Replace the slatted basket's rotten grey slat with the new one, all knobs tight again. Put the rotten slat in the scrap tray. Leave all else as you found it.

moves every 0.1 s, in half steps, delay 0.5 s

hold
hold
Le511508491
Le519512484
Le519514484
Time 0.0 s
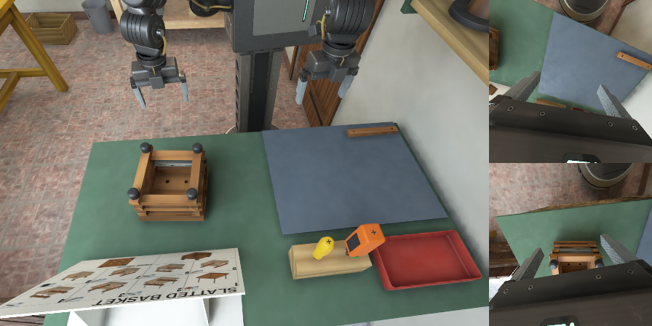C556 R445634395500600500597500522110e415531441 L552617383500600500597500522110e583530445

hold
Le506508492
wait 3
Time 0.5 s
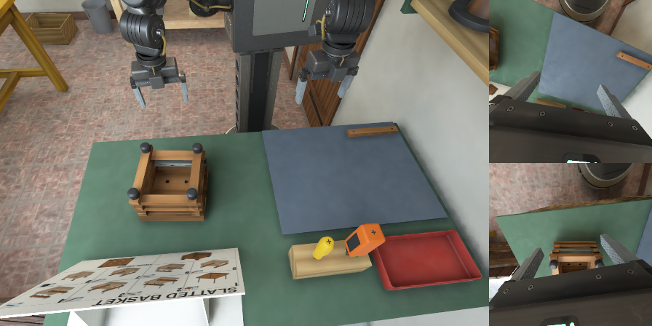C556 R445634395500600500597500522110e415531441 L552617383500600500597500522110e585531443

B499500498
B495500491
B489500479
R497498505 B483501466
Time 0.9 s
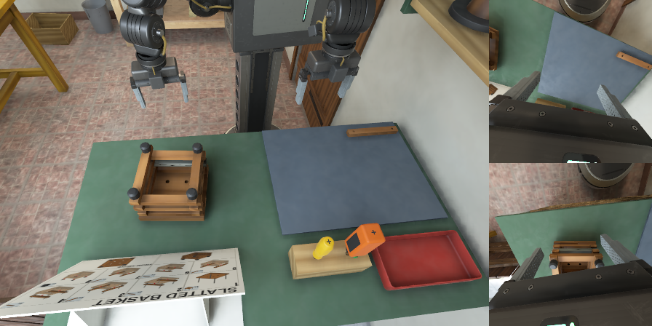C556 R445634395500600500597500522110e415531441 L552617383500600500597500522110e587533442

L494496508 B476501455
R494498508 B471501446
L497496505 B467502438
B464502430
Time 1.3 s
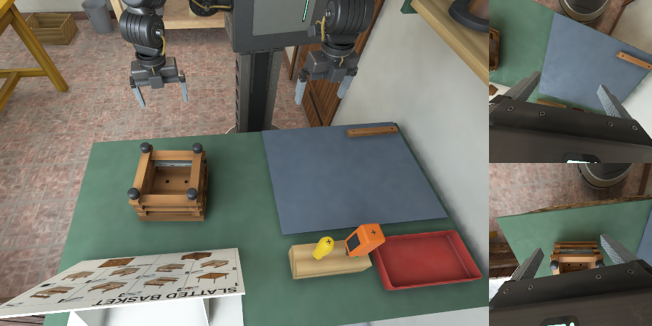C556 R443634397500600500598500521110e413531446 L550618384500600500598500521110e584533442

B461503427
B459503425
B460503427
B461503427
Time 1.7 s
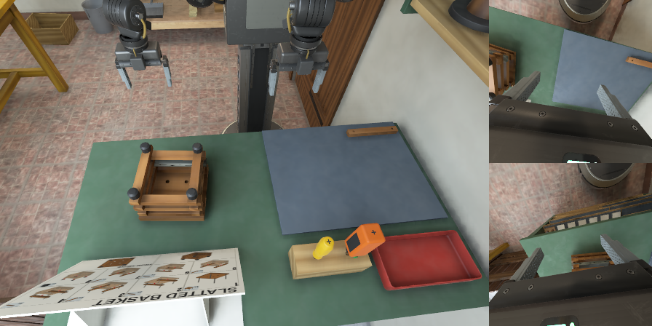C556 R427634418500600500600500509110e404531468 L532617392500600500600500509110e574533445

R503498499 B463503430
B466502437
B471502447
B475501454
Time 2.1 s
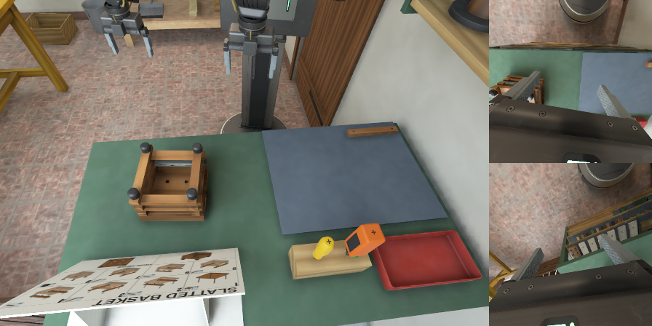C556 R407634460500600500599500486110e395531514 L503617411500600500599500486110e556533453

R503500495 B481501466
L503502495 B487501477
B494500488
R500500493 L502502494 B504500490
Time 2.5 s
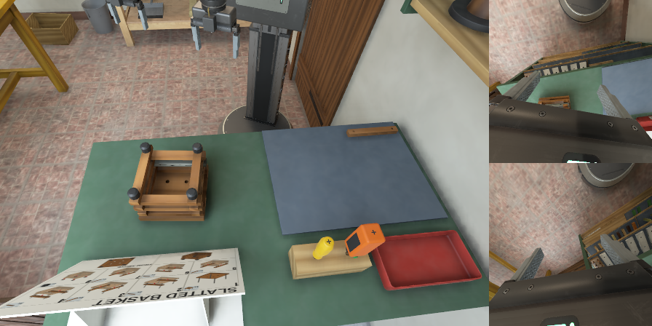C556 R396634508500600500593500464110e398531567 L478617438500600500593500464110e538533468

B518500479
B533499461
R493506495 B544498445
R491506499 L488504496 B551497436
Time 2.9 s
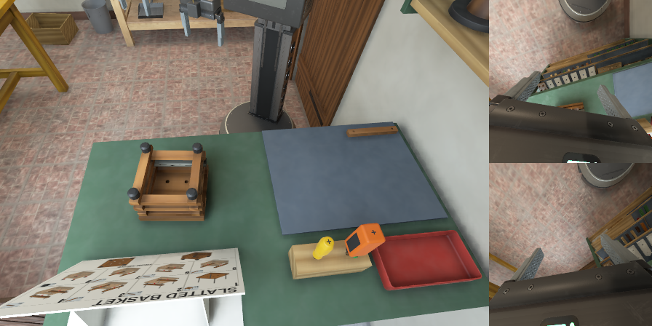C556 R395634527500600500589500455110e401531582 L470617450500600500589500455110e534533473

R493504503 L492502502 B554497435
B551497440
B543498449
B532499463
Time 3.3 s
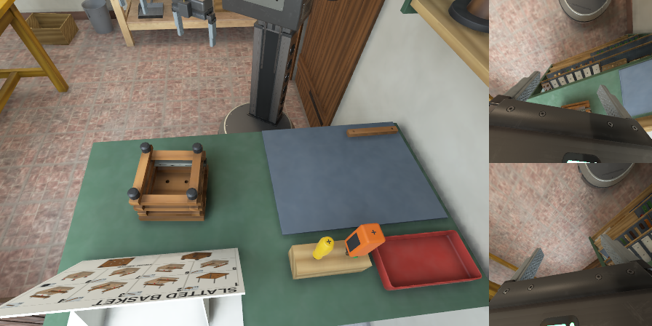C556 R391633529499600500587500450110e399531583 L462617448499600500587500450110e525533467

B516500481
R506496502 L508496503 B507500497
R509494501 L510496502 B508500514
B515500529
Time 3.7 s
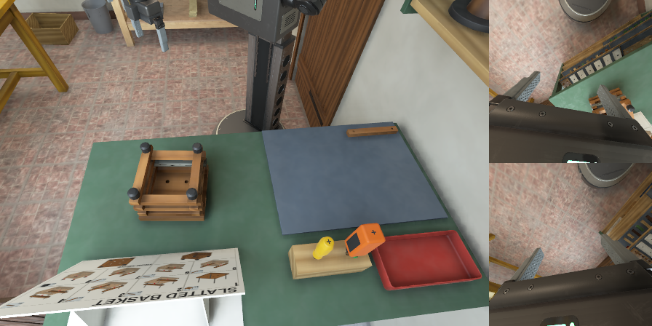C556 R373634538500600500576500434110e393531590 L427618445500600500576500434110e495533452

R498502489 L499504487 B523501541
B531501551
R495504489 B537502559
B541502567
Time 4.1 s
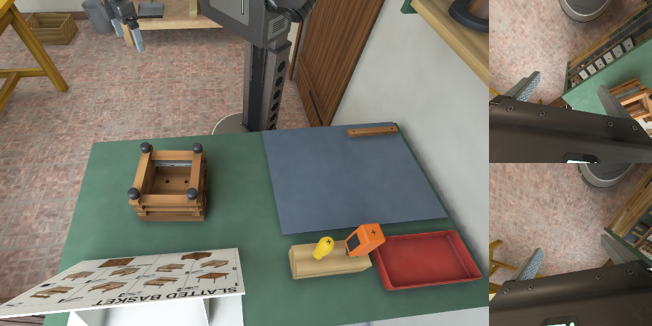C556 R367634541500600500571500430110e389531589 L415617445500600500571500430110e483533446

R504496498 L506498499 B543503571
B545503574
B545503574
B543503570
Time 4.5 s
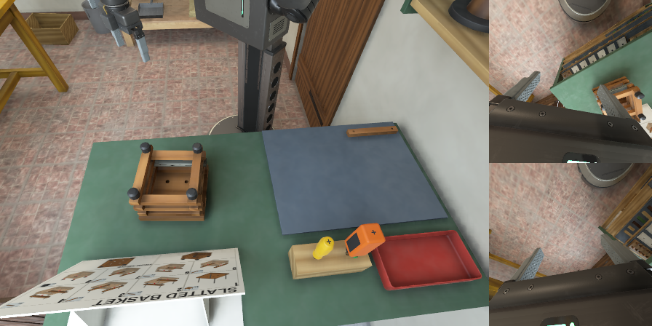C556 R361634518500600500578500438110e378531570 L420617427500600500578500438110e487533436

B540502565
B536502558
B529502549
B523501538
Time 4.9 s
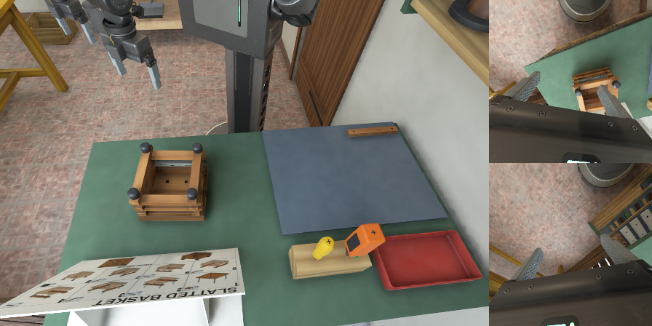C556 R357634470500600500590500456110e362531525 L433617395500600500590500456110e496533418

R501498506 L499498504 B515501523
B507500511
R496500509 L494496508
hold
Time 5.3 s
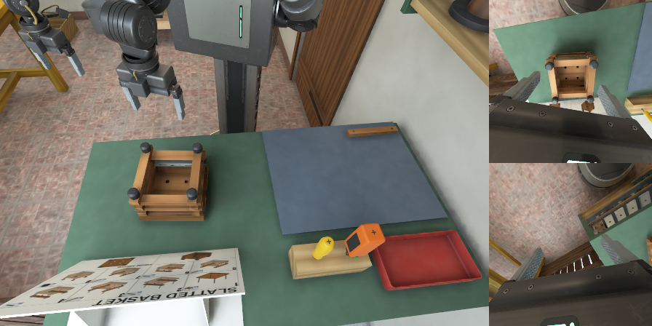C556 R362634421500600500597500477110e355531473 L454618364500600500597500477110e511533401

hold
hold
hold
hold
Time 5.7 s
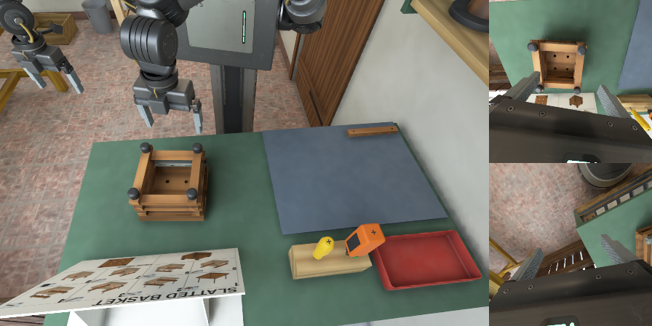C556 R366634408500600501599500483110e355531463 L460618357500600501599500483110e514533398

hold
hold
hold
hold
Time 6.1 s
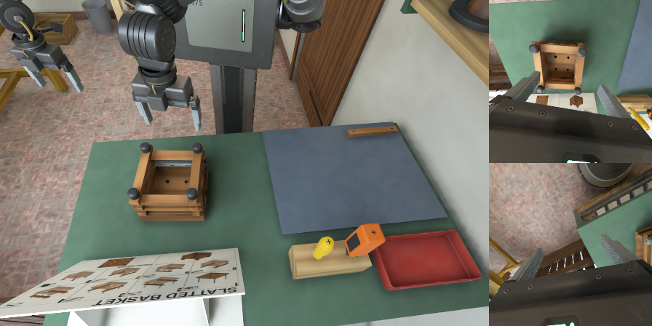C556 R365634409500600500599500483110e355531463 L460617358500600500599500483110e514533399

hold
hold
Re495494494 Le499492494
R500502500e492488487 L500502500e500486490
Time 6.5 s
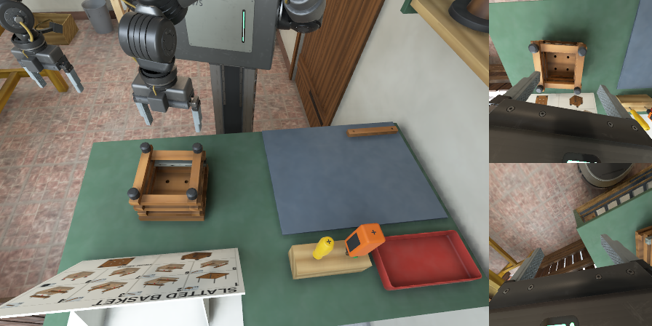C556 R365634410500600500599500483110e355531463 L460617358500600500599500483110e514533399

Re490484483 L500502500e500482486
Re488486482 Le499482484
Re485482483 Le500478483
Re485482480 Le498478482
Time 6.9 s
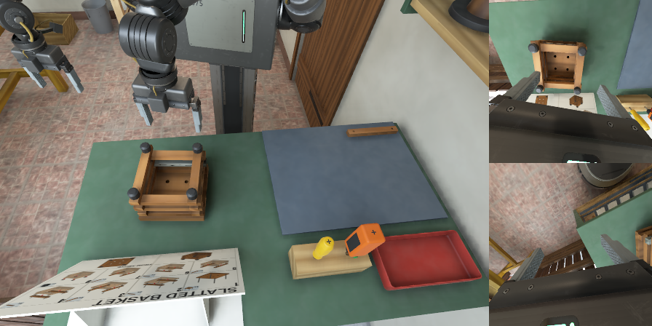C556 R365634409500600500599500483110e355531463 L460617358500600500599500483110e514532398

Re488480479 Le498478482
Re488480479 Le497478483
R502500501e488482479 Le496478485
Re489484480 Le497480486
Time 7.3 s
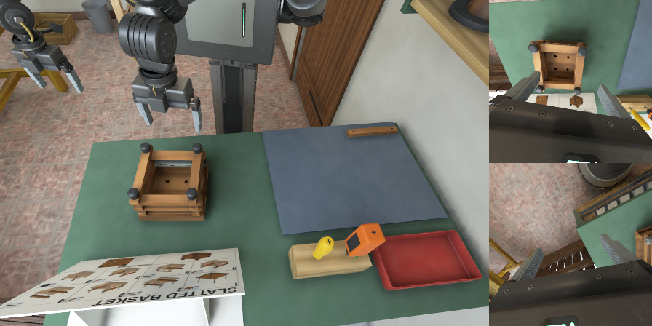C556 R365634409500600500599500483110e353527459 L460617358500600500599500483110e514528395

R500498500e491486484 Le496484488
Re492488487 Le497486491
R502498501 L500498500
Re496494495 L502498501e501494496
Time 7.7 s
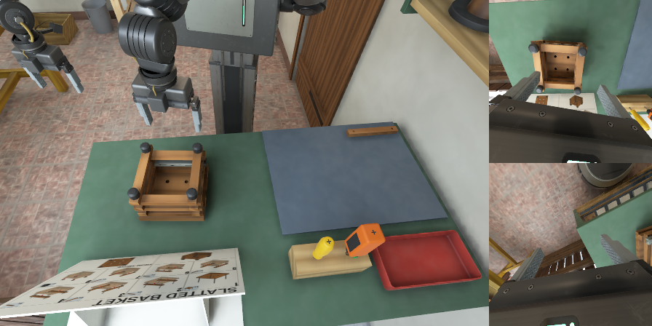C556 R365634409500600500599500483110e350524455 L460617358500600500599500483110e513524392

hold
hold
hold
hold
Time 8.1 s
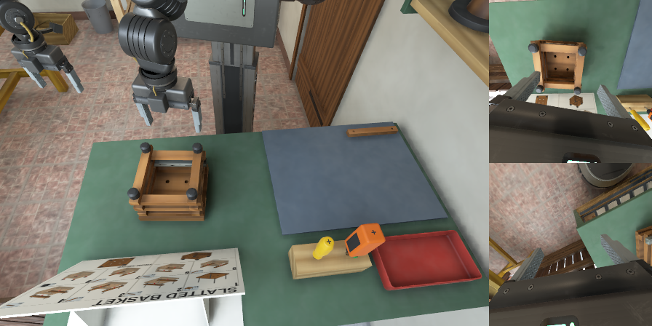C556 R365634409500600500599500483110e349521452 L460617358500600500599500483110e512521390

R517502500487498486460 L499502480506490502460
R537508499473496472460 L496508456512476504460
R557512496459490457460 L492520427520458506460
R567514491449486450465 L491530408524446507460
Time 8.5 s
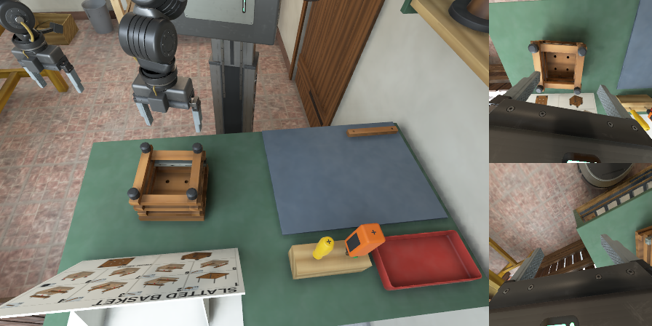C556 R366634409500600500599500483110e348521451 L460617358500600500599500483110e512520389

R568512489450482449500e431654635 L503546407522442500500
R566506490454480454500e463628599 L516558421513444492500
R566502485457476453500e480600564 L527562436501444488500e471590482
R569500475458468449500 L544562455480438486500
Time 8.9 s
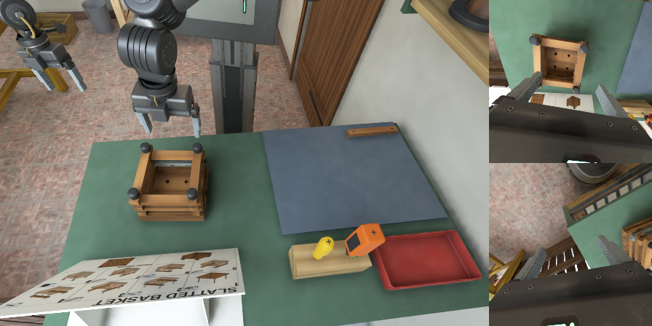C556 R372635409518597484597480488084e338530466 L460619349497600508600503499090e512528385

R555498460464466450500 L547554474470446487500
R532496447475470458500e501688488 L532542488476466488500
R511494442489478470500e515682464 L512532496487484494500
R503492446498484482500e519626445 L503520499
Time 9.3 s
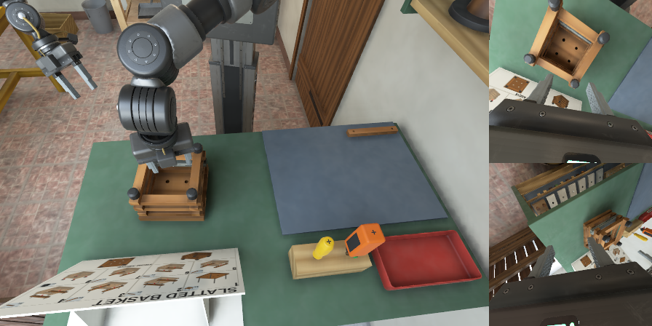C556 R386637407553574460584447514064e328557488 L462630332494598516592499540064e505549378

R509494445506490492500
R525492432515496503500 L504502501
R544492423525504517500
R566492429533512537500
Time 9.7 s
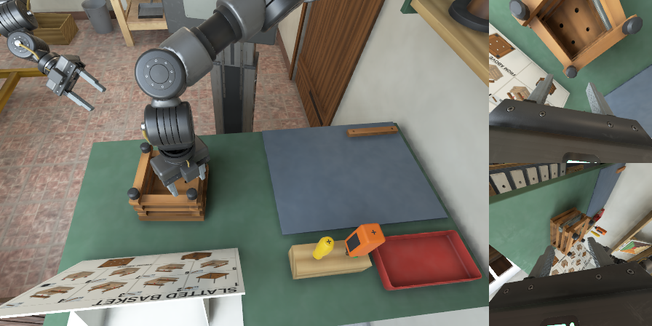C556 R394636398579548461561432540064e327582488 L469639329499600501578500563064e511550375

R578492444534518553500
R571490461528518554500
R558488472523514548500e543430362
R552488478522510545500e538384375
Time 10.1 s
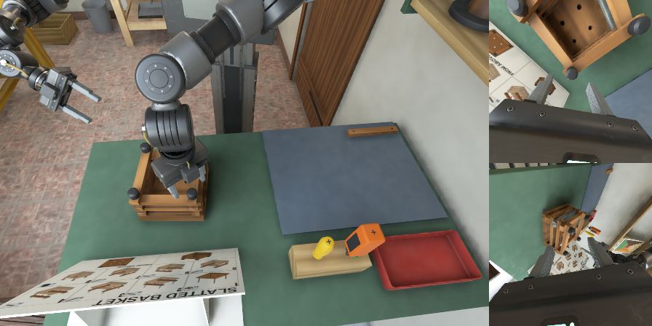C556 R397635385583547469556427539064e332603473 L469641329500600500577500564064e512551374

R551488479522508545500e552358376
R551488479522506545500e574350379
R554488479524504546500e603352384
R551490479523504548500e629360395
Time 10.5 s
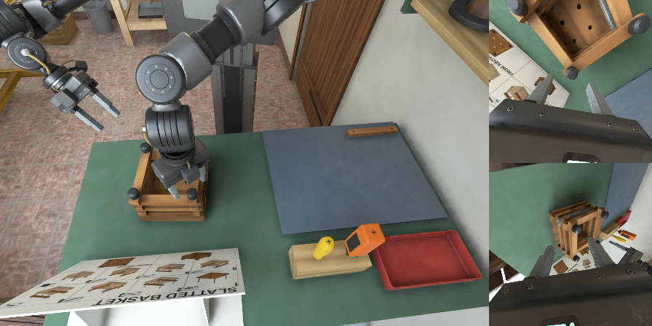C556 R413634374555580476583447514064e342600435 L469641329500600500577500564064e511551374

R551494479522502549500e652374408
R535512485517500536500e620420440
R516534494507500517500e567468471
R502548501e521494490
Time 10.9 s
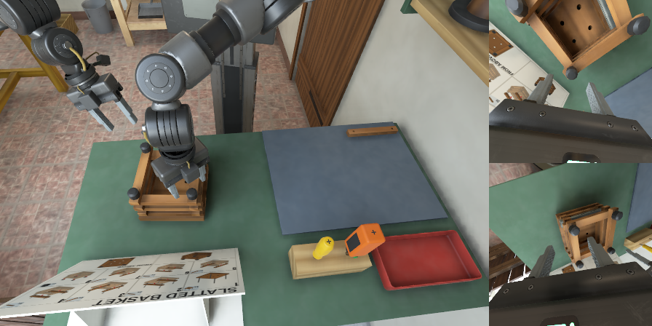C556 R423632370529595487596471505064e351578416 L468641329500600500577500564064e511551374

R493546503500500500500e508500496
R496532502e507498497
R503514502e506496499
R506504502e502494501
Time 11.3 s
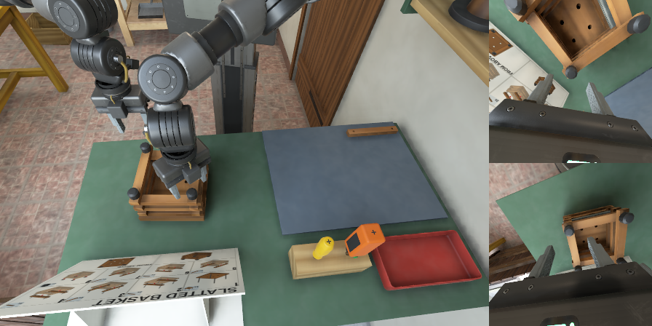C556 R432634366500600500600500501064e381553397 L470641329499600500577501564064e511551374

hold
hold
hold
hold
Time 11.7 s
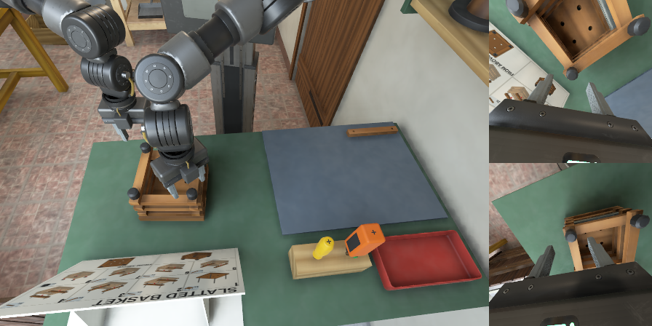C556 R431641367500600500600500501064e382553396 L468641329500600500577500564064e511551374

R498522499 L502512501
R497546501 L502526501
R494556501 L498544503
R494552498500500500460 L495554504
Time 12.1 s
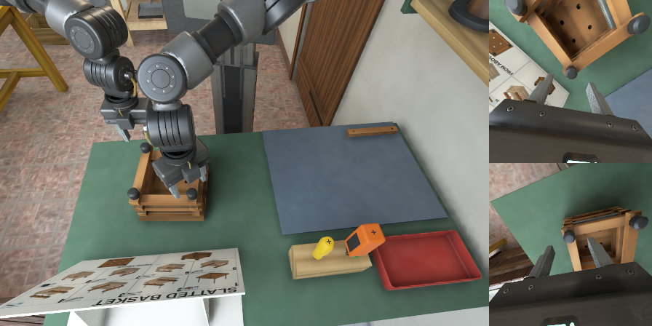C556 R431641367500600500600500501064e382552397 L469641329500600500577500564064e512551374

R496532499500500500460 L496548502
R499512502500500500460 L499532502
L502514501
R503498502499500502469
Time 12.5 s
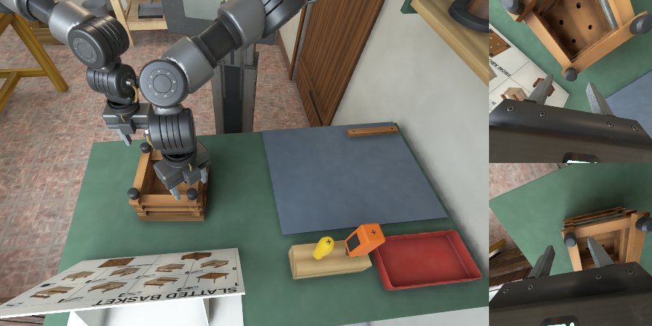C556 R431649367500600500600500501064e382557396 L469646329500600500577500564064e511554374

hold
R500498500500500500500 L498500499500500500460
L498500499500500500460
L499498502500500500460
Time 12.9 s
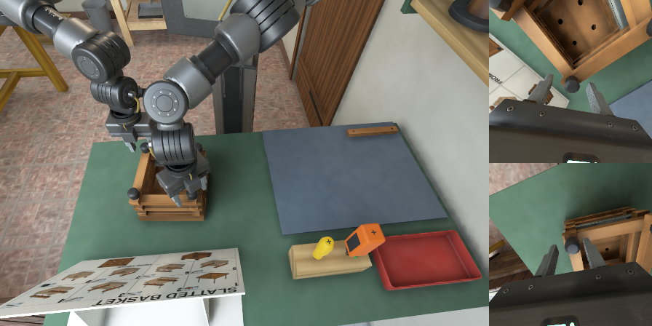C556 R430653367500600500600500501034e382560395 L468653330500600500577500564064e510559373

L501498503500500500469
hold
hold
hold
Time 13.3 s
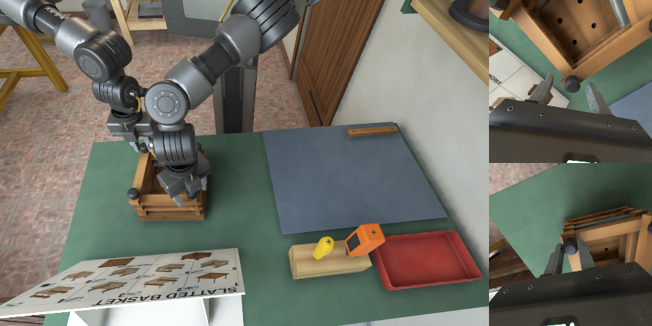C556 R430653367500600500600500501027e382560395 L468653330500600500577500564047e510560373

hold
hold
R500498500500452500500 L498500499500454500500
R500498500500406500500e507480500 L500500500500408500500
R500498500500384500500 L500498500500384500500
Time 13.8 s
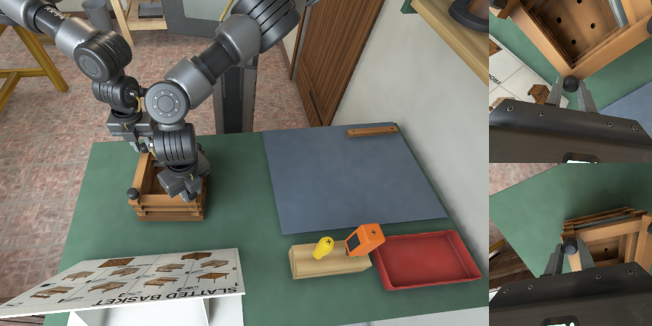C556 R430653367500600500600500501027e382560395 L468653330500600500577500564027e510559373

R501498498500384500500 L501500498500382500500
R500498500500382500500e510480500 L501498498500380500500
R500500500500382500500 L502498501500382500500
R500500500500382500500e512476501 L502498501500382500500
R500500500500382500500 L503498499500382500500e502506497
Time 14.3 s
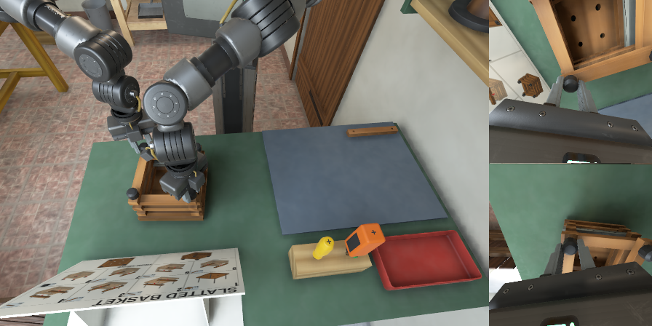C556 R430653367500600500586500551027e383558395 L468653330500600500536500593027e511563373

R500500500500382500500 L503498499500382500500
R500500500500384500500 L503498499500384500500e503496499
R500500500500384500500 L501498498500384500500e501494498
R501500498500382500500 L501498498500382500500e500494500
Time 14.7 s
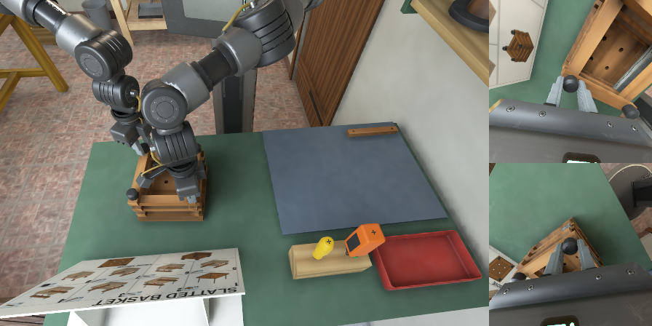C556 R431653367500600500529500596027e384555395 L468653330500600500463500593027e511567372

R501500498500382500500e507490500 L501498498500382500500e500496500
R501500498500384500500 L501498498500384500500
R503500499500382500500e506494499 L501498498500382500500e500500500
R503500499500382500500e498504499 L502498501500382500500e502496501
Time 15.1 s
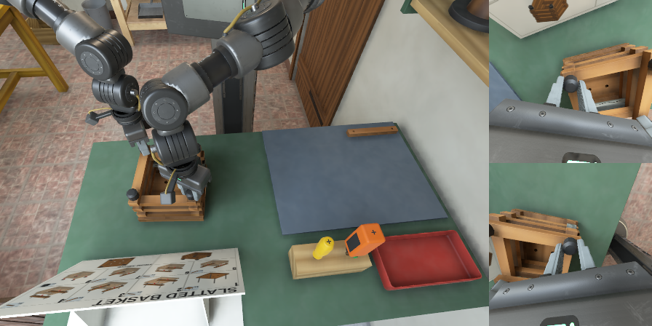C556 R430653367500600500439500580027e387549395 L468653330500600500403500524027e511568372

R503500499500384500500 L502498501500384500500e502496501
R504500501500382500500e500500500 L502498501500382500500e502498501
R504500501500384500500e501504498 L502496501500384500500e499498502
R506500502500382500500 L502496501500382500500e500500500
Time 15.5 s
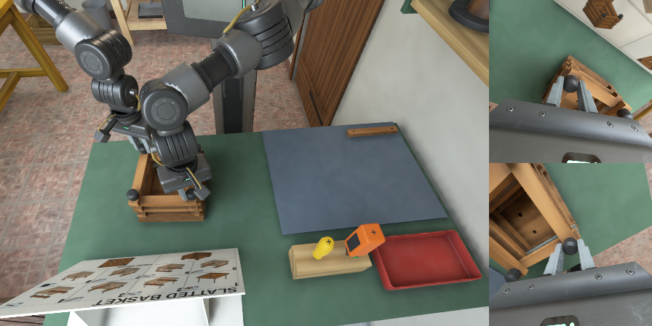C556 R430653367500600500400500507027e389547395 L468653330500600500418500443027e511568372

R506500502500382500500e501504498 L502496501500382500500e499498502
R506500502500382500500 L502496501500384500500e499494502
R506500502500382500500e496508499 L502496501500384500500e499498502
R505500503500382500500 L501496503500382500500e500502500
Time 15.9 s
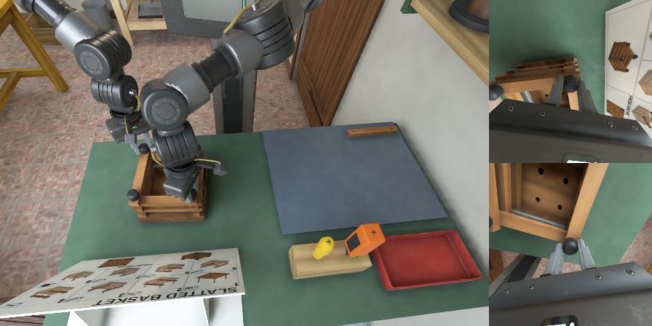C556 R430653367500600500421500439027e389547395 L468653330500600500477500403027e511568372

R505500503501384498500 L501498503500384500500e499502502
R503500502501392498514 L501498503500392500514
R504500505501432498509 L501498503500432500509
R504500505500486500500 L499498504500488500500
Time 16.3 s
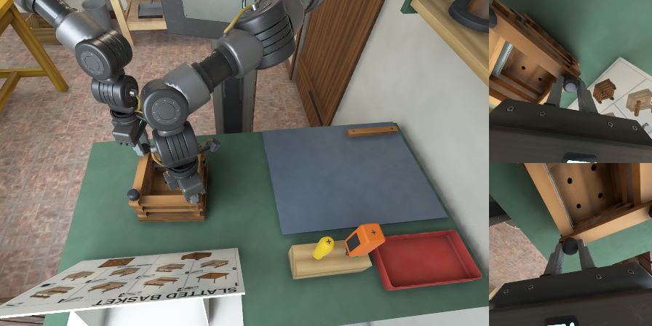C556 R430653367500600500494500400027e389547395 L468653330500600500558500418027e511568372

R502500504500550500500 L501498503500550500500
R500500500500598500500 L502498501500598500500
R500500500501622498500 L500500500500622500500e501472503
R500500500501624498500 L500500500500624500500
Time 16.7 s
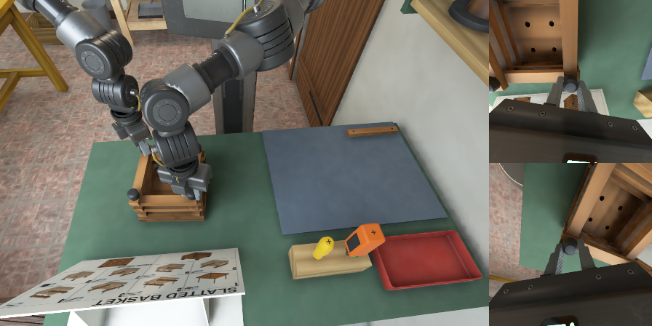C556 R430653366500600500568500427027e390545395 L469653330500600500599500486036e511569372

R500498500500624500500 L500500500500624500500
R499500502500624500500 L502500501500624500500e498488503
R500500500500626500500 L502500501500624500500e495496504
R500500500500626500500 L500500500500624500500e496502502
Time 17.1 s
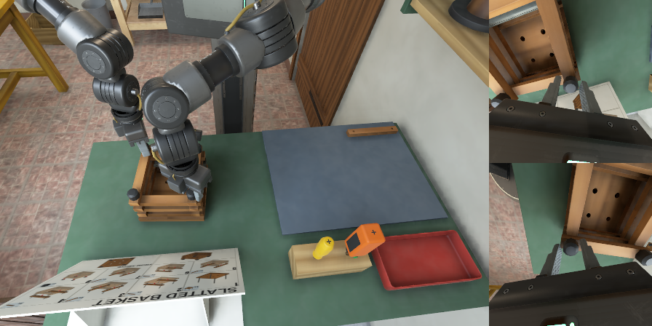C556 R431653367500600500529500404036e389547395 L469652330500600500582500443036e511567372

R501500498500622500500 L498498499500624500500e497504501
R500500500500624500500 L500500500500626500500e500500500
R500500500500626500500 L500500500500624500500e500498500
R502500501502626501500 L502500501500624500500e500500500
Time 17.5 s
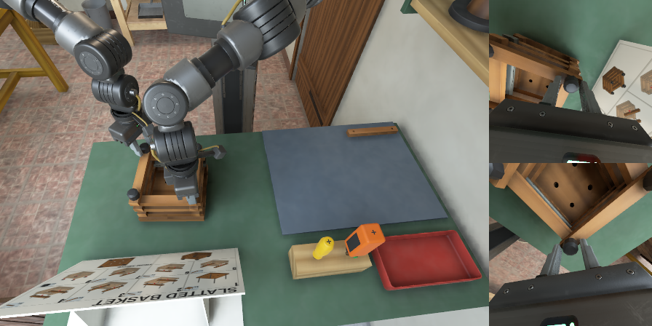C556 R430653367501600500434500425036e384554395 L469653330500600500495500400036e511563372

R502500501502624501500e501508498 L502498501500624500500e501500498
R502500501500624500500e503496499 L502500501500624500500e504498498
R502500501500624500500 L500500500500626500500e500498500
R502498501500626500500e500500500 L500500500500626500500e504498498
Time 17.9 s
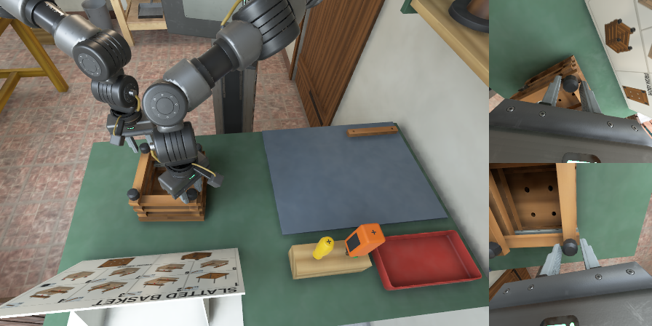C556 R431653367501600500400501504036e382558395 L469653330500600500419500441036e511563372

R499500502500624500500e503496499 L499498502500624500500e503498499
R499500502500624500500 L500498500500624500500e504500498
R500500500500624500500e501500498 L500498500500624500500e502498501
R500500500500626500500e503498499 L500500500500624500500e501498498
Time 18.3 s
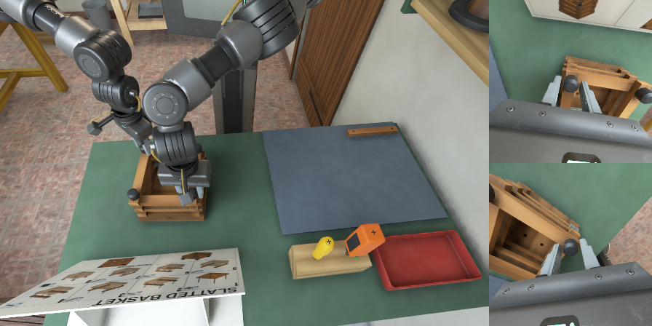C556 R431653367500600500441500581036e382559395 L469653330500600500404500526036e511562372

R500500500500624500500 L500500500500624500500e500500500
R502498501500626500500e503498499 L500500500500626500500e500502500
R500500500500624500500e503496499 L500500500500624500500e500500500
R500498500500616500481 L500500500500618500481
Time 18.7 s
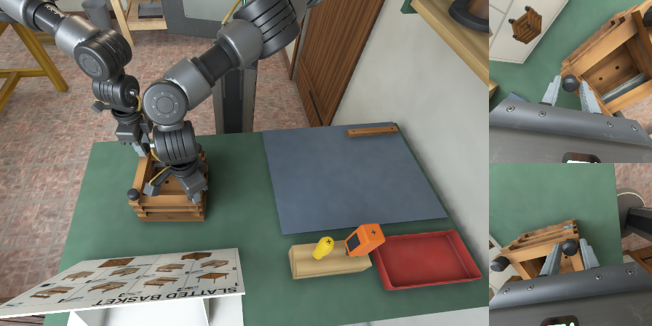C556 R431653367500600500515500599036e382559395 L469652330500600500450500587036e511562372

R500500500501570498500 L502500501500570500500
R500500500501524498500 L500500500500522500500
R500500500500500500500
hold
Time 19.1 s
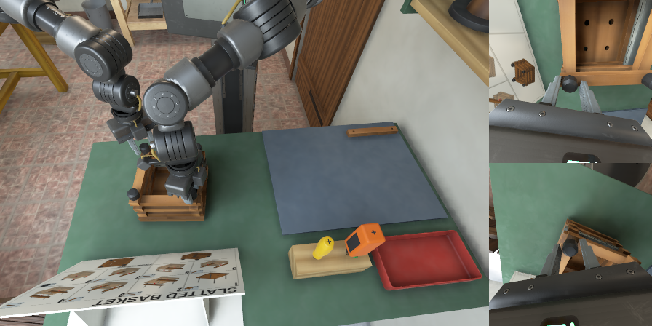C556 R431653367500600500587501550036e382559395 L468653330500600500537500593036e511562372

hold
hold
hold
R500498500500450500500 L500500500500450500500
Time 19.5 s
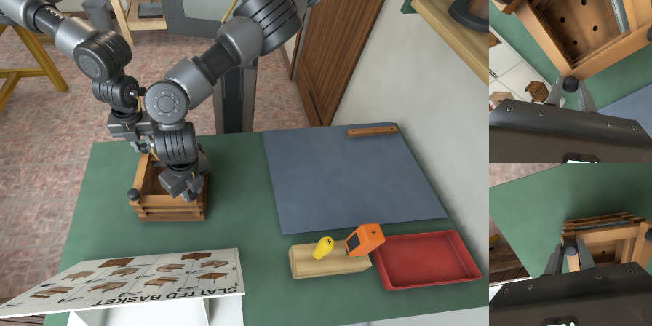C556 R431653367500600500599500510027e382560395 L469653330500600500571500570027e511561373

R500498500500400500500e507478500 L500500500500400500500
R500498500500378500500 L499500502502378501500
R500498500500376500500 L499500502502374501500
R500498500500374500500e509476501 L499500502500374500500
R500498500500376500500 L499500502500376500500e498514499
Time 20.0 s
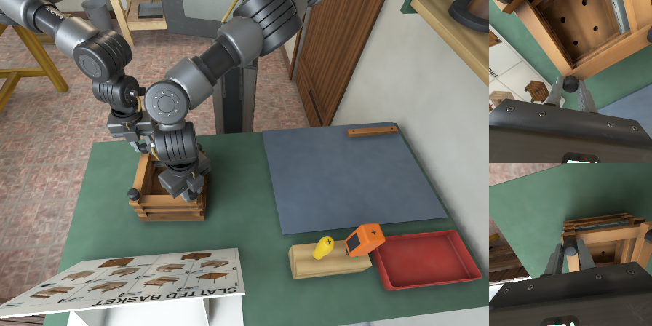C556 R431653367500600500597500523027e382560395 L469653330500600499562500579027e511561372

R502498501500376500500 L499500502500374500500e498504499
R502498501500376500500 L499500502500374500500e498500499
R501498503500374500500 L499500502500374500500e499500497
R501498503500374500500 L499498502500376500500e501494498
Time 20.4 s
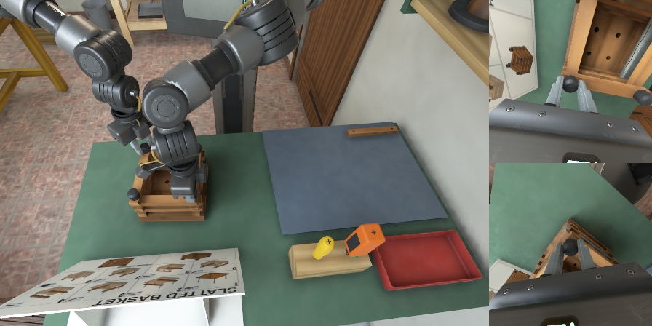C556 R431653367500600500544500590027e384555395 L469653330500600500478500598027e511567372

R501498503500374500500 L499500502500376500500
R501500503500376500500 L499500502500376500500e498504499
R502500501500376500500e503494499 L499500502500376500500e501496498
R502500501500374500500 L499500502500374500500e500494500
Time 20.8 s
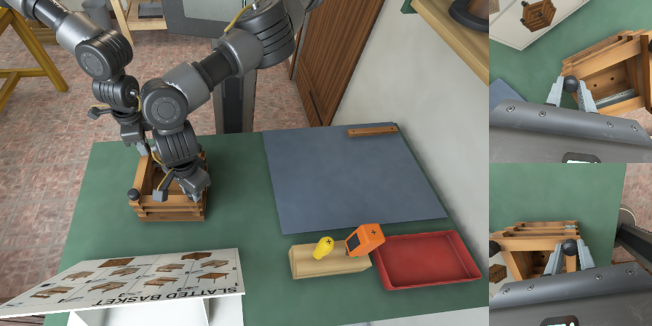C556 R431653367500600500468500595027e386552395 L469652330500600500415500553027e511568372

R500500500500374500500e494506501 L499500502500374500500
R500498500500376500500 L499500502500376500500e500502500
R500498500500374500500e496504499 L499500502500374500500e503496499
R500498500500376500500 L499500502500376500500e501498498
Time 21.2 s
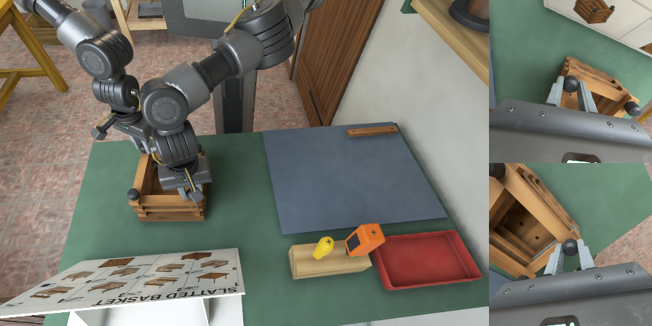C556 R431653367500600500403500523027e389547395 L469652330500600500410500457027e511567372

R500498500500376500500e503496499 L499498502500376500500e503500499
R500498500500374500500e497504501 L499498502500376500500e500500500
R500498500500374500500 L499498502500374500500e501500498
R500498500500376500500e500502500 L499498502500376500500e500498500
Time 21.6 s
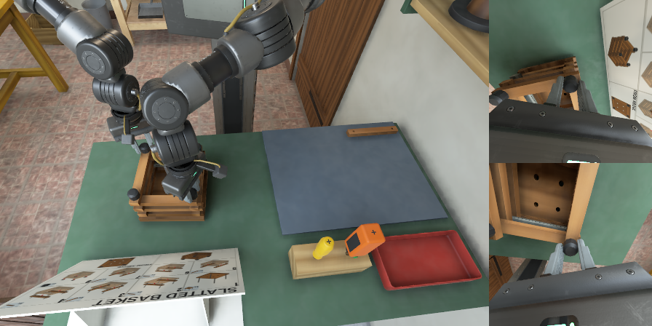C556 R431653367500600500415500447027e389547395 L469652330500600500467500406027e511568372

R500498500500376500500 L499500502500374500500e501500498
R500498500500384500515 L500500500500384500514
R500498500500428500509 L500500500500428500509
R500498500500486500500 L500500500500486500500
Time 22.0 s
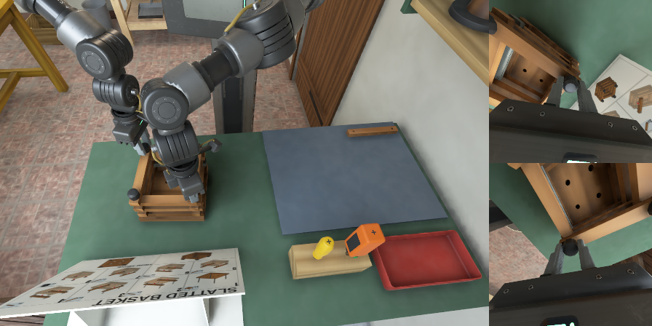C556 R431653367500600500489500401027e388547395 L469652330500600500553500415027e511568372

R498498499500550500500 L500500500500550500500
R498500499500598500500 L498498499500598500500e500476500
R499502502500622500500 L500498500500622500500
R501500503500624500500 L502500501500624500500
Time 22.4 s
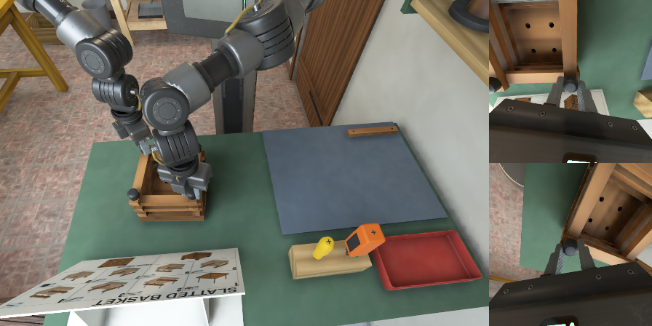C556 R431653367500600500566500425027e389546395 L469652330500600500598500482032e511568372

R502500501500626500500 L502500501500624500500
R501500498500626500500 L500500500500624500500e503488499
R500500500500624500500 L500500500500622500500e500500500
R502500501500624500500 L500500500500624500500e500502500
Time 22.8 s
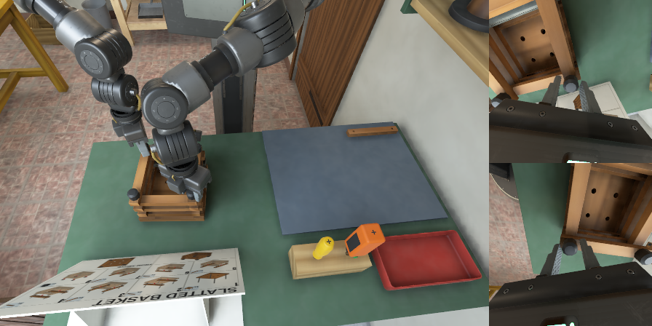C556 R430652367500600500518500402036e387549395 L468652330500600500575500434036e511565372

R502500501500622500500 L500498500500624500500e500498500
R501500503500622500500 L500500500500624500500e501502498
R500498500500626500500 L500500500500626500500e500498500
R500500500500626500500 L499500502500624500500e500500500
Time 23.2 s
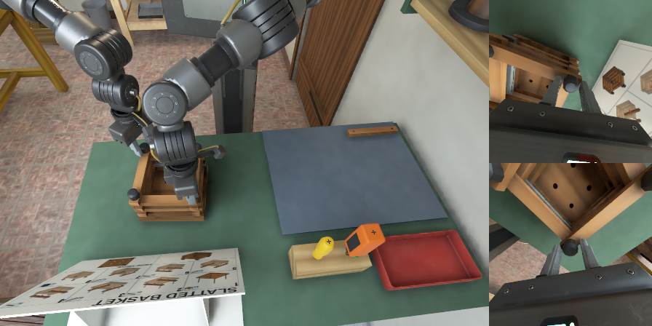C556 R431652367500600500434500425036e385554395 L469653330500600500496500400036e511563372

R500500500500624500500e500500500 L500498500500624500500e500498500
R499502502500624500500 L501498498500626500500e500498500
R502500501500624500500e500502500 L500500500500624500500e501498498
R500500500500626500500e503496499 L500500500500624500500e504500498
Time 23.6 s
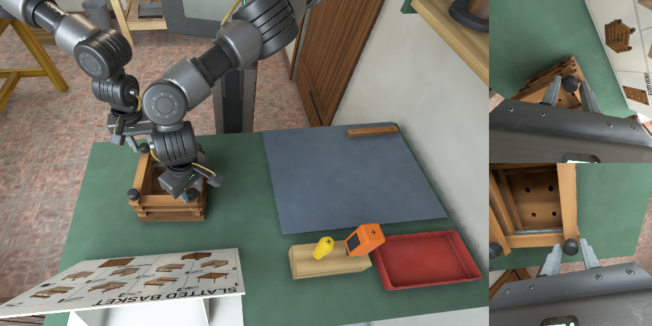C556 R431652367500600500400500504036e383558395 L469653330500600500419500441036e511563372

R500498500500624500500 L500500500500624500500e504502498
R500498500500624500500e500502500 L502500501500626500500e504500498
R500500500500626500500e503496499 L502500501500626500500e504500498
R500500500500624500500 L500498500500624500500e504498498
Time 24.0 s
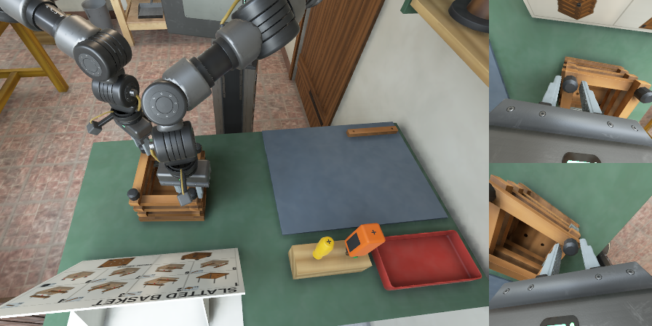C556 R431652367500600500432500574036e382559395 L468652330500600500401500516036e511562373

R500500500500626500500e502496501 L500500500500624500500e498500499
R500500500500624500500e500496500 L500500500500624500500e499498502
R500500500500624500500 L500500500500624500500e499494502
R500500500501614498481 L500498500500614500481
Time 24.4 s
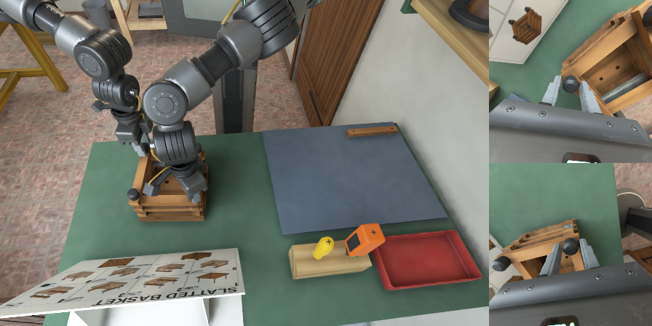C556 R431652367500600500526500597036e383559395 L469652330500600500460500592036e511562372

R500500500500570500500 L499498502500570500500
R499500502500524500500 L499500502500524500500
hold
hold
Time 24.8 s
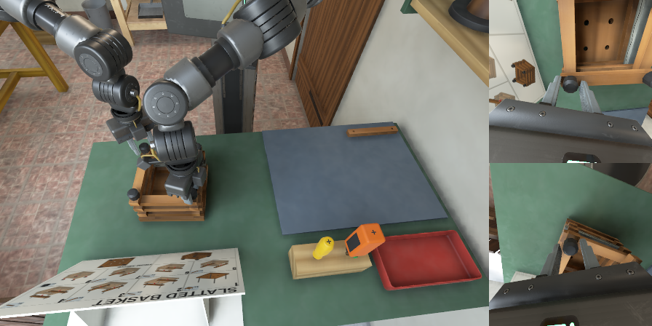C556 R431652367499600500587501549036e383558395 L469653330500600500537500593036e511562372

hold
hold
R502498501500450500500e502486501 L498500499502450501500
R502498501500400500500 L498500499502400501500
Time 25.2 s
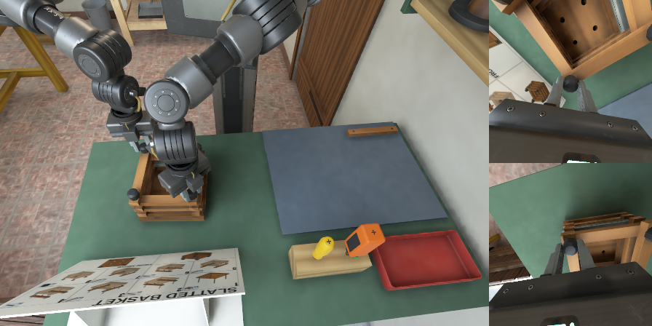C556 R431652367500600500599500510027e382561395 L469652330500600500572500570026e511560373

R502498501500376500500 L500500500500376500500
R499498502500374500500e506474502 L499500502500374500500
R499498502500376500500 L499500502500374500500
R499498502500376500500 L501498503500374500500e499518497
R500498500500376500500 L502498501500374500500e502508497
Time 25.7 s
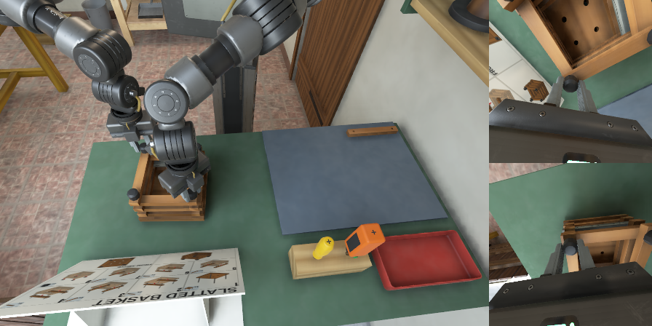C556 R431652367500600500598500522027e382560395 L469652330500600500562500578026e511561373

R500498500500376500500 L500500500500376500500e501496498
R500498500500374500500 L500500500500376500500
R500498500500376500500e514474500 L500500500500378500500e500502500
R500500500500376500500 L500500500500376500500e501496498
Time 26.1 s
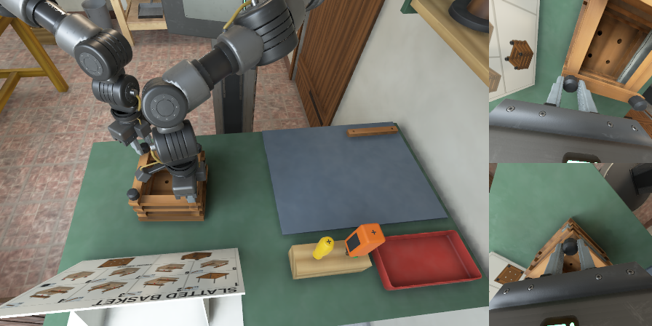C556 R431652367500600500533500594027e384555395 L468652330500600500467500594026e511567372

R501500498500376500500 L500500500500376500500e501494498
R501500498500376500500e507492500 L500500500500376500500
R501500498500376500500 L501500498500376500500e500502500
R501500498500376500500e500502500 L500500500500374500500e498496499
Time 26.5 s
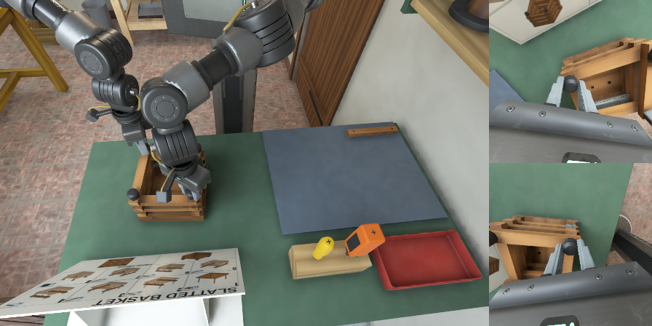C556 R431652367500600500457500590027e386552395 L468652330500600500410500543026e511568372

R501500498500376500500e496506499 L500500500500376500500e500496500
R501498498500374500500 L500500500500374500500e503496499
R503498499500374500500e497502501 L501500498500374500500
R504498498500374500500 L503498499500374500500e502500501
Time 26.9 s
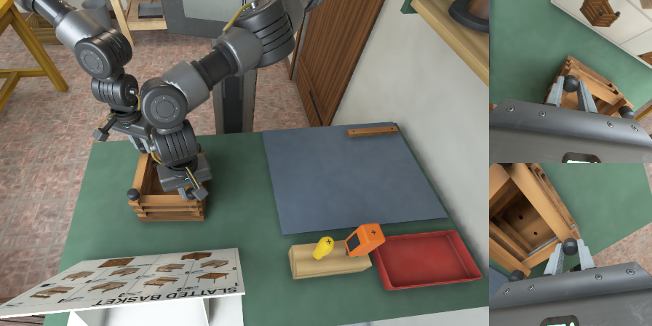C556 R430652367500600500401500511027e389547395 L468652330500600500415500447026e511568372

R504500498500374500500e498502499 L503498499500374500500e503496499
R502498497500374500500 L502498501500376500500e502494501
R503498499500374500500e498498499 L500498500500374500500e501498503
R503500499501374498500e494506501 L500498500500374500500e497502501
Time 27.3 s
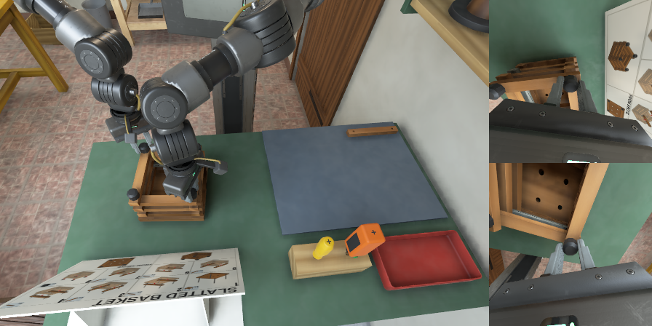C556 R430652367500600500421500438027e389547395 L468652330500600500477500403026e511567372

R503500499501384498514 L500498500500382500514
R503500499500430500509 L500498500500430500509
R502500501500484500500 L502500501500484500500e501494503
R502500501500550500500 L502502501500550500500
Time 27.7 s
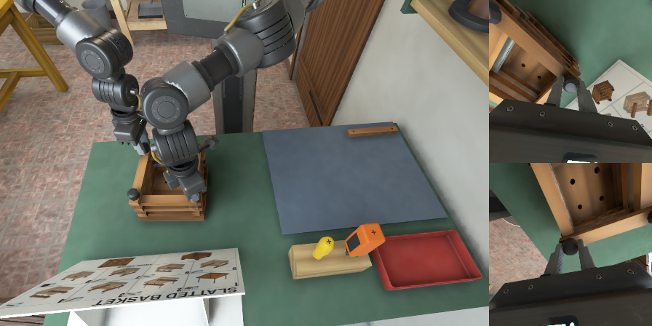C556 R430652367499600500511500401027e389547395 L469652330500600500570500429026e511567372

R499500502500598500500 L501500503500598500500
R497498501500620500500 L499498502500620500500
R498500499500624500500 L500500500500624500505
R500500500500626500500 L501498498500626500500e499482502
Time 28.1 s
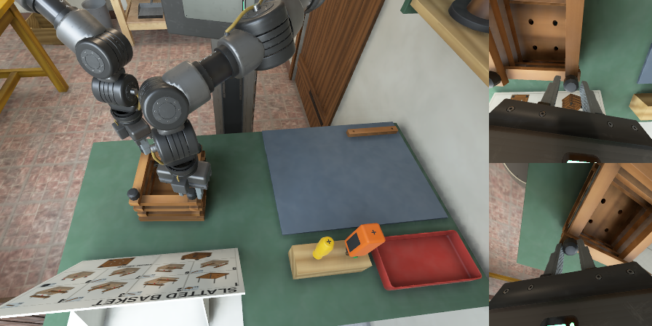C556 R431652367500600500568500427036e389547395 L468652330500600500599500486040e511568372

R502500501500626500500 L503500499500624500500e500492500
R500500500500624500500 L500500500500624500500e497500501
R500500500500624500500 L499500502500624500500e496500502
R500500500500624500500 L497498501500624500500e500498500
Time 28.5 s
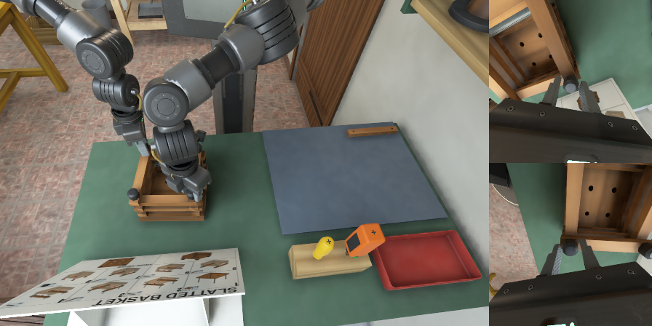C556 R431652367500600500507500400036e386551395 L468652330500600500568500427035e511563372

R500500500500626500500 L500500500500626500500e501504498
R500500500500624500500 L501500498500624500500
R500498500500624500500e500502500 L501500498500624500500e501500498
R500500500500624500500e506492499 L500500500499624502500e503500499
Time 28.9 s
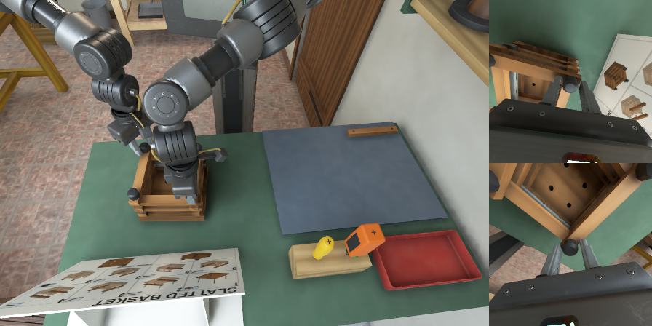C556 R431652367500600500434500425036e384555395 L469652330500600500496500400035e511562372

R502498501500626500500 L502500501500626500500e504502498
R502498501502624501500e503500499 L502500501500624500500e501498498
R499500502502624501500e503498499 L499500502500624500500e501498498
R499500502500626500500e500500500 L500500500500626500500e504498498
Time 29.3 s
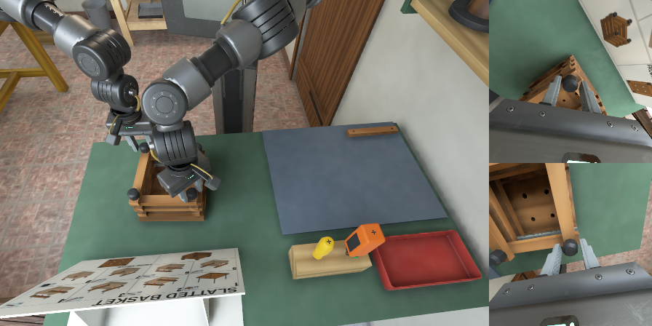C556 R431652367501600500400501504036e382559395 L469652330500600501419501441035e511562373

R499500502500626500500e500496500 L501498498500626500500e503500499
R500500500500624500500 L500498500500624500500e500500500
R500500500500624500500e501502498 L500500500500624500500e499502502
R500500500500624500500e503496499 L500500500500624500500e500500500
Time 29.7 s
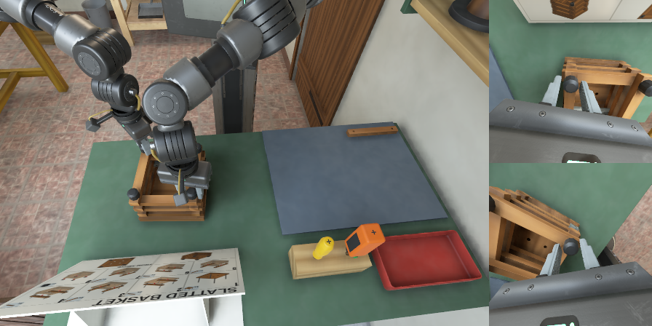C556 R431652367500600500450500587036e383558395 L469652330500600500407500536035e511562372

R500500500500626500500 L499500502500626500500e504500498
R502500501500624500500 L499500502500624500500
R500498500500614500481e496516499 L502500501500614500482
R500500500500570500500 L502498501500570500500
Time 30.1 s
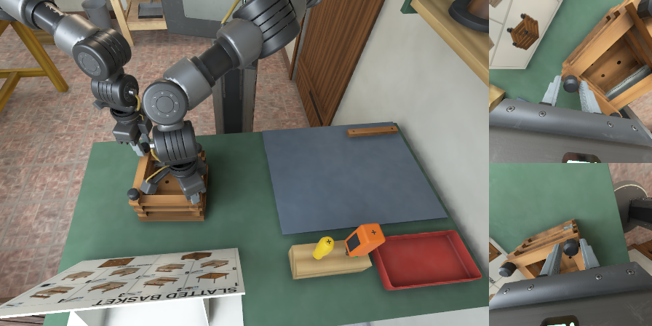C556 R431652367500600500537500593036e382559395 L469652330500600500470500596035e511562372

R500500500500514500500 L502498501502514501500
R502500501500450500500 L500498500502450501500
R500500500500402500500 L500498500500402500500
R500500500500380500500e510478500 L498498499500380500500
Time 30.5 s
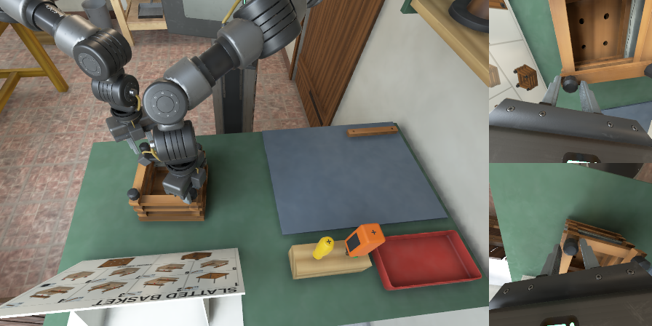C556 R431652367500600500595500530036e382561395 L469652330500600500556500583035e511560373

R500500500500376500500 L498498499500376500500
R500500500500374500500 L500500500500374500500
R500500500500376500500e513478499 L500500500500376500500
R500500500500376500500 L500498500500376500500e498512499
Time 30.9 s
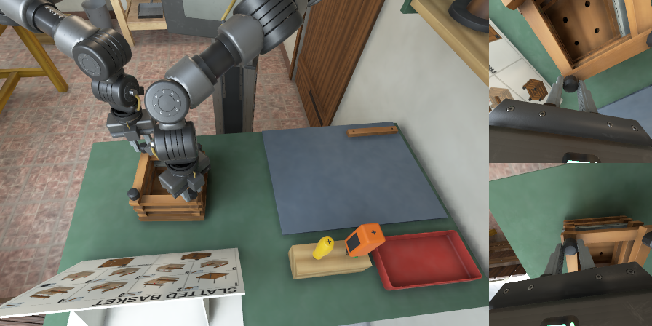C556 R431652367500600500597500524026e382560395 L469652330500600500561500579027e511560373

R498500499500374500500 L500498500500374500500e500498500
R498500499500376500500 L500498500500376500500e499496502
R498500499500376500500 L500498500500376500500e499500502
R498500499500376500500 L498498499500376500500e497500501
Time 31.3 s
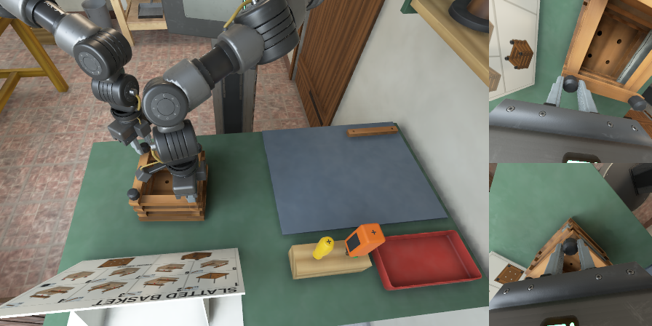C556 R431652367500600500543500590026e383556395 L469652330500600500477500597027e511566372

R500500500500376500500 L498498499500378500500e497498501
R501500498500374500500 L498498499500376500500e497498501
R501500498500376500500e503496499 L498498499500376500500e499498502
R501500498498376499500 L498498499500374500500e498500499
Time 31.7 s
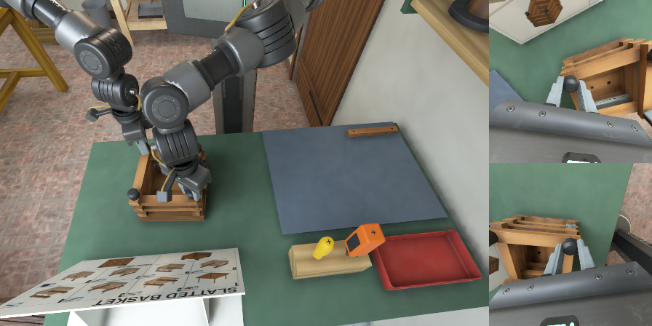C556 R431652367500600500447500585026e386550395 L469652330500600500405500532027e511567372

R501500498498376499500e494506501 L500498500500374500500e502498501
R501500498500376500500 L500498500500376500500e501498498
R501500498500376500500e497504501 L500498500500376500500e500498500
R503500499500374500500 L499498502500376500500e501498498
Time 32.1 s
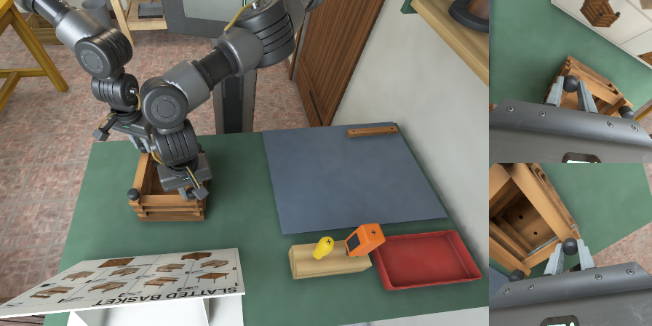C556 R431652367500600500402500522026e389547395 L469652330500600500410500457027e511567372

R503500499500384500500e500498500 L499498502500384500500e500498500
R502500501500426500500 L499498502500426500500
R502500501500470500500 L499498502500470500500
hold
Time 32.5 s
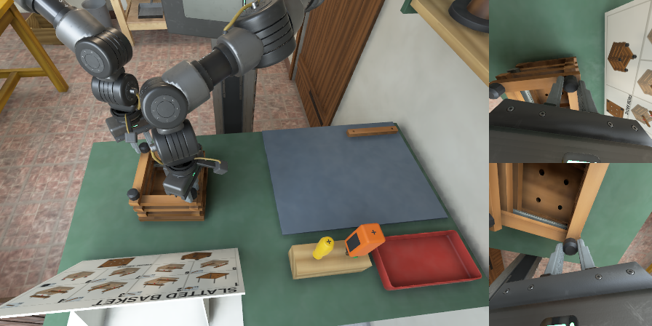C556 R430652367500600500421500438026e389547395 L469652330500600500477500403027e511567372

hold
R502500501501450498500e496508499 L499498502500450500500e501498498
R502500501501400498500 L499498502500400500500e501496498
R502498501500378500500e497504501 L499498502500378500500e501496498
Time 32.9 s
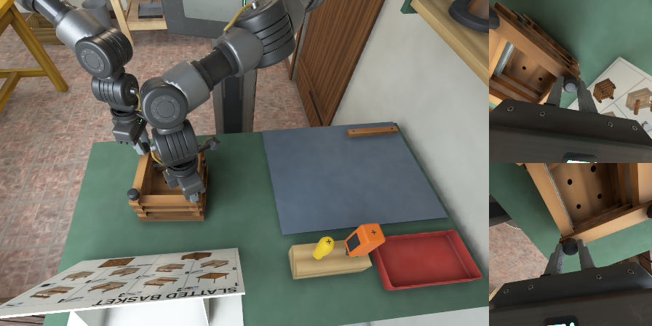C556 R430652367500600500486500401026e389546395 L469652330500600500551500414027e511567372

R502498501500386500515 L499498502500386500514
R502498501501428498509 L500498500500428500509
R502500501500484500500 L500498500500484500500
R499500502500550500500 L502498501500550500500
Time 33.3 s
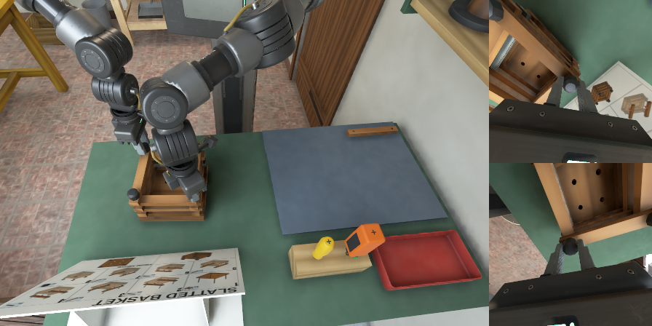C556 R430652367500600500501500400026e389547395 L469652330500600500563500422027e511567372

R499500502500598500500 L500500500500598500500
R498500499500620500500 L500500500500620500500e506470499
R500500500500624500500 L500500500500624500500
R500500500500626500500 L503500502500626500500
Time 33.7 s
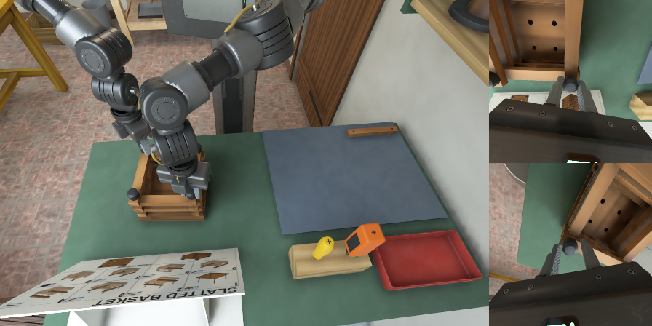C556 R431652367500600500568500427038e389547395 L468652330500600500599500486035e511568372

R500500500500626500500 L502500501500626500500e503492499
R500500500500626500500 L503498499500624500500e504500498
R502500501500626500500 L501500498500624500500e501506498
R502500501500626500500 L500498500500626500500
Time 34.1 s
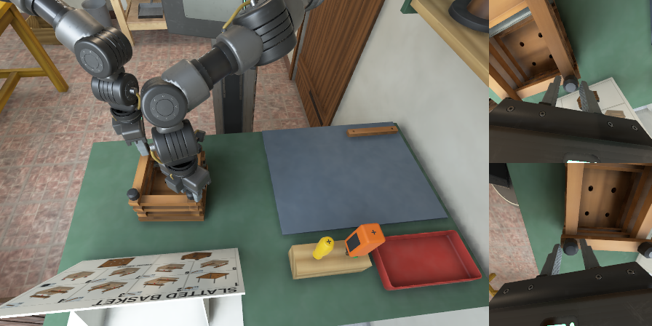C556 R430652367500600500508500400035e386551395 L468652330500600500568500427036e511563372

R500500500500626500500 L500500500500626500500e500500500
R500500500500624500500e496514499 L500498500500624500500e500502500
R500500500500624500500e503496499 L500500500500624500500e500504500
R500500500500624500500 L500500500500624500500e500498500
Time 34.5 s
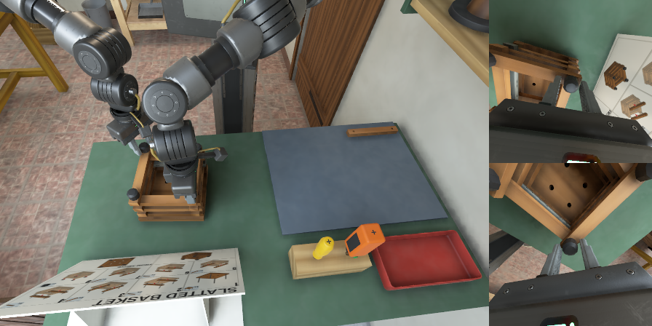C556 R431652367500600500427500432035e383556395 L469652330500600500485500401036e511562372

R502500501500624500500e501504498 L502500501500624500500e503498499
R502500501500624500500e504498498 L499500502500624500500e503500499
R502500501502624501500 L499500502500626500500e504500498
R500498500500624500500e503494499 L499500502500624500500e503500499
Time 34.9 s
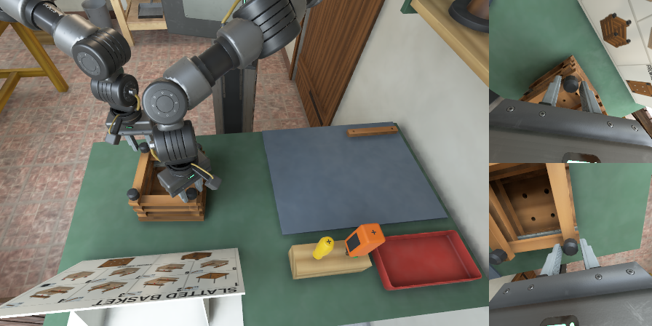C556 R431652367500600500400500504035e382559395 L469652330500600500419500441036e511562372

R500498500500624500500e502494501 L500500500500624500500e501498498
R499498502500624500500 L500500500500624500500e500498500
R501500503500626500500e500500500 L500500500500624500500e504498498
R499502502500624500500e500498500 L500498500500624500500e503500499
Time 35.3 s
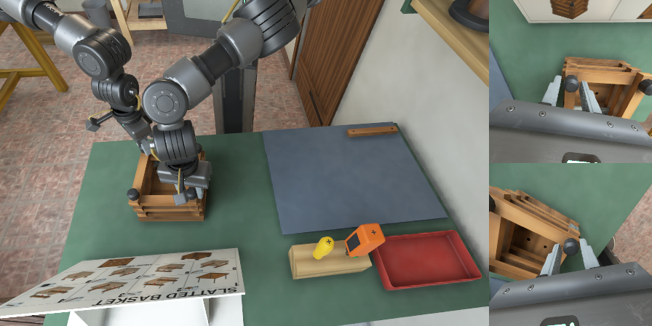C556 R431652367500600500450500587035e383559395 L469652330500600500407500537036e511562372

R500500500500624500500 L500498500500626500500e500500500
R500498500500626500500e500500500 L500500500500626500500
R500500500500616500482e500496500 L500502500500616500481e498488503
R500500500500572500500 L502500501500570500500
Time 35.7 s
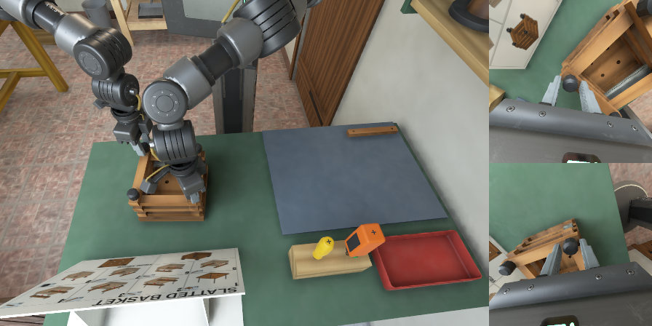C556 R431652367500600500537500593035e382558395 L469652330500600500471500596036e511561372

R500500500500516500500 L500498500500514500500
R501500498500450500500 L500498500500450500500
R500500500500402500500e507482500 L500498500500402500500
R500500500501380498500 L500498500500380500500
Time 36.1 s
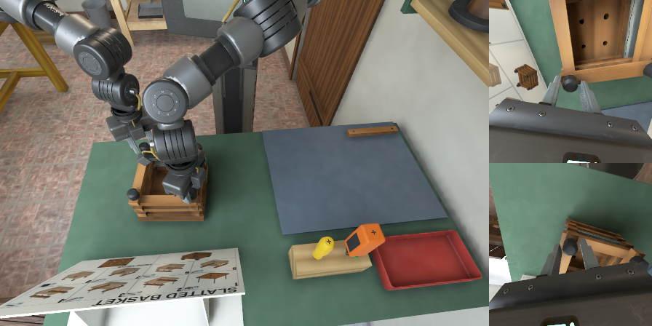C556 R431652367500600500592501540035e383559395 L468652330500600500547500588036e511561373

R500500500500374500500 L500498500500374500500
R500500500500374500500e512476501 L500498500500374500500
R500500500500376500500 L500498500500376500500e499512497
R500500500500374500500 L500498500500376500500
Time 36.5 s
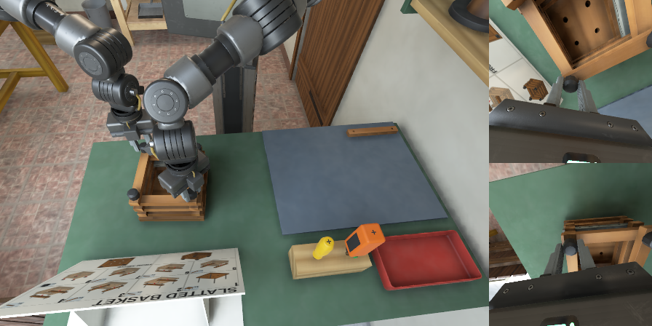C556 R431652367499600500594501533027e383557395 L469652330500600500553500585027e511562372

R500500500500374500500 L499498502500376500500e501496498
R500500500500374500500 L499498502500374500500
R500500500500376500500e514476500 L499498502500376500500e503498499
R500500500500376500500 L499498502500376500500e501496498
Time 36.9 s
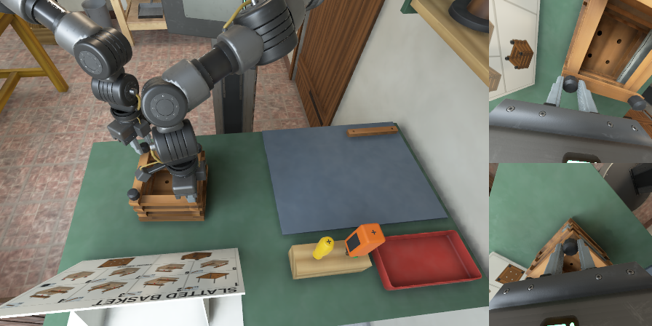C556 R431652367500600500544500590027e385554395 L469652330500600500478500597027e511566372

R500500500500376500500e503496499 L499498502500376500500e503494499
R500498500500376500500 L499496502500376500500e501500498
R500498500500376500500e496506499 L499496502500376500500e504498501
R500498500500376500500 L500496500500376500500e501496498
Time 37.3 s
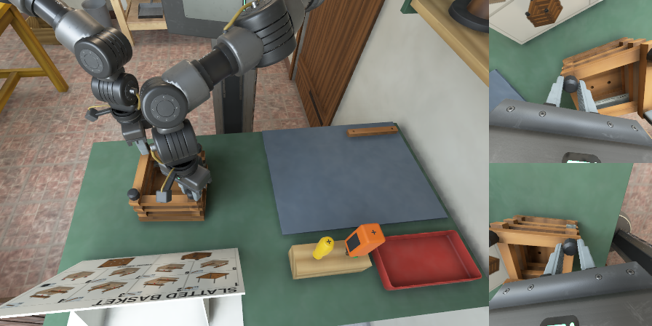C556 R431652367500600500447500585027e388548395 L469652330500600500405500532027e511567372

R502498501500376500500e497506501 L500496500500376500500e498496499
R502498501500376500500 L500496500500376500500e500498500
R502500501500376500500e503498499 L500496500500376500500e500498500
R502500501500376500500e498502499 L502498501500376500500e502498501
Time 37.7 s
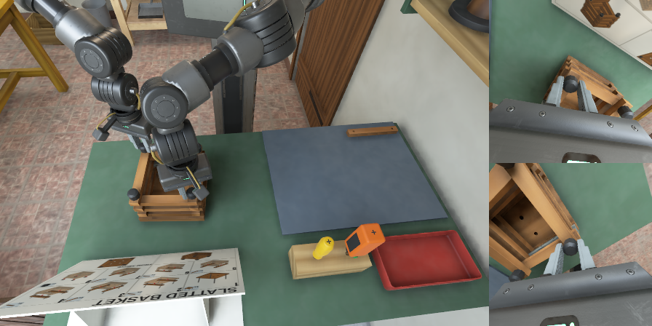C556 R430652367500600500401500511027e388547396 L469652330500600500415500447027e511567372

R502498501500376500500 L502498501500376500500e503498499
R502498501500374500500e497502501 L502498501500374500500e502498501
R502498501500374500500 L502500501500374500500e500504500
R502500501500376500500 L500498500500376500500e501500498
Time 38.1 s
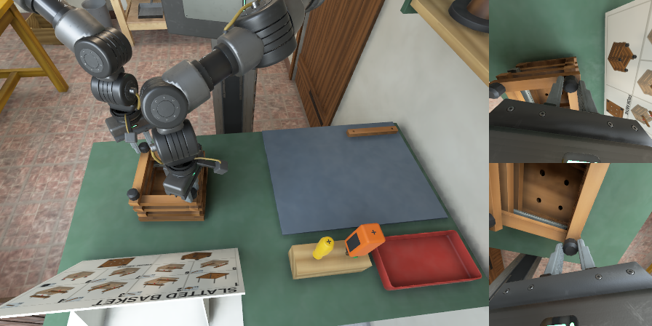C556 R430652367500600500429500429027e389546395 L468652330500600500489500401027e511567372

R502500501500384500500 L502500501500386500500
R501496503500424500500 L502496501500426500500
R500490500 L502492501500470500500
L500494500
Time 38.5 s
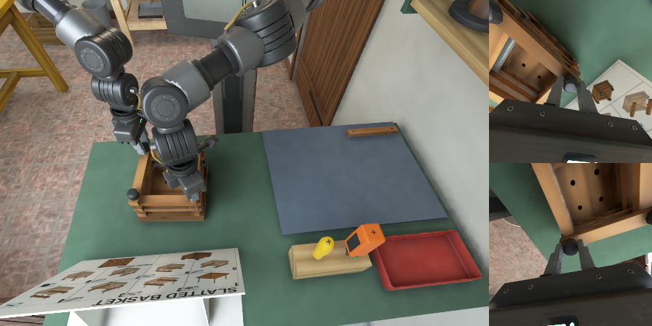C556 R431651367500600500512500401027e389546395 L469651330500600500571500430027e511567372

hold
R499500502500500500500
hold
hold
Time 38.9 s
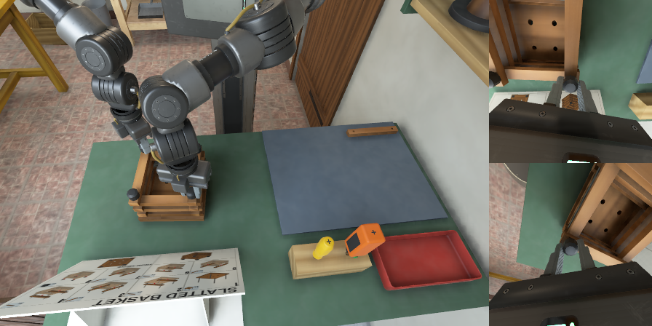C556 R431651367500600500569500428027e390544396 L469651330500600500599500486027e511568372

hold
R499484502500502500500 L502482504500502500500
R494470501500508500500 L507468507500510500500e518466495
R478470497500530500500 L524468519500532500500
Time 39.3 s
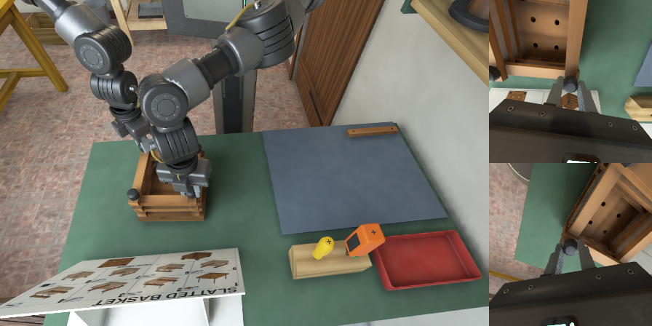C556 R431651367500600500570500429027e390543396 L469650330500600500599500488027e511568372

R461482493500552500500e456512514 L542484534502556501500
R442494489500574500500e440530517 L561492542502578501500
R433504488500586500500e441532518 L569498548501590498500
R437514493500592500500 L570502553501596498500
R446524504500594500500 L565508557502600501500
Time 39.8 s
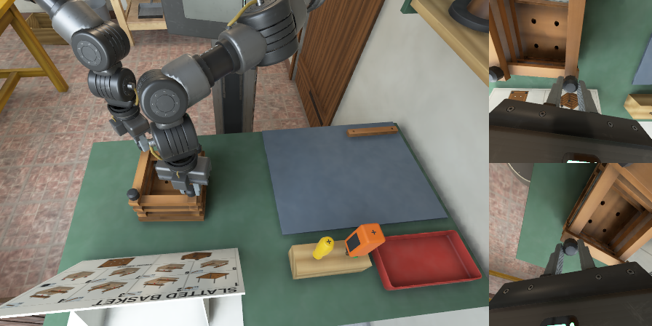C556 R429647367500600500567500426027e388541398 L470646331500600500599500483027e516562370

R460536516500596500500 L557518559502600501500e563480497
R473548525500596500500 L549526559501598498500e546482500
R481560531500596500500 L539536559501598498500e530496499
R486564534500594500500 L529542557500598500500e521504498
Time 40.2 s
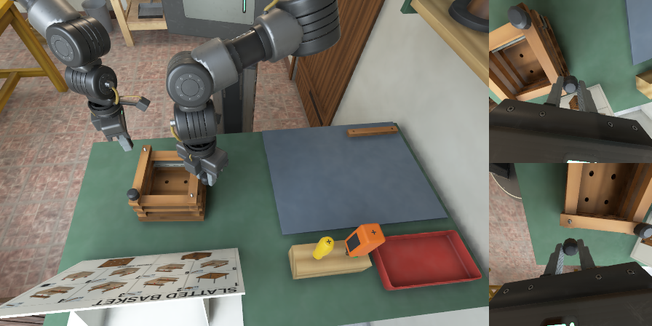C556 R417646364500600500518500402027e376547401 L482645340500600499573499432027e536555366

R488568535500596500500 L521552558500600500500e509512497
R490566535500594500500 L515558559500598500500e498520496
R489566536500594500500 L512566564501598498500
R489564536500592500500 L510568563501598498500
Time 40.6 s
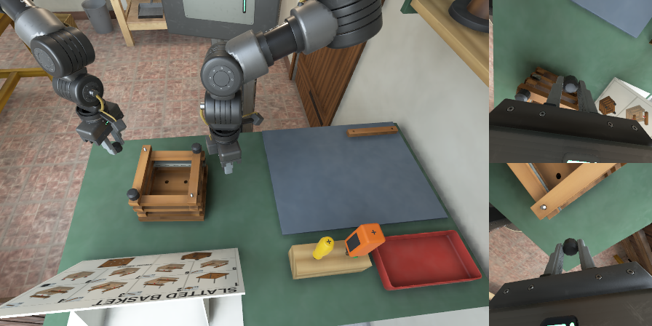C556 R410653367500600500459500409027e370554403 L492649350500600500519500402027e545552366

R490560532500584500500 L509568560500598500500e491556492
R492556526500570500500 L507568561502598501500e490562493
R494546515500542500500 L507562553500588500500e495564494
R498534506 L506554543500574500500e498566496
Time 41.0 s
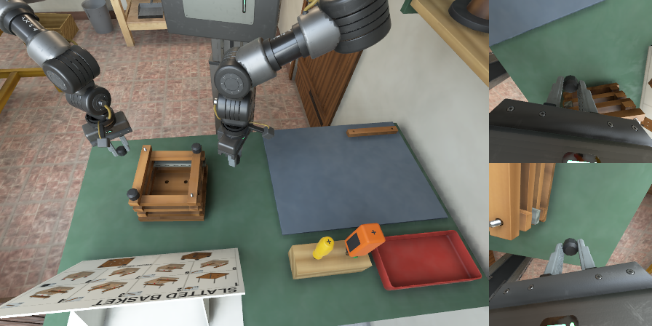C556 R408667374500600500411500455027e365566404 L497659362500600500450500413027e547554365

R500520500 L505546525500544500500e500554500
R500512500500500500523 L503540509500518500500e497538501
R500502500 L500522500e500518500
L500510500500500500523e497506501
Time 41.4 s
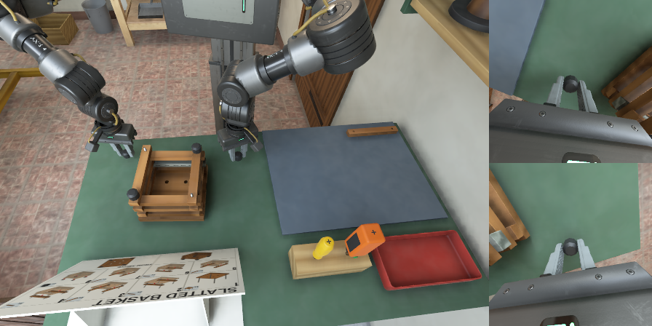C556 R405680381500600500401500513027e361577407 L498673375500600500406500467027e544565364

hold
hold
hold
hold
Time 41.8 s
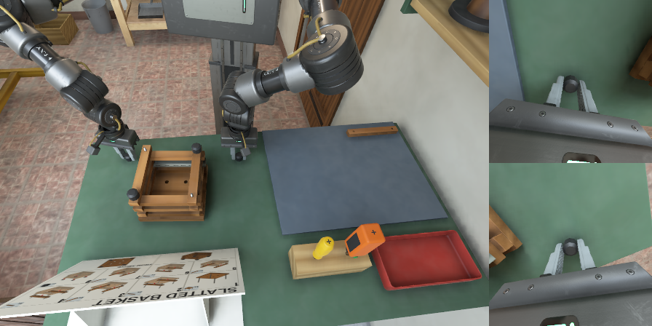C556 R405685382500600500402500520027e361581407 L499684381501600500400501502027e544577364

hold
R500480500 L497478501
R502458497500504500500 L496456499500504500500
R511442491500524500500e505460493 L496442492499524502500
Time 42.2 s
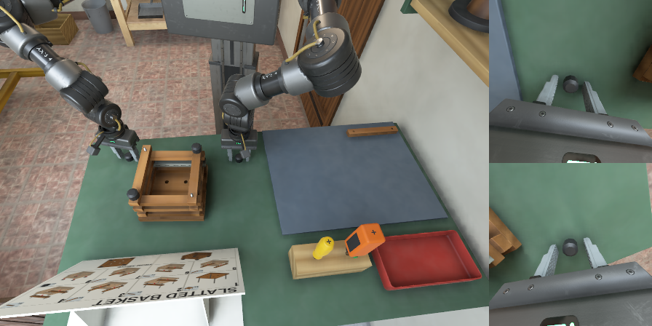C556 R405685382501600500402501520050e361581407 L499685381501600500400501502050e543577364

R520440485500548500500 L495438487500548500500
R532438476502574501500 L492436477500572500500
R538440470502590501500 L488440472500590500500
R541442465500598500500 L484440470500600500500e493434510
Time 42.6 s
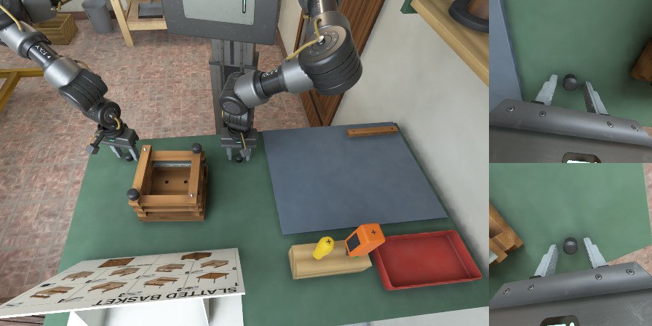C556 R405682381501600500402501521050e361580407 L499682381500600500400500502050e543576364

R541442465500600500500e540458474 L481438467500604500500e488432514
R538442466500600500500e544448475 L482440470501602498500e490436515
R540438464500600500500e546444476 L483442471500602500500e490440518
R540440464500602500500e545450480 L483442471500602500500
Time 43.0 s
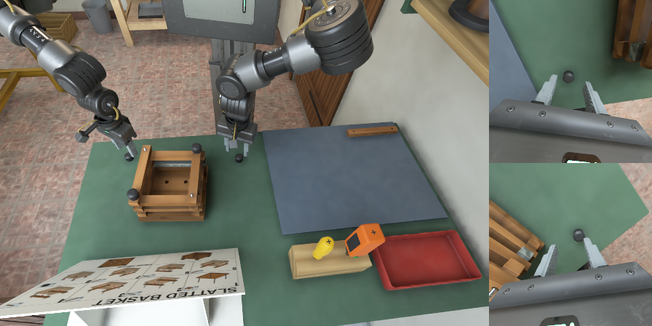C556 R411668377500600500423500564050e364572405 L497668377500600500412500548050e544561364

R540444464500600500500e546448483 L481442472500602500500
R536452459500600500500e546460483 L477448474500602500500
R530458453500600500500e546472483 L469456478500604500500
R522468447501600498500e547476484 L460468487500602500500
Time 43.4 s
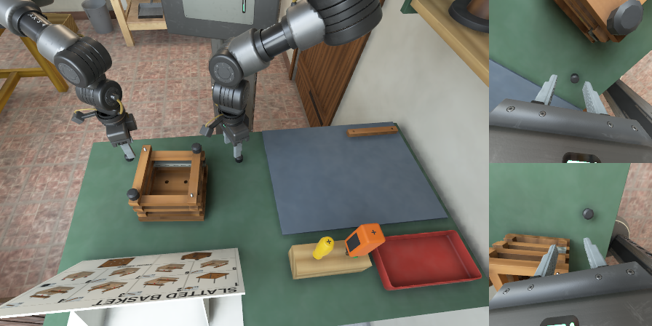C556 R418658371500600500476500597050e370565401 L494657372500600500460500592050e542551367

R518476439501600498500e549486483 L451478497500602500500
R512482433500600500500e553494480 L441486505500602500500
R510488429499600502500e555502480 L435492509500600500500
R505494426499600502500e559514478 L439496511500594500500
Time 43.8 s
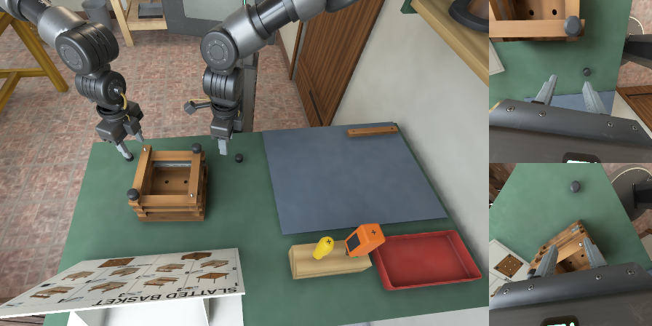C556 R427645361499600500554501584050e382554396 L488644365500600500541500591050e538537372

R504496425500598500500e562526477 L448500512500582500500
R503498429498590499500e568532476 L464512509500556500500
R504502437499578502500e569532482 L482520502500528500500
R502514458499552502500 L494518501500510500500
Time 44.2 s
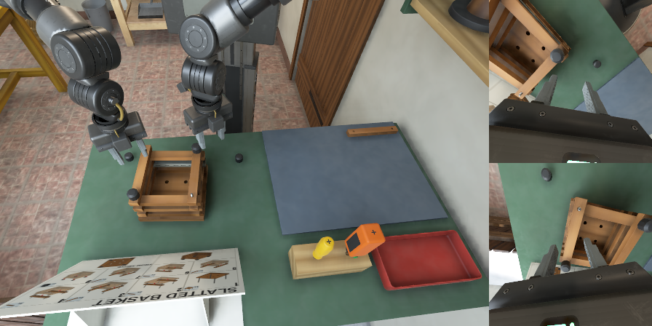C556 R430642349500600501594500535050e390552393 L478641365500600500588500548050e530533375

R502522477499526502500 L500510500
R500520493
R498510499497502501500
hold
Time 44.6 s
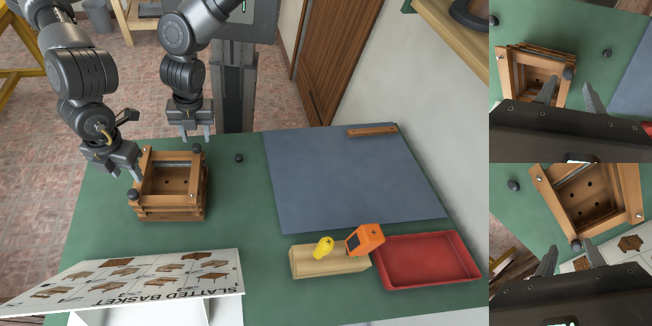C556 R430641333500600501593500463050e408558388 L469643367500600500600500499050e517533379

R499500502500500500500
hold
hold
hold
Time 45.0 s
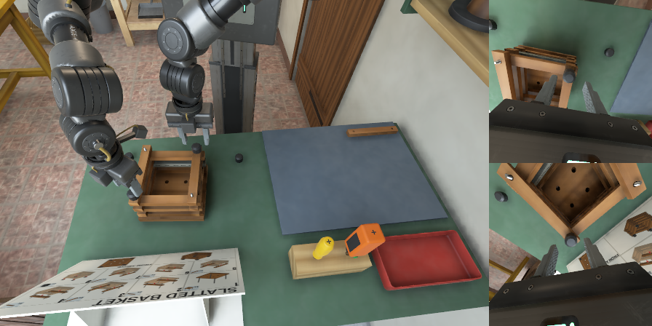C556 R431644330500600501588501452050e412562387 L469644367500600500600500498050e516534379

R500500500
hold
hold
R501516498 L500516500
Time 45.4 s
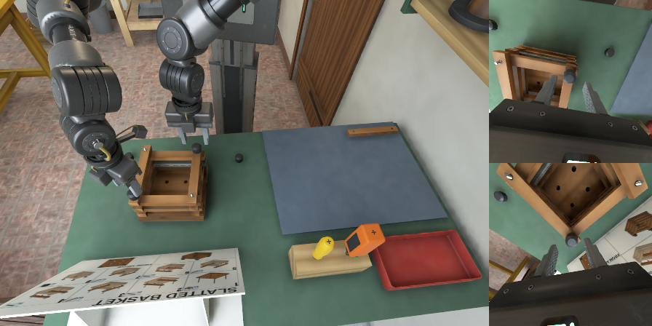C556 R431645330500600500588500452050e411562387 L469644367500600500600500498050e516534379

R501532496 L497534501
R501540496 L496542502
R499536494 L496538499
R499524497 L497522501
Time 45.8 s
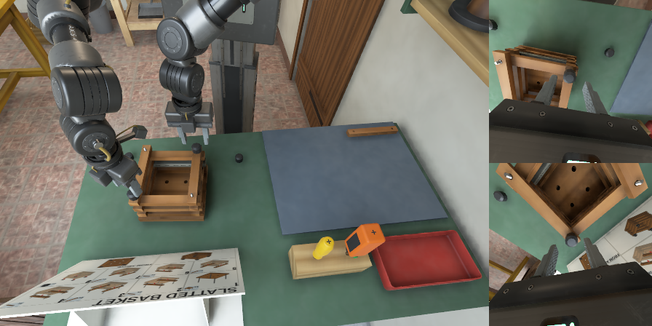C556 R431645330500600500588500452050e412562387 L468644367500600500600500498050e516534379

hold
R502498501
R502498501500500500467 L502500501500500500467
L500500500
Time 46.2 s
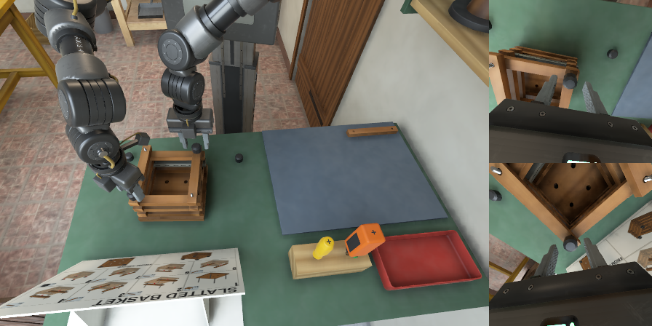C556 R431652329500600501588501452050e413567386 L468652367500600500600500498050e514540377

hold
hold
hold
hold
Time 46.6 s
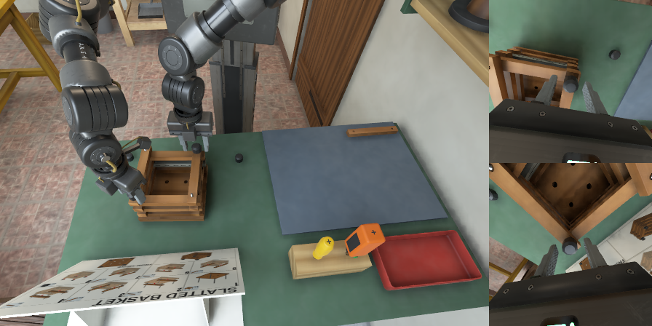C556 R431653329500600500588500452050e414568386 L468652367500600500600500498050e514540377

hold
hold
R500500500498452499500 L500500500499452502500e523524482
R500500500498404499500 L500500500499404502500
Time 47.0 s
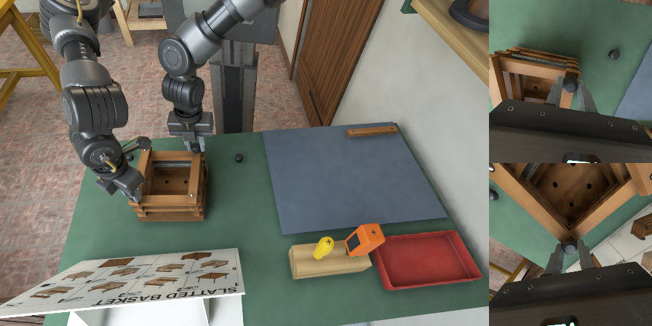C556 R431653329500600501588501452027e414568386 L468653367501600500600499498027e514541377

R500500500500380500500 L501500498499380502500
R499500502500378500500 L501500498499378502500
R499500502500378500500 L501500498499378502500
R499500502500380500500e497496501 L501500498499378502500
R499500502500380500500 L503500499500380500500
R497500501500380500500e500502500 L503500499500380500500
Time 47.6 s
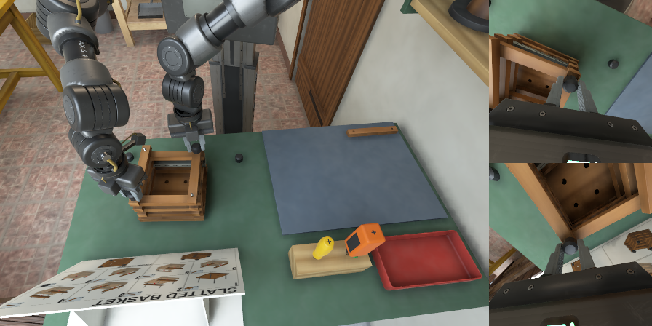C556 R431653329500600500600500493027e413565386 L468653367500600500592500540027e518546374

R497500501500380500500e500502500 L502500501500380500500
R497500501500378500500e498504499 L502500501500378500500e509518494
R496498499500378500500e500500500 L502500501500378500500
R496498499499378502500e500500500 L502500501500378500500
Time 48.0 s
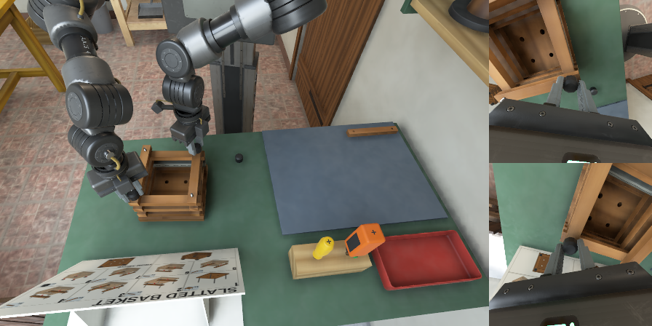C556 R431653329500600500570500572027e413562386 L468653367500600500528500596027e521552370

R496498499499380502500e500500500 L502500501500380500500
R497500498499380502500e503500499 L501500503500380500500e502514497
R495500497499378502500e503498499 L501500503500378500500e496496502
R496500495499380502500e503500499 L499500502500380500500
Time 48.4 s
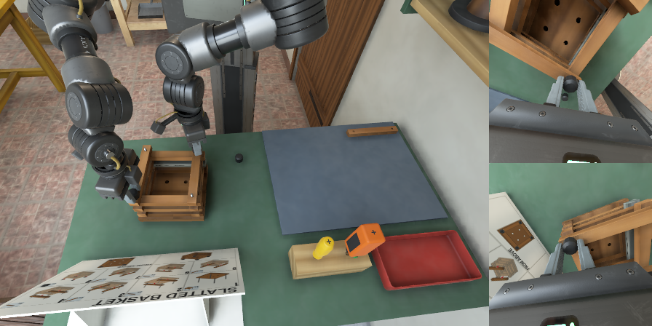C556 R431653329500600500501500600027e413563386 L468652367500600500455500589027e523556369

R496500495497380501500e500500500 L499500502500380500500e496498502
R499500494498380499500e500502500 L499500502500380500500e500500500
R499500494498380499500e500502500 L499500502500380500500e499494502
R499500494498380499500e500500500 L501500503502380501500e500500500
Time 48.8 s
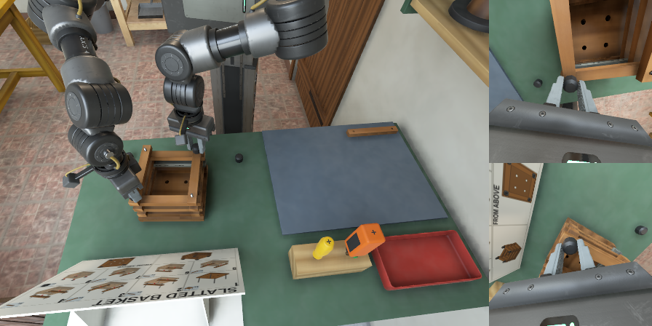C556 R431652330500600500424500565027e413563386 L468652367500600500403500523027e524560368

R499500494498380499500e500500500 L501500503502380501500e499494502
R501500496498378499500e497498501 L499500502500380500500
R501500496498380499500e500500500 L499500502500380500500e499496502
R501500498500380500500e500500500 L500500500500380500500e500500500
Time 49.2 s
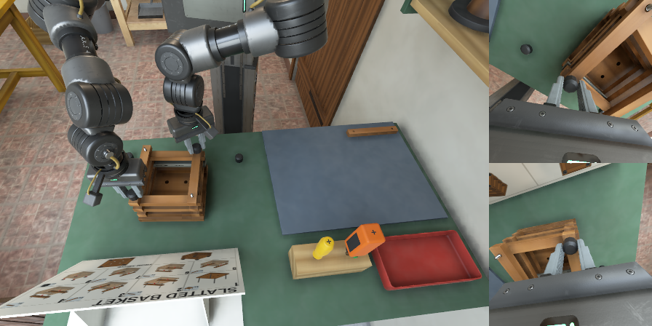C556 R431652330500600501401500484027e413563386 L468652367500600500420500440027e524559368

R501500498500378500500 L500500500500378500500
R501500498500388500515 L500500500500388500514e505514496
R503500499500430500509 L500500500500430500509
R503500499500486500500 L500500500500486500500
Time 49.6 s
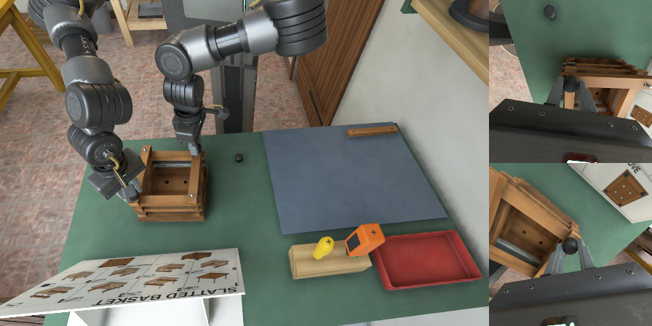C556 R431652329500600500457500410027e413562386 L468652367500600500504500400027e524559368

R498500499500550500500 L500500500500550500500e498484503
R498500499500598500500 L500500500500598500500
R499500502500622500500 L500498500500622500500
R499500502500626500500 L500498500500626500500e492468509
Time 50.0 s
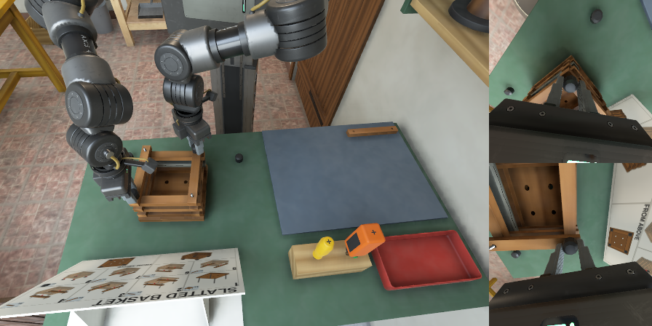C556 R431652329500600500536500407030e414560387 L468652367500600500575500434027e524561368

R500500500500624500500 L500500500500624500500
R500500500500624500500 L500500500500624500500
R501500503500626500500e498510499 L500500500500626500500e486470513
R499500502500624500500e499500502 L500500500500624500500
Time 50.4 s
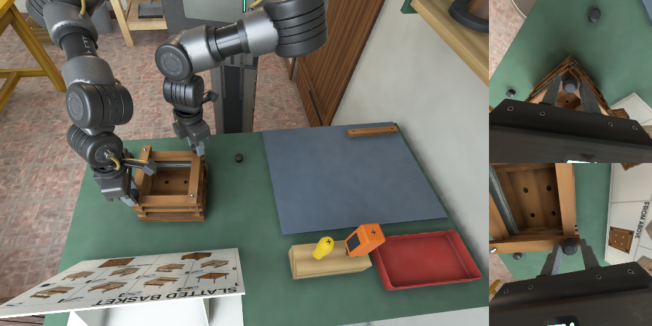C556 R431652329500600500506500400036e414562386 L468652367500600500552500414036e524558368

R501498503500624500500e499496502 L499498502500624500500
R502498501500624500500e502496501 L499498502500624500500
R502500501500626500500 L500500500500626500500e494486508
R501500498500624500500e500498500 L501498498500624500500
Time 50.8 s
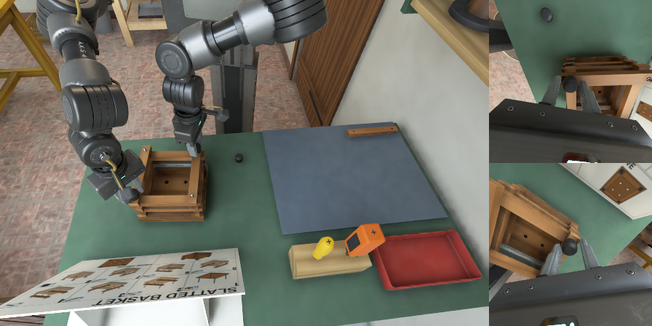C556 R431653329500600500418500442036e413568386 L468652367500600500454500411036e521551371

R500502500500622500500e503496499 L501500498500622500500e503500499
R500500500500624500500e502500501 L500500500500624500500
R500498500500626500500e503502499 L502500501500624500500e504504498
R500498500500624500500e503500499 L502500501500624500500e504506498
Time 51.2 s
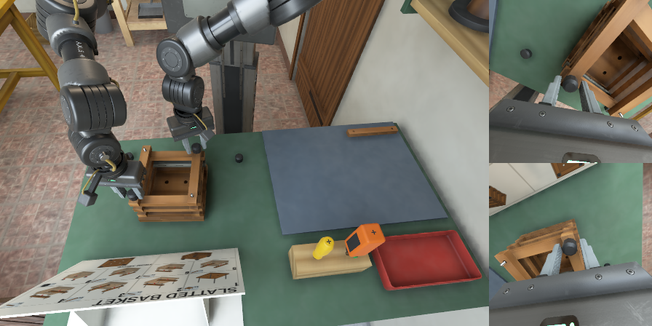C556 R431652329500600500402500517036e413567386 L468653367500600500405500470036e518546373

R502500501500624500500e503500499 L502500501500626500500e503502499
R503500499500624500500e503498499 L500498500500624500500e500500500
R500500500500626500500e504502501 L499500502500626500500
R499498502500626500500e500500500 L499500502500626500500e500502500
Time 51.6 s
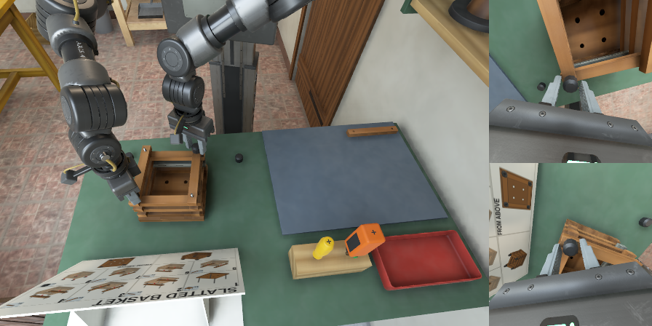C556 R431653329500600500452500588036e413568386 L468652367500600500417500555036e517545374

R499498502500624500500e497498501 L500498500500624500500e504504498
R499502502500622500500e497500501 L500500500500622500500e503502499
R500500500500624500500e500498500 L501498498500624500500e503498499
R500498500500616500481 L502500501500616500481
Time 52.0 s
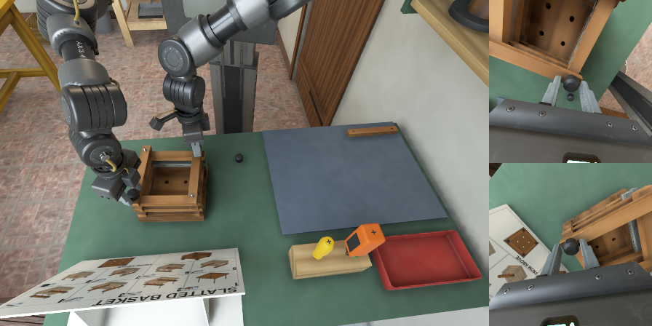C556 R431653329500600500538500593036e413567386 L468652367500600500491500600036e518545374

R502498501500570500500 L499500502500570500500e496498502
R502500501 L499500502
R500500500500500500500 L499500502501500498500
hold
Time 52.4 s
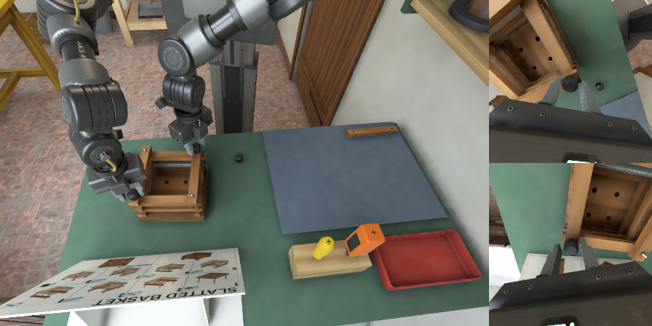C556 R431652329500600500596500528036e413567386 L468652367500600500572500569036e518545374

L499500502500498500500
hold
hold
hold
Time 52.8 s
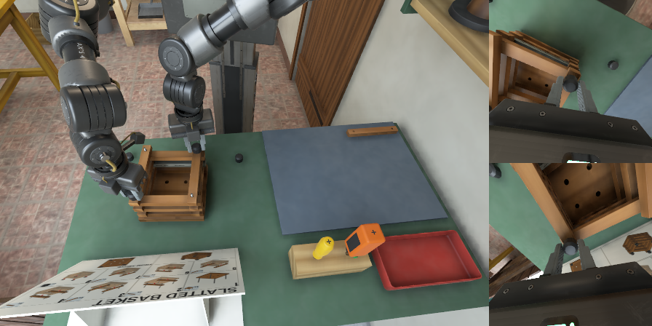C556 R431652329500600500597500475027e413569386 L468652367500600500597500523027e518544374

hold
R500500500500450500500 L499500502500450500500
R500500500500400500500e494476501 L499500502500400500500
R500500500500376500500 L500500500500376500500
R500500500500376500500 L500500500502374501500
R498500499500376500500 L500500500502374501500
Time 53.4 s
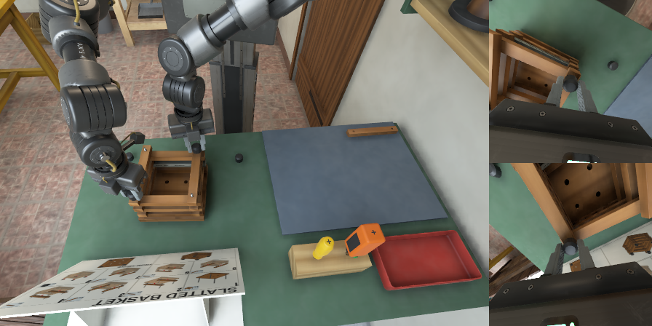C556 R431652329500600500597500476026e413569386 L468652367500600500597500524027e517544374

R498500499500376500500e502490501 L500500500500376500500
R498500499500376500500e500502500 L500500500500376500500
R498500499500376500500e503504499 L500500500500376500500
R497500498500376500500e503504499 L500500500500376500500
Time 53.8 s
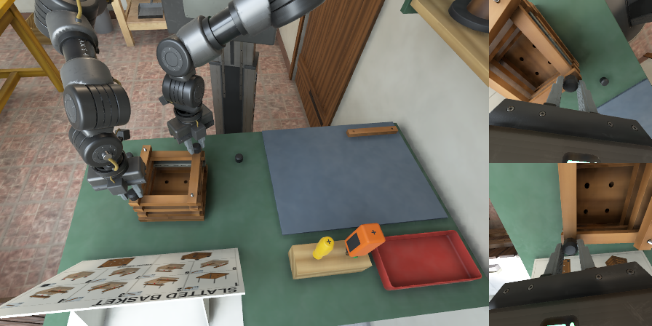C556 R431652329500600500591500542026e413564386 L468652367500600500561500579027e520550371

R497500498500376500500e500500500 L501500498500376500500
R497500498500376500500e500500500 L501500498500376500500e504508498
R497500498500376500500e500500500 L501500498500376500500
R497500498500378500500e500500500 L500500500500376500500e500496500
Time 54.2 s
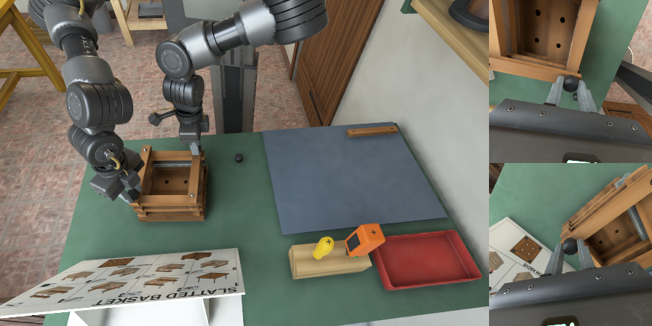C556 R431652329500600500523500597026e413563386 L468652367500600500476500597027e523556369

R497500498500376500500e500500500 L500500500500374500500e500498500
R497500498499374502500e500500500 L500500500500374500500e499494502
R498500496499374502500e498502499 L502500501500374500500e500502500
R499500497500376500500e500500500 L502500501500376500500e500496500
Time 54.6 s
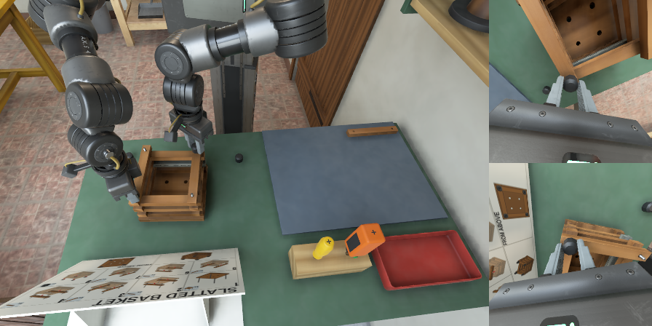C556 R431652329500600500447500585026e413562386 L468652367500600500414500551027e524559368

R499500497500376500500e500500500 L500500500500376500500e501502498
R499500497498376499500e500500500 L500500500500376500500e499496502
R499500497498378499500e497502501 L501500498500376500500e500502500
R499500497498376499500e500500500 L501500498500376500500e506498499
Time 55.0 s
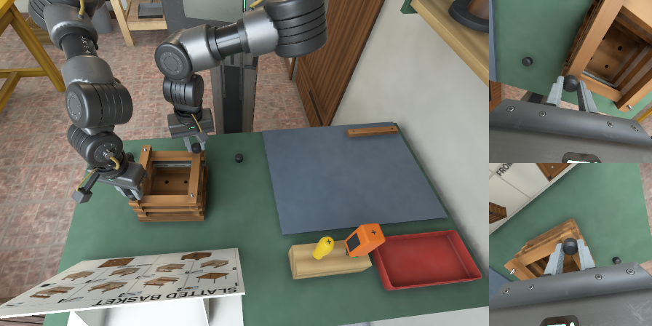C556 R431652329500600500401500512026e413562386 L468652367500600500406500465027e524559368

R499500497500376500500e500498500 L501500498500376500500e503500499
R499500497500376500500 L501500498500376500500
R499500497500384500515 L502498501500382500515e500502500
R501500498500428500509 L502498501500428500509
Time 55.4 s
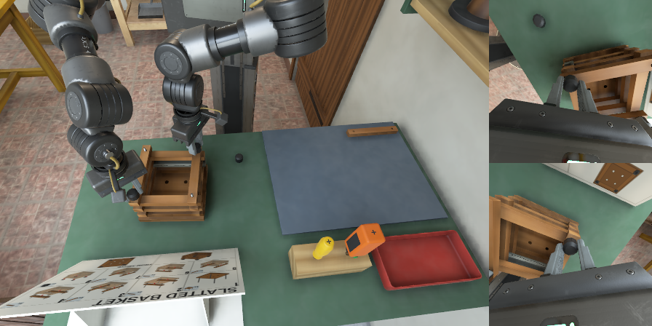C556 R431652329500600500436500423026e413562386 L468652367500600500479500402027e524559368

R500500500500486500500 L502498501500486500500
R500498500500550500500 L500500500500550500500
R500498500500598500500 L500500500500598500500e490474508
R500500500500620500500 L500500500500620500500
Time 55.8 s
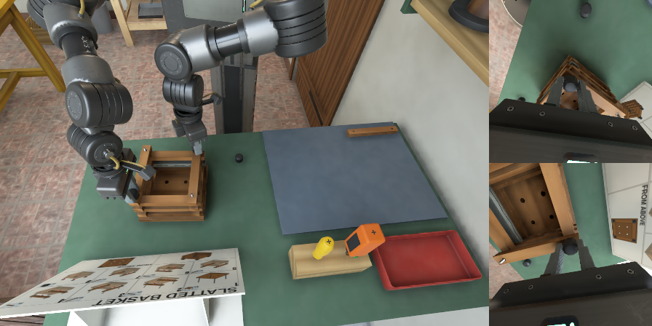C556 R431652329500600500520500402026e414560387 L468652367500600500563500422027e524560368

R499502502500624500500 L500500500500624500500
R499500502500624500500 L500500500500624500500e488470511
R499500502500624500500 L500500500500626500500
R499500502500622500500e496512499 L500500500500624500500
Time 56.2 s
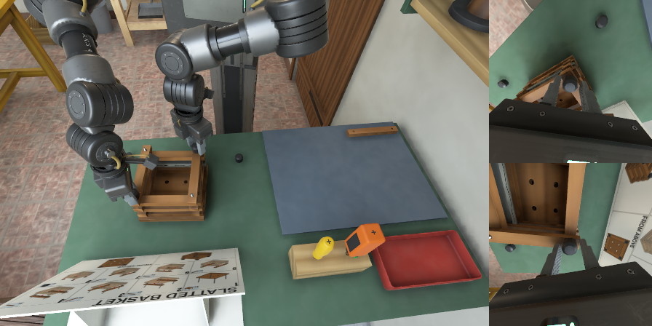C556 R431652329500600500526500403035e414560387 L468652367500600500568500426036e524559368

R502500501500624500500e500502500 L502500501500624500500
R503498499500626500500e506498502 L500498500500626500500
R503498499500624500500e506500502 L500498500500624500500
R500500500500624500500e503502499 L500500500500624500500e494488508
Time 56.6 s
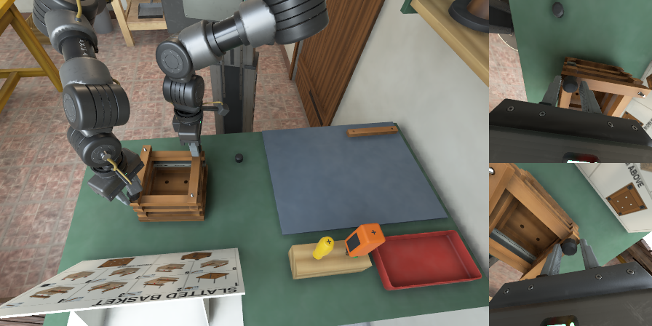C556 R431652329500600500442500419035e413566386 L468652367500600500486500401036e522552370

R499502502500624500500e502500501 L500500500500624500500e502504501
R500500500500626500500e497498501 L500498500500626500500
R500498500500624500500e503498499 L500500500500624500500e503500499
R500498500500624500500e503500499 L501500503500624500500e508506496
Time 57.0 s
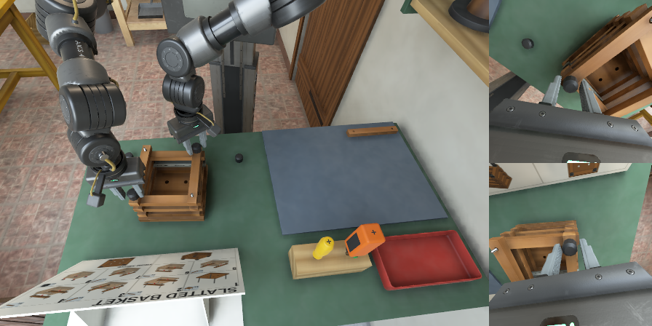C556 R431652329500600500400500506035e413567386 L468652367501600500409501459036e518545374

R500500500500624500500e503500499 L501500503502622501500e504504498
R500500500500626500500e502500501 L501500498500624500500e503498499
R499500502500624500500e500498500 L501500498500624500500e502496501
R499500502500624500500e500498500 L500500500500626500500e501504498
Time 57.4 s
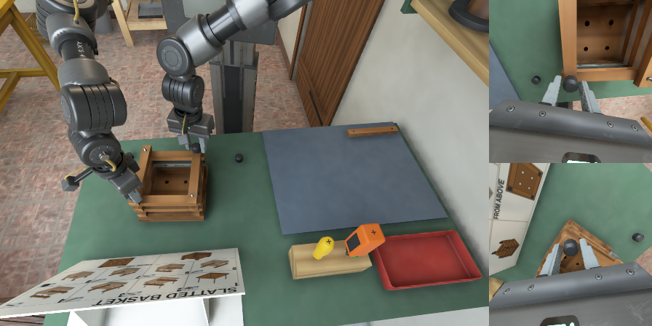C556 R431652329500600500442500582035e413567386 L468652367501600500411501546036e517544374

R500498500500624500500e503500499 L499498502500626500500e500500500
R502498501500626500500e503502499 L500500500500624500500e500500500
R502500501500626500500e500500500 L500500500500624500500e500500500
R500500500500624500500e497498501 L500500500500624500500e497500501
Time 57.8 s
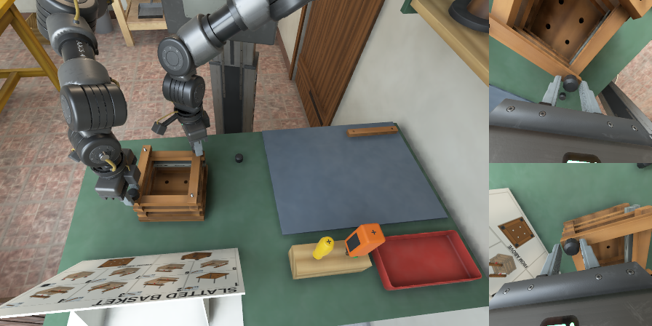C556 R431652329500600500517500599035e413567386 L468652367500600500469500595036e518545374

R500500500500616500482 L500500500500616500481
R500498500500572500500 L500500500500572500500
R502500501500522500500e498498499 L499498502500522500500
R500500500500498500500
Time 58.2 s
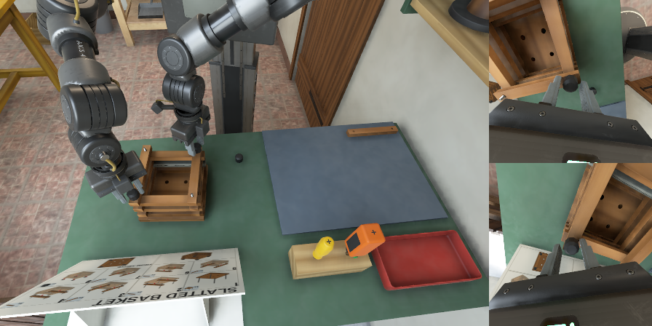C556 R431652329500600500592500538035e413567386 L468652367500600500564500577036e518545374

hold
hold
hold
hold
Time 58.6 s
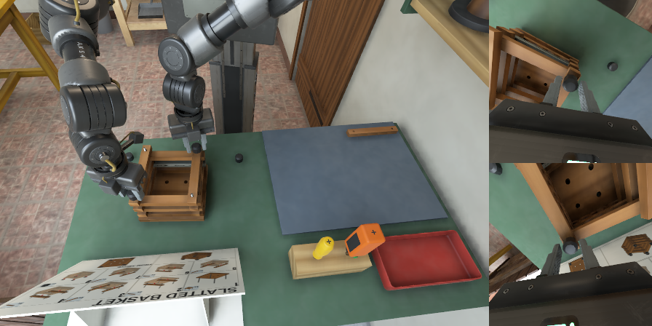C556 R431652329500600500597500475035e414568386 L468652367500600500597500524027e517543375

R499500502500450500500 L500500500500450500500
R499500502500400500500 L502498501500400500500
R499500502500378500500 L502498501500378500500
R499500502500374500500 L500500500502374501500
R497500501500374500500e499486502 L500500500502376501500
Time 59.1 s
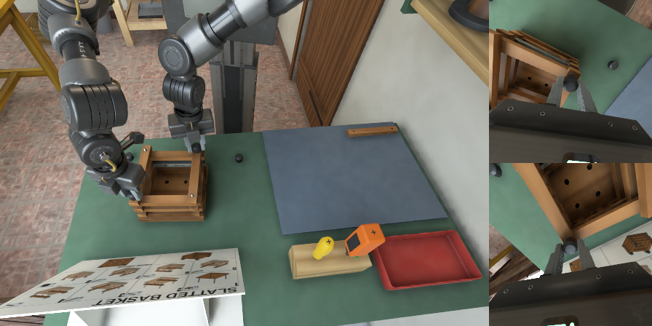C556 R431652329500600500597500476027e414567386 L468652367500600500597500524026e517543375

R497500501500376500500 L500498500500376500500
R497500501500376500500e500500500 L499500502500374500500e508524491
R496500499500374500500e503504499 L497500501500374500500
R496500499500374500500e503504499 L498500499500376500500
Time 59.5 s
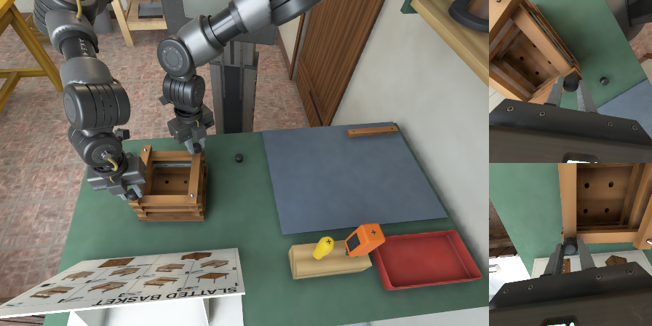C556 R431652329500600500591500542027e413563386 L468652367500600500561500579026e520549372

R496500499500376500500e500500500 L500500500500376500500
R496500499500374500500e500500500 L500500500500374500500
R495500497499374502500e500500500 L498500499500374500500e501508498
R495500497499376502500e500500500 L500498500500376500500
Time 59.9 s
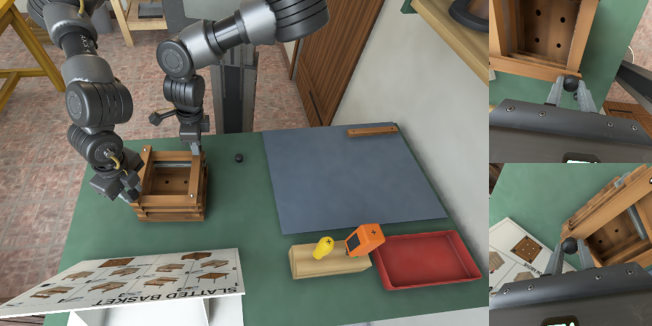C556 R431652329500600500524500597027e413562386 L468652367500600500476500597026e523554369

R495500497499374502500e500500500 L500498500500376500500e499494502
R498500496499376502500e500498500 L500498500500376500500
R498502496500376500500e500500500 L500498500500376500500e500494500
R498502496498374499500e500500500 L500498500500374500500e503498499
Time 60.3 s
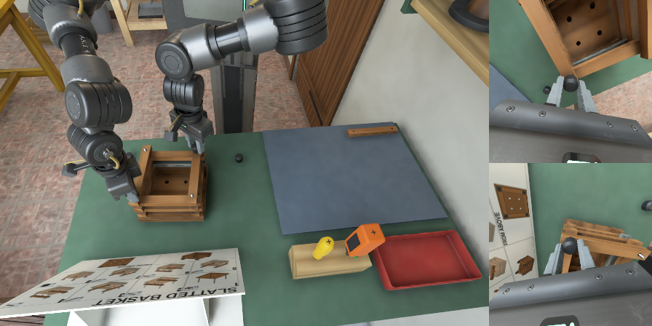C556 R431652329501600500439500579027e413562386 L468652367500600500409500542026e524559368

R498500496498374499500e500502500 L502498501500376500500e502494501
R499500497498374499500e497502501 L502498501500376500500e503500499
R499500497498374499500e498502499 L502498501500376500500e502494501
R499500497500376500500e500500500 L502498501500376500500e504502498
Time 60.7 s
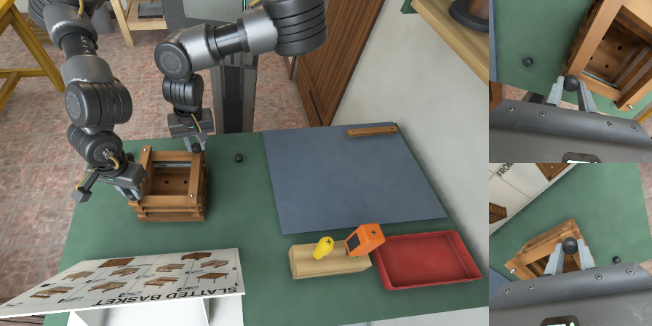C556 R431652329500600501401500514027e413562386 L468652367500600500406500466026e524559368

R499500497500374500500 L502498501500374500500e503498499
R501500498500374500500e502484501 L503498502500376500500e506504499
R501500498500382500515 L503498502500384500514
R502500501500428500509 L503498502500428500509
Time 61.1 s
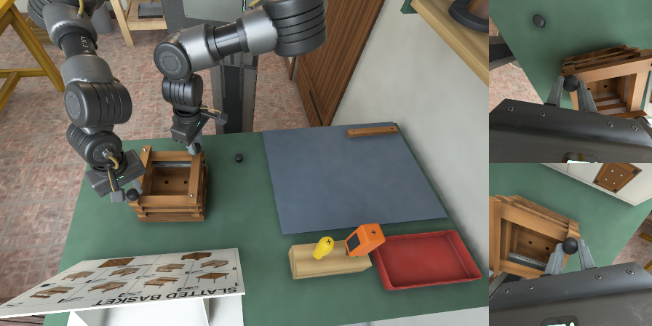C556 R431652329500600500436500423027e413562386 L468652367500600500479500402026e524559368

R502500501500484500500 L503498502500484500500
R502498501500550500500 L503498502500550500500e498482503
R502500501500598500500 L502498501500598500500
R500500500500620500500 L502498501500622500500
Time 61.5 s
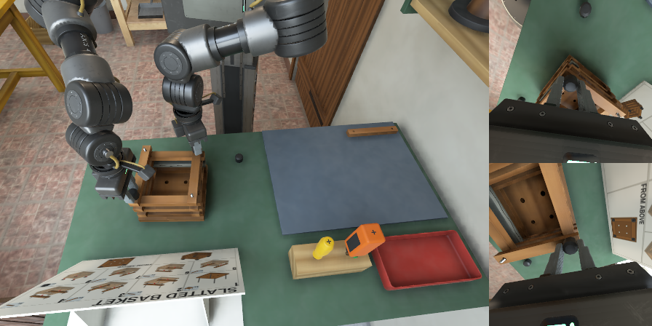C556 R431652329500600500519500402027e414559387 L468652367500600500563500422026e525560368

R500500500500624500500 L502498501500628500500e489468509
R500498500500624500500 L500498500500626500500
R499500502500626500500 L500498500500626500500
R499500502500624500500e498512499 L499500502500624500500e486470513
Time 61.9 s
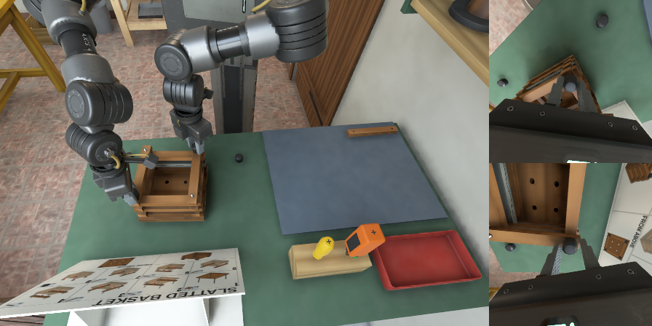C556 R431652329500600500516500401036e414561386 L468652367500600500561500421026e524559368

R502500501500622500500e502504501 L500500500500624500500
R502498501500624500500e497498501 L500500500500624500500
R502498501500624500500e497500501 L500500500500624500500
R500498500500624500500e497498501 L499500502500626500500
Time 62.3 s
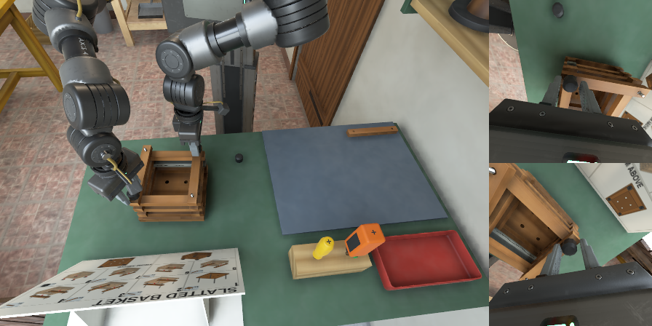C556 R431652329500600500442500419036e413565386 L468652367500600500486500401035e523554370

R500500500500624500500e503498499 L500498500499624502500e495486507
R500500500502624501500e504496498 L500498500500622500500
R502500501502626501500 L502500501500626500500e501502498
R502500501500624500500e500502500 L500500500500626500500e506510495
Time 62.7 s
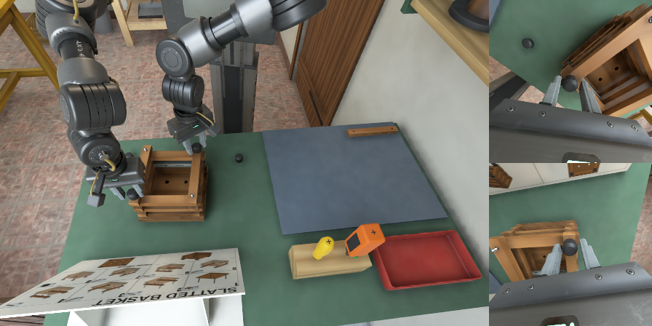C556 R431652329501600500400501494036e413567386 L468652367500600500414500449035e520548372

R500500500500624500500e496498499 L500502500502624501500
R500500500500626500500e500498500 L500500500500624500500e501504498
R499500502500624500500e503500502 L500498500500624500500
R499500502500624500500e500500500 L502500501500624500500e503502499
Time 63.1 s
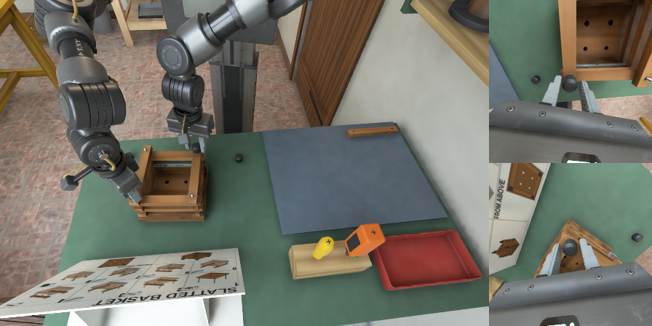C556 R431652329500600500442500582036e413567386 L468652367501600500411501546035e517544374

R500498500500624500500e500500500 L500500500500624500500e504502498
R500498500500626500500e503500499 L499500502500624500500e500500500
R500500500500624500500e503502499 L500498500500624500500e503500499
R500502500500624500500e504504501 L502498501500624500500
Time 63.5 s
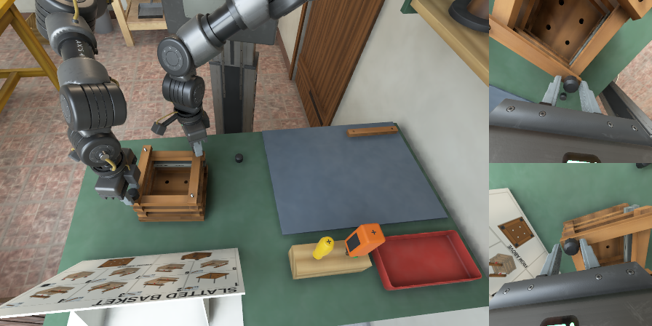C556 R431652329500600500528500596036e413567386 L468652367500600500480500598035e518544374

R502500501500614500481 L502500501500616500482
R502498501500570500500 L500498500500570500500
R499500502500514500500 L500500500500514500500
R498500499500450500500 L501500498500450500500
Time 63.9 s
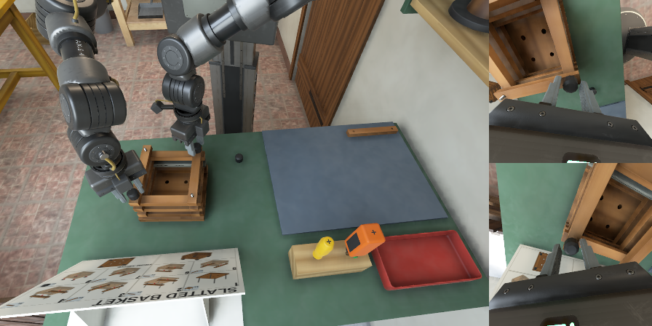C556 R431652329500600500593500538036e413567386 L468652367500600500564500577035e518545374

R498500499500402500500e494476501 L501500498500402500500
R498500499500378500500 L500500500500378500500
R498500499500374500500 L500500500500374500500
R498500499500374500500 L500500500500374500500
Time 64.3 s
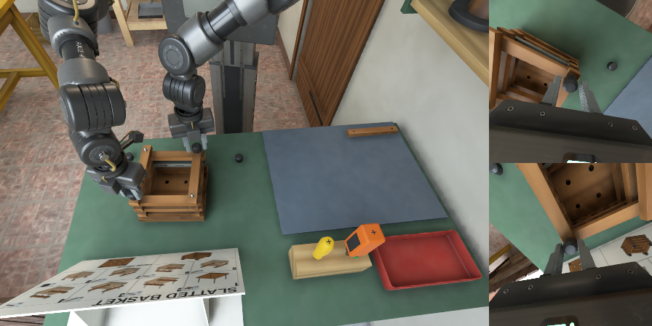C556 R431652329500600500597500475027e413569386 L468652367500600500597500523027e517542375

R498500499500374500500e502490501 L500500500500376500500
R498500499500374500500e500500500 L500500500500376500500
R497500498500374500500e500500500 L502500501500376500500
R497500498500374500500e500498500 L502500501499376502500
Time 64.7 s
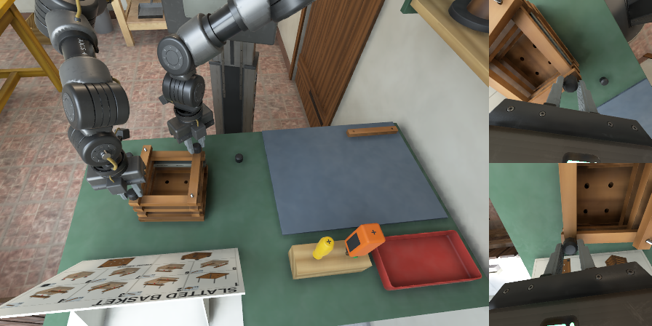C556 R431652329500600500591500542027e413564386 L468652367500600500561500579027e520548372

R497500498500374500500e500498500 L501500503499374502500
R497500498500374500500e500498500 L501500503500374500500
R497500498500374500500e498502499 L501500503503376499500e501510498
R497500498500374500500e503502499 L501500503503376499500
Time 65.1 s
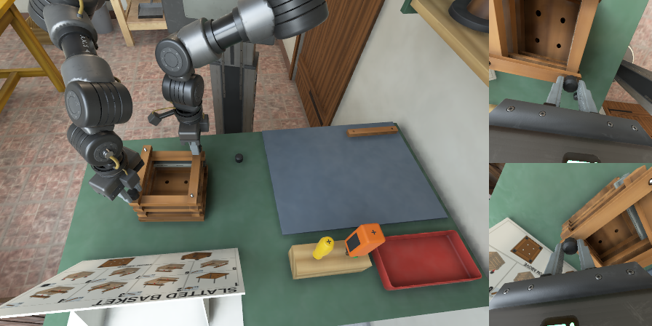C556 R431652329500600500525500597027e413562386 L468652367500600500476500597027e522554370

R498500496498372499500e500502500 L502500501500376500500e500498500
R498500496498374499500e498502499 L502500501500376500500e499498502
R498500496497374501500e498502499 L502500501500374500500e498490503
R498500496498374499500e497500501 L499500502502374501500
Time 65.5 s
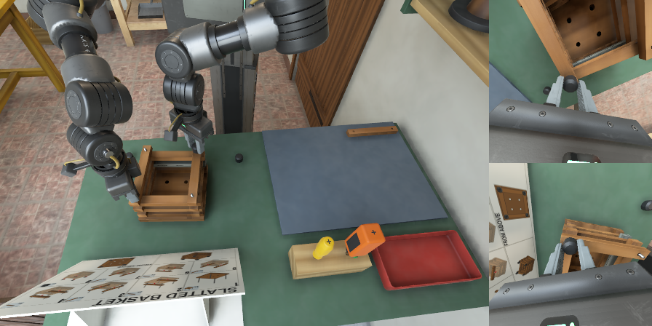C556 R431652329500600500449500586027e413562386 L468652367500600499414500551027e524558368

R499500497498372499500e497500501 L499500502500376500500e500498500
R499500497498374499500e497500501 L500500500500376500500e500500500
R499500497498380499500 L500500500500382500500e499492502
R499500497498424499500e502494501 L500500500500424500500
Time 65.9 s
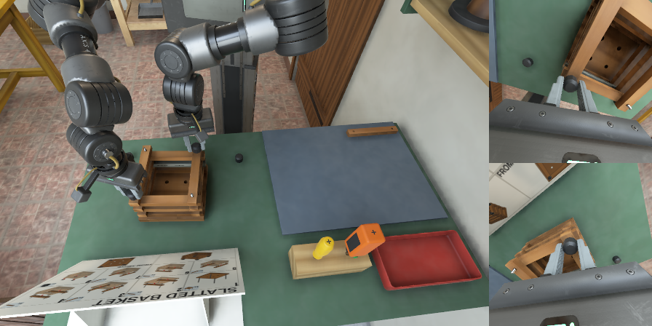C556 R431652329500600501400500503027e414562386 L468652367500600500410500456027e524558368

R501500498500470500500
hold
L500500500
hold
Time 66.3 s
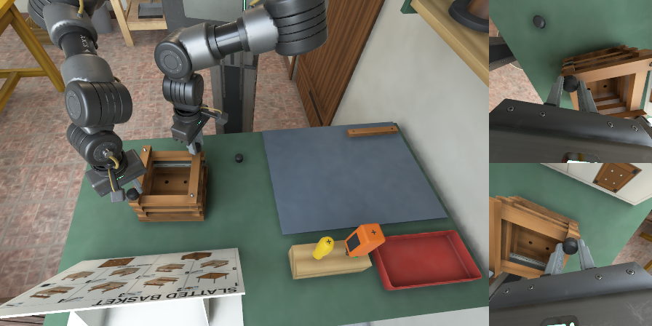C556 R431652329500600500428500431027e413562386 L468651367500600500468500405027e524558368

R501500498500474500500e498506499 L500500500500474500500e500498500
R501500498500426500500e498504499 L500498500500426500500e500498500
R501498498500388500500 L500498500500388500500e500498500
R501498498500376500500 L500498500500378500500
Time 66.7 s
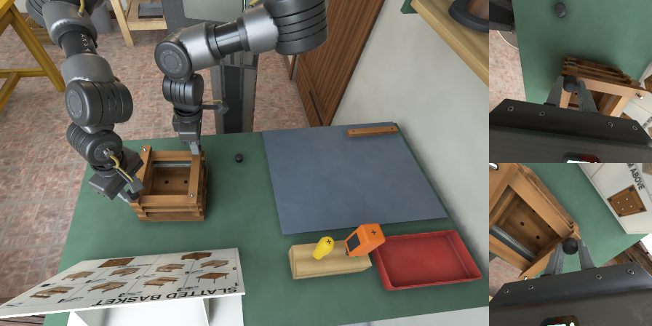C556 R431652329500600500455500411027e413561387 L468651367500600500501500400027e524558368

R500498500500404500515 L500498500500404500515
R500500500500456500509 L501498498500454500509
R500500500500520500500 L501498498500518500500
R500500500500576500500 L500498500500578500500e497476505
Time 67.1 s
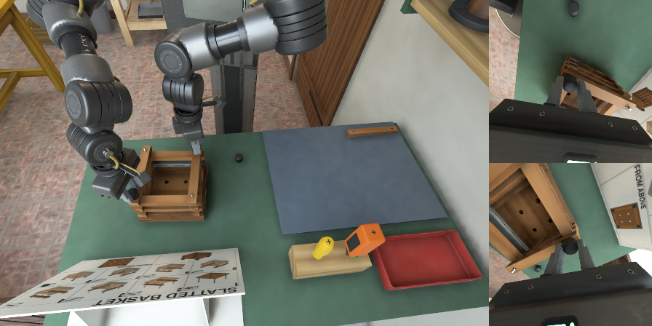C556 R431652329500600500498500400027e413561387 L468651367500600500545500411027e524558368

R499500502500612500500 L502500501500612500500
R500500500500624500500 L502500501500624500500
R500500500500624500500 L501500503500624500500e492470509
R500500500500624500500 L500500500500624500500
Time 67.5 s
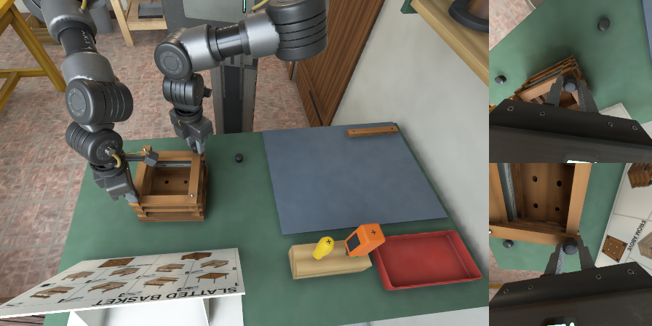C556 R431651329500600500538500407033e414558387 L468651367500600500577500436035e525560368

R499500502500626500500 L500500500500626500500
R499500502500624500500e498512499 L500500500500624500500e486470513
R500500500500624500500e500500500 L500500500500624500500
R501498498500624500500e504496501 L500500500500624500500
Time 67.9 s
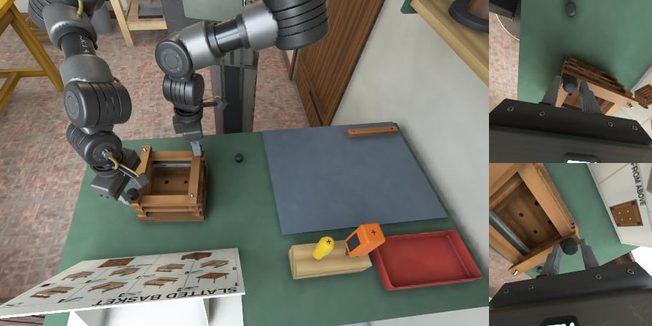C556 R431651329500600500452500412036e413564386 L468651367500600500498500400036e523554369

R502498501500624500500e502500501 L500500500500626500500
R500500500500624500500e500500500 L500498500500624500500e494484508
R500500500500626500500e502502501 L500498500502624501500
R500500500500624500500e500498500 L500500500502626501500e503500499
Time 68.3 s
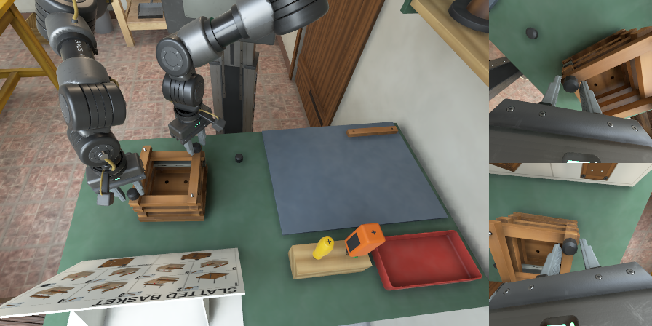C556 R431652329500600500401500483036e413567386 L468652367501600500421500439036e520548372

R502500501500624500500e500498500 L500500500500624500500e503500499
R499500502500624500500e500500500 L500500500500624500500e500504500
R499500502500626500500e503502499 L498498499500626500500e500502500
R499500502500624500500e503502502 L500500500500626500500
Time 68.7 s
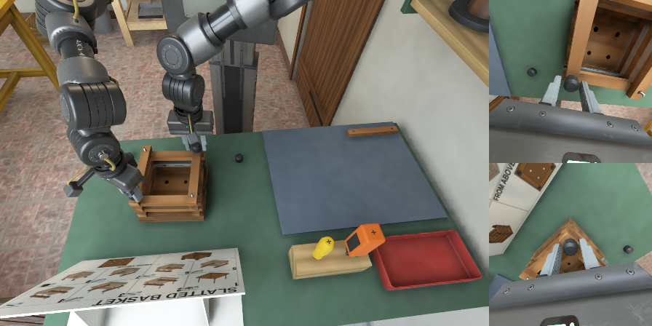C556 R431652329500600500419500558036e413567386 L468651367500600500401500513036e518544374

R502500501500626500500e503500499 L500500500500626500500e503500499
R502498501500626500500e500500500 L500500500500626500500
R500498500500626500500e500498500 L501500503502624501500e505504496
R500500500500624500500e502500501 L499500502500624500500e504502498
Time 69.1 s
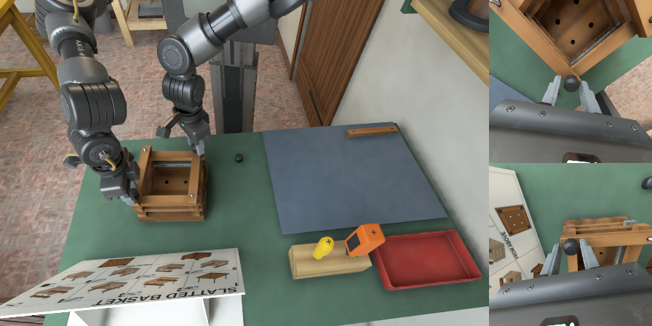C556 R431652329500600500494500600036e413567386 L468651367500600500449500586036e518544374

R500500500500624500500e503500499 L500500500500624500500e504502498
R500500500500624500500e498500499 L500500500500624500500
R498500499500596500481 L500500500500596500481
hold
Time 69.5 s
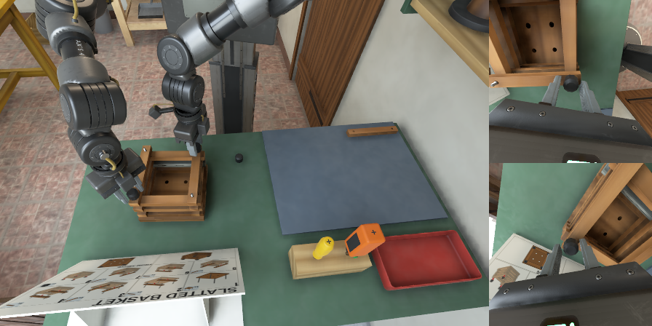C556 R431651329500600500575500567036e413567386 L468651367500600500535500593036e517544374

R502500501500482500500 L500498500500482500500
R499500502500424500500e496480502 L502498501500422500500
R499500502500388500500 L502498501500386500500
R499500502500374500500 L502498501500376500500
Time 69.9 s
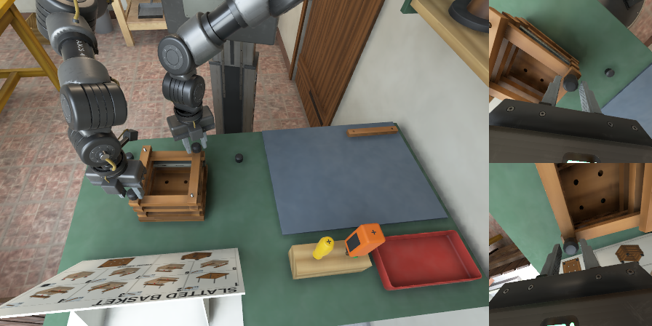C556 R431652329500600500599500486036e413567386 L468652367500600500594500533036e517543375

R499500502500374500500 L502498501500376500500
R499500502500374500500e497496501 L502498501500376500500
R497500501500374500500 L501498503500374500500
R497498501500374500500e497498501 L501498503500372500500
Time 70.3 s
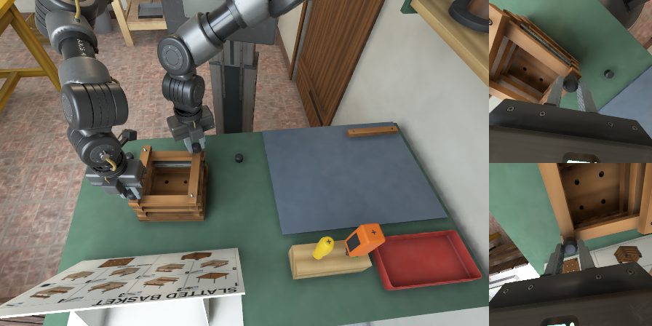C556 R431652329500600500600500509026e413566386 L468652367500600500584500555027e517544374

R496500499500374500500e500500500 L501498503500374500500
R496500499500374500500e500500500 L502498501500376500500
R496500499500374500500e503502499 L502498501500374500500
R497498498499374502500e500502500 L502498501500374500500e506522495
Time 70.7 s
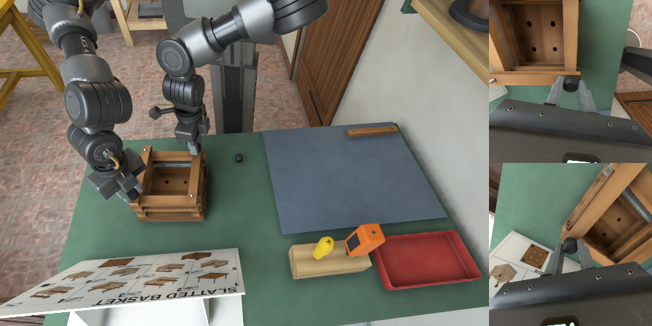C556 R431651329500600500546500589026e413562386 L468652367500600500499500600026e522551371

R495498497499374502500e500502500 L502498501500374500500e500502500
R495498497499374502500e500500500 L502498501500374500500
R498498496499374502500e503500499 L502498501501374498500e500496500
R498500496497376501500e500500500 L502498501501376498500e497500501
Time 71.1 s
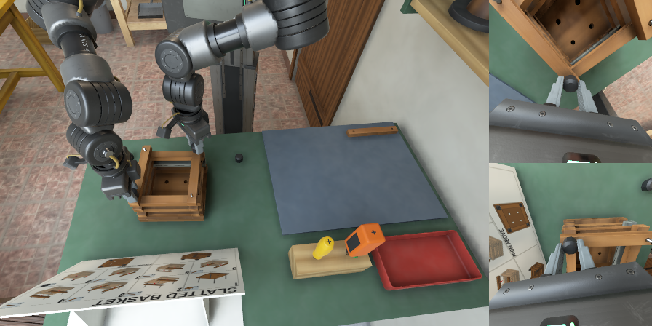C556 R431651329501600500458500591026e413562386 L468651367500600500421500561026e524557368

R499500497498376499500e500500500 L502498501500376500500e499494502
R499498497498374499500e500500500 L503498502500376500500e503500499
R499498497498374499500e500498500 L503496502500374500500e502494501
R501500498500374500500e500498500 L503496502500372500500e503500499
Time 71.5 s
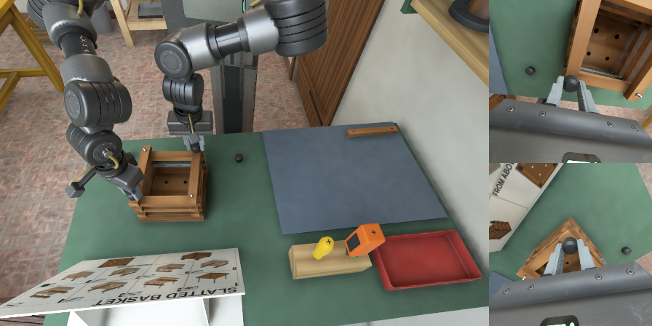C556 R431651329500600501403500524026e413562386 L468651367500600500403500476026e524558368

R501500498498374499500e500500500 L503498502500374500500e499494502
R503498499498374499500e498500499 L502500501500376500500e503502499
R503498499500376500500e500500500 L502500501502376501500e500498500
R503500499500374500500 L503500502502374501500
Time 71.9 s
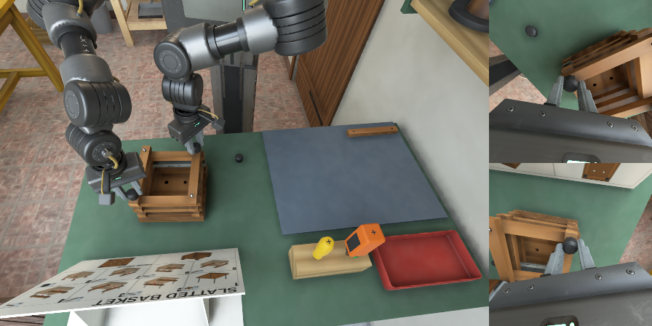C556 R431651329500600501414500449026e413562386 L468651367500600500447500415026e524558368

R502498501500402500500 L503498502500402500500e504508498
R503494502500450500500 L503494502501450498500
R503492502 L503492502
hold
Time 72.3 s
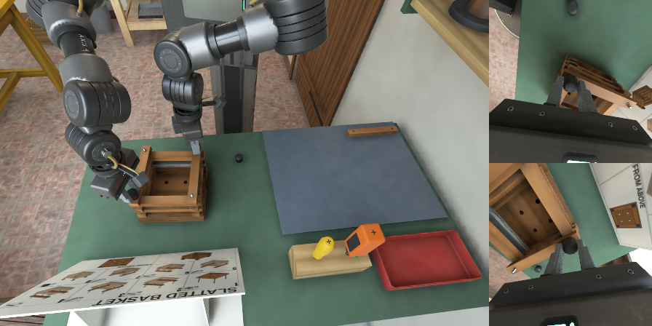C556 R431651329500600500487500401026e413561386 L468651367500600500534500406026e524558368

hold
R502498501
hold
hold
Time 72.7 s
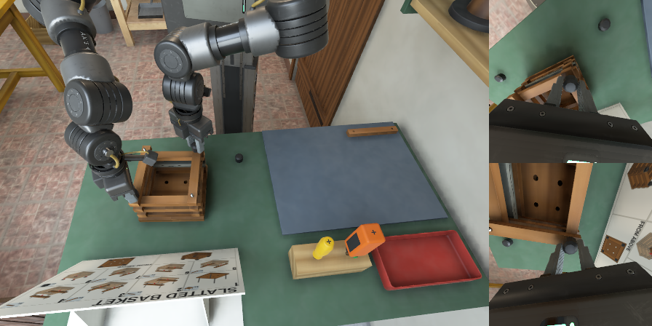C556 R431651329500600500542500409026e414559387 L468651367500600500579500439026e525559368

R499482502 L503482502500504500500
R494466505500506500500 L506468509500510500500
R477466518500524500500 L514470529500532500500
R454480534500544500500 L519482550500556500500
R429492550500566500500 L523494565500578500500
R409498561501582498500 L527502573500592500500e510480502
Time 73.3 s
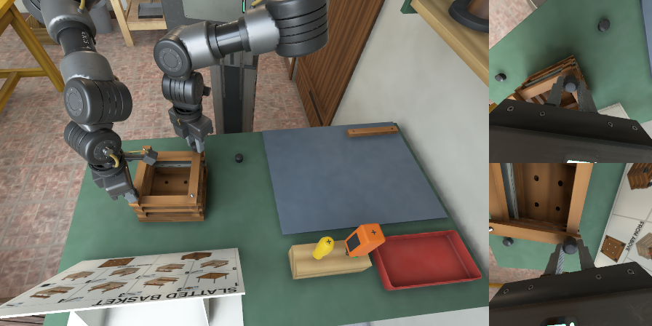C556 R431650329500600500541500409026e414558387 L468649367500600500578500438026e525558368

R407506567501590498500 L533510572500596500500e509484501
R417514571500590500500 L539516563501596498500e508494498
R430526573500590500500 L544528552501598498500e512510494
R440538573502592501500 L548540540501598498500e513516492
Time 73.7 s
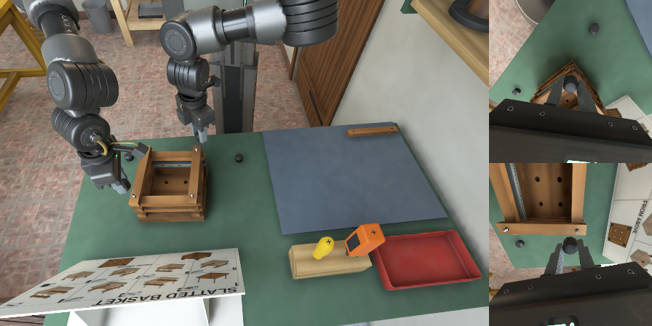C556 R425645333500600500520500402026e406554389 L471645374500600500558500418026e527554368

R453550572502592501500 L546552525500598500500e513528492
R463560574500592500500 L546560515500598500500
R471572577501592498500 L548566511500598500500
R476582581501594498500 L551570511500598500500
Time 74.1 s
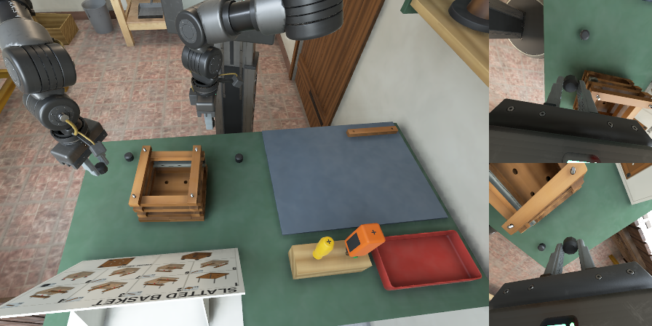C556 R404648350500600499450500413026e376556399 L480649389500600500482500402026e530552368

R479584580500594500500 L549572510500600500500
R478578577500588500500 L548572509500596500500e522558493
R481568570500576500500 L545568509500590500500e523550494
R486558559500560500500 L540560509500576500500
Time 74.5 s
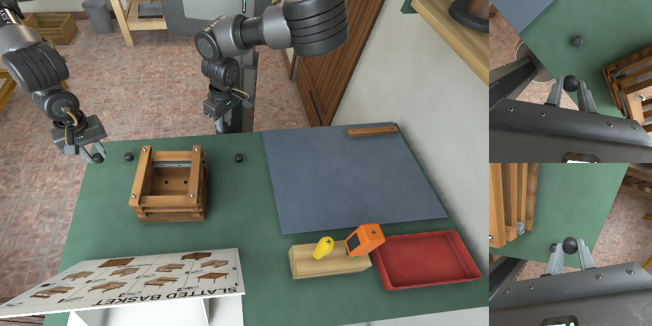C556 R396658363500600500411500455026e364563406 L488659393500600500429500430026e532557367

R492546536500536500500 L525550505500548500500
R497534515500514500500 L512540504500520500500
R500520500 L502522501
R500510500500500500524 L500510500500500500523
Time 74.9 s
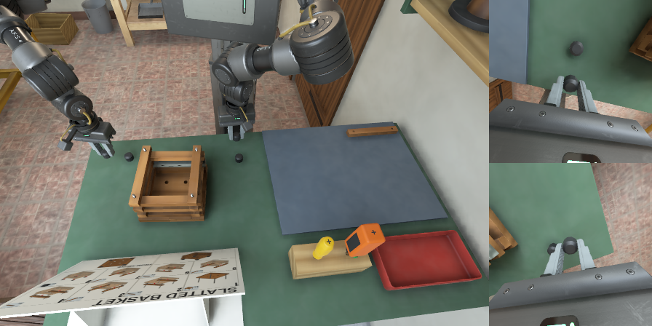C556 R391676381500600500403500524026e351579417 L499676396500600500400500500026e539572364

R502502501 L500502500
hold
hold
hold
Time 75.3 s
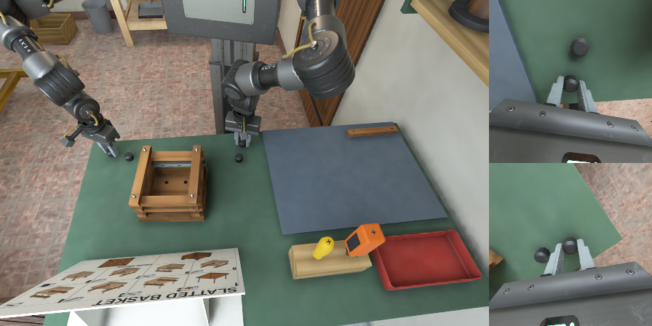C556 R390684385500600500408500539026e349585419 L502684397500600500402500522026e541580364

hold
hold
hold
L500480500
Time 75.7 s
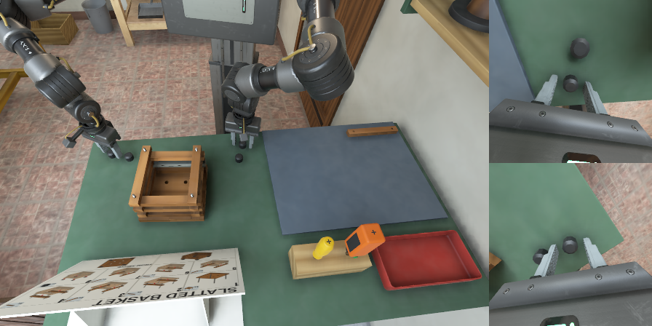C556 R390684386500600500408500539050e350585419 L502684397500600500402500522049e541580364

L498458496500500500496
R500500500 L488436482500498500500
L477420467500494500500
L465408449500490500500e500408507
L456404438500490500500
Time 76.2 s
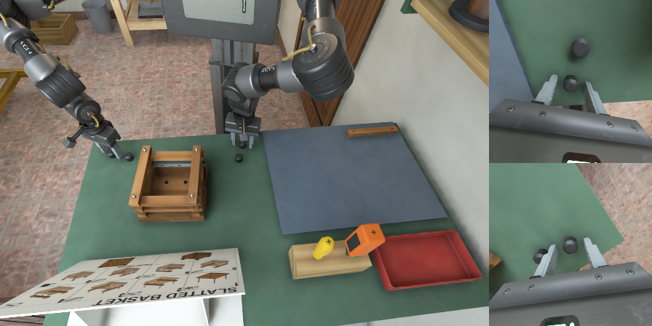C556 R390684385500600500408500539050e350585419 L502684397500600500402500522049e541579364

L450400431500490500500
L448406427500488500500
L442422418500488500500
L437440408500488500500
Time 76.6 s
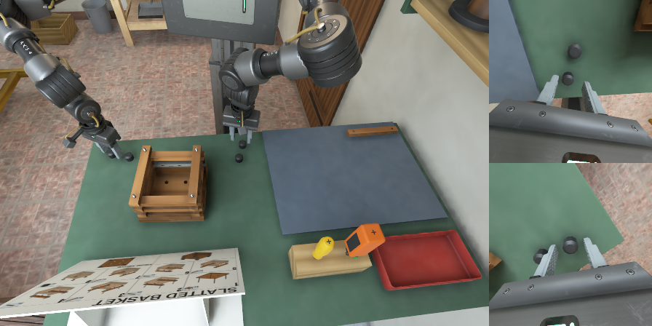C556 R390684385500600500408500539050e350585419 L500672393500600500402500520045e542569364

L430468400500488500500e443488512
L427494398500488500500e426504512
L433510410498490499500e424520511
L445514425497492501500
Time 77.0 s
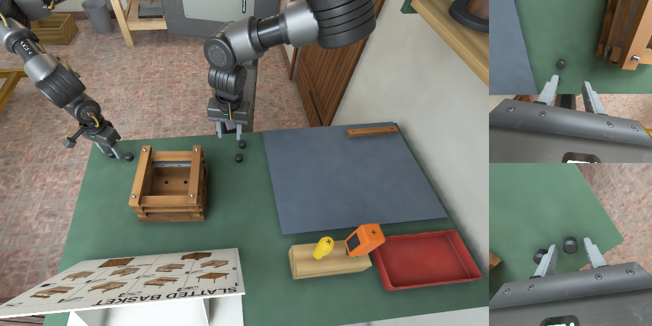C556 R390684385500600500408500539050e350585419 L490652379500600500401500512045e541551367

L467522453
L487526476
L499522494
L501512498
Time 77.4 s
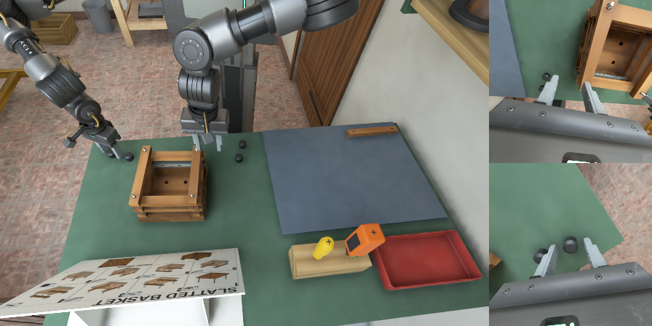C556 R390684385500600500408500539050e350585419 L477644359500600501400500503045e531547369

L502506501500498500500
hold
L500500500500500500500
hold
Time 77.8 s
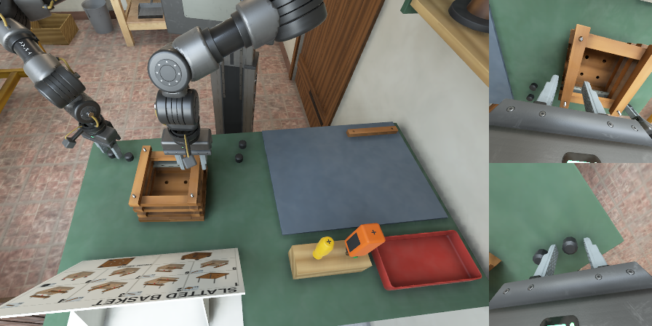C556 R390684385500600500408500539050e350585419 L468648348500600500400500500045e521554370

hold
L499514504
L497530505500498500500
L497538505
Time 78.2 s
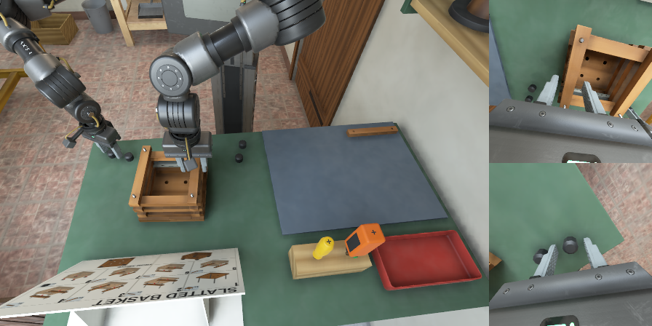C556 R390684385500600500408500539050e350585419 L469650348500600500400500499045e521554370

L496534502
L499522502
hold
hold
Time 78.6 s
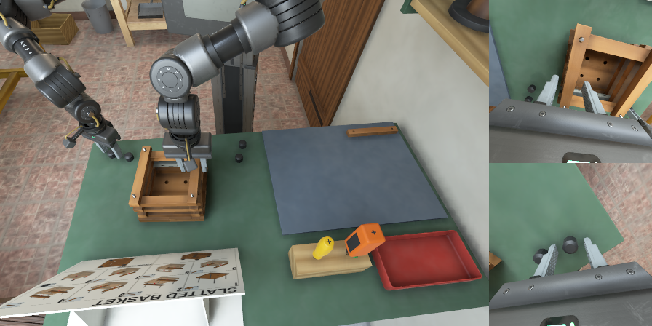C556 R390684385500600500408500539050e350585419 L468651348500600500400500499045e520555370

L500498500500500500468
L500500500
L500500500
hold
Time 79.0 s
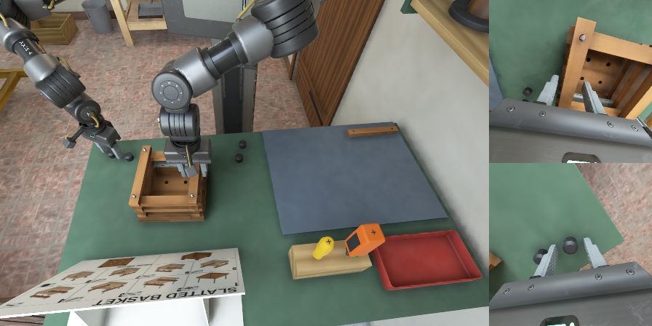C556 R390684385500600500408500539050e350585419 L468657349500600500400500498045e519560370

hold
hold
hold
hold
R500480500 L500482500
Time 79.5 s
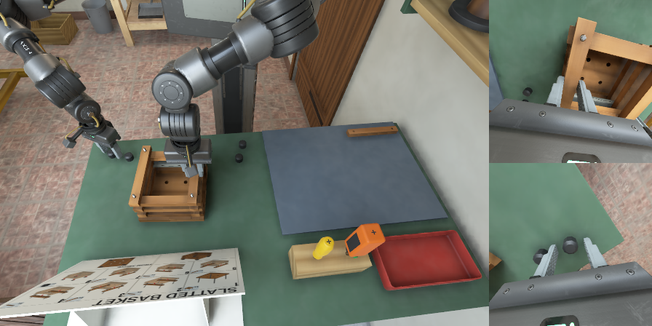C556 R390684385500600500408500539050e350585419 L468657349500600500400500498023e519560370

R503460499500500500495 L500464500
R514436487500496500500e506458487 L503448499
R527422475500490500500e517448475 L509446501
R542410461502484501506e532438461 L530470499
R553408452502482501500e547424453 L554502496
R559406443500480500500e559412451 L581530495500502500500
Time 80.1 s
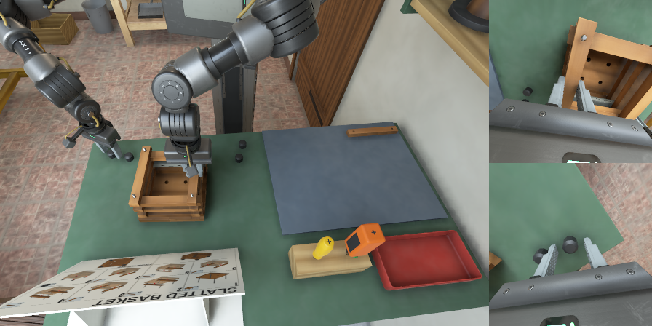C556 R390683385500600500408500539050e349584419 L468656348501600500400501498023e519559370

R561406440500478500500e565406455 L600544496
R569418436500478500500e574426454 L602560500
R578438433500476500500e584454449 L594576502
R586468426500476500500e599478442 L568592501500502500500
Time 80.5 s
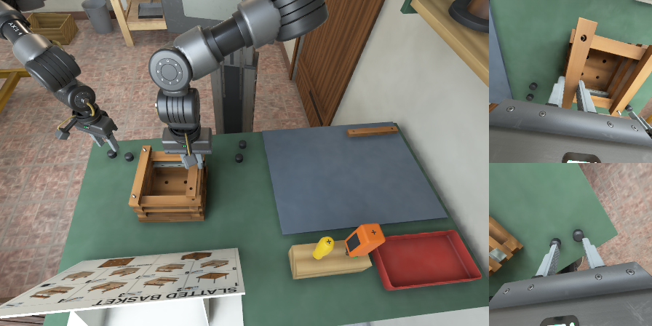C556 R396665380500600500405500532045e355570413 L471647349500600500400500499023e526553369

R589492418500478500500 L544604499
R579506425500482500500 L521592498
R562510443500486500500 L507570497e492546497
R537518467500490500500 L500550500
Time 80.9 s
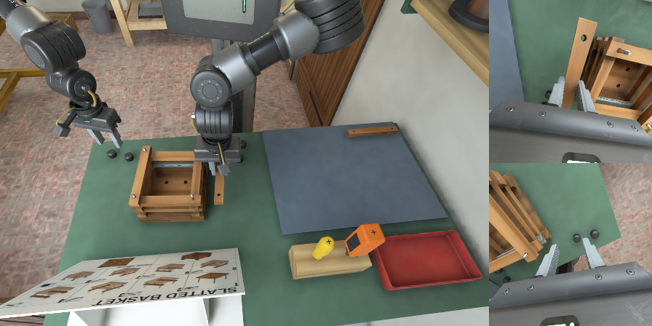C556 R410648367500600500401500517046e370554403 L491658348500600500400500499023e543558365

R517522485 L499534502
R503518495 L498520503
R498510499 L499510502500500500523
R498504499
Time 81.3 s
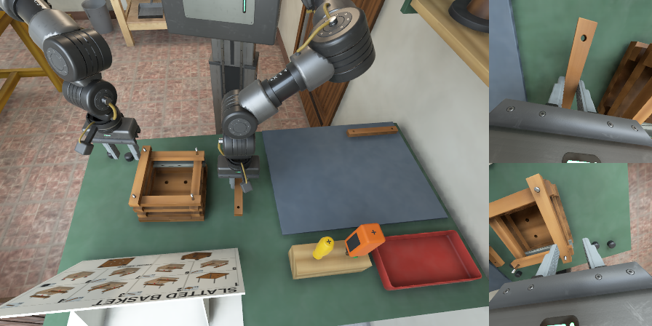C556 R426645353500600500400500503046e386554394 L499676348500600500400500500023e546569364

L500500500
hold
hold
hold
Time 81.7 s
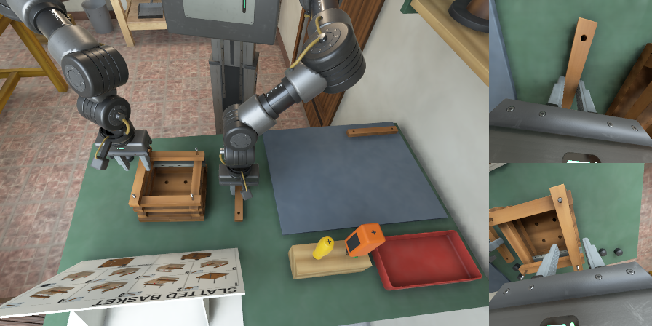C556 R431649348500600501400500499046e394557391 L499684348500600500400500500023e544575364

R500514500
R503530499498498499500
R503536499
R500532500
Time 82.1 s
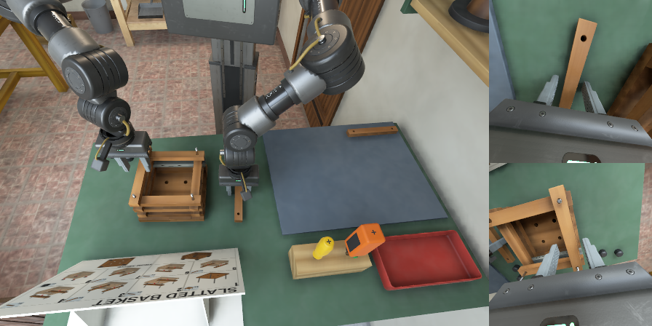C556 R431650348500600500400500499046e394558391 L499684348500600500400500500046e544575364

R500520500
hold
hold
R500498500500500500468
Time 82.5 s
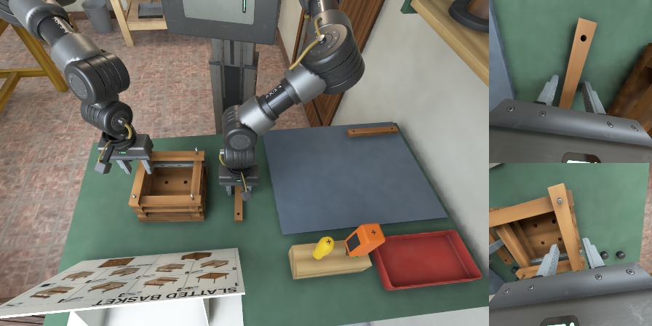C556 R431654348500600500400500498046e394560391 L499684348500600500400500500046e544575364

hold
R500500500
hold
hold
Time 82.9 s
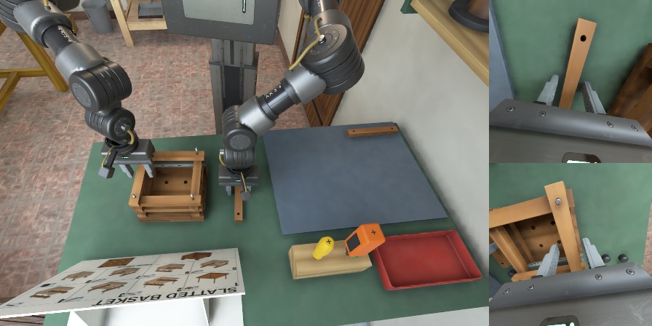C556 R431657348500600500400500498046e394563390 L499684348500600500400500500046e544575364

hold
hold
hold
R500480500 L502482501
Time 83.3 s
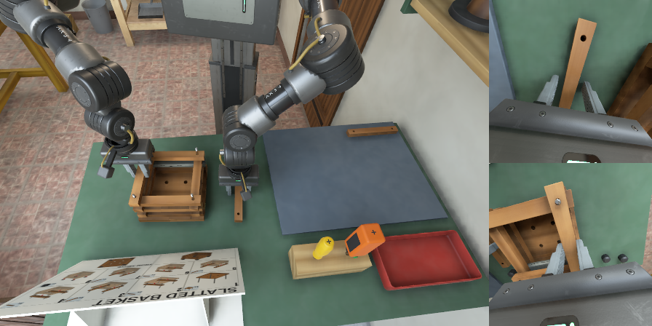C556 R431657348500600500400500498023e394563390 L499684348500600500400500500046e544575364

R500458500 L499462502500496500500
R496440499 L487440505500484500500
R488442499 L469424513500468500500
R473478501 L452416520500446500500
R458522500 L434412525500428500500e465452508
R440566499502502501500 L425410528500418500500
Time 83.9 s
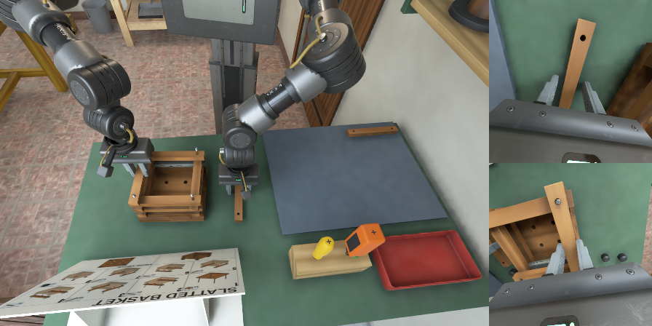C556 R431653347500600500400500498023e394560391 L499681348500600500400500499046e545573364

R425592499500502500500 L418412531501416498500
R418602502 L411430533503412499500
R419602505498502499500e463560511 L404452536500410500500e416474522
R424594504 L398476541500412500500e403486528
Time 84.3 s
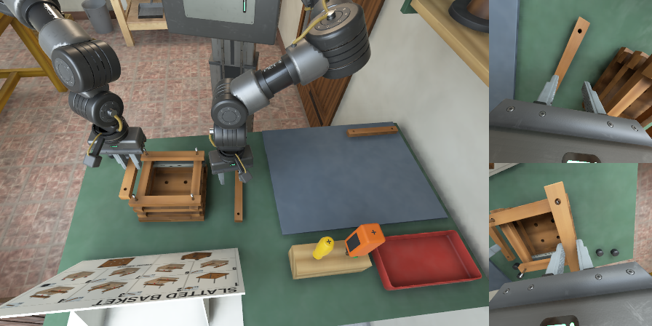C556 R426648347500600500400500498023e390557392 L490664352500600499407499464046e542564364

R435582499499502502500 L395494542500418500500e400498533
R458566500 L406506537502428501500e410510532
R486544500 L426510526500444500500
R502524501 L455518515500466500500
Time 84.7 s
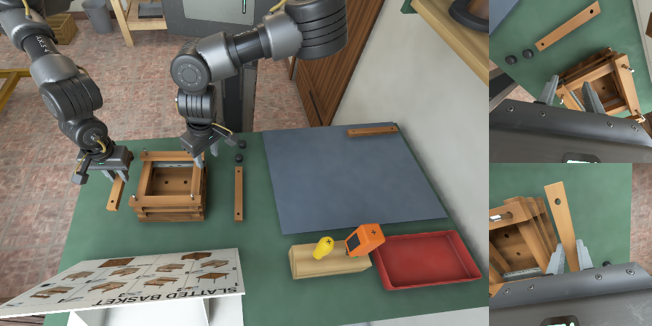C556 R410669348501600501400501499023e382570394 L472649358500600500446500416046e528557368

R504510501500500500523 L480524508499484502500
R503502499 L498518503
L502510501
hold
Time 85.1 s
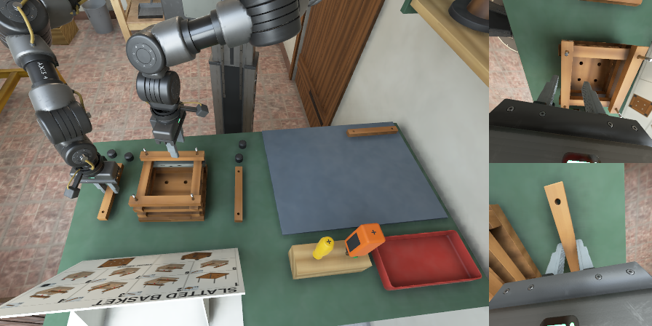C556 R401683348500600500400500500023e380579395 L452649365501600500494500400046e509558374

hold
hold
hold
hold
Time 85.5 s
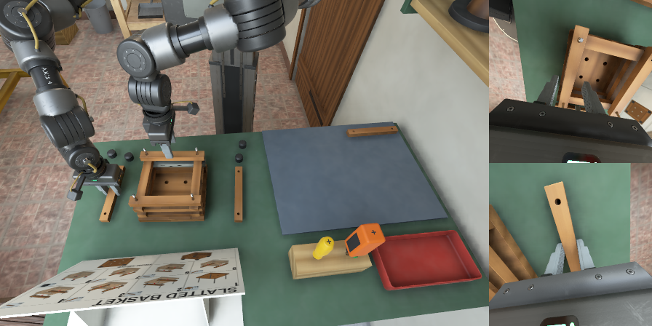C556 R401684348500600500400500500040e381580395 L450653367500600500501500400046e506562375

L499518502
L498538503500498500500
L498544503
L499540502
L500524500
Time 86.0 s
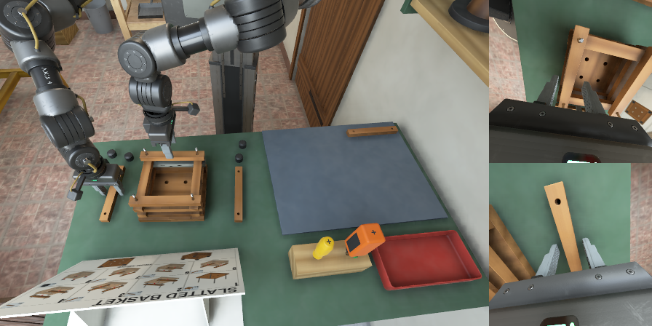C556 R401684348500600500400500500046e381580395 L450653367500600500501500400046e506562375

hold
hold
L499500502500500500468
hold
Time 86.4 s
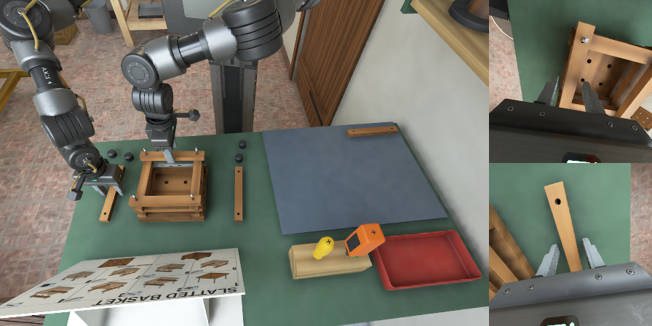C556 R401684348500600500400500500046e381580395 L449661367500600500502500400046e505568375

hold
hold
hold
hold
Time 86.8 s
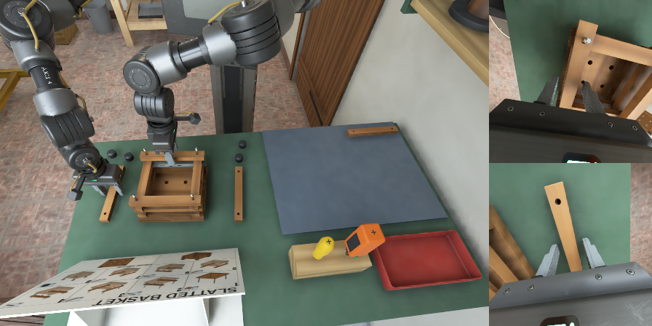C556 R401684348500600500400500500046e381580395 L449662367500600500502500400043e505568375

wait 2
R502482501 L500480500
R503464502500498500500 L500456500
R514440497500484500500 L502430501
R530426492500466500500 L506420502500504500500e513440502
R552414478500444500500 L525438503500516500500e528446495
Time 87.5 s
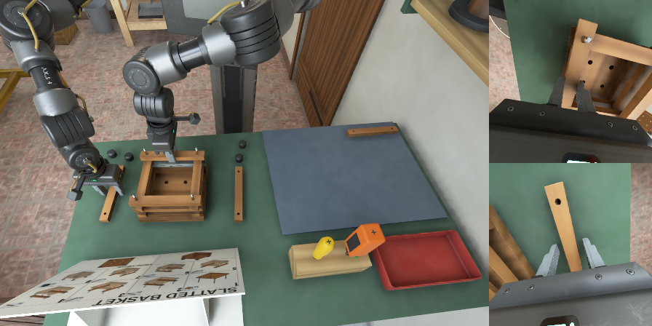C556 R401684348500600500400500500046e381580395 L449662367500600500502500400023e505568375

R567412471500428500500 L551466504503534499500
R573410468500420500500 L587488504503554499500
R576412468500416500500e564442486 L614502501500572500500
R584426466500412500500e580456483 L625520492500584500500
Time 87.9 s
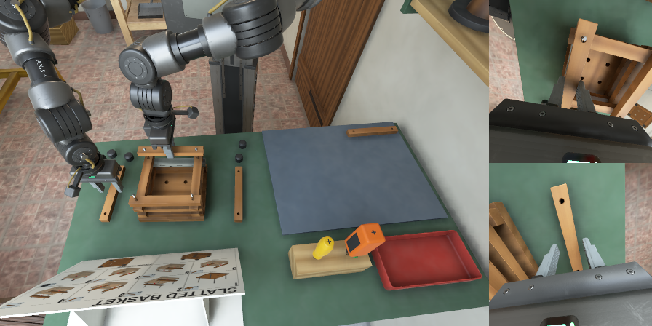C556 R402678348500600500400500496046e380575395 L449654367500600500502500400023e506563375

R596448464500412500500e600472479 L620540478501590498500
R605474461500412500500e612496478 L599564459501590498500
R605494461500416500500e617514482 L578580444500588500500
R593508467500428500500e607532486 L566590436500586500500
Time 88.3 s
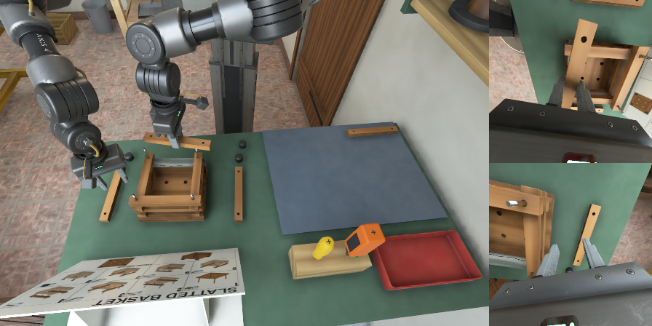C556 R416657342500600500417500444046e393558391 L462645368500600500472500404023e522553370

R574510474500444500500e588536493 L562588438500582500500
R546518486500466500500e557536496 L554578447497572501500e528552491
R518524495500484500500e526530498 L543566459497556501500e524554490
R503520499 L524552475500534500500e519550494
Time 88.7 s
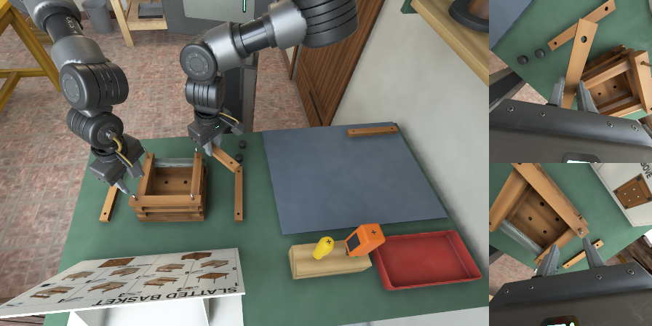C556 R434648335500600500459500409046e409555388 L483653364500600500426500433023e536554366

R498510499 L507540490500514500500e509546497
R500504500 L499524497e505530496
L499510502498500499523
hold
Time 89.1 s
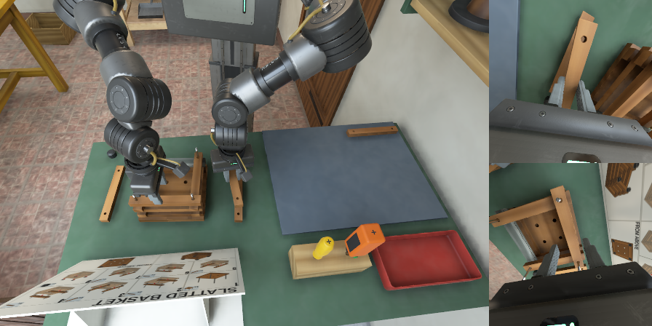C556 R450651329500600501501501400046e428563386 L497673350500600500401500490023e544567364

hold
L500498500
hold
hold
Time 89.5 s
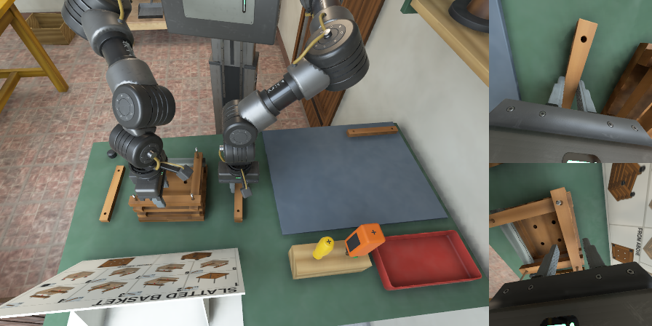C556 R450653329500600501502501400046e429564386 L499680348500600500400500500023e545573364

hold
hold
R497516501
R494534501
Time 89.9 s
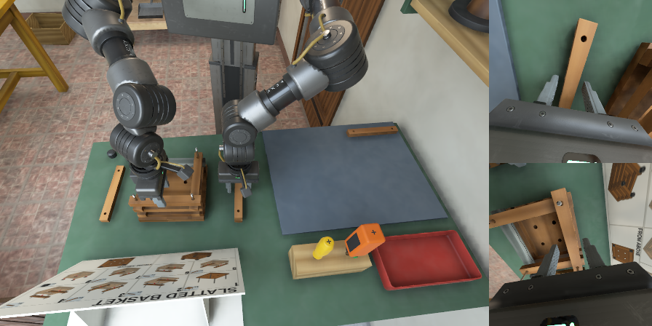C556 R450653329500600501502501400046e429564386 L499680348501600500400501500046e545573364

R494544501
R497540498497500501500
R498524499
R499508502
hold
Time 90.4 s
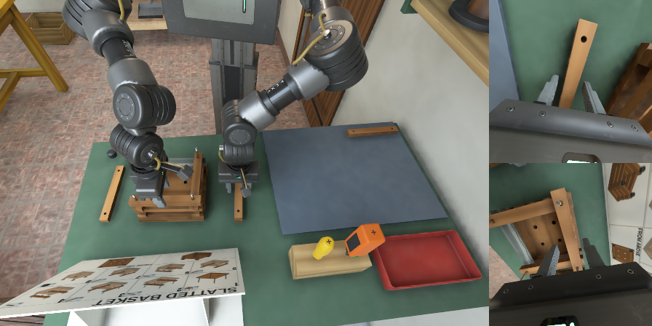C556 R450654329500600501502501400046e429565386 L499680348501600500400501500046e545573364

R502500501500500500468
R500500500
hold
hold
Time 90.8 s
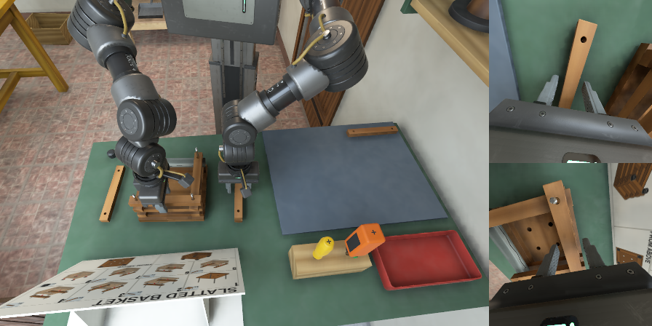C556 R449662329500600500502500400046e428570386 L499680348501600500400501500046e545573364

hold
hold
hold
hold
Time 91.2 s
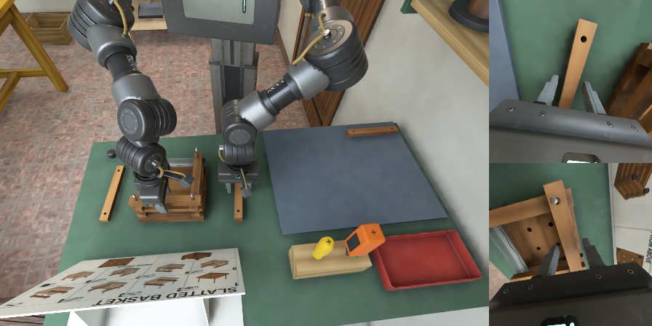C556 R449662329500600500502500400036e428570386 L499680348501600500400501500046e545573364

R500480500 L500482500
R499458502e495478504 L497462501
R497432501500502500500 L482444502
R493422500500504500500 L463438504
R472438498500516500500 L434432503
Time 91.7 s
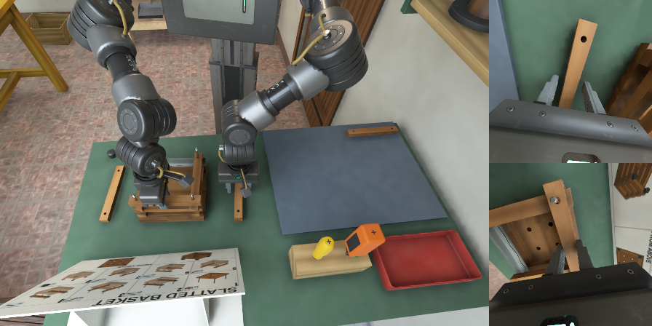C556 R449662329500600500502500400023e428570386 L499680348501600500400501500046e545573364

R449466496500532500500 L414430501500498500500
R417488493501554498500 L400430501
R393502496501572498500 L401434499
R382520508500584500500 L418444502
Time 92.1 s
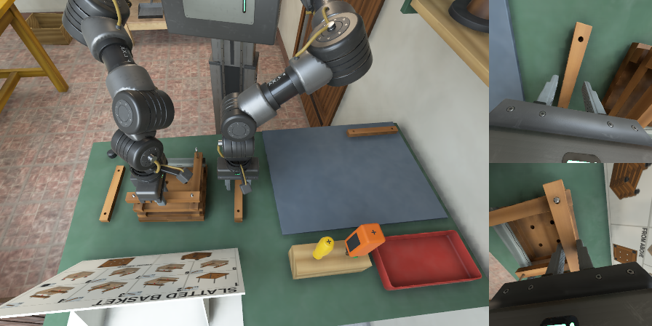C556 R449655329500600500501500400023e427566386 L498674348500600500400500500046e545569364

R386538523500590500500 L443460502
R405560539500590500500 L470486501
R423578551502588501500 L488508499
R435588562502584501500e402548529 L498516499
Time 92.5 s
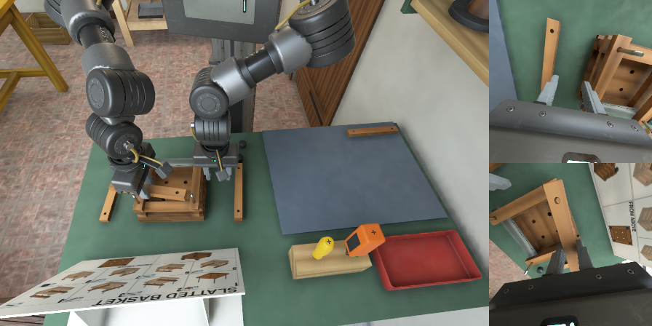C556 R437646328500600500473500404023e416561386 L479658348500600500400500499046e529559367

R443590565500582500500 L501510498
R452578559500572500500
R460566548500558500500
R475550526500534500500
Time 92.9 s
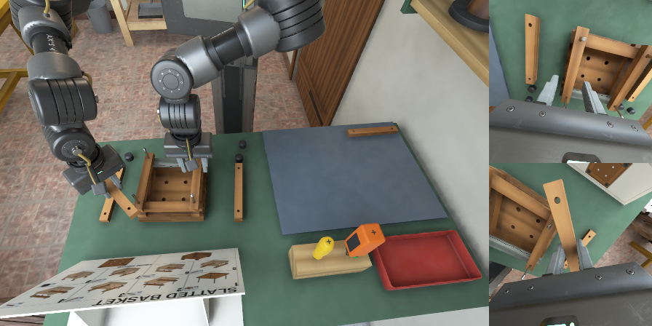C556 R414655334500600500420500440023e393570390 L468651348501600500400501499046e521558369

R492538509
R501522498
R504512498500500500523
hold
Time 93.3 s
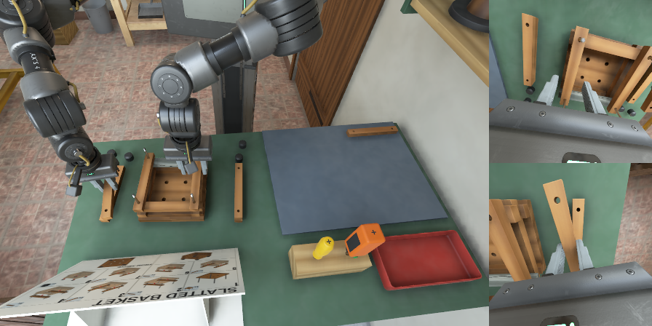C556 R403673346500600500401500490023e377580396 L468653348500600500400500499046e521559369

hold
hold
hold
hold
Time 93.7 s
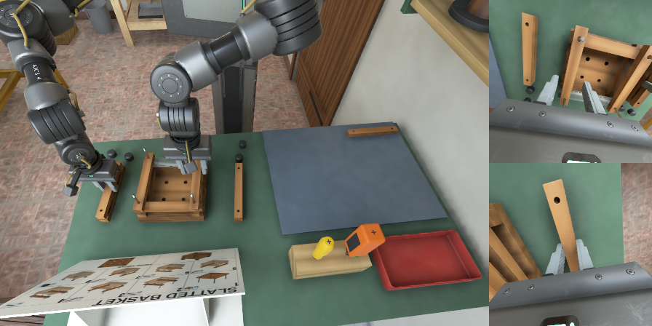C556 R401680348500600500400500500023e377584397 L468653348500600500400500499046e521559369

L500514500500498500500
L499528502
L498546503e491528499
L496554502e491532499
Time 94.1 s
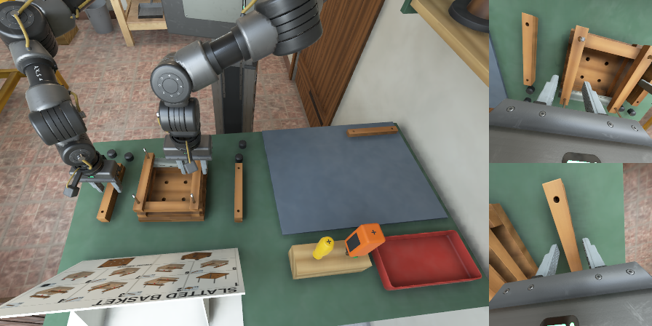C556 R401680348500600500400500500046e377584397 L468653348500600500400500499046e521559369

L499552502e494532498
L500536500
L501520498
hold
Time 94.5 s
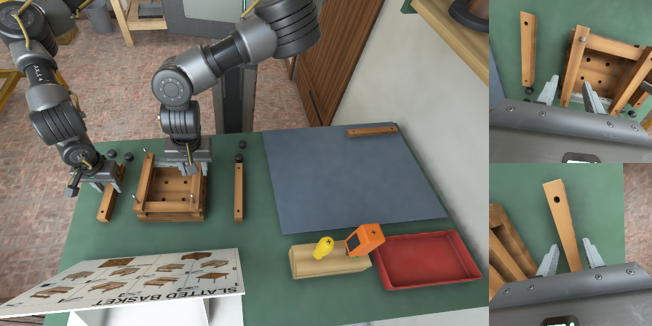C556 R401680348500600500400500500046e377584397 L468656348500600500400500498046e520561369

hold
L500498500500500500468
hold
hold
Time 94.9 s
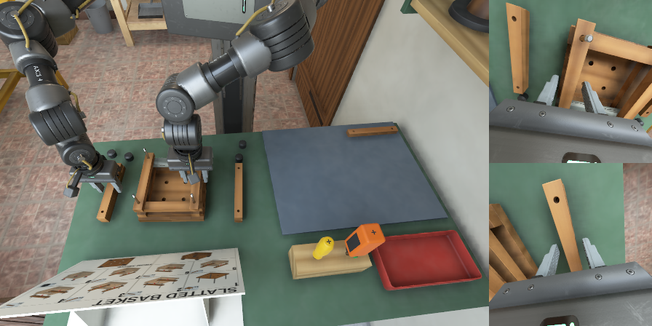C556 R401680348500600500400500500046e377584397 L468666348501600500400501498046e518568369

hold
hold
hold
hold
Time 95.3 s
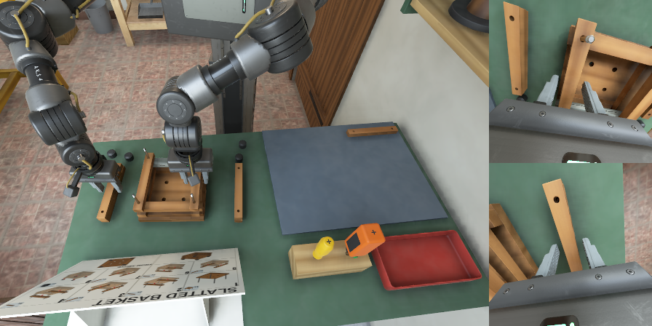C556 R401680348500600500400500500046e377584397 L468667348501600500400501498039e518568369

hold
R500480500 L500480500
R503460499 L501456498
R517444500 L503424499
R539438500e513452492 L506406502
R568432496500498500500e531442480 L517414500
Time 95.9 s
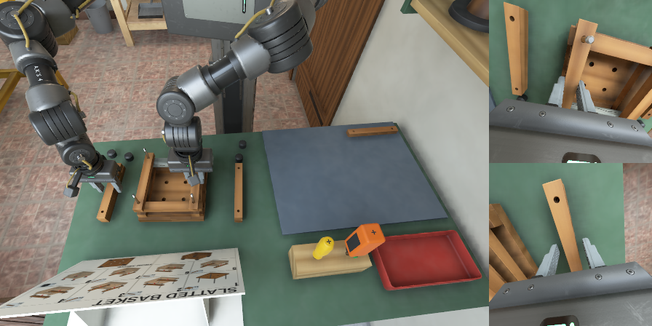C556 R401680348500600500400500500046e377584397 L468667348501600500400501498023e518568369

R588432496e549436475 L536438498
R600428496e558434477 L567462498
R594430497e560434481 L599484498
R578444500500498500500e554446486 L610514499
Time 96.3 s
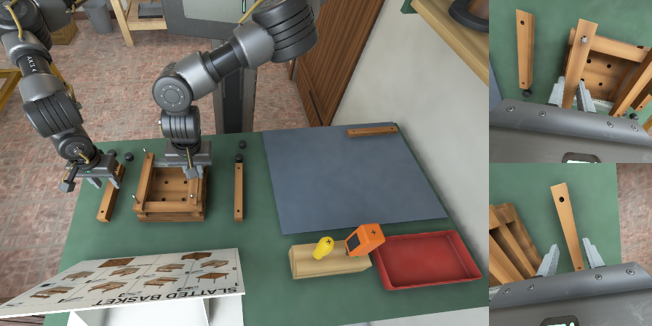C556 R403672348500600500400500500046e376580397 L468656348500600500400500498023e520562369

R557460498 L606540498502502501500
R530488502 L590576497
R509510501 L572600494
R499518502 L564612496e544568489
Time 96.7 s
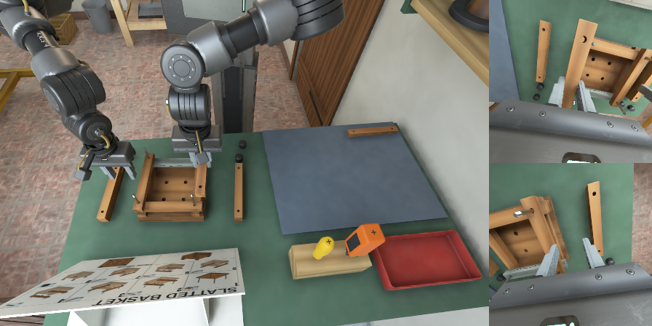C556 R423656347500600500400500499046e388564392 L481644348500600499400500498023e534550368

R498512499 L563608497e536564493
L559596502498502499500
L551582507
L530562506
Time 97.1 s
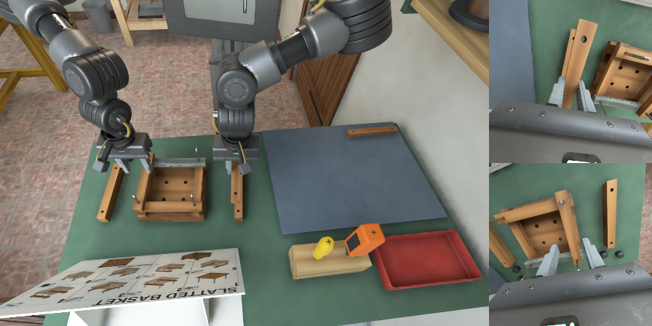C556 R431652347500600500400500498046e394560391 L501658347500600500400500499023e551559365

L510544502
L500524500
R497500501 L499510502500500500523
hold
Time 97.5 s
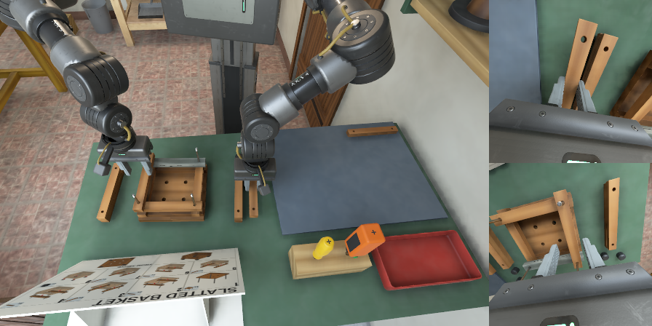C556 R431653347500600500400500498046e394561390 L511676347501600500400501500023e556568364

hold
hold
hold
hold
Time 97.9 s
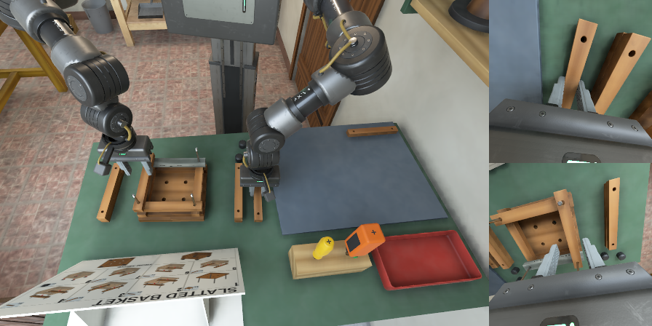C556 R431653347500600500400500498046e394561390 L514685348501600500400501500023e558576364

R499514502
R499528504
R500546507
R500554507
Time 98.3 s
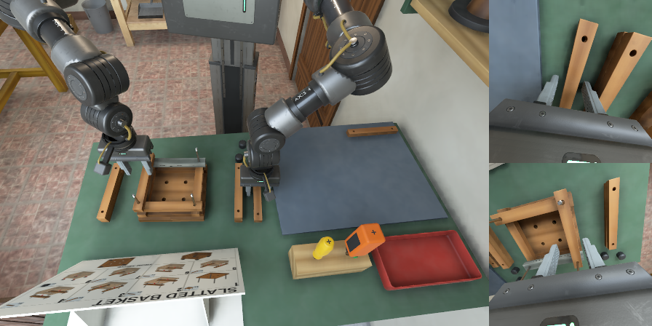C556 R431653347500600500400500498046e394561390 L514685348500600500400500500046e558576364

R500552507
R501538503
L499500502
R500504500
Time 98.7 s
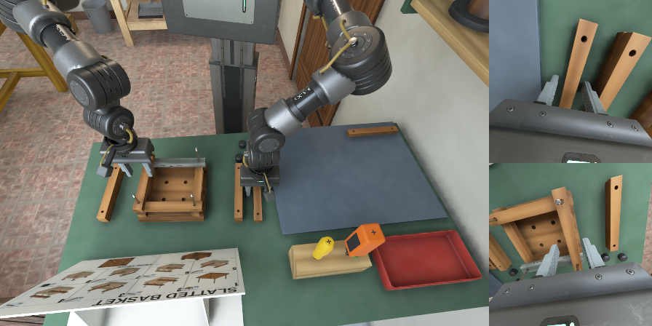C556 R431657348500600500400500498046e394563390 L514685348500600500400500500046e558576364

hold
R499500502500500500468
hold
hold
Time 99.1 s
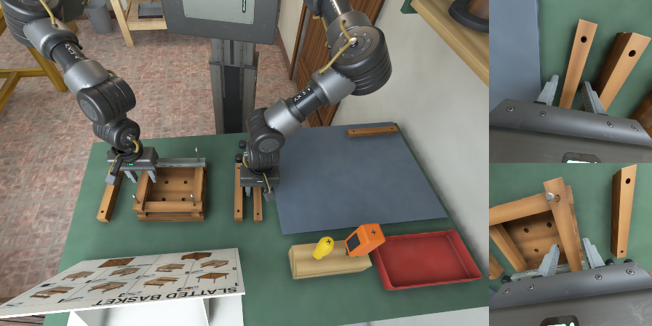C556 R431667349500600500400500498046e394570389 L514685348501600500400501500046e558576364

hold
hold
hold
hold
hold
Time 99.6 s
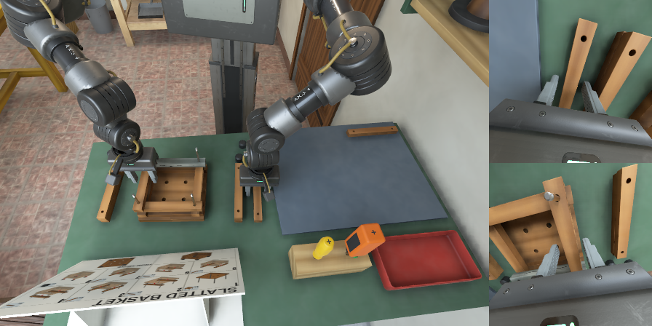C556 R431667349500600500400500498033e394570390 L514685348501600500400501500046e558576364

R500480500 L500480500
R500456500 L499462502500502500500
R500424500 L488446511500512500500
R499408502 L473440525500524500500
R486416503 L452432542500542500500
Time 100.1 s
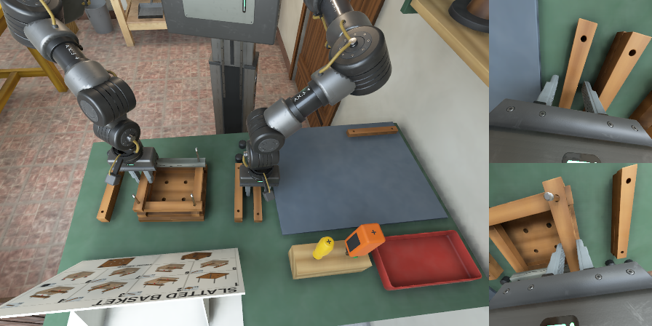C556 R431667349500600500400500498023e394570390 L514685348501600500400501500046e558576364

R466442503 L436430553500558500500e456438504
R430464503 L423428558500568500500e437434507
R401482506500502500500 L416428558501570498500e429434511
R387512509 L407432553501572498500e418442516
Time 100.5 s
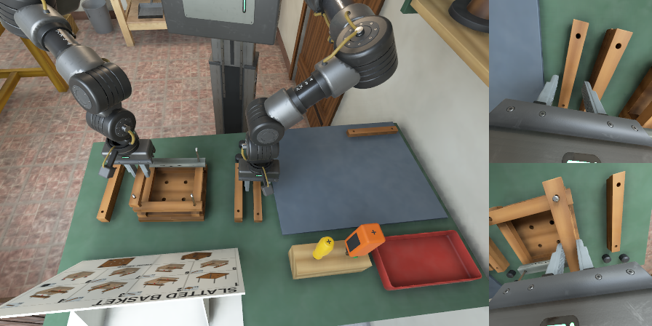C556 R431656349500600500400500499023e393565390 L512676349500600500400500506046e559571364

R394542509 L400442545503572499500e410452521
R411572506 L392458532502574501500e402464525
R427596508 L385470518502574501500
R434608508 L385486505500572500500
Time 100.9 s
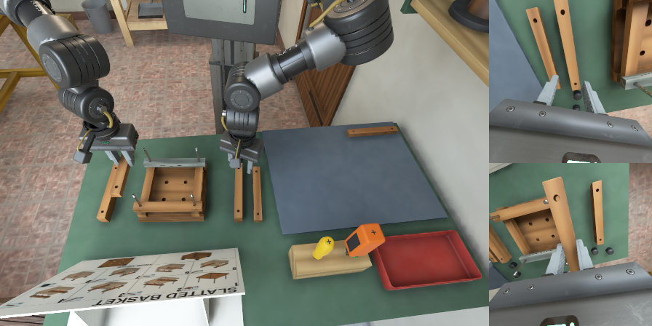C556 R421644349500600500400500499023e387556394 L499662360500600499411500546046e550559365

R437608507500502500500 L386496496500568500500
R445598506 L400500494500558500500
R456584504e496552502 L419500495499546502500
R474560502499500502500e503534499 L453510497499526502500e461522514
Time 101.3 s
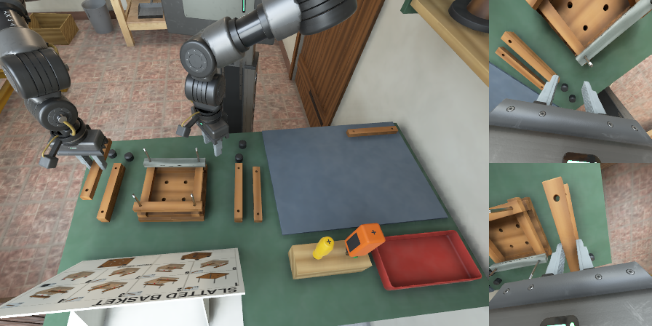C556 R399658351500600500400500499023e372563400 L474650368500600500453500588046e526547370

R493540500 L482520497499512502500e483530500
R501522498 L498518499
R504510498500500500523 L501510498
L502504501500500500500
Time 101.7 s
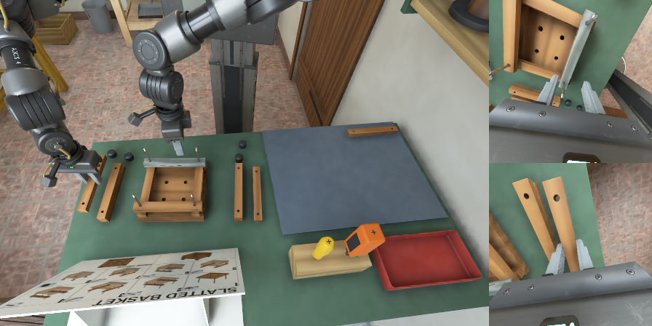C556 R388676352501600501400501500023e369574401 L455650367501600500490500599046e510548376

hold
hold
hold
hold
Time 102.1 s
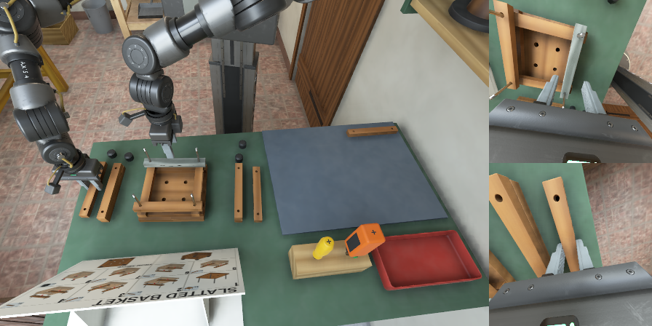C556 R386685352500600500400500500023e370580401 L450653367500600500499500600046e504553378

L500500500
hold
hold
hold
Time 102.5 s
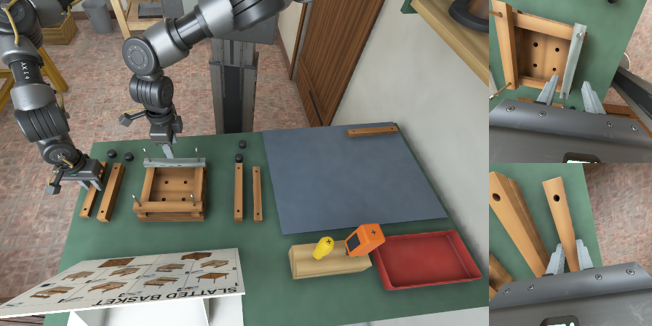C556 R386685352500600500400500500037e370580401 L450653367500600500499500600046e504553378

hold
L498522499e499528494
L496546499e497554491
L493564500e493564493
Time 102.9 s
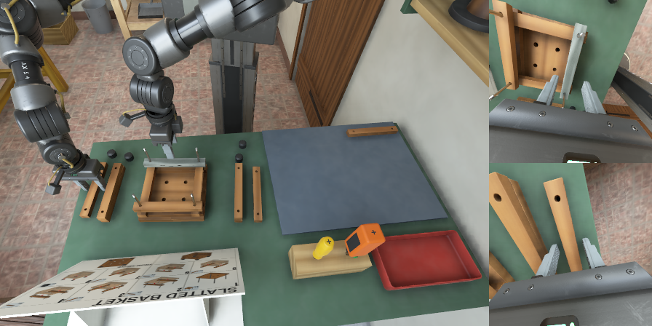C556 R386685352500600500400500500046e370580401 L450653367500600500499500600046e504553378

L493568500e491566496
L496560502e492556497
L499544502e497544498
L502524501e498520499
hold
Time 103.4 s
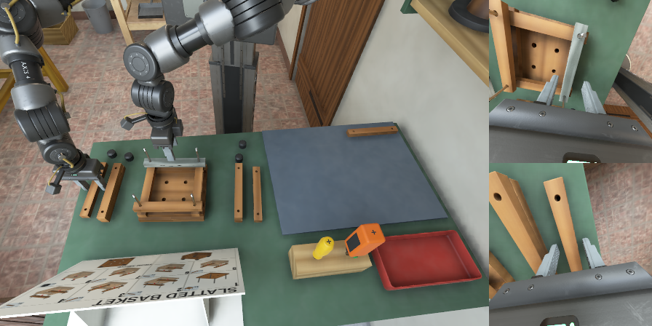C556 R386685352500600500400500500046e370581401 L450658367500600500499500600046e504558377

hold
L500500500500500500468
hold
hold
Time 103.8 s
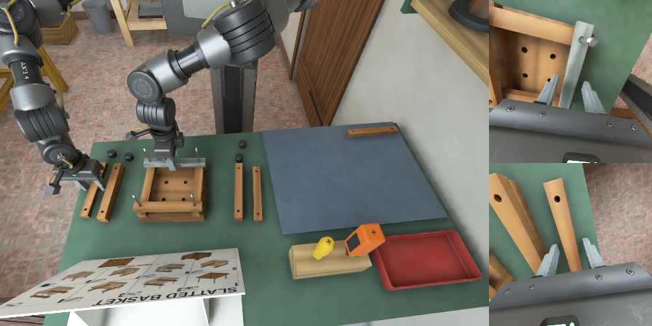C556 R386684352500600500400500500046e370580401 L449670367500600500499500600046e502570376

hold
hold
hold
hold
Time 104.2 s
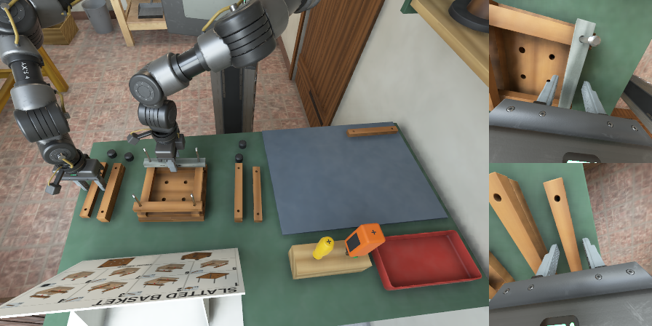C556 R386685352500600500400500500046e370580401 L449671367500600500499500600045e502571377

hold
L499476502
L499450502
L501416503
L501396503500498500500
L504400498503492499500
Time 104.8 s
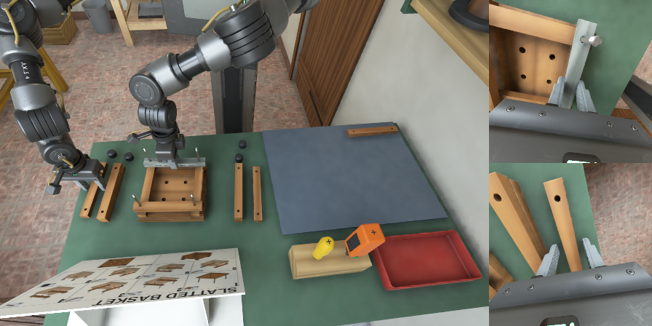C556 R386685352500600500400500500046e370580401 L449671367500600500499500600023e502571377

L508424488508482498500
L518456467517458500500
L525482442524432500500
L534498426532414503500
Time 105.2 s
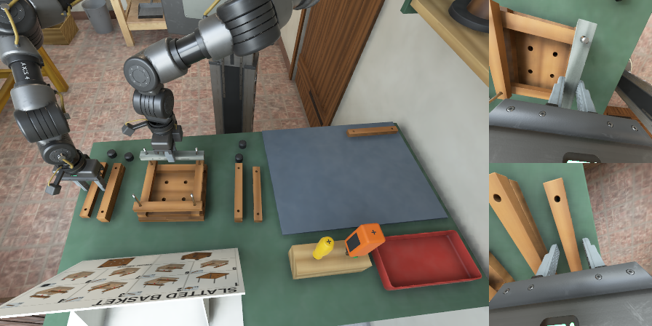C556 R386685352500600500400500500046e370580401 L449656367500600500498500600023e504559376

L533500421533408508500
L535498417531404514500
L536496420528404519500
L539498420523402526500
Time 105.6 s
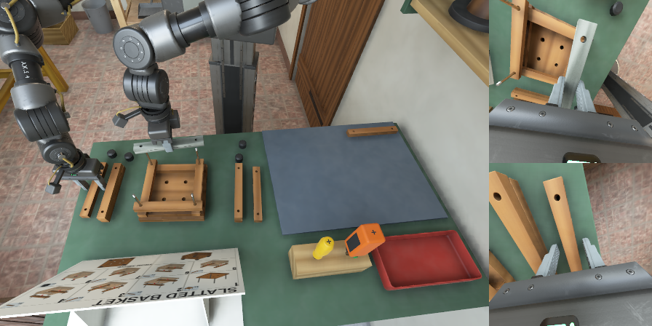C556 R386684352500600500400500500046e370580401 L451645363499600508477492597023e507554376

L540502418520400531500
L546506420515402535500
L553506420509402536500
L560504425502400536500
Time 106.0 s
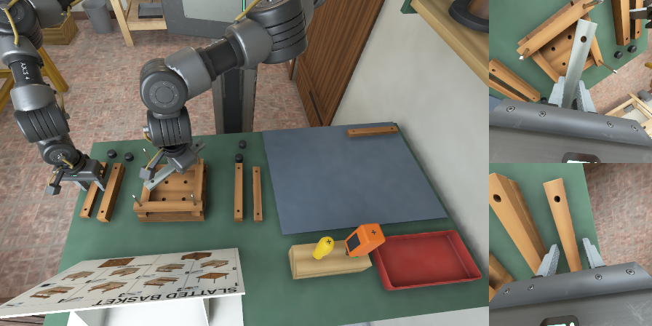C556 R386685352500600500400500500046e370580401 L459645344476594525420466550023e521566368

L566504429497398537500
L573506434489398536500
L576506436483398535500e603584555
L582506438478398531500
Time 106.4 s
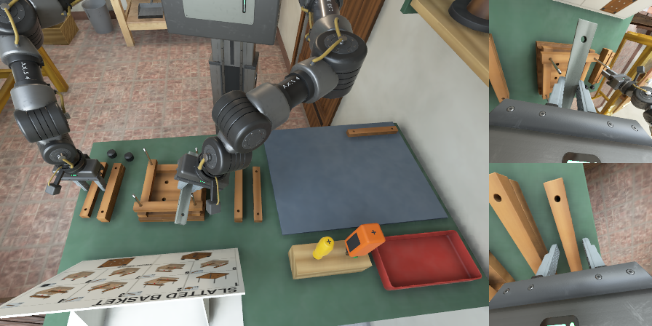C556 R386685352500600500400500500046e370580401 L469646327443582506418445484023e554582364

L583504443475402526500
L571504457477420518500
L555504470482440512500
L527504485489466505500
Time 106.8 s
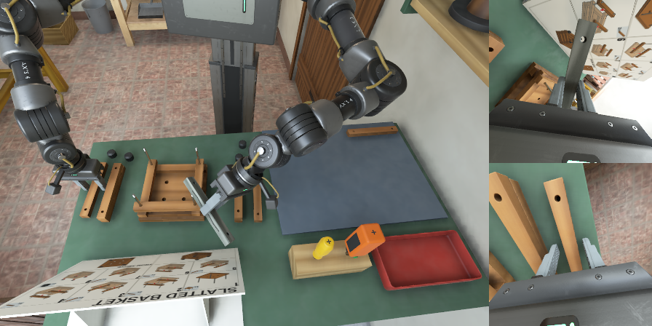C556 R386684352500600500400500500046e370580401 L484648313438565456464427442023e581601373

hold
hold
hold
hold
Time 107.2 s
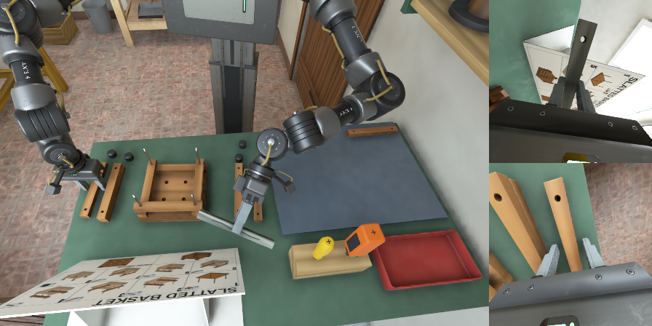C556 R386685352500600500400500500046e370580401 L500649303467549419509417446023e587614381

L499498502
hold
L499498502
L499498502
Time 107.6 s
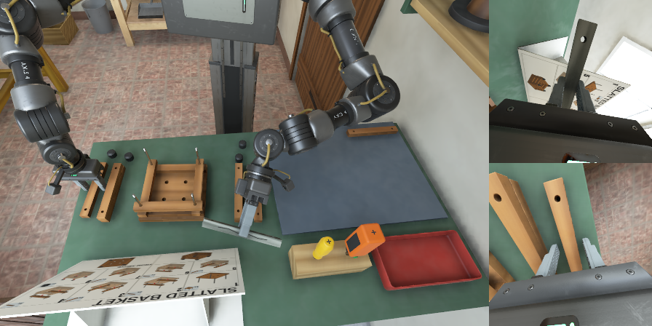C556 R386685352500600500400500500046e370580401 L501649302472547417513416448023e586615381

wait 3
Le499520509
Le492544521
Le487560530
L500498500e483560532
Le479560534
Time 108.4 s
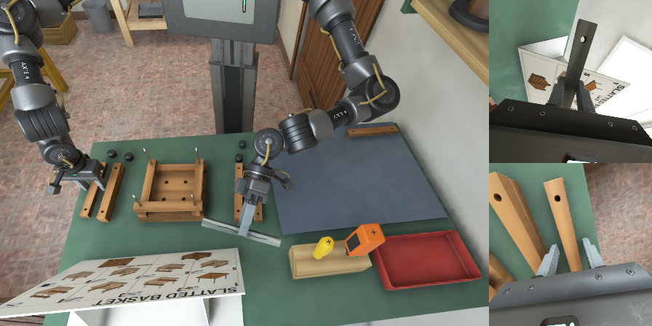C556 R386685352500600500400500500046e370580401 L500649302472547417512416448023e586615381

Le473560535
Le470558536
Le465554537
Le473540528
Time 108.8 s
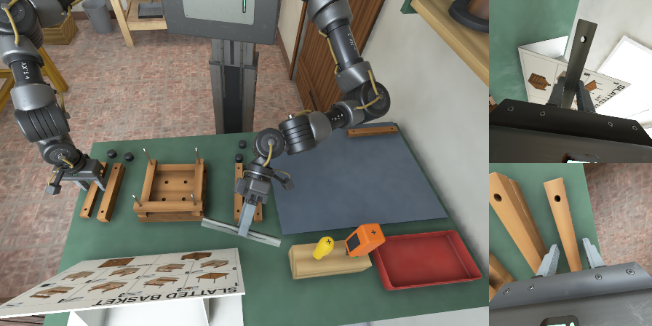C556 R386685352500600500400500500046e370581401 L500649302472548417512416447023e583626386

hold
hold
hold
L518502513498498496500
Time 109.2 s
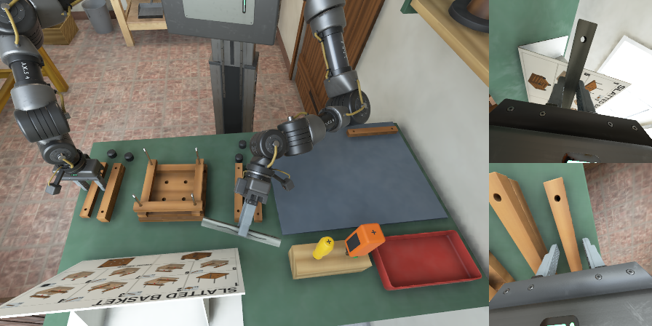C556 R386685352500600500400500500046e370580401 L500649302471548417512416448023e577638393

L539504525498496492500
L567506544497494486500
L589508557496490481500
L608510562497488476500
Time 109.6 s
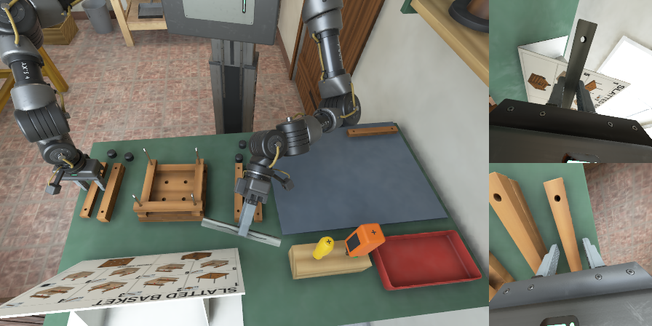C556 R386685352500600500400500500046e370581401 L500649302472547417512416448023e575640395

L618510558498488472500
L625506548500488466500
L628504540503488461500
L635500526506488456500
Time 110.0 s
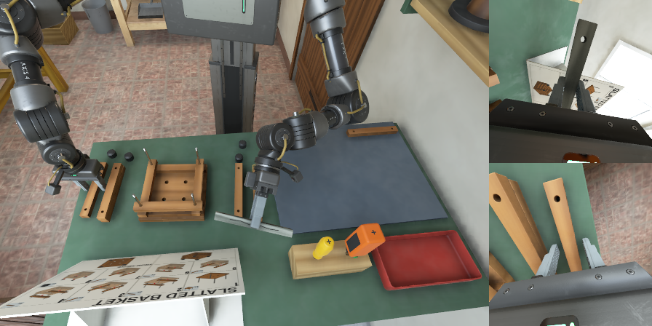C556 R386685352500600500400500500046e370580401 L510650309478548415508414450023e582640398

L639498514509488452500
L640494505510486446500
L636492500513484446500
L635488494513482446500
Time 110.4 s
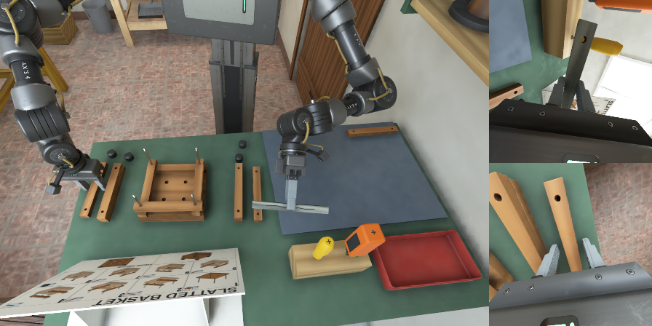C556 R386685352500600500400500500046e370581401 L535651320496550413493413451023e602633406

L635488491515482450500
L636488483517478458500
L632504482521474470500
L629512472523470484500
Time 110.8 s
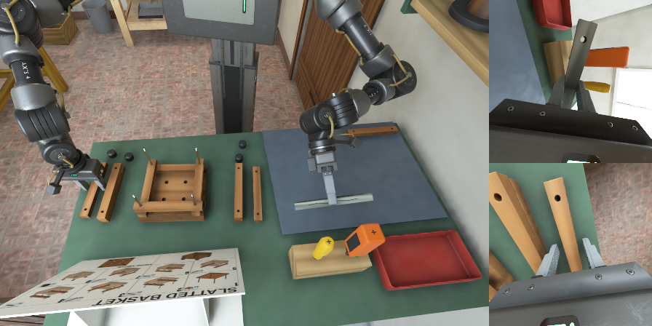C556 R386684352500600500400500500046e370580401 L566650323525552418466426442023e616625413

L627520464526466498500
L624534462528462512500
L618540460527460524500
L602546459525462534500
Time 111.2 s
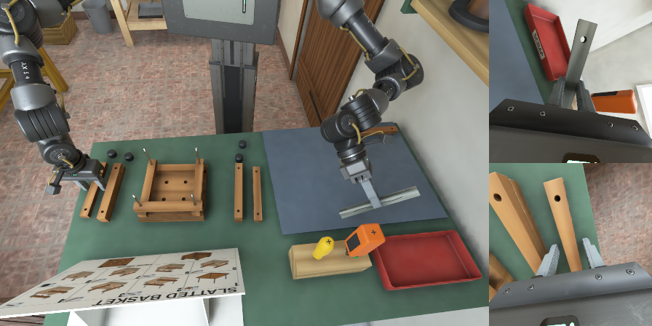C556 R386685352500600500400500500046e370581401 L591649321549550429456444430023e619622415

L580548455520468541500
L535550449503476556500
L492550441483482566500
L458550442470486567500
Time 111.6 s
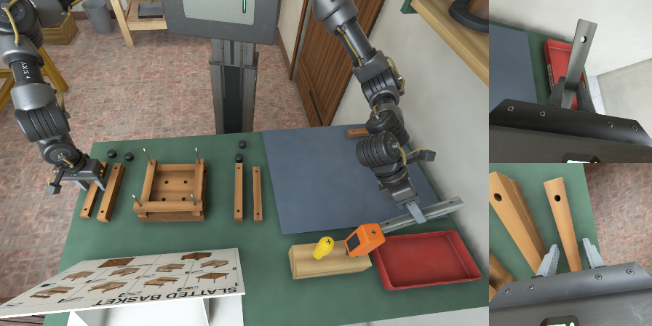C556 R386685352500600500400500500046e370580401 L620655312562565457480460411023e606632409

L449548447466488559500
L462552467477492537500
L483556483487496518500
L495554497
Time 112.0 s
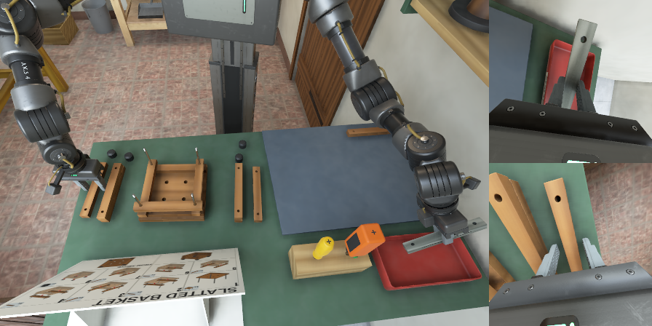C556 R386685352500600500400500500046e370580401 L630664302540587469512462408023e594628394

L497546501
L498528499
L498512499500500500515
L500502500500500500513
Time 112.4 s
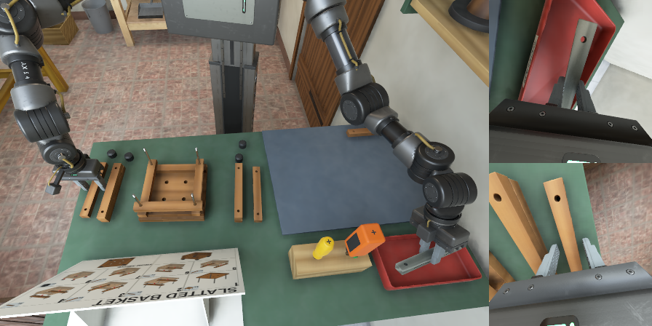C556 R386685352500600500400500500046e370580401 L623675294517588456529453417023e588628390

L500500500
hold
hold
hold
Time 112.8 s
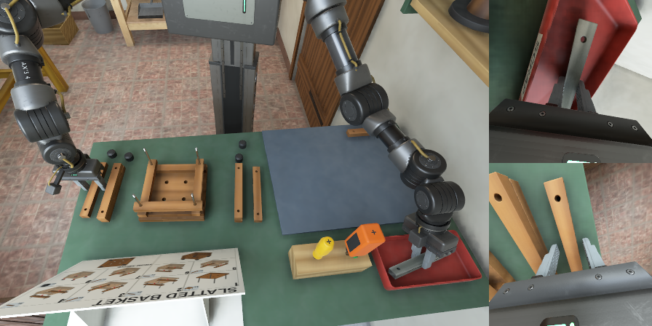C556 R386685352500600500400500500046e370580401 L623681294516588456530453417025e588628390

hold
R500480500 L500478500e493504500
R501460503 L502456501e493502500
R502446521 L507436505502500497500
R504448547 L516428511506502487500
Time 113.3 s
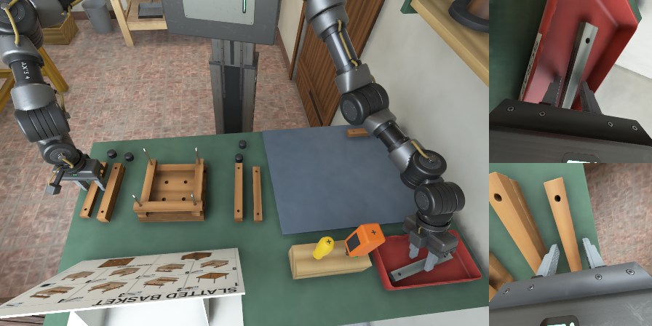C556 R386685352500600500400500500046e370581401 L623681294516588456530453417036e588628390

R510450577 L544436531516510467500
R516454603500500500500 L567450551524518444500
R518458615 L560458564523520436500
R517460612e447470556 L530460565514520437500
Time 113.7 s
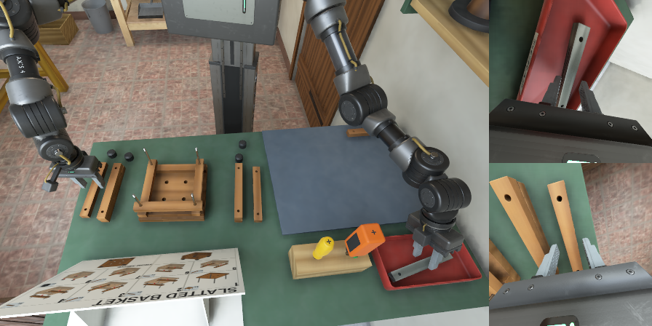C556 R386678353500600500400500500046e368576402 L624674294517589457529453416036e587628390

R512468588e463476543 L477462564500522447500
R505478562e478482528 L429466563489524456500
R501490530e487492515 L403468562485526463500
R500496510 L396468562484528467500
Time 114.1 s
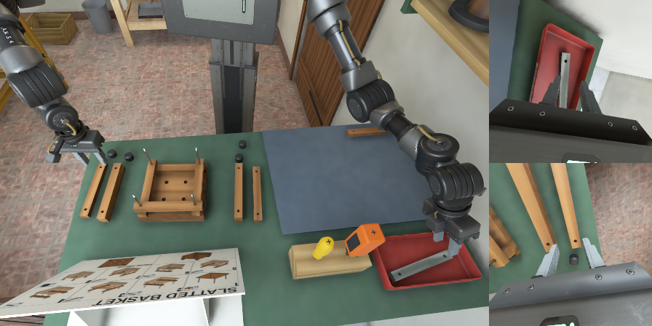C556 R389668372500600499400500500046e355568413 L634662303542584465506460409036e596629397

L389472555484530477500
L381476549483530486500
L374484534483530500500
L368490522484530516500
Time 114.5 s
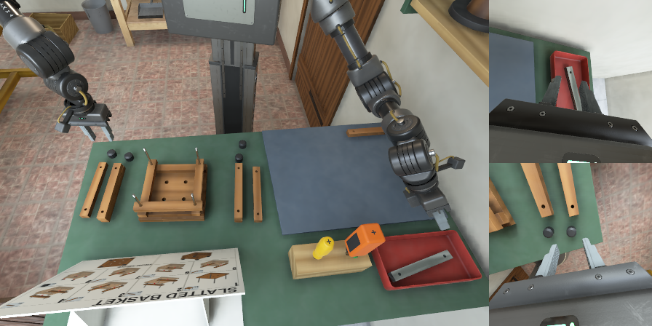C556 R390663386500600499400500500046e349565420 L623654316562563453476459412036e610634415

L362500509484526533500
L359506497485524546500
L353510483486522556500
L353510476488520560500
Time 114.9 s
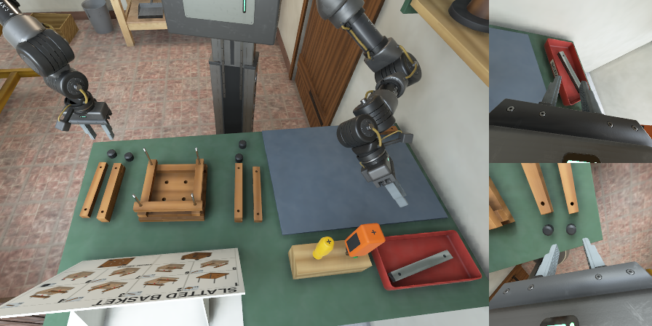C556 R391663386500600500400500500046e349565420 L599649327556549434453453425036e622621419

L355506470488518560500
L360504464491516555500e387594505
L364500457493514549500e389570488
L363502451495514543500e394550477
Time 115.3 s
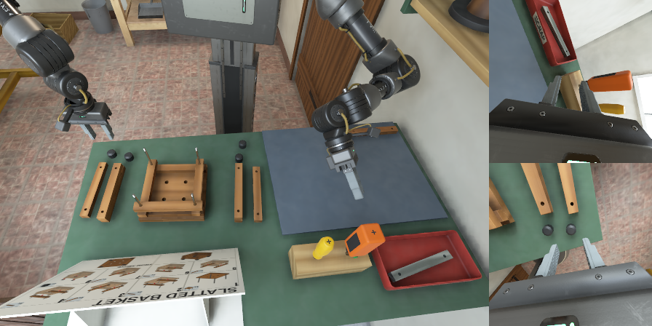C556 R390663386500600500400500500046e349565419 L570650327529554421458433439036e616629418

L368498448497514537500
L370494446497514532500
L373490444499512529500
L382486445499512526500
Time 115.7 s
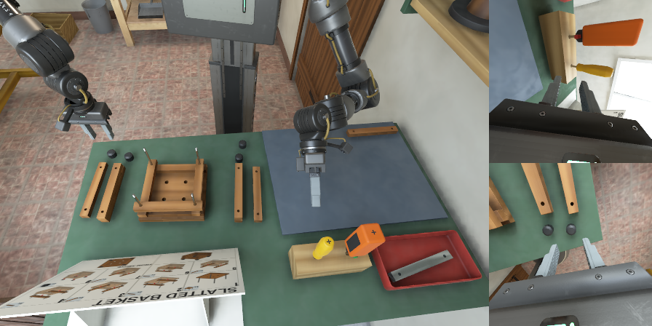C556 R390663386500600500400500500046e349565419 L541652320498554416481417447036e593648418

L408488458501510520500
L439492472501506513500
L469496486
hold
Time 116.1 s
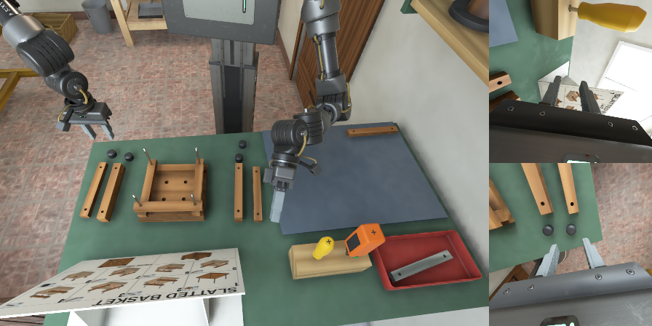C556 R391663386500600500400500500046e349565419 L518651310480550416495414450036e578652412

hold
hold
hold
hold
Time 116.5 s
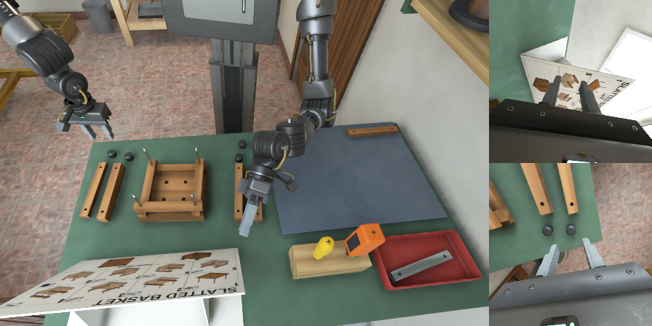C556 R390663386500600500400500500046e349565419 L500650302469548418503414449036e563650404

hold
L503500499
L504502498
hold
L500500500
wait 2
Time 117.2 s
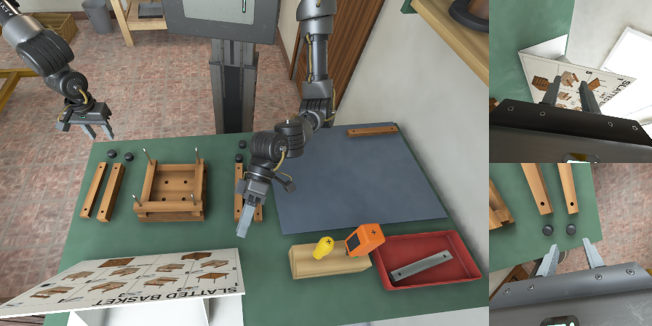C556 R390663386500600500400500500046e349565419 L500650302469547418503414449036e563650404

Le515492493
Le540474477
Le559458463
Le561448457
Le556442458
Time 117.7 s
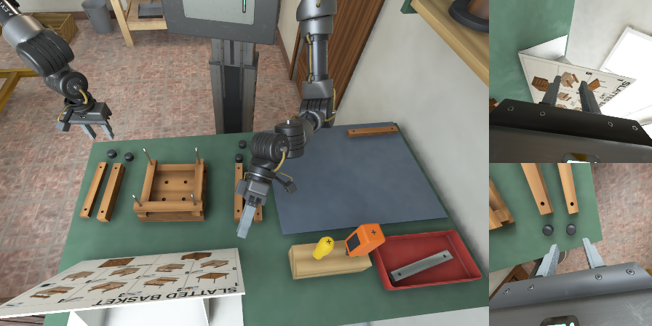C556 R390663386500600500400500500046e349565419 L500650302469547418503414449036e563650404

Le550438459
R499500502 Le543436459
Le537436460
Le532434461
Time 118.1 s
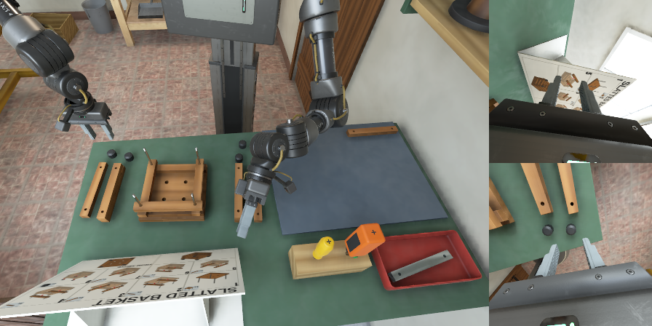C556 R390663386500600500400500500046e349565419 L500650302469547417503414449036e570646400

Le526432462
Le521430463
Le515428464
Le508428467
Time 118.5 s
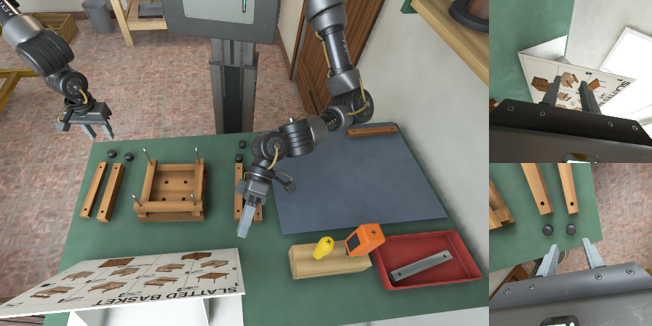C556 R390663386500600500400500500046e349565420 L500650302469547417503414450036e582630389

Le503428468
Le497428469
Le493428471
Le488428472
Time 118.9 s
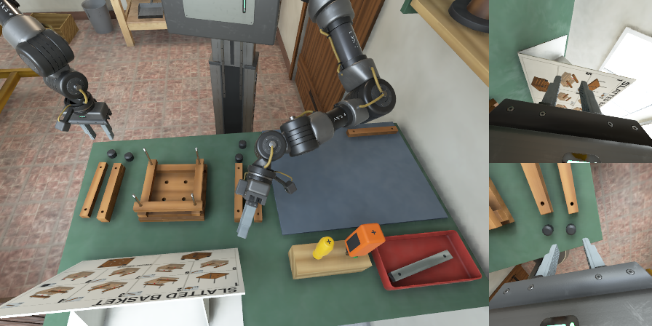C556 R390663386500600500400500500046e349565420 L500650302469547417503414450036e587616381

Le482426473
Le477424474
Le470428477
Le469438481
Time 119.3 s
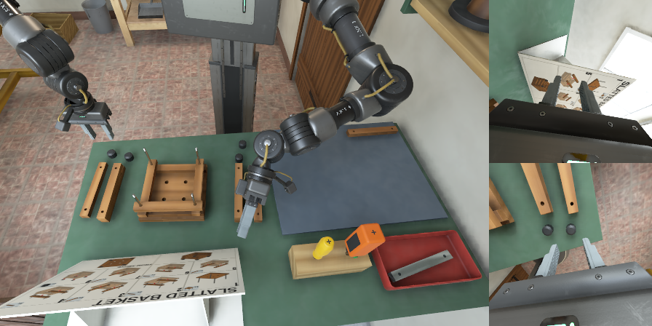C556 R390663386500600500400500500046e349565420 L500650302469547417503414450036e586601375

Le481460489
hold
hold
hold
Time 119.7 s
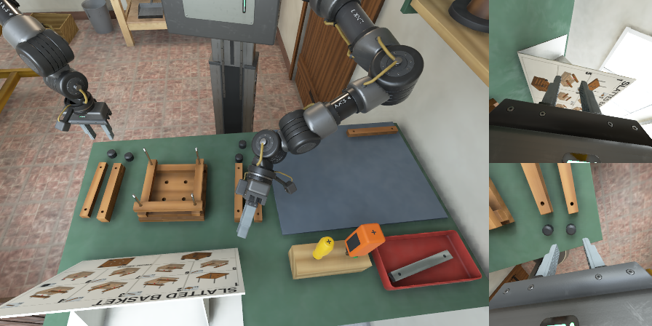C556 R390663386500600500400500500046e349565420 L500650302469547417503414450036e583589371

L486512517517504493500
L472524537539508483500e460468487
L456532557559512471500e416444478
L448540576578512462500e376444475
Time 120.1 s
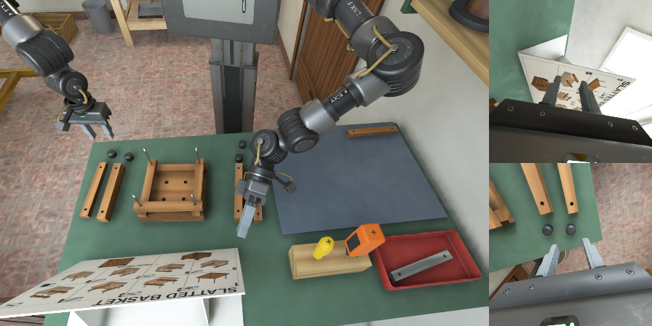C556 R390663386500600500400500500046e349565420 L500650302469547418503414449036e579581368

L446542589588508457500e344458482
L448538593592504455500e318474495
L457526580577502463500
L465516561558500472500
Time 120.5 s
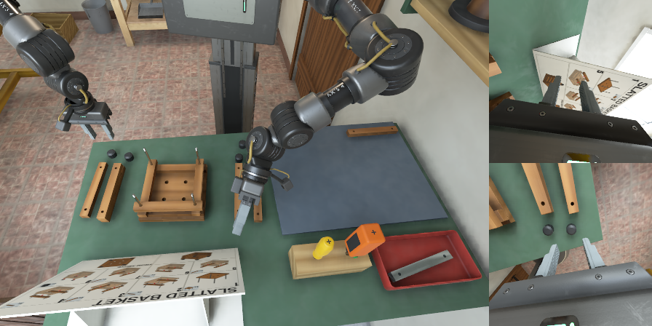C556 R391663386500600500400500500046e349565420 L495654308471568433491428431036e571575366

L480506535533500484500
L493502514
hold
hold
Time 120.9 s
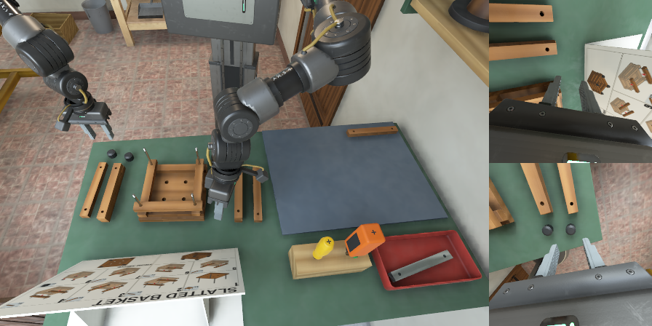C556 R390663386500600500400500500046e349565420 L486662324491597480475478406036e547570364

hold
B498500503
B491500512
B480500526
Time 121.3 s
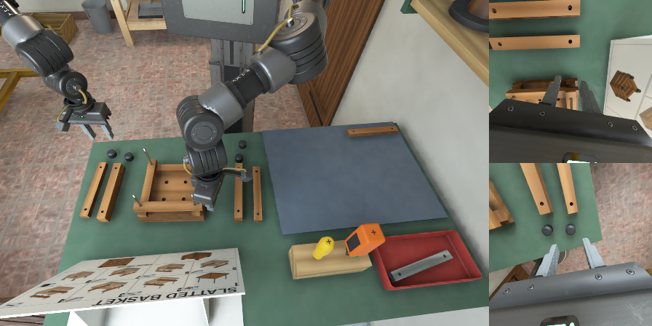C556 R390663386500600500400500500046e349565420 L482663330500600500474500403036e527572366

R505496503 L507496505 B468499540
B459498552
R508494506 L508494506 B451497562
B447497566
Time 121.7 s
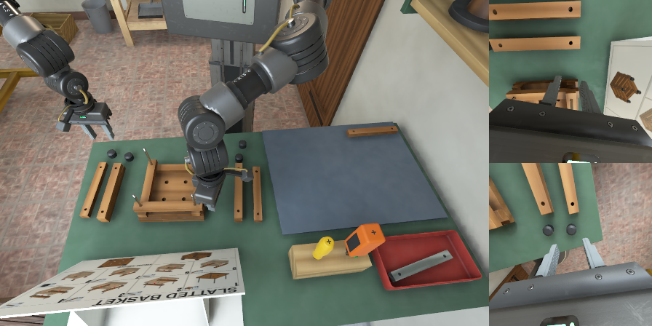C556 R392664386500600500400500499046e350565419 L484663331500600500475500403036e529572368

B445497568
L496500502 B445497569
B447497568
B451497563
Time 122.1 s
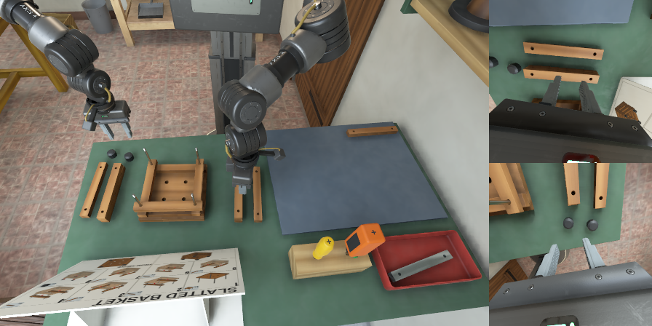C556 R411663389500600500401500483046e364565415 L511663350500600500491500400036e548571393

B458498553
B468498540
L495502494 B477499528
R495504494 L496502492 B489499513
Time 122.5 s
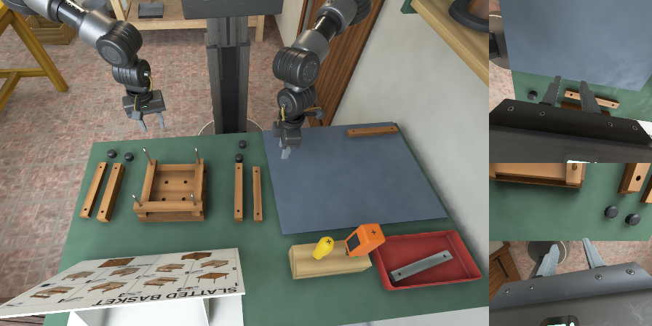C556 R432663398500600500406500465046e379565415 L537663377500600500509500400036e564571422

L496502492
hold
hold
hold
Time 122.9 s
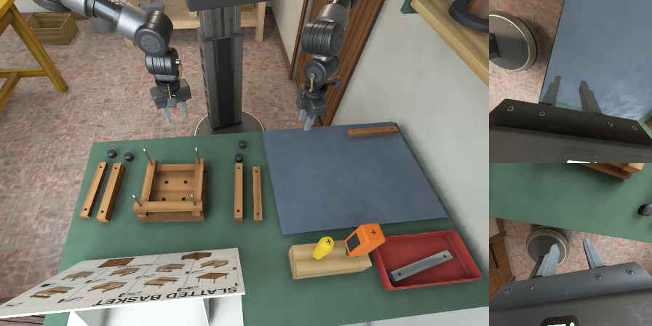C556 R448663408500600500413500451046e394565416 L556662404500600499524499403036e576571454

hold
hold
hold
hold
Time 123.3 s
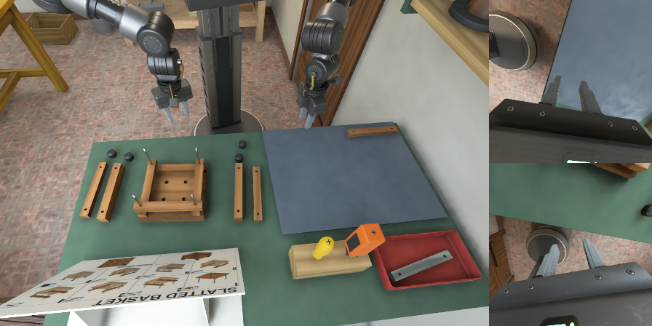C556 R448663408500600500413500451046e395565417 L555663404500600500525500403036e576572459

L519506501500502500520 B500500500
L543510505
L578518508500504500500
L602524507500506500500
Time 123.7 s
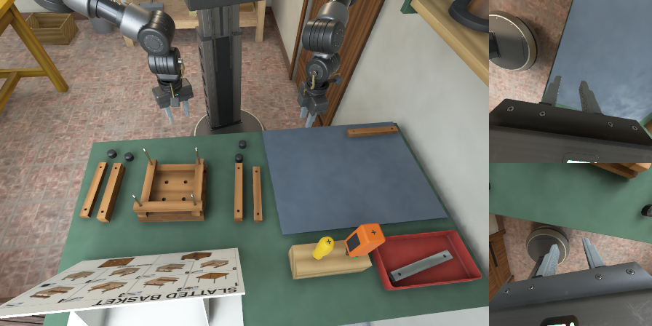C556 R448663408500600500413500450046e396565417 L556663405500600500525500403036e576571459

L615530509500508500500
L619532512500508500500
L620530513500506500500
L625526513500506500500
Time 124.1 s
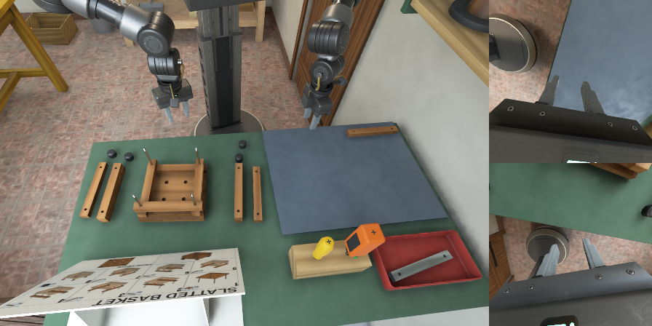C556 R448663408500600500413500450046e396565417 L564665406500600500524500403056e581573460

L625520513498508499500
L622514514498508499500
L614508511500506500500
L599504508500506500500
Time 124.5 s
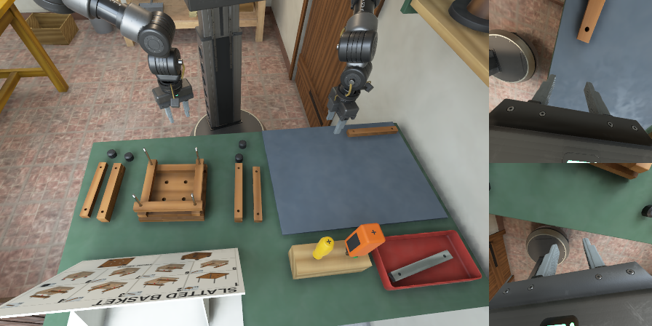C556 R448663408500600500413500450046e396565417 L585671408500600500519500402056e590575464

L567506502
L540506501
L517508500
L506504499498502499500
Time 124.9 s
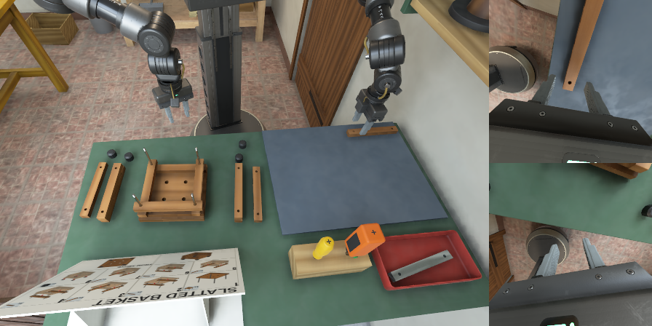C556 R448663408500600500413500450046e396565417 L611674411500600500514500401056e597580467

hold
L502500501500500500500
hold
hold
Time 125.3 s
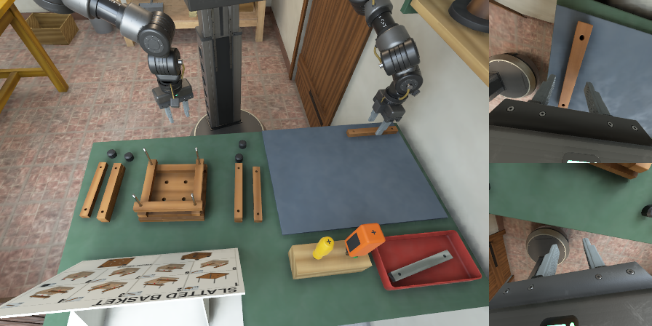C556 R448663408500600500413500450046e396565417 L624676412500600500511500401056e594588467

hold
hold
L497512501
L496524502
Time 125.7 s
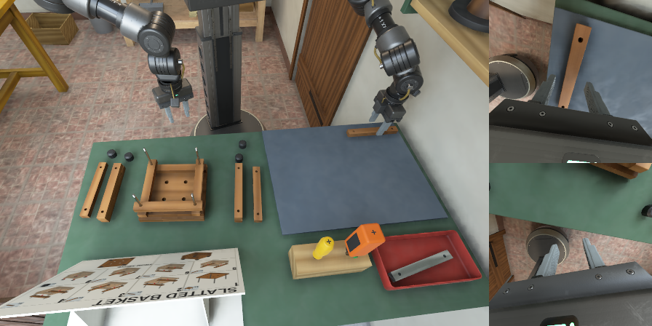C556 R448663408500600500413500450046e396565417 L624676412500600500511500401056e594588467

L496530502
L500526500
L500518500
hold
hold
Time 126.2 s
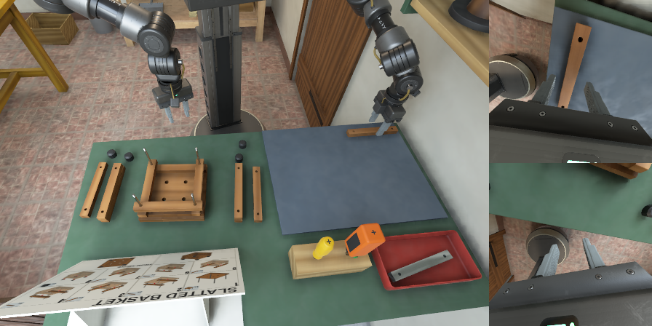C556 R448663408500600500413500450046e396565417 L624677411500600500511500401056e594588467

L500498500500500500460
L500500500500500500460
L500500500500500500463
hold
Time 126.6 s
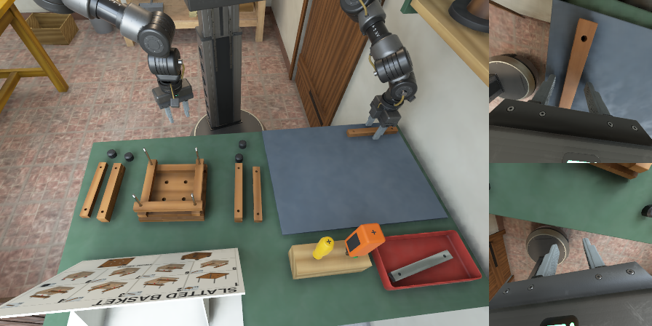C556 R448663408500600500413500450046e396565417 L624683412500600500511500401056e592593467

hold
hold
hold
hold
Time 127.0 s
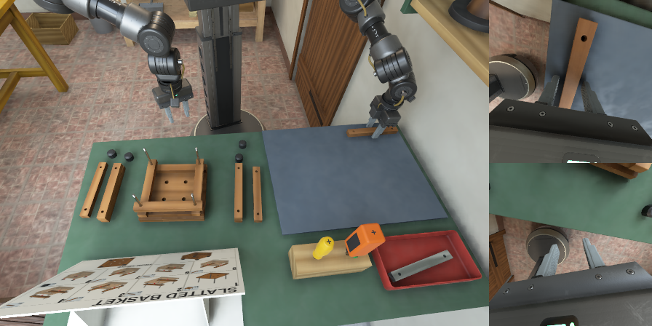C556 R448663408500600500413500450046e396565417 L624682412500600500511500401029e592593467

L497482501
L492468502
L469470503
L442486506
L413492506
L391494507
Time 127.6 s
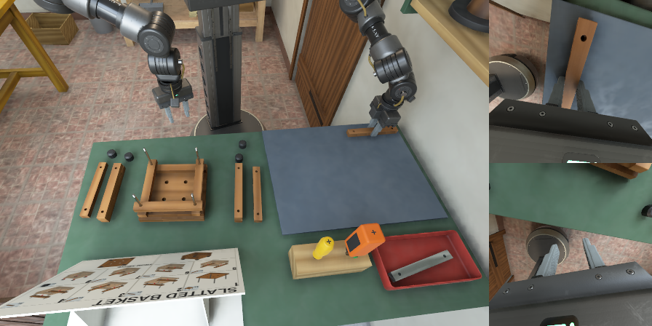C556 R448663408500600500413500450046e396565417 L623682412500600500511500401023e592592467

L379490506
L376480507
L375468508
L380460512e480468484
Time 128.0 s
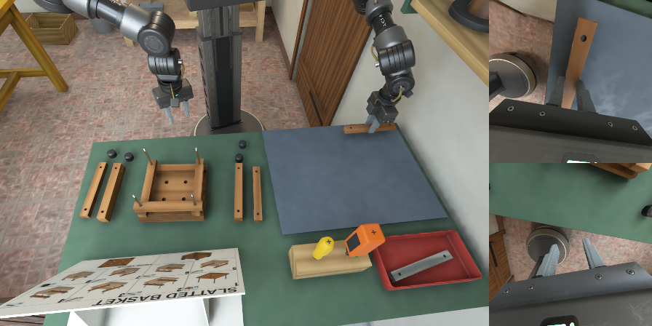C556 R448663408500600500413500450046e396565417 L615678412500600500511500401023e598584469

L384452509
L387442505e460454477
L389438506e453450477
L391438507e441448476
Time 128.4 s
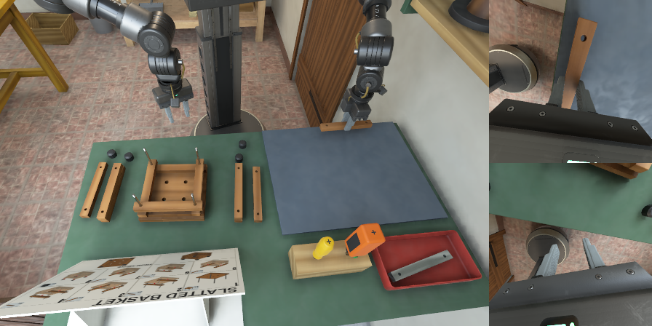C556 R448663408500600500413500450046e396565417 L590675413501600499511499401023e599579469

L392440508e439444479
L391442510e435448482
L397442509e434448486
L405444507e430450488
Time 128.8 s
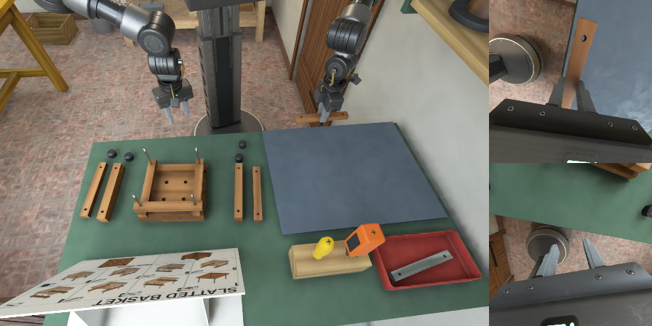C556 R448663408500600500413500450046e396565417 L567664415500600499511499401023e591570464

L428456506e444462493
L451470505
L476486503
hold
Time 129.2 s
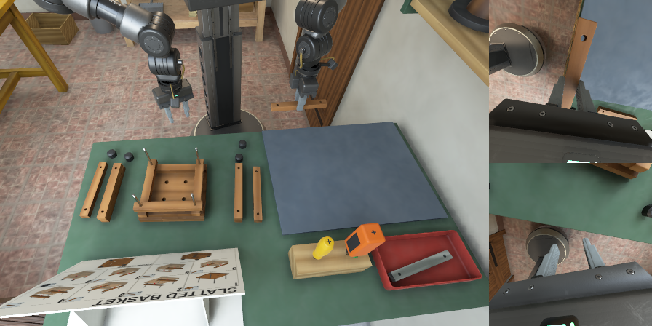C556 R448663408500600500413500450046e396565417 L547653416500600500511500401023e581562461

hold
L500500500
hold
hold
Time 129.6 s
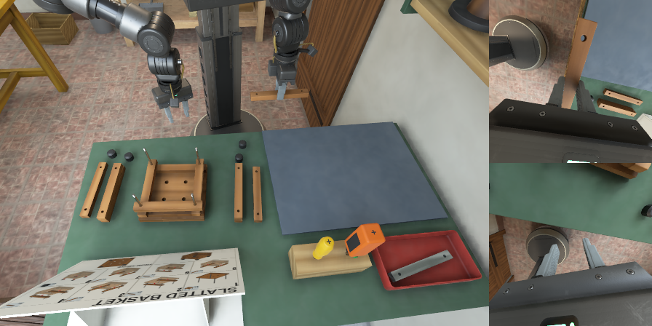C556 R448663408500600500413500450046e396565417 L530643417500600500511500401023e570554459

hold
L500500500
hold
hold
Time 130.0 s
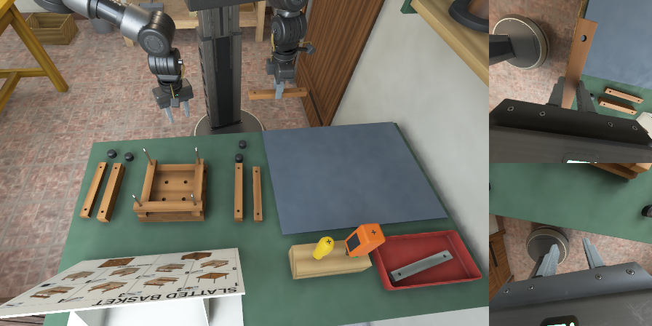C556 R448663408500600500413500450046e396565417 L530643417500600500511500401023e570554459

hold
B503500497
B511500486
B522499472
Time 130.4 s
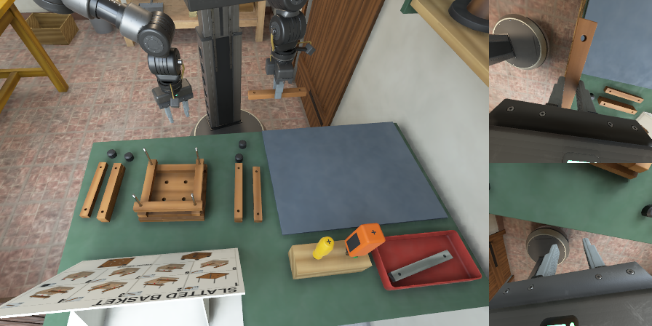C556 R448663408500600500413500450046e396565417 L530643417500600500511500401023e569554459

L497502493 B533499459
R496506492 L494504491501502498500 B542498449
R496504495 B550497438
B555497432
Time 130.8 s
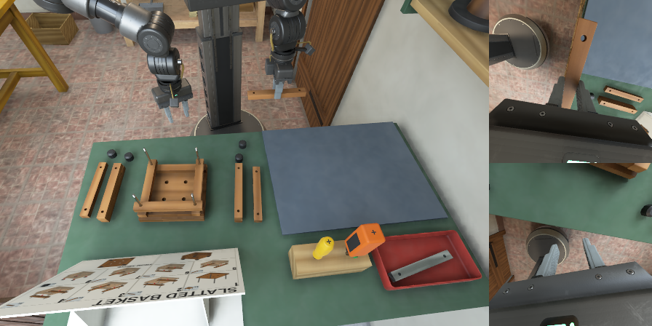C556 R447663408500600500412500452046e394565416 L528643415500600499509499400023e569554456

B558497430
B557496429
B554496431
B549497439
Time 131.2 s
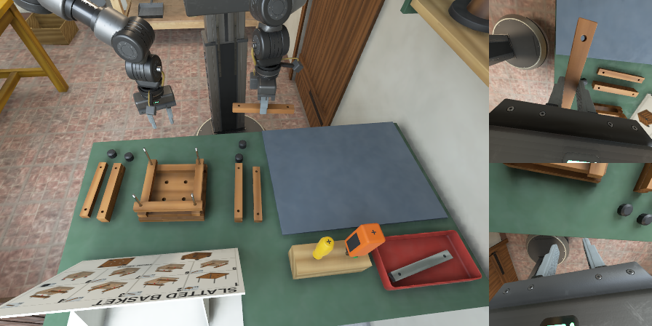C556 R433663399500600500407500464046e384565415 L515643396500600500495500400023e562554436

B542498449
B532498460
B522499473
B510499489
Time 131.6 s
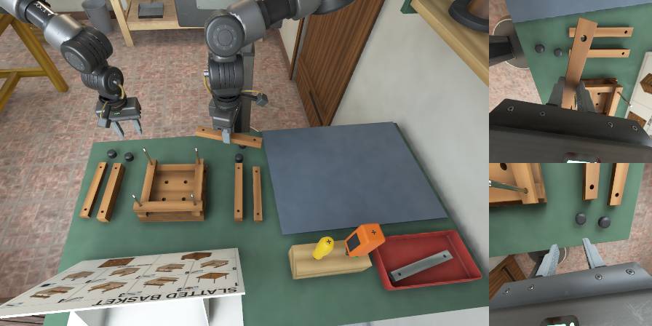C556 R406663388500600500401500487046e360565417 L484644365500600500471500404023e537554389

R506496502 L508496503
hold
hold
hold
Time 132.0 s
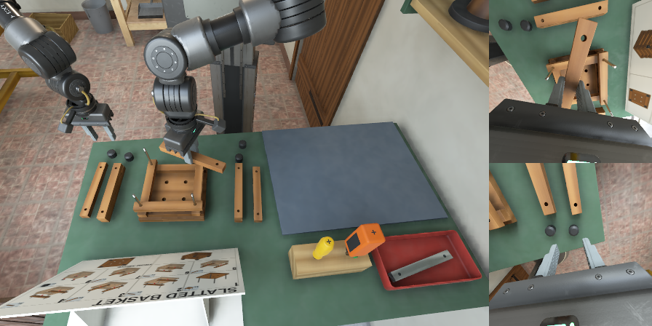C556 R390664385500600500400500500046e349565419 L465644352501600500459500409023e521554370

hold
hold
hold
hold
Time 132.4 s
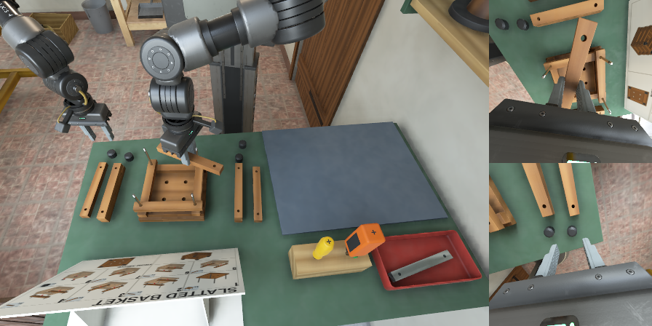C556 R391663385500600500400500500046e349565418 L466643352500600499459499409023e521554369

hold
hold
R497506483 L488502511500490500500 B500500500
R495510465 L474504523500480500500
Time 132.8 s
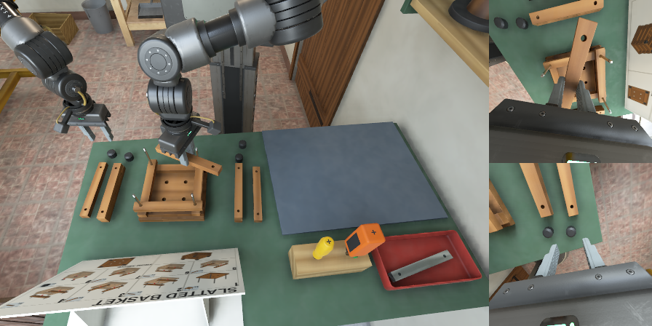C556 R390663385500600500400500500046e349565419 L465643352500600500459500409023e521554369

R493518439 L455504544500464500500e457498516
R490526415 L440502555500454500500e445498523
R489532400 L438502557500454500500e445506523
R486532393 L450506548500462500500
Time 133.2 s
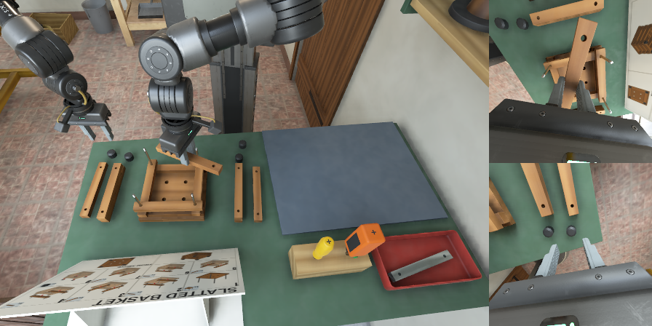C556 R390663385500600500400500500046e349565419 L465643352500600499460500408023e521554369

R488528404 L471514528500476500500
R490524423 L489520512502488501500
R493526454 L499518504
R498526479
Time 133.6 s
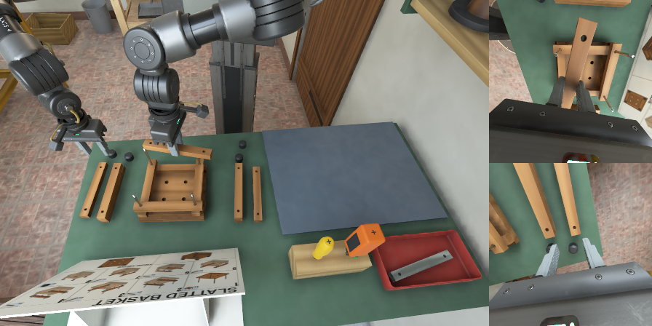C556 R388669368500600501400500500046e357569410 L453644363500600499489499401023e510555373

R499520494 L501502503
R500510500
hold
hold
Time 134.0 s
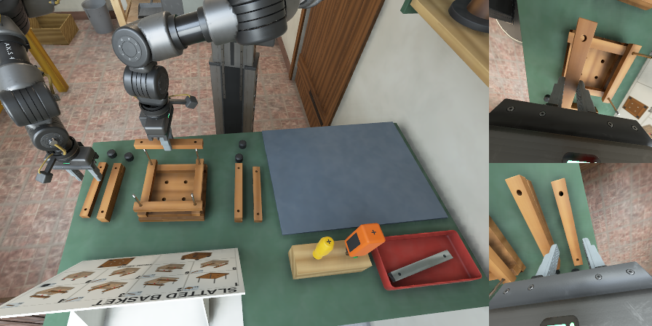C556 R386674352500600501400500500046e366573403 L449647367501600500501500400023e506557374

hold
hold
L500500500
L497502501
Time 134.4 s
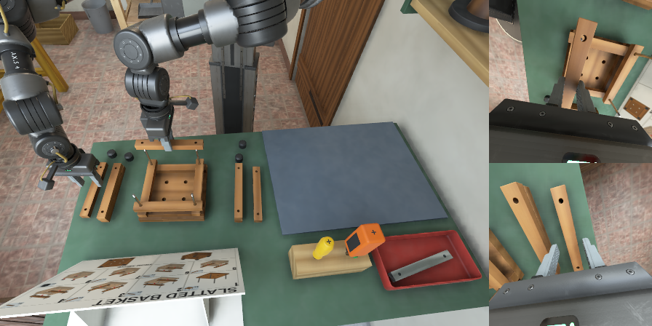C556 R386677351500600500400500500046e368576401 L449648367500600500501500400023e507558374

L497506501500498500500
L497510501
L499510502
L499510502
R500500500 L500510500
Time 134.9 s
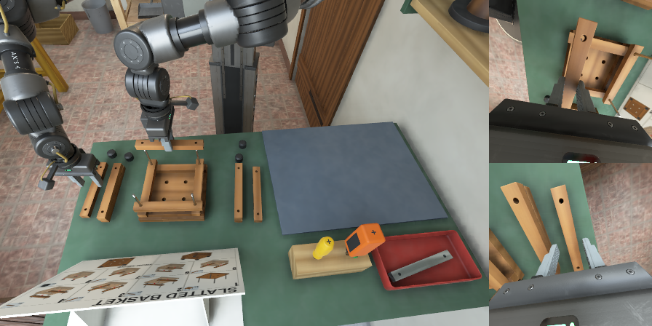C556 R386677351500600500400500500046e368576401 L449648367500600500501500400023e506559374

L500510500
L500512500
L500512500
L500510500
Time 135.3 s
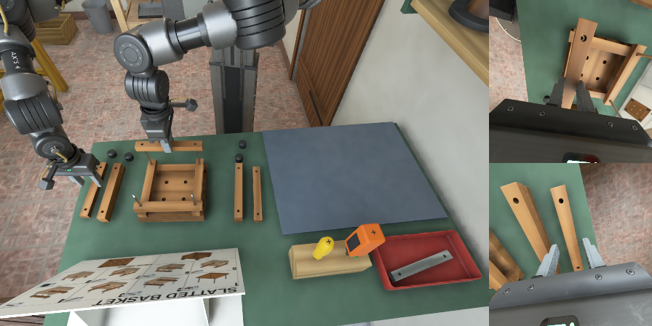C556 R386677351500600500400500500046e368576401 L449650367500600500502500400023e506560374

L500506500
hold
hold
hold
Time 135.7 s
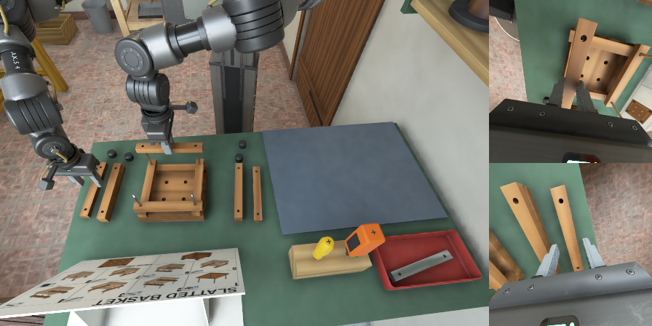C556 R386677351500600500400500500046e368576401 L449652367500600500502500400023e505562374

R500516500 L502512501
R499532502 L502528501
R499538502 L502542501
R500534500500498500468 L500548500
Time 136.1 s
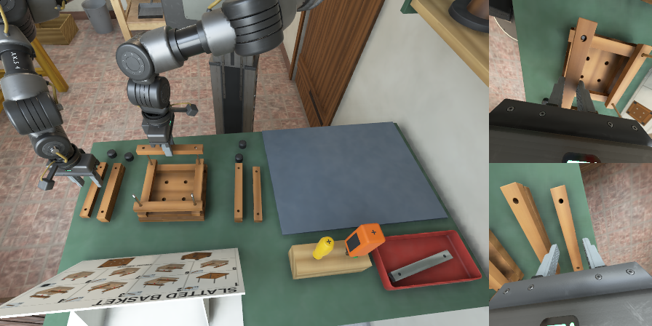C556 R386677351500600500400500500046e368576401 L449654367500600500502500400023e505563374

R501522498 L502552501
R500508500500500500500 L502546501
L500536500
L500528500
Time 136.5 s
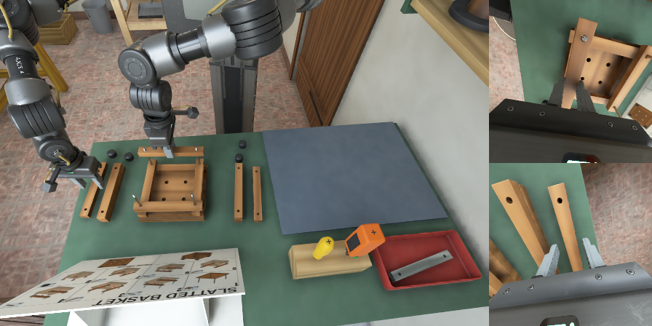C556 R386681351500600500400500500046e369578400 L449657367500600500502500400023e505565374

L500516500
L500508500498500499523
hold
hold
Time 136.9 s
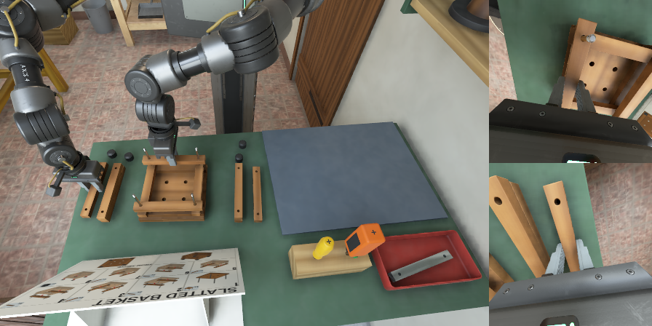C556 R386685351500600500400500500023e370582400 L449668367500600500502500400023e504573374

hold
hold
R502498501
hold
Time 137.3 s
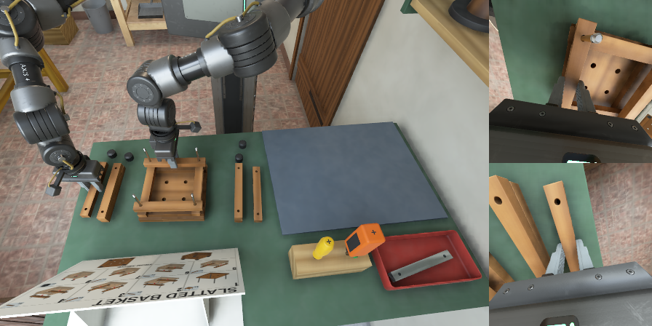C556 R386685351500600500400500500023e370582400 L449670367501600499502499400024e503575374

hold
hold
R503482499 L501482498
R510462500 L506462499e509464494
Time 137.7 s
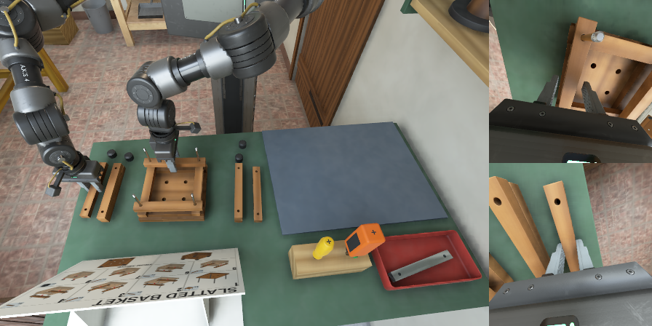C556 R386685351500600500400500500023e370582400 L449671367501600500502500400046e503575374

R536444498 L518448503500508500500
R561436496 L537448506500522500500
R583428492500498500500e528450481 L569446506502540501500
R595422490 L597446504502556501500
R599422491 L611450502500566500500
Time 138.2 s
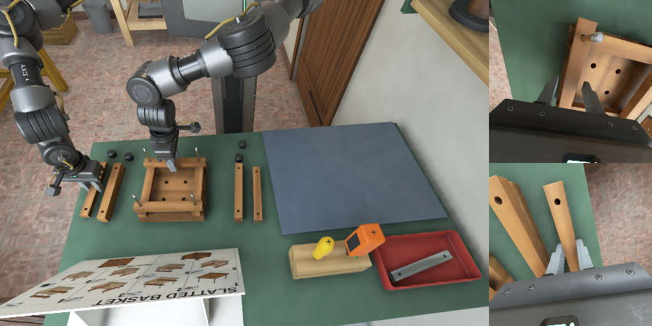C556 R386684351500600500400500500023e370581400 L449670367501600500502500400046e503574374

R599422491 L613458498500570500500
R598424492502498501500 L614482489501576498500
R595428493 L618506477501580498500e601480487
R579442494 L608532460501578498500e590498489
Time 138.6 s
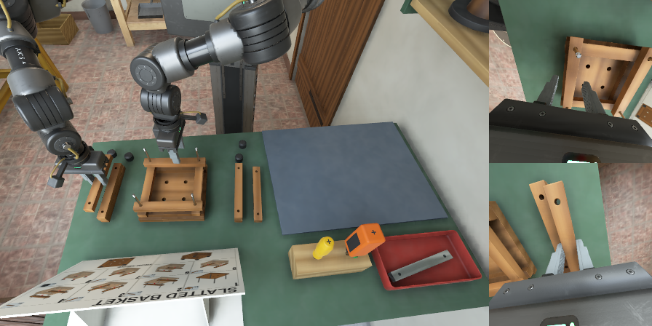C556 R397671350500600500400500500023e372572398 L456659368501600499487499401046e512564371

R561458493e544466489 L596552450501574498500e575516491
R534488497e531476494 L584566446501570498500e560534491
R514508497e517490497 L578572444500568500500
R503516502e504502498 L570572449500562500500e552554495
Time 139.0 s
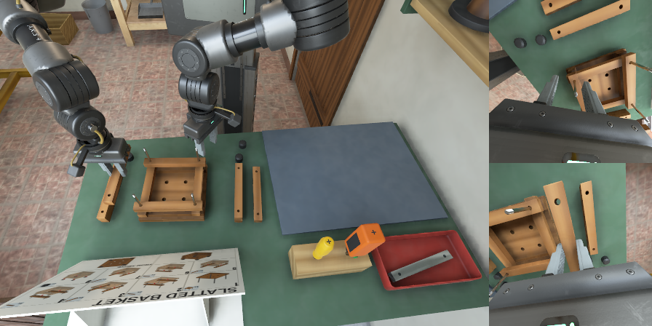C556 R417655348500600500400500499023e383563393 L479651367500600499440499420046e534553366

R500508500 L558566455500552500500e545558495
L541554470498534499500e534552497
L521540483497518501500e523544499
L508522496
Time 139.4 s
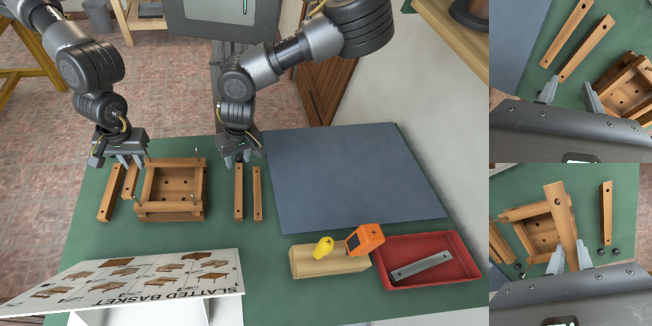C556 R431647347499600500400499498023e394556390 L502662356500600500405500467046e553558363

L500508500
R499500502 L497502501500500500500
L499500502
hold
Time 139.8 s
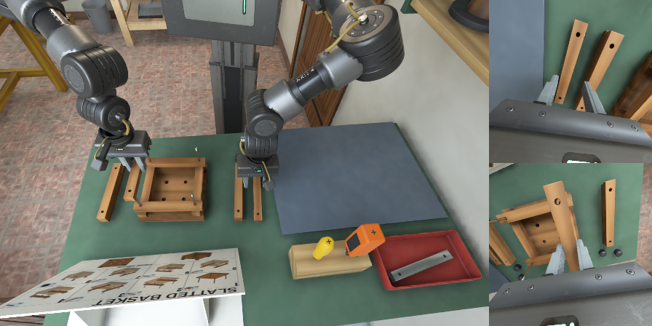C556 R431649347500600500400500498023e394557390 L513675348500600500400500499046e560569363

hold
hold
R499500502
R497504505
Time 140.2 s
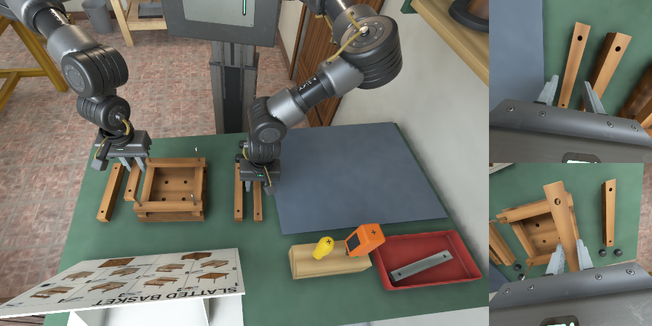C556 R431649347500600500400500498023e394557390 L513677348500600499400500500046e560571363

R497508505
R499510504
R501510503
R500510500
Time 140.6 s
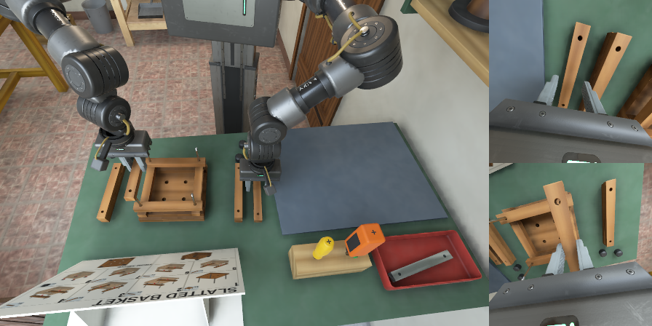C556 R431649347500600500400500498023e394557390 L513677348500600499400500500046e561571363

R500512500
R500496500
hold
hold
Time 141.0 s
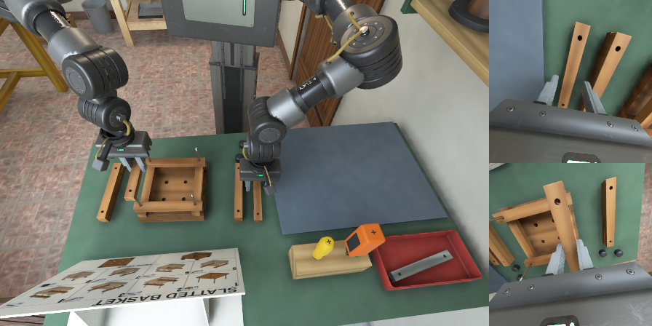C556 R431650348500600500400500498023e393557390 L513677348500600499400500500046e561571363

R501500503
hold
hold
hold
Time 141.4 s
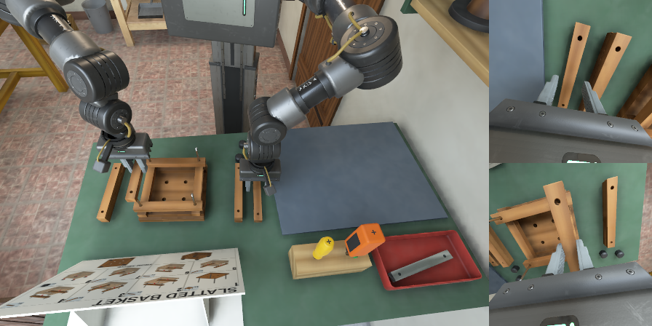C556 R431651348500600500400500498023e393558390 L513677348500600500400500500046e561571363

hold
R501500503
R501504503
R501508503
R500500500
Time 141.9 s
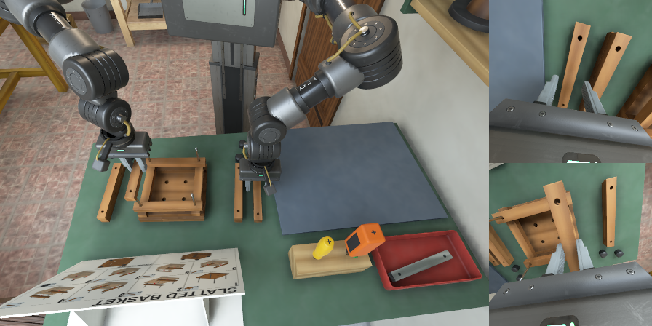C556 R431651348500600500400500498023e393558390 L513677348500600499400500500046e561571363

hold
R499494502
hold
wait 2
R502502501
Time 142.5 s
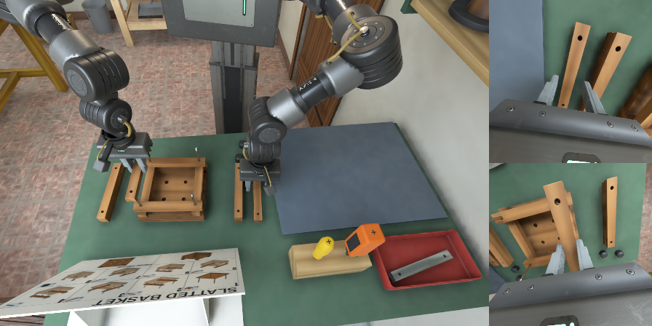C556 R431651348500600500400500498023e393558390 L513677348500600500400500500046e561571363

R502504504500498500500
hold
R498504503
hold
R497504501
R498504499
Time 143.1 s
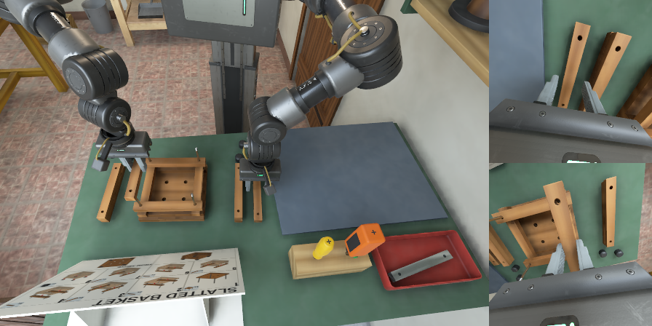C556 R431650348500600500400500498023e393558390 L513677348500600499400500500046e561571363

R501504498
R506502499
R506500502
R505500503
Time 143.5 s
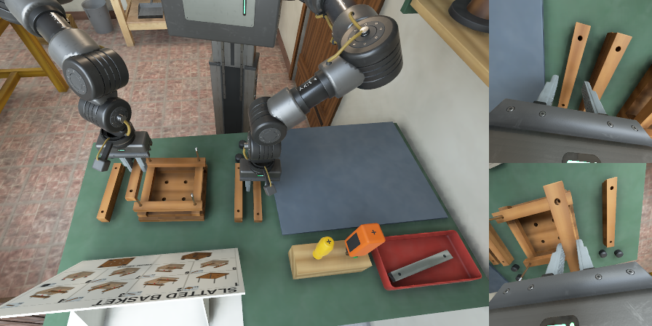C556 R431650348500600500400500498023e393558390 L513677348500600499400500500046e561571363

R504500505
R502500504499500497500
R501500503
hold
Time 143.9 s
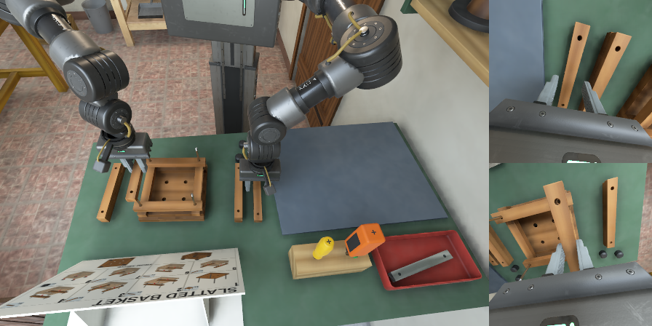C556 R431651348499600500400499498023e394558390 L513677348500600499400500500046e560571363

R502500501
hold
hold
R502502501
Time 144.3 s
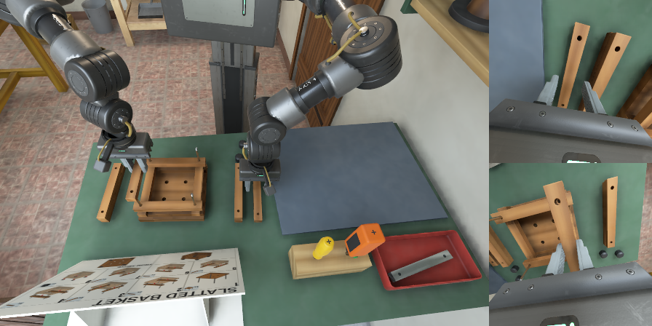C556 R431651348500600500400500498023e393558390 L513677348500600500400500500046e560571363

R502504501
R502508501
R502510501
R502508501
R501508503
R502498501
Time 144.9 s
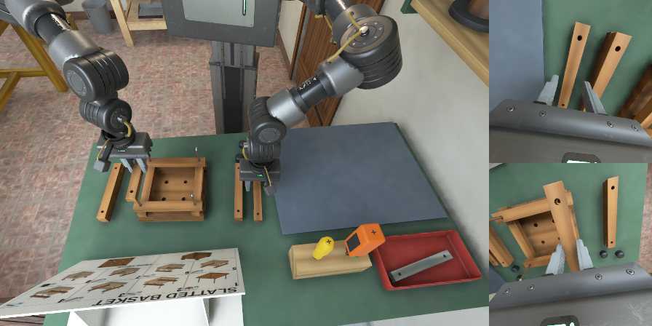C556 R431652348500600500400500498023e393559390 L513677348500600499400500500046e561571363

hold
hold
hold
hold
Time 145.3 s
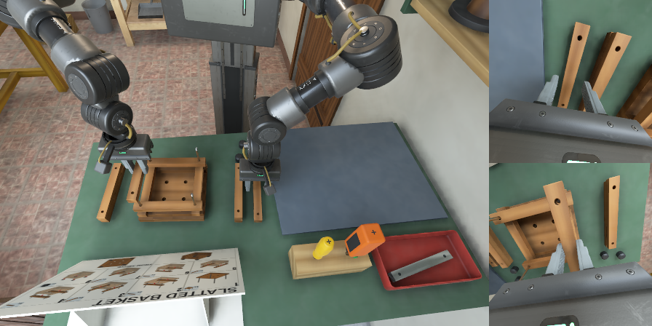C556 R431653348500600500400500498023e393560390 L513677348500600499400500500046e561571363

hold
R499500502
R497502501500500500500
R498504499
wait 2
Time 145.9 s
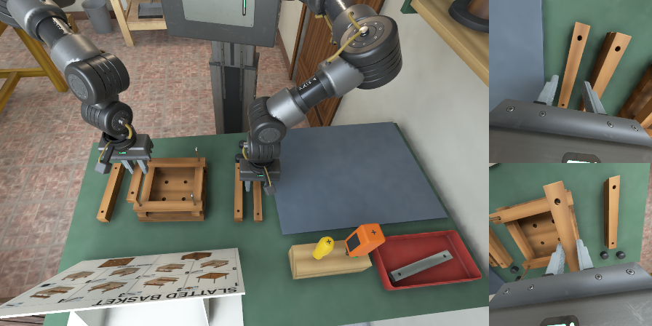C556 R431653348500600500400500498023e393560390 L513677348500600500400500500046e561571363

R498506503
hold
R499506502
hold
hold
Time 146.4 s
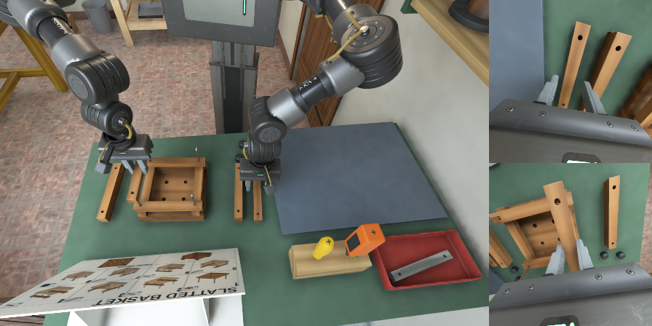C556 R431653348500600500400500498023e393560390 L513677348500600499400500500046e561571363

hold
R496506502
R495506504500502500500
R494506501
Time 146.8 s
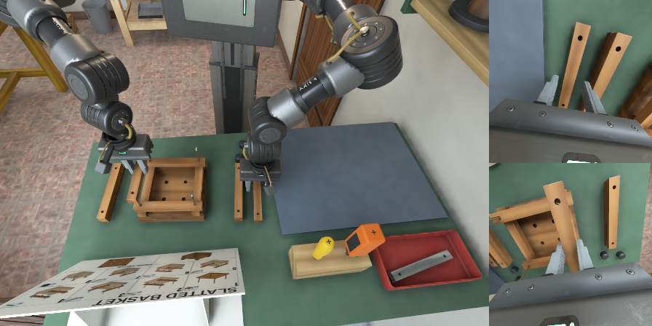C556 R431653348500600500400500498023e393560390 L513677348500600499400500500046e561571363

R496508499
R498508499
R501508498
R503508499
hold
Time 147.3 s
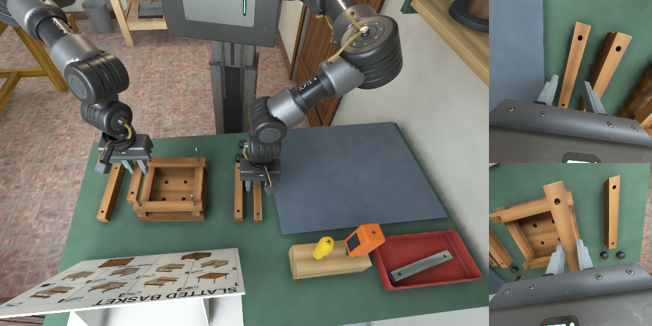C556 R431653348501600500400501498023e392560390 L513677348499600499400499500046e561571363

R502508504
R499510504
hold
R497510505
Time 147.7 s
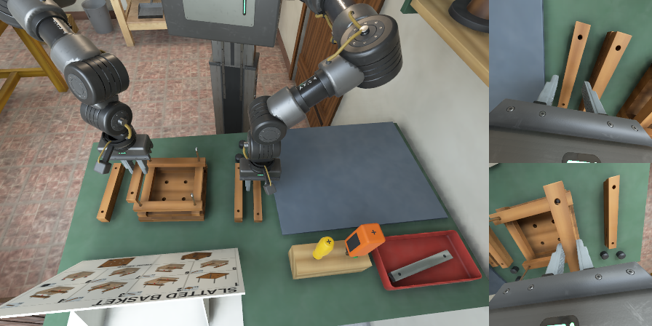C556 R431653348500600500400500498023e393560390 L513677348500600499400500500046e560571363

R498510503
R499512502
hold
hold
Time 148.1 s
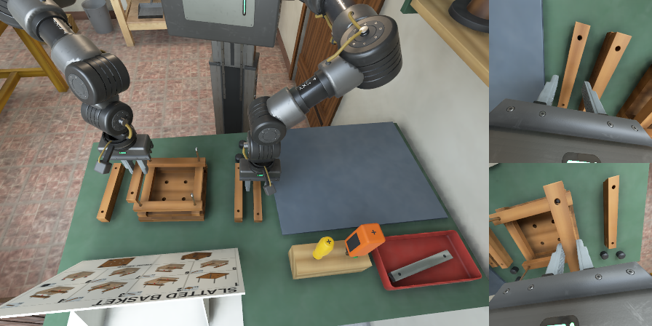C556 R431653348500600500400500499023e393560390 L513677348500600499400500500046e561571363

hold
R497508501
R494506498
R497506498
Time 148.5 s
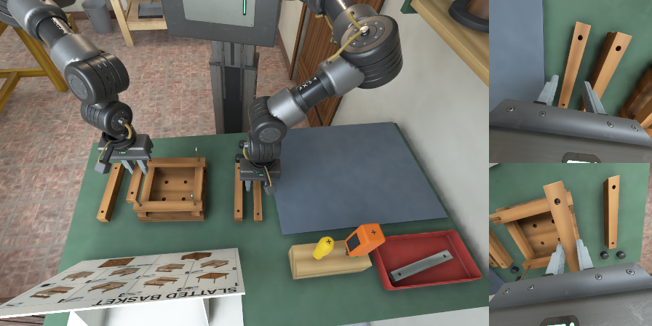C556 R431653348500600500400500499023e393560390 L513677348500600499400500500046e561571363

R499506497
R503502499
R504500505
R503500507
R500500507
R497500505
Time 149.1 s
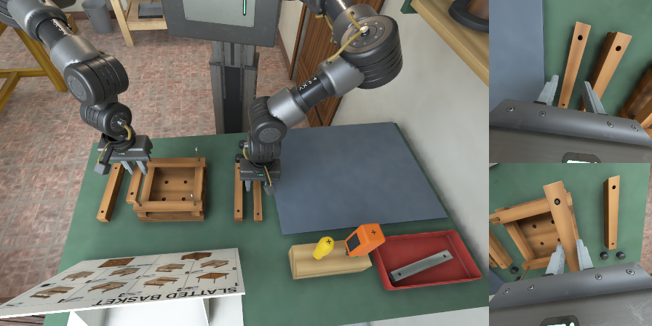C556 R431654348500600500400500499023e393561390 L513677348500600499400500500046e561571363

R495502504
R494502501
R497500498
R498500499
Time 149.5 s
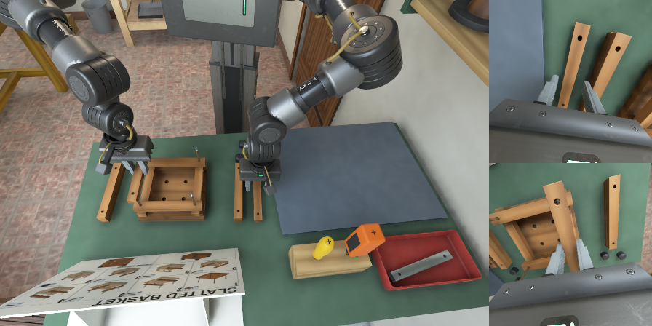C556 R431654348500600500400500499023e393561390 L513677348500600499400500500046e561571363

R500500500
hold
R500500500
hold
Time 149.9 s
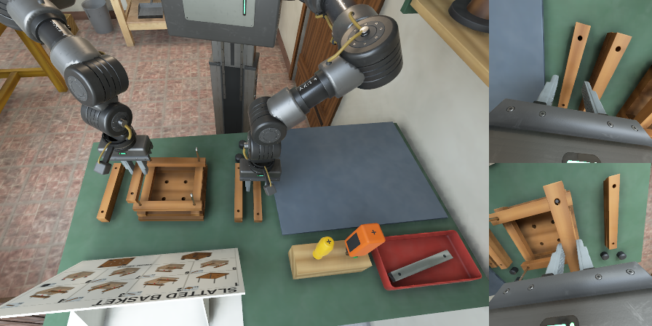C556 R430654348501600500400501499023e392561390 L513677348500600499400500500046e561571363

hold
R500514500 L500516500
R500530500 L501532498
R500544500 L501538498
R500546500 L501534498500500500468
R502540501 L501522498
R500530500
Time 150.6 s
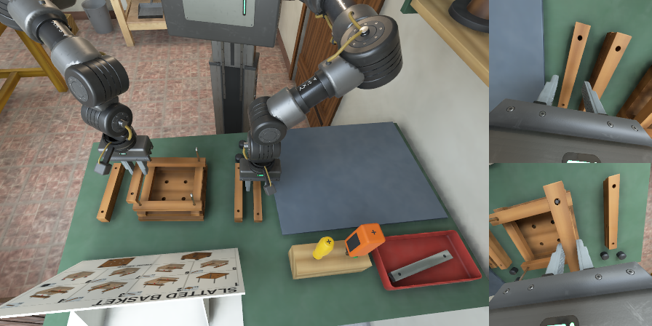C556 R430655348500600500400500499023e392562390 L513677348500600499400500500046e560571363

R500518500
R502508501500500500523
R502502501
hold
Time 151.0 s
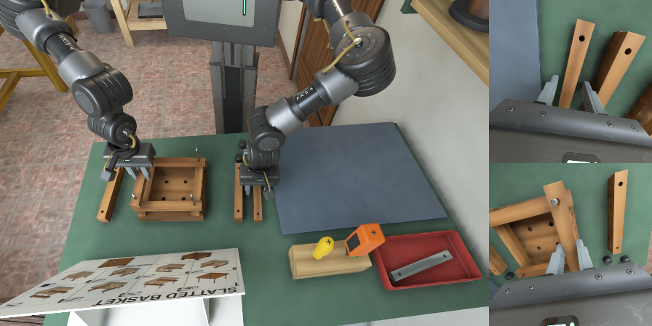C556 R430662348500600500400500499023e393566389 L513684348500600500400500500046e559576362

hold
hold
hold
R499484502 L497482501
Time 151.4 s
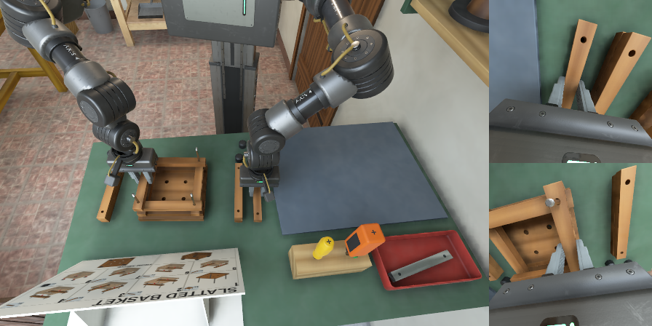C556 R431667348500600500400500499031e394570389 L513685348500600500400500500023e559577362

R497466501 L492462502
R487456501 L466444503
R473456501 L441436505
R444464500 L414430504
R420480500 L400426501e417454503
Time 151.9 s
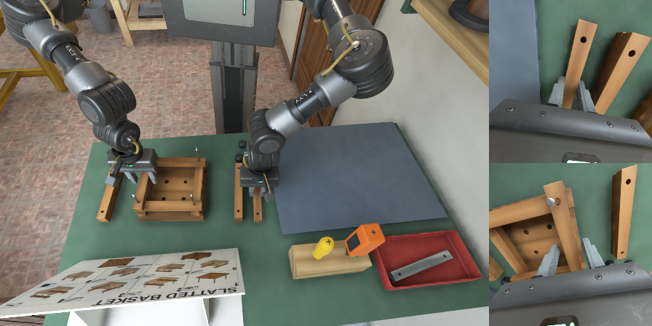C556 R431667348500600500400500499046e394569389 L513685348500600500400500500023e559576362

R406512503 L395424500e411450509
R407540504500502500500 L398422503
R420556503 L401422502500498500500
R438556501e473530511 L410428501
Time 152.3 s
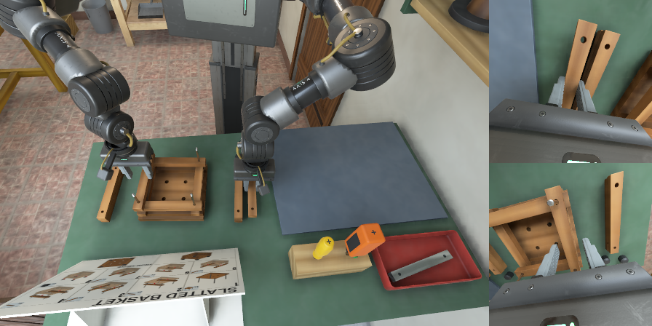C556 R427658348500600500400500499046e389563391 L505673348499600499400499500023e552568362

R461550500e488524504 L424442501
R480542501e497526501 L442458503
R494524501e500518500 L466484503
R500512500 L486508503
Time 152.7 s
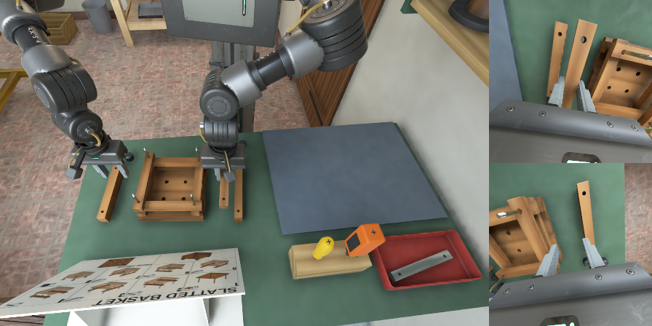C556 R410660348500600500400500499046e380565395 L486659348500600500400500500023e539561364

L496512499
L500510500
hold
hold
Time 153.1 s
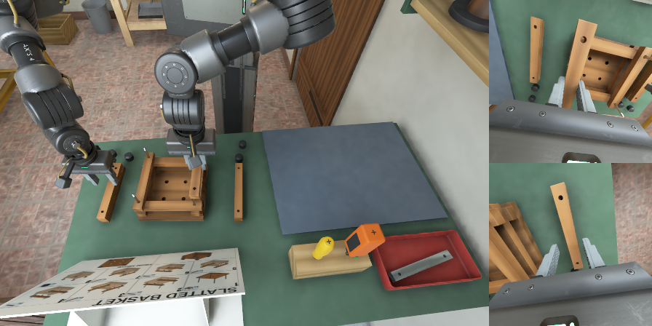C556 R401671348500600500400500500046e377570396 L470647348500600500400500499023e524554368

hold
L501502498
L502504497
L502508497
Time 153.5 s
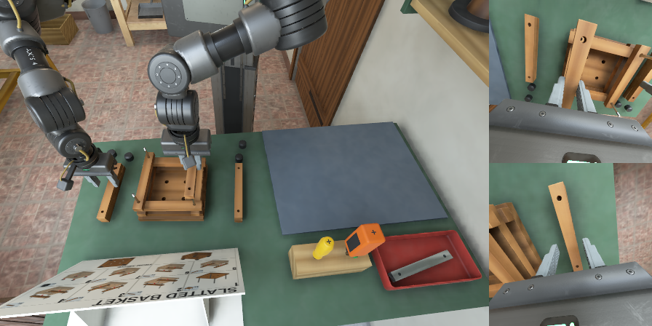C556 R401673348500600500400500500046e377572396 L468649348500600500400500499023e522556368

L503510499
L502512501
L502512501
L500510500
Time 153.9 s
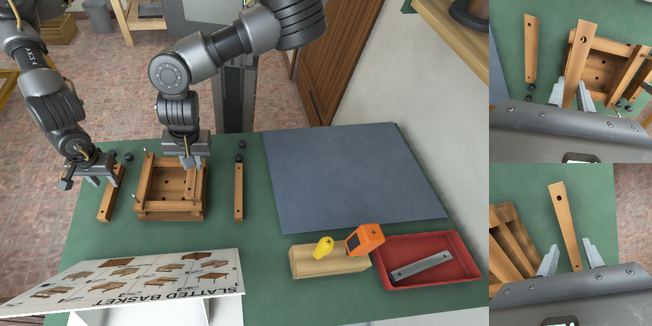C556 R401672349500600500400500500046e377572396 L468649348500600500400500499023e522556368

L500510500
L501512503
L501512503
L500498500
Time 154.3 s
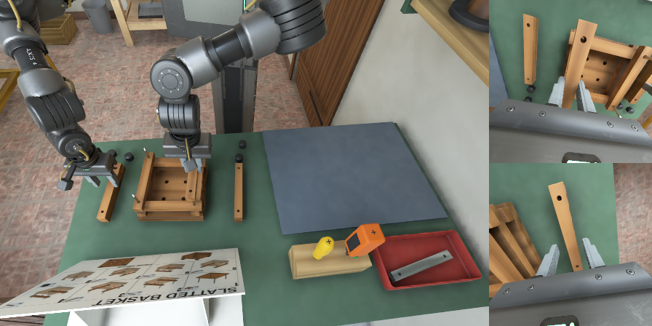C556 R401672348500600500400500500046e377572396 L468651348500600500400500499023e522558368

hold
hold
L502500501
hold
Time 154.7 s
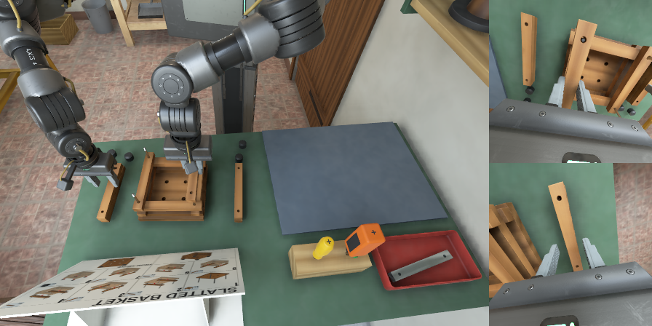C556 R401672348500600500400500500046e377572396 L468653348500600500400500499023e522559368

hold
L500502500
L498504499
L499502497
L502502497
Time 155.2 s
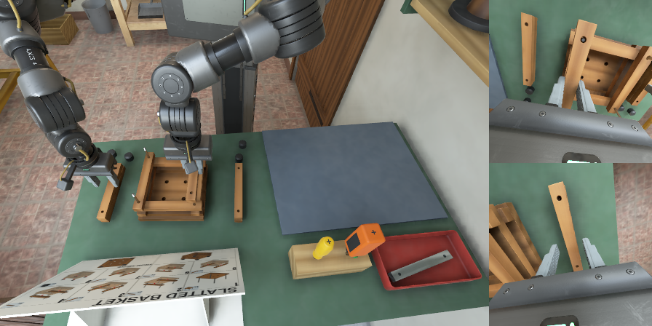C556 R401672348500600500400500500046e377572396 L468653348500600500400500499023e522559368

hold
L506500499
L506500502
L505500503
L502502504
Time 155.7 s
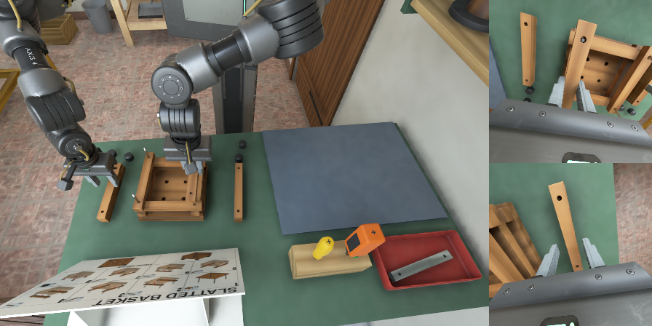C556 R401672349500600500400500500046e377572396 L468654348500600500400500499023e522559368

L499500504
L499500502
L498500499
hold
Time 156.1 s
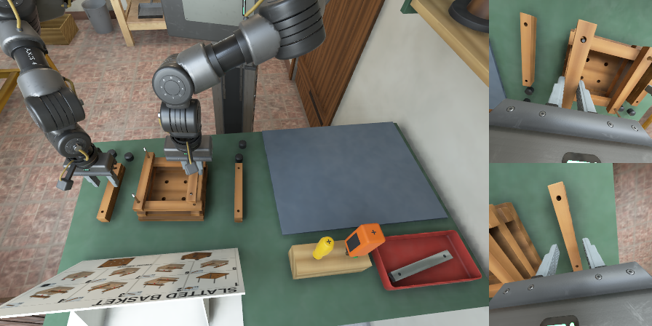C556 R401673348500600500400500500046e377572396 L468654348499600500400499499023e523559367

L501500498
L503500499
hold
hold
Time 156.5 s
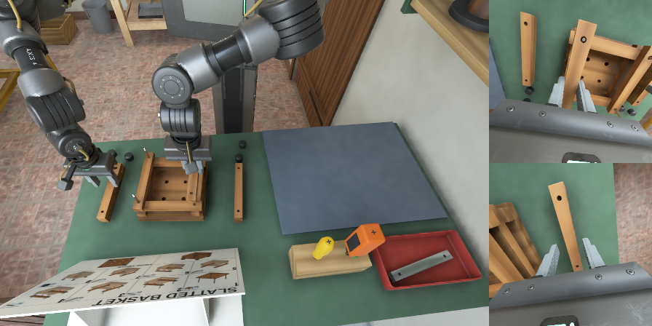C556 R401672348500600500400500500046e377572396 L468654348500600500400500499023e522560368

R501514498 L500516500
R501528496 L500532500
R501538496 L500544500
R501534496500500500468 L502546501
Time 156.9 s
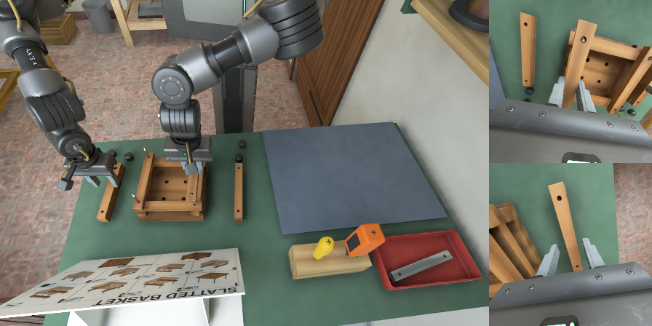C556 R401672348500600500400500500046e377572396 L468654348500600500400500499023e522560368

R501522498 L502540501
L502528501
L502514501
L502508501500502500523
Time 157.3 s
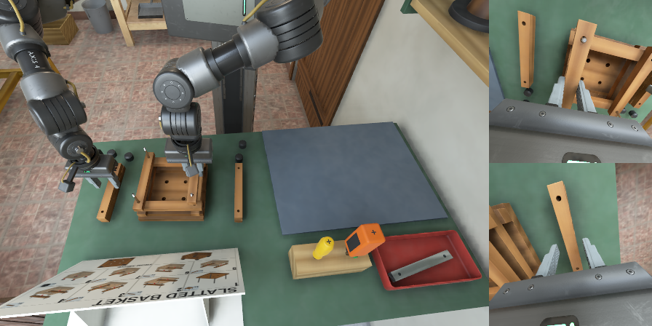C556 R401676348500600500400500500046e378575395 L468658348500600500400500499023e521564367

hold
R500500500
L500500500500500500500
hold
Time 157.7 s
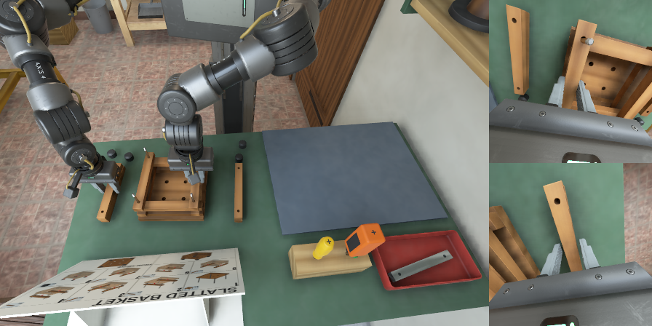C556 R401680347500600501400500500027e379577394 L468665348500600500400500499023e520568367

hold
hold
hold
R501478498500502500500 L500482500
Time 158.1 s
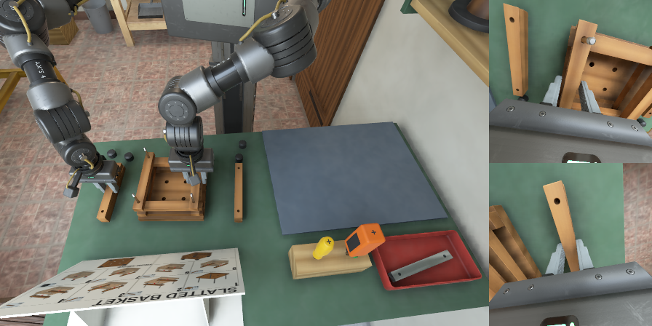C556 R401680348500600500400500500023e379577395 L468667348500600500400500500046e520569367

R507454497500508500500 L503466499
R528426491500534500500 L512454501
R554408482500560500500 L527456504
R576396475500578500500 L558462501
R585394472502586501500e558446479 L584482498
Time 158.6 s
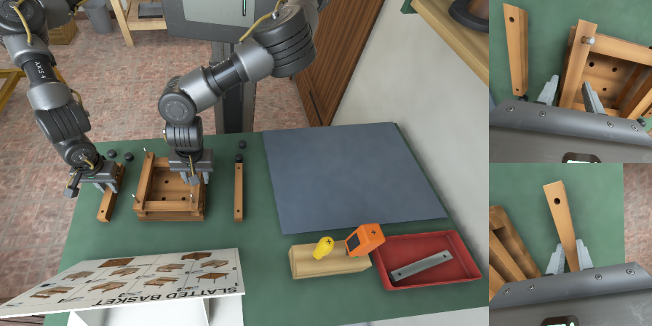C556 R401680348500600500400500500023e379577395 L468666348500600500400500500046e520569367

R589400469502590501500e576436478 L596514496
R594412466500594500500e594432477 L593544496
R602444461500596500500e606462476 L582558498503502499500
R610474457500594500500e629494472 L568560501
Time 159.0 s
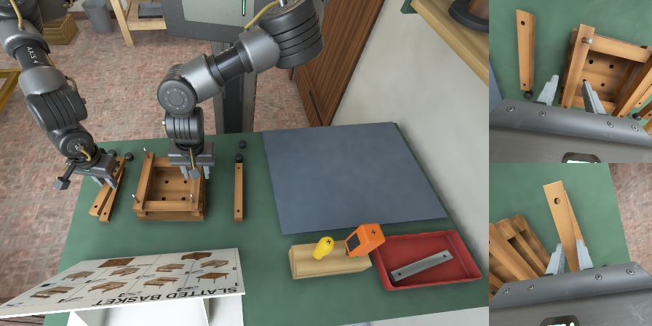C556 R408664345501600500404501529023e382568393 L472657349500600499400500500046e527561366

R605498458500584500500e625518477 L543554501
R591510463500568500500e612530485 L522542500
R558522479498542499500 L506522502
R527528492498520499500 L501510503
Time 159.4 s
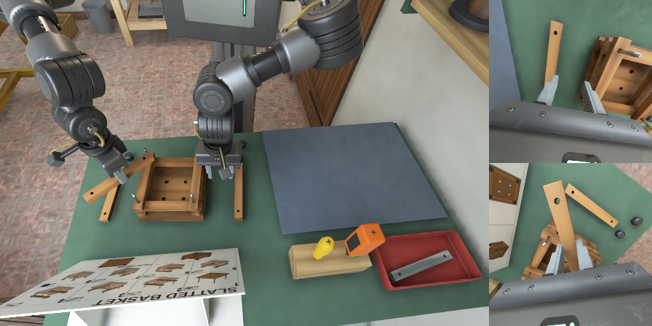C556 R424646339500600500436500576023e395558390 L489660348500600499400500500046e541562363

R507522497
R500510500
R500502500
hold
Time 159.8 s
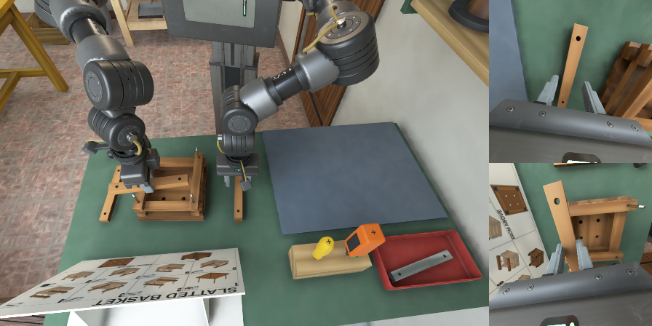C556 R448644330500600500494500600023e423562385 L499672348500600501400500501046e548570362

hold
hold
hold
hold
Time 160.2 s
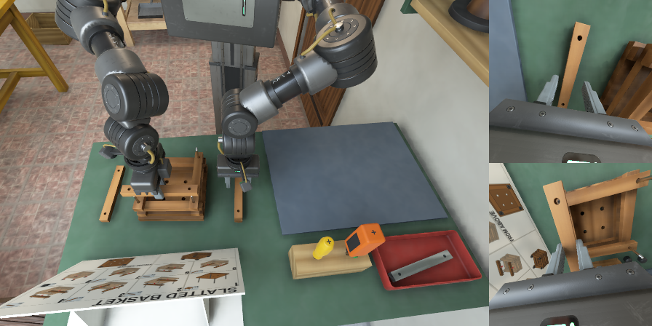C556 R449648330501600500499500600023e424564385 L498672348500600500400500501046e548570362

R503502499
R503506499
R503508499
R500508500
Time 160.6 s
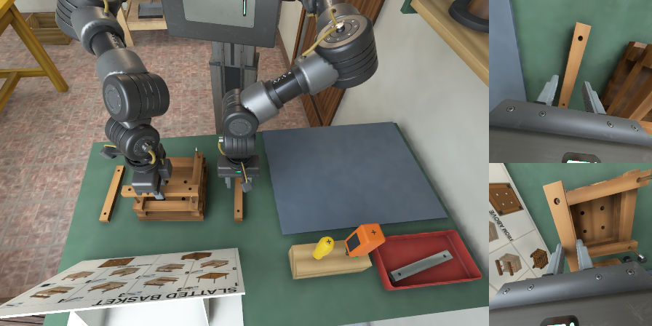C556 R450648330501600500499500600023e424564385 L499672348500600501400500500046e549570362

R500508500
R500508500
R502510501
R500510500
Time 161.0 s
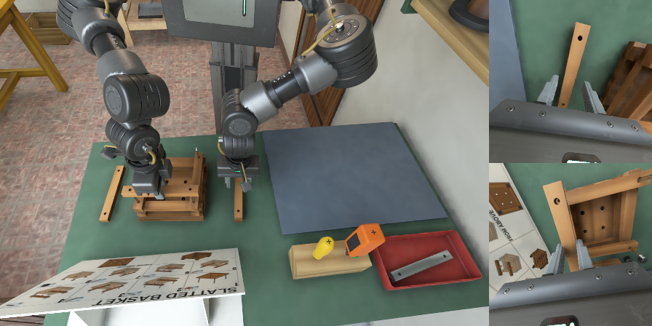C556 R450649330501600500499500600023e425565385 L499672348500600501400500500046e549570362

R502510501
R502508501
R502508501
R500500500
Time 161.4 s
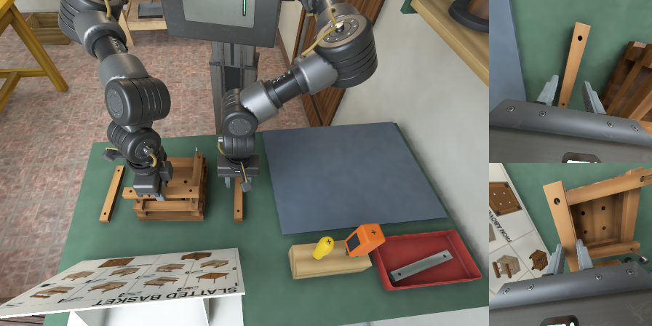C556 R450651330501600500499500600023e425566385 L499672348500600500400500500046e548570362

hold
hold
hold
hold
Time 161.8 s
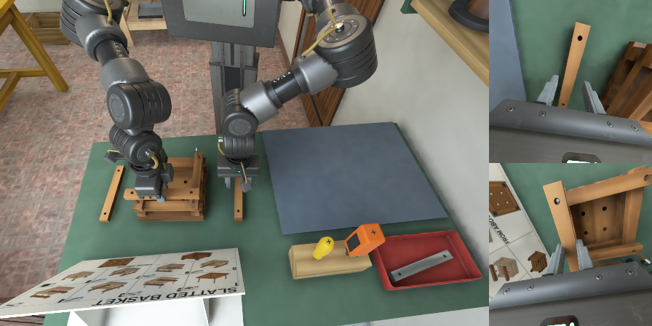C556 R450652330500600500499500600023e425567385 L499672348500600501400500501046e548570362

hold
hold
R501500498
R502502497
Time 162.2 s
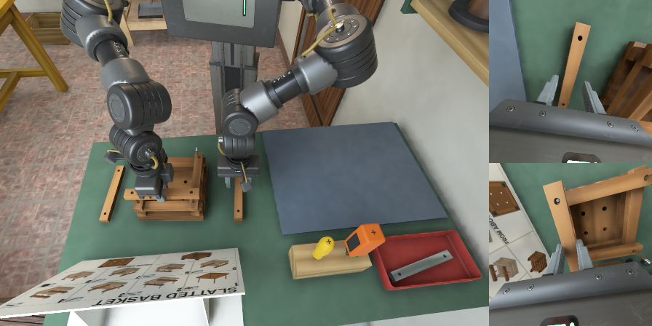C556 R450652330500600500499500600023e425567385 L499672348500600501400500500046e548570362

R504504498
hold
R503504502
R502504504
R501504503
R498504503
R499506502
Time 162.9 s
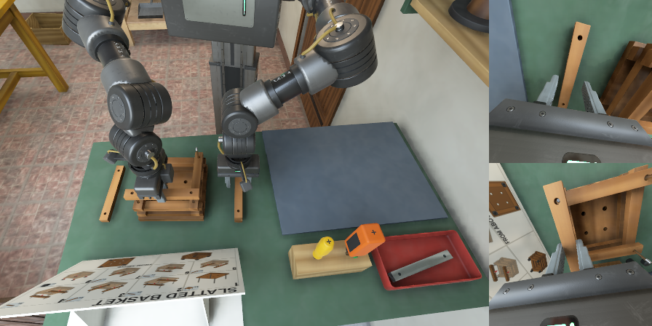C556 R450652329500600500499500600023e426568385 L499672348500600500400500500046e548570362

R497506501
R498506499
R499506497
R501506498
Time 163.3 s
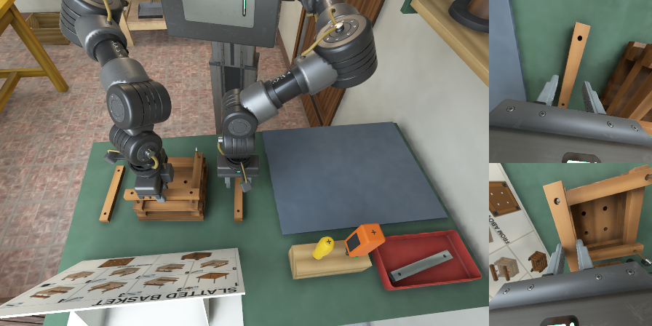C556 R450652330500600499499501600023e425567385 L499672348500600501400500500046e548570362

R502506501
hold
hold
hold
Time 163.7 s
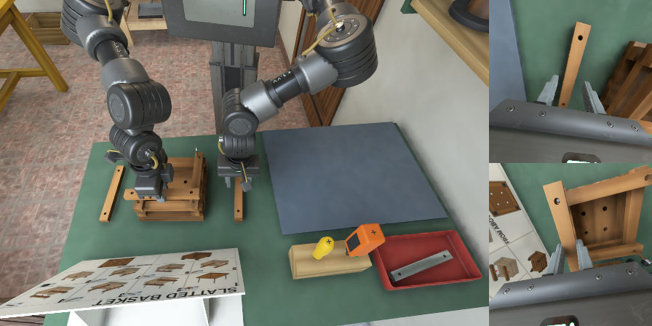C556 R450652330500600500499500600023e425567385 L499672348500600500400500500046e549570362

R500506500
R499506497502498501500
R501506498
R503506499
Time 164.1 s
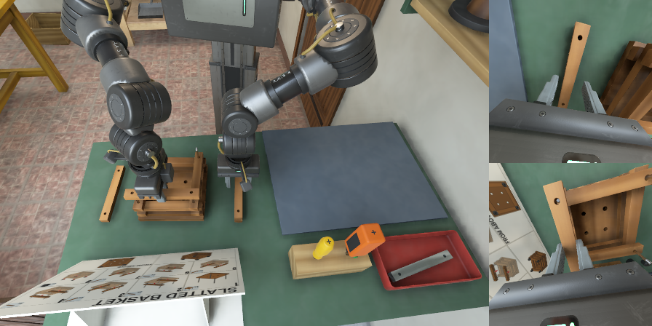C556 R450652330500600499499501600023e425567385 L499672348500600500400500501046e548570362

R504506501
R503506502
R502506504
R501506506
R499508504
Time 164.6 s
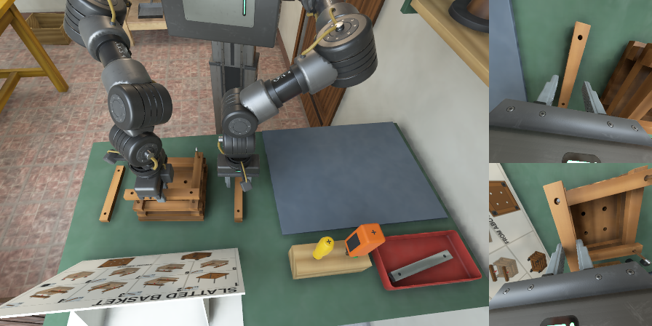C556 R450652330500600500498500600023e427568385 L499672348500600500400500500046e548570362

R498508503
R497508501
R498508499
R500508500500500500500
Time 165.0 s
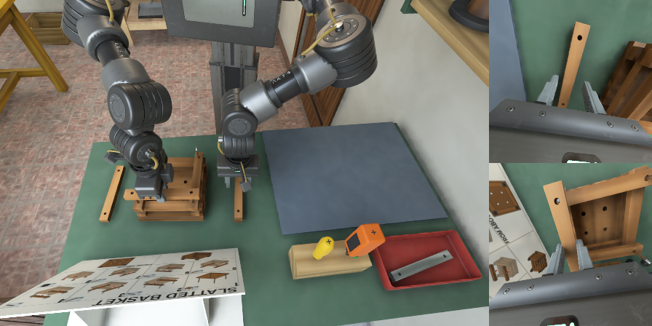C556 R450652330500600500498500600023e426567385 L499672348500600500400500501046e548570362

R502508501
hold
hold
hold
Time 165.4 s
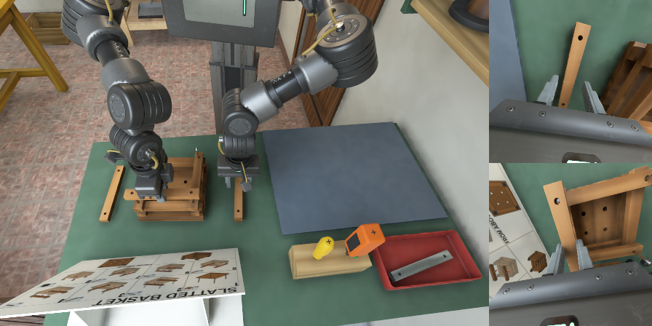C556 R450652330500600500498500600023e426567385 L499672348500600500400500500046e549570362

R499508497
R499506494
R501506496
R503506495
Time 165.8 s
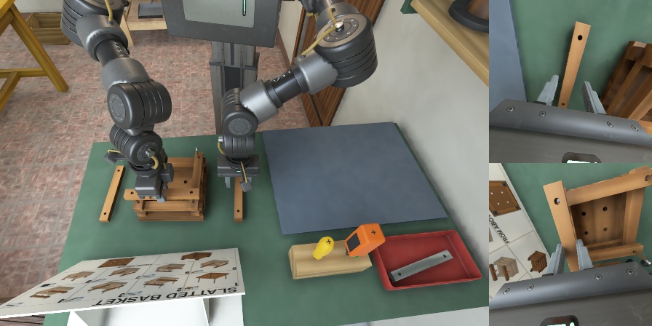C556 R450652330500600499498501600023e425567385 L499672348500600500400500500046e548570362

R504508498
R504508501
R502508504
R499508504
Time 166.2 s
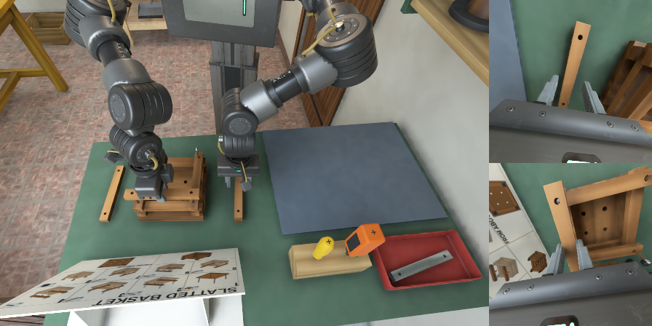C556 R450652329500600500499500600023e426568385 L499672348500600500400500500046e548570362

R498508503
R494510501
R496510499
R497510498
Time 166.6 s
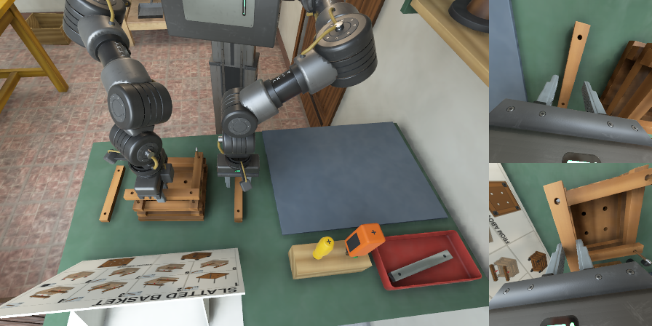C556 R450652329500600499499501600023e425567385 L499672348500600500400500501046e548570362

hold
R498512499
R500512500
hold
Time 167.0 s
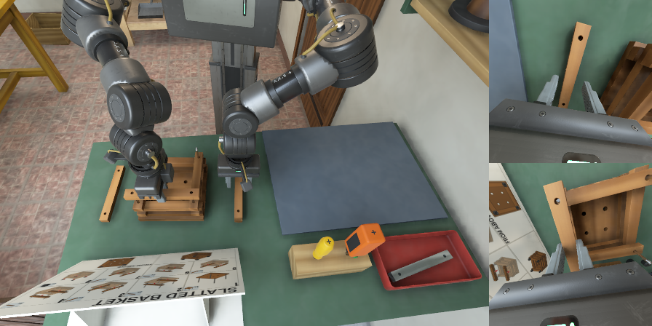C556 R450652329500600499499501600023e425567385 L499672348500600500400500500046e549570362

hold
hold
hold
hold
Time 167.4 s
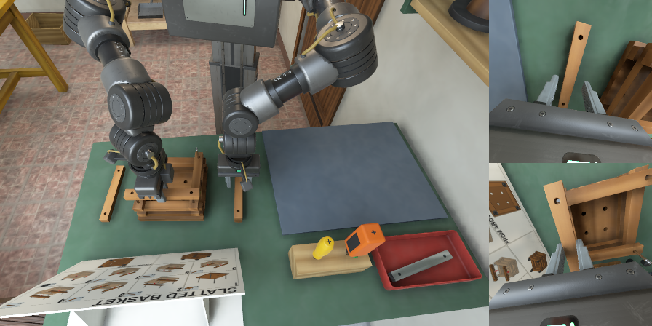C556 R450652329500600499499501600023e426568385 L499672348500600500400500500046e549570362

R498508499
hold
R498506499
R497506501
R499504502
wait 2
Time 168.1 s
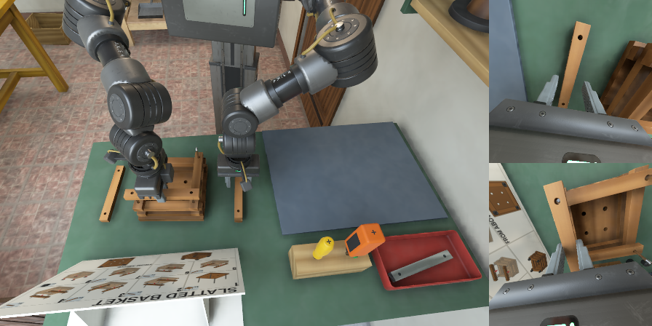C556 R450652329500600500499500600023e426568385 L499672348500600500400500500046e548570362

R502504501
hold
R503504499
R501504498
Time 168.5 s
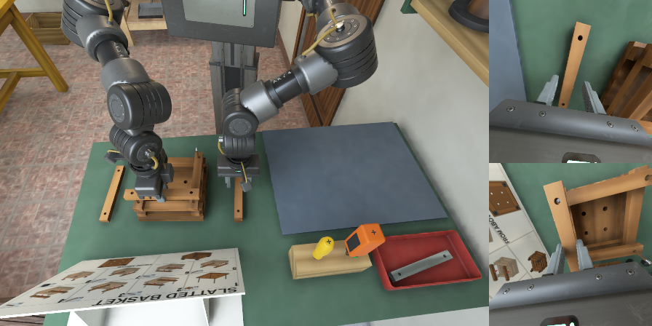C556 R450652330500600499498501600023e425567385 L499672348500600500400500500046e549570362

hold
R502504497
R501504496
R498504496
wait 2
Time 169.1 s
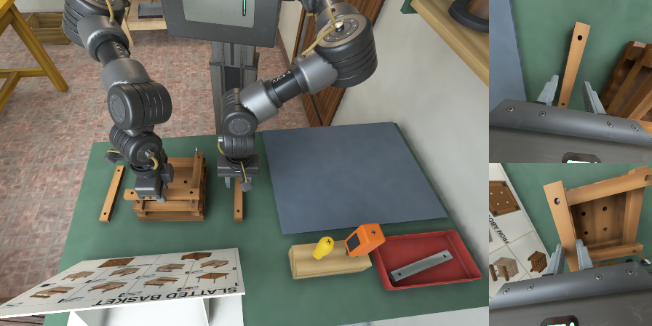C556 R450652330500600500498500600023e426568385 L499672348500600500400500500046e548570362

R497506498
R494504498
R494504501
hold
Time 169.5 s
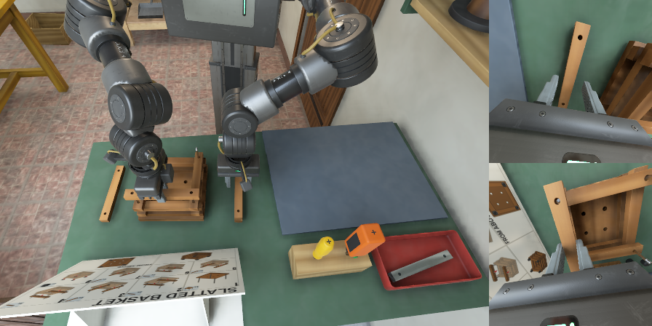C556 R450652329500600500499500600023e427568385 L499672348500600500400500500046e548570362

R500504500
hold
hold
hold
hold
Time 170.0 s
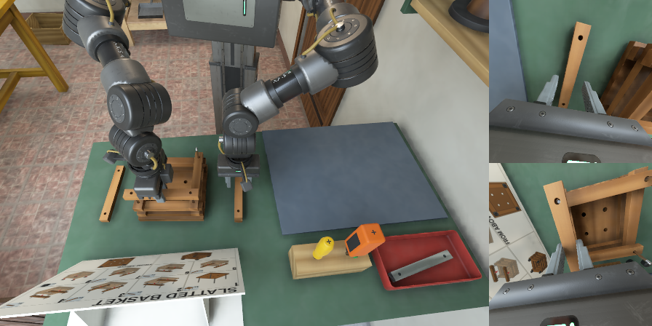C556 R449653329500600500499500600023e426568385 L499672348500600500400500500046e549570362

R498504499500498500500
hold
R498504499501498503500
R498504499499498504500
R498504499499500504500
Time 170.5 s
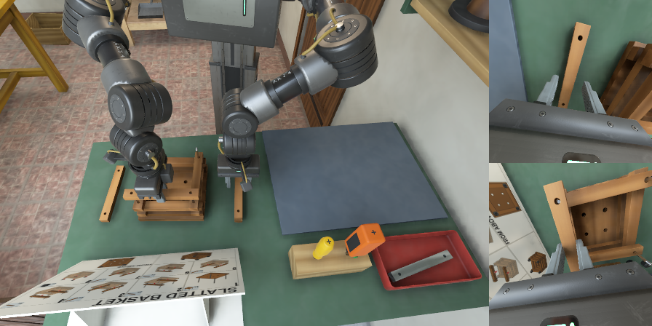C556 R449653330499600500498500600023e426568385 L499672348500600500400500500046e548570362

R496504499501500503500
R496504499501500503500
R497504501501500503500
R497506501
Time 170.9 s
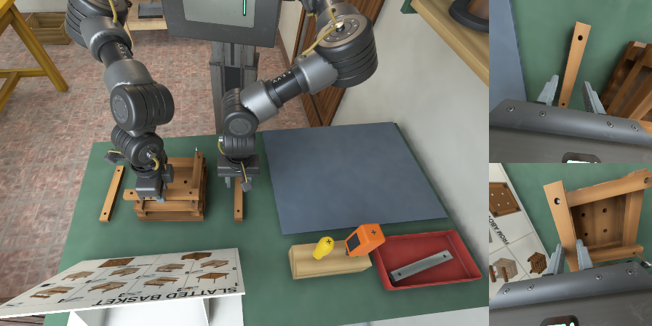C556 R450653330498600500498500600023e427568385 L499672348500600500400500500046e548570362

R497506501
R497506501501500503500
hold
R497504501
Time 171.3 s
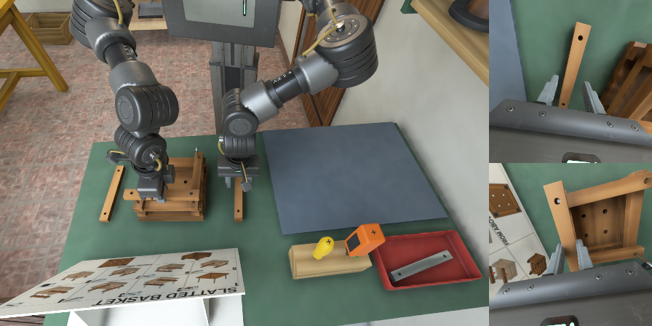C556 R450653330496600500498500600023e429569385 L499672348500600500400500500046e549570362

R497502501501500503500
hold
R497504501
R497504501499500502500
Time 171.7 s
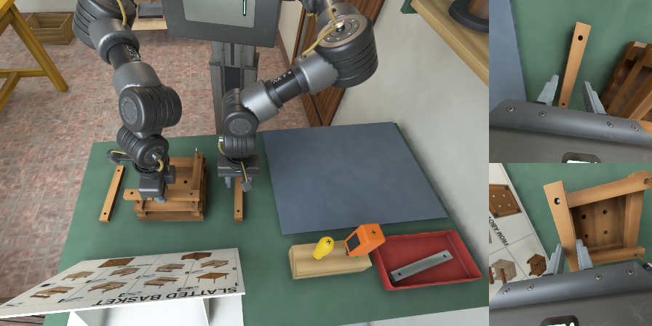C556 R450654330494600500498500600023e431569385 L499672348500600500400500500046e549570362

hold
R497504501501500503500
hold
hold
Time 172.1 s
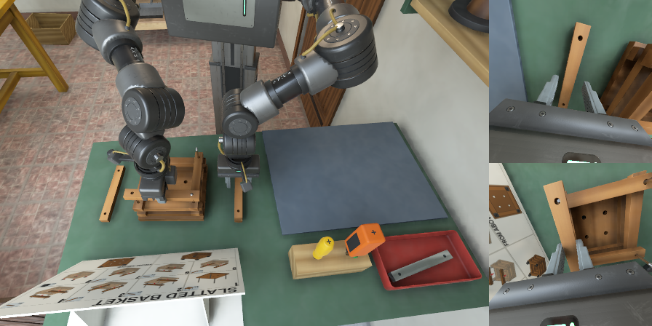C556 R450654330493600500498499600023e432569385 L499672348500600501400500500046e548570362

R498502499499498502500
R498502499
hold
R498502499
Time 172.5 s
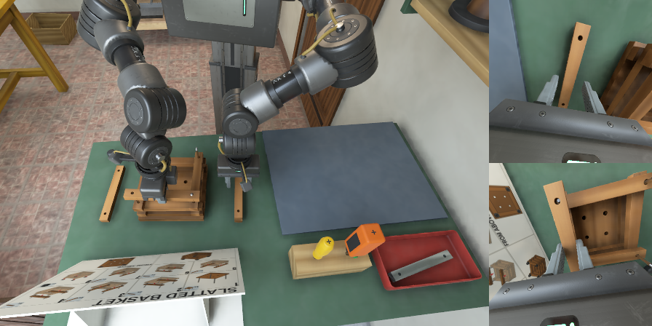C556 R450654330492600500498500600023e433569385 L499672348500600500400500500046e548570362

R498504499501500503500
hold
R500504500500502500500
R500506500
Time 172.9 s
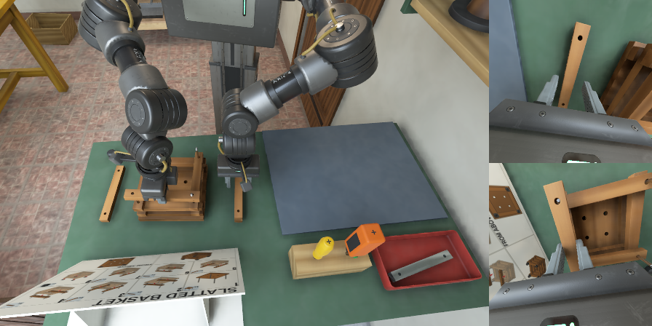C556 R450655330491600500498500600023e433570385 L499672348500600500400500501046e548570362

hold
R499506502
R499506502501498503500
R500504500
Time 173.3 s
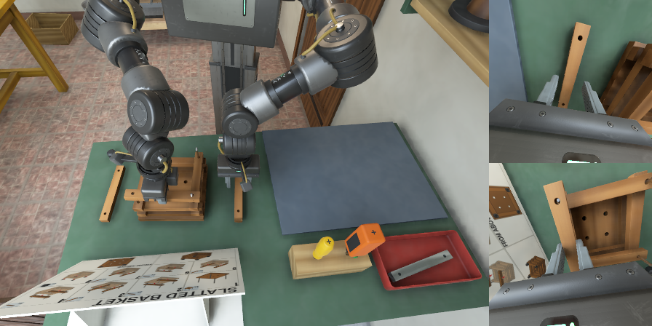C556 R450655330491600500498500600023e434570385 L499672348500600500400500500046e548570362

hold
hold
hold
R500500500500500500500
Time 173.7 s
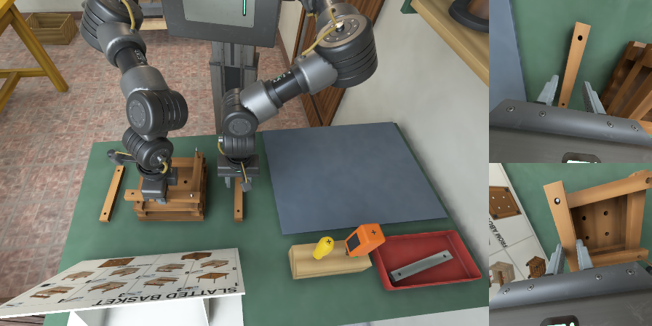C556 R450655330491600500499500600023e434570385 L499672348500600500400500500046e548570362

hold
hold
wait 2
R500500500500500490500
R498500499500500483500
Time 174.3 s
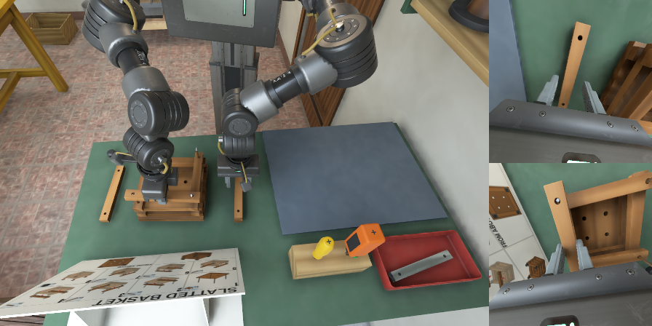C556 R450655330491600500498500600023e434571385 L499672348500600500400500500046e548570362

R498500499501500484500
hold
hold
hold
hold
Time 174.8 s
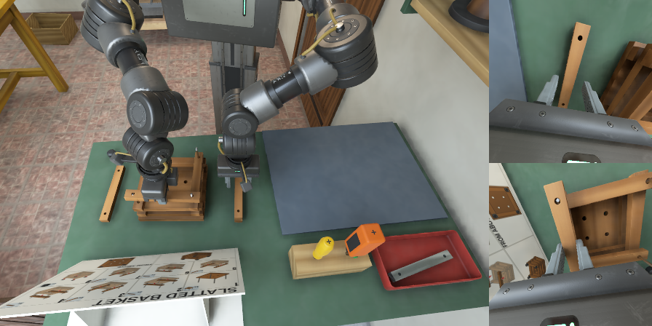C556 R450655330494600500498500600023e429570385 L499672348500600500400500500046e549570362

hold
R500510500 L500516500
R500522500 L503532499
R500528500 L503540499
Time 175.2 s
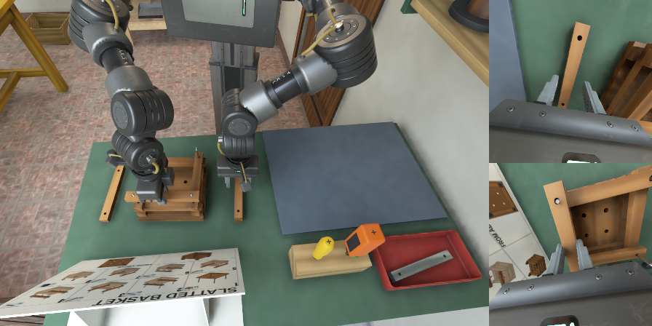C556 R449656330499600501498499600023e428570385 L499672348500600501400500500046e549570362

R501526498 L501536498500500500468
R501518498 L500524500
R502510501498498499523
R500502500
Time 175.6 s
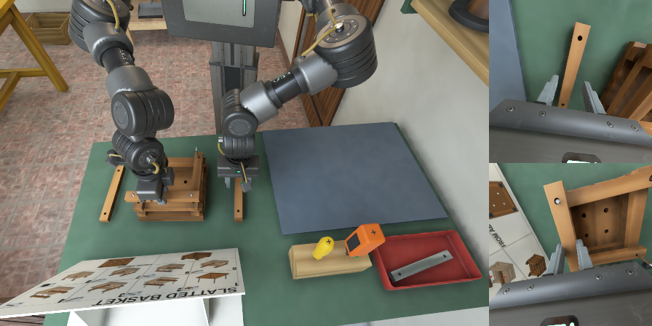C556 R449657330499600501498499600023e428572384 L499675348500600501400500500046e548572362

R500502500499500502500
hold
hold
hold
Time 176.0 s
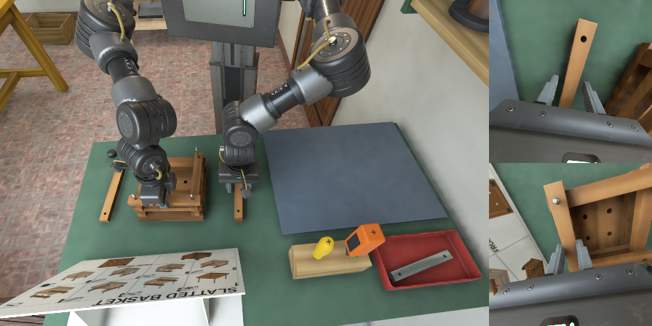C556 R450661329499600501499499600023e429574384 L499681348500600501400500500042e547576362

hold
hold
R498482499 L501482503
R496464499500498500500 L495462507500494500500
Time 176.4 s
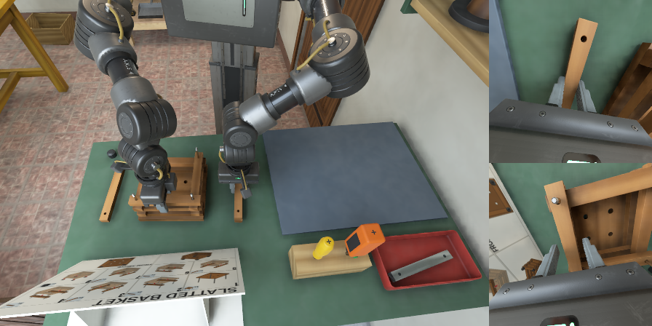C556 R450662329499600500498500600046e428574384 L499681348500600501400500500023e547576362

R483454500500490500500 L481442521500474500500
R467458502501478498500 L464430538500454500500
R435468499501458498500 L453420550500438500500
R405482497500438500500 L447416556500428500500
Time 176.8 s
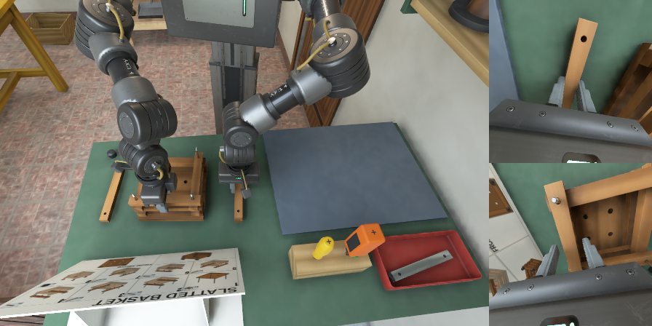C556 R450662329499600500498500600046e428574384 L499681348500600501400500500023e547576362

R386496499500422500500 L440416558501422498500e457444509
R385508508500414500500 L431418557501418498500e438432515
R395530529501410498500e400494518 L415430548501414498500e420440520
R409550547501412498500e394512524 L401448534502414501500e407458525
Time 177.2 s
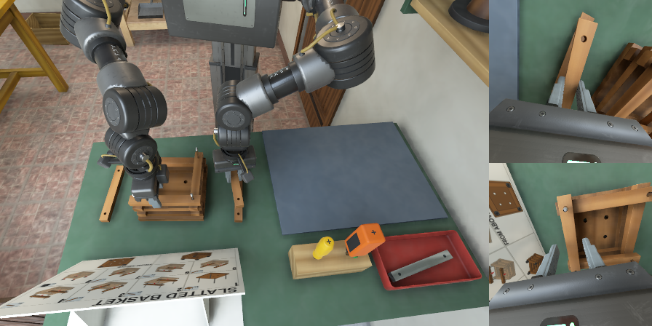C556 R445653329499600500487500599046e424568384 L494668353499600500403499478023e548570362

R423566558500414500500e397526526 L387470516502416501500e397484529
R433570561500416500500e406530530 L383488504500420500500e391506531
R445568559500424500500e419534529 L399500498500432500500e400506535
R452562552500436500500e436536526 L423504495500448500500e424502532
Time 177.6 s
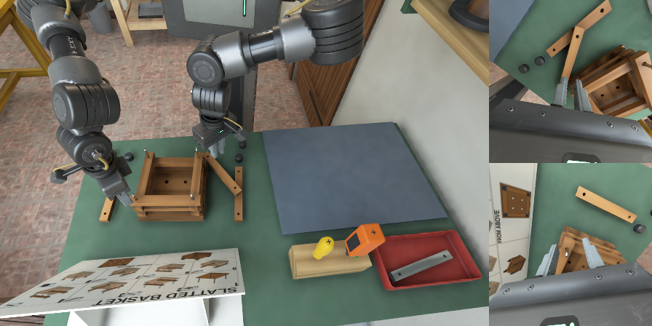C556 R420654331499600500430500571046e403562387 L479649366500600500436499423014e535557365

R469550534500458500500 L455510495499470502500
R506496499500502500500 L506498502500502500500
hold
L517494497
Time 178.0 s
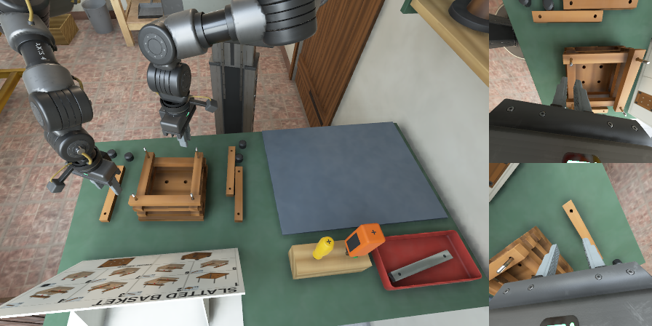C556 R407666342500600500403500526046e387566391 L458646368500600500481500402014e519555370

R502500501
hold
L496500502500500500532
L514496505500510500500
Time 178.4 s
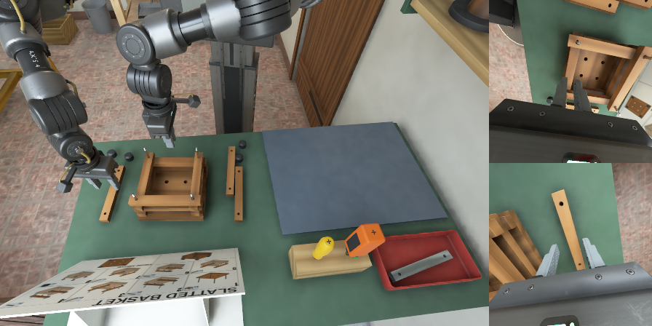C556 R403672346500600499400500508046e379572394 L452646368501600500495500400014e509556374

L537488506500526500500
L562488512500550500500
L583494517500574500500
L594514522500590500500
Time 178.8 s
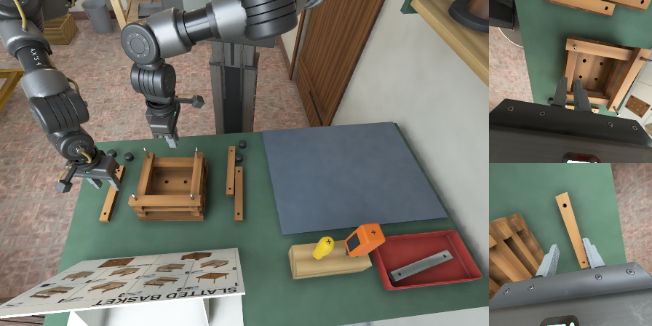C556 R403671346500600500400500510046e380571394 L453646367500600500494500400014e510555373

L595538525500596500500
L586566520500598500500e557520481
L576590516501596498500e543538481
L566602514501592498500e530554482
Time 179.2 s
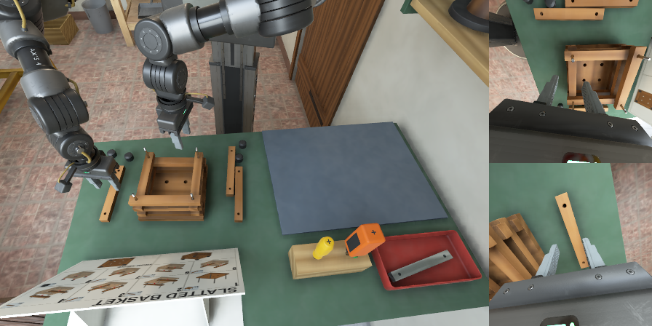C556 R403671345500600500400500510046e380571394 L464644370500600500462500408046e520551370

L557602513500588500500e523562484
L542586510500566500500
L525564505500538500500
L512536501500516500500
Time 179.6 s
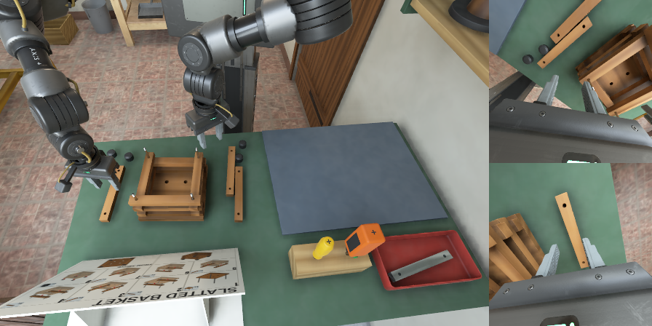C556 R403671346500600500400500510046e380571394 L480654374500600499415499447046e531552367

L504516501
L500504500
hold
hold
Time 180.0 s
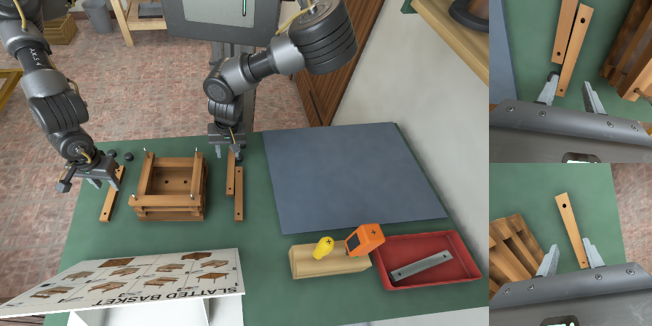C556 R403671345500600500400500510046e380571394 L491673376500600500400500498046e536564364

L501500498
L503502495
L506504492
L506506492e511516498
L502508494e515522496
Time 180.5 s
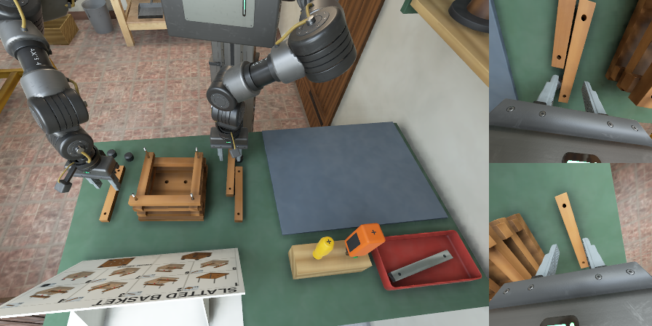C556 R403671346500600500400500510046e380571394 L492677376500600500400500502046e537568363

L499510497e512522496
L498510499
L500512500
L500510500
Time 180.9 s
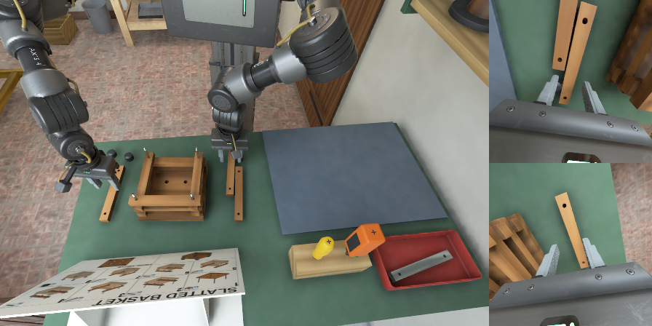C556 R403671346500600500400500510046e380571394 L493678375500600500400500502046e538569363

L500512500
L500512500
L502512501
L500500500
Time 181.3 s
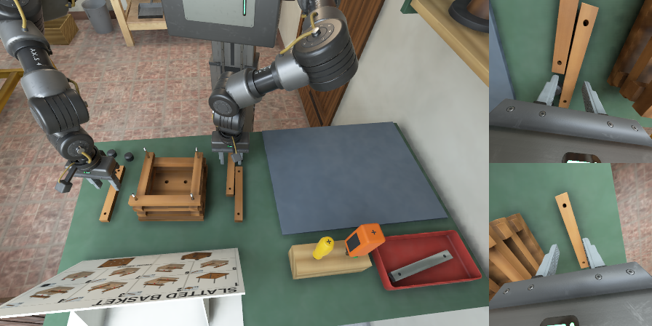C556 R403671345500600500400500510046e380571394 L493680374500600500400500502046e539573363

hold
hold
hold
hold
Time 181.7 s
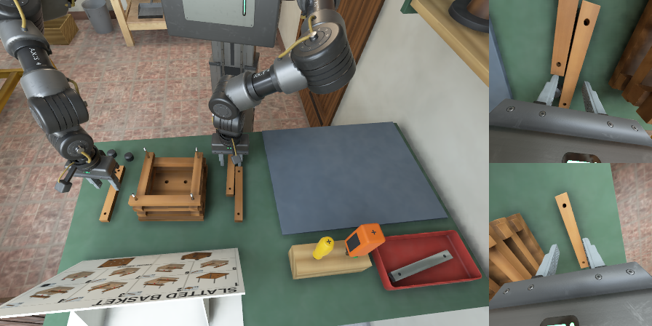C556 R403671346500600500400500510046e380571394 L493682374500600500400500502046e539574363

hold
L502500501500500500468
L501498503
L501498506
L499502504
L501508503
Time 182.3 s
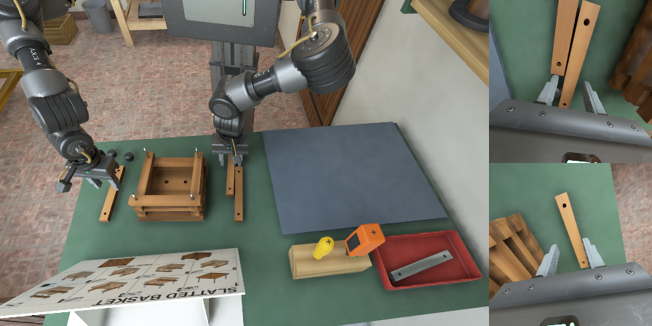C556 R403671346500600500400500510046e380571394 L493682374500600500400500502046e539574363

L500500500
hold
hold
hold
hold
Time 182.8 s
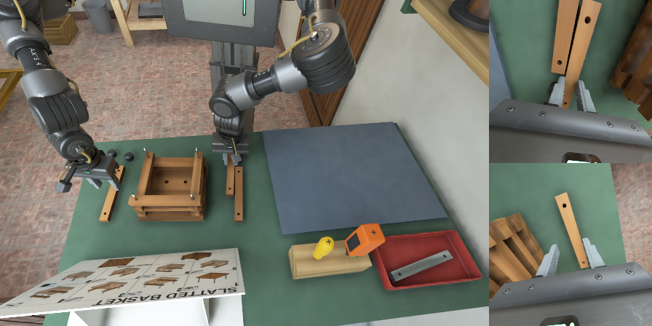C556 R403671346500600500400500510046e380571394 L493681375500600500400500502015e539574363

hold
hold
L502498501
L502498501500500500528
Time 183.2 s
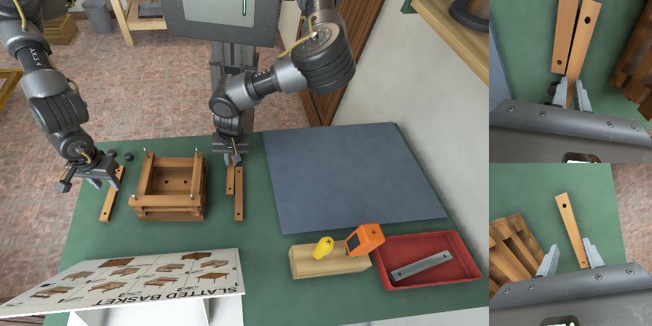C556 R403671346500600500400500510046e380571394 L493681375500600500400500502014e539574363

hold
hold
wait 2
L500502500
L499506502
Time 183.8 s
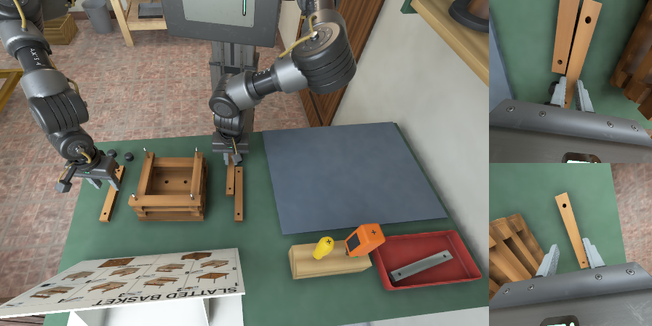C556 R403671345500600500400500510046e380571394 L493681375500600500400500502025e539574363

L499508502
L500510500
L500510500
L502510501
L502508501
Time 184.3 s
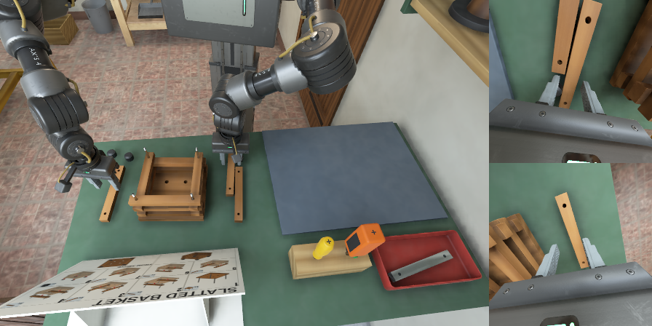C556 R403671345500600500400500510046e380571394 L493682375500600500400500502042e539574363

L500508500
hold
hold
L500500500500500500472
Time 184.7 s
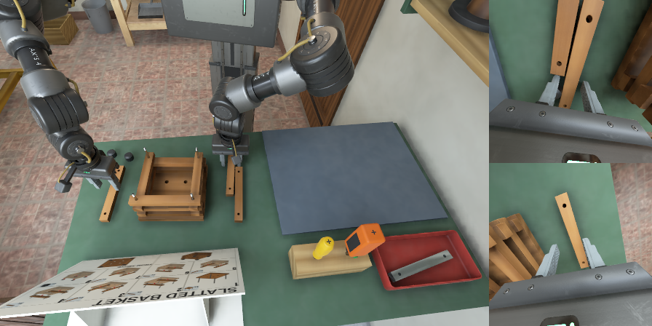C556 R403671345500600500400500510046e380571394 L493684375500600500400500502042e539576363

hold
hold
hold
hold
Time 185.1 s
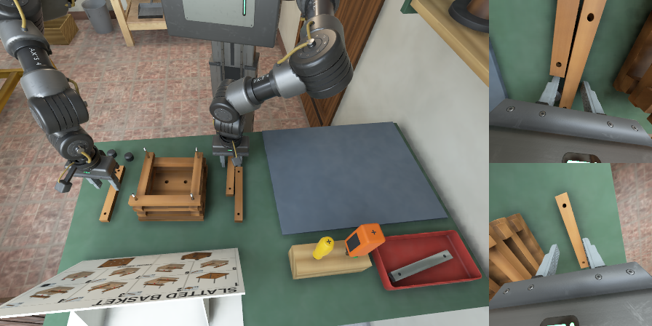C556 R403671345500600500400500510046e380571394 L493685375500600500400500502042e539577363

hold
hold
hold
R492508509500492500500 L500480500
R484518516501484498500 L500454500
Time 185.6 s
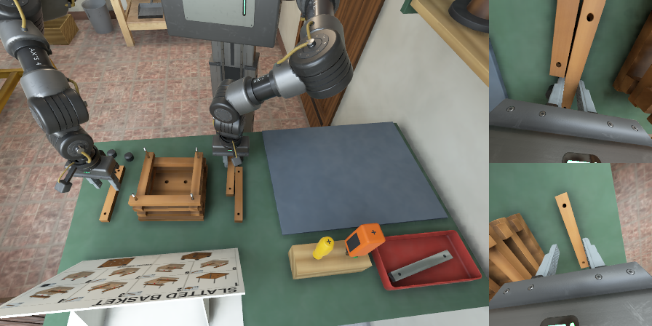C556 R403671345500600500400500510046e380571394 L493685375500600500400500502023e539577363

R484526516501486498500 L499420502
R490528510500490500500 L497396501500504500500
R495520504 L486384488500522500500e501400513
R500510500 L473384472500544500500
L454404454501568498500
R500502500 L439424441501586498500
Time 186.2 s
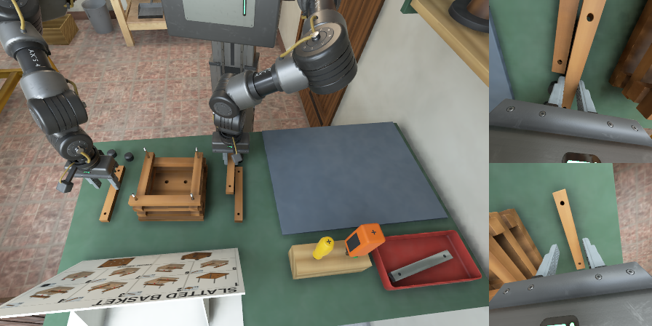C556 R401674348500600500400500502046e378572395 L493676375500600500400500502023e540570363

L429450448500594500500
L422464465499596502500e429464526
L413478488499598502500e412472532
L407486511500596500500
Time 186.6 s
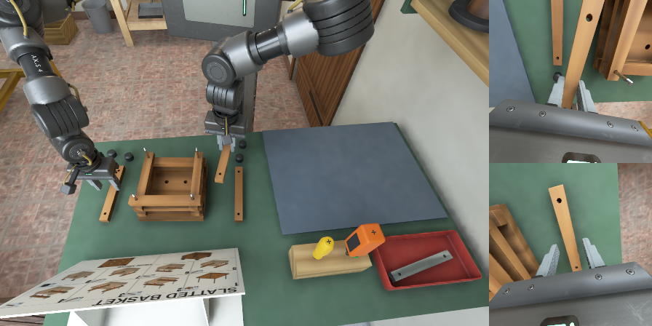C556 R401677348500600500400500500046e378574395 L487653369500600500405500530024e539551366

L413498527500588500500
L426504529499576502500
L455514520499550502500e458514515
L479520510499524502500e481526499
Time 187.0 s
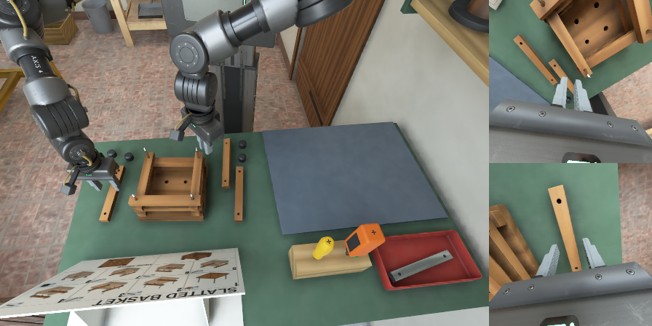C556 R401677348500600500400500500046e378574395 L474646362500600500439500579014e529545369

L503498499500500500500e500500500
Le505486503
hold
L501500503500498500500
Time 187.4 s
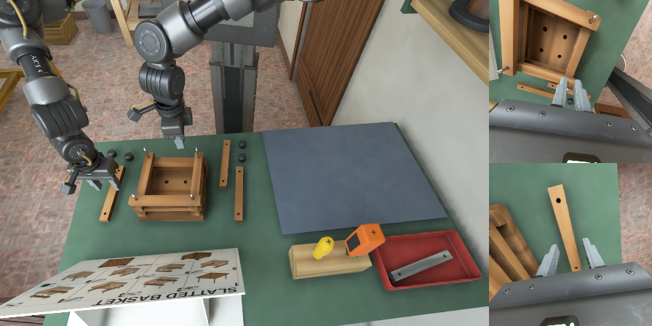C556 R400677348500600500400500500046e378574395 L457645366500600500493500600014e511543376

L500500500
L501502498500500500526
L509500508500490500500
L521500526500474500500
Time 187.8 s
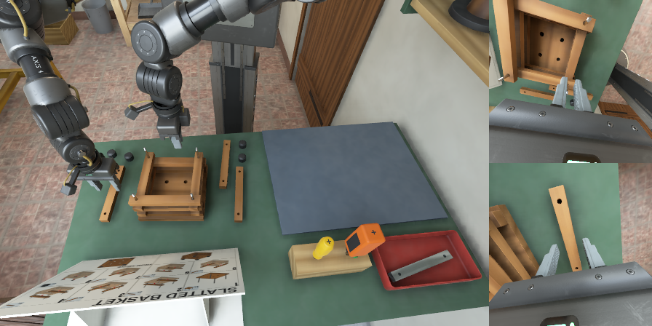C556 R401677348500600500400500500046e378574395 L457646367500600500496500600014e510543377

L539504546500450500500
L553512561500428500500
L564530554500412500500e549524471
L570548539500408500500e548538470
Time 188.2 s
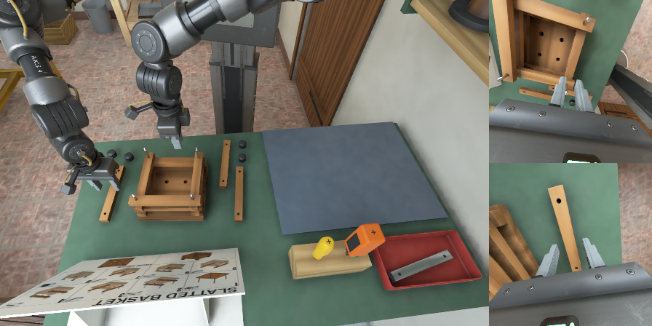C556 R400677348500600500400500500046e378574395 L456646367500600500495500600025e510544377

L570566519500406500500
L571580503500404500500
L570586490500408500500
L565586487500414500500
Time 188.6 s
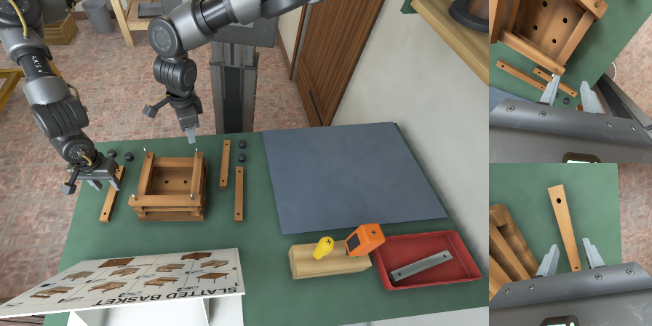C556 R400677348500600500400500500046e378574395 L465648377500600500456500590040e516545373

L547572489500438500500
L523554494500466500500e517542493
L507530497500486500500
L500514500
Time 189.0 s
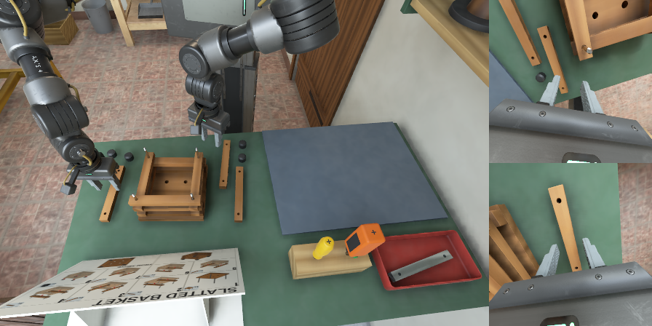C556 R400677348500600500400500500046e378574395 L481664379500600500406500535040e530560365

hold
hold
hold
L500500500
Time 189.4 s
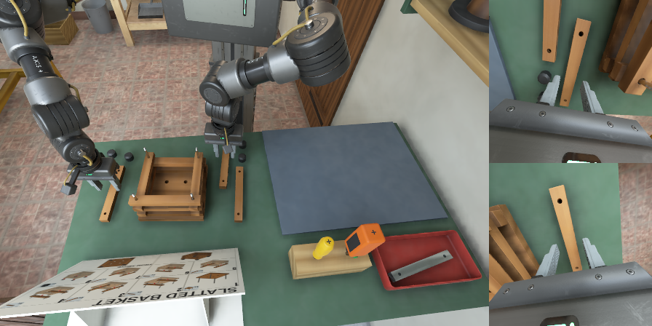C556 R401677348500600500400500500046e378574395 L488676378500600500400500505040e535570363

hold
L498512503
L498528506
L499540504
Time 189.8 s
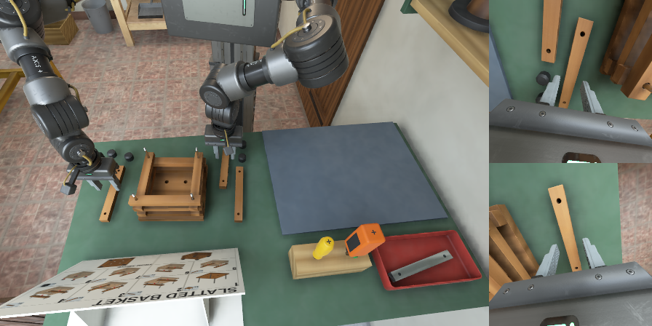C556 R401677348500600500400500500046e378574395 L488677378500600500400500504040e535571363

L501540503
L500526500
L501510503
L500502500
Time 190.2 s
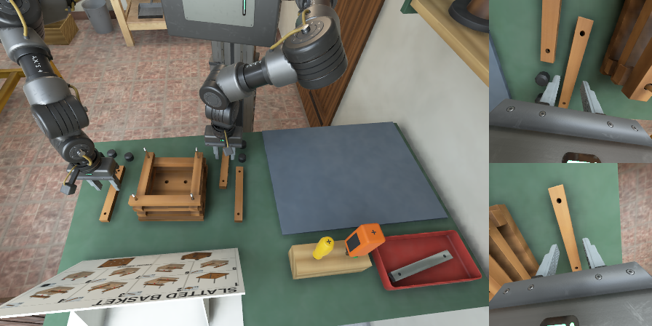C556 R400677348500600500400500500046e378574395 L487678378500600500400500504040e535572363

L502500501498502499474
L500500500
L500500500500500500500
hold
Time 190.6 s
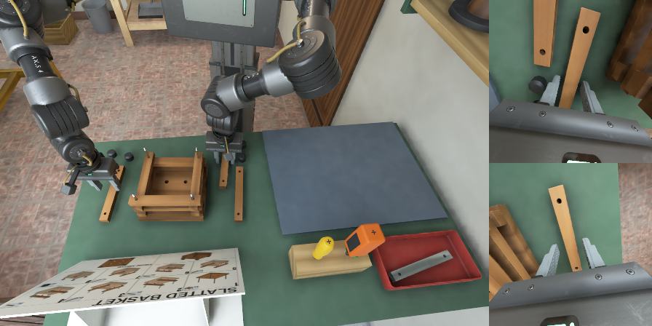C556 R401677348500600500400500500046e378574395 L487685378500600500400500504040e534578363

hold
hold
L500490500
L500480500
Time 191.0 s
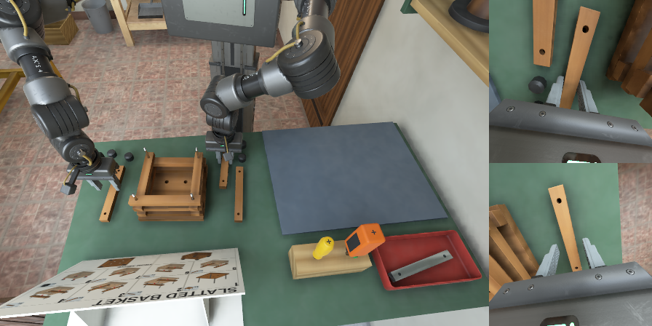C556 R400677348500600500400500500046e378574395 L487685379500600499400500505023e533578363

L500468500
L499462502
L500452500
L499446497e501450503
L498438496500504500500
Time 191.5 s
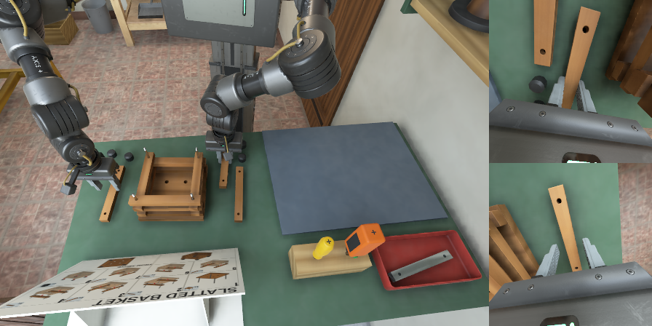C556 R401677348500600500400500500046e378574395 L488683378500600500400500505023e534577363

L495430494501510498500
L489422485501520498500
L478416472500536500500
L464420453500560500500
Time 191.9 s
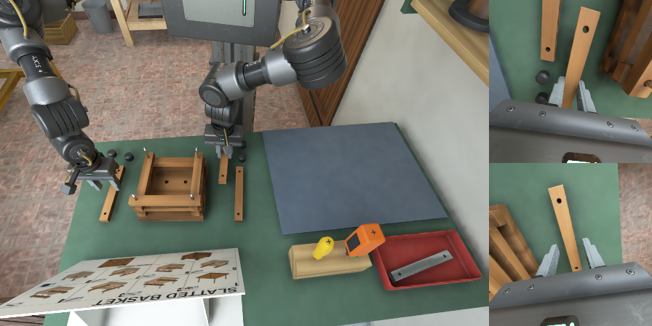C556 R401677348500600500400500500046e378574395 L488675378500600499400500505023e535572363

L452430440500582500500
L439446441500594500500e451450525
L429462455500596500500e436460529
L418476482500596500500e421474533
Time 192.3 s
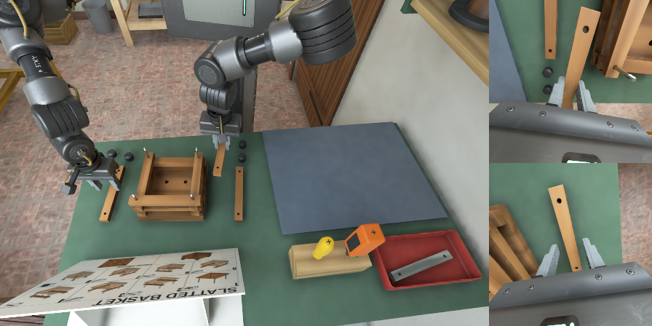C556 R401677348500600500400500500046e378574395 L485658375500600499402500520023e535556365

L410488503499594502500e414486536
L412494514499588502500
L423500520499574502500
L448510515500548500500e455518515
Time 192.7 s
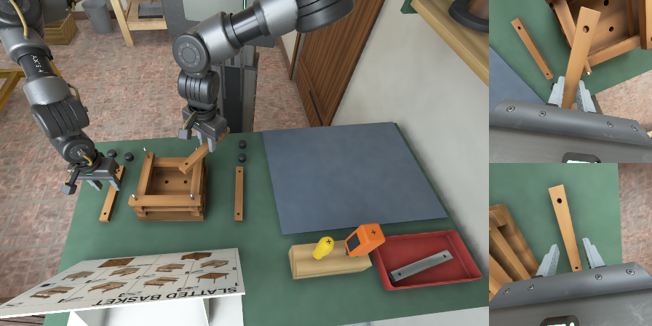C556 R401677348500600500400500500046e378574395 L473646364500600500433500574023e526545370

L475520507500522500500e481530499
L494518501
L503512499499502502500
hold
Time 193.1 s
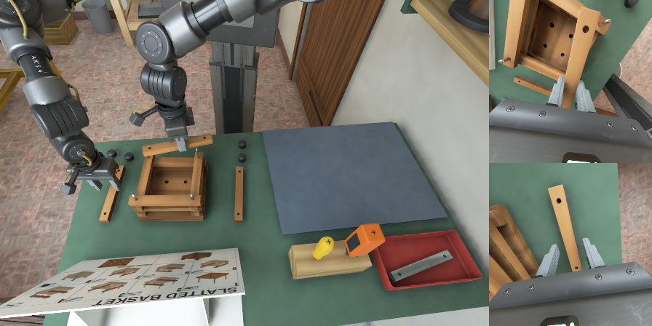C556 R400677348500600500400500500046e378574395 L457645365500600500482500598023e513543376

hold
hold
hold
hold
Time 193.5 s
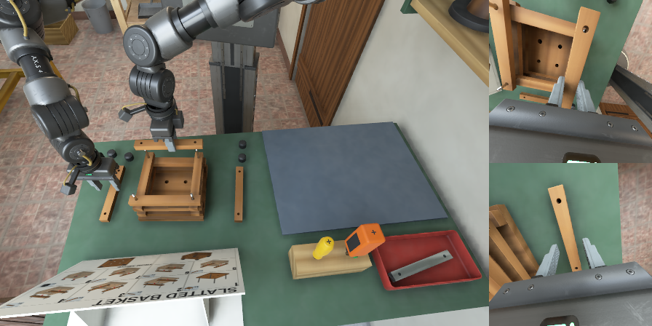C556 R401677348500600500400500500046e378574395 L452648366500600500498500600023e506547377

L500500500
hold
L499500502
L495504504
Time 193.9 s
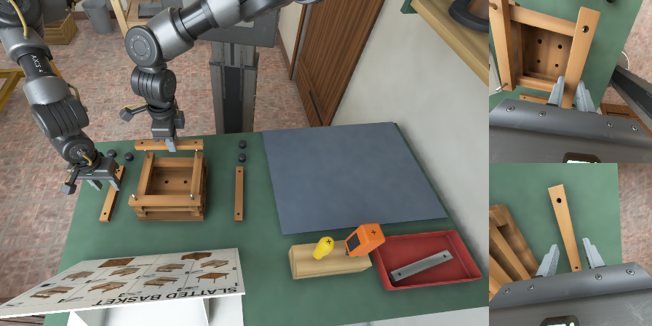C556 R400677348500600500400500500046e378574395 L452648367500600500498500600023e507548377

L495508504
L498510503
L501510503
L502512501
L502512501e503518492
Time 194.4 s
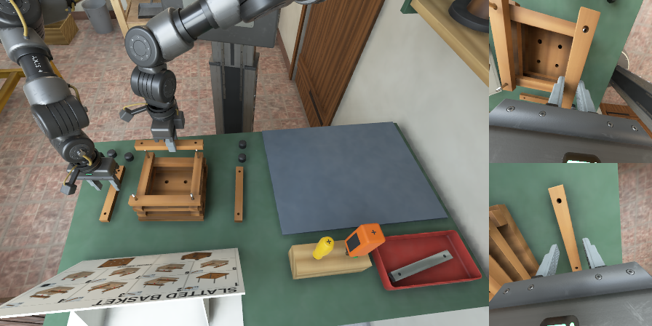C556 R400677348500600500400500500046e378574395 L452648367500600500498500600023e506548377

L500496500e500498500
hold
hold
hold
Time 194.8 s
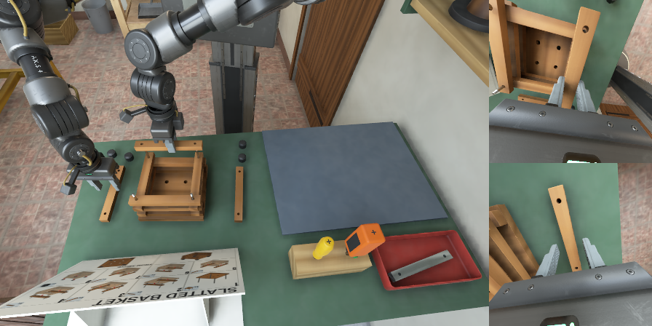C556 R400677348500600500400500500046e378574395 L452651367500600500498500600023e505550377

hold
hold
L503500499
L504502498500502500500
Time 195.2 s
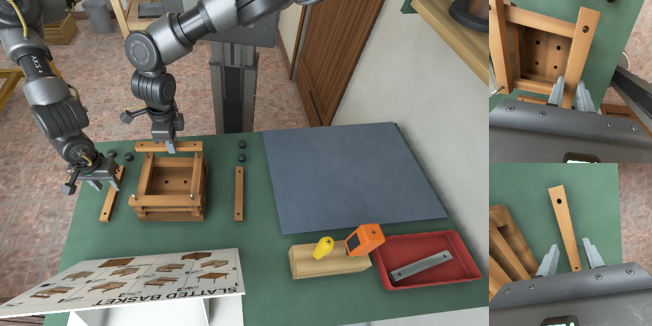C556 R401677348500600500400500500046e378574395 L452651367500600500499500600023e506549377

L504502501
L501502503
L499502504
L498500503
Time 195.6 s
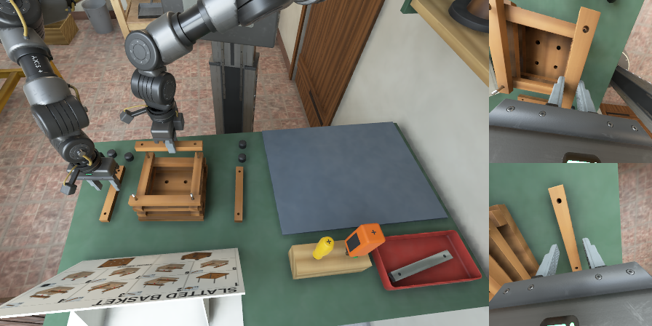C556 R401677348500600500400500500046e378574395 L452651367500600500498500600023e506549377

L497500501
hold
L498500499
L499500497e502508497
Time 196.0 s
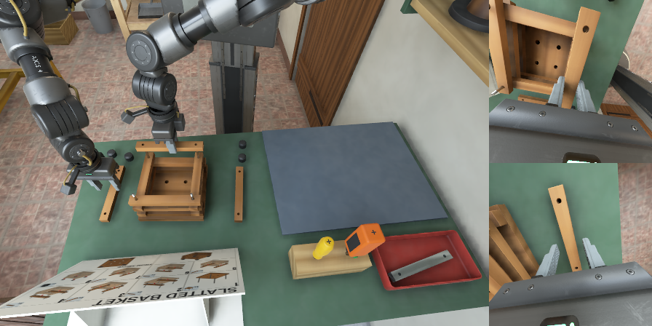C556 R400677348500600500400500500046e378574395 L452651367500600500499500600023e506549377

L501500496e505514493
L502500497e508514491
L503502499
L502502501
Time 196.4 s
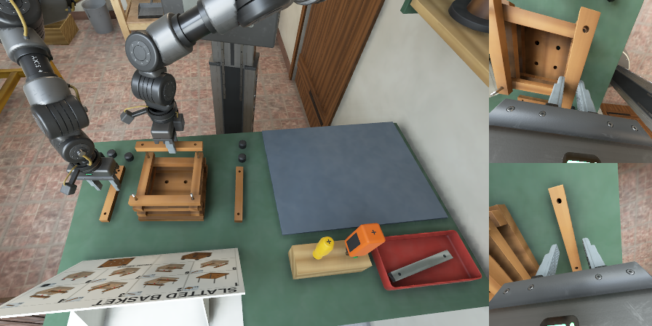C556 R400677348500600500400500500046e378574395 L451651367500600500499500600023e505550377

hold
hold
L499502502
L499506502
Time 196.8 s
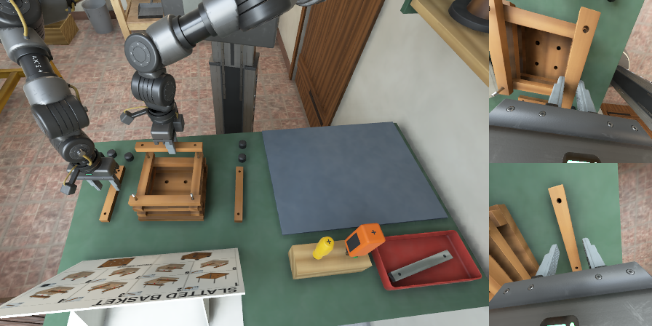C556 R401677348500600500400500500046e378574395 L452651367500600500500500600023e506552376

L500510500
L502512501
L502510501
L502498501
hold
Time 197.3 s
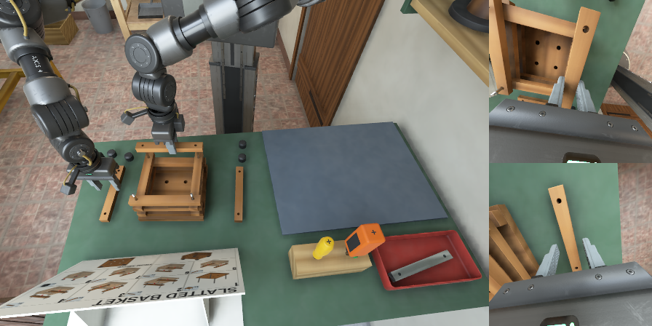C556 R400677348500600500400500500046e378574395 L452652367500600500499500600023e506553376

hold
hold
hold
hold
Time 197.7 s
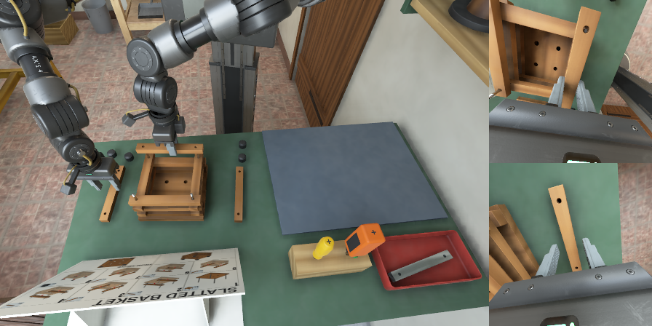C556 R401677348500600500400500500046e378574395 L452653367499600499499501600023e507554375

L501502503
L499504504
L496502502
L497500498
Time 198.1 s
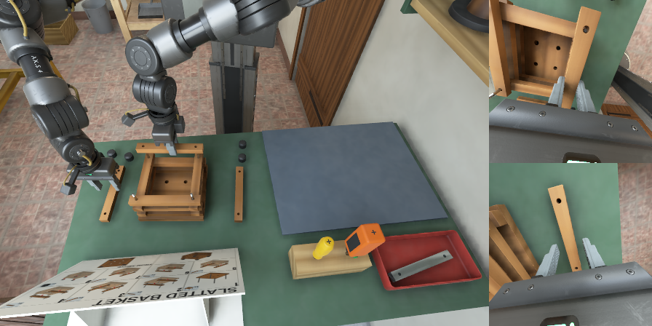C556 R400677348500600500400500500046e378574395 L452653367500600500499500600023e506553376

hold
L498500496
L499500497
L501500498
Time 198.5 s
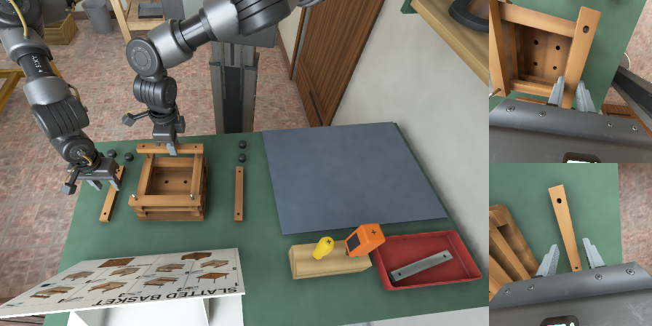C556 R401677348500600500400500500046e378574395 L452653367500600500499500600023e506554375

L504500501
L503500502
L502500504
hold
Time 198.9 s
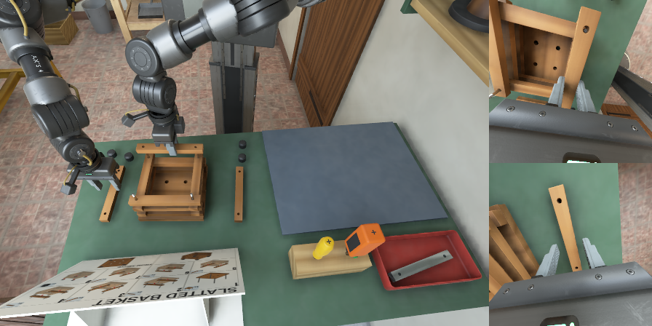C556 R401677348500600500400500500046e378574395 L452654367500600500499500600023e506554376

L499502502
L498502499
hold
hold
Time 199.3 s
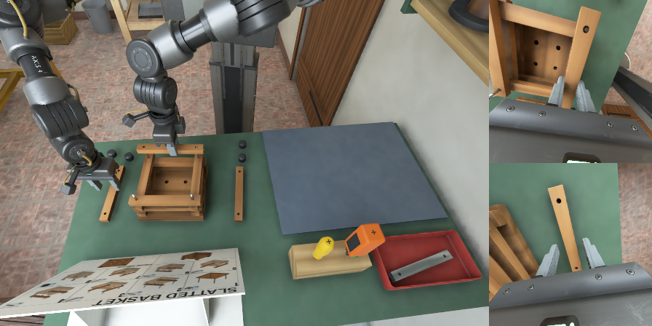C556 R400677348500600500400500500046e378574395 L452654367500600500499500600023e506554375

L500500500
hold
hold
R503516499 L500516500
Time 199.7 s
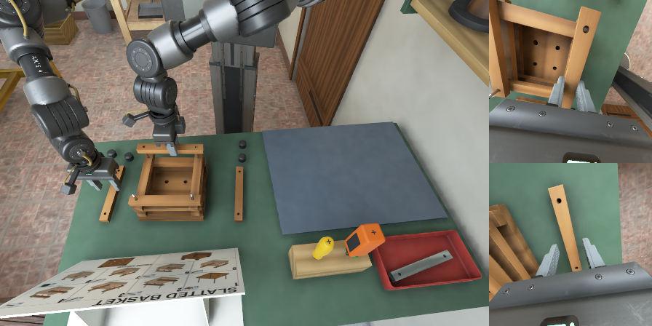C556 R400677348500600500400500500046e378574395 L452654367500600500499500600023e506554375

R506532499 L500532500
R506540499 L500538500
R501534498500502500468 L500530500
R500522500 L500518500
L499508502500498500523
R502500501
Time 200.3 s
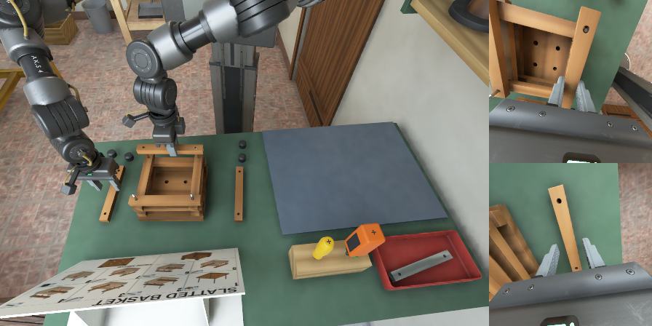C556 R401679348500600500400500500046e379576394 L452656367500600500499500600023e505557375

L500500500
L500500500
hold
hold
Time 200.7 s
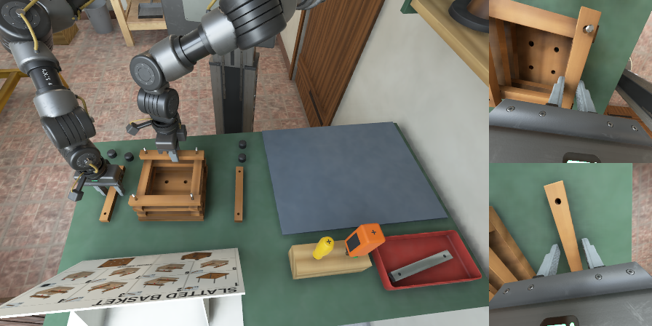C556 R401685348500600501400500501036e380580394 L452662367500600500499500600023e505560375

hold
hold
R500478500 L500482500
R501452498 L502464501
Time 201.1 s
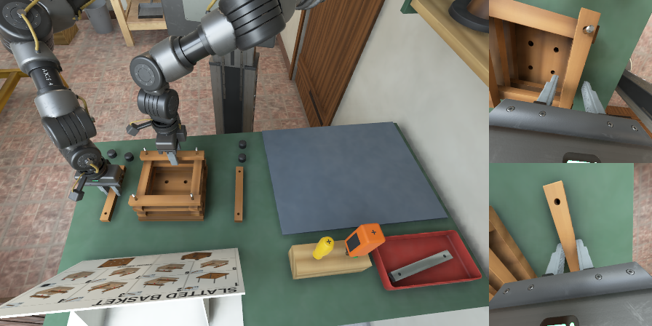C556 R401685348500600500400500501023e380580394 L451662367500600500499500600046e505560375

R503416499 L513456502500492500500
R510392502 L529462503500480500500
R536382501 L560476505500460500500
R563390500500498500500 L587490504500440500500
R592410498 L609506498502424501500
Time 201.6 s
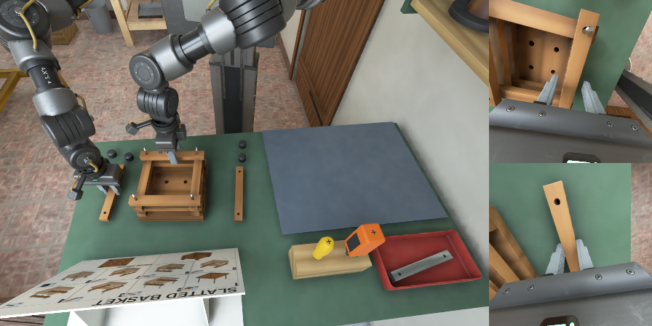C556 R401681348500600500400500501023e379577394 L451659367500600500498500600046e505558375

R610430499502498501500 L617518489502414501500
R602450500e566468478 L610532474501410498500
R583464499501498498500e555474484 L597544455501410498500
R548488501501498498500 L583558441501412498500
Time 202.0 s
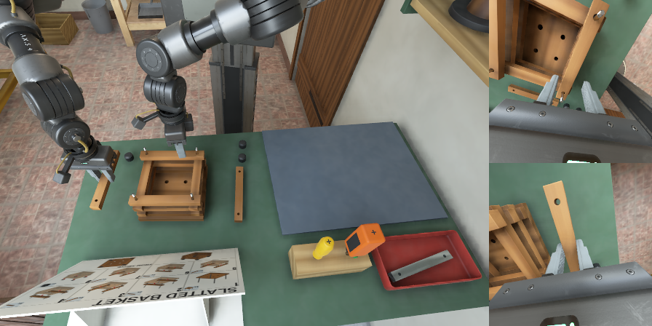C556 R408659348500600499400500501023e379562395 L462653368500600499472501596046e517554370

R519510501 L568564433500416500500e561550489
R503516499 L557562435500424500500e546550493
L546554444500438500500
R499502502 L530544467498460499500
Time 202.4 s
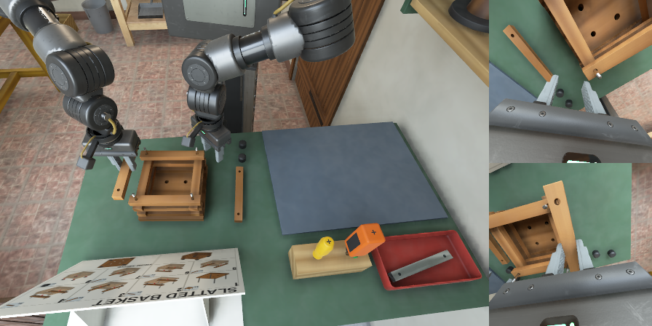C556 R426648348499600500400499500023e388556392 L483658364499600500426500567046e534558365

R501500503 L516536487498482499500
L504520498
L499510497
L498504499500500500500
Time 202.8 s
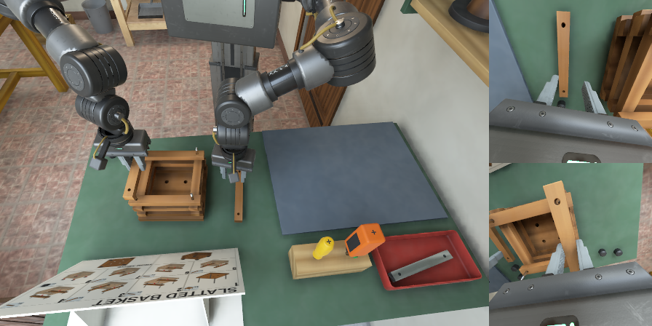C556 R430649348500600500400500499023e393556391 L496670351500600500401499515046e548569362

hold
hold
hold
R499500502
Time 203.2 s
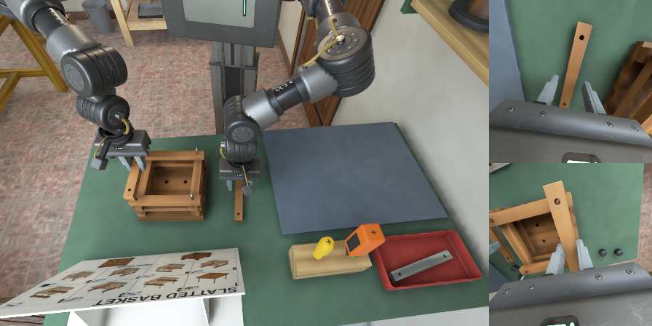C556 R431649348500600500400500499023e393556391 L500677348500600500400500502046e550575362

R498502503
R499506504
R501508503
R500510500
R500510500
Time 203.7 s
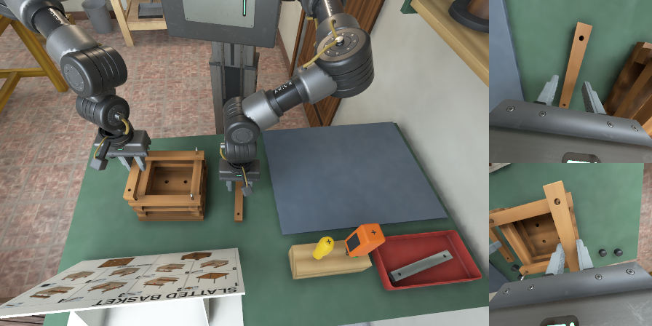C556 R431649348500600500400500499023e393556391 L500677348500600500400500502046e550576362

R502510501
R502510501
R499510502
R500510500
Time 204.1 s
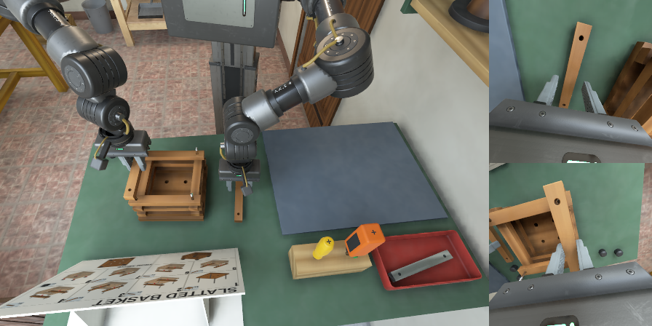C556 R430650348500600500400500499023e393557391 L499677348500600500400500502046e550576362

R500508500
hold
R500498500
hold
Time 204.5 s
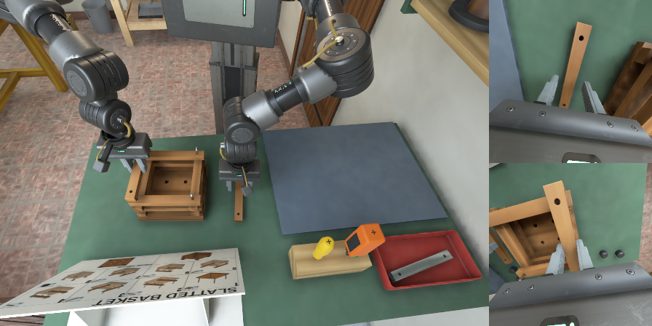C556 R430652348500600500400500499023e393559390 L500677348500600500400500502046e550576362

hold
hold
hold
hold
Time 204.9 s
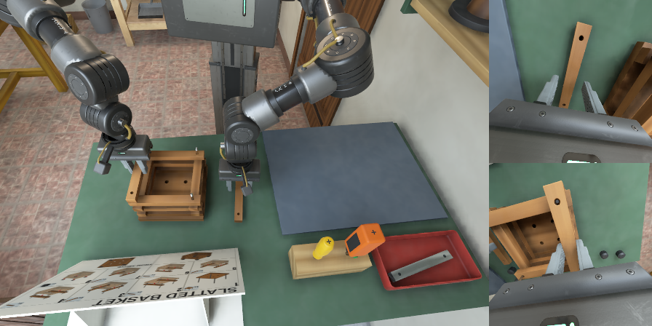C556 R430653348500600501400500499023e393559390 L500677348500600500400500502046e550576362

R503502499
hold
R502502501
R501502503
R500502500
R498502496
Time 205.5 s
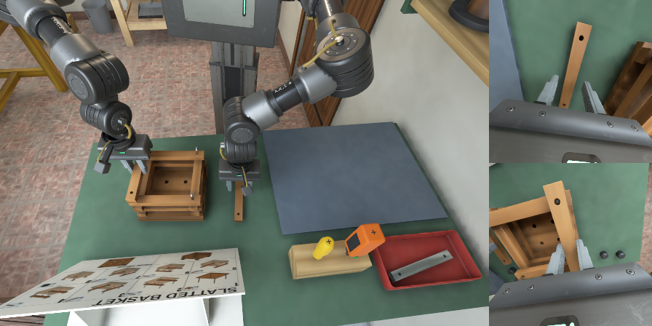C556 R430653348500600500400500499023e393559390 L500677348500600500400500502046e550576362

hold
R500502500
hold
hold
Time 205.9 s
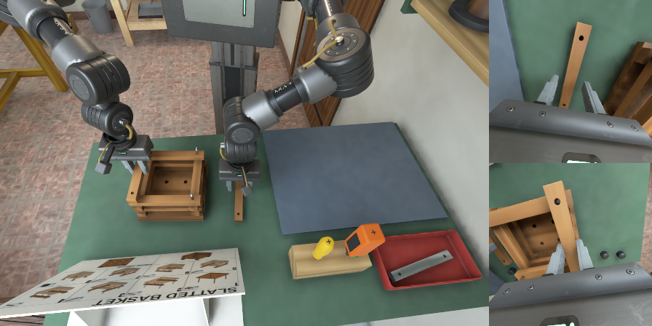C556 R431654348500600500400500499023e393559390 L500677348500600500400500502046e550576362

hold
R499508502 L500514500
R499518502 L501530498
R500518500 L501538498
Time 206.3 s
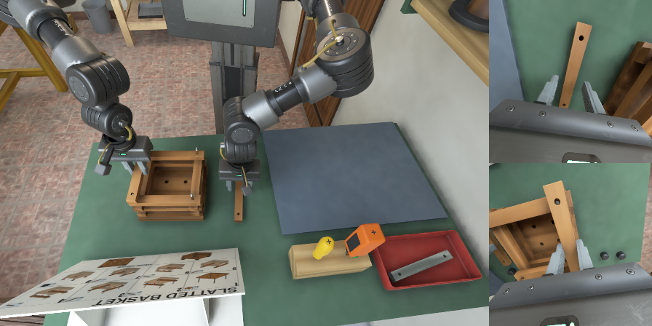C556 R431654348500600500400500499023e393560390 L500677348500600500400500502046e550576362

R501510498 L498534499
L499522502
R502500501
hold
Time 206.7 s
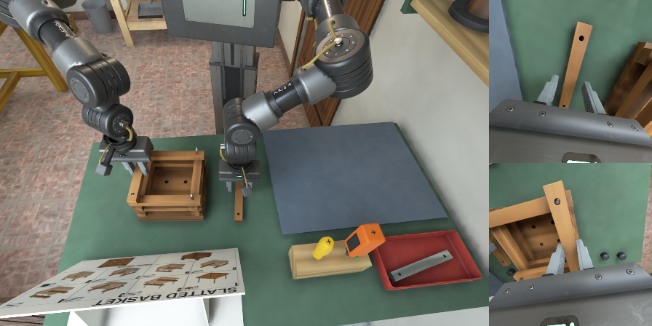C556 R430656348500600500400500499023e393560390 L500679348500600500400500502046e550576362

R500500500500500500523 L500500500500500500468
hold
hold
hold
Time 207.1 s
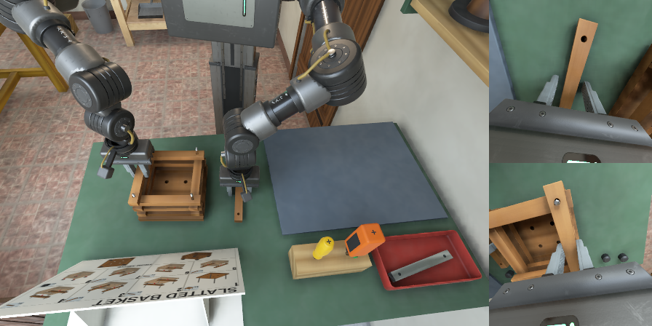C556 R431658348500600500400500499023e393562390 L500685348500600500400500502046e548582362

hold
hold
hold
hold
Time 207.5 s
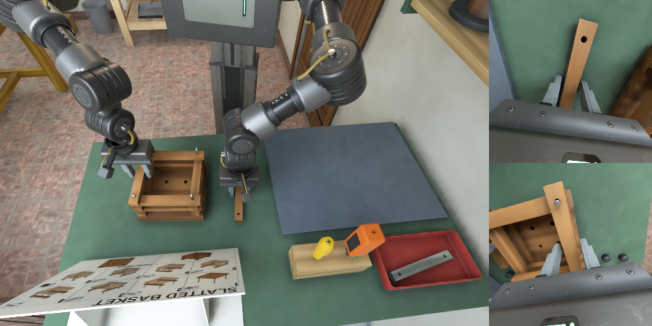C556 R431658348500600500400500499044e393562389 L500685348500600500400500502027e548582362

R499480502 L500478500
R498460503500500500504 L499452502
R491452513500502500500 L497416501
R477458526500504500500 L489390502
R452470545500510500500 L463380501500498500500
R431480561500514500500 L434388500
R414498574500518500500 L404410502501498498500e418438513
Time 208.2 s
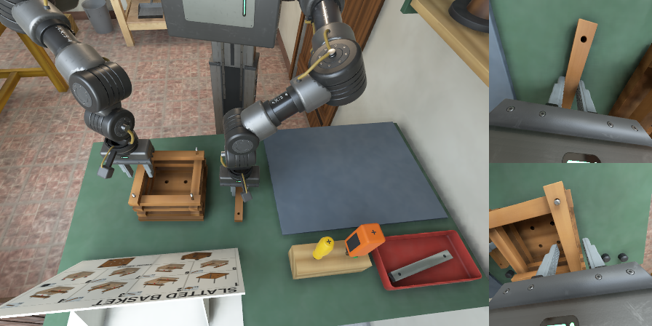C556 R430657348500600500400500499046e393561390 L500684348500600500400500502023e549581362

R409514578500518500500 L387434505501496498500
R413540576500520500500 L395452505
R421564572500520500500e423538551 L414464504e416478522
R432580567502520501500 L447488502499498502500e444484517
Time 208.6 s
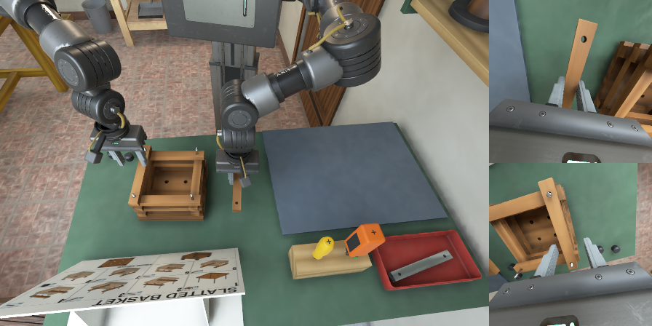C556 R424647355500600500400500504050e381555396 L495661348499600500400499501023e546564363

R438584562502518501500 L476508500e472494509
R444580553500516500500 L493514500
R450572548500514500500 L499508502
R468556532500510500500
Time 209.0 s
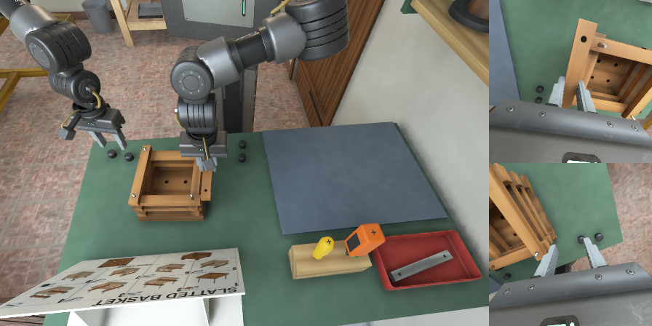C556 R408651368500600499401500516050e366557405 L476648348500600501400500500023e531558366

R483542517 L502500501
R495520504
R500508500
hold
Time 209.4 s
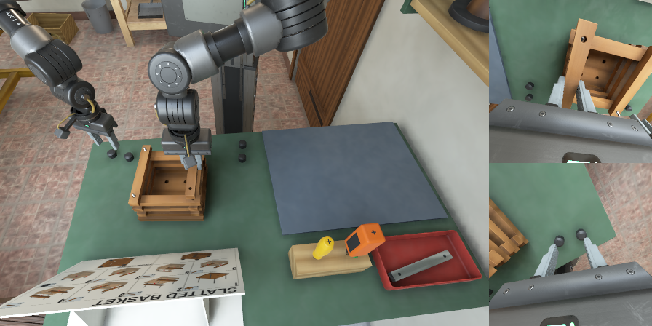C556 R394668381500600500404500528050e353568414 L468648348500600500400500499023e523556368

hold
R500500500
hold
hold
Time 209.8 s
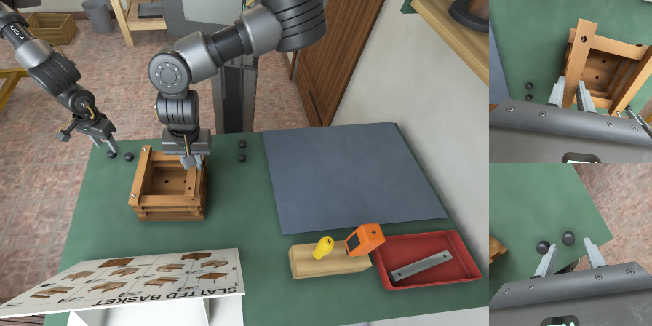C556 R389677386500600500405500533050e350574417 L468648349500600500400500499023e523556368

hold
hold
L500500500
L500502500
L499506497
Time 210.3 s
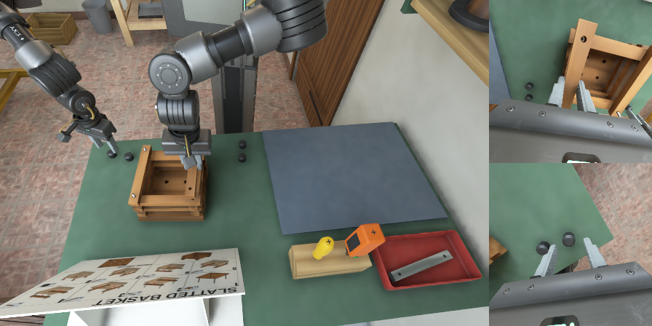C556 R389677385500600500405500533050e350574417 L468648349500600500400500499023e523556368

L499510497
L500510500
L502510501
L502512501
L500512500
L500510500
L500510500
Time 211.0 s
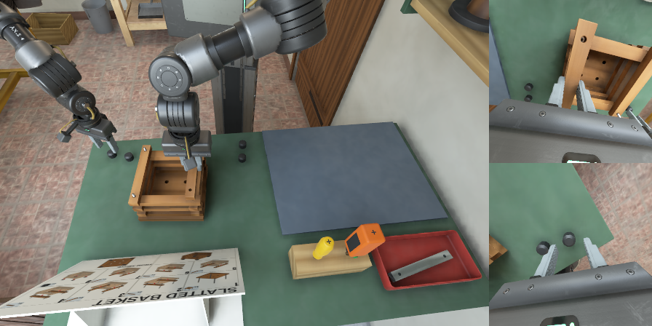C556 R389677385500600500405500533050e350574417 L468649348500600500400500499023e522557368

L500510500
L500500500
hold
hold
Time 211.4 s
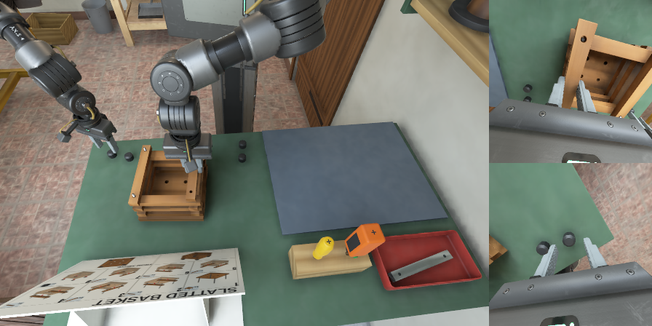C556 R389677385500600500405500533050e350574417 L468652348500600500400500499023e522559368

hold
hold
hold
hold
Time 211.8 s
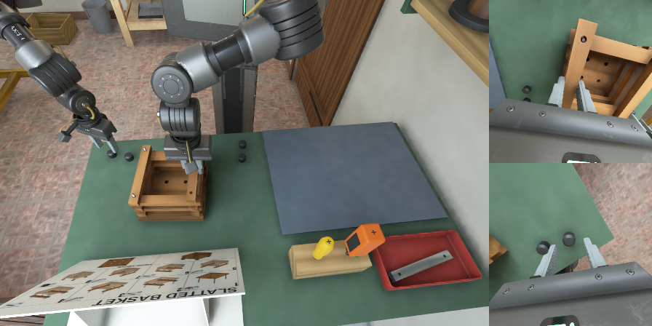C556 R389677386500600500405500533050e350574417 L468653348500600500400500499023e522560367

L501502503
L499504504500502500500
hold
L499504502
L500502500
L504502501
hold
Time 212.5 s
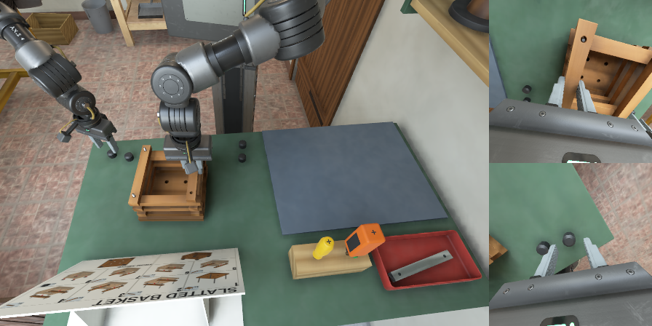C556 R389677385500600500405500533050e350574417 L468653348500600500400500499023e522560367

L501502498
hold
hold
hold
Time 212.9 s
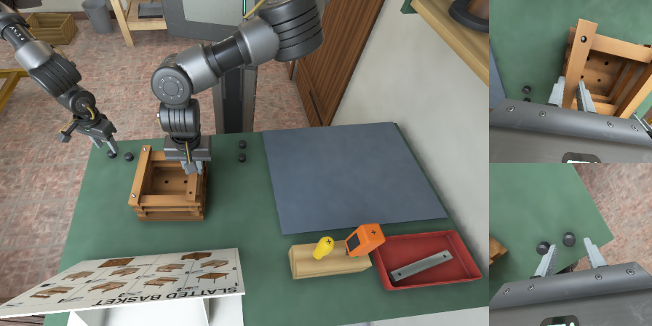C556 R389677385500600500405500533050e350574417 L468654349500600500400500500023e522560367

L502510501
L502520501
L502520501
L501510498500500500523
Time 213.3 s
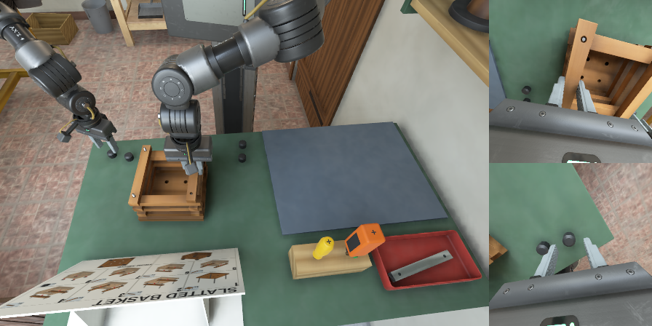C556 R389677385500600500405500533050e350574417 L468654348500600500400500499023e522561367

hold
hold
hold
hold
hold
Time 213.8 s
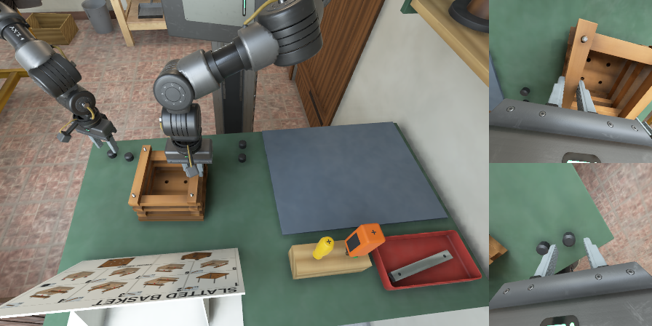C556 R389677385500600500405500533050e350574417 L468658348500600500400500499023e522563367

L501480503
L501462506500500500504
L510454514500502500500
L523462530500506500500
L542472558500510500500
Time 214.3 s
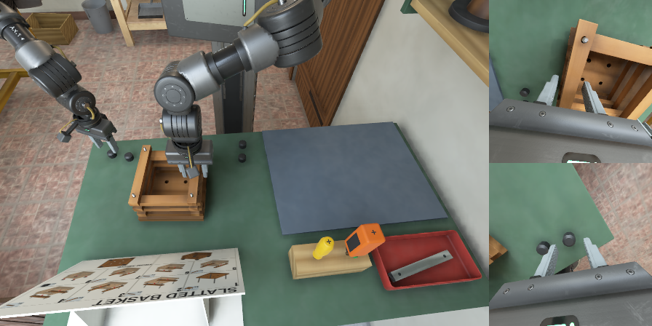C556 R389677385500600500405500533050e350574417 L468658348500600500400500499046e522563367

L558482582500514500500
L567496593500516500500
L571510598501518498500e556492493
L568534596501518498500
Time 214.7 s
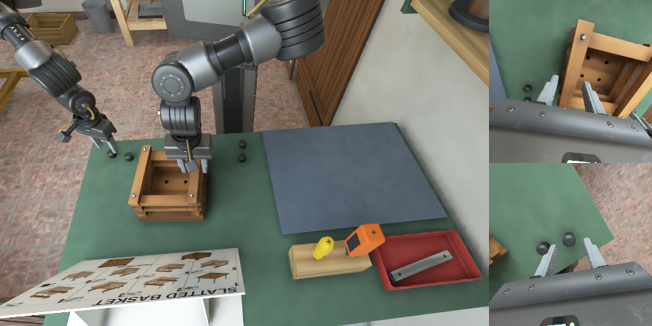C556 R389677385500600500405500533050e350574417 L469652350500600500400500500049e523559367

L563554592501518498500
L560574585503518499500
L557582579503518499500
L553580571501516498500
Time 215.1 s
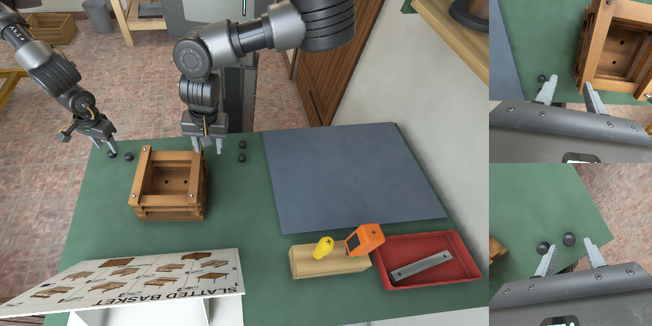C556 R389677385500600500405500533050e350574417 L481648367499600499401499510050e539554365

L546572564500514500500
L529558542500508500500
L514544519500504500500
L504526505
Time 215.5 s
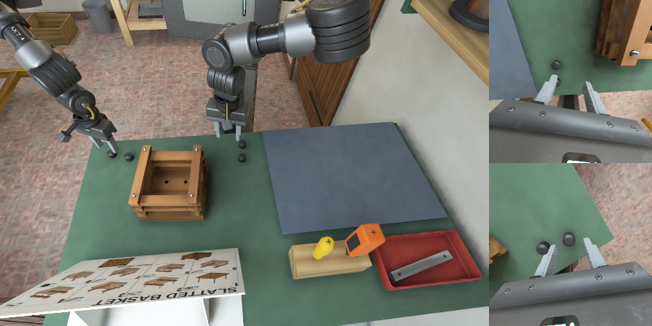C556 R389677386500600500405500533050e350574417 L492658383500600499402500522050e543561363

L502512501
hold
hold
L500500500
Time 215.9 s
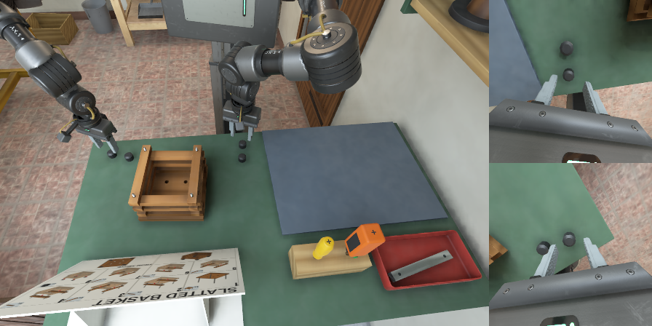C556 R389677385500600500405500533050e350574417 L502673396500600500405500531050e543575362

hold
hold
R503514499 L500518500
R503530499 L501534498
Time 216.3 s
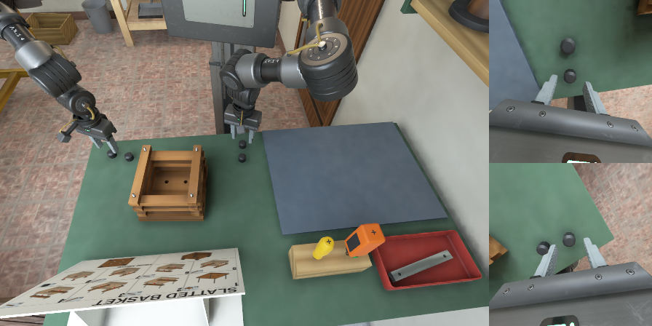C556 R389677385500600500405500533050e350574417 L502676397500600500405500532050e543578362

R503538499 L501542498
R501536498 L499536497
R500524500e506510495 L498522499
hold
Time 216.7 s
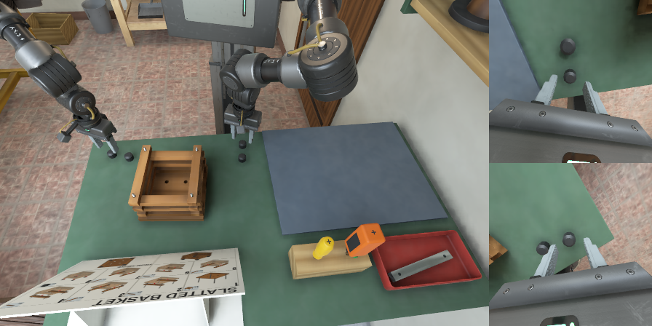C556 R389678385500600500405500533050e350575417 L502678397500600500405500532050e543580362

hold
R501500503500500500467 L502502501500500500467
hold
hold
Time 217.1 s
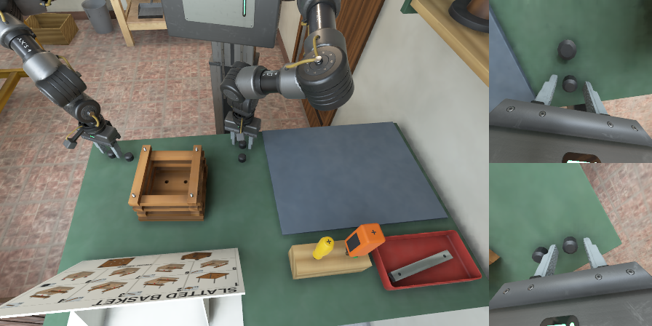C556 R390685385500600500405500533050e351579416 L502685396500600500405500532050e543586363

hold
hold
hold
hold
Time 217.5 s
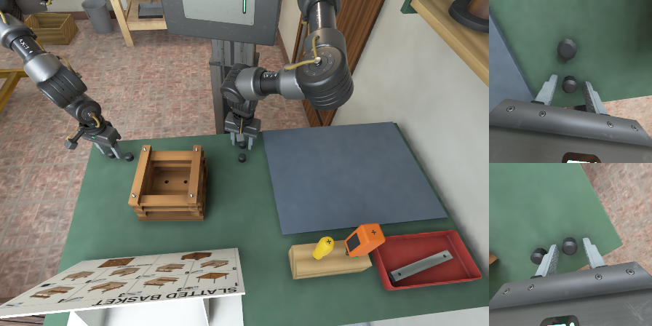C556 R390685385500600500405500533040e351579416 L502685396500600500405500531050e543586363

hold
hold
hold
R504480498500498500500 L500478500500496500500
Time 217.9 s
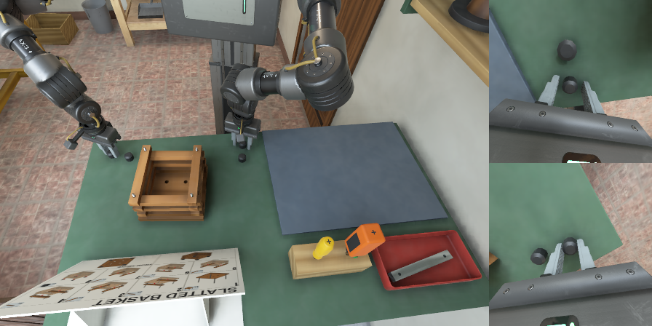C556 R390685385500600500405500533026e351579416 L502685396500600500405500531028e544586363

R508460491500490500500 L498456496500488500500
R521450470500464500500 L493444483500462500500
R536452447500436500500 L489442470500434500500
R552452429500414500500 L485436458500412500500
R558454421500406500500e570456441 L483432451500402500500e510438500
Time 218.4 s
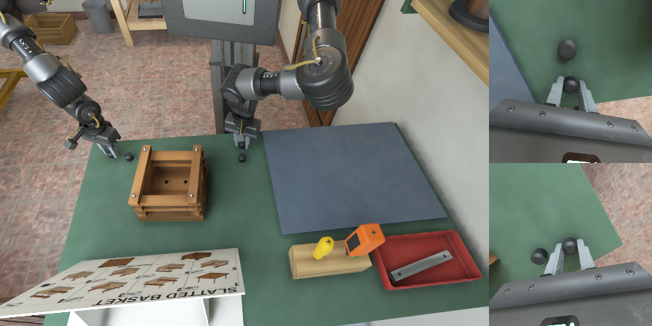C556 R390684385500600500405500532026e351578416 L502684396500600500405500531027e544585363

R560452417500402500500e576452443 L481430450502398501500e510436502
R556448419500400500500e578454447 L481432453502398501500e514442505
R556448419498400499500e581454454 L482434456500398500500e508450506
R558450416498400499500e588456457 L481438457500398500500e499438509
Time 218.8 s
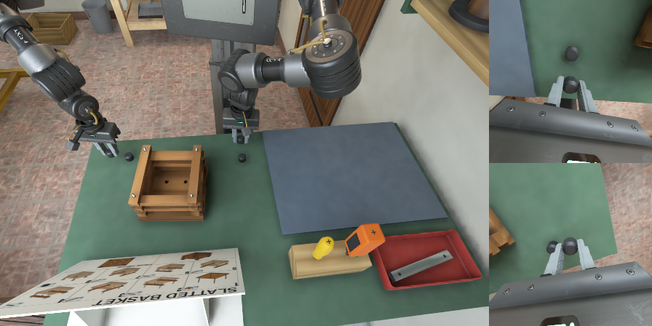C556 R397674376500600500400500492026e358571409 L500671391500600500401500489027e545575362

R558450416497400501500e589470459 L472444459500398500500e488442511
R559452419499402502500e587480466 L465454463500400500500e480462508
R559452422500402500500e595482468 L451466469500400500500e468484504
R556450422500404500500e597486472 L442476472500400500500e452476510
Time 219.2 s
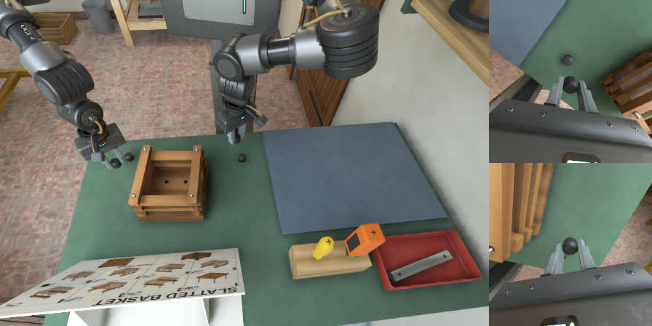C556 R409663359500600500430500429026e374561398 L496657381500600500434500425027e548562363

R551454430497412501500 L433486478500400500500e439482511
R543464445497426501500 L426492480500400500500e433502509
R527488465500452500500 L425496485500406500500e437518507
R513510482500476500500 L431500487500418500500e444522507
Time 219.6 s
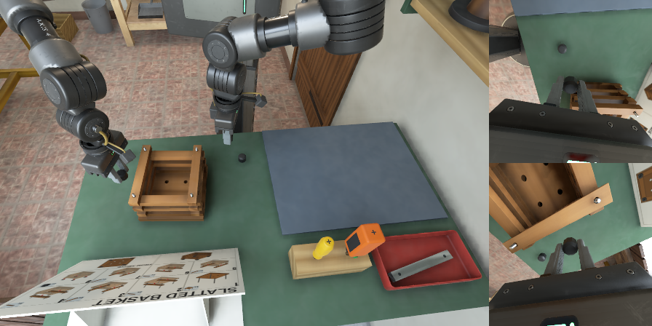C556 R420654344500600500485500401026e388557392 L490648374500600500492500400027e546554364

R503518492 L454512490499444502500e459520506
R499510497 L477520494497472501500e480522501
R499504502500500500500 L493518500e494518498
L502508501500498500500e498508499
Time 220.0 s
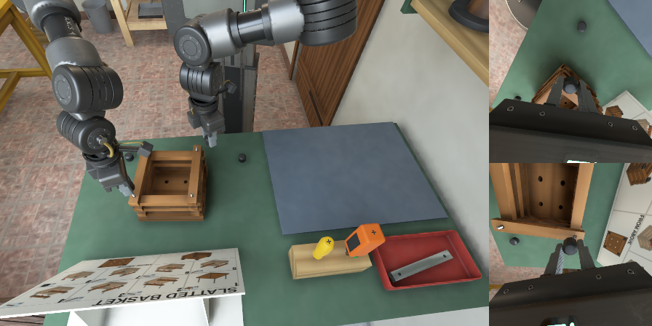C556 R430646330500600500544500410026e411554387 L474645368500600501566500425027e531553366

hold
hold
hold
hold
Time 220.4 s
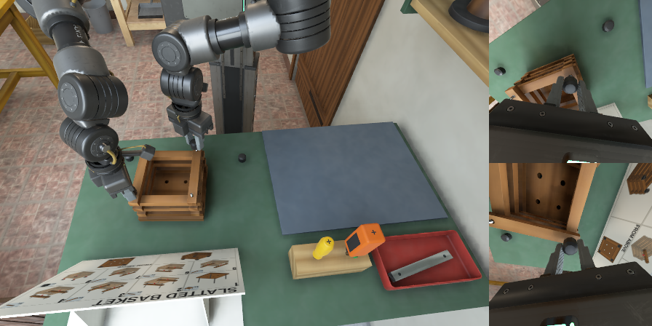C556 R430649329500600500548500412026e412556386 L468648367500600500583500445027e525557367

hold
hold
hold
L499500502
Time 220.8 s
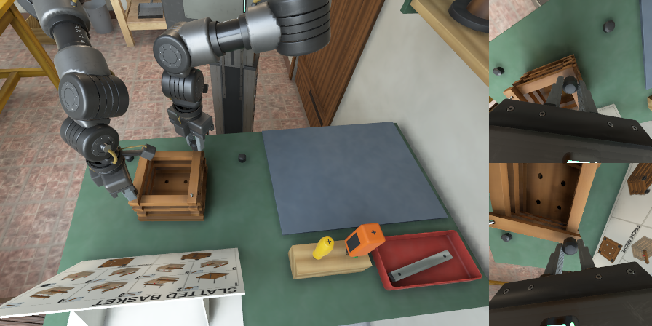C556 R430649329500600500548500412026e412556386 L468648367500600500584500445027e525557367

R499502502 L499502504
R499506502 L502506508
R501508503 L501506506
R502506501 L502506501
R501506498 L501506498
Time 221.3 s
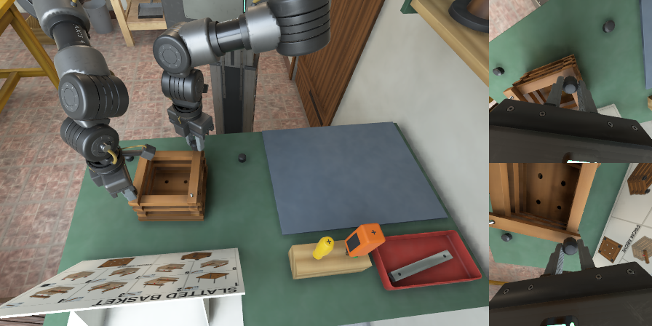C556 R430649329500600500548500412026e412556386 L468648367500600500583500445027e525557367

R501506498 L501506498
R502508501 L500506500
R502508501 L501506503
R501508503 L501506503
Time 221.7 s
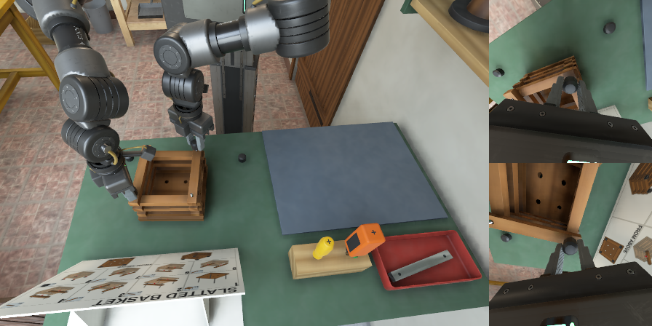C556 R430650329500600500548500412026e411556386 L468650368500600500583500445027e525558367

R499506502 L501506503
R499506502 L501506503
R499508502 L499506502
R500508500 L500508500
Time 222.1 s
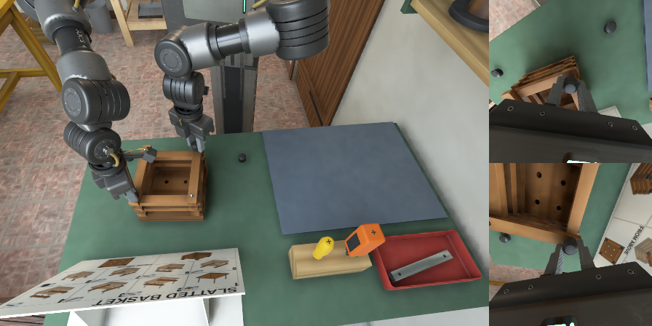C556 R430651329500600500548500412026e412557386 L468651368500600500583500445027e525559367

L502508501
R500506500
hold
hold
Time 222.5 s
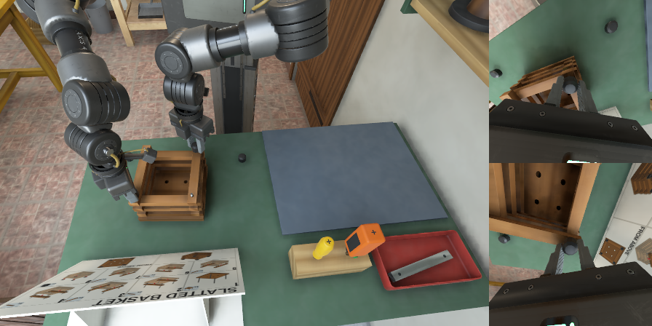C556 R430652329500600500548500412026e412558386 L468652368500600500584500445027e524560366

R500508500500546500500 L502506501500548500500
R499508502500594500500 L502508501500596500500
R499508502500618500500 L502508501501618498500e494478505
R500508500500622500500 L503508499501622498500e490476508
R500508500500622500500 L501508498501622498500e489474509
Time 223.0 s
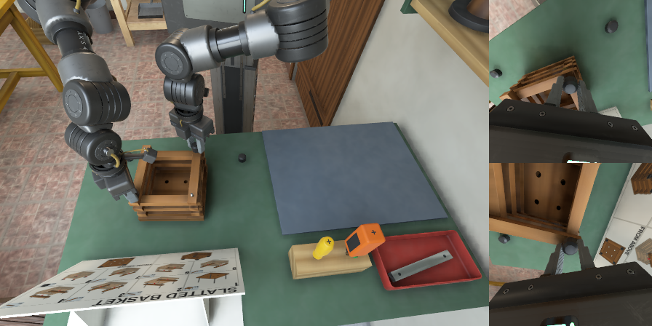C556 R430652329500600500548500412026e412558386 L468652368500600500584500445027e525560366

R500508500500622500500 L501508498501622498500e486474510
R500508500500622500500e496520499 L501508498500622500500e486476510
R500508500500622500500e497508501 L500508500500622500500e486478510
R498508499500620500500e500502500 L500508500498620499500e481476514
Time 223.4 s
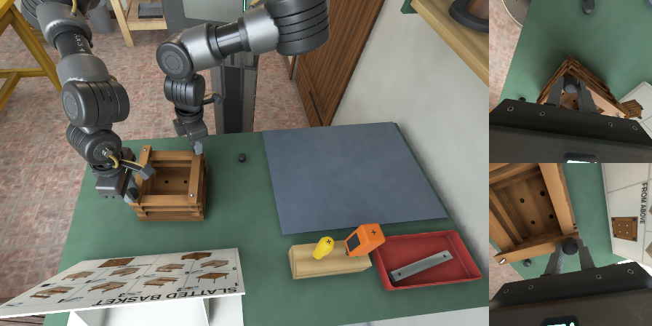C556 R430652330500600500476500403026e410563386 L468652367499600500524500403027e524556367

R498508499500622500500e500502500 L500508500498622499500e481476514
R498506499500622500500e500506500 L500508500500622500500e480476515
R498506499500622500500e500506500 L500508500501622498500e487488508
R497506498500620500500e500504500 L500506500501620498500e492496504
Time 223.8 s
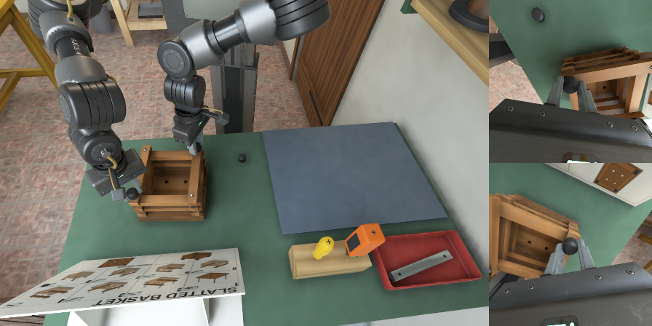C556 R431652330500600500410500456026e410566385 L468652367499600500441500419027e521550369

R497506498500622500500e500502500 L502506501500622500500e498504499
R497506498500622500500e500502500 L501506503498622499500e497502501
R497506498500622500500e500502500 L501506503500622500500e498506499
R497506498500622500500e500502500 L501506503501622498500e497504501
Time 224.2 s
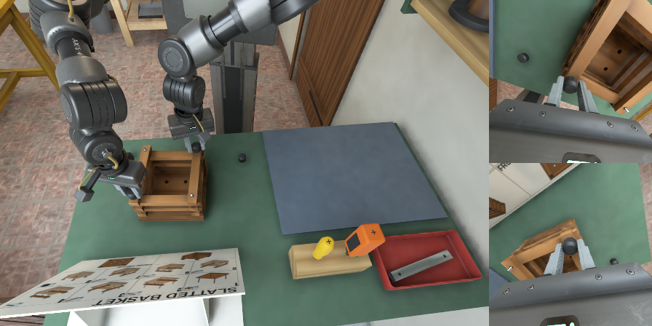C556 R431652330500600500404500530026e410566385 L468652367500600500402500481027e519546372

R496506499500622500500 L501506503501622498500e494502501
R496506499500624500500e498506499 L501504503500622500500e497500501
R496506499500622500500e498502499 L501504503500622500500e497500501
R494506501500622500500e497500501 L501504503500622500500e498506499
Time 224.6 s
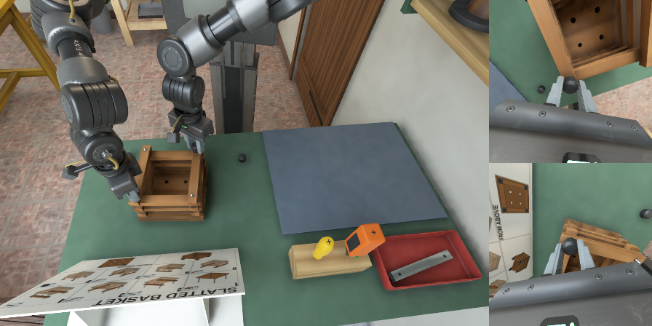C556 R431652330500600500460500591026e411566385 L468652367500600500421500562027e518545372

R494506501500620500500e497502501 L501504503498620499500e497504501
R494506501500622500500e497502501 L501504503498622499500e501506498
R496504502500622500500e494502501 L501504503500622500500
R496504502500622500500e497504501 L502502501500620500500e500500500
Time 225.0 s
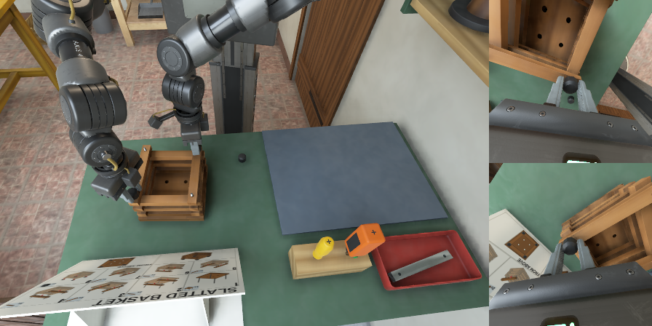C556 R431652329500600500553500585026e411567385 L468652367500600500507500600027e517545372

R496504502500612500515 L502502501500612500515
R497504501500570500509 L502502501500570500509
R499504502501516498500 L500502500500516500500
R500502500500452500500 L500502500500452500500
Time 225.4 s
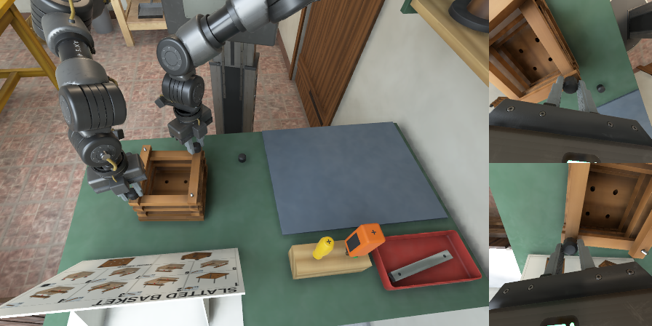C556 R431652329500600500599500515026e411567385 L468652368500600500580500559027e517545373

R500500500500404500500 L502500501500402500500
R500500500500380500500e503472502 L502498501500380500500
R500500500500374500500 L500500500500376500500
R499500502500374500500 L498500499500374500500
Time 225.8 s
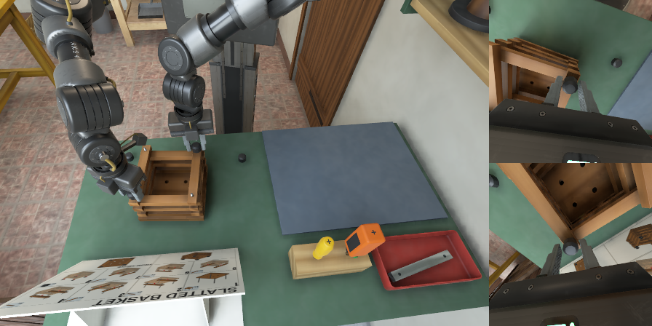C556 R430653329500600500593500464035e410568385 L468652368500600500599500512037e517544373

R499500502500376500500e502486501 L499500502500374500500
R499500502500376500500e500498500 L500500500500376500500
R502500501500374500500e503502499 L500500500500374500500
R502500501500376500500e500500500 L500500500500376500500
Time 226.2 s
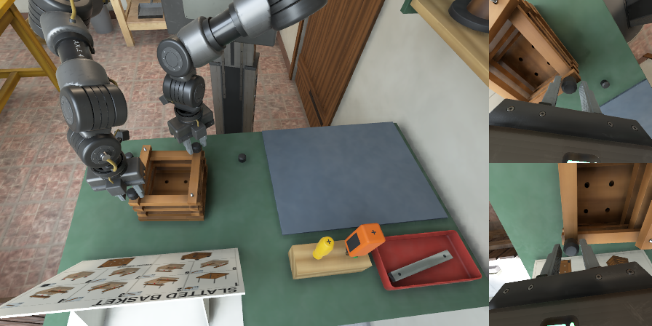C556 R430653329500600500595500531035e411565385 L468652368500600500570500571036e519548371

R500500500500374500500e496502499 L500500500498374499500
R500500500500376500500 L502500501500376500500e502514497
R499500502500376500500e497496501 L500500500500376500500e504506498
R499500502500376500500e494502501 L500500500500376500500e500502500
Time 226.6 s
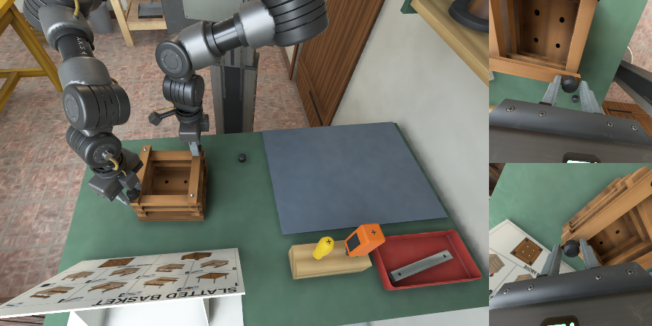C556 R430653329500600501525499597035e412562385 L468652368500600500476500597036e523555368

R499500502498376499500e493504500 L500500500500374500500e496498502
R500500500498374499500e497498501 L500500500500376500500
R500498500500374500500e500496500 L500500500500376500500e500500500
R500500500500374500500e500500500 L502500501500374500500e500502500
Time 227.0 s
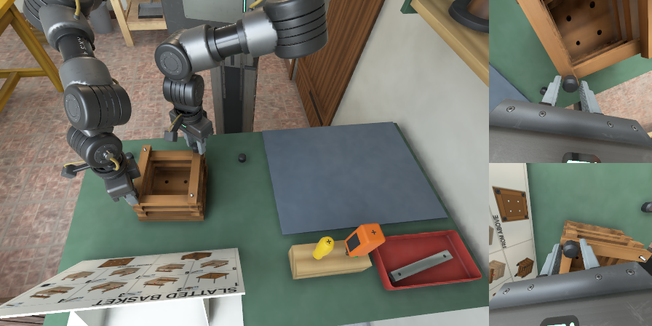C556 R430653329500600501449499586035e412562385 L468652368500600500414500552036e524559367

R501500498500376500500e498502499 L500498500500374500500e499498502
R500500500500376500500e497500501 L500500500500376500500e500502500
R500500500500376500500e497498501 L500500500500376500500e496494502
R500500500500374500500e497498501 L500502500500376500500
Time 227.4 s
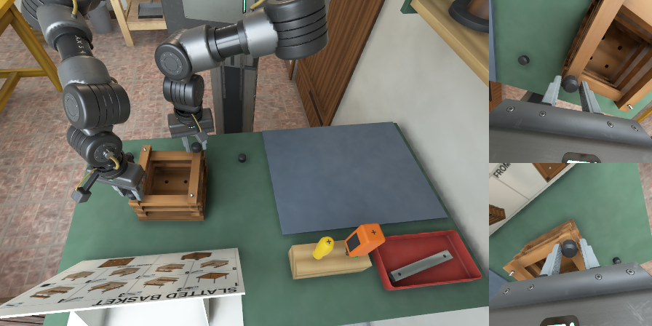C556 R430653329500600500401500514035e411562386 L468652368500600500406500466036e524559367

R499500502500374500500e497500501 L500500500502374501500e500500500
R500500500500376500500 L502500501502374501500
R500500500500386500481 L500498500500386500481e505512496
R502500501500430500500 L500500500500430500500
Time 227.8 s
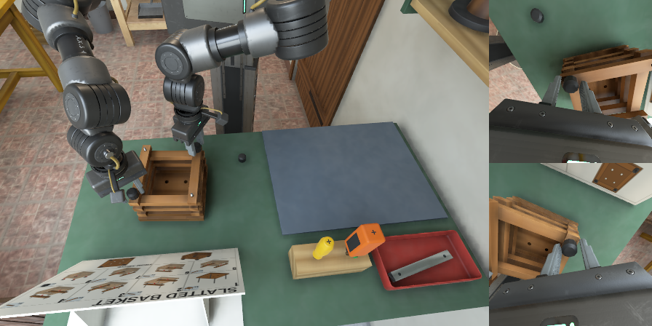C556 R430653329500600500435500424035e411562386 L468652368500600500479500402036e524559367

L500500500500478500500
R502500501500500500500
hold
hold
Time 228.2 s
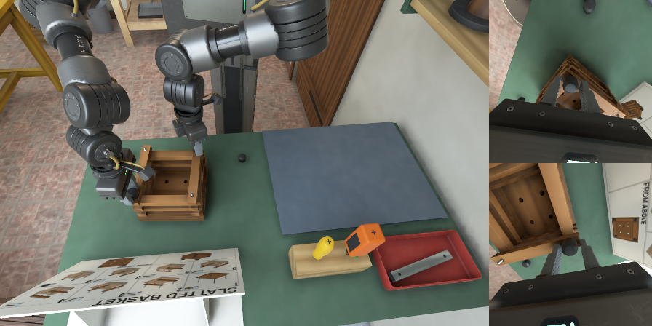C556 R430653329500600500518500402035e411559386 L468652368500600500562500421036e525561366

hold
hold
R502500501500550500500 L500500500500550500500
R500500500500600500500 L500500500500600500500e494478505
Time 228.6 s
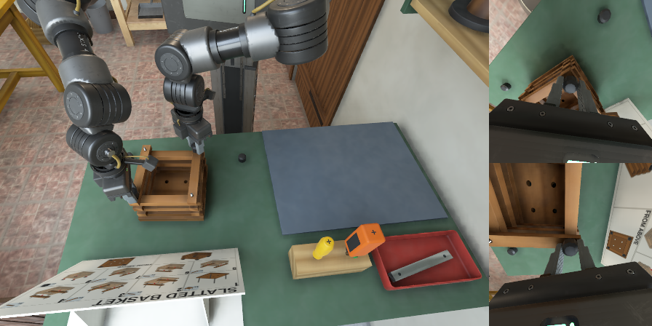C556 R430653329500600500528500404027e412559386 L468652367500600500569500428027e525561366

R500500500500624500500 L500500500500624500500
R501500498498626499500 L500500500500624500500e489468509
R501500498498626499500 L500500500500624500500
R498500499500626500500 L502500501500624500500
R499500497500626500500e498516499 L501500503500624500500e485472511
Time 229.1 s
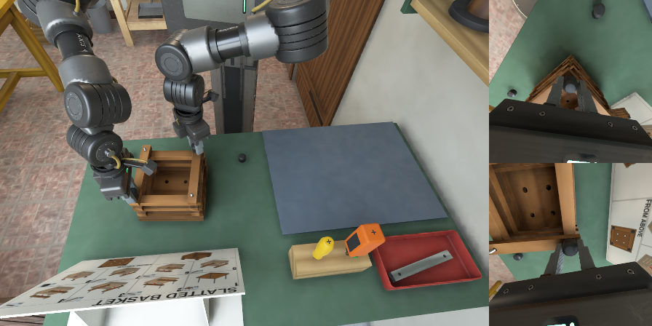C556 R430653329500600500505500400026e411559386 L468652367500600500551500414027e525561366

R498500496500628500500e501506498 L501500503500624500500
R498500496500626500500e501502498 L501500503500624500500
R495498497499626502500e498502499 L501500503500624500500
R495498497499626502500e500496500 L501500503500624500500
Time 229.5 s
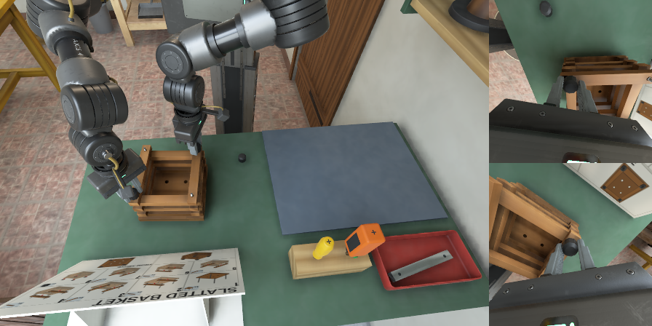C556 R430653330500600500425500433026e410565385 L468652367500600500464500407027e523554368

R495498497499628502500e500496500 L501500503500624500500e493486507
R492498497499626502500e500498500 L502500501500624500500
R492500497500628500500e500500500 L503500502500626500500e500500500
R492500497500628500500e500500500 L502500501500626500500e505504496
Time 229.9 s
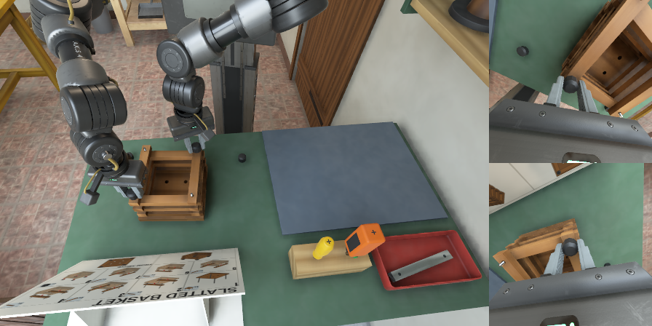C556 R431653330500600500401500516026e410567385 L468652367500600500405500469027e520549370

R494500498499628502500e500502500 L502500504500626500500e504502498
R493500500501628503500e503502499 L502500504500624500500e501502498
R493500500502628501500e501504498 L502500504500624500500
R493500500502626501500e500500500 L502500504500624500500e501502498
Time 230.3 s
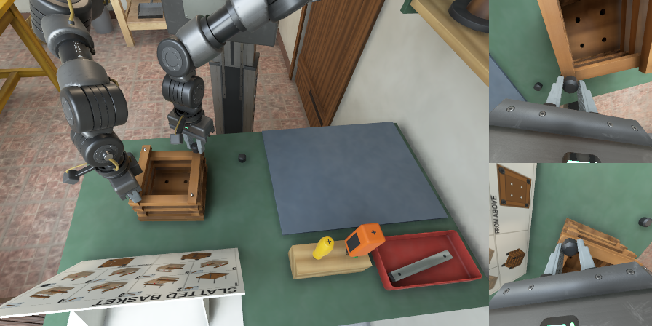C556 R431653330500600500461500592026e410567385 L468652367500600500423500564027e517545373

R493500503502628501500e498500499 L502500504500626500500
R493500503502628501500e497498501 L501500503500626500500e501504498
R495500504502626501500e500500500 L501500503498624499500e500500500
R495500504502626501500 L501500503500624500500e501504498
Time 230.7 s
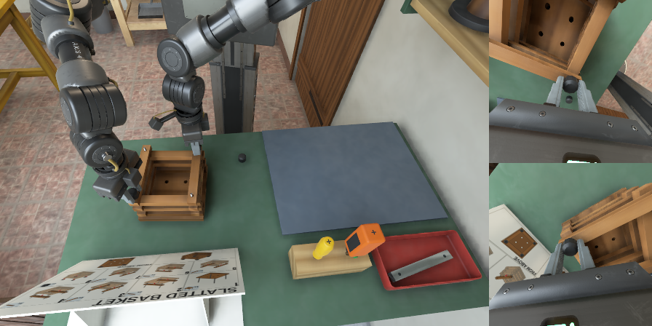C556 R431653329500600500548500588026e410567385 L468652367500600500502500600027e517544373

R496500502500620500514 L501500503500618500515
R498500503500572500509 L501500503500570500509
R499500502500514500500 L502500501500514500500
R502500501500448500500e502484501 L501500498500450500500
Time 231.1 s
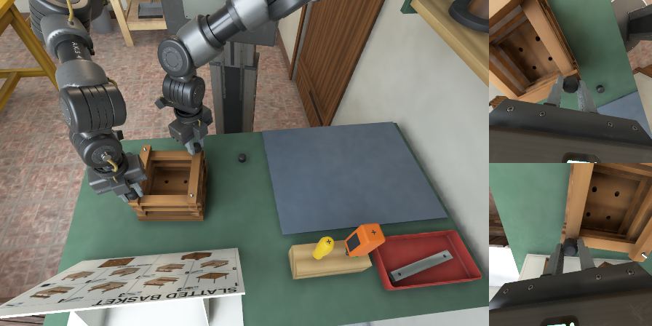C556 R431653329500600500598500518026e410567385 L468652367500600500579500561027e517544373

R503498499500402500500 L501500498500402500500
R500498500500380500500 L500500500500380500500
R500498500500376500500 L500500500500376500500
R499500502502376501500 L500500500498376499500
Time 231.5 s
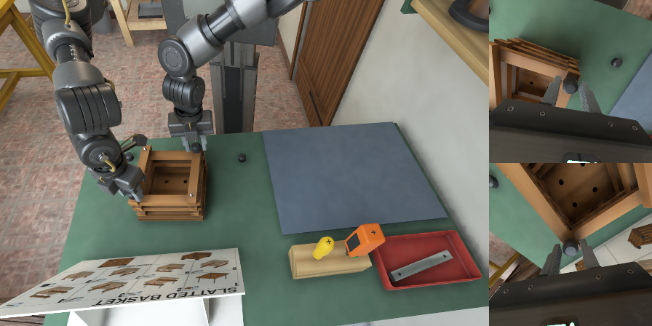C556 R430653329500600500593500464035e410570385 L468653368500600500599500512036e517543373

R500500500500376500500 L500500500498376499500
R498500499500376500500e504486501 L500500500500374500500
R500500500500376500500e503498499 L502502501500376500500
R500500500500376500500e498504499 L502500501500376500500
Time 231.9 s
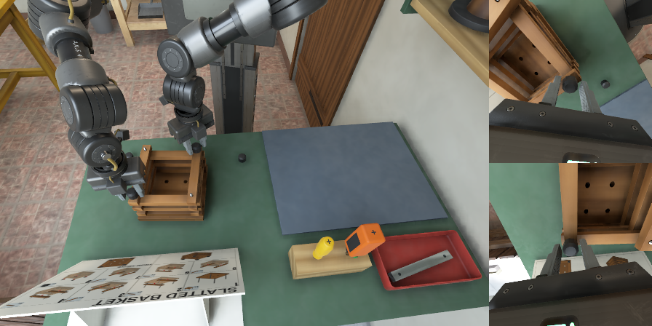C556 R430653329500600500595500531035e410566385 L468653368500600500569500572036e519547371

R500500500500376500500e500498500 L500500500500376500500
R500498500500376500500e499498502 L500500500500374500500e507522493
R502498501500376500500e497500501 L502502501500376500500e500506500
R500498500500374500500e497500501 L502500501500376500500
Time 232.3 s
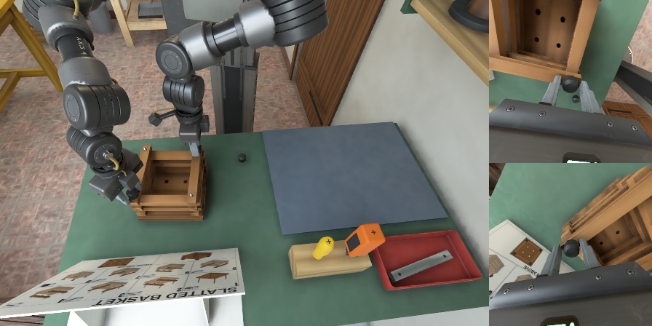C556 R430653329500600500524500597035e411562386 L468653368500600500476500597036e523555368

R500500500500374500500e497498501 L501498503500376500500e497498501
R500500500500376500500e497498501 L499500502501376498500
R500500500500376500500e497500501 L500500500501376498500e496494502
R500500500500376500500e497500501 L500500500500376500500
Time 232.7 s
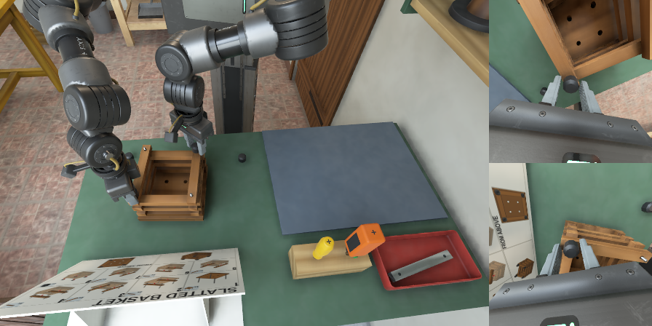C556 R430653329500600500449500586035e411562386 L468653367500600500414500552036e524559367

R500500500500376500500e497498501 L500498500498376499500e499492502
R500500500500376500500e497500501 L499500502500376500500e497500501
R500500500500376500500e497500501 L499498502500376500500e500496500
R500500500500376500500e497498501 L500500500500374500500e504502498
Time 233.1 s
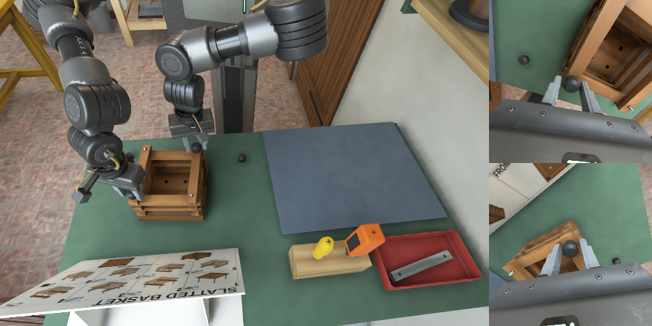C556 R430653329500600500400500502035e411562386 L468653368500600501411500455036e524560367

R500500500500376500500e497500501 L500500500500374500500e500498500
R500498500500374500500e500498500 L500500500500374500500e500500500
R500500500500384500481 L500498500500386500481
R500500500500430500500 L500500500500430500500
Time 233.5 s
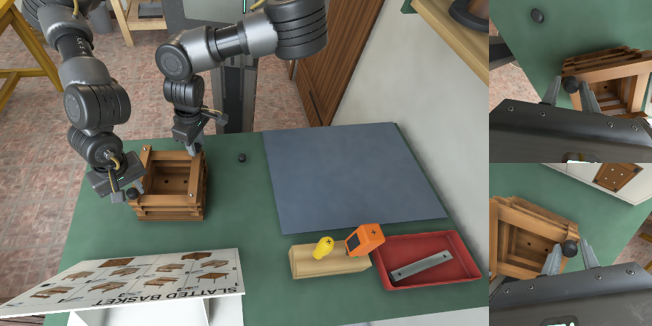C556 R430653329500600500436500423035e411562386 L468653368500600500479500402036e524559367

R501500503500478500500 L499500502500478500500
hold
hold
R502500501500502500500
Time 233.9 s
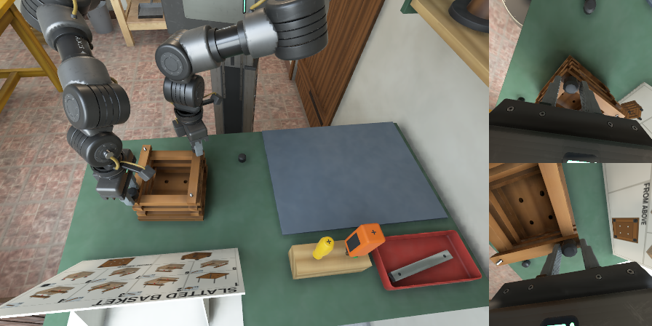C556 R430653329500600499518499402035e411561386 L468653368500600500562500422036e524560366

hold
hold
R502500501500550500500 L500502500500550500500
R502500501500600500500 L500502500500600500500e494478505
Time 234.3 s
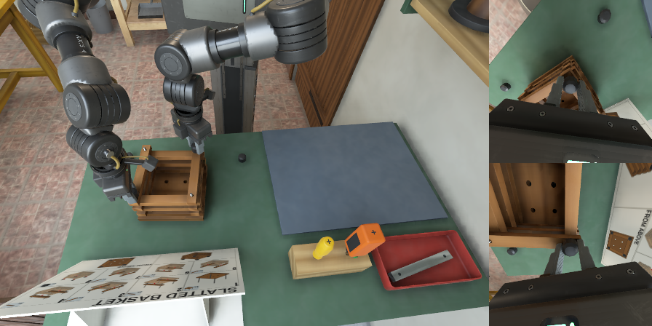C556 R430653329500600500528500404027e411560386 L468652368500600500570500428026e524561366

R503500499500624500500 L499502502500624500500
R501500498500626500500 L499502502500626500500e489470509
R501500498498626499500 L501502503500626500500
R501500498498624499500e496518499 L501502503500624500500
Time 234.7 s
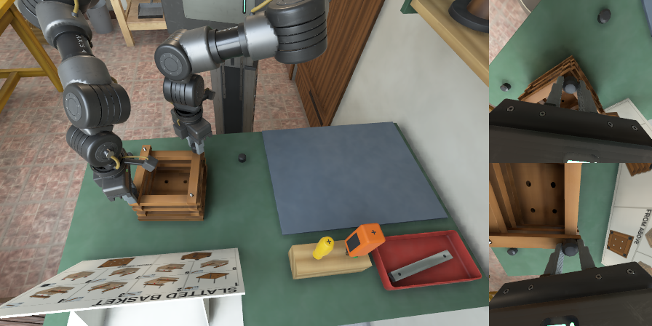C556 R430653329500600500515500401027e411561386 L468652368500600500560500420026e524560366

R498500499498626499500e499506502 L501502503500626500500
R498500499498628499500e499498502 L499502504500626500500
R497500498500628500500e498500499 L499502504500626500500
R497500498500626500500e500500500 L499502504500626500500e483472517
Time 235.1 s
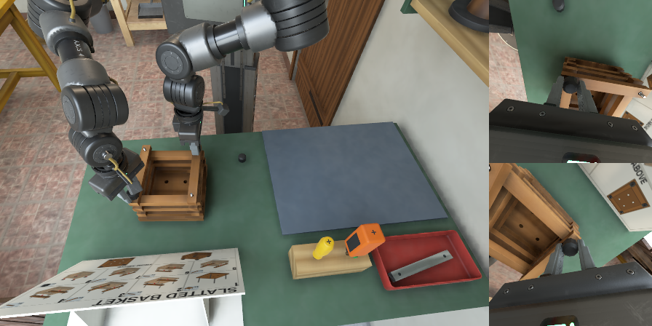C556 R430653330500600500442500419027e410565385 L468653367500600500486500401026e523556368

R497500498500628500500e498504499 L501502506500628500500
R497500498499626502500e500500500 L501502506500626500500e490486508
R494500498499628502500e500500500 L501502506500626500500e497500501
R494500498499626502500e500500500 L502502504500624500500e500502500
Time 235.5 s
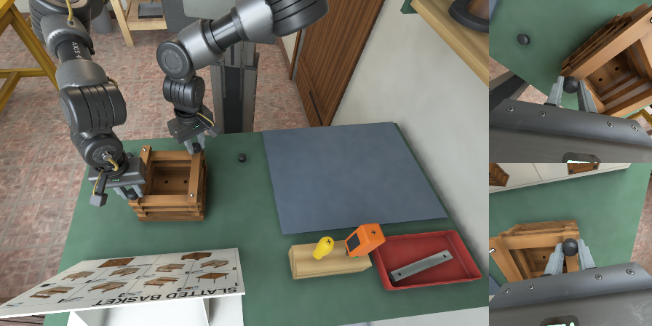C556 R431653330500600500400500494027e410567385 L468653367500600500415500448026e520550370

R494500498499626502500e500500500 L502502504500624500500e501504498
R493500500499628502500e500500500 L502502504500626500500e500500500
R493500500500628500500e497500501 L503502502500626500500e501504498
R494500501500626500500e497500501 L503502502498624499500e500502500
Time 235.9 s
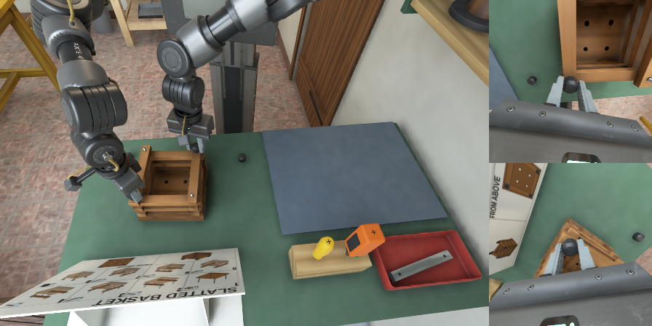C556 R431653330500600500442500582027e411567385 L468653367500600500411500545026e517545372

R494500501502626501500e500500500 L504502501498624499500e501502498
R494500501502624501500e500500500 L504502501498624499500e501502498
R496500502502626501500e500502500 L504502501498626499500e500500500
R496500502502626501500e497502501 L504504501498626499500e501504498
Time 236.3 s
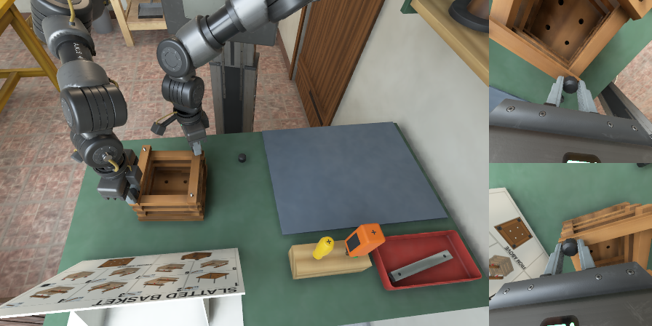C556 R431653329500600500528500596027e411567385 L467653367500600500480500598026e517545373

R498500503502626501500e498498499 L503504499500624500500
R499500502500618500514 L503502499500618500514
R501500503500572500509 L503502499500574500509
R502500501500514500500 L503502499500516500500
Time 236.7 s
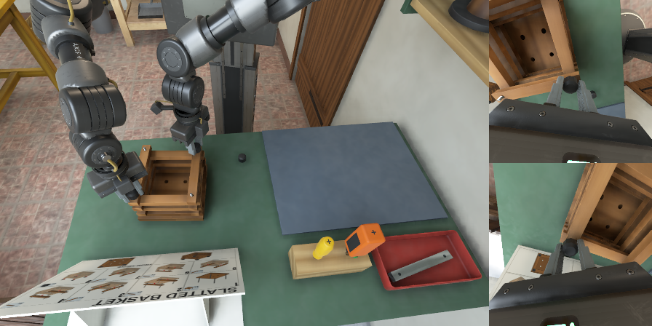C556 R431653329500600500588500548027e411567385 L467653368500600500555500584026e517545372

R502498501502450501500 L503502499500448500500
R502498501502402501500 L503500499498402499500
R503498499500380500500e506472502 L501500498498380499500
R498500499500376500500 L500498500500376500500
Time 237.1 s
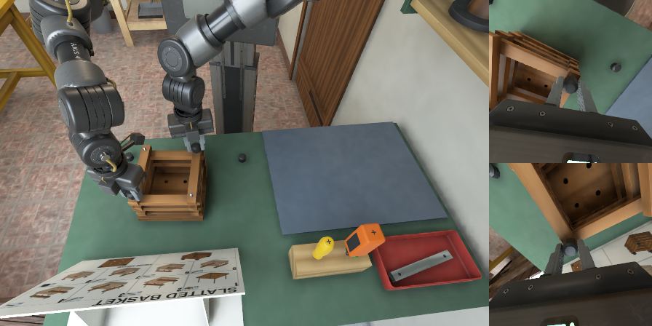C556 R430654329500600500594500467031e410568385 L468653368500600500599500515026e516543373

R497500501500376500500 L500500500499376502500
R499500502500374500500e502488501 L500500500500374500500
R500500500500376500500e500500500 L500500500500374500500
R498500499500376500500e500502500 L500500500500376500500
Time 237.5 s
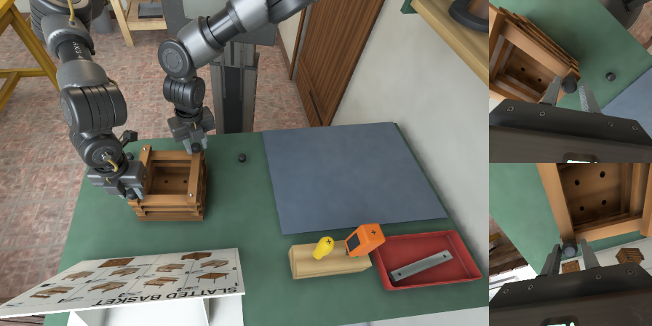C556 R431653329500600500600500509036e410567385 L468653368500600500584500555035e518545372

R500500500500376500500e500500500 L499500502500376500500
R500500500500376500500e500500500 L499500502500376500500
R500500500500374500500e500500500 L500500500500374500500
R500500500500374500500e500500500 L500500500500374500500e502516497
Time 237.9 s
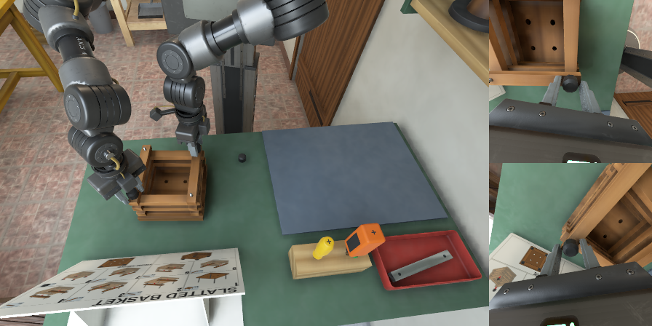C556 R430653329500600500545500589036e411562385 L468653367500600500498500600035e522553369

R500498500500376500500e500496500 L500500500501378498500e497504501
R500500500500376500500e500498500 L499500502501378498500e496496502
R502500501500376500500e497500501 L501500503500376500500e497500501
R502500501500376500500e497500501 L501500503498374499500e501504498
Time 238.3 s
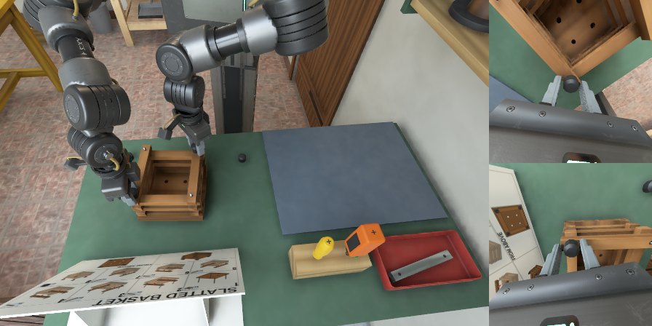C556 R430654329500600500458500591036e411563385 L468653368500600500420500560035e524559367

R500500500500376500500e497498501 L500500500500376500500e500502500
R500500500500374500500e497498501 L500500500500374500500e500502500
R500498500500376500500e497500501 L500500500500374500500e500498500
R500498500500378500500e497500501 L500500500500376500500e500500500
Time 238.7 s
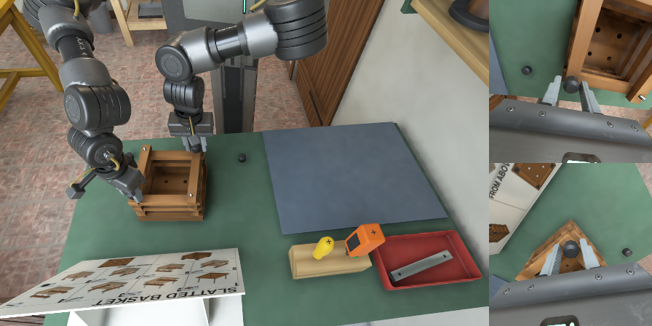C556 R430654329500600500406500535036e411562386 L468653368500600501401500487035e524559367

R500500500500376500500e497500501 L500500500500376500500e500498500
R500498500500376500500e497500501 L500500500500376500500e501504498
R500498500500374500500 L502500501500376500500e500498500
R499500502500382500481 L502500501500384500481
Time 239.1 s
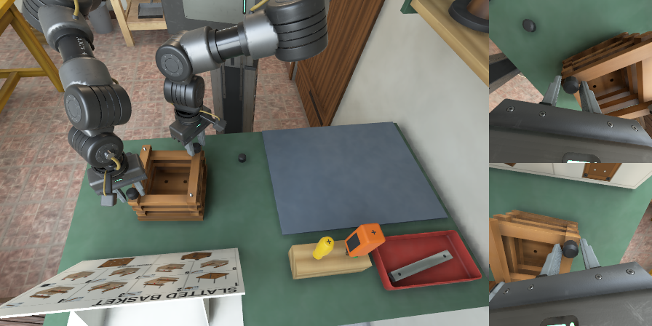C556 R430654329500600500414500449036e411562386 L468653368500600500448500414035e524560367

R502500501500430500500 L500498500500430500500
R502500501500478500500 L500498500502476501500e500502500
hold
hold
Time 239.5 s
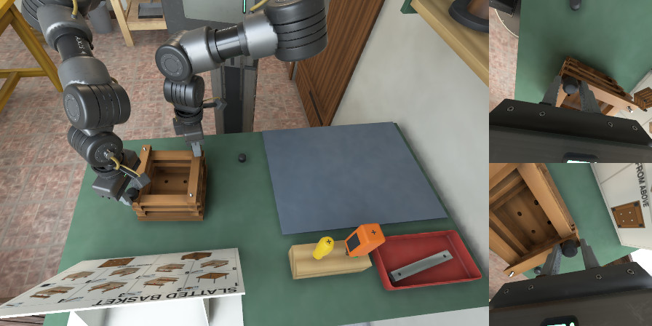C556 R430653329500600500498500400036e411561386 L468653368500600500545500411035e524560367

hold
L500500500500502500500
hold
hold
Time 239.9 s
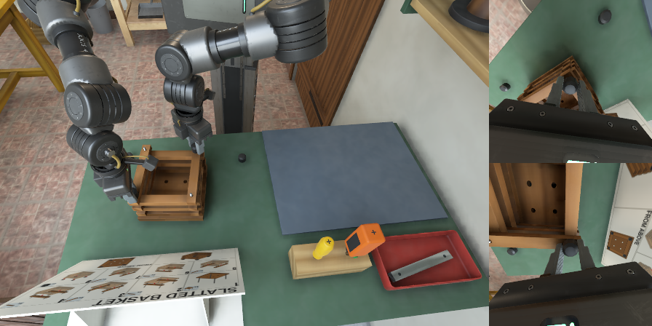C556 R430653330500600500528500404027e412559386 L468653368500600500570500428026e524560366

R501500498500550500500 L500500500500550500500
R501500498500600500500 L500500500500600500500e497476505
R501500498500624500500 L500500500500624500500
R500502500500626500500 L499500502500624500500
R498502499498628499500 L499500502500626500500e488468511
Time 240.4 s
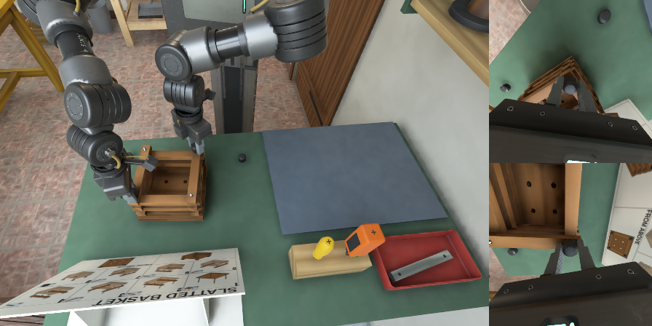C556 R430653330500600500527500404027e412559386 L468653368500600500569500428026e524560366

R498502499498626499500 L499500502500624500500
R498502499500626500500e501514498 L501500503500624500500
R498502499500628500500e503504499 L499500504500626500500
R498502499500626500500e498500499 L501500506500626500500
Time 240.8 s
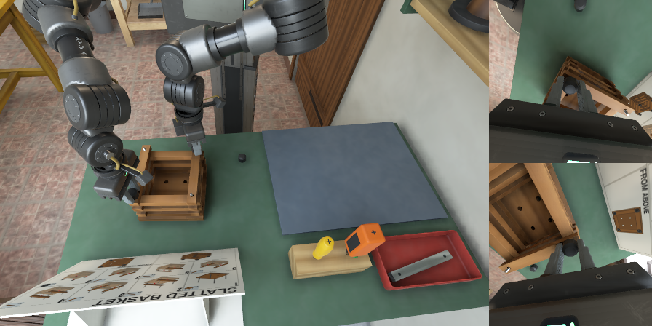C556 R430653329500600500462500407027e411564385 L468653367500600500509500400026e523556368

R498502499500626500500e498502499 L501500506500626500500
R497502498500624500500e503504499 L503500507500624500500e492482509
R497502498500628500500e503504499 L504500505500626500500
R496502499499626502500e500502500 L504500505501624498500e500500500
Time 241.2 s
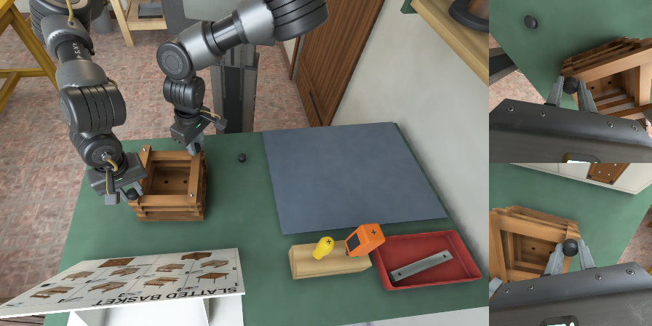C556 R431653330500600500404500472027e410567385 L468653367500600500428500431026e520549370

R496502499499626502500e497500501 L505500506501624498500
R496502499500628500500e498500499 L505500506501626498500e501506498
R496502499500626500500e503504499 L507500505501624498500e505504496
R496502499500626500500e500504500 L507500505499624497500e501500498
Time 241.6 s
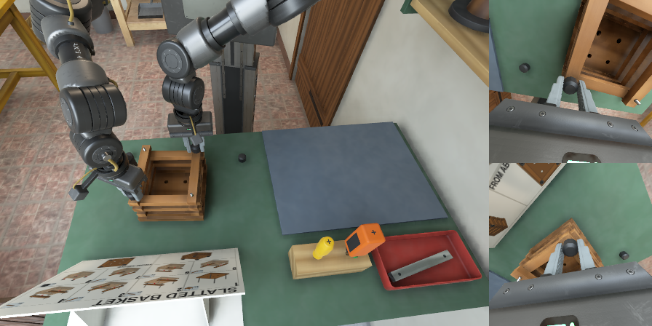C556 R431653330500600500413500548027e411567385 L467653367500600500400500502026e518546372

R496502499502626501500e500504500 L508500503498624499500e501500498
R494502501502626501500e500502500 L508500503498624499500e503498499
R494502501502626501500e500500500 L507500500498626499500e500500500
R496502502502628501500e498502499 L507500500498626499500
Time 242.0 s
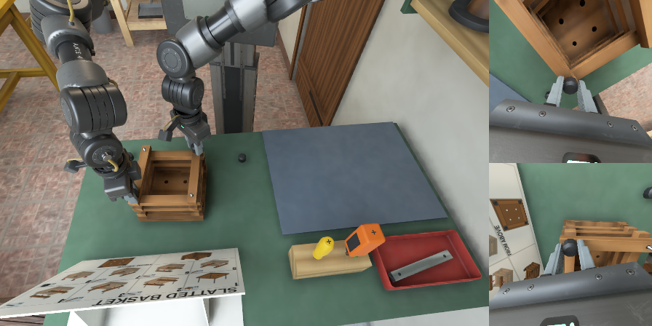C556 R431653329500600500484500599027e411567385 L467653367500600500440500580026e517545372

R496502502502628501500e500502500 L507500500498624499500e499498502
R497502501500626500500 L506502499498624499500
R497502501500616500514e496514499 L503502499498616499515
R497502501500572500509 L503502499500572500509
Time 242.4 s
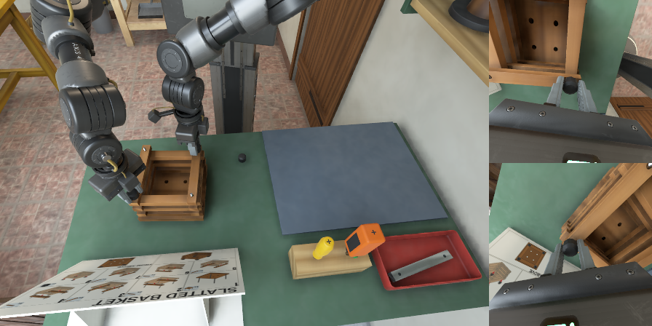C556 R431654329500600500574500567027e410568385 L467653368499600500535500594026e518546372

R497502501500514500500 L503502499500514500500
R500502500501450498500 L501500498500450500500
R503500499500402500500 L501498498500402500500
R503498499500380500500 L501498498498380499500
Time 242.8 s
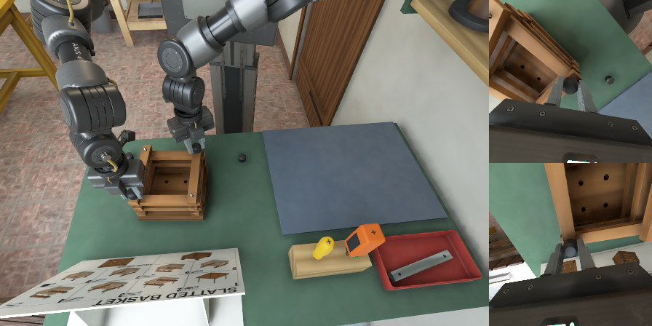C556 R431654329500600500599500483027e410569385 L468653368500600500595500531026e516543374

R500498500500376500500e503468502 L500500500498374499500
R499500502500376500500 L499500502500374500500
R498500503500376500500e503480502 L499500502500374500500
R500500500500376500500e504490501 L500500500500376500500
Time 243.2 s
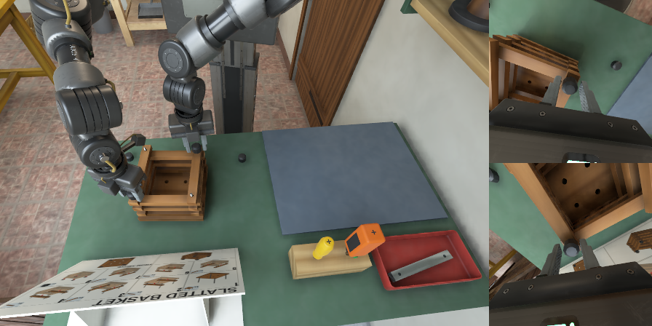C556 R430654329500600500597500478036e410569385 L468653368500600500597500525035e516544373

R500500500500376500500e503500499 L500500500500376500500
R502500501500374500500e503502499 L500500500500374500500
R502500501500374500500e500500500 L500500500498376499500
R500500500500374500500e500498500 L502500501498376499500
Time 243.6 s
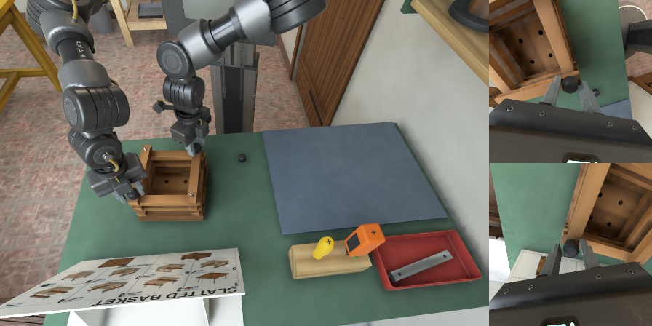C556 R430654329500600500580500560036e411564385 L468653368500600500542500591035e520550370

R500498500500374500500e497498501 L502500501500374500500e506518495
R500498500500378500500e497500501 L500500500500376500500e501504498
R500500500500378500500e497500501 L500500500500378500500
R500500500500374500500e497500501 L499500502500376500500e500500500
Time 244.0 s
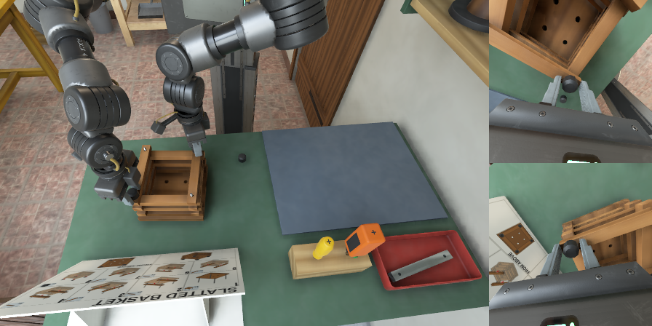C556 R430654330500600501492499600036e411563385 L468653368500600500446500584035e523557367

R500500500500374500500e497500501 L500500500500374500500e500500500
R500500500498376499500e497500501 L500498500500376500500e496494502
R500500500500376500500e497498501 L502500501500376500500e500502500
R500498500500376500500e500498500 L500500500500376500500e496496502
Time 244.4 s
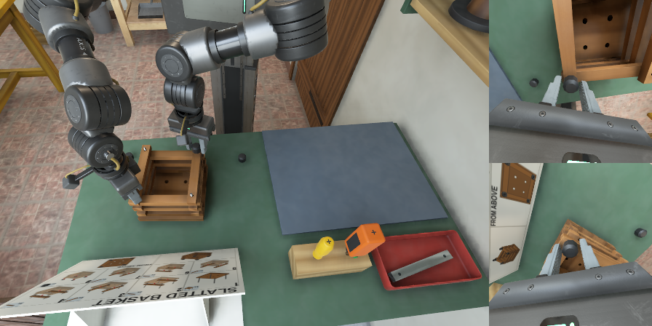C556 R430654330500600500417500556036e411562385 L468653367500600500401500510035e524560367

R500500500500374500500e500500500 L500500500500374500500
R500500500500376500500e498500499 L500500500500376500500e499498502
R500500500500376500500e500500500 L502500501502374501500e500502500
R500500500500376500500e500498500 L500498500500376500500e503496499
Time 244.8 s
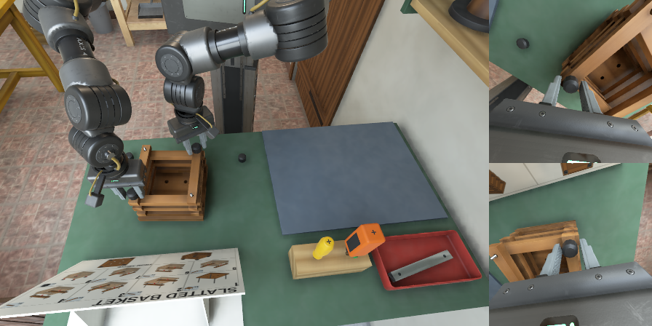C556 R430654330500600500405500470036e411562386 L468653367500600500430500429035e524560367

R500500500500384500481 L500500500500386500482e500500500
R500500500500430500500 L499500502500430500500
R500500500500478500500 L499500502500478500500
hold
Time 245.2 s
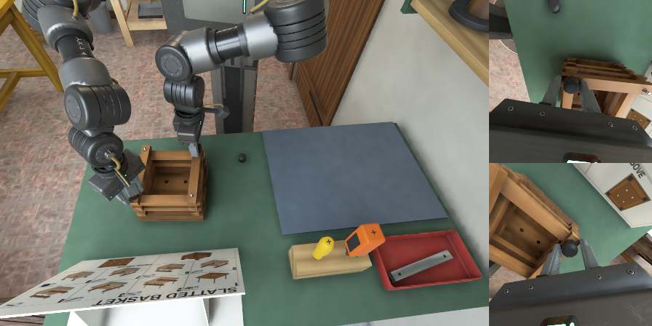C556 R430654329500600500454500411036e411562386 L468653367500600500501500400035e524560367

hold
R500498500500502500500
hold
hold
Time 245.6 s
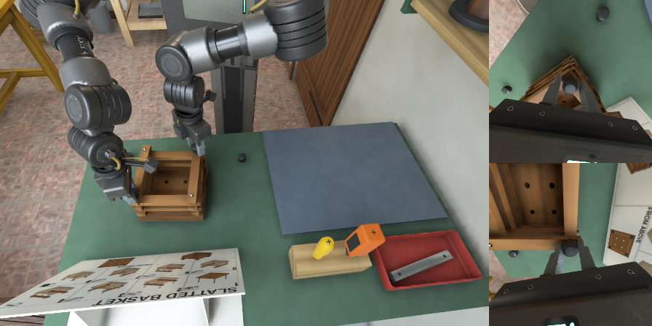C556 R430654329500600500527500404027e411561386 L468653368500600500569500427030e524560367

hold
hold
hold
hold
R500496500500546500500 L500500500500546500500
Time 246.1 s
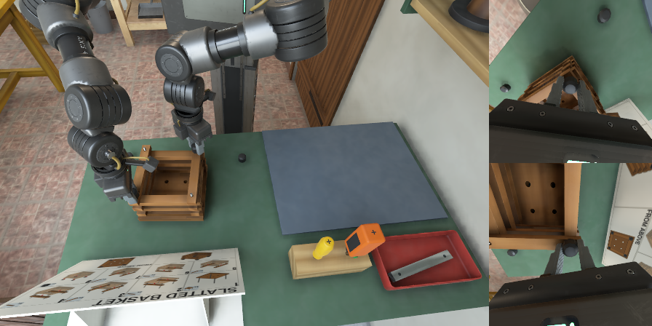C556 R430654329500600500527500404027e411561386 L468653368500600500569500427026e524560367

R500496500500592500500 L500500500500592500500
R501496498500614500500 L500500500500614500500e493472507
R500496500500616500500 L501500503500616500500
R500496500498616499500 L501500503500616500500
R497496501498614499500 L501500503500614500500e488472511
R498498499500616500500e499508497 L501500503501616498500
R498498499500616500500e501496498 L501500503500616500500
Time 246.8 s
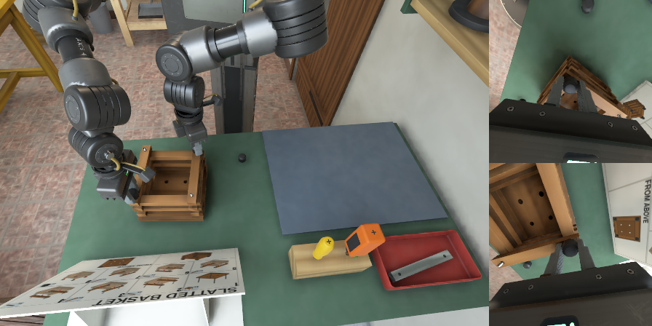C556 R430654329500600500475500403027e411564385 L468653367500600500523500403026e523557367

R498496499500616500500 L501500506500616500500
R497496498500616500500e498498499 L502500504500616500500
R496496499499618502500e496496499 L502500504500616500500
R496496499499616502500e497494501 L502500504500616500500e494490505
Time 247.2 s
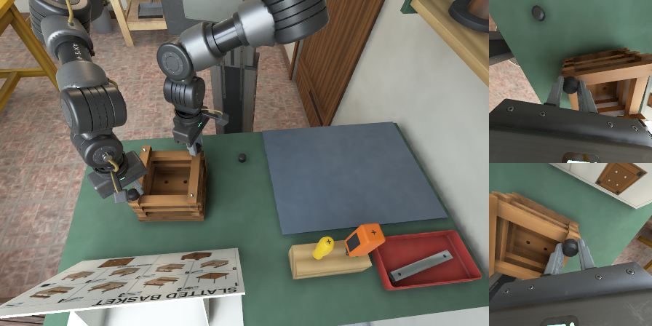C556 R431654330500600500417500444027e410568385 L468653367500600500453500412026e522553369

R496496499499616502500e500496500 L502500504498618499500
R497496498499618502500e503498499 L502500504500618500500e500500500
R495496497499618502500e503498499 L504500505500616500500e505506496
R495496497500616500500e504498501 L504498505501616498500e504504498
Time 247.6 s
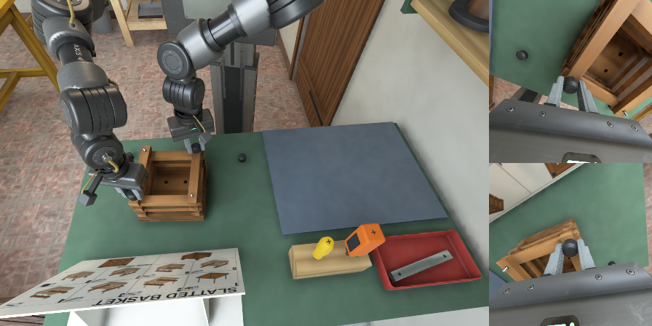C556 R431654330500600500403500524027e411568385 L468653367500600500403500476026e519547371

R496496499500616500500e503498499 L504500505501616498500e500502500
R496496499502616501500e503498499 L504500505501616498500e499498502
R496496499502616501500e506498499 L504498505501616498500e504502498
R497496501502612501500 L504498505500612500500
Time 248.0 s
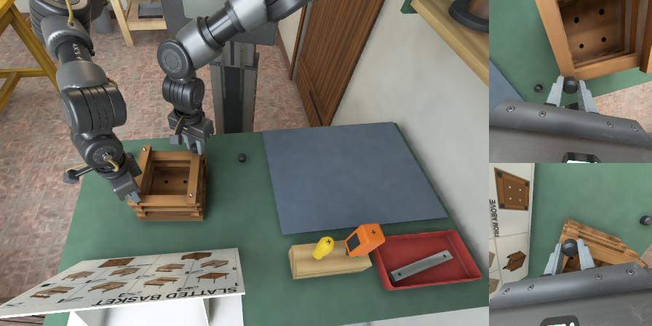C556 R431654330500600500453500588027e410568385 L467653367500600500417500556026e517545373

R502500501500500500500 L502500501500500500500e500500500
hold
hold
hold
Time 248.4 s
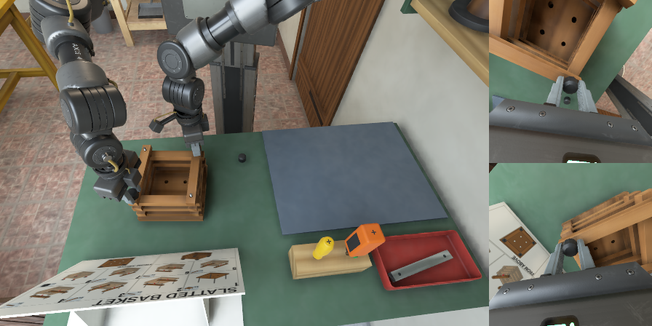C556 R431654329500600500543500590027e410568385 L468653367500600500495500600027e518546372

hold
R501500503500506500500 L500500500500504500500
R500498500500540500500 L500500500500538500500e501502498
R500498500500570500500e500506500 L500500500500572500500e501502498
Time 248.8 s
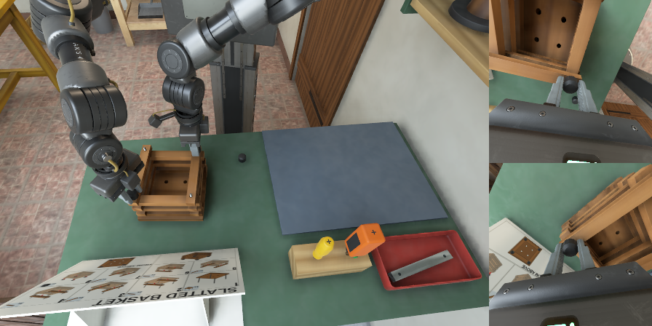C556 R431654329500600500543500590027e410567385 L468653367500600500496500600027e517546372

R502498501500556500500 L500500500500558500500
R502498501500526500500 L500500500500526500500
hold
hold
R503498499500542500500e504496501
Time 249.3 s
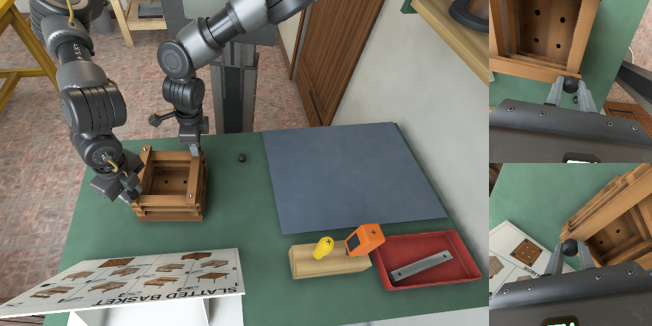C556 R431654329500600500559500581027e410568385 L468653367500600500512500599027e518546372

R503498499500576500500e504494501
R503498499500560500500
hold
hold
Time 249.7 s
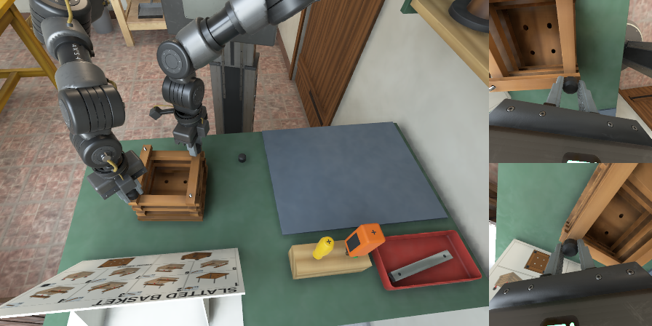C556 R430654330500600500572500569027e410568385 L468653367500600500530500595027e517546372

hold
R500500500500500500500
hold
hold
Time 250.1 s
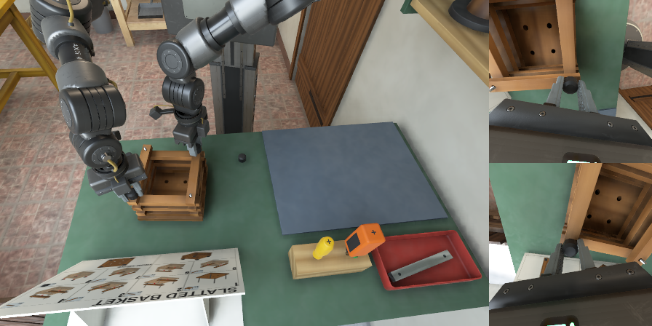C556 R430654329500600500591500541027e410568385 L468653367500600500530500595027e517546372

hold
R500500500500500500523 L500500500500502500523
hold
hold
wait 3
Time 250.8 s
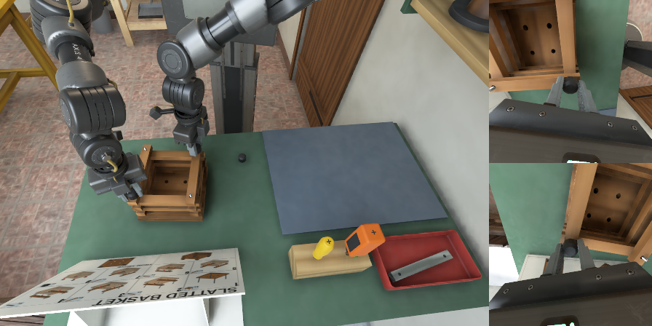C556 R430654329500600500592500540027e410568385 L468653367500600500531500595027e517546372

hold
hold
R502500501500502500500
hold
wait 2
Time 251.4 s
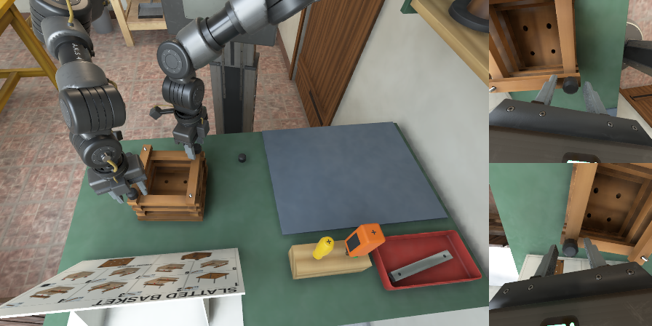C556 R430654329500600500592500540050e410568385 L468653367500600500531500595050e517546372

R500480500 L500480500
R500462500500498500500e498464503 L501460503500498500500
R492454509500486500500e483452507 L508454513499488502500
R478460521500470500500 L518460527500474500500
R457476538500444500500 L535476548500450500500
R437490552500422500500 L546494566500426500500
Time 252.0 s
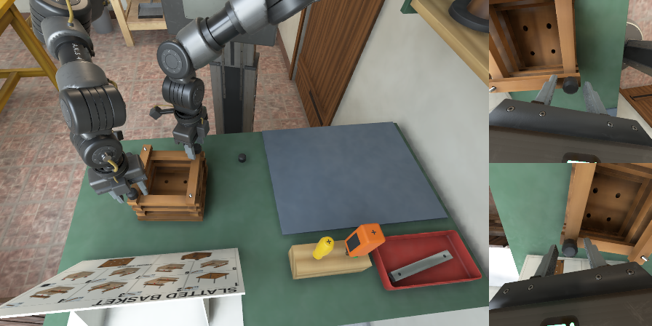C556 R430654330500600500592500539050e410568385 L468653367500600500531500595050e517546372

R431500561500410500500 L555514568500412500500
R436504565500404500500 L559528555501406498500e534522482
R447514566500404500500 L562546533501406498500e535536478
R454524566502404501500 L563564514500406500500e538554473
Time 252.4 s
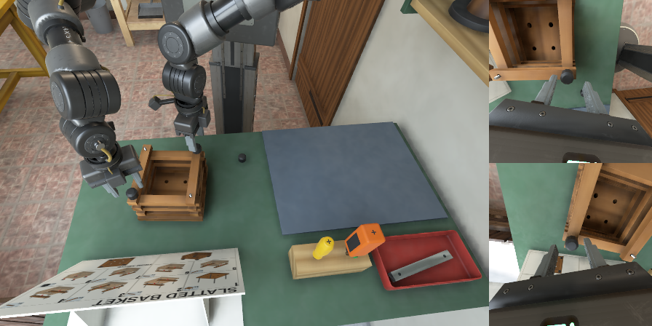C556 R428645332500600500585500552050e402558388 L470645371500600500518500598050e523539373

R466534566502404501500 L564576498500406500500e544568472
R474544569503402499500e446510528 L564584488502406501500e550576474
R481554572501402498500e443532526 L564584486500408500500
R489558572500404500500e452542520 L557576488500416500500
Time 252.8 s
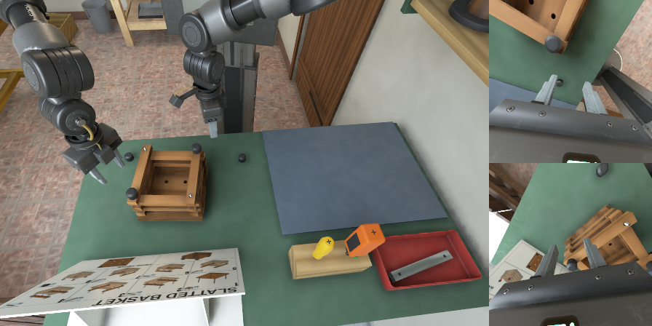C556 R414646345500600499535501594050e383552395 L482648383500600499457501590050e531544369

R493560573500404500500e461544517 L541560494500442500500
R497560571500404500500e468548514 L522544496500470500500
R499558568500408500500e467554516 L508524498
R497556561500416500500e473554515 L500510500
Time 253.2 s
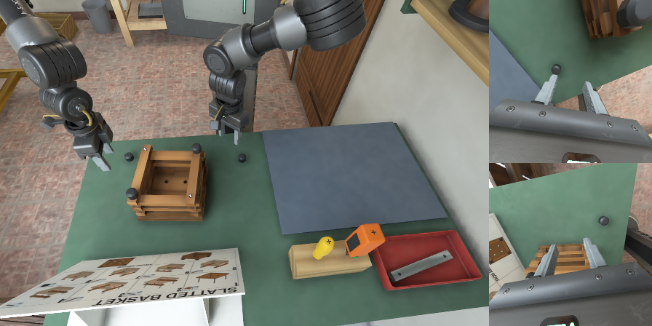C556 R407654359500600500467500594050e372554401 L495664383500600500410500543050e541559364

R496548544500442500500
R497538522500470500500 L499500502500500500500
R499524509500488500500
R501512503
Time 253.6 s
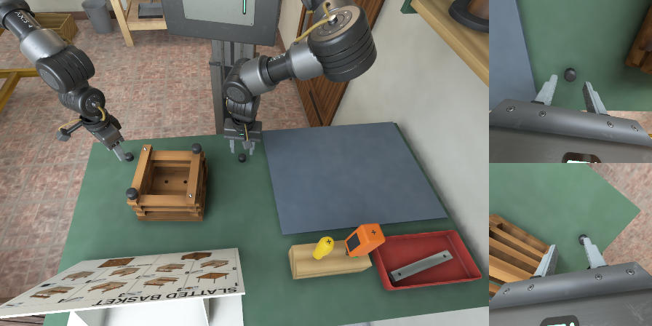C556 R406666374500600500414500551050e364564404 L502676381500600500400500508050e546568362

hold
hold
hold
R502516501 L501516498
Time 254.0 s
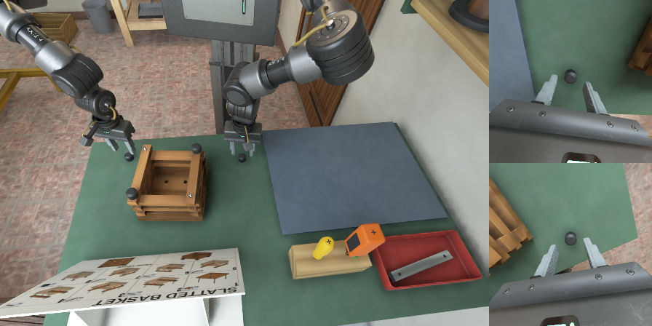C556 R405676382500600500402500517050e362570406 L502677382500600500400500508050e546568362

R503532499 L499532497
R503540499e504540498 L499540497e501544498
R503536499e498544503 L498536499e510550500
R502524501 L502522501e509536501
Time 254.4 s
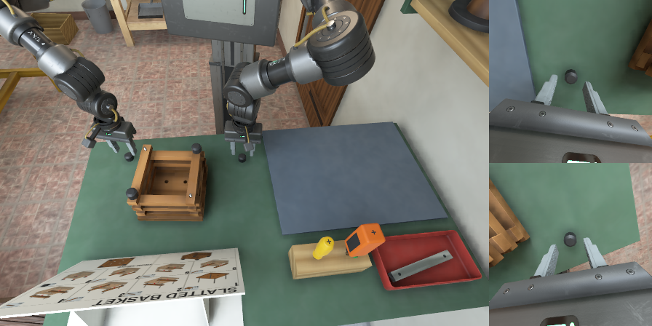C556 R405677382500600500401500517050e362571406 L502677382500600500400500508050e546568362

Le507514500
L502500501
R499498502500500500467 L500498500500500500467
L500500500
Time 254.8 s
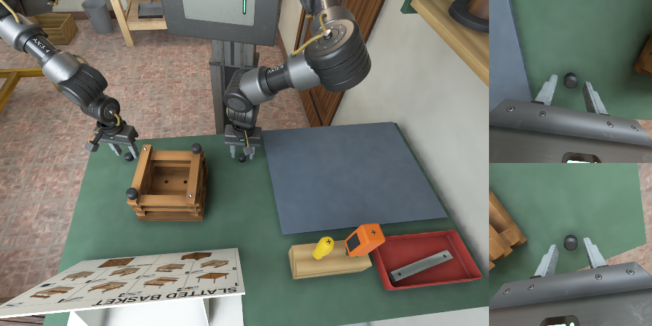C556 R405682382500600500401500517050e362575405 L502682381500600500400500508050e546574362

R500500500
hold
hold
hold
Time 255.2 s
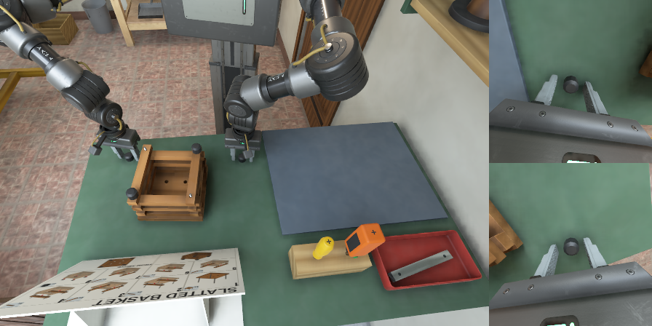C556 R406685382500600500401500517050e362579406 L502685381500600500400500508050e547578362

hold
hold
R501480498500496500500 L498480499500496500500
R504460501500490500500 L499458494500488500500
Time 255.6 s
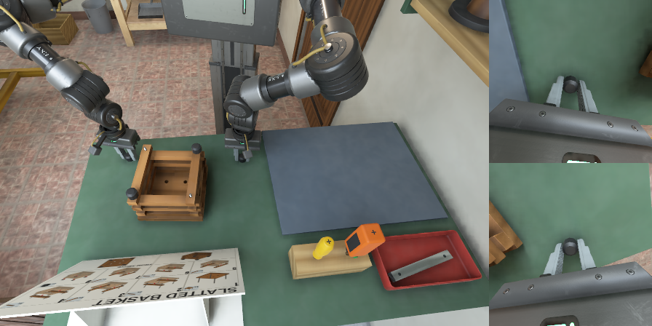C556 R406685382500600500401500517027e362579405 L502685381500600500400500508027e547578362

R513446502500466500500 L496444478500462500500
R523442506500438500500 L493442461500436500500
R528438505500416500500 L490440447500414500500
R534438504500406500500e518442488 L489440442500404500500e512458504
R534436504502402501500e526440487 L486436439500400500500
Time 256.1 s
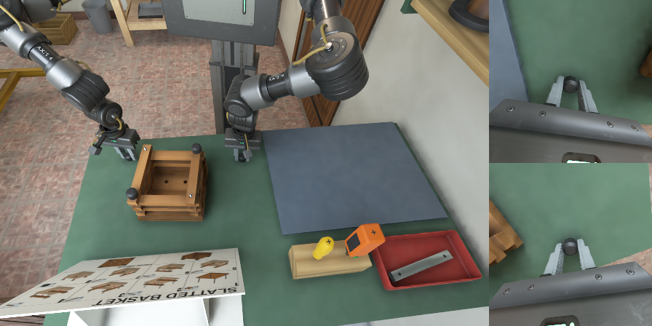C556 R406682382500600500401500515027e362577406 L502682381500600500400500506027e548575362

R534436507502402501500e524440490 L486434439501400498500
R536436508500402500500e525444493 L485436441500400500500
R536436508500402500500e526444494 L481438440500400500500
R535440502502402501500e529450493 L477446442500400500500
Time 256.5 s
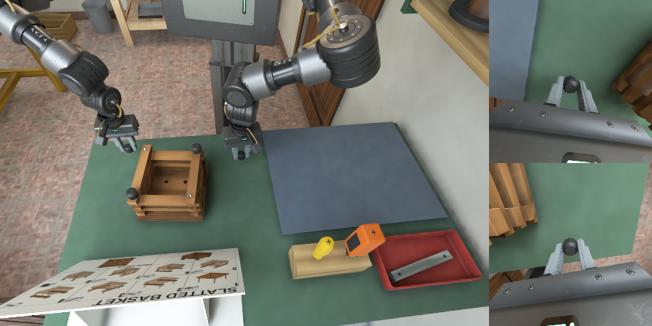C556 R410670383500600499405500469027e364566404 L501670372500600500409500459027e551567362

R532446496503402499500e528452495 L472454442500400500500e468472507
R530456482503402499500e531460494 L461464444500400500500e455476505
R528468471500402500500e533468491 L453470445498402499500e446488504
R526482455500402500500e537480485 L445480450498402499500e432494506
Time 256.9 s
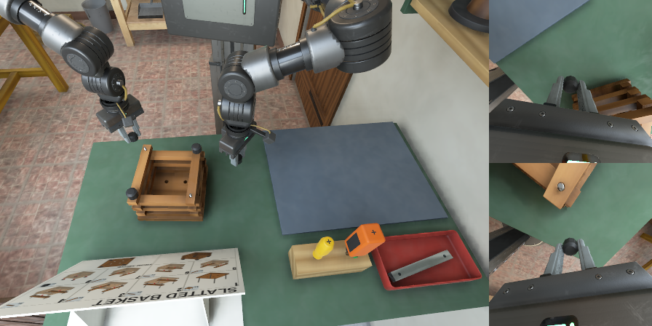C556 R417658384500600499441500419027e368557403 L498658361500600500451500413027e552561363

R525490442500402500500e541486482 L438488449500400500500e424504508
R519496440500412500500e539492483 L433494449500400500500e416510512
R515500447500424500500e535496485 L433498449500402500500e407516518
R510510465498448499500e524504487 L435498453497410501500e406524523
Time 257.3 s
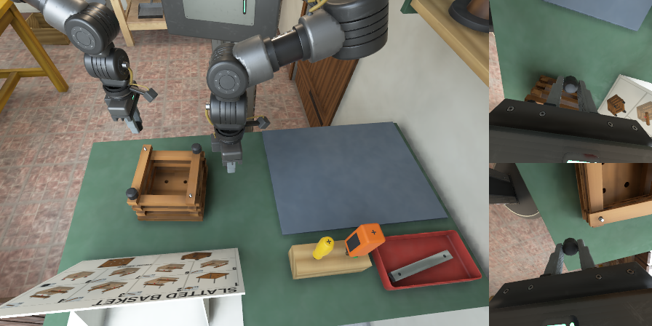C556 R424646382500600501517501401027e376546401 L491648348500600501530501405027e544556364

R506520485498474499500 L441500462497422501500e412532524
R502520497500490500500 L460510477497448501500
R502512501 L481522489498474499500
L496520495
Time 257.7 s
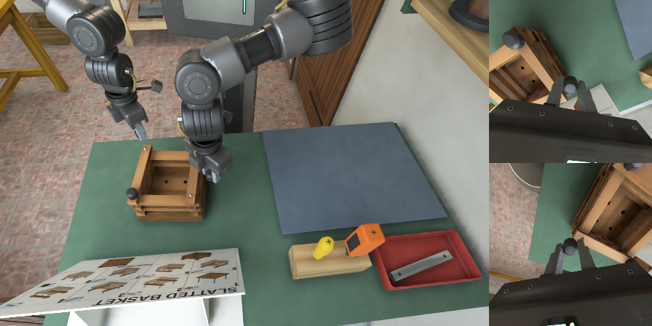C556 R429644372500600500569501428027e382544398 L480645338500600501580501441027e531556366

R503500499 L502510497
L501502498499500502500
L500500500
hold
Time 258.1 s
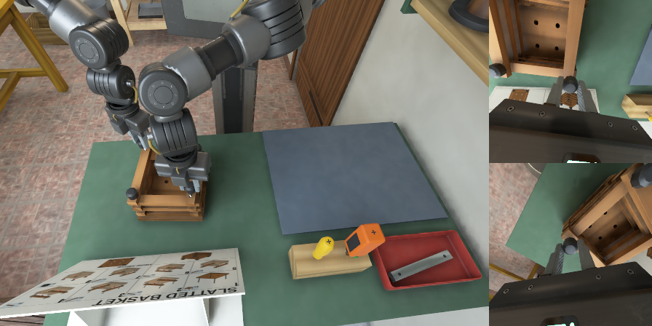C556 R430648367500600501585500448027e386546396 L468646330500600500600500493027e512563371

hold
R500500500 L500502500
R499504497 L500504500
R499506497 L499506502
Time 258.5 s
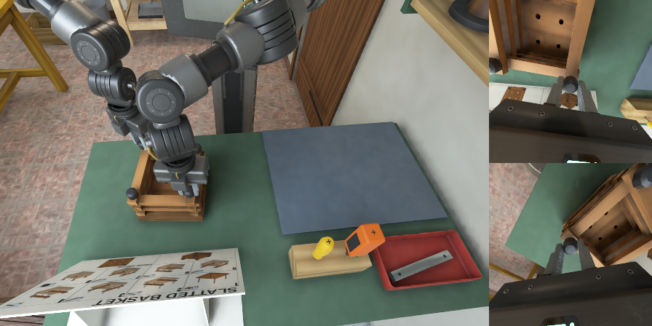C556 R430648367500600501585501448027e386546396 L467648330500600500600500495027e512564370

R498506499 L500506500
R500506500 L500508500
R500506500 L502508501
R501506498 L502508501
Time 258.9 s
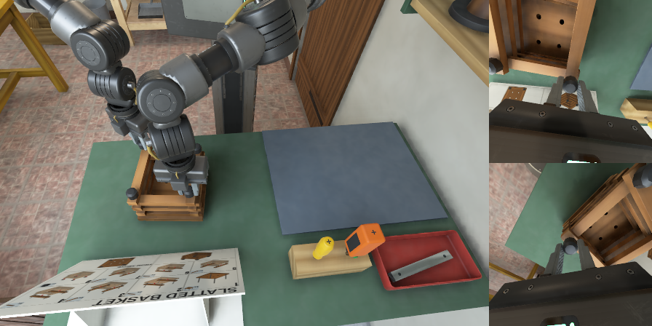C556 R430648367500600500585500448027e386546396 L467649330500600500600500495027e512565370

R502508501
L502508501
R501506503 L501508503
R498502499
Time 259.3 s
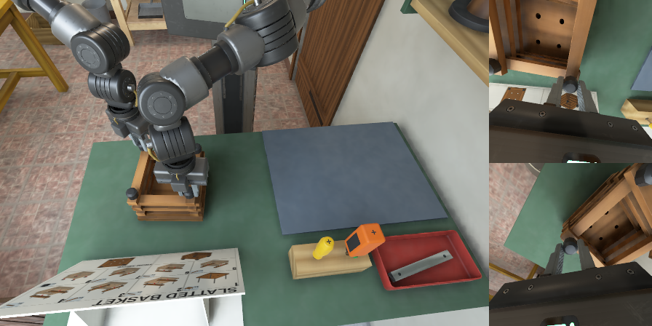C556 R430649367500600500585500448027e386547395 L467650330500600500600500495027e512565370

R497500498 L499508502
R498504496
R499506497 L500506500
R499508497
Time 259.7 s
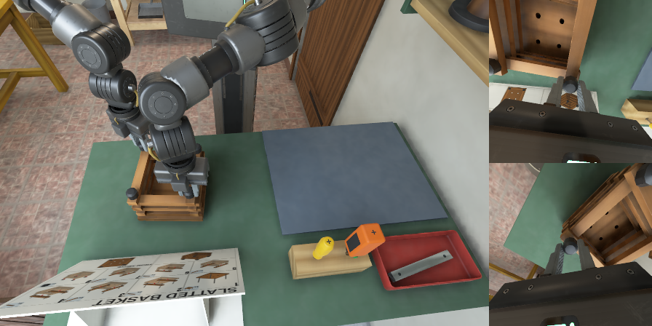C556 R430650367500600500585500448027e386548395 L467650330499600499600501495027e512565370

R498506499 L502508501
R500504500
hold
hold
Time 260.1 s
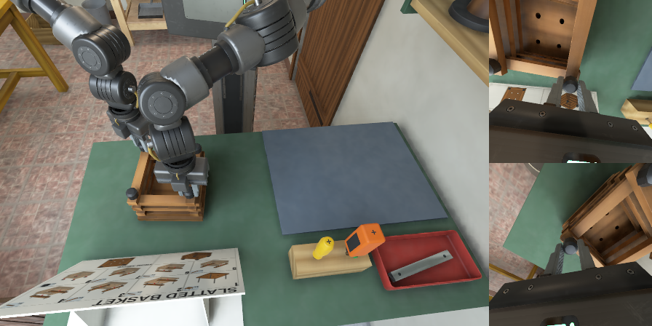C556 R430651367500600501585500448027e387548395 L467650330499600499600501495027e511566370

hold
R500506500500548500500 L498502499500548500500
R500506500500596500500 L498504499500596500500
R500506500500620500500 L498502499500620500500
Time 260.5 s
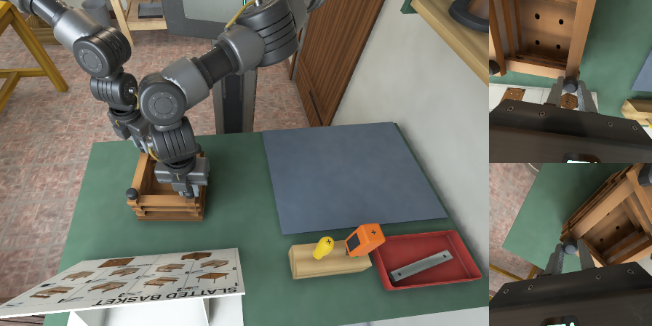C556 R430651367500600500585500448027e387549395 L468651330500600500600500495027e512566370

R500506500500622500500 L498500499500620500500
R500506500500624500500e491520499 L499500497500622500500
R502506501500622500500 L499500497500620500500e496496502
R502506501500622500500 L498500499500620500500
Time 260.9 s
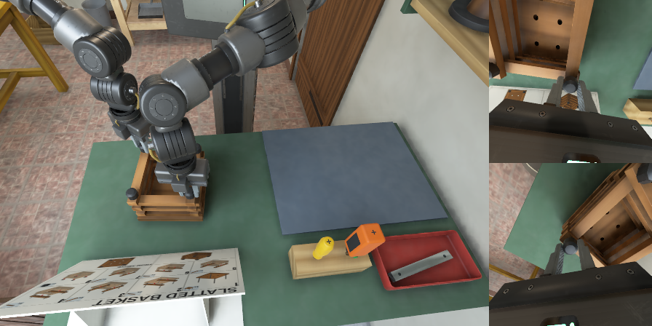C556 R430651367500600500579500438027e386549395 L468651330500600500599500484027e512566370

R502506501500622500500 L500502500500620500500e500502500
R500506500500622500500 L500500500500622500500e500502500
R500506500500622500500 L500500500500620500500e497508501
R500506500500624500500e501504498 L498500499500622500500
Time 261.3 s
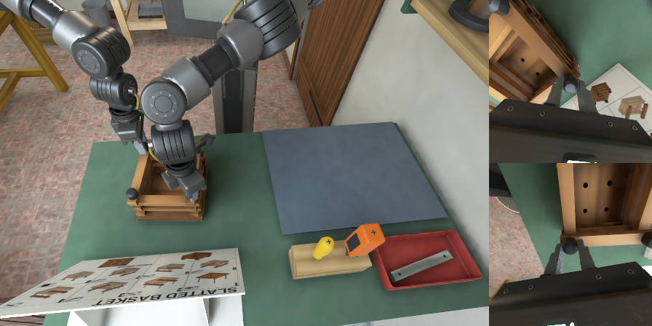C556 R430651367500600500494500400027e383554395 L468651330500600500542500409027e511561371

R500506500500622500500 L498502499500620500500e496498502
R500506500500620500500e501508498 L498500499500620500500e496502502
R500506500500622500500e504498498 L498502499500620500500e499504502
R499504497500622500500 L496500499500620500500e501504498
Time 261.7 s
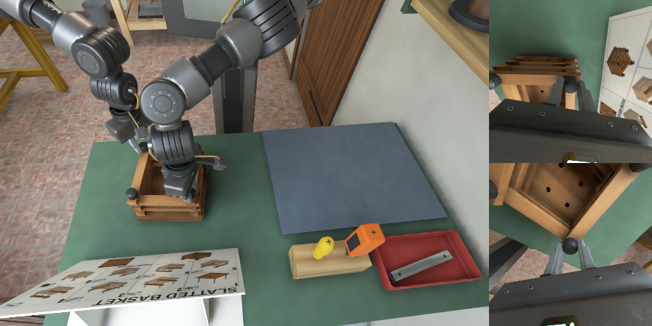C556 R430651367500600500420500440027e381559395 L468651329500600500458500409027e511562371

R499504497500622500500 L497500501500620500500
R499504497500622500500e503502499 L497500501500620500500e501498498
R498504499500622500500e506494499 L497500501500620500500e501502498
R498504499500624500500 L497500501502622501500e501506498
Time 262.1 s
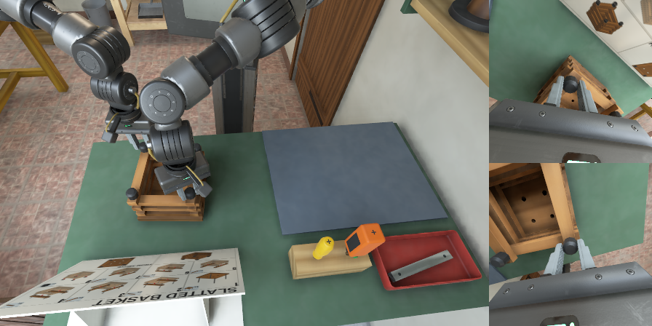C556 R430651367500600500401500512027e381559395 L468651329500600500407500463027e510562371

R498504499500624500500e503498499 L497500501502622501500e501500498
R498504499500622500500 L497500501500620500500e504502498
R498502499500620500500e497506501 L499500502500620500500
R498502499500622500500e500500500 L499500502502620501500e503496499
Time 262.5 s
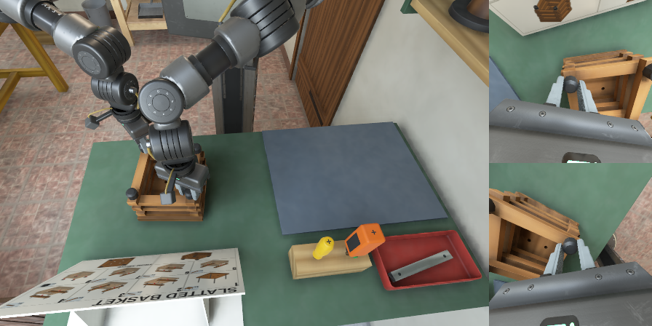C556 R431651367500600500454500589027e382558394 L467651329501600499417501556027e510562372

R497502501500622500500e503494499 L499500502500620500500e503498499
R497502501500624500500 L499500502500622500500
R497502501500612500514 L500500500500612500515
R497502501500568500509 L500498500500566500509
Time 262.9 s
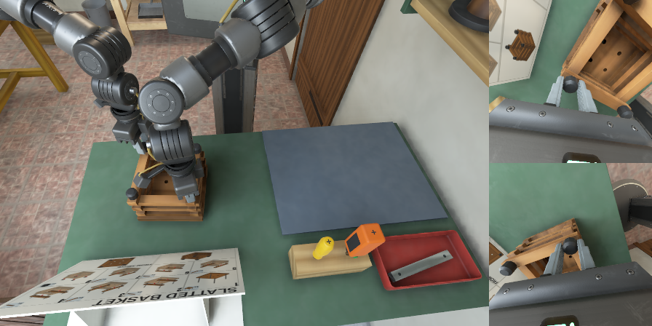C556 R431652367500600500538500592027e382559394 L467651330500600499490501599027e510561372

R498502499500514500500 L500500500500512500500
R500502500500450500500e502486501 L500500500500450500500
R503500499500402500500 L501500498500402500500
R503500499500380500500 L503500499500380500500
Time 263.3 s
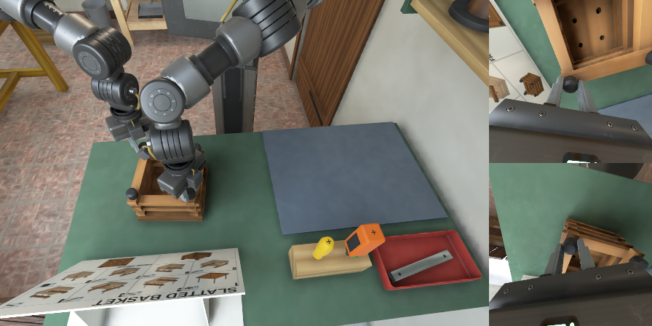C556 R430652367500600500595500530027e381560394 L467651330500600500569500572027e510559372

R502500501500374500500e507480500 L502500501500374500500
R499500502500376500500 L500500500500376500500
R499500502500376500500 L500500500500376500500
R500500500500376500500e509478501 L502500501500376500500e500514500
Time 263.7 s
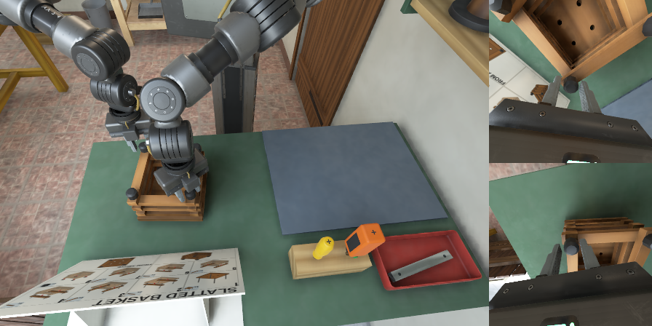C556 R430652367500600500597500525036e381559394 L467651330500600500573500569036e510559372

R500500500500376500500 L502500501500376500500e499502502
R500500500500374500500 L502498501500374500500e499498502
R502498501500376500500 L501500503500376500500e499502502
R502500501500374500500 L499500502500376500500e499500502
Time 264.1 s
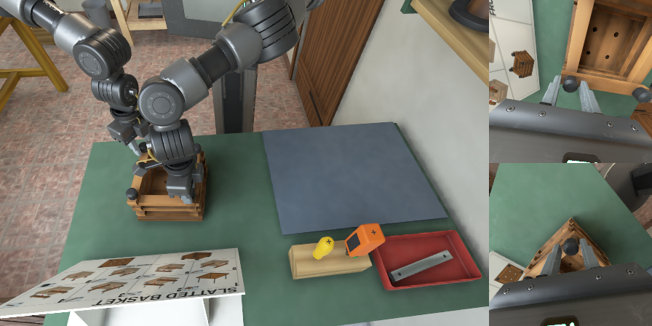C556 R430652367500600500532500595036e383555395 L467651329500600500482500598036e511566371

R500500500500376500500 L498500499500376500500e501498498
R500500500500374500500 L500500500500374500500e498502503
R500498500500376500500e499494502 L502500501500376500500e501502503
R500498500500376500500 L500500500500376500500e500500500
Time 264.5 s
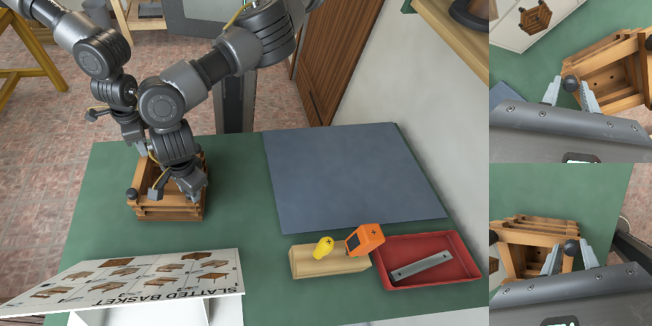C556 R430652367500600500446500584036e386550395 L467651330500600500412500547036e511566371

R499500502500376500500e497504501 L500500500500376500500e499498502
R500500500500376500500 L500500500500376500500e499502502
R502500501500376500500e497502501 L500498500500376500500e499500502
R502498501500374500500e494506501 L500498500500374500500e499498502
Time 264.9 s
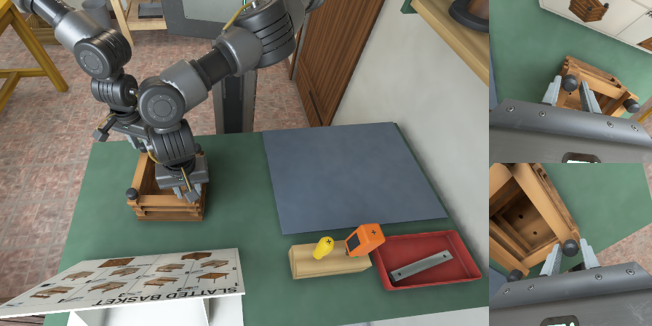C556 R430652367500600500400500510036e388547395 L467651330500600500408500460036e511567371

R501500503500376500500 L501500503500376500500e503500499
R500500500500376500500e500500500 L499500502500376500500e500500500
R500500500500376500500 L502500501500376500500e503500499
R500500500500374500500 L503500499500374500500e503500499
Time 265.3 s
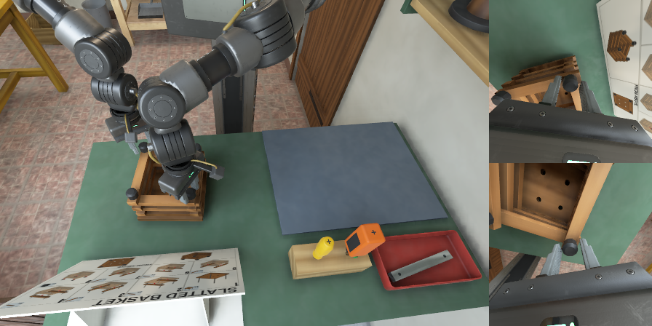C556 R430652367500600500422500437036e388546395 L467651330500600500462500407036e511567371

R500500500500384500481 L500500500500384500481
R501498498500430500500 L500500500500430500500
R500500500500476500500 L500502500500476500500
R498500499500500500500 L497502501502500501500
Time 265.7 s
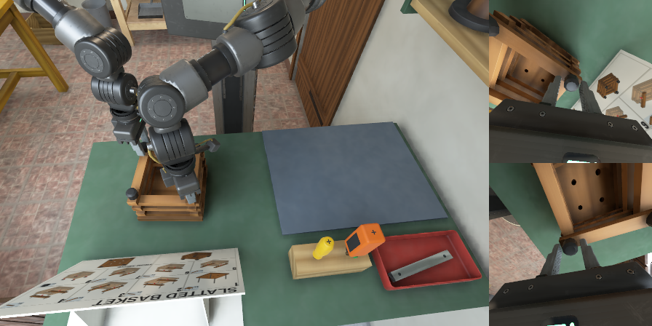C556 R430652367500600500501500400036e388547395 L467651330500600500549500413036e511567371

hold
hold
hold
hold
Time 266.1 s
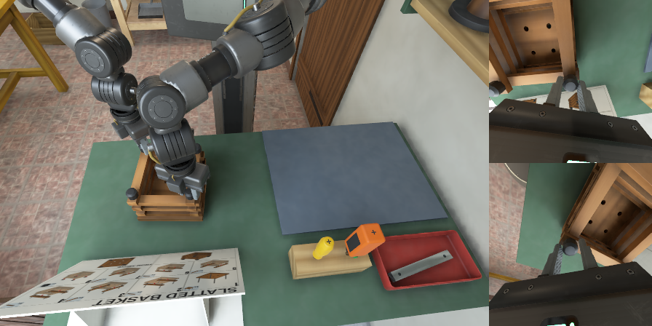C556 R430652367500600500570500428027e390544395 L468651329500600500596500471027e511568371

R501500498500550500500e482528497 L497502501500550500500
R500500500500600500500 L497502501500600500500
R500500500500622500500 L497502501500622500500e503466502
R500500500500626500500 L499502502500626500500
R500500500500624500500 L500502500500626500500e501480503
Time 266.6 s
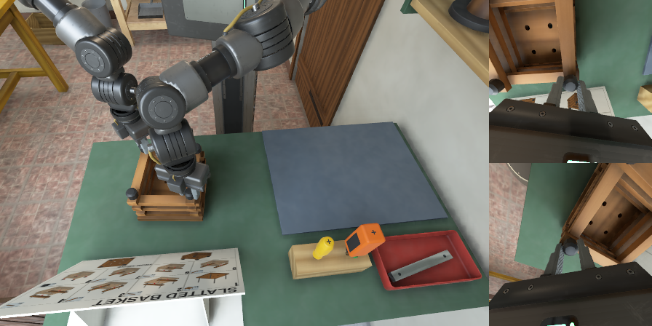C556 R430652367500600500569500428027e390544395 L468651329500600500595500470027e510568371

R498500499500624500500 L500500500500624500500e500500500
R498500499500624500500 L500500500500624500500
R498500499500624500500 L498500499500624500500e500500500
R498500499500626500500e494510501 L498500499500624500500e498504499
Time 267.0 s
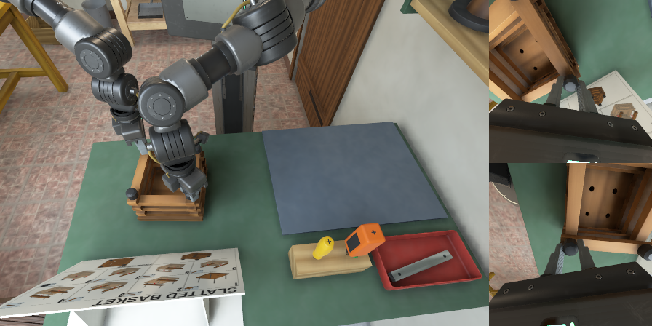C556 R430652367500600500520500402027e386550395 L467651329500600500565500424027e511564371

R498500499500626500500 L498502499500624500500e501506498
R500500500500626500500 L498502499500624500500e500500500
R500500500500624500500 L498500499500624500500e500500500
R500500500500626500500 L498500499500626500500e500500500
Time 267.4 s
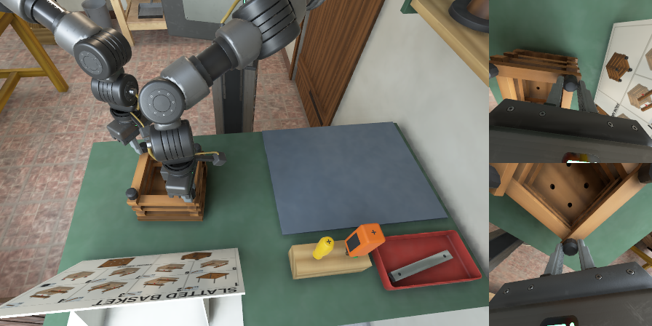C556 R430652367500600500436500423027e384554395 L467651330500600500480500402027e511561371

R500500500500624500500e497506501 L498500499500626500500e497502501
R499500497500624500500e503494499 L500502500500624500500e499500502
R499500497500624500500e506488499 L498502499500624500500e499500502
R498500499500626500500 L498502499500626500500e500500500
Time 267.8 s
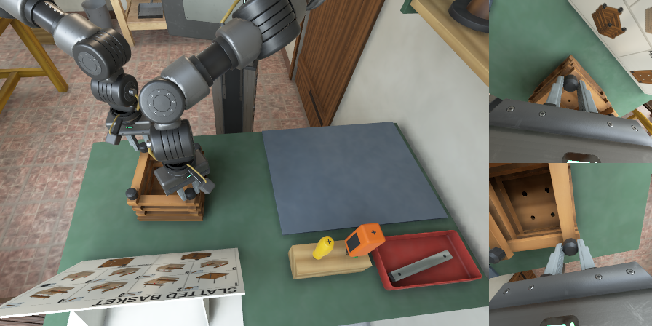C556 R430652367500600500400500503027e382557395 L467651330500600500411500454027e511562371

R498500499500626500500e500498500 L498500499500626500500e500500500
R498500499500624500500e503496499 L498502499500624500500e501502498
R498500499500624500500 L498502499500624500500e500500500
R499500497500624500500e501504498 L498502499500624500500e500502500
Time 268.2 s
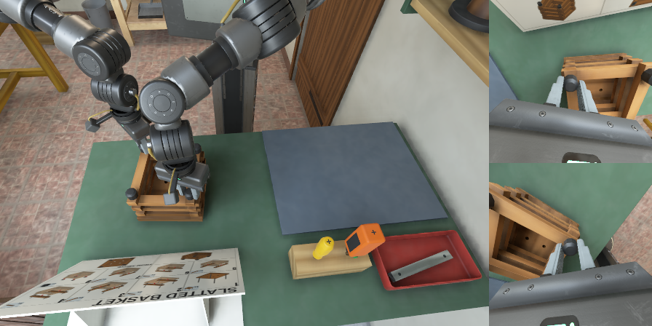C556 R430652367500600500439500580027e381559395 L467651330500600500409500541027e511562371

R499500497500624500500e506496499 L498502499500624500500e501502498
R499500497500626500500 L498502499500624500500
R498500499500616500515 L498502499500614500514
R498500499500570500509 L497502501500572500509
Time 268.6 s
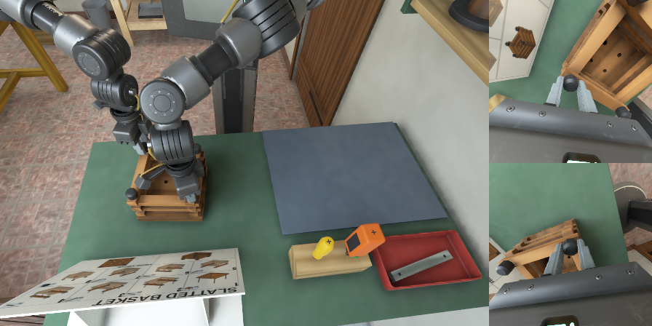C556 R430652367500600500525500597027e382558395 L467651329500600500475500597027e511561371

R498500499500514500500e503496499 L497500501500516500500
R500500500500450500500 L498502499500450500500
R502500501500402500500 L501500498500400500500
R503500502500380500500e510480500 L502500501500378500500
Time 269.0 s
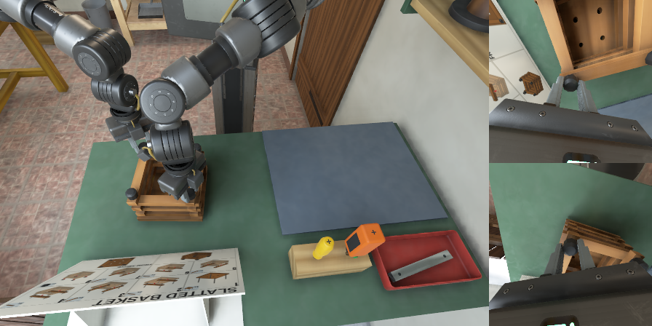C556 R430652367500600500595500531027e381560395 L467651329500600500568500573027e510559372

R502498501500376500500 L502498501498376499500
R502498501500376500500 L502500501500376500500
R500500500500376500500e512476501 L500500500500376500500
R500500500500376500500 L500502500500376500500e497516501
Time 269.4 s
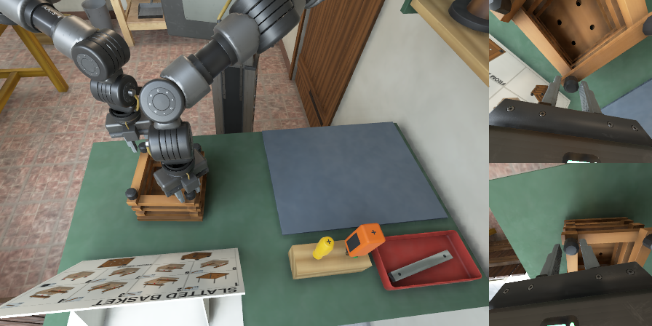C556 R430652367500600500597500525036e381560395 L467652329500600500573500568036e510559372

R502500501500376500500 L500500500500378500500e501502498
R501500503500376500500 L502498501500378500500e503498499
R499500502500376500500 L502498501500376500500e498500503
R500498500500376500500 L500500500500374500500e499498502
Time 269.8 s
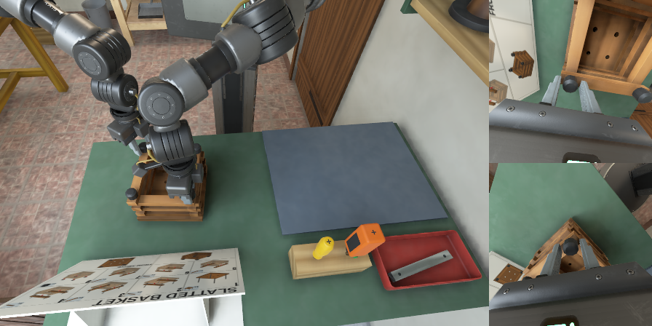C556 R430652367500600500542500591036e383556395 L467652329500600500493500600036e511565371

R500498500500374500500 L497500501500374500500e500496500
R500500500500374500500 L501502503500376500500e497500501
R500498500498376499500e497500501 L500498500500376500500e497500501
R500502500498376499500 L502500501500374500500e498502503
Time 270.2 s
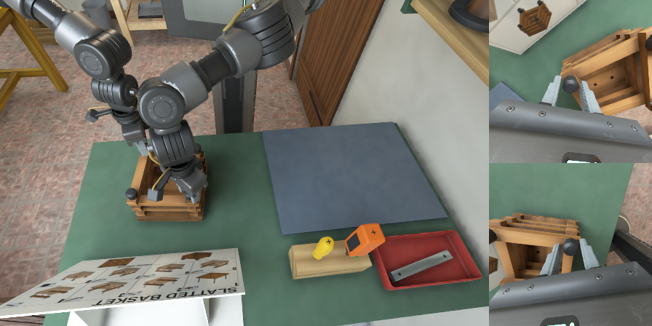C556 R430653367500600500446500584036e386550395 L467652329500600500412500548036e511567371

R499504502500376500500e496510502 L502502501501376498500e499502502
R499496497500374500500 L498496499500374500500e500498500
R501502503500374500500e499504502 L502500501500374500500e500502500
R502498501500376500500e493506500 L503498499500376500500e503498499
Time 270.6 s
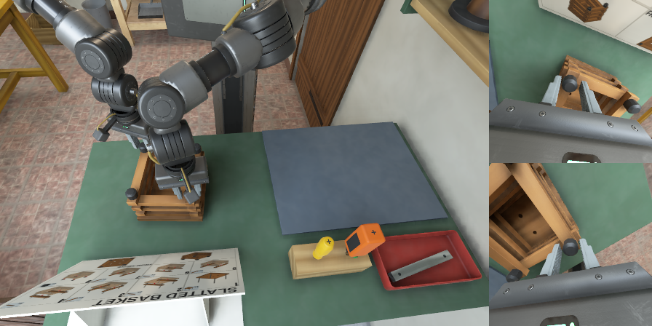C556 R430652367500600500401500510036e388546395 L467651329500600500408500461036e510567371

R502500501500376500500 L502500501500376500500e499502502
R501498498500374500500e500502500 L499500502500376500500e498500499
R500500500500376500500 L499502502500376500500e500502500
R500500500500374500500 L500500500500374500500e501500498
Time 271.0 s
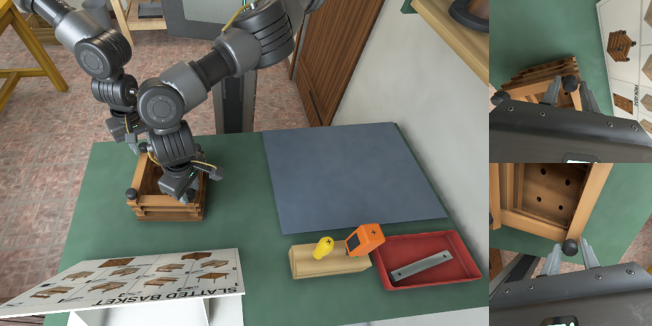C556 R430652367500600500430500429036e388546395 L467652329500600500473500404036e510567371

R500498500500384500481 L500498500500384500481
R502498501500428500500 L502498501500428500500e501502498
R502500501500478500500 L502500501500476500500
R500500500
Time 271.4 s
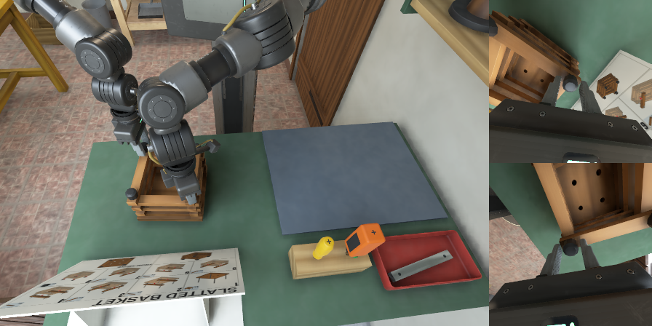C556 R430652367500600500501500400036e388547395 L467652329500600500549500413036e510567371

L499500502500504500500
hold
hold
hold
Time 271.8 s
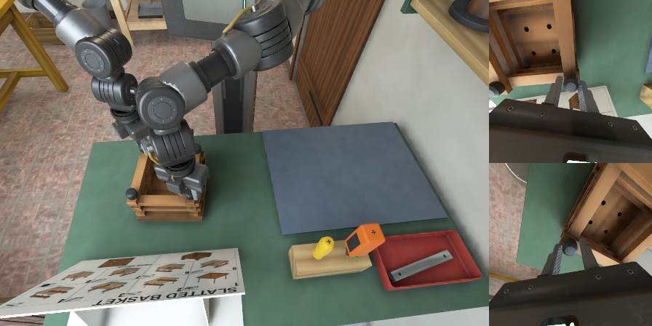C556 R430652367500600500570500428027e390544395 L467652329500600500596500471027e510568371

hold
R500500500500550500500 L499500502500550500500
R500500500500600500500 L499500502500600500500
R500502500500624500500 L499500502500624500500e503470502
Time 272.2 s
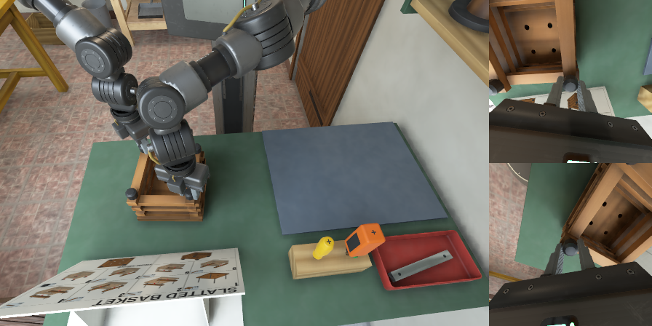C556 R430652367500600500569500428026e390544395 L467652329500600500595500470026e510568371

R500502500500624500500 L501500503500624500500
R500502500500624500500 L501500503500624500500e502486501
R500500500500624500500 L500500500500624500500e500500500
R500502500500624500500 L500502500500624500500
R500502500500626500500 L500502500500624500500e496500502
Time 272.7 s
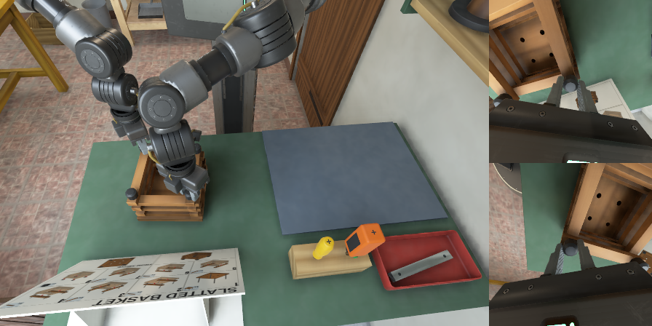C556 R430652367500600500530500405026e388548395 L467652329500600500572500431026e511564371

R500502500500624500500 L500502500500624500500e497506501
R500502500500624500500 L500502500500624500500e497506501
R502502501500624500500 L500502500500624500500e497504501
R502502501500624500500 L500502500500624500500e497504501
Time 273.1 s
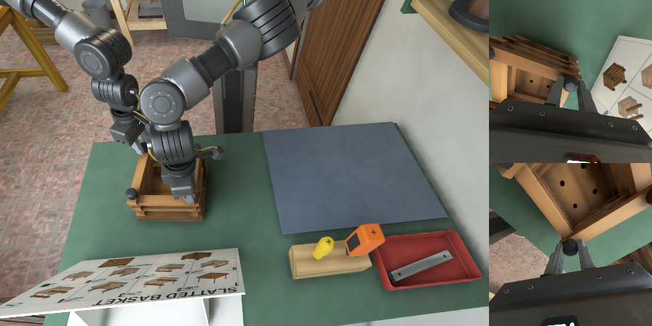C556 R430652367500600500444500417026e385553395 L467652329500600500491500400026e511562371

R502502501500626500500 L500502500500626500500e496500502
R502500501500624500500e498504499 L500502500500624500500e498500503
R502500501500624500500e503496499 L500502500500624500500e497502501
R502500501500624500500 L500502500500624500500e497504501
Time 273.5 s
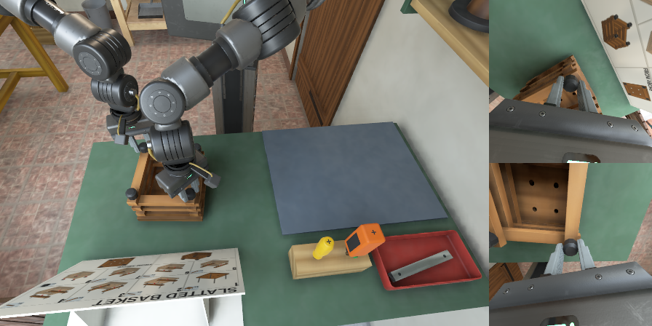C556 R430652367500600500400500492026e382557395 L467652330500600500417500445026e511562371

R502500501500624500500e500504500 L498502499500624500500e497502501
R502500501500624500500e503494499 L498502499500624500500e496502502
R502500501500626500500 L498502499500626500500e500500500
R502502501500626500500e501500498 L498502499500626500500e503502499
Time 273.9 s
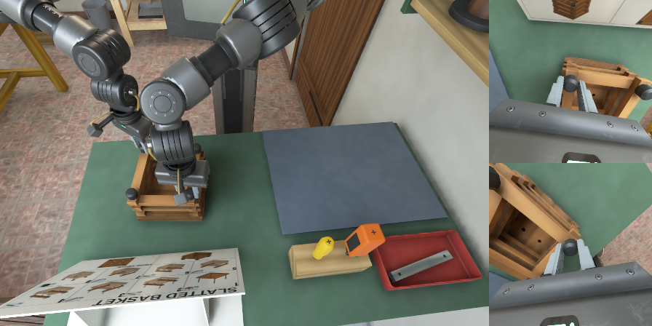C556 R430652367500600500431500573026e382559395 L467652330500600500405500531026e511562371

R502502501500624500500e503496499 L498502499500624500500e501502498
R502502501500624500500 L498502499500624500500e500500500
R500502500500624500500 L497502501500624500500
R500502500500616500514e498512499 L497502501500614500515
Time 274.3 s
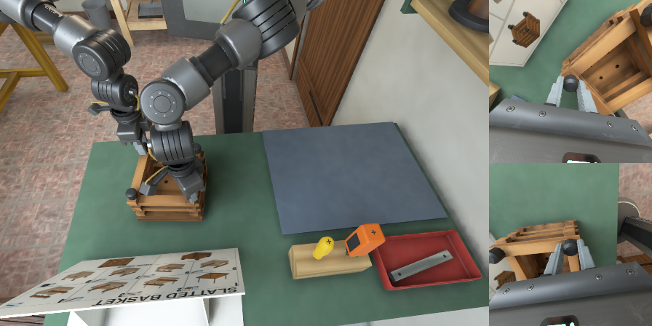C556 R430652367500600500502500600026e382559395 L468652330500600500454500589026e511562371

R500500500500572500509 L497502501500572500509e498488503
R500500500500516500500 L497502501500516500500
R500500500500450500500e502488501 L501500498500450500500
R501500498500402500500 L501498498499402502500
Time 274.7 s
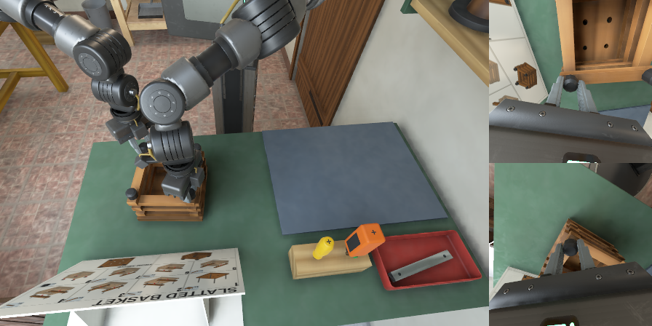C556 R430652367500600500580500560026e382559395 L468652329500600500541500591026e511562371

R501500498500378500500e510478500 L503498499500378500500
R500498500500376500500 L503498499500376500500
R500500500500376500500 L499500502500376500500
R500500500500376500500e509476501 L500500500500376500500
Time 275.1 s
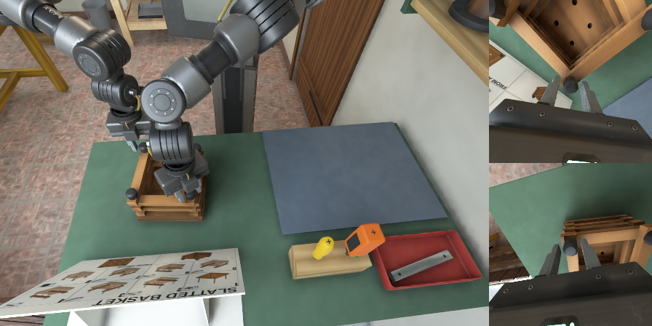C556 R430653367500600500599500513038e381560395 L467652330500600500581500559035e510559372

R500500500500376500500 L500500500500376500500e496512502
R500498500500374500500 L502500501500376500500e499500502
R502498501500374500500 L500500500500376500500e499498502
R501500503500376500500 L502502501500376500500e499502502
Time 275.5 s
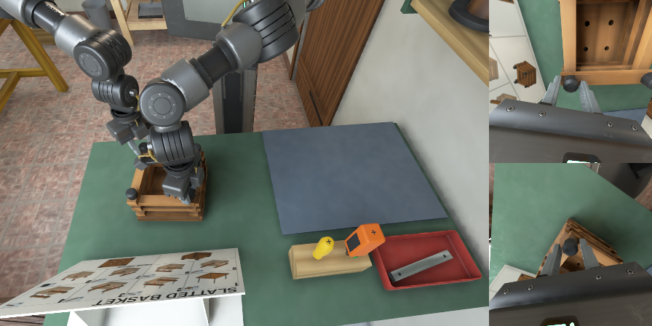C556 R430653367500600500561500579035e383556395 L467652329500600500516500599035e511564371

R500498500500376500500 L500498500500374500500e499496502
R498500499500376500500 L500500500500374500500e499496502
R500502500500376500500e501498503 L501502503500376500500e496502502
R500498500500376500500 L500498500500378500500e500500500
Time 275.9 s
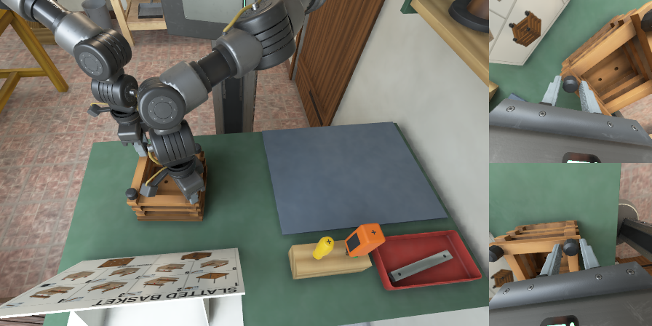C556 R430653367500600500466500594035e386551395 L467652329500600500425500566035e511567371

R500500500501374498500e502494501 L499500502500376500500e499502502
R500498500501376498500e494504501 L500500500500376500500e497500501
R500498500500378500500 L502500501500376500500e499502502
R500500500498376499500e496506499 L500498500500374500500e500502500
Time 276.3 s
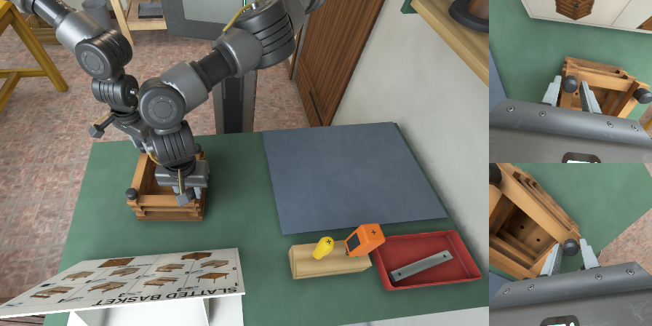C556 R430653367500600500409500542035e388547395 L467652329500600500400500493035e511567371

R500500500500376500500 L502500501500376500500e503498499
R500502500500374500500e500502500 L502500501500374500500e502498501
R500500500500374500500e498504499 L500498500500374500500e500500500
R500498500500374500500 L500500500500374500500e498502499
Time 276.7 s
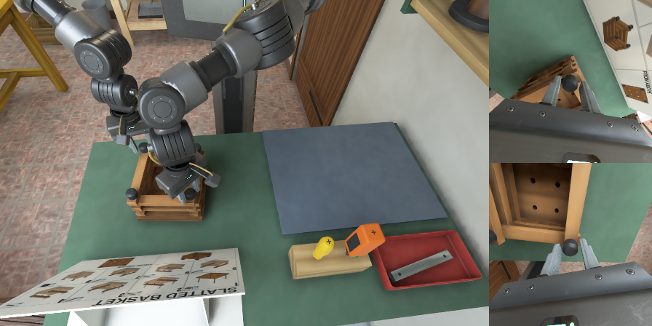C556 R430652367500600501410500456035e388547395 L467652329500600500443500418035e511567371

R501500503500374500500e500502500 L499502502502376501500e500502500
R502498501500384500482 L499500502500386500481e501498498
R500502500500430500500e497504501 L502498501500428500500
L500498500500476500500
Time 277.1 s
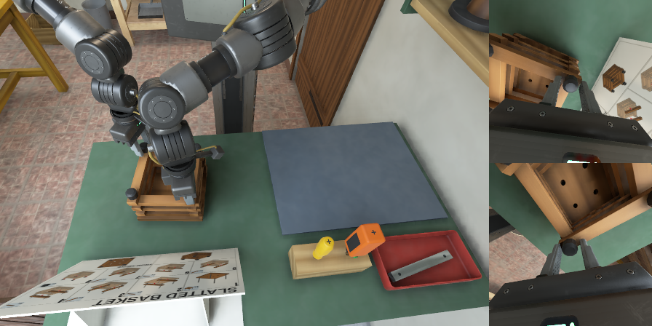C556 R430653367500600500478500402035e388547395 L467652329500600500528500404035e511567371

R499500502500500500500
hold
hold
hold
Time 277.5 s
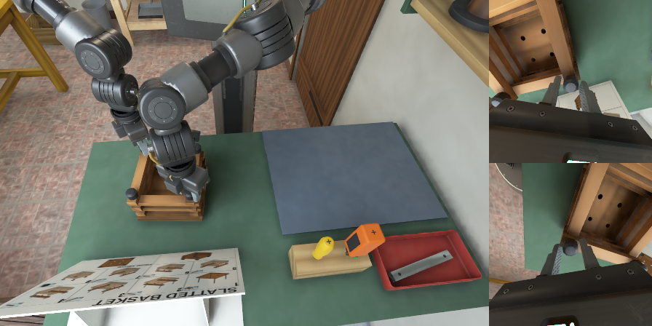C556 R430653367500600500567500426035e388547395 L467652329500600500594500467027e511567371

hold
hold
hold
hold
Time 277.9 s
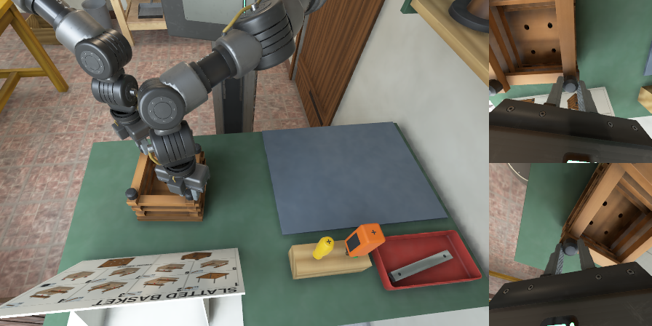C556 R430653367500600500569500428027e388547395 L467652329500600500595500470026e511568371

L499496502
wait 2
R500500500500550500500 L499496502500550500500
R502500501500600500500 L499498502500600500500
R502500501500624500500 L501498503500624500500
R502500501500626500500 L502496501500626500500
R502500501500624500500e487518501 L502496501500624500500e502482501
R502500501500624500500 L502496501500624500500e499492502
R502500501500624500500 L502496501500624500500e500498500
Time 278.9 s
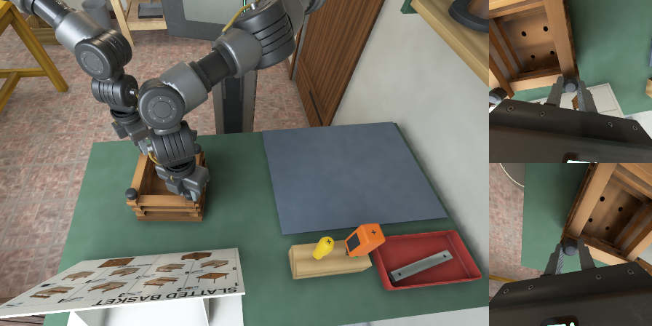C556 R430653367500600500551500414027e387548395 L467652329500600500586500449026e510567371

R500500500500626500500 L502496501500626500500e496498502
R500500500500624500500 L499496502500624500500e496498502
R500500500500624500500 L499496502500624500500e500500500
R500500500500624500500 L499498502500624500500e500500500
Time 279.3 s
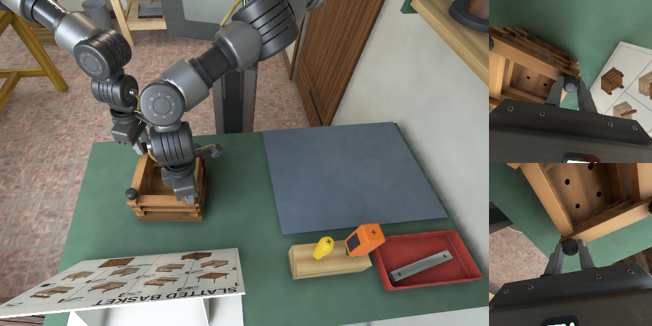C556 R430653367500600500454500411027e384554395 L467652329500600500503500400026e511562371

R500500500499624502500e496512499 L502498501500624500500e500498500
R500500500499626502500e503498499 L500496500500624500500e500496500
R500500500500624500500 L500496500500624500500e499494502
R500500500500624500500e501500498 L499496502500624500500e498498503
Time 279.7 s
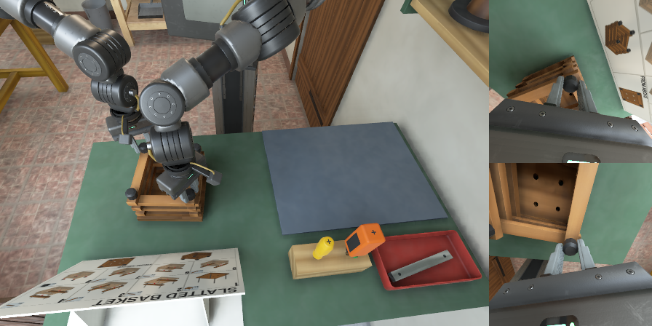C556 R430653367500600500405501470027e382557395 L467652329500600500431500428026e511562371

R500500500500624500500e504494498 L501498503500624500500e502498501
R500500500500624500500 L501498503500624500500e500500500
R500500500502626501500e501506498 L500498500500626500500e500500500
R500500500500626500500e504496498 L500498500500626500500e502498501
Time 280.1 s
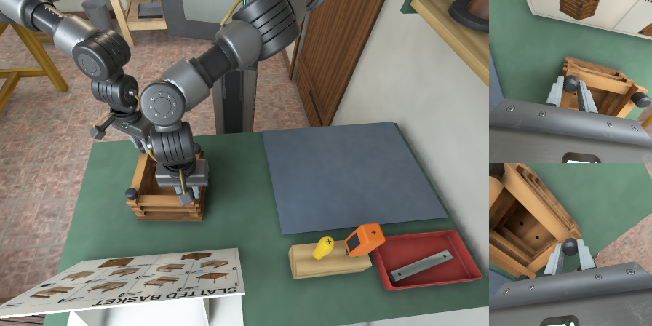C556 R430653367500600500417500556027e381559395 L467652329500600500400500508026e511562371

R497500501500626500500 L499496502500626500500e500498500
R499500502500626500500e501500498 L499498502500626500500e502500501
R499500502500624500500e503496499 L499498502500624500500e503498499
R499500502500624500500 L499498502500624500500
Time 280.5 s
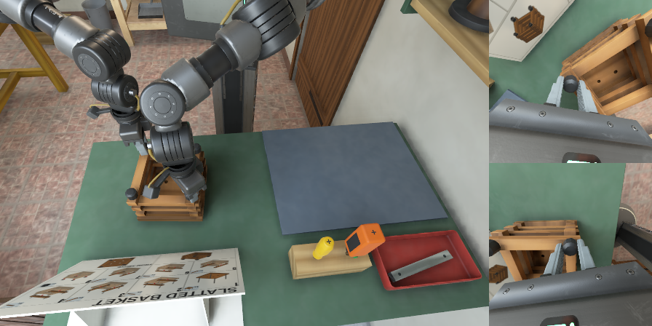C556 R430653367500600500502500600027e381560395 L467652329500600500454500589026e511562371

R499500502500616500515 L499496502500618500515
R499500502500570500509e501508498 L499496502500572500509
R499500502500514500500 L501496503500514500500
R502500501500450500500 L502498501500448500500
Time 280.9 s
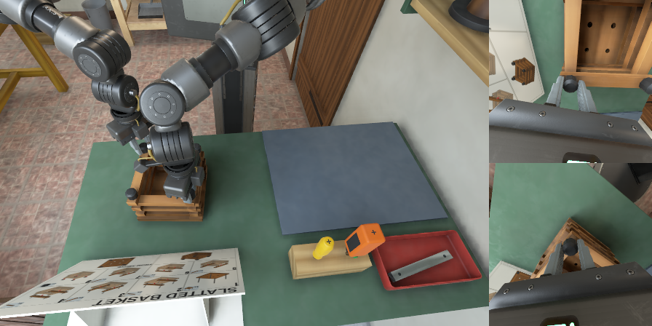C556 R430653367500600500580500561027e382559395 L467652329500600500540500592026e511562371

R503500499500402500500 L503500499500402500500
R503500499500380500500e507480500 L501502498500380500500
R500500500500376500500 L501500498500374500500
R499498502500376500500 L502500501500376500500
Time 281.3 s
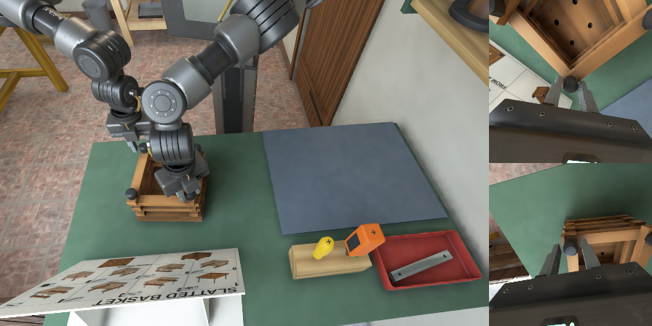C556 R430653367500600500599500512036e381561394 L467652330500600500582500558038e510559372

R499500502500374500500e509478501 L501500503500376500500
R500500500500374500500 L499500502500374500500e497514501
R500498500500376500500 L500500500500376500500e499502502
R502498501500376500500 L500500500500376500500e499500502
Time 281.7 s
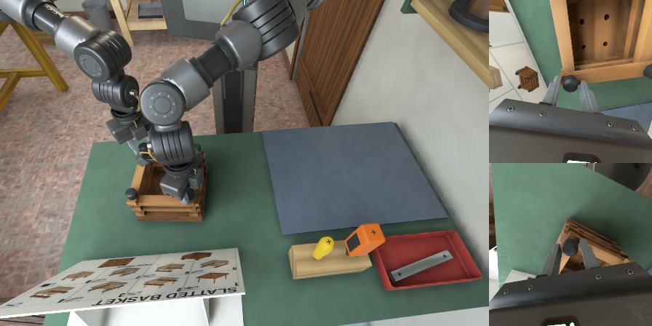C556 R430653367500600500570500571036e382558395 L467652329500600500527500596035e511562371

R502500501500376500500 L502500501501376498500e493504503
R500498500500376500500 L500498500500376500500e495500504
R500500500500376500500 L500500500500376500500e500498500
R500498500500374500500 L500500500500374500500e500502500
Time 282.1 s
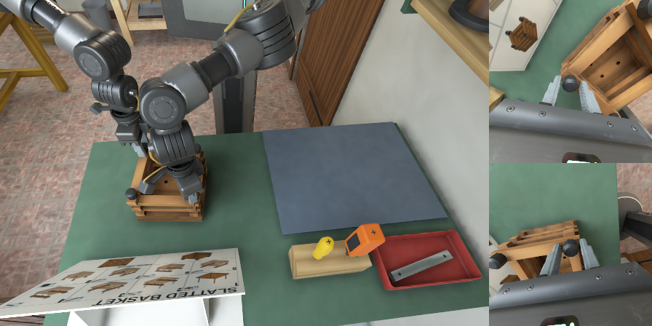C556 R430653367500600500477500597036e384553395 L467652329500600500433500574035e511567371

R500498500500376500500e502498501 L502500501500376500500e499500502
R500498500498374499500 L500498500500374500500e499496502
R499502502498376499500e492506502 L500500500500376500500
R500500500500376500500 L499500502500376500500e499504502
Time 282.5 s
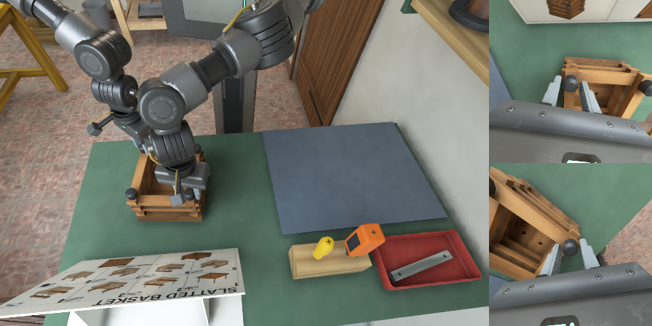C556 R430653367500600500415500553036e386549395 L467652329500600500400500505035e511567371

R500500500500376500500e503500499 L501500503500374500500e499498502
R501500498500376500500e498506499 L500498500500376500500e499494502
R502500501500374500500 L502500501500376500500e499500502
R500500500500374500500e500502500 L500498500500376500500e500498500
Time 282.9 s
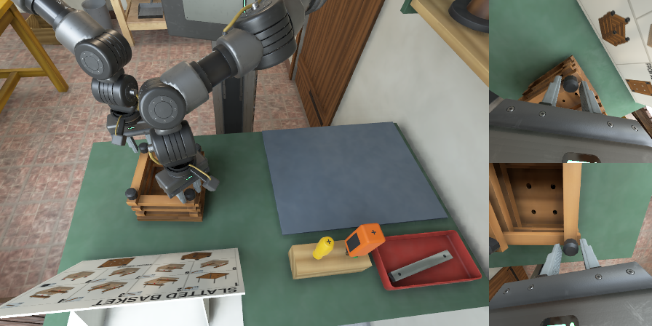C556 R430653367500600500406500466036e388547395 L467652329500600500434500425035e511567371

R500500500500376500500 L499498502500376500500e499496502
R500500500500376500500e504496501 L500500500500374500500e501498498
R502498501500386500481 L500500500500384500481
R501500503500430500500 L502500501500430500500
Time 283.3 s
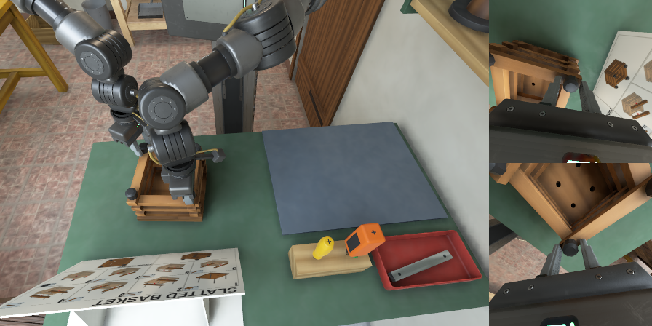C556 R430653367500600500479500402036e388547395 L467652329500600500528500404035e511567371

R500500500500476500500
L500500500500500500500
hold
R500498500500502500500
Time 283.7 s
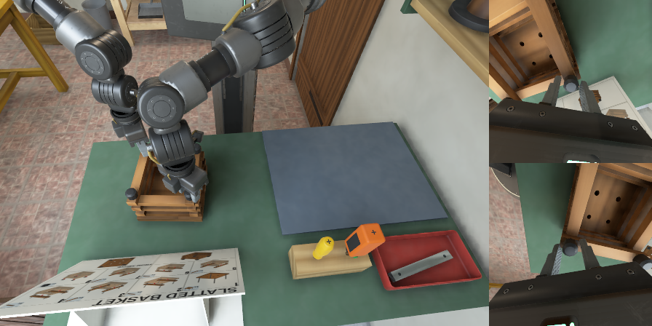C556 R430653367500600500561500420036e389546395 L467652329500600500592500460033e510568371

hold
hold
hold
hold
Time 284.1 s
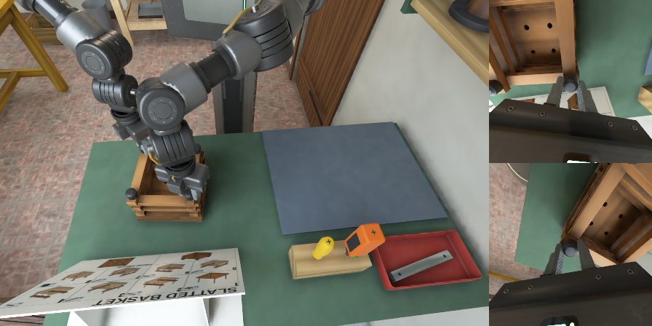C556 R430653367500600500569500427027e389546395 L467652329500600500595500470027e510569371

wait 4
R498498499500546500500 L500500500502546501500
R498498499500592500500 L500500500502592501500
R498498499500612500500 L500500500500612500500e506474499
R500498500500614500500 L502500501500614500500
R500496500500614500500e490512500 L502500501500614500500
R502496501500614500500 L502500501500614500500e502488501
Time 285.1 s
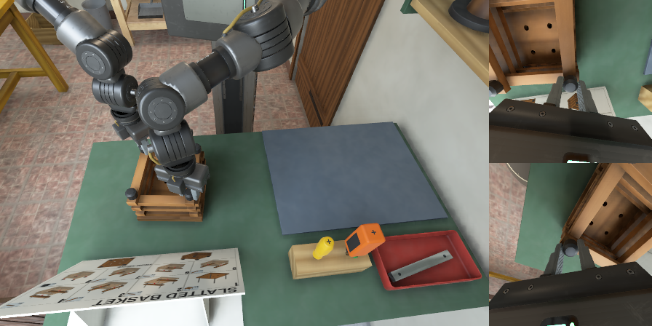C556 R430653367500600500566500425027e389546395 L467652329500600500594500466027e510568371

R502496501500614500500 L502502501500614500500e500500500
R502498501500614500500 L502502501500612500500e497506501
R500496500500614500500 L502502501500614500500e497506501
R500496500500614500500 L502502501500614500500
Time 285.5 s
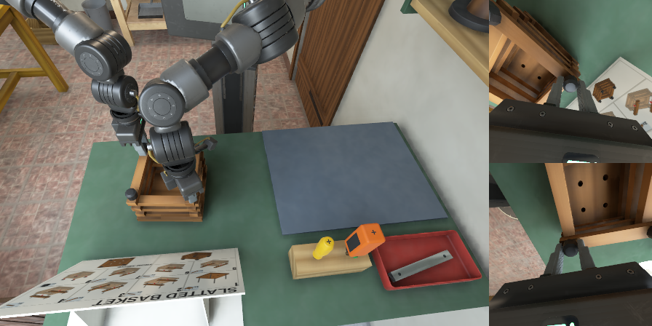C556 R430653367500600500482500402027e386551395 L467652329500600500532500405027e511563371

R500496500500614500500 L502502501500614500500e499496502
R501496503500612500500 L502502501500612500500e500502500
R501496503500614500500 L502502501500614500500e497508501
R500496500500614500500 L502502501500614500500e497506501
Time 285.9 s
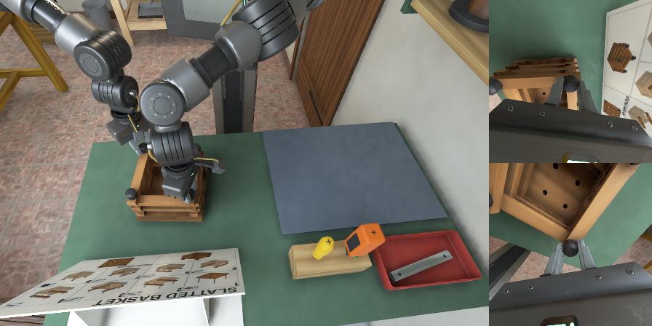C556 R430653367500600500422500438027e384553395 L467652329500600500462500407027e511563371

R499496502500614500500e494508501 L502502501500614500500e497502501
R501496503500614500500e502492501 L502502501500614500500e500498500
R501496503500614500500 L502502501500614500500e500500500
R502496501500614500500 L502502501500612500500e500502500
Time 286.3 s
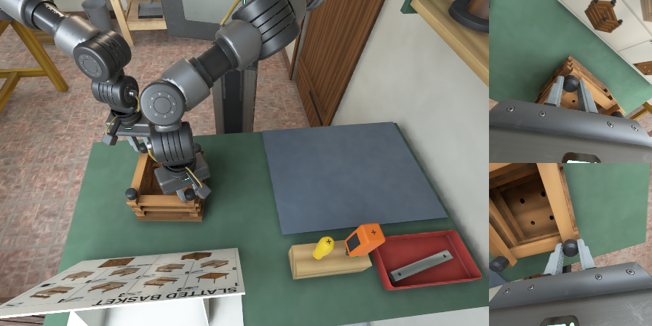C556 R430653367500600500401500514027e382558395 L467652329500600500406500465027e511562371

R500496500500616500500e500496500 L502502501500614500500e500504500
R500496500500614500500e502490501 L502502501498614499500e501504498
R500496500500614500500 L502502501500612500500e500500500
R502500501500478500500 L502500501500476500500e500500500
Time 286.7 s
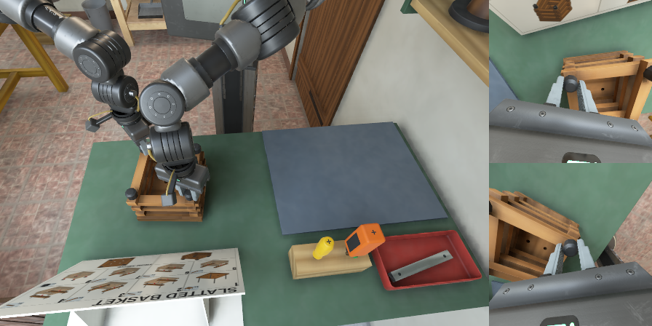C556 R430653367500600500451500587027e382559395 L467652329500600500416500554027e511562371

hold
R502500501
hold
hold
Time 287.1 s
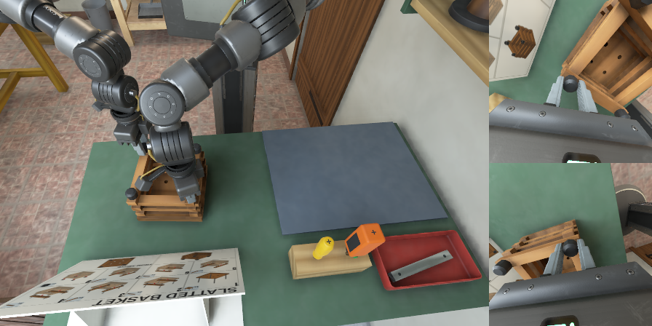C556 R430653367500600500530500595027e382560395 L467652329500600500482500598027e511562371

R502500501500538500500 L500500500500542500500e500500500
R502500501500574500500 L500500500500576500500e500500500
R502500501500562500500 L500500500500560500500
hold
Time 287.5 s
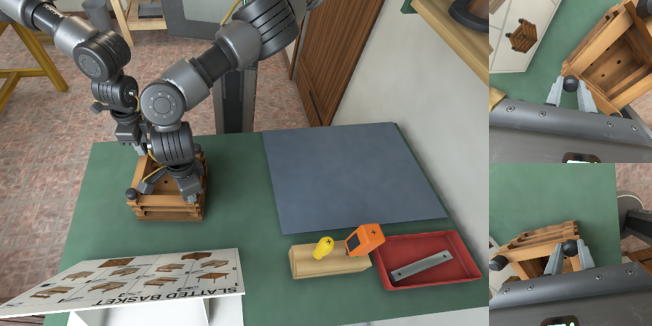C556 R430653367500600500501500600027e382558395 L467652329500600500453500588027e511562371

L500500500500504500500
hold
hold
R503500499500542500500e500500500 L500500500500540500500e501504498
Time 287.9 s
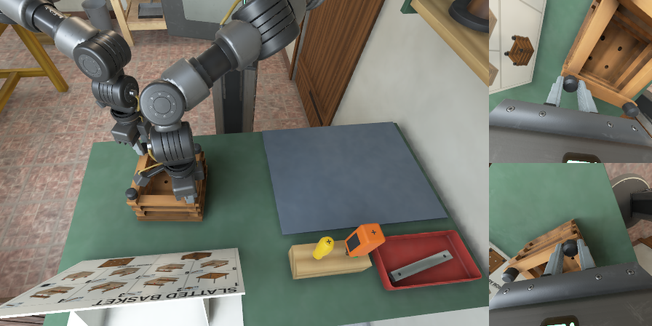C556 R430653367500600500534500594027e381560394 L467652329500600500486500599027e511562371

R501500498500576500500e503498499 L500500500500574500500
R500500500500562500500 L500500500500560500500
R500500500500528500500 L500500500500524500500
hold
hold
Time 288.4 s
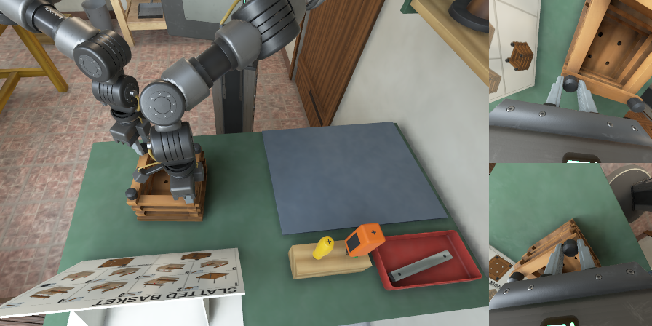C556 R430653367500600500536500593027e381560395 L467652329500600500488500599027e511562371

hold
hold
hold
R500502500
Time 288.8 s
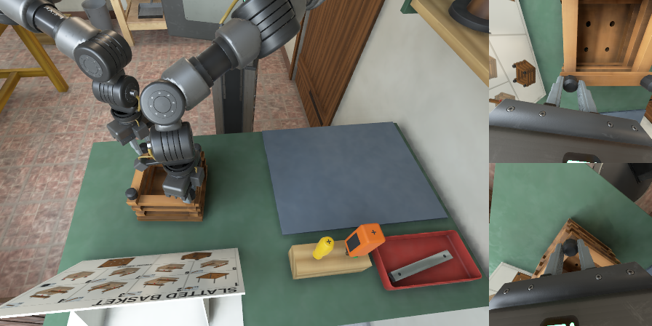C556 R430653367500600500567500574027e382560394 L467652329500600500524500597027e511561372

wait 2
L500500500500534500500e501506498
L500500500500568500500e501506498
L500500500500584500500
L500500500500584500500
L500500500500586500500
L500500500500580500500
L500500500500550500500
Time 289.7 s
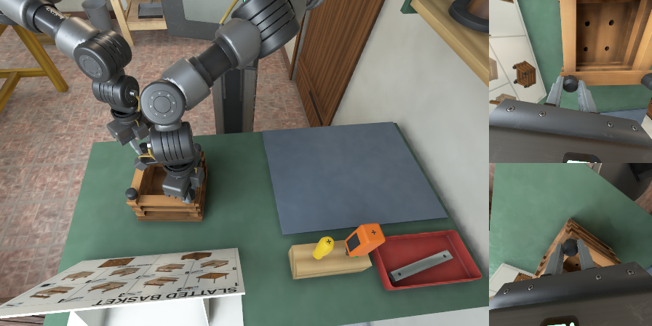C556 R430653367500600500567500574026e382560394 L467652329500600500539500592027e511562371

hold
hold
L500500500500500500500
hold
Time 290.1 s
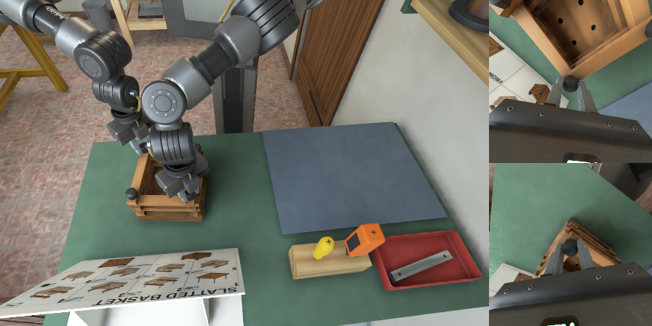C556 R430653367500600500567500574026e382560394 L467652330500600500585500553027e510558372

L500500500500498500515
L500500500500494500509
L498500499500468500500
L498500499500424500500
L500500500500392500500
L501500498500380500500
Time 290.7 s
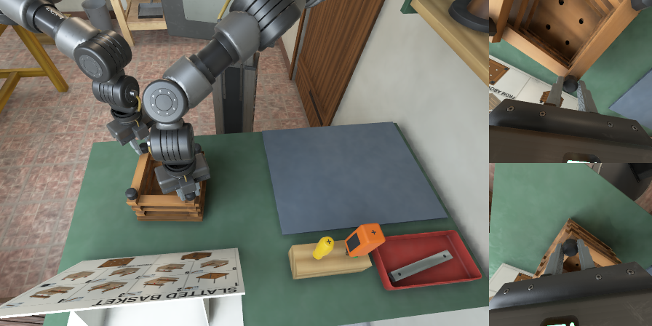C556 R430653367500600500567500574026e382560394 L467652330500600500592500539027e510558372

L501500498500380500500
L500500500500380500500
L500500500500382500500
L502500501500382500500
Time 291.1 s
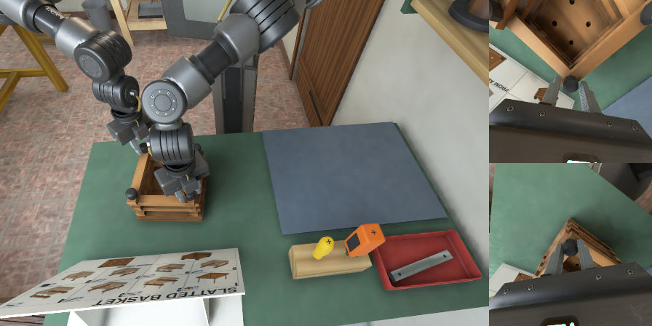C556 R430653367500600500567500574026e382560394 L467652329500600500579500561036e510560372

L500500500500380500500e500508500
L500500500501380498500e494498501
L500498500501380498500e494498501
L499498502500382500500e499500502
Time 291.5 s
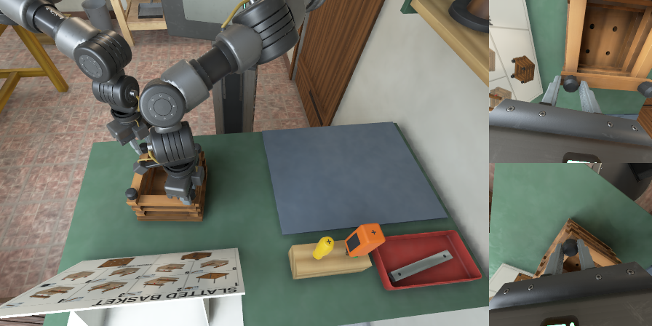C556 R430653367500600500567500574026e382560394 L467652329500600500494500600036e511566371

L502502501500382500500e503500499
L500500500500380500500e504496498
L500500500500378500500e499500502
L500498500500380500500e498502503
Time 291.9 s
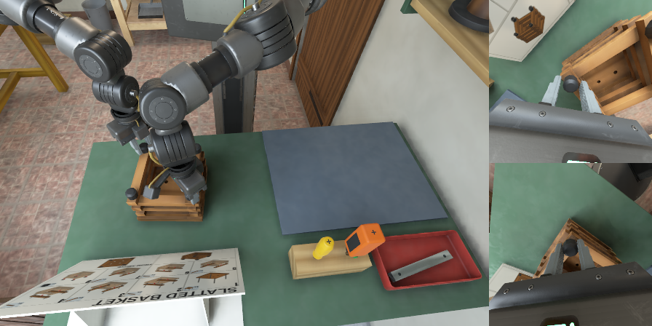C556 R430653367500600500567500574026e382560394 L467652329500600500420500560036e510567371

L500500500500408500481
hold
hold
L500500500500502500500
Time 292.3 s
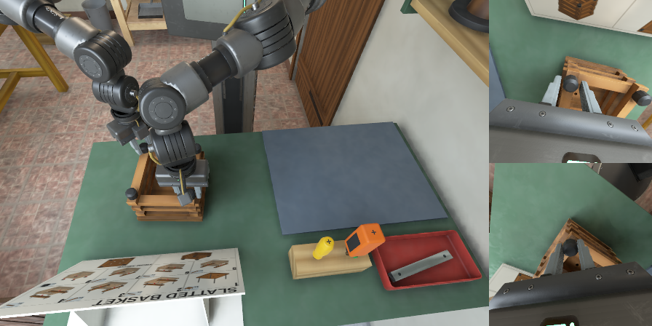C556 R430653367500600500568500574026e382560394 L467652329500600500401500489036e511567371

hold
hold
hold
hold
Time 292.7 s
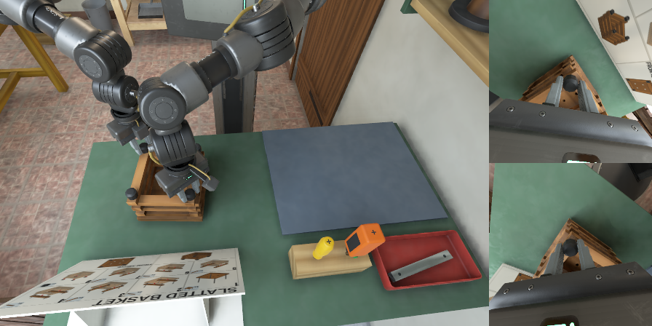C556 R430653367500600500568500574026e382560394 L467652329500600500426500433027e511568371

L500500500500546500500
L500500500500592500500e501474503
L500500500500610500500
L500500500500612500500
L500500500500612500500e498486503
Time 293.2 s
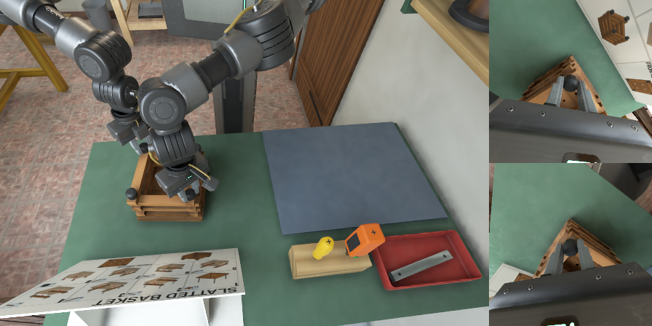C556 R430653367500600500568500574026e382560394 L467652329500600500425500434026e511568371

L500500500500614500500e499492502
L500500500500614500500e496498502
L500500500500614500500e500500500
L500500500500614500500e500500500
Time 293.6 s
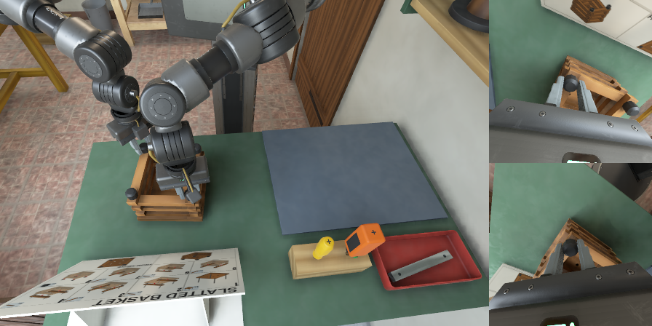C556 R430653367500600500568500574026e382560394 L467652329500600500401500488026e511564371

L500500500500612500500e500500500
L500500500500612500500e504500498
L500498500500612500500e504500498
L500498500500614500500e504500498
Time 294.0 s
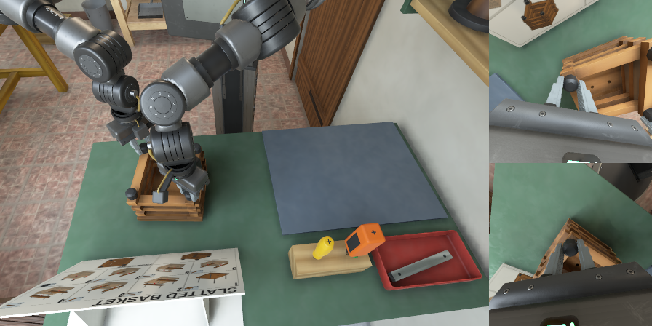C556 R430653367500600500568500574026e382560394 L467652329500600500424500564026e511562371

L500498500500612500500
L500498500500612500500
L500498500500606500500
L500498500500568500500
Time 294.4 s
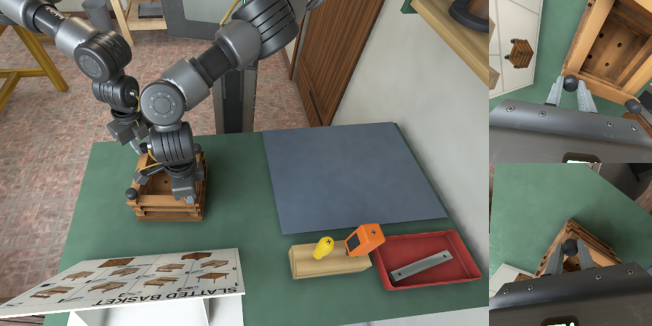C556 R430653367500600500568500574026e382560394 L467652329500600500504500600026e511562371

L500498500500526500500
hold
hold
hold
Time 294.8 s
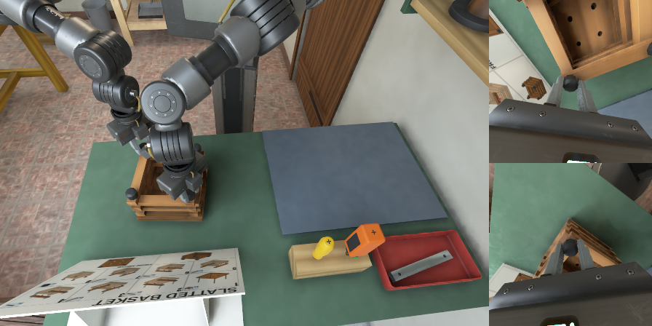C556 R430653367500600500568500574026e382560394 L467652329500600500568500573026e510560372

hold
hold
L500496500
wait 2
L500496500500496500515
L500498500500484500509
L500498500500446500500
L501500503500406500500e508528491
L500500500500386500500
L500502500500380500500
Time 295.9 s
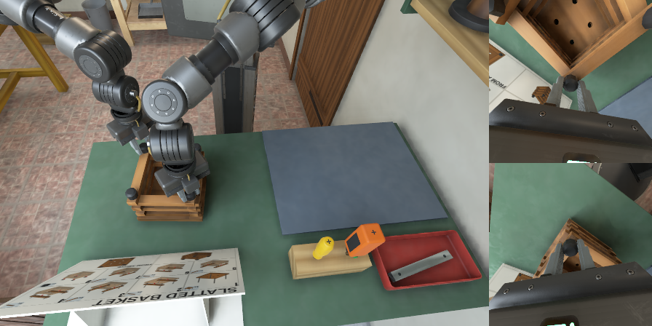C556 R430653367500600500568500574026e382560394 L467652329500600500581500558026e510558372

L500500500500380500500
L499500502500380500500
L500500500500380500500e497514501
L500500500500380500500e501504498
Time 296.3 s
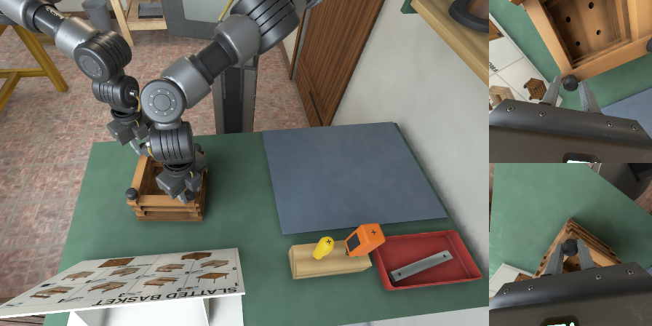C556 R430653367500600500568500574026e382560394 L467652330500600500546500589035e511562371

L500500500500380500500e499498502
L502502501500380500500e503498499
L500500500500382500500e499498502
L500500500500382500500e500500500
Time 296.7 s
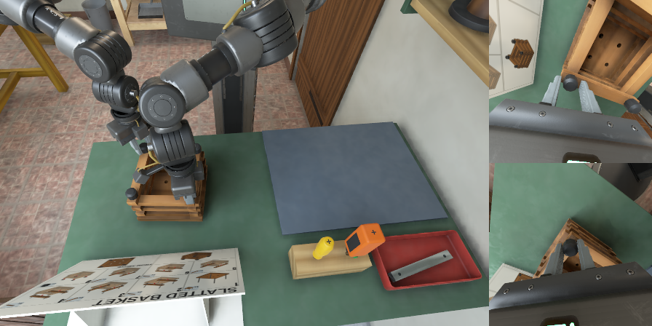C556 R430653367500600500568500574026e382560394 L467652329500600500473500596035e511567371

L500500500500382500500e500502500
L500502500500380500500e500502500
L500500500500380500500e500500500
L500498500500390500482e496500502
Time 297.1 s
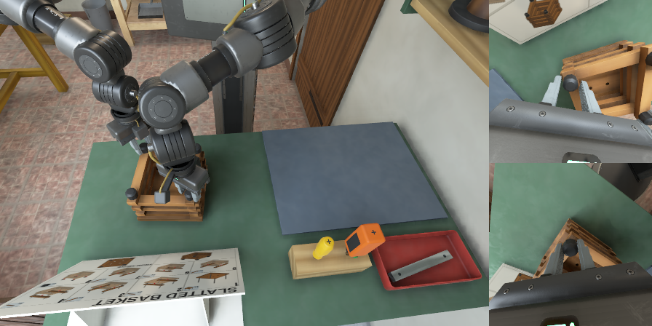C556 R430653367500600500568500574026e382560394 L467652329500600500405500532035e511567371

L500500500500434500500
L500502500500478500500
L500502500
hold
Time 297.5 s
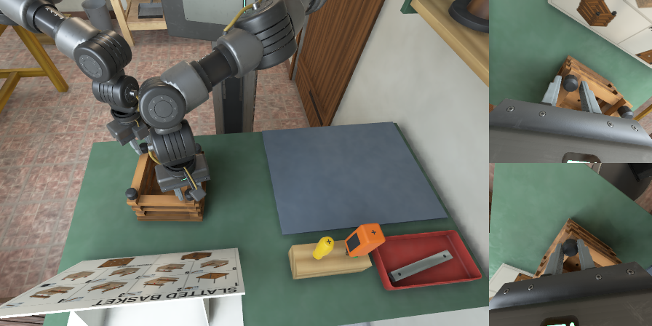C556 R430653367500600500568500574026e382560394 L467652329500600500414500448035e511567371

hold
hold
hold
L500502500500544500500
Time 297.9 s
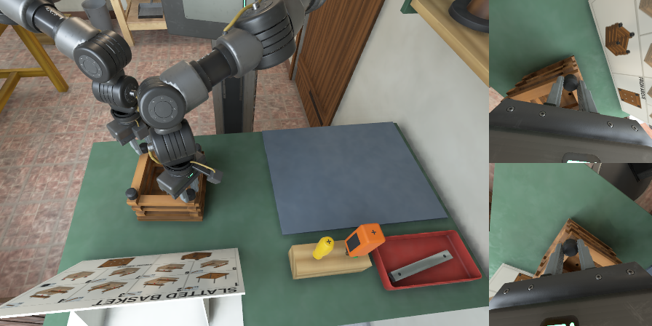C556 R430653367500600500568500574026e382560394 L467652329500600500441500419027e511567371

L500502500500588500500e499474504
L500502500500608500500
L500502500500608500500
L500502500500608500500e499490502
L501502498500604500500e497502501
L501502498500580500500
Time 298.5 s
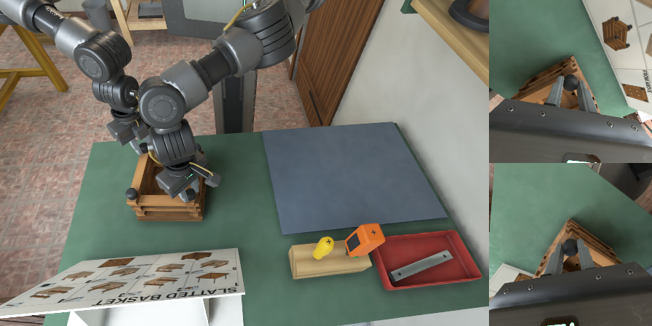C556 R430653367500600500568500574026e382560394 L467652329500600500420500440027e511565371

R500500500 L500500500500464500500e499496502
hold
hold
hold
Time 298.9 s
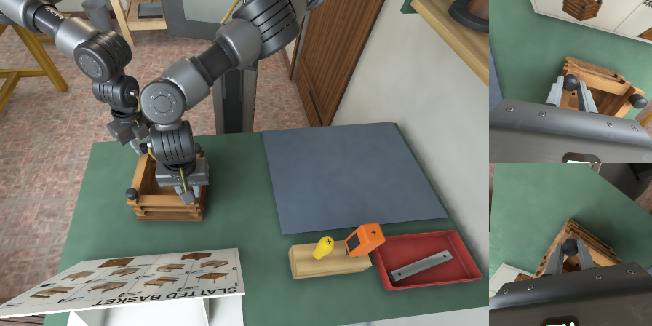C556 R430653367500600500568500574026e382560394 L467652329500600500400500502027e511562371

hold
R500500500500540500500e503494499 L500500500500540500500e501502498
R500500500500574500500e504490501 L500500500500574500500e502504497
R500500500500562500500 L500500500500560500500
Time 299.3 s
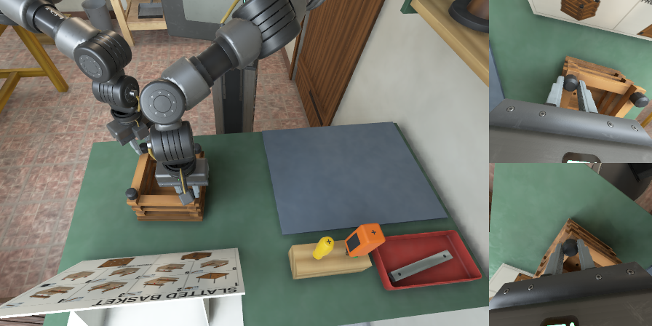C556 R430653367500600500568500574026e382560394 L467652329500600500400500495026e511561371

R500500500500528500500 L502500501500526500500
hold
hold
R498500499500504500523 L502500501500502500523
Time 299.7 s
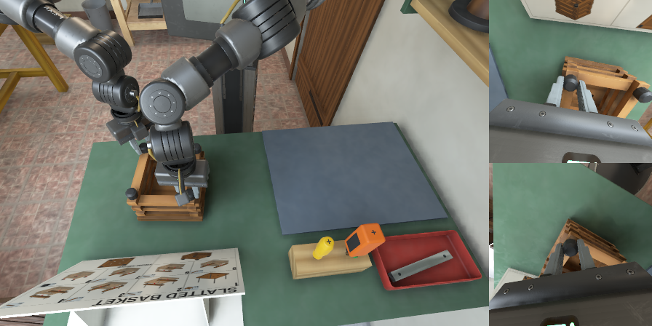C556 R430653367500600500583500555027e382559394 L467652329500600500402500520026e511562371

hold
hold
hold
hold
hold
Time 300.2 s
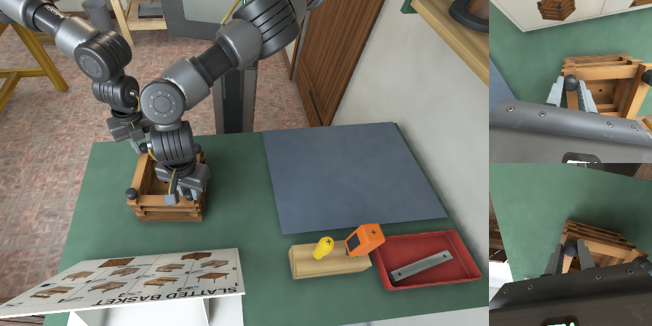C556 R430653367500600500589500546027e382559394 L467652329500600500405500530026e511562371

hold
hold
hold
hold
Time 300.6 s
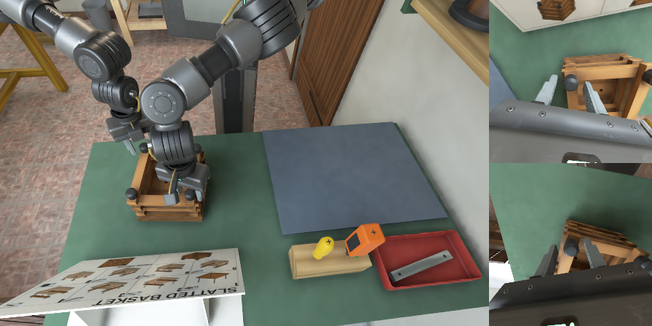C556 R430653367500600500589500545050e382559394 L467652329500600500405500531049e511562371

L500500500
L500502500
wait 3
R502484501 L499482502
R502466501 L499464502
R496448509 L508446506
R485440521500500500520e480452522 L523438513500500500520
R468434539e465430539 L545434526
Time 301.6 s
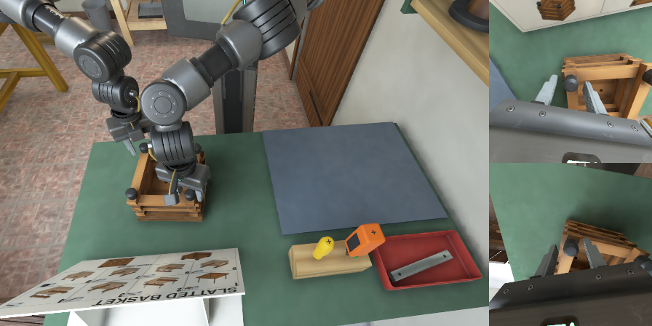C556 R430653367500600500589500545050e382559394 L467652329500600500405500531049e511562371

R452434555e451428553 L564434537
R447436563 L574434541
R449438562 L572434540
R460452548 L554448530
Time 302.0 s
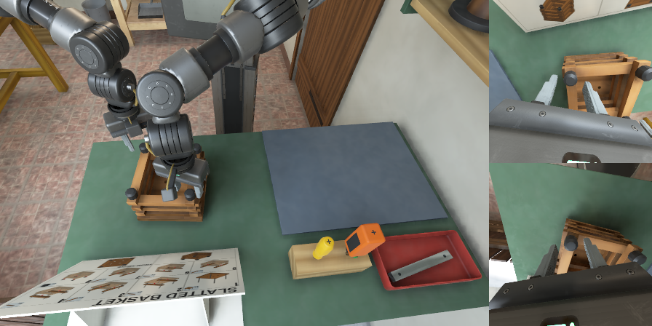C556 R429646368500600500589500545050e380552397 L468644330500600500405500531049e515554371

R474468531 L537468521
R488484514 L518486510
R495496504
hold
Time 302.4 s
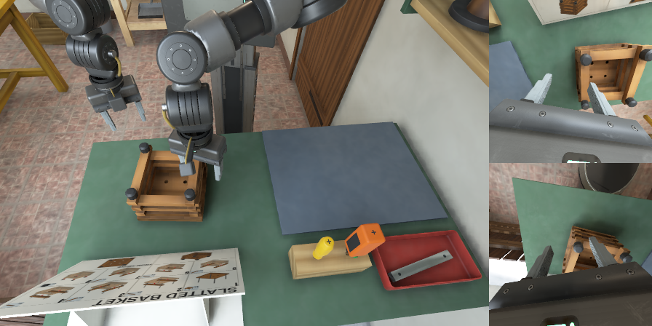C556 R421634378500600500589500545070e372542406 L479632336500600499405500531069e529544370

hold
hold
hold
hold
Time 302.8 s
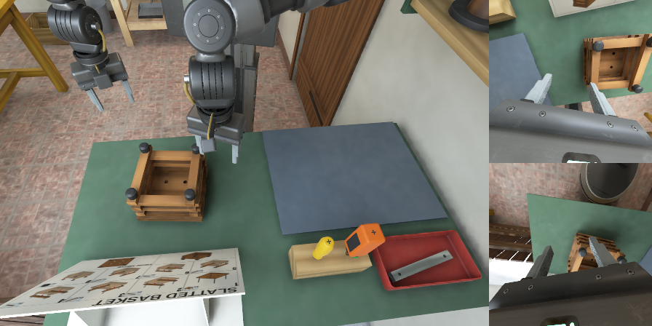C556 R415626385500600500589500545070e365538413 L487624341500600499405500531069e540538370

hold
hold
hold
hold
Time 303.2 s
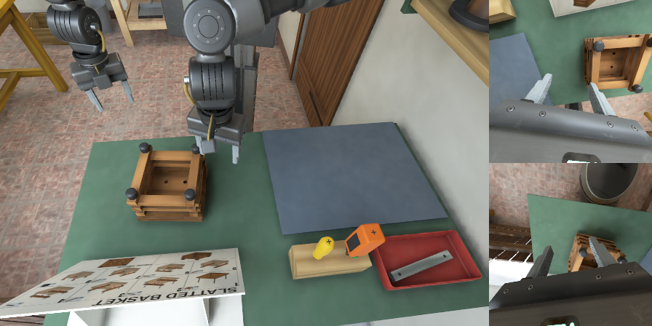C556 R415626385500600500589500545070e365538413 L487624341500600500405500531069e540538370

hold
hold
hold
hold
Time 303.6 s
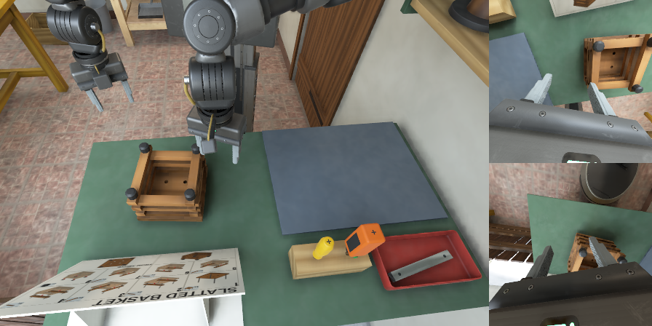C556 R415626385500600500589500545070e365538413 L488625341500600500405500531069e540538370

hold
hold
hold
hold
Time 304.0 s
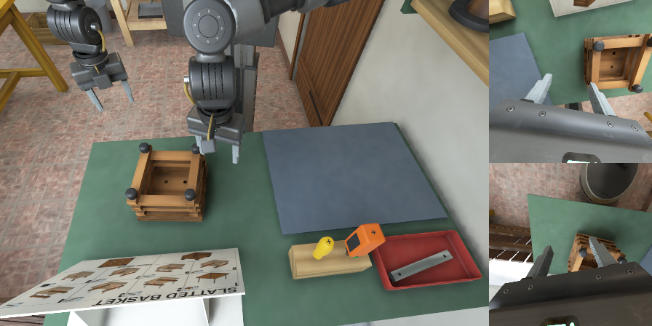C556 R415626385500600500589500545070e365538413 L488624341500600500405500531069e540538370

hold
hold
hold
hold
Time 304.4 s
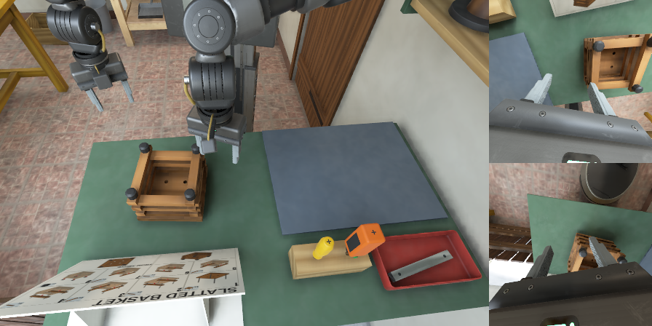C556 R415626385500600500589500545070e365538413 L488624341500600500405500531069e540538370

done
